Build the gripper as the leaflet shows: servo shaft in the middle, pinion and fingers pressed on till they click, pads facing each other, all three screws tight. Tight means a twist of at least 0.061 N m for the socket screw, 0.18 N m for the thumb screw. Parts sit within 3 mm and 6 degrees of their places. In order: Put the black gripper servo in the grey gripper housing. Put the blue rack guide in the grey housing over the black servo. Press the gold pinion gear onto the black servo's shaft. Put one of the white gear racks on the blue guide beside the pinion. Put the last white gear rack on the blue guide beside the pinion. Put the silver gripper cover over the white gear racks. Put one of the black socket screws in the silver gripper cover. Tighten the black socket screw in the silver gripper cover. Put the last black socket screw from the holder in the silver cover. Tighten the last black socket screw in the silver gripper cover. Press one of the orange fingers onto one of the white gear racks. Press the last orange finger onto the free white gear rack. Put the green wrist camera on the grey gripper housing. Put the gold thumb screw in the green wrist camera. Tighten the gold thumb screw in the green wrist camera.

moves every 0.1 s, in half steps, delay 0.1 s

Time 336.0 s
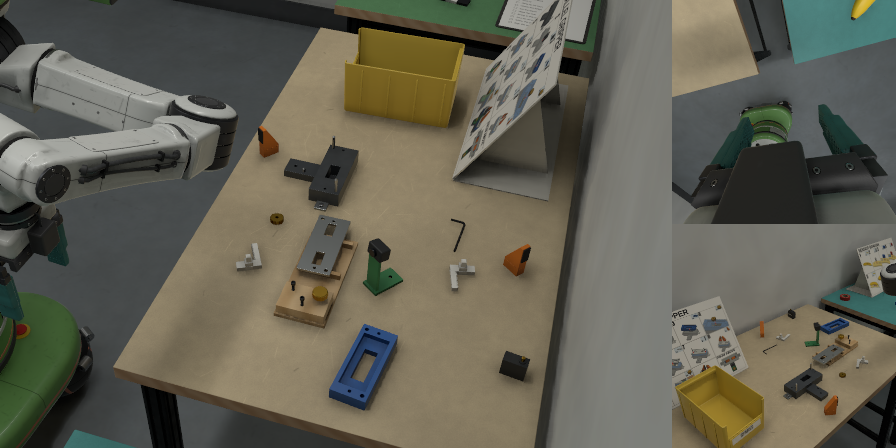C543 R412716444500600500467500406094e461692500

hold
R500494500
R500480500e500480500
R500464500e500464500
R500456500e500458500
R500462500e500462500
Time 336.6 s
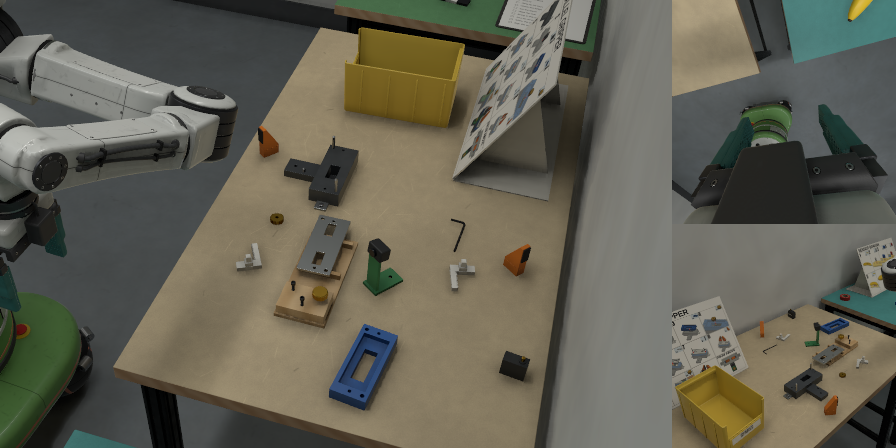C543 R412709444500600500467500406094e461686500

R497472501e500470500
hold
R500498500
hold
hold
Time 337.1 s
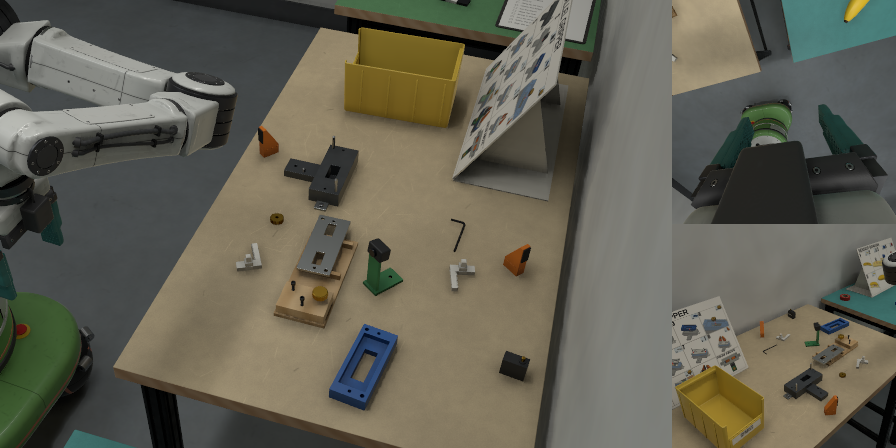C543 R412706444500600500467500406094e461682500

hold
hold
B504501500
B510502500
B515503500
B519504500
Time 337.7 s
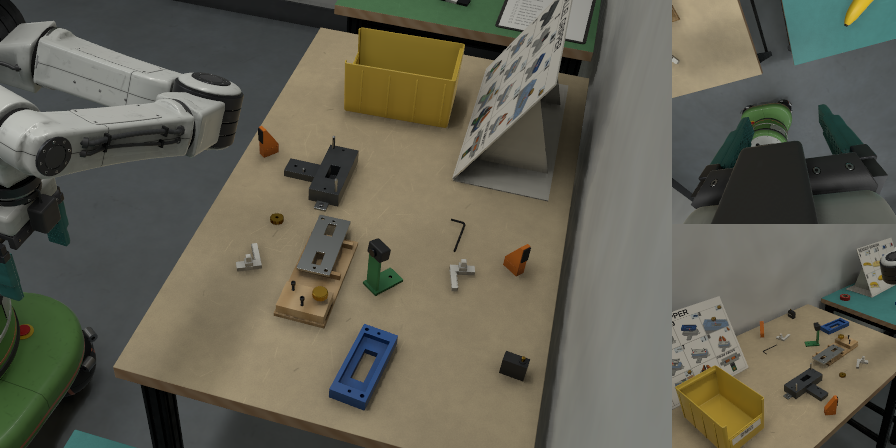C543 R416706443500600500467500406094e465682499

B524505499
B529506499
B533507500
B535507500
B536507499
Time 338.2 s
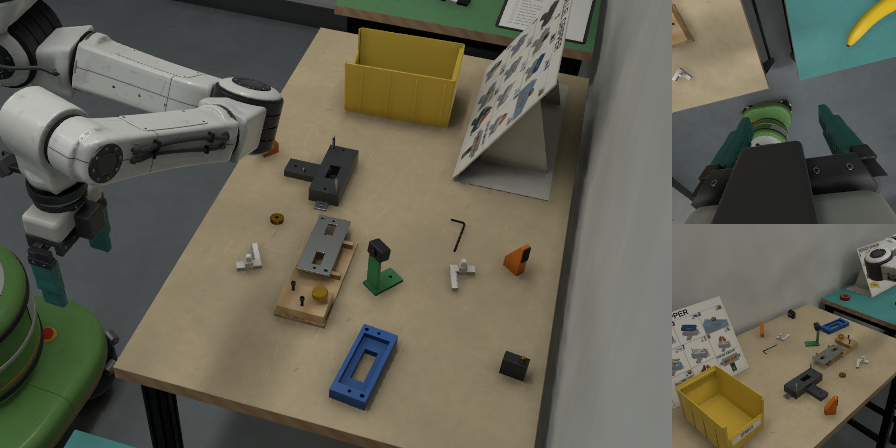C543 R432706441500600500466500406094e481682497

B538508499
B538508500
B536508500
B534507499
B532506500
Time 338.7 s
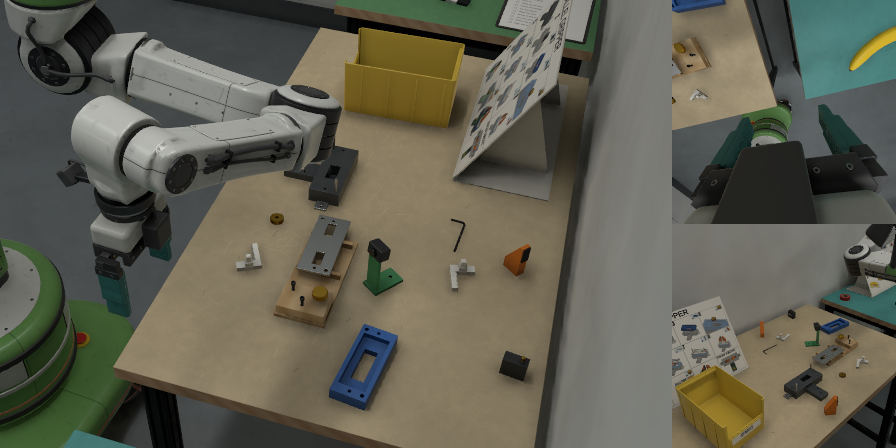C543 R452706438500600500466500406094e501682494

B528506500
B523505499
B518504500
B513502500
R499498502 B508501500
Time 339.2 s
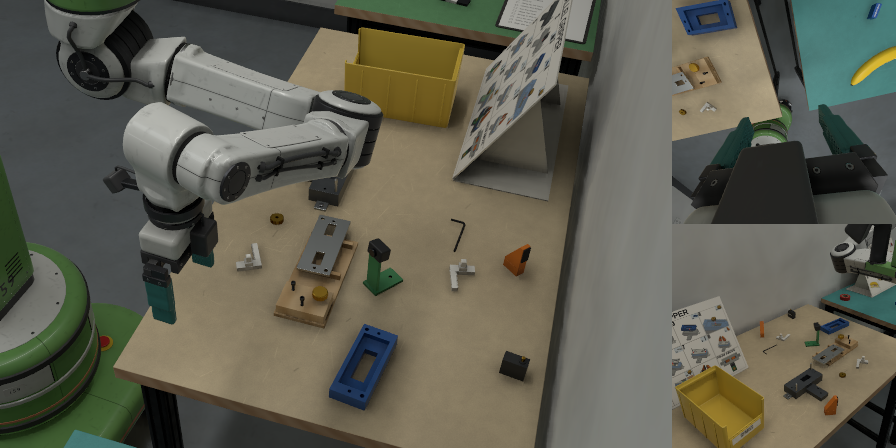C543 R464706436500600500466500406094e513682492

hold
hold
hold
hold
hold
R520500504e510484524
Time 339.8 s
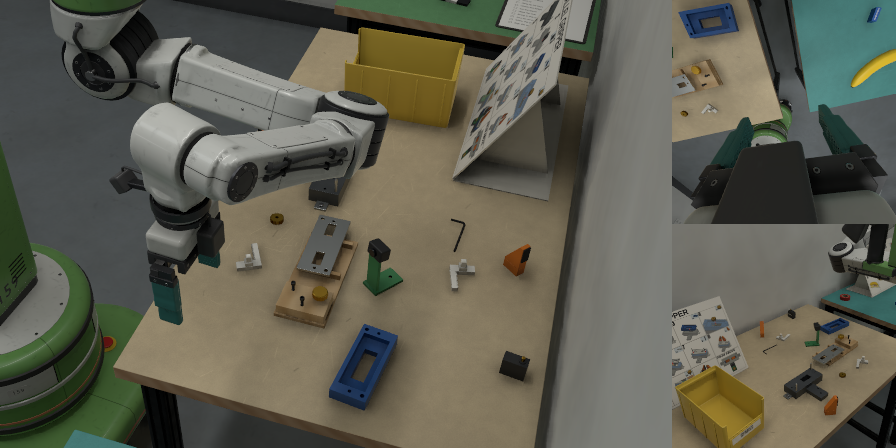C543 R465706436500600500466500406094e514682492

R546502512499500497460e519466552
R581508520497502496460e527444588
R605516524498502495460e525426612
R620520530498500495500e515416618
R621522528498500495460e506448600
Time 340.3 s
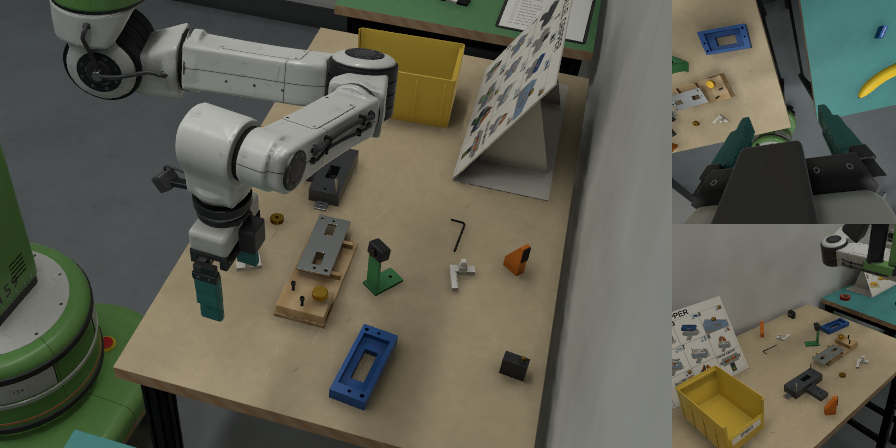C543 R484708440503600499465500406084e519666515

R624526528497502494461e503490582
R625530526497502494500e502516567
R622530527497502494500e499520555
R622532524497502494500e498518545
R621536526497502494500
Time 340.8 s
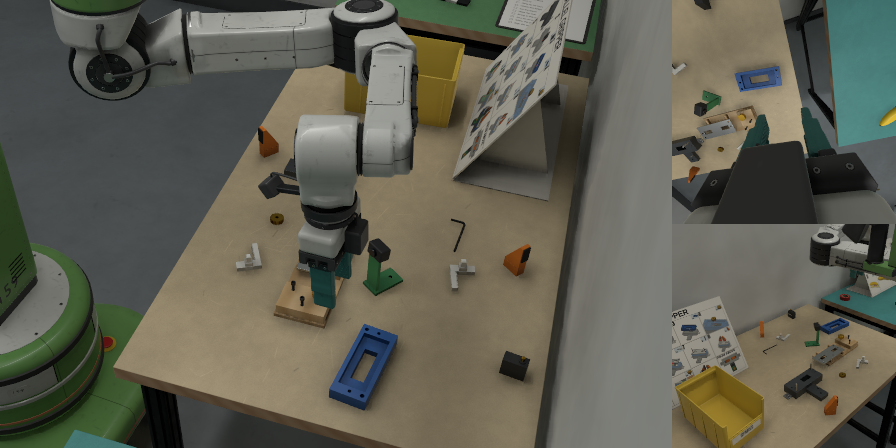C543 R517716447508600497464500407040e519668532

R618540527498500492500
R619542525498500492500
R619546525498502495500
R615552523498502495500
R609556522497500494500
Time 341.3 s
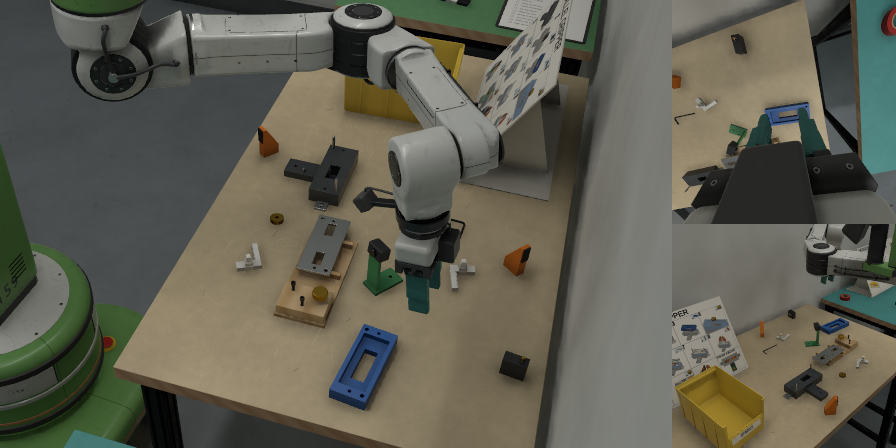C543 R549727455512599495463500407040e519676537

R605562521497500494500
R602568522498502492500
R595578518
R586584514498500495500e499538465
R566586509498500495500e496540466
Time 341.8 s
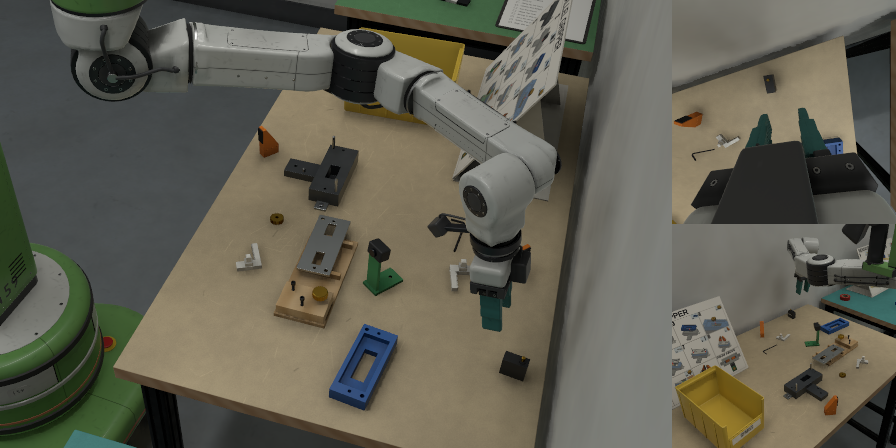C543 R577746461517598493462500408040e519687531

R543580505e496538470
R521564500
R507546499
R501524498
hold
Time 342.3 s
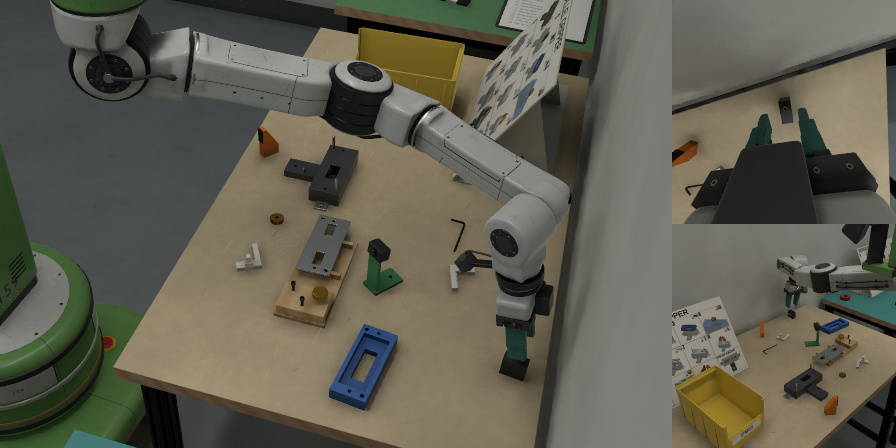C543 R585763463519598492462500408040e518694526

hold
hold
R497516498500502500500
R495534497500504500500
R496538495
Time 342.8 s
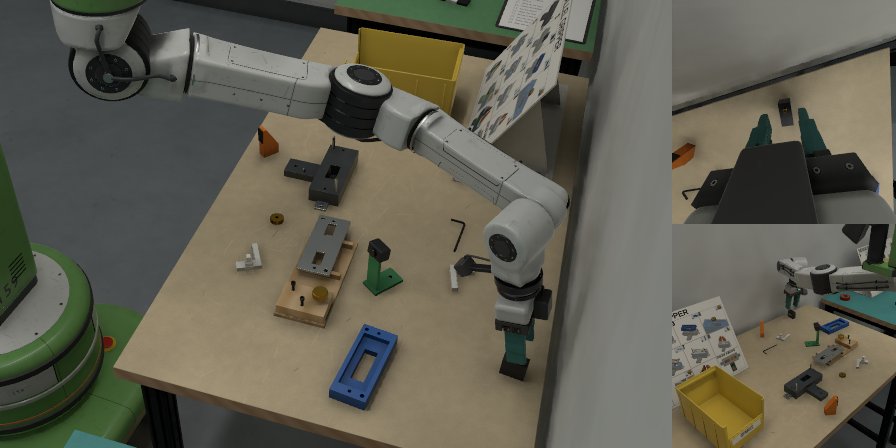C543 R585766462519598492461500408040e517696526

R499528497
R500516500
hold
hold
R500498500500500500460
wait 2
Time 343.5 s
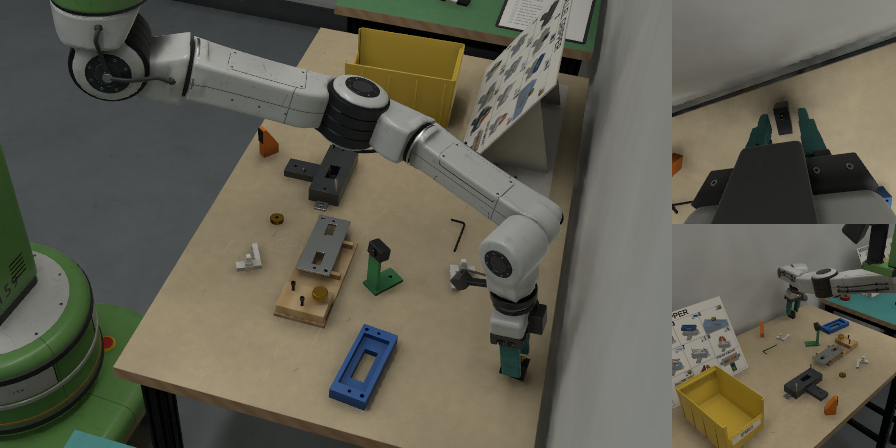C543 R585771462519598492460500408040e517698525

hold
hold
hold
hold
hold
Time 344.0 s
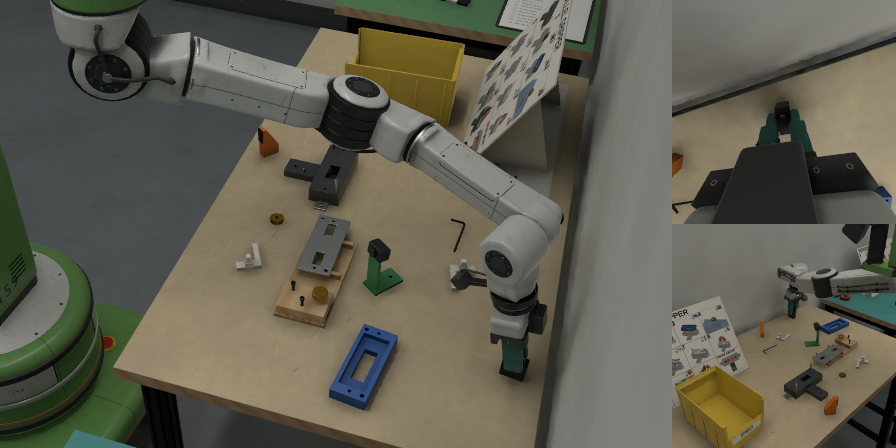C543 R585771462519598492460500408019e517698525

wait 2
R492476510500496500500
R485454524500490500500
R467442555500478500500e500468582
R448446581499466502500
R437448602499458502500
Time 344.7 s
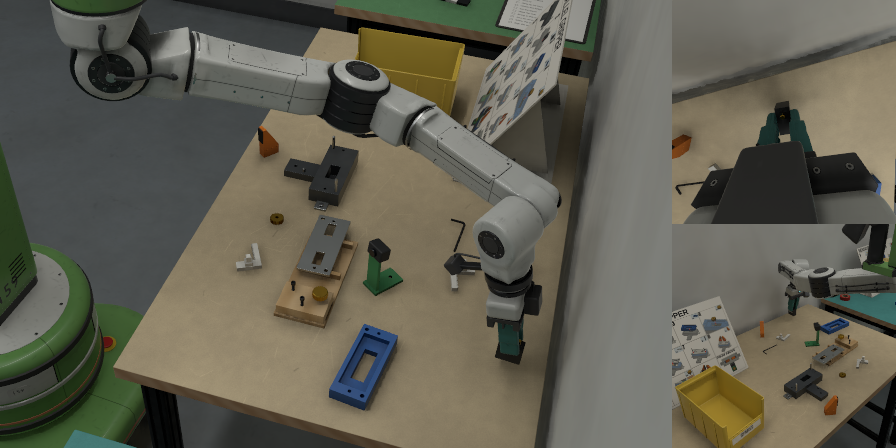C543 R580762470520598494471500404019e516693541

R433456609499454502500
R430466610501452503500e464480610
R430474610501452503500e456484604
R429478612502452501500e449490600
R428480613502450501500e441496598
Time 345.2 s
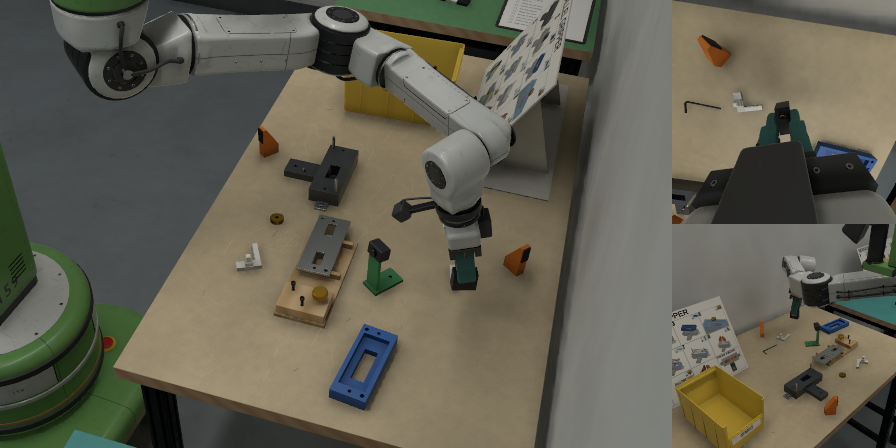C543 R562752498521598502513499401019e506689571

R425484611501450503500e437492593
R425486611499452502500
R424492613499452502500
R425494614501450503500e414502580
R427496615501450503500e408500575
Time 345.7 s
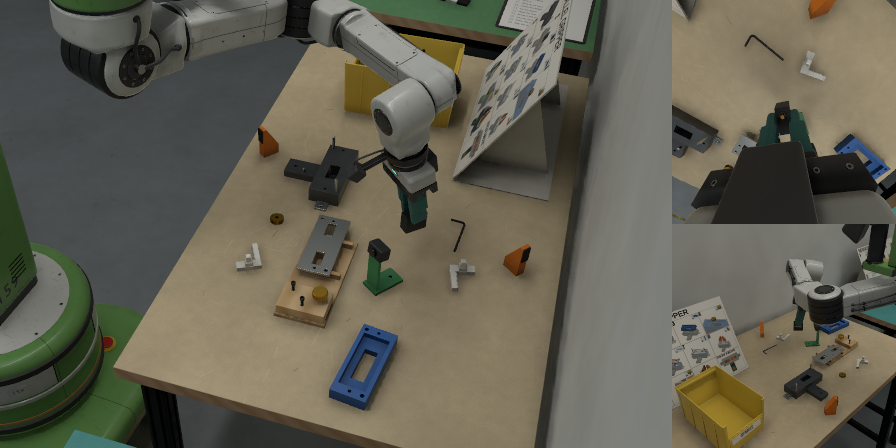C543 R542749528518598511554499416019e486689594

R429496616502450501500e401498571
R431502620500450500500e394502563
R438506621499450502500e392504554
R440514620499452502500e391508545
R439522610502454501500e394512535
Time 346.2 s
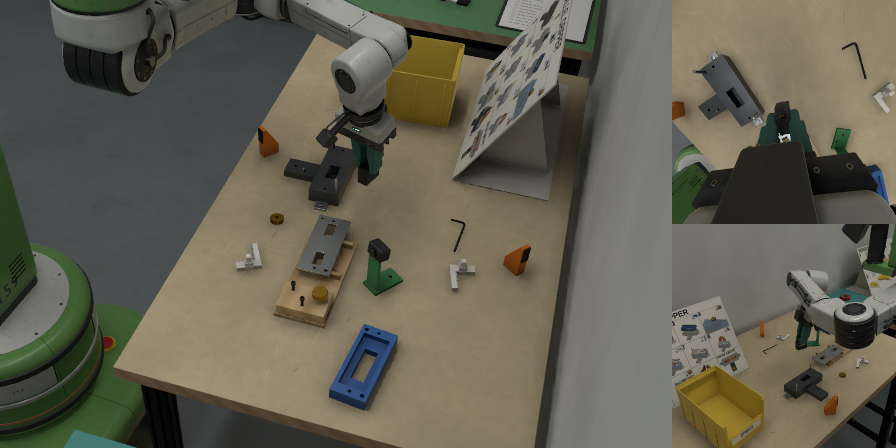C543 R524749560511598517586499449019e457690610

R434534582502462501500e408518522
R437542552500474500500e422522512
R460544523500486500500
R485540506
R498526499
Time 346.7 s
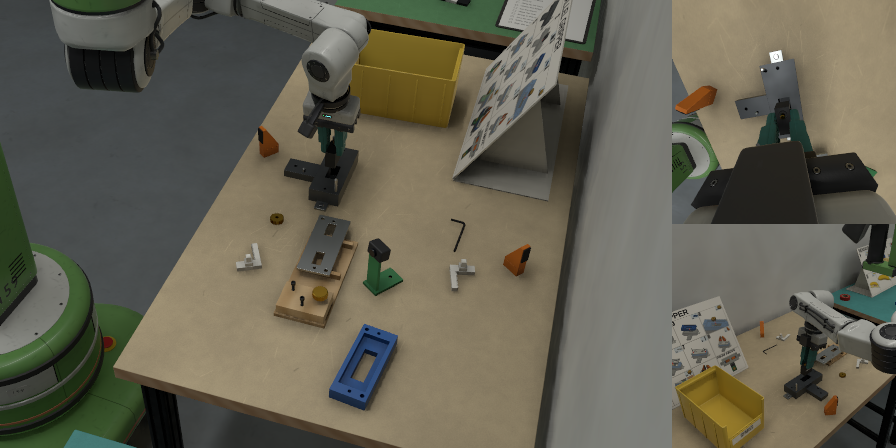C543 R510759575506598519596499472019e440696613

hold
hold
hold
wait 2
R503498499
hold
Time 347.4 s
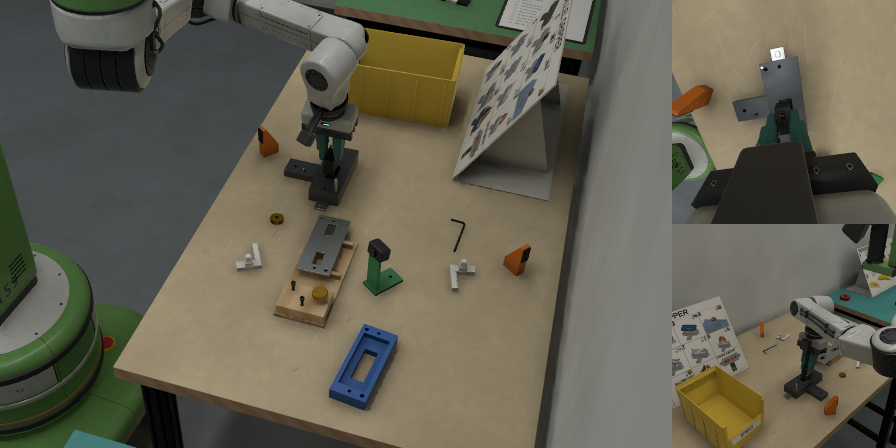C543 R510761575506598520596500472019e441696613

R500498500
hold
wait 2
R503500499502500501500
R504502497
R504506497
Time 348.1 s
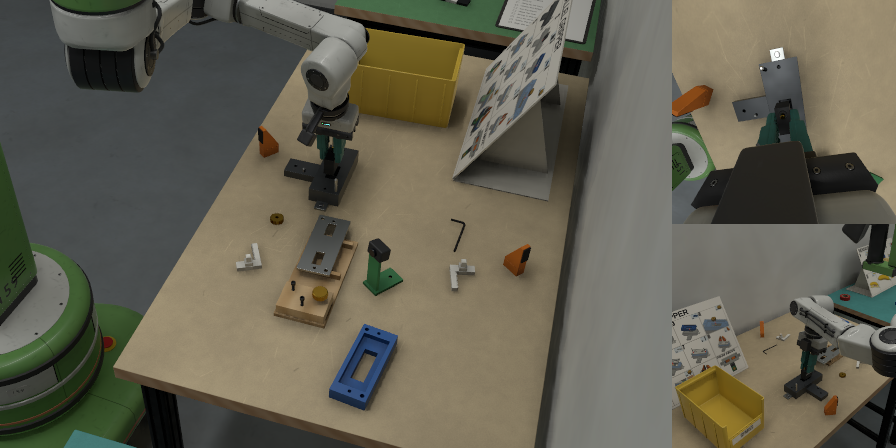C543 R510761575506598520596500472019e442696613

R503508499
R502510501
R500510500
R500510500
R501510498
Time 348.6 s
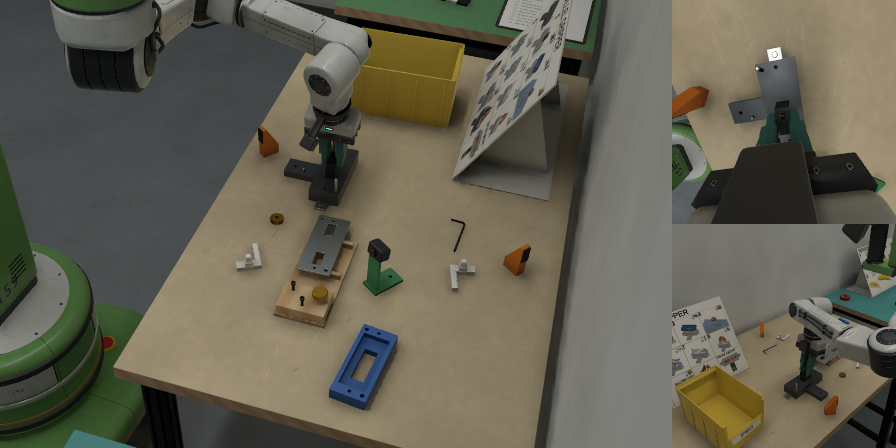C543 R511764575506598520596500472019e442698612

R501510498
R502510501
R502510501
R501510498
R501510498
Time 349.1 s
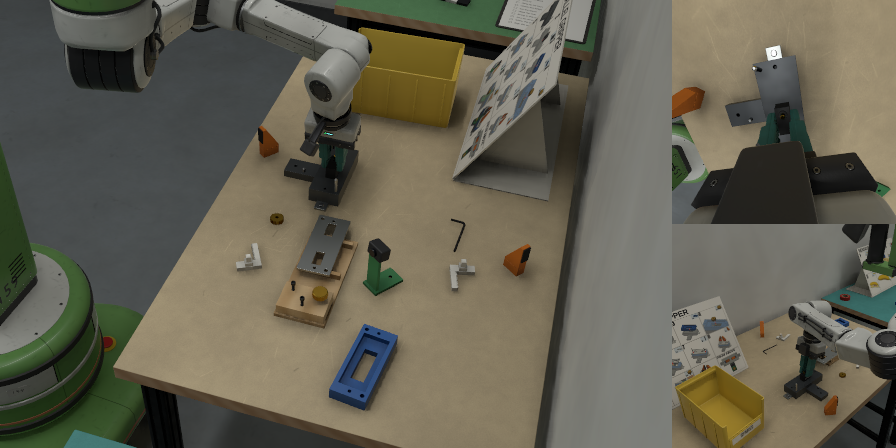C543 R511767575505598520596501472019e442700612

R501510498
R500510500
R500510500
hold
hold
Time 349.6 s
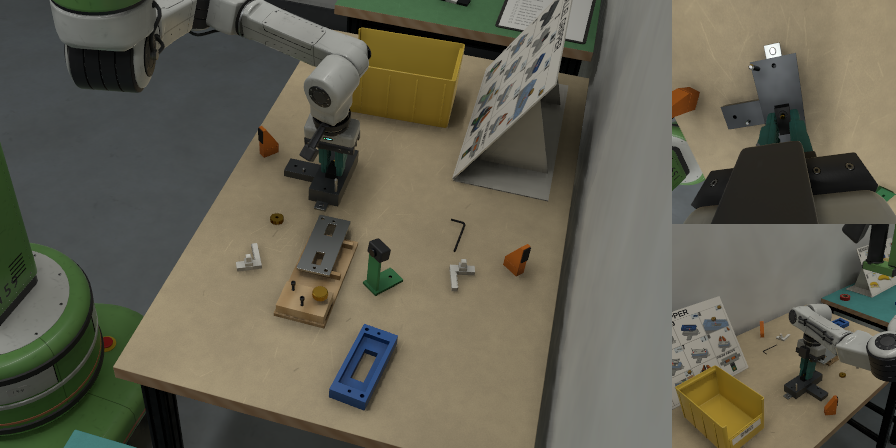C543 R511770575505598520596500472019e442701611

hold
R500500500500500500514
R500500500500500500512
hold
hold
hold
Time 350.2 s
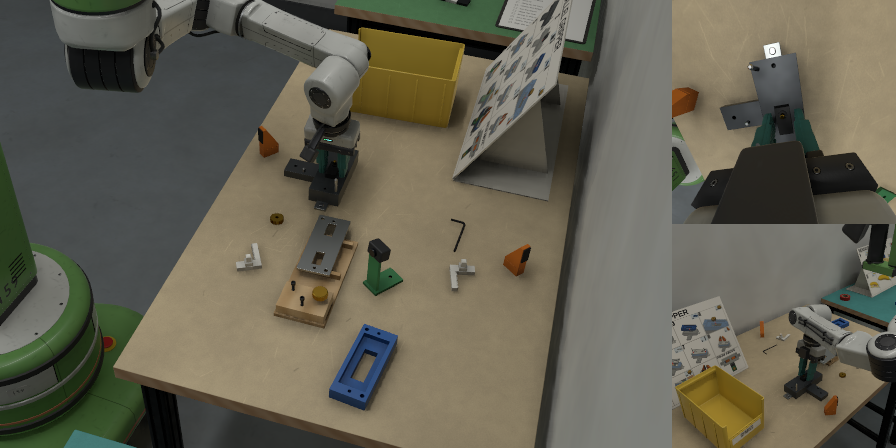C543 R511770575505598520596500472031e442701611

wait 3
R500496500
R500488500e503482502
R500476500e503470502
R500466500e502464501
R500456500e500462500
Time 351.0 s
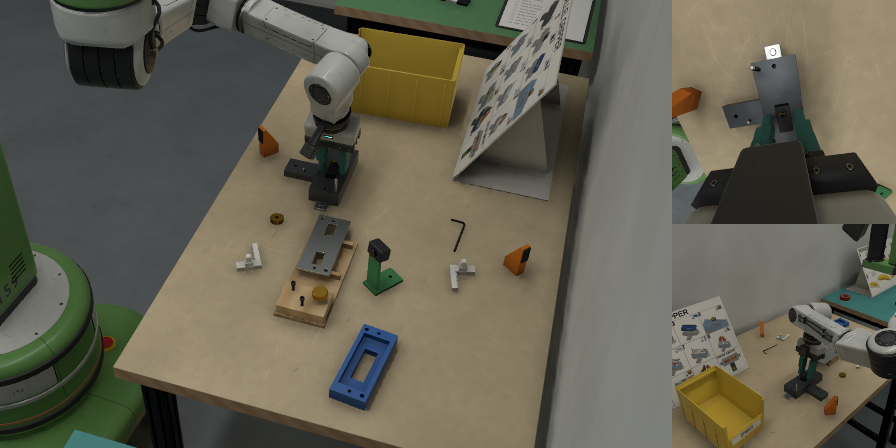C543 R511766575505598520596500472031e442696612

R500452500e500458500
R498454499e500458500
R498458499e500460500
R500460500e500462500
R500464500e500462500
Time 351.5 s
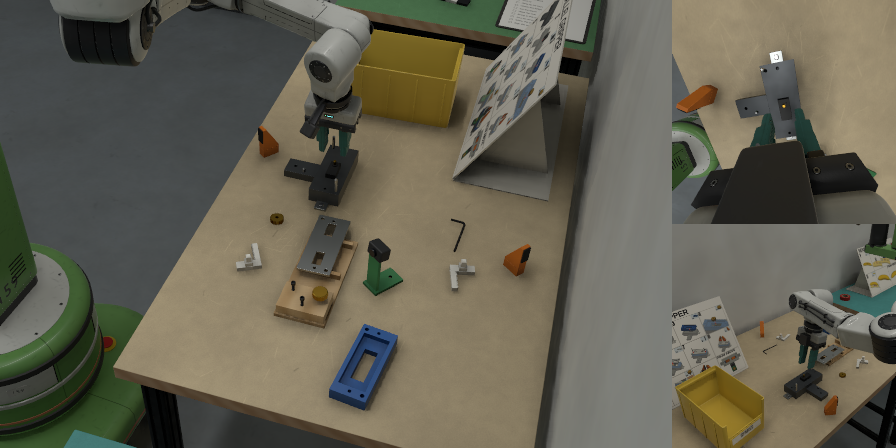C543 R511754575505598520596500472031e442685612

R500462500e500462500
R500460500e500462500
R500462500e500462500
R500464500e500462500
R500462500e500462500
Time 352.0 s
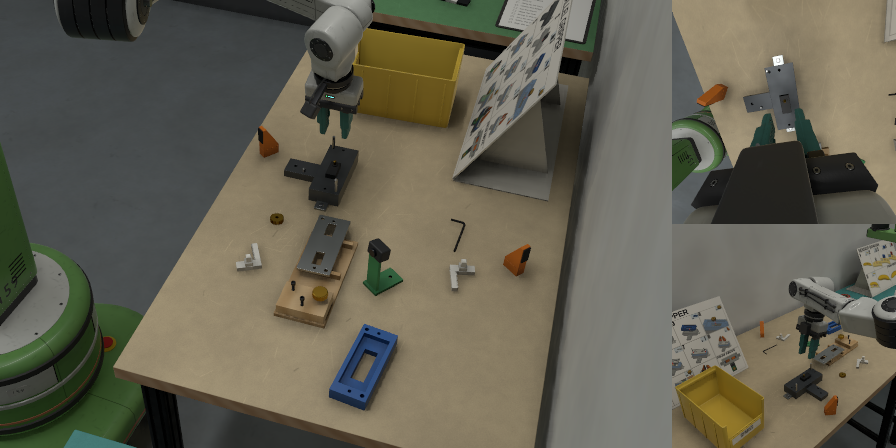C543 R511744575505598520596500472031e442675612

R500462500e500462500
R500460500e500462500
R500462500e500462500
R498462499e500462500
R498464499e500464500
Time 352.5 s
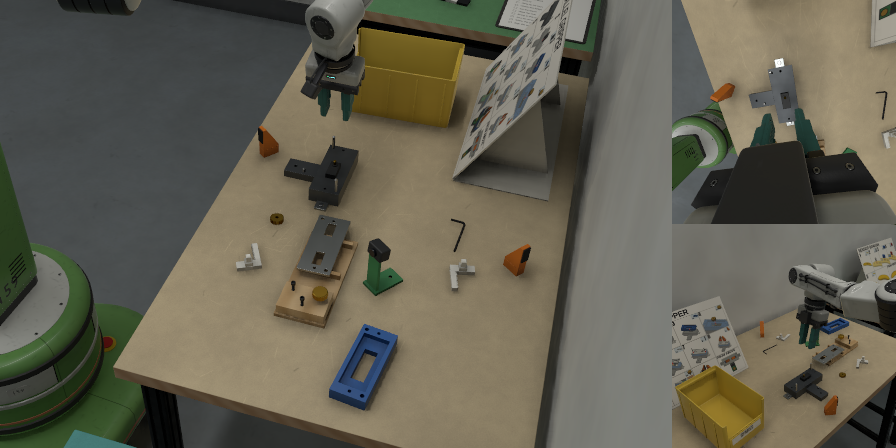C543 R511734575505598520596500472031e442664612

R500464500e500466500
R500464500e500466500
R500468500e501466498
R500476500e499468497
R500488500
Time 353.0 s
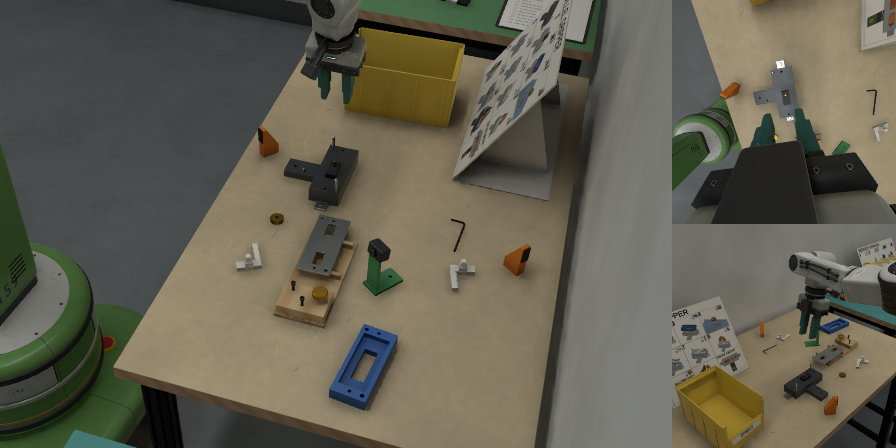C543 R511725575505598520596500472031e442655612

hold
R500498500
hold
hold
R503498481500516500500
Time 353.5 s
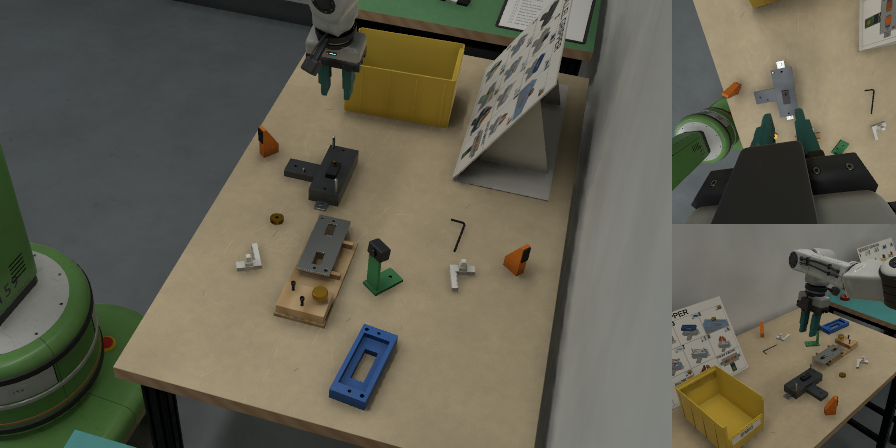C543 R511724575505598520596500472031e442655612

R512498458498534499540
R523506430497560501540
R533514408496578503540e565492486
R532518392495588504540e578492479
R526516387495590504540e581494474
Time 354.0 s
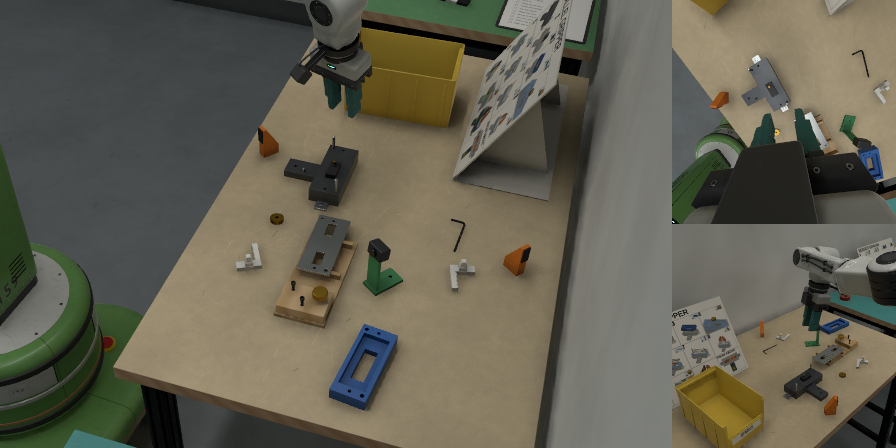C543 R517726559513598514572500431033e455654609

R514516384497590505540e581496469
R505516384497590505533e579498464
R498518384497590505500e579500457
R492522386499590506500e584500448
R494526387501590507500
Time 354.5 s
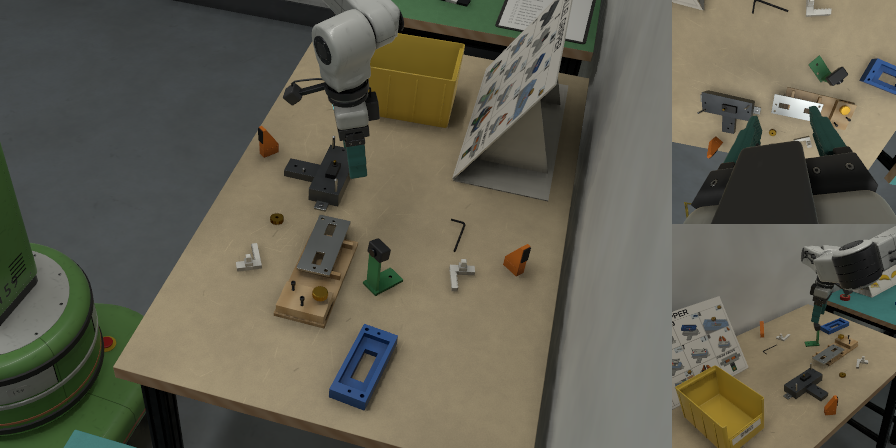C543 R519731528513599500496500400078e477653598

R502528389502590505500
R507530389502590505500
R511532394502590505500
R513534395503588504500e578502401
R513536398503588502500
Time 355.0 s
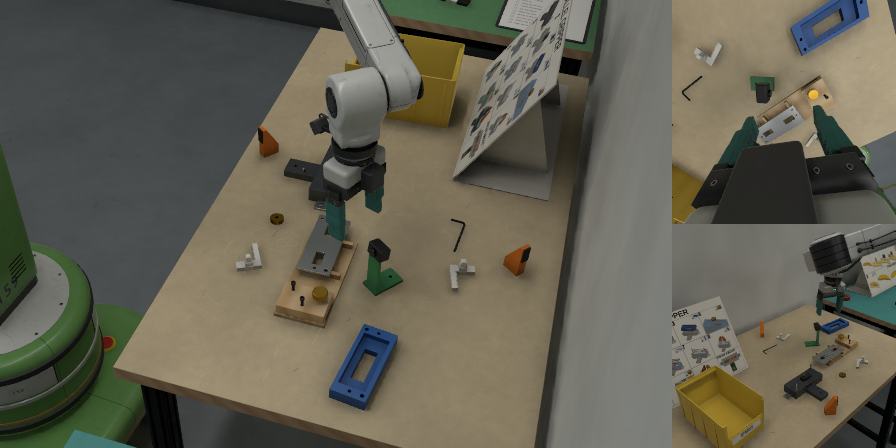C543 R521740499504600494423500436080e500655575

R512542397503588502500
R510552396504586500500
R511564398505584498500
R510572407504578500500e525530381
R510576428503562499500
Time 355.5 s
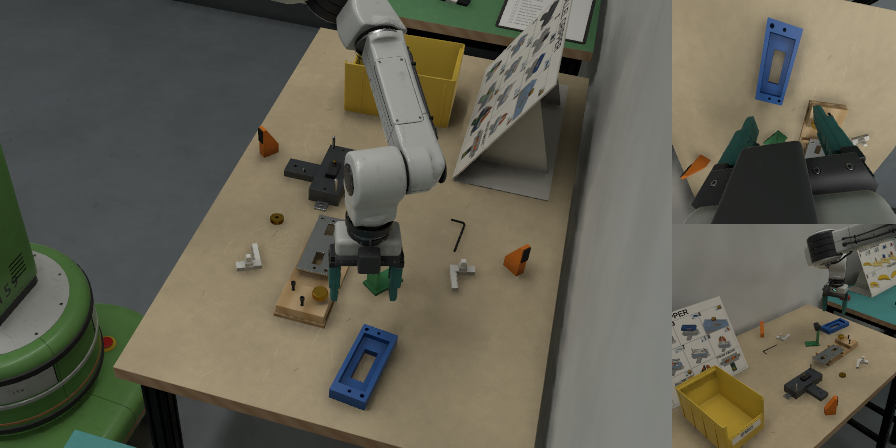C543 R524754471499600498401499510080e512661543

R508576449501544498500
R504566472501526498500
R501548489
R501524498499502497500
R500508500
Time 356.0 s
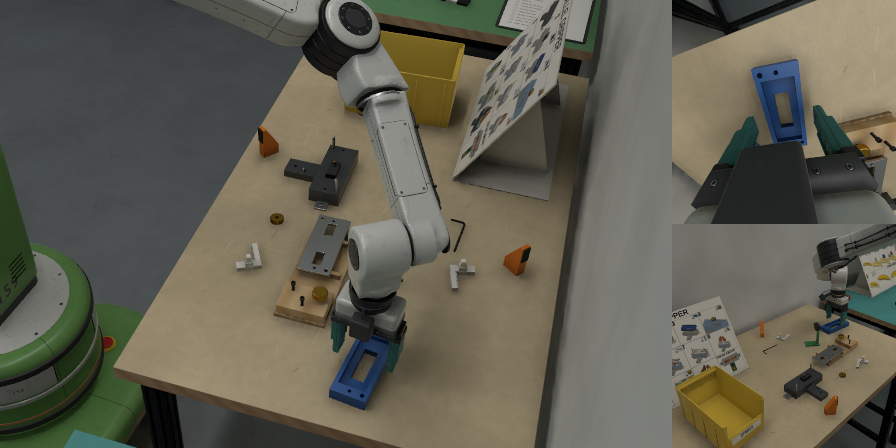C543 R525771461499600500408499538080e510670531

hold
R501498503500500500500
hold
R500498500
R500502500
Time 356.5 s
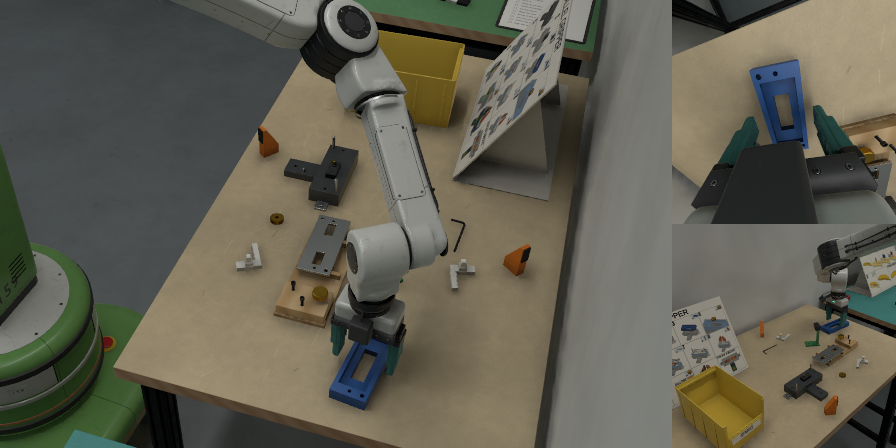C543 R525771461500600499408500539080e510670531

R500512500
R499524502
R499526502
R500520500
R500510500
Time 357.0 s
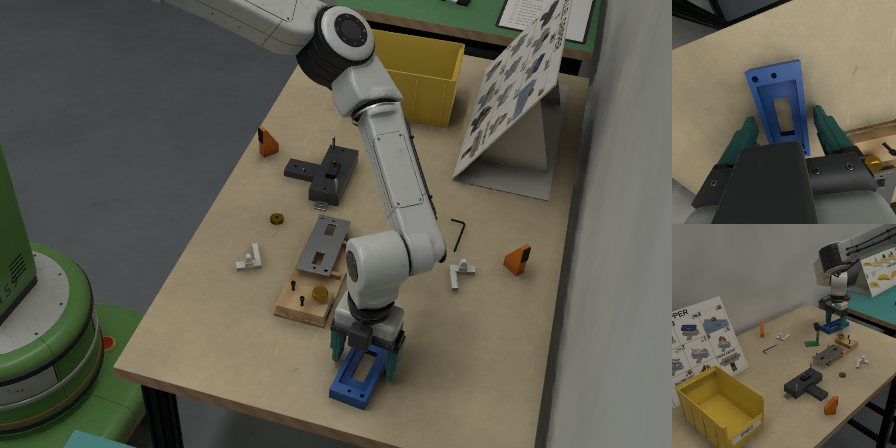C543 R525776461500600500408500539080e508673530

R500504500
hold
R498500499500500500460
R498498499500500500460
R500498500500500500460
Re504492497
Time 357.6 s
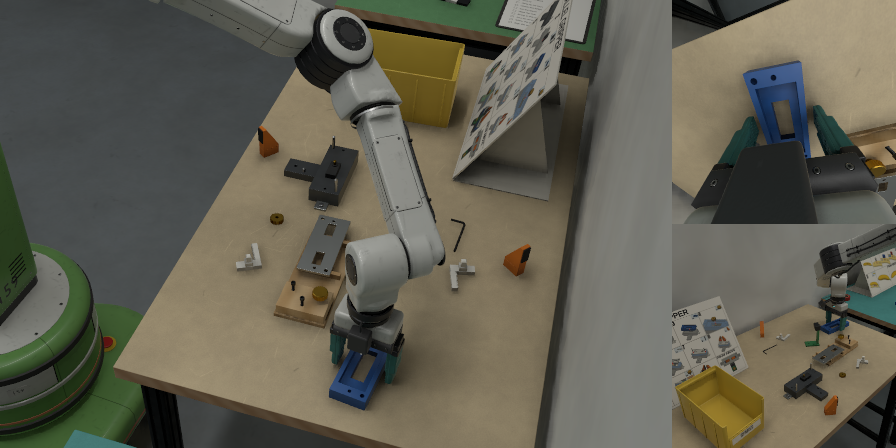C543 R525777461500600500408500539080e508673529

hold
R500500500500500500460
R498500499500500500460
R500500500500500500490
R500500500500500500490
R500500500500500500490
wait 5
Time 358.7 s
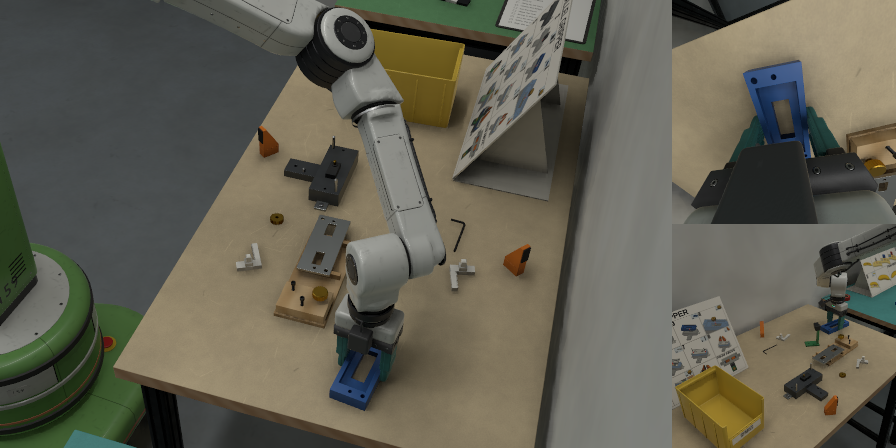C543 R525776461500600499408500539060e509673529

R500474500
R498446503
R499410513
R498390529e523432554
R494386552502498501500e518424571
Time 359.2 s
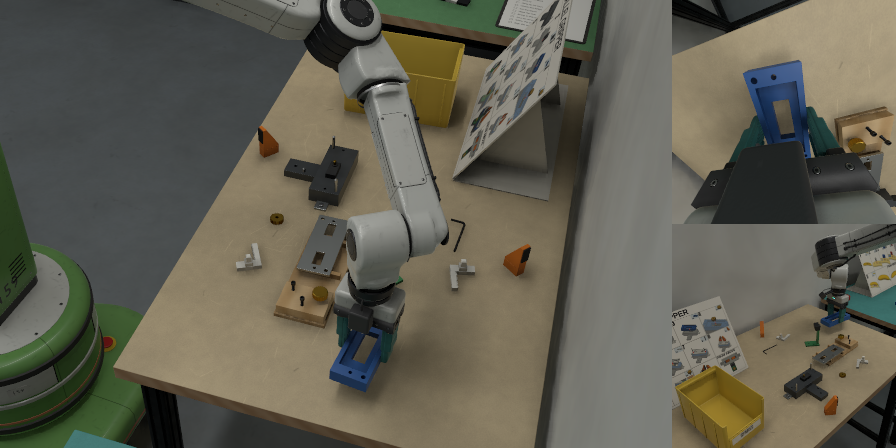C543 R525760464500600499408500539060e512663537

R491400575e506428588
R490418597500496500500e491436603
R490434613e476442613
R488452621501496503500e462456614
R485468626501496503500e450460614
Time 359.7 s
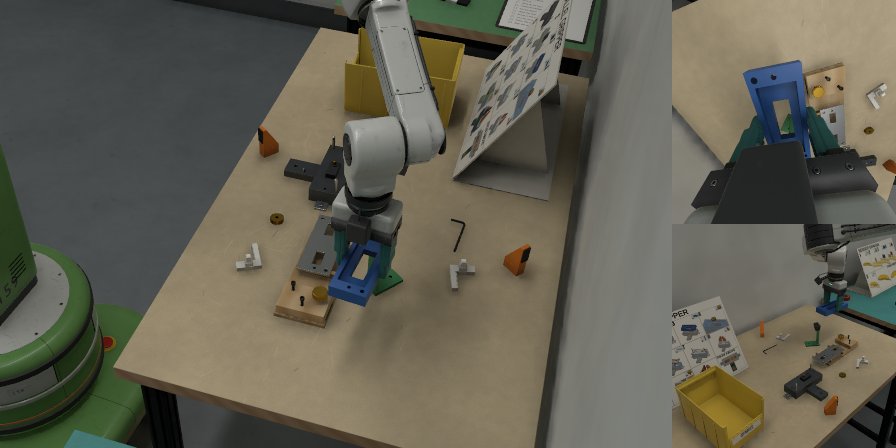C543 R522739490500600500407500536060e509646564

R485484631
R484494633500496500500e419494613
R484502628e410506605
R483506626502496501500e402514594
R486512625502496501500e399514583
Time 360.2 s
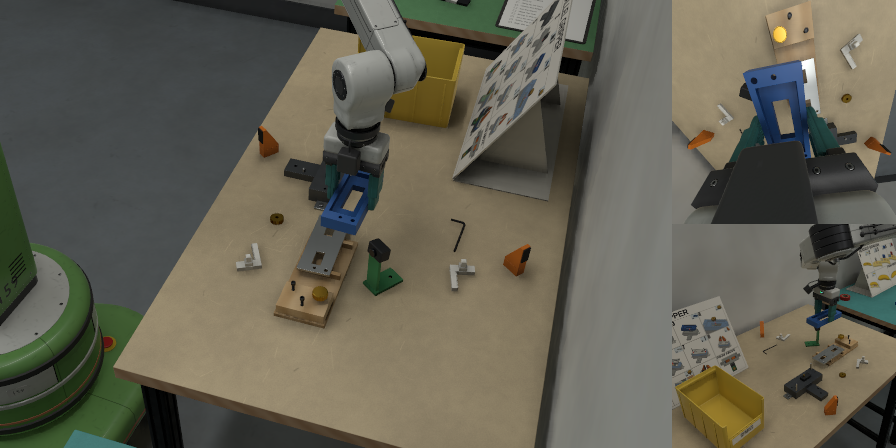C543 R518738524500600500406500533060e487644593

R485520626500496500500
R485528626500496500500
R483534626500496500500
R485542622500496500500
R487546619500496500500
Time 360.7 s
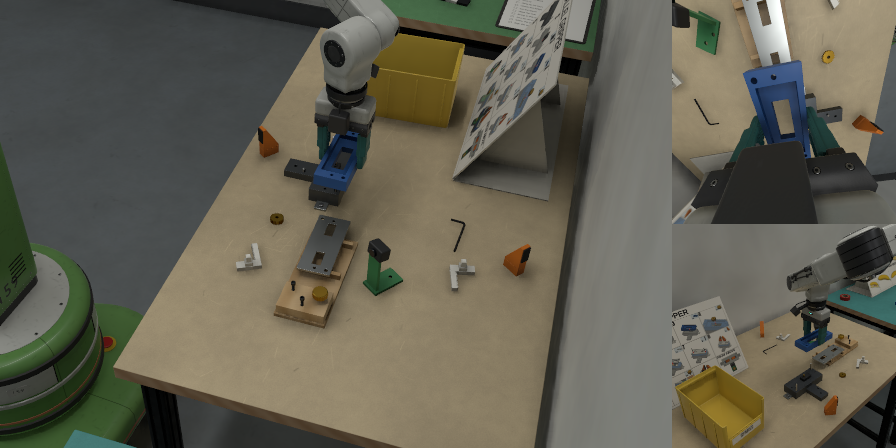C543 R514747558500600499405500530060e463646608

R489550602e450514516
R489550581e467520507
R493544553503498499500e481522501
R498536529e492520498
R500518512e499512497
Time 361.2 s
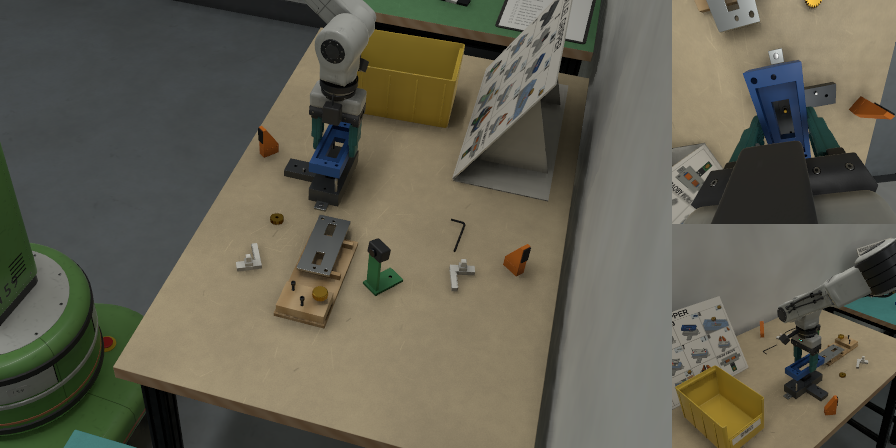C543 R512759577500600500404500528060e454651610

R499506502500500500500e498506499
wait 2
R500498500
R500500500
R500504500
R500508500
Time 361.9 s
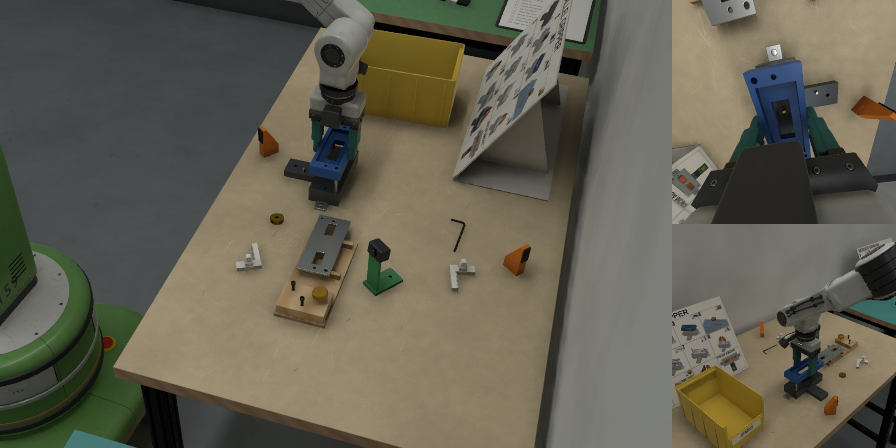C543 R512760577500600500404500528060e454652609

R500510500
R500510500
R500510500
R498510499498500499500
R498510499
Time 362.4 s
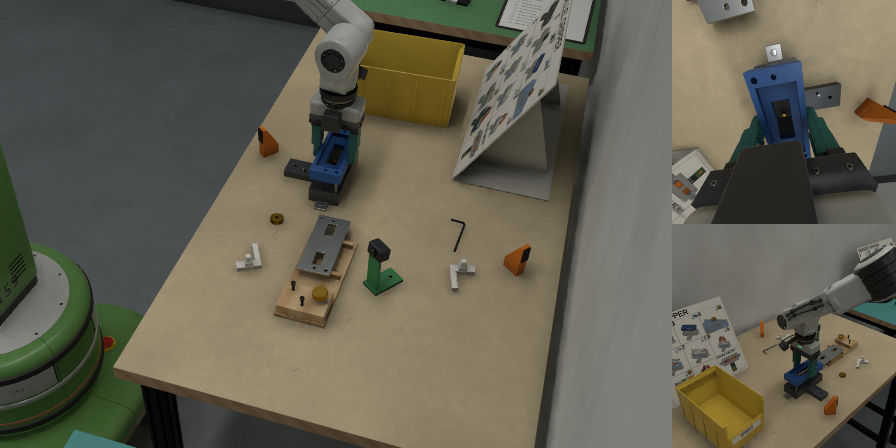C543 R512763577500600500404500528060e454655609

R500510500
R500510500
R500508500
R500508500
R500508500
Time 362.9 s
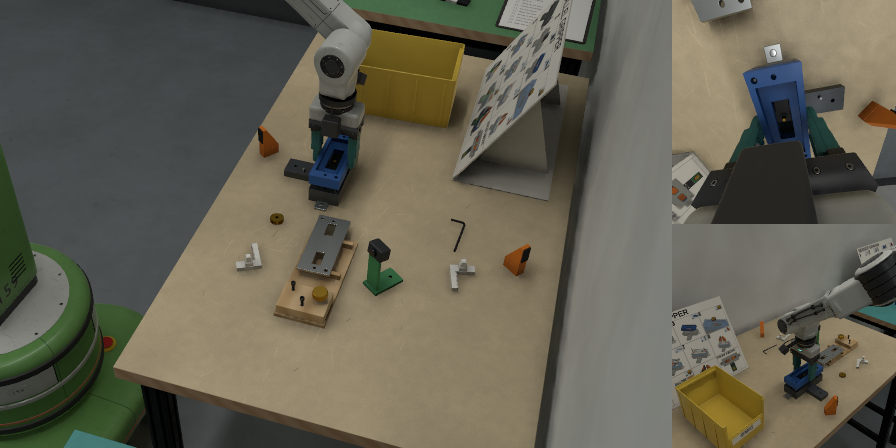C543 R512766577500600499404500528060e454657608

R500510500
R500510500
R500510500
hold
hold
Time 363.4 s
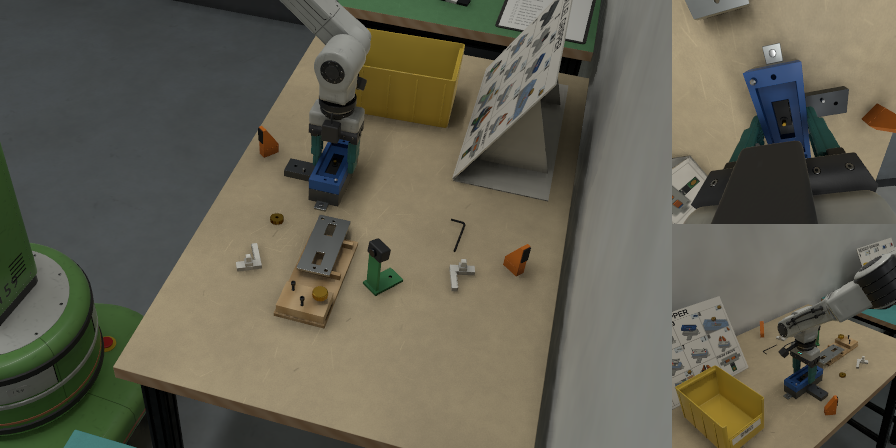C543 R512769577500600499404500528060e455659607

hold
R500500500500500500500
R500502500500500500515
R500502500500500500512
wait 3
R500500500
hold
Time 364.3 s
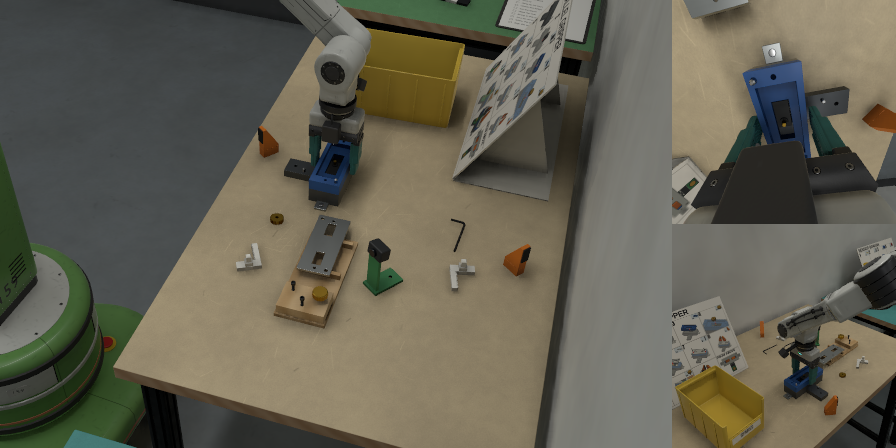C543 R512769577500600499404500528072e455659607

hold
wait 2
R497476498500498500500e503478506
R491454491500494500468
R472444464500474500500
R446452436500452500500
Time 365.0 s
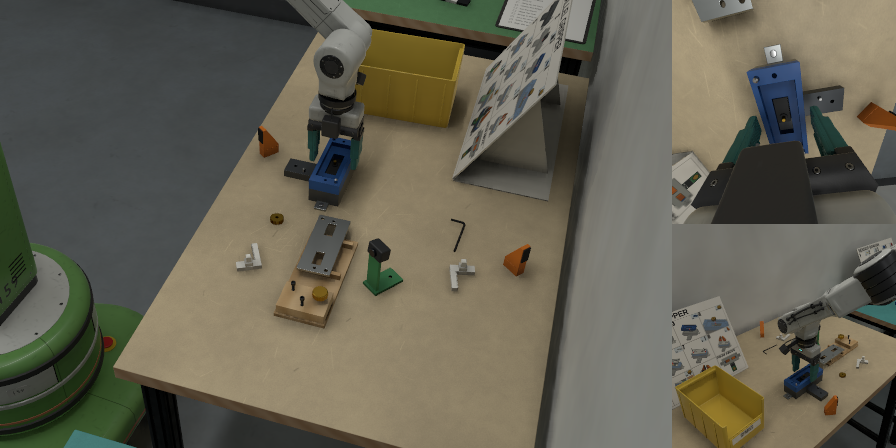C543 R510763576500600499403500524072e453653609

R429468422500438500500
R422490418501432503500
R426518415501432503500
R433540419500436500500
R450560438500452500500
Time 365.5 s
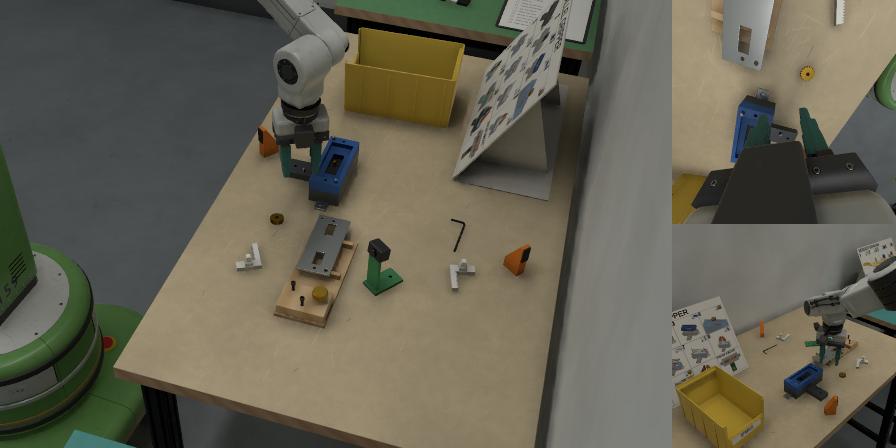C543 R492760555500600500406500467040e443663608

R466568458499468502500
R482560479499484502500
R491540491500494500500
R499520497
hold
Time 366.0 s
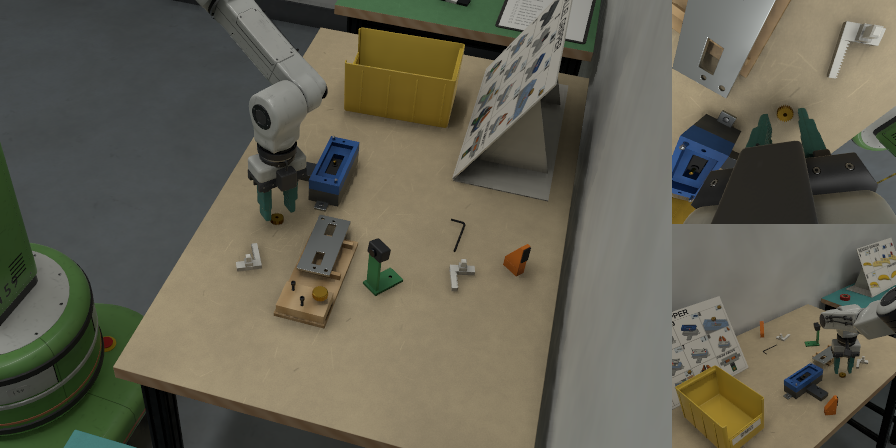C543 R486774547500600499415500448040e440675603

hold
hold
R499506502
R499512502
R498514499
R498512499
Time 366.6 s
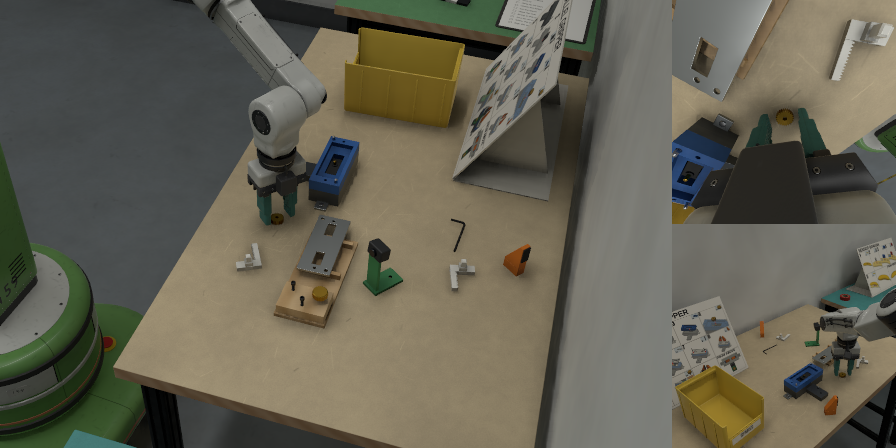C543 R485776547500600499415500448040e440676603

R500508500
hold
hold
R500500500500500500460
hold
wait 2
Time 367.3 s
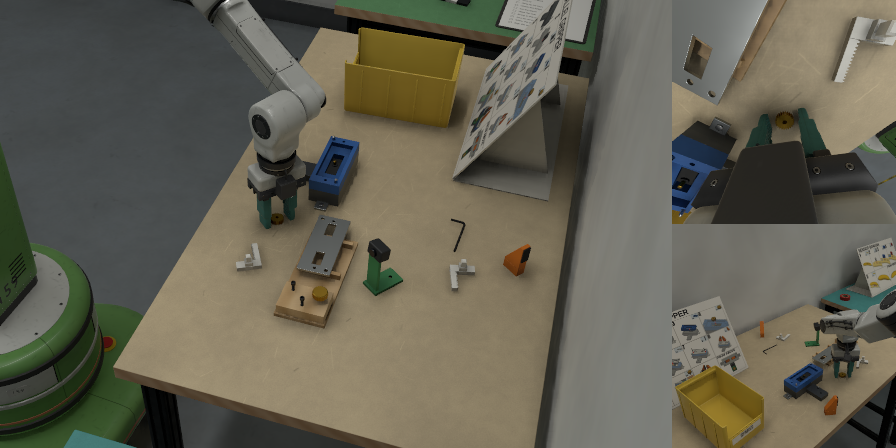C543 R485778547500600499415500448040e440676602

hold
hold
hold
hold
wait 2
R499478502502498501500
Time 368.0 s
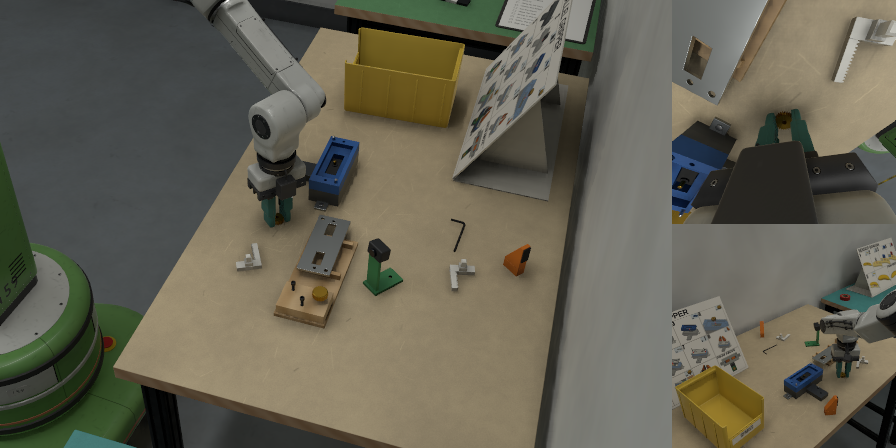C543 R485778547500600499415500448022e440676602

R503452506500496500500
R517428519500486500500
R531416535500474500500
R549424557500460500500
R562444573500448500500
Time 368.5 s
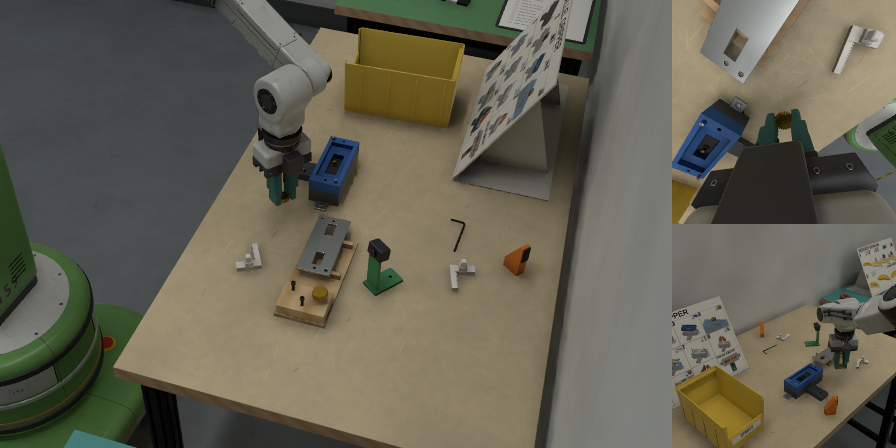C543 R490762552500600500423500437022e438667607

R571472583500442500500
R573494584500442500500
R567512574500448500500
R554524560500458500500
R535528540501472498500
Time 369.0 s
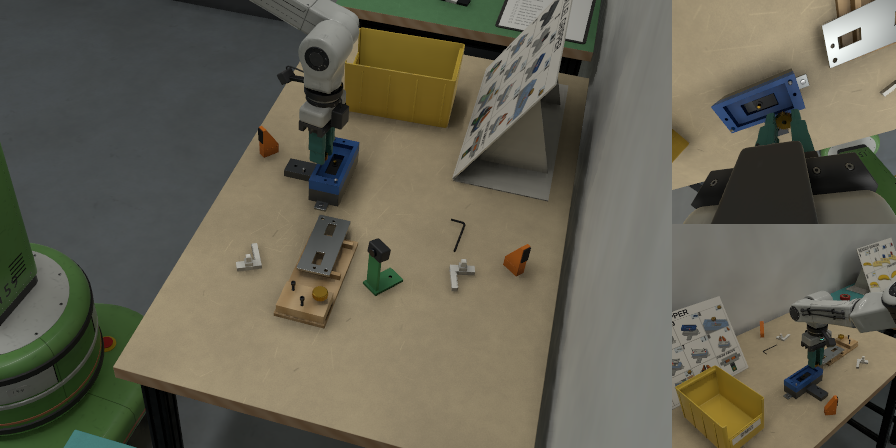C543 R508759573499600499462499407022e439670606

R518526521501484498500
R509516509
hold
R500500500
hold
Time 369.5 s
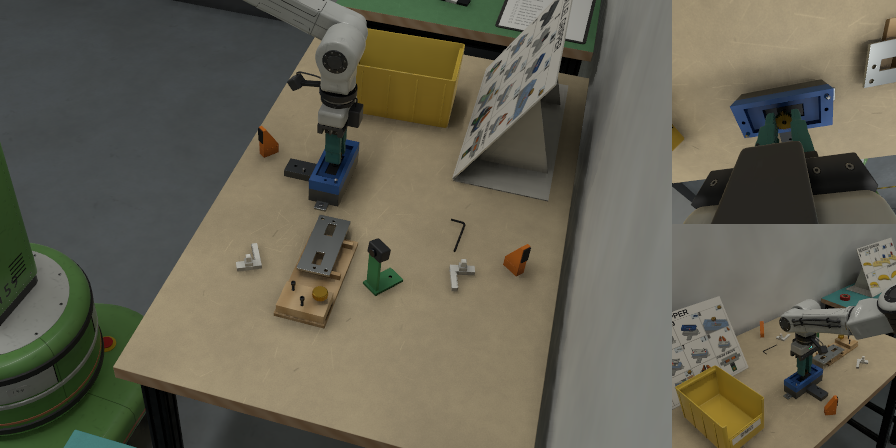C543 R512763577500600499472500404022e440672605

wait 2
R500502500
R499504502
R499508502
R500510500
R500512500501500498500
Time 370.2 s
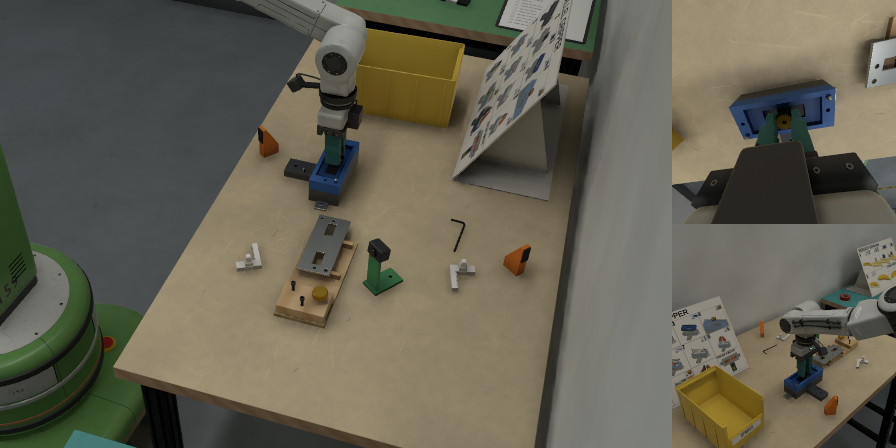C543 R512765577500600499472499404022e440673604

R500512500
R500512500
R500510500
R500510500
R500512500
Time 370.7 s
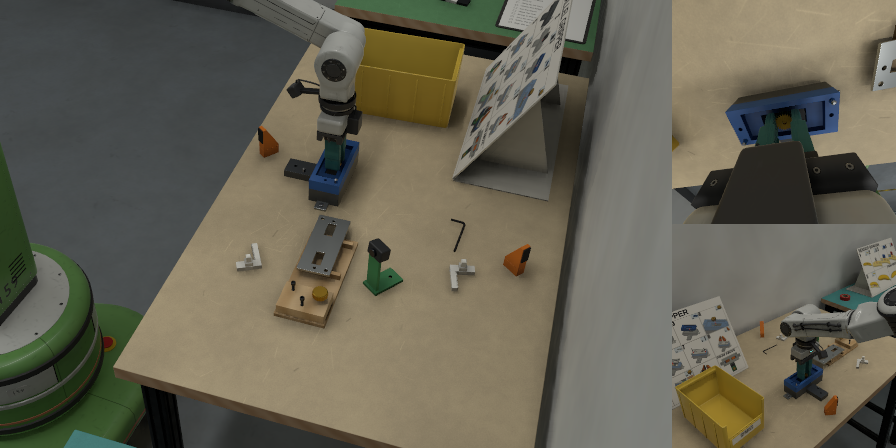C543 R512767577501600500472500404022e440675603

R500510500
R500506500
R499500502
R499498502
R499496502
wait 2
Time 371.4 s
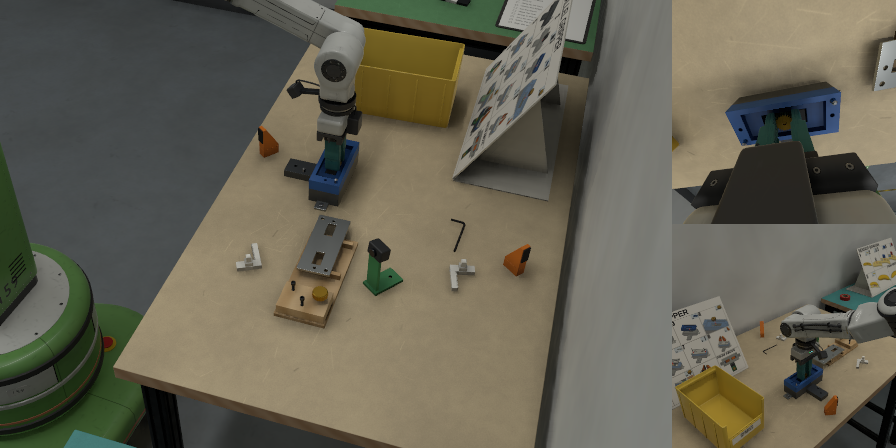C543 R512767578501600500472500404022e440675603

hold
R500498500500500500514
R500498500500500500510
hold
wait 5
R496478495
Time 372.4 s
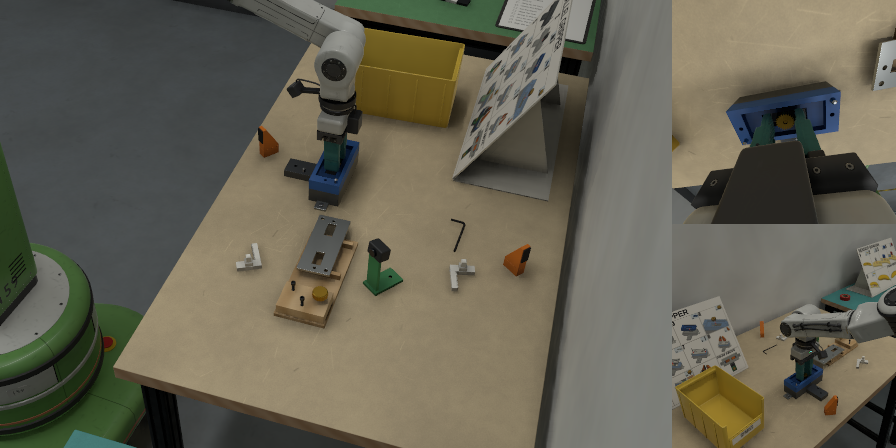C543 R512767578501600500472500404032e440674603

R490456485500496500496
R473446458500490500500
R454450426500482500500
R442464406499478502506
R438482397499476502500
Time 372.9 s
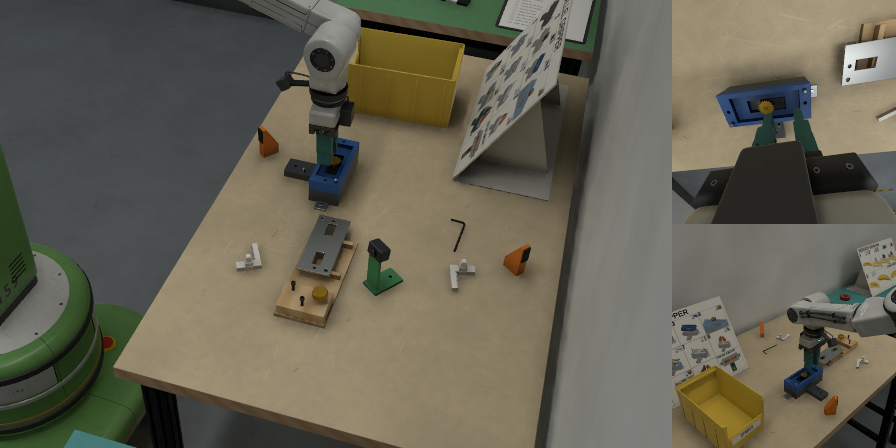C543 R505756566501600500481500402028e435673605

R438496393499474502500
R443504388499474502500
R459516384499472502500
R473526380499472502500
R465530389502474501500
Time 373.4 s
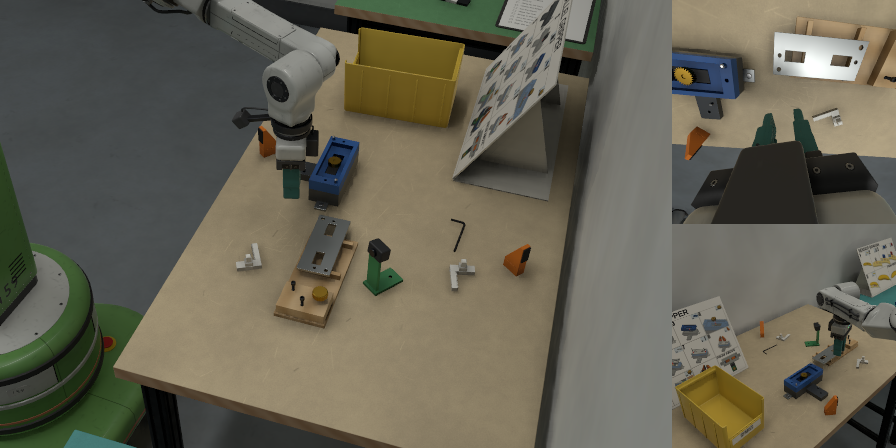C543 R491757537501600499506499400028e435688594

R446532404500480500500
R432532433500486500500
R429528458499490502500
R449528476499494502500
R474528485500496500500
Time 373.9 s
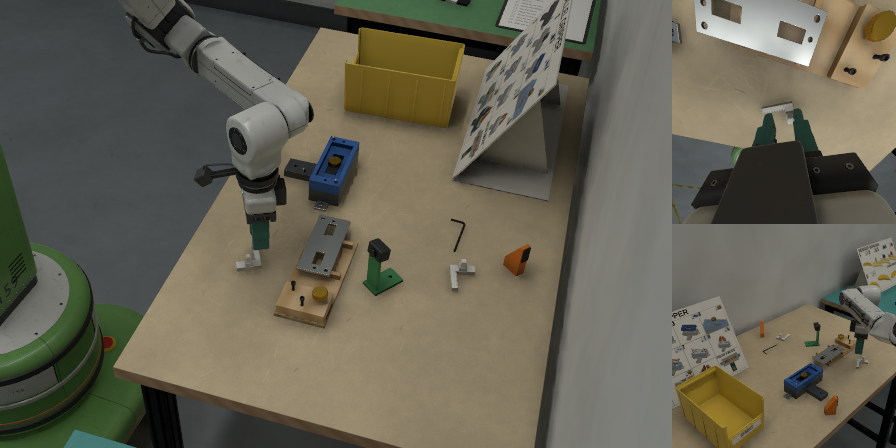C543 R476765518500600500521500402028e431697587

R490520492
hold
hold
hold
R502510501
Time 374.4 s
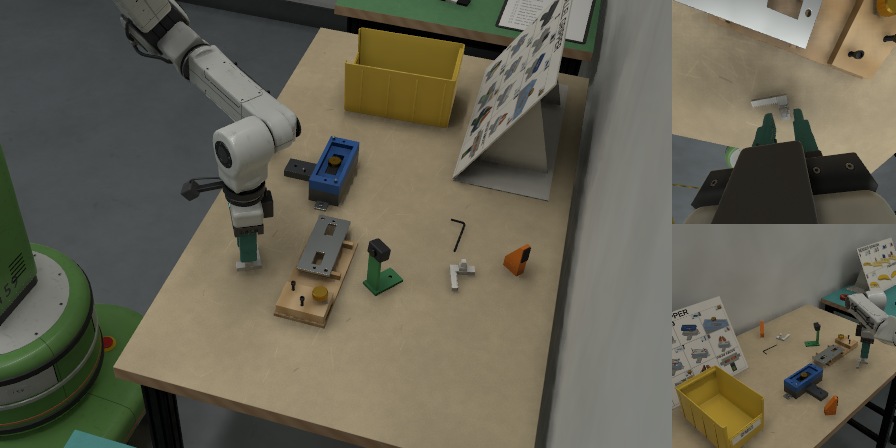C543 R474769516500600500522500402028e430697586

R503520499
R503522499
R501518498
R500512500
hold
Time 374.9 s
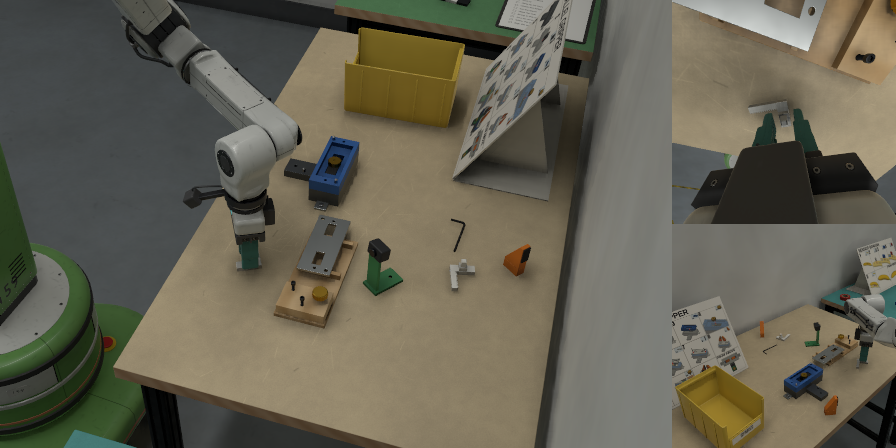C543 R475774516500600500522500402028e431698585

hold
R500498500500500500472
hold
hold
hold
hold
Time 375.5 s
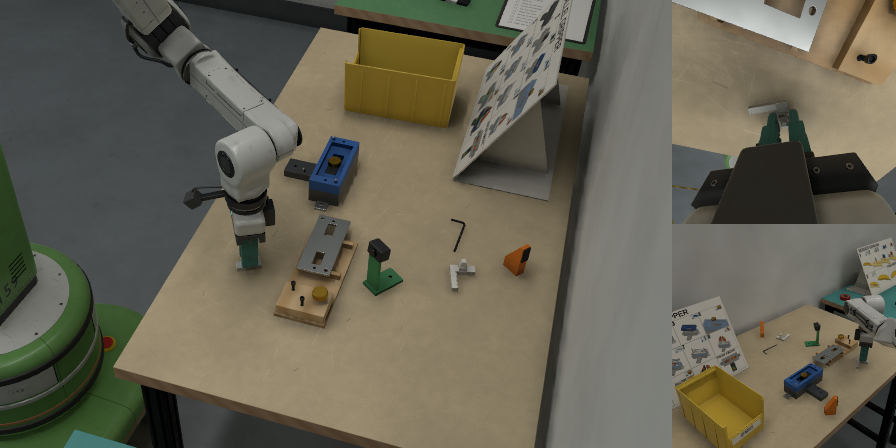C543 R475774516500600500522500402009e431698585

hold
hold
hold
R504478505500502500500
R516454513500504500500
R551444531500508500500
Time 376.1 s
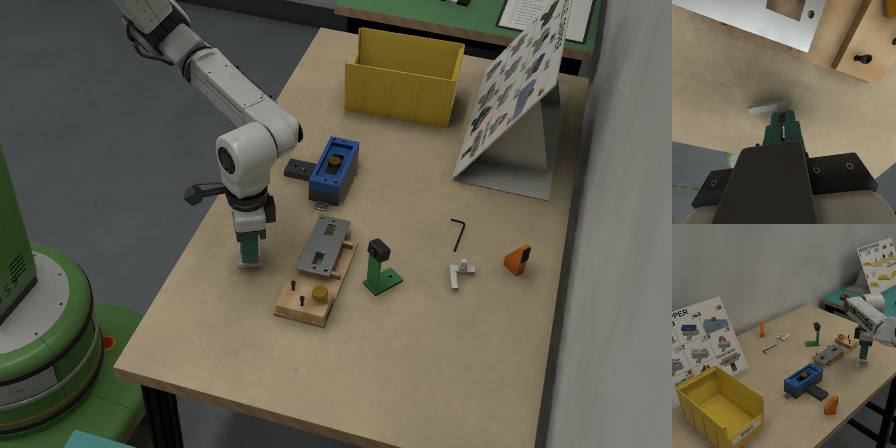C543 R476769517500600500521500402008e432697587

R580446549500514500500
R579448576500520500500e528460536
R562448598500524500500e509440553
R546450615500530500500e495424563
R539458620500534500500
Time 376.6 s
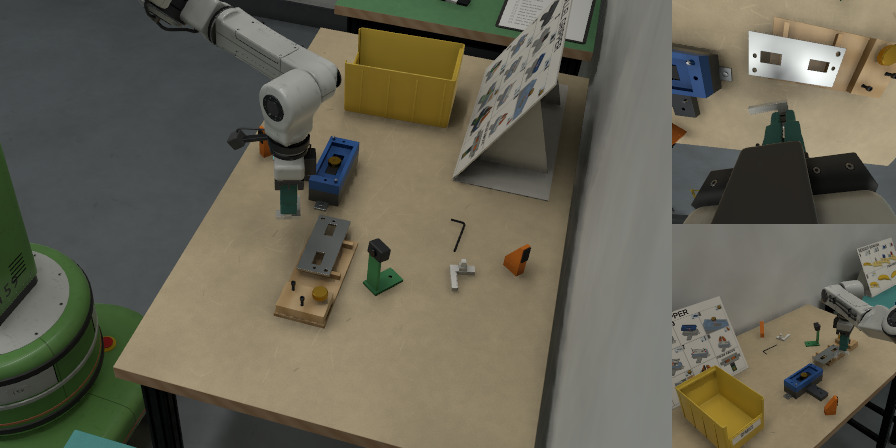C543 R494755539500600500501500400008e437684598

R549474618500532500500
R563488613500530500500
R563508597500526500500
R550524576501522498500
R529534546501514498500
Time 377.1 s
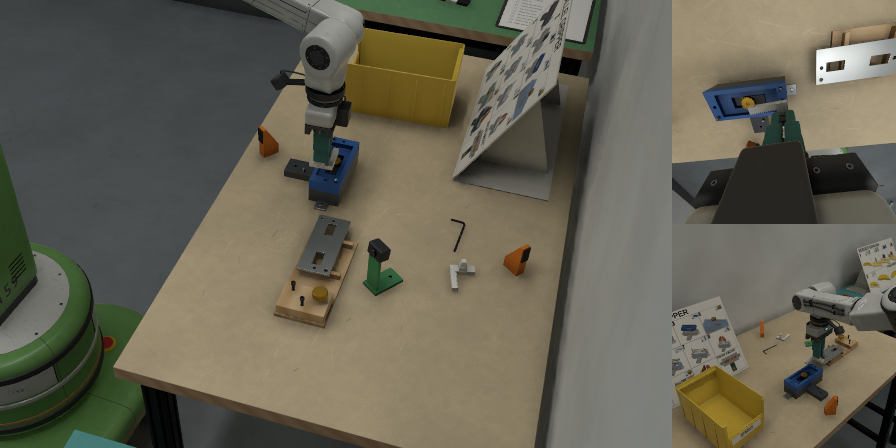C543 R508754566499600500475500403008e439671605

R515534522
R506522506500502500500
hold
R498500499
hold
hold
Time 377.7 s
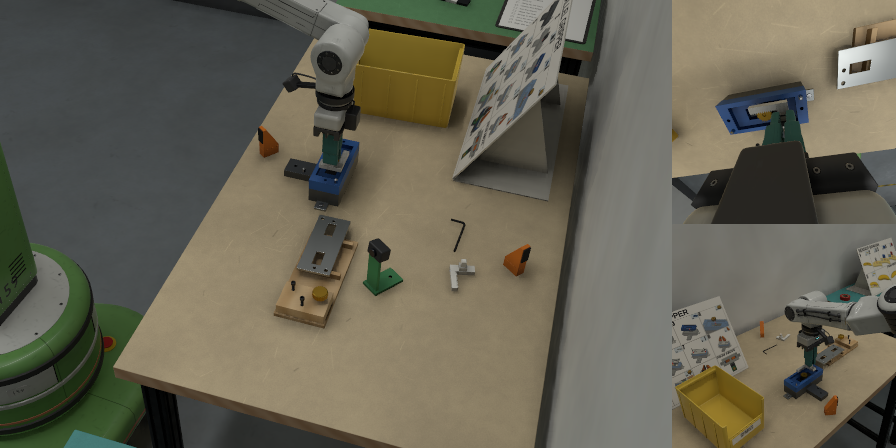C543 R510759569500600500472500404008e440673604

hold
R498500499
R498502499
R498506499
R498508499
R499508497
R499508497499500497500
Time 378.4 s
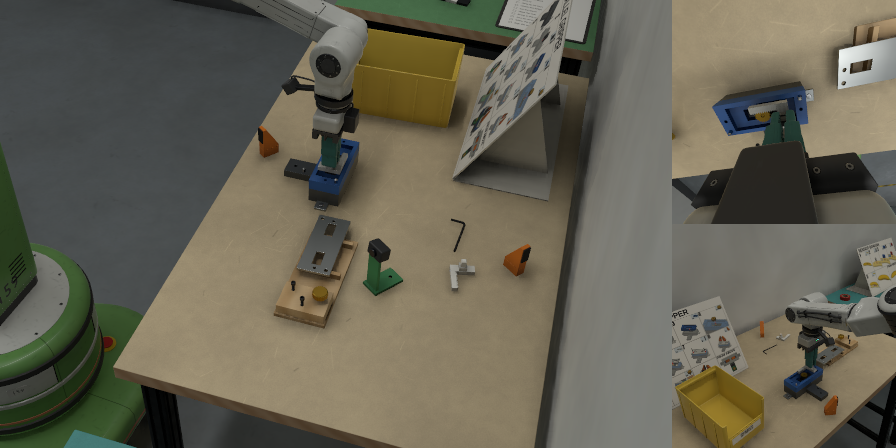C543 R510760569500600500472500404008e440673604

R498510499
R500510500500500500500
R501508498
R501508498
hold
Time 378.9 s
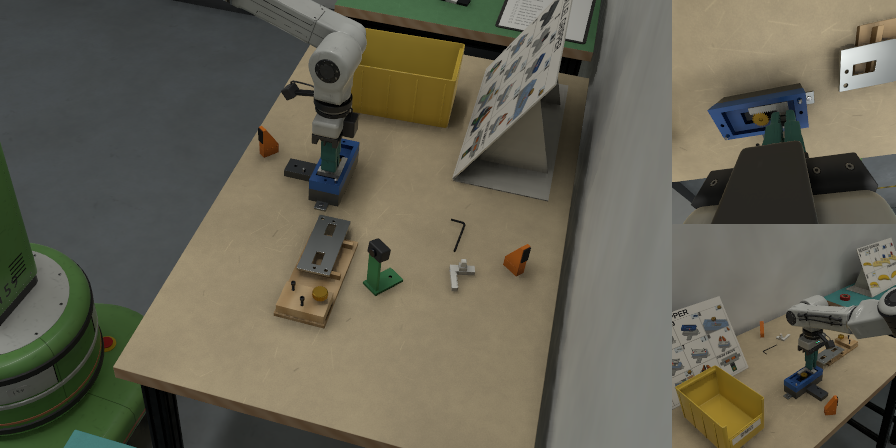C543 R509763568500600500472500404008e440675603

R500502500
hold
hold
R500500500500500500515
R500500500500500500511
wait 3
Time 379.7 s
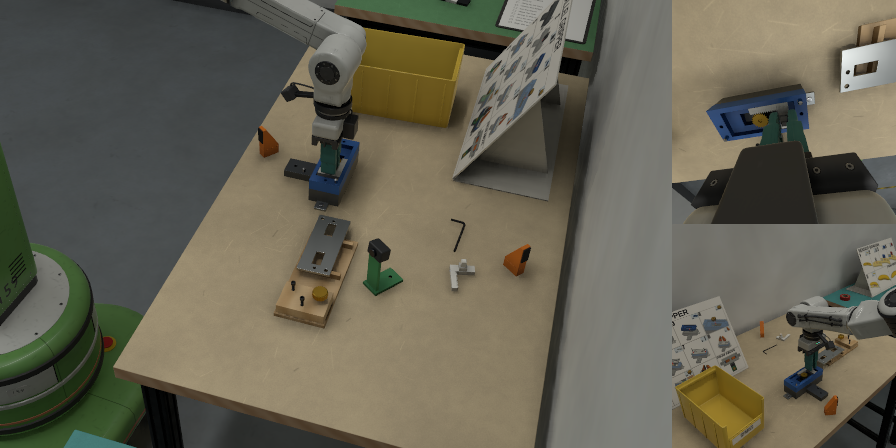C543 R510763568500600500472500404020e440675603

hold
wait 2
R504476497
R513454489500498500509
R540450465500494500500
R571462439500492500500e584498480
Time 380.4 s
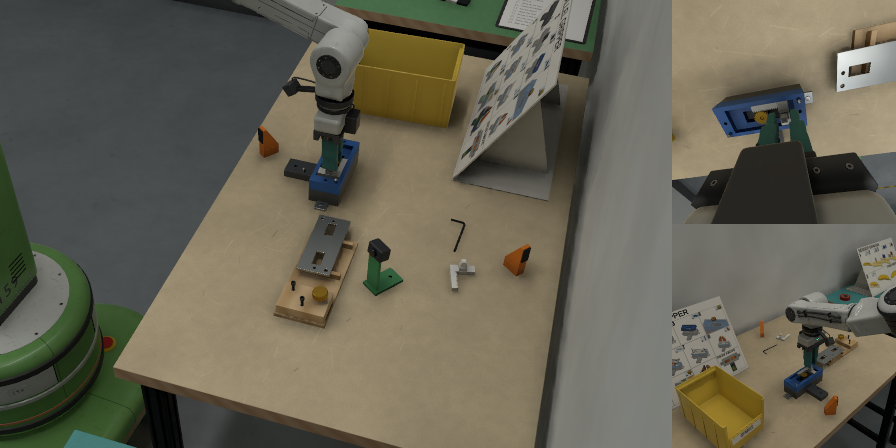C543 R512757567500600500473500404019e444673603

R591476422500490500500e606504465
R597486419500488500500e612510450
R599498416500488500500e610514438
R600506414500488500500e607514427
R599516413501486498500e601512417
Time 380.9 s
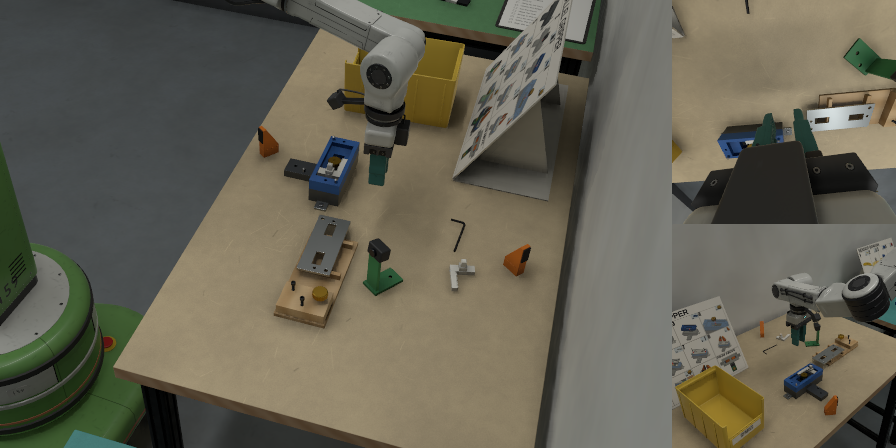C543 R537753546500600500483499401028e473676589

R596522414501486498500e596508409
R595530415501488498500e589506401
R592536416499490497500e582506393
R580542430499490497500
R565546449501492498500
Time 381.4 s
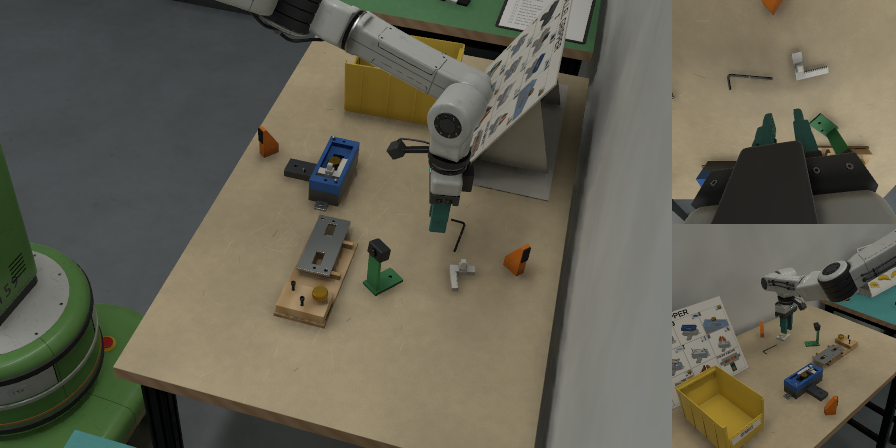C543 R561760523499600499494499400028e496677562

R543544471501496498500
R523536488
R510520499
R503506502
hold
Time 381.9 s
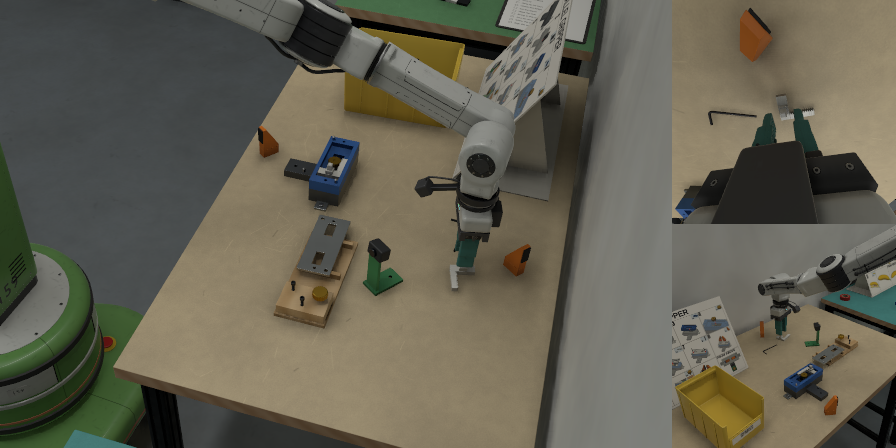C543 R569769517499600500497500400028e501678550

hold
R500510500500498500500
R500518500
R500520500
R500516500
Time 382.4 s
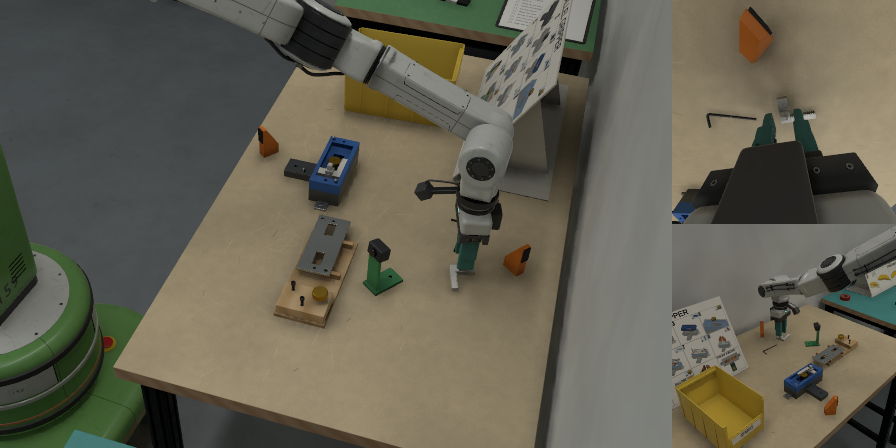C543 R570772517500600500498500400028e501679548

hold
R500502500
hold
R500500500501500498472
hold
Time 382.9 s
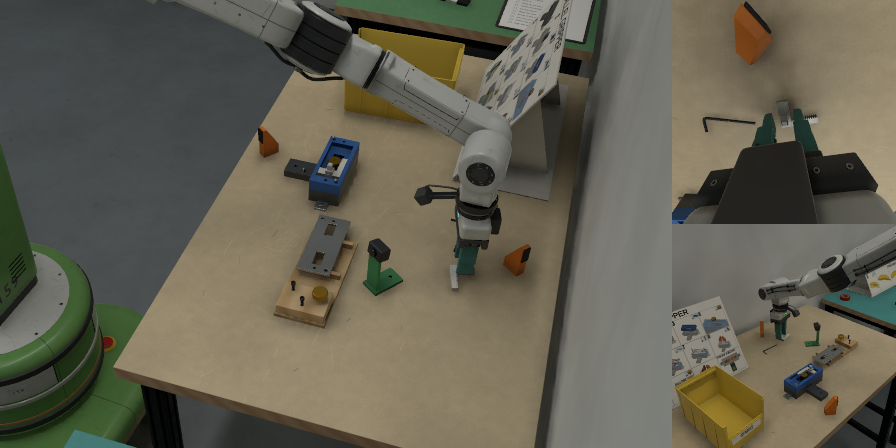C543 R570773517500600500498500400028e501680547

R498500499500500500500
hold
hold
hold
hold
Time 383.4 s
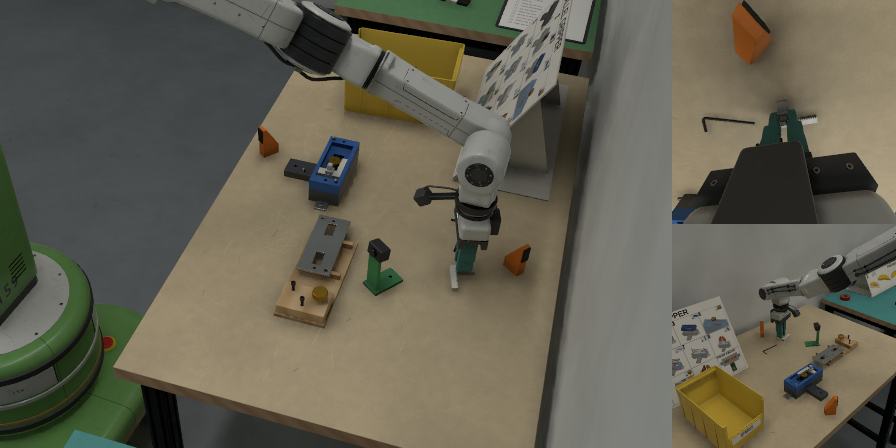C543 R570774517500600500498500400009e501680547

hold
hold
hold
R496476507
R489454517500502500500
R471436541500504500500e475484587
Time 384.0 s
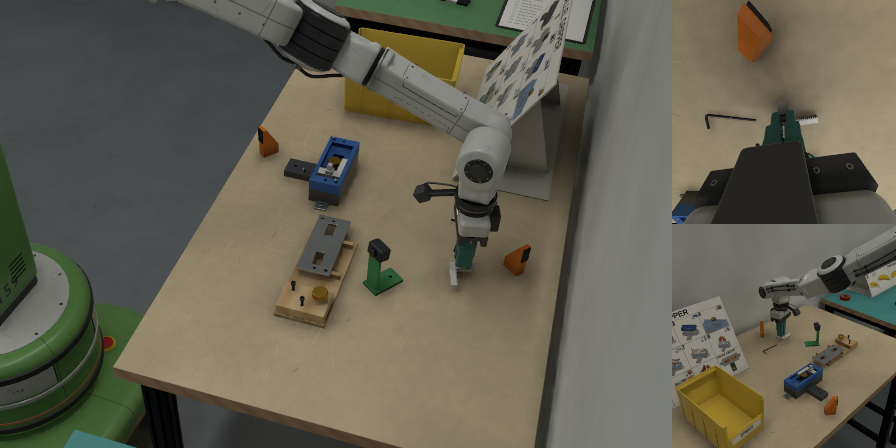C543 R569769519501600500498500400008e499679553

R452432562499508502500e456482608
R437436581499510502500e440484616
R427446590499510502500e428488609
R423458594499510502500e420490600
R420466595499510502500e414488589
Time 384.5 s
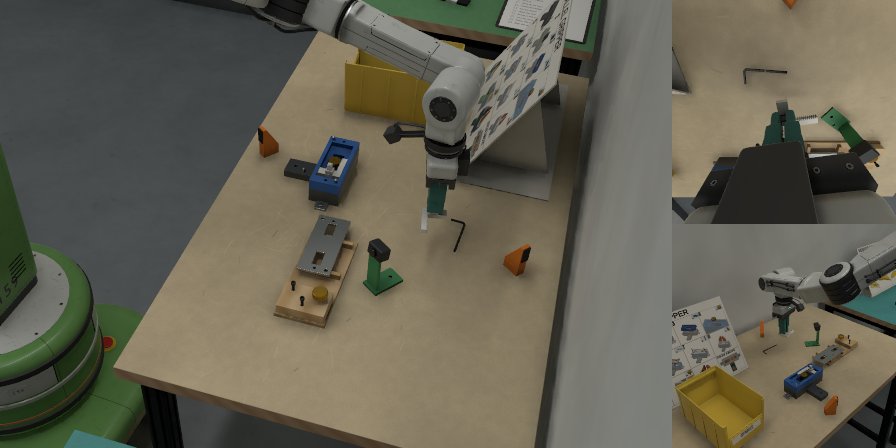C543 R552754540501600500489500401008e483675581

R419474597501510503500e411486581
R421476600502510501500e409484573
R421484600499512502500e405484564
R421492600499512502500e403482556
R421504600500512500500e404486545
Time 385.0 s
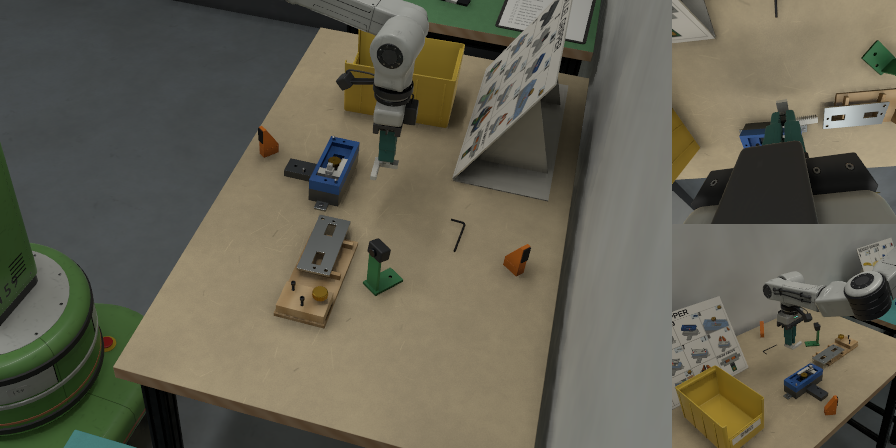C543 R531749566501600499479500402008e458671600

R422514596500510500500e407490535
R431526583501508503500
R444536565502506501500
R464540540500504500500
R484536521
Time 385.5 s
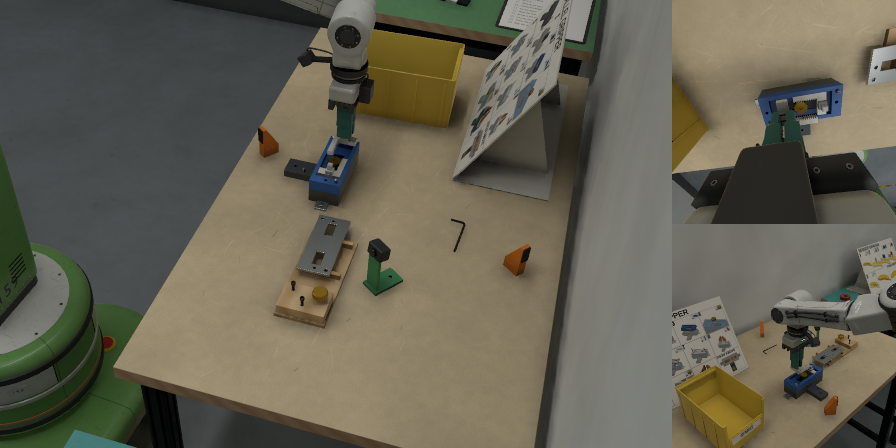C543 R515756585501600500473500404008e439671605

R495522509
hold
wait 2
R500500500
R500504500502502501500
R498508499
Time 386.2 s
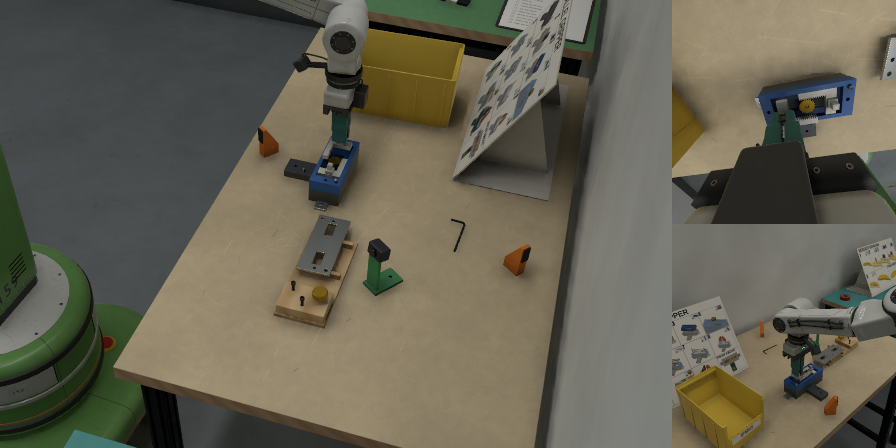C543 R514759587500600500472500404008e438673605

R499510497
R500510500
R500510500
R500510500
R500510500
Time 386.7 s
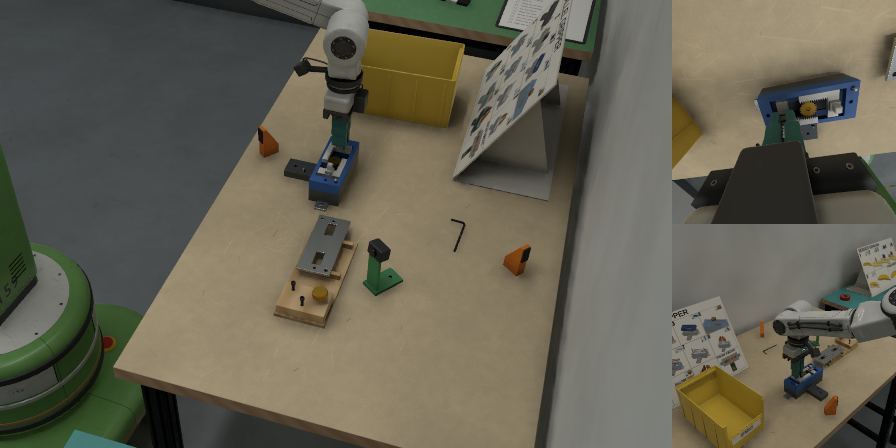C543 R514762586500600500472500404008e439674604

R500508500
R500504500
hold
hold
R500502500500500500514
R500502500500500500511
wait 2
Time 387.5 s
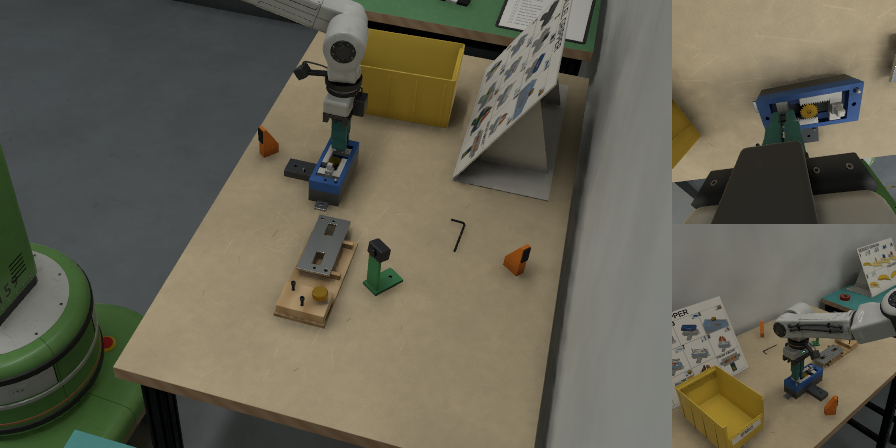C543 R514763586500600500472500404008e439675603

hold
hold
hold
hold
hold
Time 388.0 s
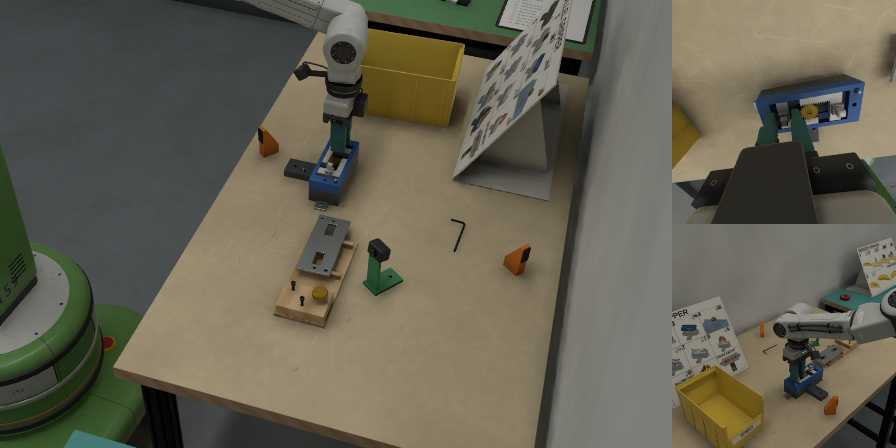C543 R514763586500600500472500404019e439675603

hold
hold
R500472500
R499446493500506500540
R496442457500534500540
R492456411499564502540e527468513
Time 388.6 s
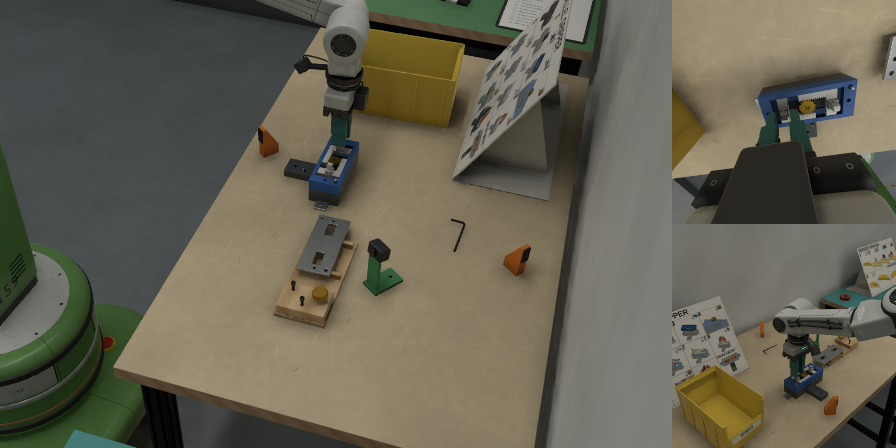C543 R514756585500600500467501405019e439671606

R488478386499582502540e543474505
R485498379500588500540
R483514378500590500540
R485520379500590500540
R484528381500588500535
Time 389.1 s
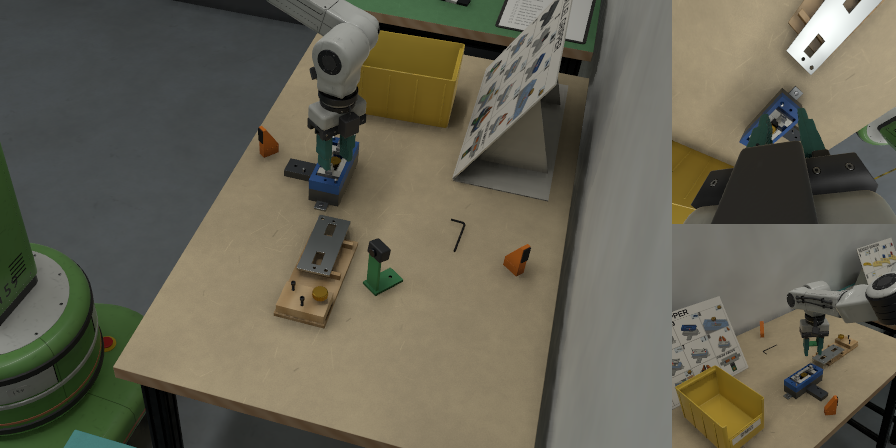C543 R511754554500600501410500455047e453668604

R484536384499584502500
R487548399499574502500
R492556420498560499500
R493554450498538499500
R497542473500520500500
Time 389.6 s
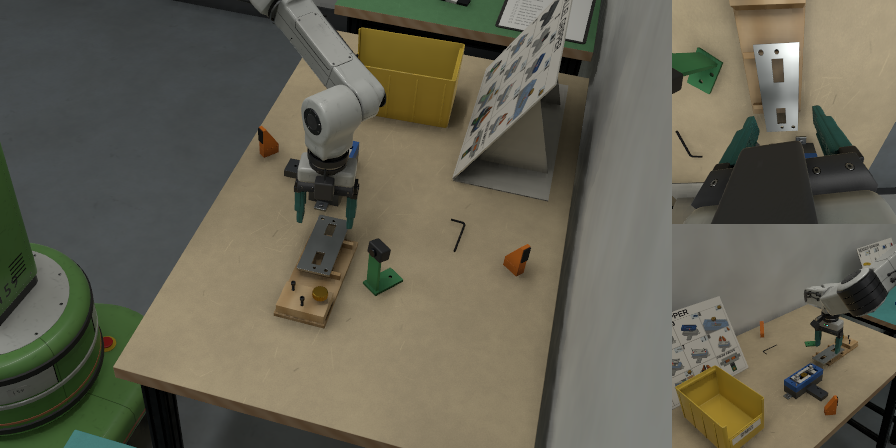C543 R508766528500600500402500521078e470674593

R500524488
hold
hold
hold
R500504500
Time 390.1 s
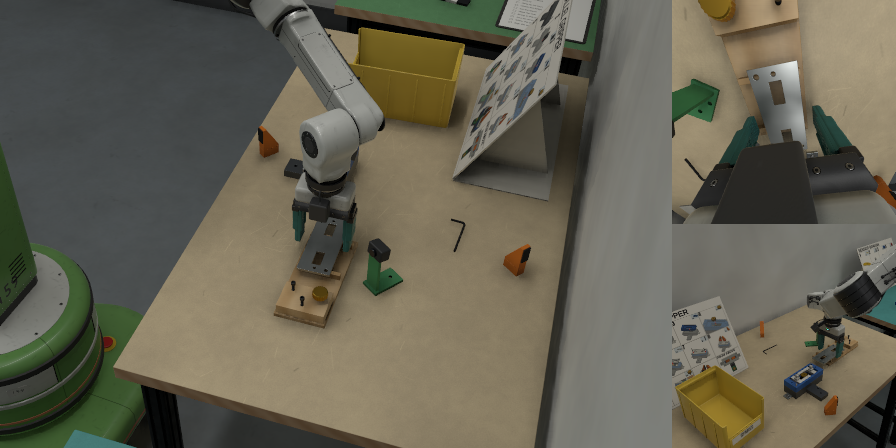C543 R507771526500600500403500526078e471675591

R500508500
R500510500
R502510501
hold
hold
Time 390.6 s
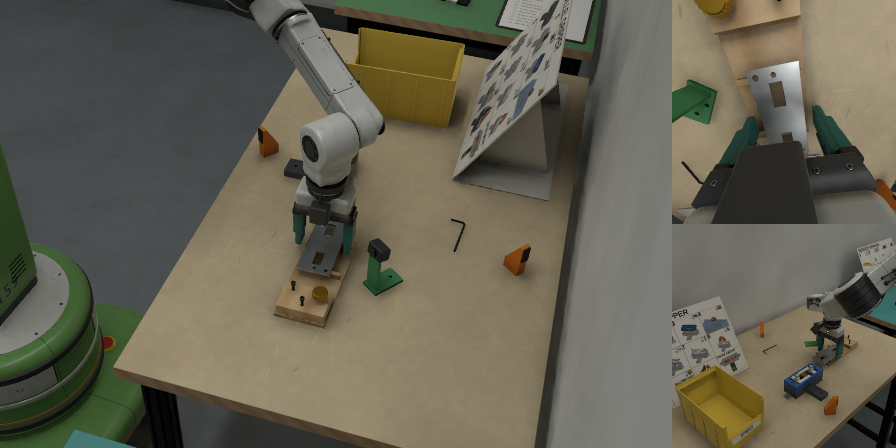C543 R508773526500600500403500526078e471676590

hold
R500498500498500499460
R500498500498500499460
R498500499500500500460
hold
R500500500
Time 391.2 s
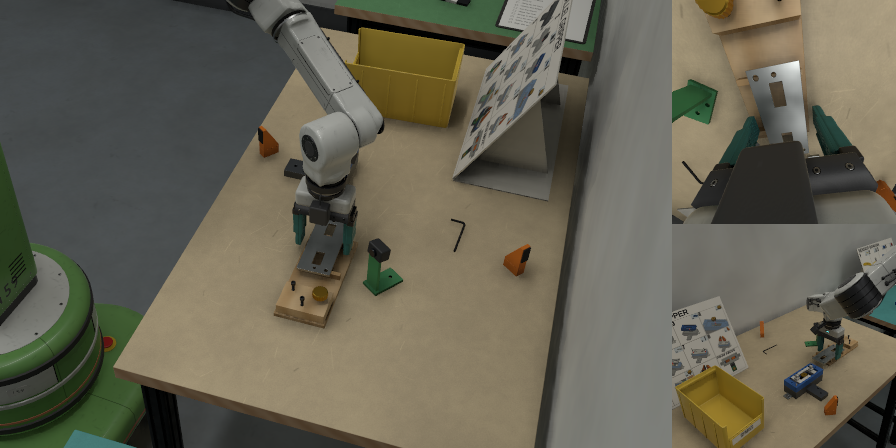C543 R508773526500600500403500526073e471676590

R499498502500500500460
R500498500500500500460
R500500500500500500490
R500500500500500500490
R500498500500500500490
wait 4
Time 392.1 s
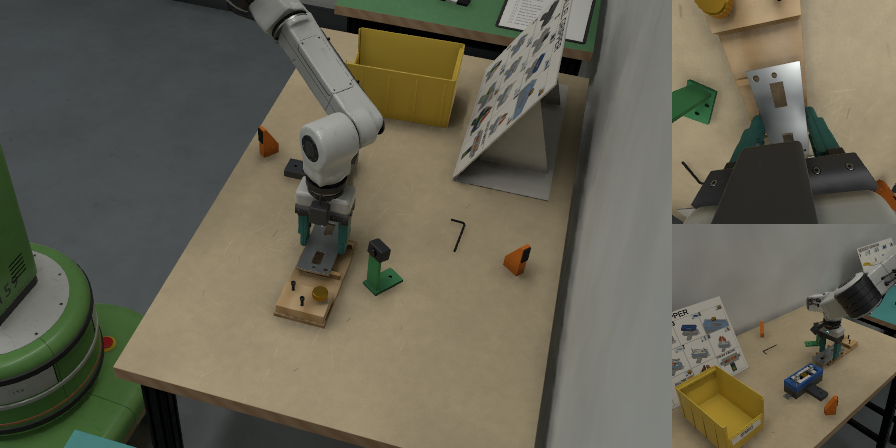C543 R508773526500600500403500526059e471676590

hold
R500474504
R501444514
R504422546
R506414579
R512424607499502502500
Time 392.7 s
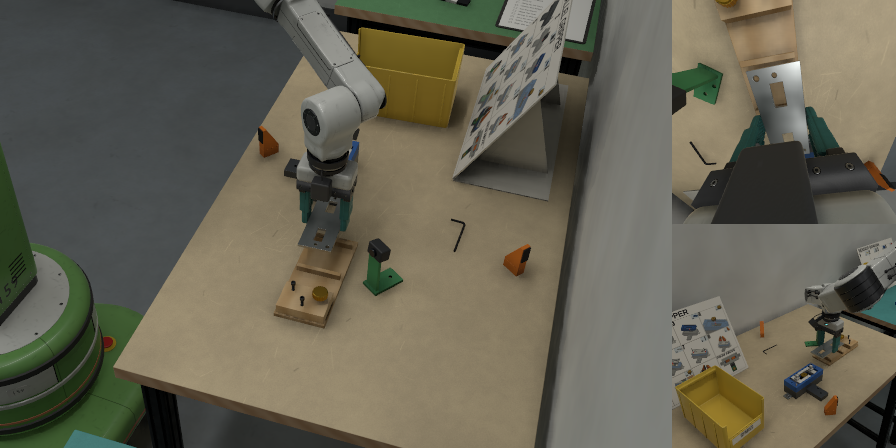C543 R509758536500600500403500526059e467665599

R514442620
R513466629
R508486630
R506512620501502498500
R508530601
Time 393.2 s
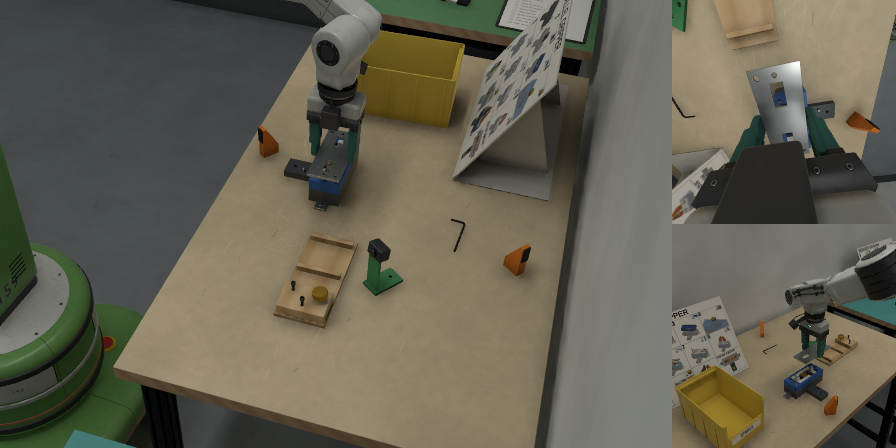C543 R511751568500600500404500527059e452653610

R506538563
R502536529e500514496
R500522509
hold
hold
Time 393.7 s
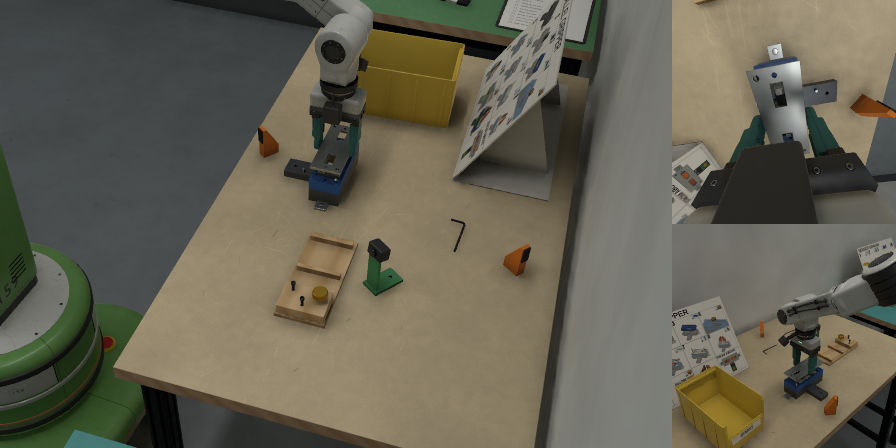C543 R512758577500600500404500528059e450655610

hold
R500502500
R498506499
R498508499
R498510499
R498510499
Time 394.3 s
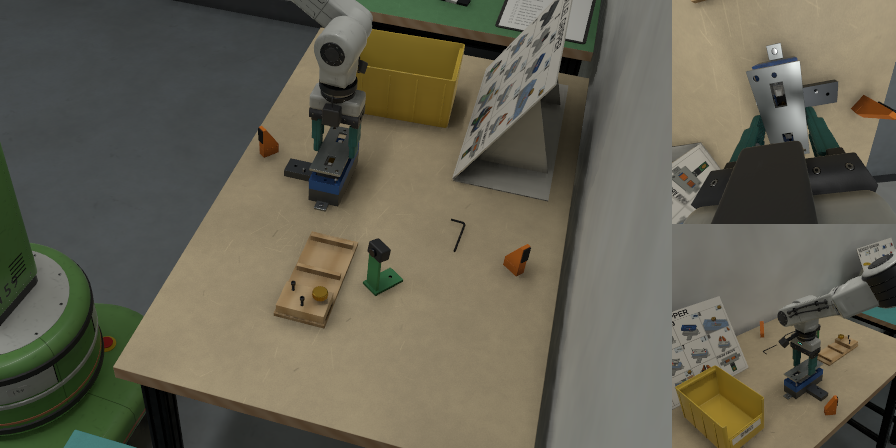C543 R512760577500600500404500528059e450657609

R498510499
R498510499
R498510499
R500510500
R500510500
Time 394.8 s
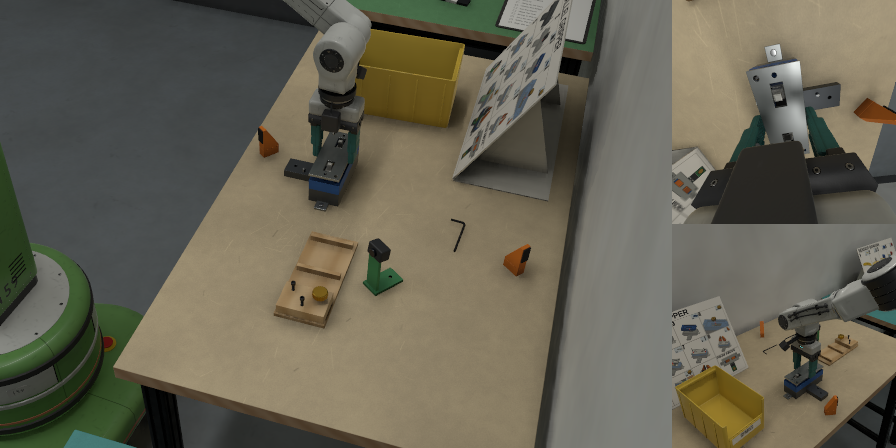C543 R512763577500600500404500528059e450659609

R500510500
R501510498
R501508498
R500504500
hold
hold
R500498500
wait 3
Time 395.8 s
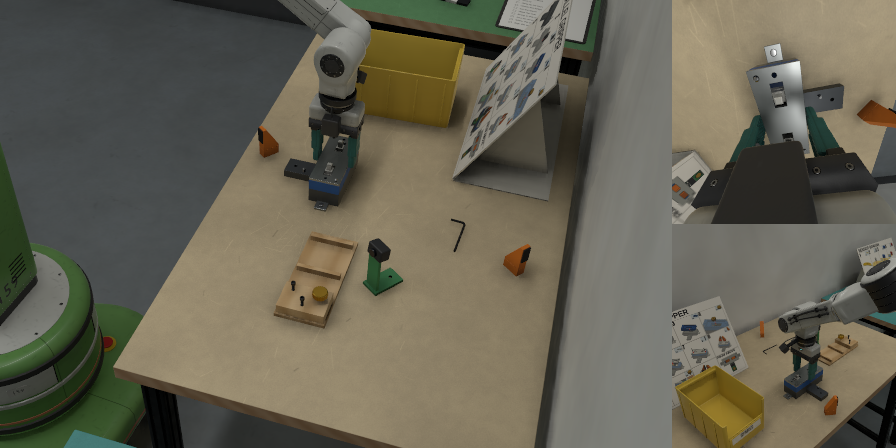C543 R512765577500600500404500528059e450660608

R500500500500500500514
R500500500500500500513
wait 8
R498500499
hold
hold
hold
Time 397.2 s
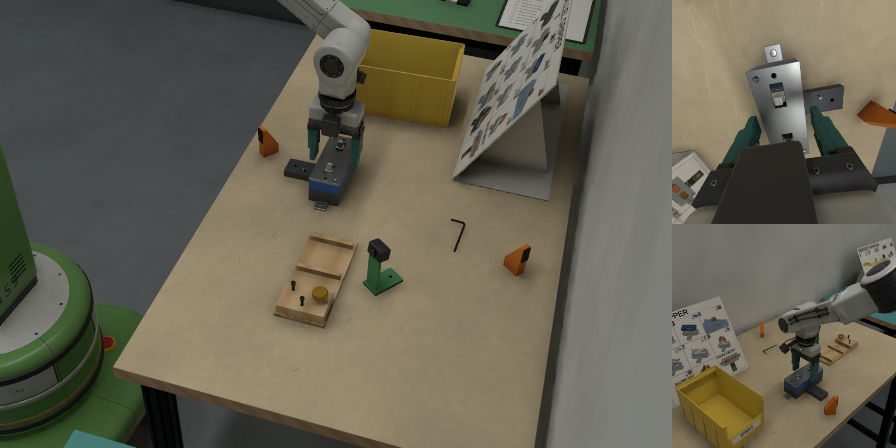C543 R512765577500600500404500528072e450660608

R500476500500498500500
R499454490500492500460
R492448457500468500460
R483454420499442502460
R478464399499426502500
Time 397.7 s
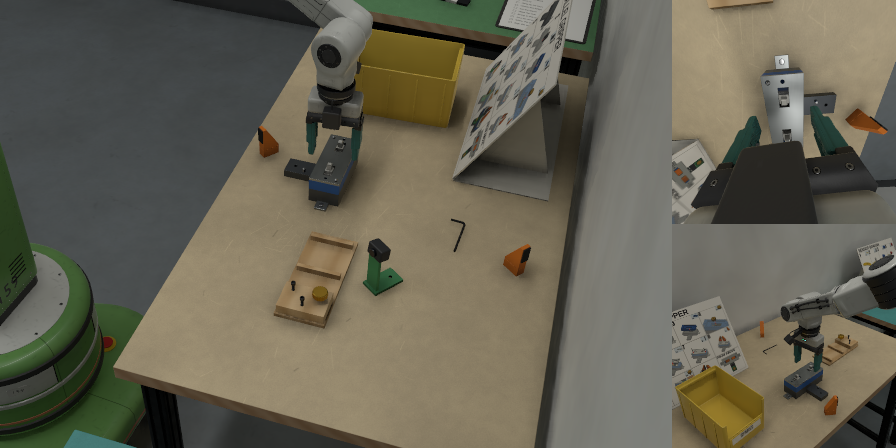C543 R510755568500600500400500505072e449657609

R476476391500420500500
R475488388500418500460
R475494388499418502462
R475500388499418502500
R474506387500416500500
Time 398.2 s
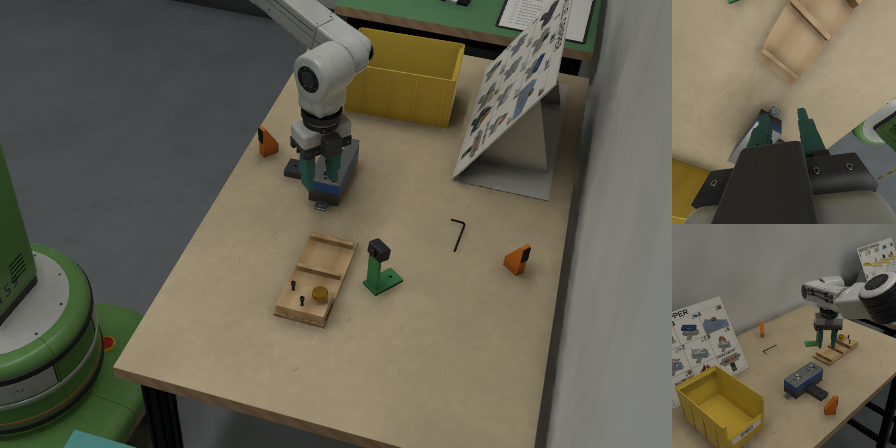C543 R504752539500600499423500436032e452673601

R475510388500416500500
R476512391500418500500
R474518394500420500500
R475524397500422500500
R481532407500430500500
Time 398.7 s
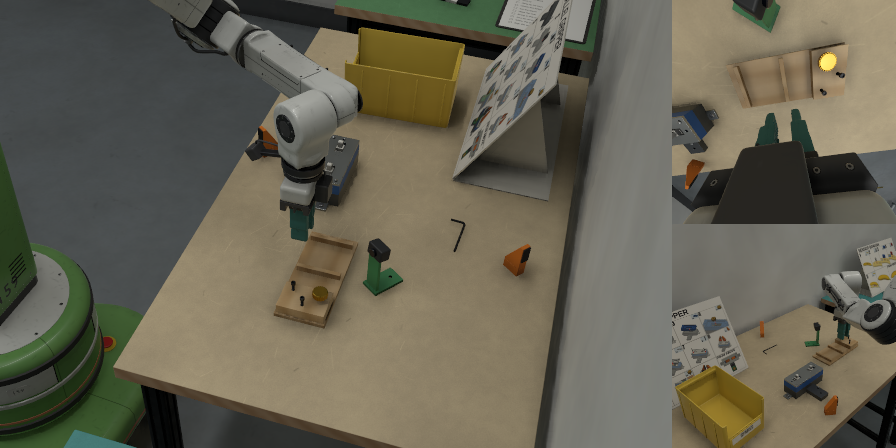C543 R497756510500600500488500401019e452698580

R485538423500444500500
R490538451500464500500
R495532472500480500500
R497520489
hold
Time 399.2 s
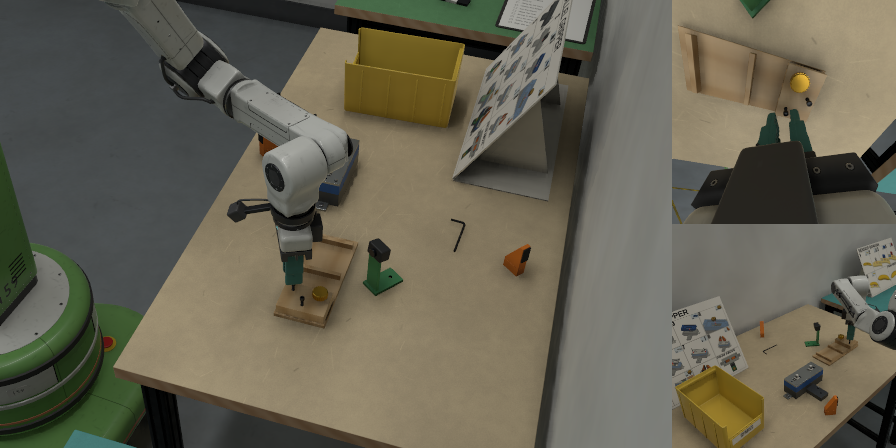C543 R494765498500600500518500402019e449708567

hold
hold
R502506501
R503512499
R503514499
R501510498
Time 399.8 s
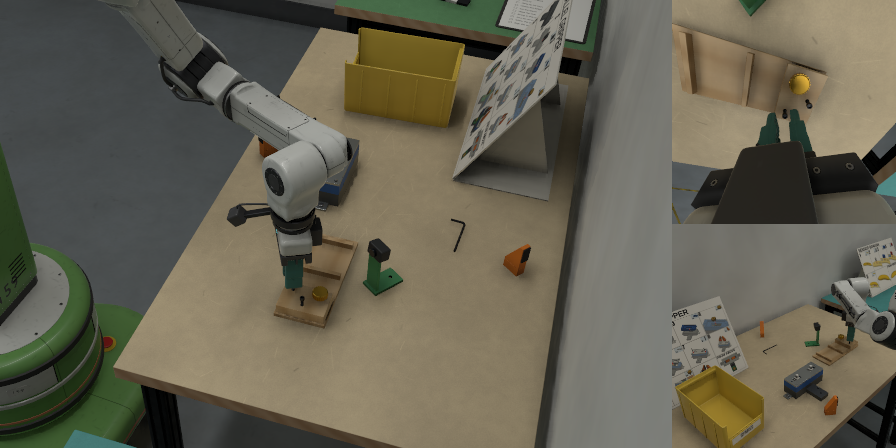C543 R495767498500600500518500402019e449708567

R500506500
hold
hold
R500500500500500500481
hold
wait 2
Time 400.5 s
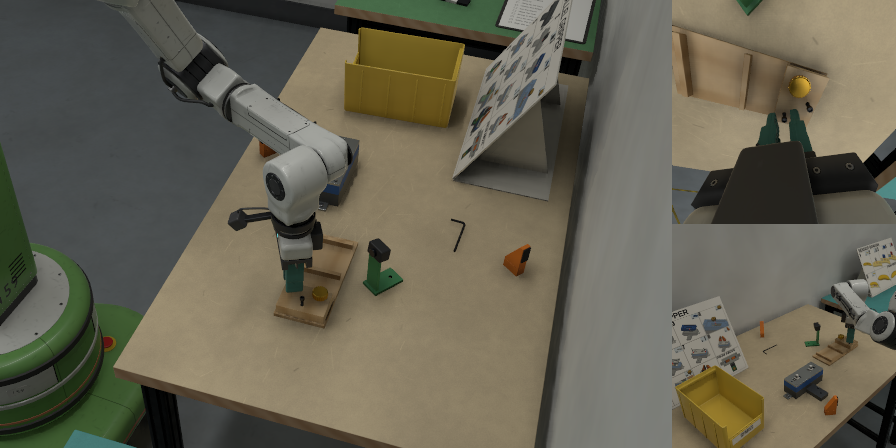C543 R495768498500600500518500402019e449708567

hold
hold
hold
hold
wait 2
R499476502
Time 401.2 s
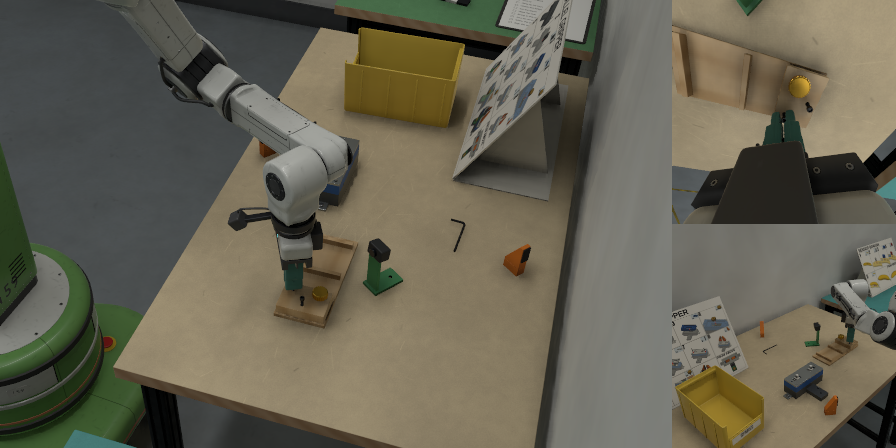C543 R495768498500600500518500402007e449708567

R501452507500496500500
R508434532500478500500
R514430561500460500500
R521440585500442500500
R527458600500432500500
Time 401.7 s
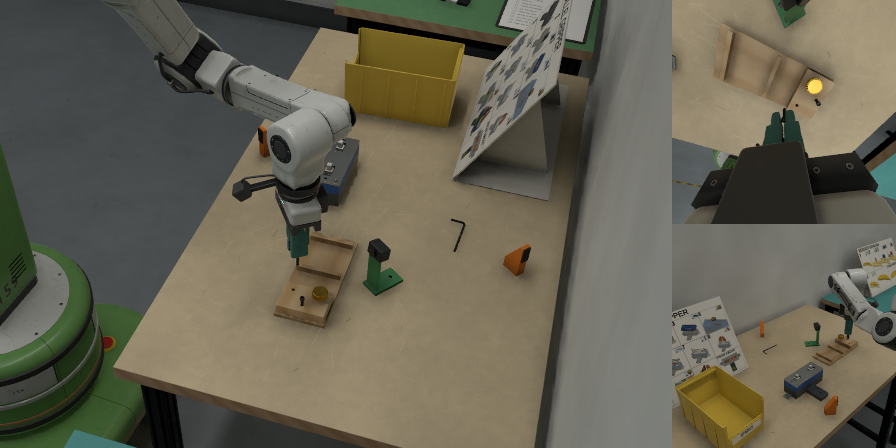C543 R498753509501600500544499410007e444706572

R525472608500428500500e463478541
R520478612500426500500e474462559
R518484613500424500500e466470545
R519490611500424500500
R518496608500426500500
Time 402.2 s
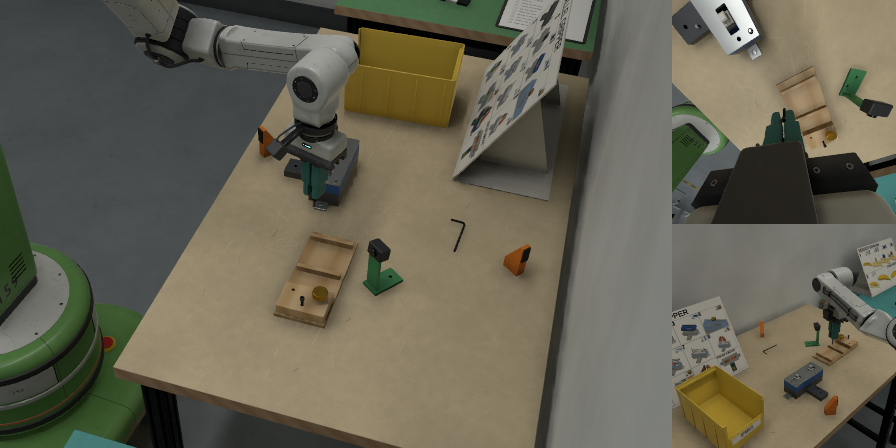C543 R503747539501600500591499459007e433701582

R520504605502428501500
R518514592502436501500
R513520576500448500500
R509524551500466500500
R504524530503480499500
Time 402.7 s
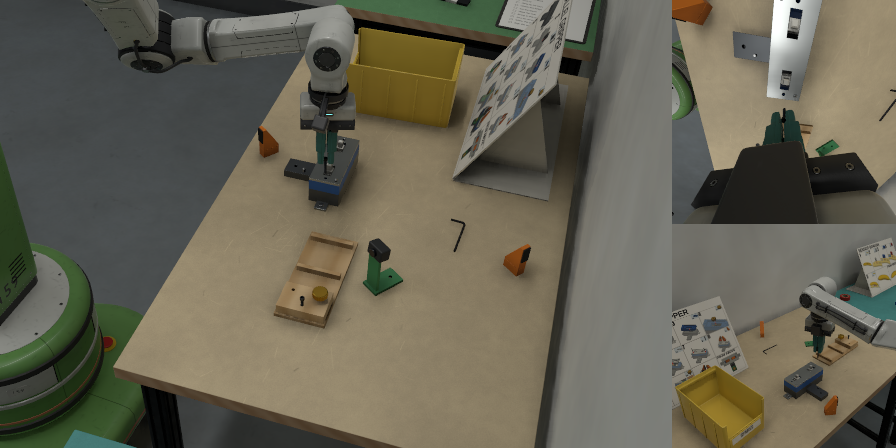C543 R507751561500600499599500510007e427703579

R502516513
R499504502500498500500
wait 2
R500500500
R500504500
R500508500
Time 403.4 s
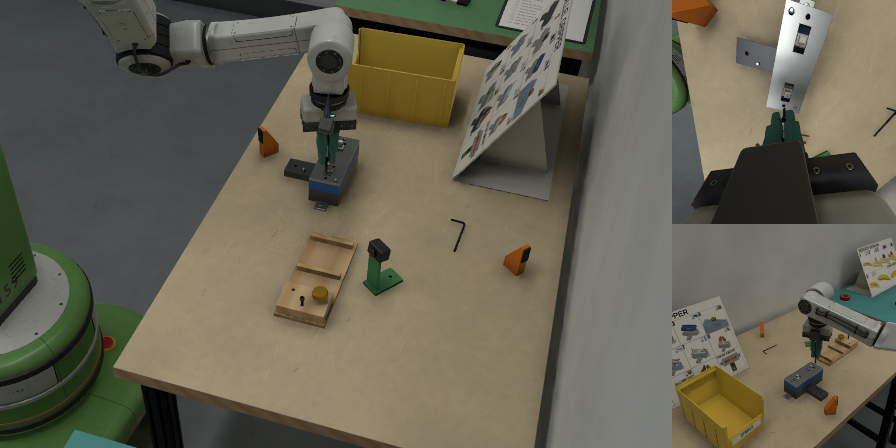C543 R507753562500600500599500514007e426704578

R498510499501500503500
R498510499
R500510500500500500500
R500508500
R500508500
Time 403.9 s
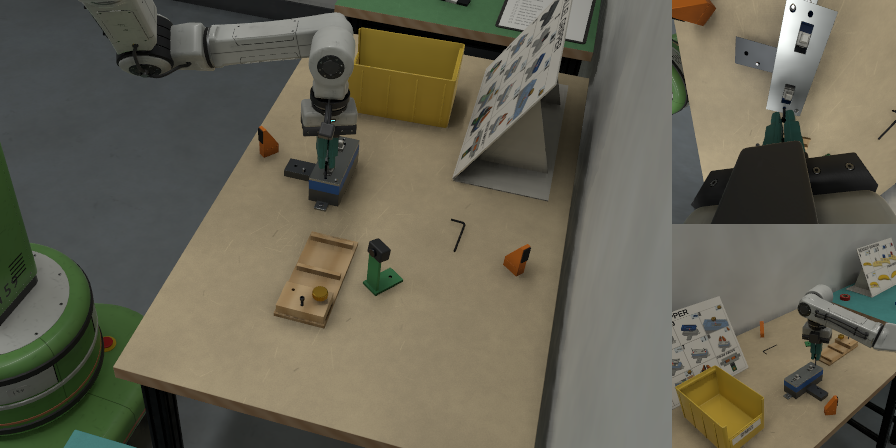C543 R507756562499600500599501514007e426705577

R500510500
R500512500
R500510500
R500510500
R500510500
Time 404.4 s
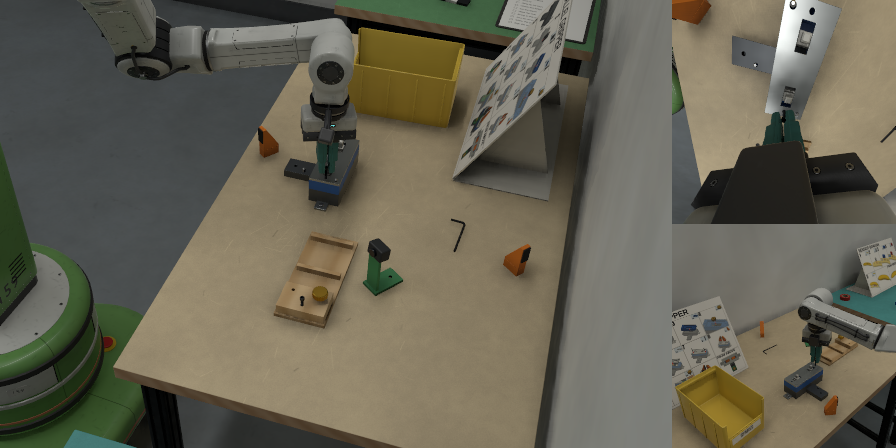C543 R507759562499600500599501514007e426705576

R498510499
R498510499
R500510500
R500510500
R501512498e501498503
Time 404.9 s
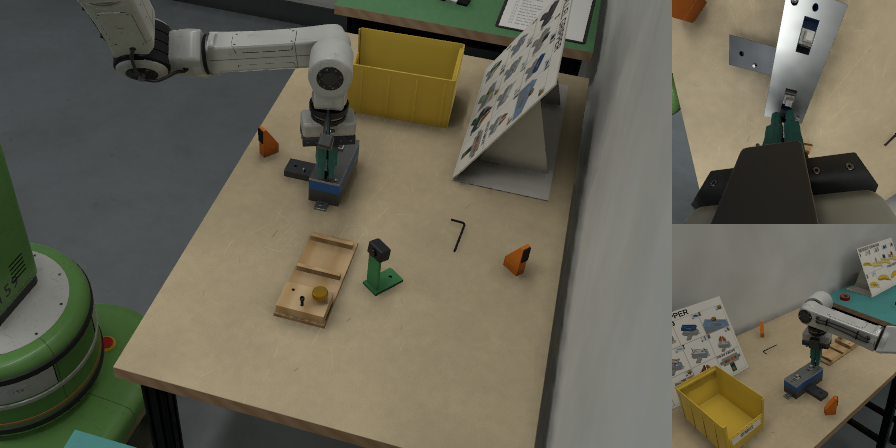C543 R507762562499600500599501514007e426706576

R500510500
R500506500
hold
R500500500
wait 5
R500500500498550499500
R500500500499598497500
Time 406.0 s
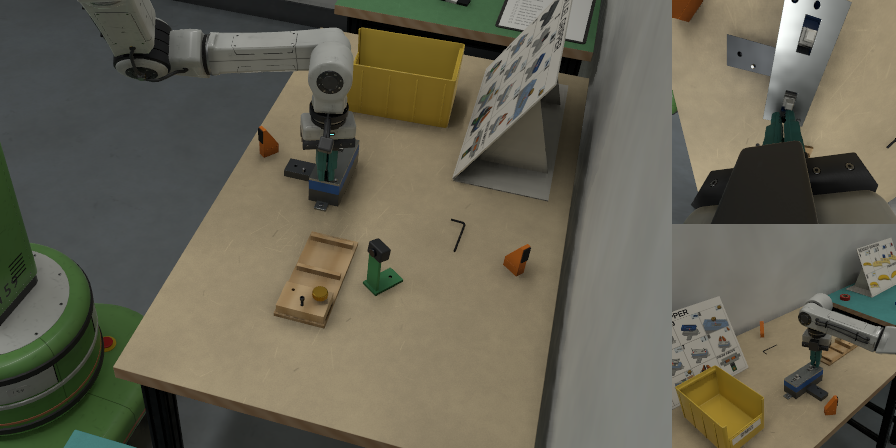C543 R507763562499600500599501510007e426704578

R500500500499618497500
R500500500500620500500
R500500500500622500500e532438561
R500500500500620500500
R500500500501620498500
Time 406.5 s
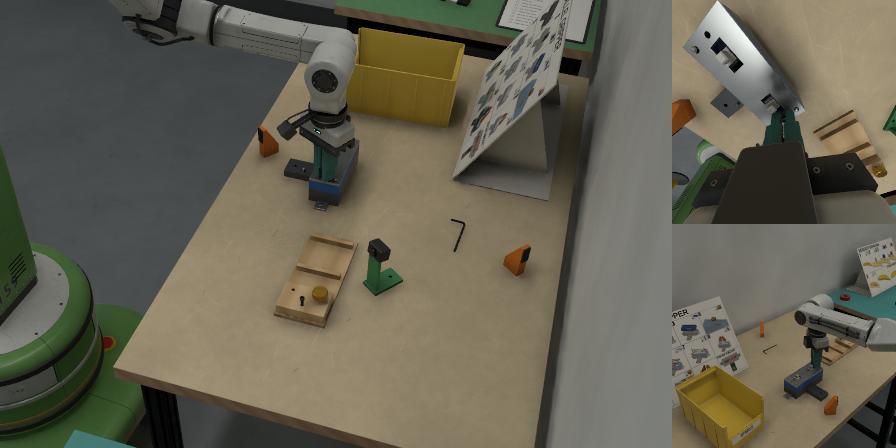C543 R507763562500600499555499416007e432688594

R500500500501620498500
R501500498500620500500
R501502498502620501500
R501502498500620500500
R500500500500620500500e545442523
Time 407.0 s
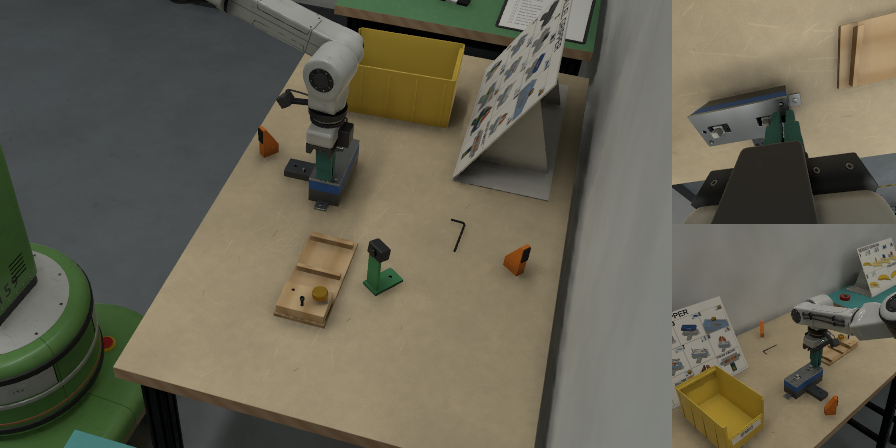C543 R507763563500600500450500414007e442674603

R500500500500620500500
R500500500500620500500
R500500500500620500500
R500500500500620500500
R500500500500620500500
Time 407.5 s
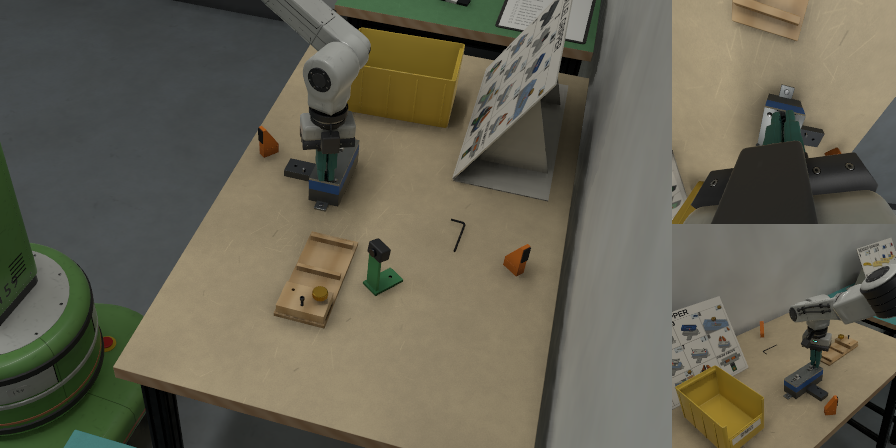C543 R507763562499600500400499507007e454660607

R500500500500622500500
R500500500500622500500
R498500499500620500500e541460496
R498500499500620500500
R498502499500620500500
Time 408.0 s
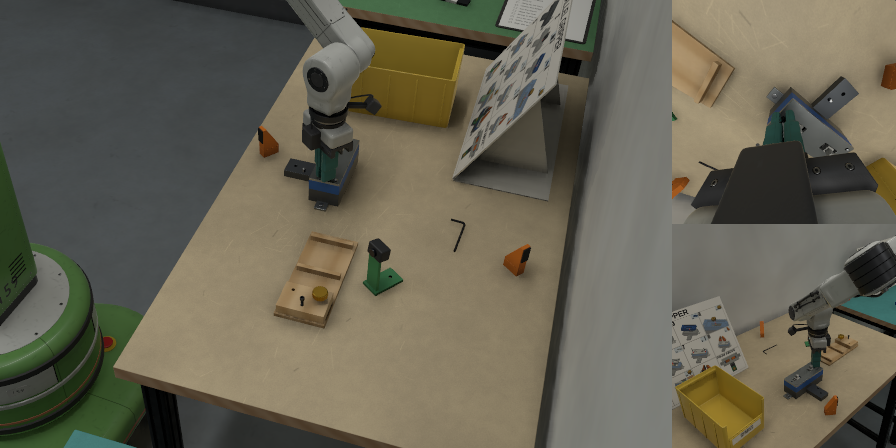C543 R507763562500600500462500593007e464649606

R498502499500620500500
R498502499500612500514
R498502499500572500506
hold
hold
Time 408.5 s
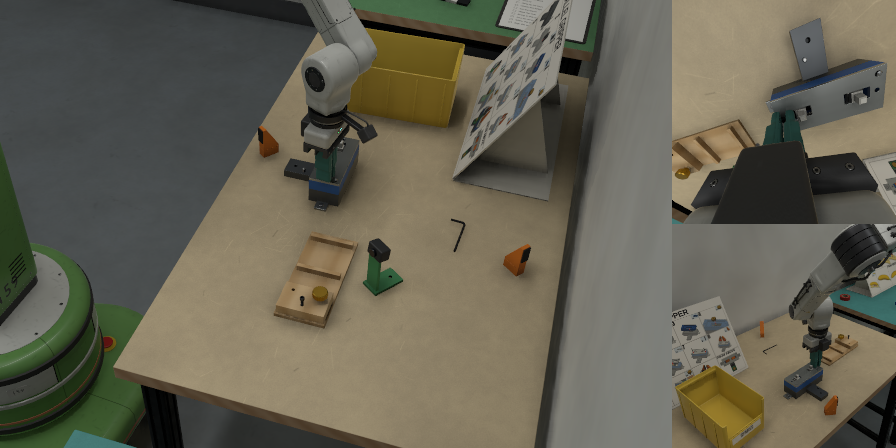C543 R507763562501600500547499588007e471644604

hold
hold
R500496500500494500500
R499482502500460500500e489492508
R499472502500422500500e463506518
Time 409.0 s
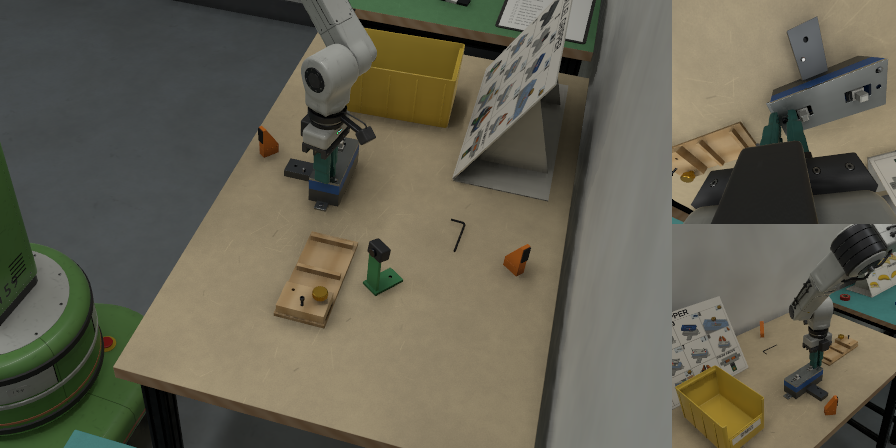C543 R507763562500600500542499591013e470643605

R499478502500398500500e444536519
R498492499500390500500
R500500500500390500500
R500500500500390500500
R500500500500388500500
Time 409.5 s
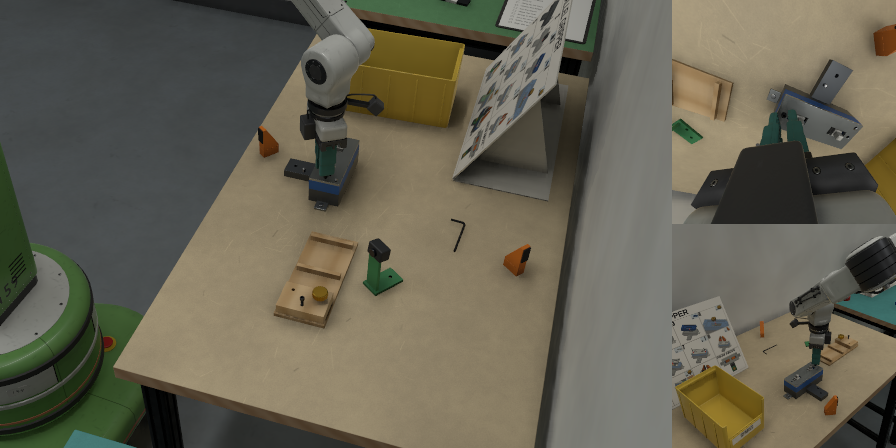C543 R507760562500600500451500587013e457653608

R500500500500388500500
R500500500500390500500
R500500500500390500500
R501500498500388500500
R503500499500388500500e472540489
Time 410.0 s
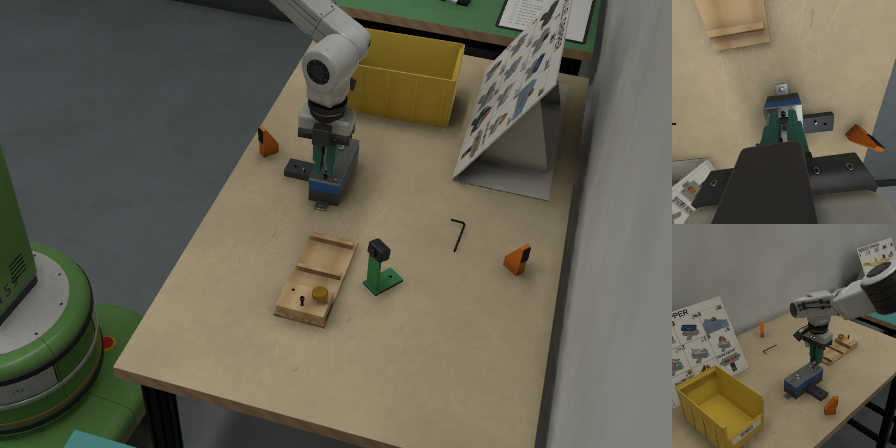C543 R507760563500600499400500503013e447665607

R500498500502390501500
R500498500502390501500
R498500499500388500500
R500500500500388500500
R500500500500388500500
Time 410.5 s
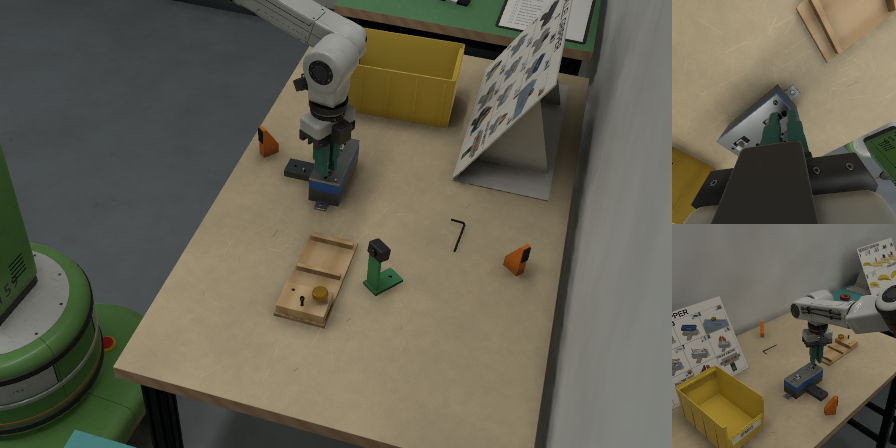C543 R507759563500600499446499416013e438677602

R501500498500390500500
R500500500500390500500
R500500500502388501500
R500500500502388501500
R500500500500390500500e481542464
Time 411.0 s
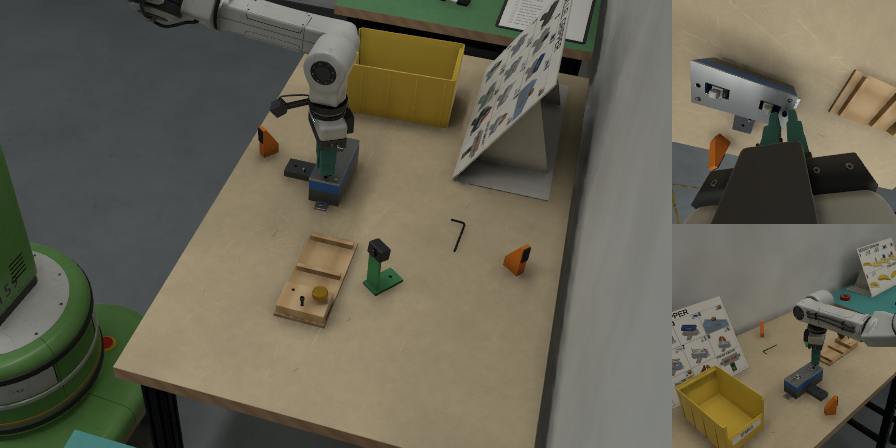C543 R507759563500600500545500411013e430692591

R500500500500390500500
R500500500500388500500
R499508497500386500500
R500518500502390501500e484548434
R500518500502430501500
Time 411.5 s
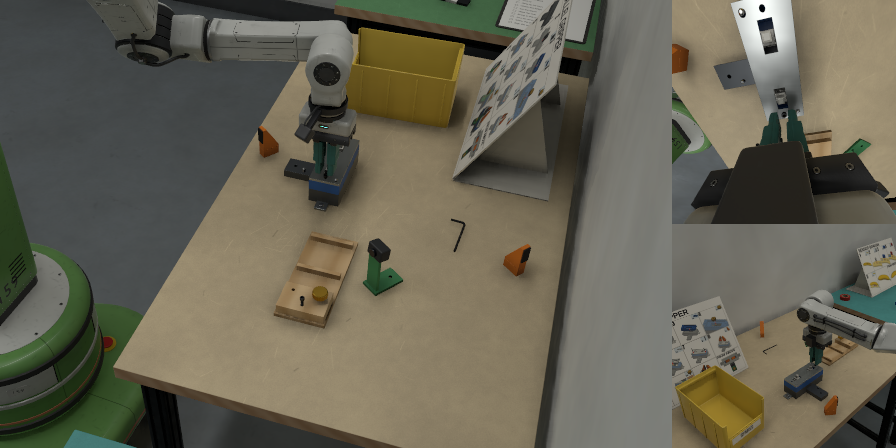C543 R507761562500600499600500493013e425705577

R500512500500474500500
hold
hold
hold
R498498499503502499487
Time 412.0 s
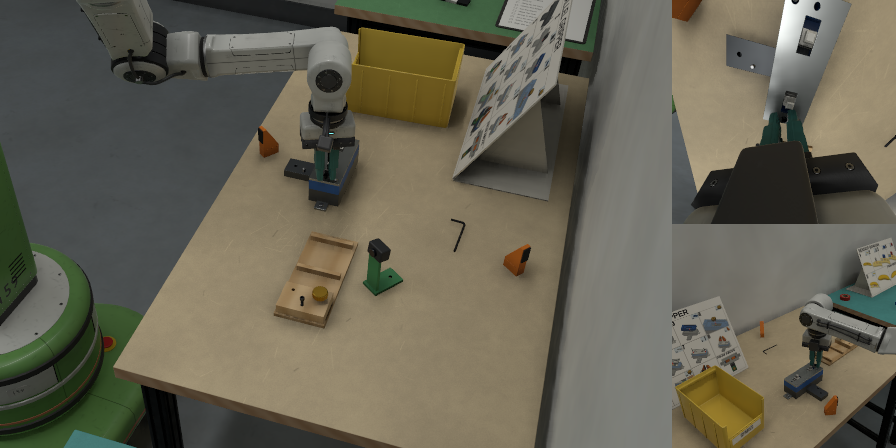C543 R507763562500600500599500514013e425706575

hold
hold
R501500498500508500500
R500500500499548502500
R500502500499594502500
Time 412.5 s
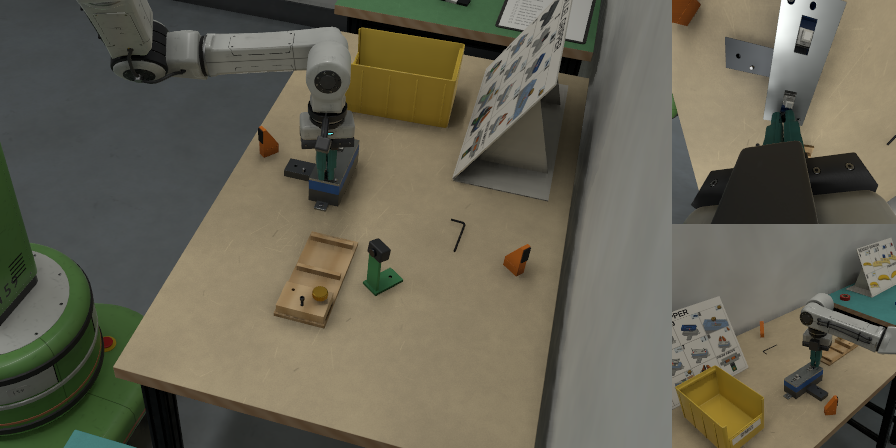C543 R507763562501600500600499499006e425704577

R500502500500616500500
R500502500500620500500
R500502500500620500500
R501502498500620500500e534438558
R501500498500620500500
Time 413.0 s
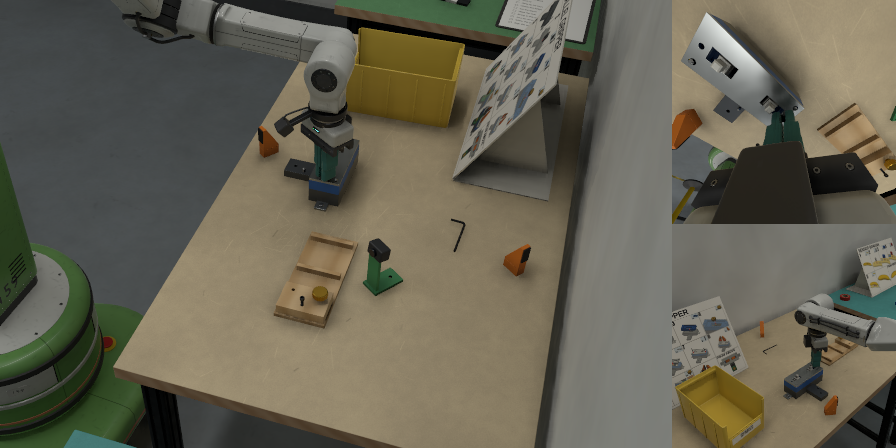C543 R507763562500600499546499411006e432689594

R500500500500622500500
R500500500501620498500
R500500500501620498500
R500500500500620500500
R500500500502620501500
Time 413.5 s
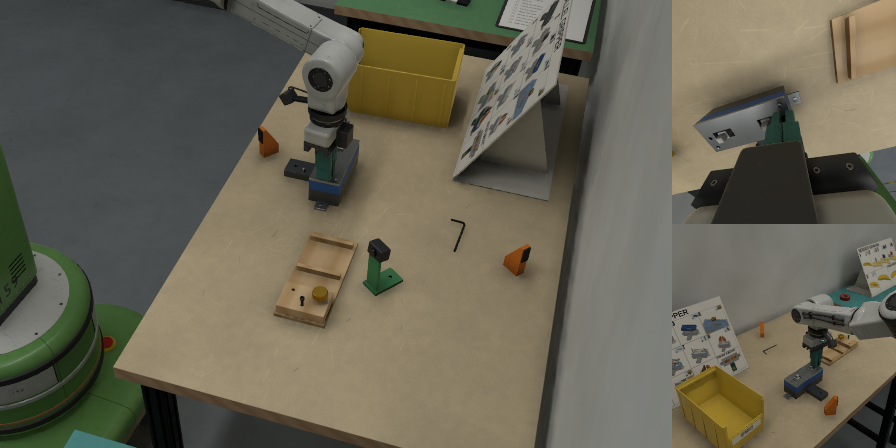C543 R507763562500600499440499420006e442674603

R501500498500620500500
R499500497500620500500
R499500497500620500500e546448512
R500500500500620500500
R500500500500620500500
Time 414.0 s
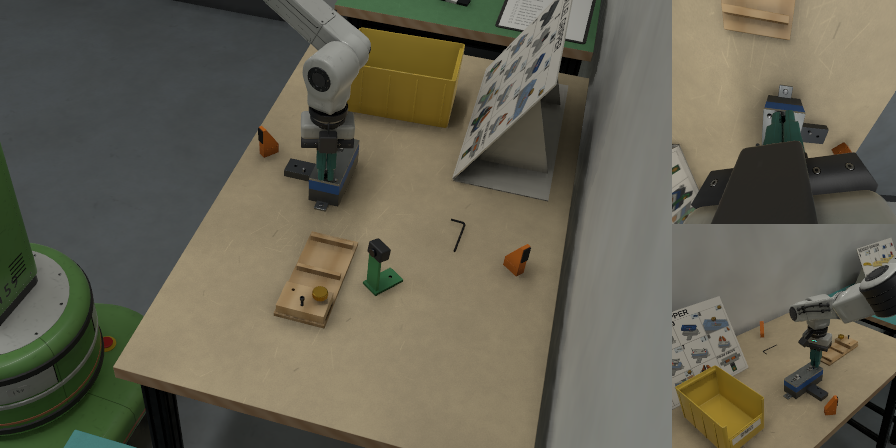C543 R507763562499600500402499518006e453661607

R500500500500620500500
R500500500500622500500
R500500500500622500500
R500500500500620500500
R500500500500620500500
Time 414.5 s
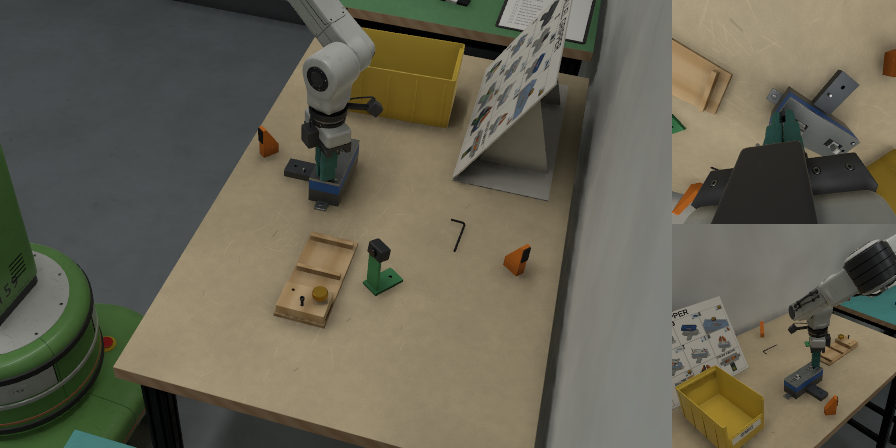C543 R507763562500600500473500596006e463650606

R500500500500620500500e541464488
R500500500500612500514
R500500500500570500507
R500500500500526500500
hold
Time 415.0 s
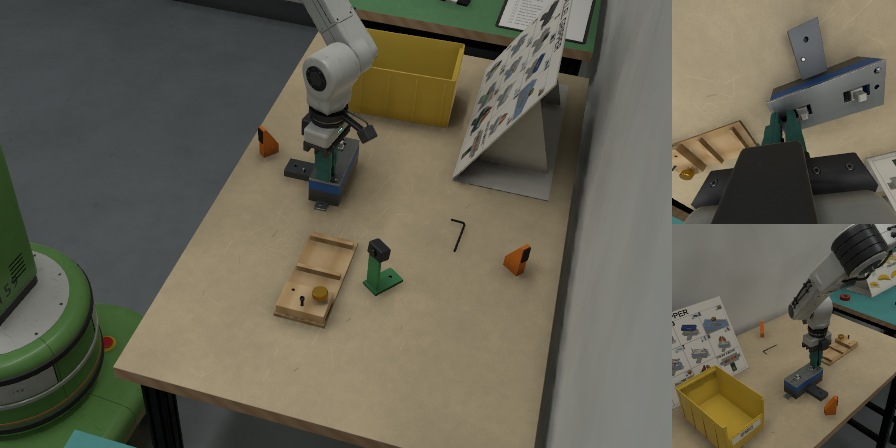C543 R507763562500600500547500588018e470644604

R500498500500494500500
R500484500500460500500
R500474500500422500500
R500480500500398500500e452530517
R499492497500390500500e448550512
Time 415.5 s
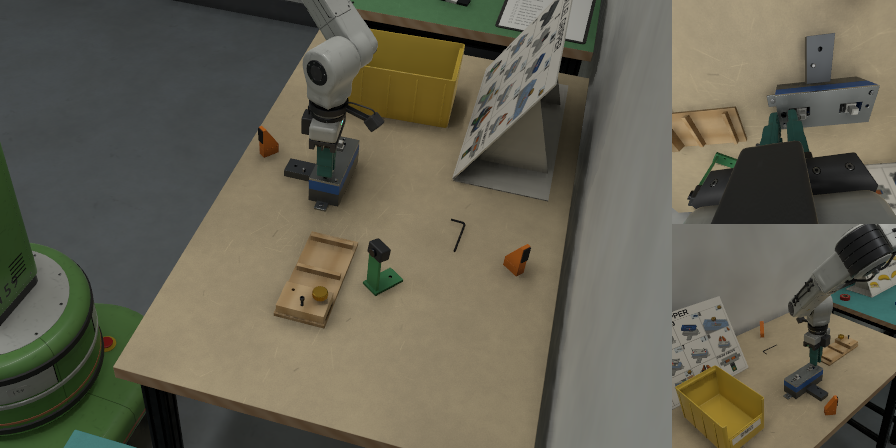C543 R507759562500600500500500600013e464646607

R500498500500388500500e452548508
R500500500500390500500
R500500500502390501500
R500500500502388501500
R500500500500388500500
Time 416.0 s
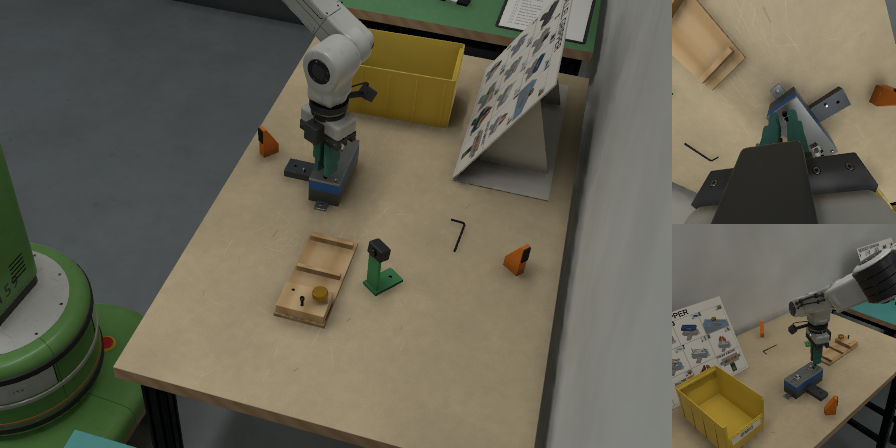C543 R508759562499600500414499552013e454658608

R499500502500390500500
R500500500500390500500
R498500499502388501500
R498500499502388501500
R500500500500388500500
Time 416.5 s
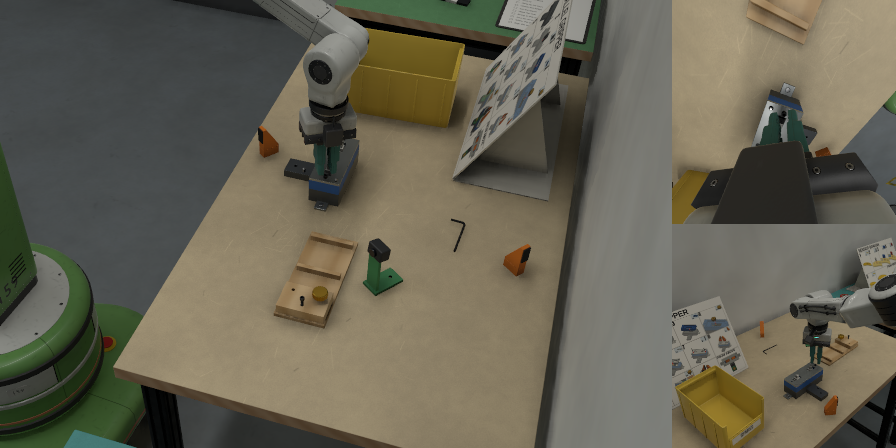C543 R507759562499600500412499453013e443670605

R500500500500390500500
R500500500500390500500
R500500500502390501500
R500500500502388501500
R499500497500388500500
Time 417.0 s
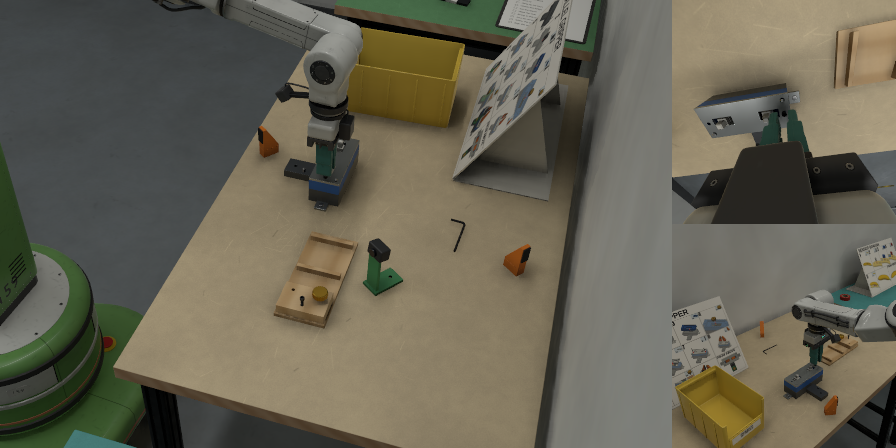C543 R507759563500600499495499400013e434684598

R498500499501390498500e471550461
R500500500502390501500e479542463
R500500500500388500500e484540463
R500500500500388500500
R500500500500388500500
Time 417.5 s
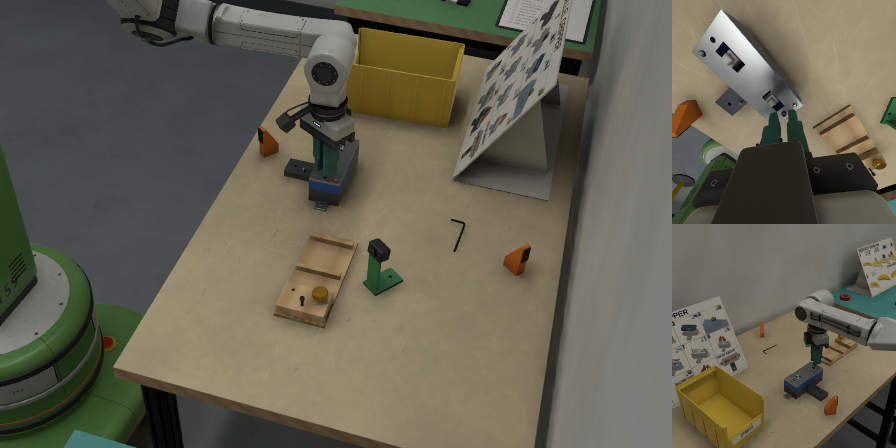C543 R507759562501600500583499444013e428697587

R500510500500386500500
R498520499502390501500
R498518499502430501500
R500512500500474500500
hold
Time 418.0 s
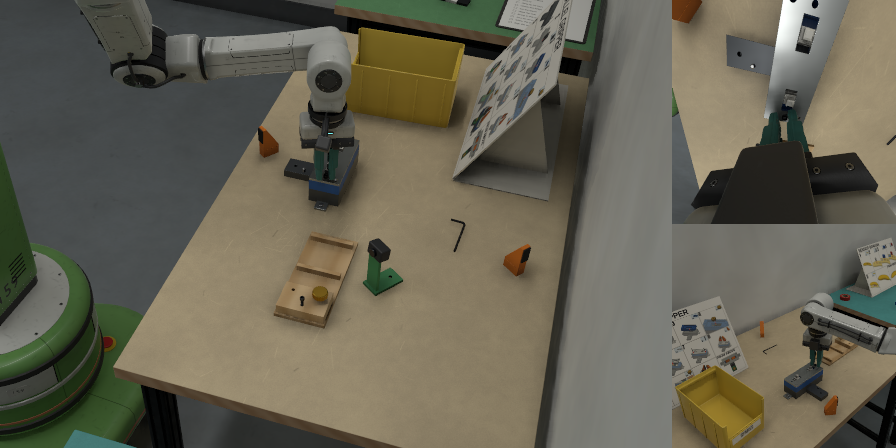C543 R507763562500600500599500515013e424707573

hold
hold
R501500498502502501487
hold
hold
R500498500500508500500
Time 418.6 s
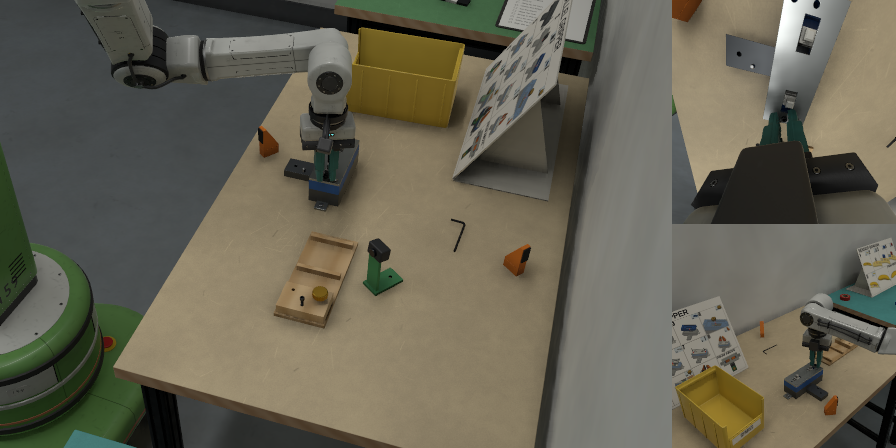C543 R507763562500600501599500514008e425707573

R500498500500550500500e504474539
R499500502498594499500
R499500502500616500500
R499500502500620500500
R499500502500620500500
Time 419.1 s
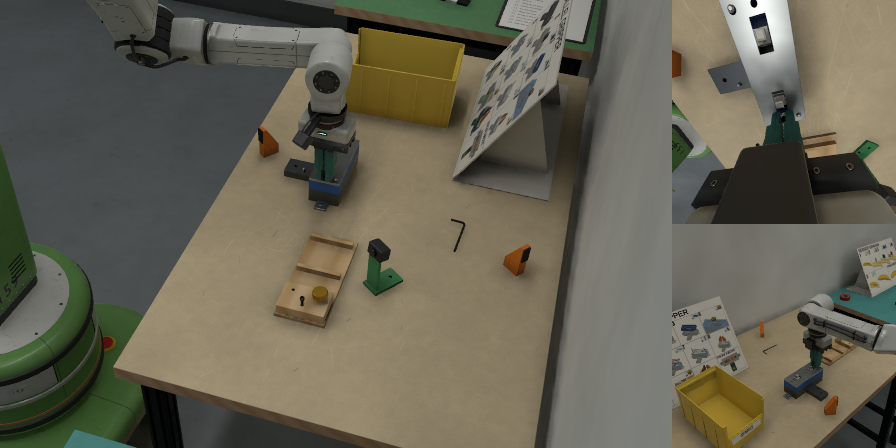C543 R507763562500600500586500448006e428697587

R502500501500622500500
R500500500503622499500e536436554
R500500500501622498500
R500500500500620500500
R501500498500620500500
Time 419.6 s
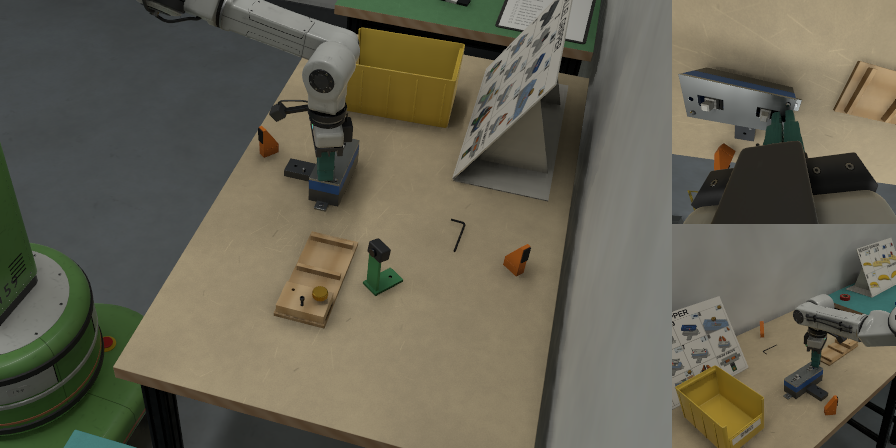C543 R507763562500600499491499400006e437681600

R501500498500620500500
R501500498500620500500
R501500498500620500500
R501498498500620500500
R501498498500620500500
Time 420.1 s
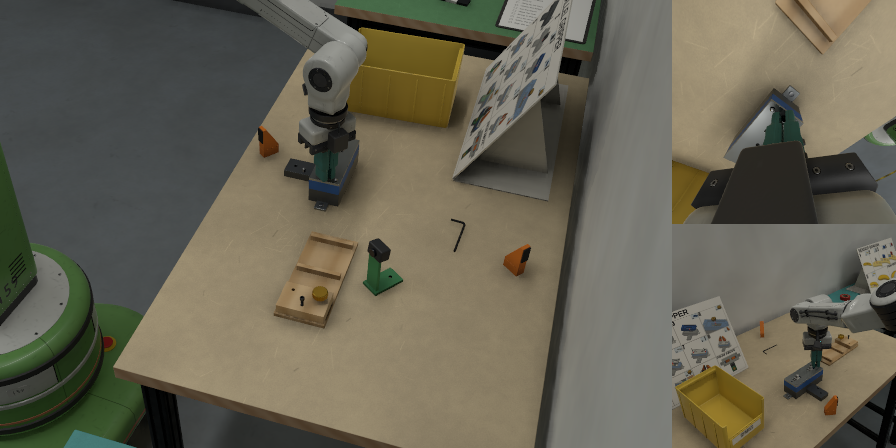C543 R507763563499600500407499463006e448667606

R501498498498622499500e545446509
R501498498498622499500
R501498498500620500500
R499498497500620500500
R499498497500620500500
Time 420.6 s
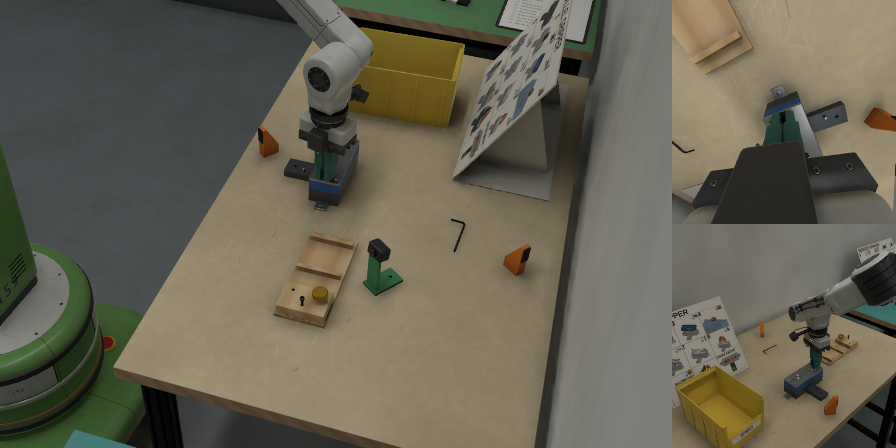C543 R508763562499600500426499568006e459654607

R499498497500620500500
R499500497500620500500
R498500499499620502500
R498500499499612502514
R498500499500572500507
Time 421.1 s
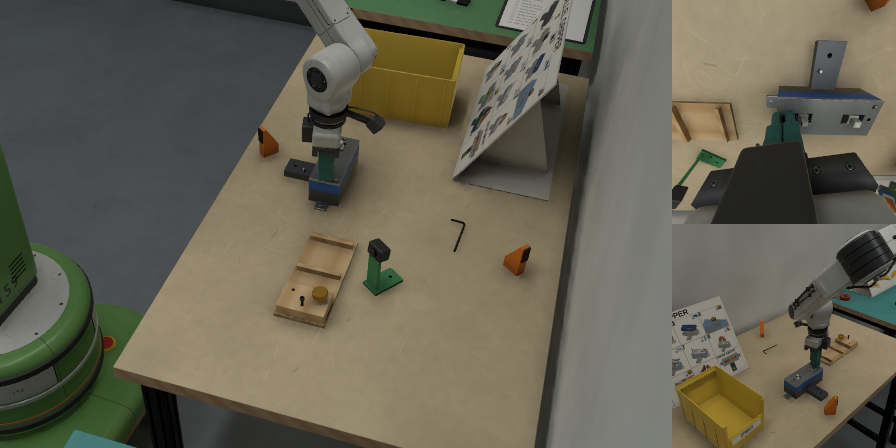C543 R508763562500600501527500596006e469645605

R498500499500528500500
hold
hold
hold
R502496501500492500500
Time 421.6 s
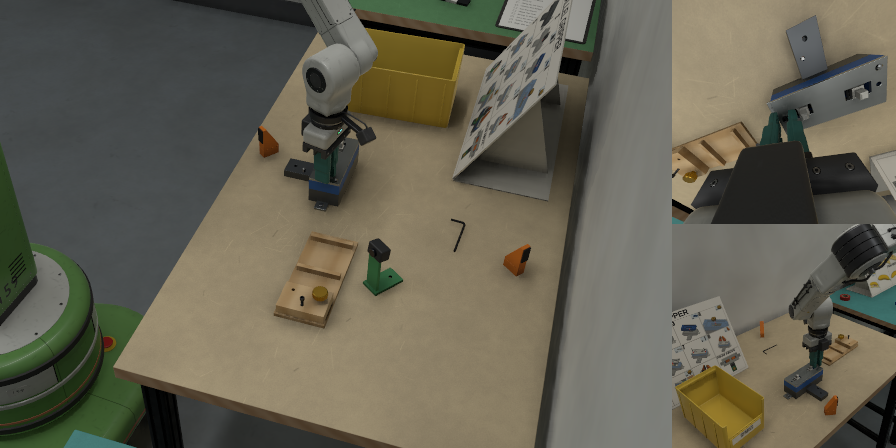C543 R507763562500600501548500588013e470645604

R500484500500458500500
R498472499500422500500
R498478499500400500500e452526517
R500492500500392500500e447544514
R502500501500388500500e452548508
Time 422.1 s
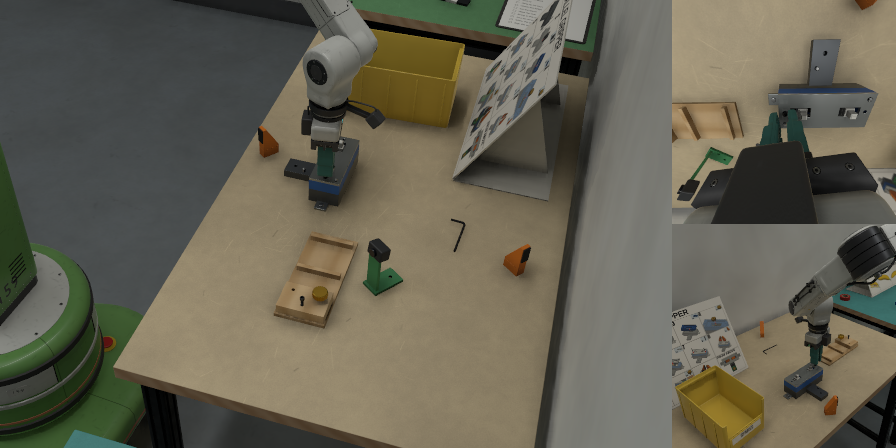C543 R507759562499600500490500600013e461650608

R502500501500388500500
R500500500500388500500
R498500499502390501500
R500500500502390501500
R500500500501388498500
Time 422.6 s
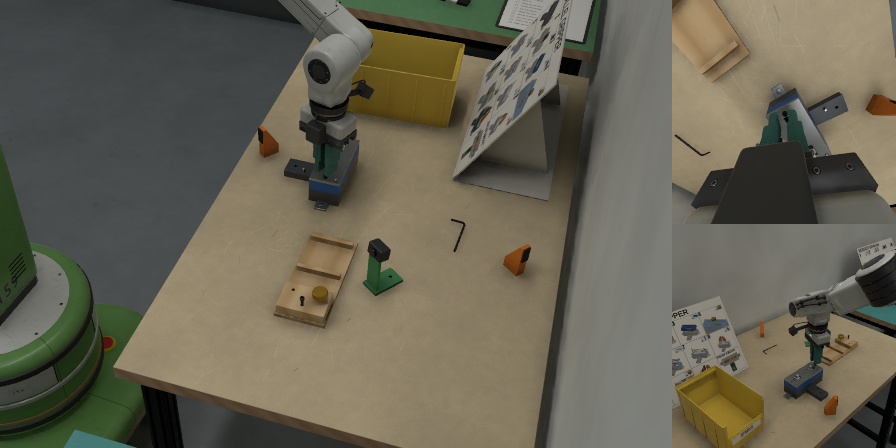C543 R508759562499600500410499543013e451661607

R500500500501388498500
R500498500500390500500
R500498500500390500500
R497500501500388500500
R498500499500388500500
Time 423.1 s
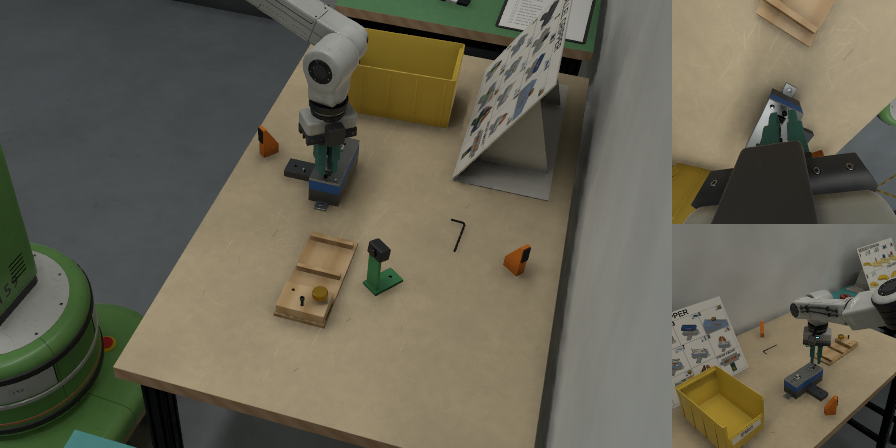C543 R508759562500600499417500445013e440674604

R500500500500390500500
R500500500500390500500e473548471
R500502500500388500500
R500500500500388500500
R498500499500390500500
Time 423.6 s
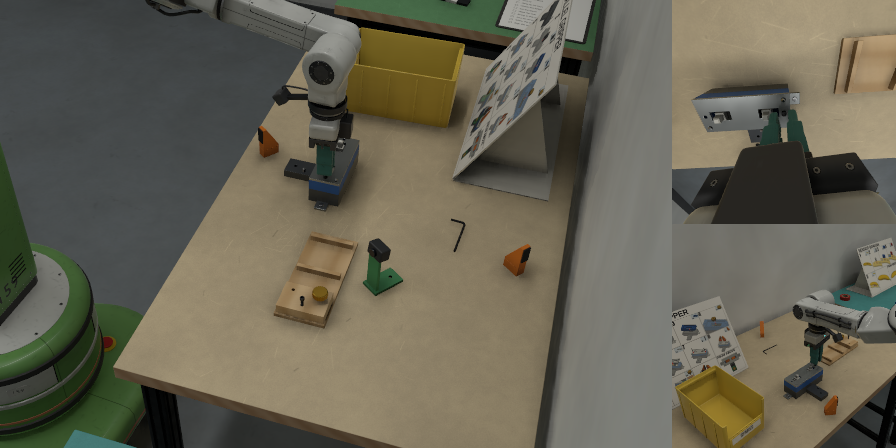C543 R507759562501600500505499400013e432687595

R498500499500390500500e479546459
R501500498500388500500e485540462
R500500500500388500500
R500502500499388502500
R500510500500386500500
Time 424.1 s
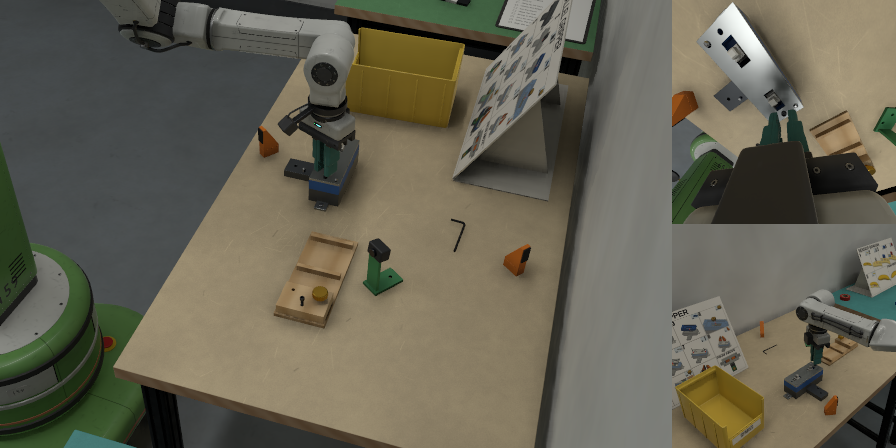C543 R507759562501600500588499453013e426700582

R500520500502390501500
R500518500502430501500
R500510500500474500500
R499504502
hold
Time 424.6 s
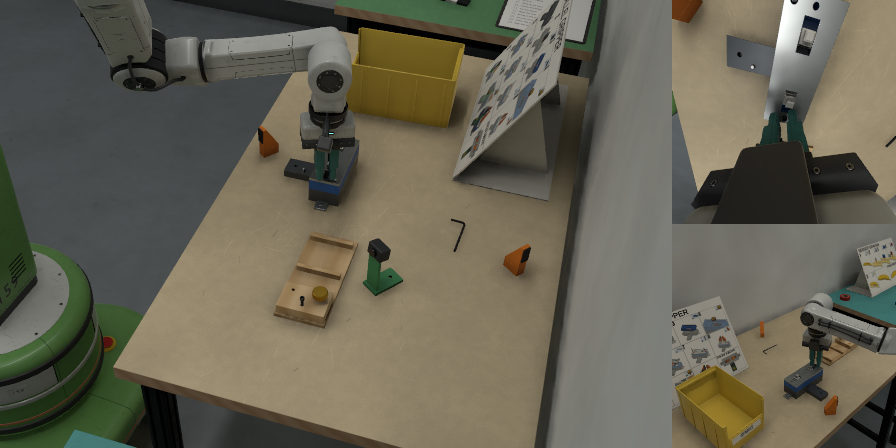C543 R507763562500600500599500515013e424708572

hold
hold
R501500498500502500487
hold
hold
R500500500500508500500
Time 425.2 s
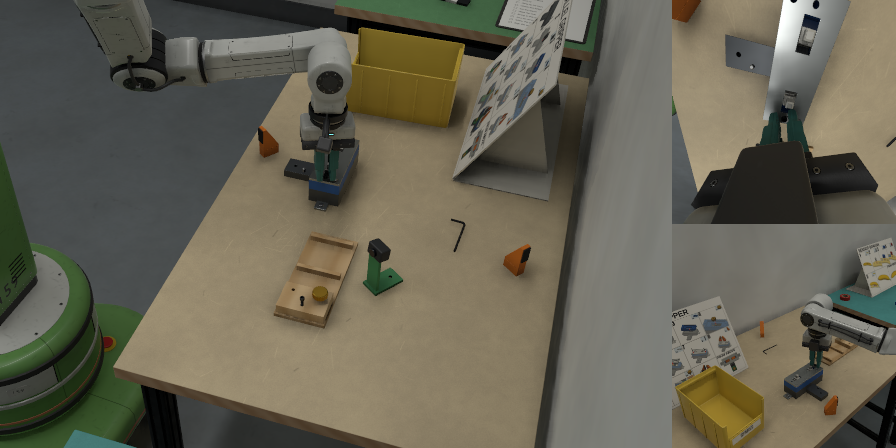C543 R507763562500600500599500513012e425708572

R500500500500548500500e505476540
R500500500500594500500
R500500500500616500500
R500502500501620498500
R500502500501622498500
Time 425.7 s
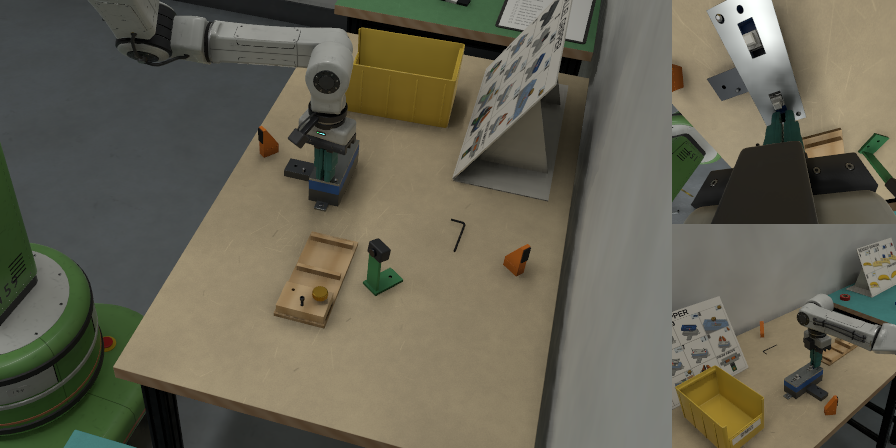C543 R507763562501600500579499439006e428698586

R500502500500622500500
R500502500502620501500
R500500500502620501500
R501500498500620500500e540436543
R501500498500620500500
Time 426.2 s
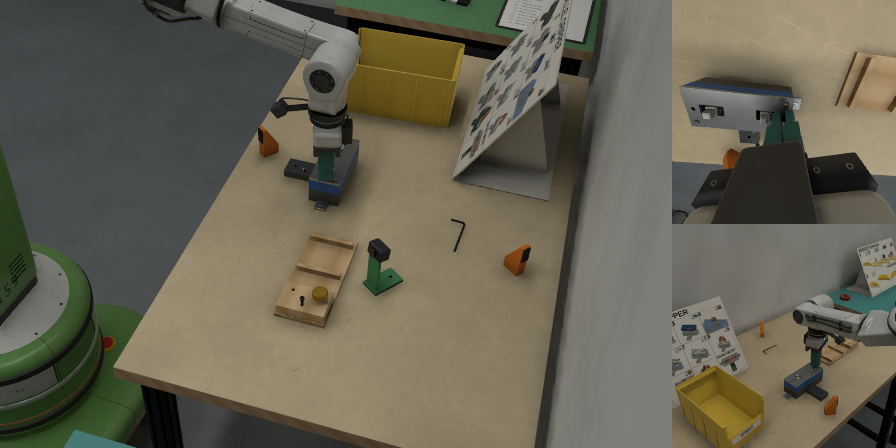C543 R507763562500600499480499402006e437682599

R501500498500620500500
R501500498500620500500
R501500498500620500500
R500500500500620500500
R500500500498620499500
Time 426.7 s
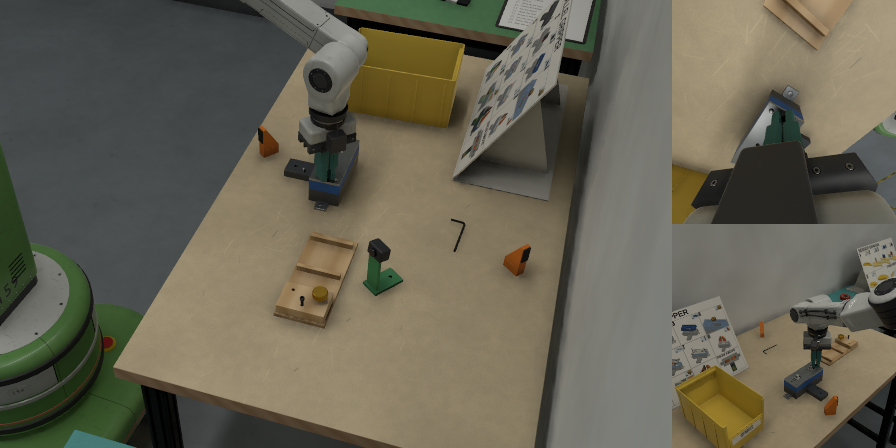C543 R507763562499600500403499474006e448667606

R500500500498620499500
R500500500500622500500
R500500500501622498500
R500502500501620498500e546454500
R500502500500620500500
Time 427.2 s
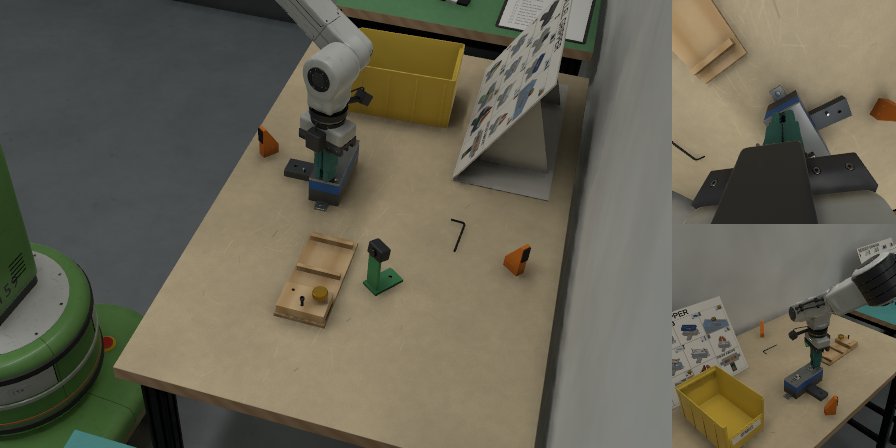C543 R507763562500600500434500575006e458655607

R500502500500620500500
R498502499500622500500
R498502499502622501500
R498502499502612501514
R500502500500572500507
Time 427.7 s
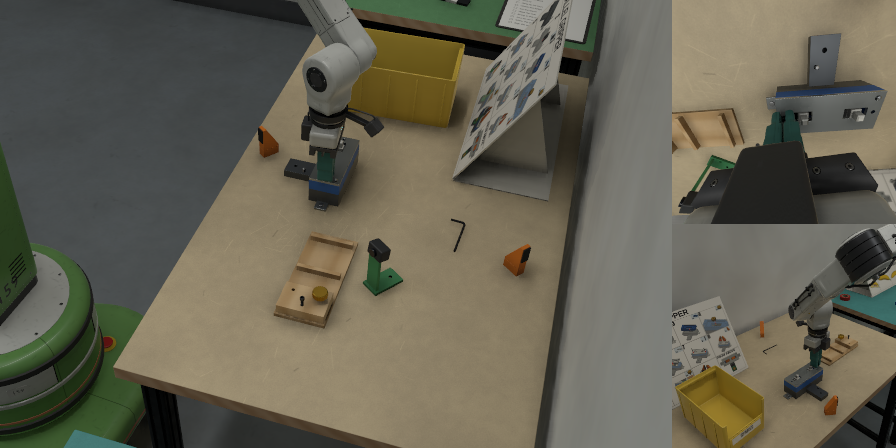C543 R507763562500600501536499593006e469646605

hold
hold
hold
hold
R500496500500494500500
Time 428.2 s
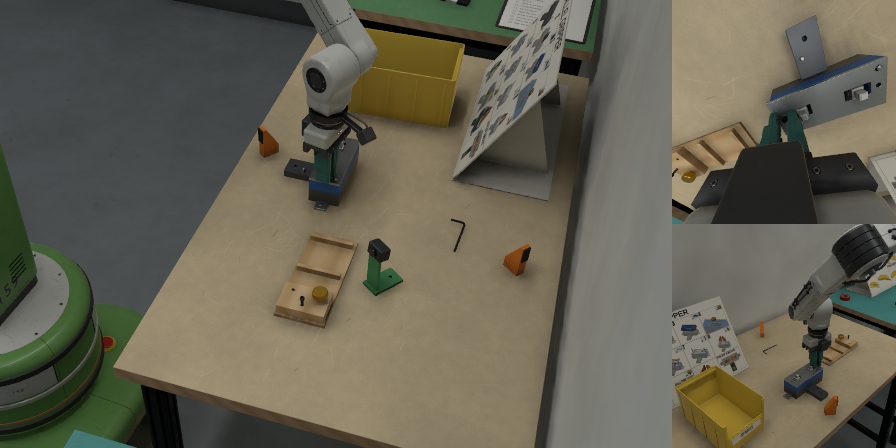C543 R507764562500600500547500588013e469645605

R500482500500460500500
R500472500500420500500
R498478499500398500500e453528515
R498492499500390500500e446550511
R500500500500386500500e450550507
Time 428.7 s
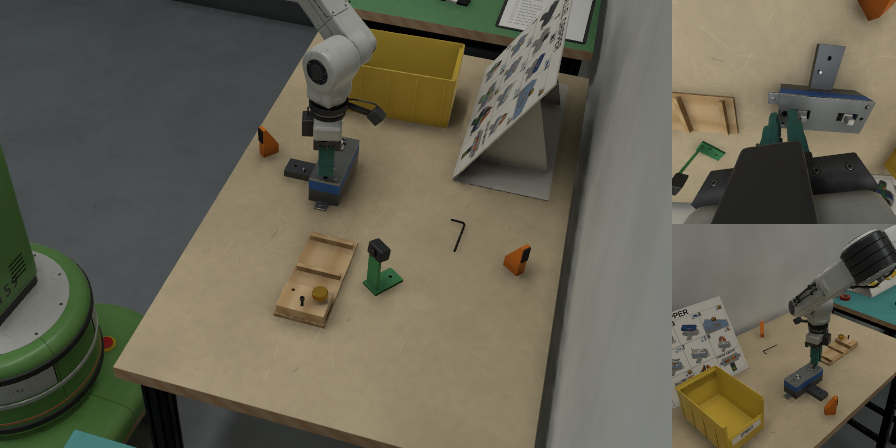C543 R507759562500600500479500598013e460650608

R500500500500384500500
R500500500500384500500
R500500500500384500500
R500500500502386501500
R500500500502386501500
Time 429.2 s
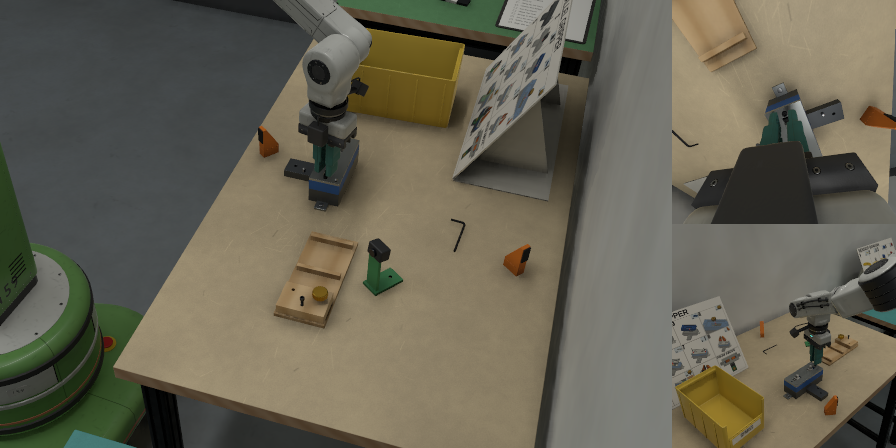C543 R508760562500600500404500529013e450662607

R500500500500386500500
R500500500500384500500
R500500500500384500500
R500500500500386500500
R500500500500386500500
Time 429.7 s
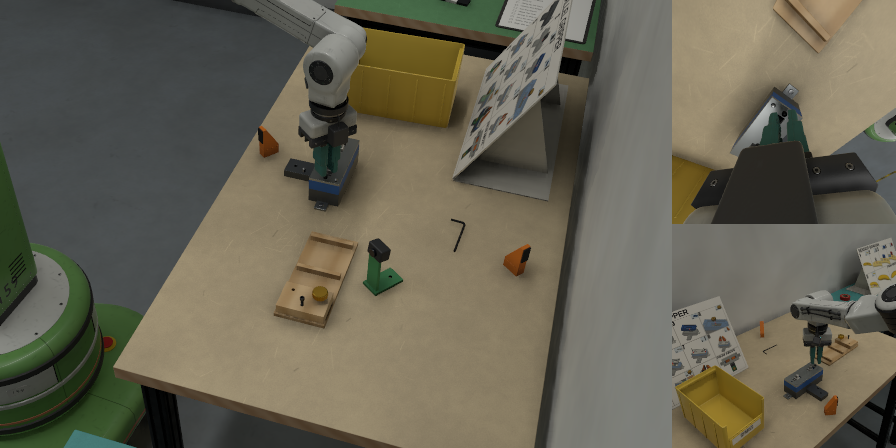C543 R508760563500600499428499431013e440675603

R500500500500386500500
R500500500502386501500
R498500499502384501500
R499500497500384500500e472552459
R500500500500386500500
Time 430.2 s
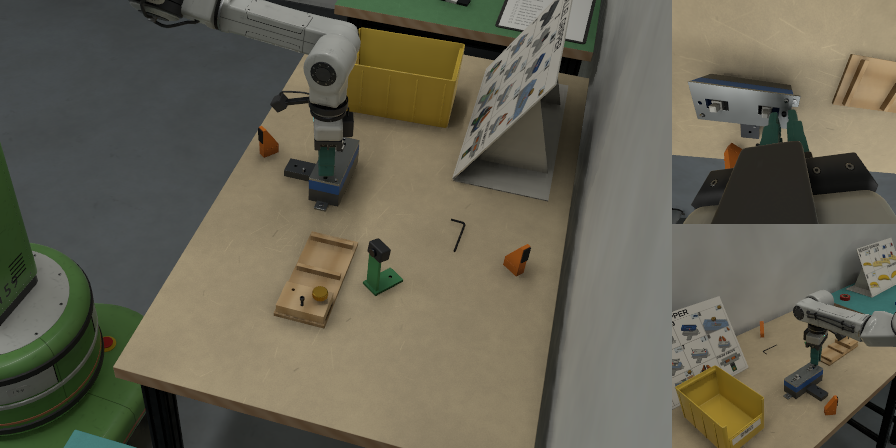C543 R507760562500600499526499403013e431690593

R500500500500386500500
R500502500500386500500e481550448
R500510500502394501500e487542454
R500520500502408501500e489538453
R500518500500442500500
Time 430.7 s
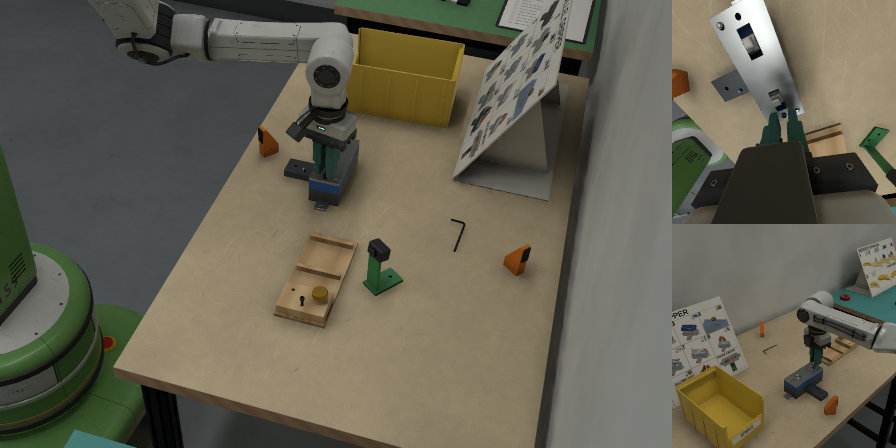C543 R507762562500600500595500468013e426702580

R500510500
R499504502
hold
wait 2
R501500498500500500487
hold
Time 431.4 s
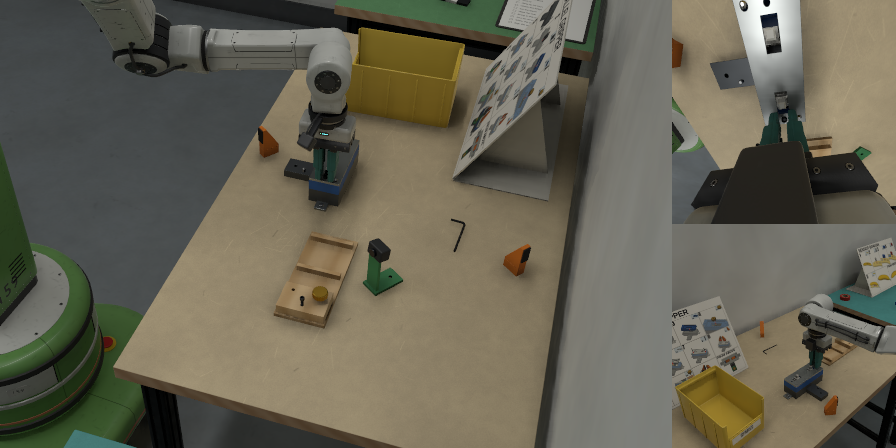C543 R507763562500600500597500477013e426704578

R499500497
R499500497500508500500
R501500498500548500500
R503500499500592500500
R502500501500614500500
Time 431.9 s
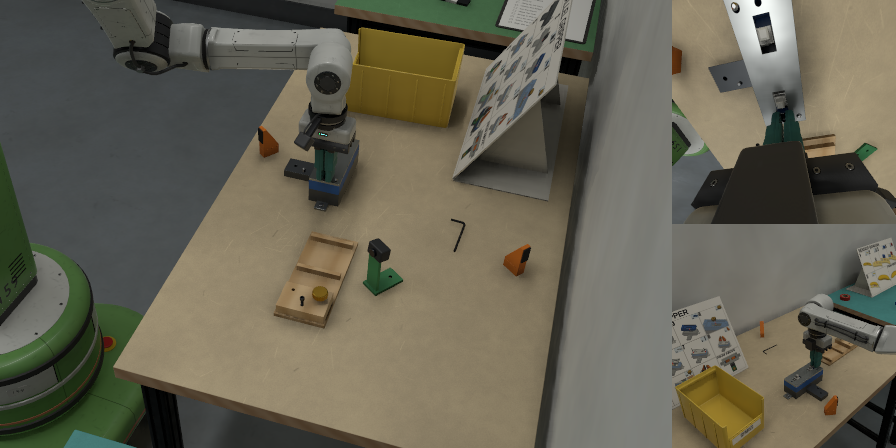C543 R507763562500600500589500455006e427699584

R502500501501618498500
R503500499501618498500
R501500498500618500500
R501500498500620500500
R501500498500620500500e538438542
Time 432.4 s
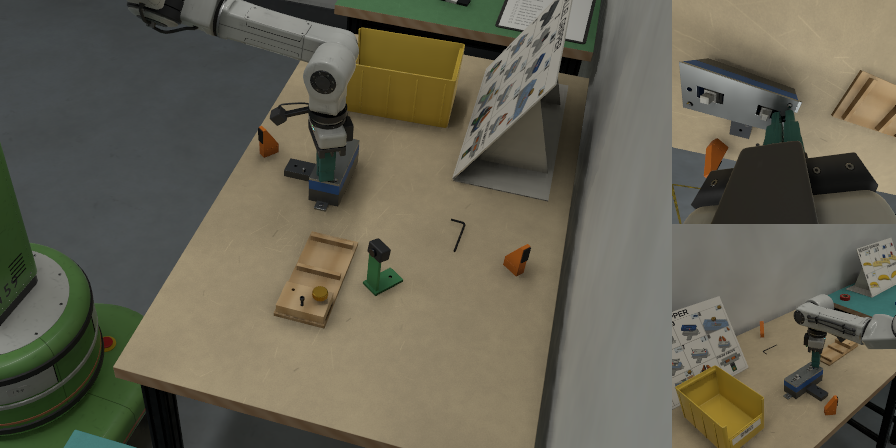C543 R507764562500600500503500400006e435685597

R501500498500618500500
R501500498500616500500
R501500498498618499500
R501500498498618499500
R501500498500618500500
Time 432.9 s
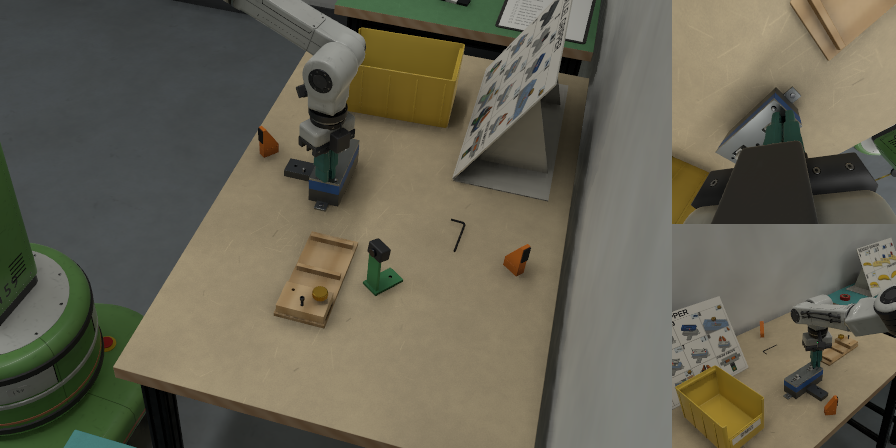C543 R507764563500600499412500452006e445670605

R501500498500618500500
R501500498500616500500
R501500498500616500500
R499498497500618500500
R499498497500610500500
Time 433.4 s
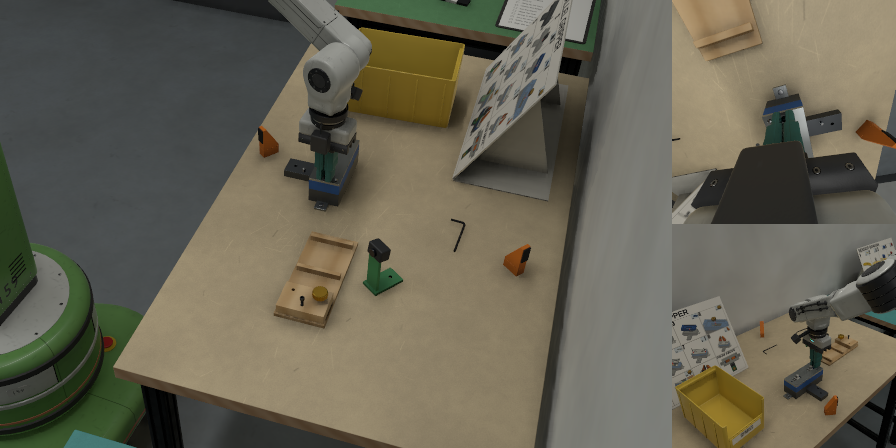C543 R508764562499600500416499555006e456658607

R499498497500570500500
hold
hold
hold
R499498497497518501500
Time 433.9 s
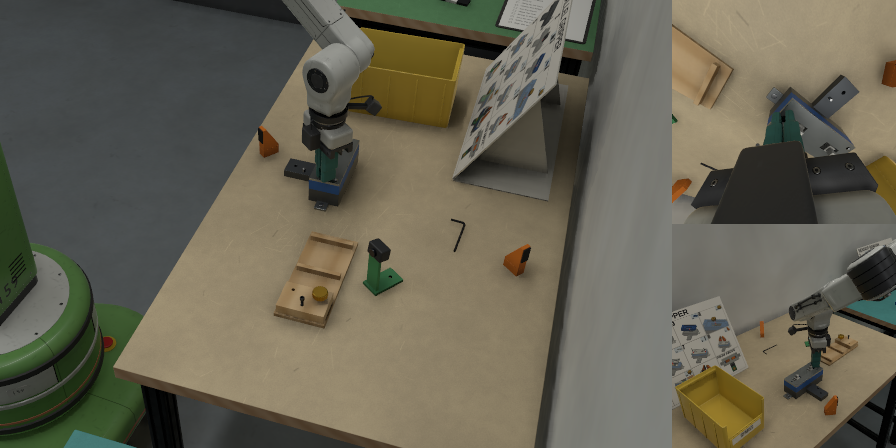C543 R508764562500600501445499583006e459655607

R499498497497532501500
R500500500500496500500
hold
R500500500
hold
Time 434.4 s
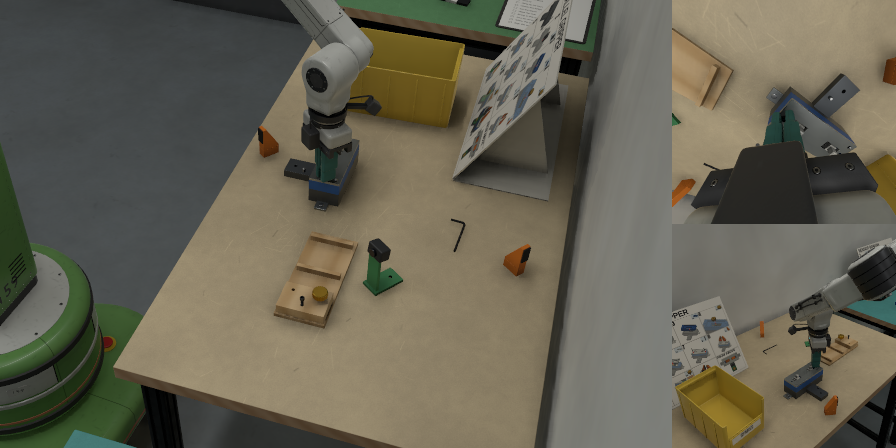C543 R507763562500600500446500584006e459655607

hold
R500500500500526500500
R501500498500554500500
R501500498500568500500
R500500500500568500500
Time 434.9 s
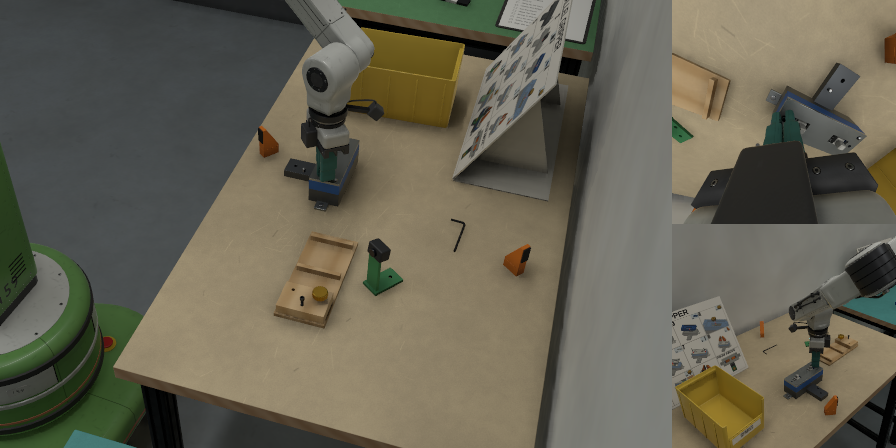C543 R508763562500600500475500597006e462652607

R500500500500566500500
R500500500500566500500
R500500500500566500500
R500500500500562500500
R500500500500540500500
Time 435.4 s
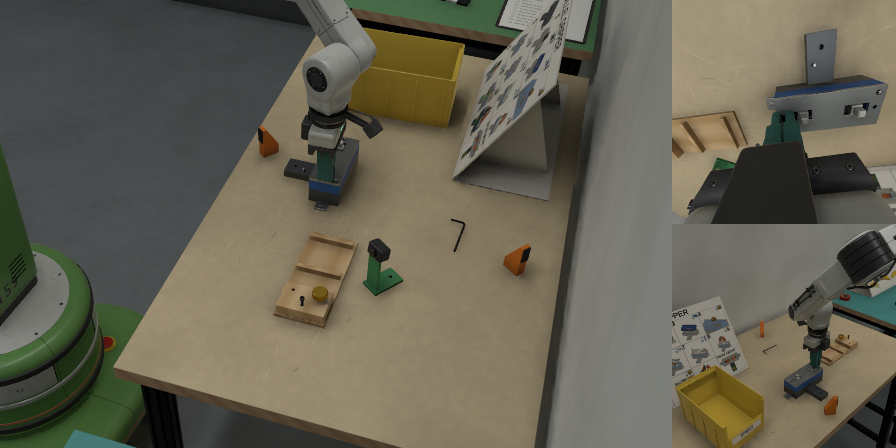C543 R508763562500600500534500594007e467647605

R499500502
hold
hold
R499500502502500501515
R499500502502500501505
hold
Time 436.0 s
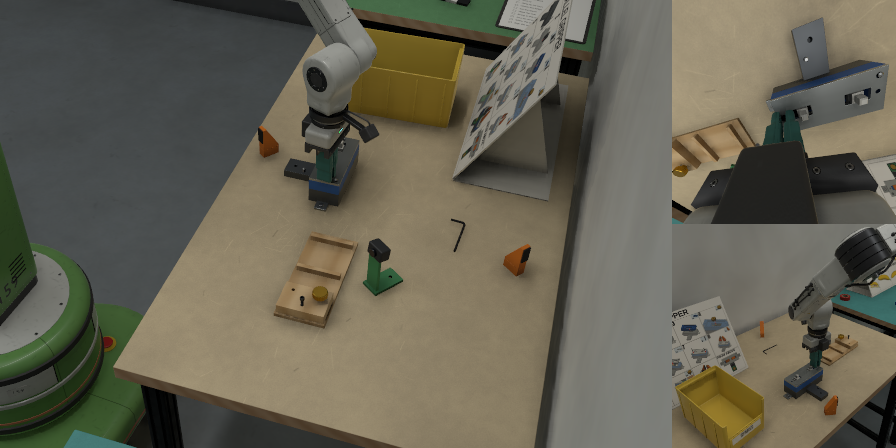C543 R508763562500600500540500591007e468647605

hold
hold
hold
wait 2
R498498499500462500500
R497498498500422500500
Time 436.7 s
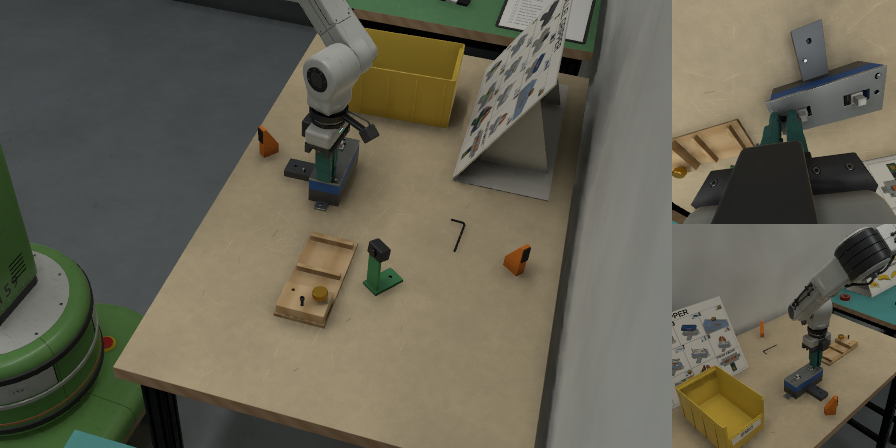C543 R507763562500600500531500595012e467647605

R498498499500406500500
R500498500501412498488
R500500500501444498500e487512502
R500500500
hold
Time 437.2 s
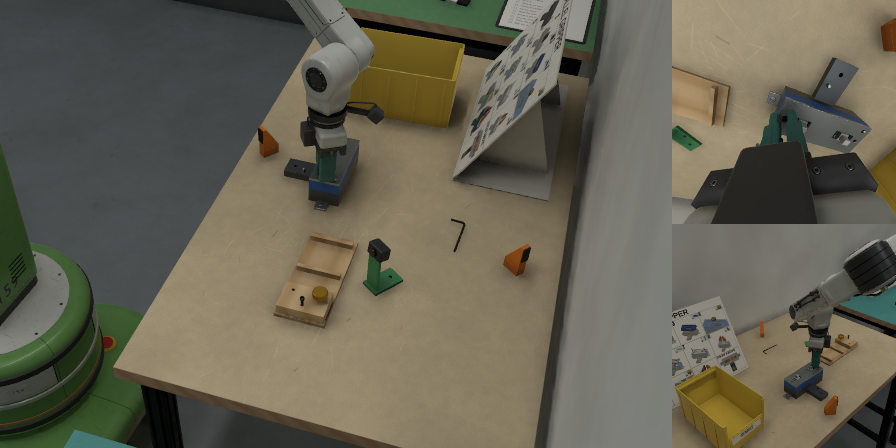C543 R507763562500600501472499596011e462652607

hold
hold
R500500500500504500500
R500500500500528500500
R500500500500554500500
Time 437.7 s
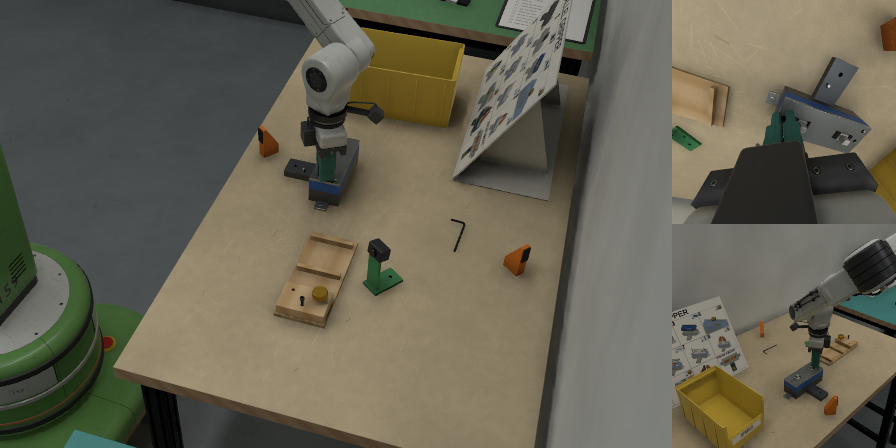C543 R507763562500600500480500598007e462651607

R498500499500566500500
R498500499500568500500
R501500498500568500500
R501500498500566500500
R501500498500542500500
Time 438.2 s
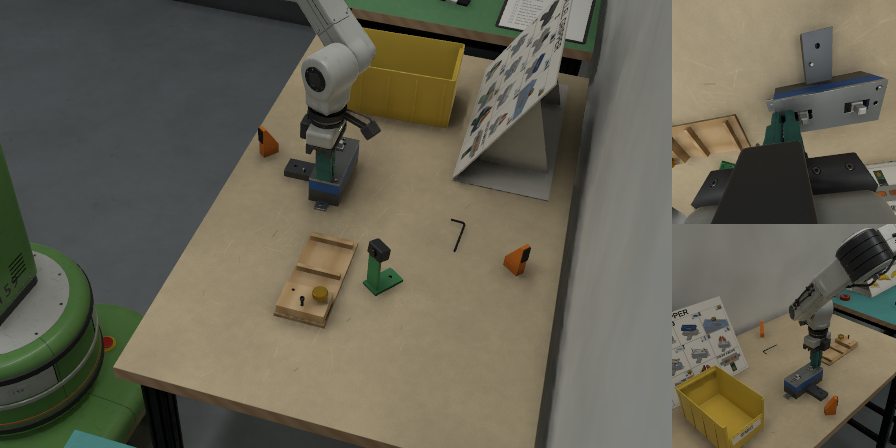C543 R507763562500600500540500591007e468646605

hold
hold
hold
R501500498500500500514
R501500498500500500504
hold
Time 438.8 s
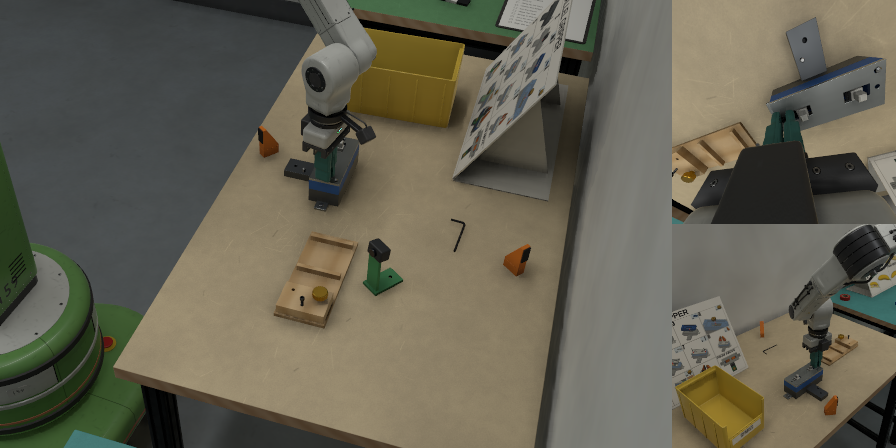C543 R507763562500600501547500588007e469645605

hold
hold
hold
hold
hold
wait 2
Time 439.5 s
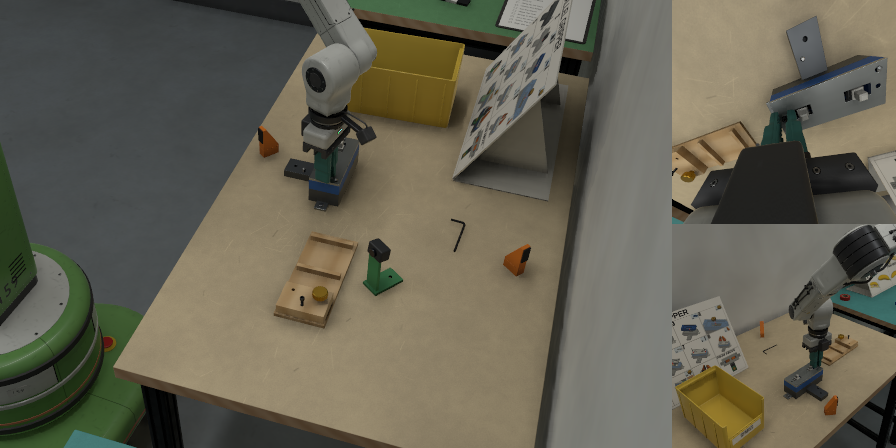C543 R507764562500600500547500589011e469646605

R499478497500498500500
R500458488500494500508e487480511
R495450451500480500500e499492502
R489458412500466500500e520506488
R487470388500458500500
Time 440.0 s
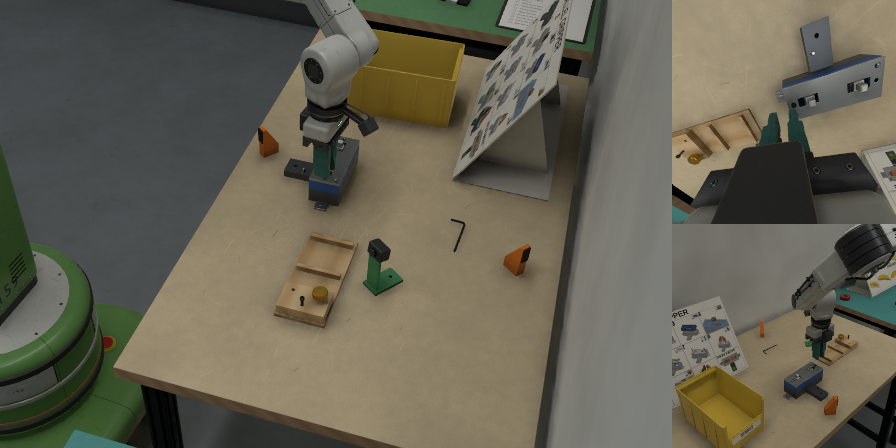C543 R506754552500600500534500594019e469644605

R485484379500452500500
R484494377500450500500
R484502377500450500500
R483510374500452500500
R483516374500452500500
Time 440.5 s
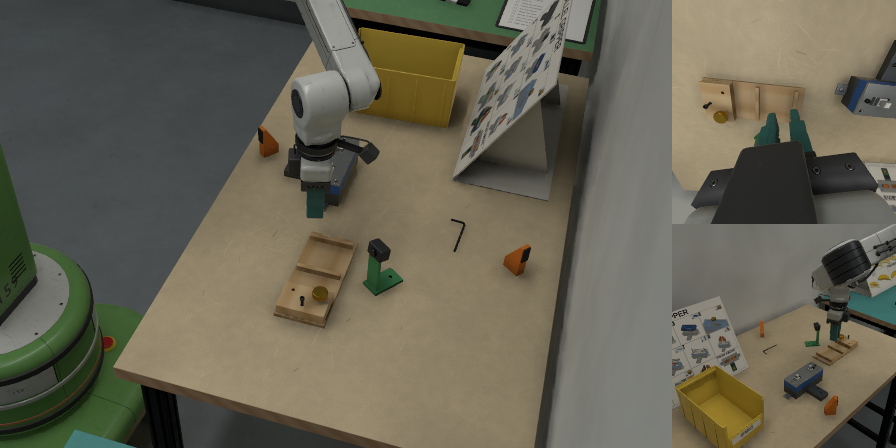C543 R502753520500600500490500599019e481660592

R486522380500452500500
R489528389500454500500
R490534403500460500500
R490538423500468500500
R495536451500480500500
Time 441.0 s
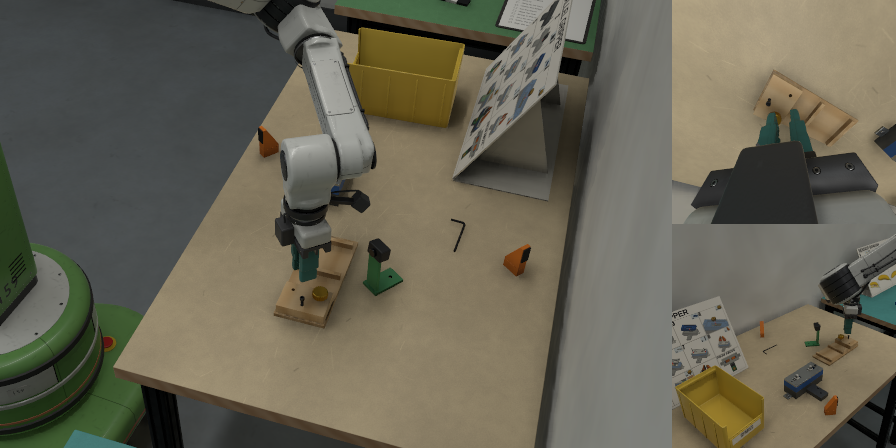C543 R499761492499600500453499588019e488680571

R498530474499490497500
R500518491499496497500
hold
hold
hold
R500504500
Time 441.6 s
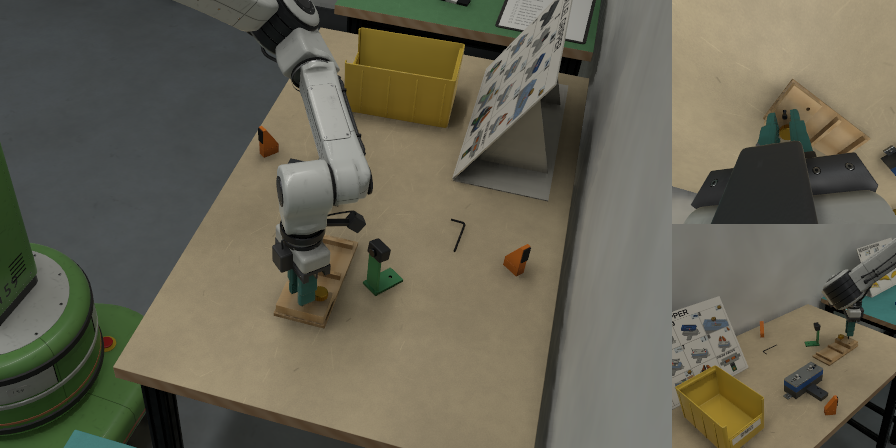C543 R499766489500600500449500586019e487683567

R500510500
R500510500
R499508502
hold
hold
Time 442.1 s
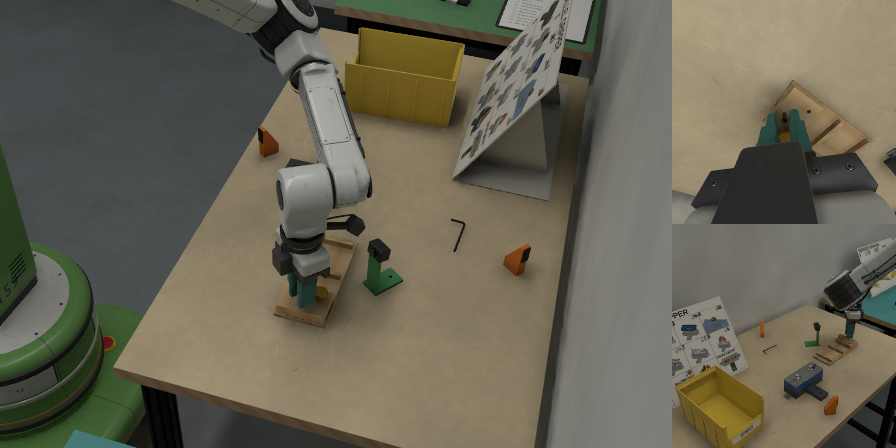C543 R499768489500600500449500586019e487684567

R500500500499500502481
hold
R500500500500500500500
hold
hold
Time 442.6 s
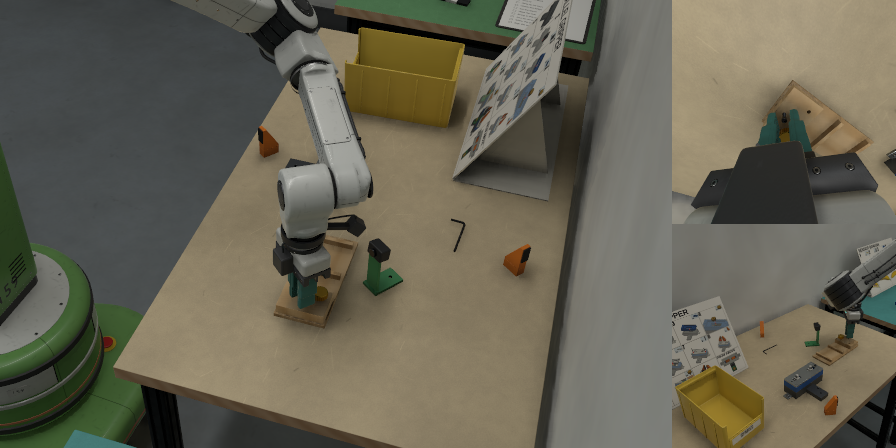C543 R499768489500600500449500586009e487684567

hold
hold
hold
R500476500e499498506
R502452505500494500500
R507436529500466500500
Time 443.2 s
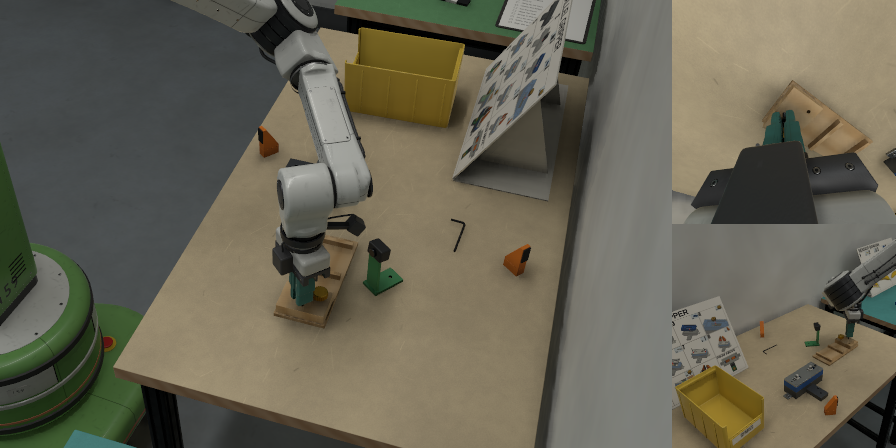C543 R499765489500600500449500586007e487683569

R509434553500436500500
R513446571500416500500
R514464578502406501500
R513474583502402501500
R512478582500402500500
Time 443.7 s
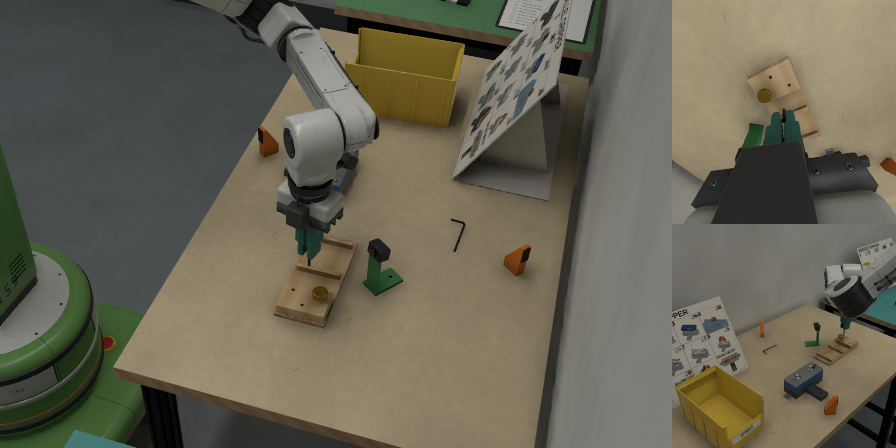C543 R502751505500600500406500535007e471684584

R512480585500400500500
R511482584500400500500
R511484584502402501500e417526513
R511488584502402501500
R513490583500402500500
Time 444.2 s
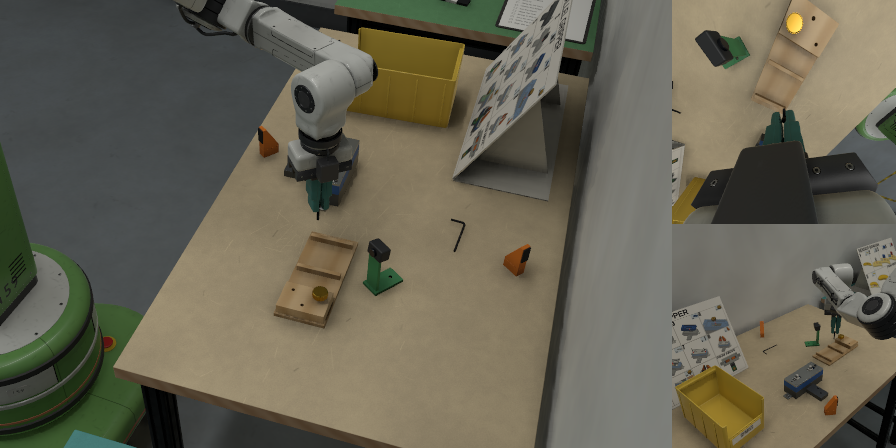C543 R505746528500600500416500446007e448690590

R514490581500402500500
R514492578502400501500
R514494578502400501500
R513496580500402500500e466514491
R514498581500402500500e476504498
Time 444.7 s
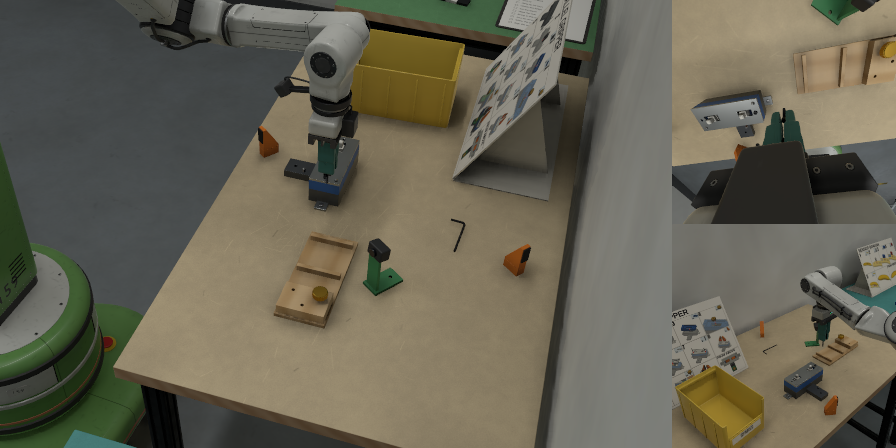C543 R509744550500600499492499400007e434696587

R514500581502402501500e482510492
R513502580502400501500e485508494
R512502582501400498500e489502499
R512504585501402498500e492506493
R513510583500402500500e499516481
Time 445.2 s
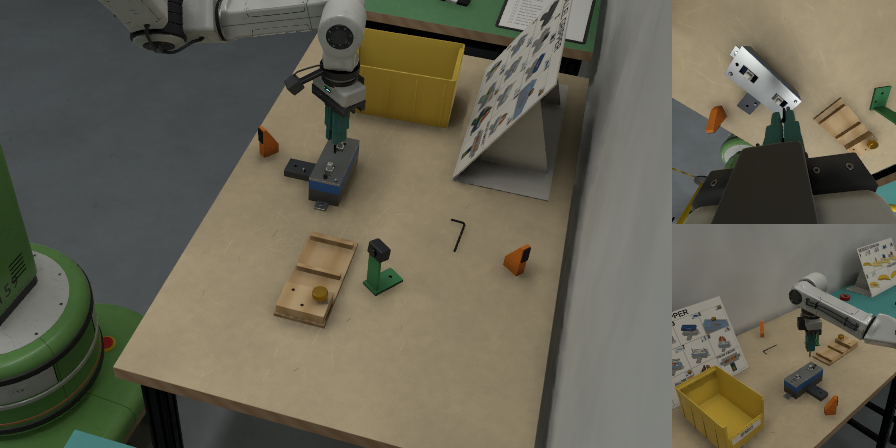C543 R512745572500600500575500434007e431697586

R513514580500404500500e505518478
R511520570503414499500e510514483
R511524559503428499500
R508528539502450501500
R505526524500472500500
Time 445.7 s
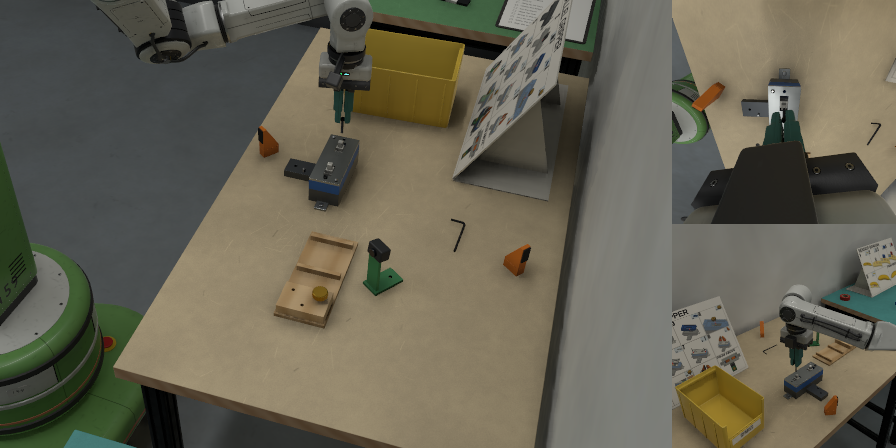C543 R515750590500600500600500505007e434701581

R503516511501488498500
R501506503
hold
hold
R500500500
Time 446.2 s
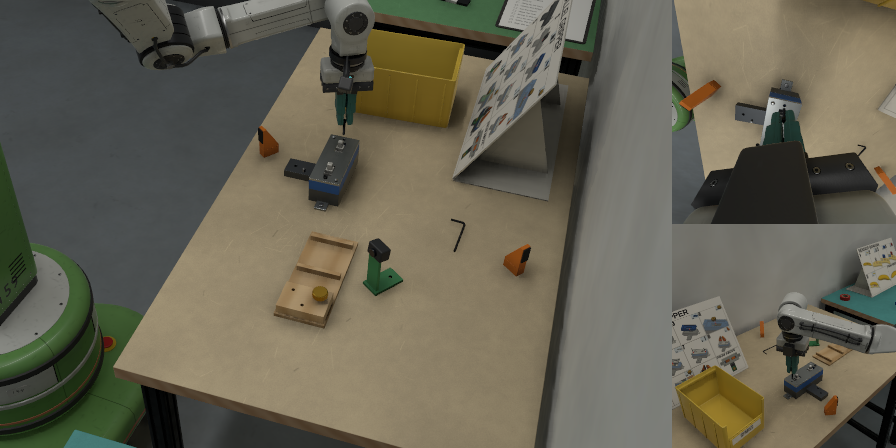C543 R516753592500600500599500514007e434702580

R500504500
R500508500498500499500
R501508498
R502508501
R500510500
R500510500
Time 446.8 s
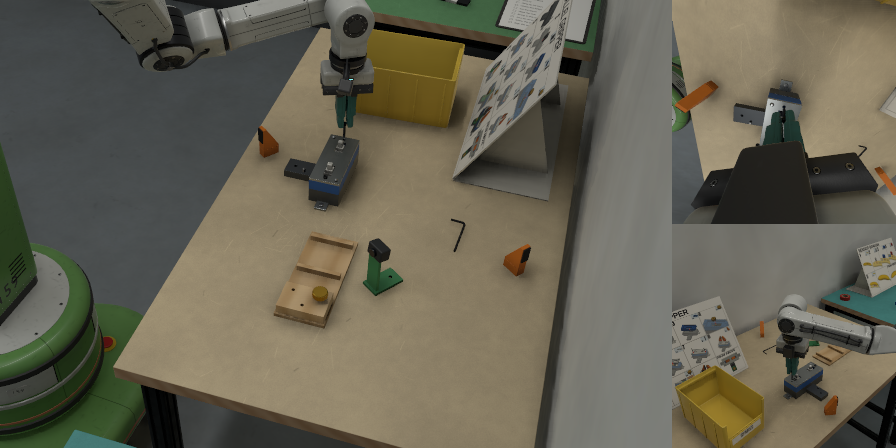C543 R516755593501600499599499514007e434703579

R500510500
R500510500
R499510497
R499510497
R500512500
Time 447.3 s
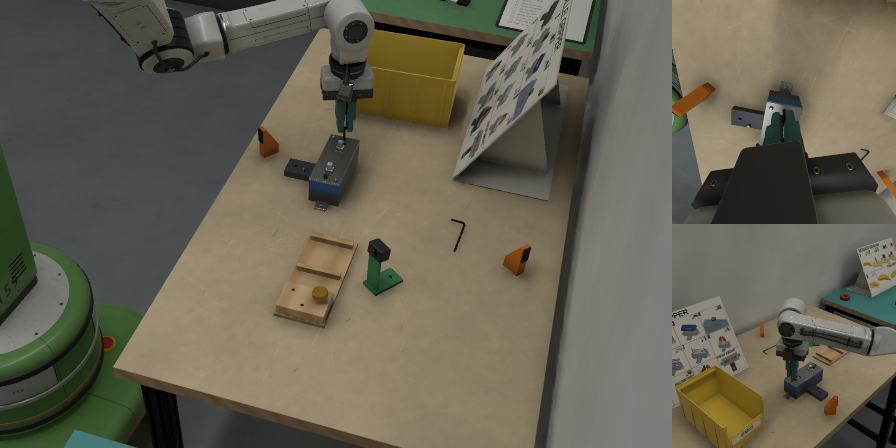C543 R516758592501600499599499514007e434703578

R500512500
R500510500
R500510500
R499510502
R499510502
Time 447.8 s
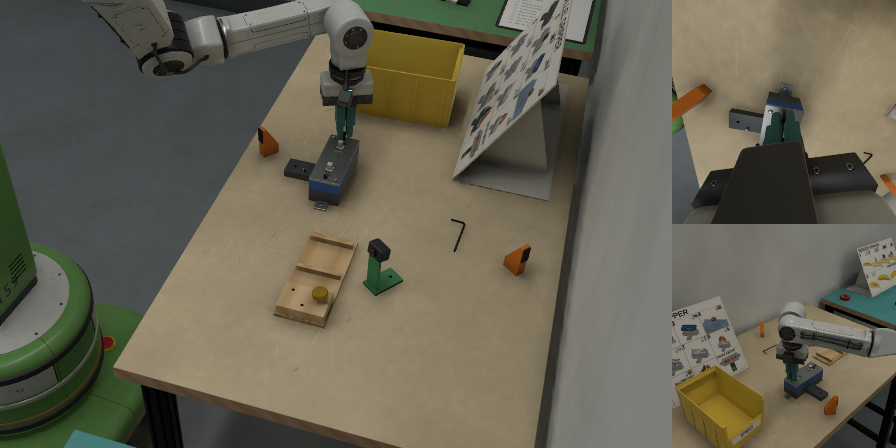C543 R516761592501600499599499514007e434704577

R500510500
R500510500
R500506500
hold
hold
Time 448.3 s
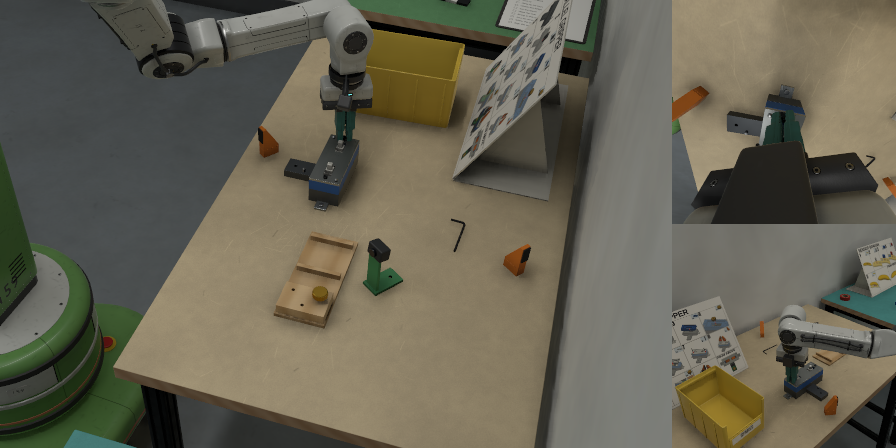C543 R516763593501600499599499514007e434704577

R501502498502550501500e500482525
R501502498502598501500
R501502498502618501500
R501502498500620500500e499464543
R500502500500622500500
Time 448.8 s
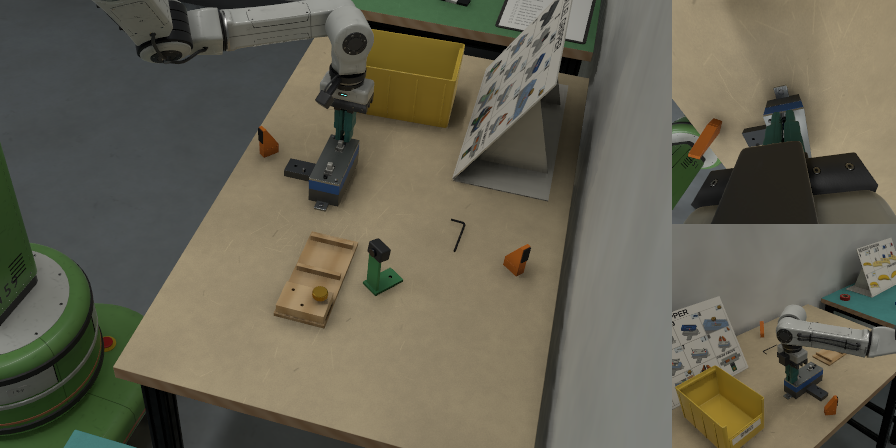C543 R516763593500600500586500449007e434697586

R500502500500622500500
R500502500500620500500e505460540
R498502499500620500500
R498502499502620501500
R500502500502620501500
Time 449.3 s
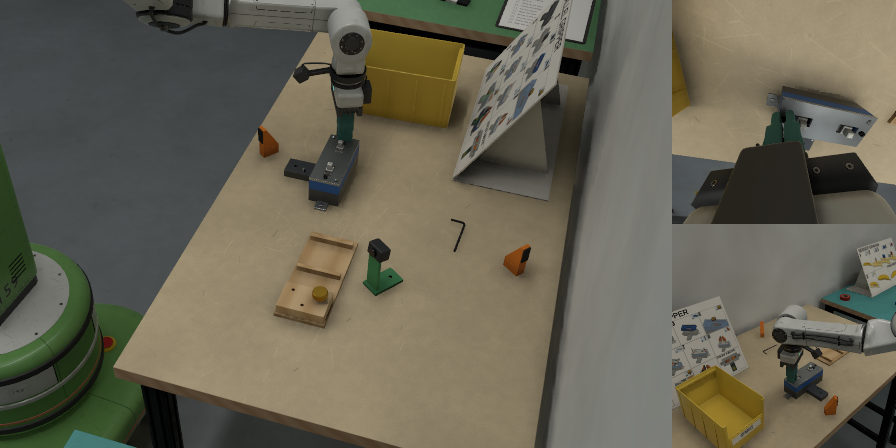C543 R516763592500600499492500400007e435687595

R500502500500620500500e514458528
R500502500500620500500
R500502500500620500500
R500500500501620498500
R500500500501620498500
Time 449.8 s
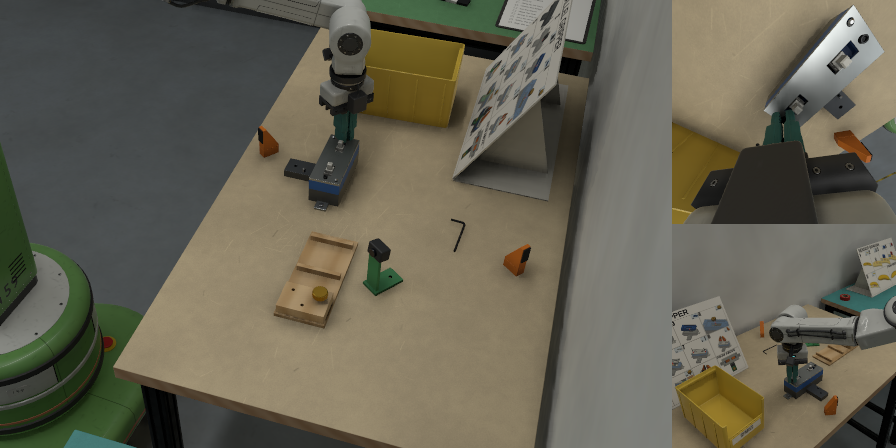C543 R516763592500600499407500463007e438677602

R500500500500620500500
R500500500500620500500e520464518
R500500500500612500515
R502500501501572498506
hold
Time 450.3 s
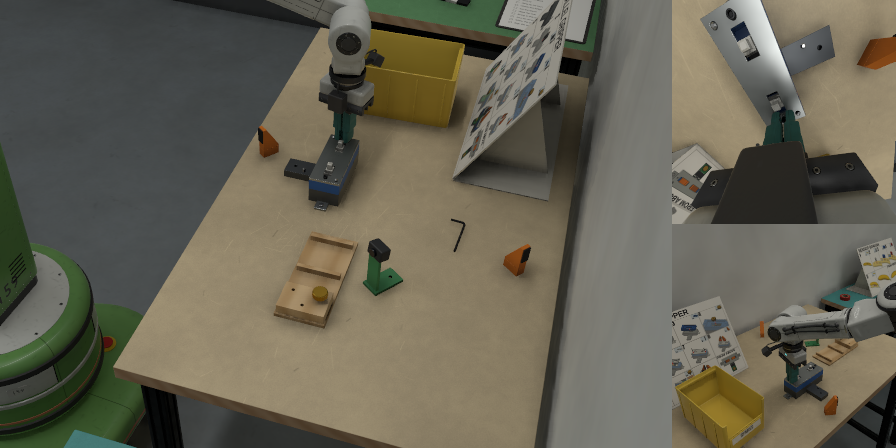C543 R516763592500600499421500562007e442670606

R502500501500504500500
R500496500500492500500
R500484500500450500500
R500474500500404500500
R500480500500384500500
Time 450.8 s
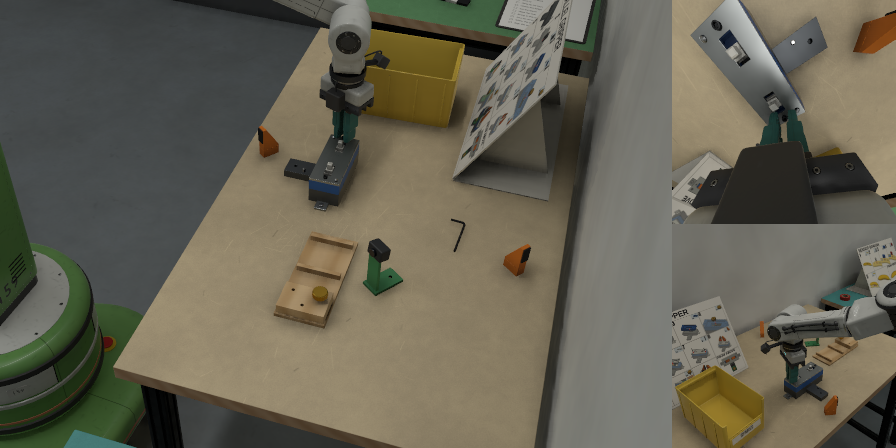C543 R516761592500600499411500546013e440671605

R500492500500380500500e486524488
R500498500500380500500e490528485
R499500502502380501500
R498502499500380500500
R501500498500380500500
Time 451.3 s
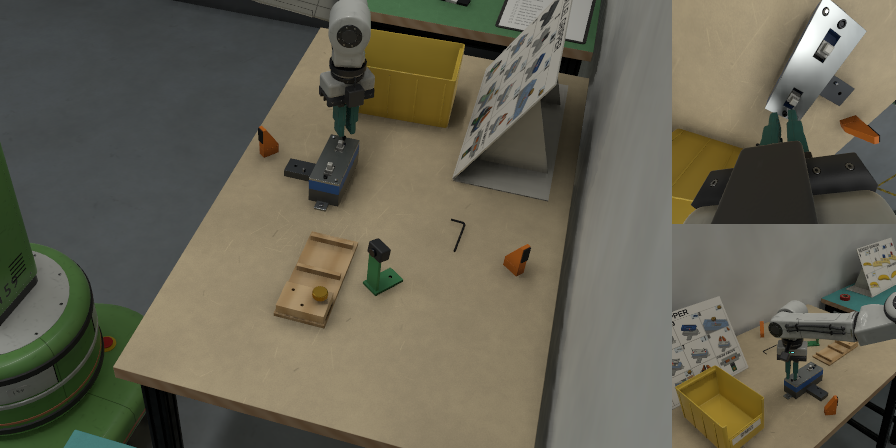C543 R516759593500600500419500441013e436679601

R500500500500380500500e492534477
R500500500500380500500
R500500500500380500500
R500500500500380500500
R500498500500380500500e495536468
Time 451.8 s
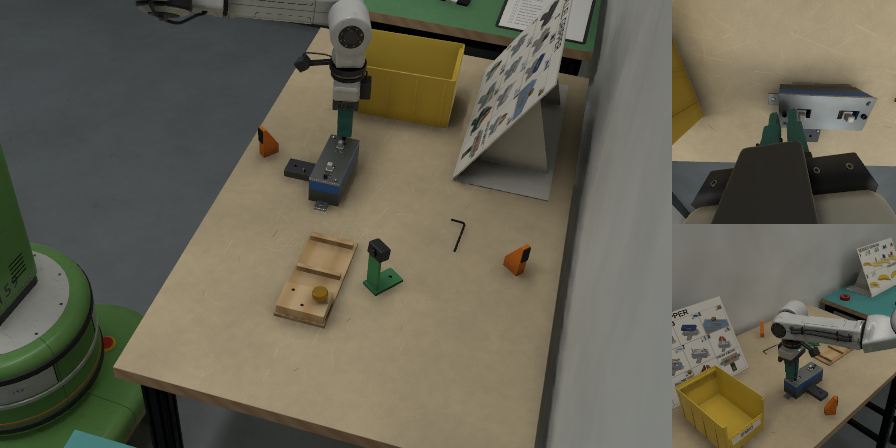C543 R516759593500600500517500401013e434690593

R498498499500380500500
R498500499500380500500
R500502500500380500500e502538460
R500510500500380500500
R498518499500388500500
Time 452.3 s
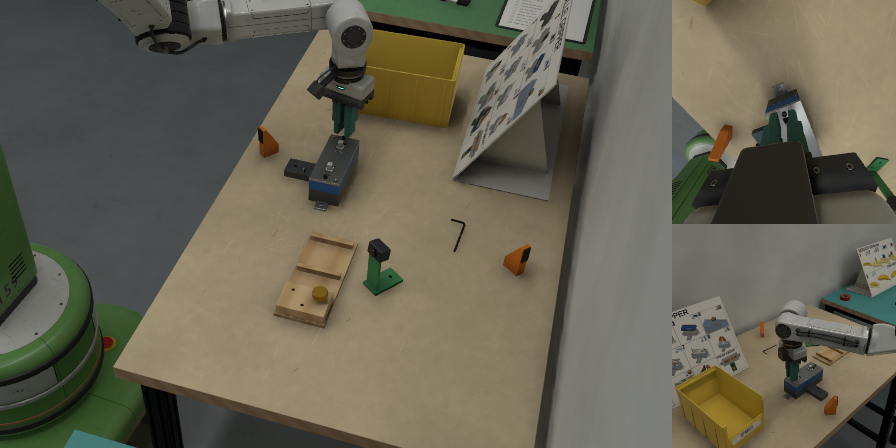C543 R516760593500600500596500472013e433700582

R499518497500430500500
R500512500500474500500
R500504500
Re501496507
hold
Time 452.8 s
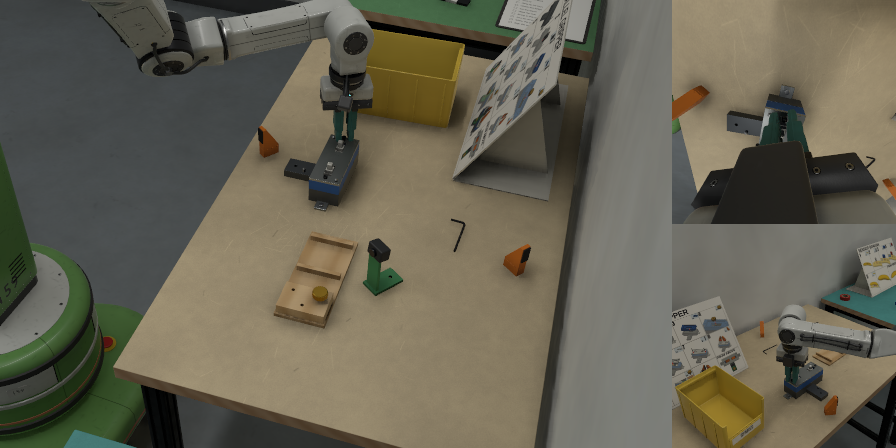C543 R516763592500600500599500514013e434703578

hold
R500500500500500500487
R500502500
hold
R500500500500510500500
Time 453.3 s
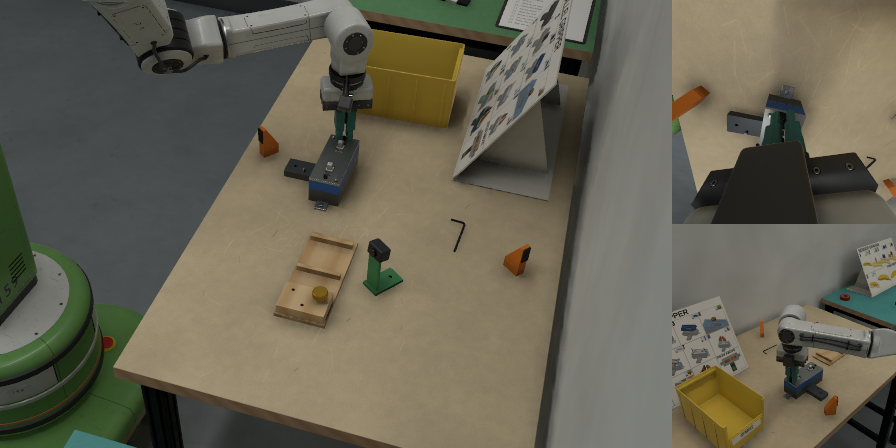C543 R516763592500600500599500514008e434703578

R500500500500550500500
R500500500500594500500
R500500500500616500500e500462546
R500500500502620501500
R500500500502620501500
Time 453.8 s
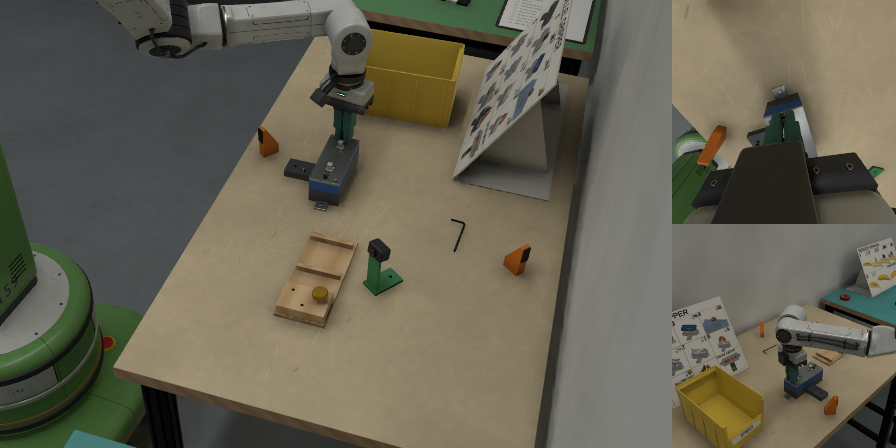C543 R516763593500600500579500439007e433696587

R500500500500620500500
R500500500500620500500e508458539
R500500500502620501500
R500500500502620501500
R500500500500620500500
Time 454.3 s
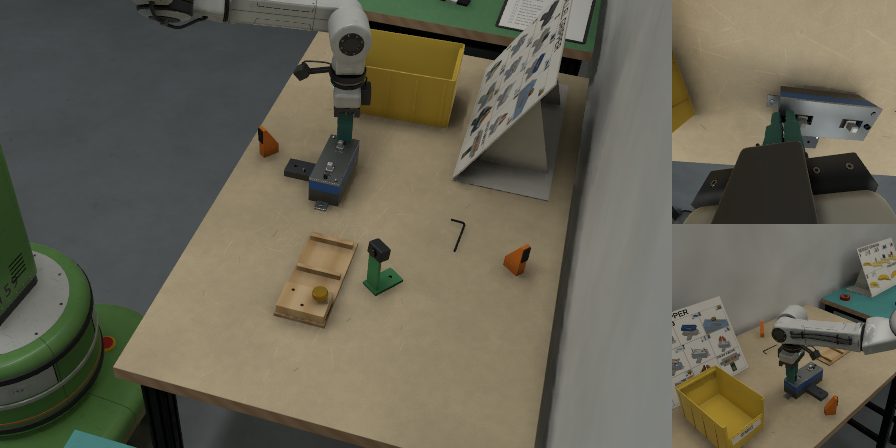C543 R516763592500600500480500402007e435686596

R500500500500620500500
R500500500500620500500e515460527
R500500500500620500500
R500500500501620498500
R500500500501620498500
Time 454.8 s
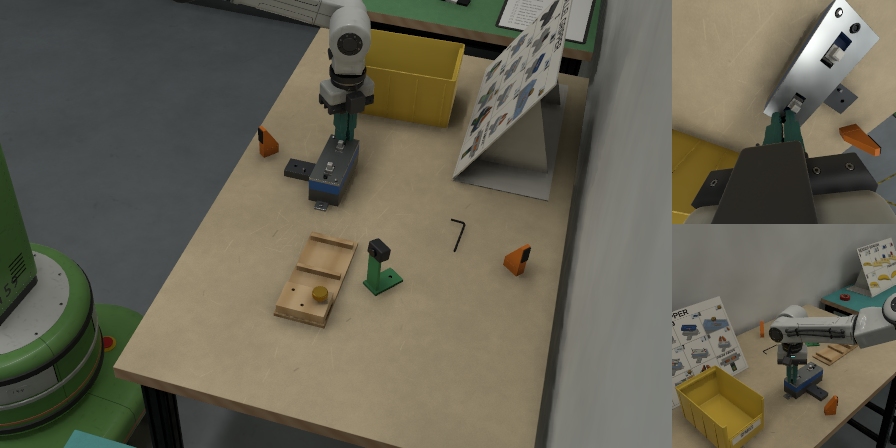C543 R516763592500600499403500474007e439676602

R500500500500620500500
R500500500500620500500e519466515
R500500500500612500514
R500500500500570500506
R500500500501526498500
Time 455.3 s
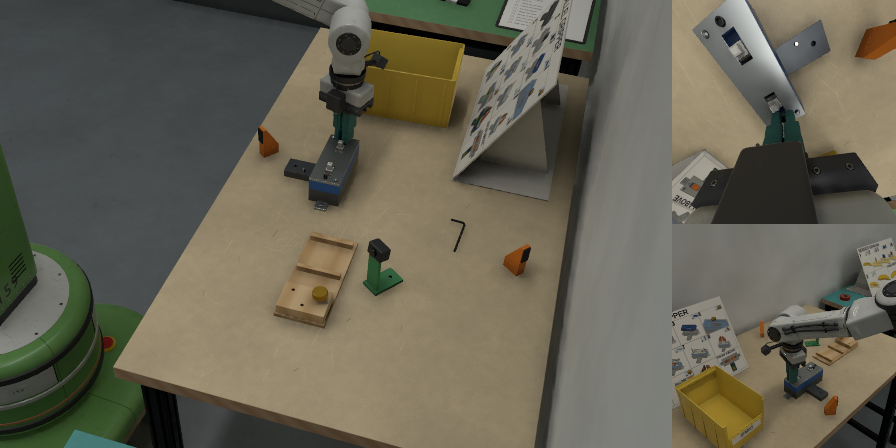C543 R516763592500600499423500564007e442669606

hold
hold
hold
R500496500500492500500
R501484498500450500500
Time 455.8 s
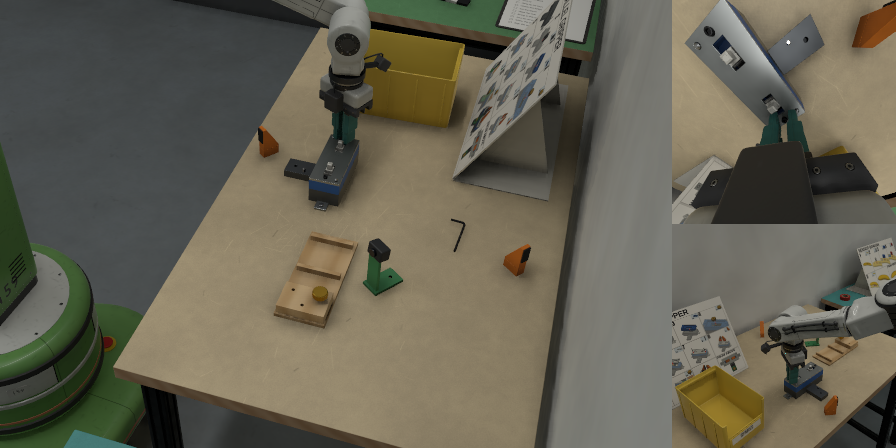C543 R516763592500600500423500564013e442669606

R501472498500406500500
R500478500499384502500e487516495
R499492502499380502500e487524490
R499500502500380500500e487530486
R498500499500380500500
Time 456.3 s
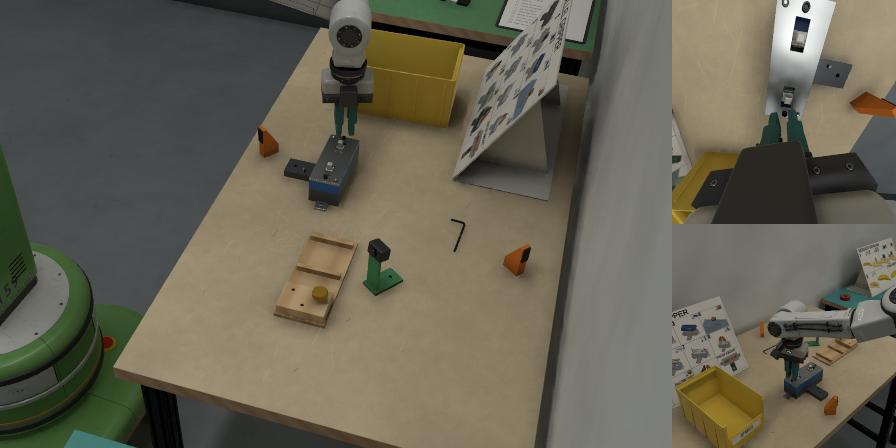C543 R516759592500600499404500471013e438675604

R500500500500380500500
R500502500502380501500
R500500500502380501500
R500500500500380500500e491534475
R500500500500380500500
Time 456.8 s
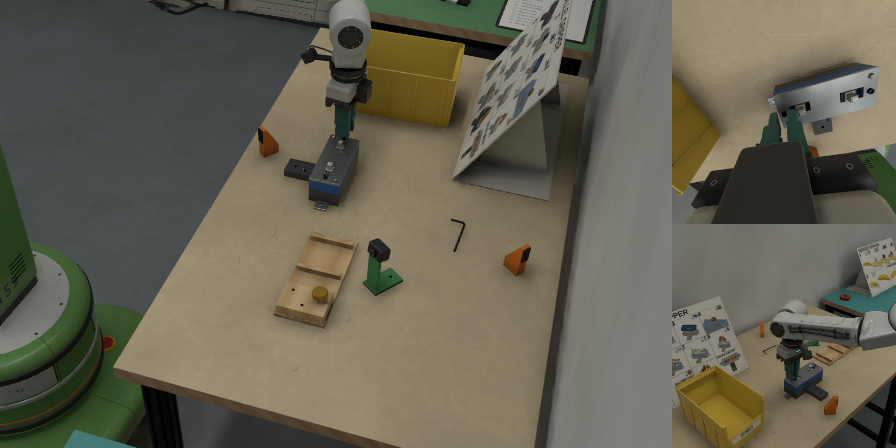C543 R516759592500600500484500401013e435685597

R500500500500380500500
R498500499500380500500
R498500499500380500500e495538468
R498500499500380500500
R500502500500380500500
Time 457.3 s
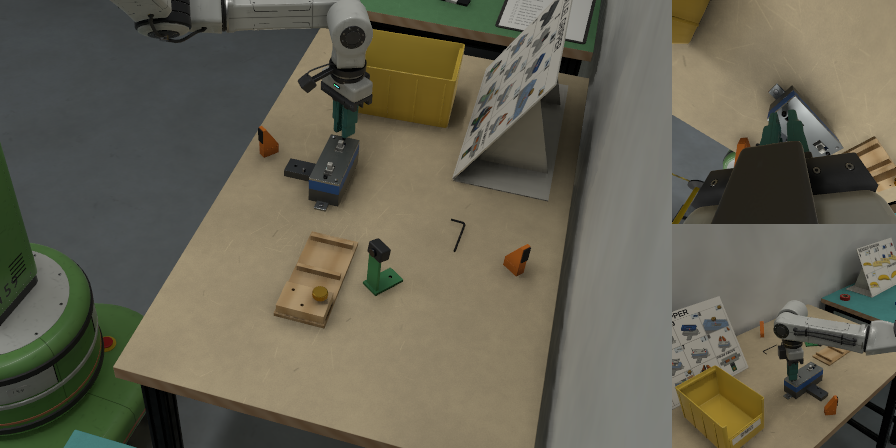C543 R516759592500600500581500442013e433695588

R500510500500380500500e504538456
R501518498500388500500e505534457
R500516500500430500500
R498510499500474500500
hold
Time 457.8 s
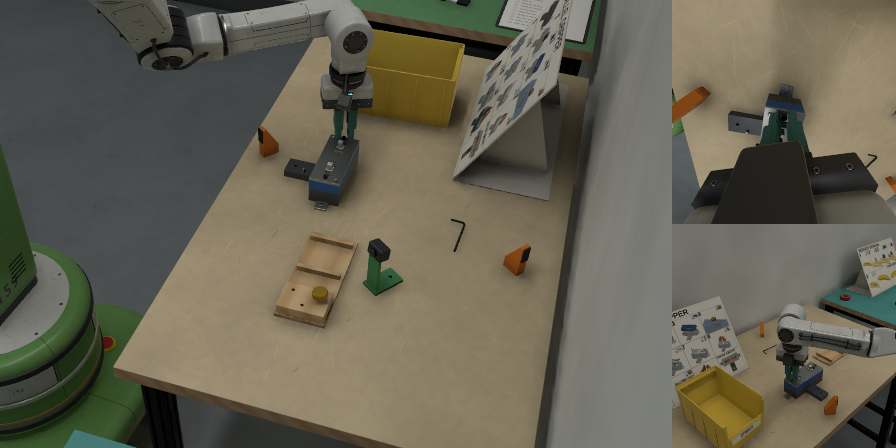C543 R516763592500600500599500514013e434702579

hold
hold
R502500501502502501487
R502502501
hold
R500500500500508500500
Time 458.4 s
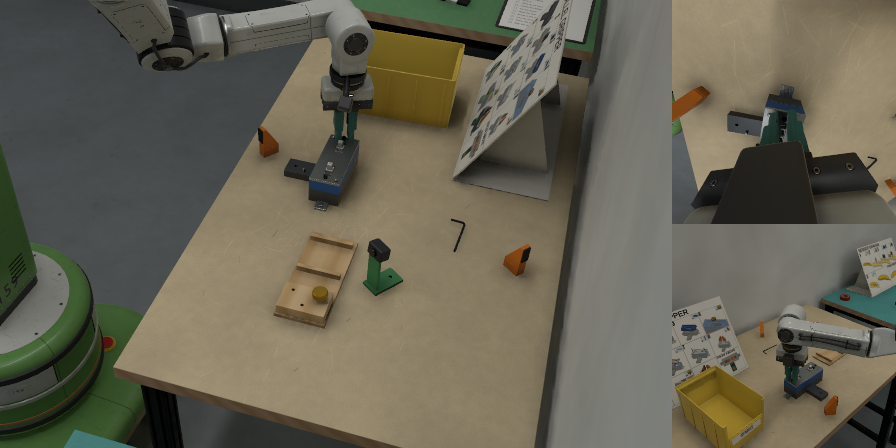C543 R516763592500600500599500513008e434702579

R500500500500548500500
R500500500500592500500e497472535
R500500500500616500500
R500500500500620500500
R502500501500620500500e504460543
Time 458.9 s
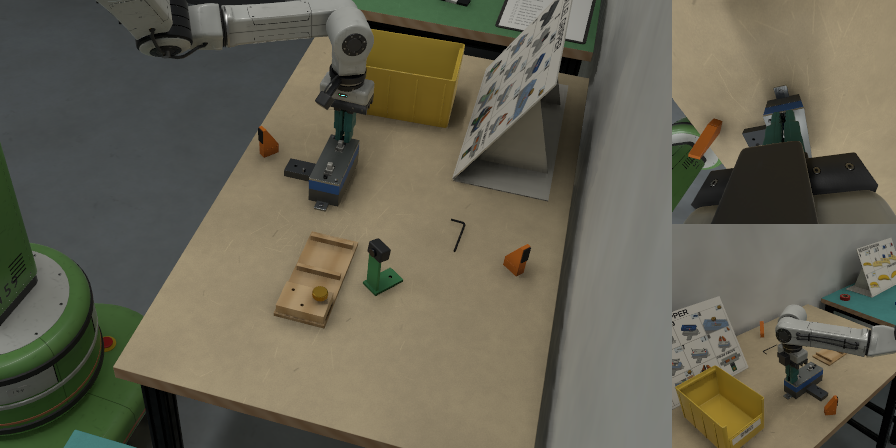C543 R516763592500600501585500448007e433696587

R502500501500620500500
R502502501500620500500
R502502501500620500500
R502502501501620498500e510460531
R502502501501620498500
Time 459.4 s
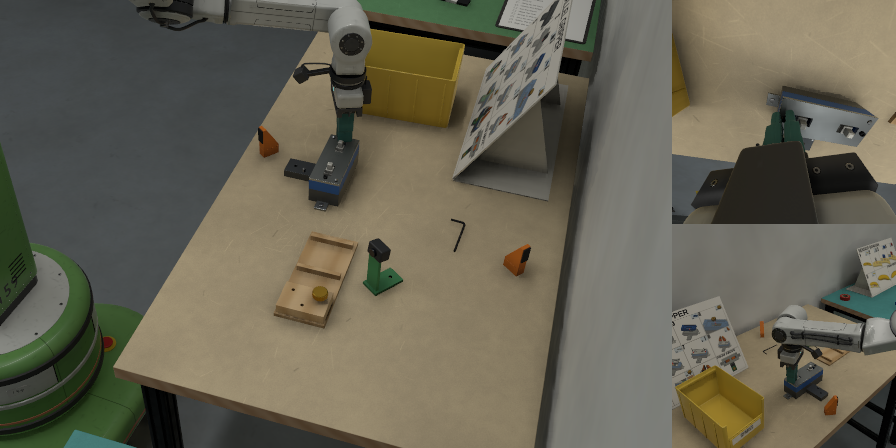C543 R516763592500600499491499400007e435685597

R502502501501620498500
R502502501502620501500
R502500501503620499500
R502500501501620498500e515462522
R502500501500620500500
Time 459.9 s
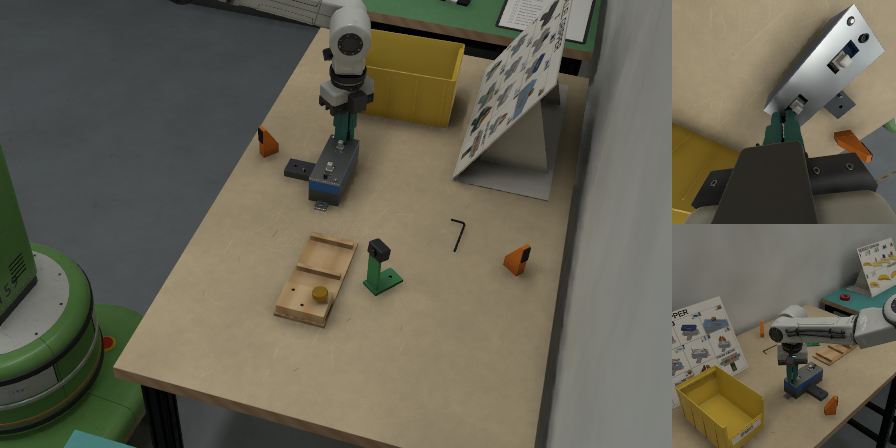C543 R516763592500600500407500463007e439676603

R502500501500620500500
R502500501501620498500
R502500501501612498514
R502500501500572500506
hold
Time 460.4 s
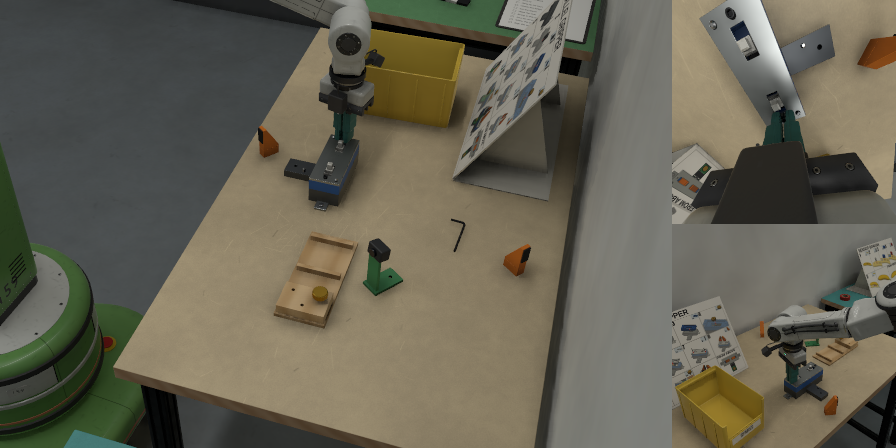C543 R516763592500600500422500562007e443669606

R502500501501504498500
hold
hold
R500496500500490500500
R500484500500450500500e495498502
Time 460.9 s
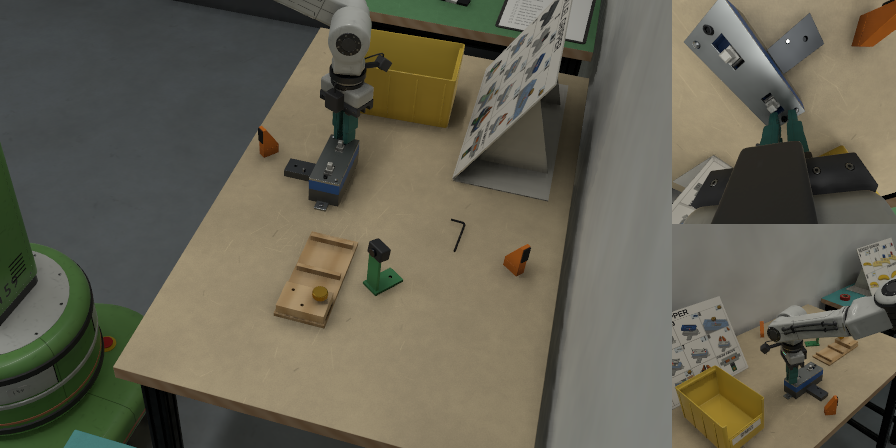C543 R516763592500600500424500565013e442669606

R498474499500406500500e486502501
R498480499500384500500
R500492500500380500500
R501500498500380500500
R500500500500380500500
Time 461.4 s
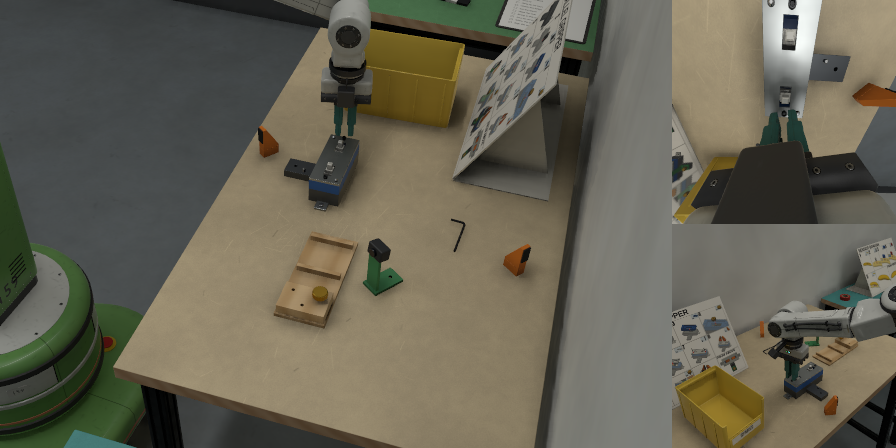C543 R516759593500600500402500481013e438674604

R500500500500380500500e489530483
R500500500500380500500
R500500500500380500500
R498500499500380500500
R498500499500380500500e493536476
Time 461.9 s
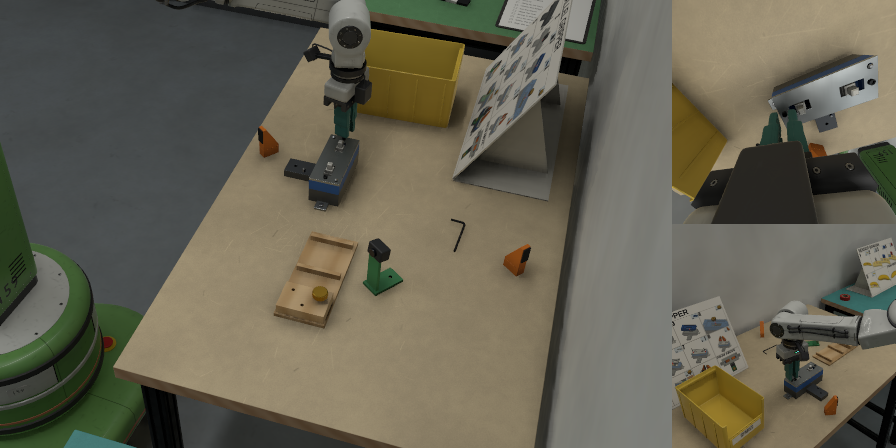C543 R516759593501600500473500404013e435684598

R500500500500380500500
R500500500500380500500
R501500498500380500500
R501500498500380500500e500536463
R500502500500380500500
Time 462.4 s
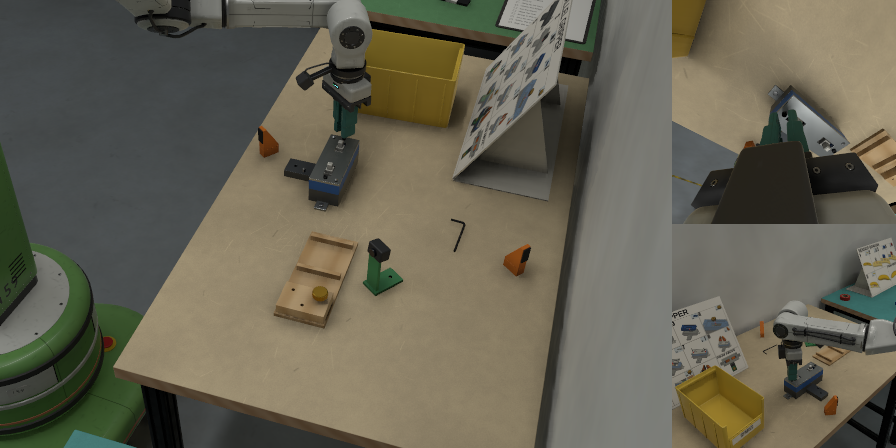C543 R516760592501600500574500433013e433694589

R500510500500380500500
R498518499500388500500e504538456
R498518499500430500500
R500510500500474500500
R500504500
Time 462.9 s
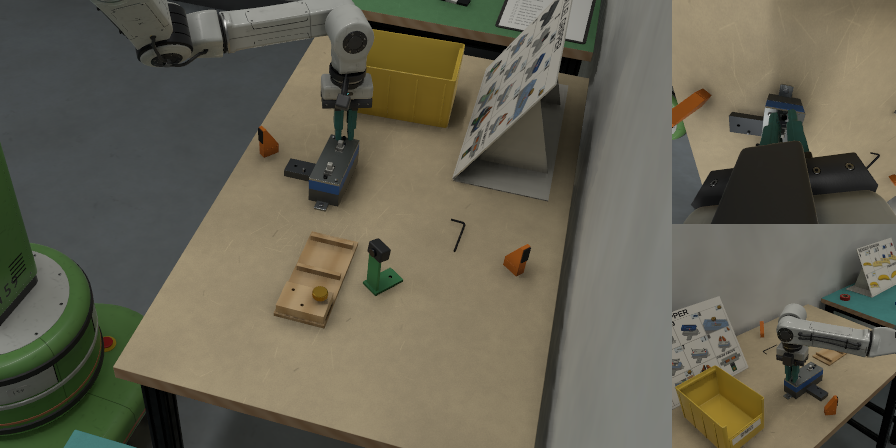C543 R516763592500600500599500514013e434702580

hold
hold
hold
R502500501500500500487
hold
hold
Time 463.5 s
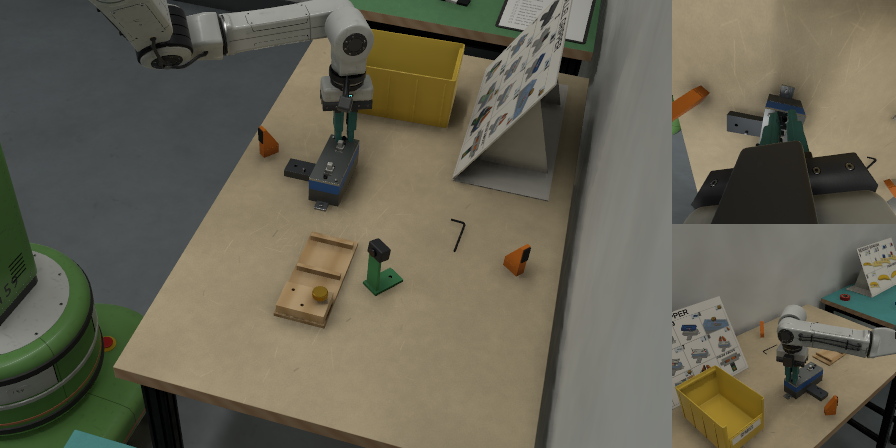C543 R516763592500600500599500514013e434702580

R500498500500510500500
R503500499500550500500
R503500499500594500500e498472536
R502500501500616500500
R500500500500620500500
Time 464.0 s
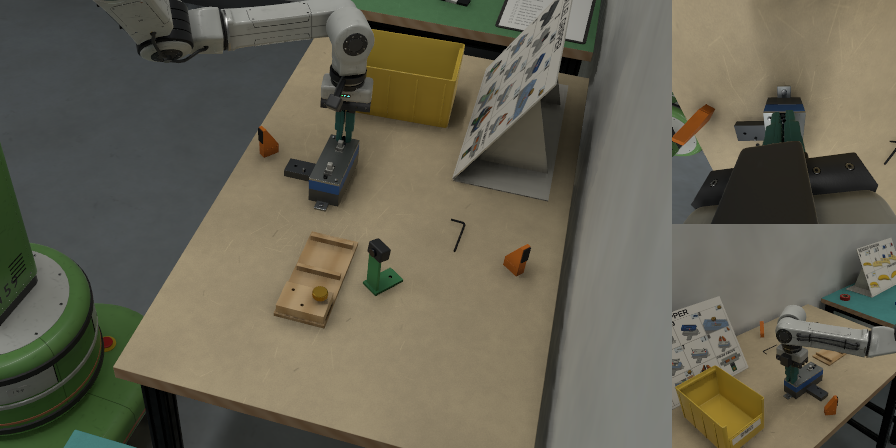C543 R516763592500600500595500469007e434697586

R500500500501622498500e503460540
R500500500501622498500
R500500500500620500500
R500500500500620500500
R500500500500620500500e512458532
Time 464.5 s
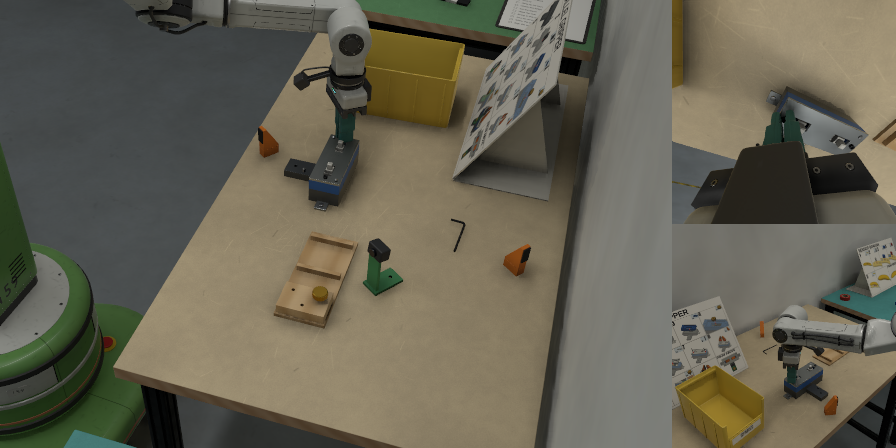C543 R516763592500600500514500401007e435687595

R500500500500620500500
R500500500502620501500
R500500500503620499500
R500500500501620498500e513464521
R500500500500620500500
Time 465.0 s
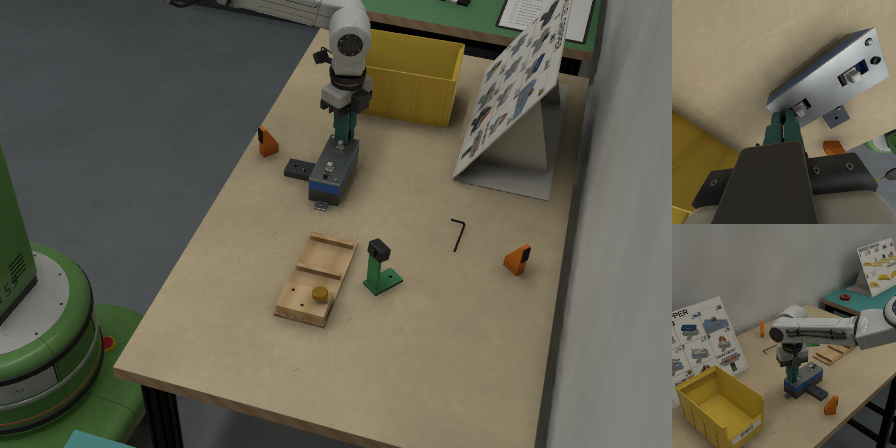C543 R516763592500600500417500444007e438677602

R500500500500620500500
R499500502500620500500
R500500500500620500500
R500500500500612500514e518470512
R500500500500572500506
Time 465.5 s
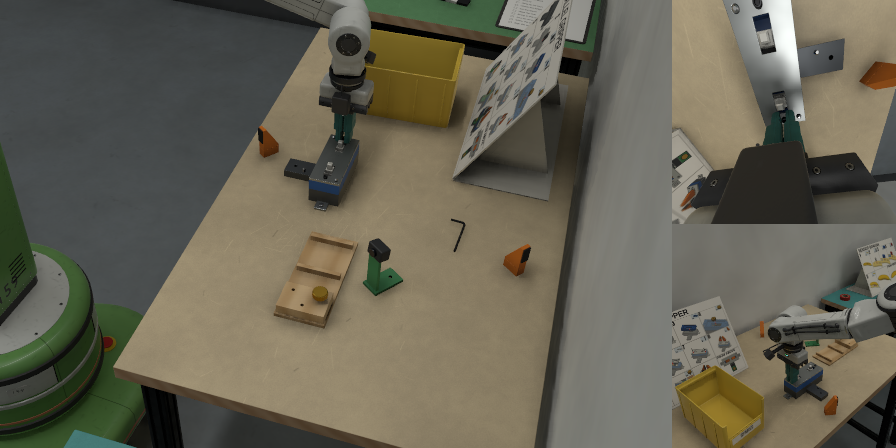C543 R516763592500600499412500548007e443669606

hold
hold
hold
hold
hold
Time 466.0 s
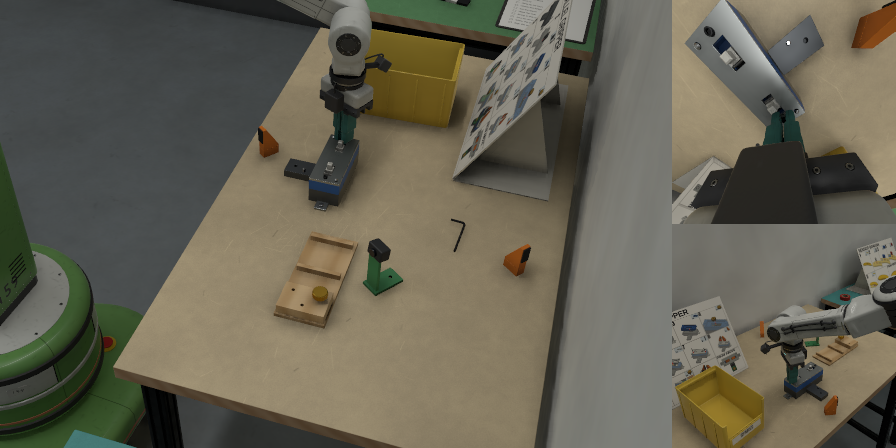C543 R516763592500600499425500566011e443668606

hold
R500498500500492500500
R500484500500452500500
R499472502500406500500
R499478502501384498500
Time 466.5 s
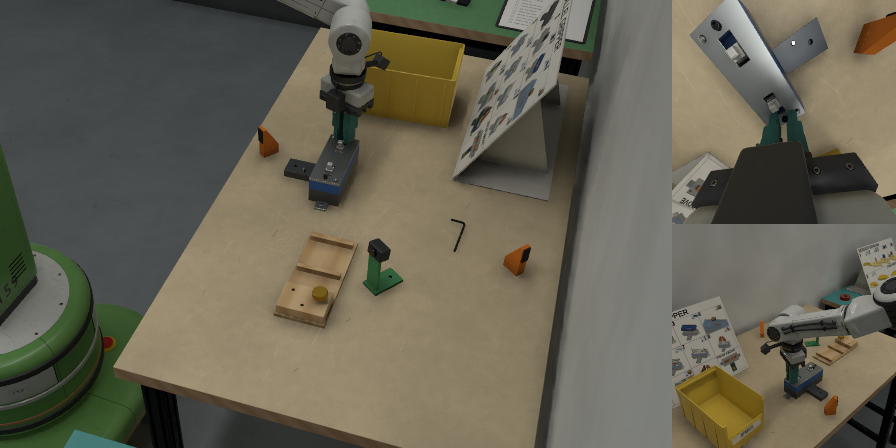C543 R516761592500600499411500546013e441669606

R500492500500380500500e484524491
R501500498500380500500e491526488
R500500500502380501500
R501498498500380500500
R500500500500380500500
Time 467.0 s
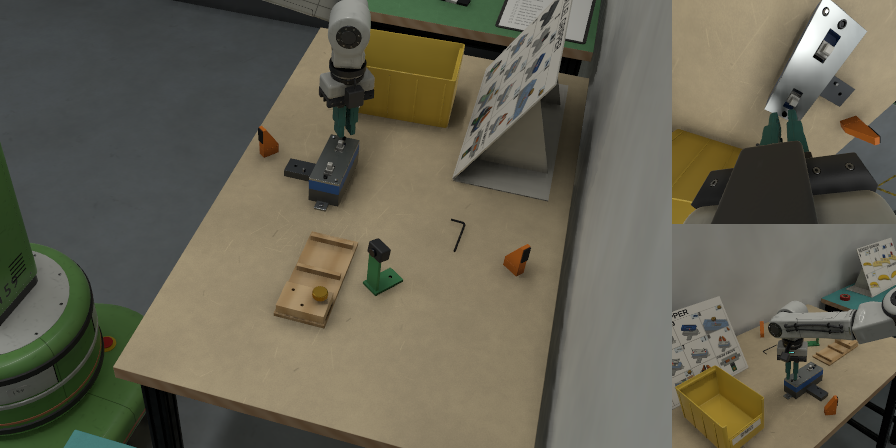C543 R516760592500600500419500441013e437677602

R500500500500380500500
R500500500500380500500e490534476
R500500500500380500500
R500500500500380500500
R501500498500380500500
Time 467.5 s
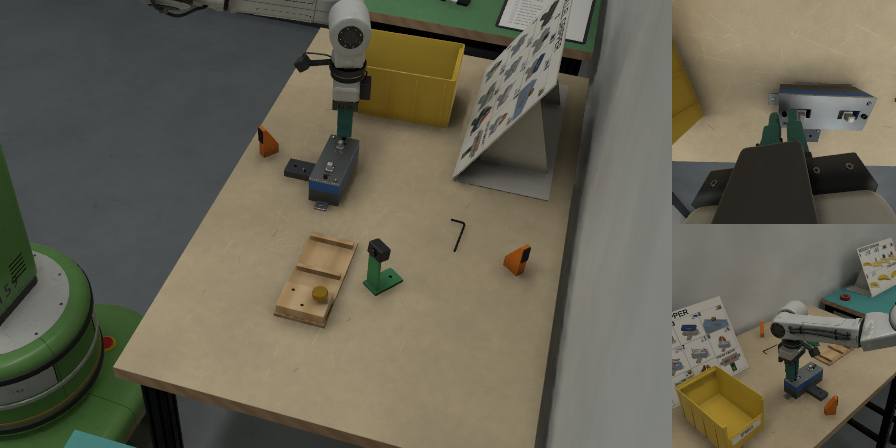C543 R516760593500600500517500401013e434687595

R500498500500380500500e496536470
R500498500500380500500
R500502500500380500500
R498512499500380500500e501540457
R498520499500388500500e504536459
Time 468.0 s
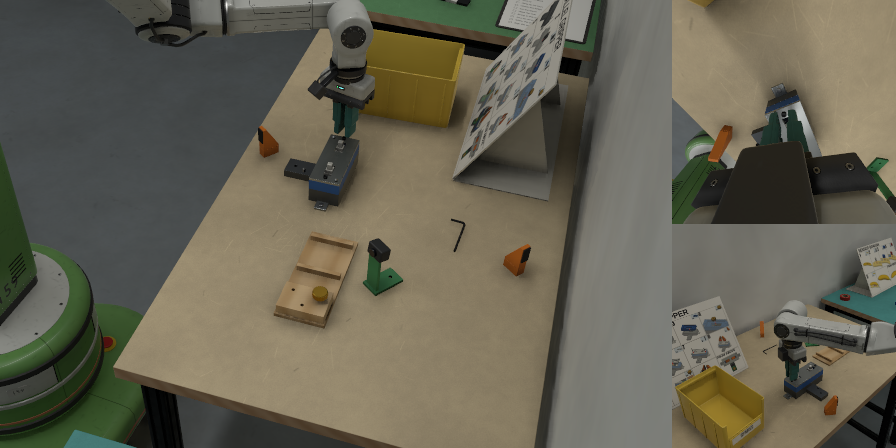C543 R516760592500600500596500472013e433698585

R500518500500430500500
R500512500500474500500
R500504500
hold
hold
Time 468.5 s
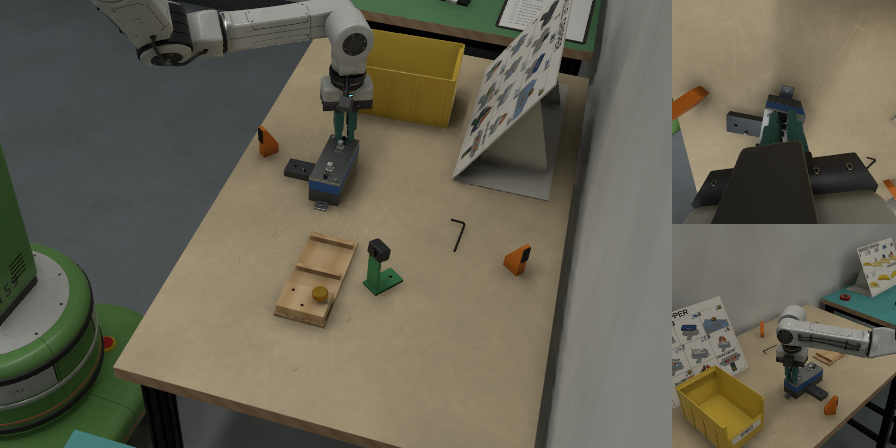C543 R516763592500600500599500514013e434701581

R500498500502502501487
hold
hold
R500500500500508500500
R500500500500548500500
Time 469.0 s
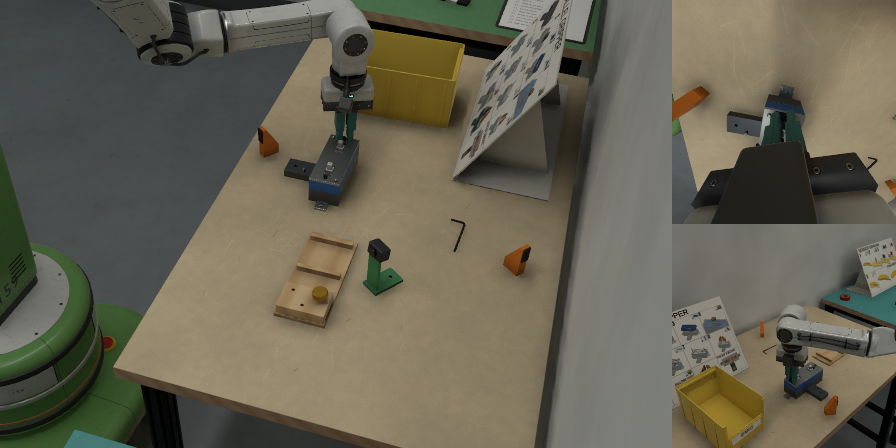C543 R516763592500600501599500513007e434701582

R500500500500594500500
R500500500498616499500e500462541
R500500500500620500500
R500500500500620500500
R500502500500620500500e508460539
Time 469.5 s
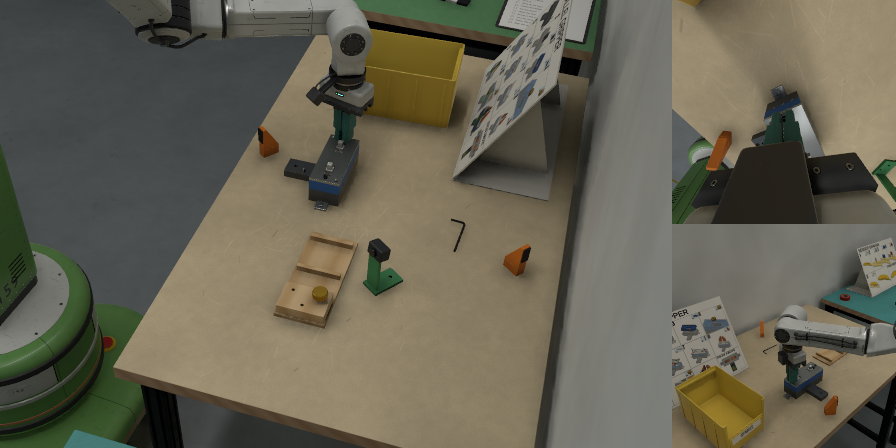C543 R516763592500600500572500430006e434692591

R500502500500620500500
R499502502502620501500
R500502500502620501500
R500502500500620500500e515462527
R500502500500620500500
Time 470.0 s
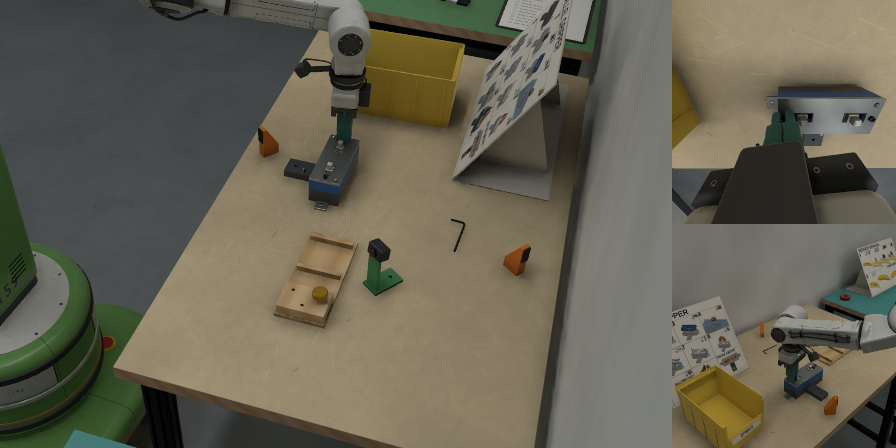C543 R516763592500600500469500405006e437682599

R500502500500620500500
R500502500501620498500
R500502500501620498500e515466518
R500502500500620500500
R500502500502620501500
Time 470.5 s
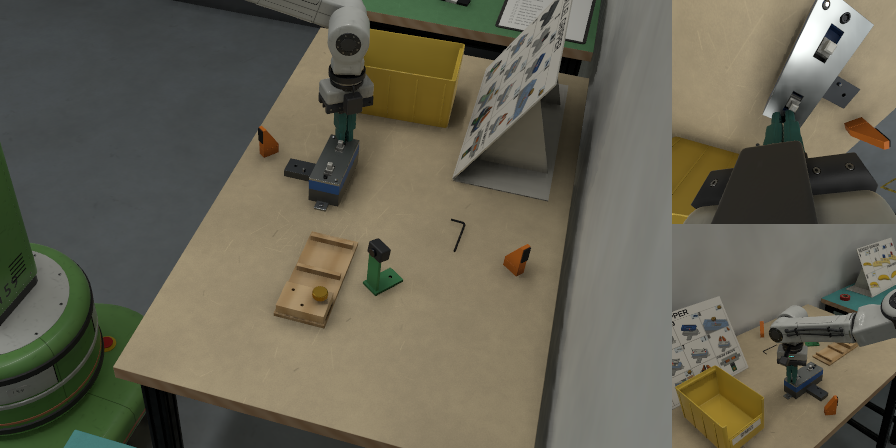C543 R516763592500600499401500485006e440673604

R500502500500620500500
R500502500500612500515
R500502500500570500507
R500502500501526498500
hold
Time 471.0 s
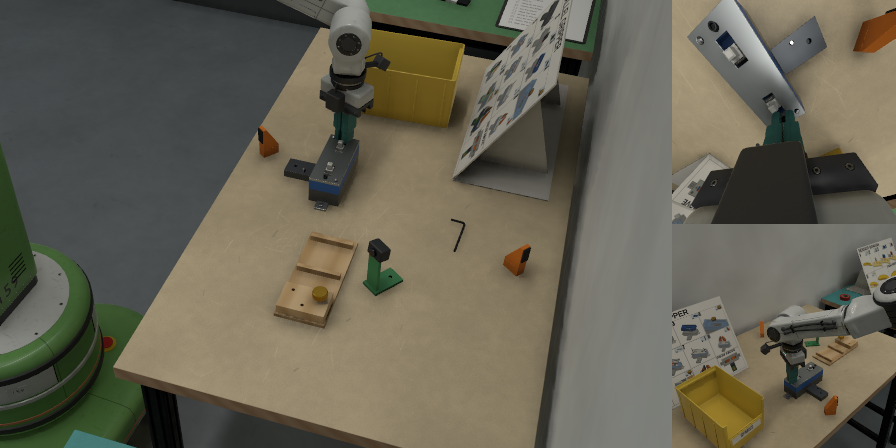C543 R516763592500600499424500566006e443668606

R500502500500500500500
hold
R500498500500490500500e503496502
R500486500500450500500
R499472497500406500500
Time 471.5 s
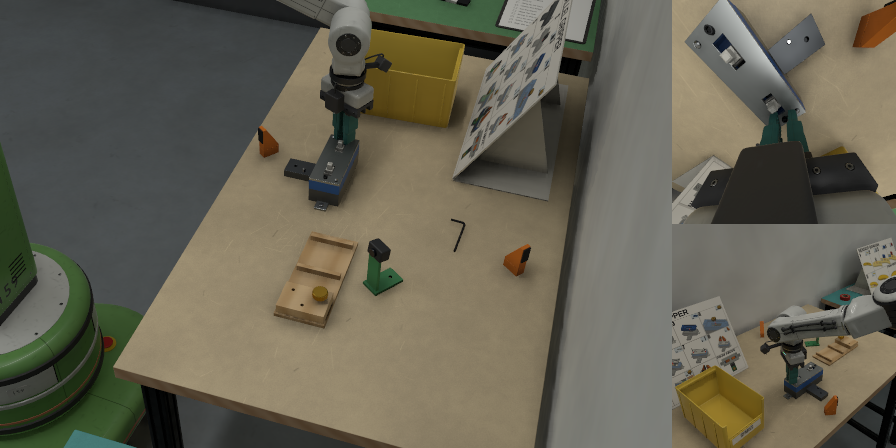C543 R516763592500600499421500561013e443668606

R498478499500384500500
R500492500500380500500
R502498501500380500500e489526487
R501498498500380500500
R500500500500380500500
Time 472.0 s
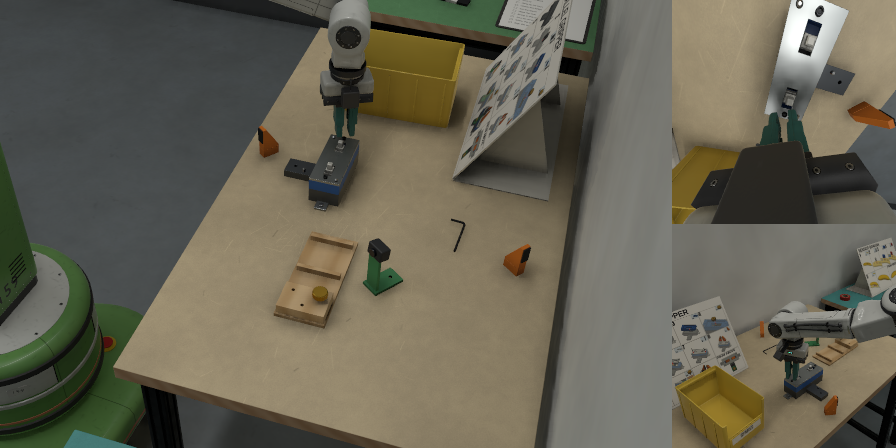C543 R516760592501600500408501460013e438674604

R500500500499380502500
R500498500499380502500e492532482
R499500502502380501500
R499500502502380501500
R500500500500380500500
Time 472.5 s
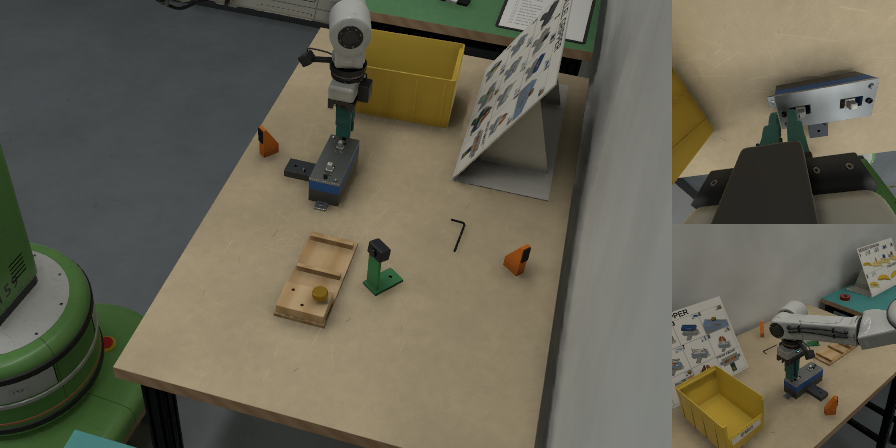C543 R516760593500600500495500400013e435684598

R500500500500380500500e493536471
R500500500500380500500
R500500500500380500500
R499502497500380500500e498540462
R499512497500380500500
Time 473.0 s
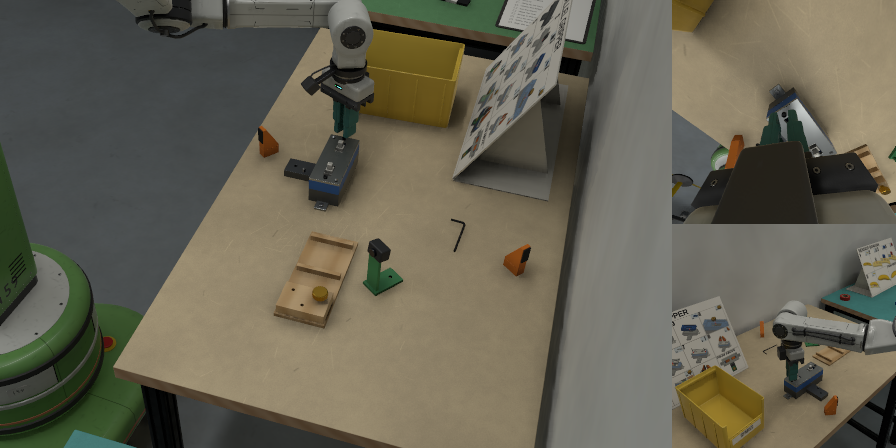C543 R516760593500600500587500451013e433695588

R500522500502388501500
R500520500502430501500
R501510498500474500500
hold
hold
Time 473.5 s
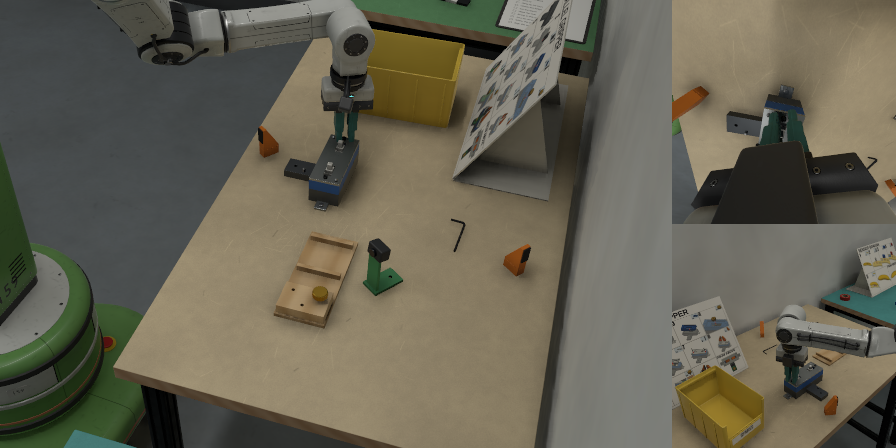C543 R516763592500600500599500514013e434701582

hold
R499500502500502500487
Re497494505
hold
R498498499500508500500
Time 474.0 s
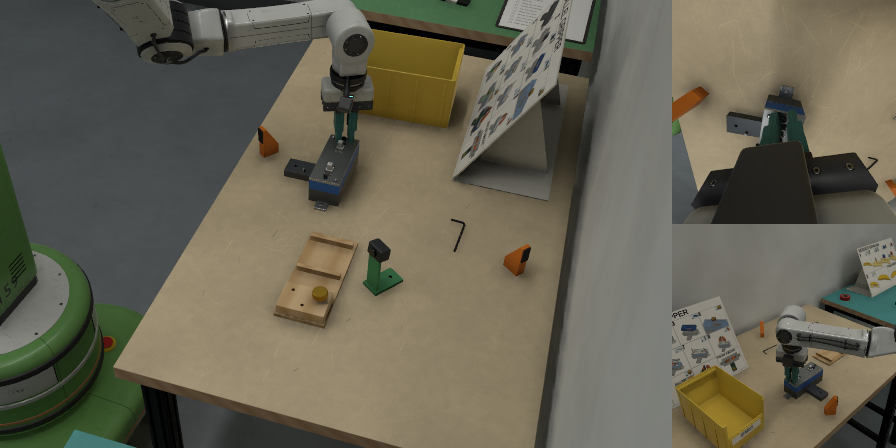C543 R516764592500600500599500513013e434700582

R500500500500548500500
R500500500500592500500e499472534
R500500500500616500500
R500500500500620500500
R500498500500620500500e505458540
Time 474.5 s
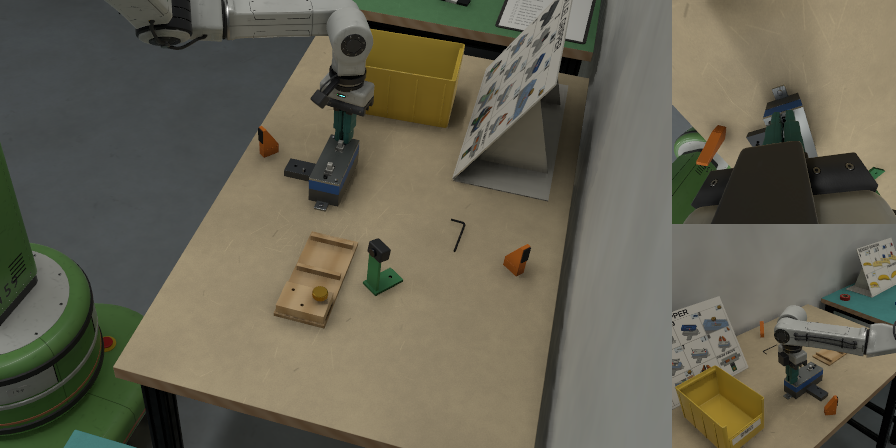C543 R516764592500600500579500439007e434694590

R500498500500620500500
R500500500500620500500
R502500501501628498500e509460533
R500502500501624498500
R500502500501620498500
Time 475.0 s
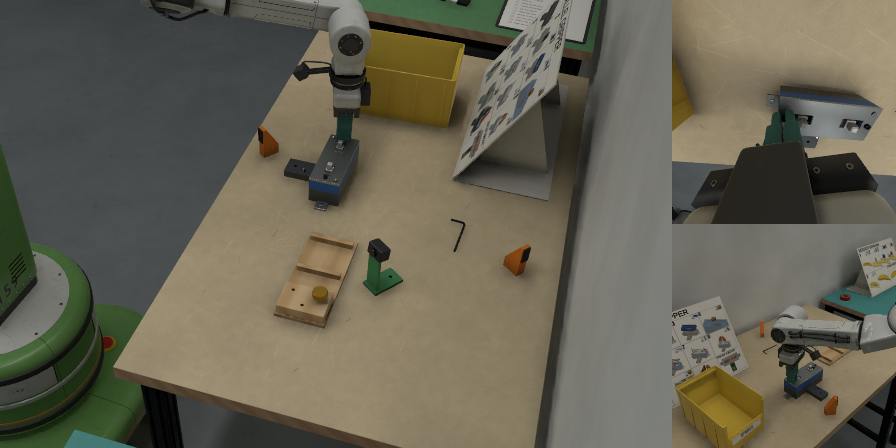C543 R516763593500600500480500402006e436683598

R501502498501620498500
R503502499500620500500e518462521
R503502499500620500500
R501500498500620500500
R500502500501622498500
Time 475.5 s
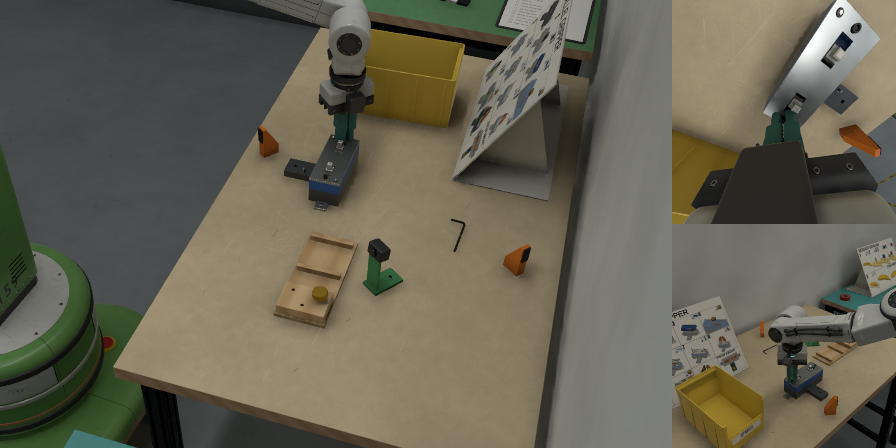C543 R516763592500600499404500474006e440674604

R500500500500620500500e517468514
R500502500500620500500
R500502500500612500514
R500502500501572498507
hold
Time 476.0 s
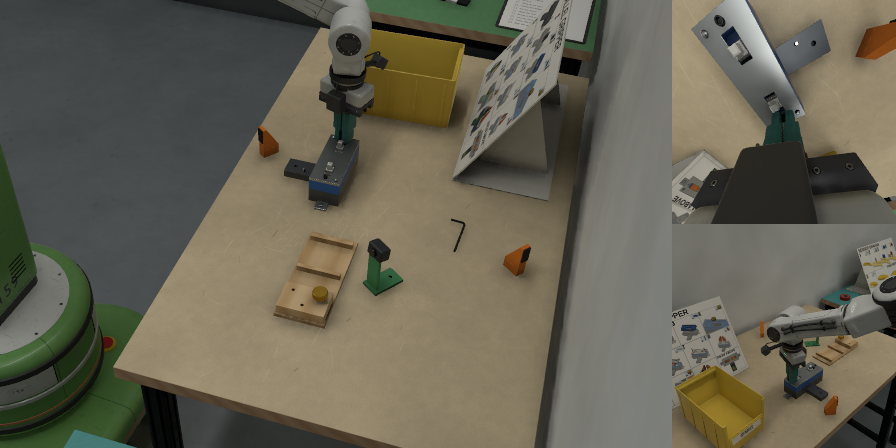C543 R516764592500600500424500565007e444667606

R500500500500504500500
R499496502502492501500
R498484503502448501500
R500472500500404500500e486502501
R499478502500384500500e483510497
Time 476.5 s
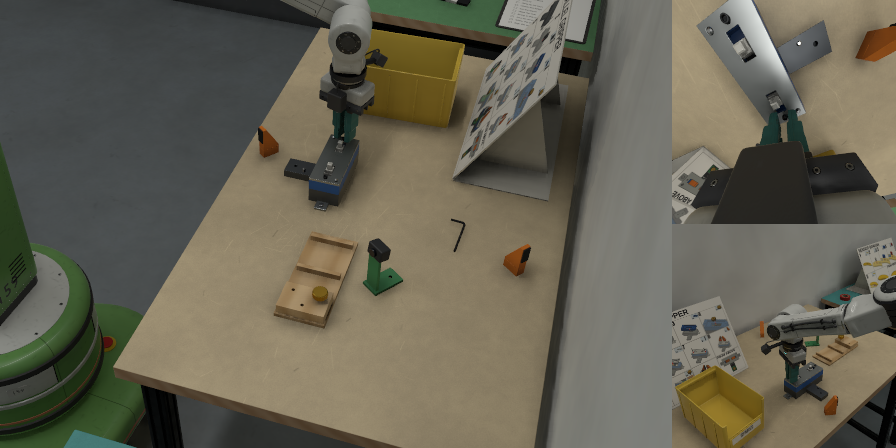C543 R516761592500600500407500536013e442668606

R500490500500380500500e484522491
R499498497500378500500e484530487
R500500500500378500500
R500500500500378500500
R498500499500378500500
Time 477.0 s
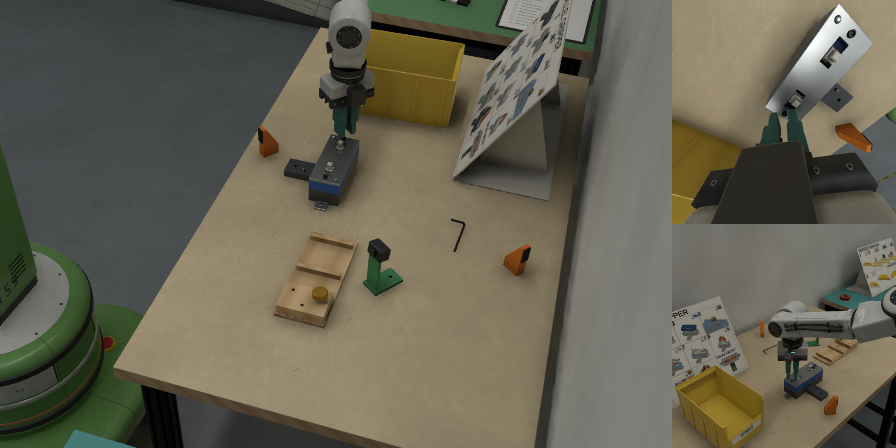C543 R516760592500600500427500432013e438676603

R498500499500380500500e487532482
R500500500500380500500
R502500501500378500500
R500500500500378500500
R500500500500380500500e492536473
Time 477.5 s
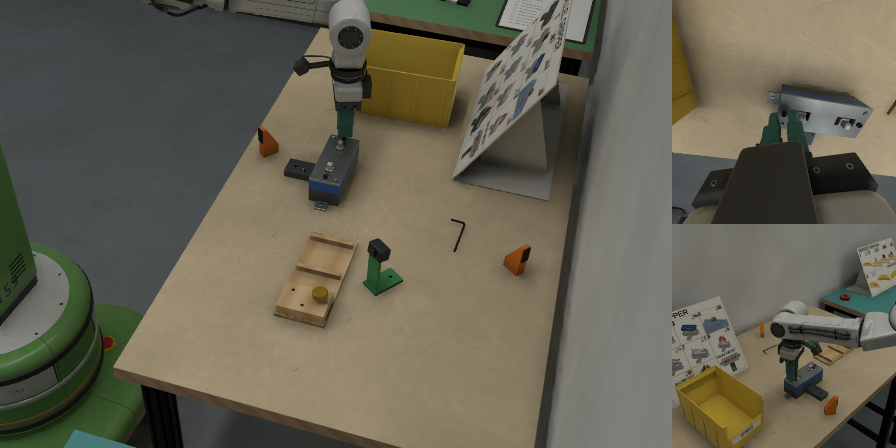C543 R516760592501600500530500405013e434686596

R498500499500388500500
R498512499500426500500
R498522499500468500500
R500518500
R501510498
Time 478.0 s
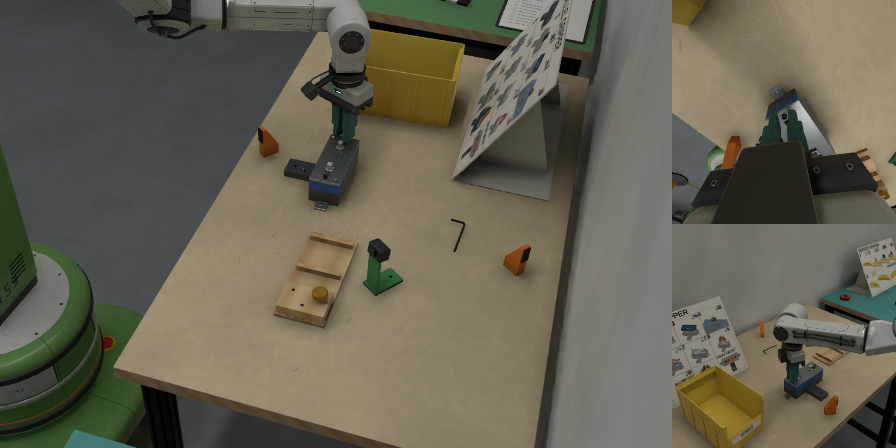C543 R516763592500600500576500436013e434692591

R501504498
R500502500
hold
hold
R500498500500500500487
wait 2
R500498500499506502500
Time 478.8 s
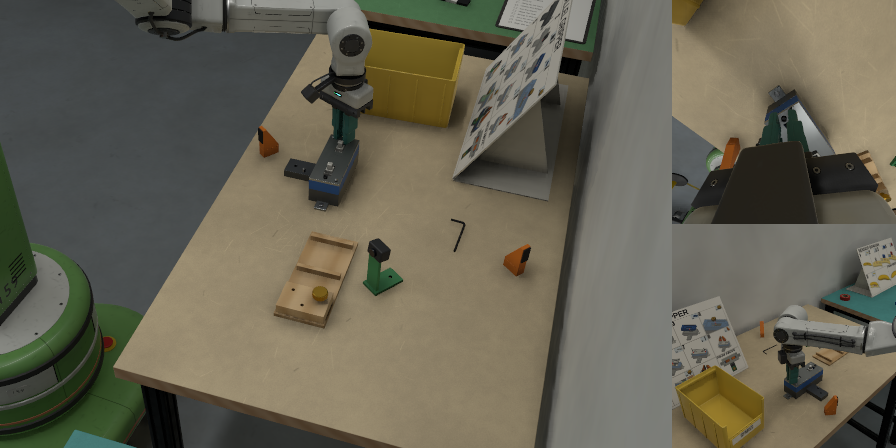C543 R516763592500600500576500435008e434692591

R500500500500536500500
R500500500500572500500e505474524
R500500500500588500500
R500500500500592500500
R502500501501592498500
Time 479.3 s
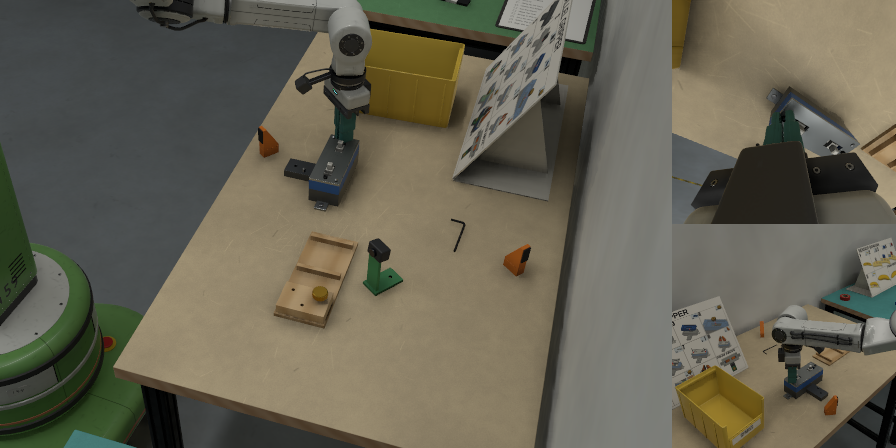C543 R516763592500600500534500406006e435686596

R502500501500592500500e511468522
R500500500500592500500
R500500500501586498500
R500500500501554498500
hold
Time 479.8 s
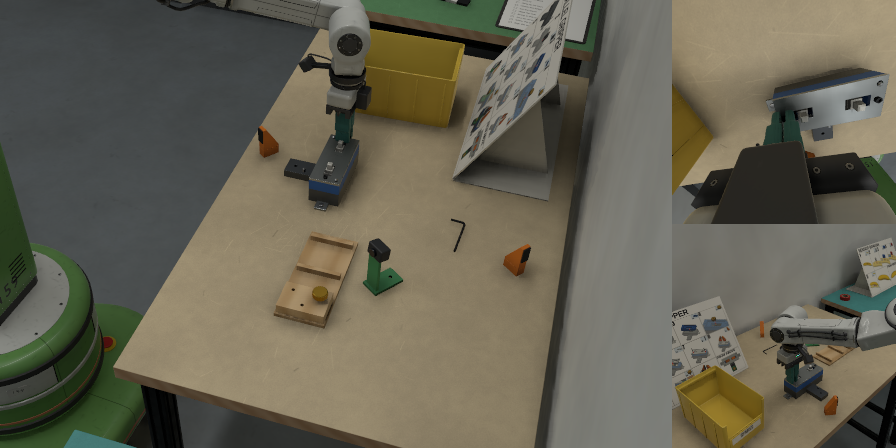C543 R516763593501600500456500410006e437680600

hold
hold
R500500500500518500500
R500500500500534500500
R500500500502540501500e510482510
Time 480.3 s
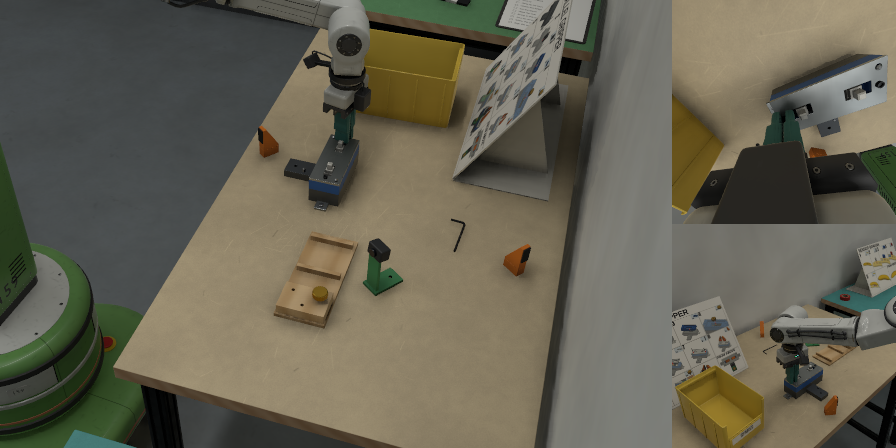C543 R516763593500600500446500416006e437679601

R500500500502538501500
R502500501500530500500
R503500499498518499500
R503500499501514498500
R503500499501514498500
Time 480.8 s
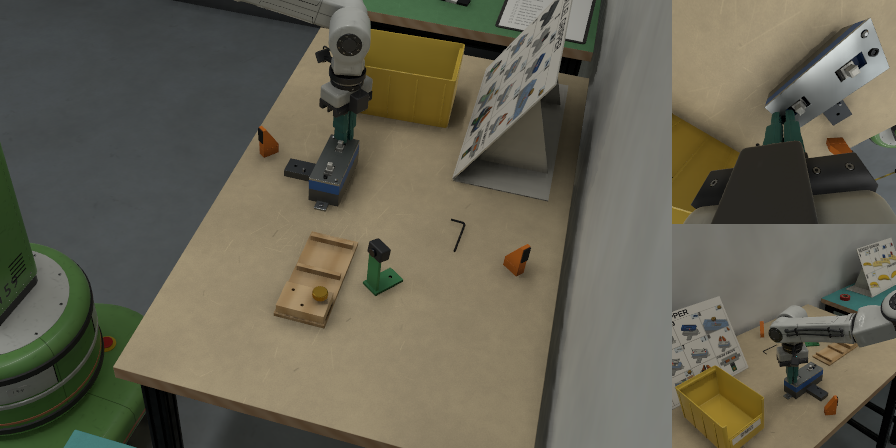C543 R516763593500600500426500433007e439676602

R500500500500512500500
R500500500498514499500
R500500500500524500500
R500500500500534500500
R500500500500538500500
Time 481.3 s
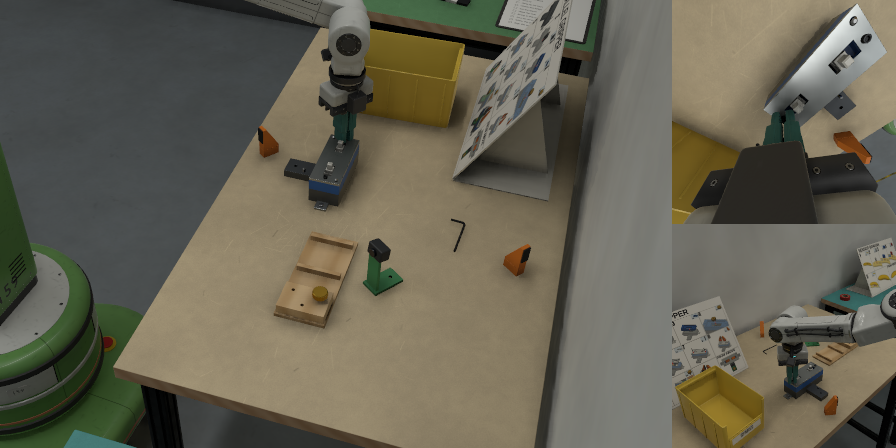C543 R516763593500600500415500447007e440675603

R500500500501538498500
R500500500500528500500
R500500500500518500500
R500500500500514500500
R500500500500514500500
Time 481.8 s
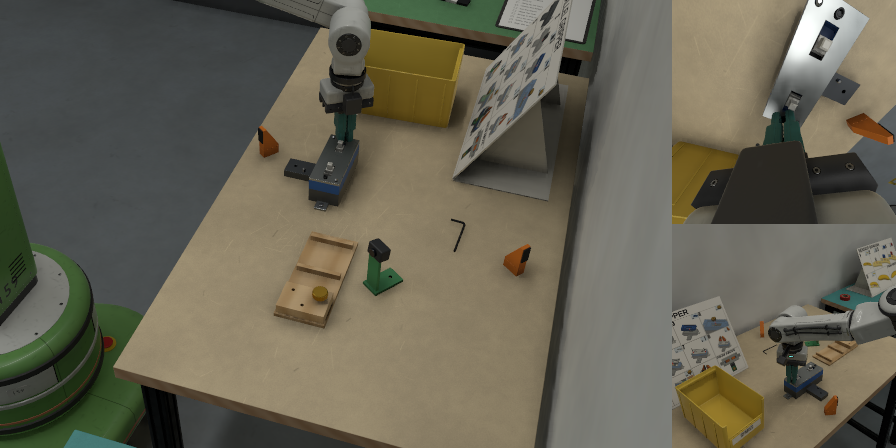C543 R516763592500600500404500472007e440673604

R500500500500512500500
R500500500500514500500
R500500500500524500500
R500500500500534500500
R500500500500538500500e508486507
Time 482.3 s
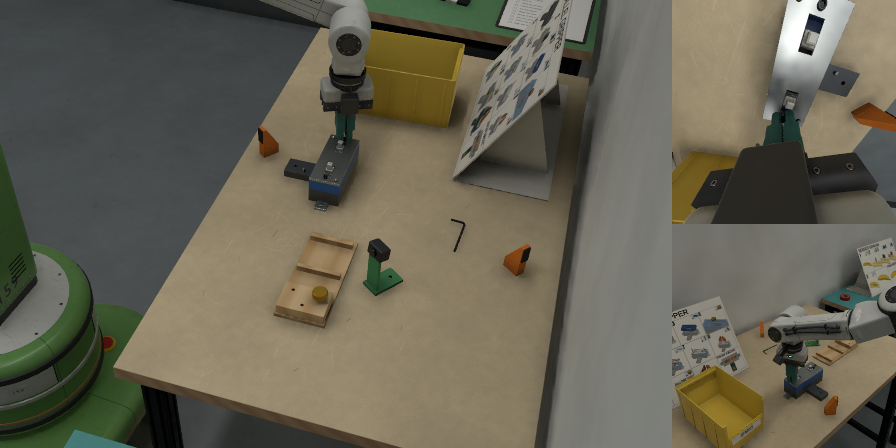C543 R516763592500600500401500489006e441672604

R500500500500538500500
R500500500500540500500
R500500500500538500500
R500500500500528500500
R499500502501520498500
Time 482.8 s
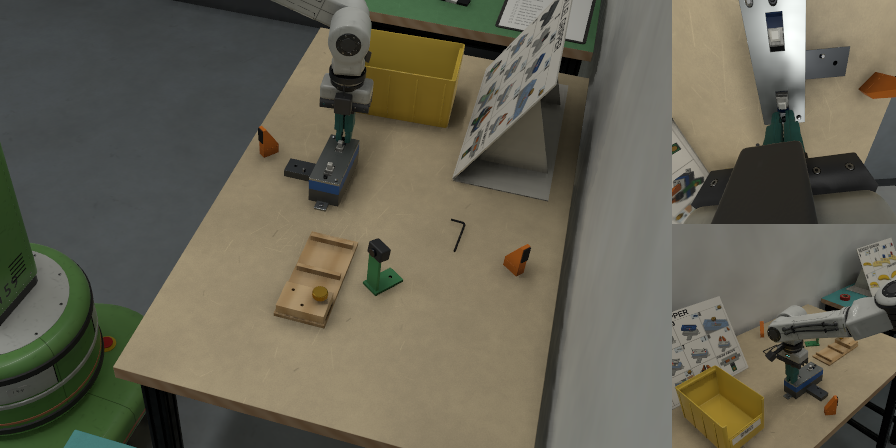C543 R516763592500600500403500524007e442670606

R501500503501516498500
R501500503500512500500
R499500502500512500500
R499500502500514500500
R501500503500524500500
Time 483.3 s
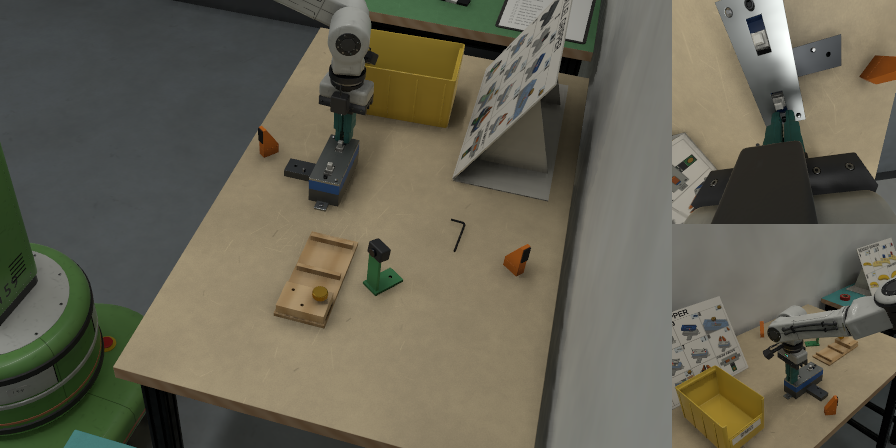C543 R516763592500600499407501537007e442669606

R501500503502532501500
R501500503503522499500
hold
hold
R500500500500500500514
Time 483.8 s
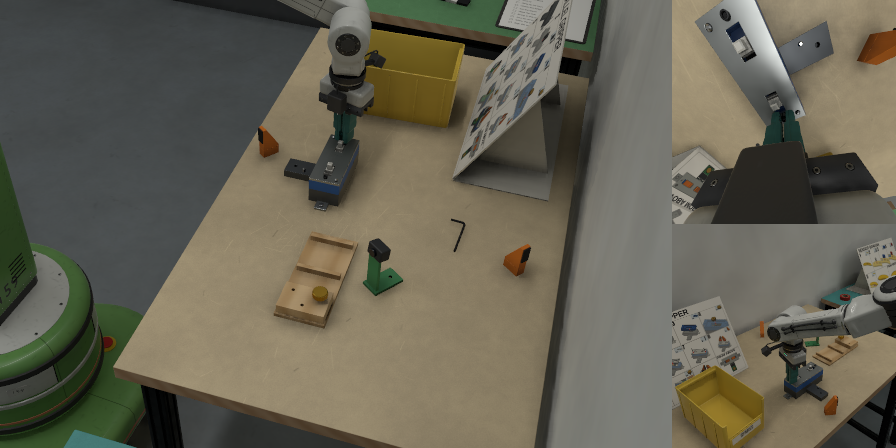C543 R516763592500600500415500552007e443668606

R500500500500500500506
hold
hold
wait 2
R500496500500492500500
R500484500500452500500e494496503
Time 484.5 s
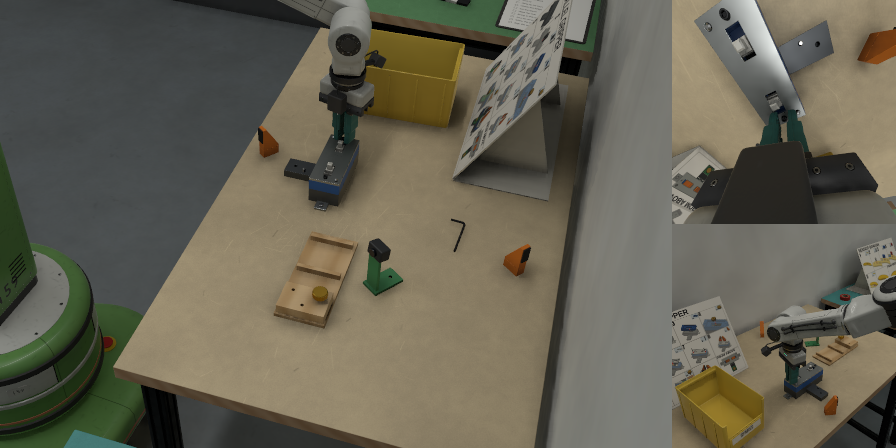C543 R516763593500600500414500551013e443668606

R497472501500410500500e487500502
R497478501500390500500e481512497
R500492500500386500500e483524490
R501500498500384500500e487530486
R501498498500384500500
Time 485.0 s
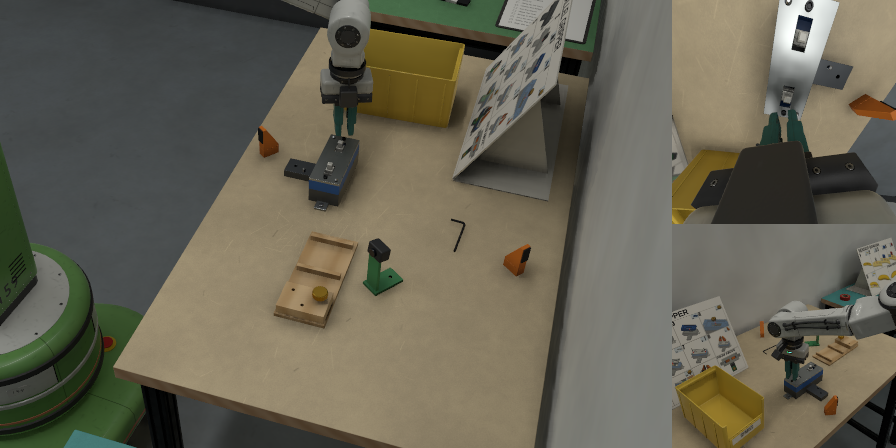C543 R516760593500600500405500468013e439672605

R501500498500384500500
R500502500500386500500
R500512500500386500500e491536479
R498522499500392500500e495536476
R498520499500432500500
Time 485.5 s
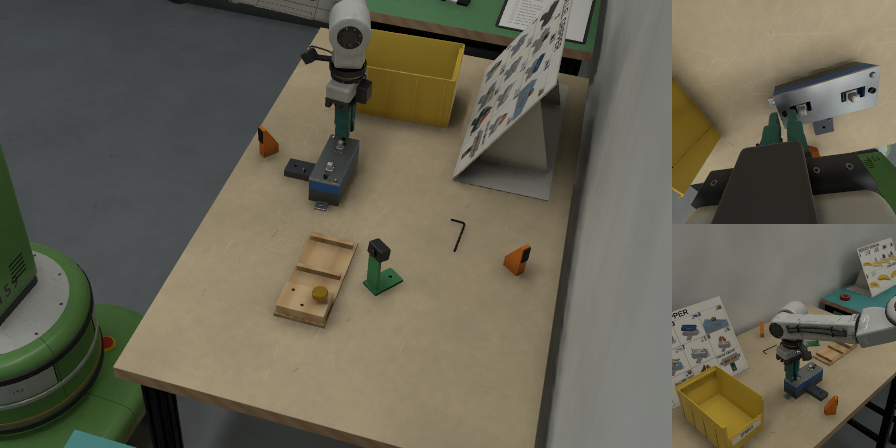C543 R516761593500600500481500402013e436682599

R498510499500474500500
R499504502
hold
hold
hold
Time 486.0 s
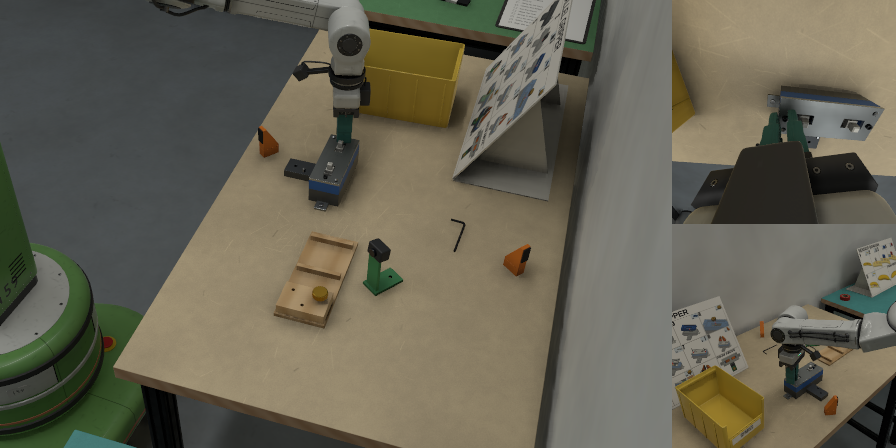C543 R516764593500600500502500400013e436683598

R501500498500502500487
hold
hold
hold
hold
hold
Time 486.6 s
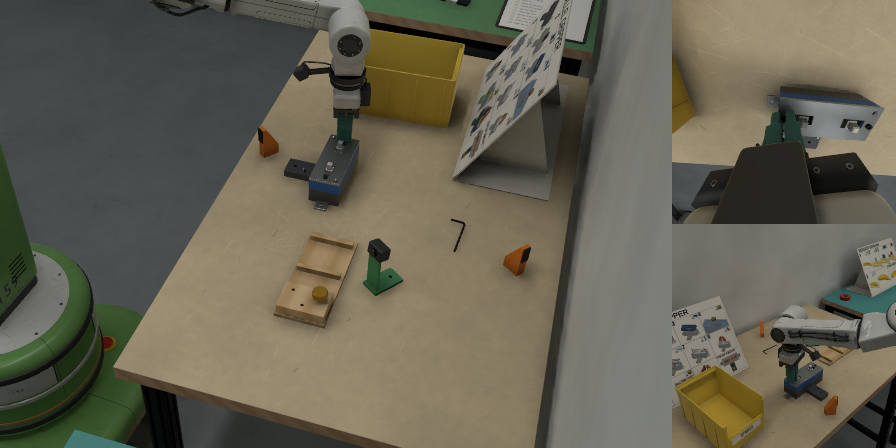C543 R516764593500600500501500400007e436683598

hold
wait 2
R500500500500514500500
R500500500500530500500
R500500500502536501500
R500500500500534500500
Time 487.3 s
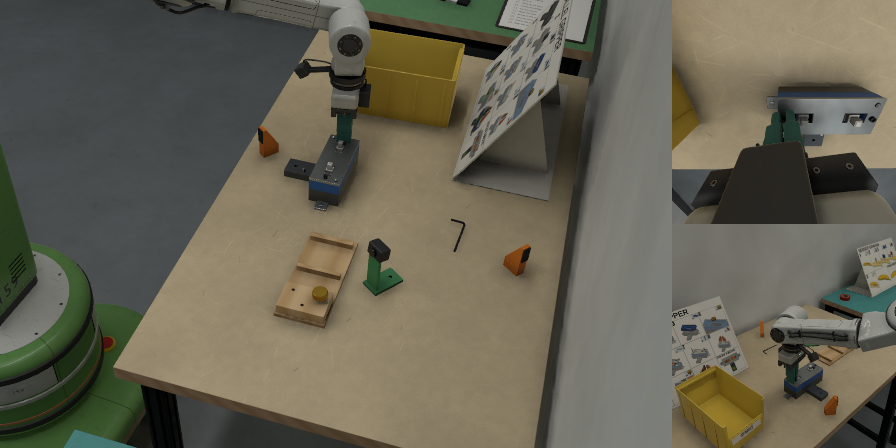C543 R516764593500600500484500401007e437682599

R500500500500526500500
R500500500500518500500
R500498500500514500500
R500498500500512500500
R500498500500512500500
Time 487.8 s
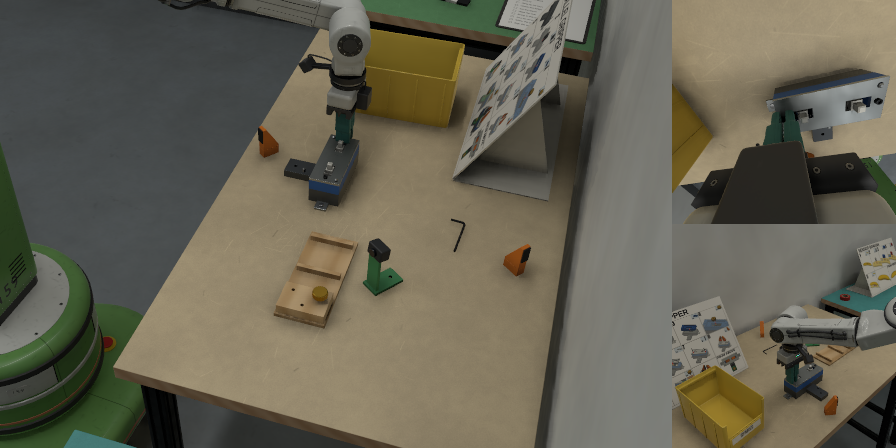C543 R516764592500600500467500406006e437680600

R500498500500514500500
R500498500500522500500
R500498500500530500500
R500498500500534500500
R500498500500536500500
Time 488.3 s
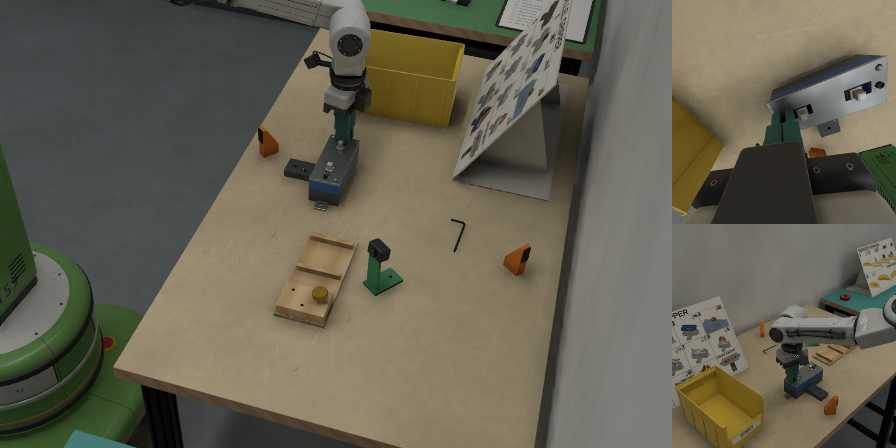C543 R516764592500600500447500415006e438679601

R500500500500494500500
hold
hold
hold
hold
R498498499500528500500
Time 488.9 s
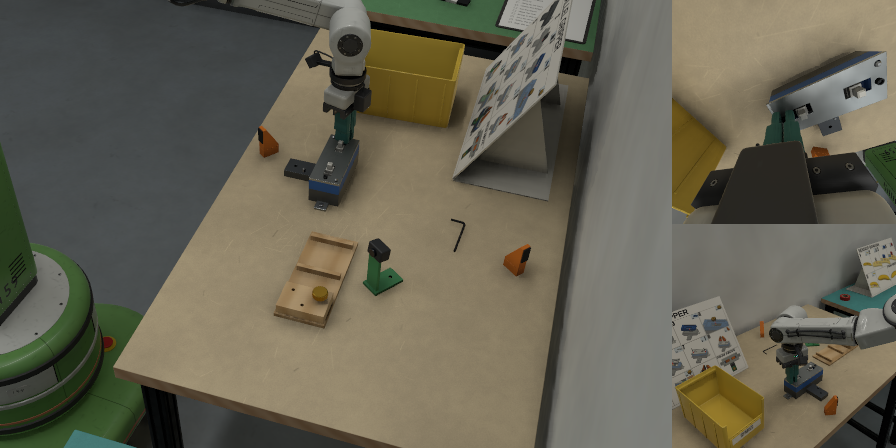C543 R516764592500600500449500414006e438679601

R498498499500558500500
R498496499500572500500
R498496499500566500500
R498496499500542500500
hold
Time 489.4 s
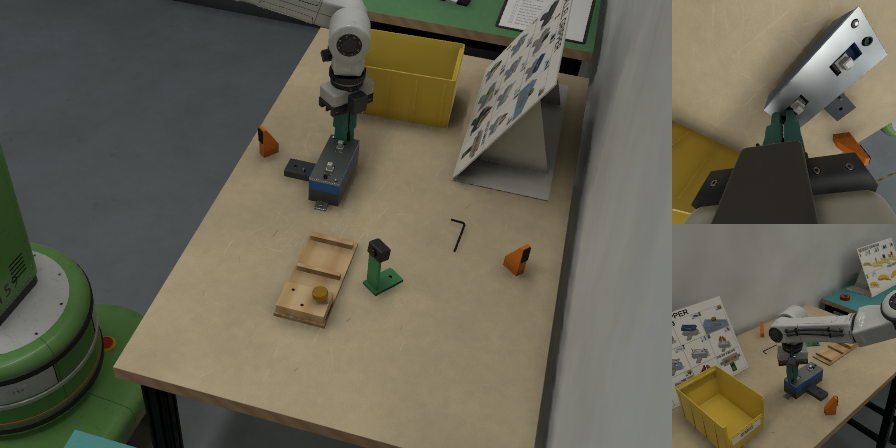C543 R516764592500600500414500448007e439676603

hold
hold
R498498499500500500514
R498498499500500500504
hold
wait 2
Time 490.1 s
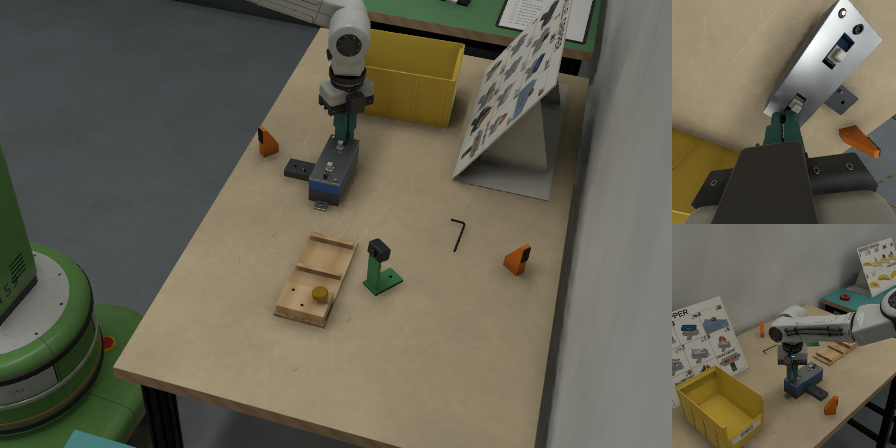C543 R516763592500600500412500452009e439675603

R500498500
Re503494504
hold
hold
hold
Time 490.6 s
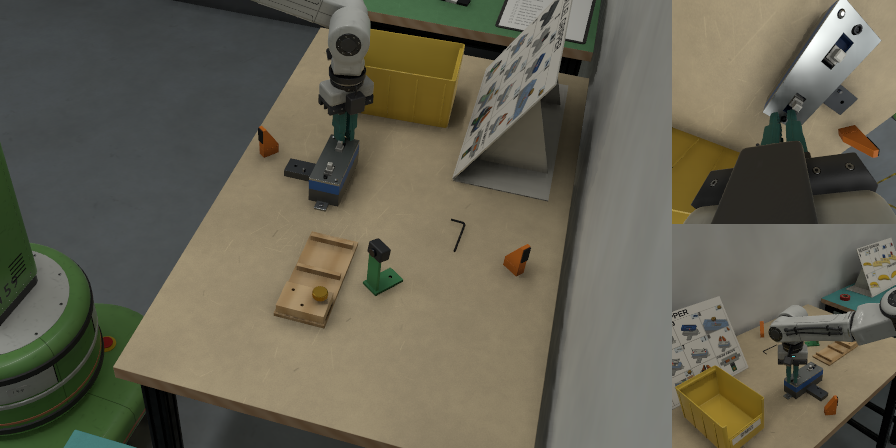C543 R516763592500600500413500451011e440675603

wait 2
R500500500500532500504
R500500500500564500500
R500500500500572500500
R500502500500564500500
R497504501500542500500
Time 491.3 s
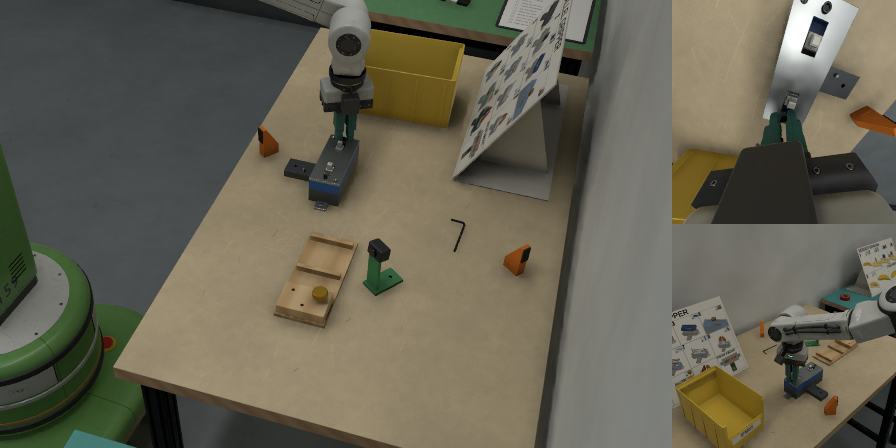C543 R516763592500600500400500491015e441672605

R497504501500522500485
hold
hold
hold
hold
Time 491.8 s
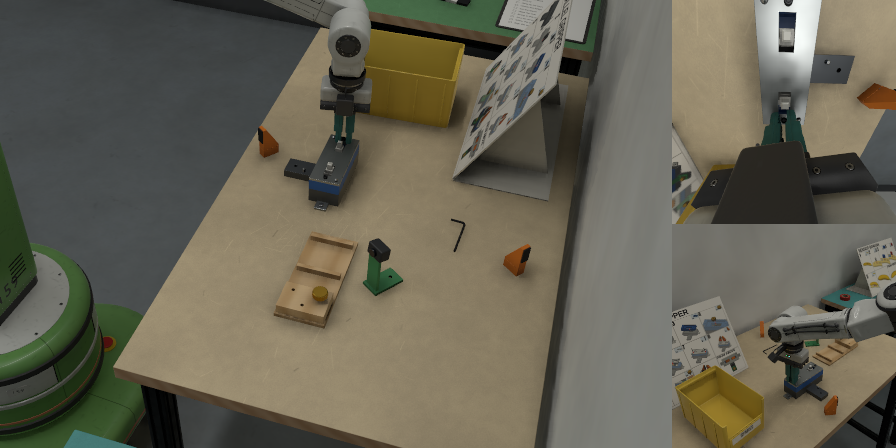C543 R516764592500600500400500507007e441671605

hold
R499500502499502502500
R499502502499520502500
R499502502502538501500
R499502502503548499500e510484506
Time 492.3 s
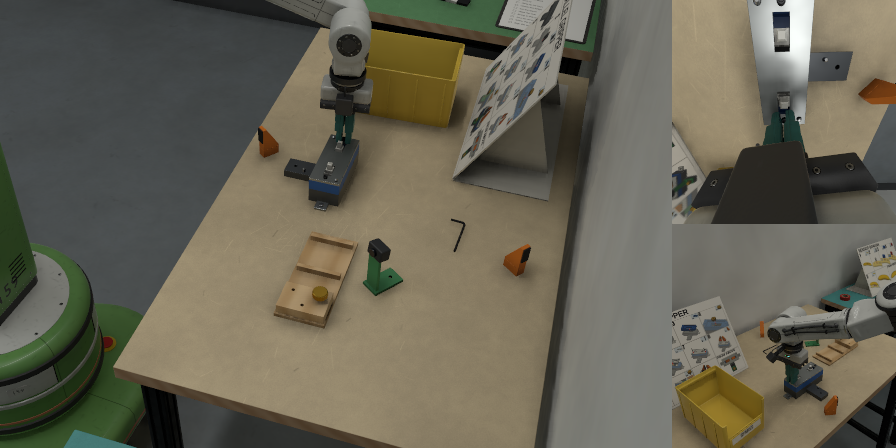C543 R516764592500600500402500520007e442671605

R500500500500552500500
R500500500500552500500
R500502500500548500500
R500502500500530500500
hold
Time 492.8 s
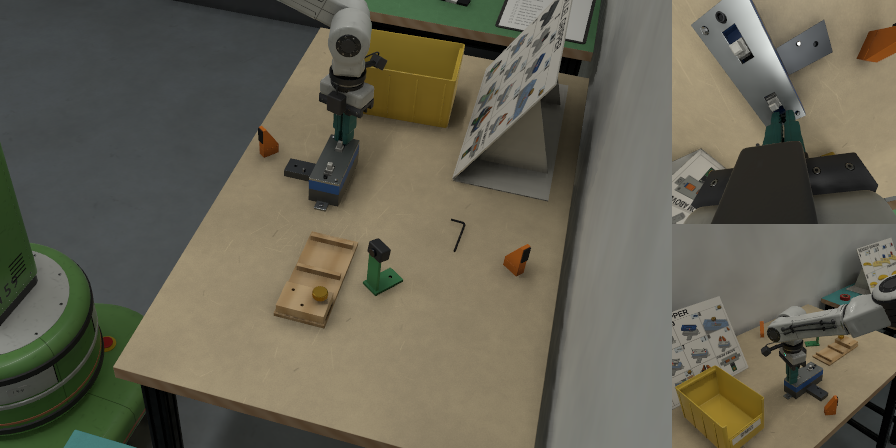C543 R516764592500600500418500558007e444667606

hold
R500498500
R500496500
R500492500
R501490498
hold
R501488498
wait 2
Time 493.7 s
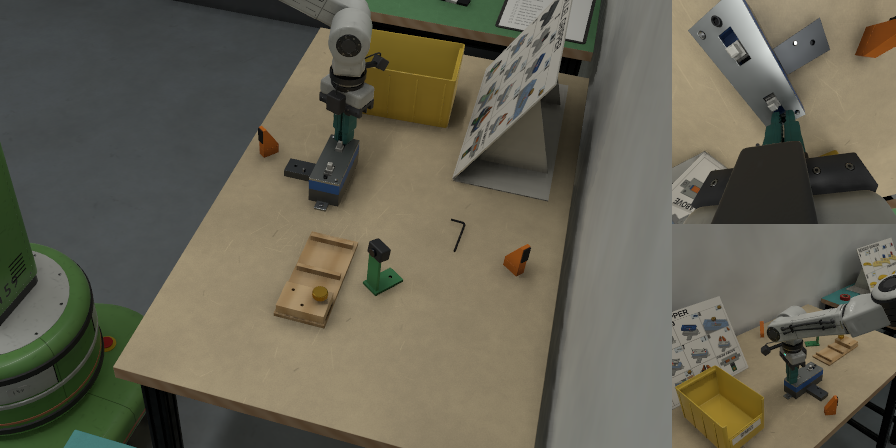C543 R516764592499600500419499558007e444667606

R500500500500500500500
hold
hold
hold
R500500500
hold
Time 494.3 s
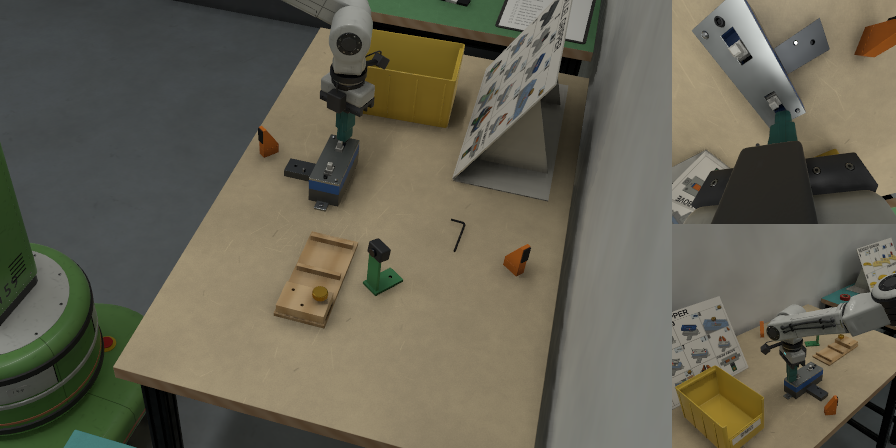C543 R516763592499600500419499558000e444667606

hold
hold
R498500499500500500514
R498500499500500500512
hold
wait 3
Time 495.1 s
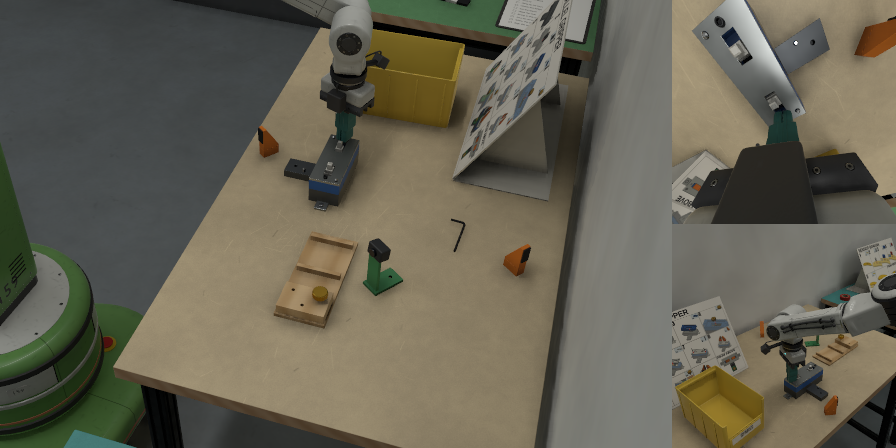C543 R516763592499600500419499558010e444667606

hold
hold
R499504502500494500500
R497508501500490500488
R498506499500492500500
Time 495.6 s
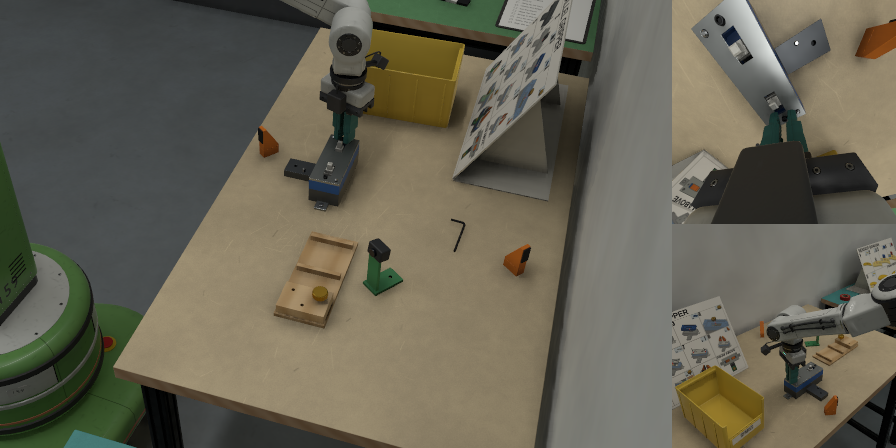C543 R516764592499600500416499555012e444668606

hold
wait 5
R500494500
R500490500
R500484500
R500480500
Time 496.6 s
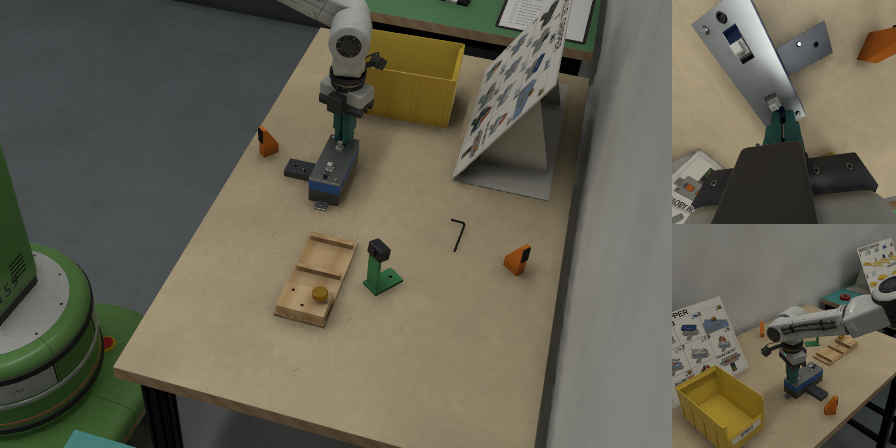C543 R516764592499600500416499554008e444668606

hold
hold
R498500499
R500500500
hold
hold
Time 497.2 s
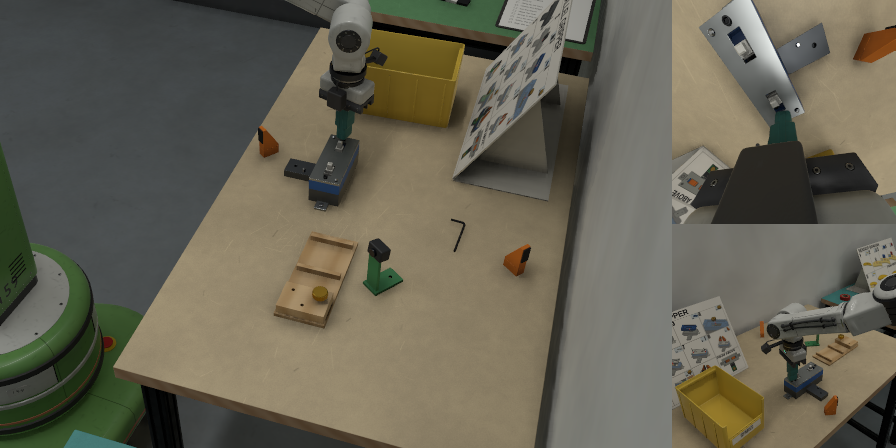C543 R516762592499600500416499554000e444667607

hold
hold
R500498500500500500514
R500498500500500500513
hold
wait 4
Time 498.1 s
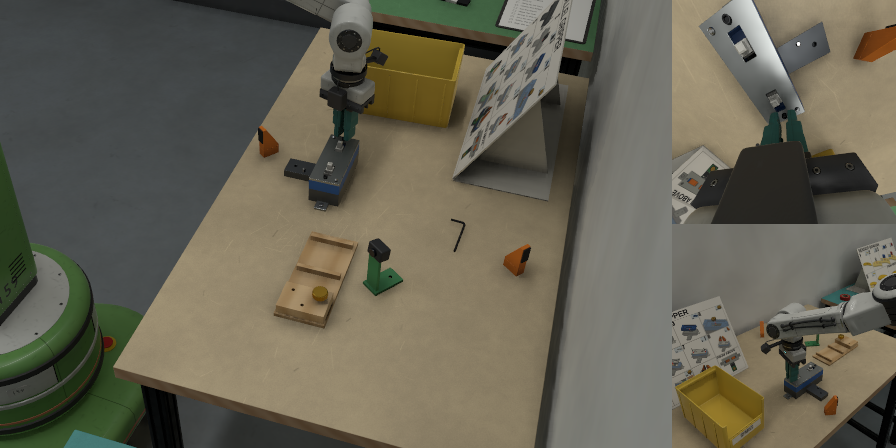C543 R516761592499600500416499554013e444667607

hold
R498500499501462498494
R498502499501428498500
R498504499500446500500
R498506499500480500500
R499506502
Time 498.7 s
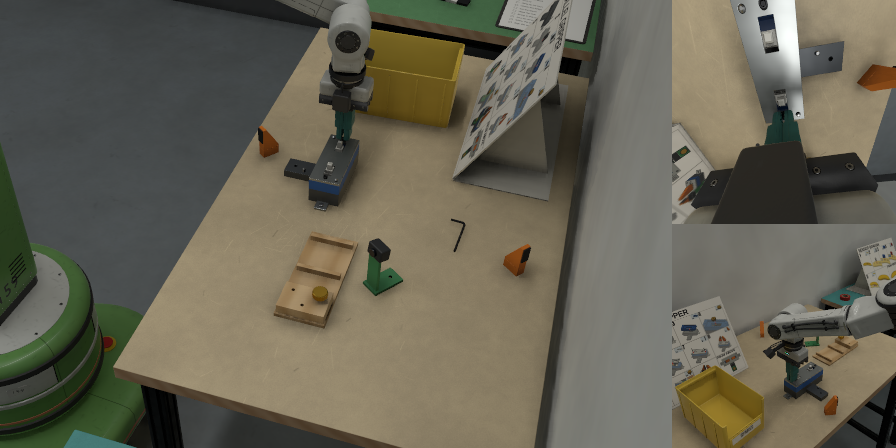C543 R516762592500600500402500522004e442670606

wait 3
R501504498
R501508498
R501512498
R501514498
R501518498
R501520498500502500500
R501522498500514500500
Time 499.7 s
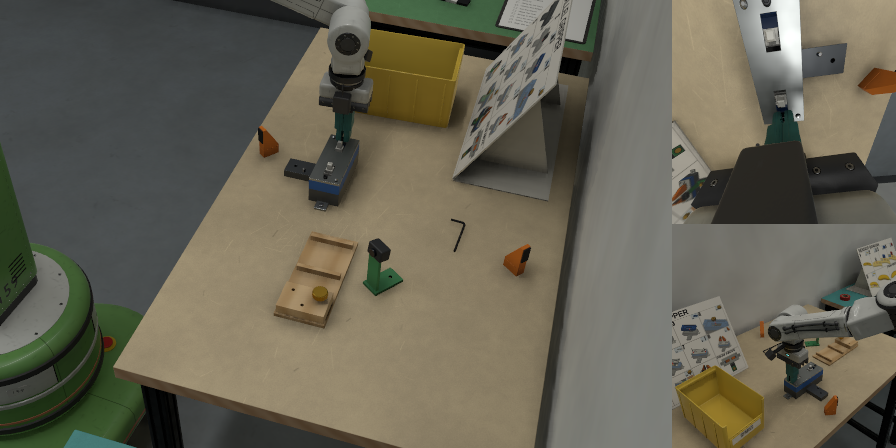C543 R516763592500600500402500522004e442670605

R501522498500526500500
R501522498500530500500
R501522498500532500500
R501522498500532500500
R499522497500530500500
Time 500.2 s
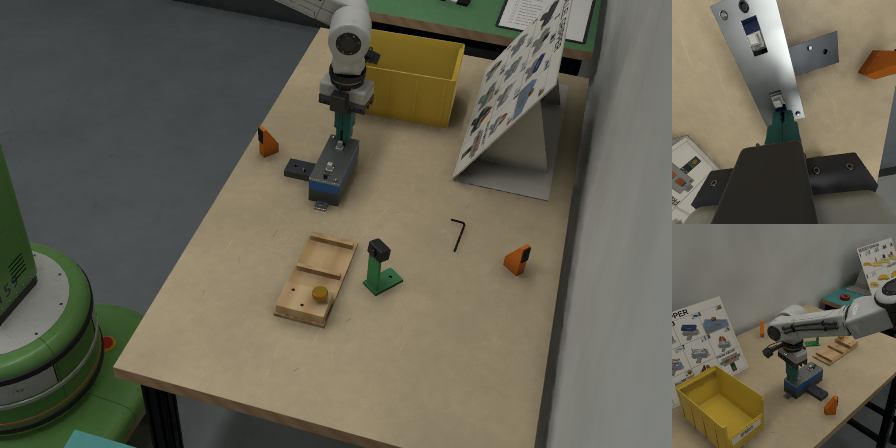C543 R516763592500600500410500544004e443669606

R499522497500520500500
hold
hold
R499514497
R499504497
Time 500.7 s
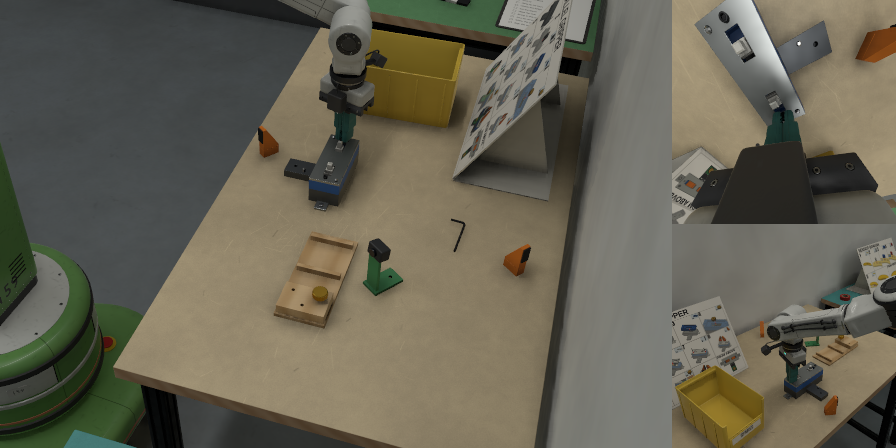C543 R516763592500600500416499554004e443668606

R499496497e498492503
R499488497498500499509e499486506
Re498490503
hold
hold
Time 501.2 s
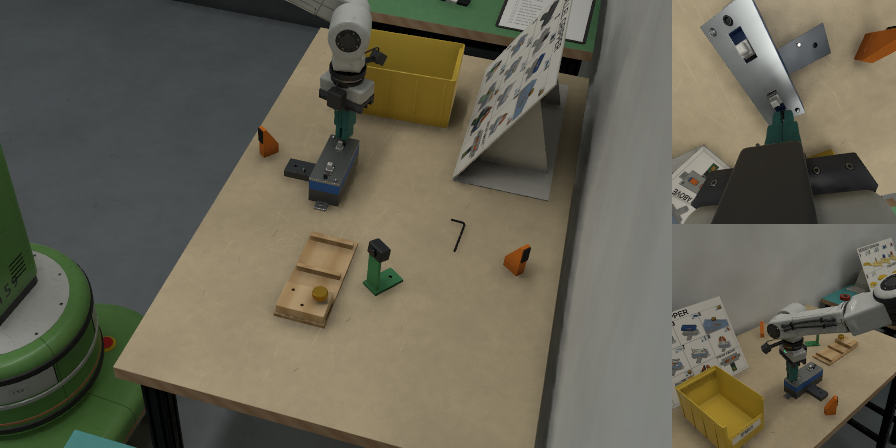C543 R516761592500600500416500554004e443666607

R500498500
hold
hold
hold
R500502500500452500494
R499506502500412500500
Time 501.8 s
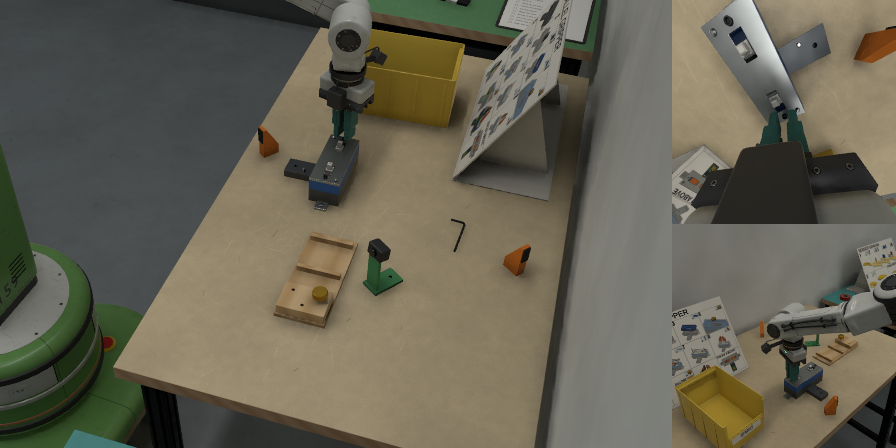C543 R516761592500600500414500550013e443667606

R499506502500432500500
R500506500502474501500
R500506500
R500506500
R500506500
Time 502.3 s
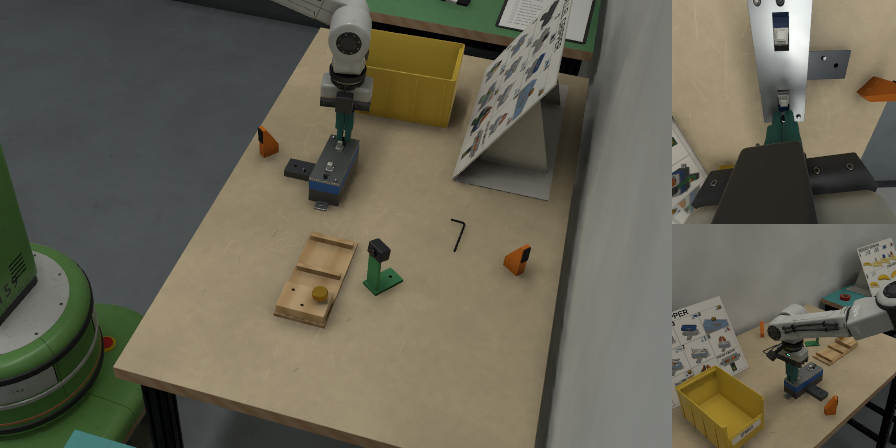C543 R516763592500600500401500513004e442670605

R502512501
R502518501
R502526501
R500532500
R500536500501502498500
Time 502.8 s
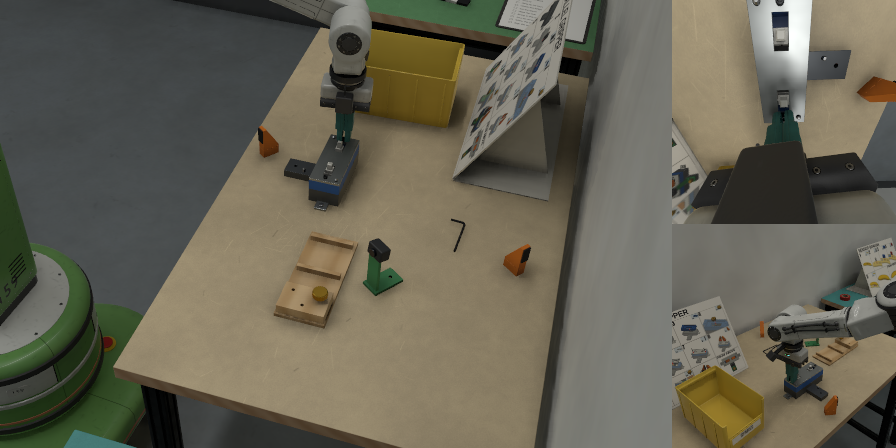C543 R516763592500600500401500513004e442671605

R500536500501514498500
R500536500500526500500
R500536500500530500500
R500536500503532499500
R500536500503532499500
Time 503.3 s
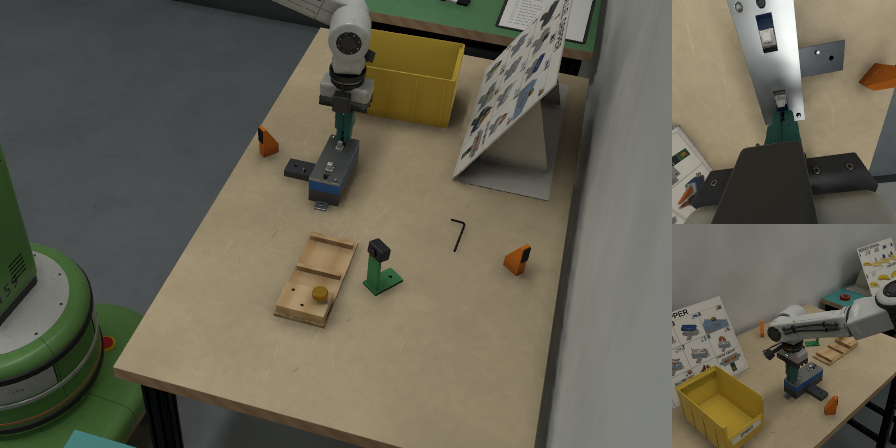C543 R516763592500600500405500532004e442670605

R500536500500534500500
R500536500500534500500
R498536499501530498500
R498536499503520499500
hold
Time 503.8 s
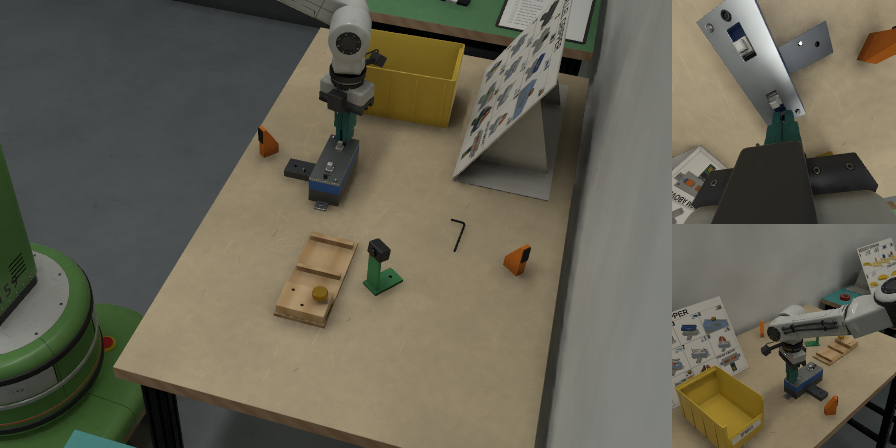C543 R516763592500600500416500554005e443668606

hold
R498522499e504506497
R499510497e502498501
R497498498
R497490498500500500508
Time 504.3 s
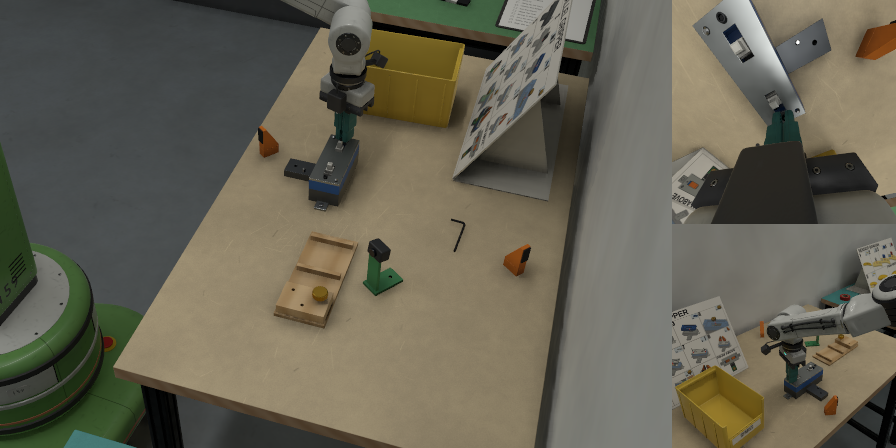C543 R516763592500600500417500555004e444667607

hold
hold
R500500500
hold
hold
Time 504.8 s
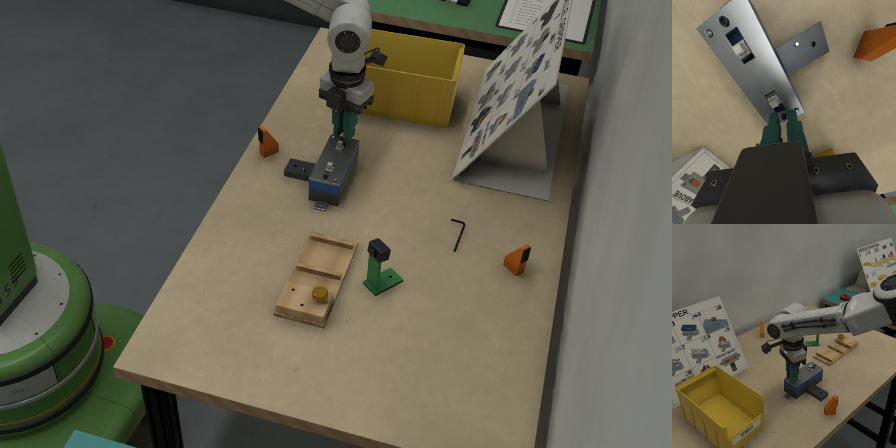C543 R516762592500600500417500555013e443666607

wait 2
R490482501500502500500
R476464503500506500526
R441462508500516500500
R407472510498526499500
R387486515498530499500
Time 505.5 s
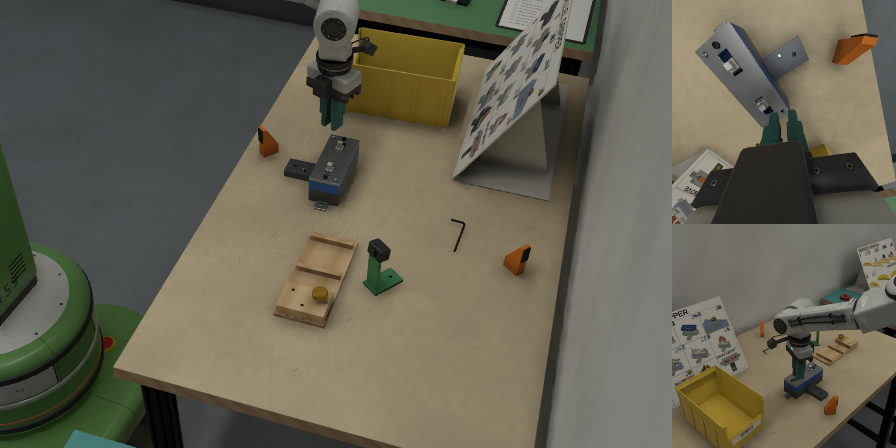C543 R504755594500600500423500564013e431661611

R384500516500530500500e401468509
R395512515499528502500
R415518512499524502500
R443522507499516502500
R470524504500508500500
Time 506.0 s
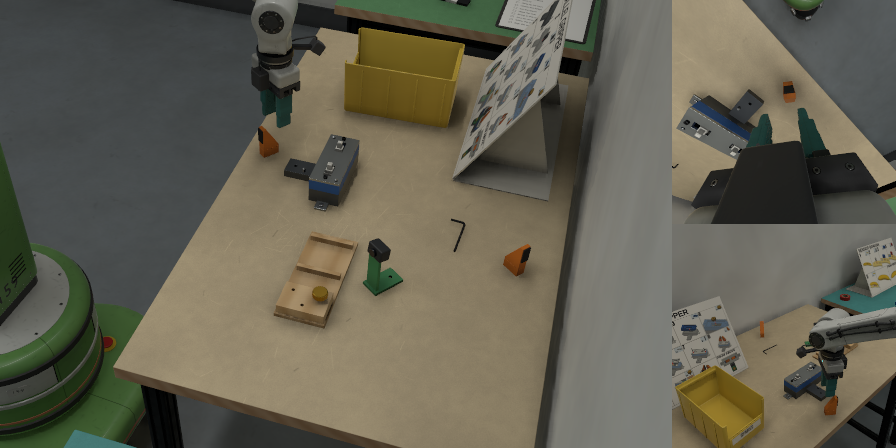C543 R480757597500600500440500580039e411655611

R489518503
hold
hold
hold
R500512500500502500500
R500528500
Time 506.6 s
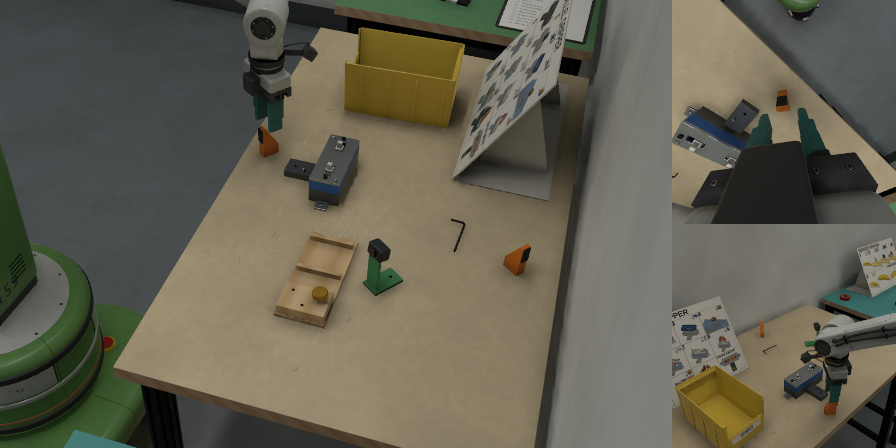C543 R478760598500600500441500581039e410657611

R500540500499502502500
R502544501
R500544500
R500538500
R500528500
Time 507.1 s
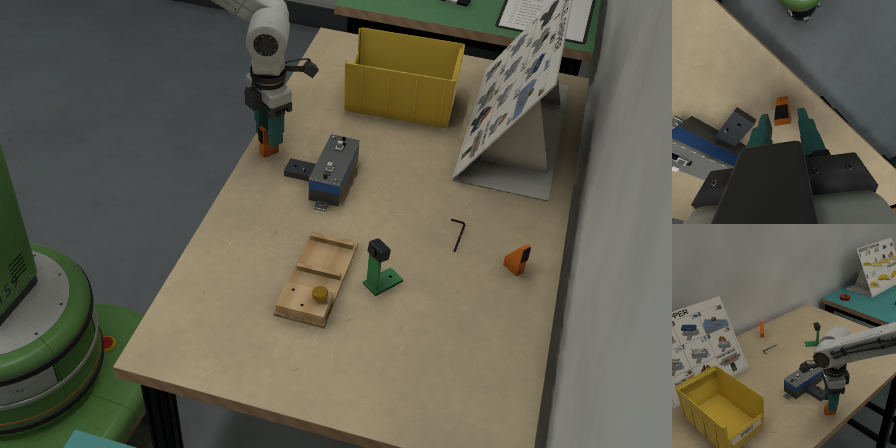C543 R478771598499600500442500582039e413664608

R500520500
R500510500
hold
hold
R500500500501500498461
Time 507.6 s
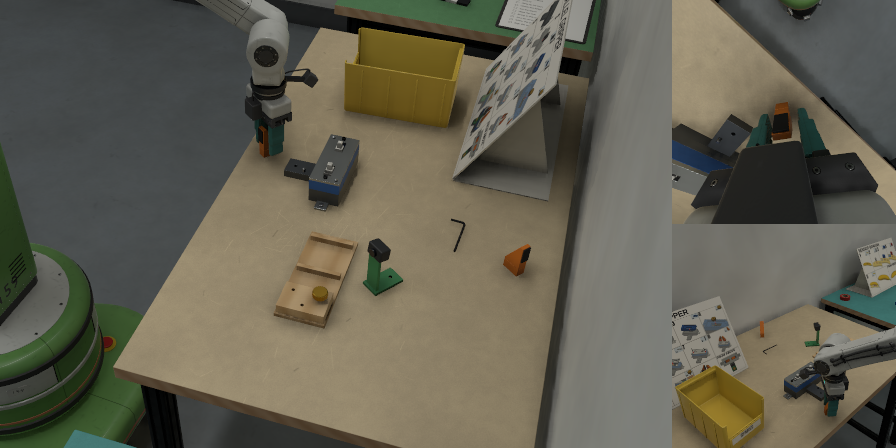C543 R479774598500600500442500581039e414666608

hold
R498500499500500500500
hold
hold
hold
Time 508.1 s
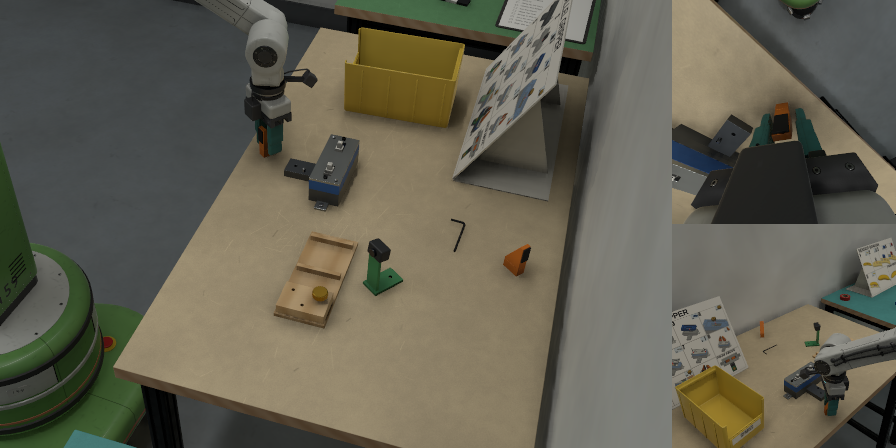C543 R478774598500600500442500582024e413666608

hold
hold
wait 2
R506476497500498500500
R517450491500492500500
R545428481500476500500
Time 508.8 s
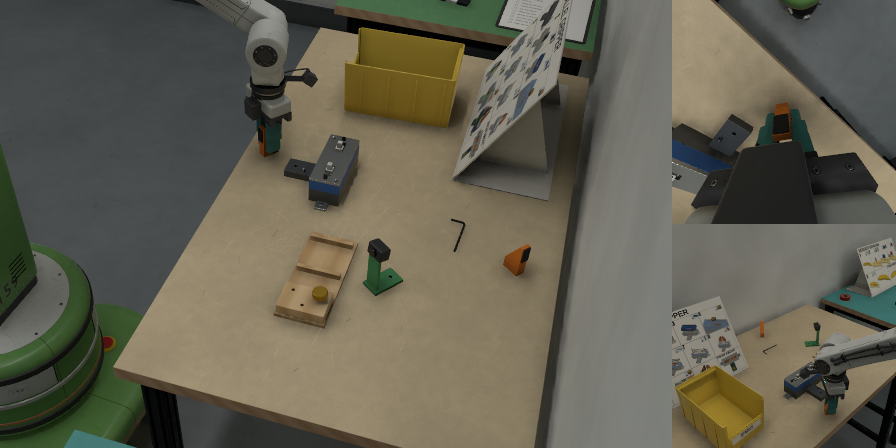C543 R479771597500600500441500581021e413663609

R571420471500460500500
R594428463500448500500
R603446459500442500500
R600468460499444502500
R586486465500450500500
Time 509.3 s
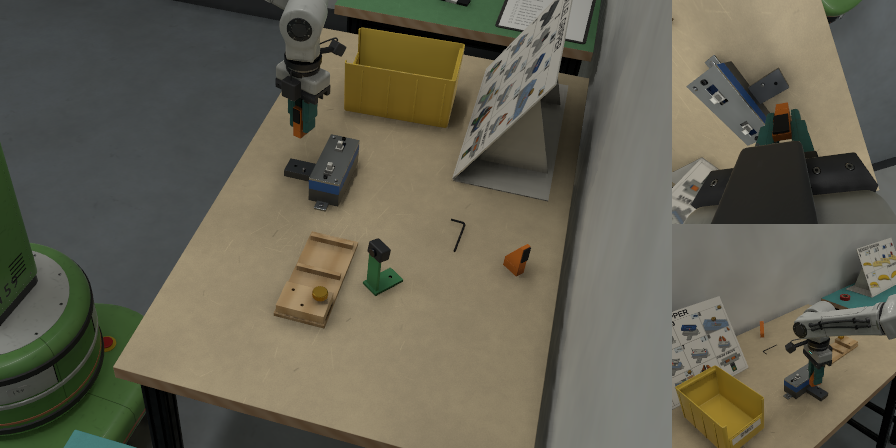C543 R501754589500600500413500549021e430664610

R562504475500464500500
R538514485501480498500
R517512494501490498500
hold
R500500500500500500500
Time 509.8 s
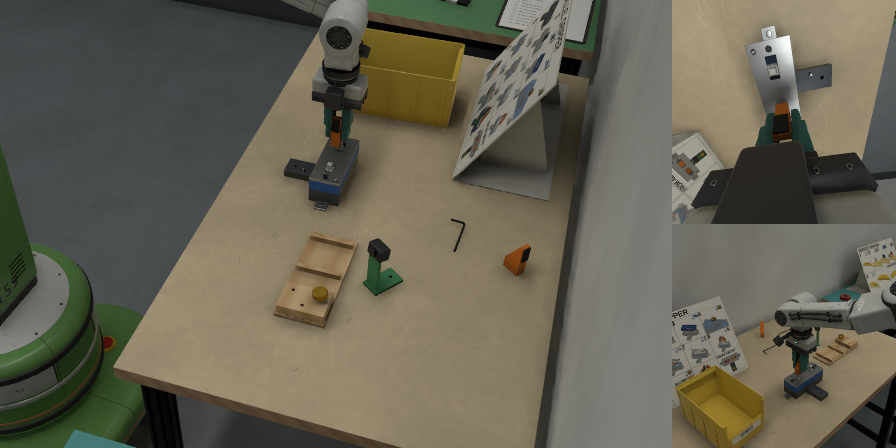C543 R513755584500600500404500528021e439668607

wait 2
R500500500
R503500499
R503504499502500501500
R501506498
R501508498
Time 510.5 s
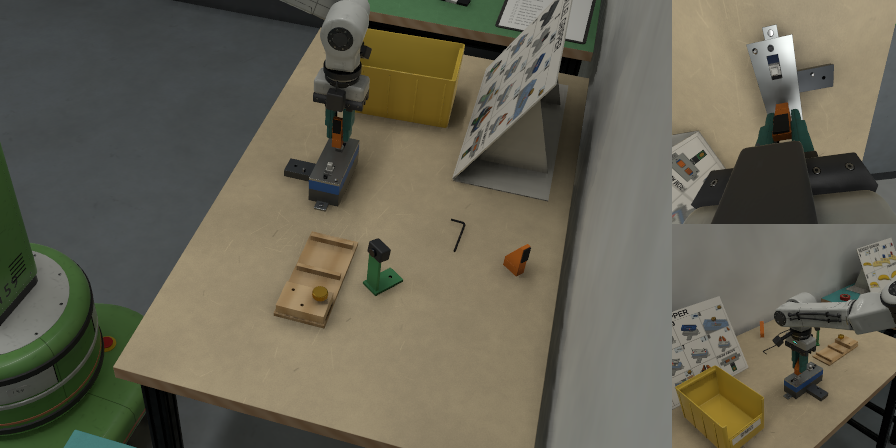C543 R513756584500600501404499528021e440668607

R501510498
R499510497
R499510497
R500510500
R502510501
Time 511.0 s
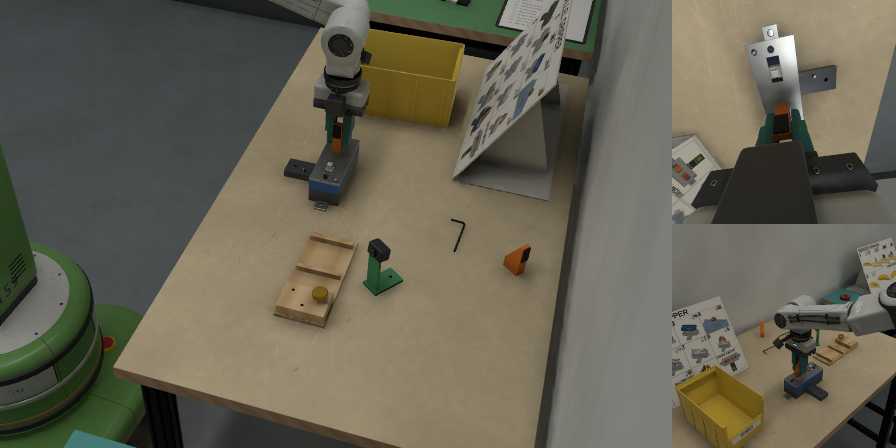C543 R514759583500600501404499528021e440670606

R502510501
R500508500
R499506502
R500504504
hold
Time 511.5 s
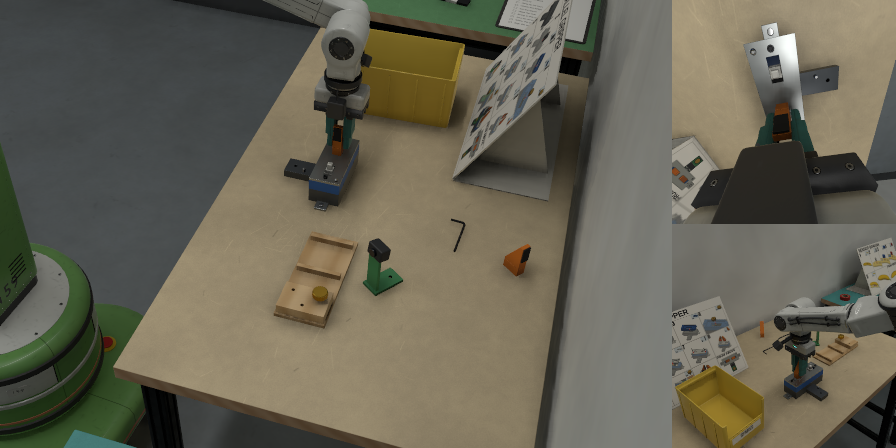C543 R514760583500600500404500528021e440670605

R502502505
R502502505
R500500504
R499500502
hold
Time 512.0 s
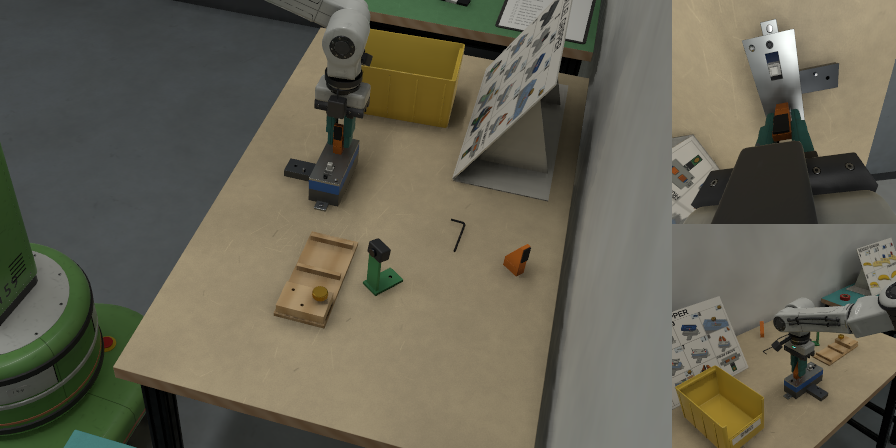C543 R514760585500600501404499528021e440670605

hold
R500500500500500500518
hold
hold
hold
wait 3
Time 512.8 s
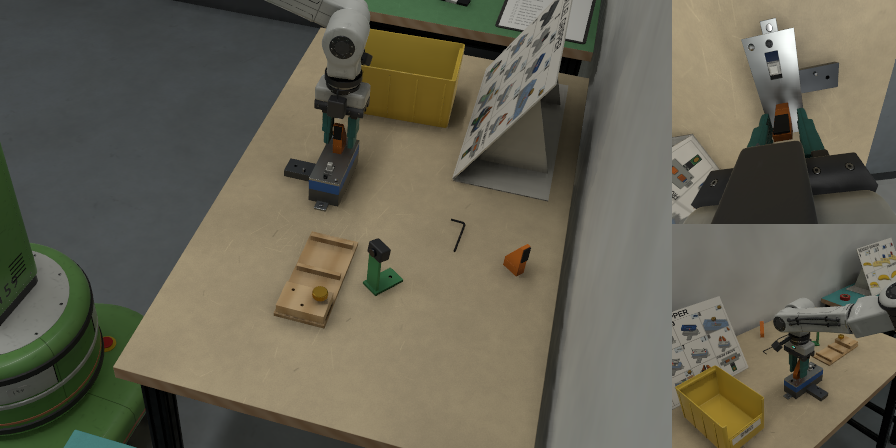C543 R514760585500600501404499528039e440670605

hold
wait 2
R499476497
R499450497
R498426499
R497418501
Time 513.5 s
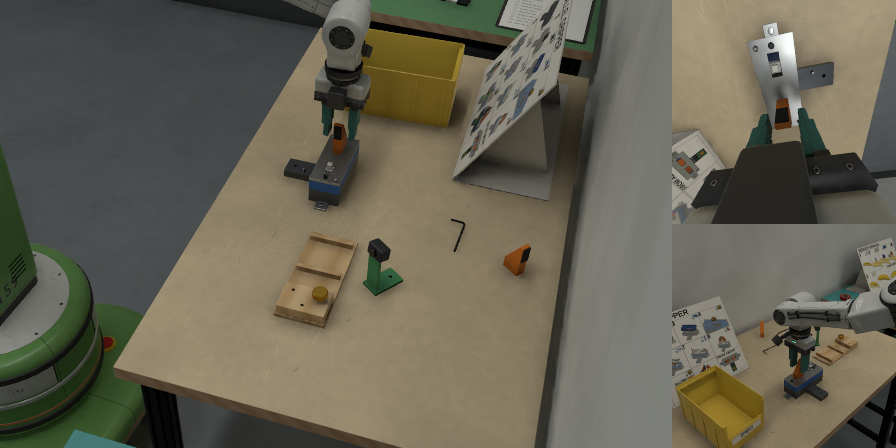C543 R514751584500600501404500528039e439666608

R499430502
R502450501
R501474498
hold
hold
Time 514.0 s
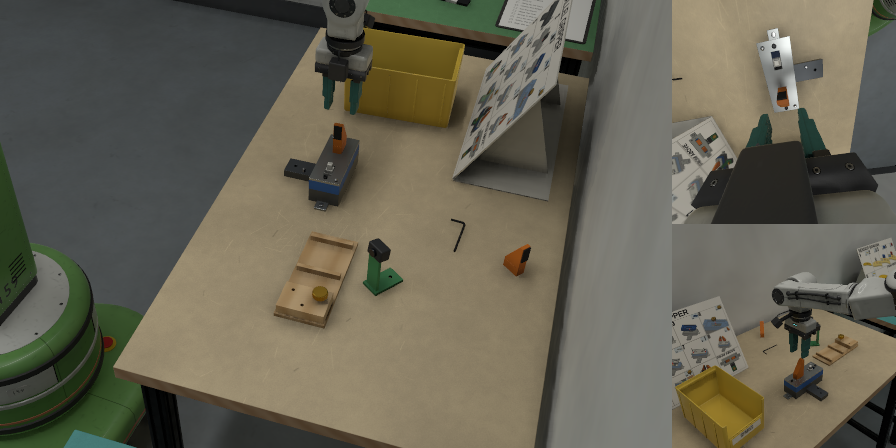C543 R514739584500600501404500528039e438660610

hold
B502504500
B506515500
B512529500
B517539500
B519543500
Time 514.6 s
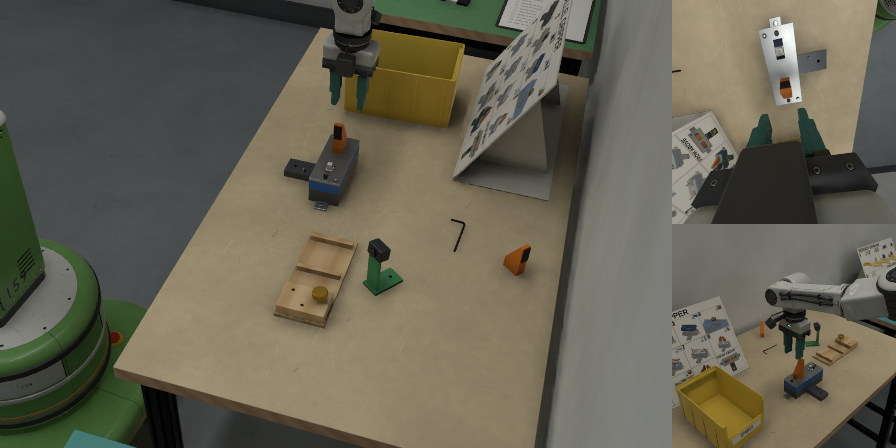C543 R521739592500600501404500528039e447660619

B518541500
B514533500
B509520500
hold
hold
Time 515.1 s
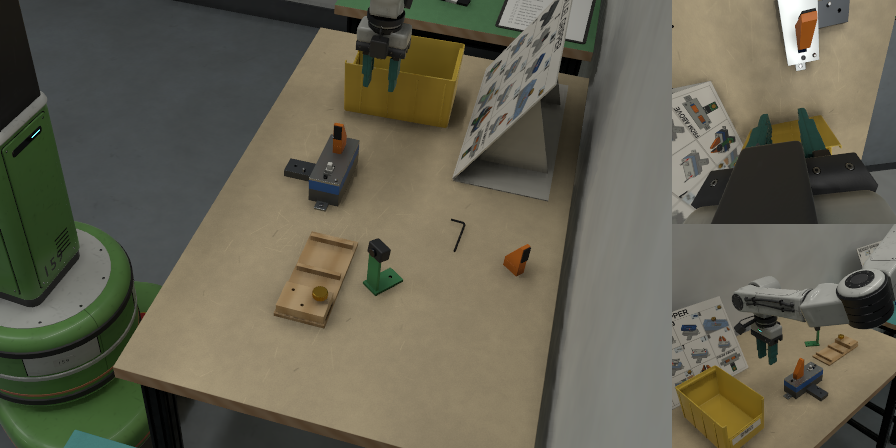C543 R533739605500600501404499528039e457660630

hold
hold
hold
hold
R510490487500496500500
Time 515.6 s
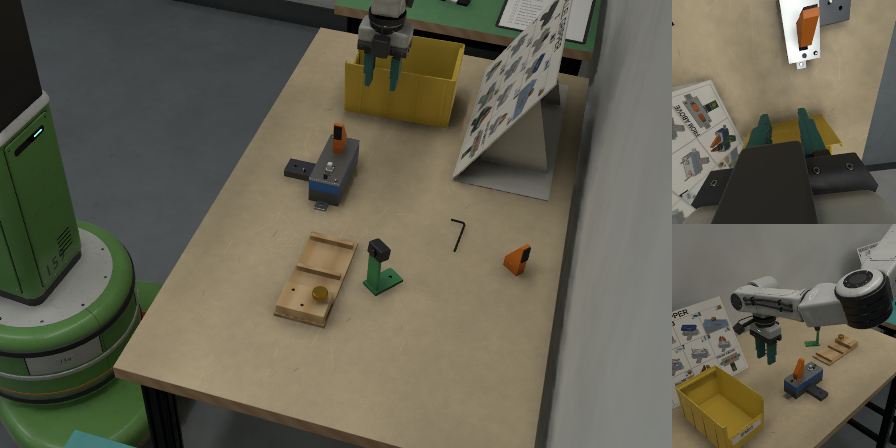C543 R533739605500600501404499528039e458660631

R523480467500490500500
R545482440500482500500
R563490416500474500500
R570498402500472500500
R571502397500470500500
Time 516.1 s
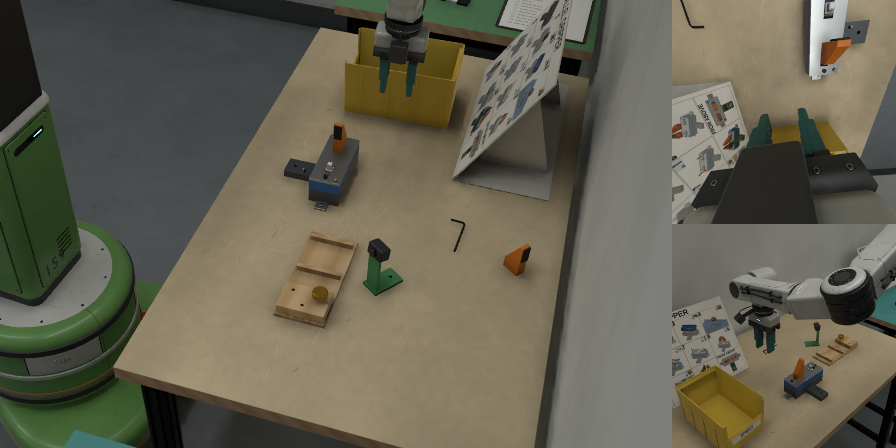C543 R544736590499600500401499513039e474663625

R571506397500470500500
R570508395500470500500e594518442
R570510395499470497500e593514435
R571512397501470498500
R568514398501470498500
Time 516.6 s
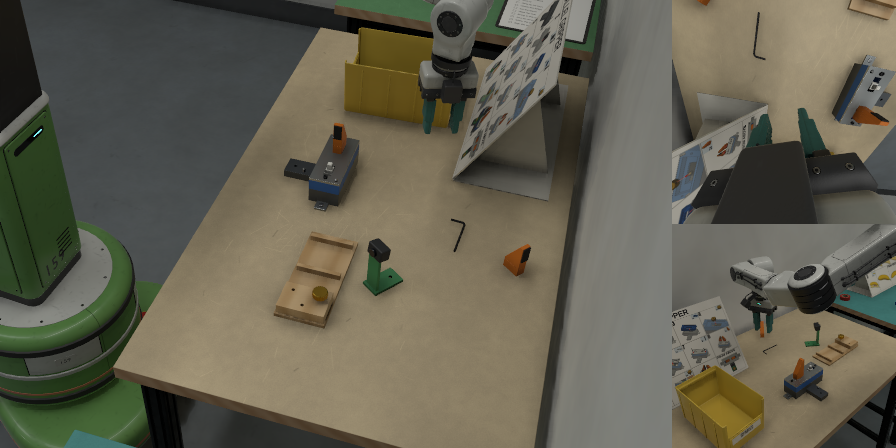C543 R563738563499600500401499485039e499669609

R568518398499470497500
R569522401499470497500
R570530402500470500500
R570538406500472500500e564502394
R565546415499474497500e556502391
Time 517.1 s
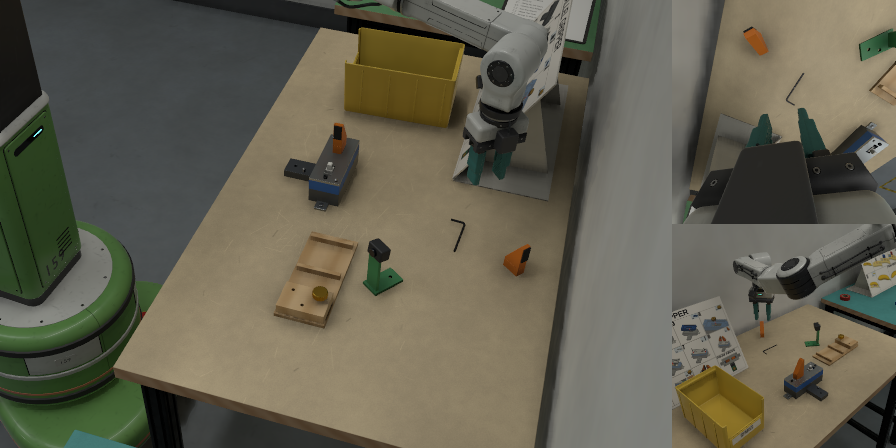C543 R581745536499600500409499458039e519672582

R555552430499478497500e540504399
R543556446499484497500
R527550467499490497500
R514538487
R505520498
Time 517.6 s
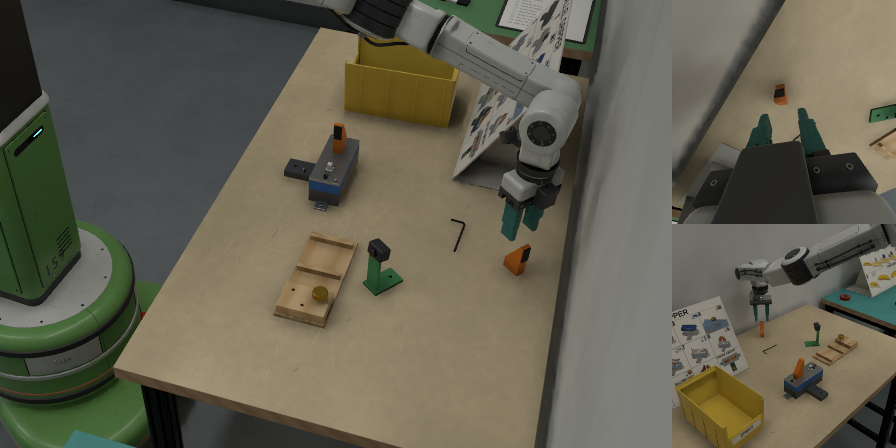C543 R592758521499600500417499444039e526673561

R502506501501500498500
hold
hold
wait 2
R502500501
hold
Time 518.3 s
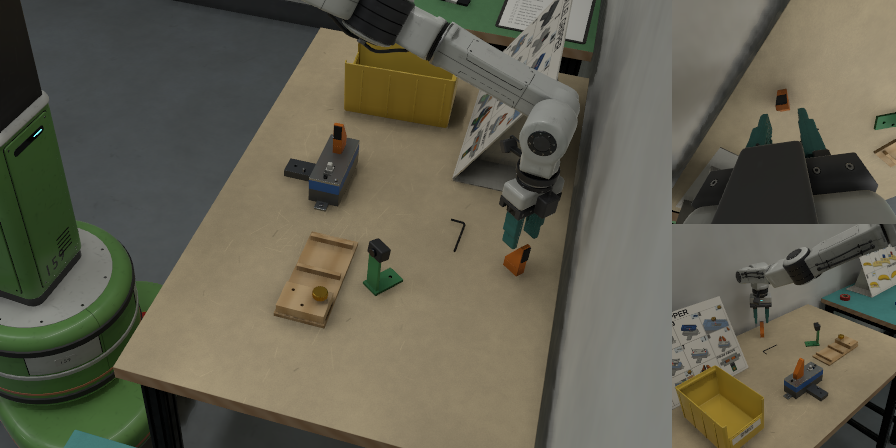C543 R593760521500600500417500444039e526674560

hold
hold
R499510502
R499524502
R500538500
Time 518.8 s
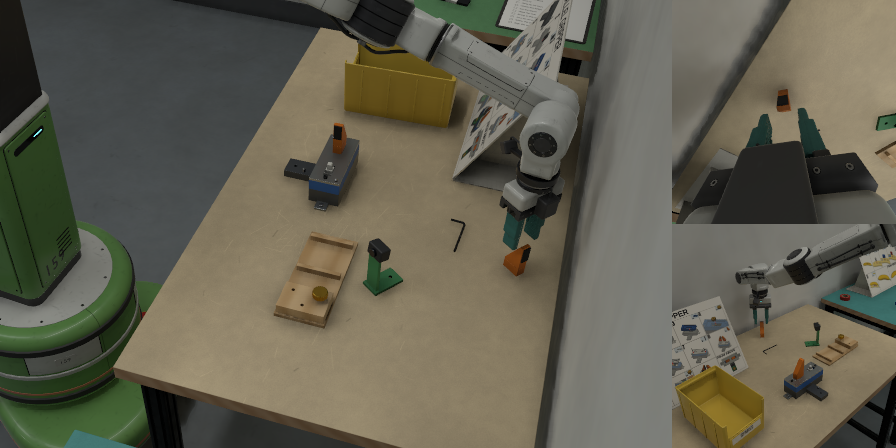C543 R593763521500600500417500444039e525674558

R503542499
R500540500
R498536499
R499528497
R498520499
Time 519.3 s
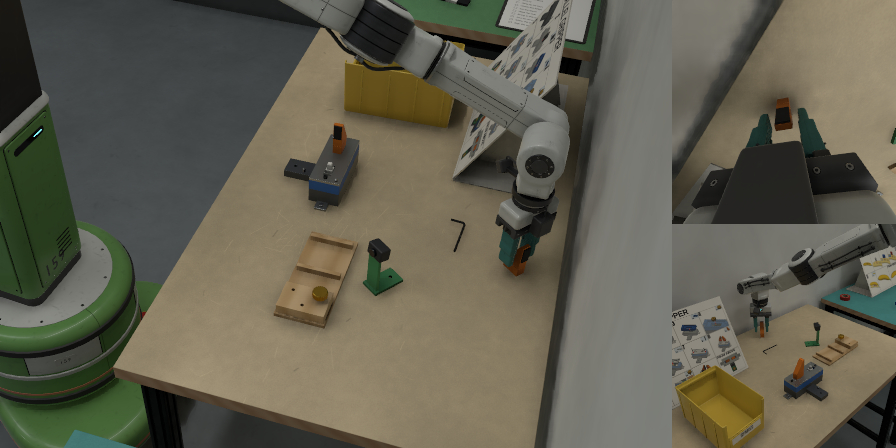C543 R593773521500600500417500444039e525677550

hold
R500502500
hold
R500500500500500500461
R500498500
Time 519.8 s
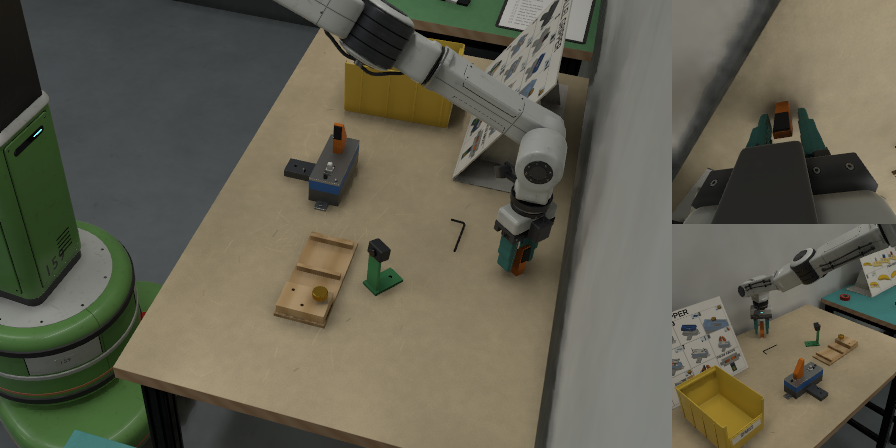C543 R593774521500600500417500444039e525677548

hold
hold
hold
hold
hold
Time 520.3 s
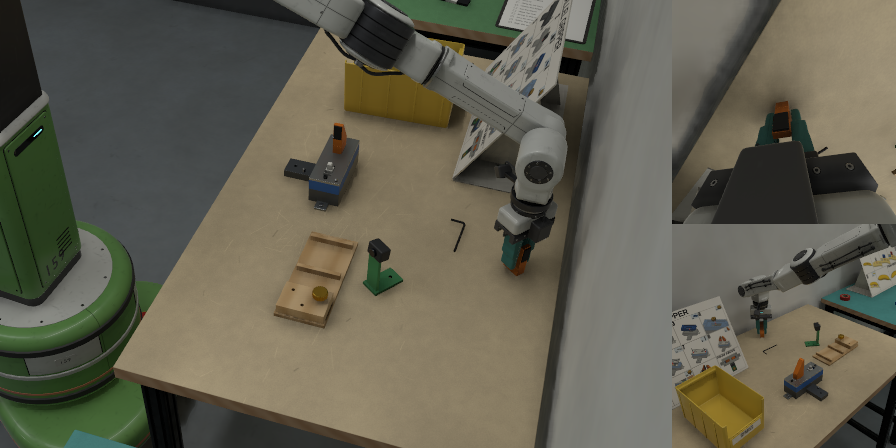C543 R593774521500600500417500444021e525677548

hold
R495478502500494500500
R487456507500488500500
R471444518500476500500
R453444527499466502500e472504604
R439446535499456502500e465504604
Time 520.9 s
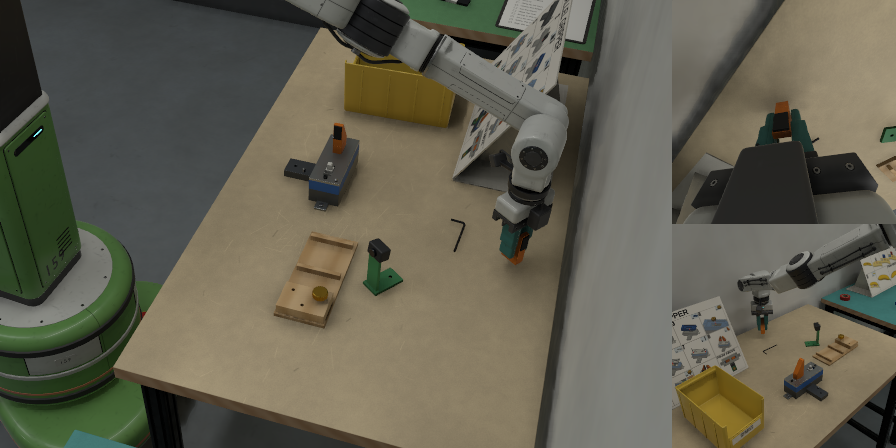C543 R589765523501600500425501434021e521678567

R425450545499442502500e449512604
R409456553499430502500e432524602
R403464556499424502500e419530592
R400468557501422503500e411534579
R399472558501420503500e403536567
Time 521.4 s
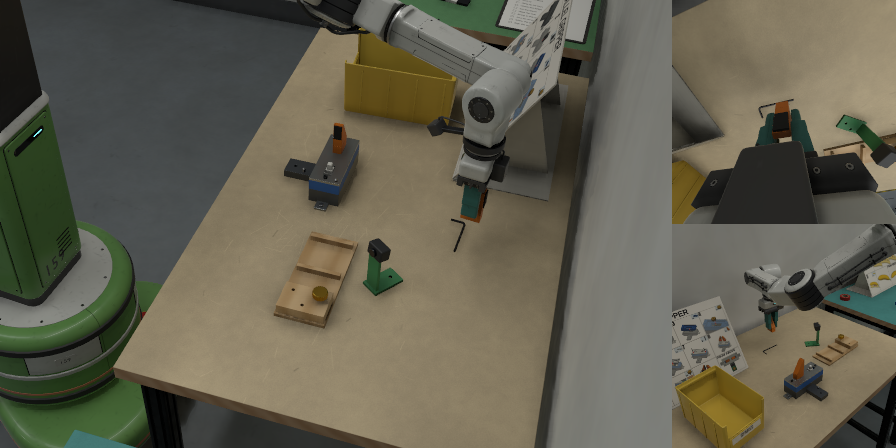C543 R567753536501600500474500403021e502684592

R399476563501420503500e395538558
R398482565501420503500e387538547
R399486563499420502500e379540536
R398490560499420502500e375538524
R396494559501420503500
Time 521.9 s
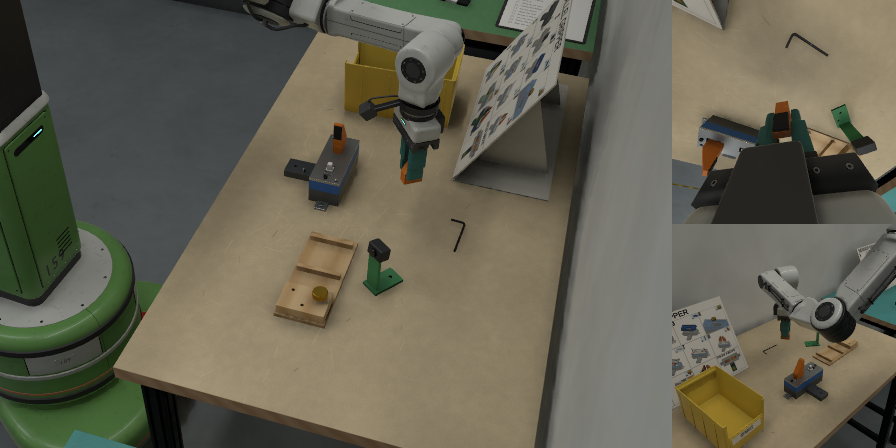C543 R540748553501600499546499411021e471694604

R397500557501420503500
R402508558499422502500
R411516553499430502500
R426524546501444503500
R451530530501462503500
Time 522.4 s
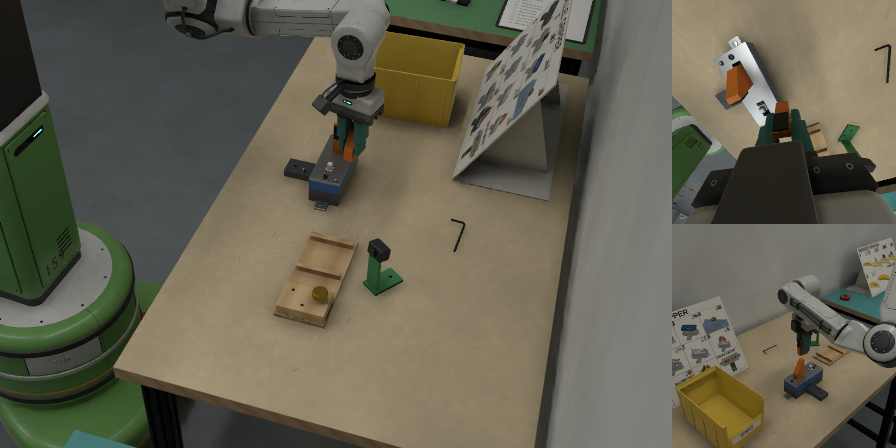C543 R515749567501600500592499460021e438700603

R474530518499480502500
R489518508499492502500
hold
hold
hold
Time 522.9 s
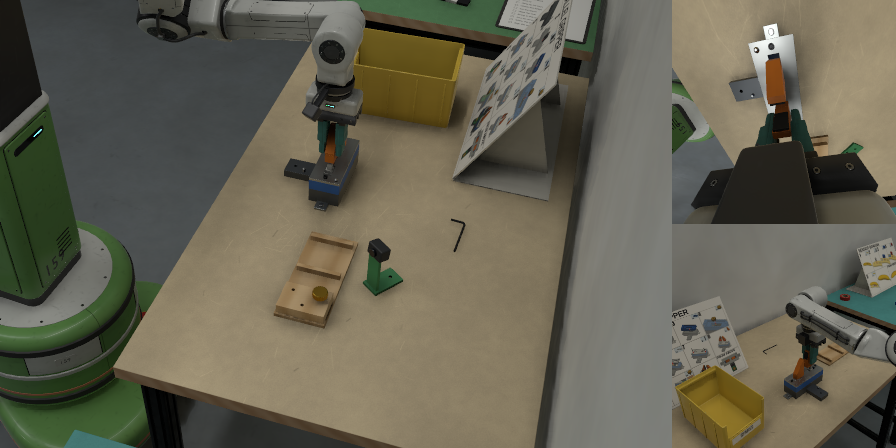C543 R510754571500600500596500473021e433700601

R500502500
R500506500503500499500
R500508500
R500508500
R500510500
R501510498
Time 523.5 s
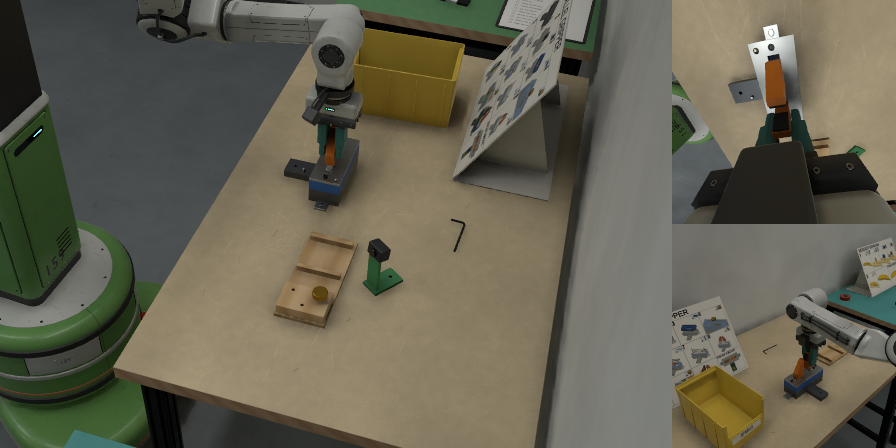C543 R510756571500600501596500473021e433700601

R501510498
R500510500
R502510501
R502508501
R500508500
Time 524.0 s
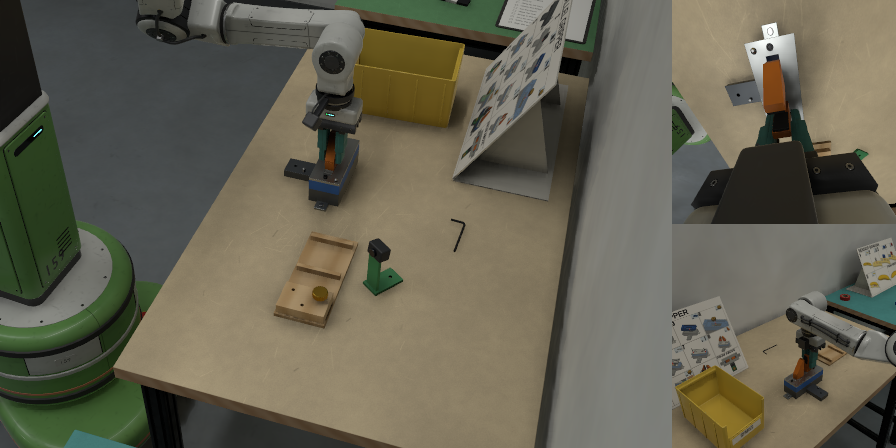C543 R510759571499600501596501473021e433701601

R500510500
R499510497
R498506495
R498504495
R498502495
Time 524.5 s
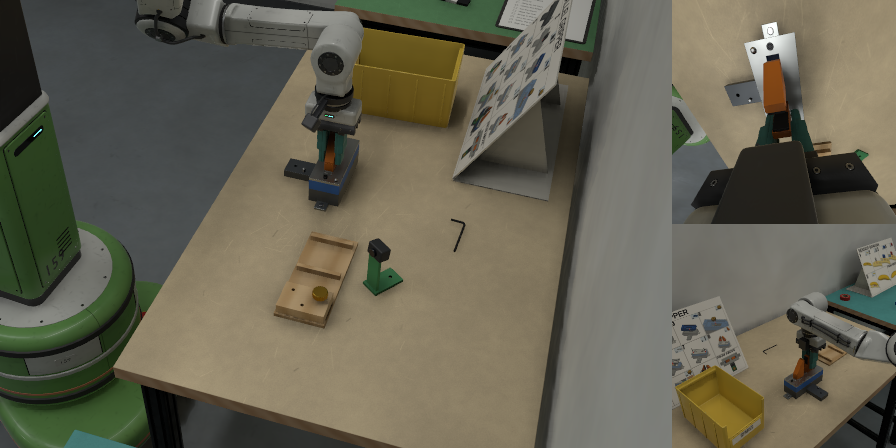C543 R510759571500600501596500473021e432701601

hold
hold
R500500500
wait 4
R500500500500500500518
hold
hold
hold
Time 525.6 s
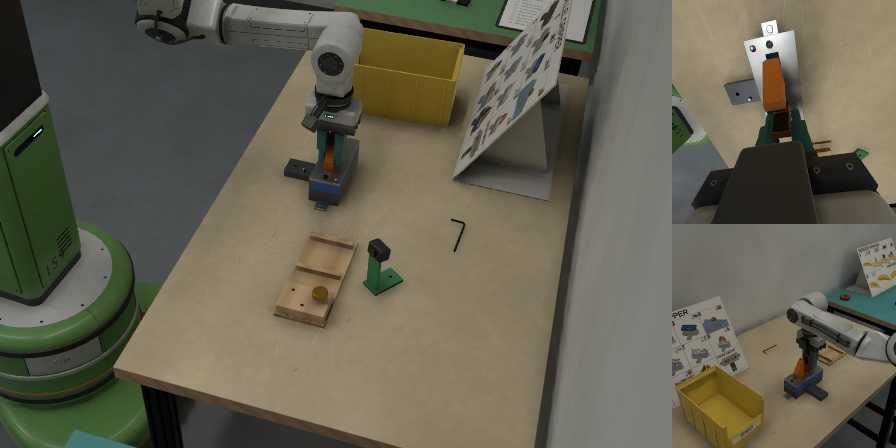C543 R510759570500600501596500473023e432701601

hold
hold
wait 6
R499500497
hold
hold
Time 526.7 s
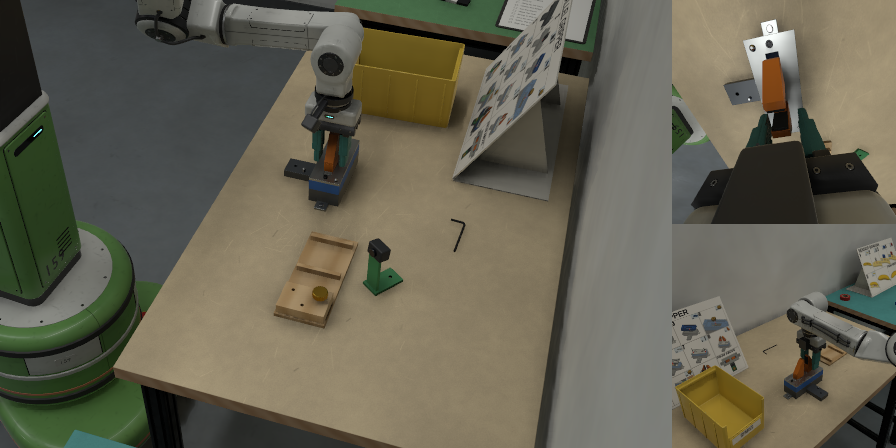C543 R510759570500600501596500473039e432701600

hold
R498474499
R499446497500502500500
R504414497500512500500e525480530
R515400494500524500500e556452563
R548418492500540500500e598436575
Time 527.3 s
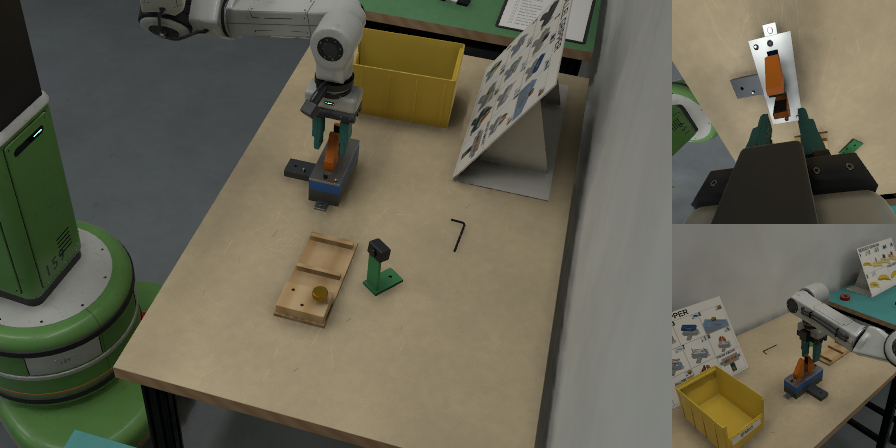C543 R510746569500600501594500467039e438696608

R582446488500556500517e623442555
R586464472499572502500e625452530
R568472451500588500500e617456517
R546478434498600499500e604456507
R527484426498604499500e591458500
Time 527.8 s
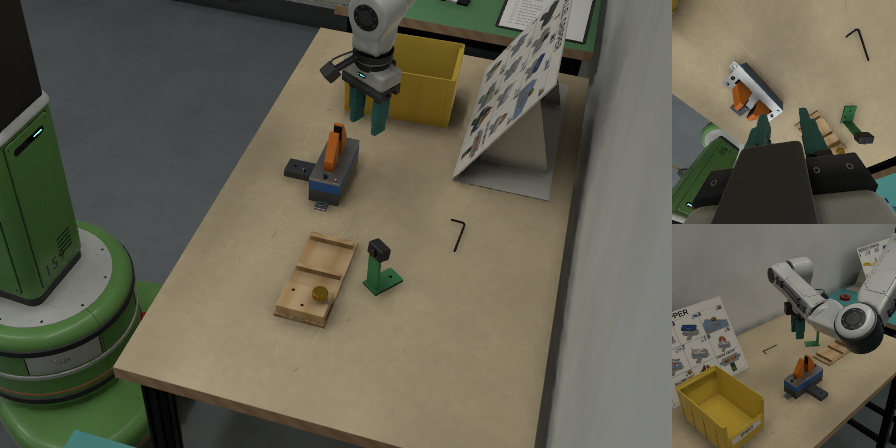C543 R528733561500600501556500417051e469682616

R514492425500606500500
R505496425500606500500
R501500425498606499500
R497504427498606499500
R494506433500608500500
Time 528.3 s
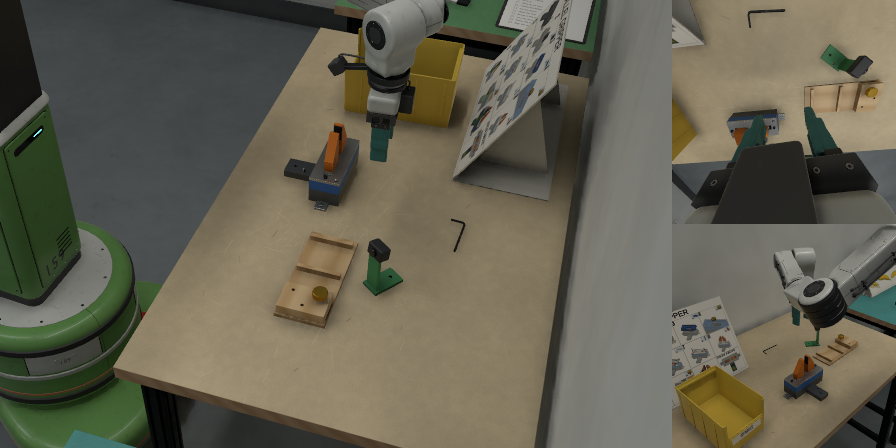C543 R531732541500600500462500408056e491673612

R488508434500608500500e572464469
R485510437500608500500e569464467
R482512442500608500500e561470465
R485514444499608502500e558472461
R492518445499606502500e557474454
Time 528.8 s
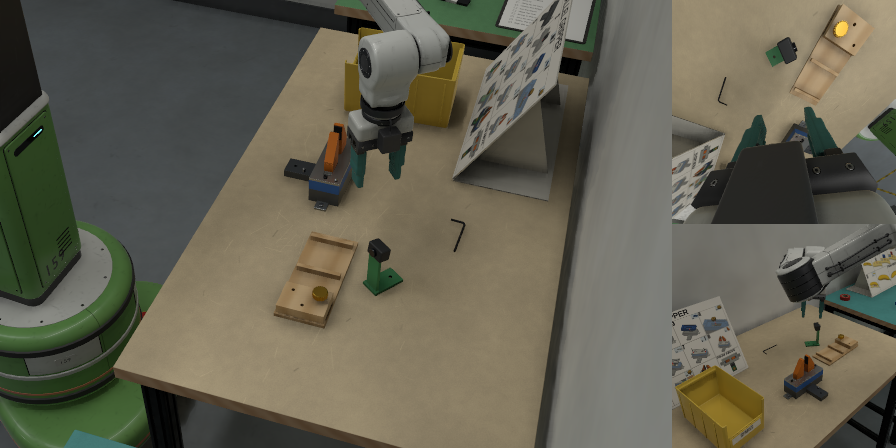C543 R527735524500600500401500483056e509664603

R504524443498606499500e557476447
R512528441498606499500
R518534443500596500500
R516544454500582500500
R509548471498554499500
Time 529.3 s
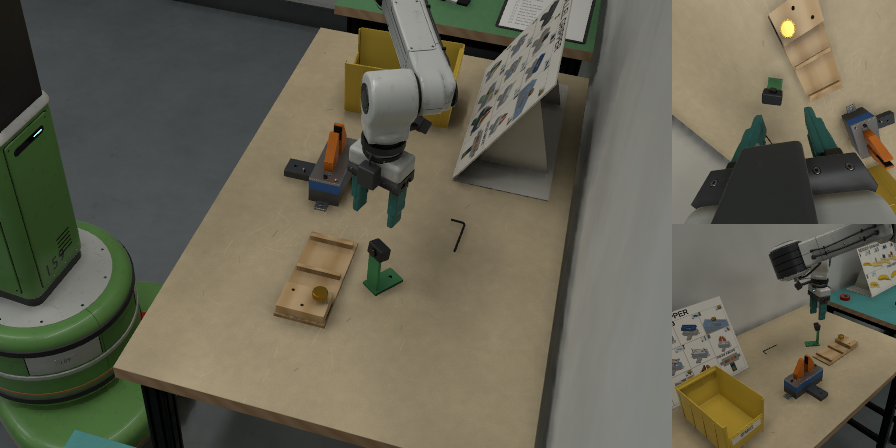C543 R530743509500600501428499569056e522660587

R501546489498524499500
R500530500
R499512502
R500502500500498500500
hold
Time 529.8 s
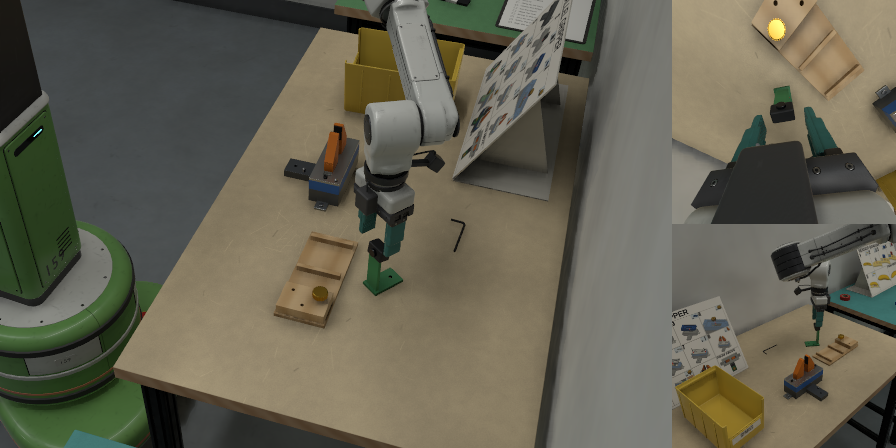C543 R530751507500600500441500581056e522663584

hold
R500510500
R501528498
R499542497
R501548498
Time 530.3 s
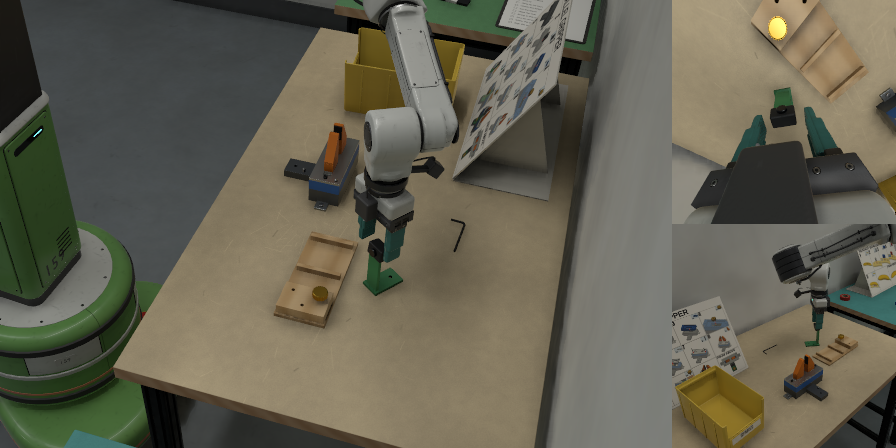C543 R531756507500600500440500580056e521666583

R501542498
R503532499
R502520501
hold
hold
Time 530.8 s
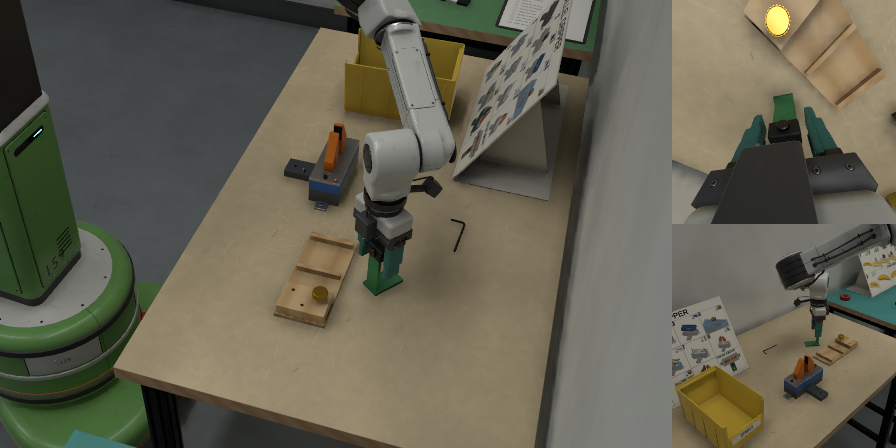C543 R531764507500600500441500580056e520671581

R500498500500500500460
R500500500500500500460
R500500500500500500460
hold
R498498499500500500460
R498498499500500500460
R500500500500500500490
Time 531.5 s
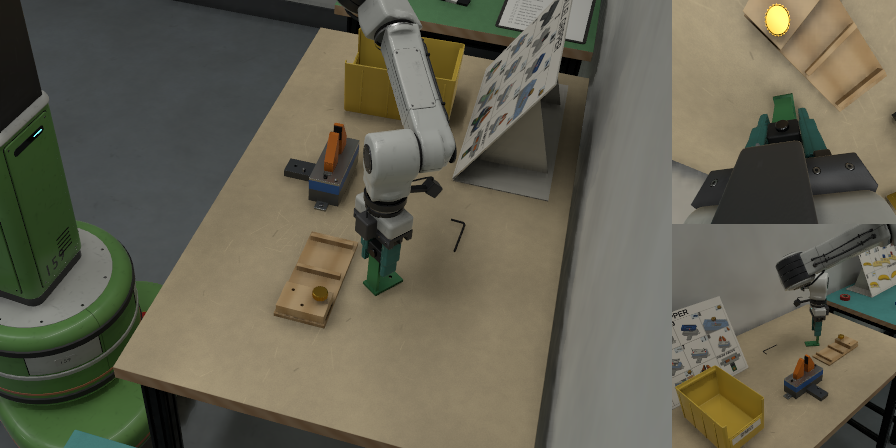C543 R531764507500600500441500580040e520671581

R500500500500500500490
R500498500500500500490
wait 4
R498474503500496500500
R494446510500490500500e505468524
R484418530500476500500
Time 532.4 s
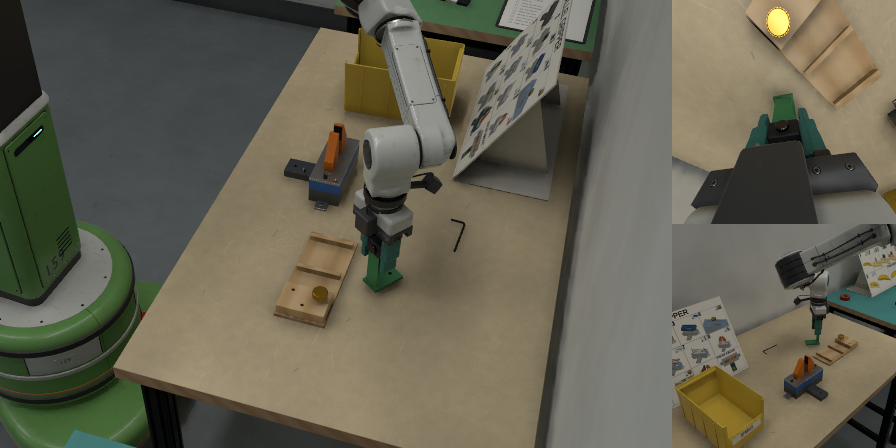C543 R530758508500600500438500578040e521667583

R472402546500460500500
R475396562500446500500
R492400569501436503500
R521408573501430503500
R542416576502428501500
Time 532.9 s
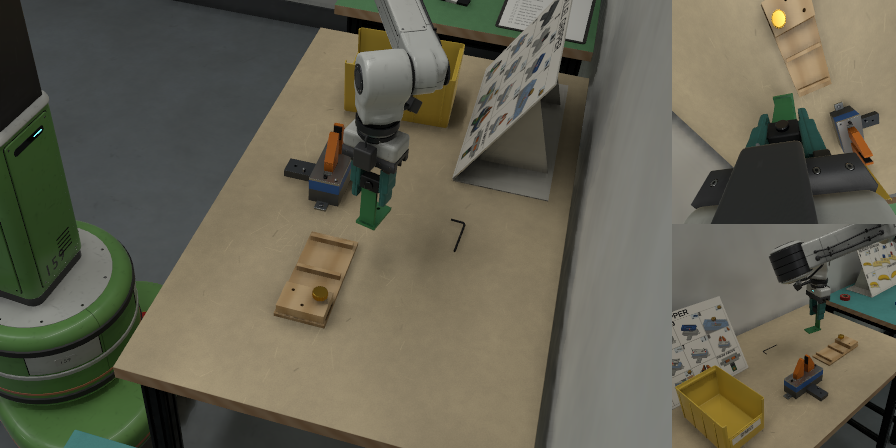C543 R528732523500600500408500539040e512657603

R546426585500426500500
R540436597500428500500e440464567
R527446611500430500500e428466568
R516456619502432501500e417474568
R501464622500434500500e406480562
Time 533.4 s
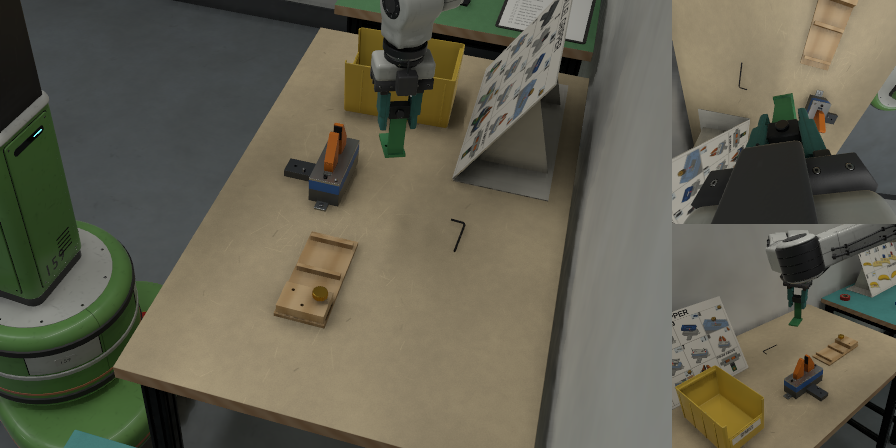C543 R537716551500600500404500474040e494648621

R488470624500436500500e400478557
R475478623502438501500
R463488621502438501500
R449498616500438500500
R437510605500440500500
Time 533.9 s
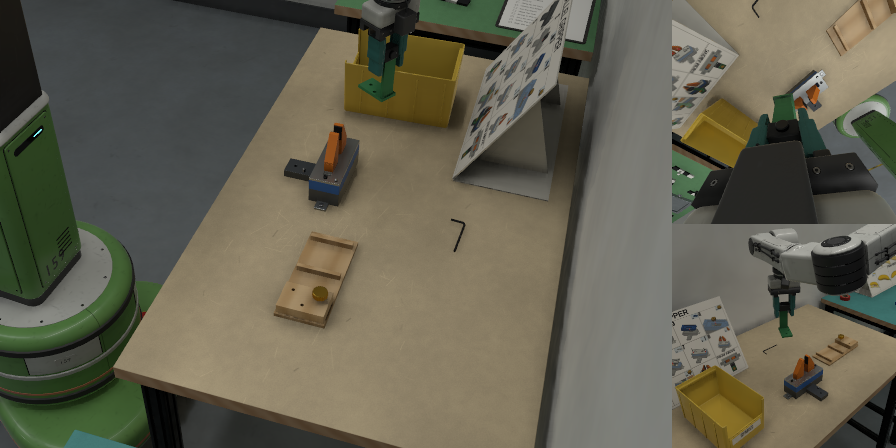C543 R529711583500600499435500424040e464646634

R415530574502444501500e377512512
R401550539502450501500e381524500
R410578505500462500500e404546488
R430600482500474500500e436562478
R441606458499486502500e461564476
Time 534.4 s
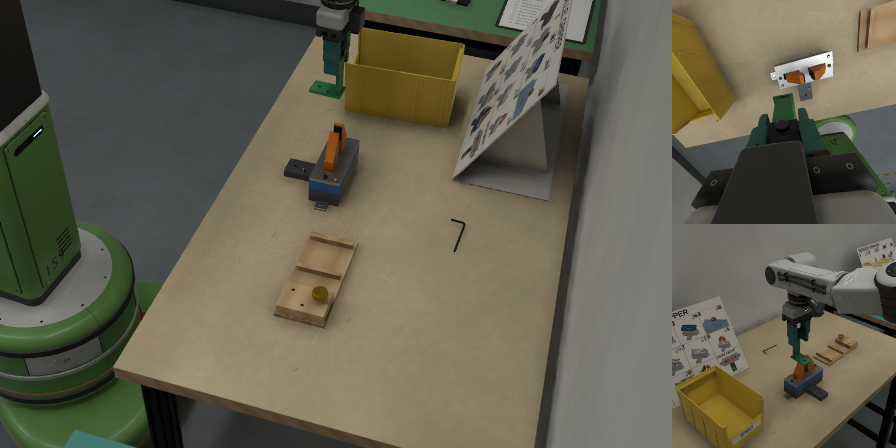C543 R507728592500600500470500405040e437655633

R446600445
R463594452
R482588467
R496570482
R503548490
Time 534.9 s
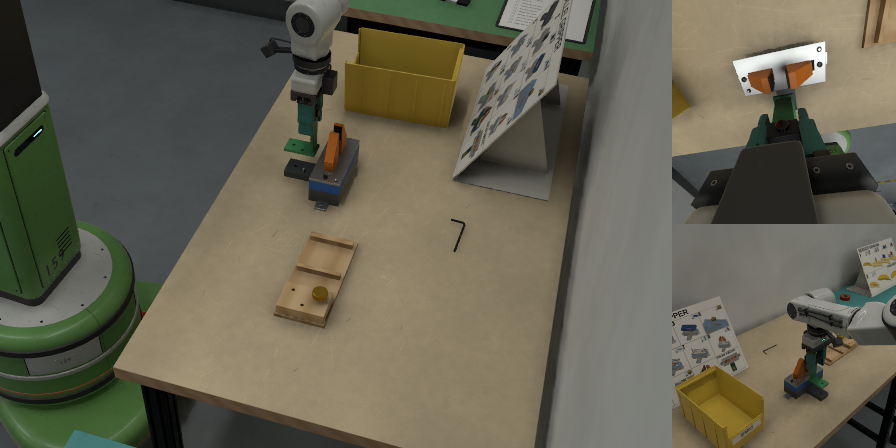C543 R499753582500600499472499404040e434670626

R502524497
R501508498
hold
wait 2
R502500501503500499500
R503502499
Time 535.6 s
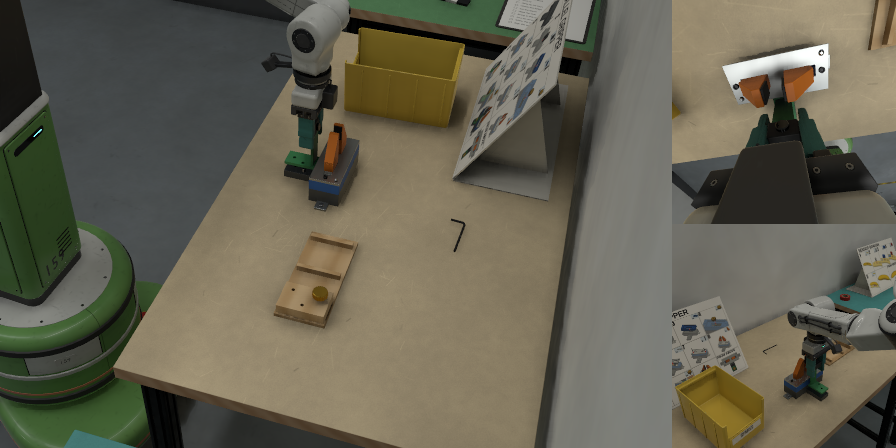C543 R500756581500600500472500404040e435671626

R502504497
R501506498
R501506498
R501506498
R500508500
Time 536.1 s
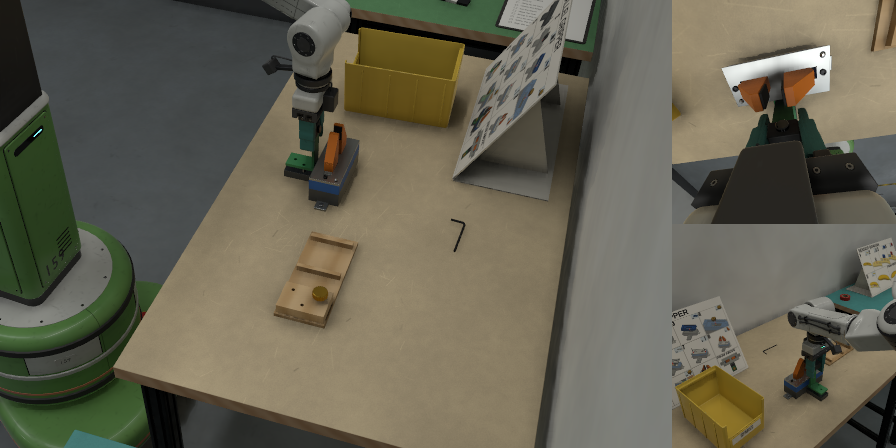C543 R500757581500600501472501404040e435673625

R500510500
R498510499
R498508499
hold
hold
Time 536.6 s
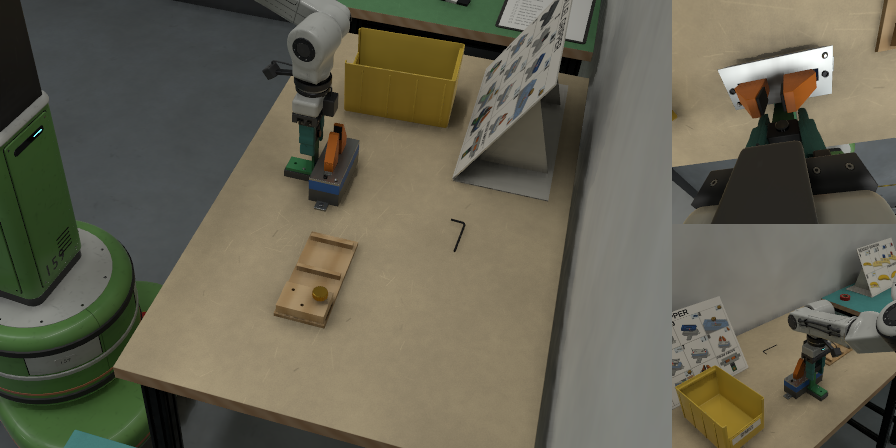C543 R500760581500600501472501404040e436673625

R498500499500500500515
R498500499500500500512
hold
hold
hold
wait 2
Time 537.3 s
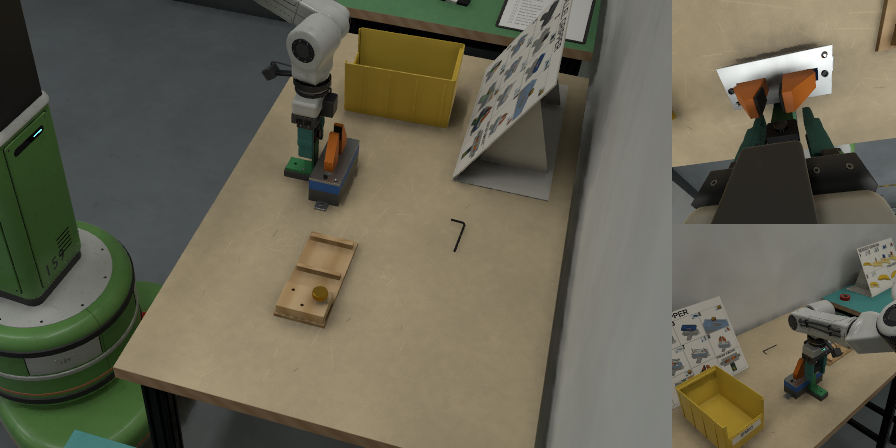C543 R500760581500600501472501404052e435674624

hold
R500476500
R503450499
R517424494498502499500
R540412486499506497500
R571430471498512495500
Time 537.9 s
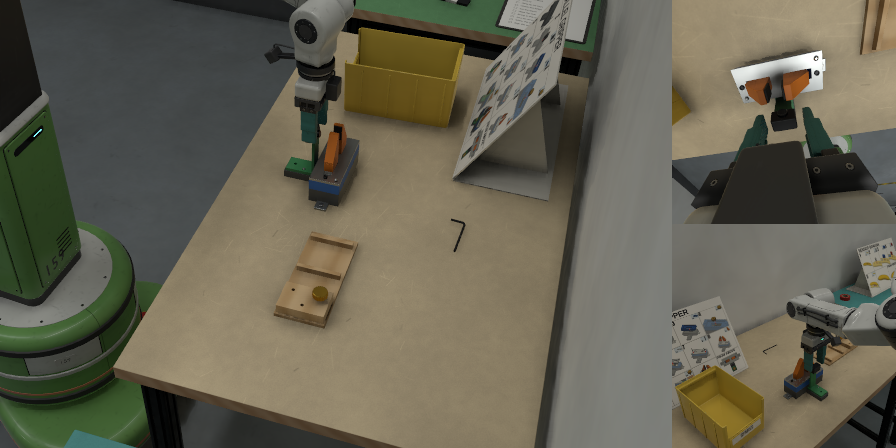C543 R504745579501600500470501405052e439668628

R595456452496516491486
R593476423495520488500
R572486398493524487500
R552496385493528484500
R539504380493528484500
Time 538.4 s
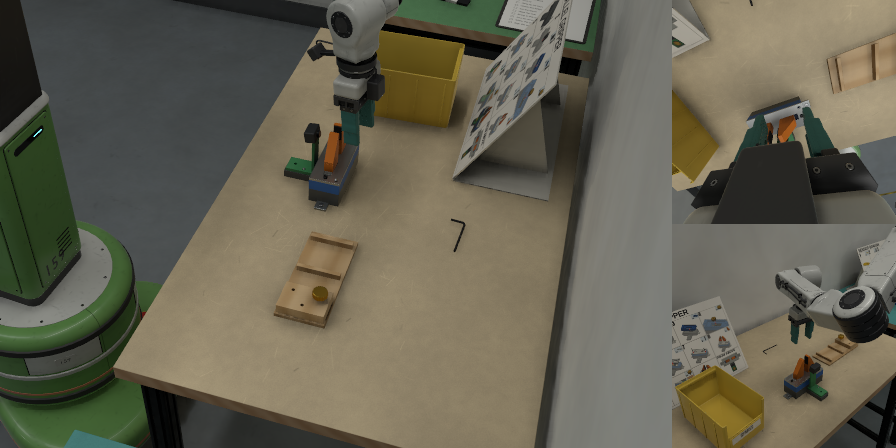C543 R525739558511599494452500412044e463674623

R524510374490528485500
R511514369489530487500
R495518369487530486500
R480522372487528486500
R462530378489528487500
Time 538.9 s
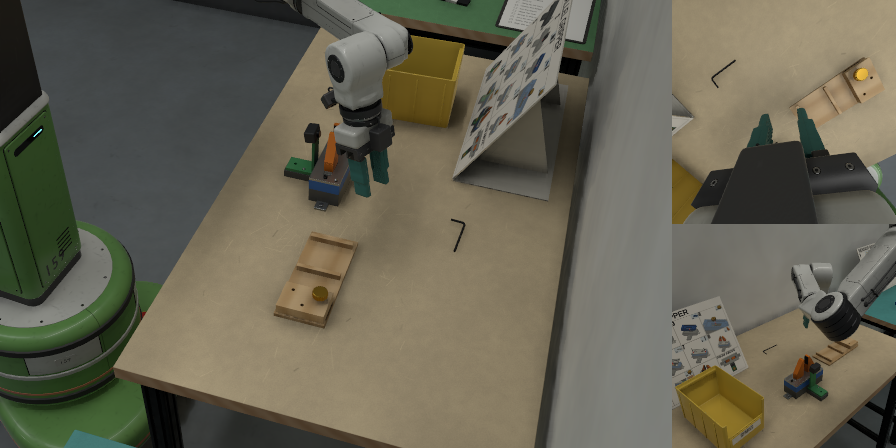C543 R526743524520596481430500428038e478685610

R449536385488528489500
R436542396487526490500
R432548408489522491500
R439552425490518494500
R452552442493514496500
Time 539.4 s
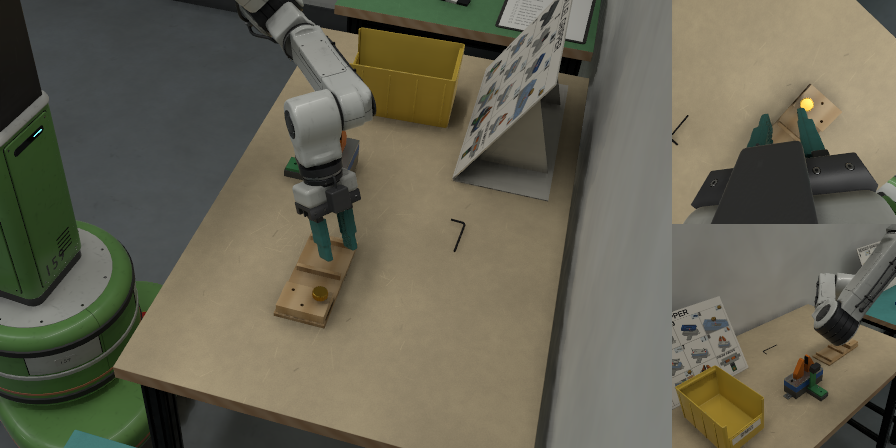C543 R511755497522592466416500445038e480696598

R469546465495510497500
R485538482e489514487
R496522495
hold
hold
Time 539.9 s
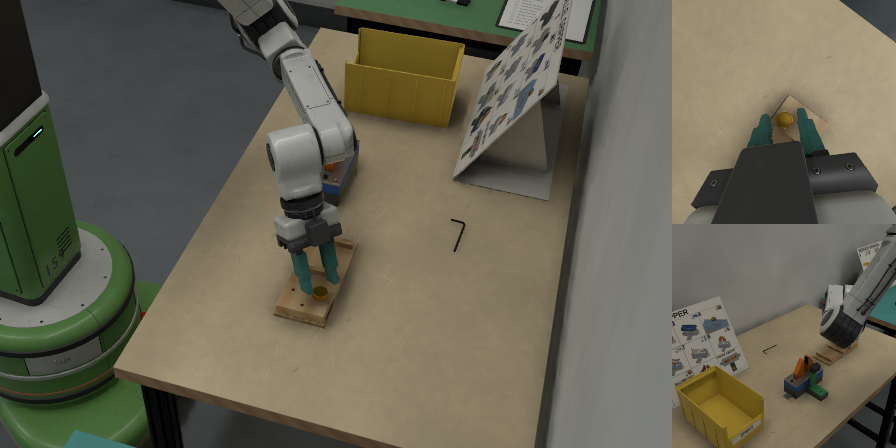C543 R506763492522591463414500449038e478699595

hold
R500512504
R501522507
R502524505
R501520503
hold
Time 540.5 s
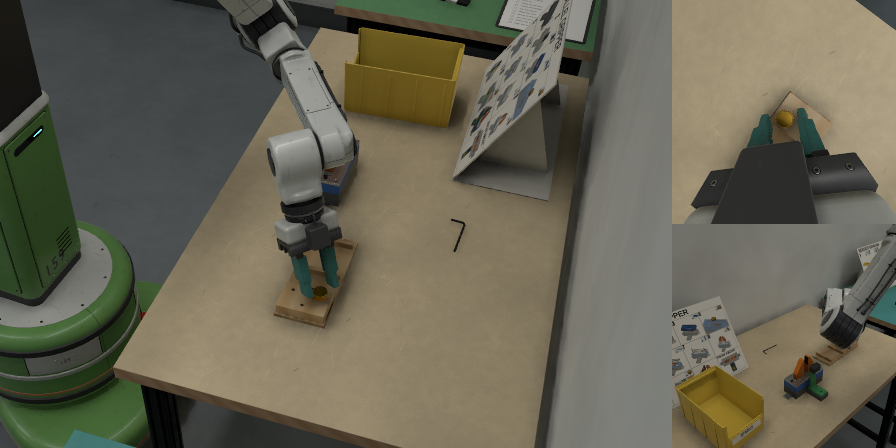C543 R507768493521591463414500449038e478699595

hold
hold
R500500500500498500462
hold
hold
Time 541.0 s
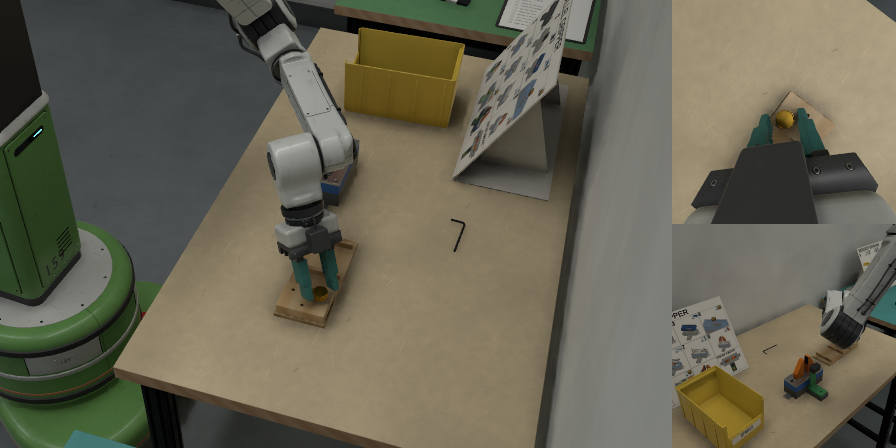C543 R507769493522591464414500448038e477699595

hold
hold
hold
hold
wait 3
R499474502
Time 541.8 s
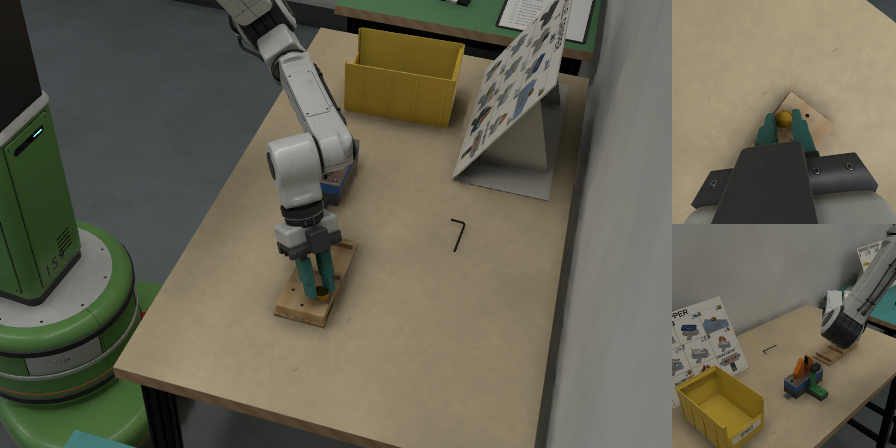C543 R507769493522591464414500448024e477699595

R503448504500498500500
R528432507500490500500
R559430510500482500500e506500497
R587434521500476500500e506502494
R602444538500470500500
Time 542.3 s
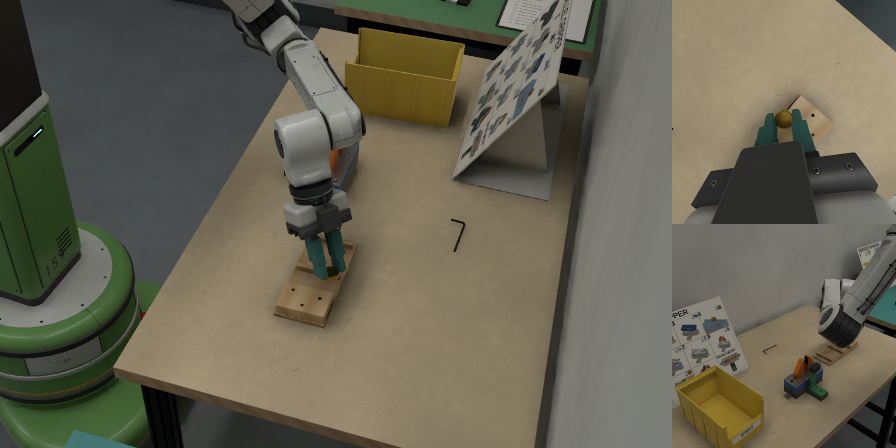C543 R515754495525591466419499441024e479698595

R600456567500468500500
R587466590501468498500
R571474610501468498500
R554482621500472500500
R537486628500474500500
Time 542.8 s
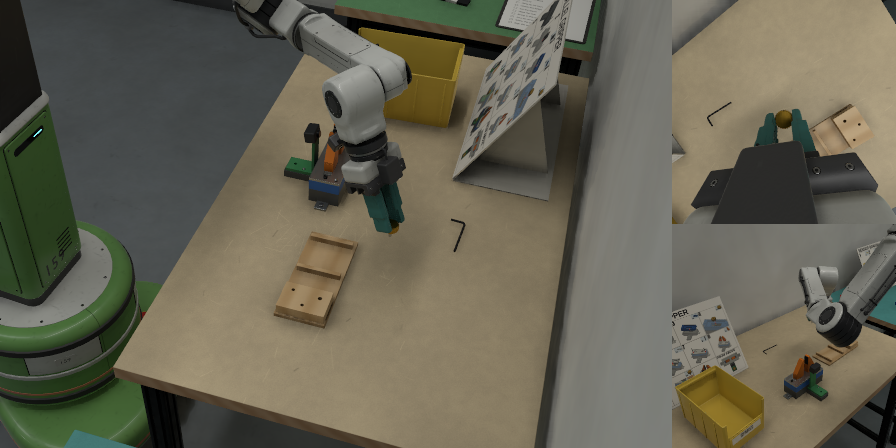C543 R538744517534591475440500420024e475692605

R522488629500476500500
R509492628500478500500
R496494631500480500500
R485496631500482500500
R473496631500482500500
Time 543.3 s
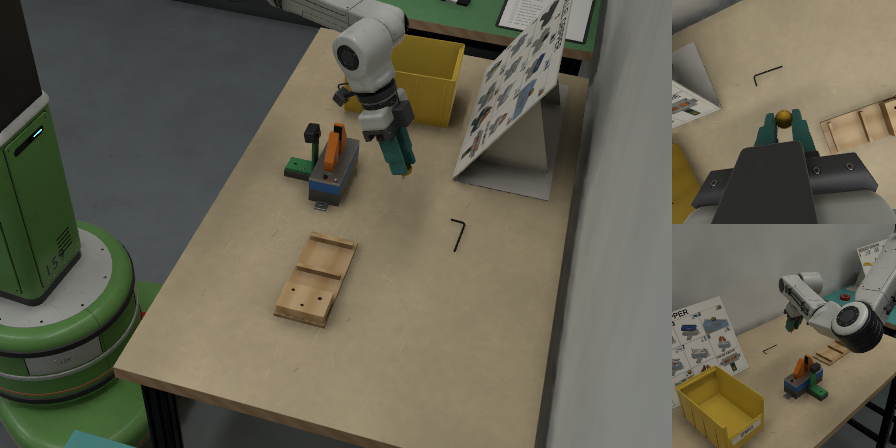C543 R541742552538591482457500410024e455681620

R461498627500482500500
R452496624502480501500
R439498617502480501500
R429502612500480500500e388466500
R420504607500478500500
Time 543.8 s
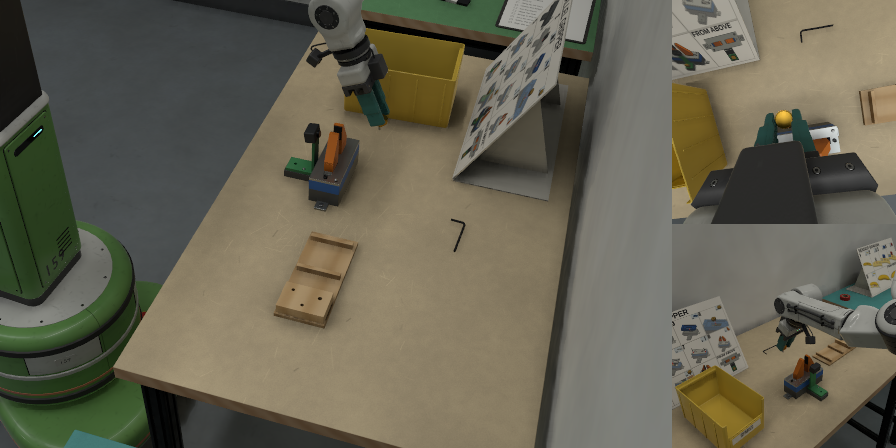C543 R529741585541591489474500403024e427671625

R415504599500476500500
R407508590500472500500
R401516575500468500500
R404534529500464500500
R414550478500466500500
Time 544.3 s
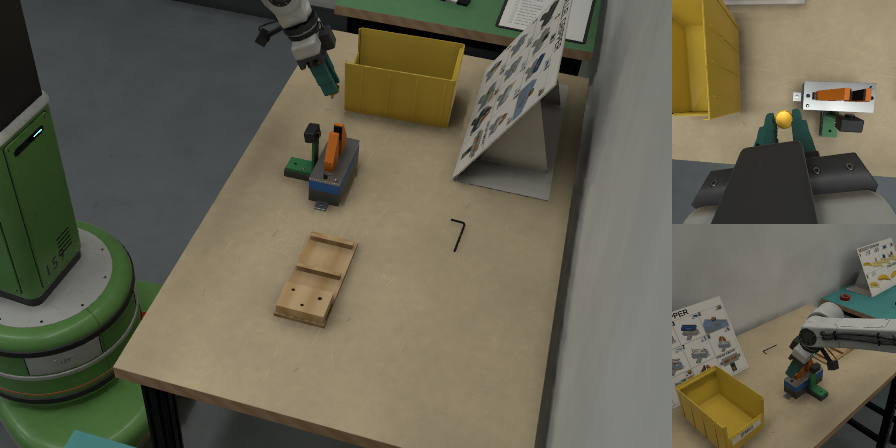C543 R504744608543590500500500400024e399665615

R445556426502478501500e454542443
R469554398e496528477
R483552399499498502500e515522497
R487550417e524518506
R493544446e531514515
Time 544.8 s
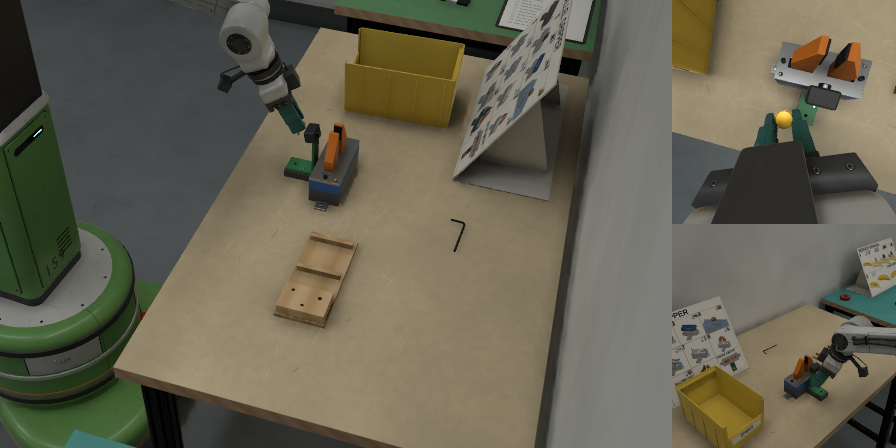C543 R493759588542590506514500401024e395673607

R502536471e526516510
R504520489e515512502
R502506497
hold
hold
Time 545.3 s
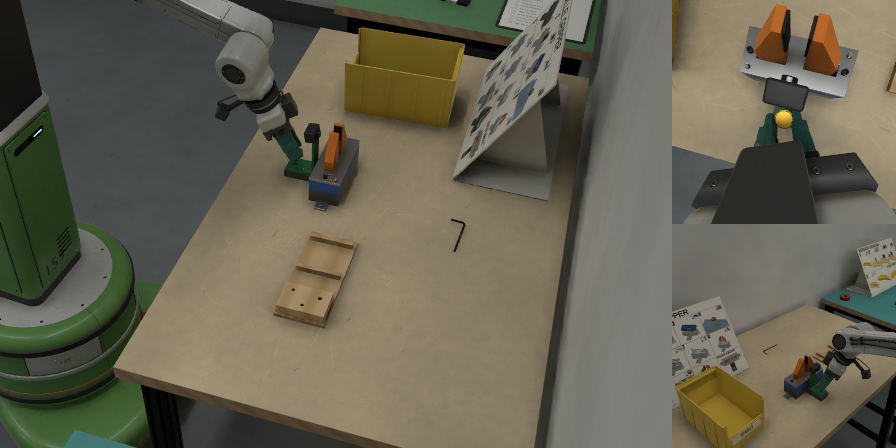C543 R493765582542591505514500401024e399676608

hold
R498502503502500501500
R497506505
R498510503
R500510500
R500508500
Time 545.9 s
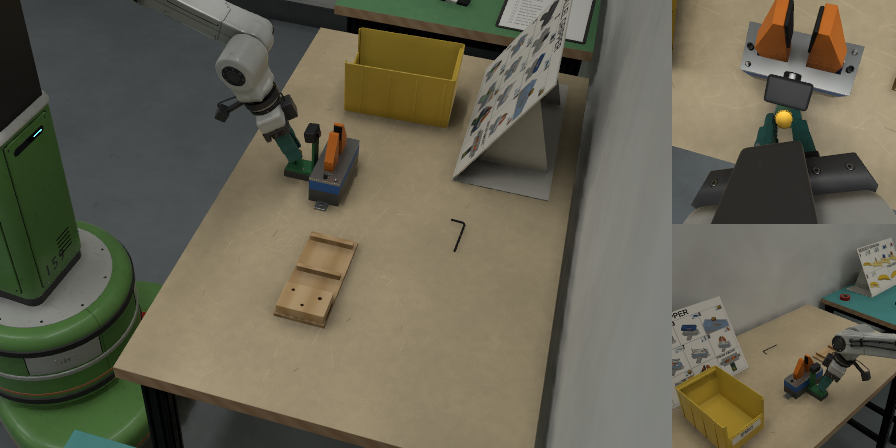C543 R492767583541591506514500401024e399676608

R500508500
R500508500
R500506500
R500500500
hold
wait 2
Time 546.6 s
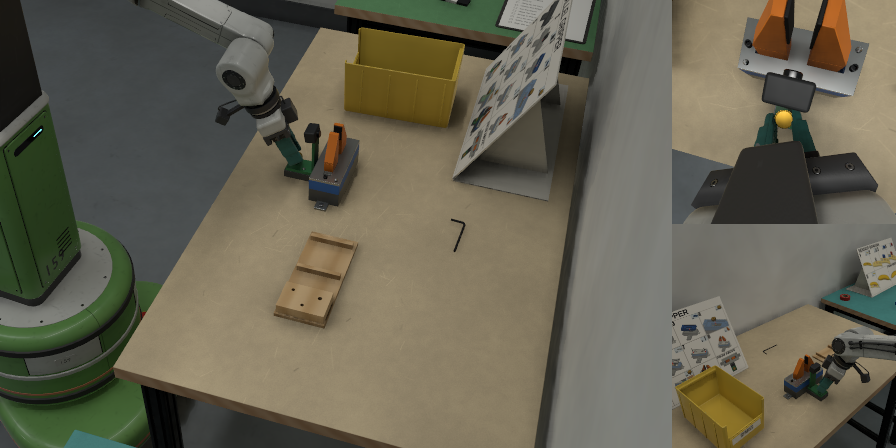C543 R492769583541591506514500401024e400677608

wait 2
R498502499500540500500
R499504497498578499500e591410608
R498504499499576502500e592420590
R498502499502554501500e568450551
R498502499502542501500e557466534
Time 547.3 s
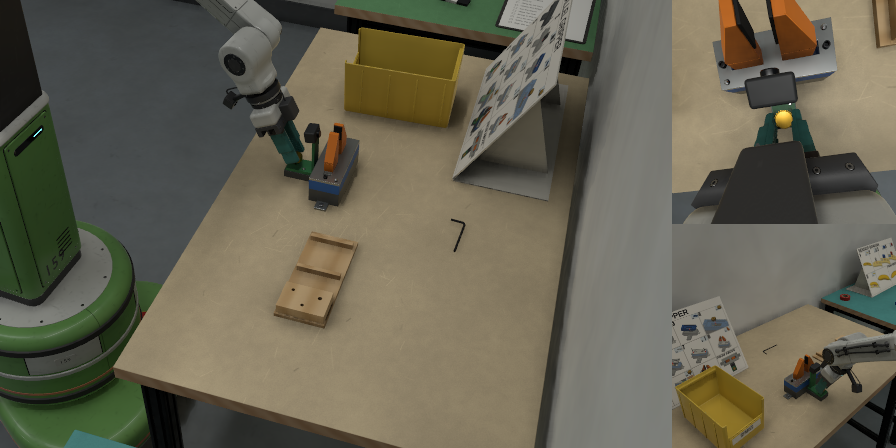C543 R492769583540590485466500406024e416661626

R499502497500540500500e560466531
R499502497500538500500e551474524
R498502499502540501500e519494506
R498502499502542501500e496510495
R498502499500542500500e492514493
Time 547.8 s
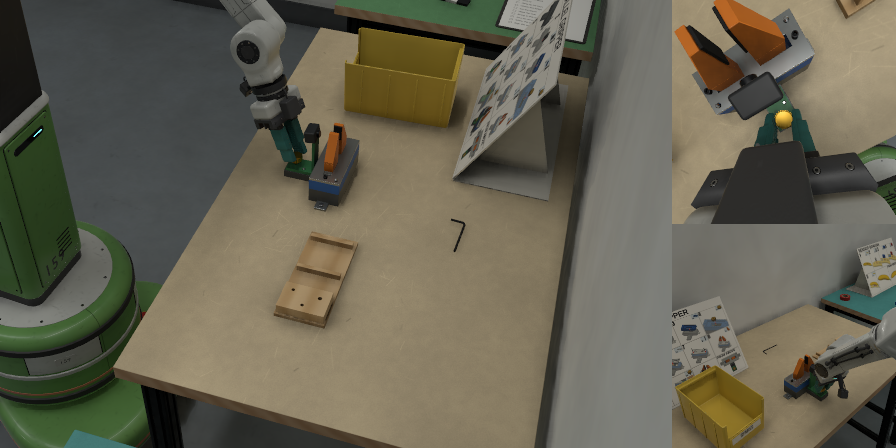C543 R493769583531591472434500425024e425656630

R498502499500542500500e504510497
R500502500500542500500e506512497
R500502500500556500500e497528489
R501502498501574498500e495546481
R500502500501572498514e500550479
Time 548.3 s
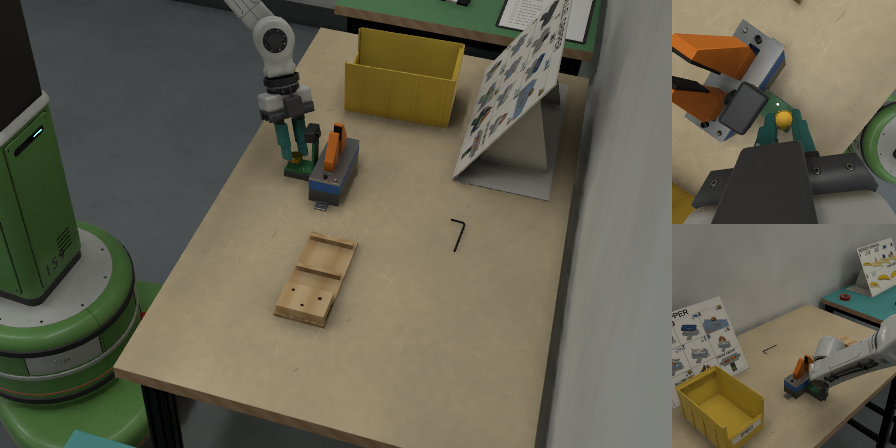C543 R493769583514591460406499465024e425662628

R500502500501542498508
hold
hold
hold
hold
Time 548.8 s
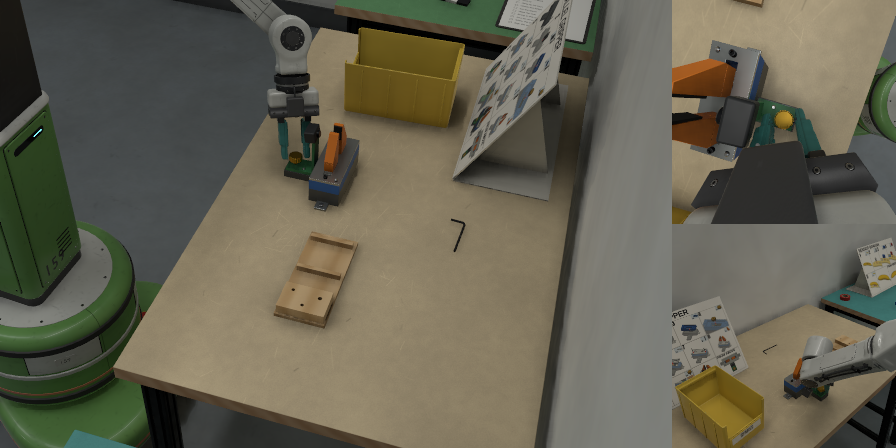C543 R493769583507591458401500483032e426665627

R500500500500484500500
R501500498500444500500
R501500498500410500500
R501500498500400500500e408526451
R498500499500402500500
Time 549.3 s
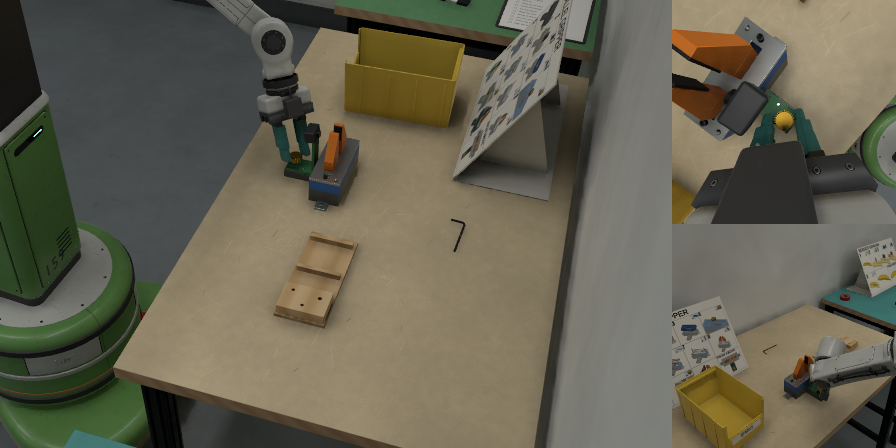C543 R493769583527591468425500434032e412668620

R498500499500404500500e397562402
R500498500500406500500
R502498501500406500500
R501500503500412500500e460554407
R501500503502420501500e494526465
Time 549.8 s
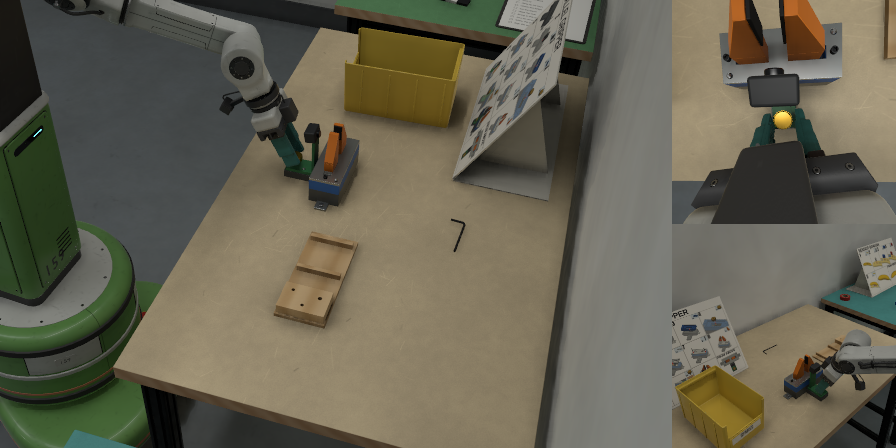C543 R493769583543590500501499400032e391685592

R499500502501424503500e510518490
R498500499500418500500e520528484
R498500499500408500500e529542477
R498500499500414500482e535546474
R498500499500450500500
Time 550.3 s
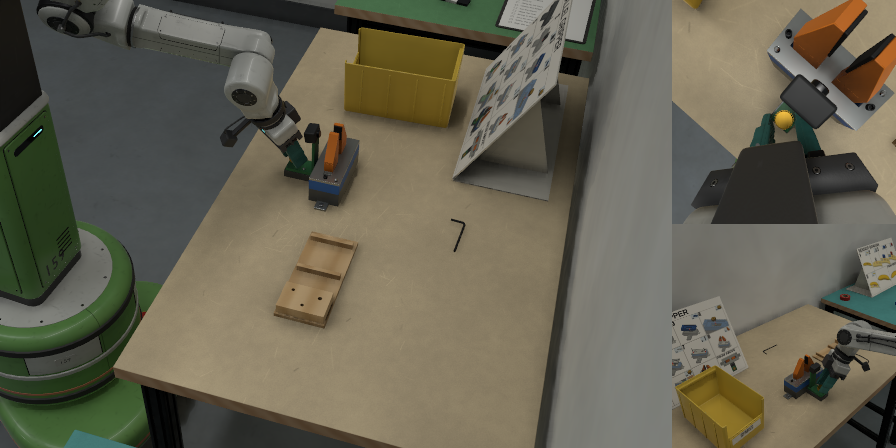C543 R492769583531590529569499428032e396694587

hold
R500500500
R501500498499500502500
hold
R500500500500500500500
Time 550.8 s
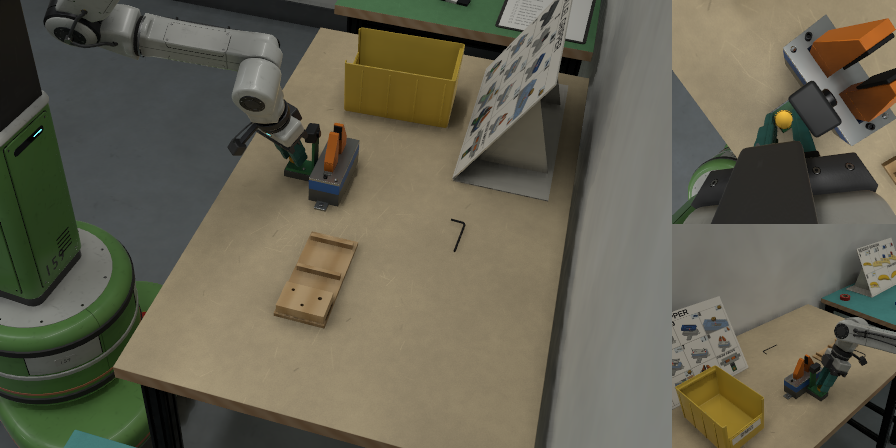C543 R492769583528591531575500433024e397695586

hold
R500500500500514500500
R501500498500560500500
R499500497500600500500
R501500498500614500500
R498502499501612503500e598374648
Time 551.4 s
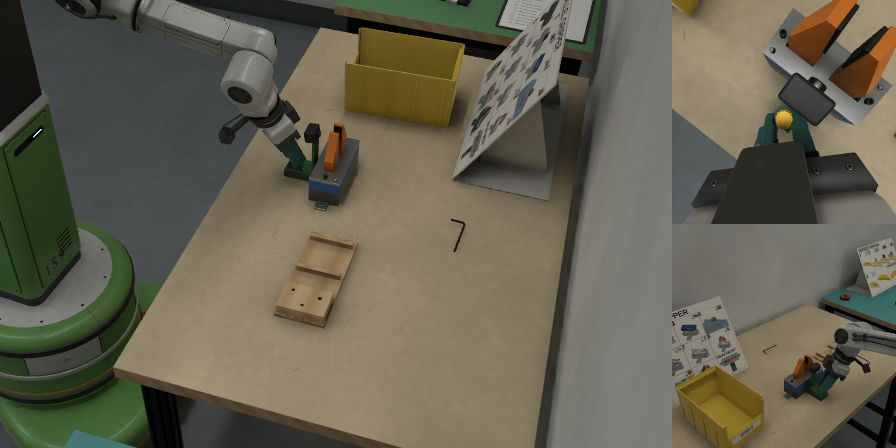C543 R492769583541590513533499406024e403676611

R499502497502608501500e609392613
R499502497502602501500e623406587
R498500499502584501500e597440552
R500500500503560499500e535482515
R500500500503542499500e488512493
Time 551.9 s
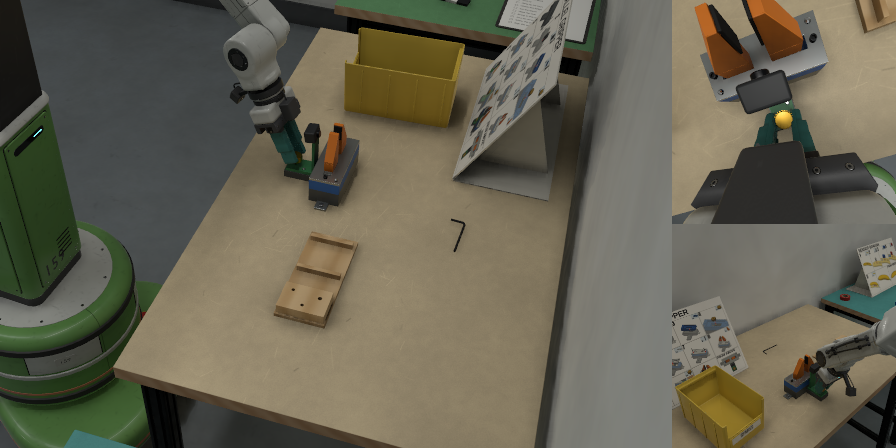C543 R493769583535591477448499415024e428655631

R500500500501538498500e478516490
R500500500501538498500e486514492
R500500500501538498500e499508497
R500500500501544498500e504510497
R500500500501560498500e497528489
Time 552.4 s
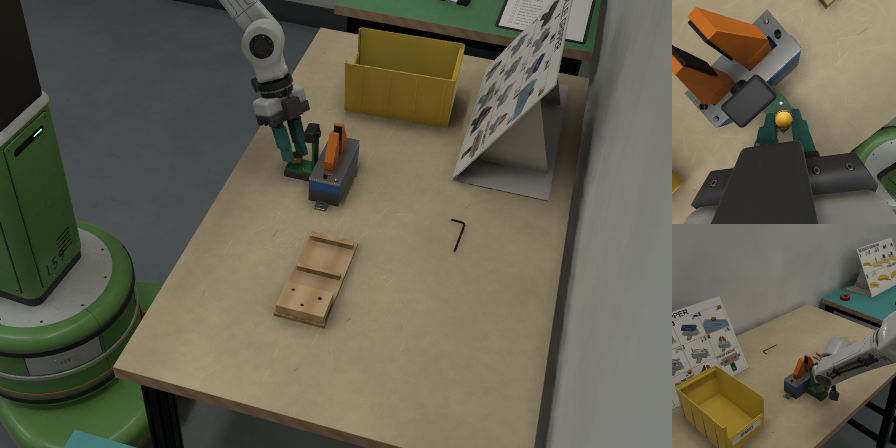C543 R493769583525591466421499439024e426658630

R500500500501574498500e493546480
R500500500501568498514e497546480
R500500500499540497508
hold
hold
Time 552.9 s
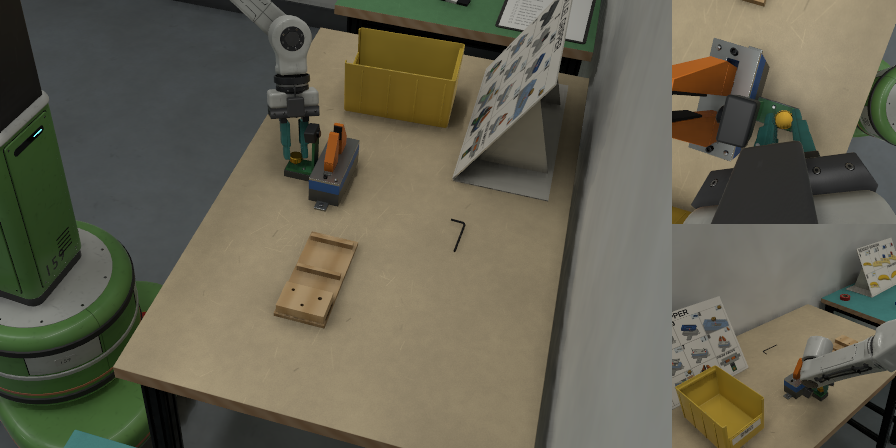C543 R493769583506590458401499484032e426666627

R500500500501486498500
R500500500502448501500
R500500500502412501500e422512468
R499500497500400500500
R499500497498402499500e402538434
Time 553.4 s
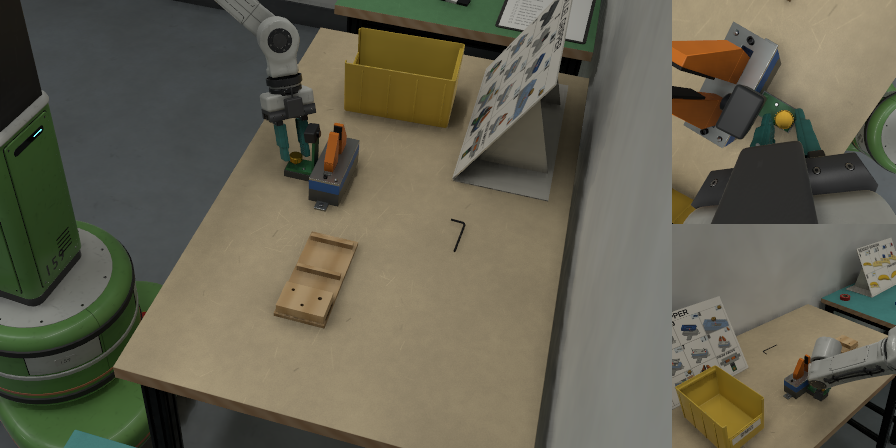C543 R493769583524591466418500443032e412668621

R498500499500404500500e398562404
R500500500500406500500
R502498501500408500500
R503498502502414501500e458556403
R501498503502420501500e492528457
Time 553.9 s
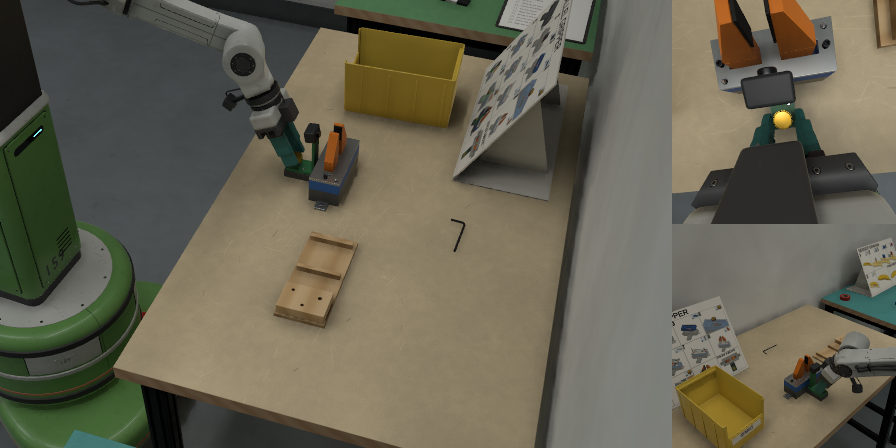C543 R492769583542590495491499400032e391685592

R499500502500424500500e508518486
R500500500500420500500e518528485
R500500500499412502500e528540479
R500498500499410502482e535546474
R498498499502442501500e527532481
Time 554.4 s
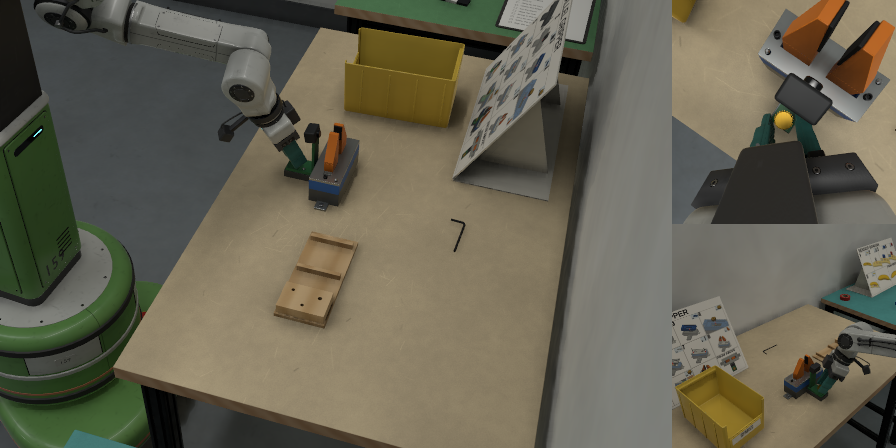C543 R493769583534591525562499421032e396693587

R498500499502478501500
hold
hold
hold
R500500500500508500500
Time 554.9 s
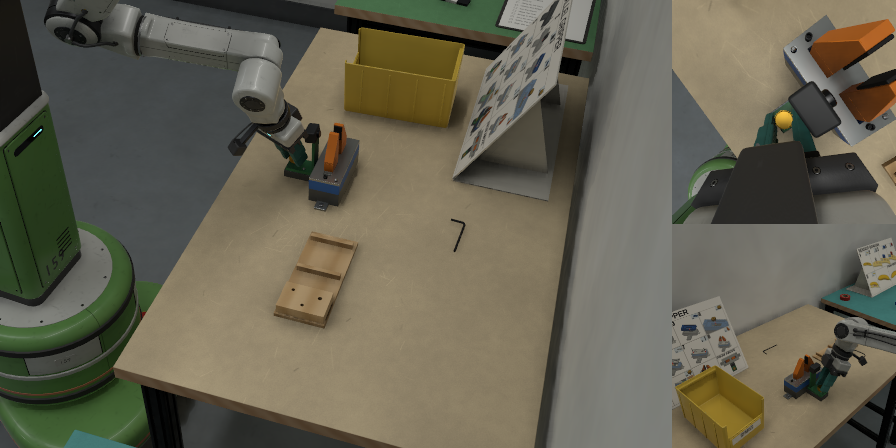C543 R492769583528590532575500433024e397695586

R500500500500550500500
R500500500500594500500
R500500500499614502500
R498502499501614503500e593372654
R498502499502610501500e606390618
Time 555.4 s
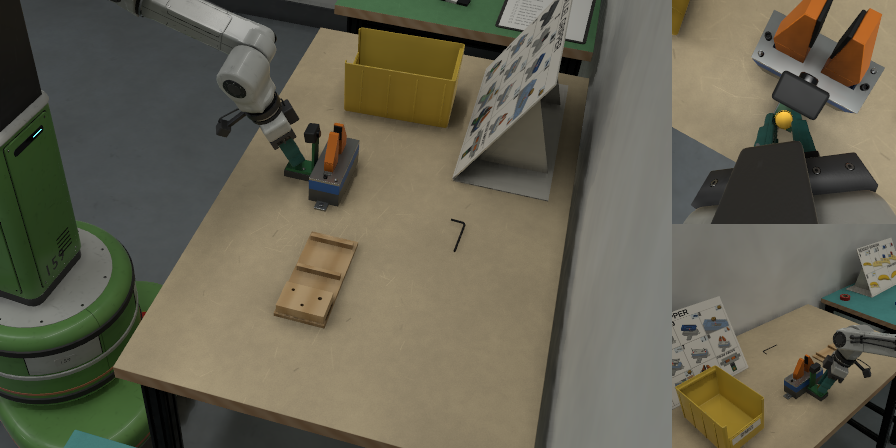C543 R493769583542591506517499401024e408670618

R497502496502606501500e623404591
R498500499502590501500e605432558
R498500499503564499500e546474521
R500500500503544499500e493508496
R500500500503538499500e478516490
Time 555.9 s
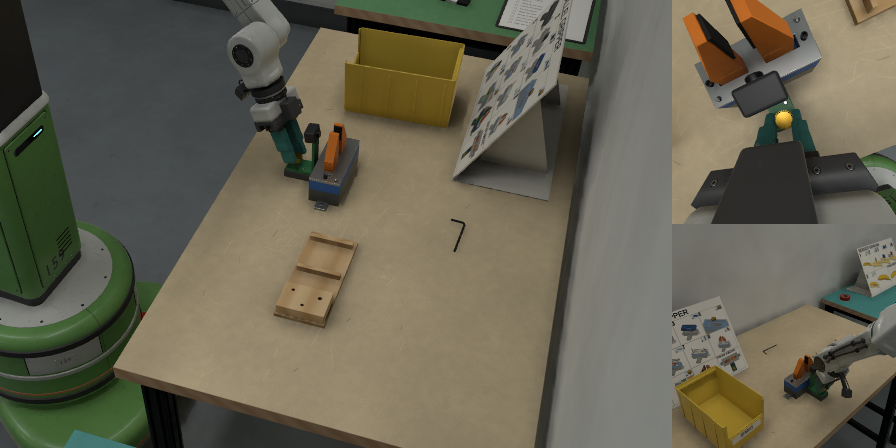C543 R493769583534591475442499419024e427656631

R500500500501538498500e486514492
R501500498499540497500e499508497
R500500500501544498500e504510497
R500500500501560498500e495528488
R500500500501574498500e493546480
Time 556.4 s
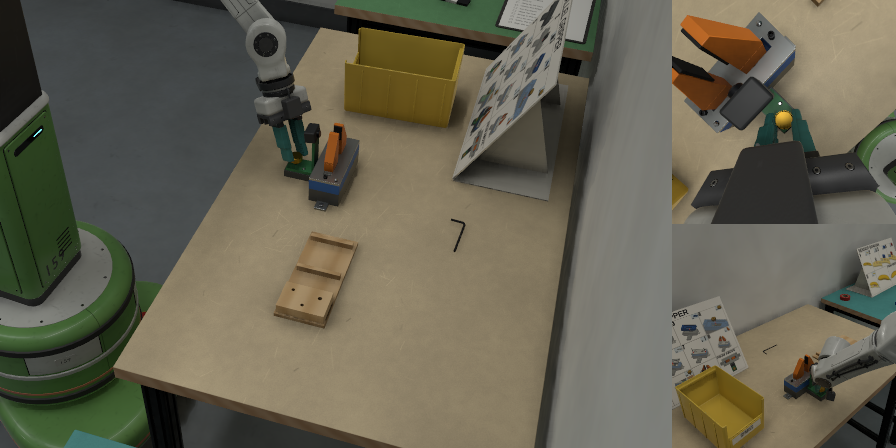C543 R493769583522591464415499447024e426660629

R500500500501570498500e498548478
R502500501501540498500
hold
R502500501499502497500
hold
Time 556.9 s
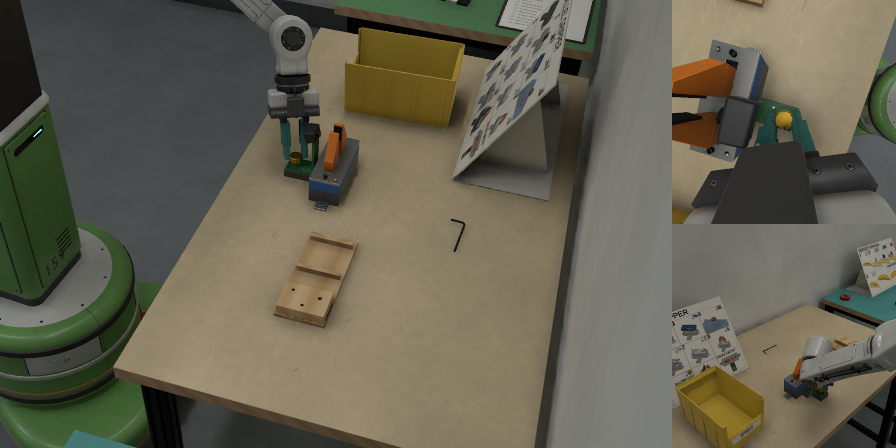C543 R493769583506591458401499483024e426666627

hold
R500500500501500498514
R500500500501500498508
hold
hold
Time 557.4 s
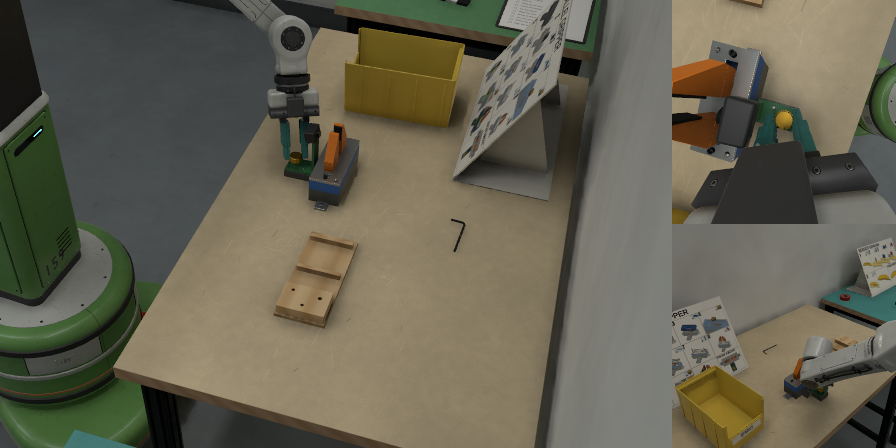C543 R493769583507590458401500484034e426666627

R500500500500486500500
R500500500502448501500
R500500500502412501500
R500500500500400500500e411522455
R499500497498402499500e402540434
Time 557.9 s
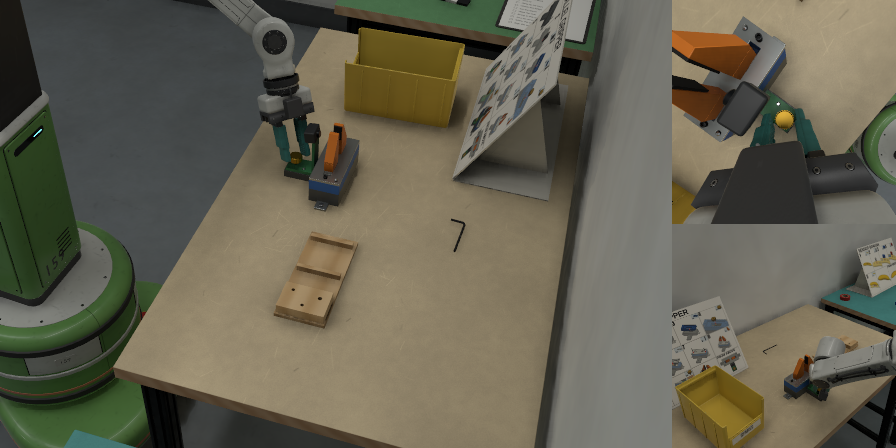C543 R493769583527591468423500436032e412668621

R499500497500402500500e396564403
R500498500500402500500
R501498503500404500500
R501498503500410500500e459554404
R501500503502418501500e495526460
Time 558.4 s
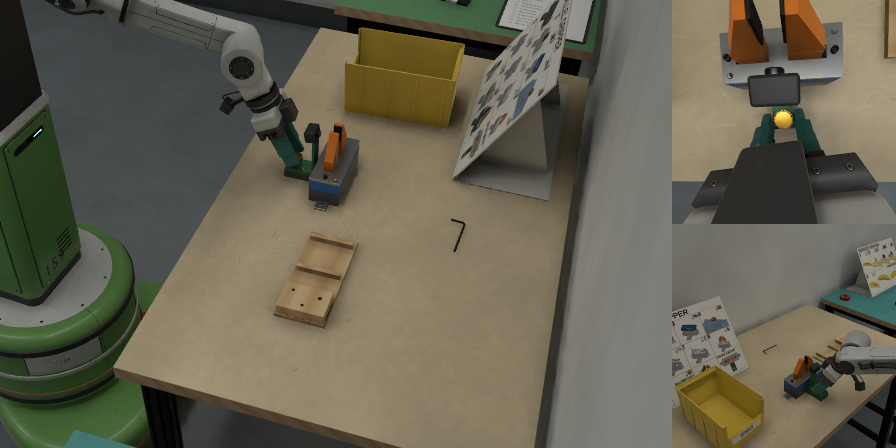C543 R493769583543590500501499400032e391685592

R499500502501424503500e510520487
R498500499499418502500e520530484
R497500501500408500500e530542478
R500500500500416500482e534544476
R500500500500450500500
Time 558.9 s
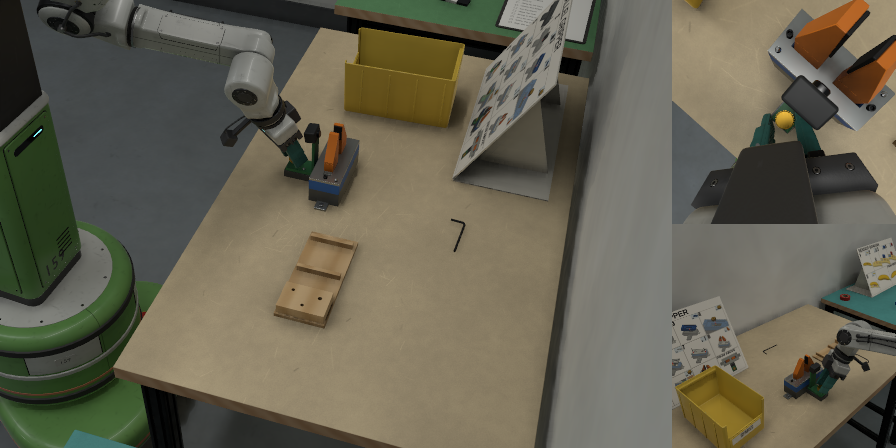C543 R493769583531591529569499428032e396694587

hold
R498500499
hold
hold
R498500499499514502500
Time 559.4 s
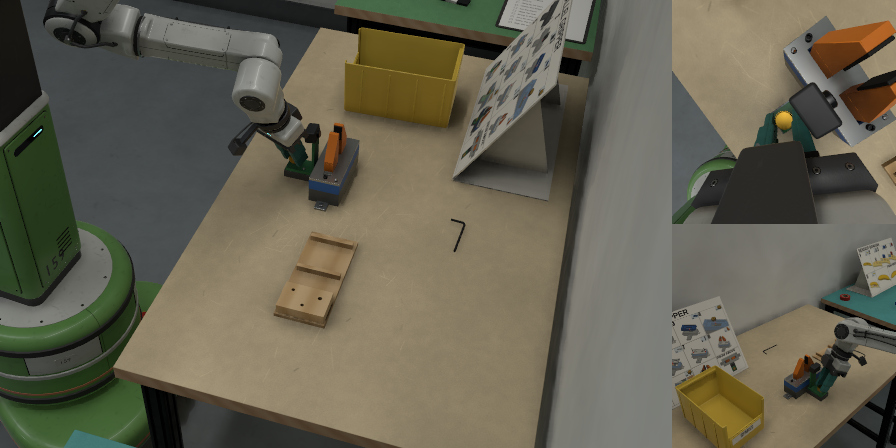C543 R493769583529590531574499433024e397695585

R498502499501560503500
R498502499502600501500
R498502499500614500500
R497502498501612503500e598370653
R497502498503610504500e613390618
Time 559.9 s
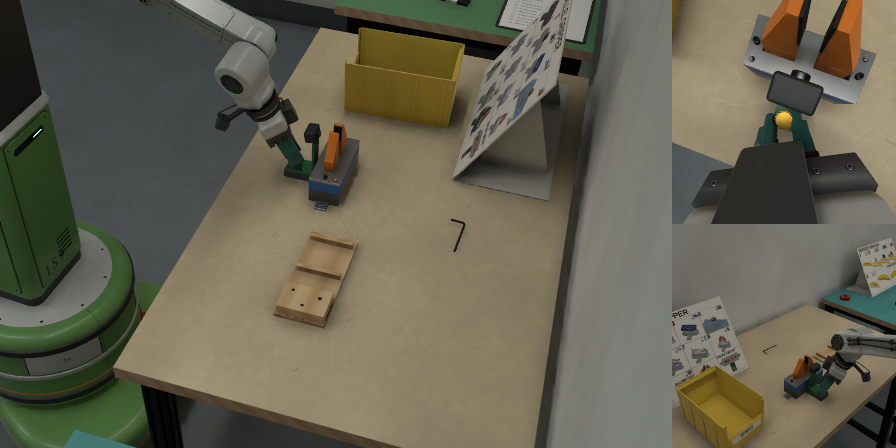C543 R493769583543590500503499400024e408669618

R495502497503608502500e628402591
R496500500502586501500e596436553
R497500501502558501500e533482514
R497500501502542501500e488510493
R499500502503540499500e483516490
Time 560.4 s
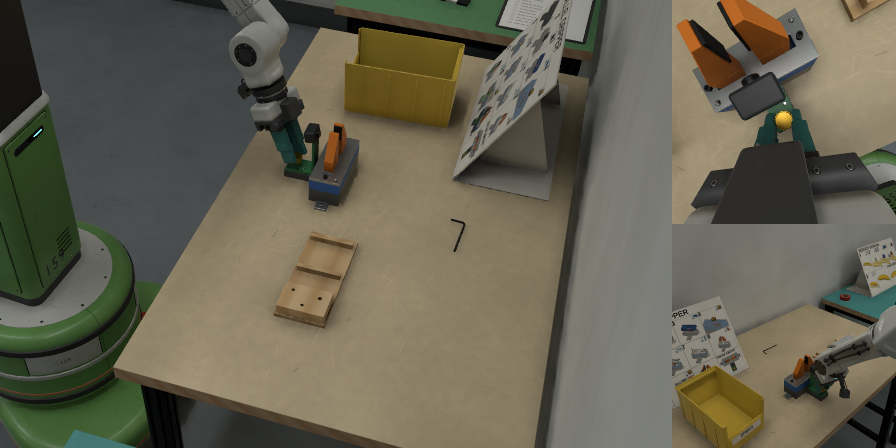C543 R493769583533591473438499421024e426656630

R499500502501540498500e490512494
R499500502501540498500e501506498
R499500502501546498500e502512497
R499502502502562501500e495530488
R499502502501576498500e494550478
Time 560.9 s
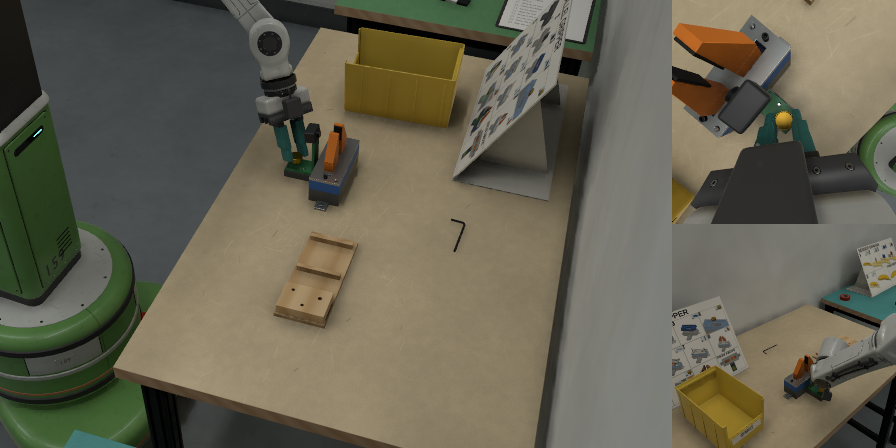C543 R493769583518591462411499455024e426660629

R499502502501566498515e499544481
R499502502501534498508
hold
hold
hold
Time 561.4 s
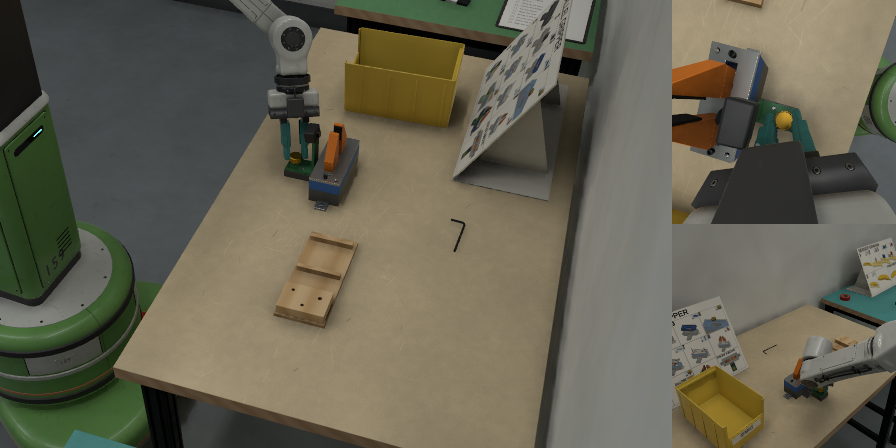C543 R493769583507591458401500484028e426666627

hold
R500500500500480500500
R500500500500440500500
R500498500500408500500
R499498497500400500500e408522451
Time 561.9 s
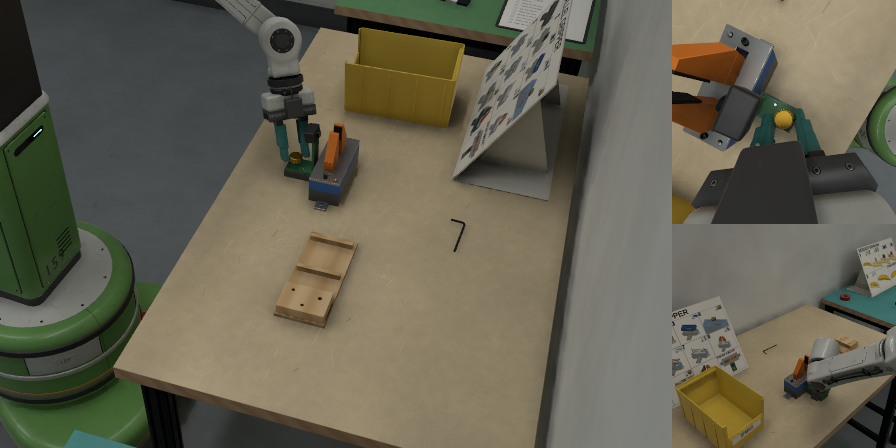C543 R492770583522591464415500448032e416667623

R499500497500402500500
R501500498500404500500e399566398
R500498500500406500500
R501498503500408500500e427576368
R503500504502416501500e465548414
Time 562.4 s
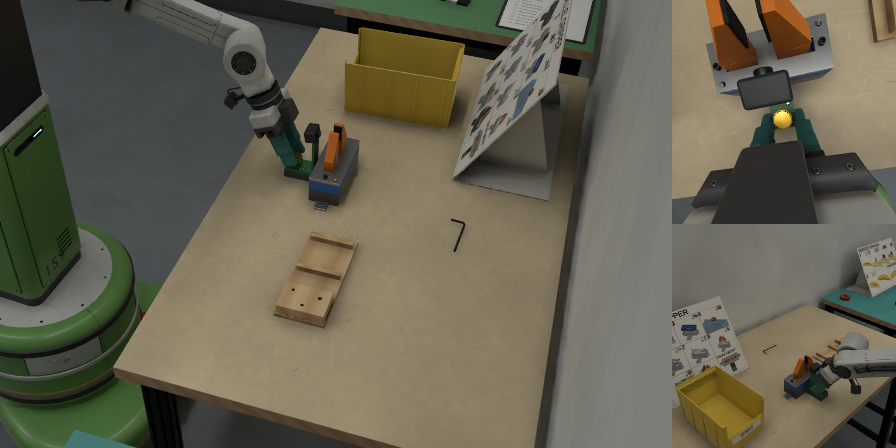C543 R492769583542590493486499401032e392683596

R501500503502422501500e497526464
R499500502499424502500e510520487
R498500499499416502500e519530486
R500500500500408500500e530542478
R501500498500416500482e535544474
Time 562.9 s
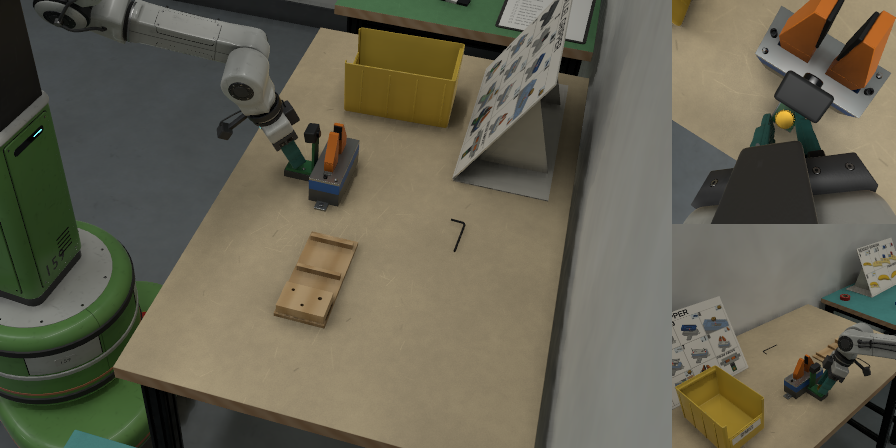C543 R492769583535591524558499419032e394691588

R498500499502450501500
hold
R498500499500498500500
hold
hold
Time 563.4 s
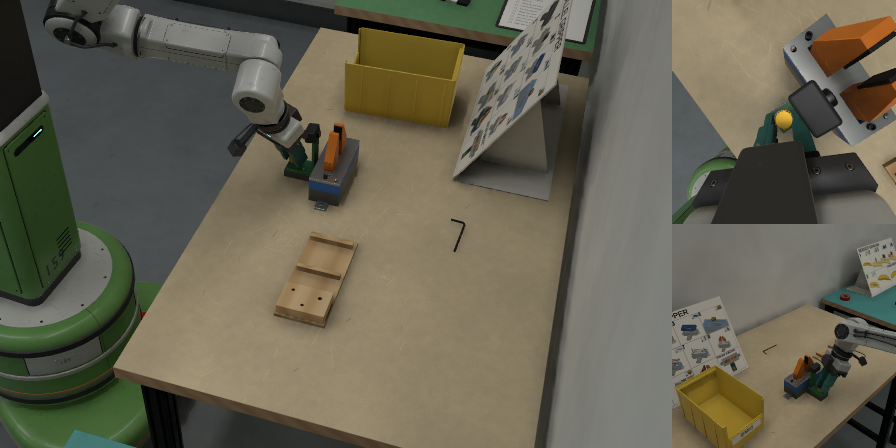C543 R492769583529590532575500433024e397695585

R500500500499514502500
R498502499499560502500
R498502499500600500500
R498502499500614500500
R498502499501610503500e597376650
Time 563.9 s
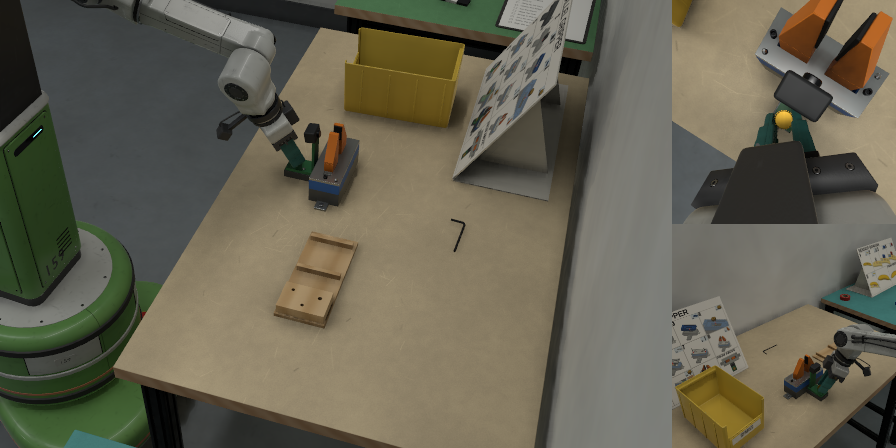C543 R492769583542590509523499403024e402676611

R498500499503600504500e602400609
R497500498502590501500e601418577
R497500498503580499500e597434556
R498500499503564499500e553470525
R498500499502548501500e502500501
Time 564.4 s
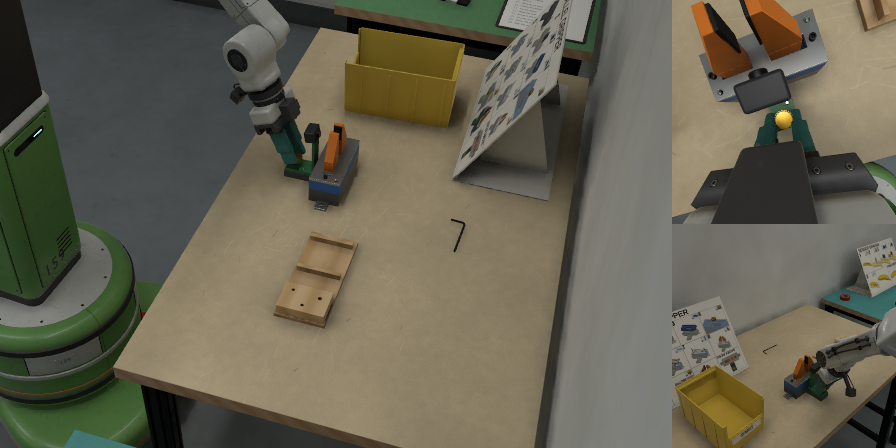C543 R493769583536591478448499415024e427655631

R499500497500540500500e483516490
R499500497501538498500e484514491
R499500497501540498500e497510496
R499500497500542500500e507506499
R501500498500554500500e499520493
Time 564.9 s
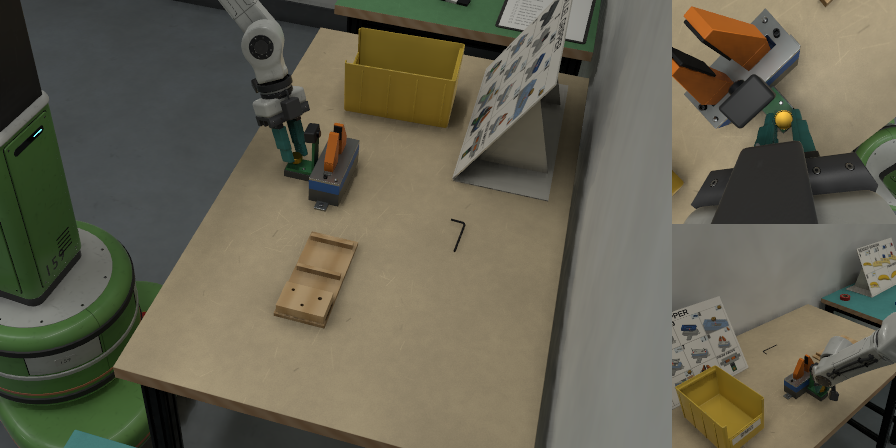C543 R493769583525591466420500440024e426658630

R501500498500570500500e492542482
R500500500501576498515e494552478
R500500500499550497508
R500500500499520497500
Re496506495
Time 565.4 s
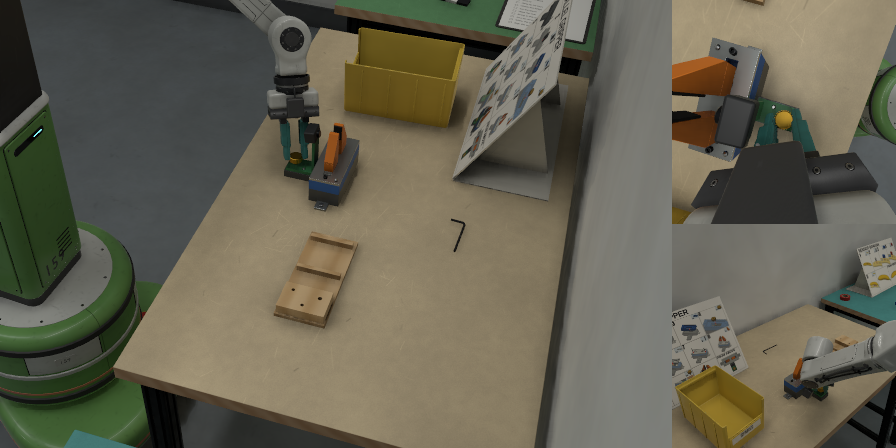C543 R493769583507591458401500484024e426666627

hold
R500500500
R500500500500494500500
R501500498500460500500
R500500500500420500500
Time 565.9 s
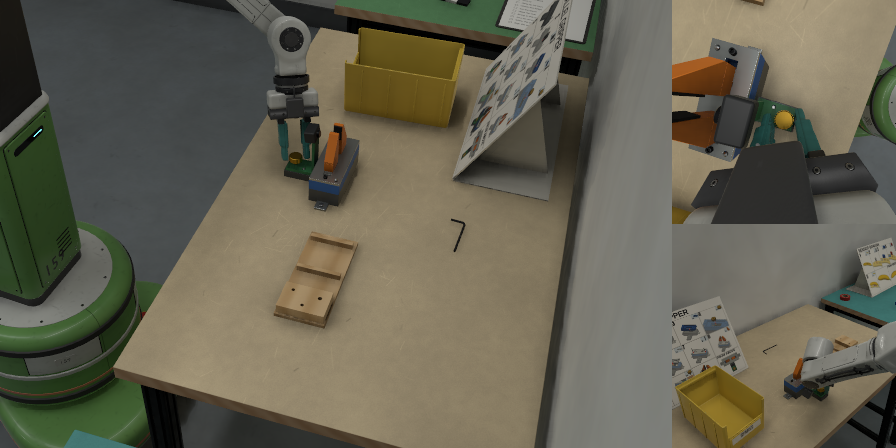C543 R493770583512591459404500472032e422667625

R498500499500402500500
R498498499500402500500e410530443
R498500499500404500500
R500500500500406500500e400574383
R502500501500408500500
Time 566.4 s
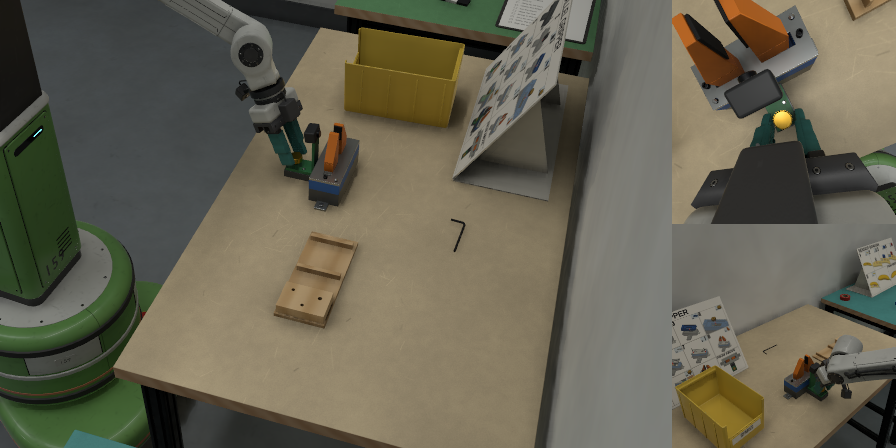C543 R492770583539591483461500408032e398677606

R501498503500410500500e446564388
R501500503499418502500e483534445
R502500501501422503500e504522480
R500500500502422501500e515524485
R500500500500414500500e524534481
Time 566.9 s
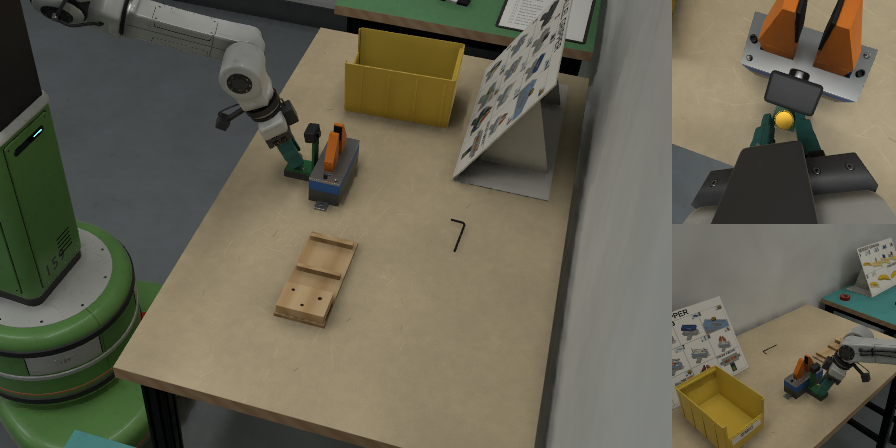C543 R493770583540591515536500407032e392688590

R498500499500408500482e534546476
R498498499500430500500e530538480
R498498499500468500500
hold
hold
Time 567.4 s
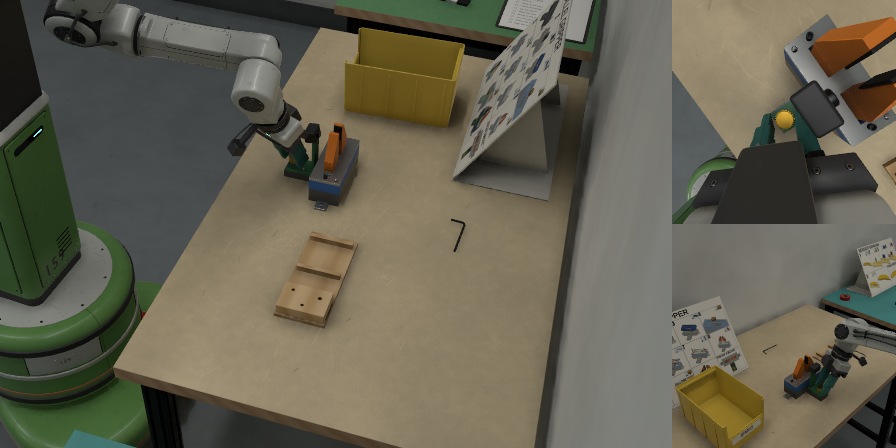C543 R492769583529590531575499433024e397695586

hold
R500502500499502502500
R500502500501536503500
R498502499502584501500
R500504500500610500500
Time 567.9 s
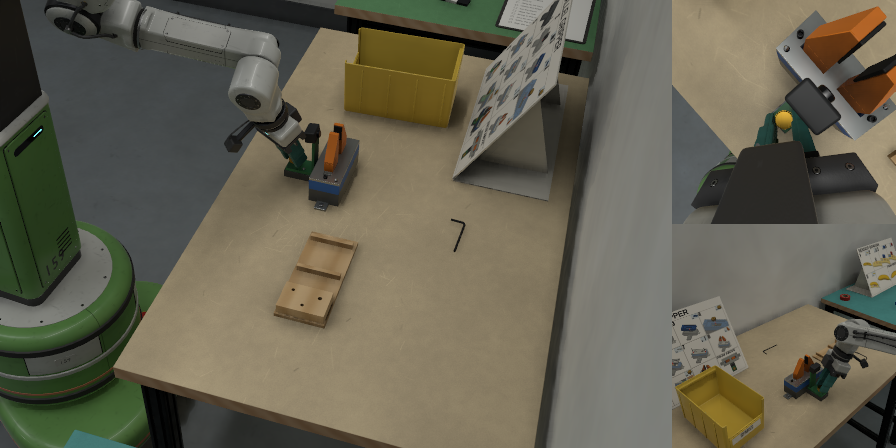C543 R492769583537590522553499415024e397687598

R498504499501614503500e586370662
R498504499501610503500e605384629
R499502497501604503500e611404596
R499502497502594501500e616420571
R498500499503572499500e574456536
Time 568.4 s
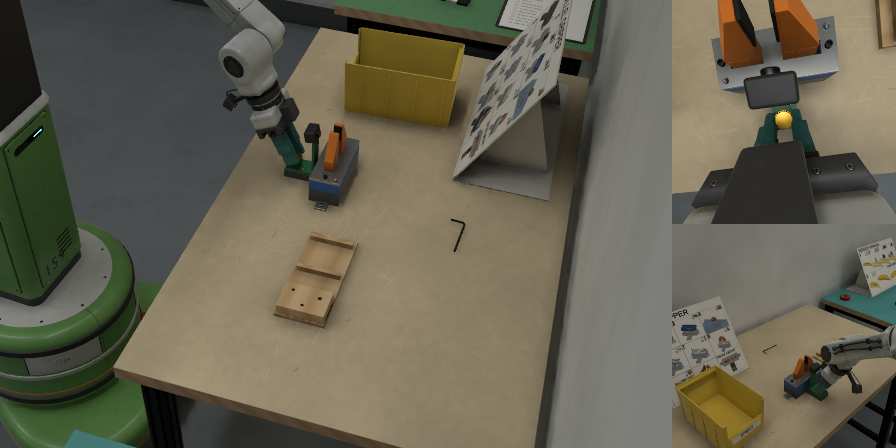C543 R493770583538591482459499409024e424657630

R500500500503552499500e511496504
R500500500503542499500e481518489
R501500498501538498500e484516491
R501500498501538498500e494512494
R500500500501540498500e505508498
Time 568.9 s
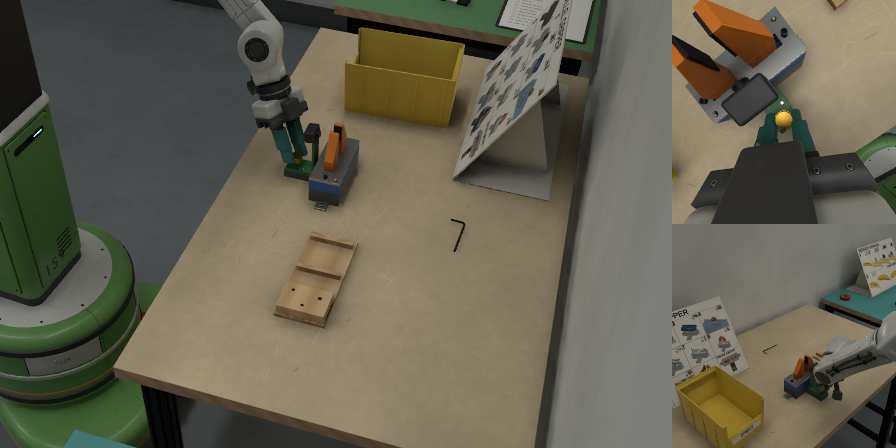C543 R493770583528591469426499433024e426658630

R500500500501552498500e501518494
R500500500501568498500e494538483
R500500500500576500500e495552476
R500500500500556500500e501540482
R500500500499524497500
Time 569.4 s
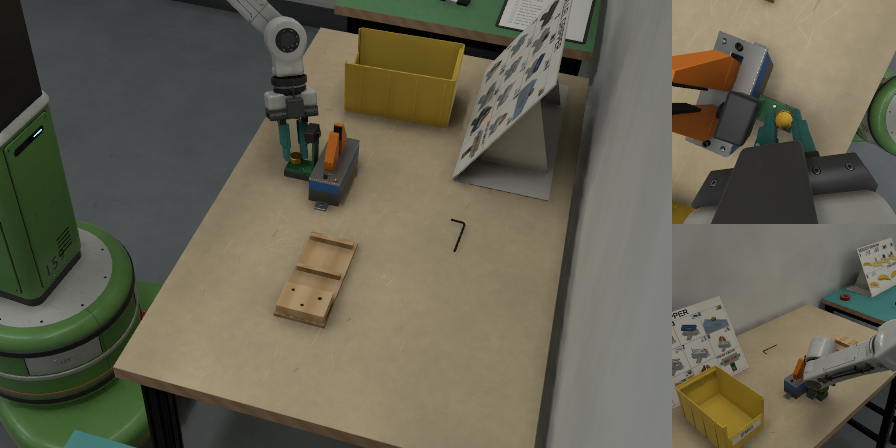C543 R493770583507591459402499481024e426666626

hold
hold
R500500500500500500514
R500500500500500500508
hold
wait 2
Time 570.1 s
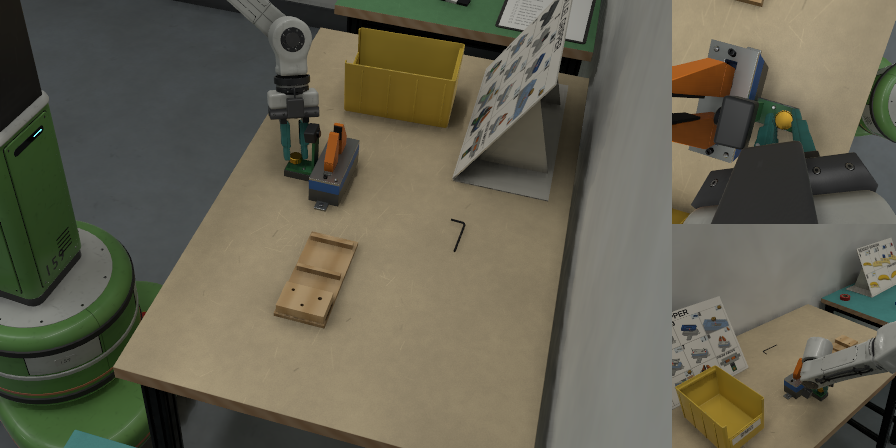C543 R493770583507590458401500483028e425667626

hold
hold
R500500500500470500500
R500500500502426501500
R497498501502402501500
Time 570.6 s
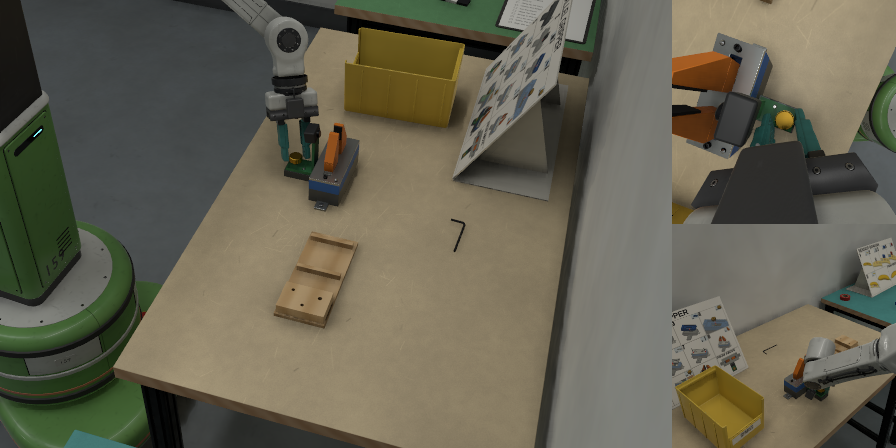C543 R493770583517591462409499459032e419667624

R498498499500400500500e407524449
R498500499498402499500
R501500498500406500500e399570389
R500498500500408500500
R501498503502410501500e439570379
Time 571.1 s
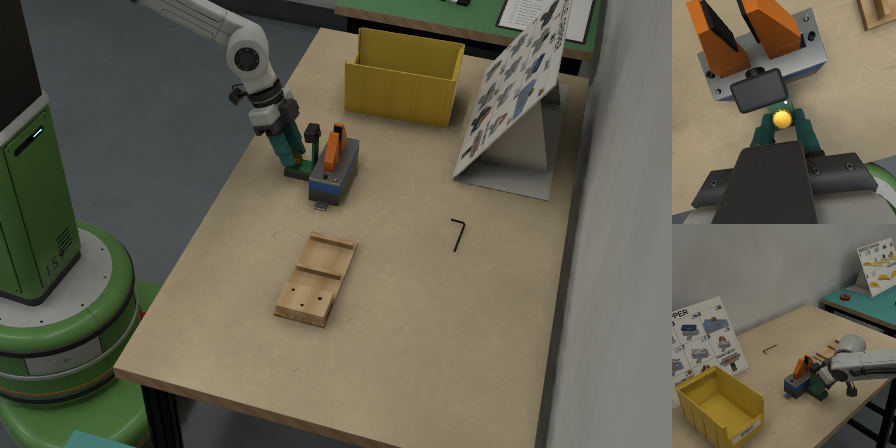C543 R492770583541590488474499403032e394681600

R501500503502416501500e475542434
R502500501500422500500e500522475
R500500500500424500500e512520486
R500500500500416500500e524532481
R500500500499406502500e534546476
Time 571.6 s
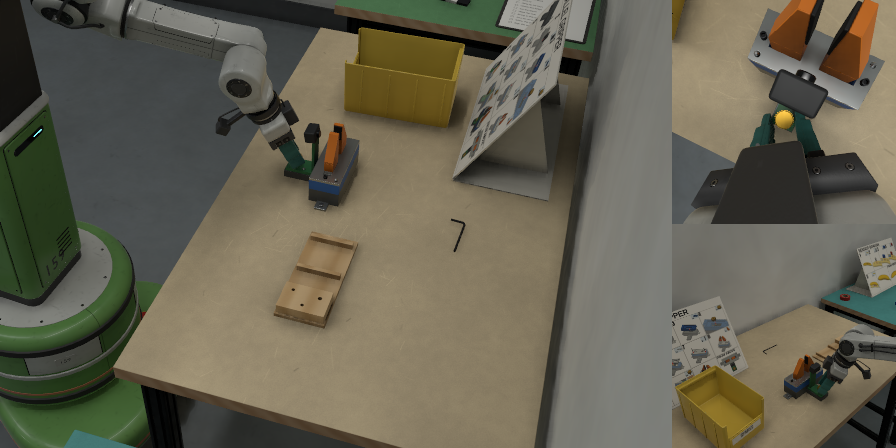C543 R492770583538591520547500412032e393689589

R500500500500424500482e533542477
R498500499502462501500
hold
hold
hold
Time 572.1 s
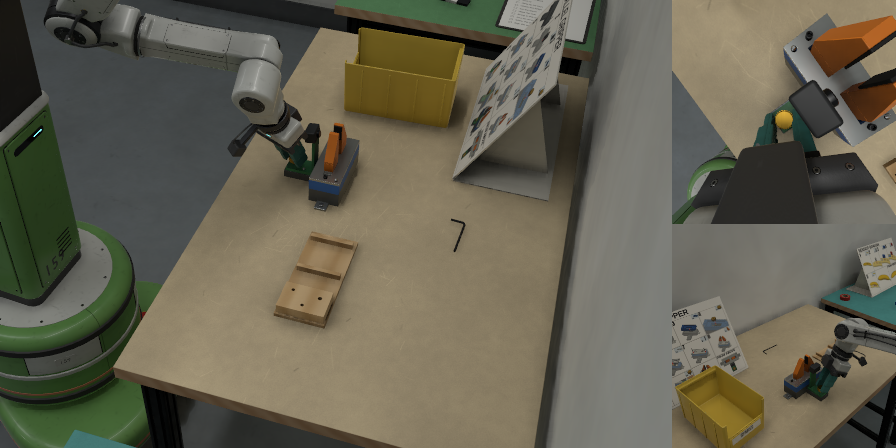C543 R492769583529590532575500433024e397695586

hold
R498502499499526502500
R498502499499574502500
R498502499499608502500
R498502499500614500500
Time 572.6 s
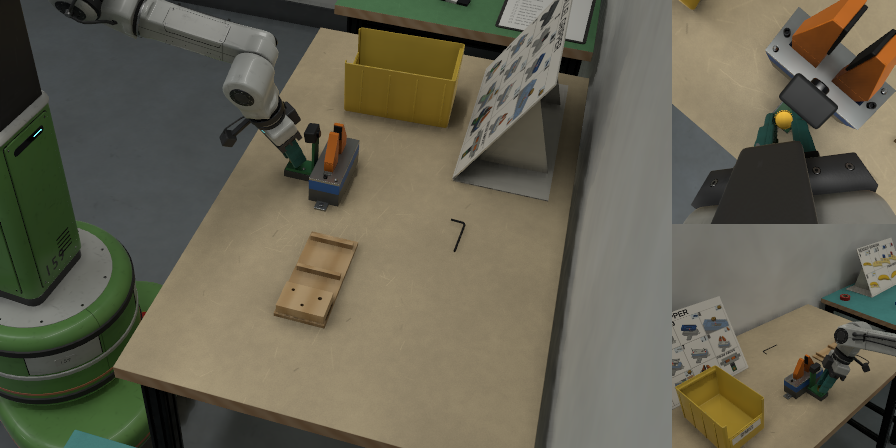C543 R492770583540591515537499407024e400681605

R498502499502608501500e599382635
R498500499501596503500e600406596
R497500498501588503500e604422572
R497500498502576501500e586444548
R498500499503558499500e539478517
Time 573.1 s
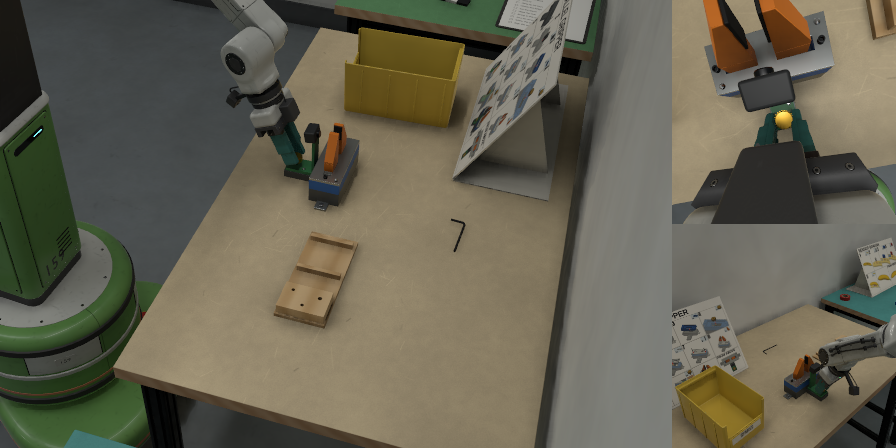C543 R493770583537591480454499411024e426656630

R498500499503546499500e493506496
R500500500500540500500e481516489
R500500500500540500500e488514493
R500500500501540498500e501508498
R500500500501544498500e505508498
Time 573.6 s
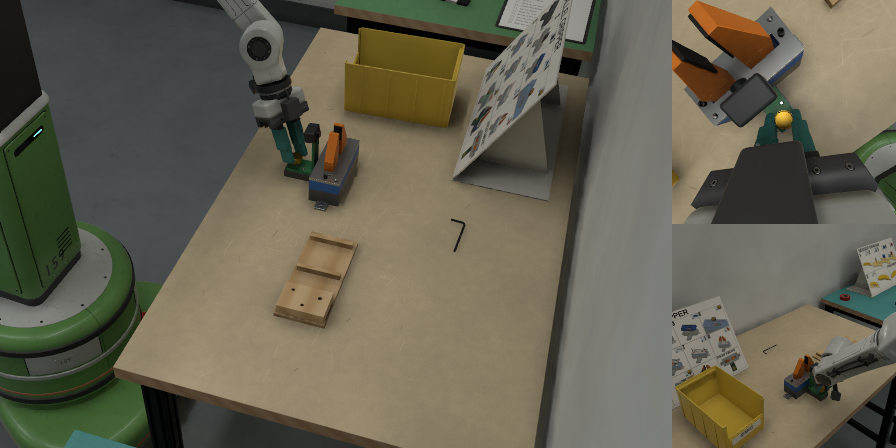C543 R493770583527591468423500436024e425658630

R500500500500558500500e497526489
R500500500500574500500e495544481
R500500500501570498515e499546481
R500500500501540498508
hold
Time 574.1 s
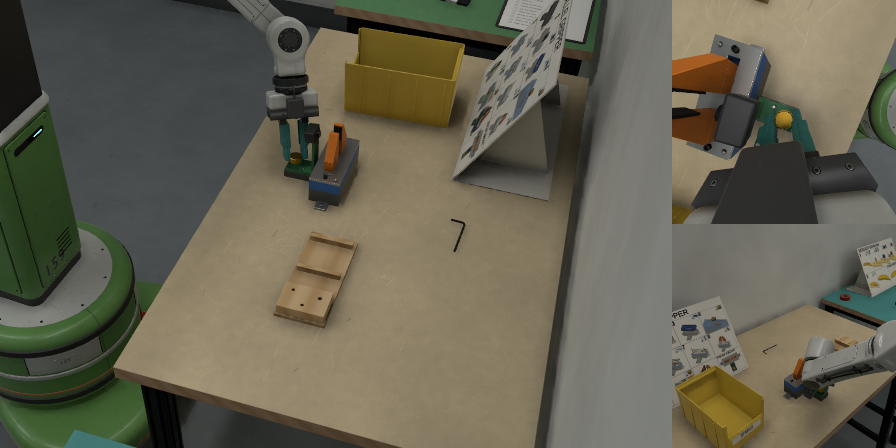C543 R493770583507591459401499483024e426666627

hold
hold
hold
R500500500500488500500
R500500500500450500500
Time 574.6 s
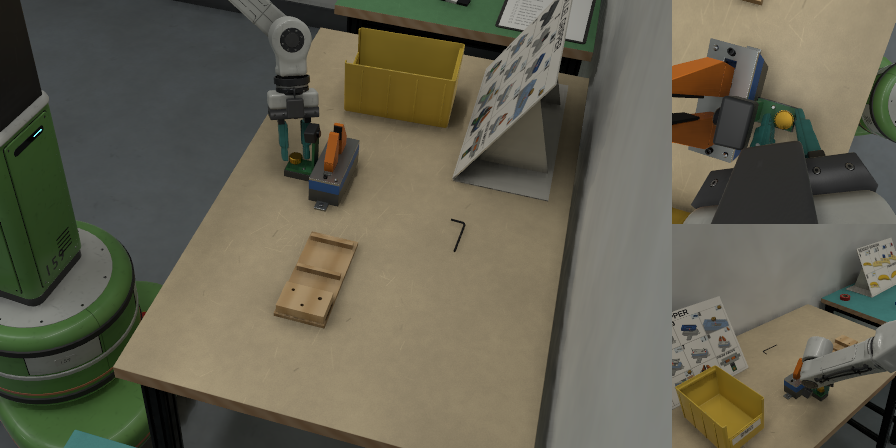C543 R493770583508591459402500480032e425666626

R500500500500412500500
R501500498500400500500e407524453
R499500497500402500500
R499500497500404500500e399562403
R500500500500406500500
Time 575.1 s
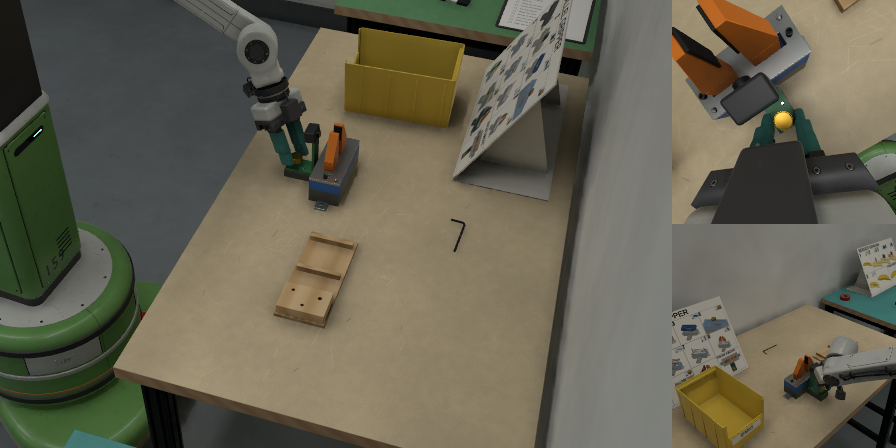C543 R492770583536591479450500413032e401675611

R501500503500408500500
R501500503500414500500e458554403
R502498501502420501500e489528457
R502500501502424501500e508518486
R500500500500418500500e517526486
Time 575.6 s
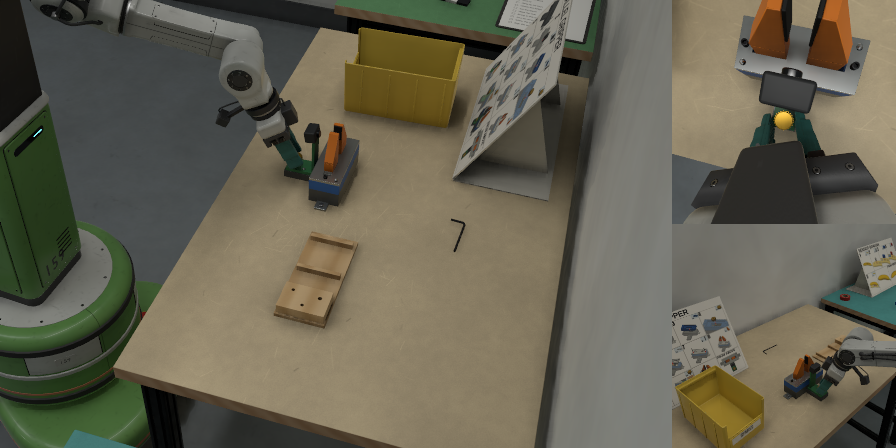C543 R493770583541591511525500403032e392687590

R497500501500410500500e526538478
R498500499500412500482e533546473
R498498499500442500500e526532482
hold
hold
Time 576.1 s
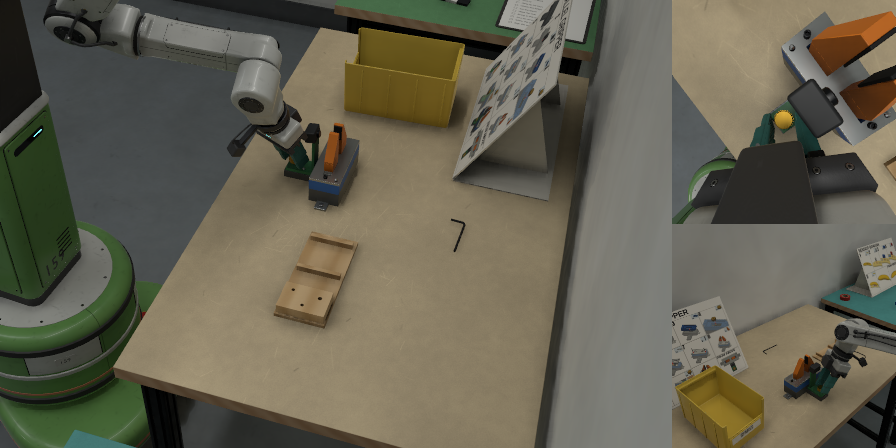C543 R492770583529590532575500433026e397695586

hold
hold
R500502500499508502500
R500502500499550502500
R500502500500594500500
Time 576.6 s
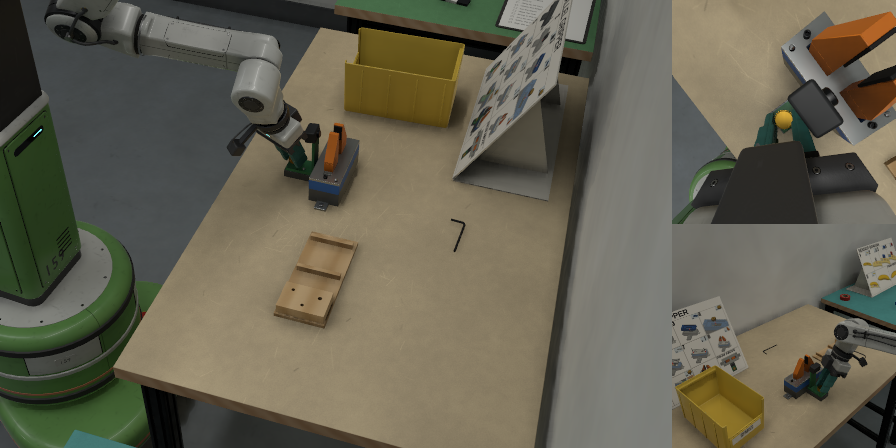C543 R492770583533591527564500423024e397691592

R500502500500614500500
R498502499502612501500e592372652
R500500500502600501500e596396611
R500500500502588501500e594420577
R498500499502580501500e597432561
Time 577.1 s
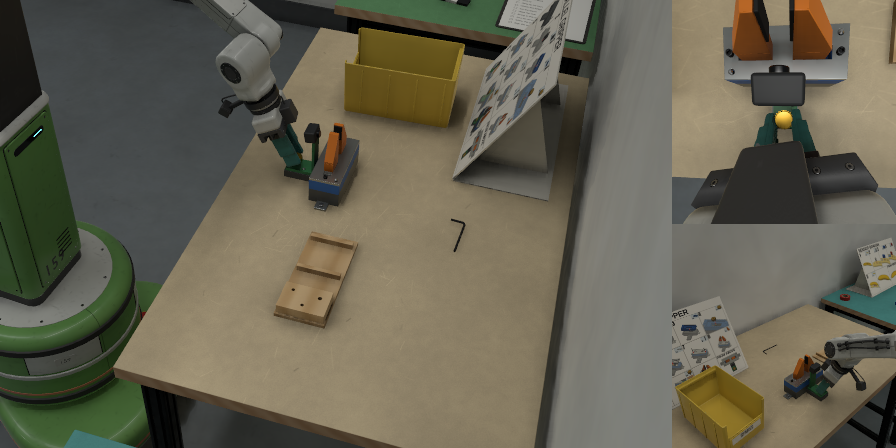C543 R493770583541590488475499403024e418661626

R499500502502568501500e569456536
R499500502502552501500e518490508
R500500500503540499500e486512492
R502500501501538498500e483516490
R500500500501538498500e491510495
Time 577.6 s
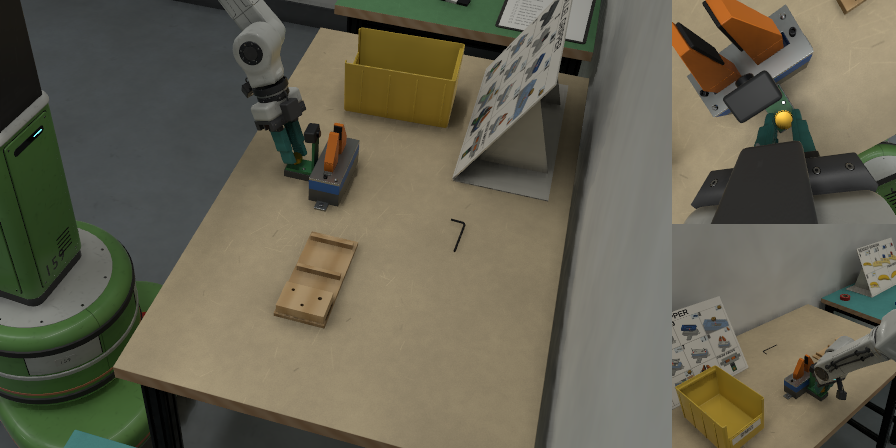C543 R493770583530591471432499426024e425657630

R500498500501538498500e503506499
R500500500501546498500e504510497
R500500500501564498500e496530486
R500500500501576498500e494548478
R500500500501564498515e499544481
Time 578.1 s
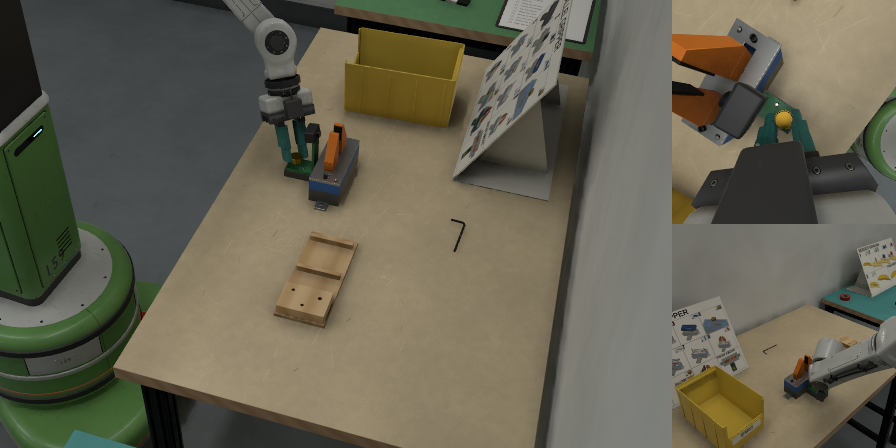C543 R493770583513591460405499469024e425663627

R500500500500534500508
hold
hold
hold
hold
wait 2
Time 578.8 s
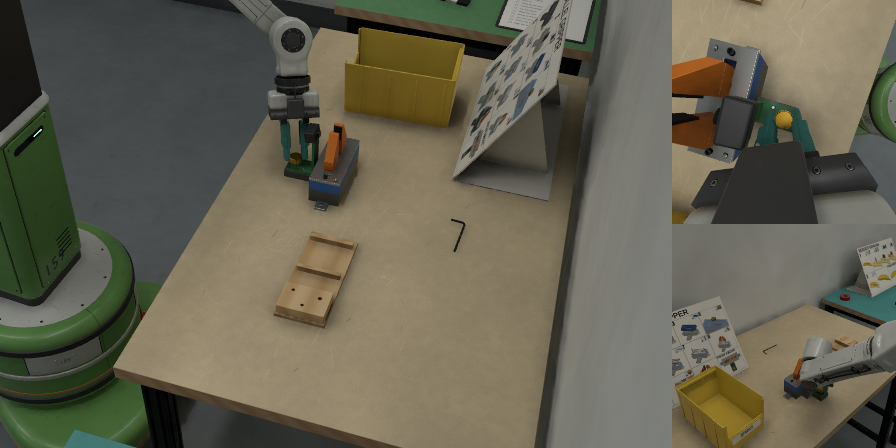C543 R493770583506591458401499483024e426666627

hold
hold
R500498500501480498500
R500500500501440498500
R500500500500408500500e415516464
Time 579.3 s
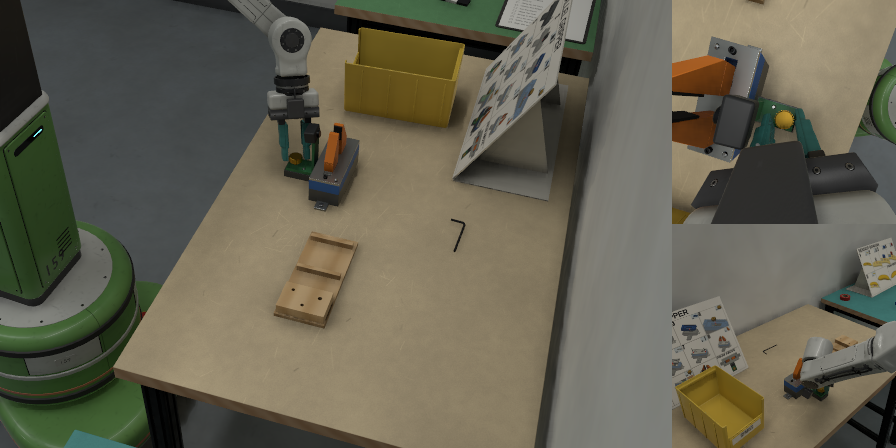C543 R493770583512591460404500472032e421667625

R501500498500400500500
R499500497500402500500e405542429
R499500497498406499500
R500498500500408500500e404580369
R501498503500410500500e428578366
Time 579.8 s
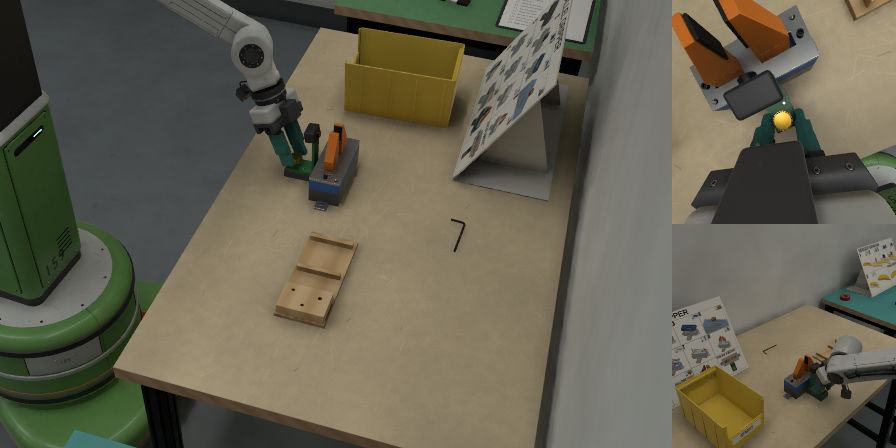C543 R492770583539590483461500408032e395680602

R501498503502414501500e465548414
R499500502501420503500e495524468
R499500502500422500500e510520487
R500502500500418500500e518530485
R500500500500410500500e530542478
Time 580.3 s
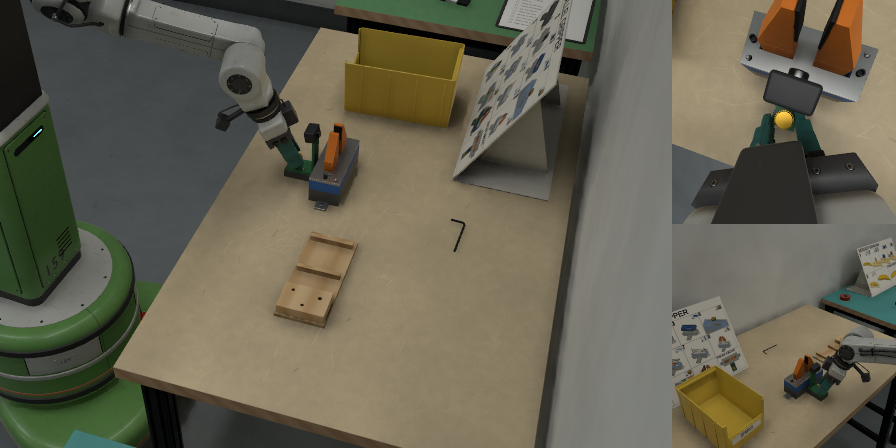C543 R492770583540591515536500407032e393689589

R500498500500416500482e535544474
R500498500500450500500
R500500500
hold
R499500497499500502500
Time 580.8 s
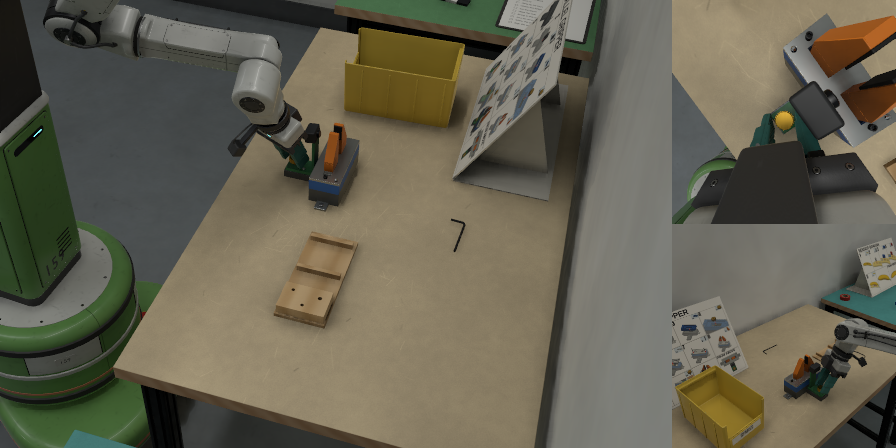C543 R493770583529590531574500433025e397695585

hold
R498500499500514500500
R500502500500560500500
R498502499500600500500
R498502499499614502500
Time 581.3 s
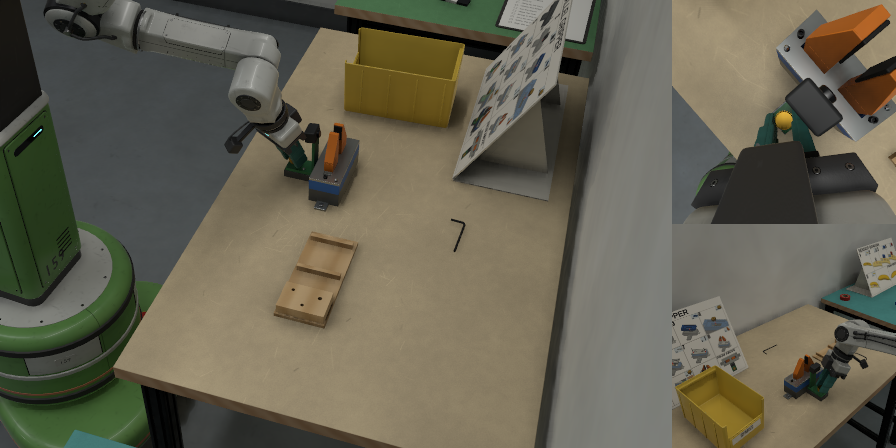C543 R493770583537590522553499415024e399684602

R498502499501610503500e599374651
R498502499502600501500e600398608
R498500499502588501500e597420577
R497500501502580501500e597436556
R497500501502564501500e555464528
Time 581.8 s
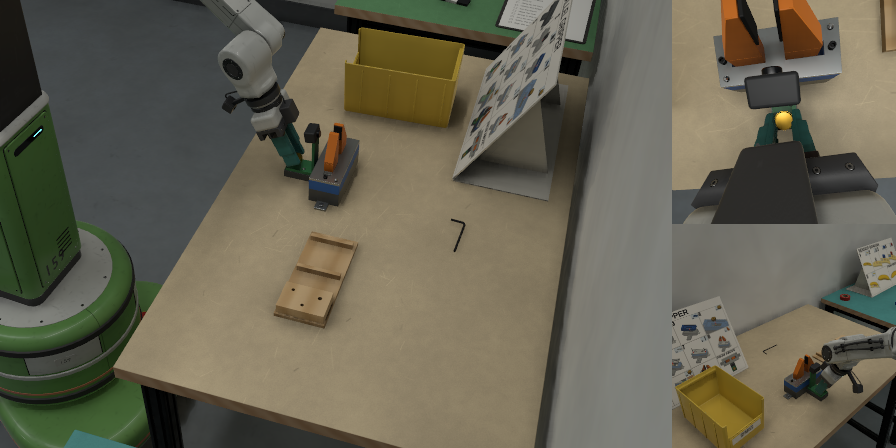C543 R493770583539590484464499407024e425657630

R497500501503548499500e506498501
R499500502503540499500e483514490
R499500502503538499500e484514491
R499500502501538498500e496510495
R499500502501540498500e504504500
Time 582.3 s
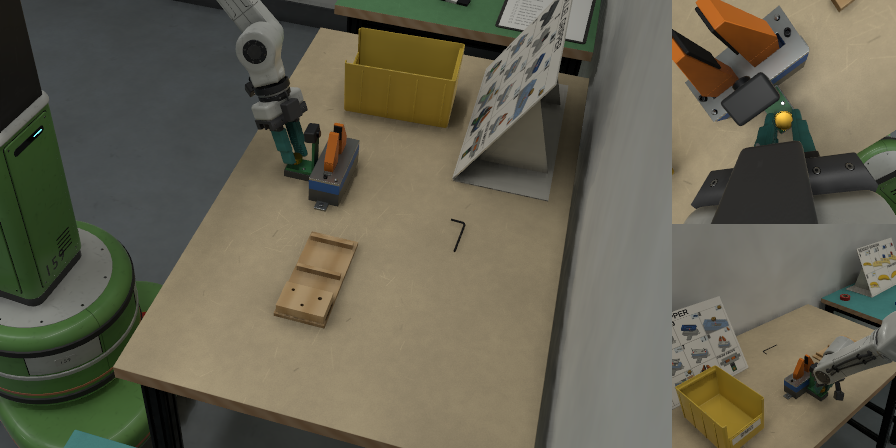C543 R493770583529591470429500430024e425658630

R499500502500552500500e503516495
R499500502502568501500e493536484
R501500503501576498500e496548479
R501498503501556498500e500536484
R501498503501524498500
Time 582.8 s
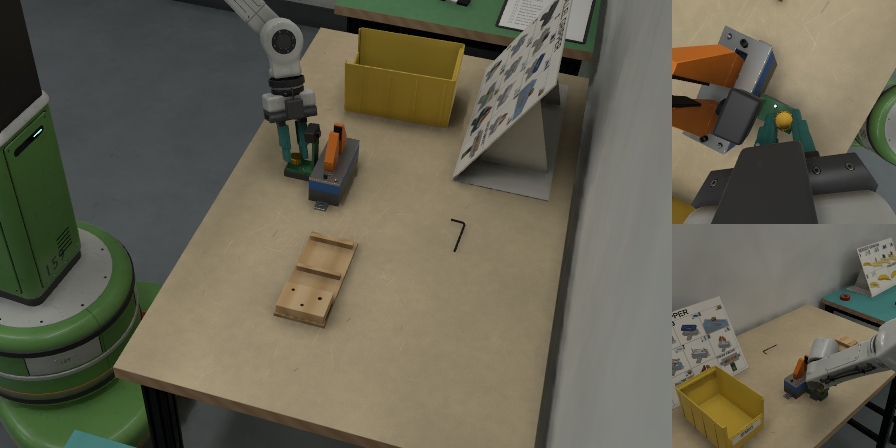C543 R493770583508591458402499479024e426666626

hold
hold
R501498503500500500514
R501498503500500500508
hold
hold
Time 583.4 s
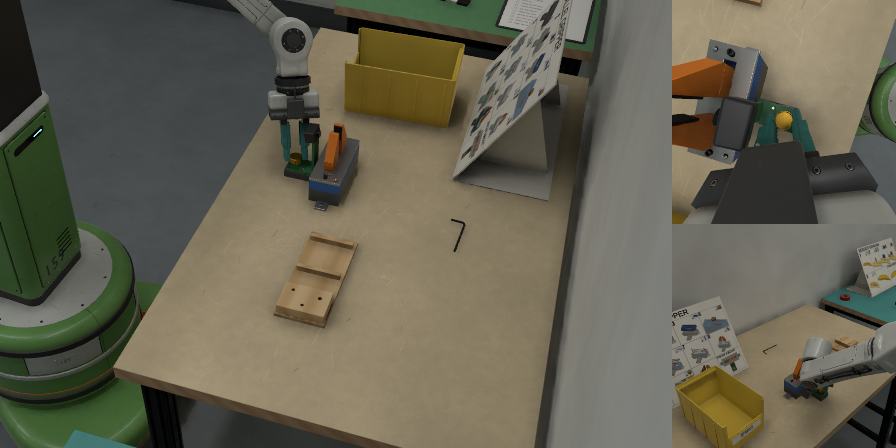C543 R493770583506590458401499484024e426667626

hold
hold
hold
hold
R500500500501486498500
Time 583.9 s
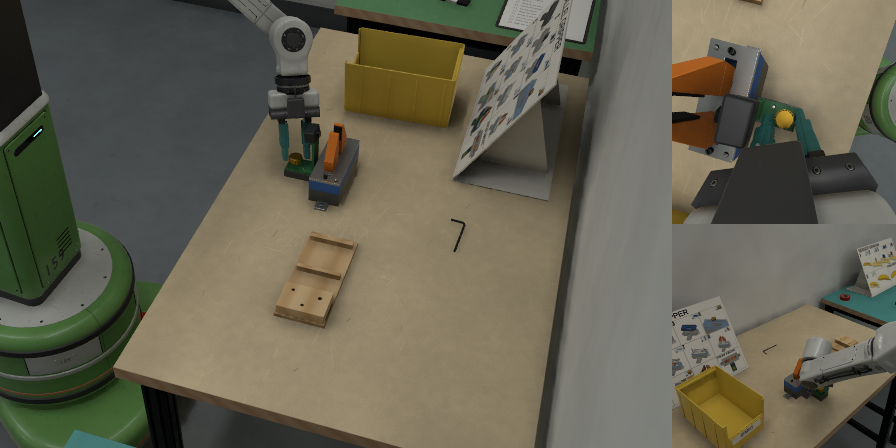C543 R493770583506591458401499484032e426667626

R498500499501448498500
R498500499500412500500
R501500498500400500500
R501500498500402500500e408538435
R499500497500404500500
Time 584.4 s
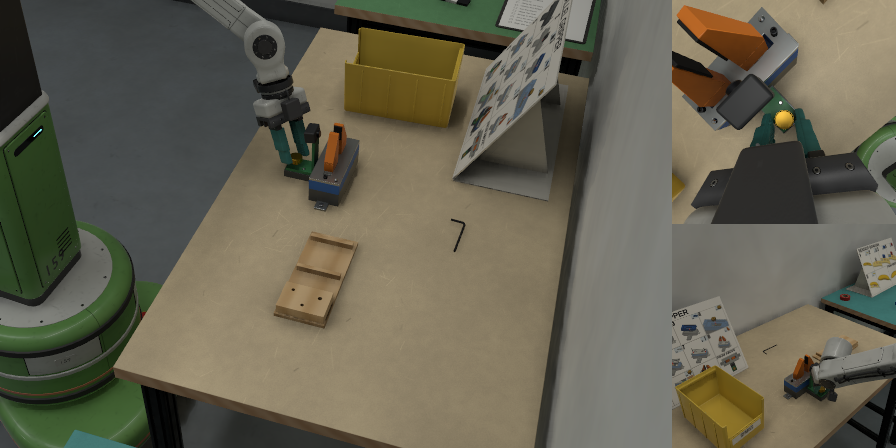C543 R493770583532591473436500423032e407671617

R500500500500408500500e405576379
R502500501500412500500
R501500503500416500500e456554402
R499500502500420500500e489526457
R499500502499424502500e508518486
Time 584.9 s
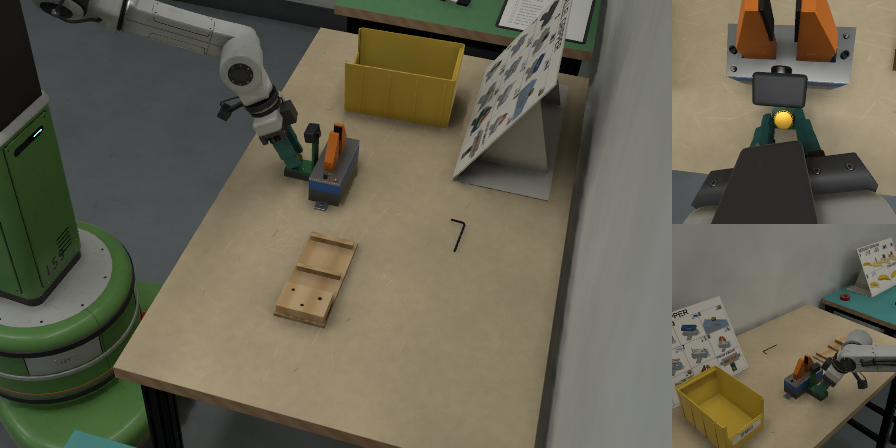C543 R492770583542590504511500401032e391686591

R500500500499420502500e517526486
R500498500502412501500e527538481
R500498500502408501482e535548474
R500498500500438500500e530534480
R500500500500476500500
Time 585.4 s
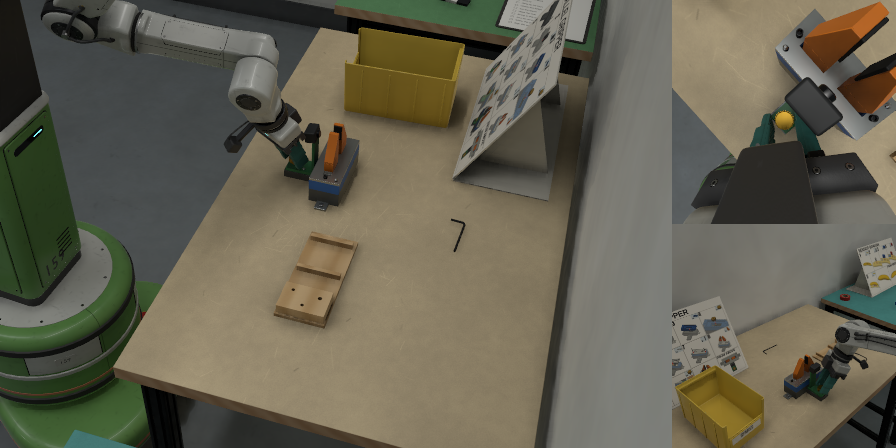C543 R493770583529591531573499432032e397695586

hold
hold
hold
R498500499499506502500
R498502499499544502500
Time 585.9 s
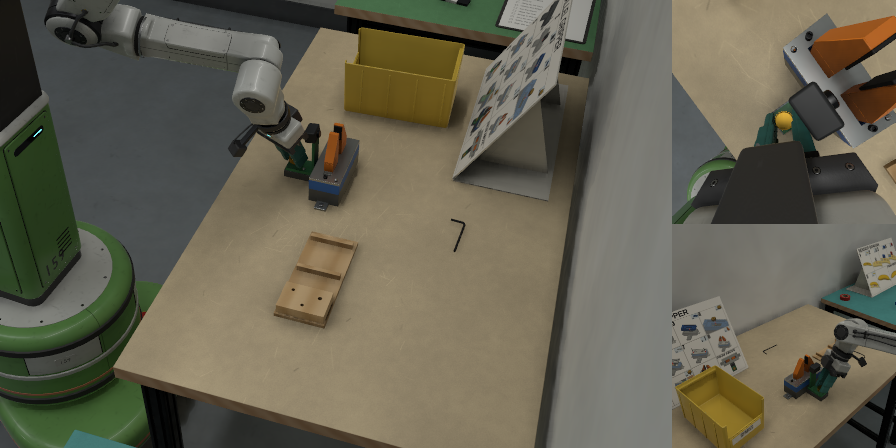C543 R493770583529591531573500432024e397695586

R498502499500590500500
R498502499500612500500
R497502498501614503500e589372657
R497500498503604504500e599392619
R496500500502592501500e599412585
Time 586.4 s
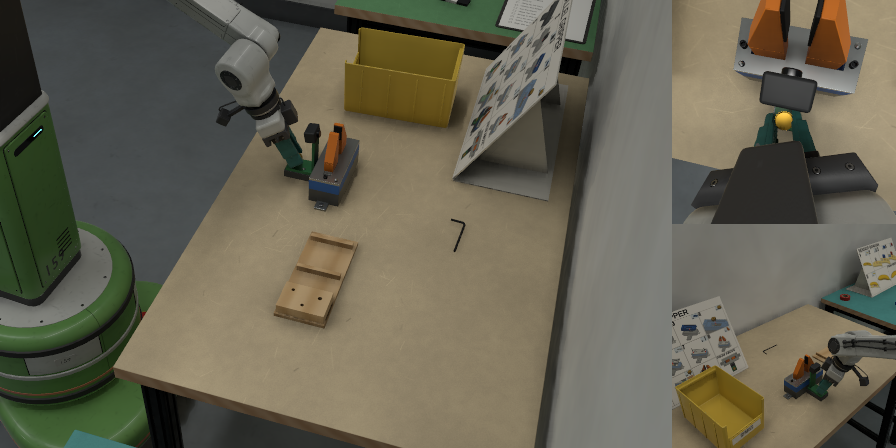C543 R493770583542591495491499400024e412666622

R494498499502584501500e601424565
R496498500502570501500e566454537
R496498500502552501500e512490507
R497498501502540501500e483510493
R497498501503538499500e483510493
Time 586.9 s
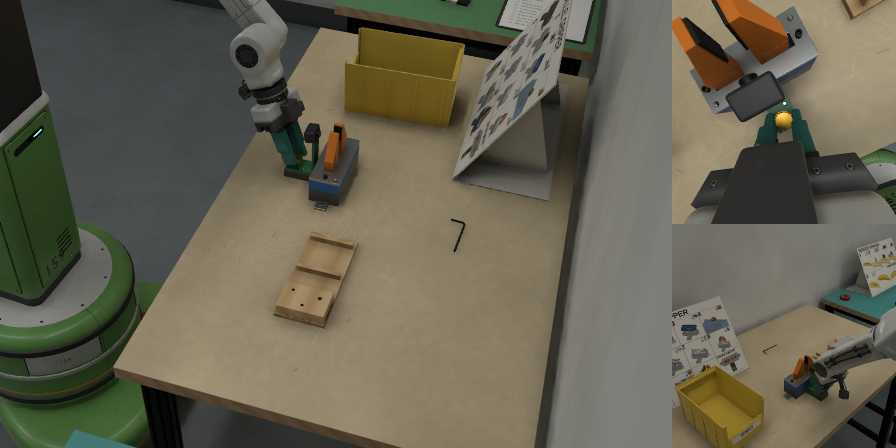C543 R493770583533591473438499422024e426657630

R497498501501540498500e493506496
R497498501500540500500e503504499
R496500503500548500500e500512496
R497500501500564500500e493530487
R499500502500576500500e496548479
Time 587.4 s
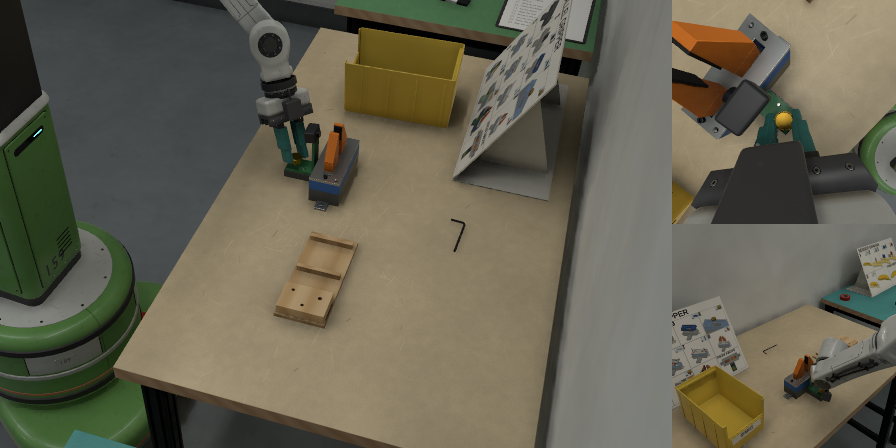C543 R493770583518591462410500456024e425661628

R498500503500564500514e498540483
R498500503501532498508
hold
hold
hold
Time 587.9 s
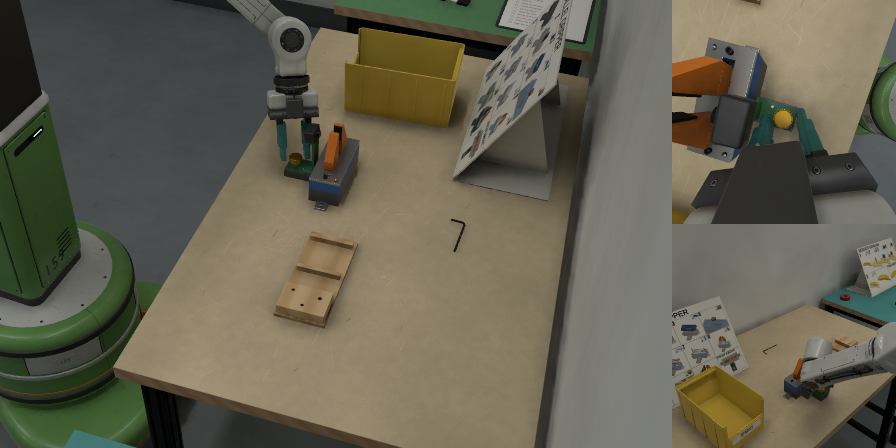C543 R492770583507591458401500484038e425666626

hold
hold
hold
R501498498500476500500
R501500498500434500500
R498500499500406500500
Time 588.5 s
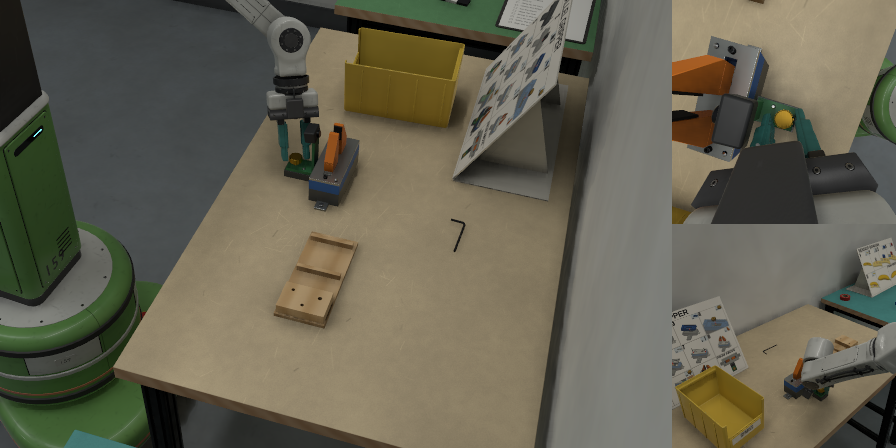C543 R493770583512591460404500471032e420667624

R500500500500400500500e409524450
R498500499500402500500
R499500497500406500500e401566397
R501500498500410500500
R503500504500412500500e433574374
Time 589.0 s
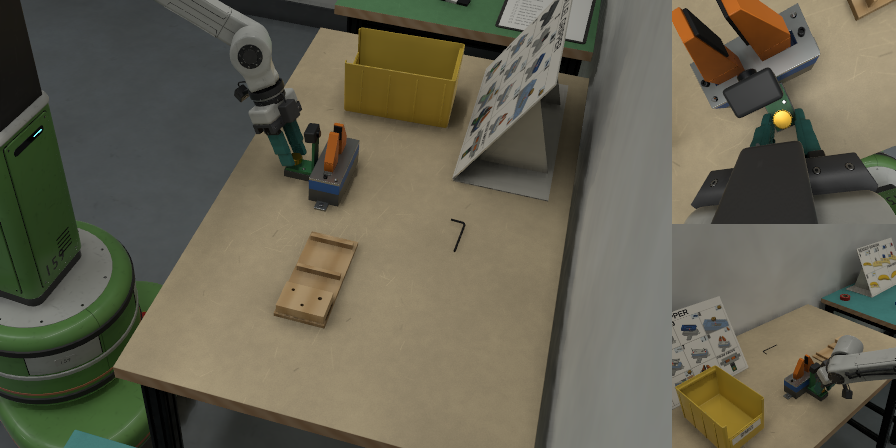C543 R492770583539591484462500407032e395680602

R503500504500418500500e468546418
R501500503500422500500e496524466
R500500500499424502500e510518487
R500500500499418502500e519528486
R500500500502408501500e530542478
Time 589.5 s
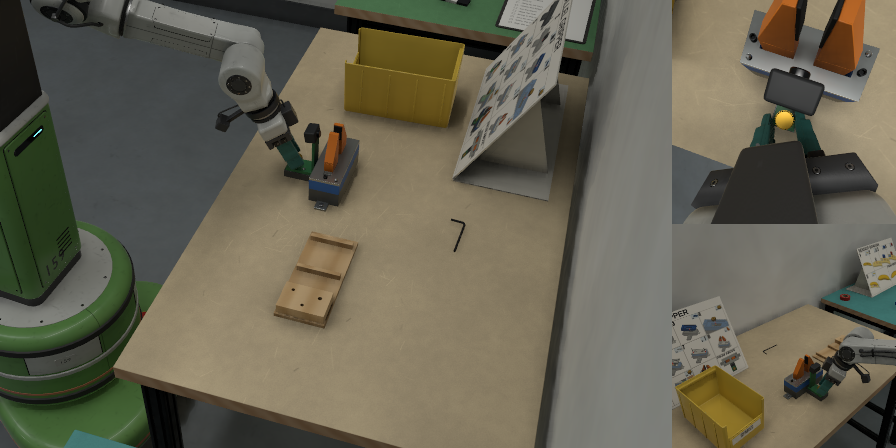C543 R492770583540591514535499406032e393689589

R498498499502414501482e534544476
R498498499500450500500
R497500501500484500500
hold
R501500498
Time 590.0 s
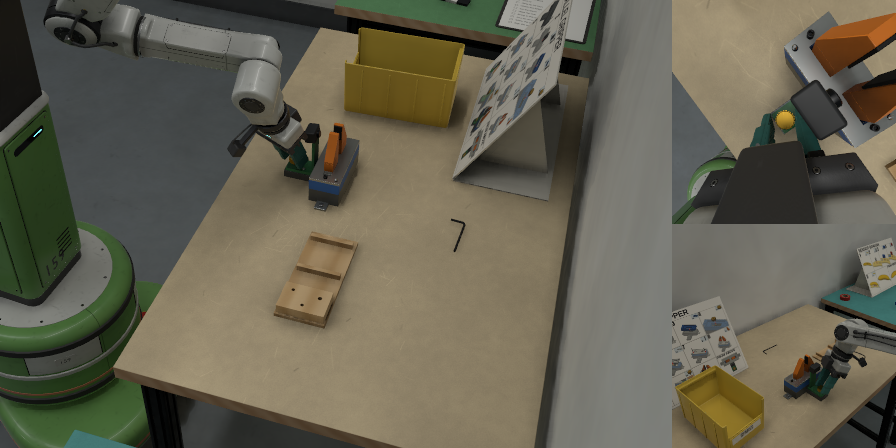C543 R492770583528591532575500433029e397695585

hold
hold
hold
R499500502500514500500
R497502501499560502500
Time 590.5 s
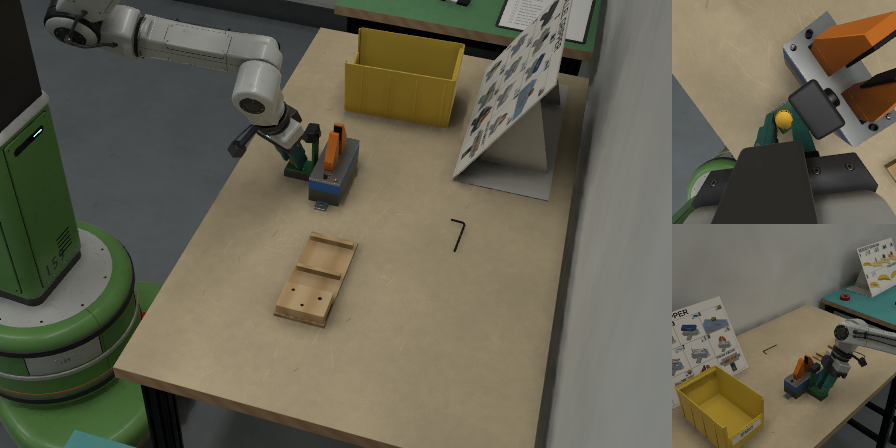C543 R492770583530591530572500430024e397694587

R497502501499600502500
R497502501502612501500
R497502501502608501500e593378645
R497500501502592501500e591404603
R497500501502574501500e582432566
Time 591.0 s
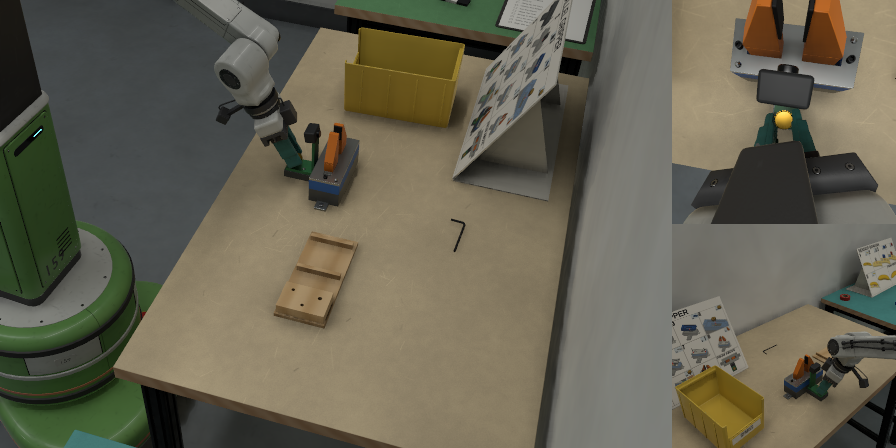C543 R493770583543590494488499401024e413665623

R497500501502564501500e578444550
R497500501503560502500e567458535
R497500501503552502500e527484513
R497500501502544501500e493504496
R500500500501538498500e482512492
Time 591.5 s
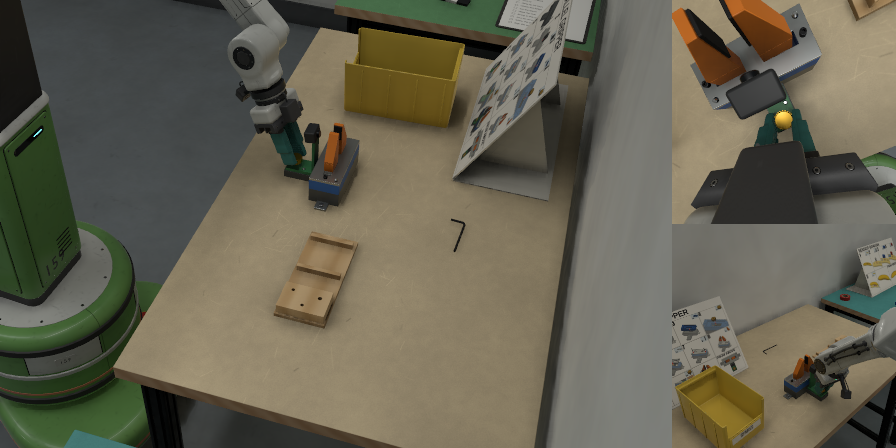C543 R493770583534591475441499419024e426657630

R499500502501538498500e488512493
R499500502501540498500e497508496
R499500502501540498500e505506498
R500500500500554500500e499520493
R500500500500570500500e494540483
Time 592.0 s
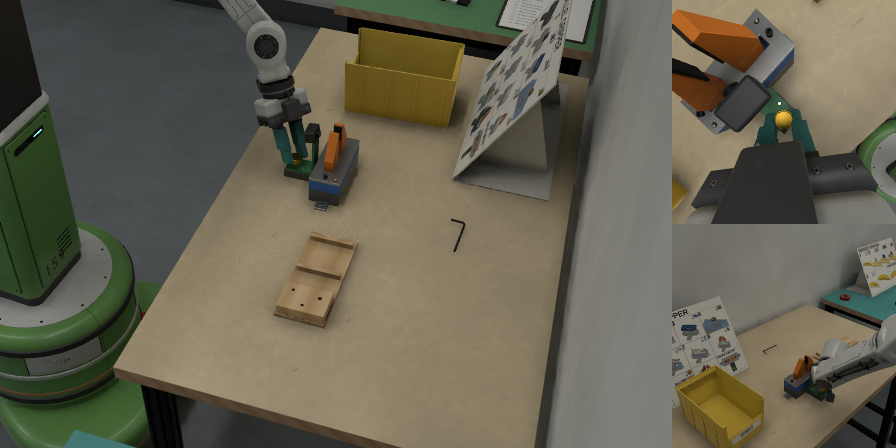C543 R493770583521591463414500449024e426660629

R500500500501576498514e496548479
R499500502501550498508e500534484
hold
R500500500500502500500
R501500498500496500500
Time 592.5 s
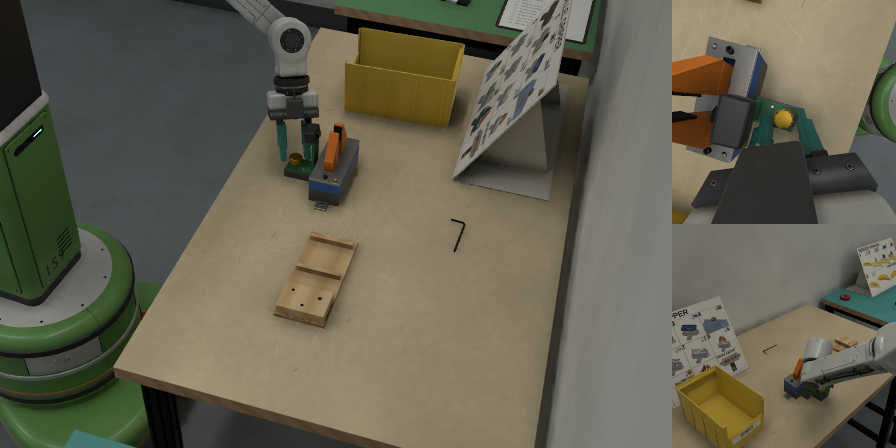C543 R492770583507591458401500483032e425667626

R501500498500462500500
R500500500501420498500
R500498500501400498500
R499498497500400500500e407532441
R499500497498404499500
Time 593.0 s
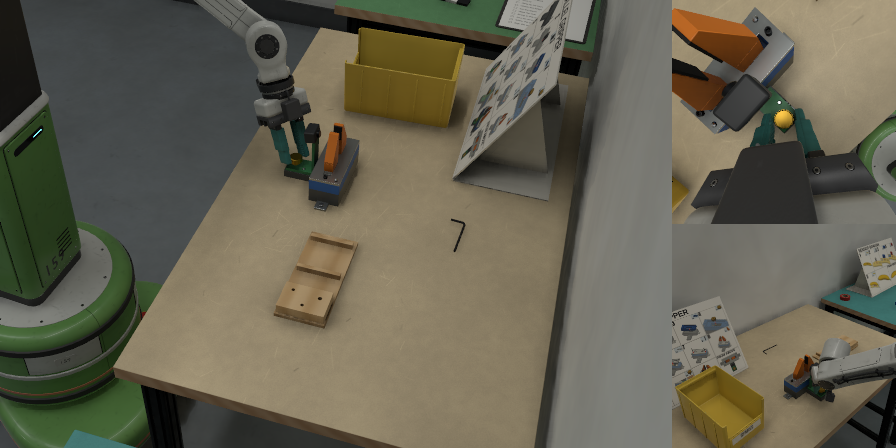C543 R492770583531591472432500427032e408671618

R501500498500408500500e405570388
R500500500500414500500
R501498503500416500500e447562390
R501500503499420502500e478536440
R502500501501424503500e501522478
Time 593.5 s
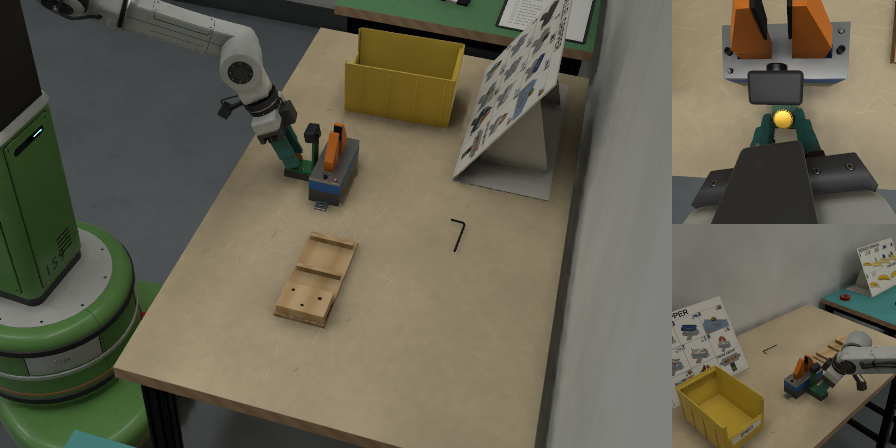C543 R492770583543590502505499400032e391686591

R500500500502422501500e514522487
R500498500500414500500e521532482
R500500500500408500500e532544475
R500500500500424500482e531542476
R500500500500462500500
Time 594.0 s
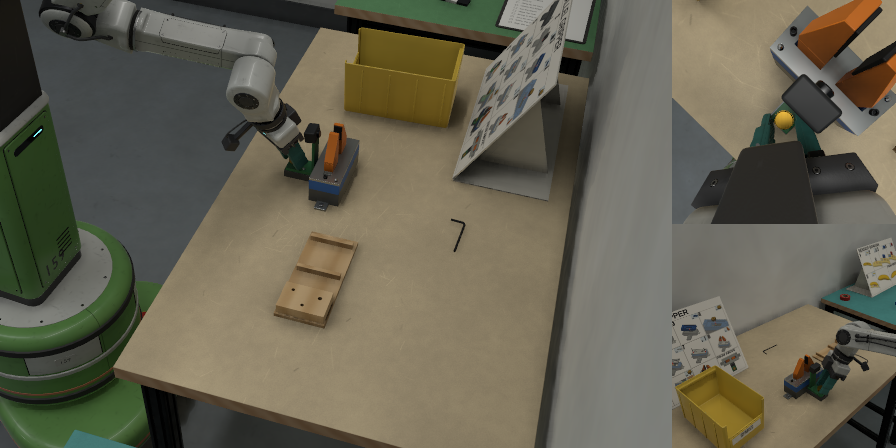C543 R493770583530590530571499430032e397694586

hold
R498500499
hold
hold
hold
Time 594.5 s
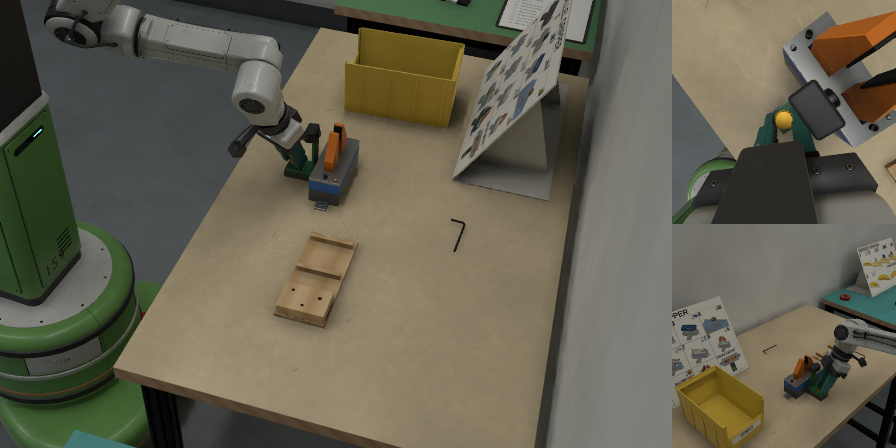C543 R492770583529590531574500433024e397695586

hold
R500500500499526502500
R500500500499572502500
R500500500500604500500
R498500499502612501500
R499500502502592501500
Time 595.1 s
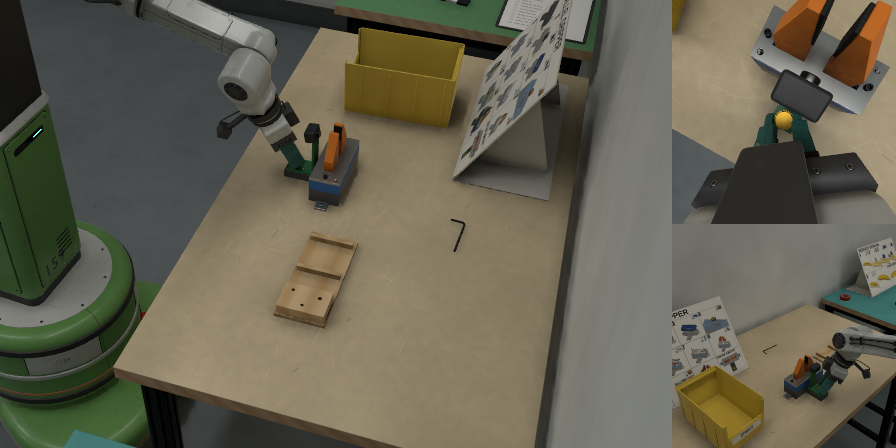C543 R493770583542590507518499402024e405675613

R499500502502550501500
hold
hold
R499500502502516501500
R497498501502532501500
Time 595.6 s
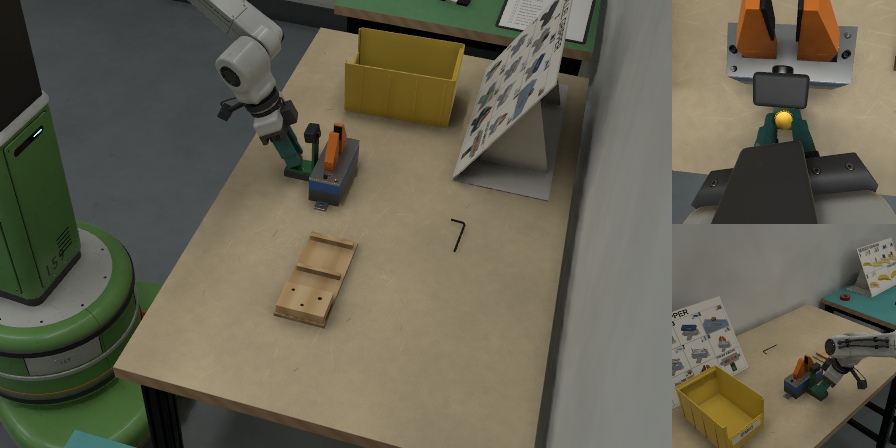C543 R493770583542591496492499400024e415665623

R497498501502538501500
R497498501500536500500
R497498501500536500500e547468522
R498498499502538501500e518486508
R498498499502538501500e496498500
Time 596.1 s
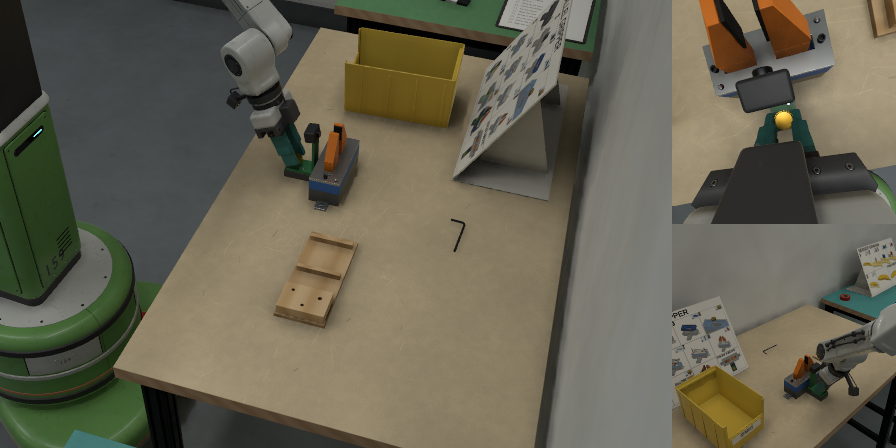C543 R493770583538591482459500409024e428656631

R498498499500538500500e485506494
R498498499501536498500e477510492
R500498500501538498500e480512491
R500498500501538498500e490510494
R500498500501536498500e501506498
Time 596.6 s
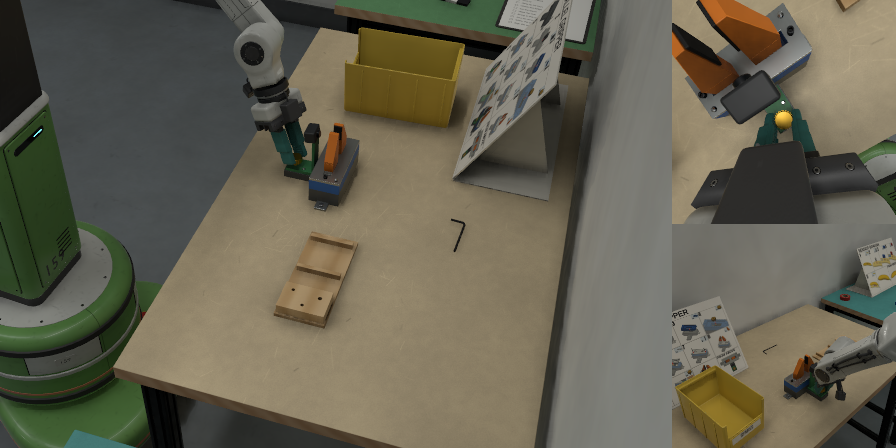C543 R493770583530591471431500427024e425658629

R500498500500528500500e504502500
R500498500500520500500
R500498500501514498500
R500498500501512498500
R500498500500514500500e497506498
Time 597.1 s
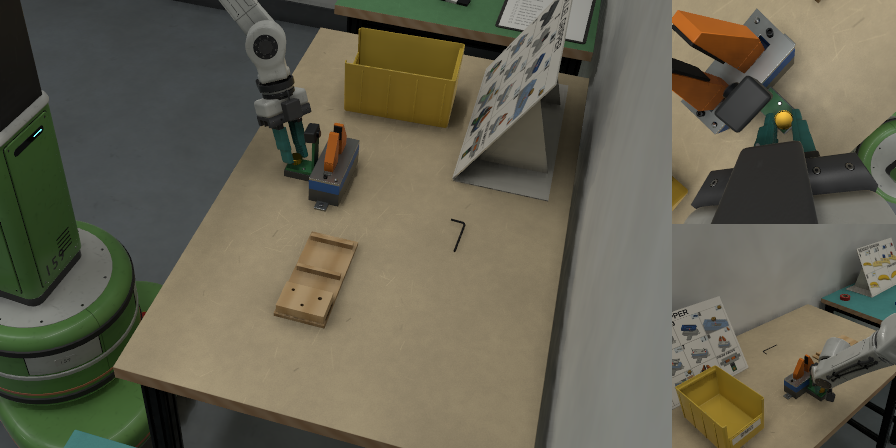C543 R493770583525591466419500441024e426658630

R500500500500516500500
R500500500500522500500e492514493
R500500500500530500500e491520491
R500500500500536500500e492524489
R500500500501538498500e499522490
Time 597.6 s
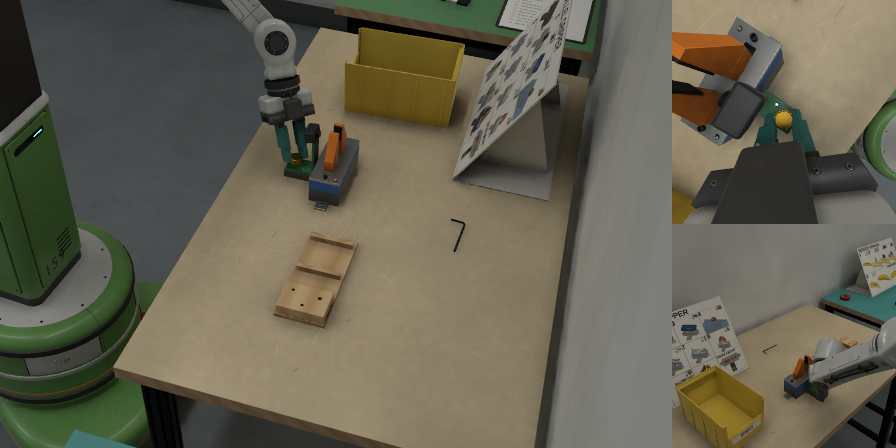C543 R493770583516591461408500461024e425663628

R500500500501538498500e503522490
R500500500500534500500e507522492
R500500500500522500500
hold
hold
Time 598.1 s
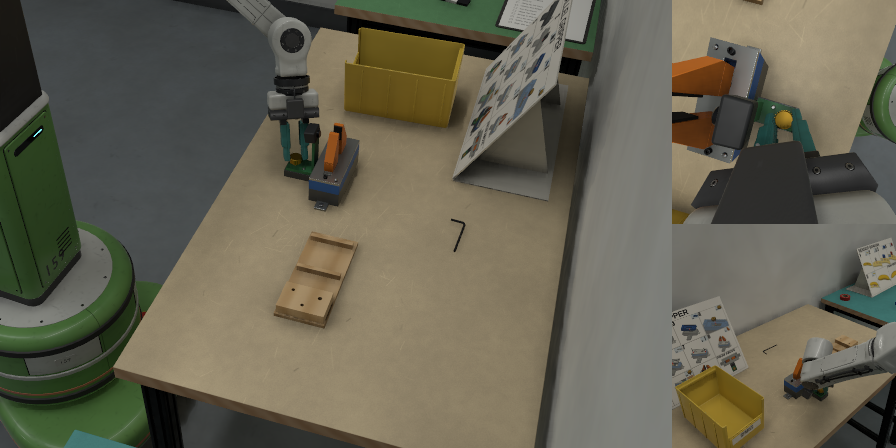C543 R493770583507591458401500483024e426667626

R498500499500500500515
R498500499500500500508
hold
hold
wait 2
R500500500500492500500
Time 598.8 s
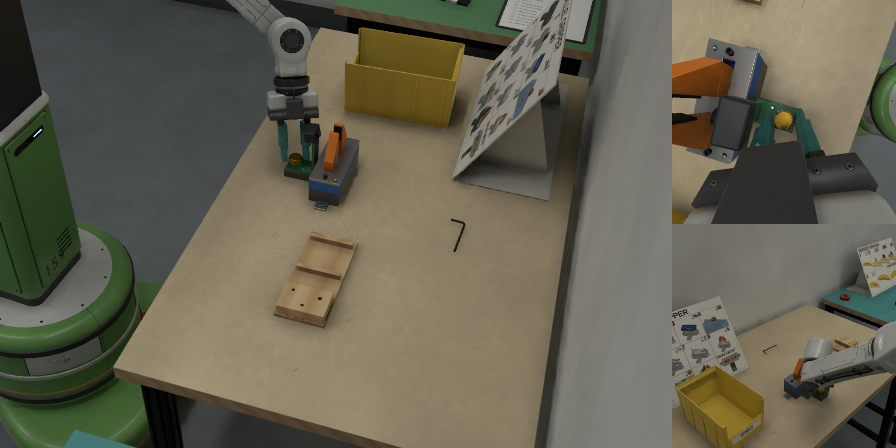C543 R492770583507591458401500484032e426666626

R502500501500456500500
R500500500500418500500
R500498500500402500500e411516458
R501498498500400500500e406534439
R499500497500402500500e398558407
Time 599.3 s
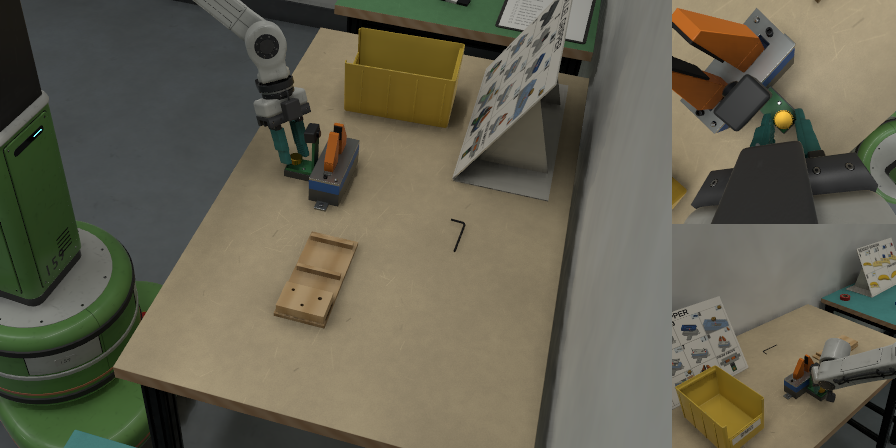C543 R493770583532591472433500425032e408671617

R498502499500400500500
R501500503502408501482e418584356
R503500504502444501500
R501500503500480500500
hold
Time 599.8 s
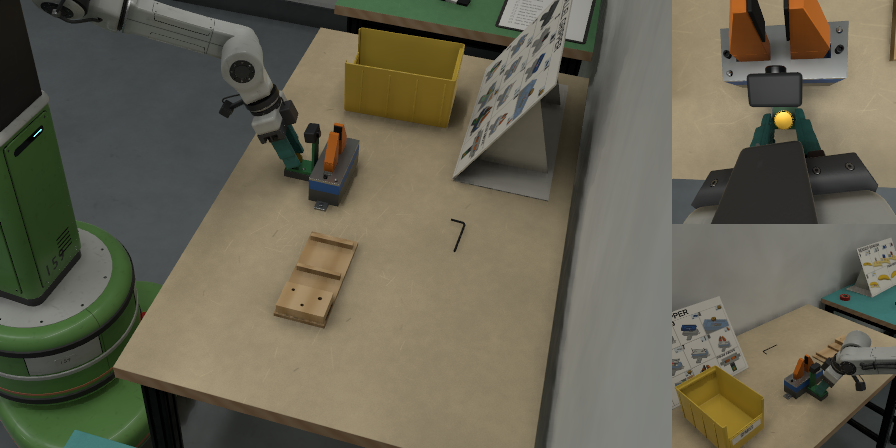C543 R493770583542590495489500401027e391686592

hold
hold
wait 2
R500498500502516501500e517478544
R500498500502532501500
R500498500500540500500
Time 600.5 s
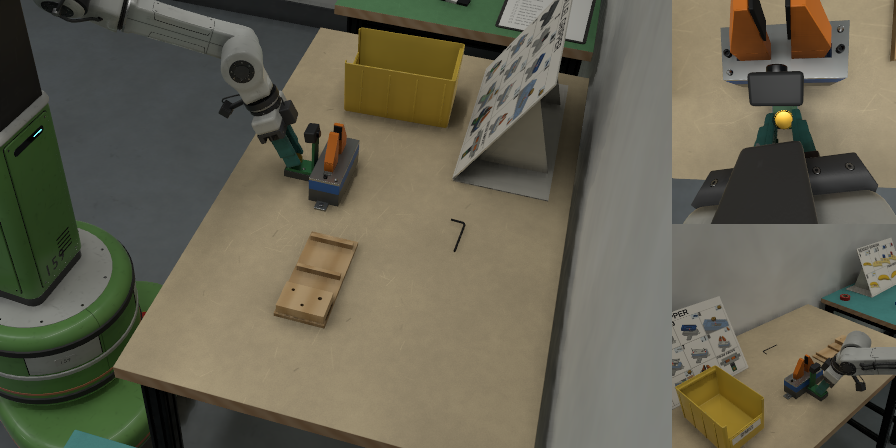C543 R492770583542591493482500402024e394682600

R500498500500540500500
R499498502500540500500e545458564
R499498502500538500500
R499500502502528501500
R502500501503518499500
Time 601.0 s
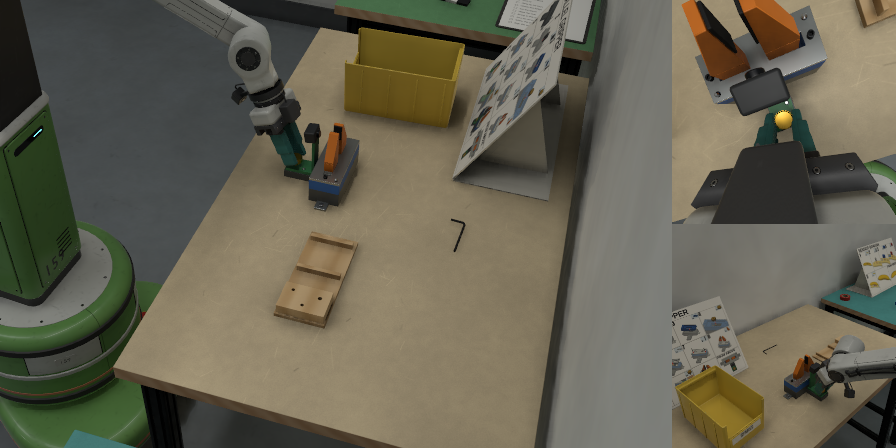C543 R493770583536591478449499414024e405671616

R500500500501514498500
R499500502500514500500
R499500502500514500500
R499500502502514501500
R499500502502524501500
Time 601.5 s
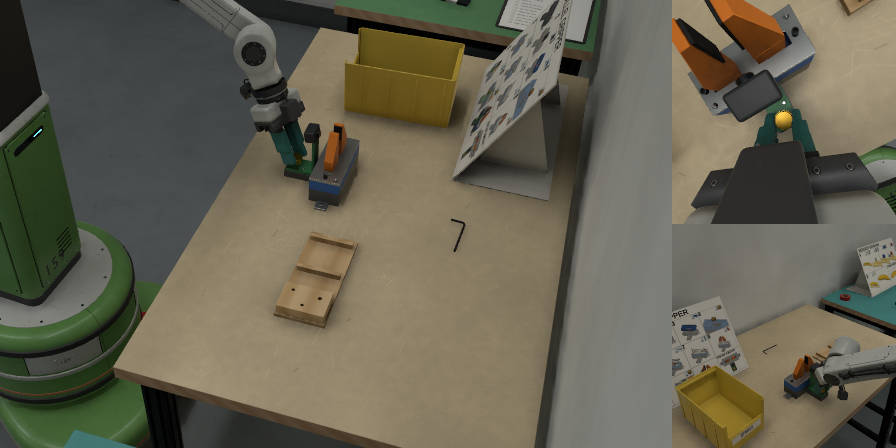C543 R493770583533591474438500421024e410668620

R500500500500532500500
R500500500501528498500
R500500500501520498500
R499498502500516500500
R500498500500514500500
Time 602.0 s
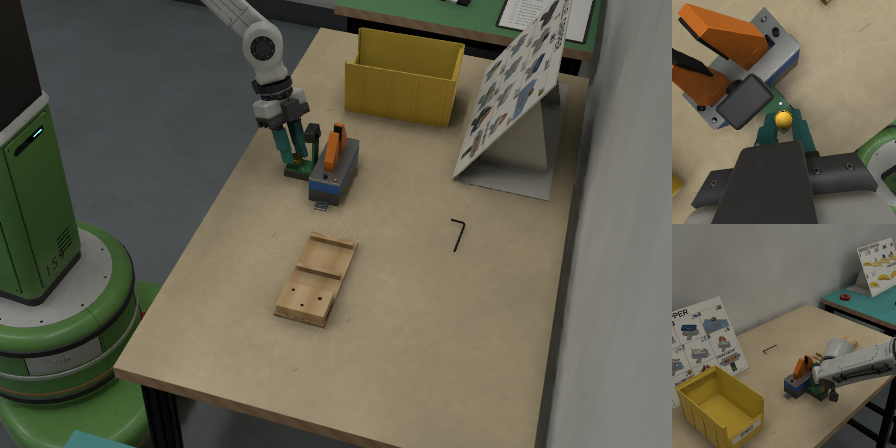C543 R493770583527590467423500436024e418664625

R500498500502512501500e503504499
R500498500500514500500e497510494
R500500500500524500500e492520489
R500500500500534500500e504518493
R500500500500538500500
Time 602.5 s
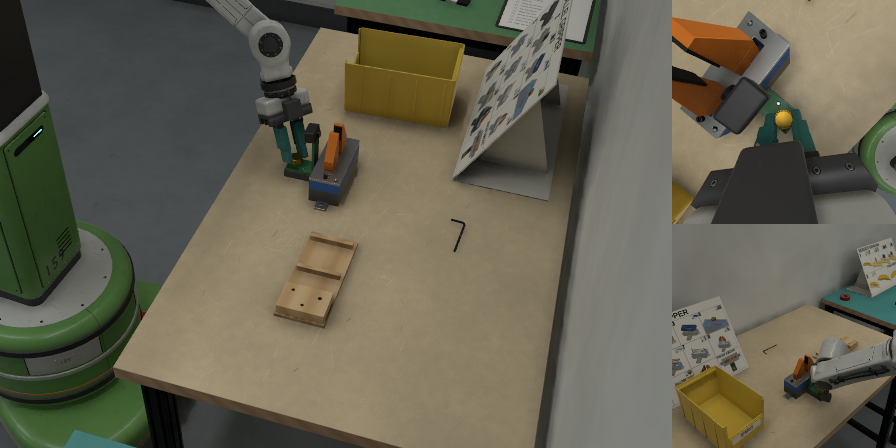C543 R493770583521591463413500450024e418667624

R500500500501540498500e520508502
R500500500501540498500e515516497
R501498498500538500500
R501498498500524500500
hold
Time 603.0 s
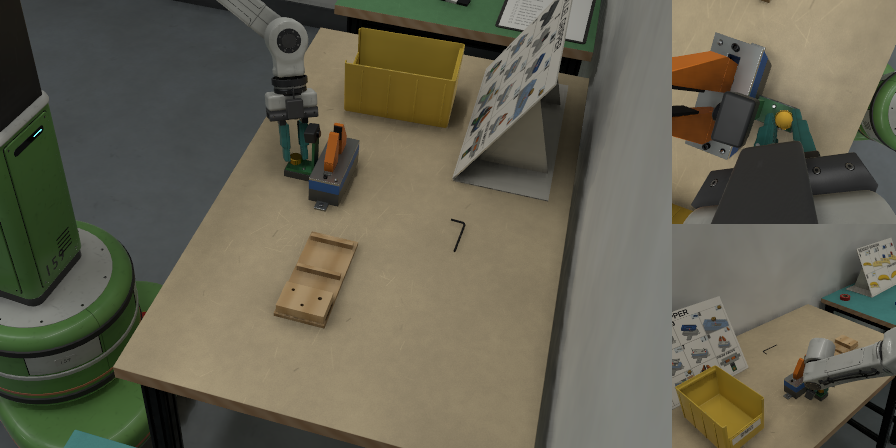C543 R493770583507591458402500482024e424669625

hold
R500498500500500500514
R500498500500500500508
hold
hold
hold
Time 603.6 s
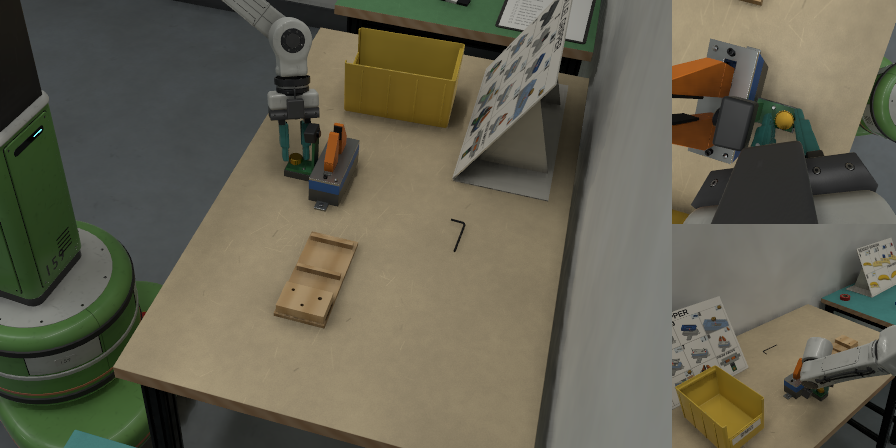C543 R493770583507591458401500484032e424669625

hold
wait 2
R500502500500456500500
R500502500500412500500
R498502499500394500500e400524445
R498502499500394500500e400540424
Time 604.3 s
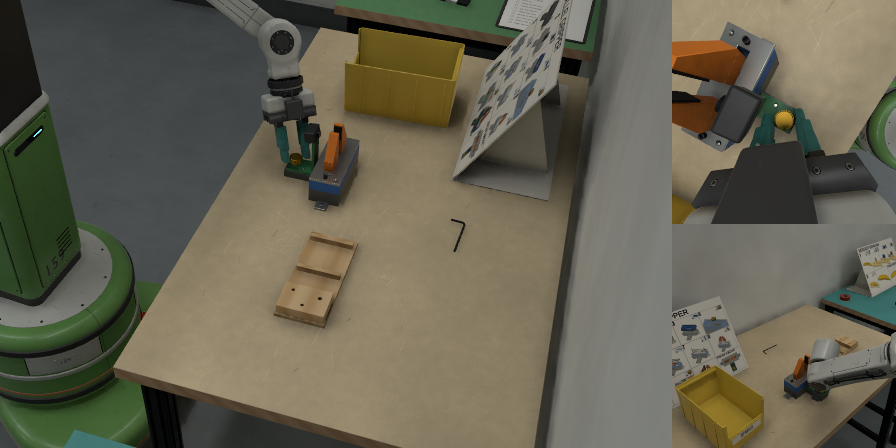C543 R493770583523591465416500446032e410672618

R499502497500394500500e397562393
R500500500500402500468
R501500503500438500500
R501500503502476501500
hold
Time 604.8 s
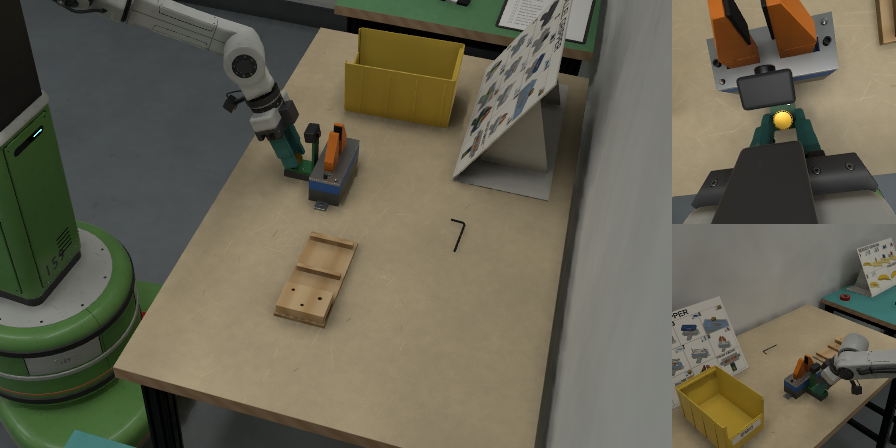C543 R492771583541591490477500403026e392684596

R500500500500500500500
hold
hold
hold
R500500500500516500500e522472547
R500500500500534500500
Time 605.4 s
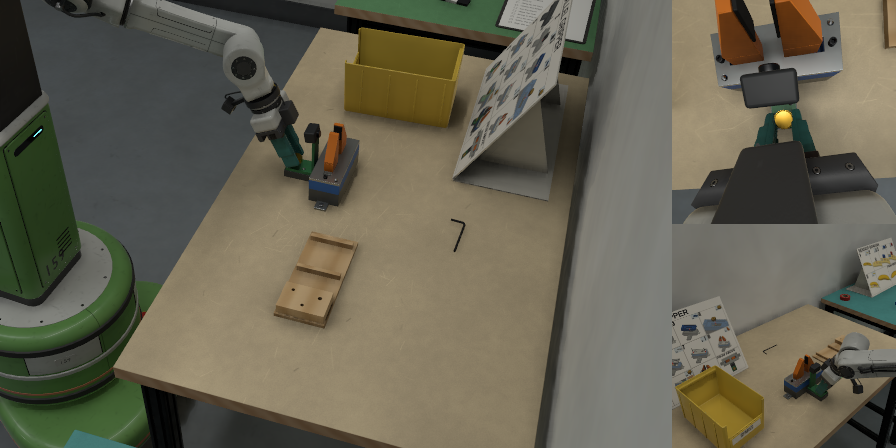C543 R492771583541591489474500403024e394682599

R500500500500542500500
R500500500500540500500
R500500500502530501500
R500500500502520501500
R500500500500514500500
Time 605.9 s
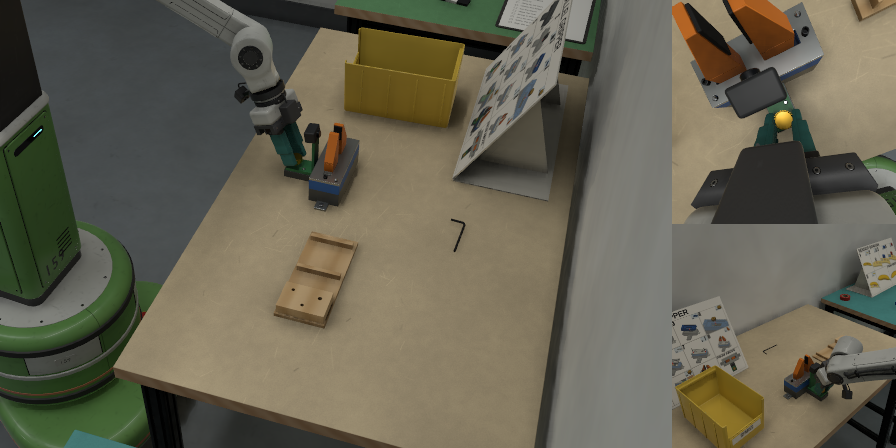C543 R493771583535591478447500415024e404673614

R500500500500514500500
R500500500500514500500
R500500500500516500500e510496508
R500500500500524500500
R500500500501532498500
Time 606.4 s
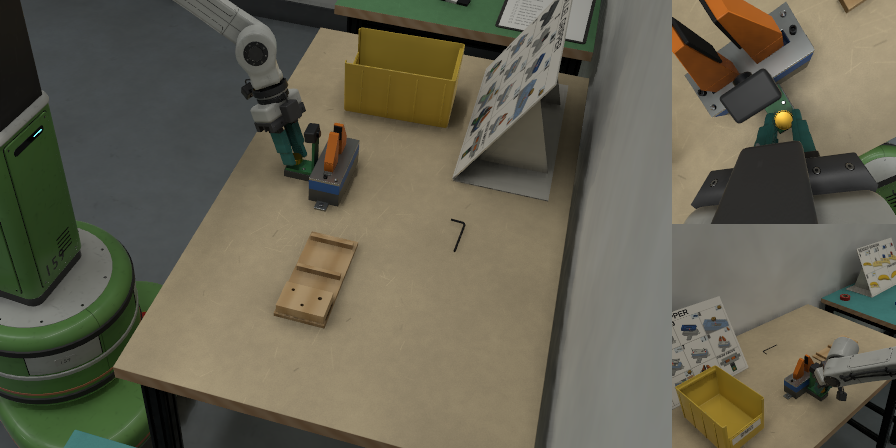C543 R493771583532591472435499424024e409670618

R500500500500500500500
hold
hold
hold
hold
R500500500500504500500
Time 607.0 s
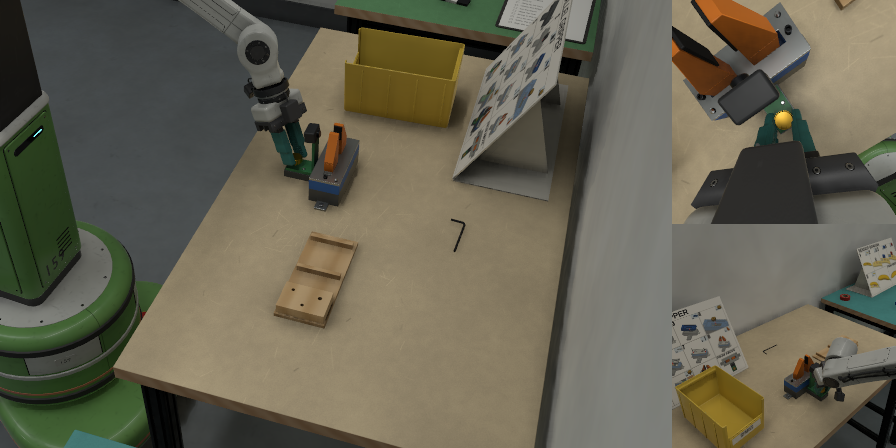C543 R493771583532591472435500424024e409670618

R499500502500524500500e522492514
R499500502500546500500
R499500502500558500500
R500500500500560500500e541500516
R500500500501560498500e532514504
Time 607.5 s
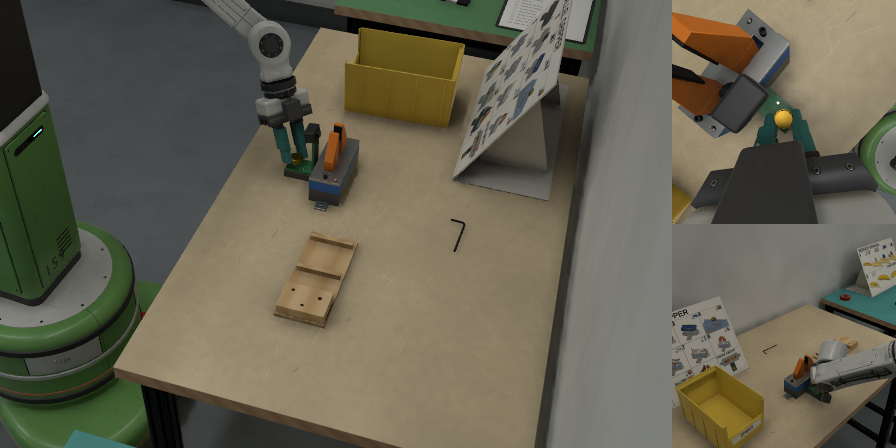C543 R492771583519590462411499454024e418667623

R501500498501556498500
R499500497500536500500
R498500499
hold
hold
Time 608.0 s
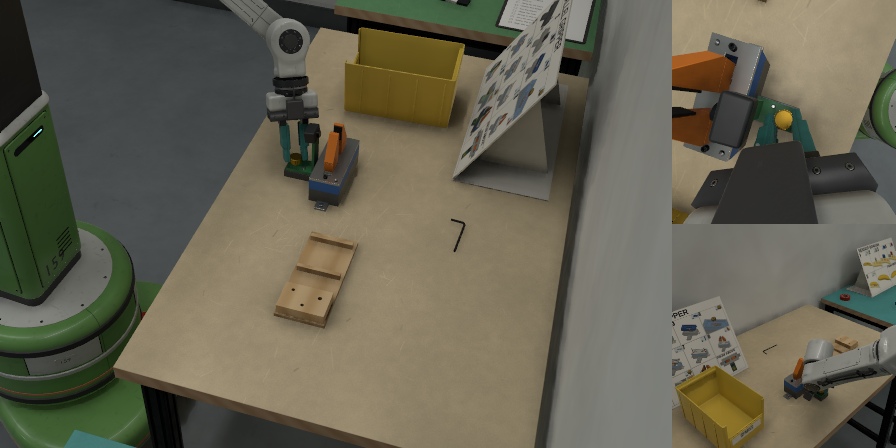C543 R493771583508590458402499479024e423668625

R498500499500502500514
R498500499500502500508
hold
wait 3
R500498500502480501500
R500496500502444501500
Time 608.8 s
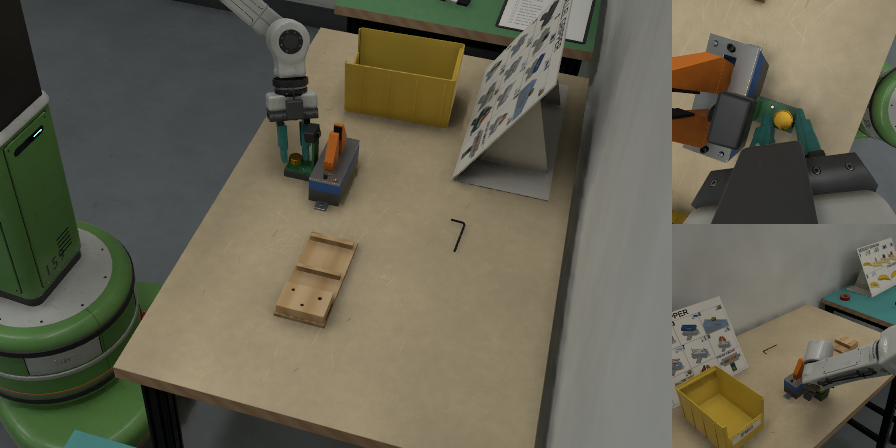C543 R492771583509590458402499478032e422668624

R501492498499418497500
R503488499492412493500
R508484498490414490500e401530431
R515482494489416487500e404544410
R518482492492436486500
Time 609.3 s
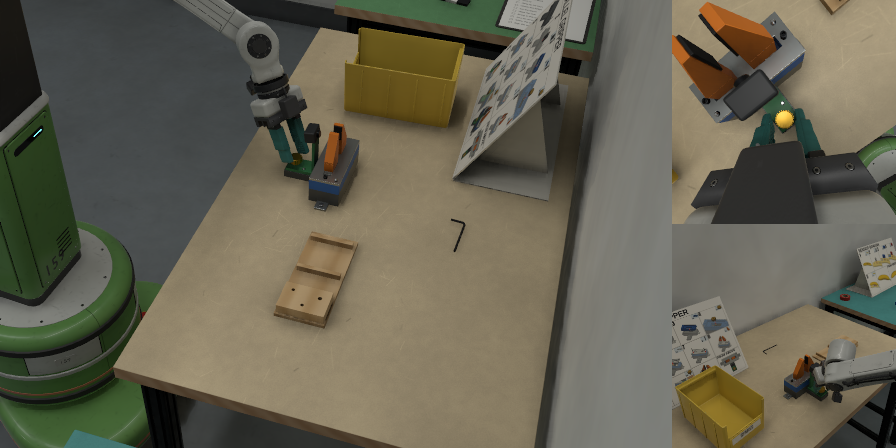C543 R493768583540587472442500419032e399674609

R511486497497470494500
R503494499498494499486
R499498502500500500500
hold
hold
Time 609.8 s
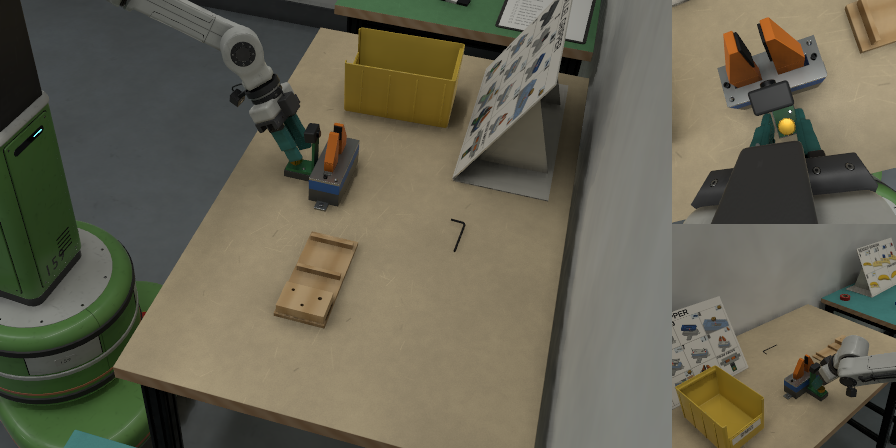C543 R495766582549585479460500408032e394677604

hold
hold
hold
R500504500
R500508500
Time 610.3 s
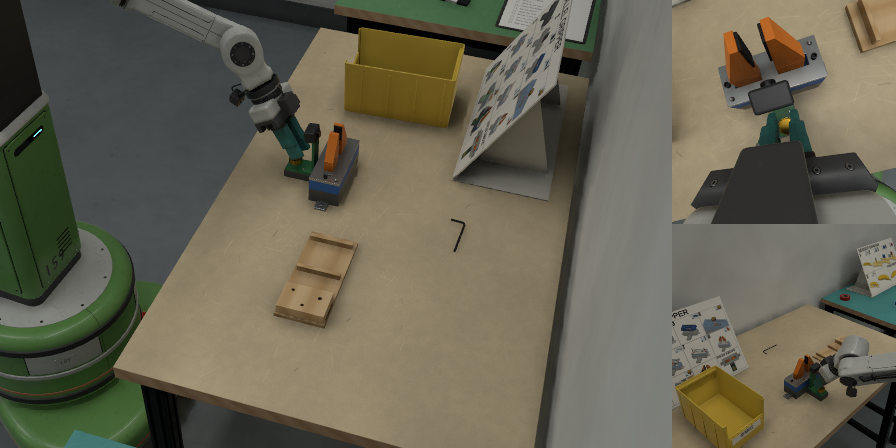C543 R495766582549585479460500408018e394677604

R500508500
R498510499
R500512500
R500514500
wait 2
R498518499
R498524499
R500526500
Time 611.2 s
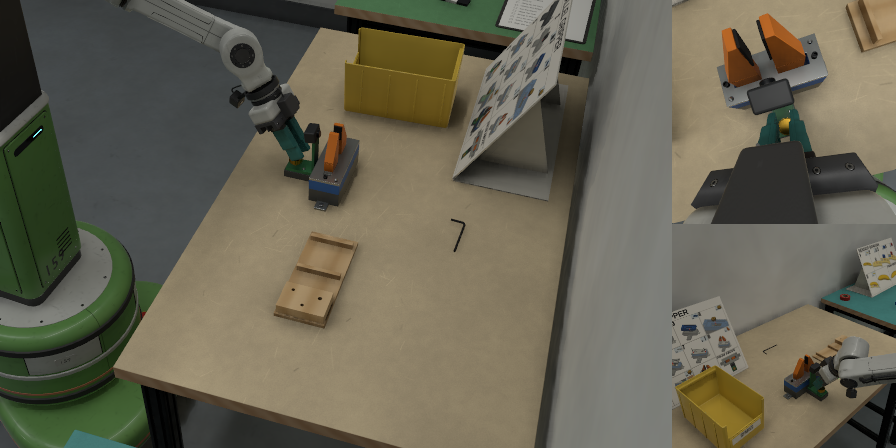C543 R495767582549584479460500408018e395677604

R501530498501502503500
R499530497501508503500
R499530497501516503500
R497530496501520503500
R497530496503520504500
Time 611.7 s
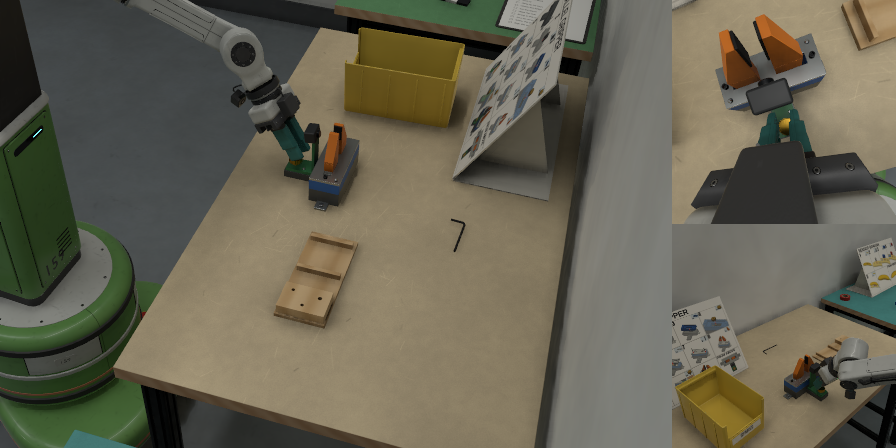C543 R495767582548584475454500411018e398674609

R497530498503520504500
R497530498503522504500
hold
hold
hold
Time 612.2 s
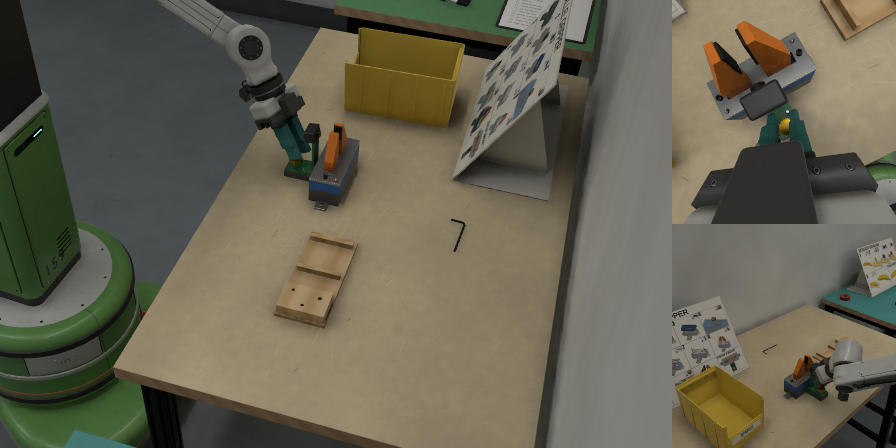C543 R495767582544584469442500418018e402672613

R497534498
R497536498501504503500
R497538498503510504500
R497538498503516504500
R495538497503520504500
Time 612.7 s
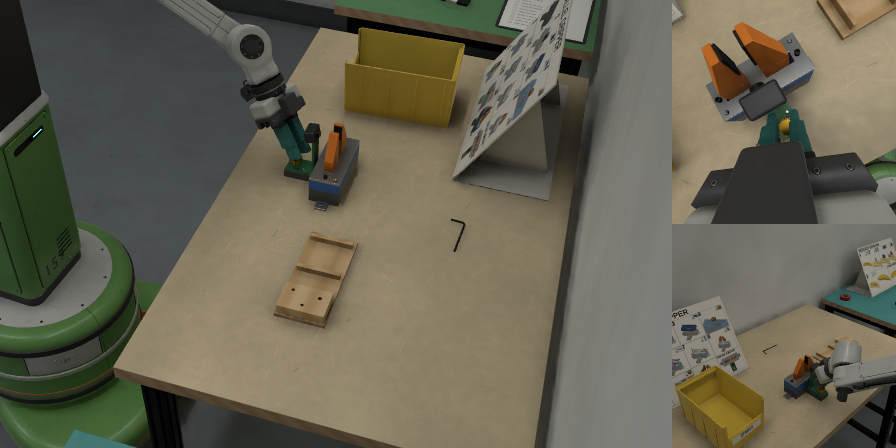C543 R495767582543584466438500422018e403671614

R495536497503520504500
R495538497503516504500
R495538497503512504500
hold
hold
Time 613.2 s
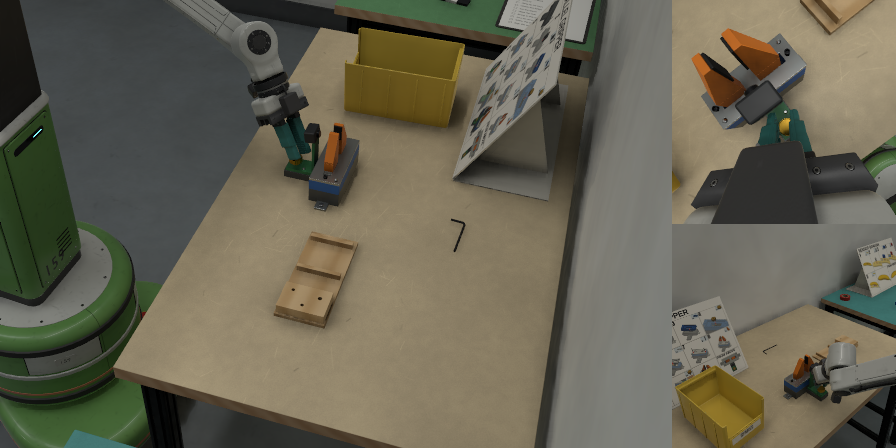C543 R495767581539584461430500429018e405671616

R497528498
R495516497504504505500
R495502497
R497484498
R498464499
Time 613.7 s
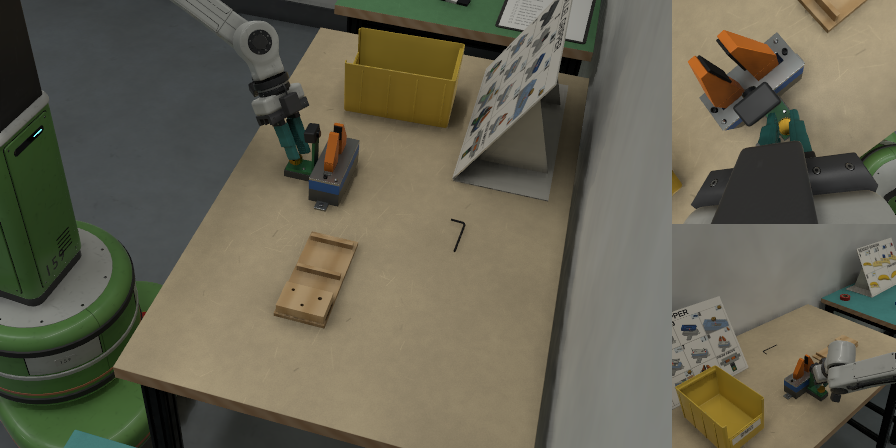C543 R494765581537585462429500430018e406669617

R499446502500500500500
R500420500
R504398497502504501495
R526380494505516503500
R551382491512530507500
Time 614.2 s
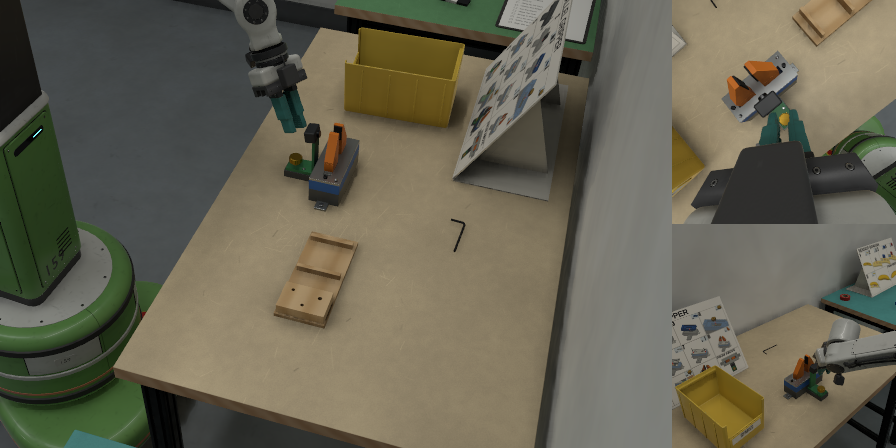C543 R495743581533587463426499433017e407653625

R558432491524546515500
R568474481531558517500
R560514453537564516500
R539542430539564512500
R503562424536556509500
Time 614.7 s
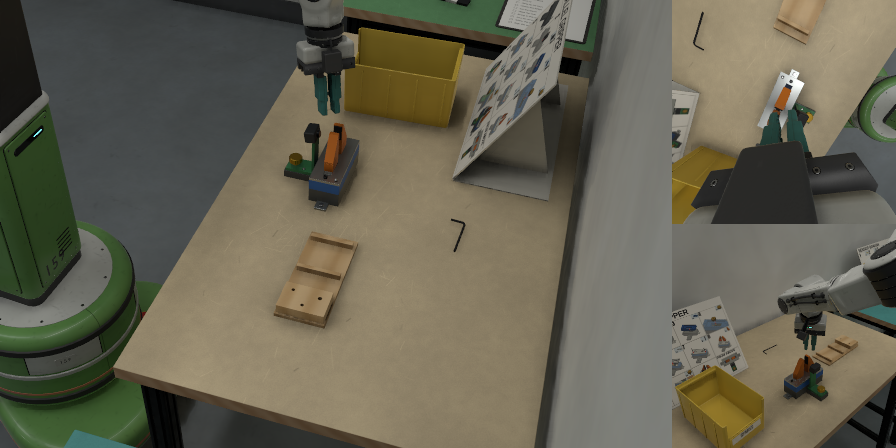C543 R510739572504598481402500479013e454645635

R478572433532546504500
R480578454522534501500
R496578475516524500500
R501564489509512500500
R500544496503506499500
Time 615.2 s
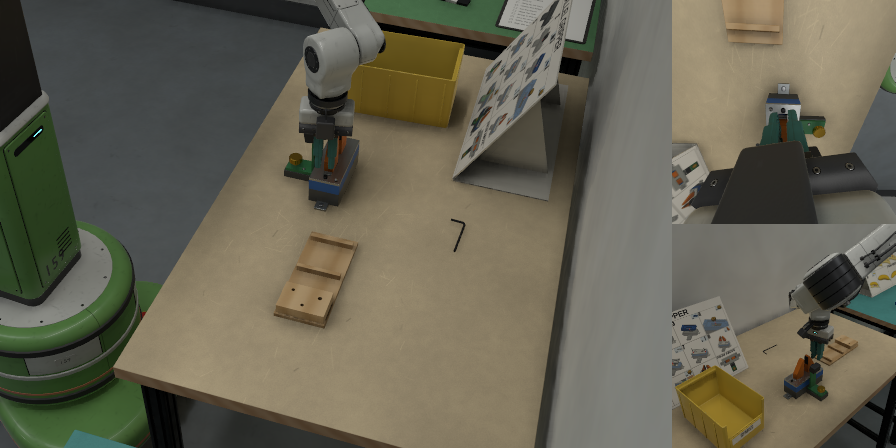C543 R507758561499600500400499507013e477658626

R500524500501502498500
hold
hold
hold
R502502501500500500495
R502504501
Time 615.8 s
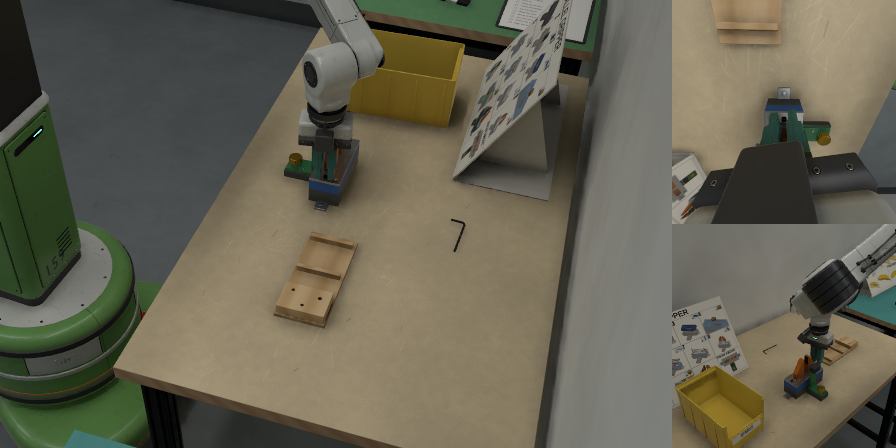C543 R507761561500600500400500508013e477660625

R502506501
hold
R500504500
R500504500
R500506500
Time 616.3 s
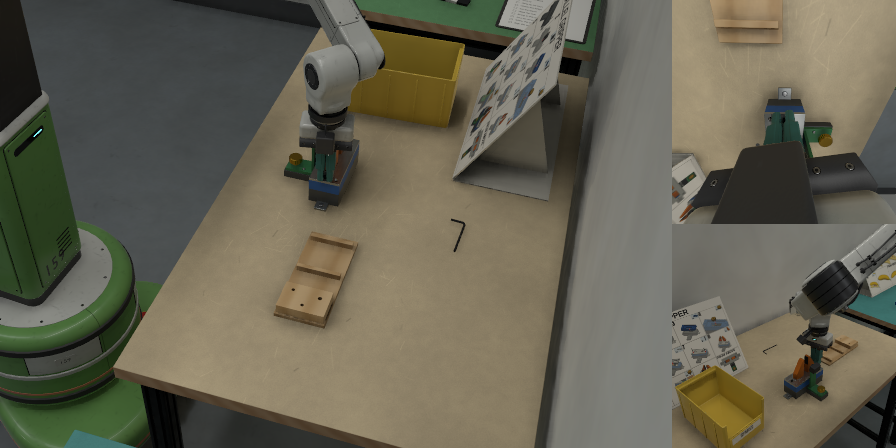C543 R507763561500600500400500508006e477661625

R502508501
R502512501
R502514501
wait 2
R500520500
R500526500
R502532501
R501536503
R501536503500512500500
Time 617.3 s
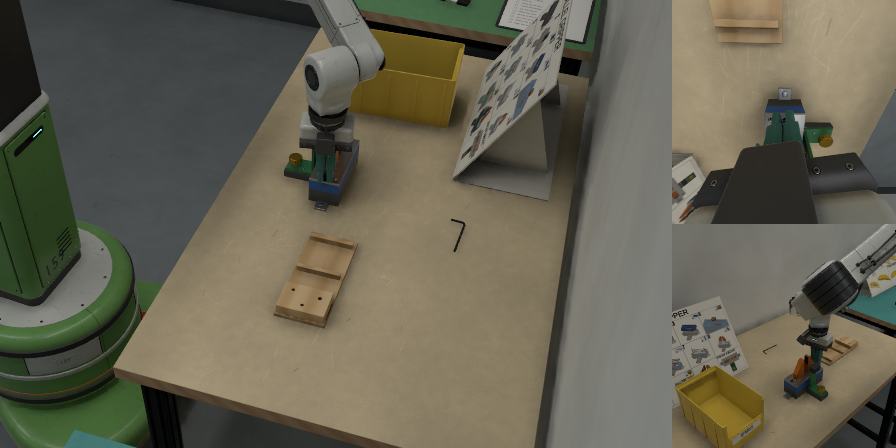C543 R507763561500600500400500508006e478661625

R501536503500526500500
R499536502498534499500
R499536502498534499500
R499536502499532502500
R499536502499530502500
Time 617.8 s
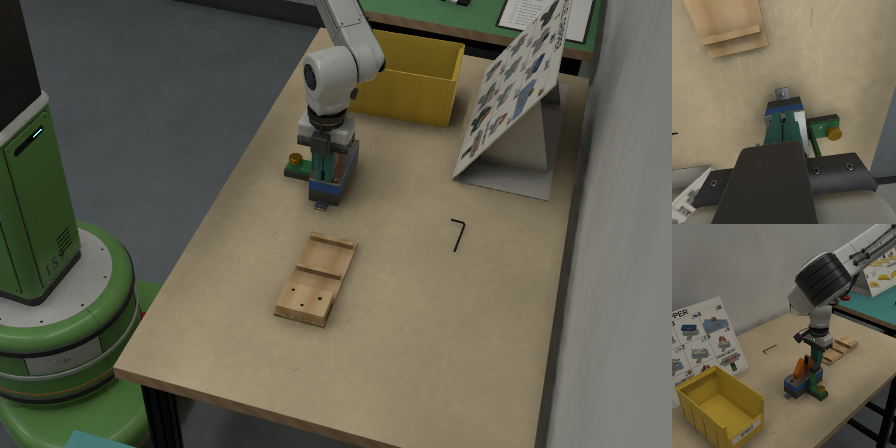C543 R507763561500600501406500534006e484656624

R499536502498526499500
R499536502498520499500
R499536502499512502500
hold
hold
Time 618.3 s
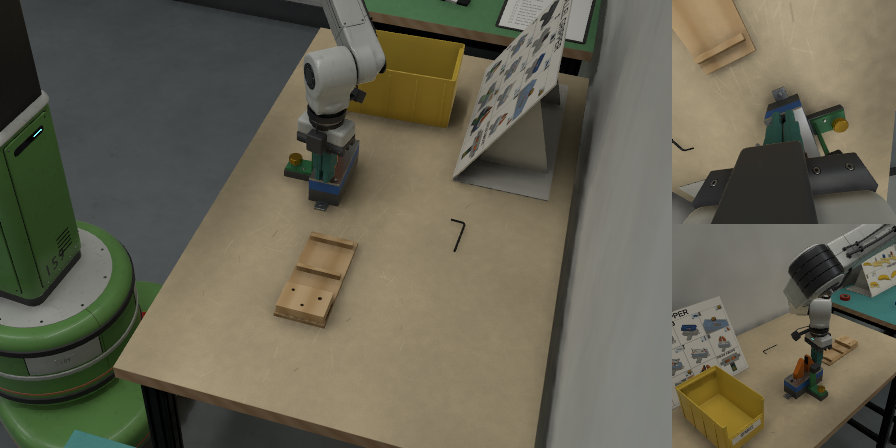C543 R507763561500600501412499547006e487654623

R500522500
R499510502
R499496502
R501486503498500499507
R500486500
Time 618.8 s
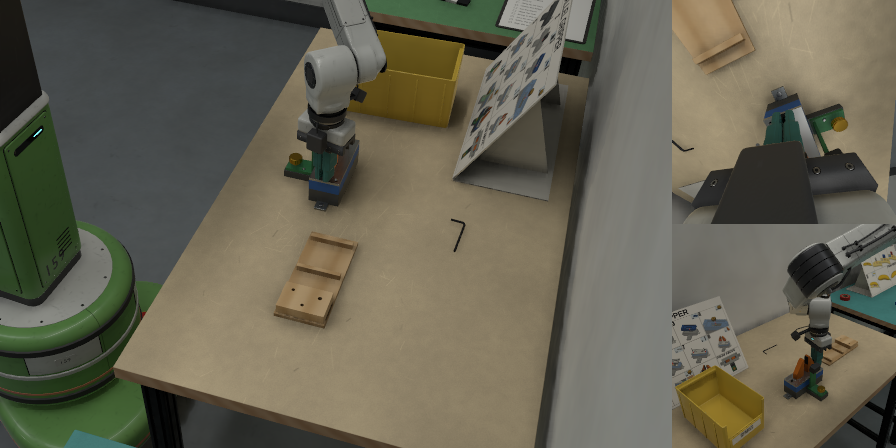C543 R507762562500600500412500547006e487652624

hold
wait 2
R500500500
hold
hold
R501476498
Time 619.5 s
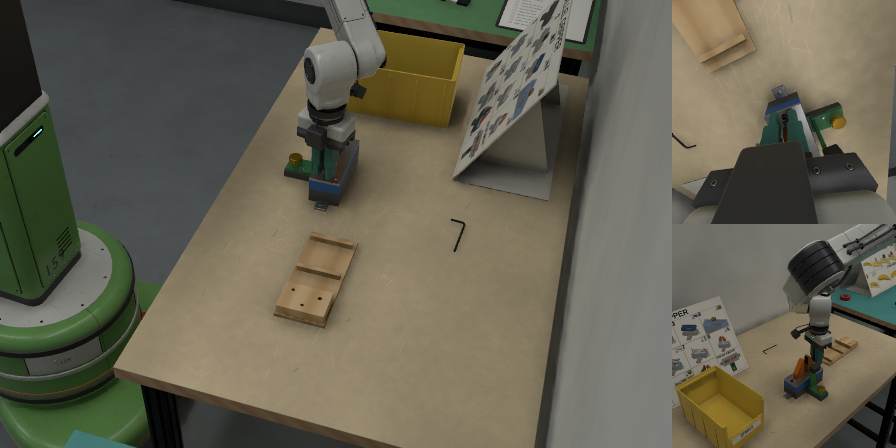C543 R507761562500600500412500547013e486652624

R506450497500500500540
R535432490500500500540e518458501
R567430478502500501540e535466490
R581438453500500500540e540500477
R576450430500500500540e554516464
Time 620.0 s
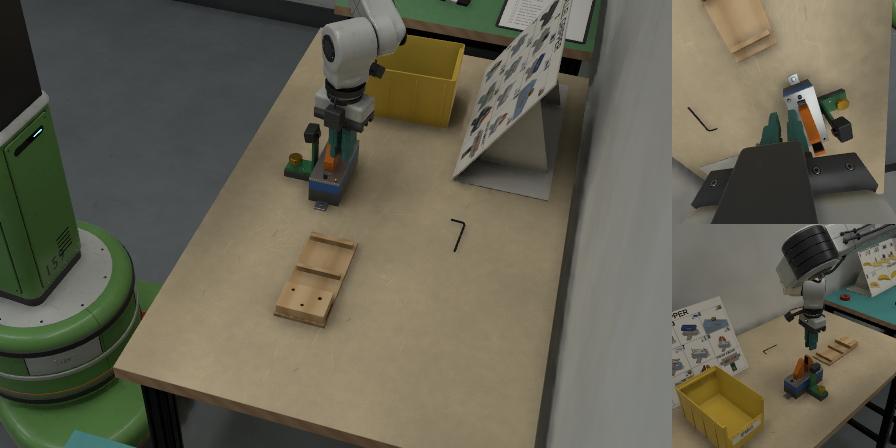C543 R519745556500600500412500547021e492644623

R550462418500500500540e564516455
R526470416500500500540
R514478434
R513486457
R511492481
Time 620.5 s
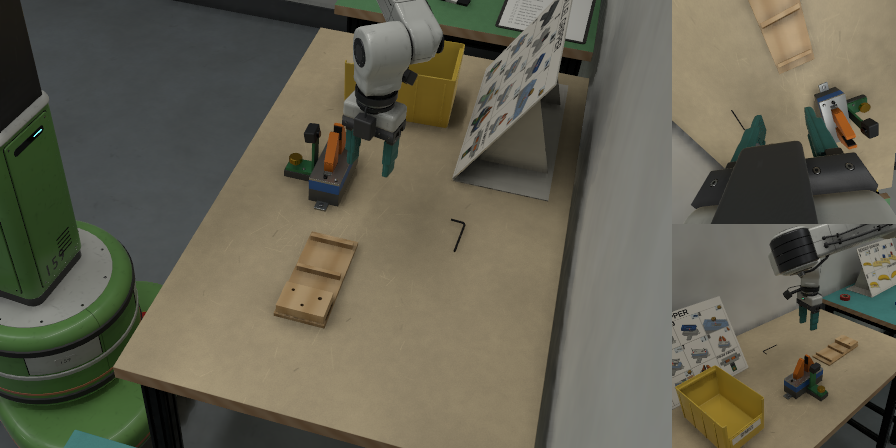C543 R527737538500600500412500547066e506647612

hold
R500500500
hold
hold
hold
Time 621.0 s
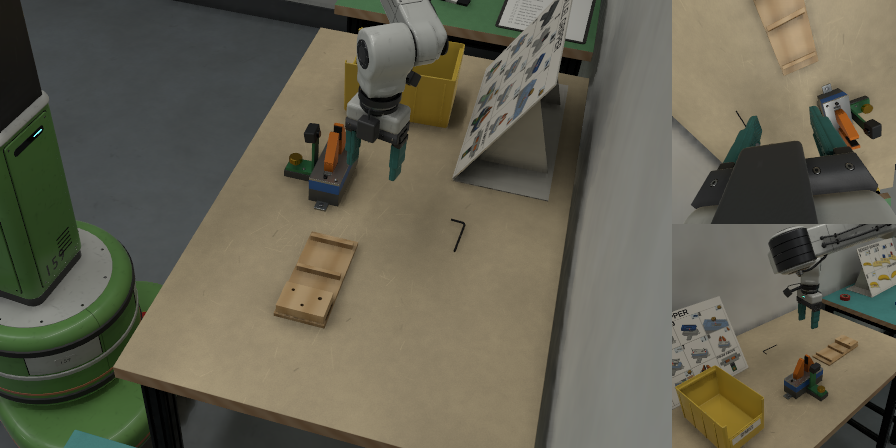C543 R528737537500600500412500547070e507648611

hold
hold
hold
hold
hold
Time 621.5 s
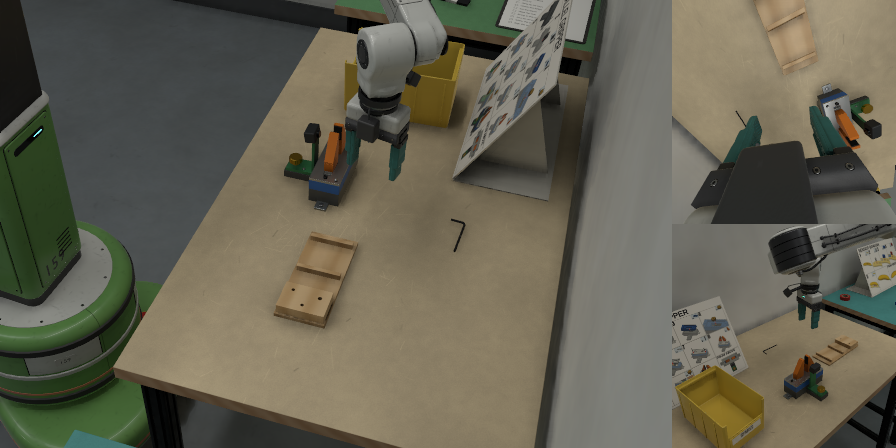C543 R528737537500600500412500547070e507648612

done
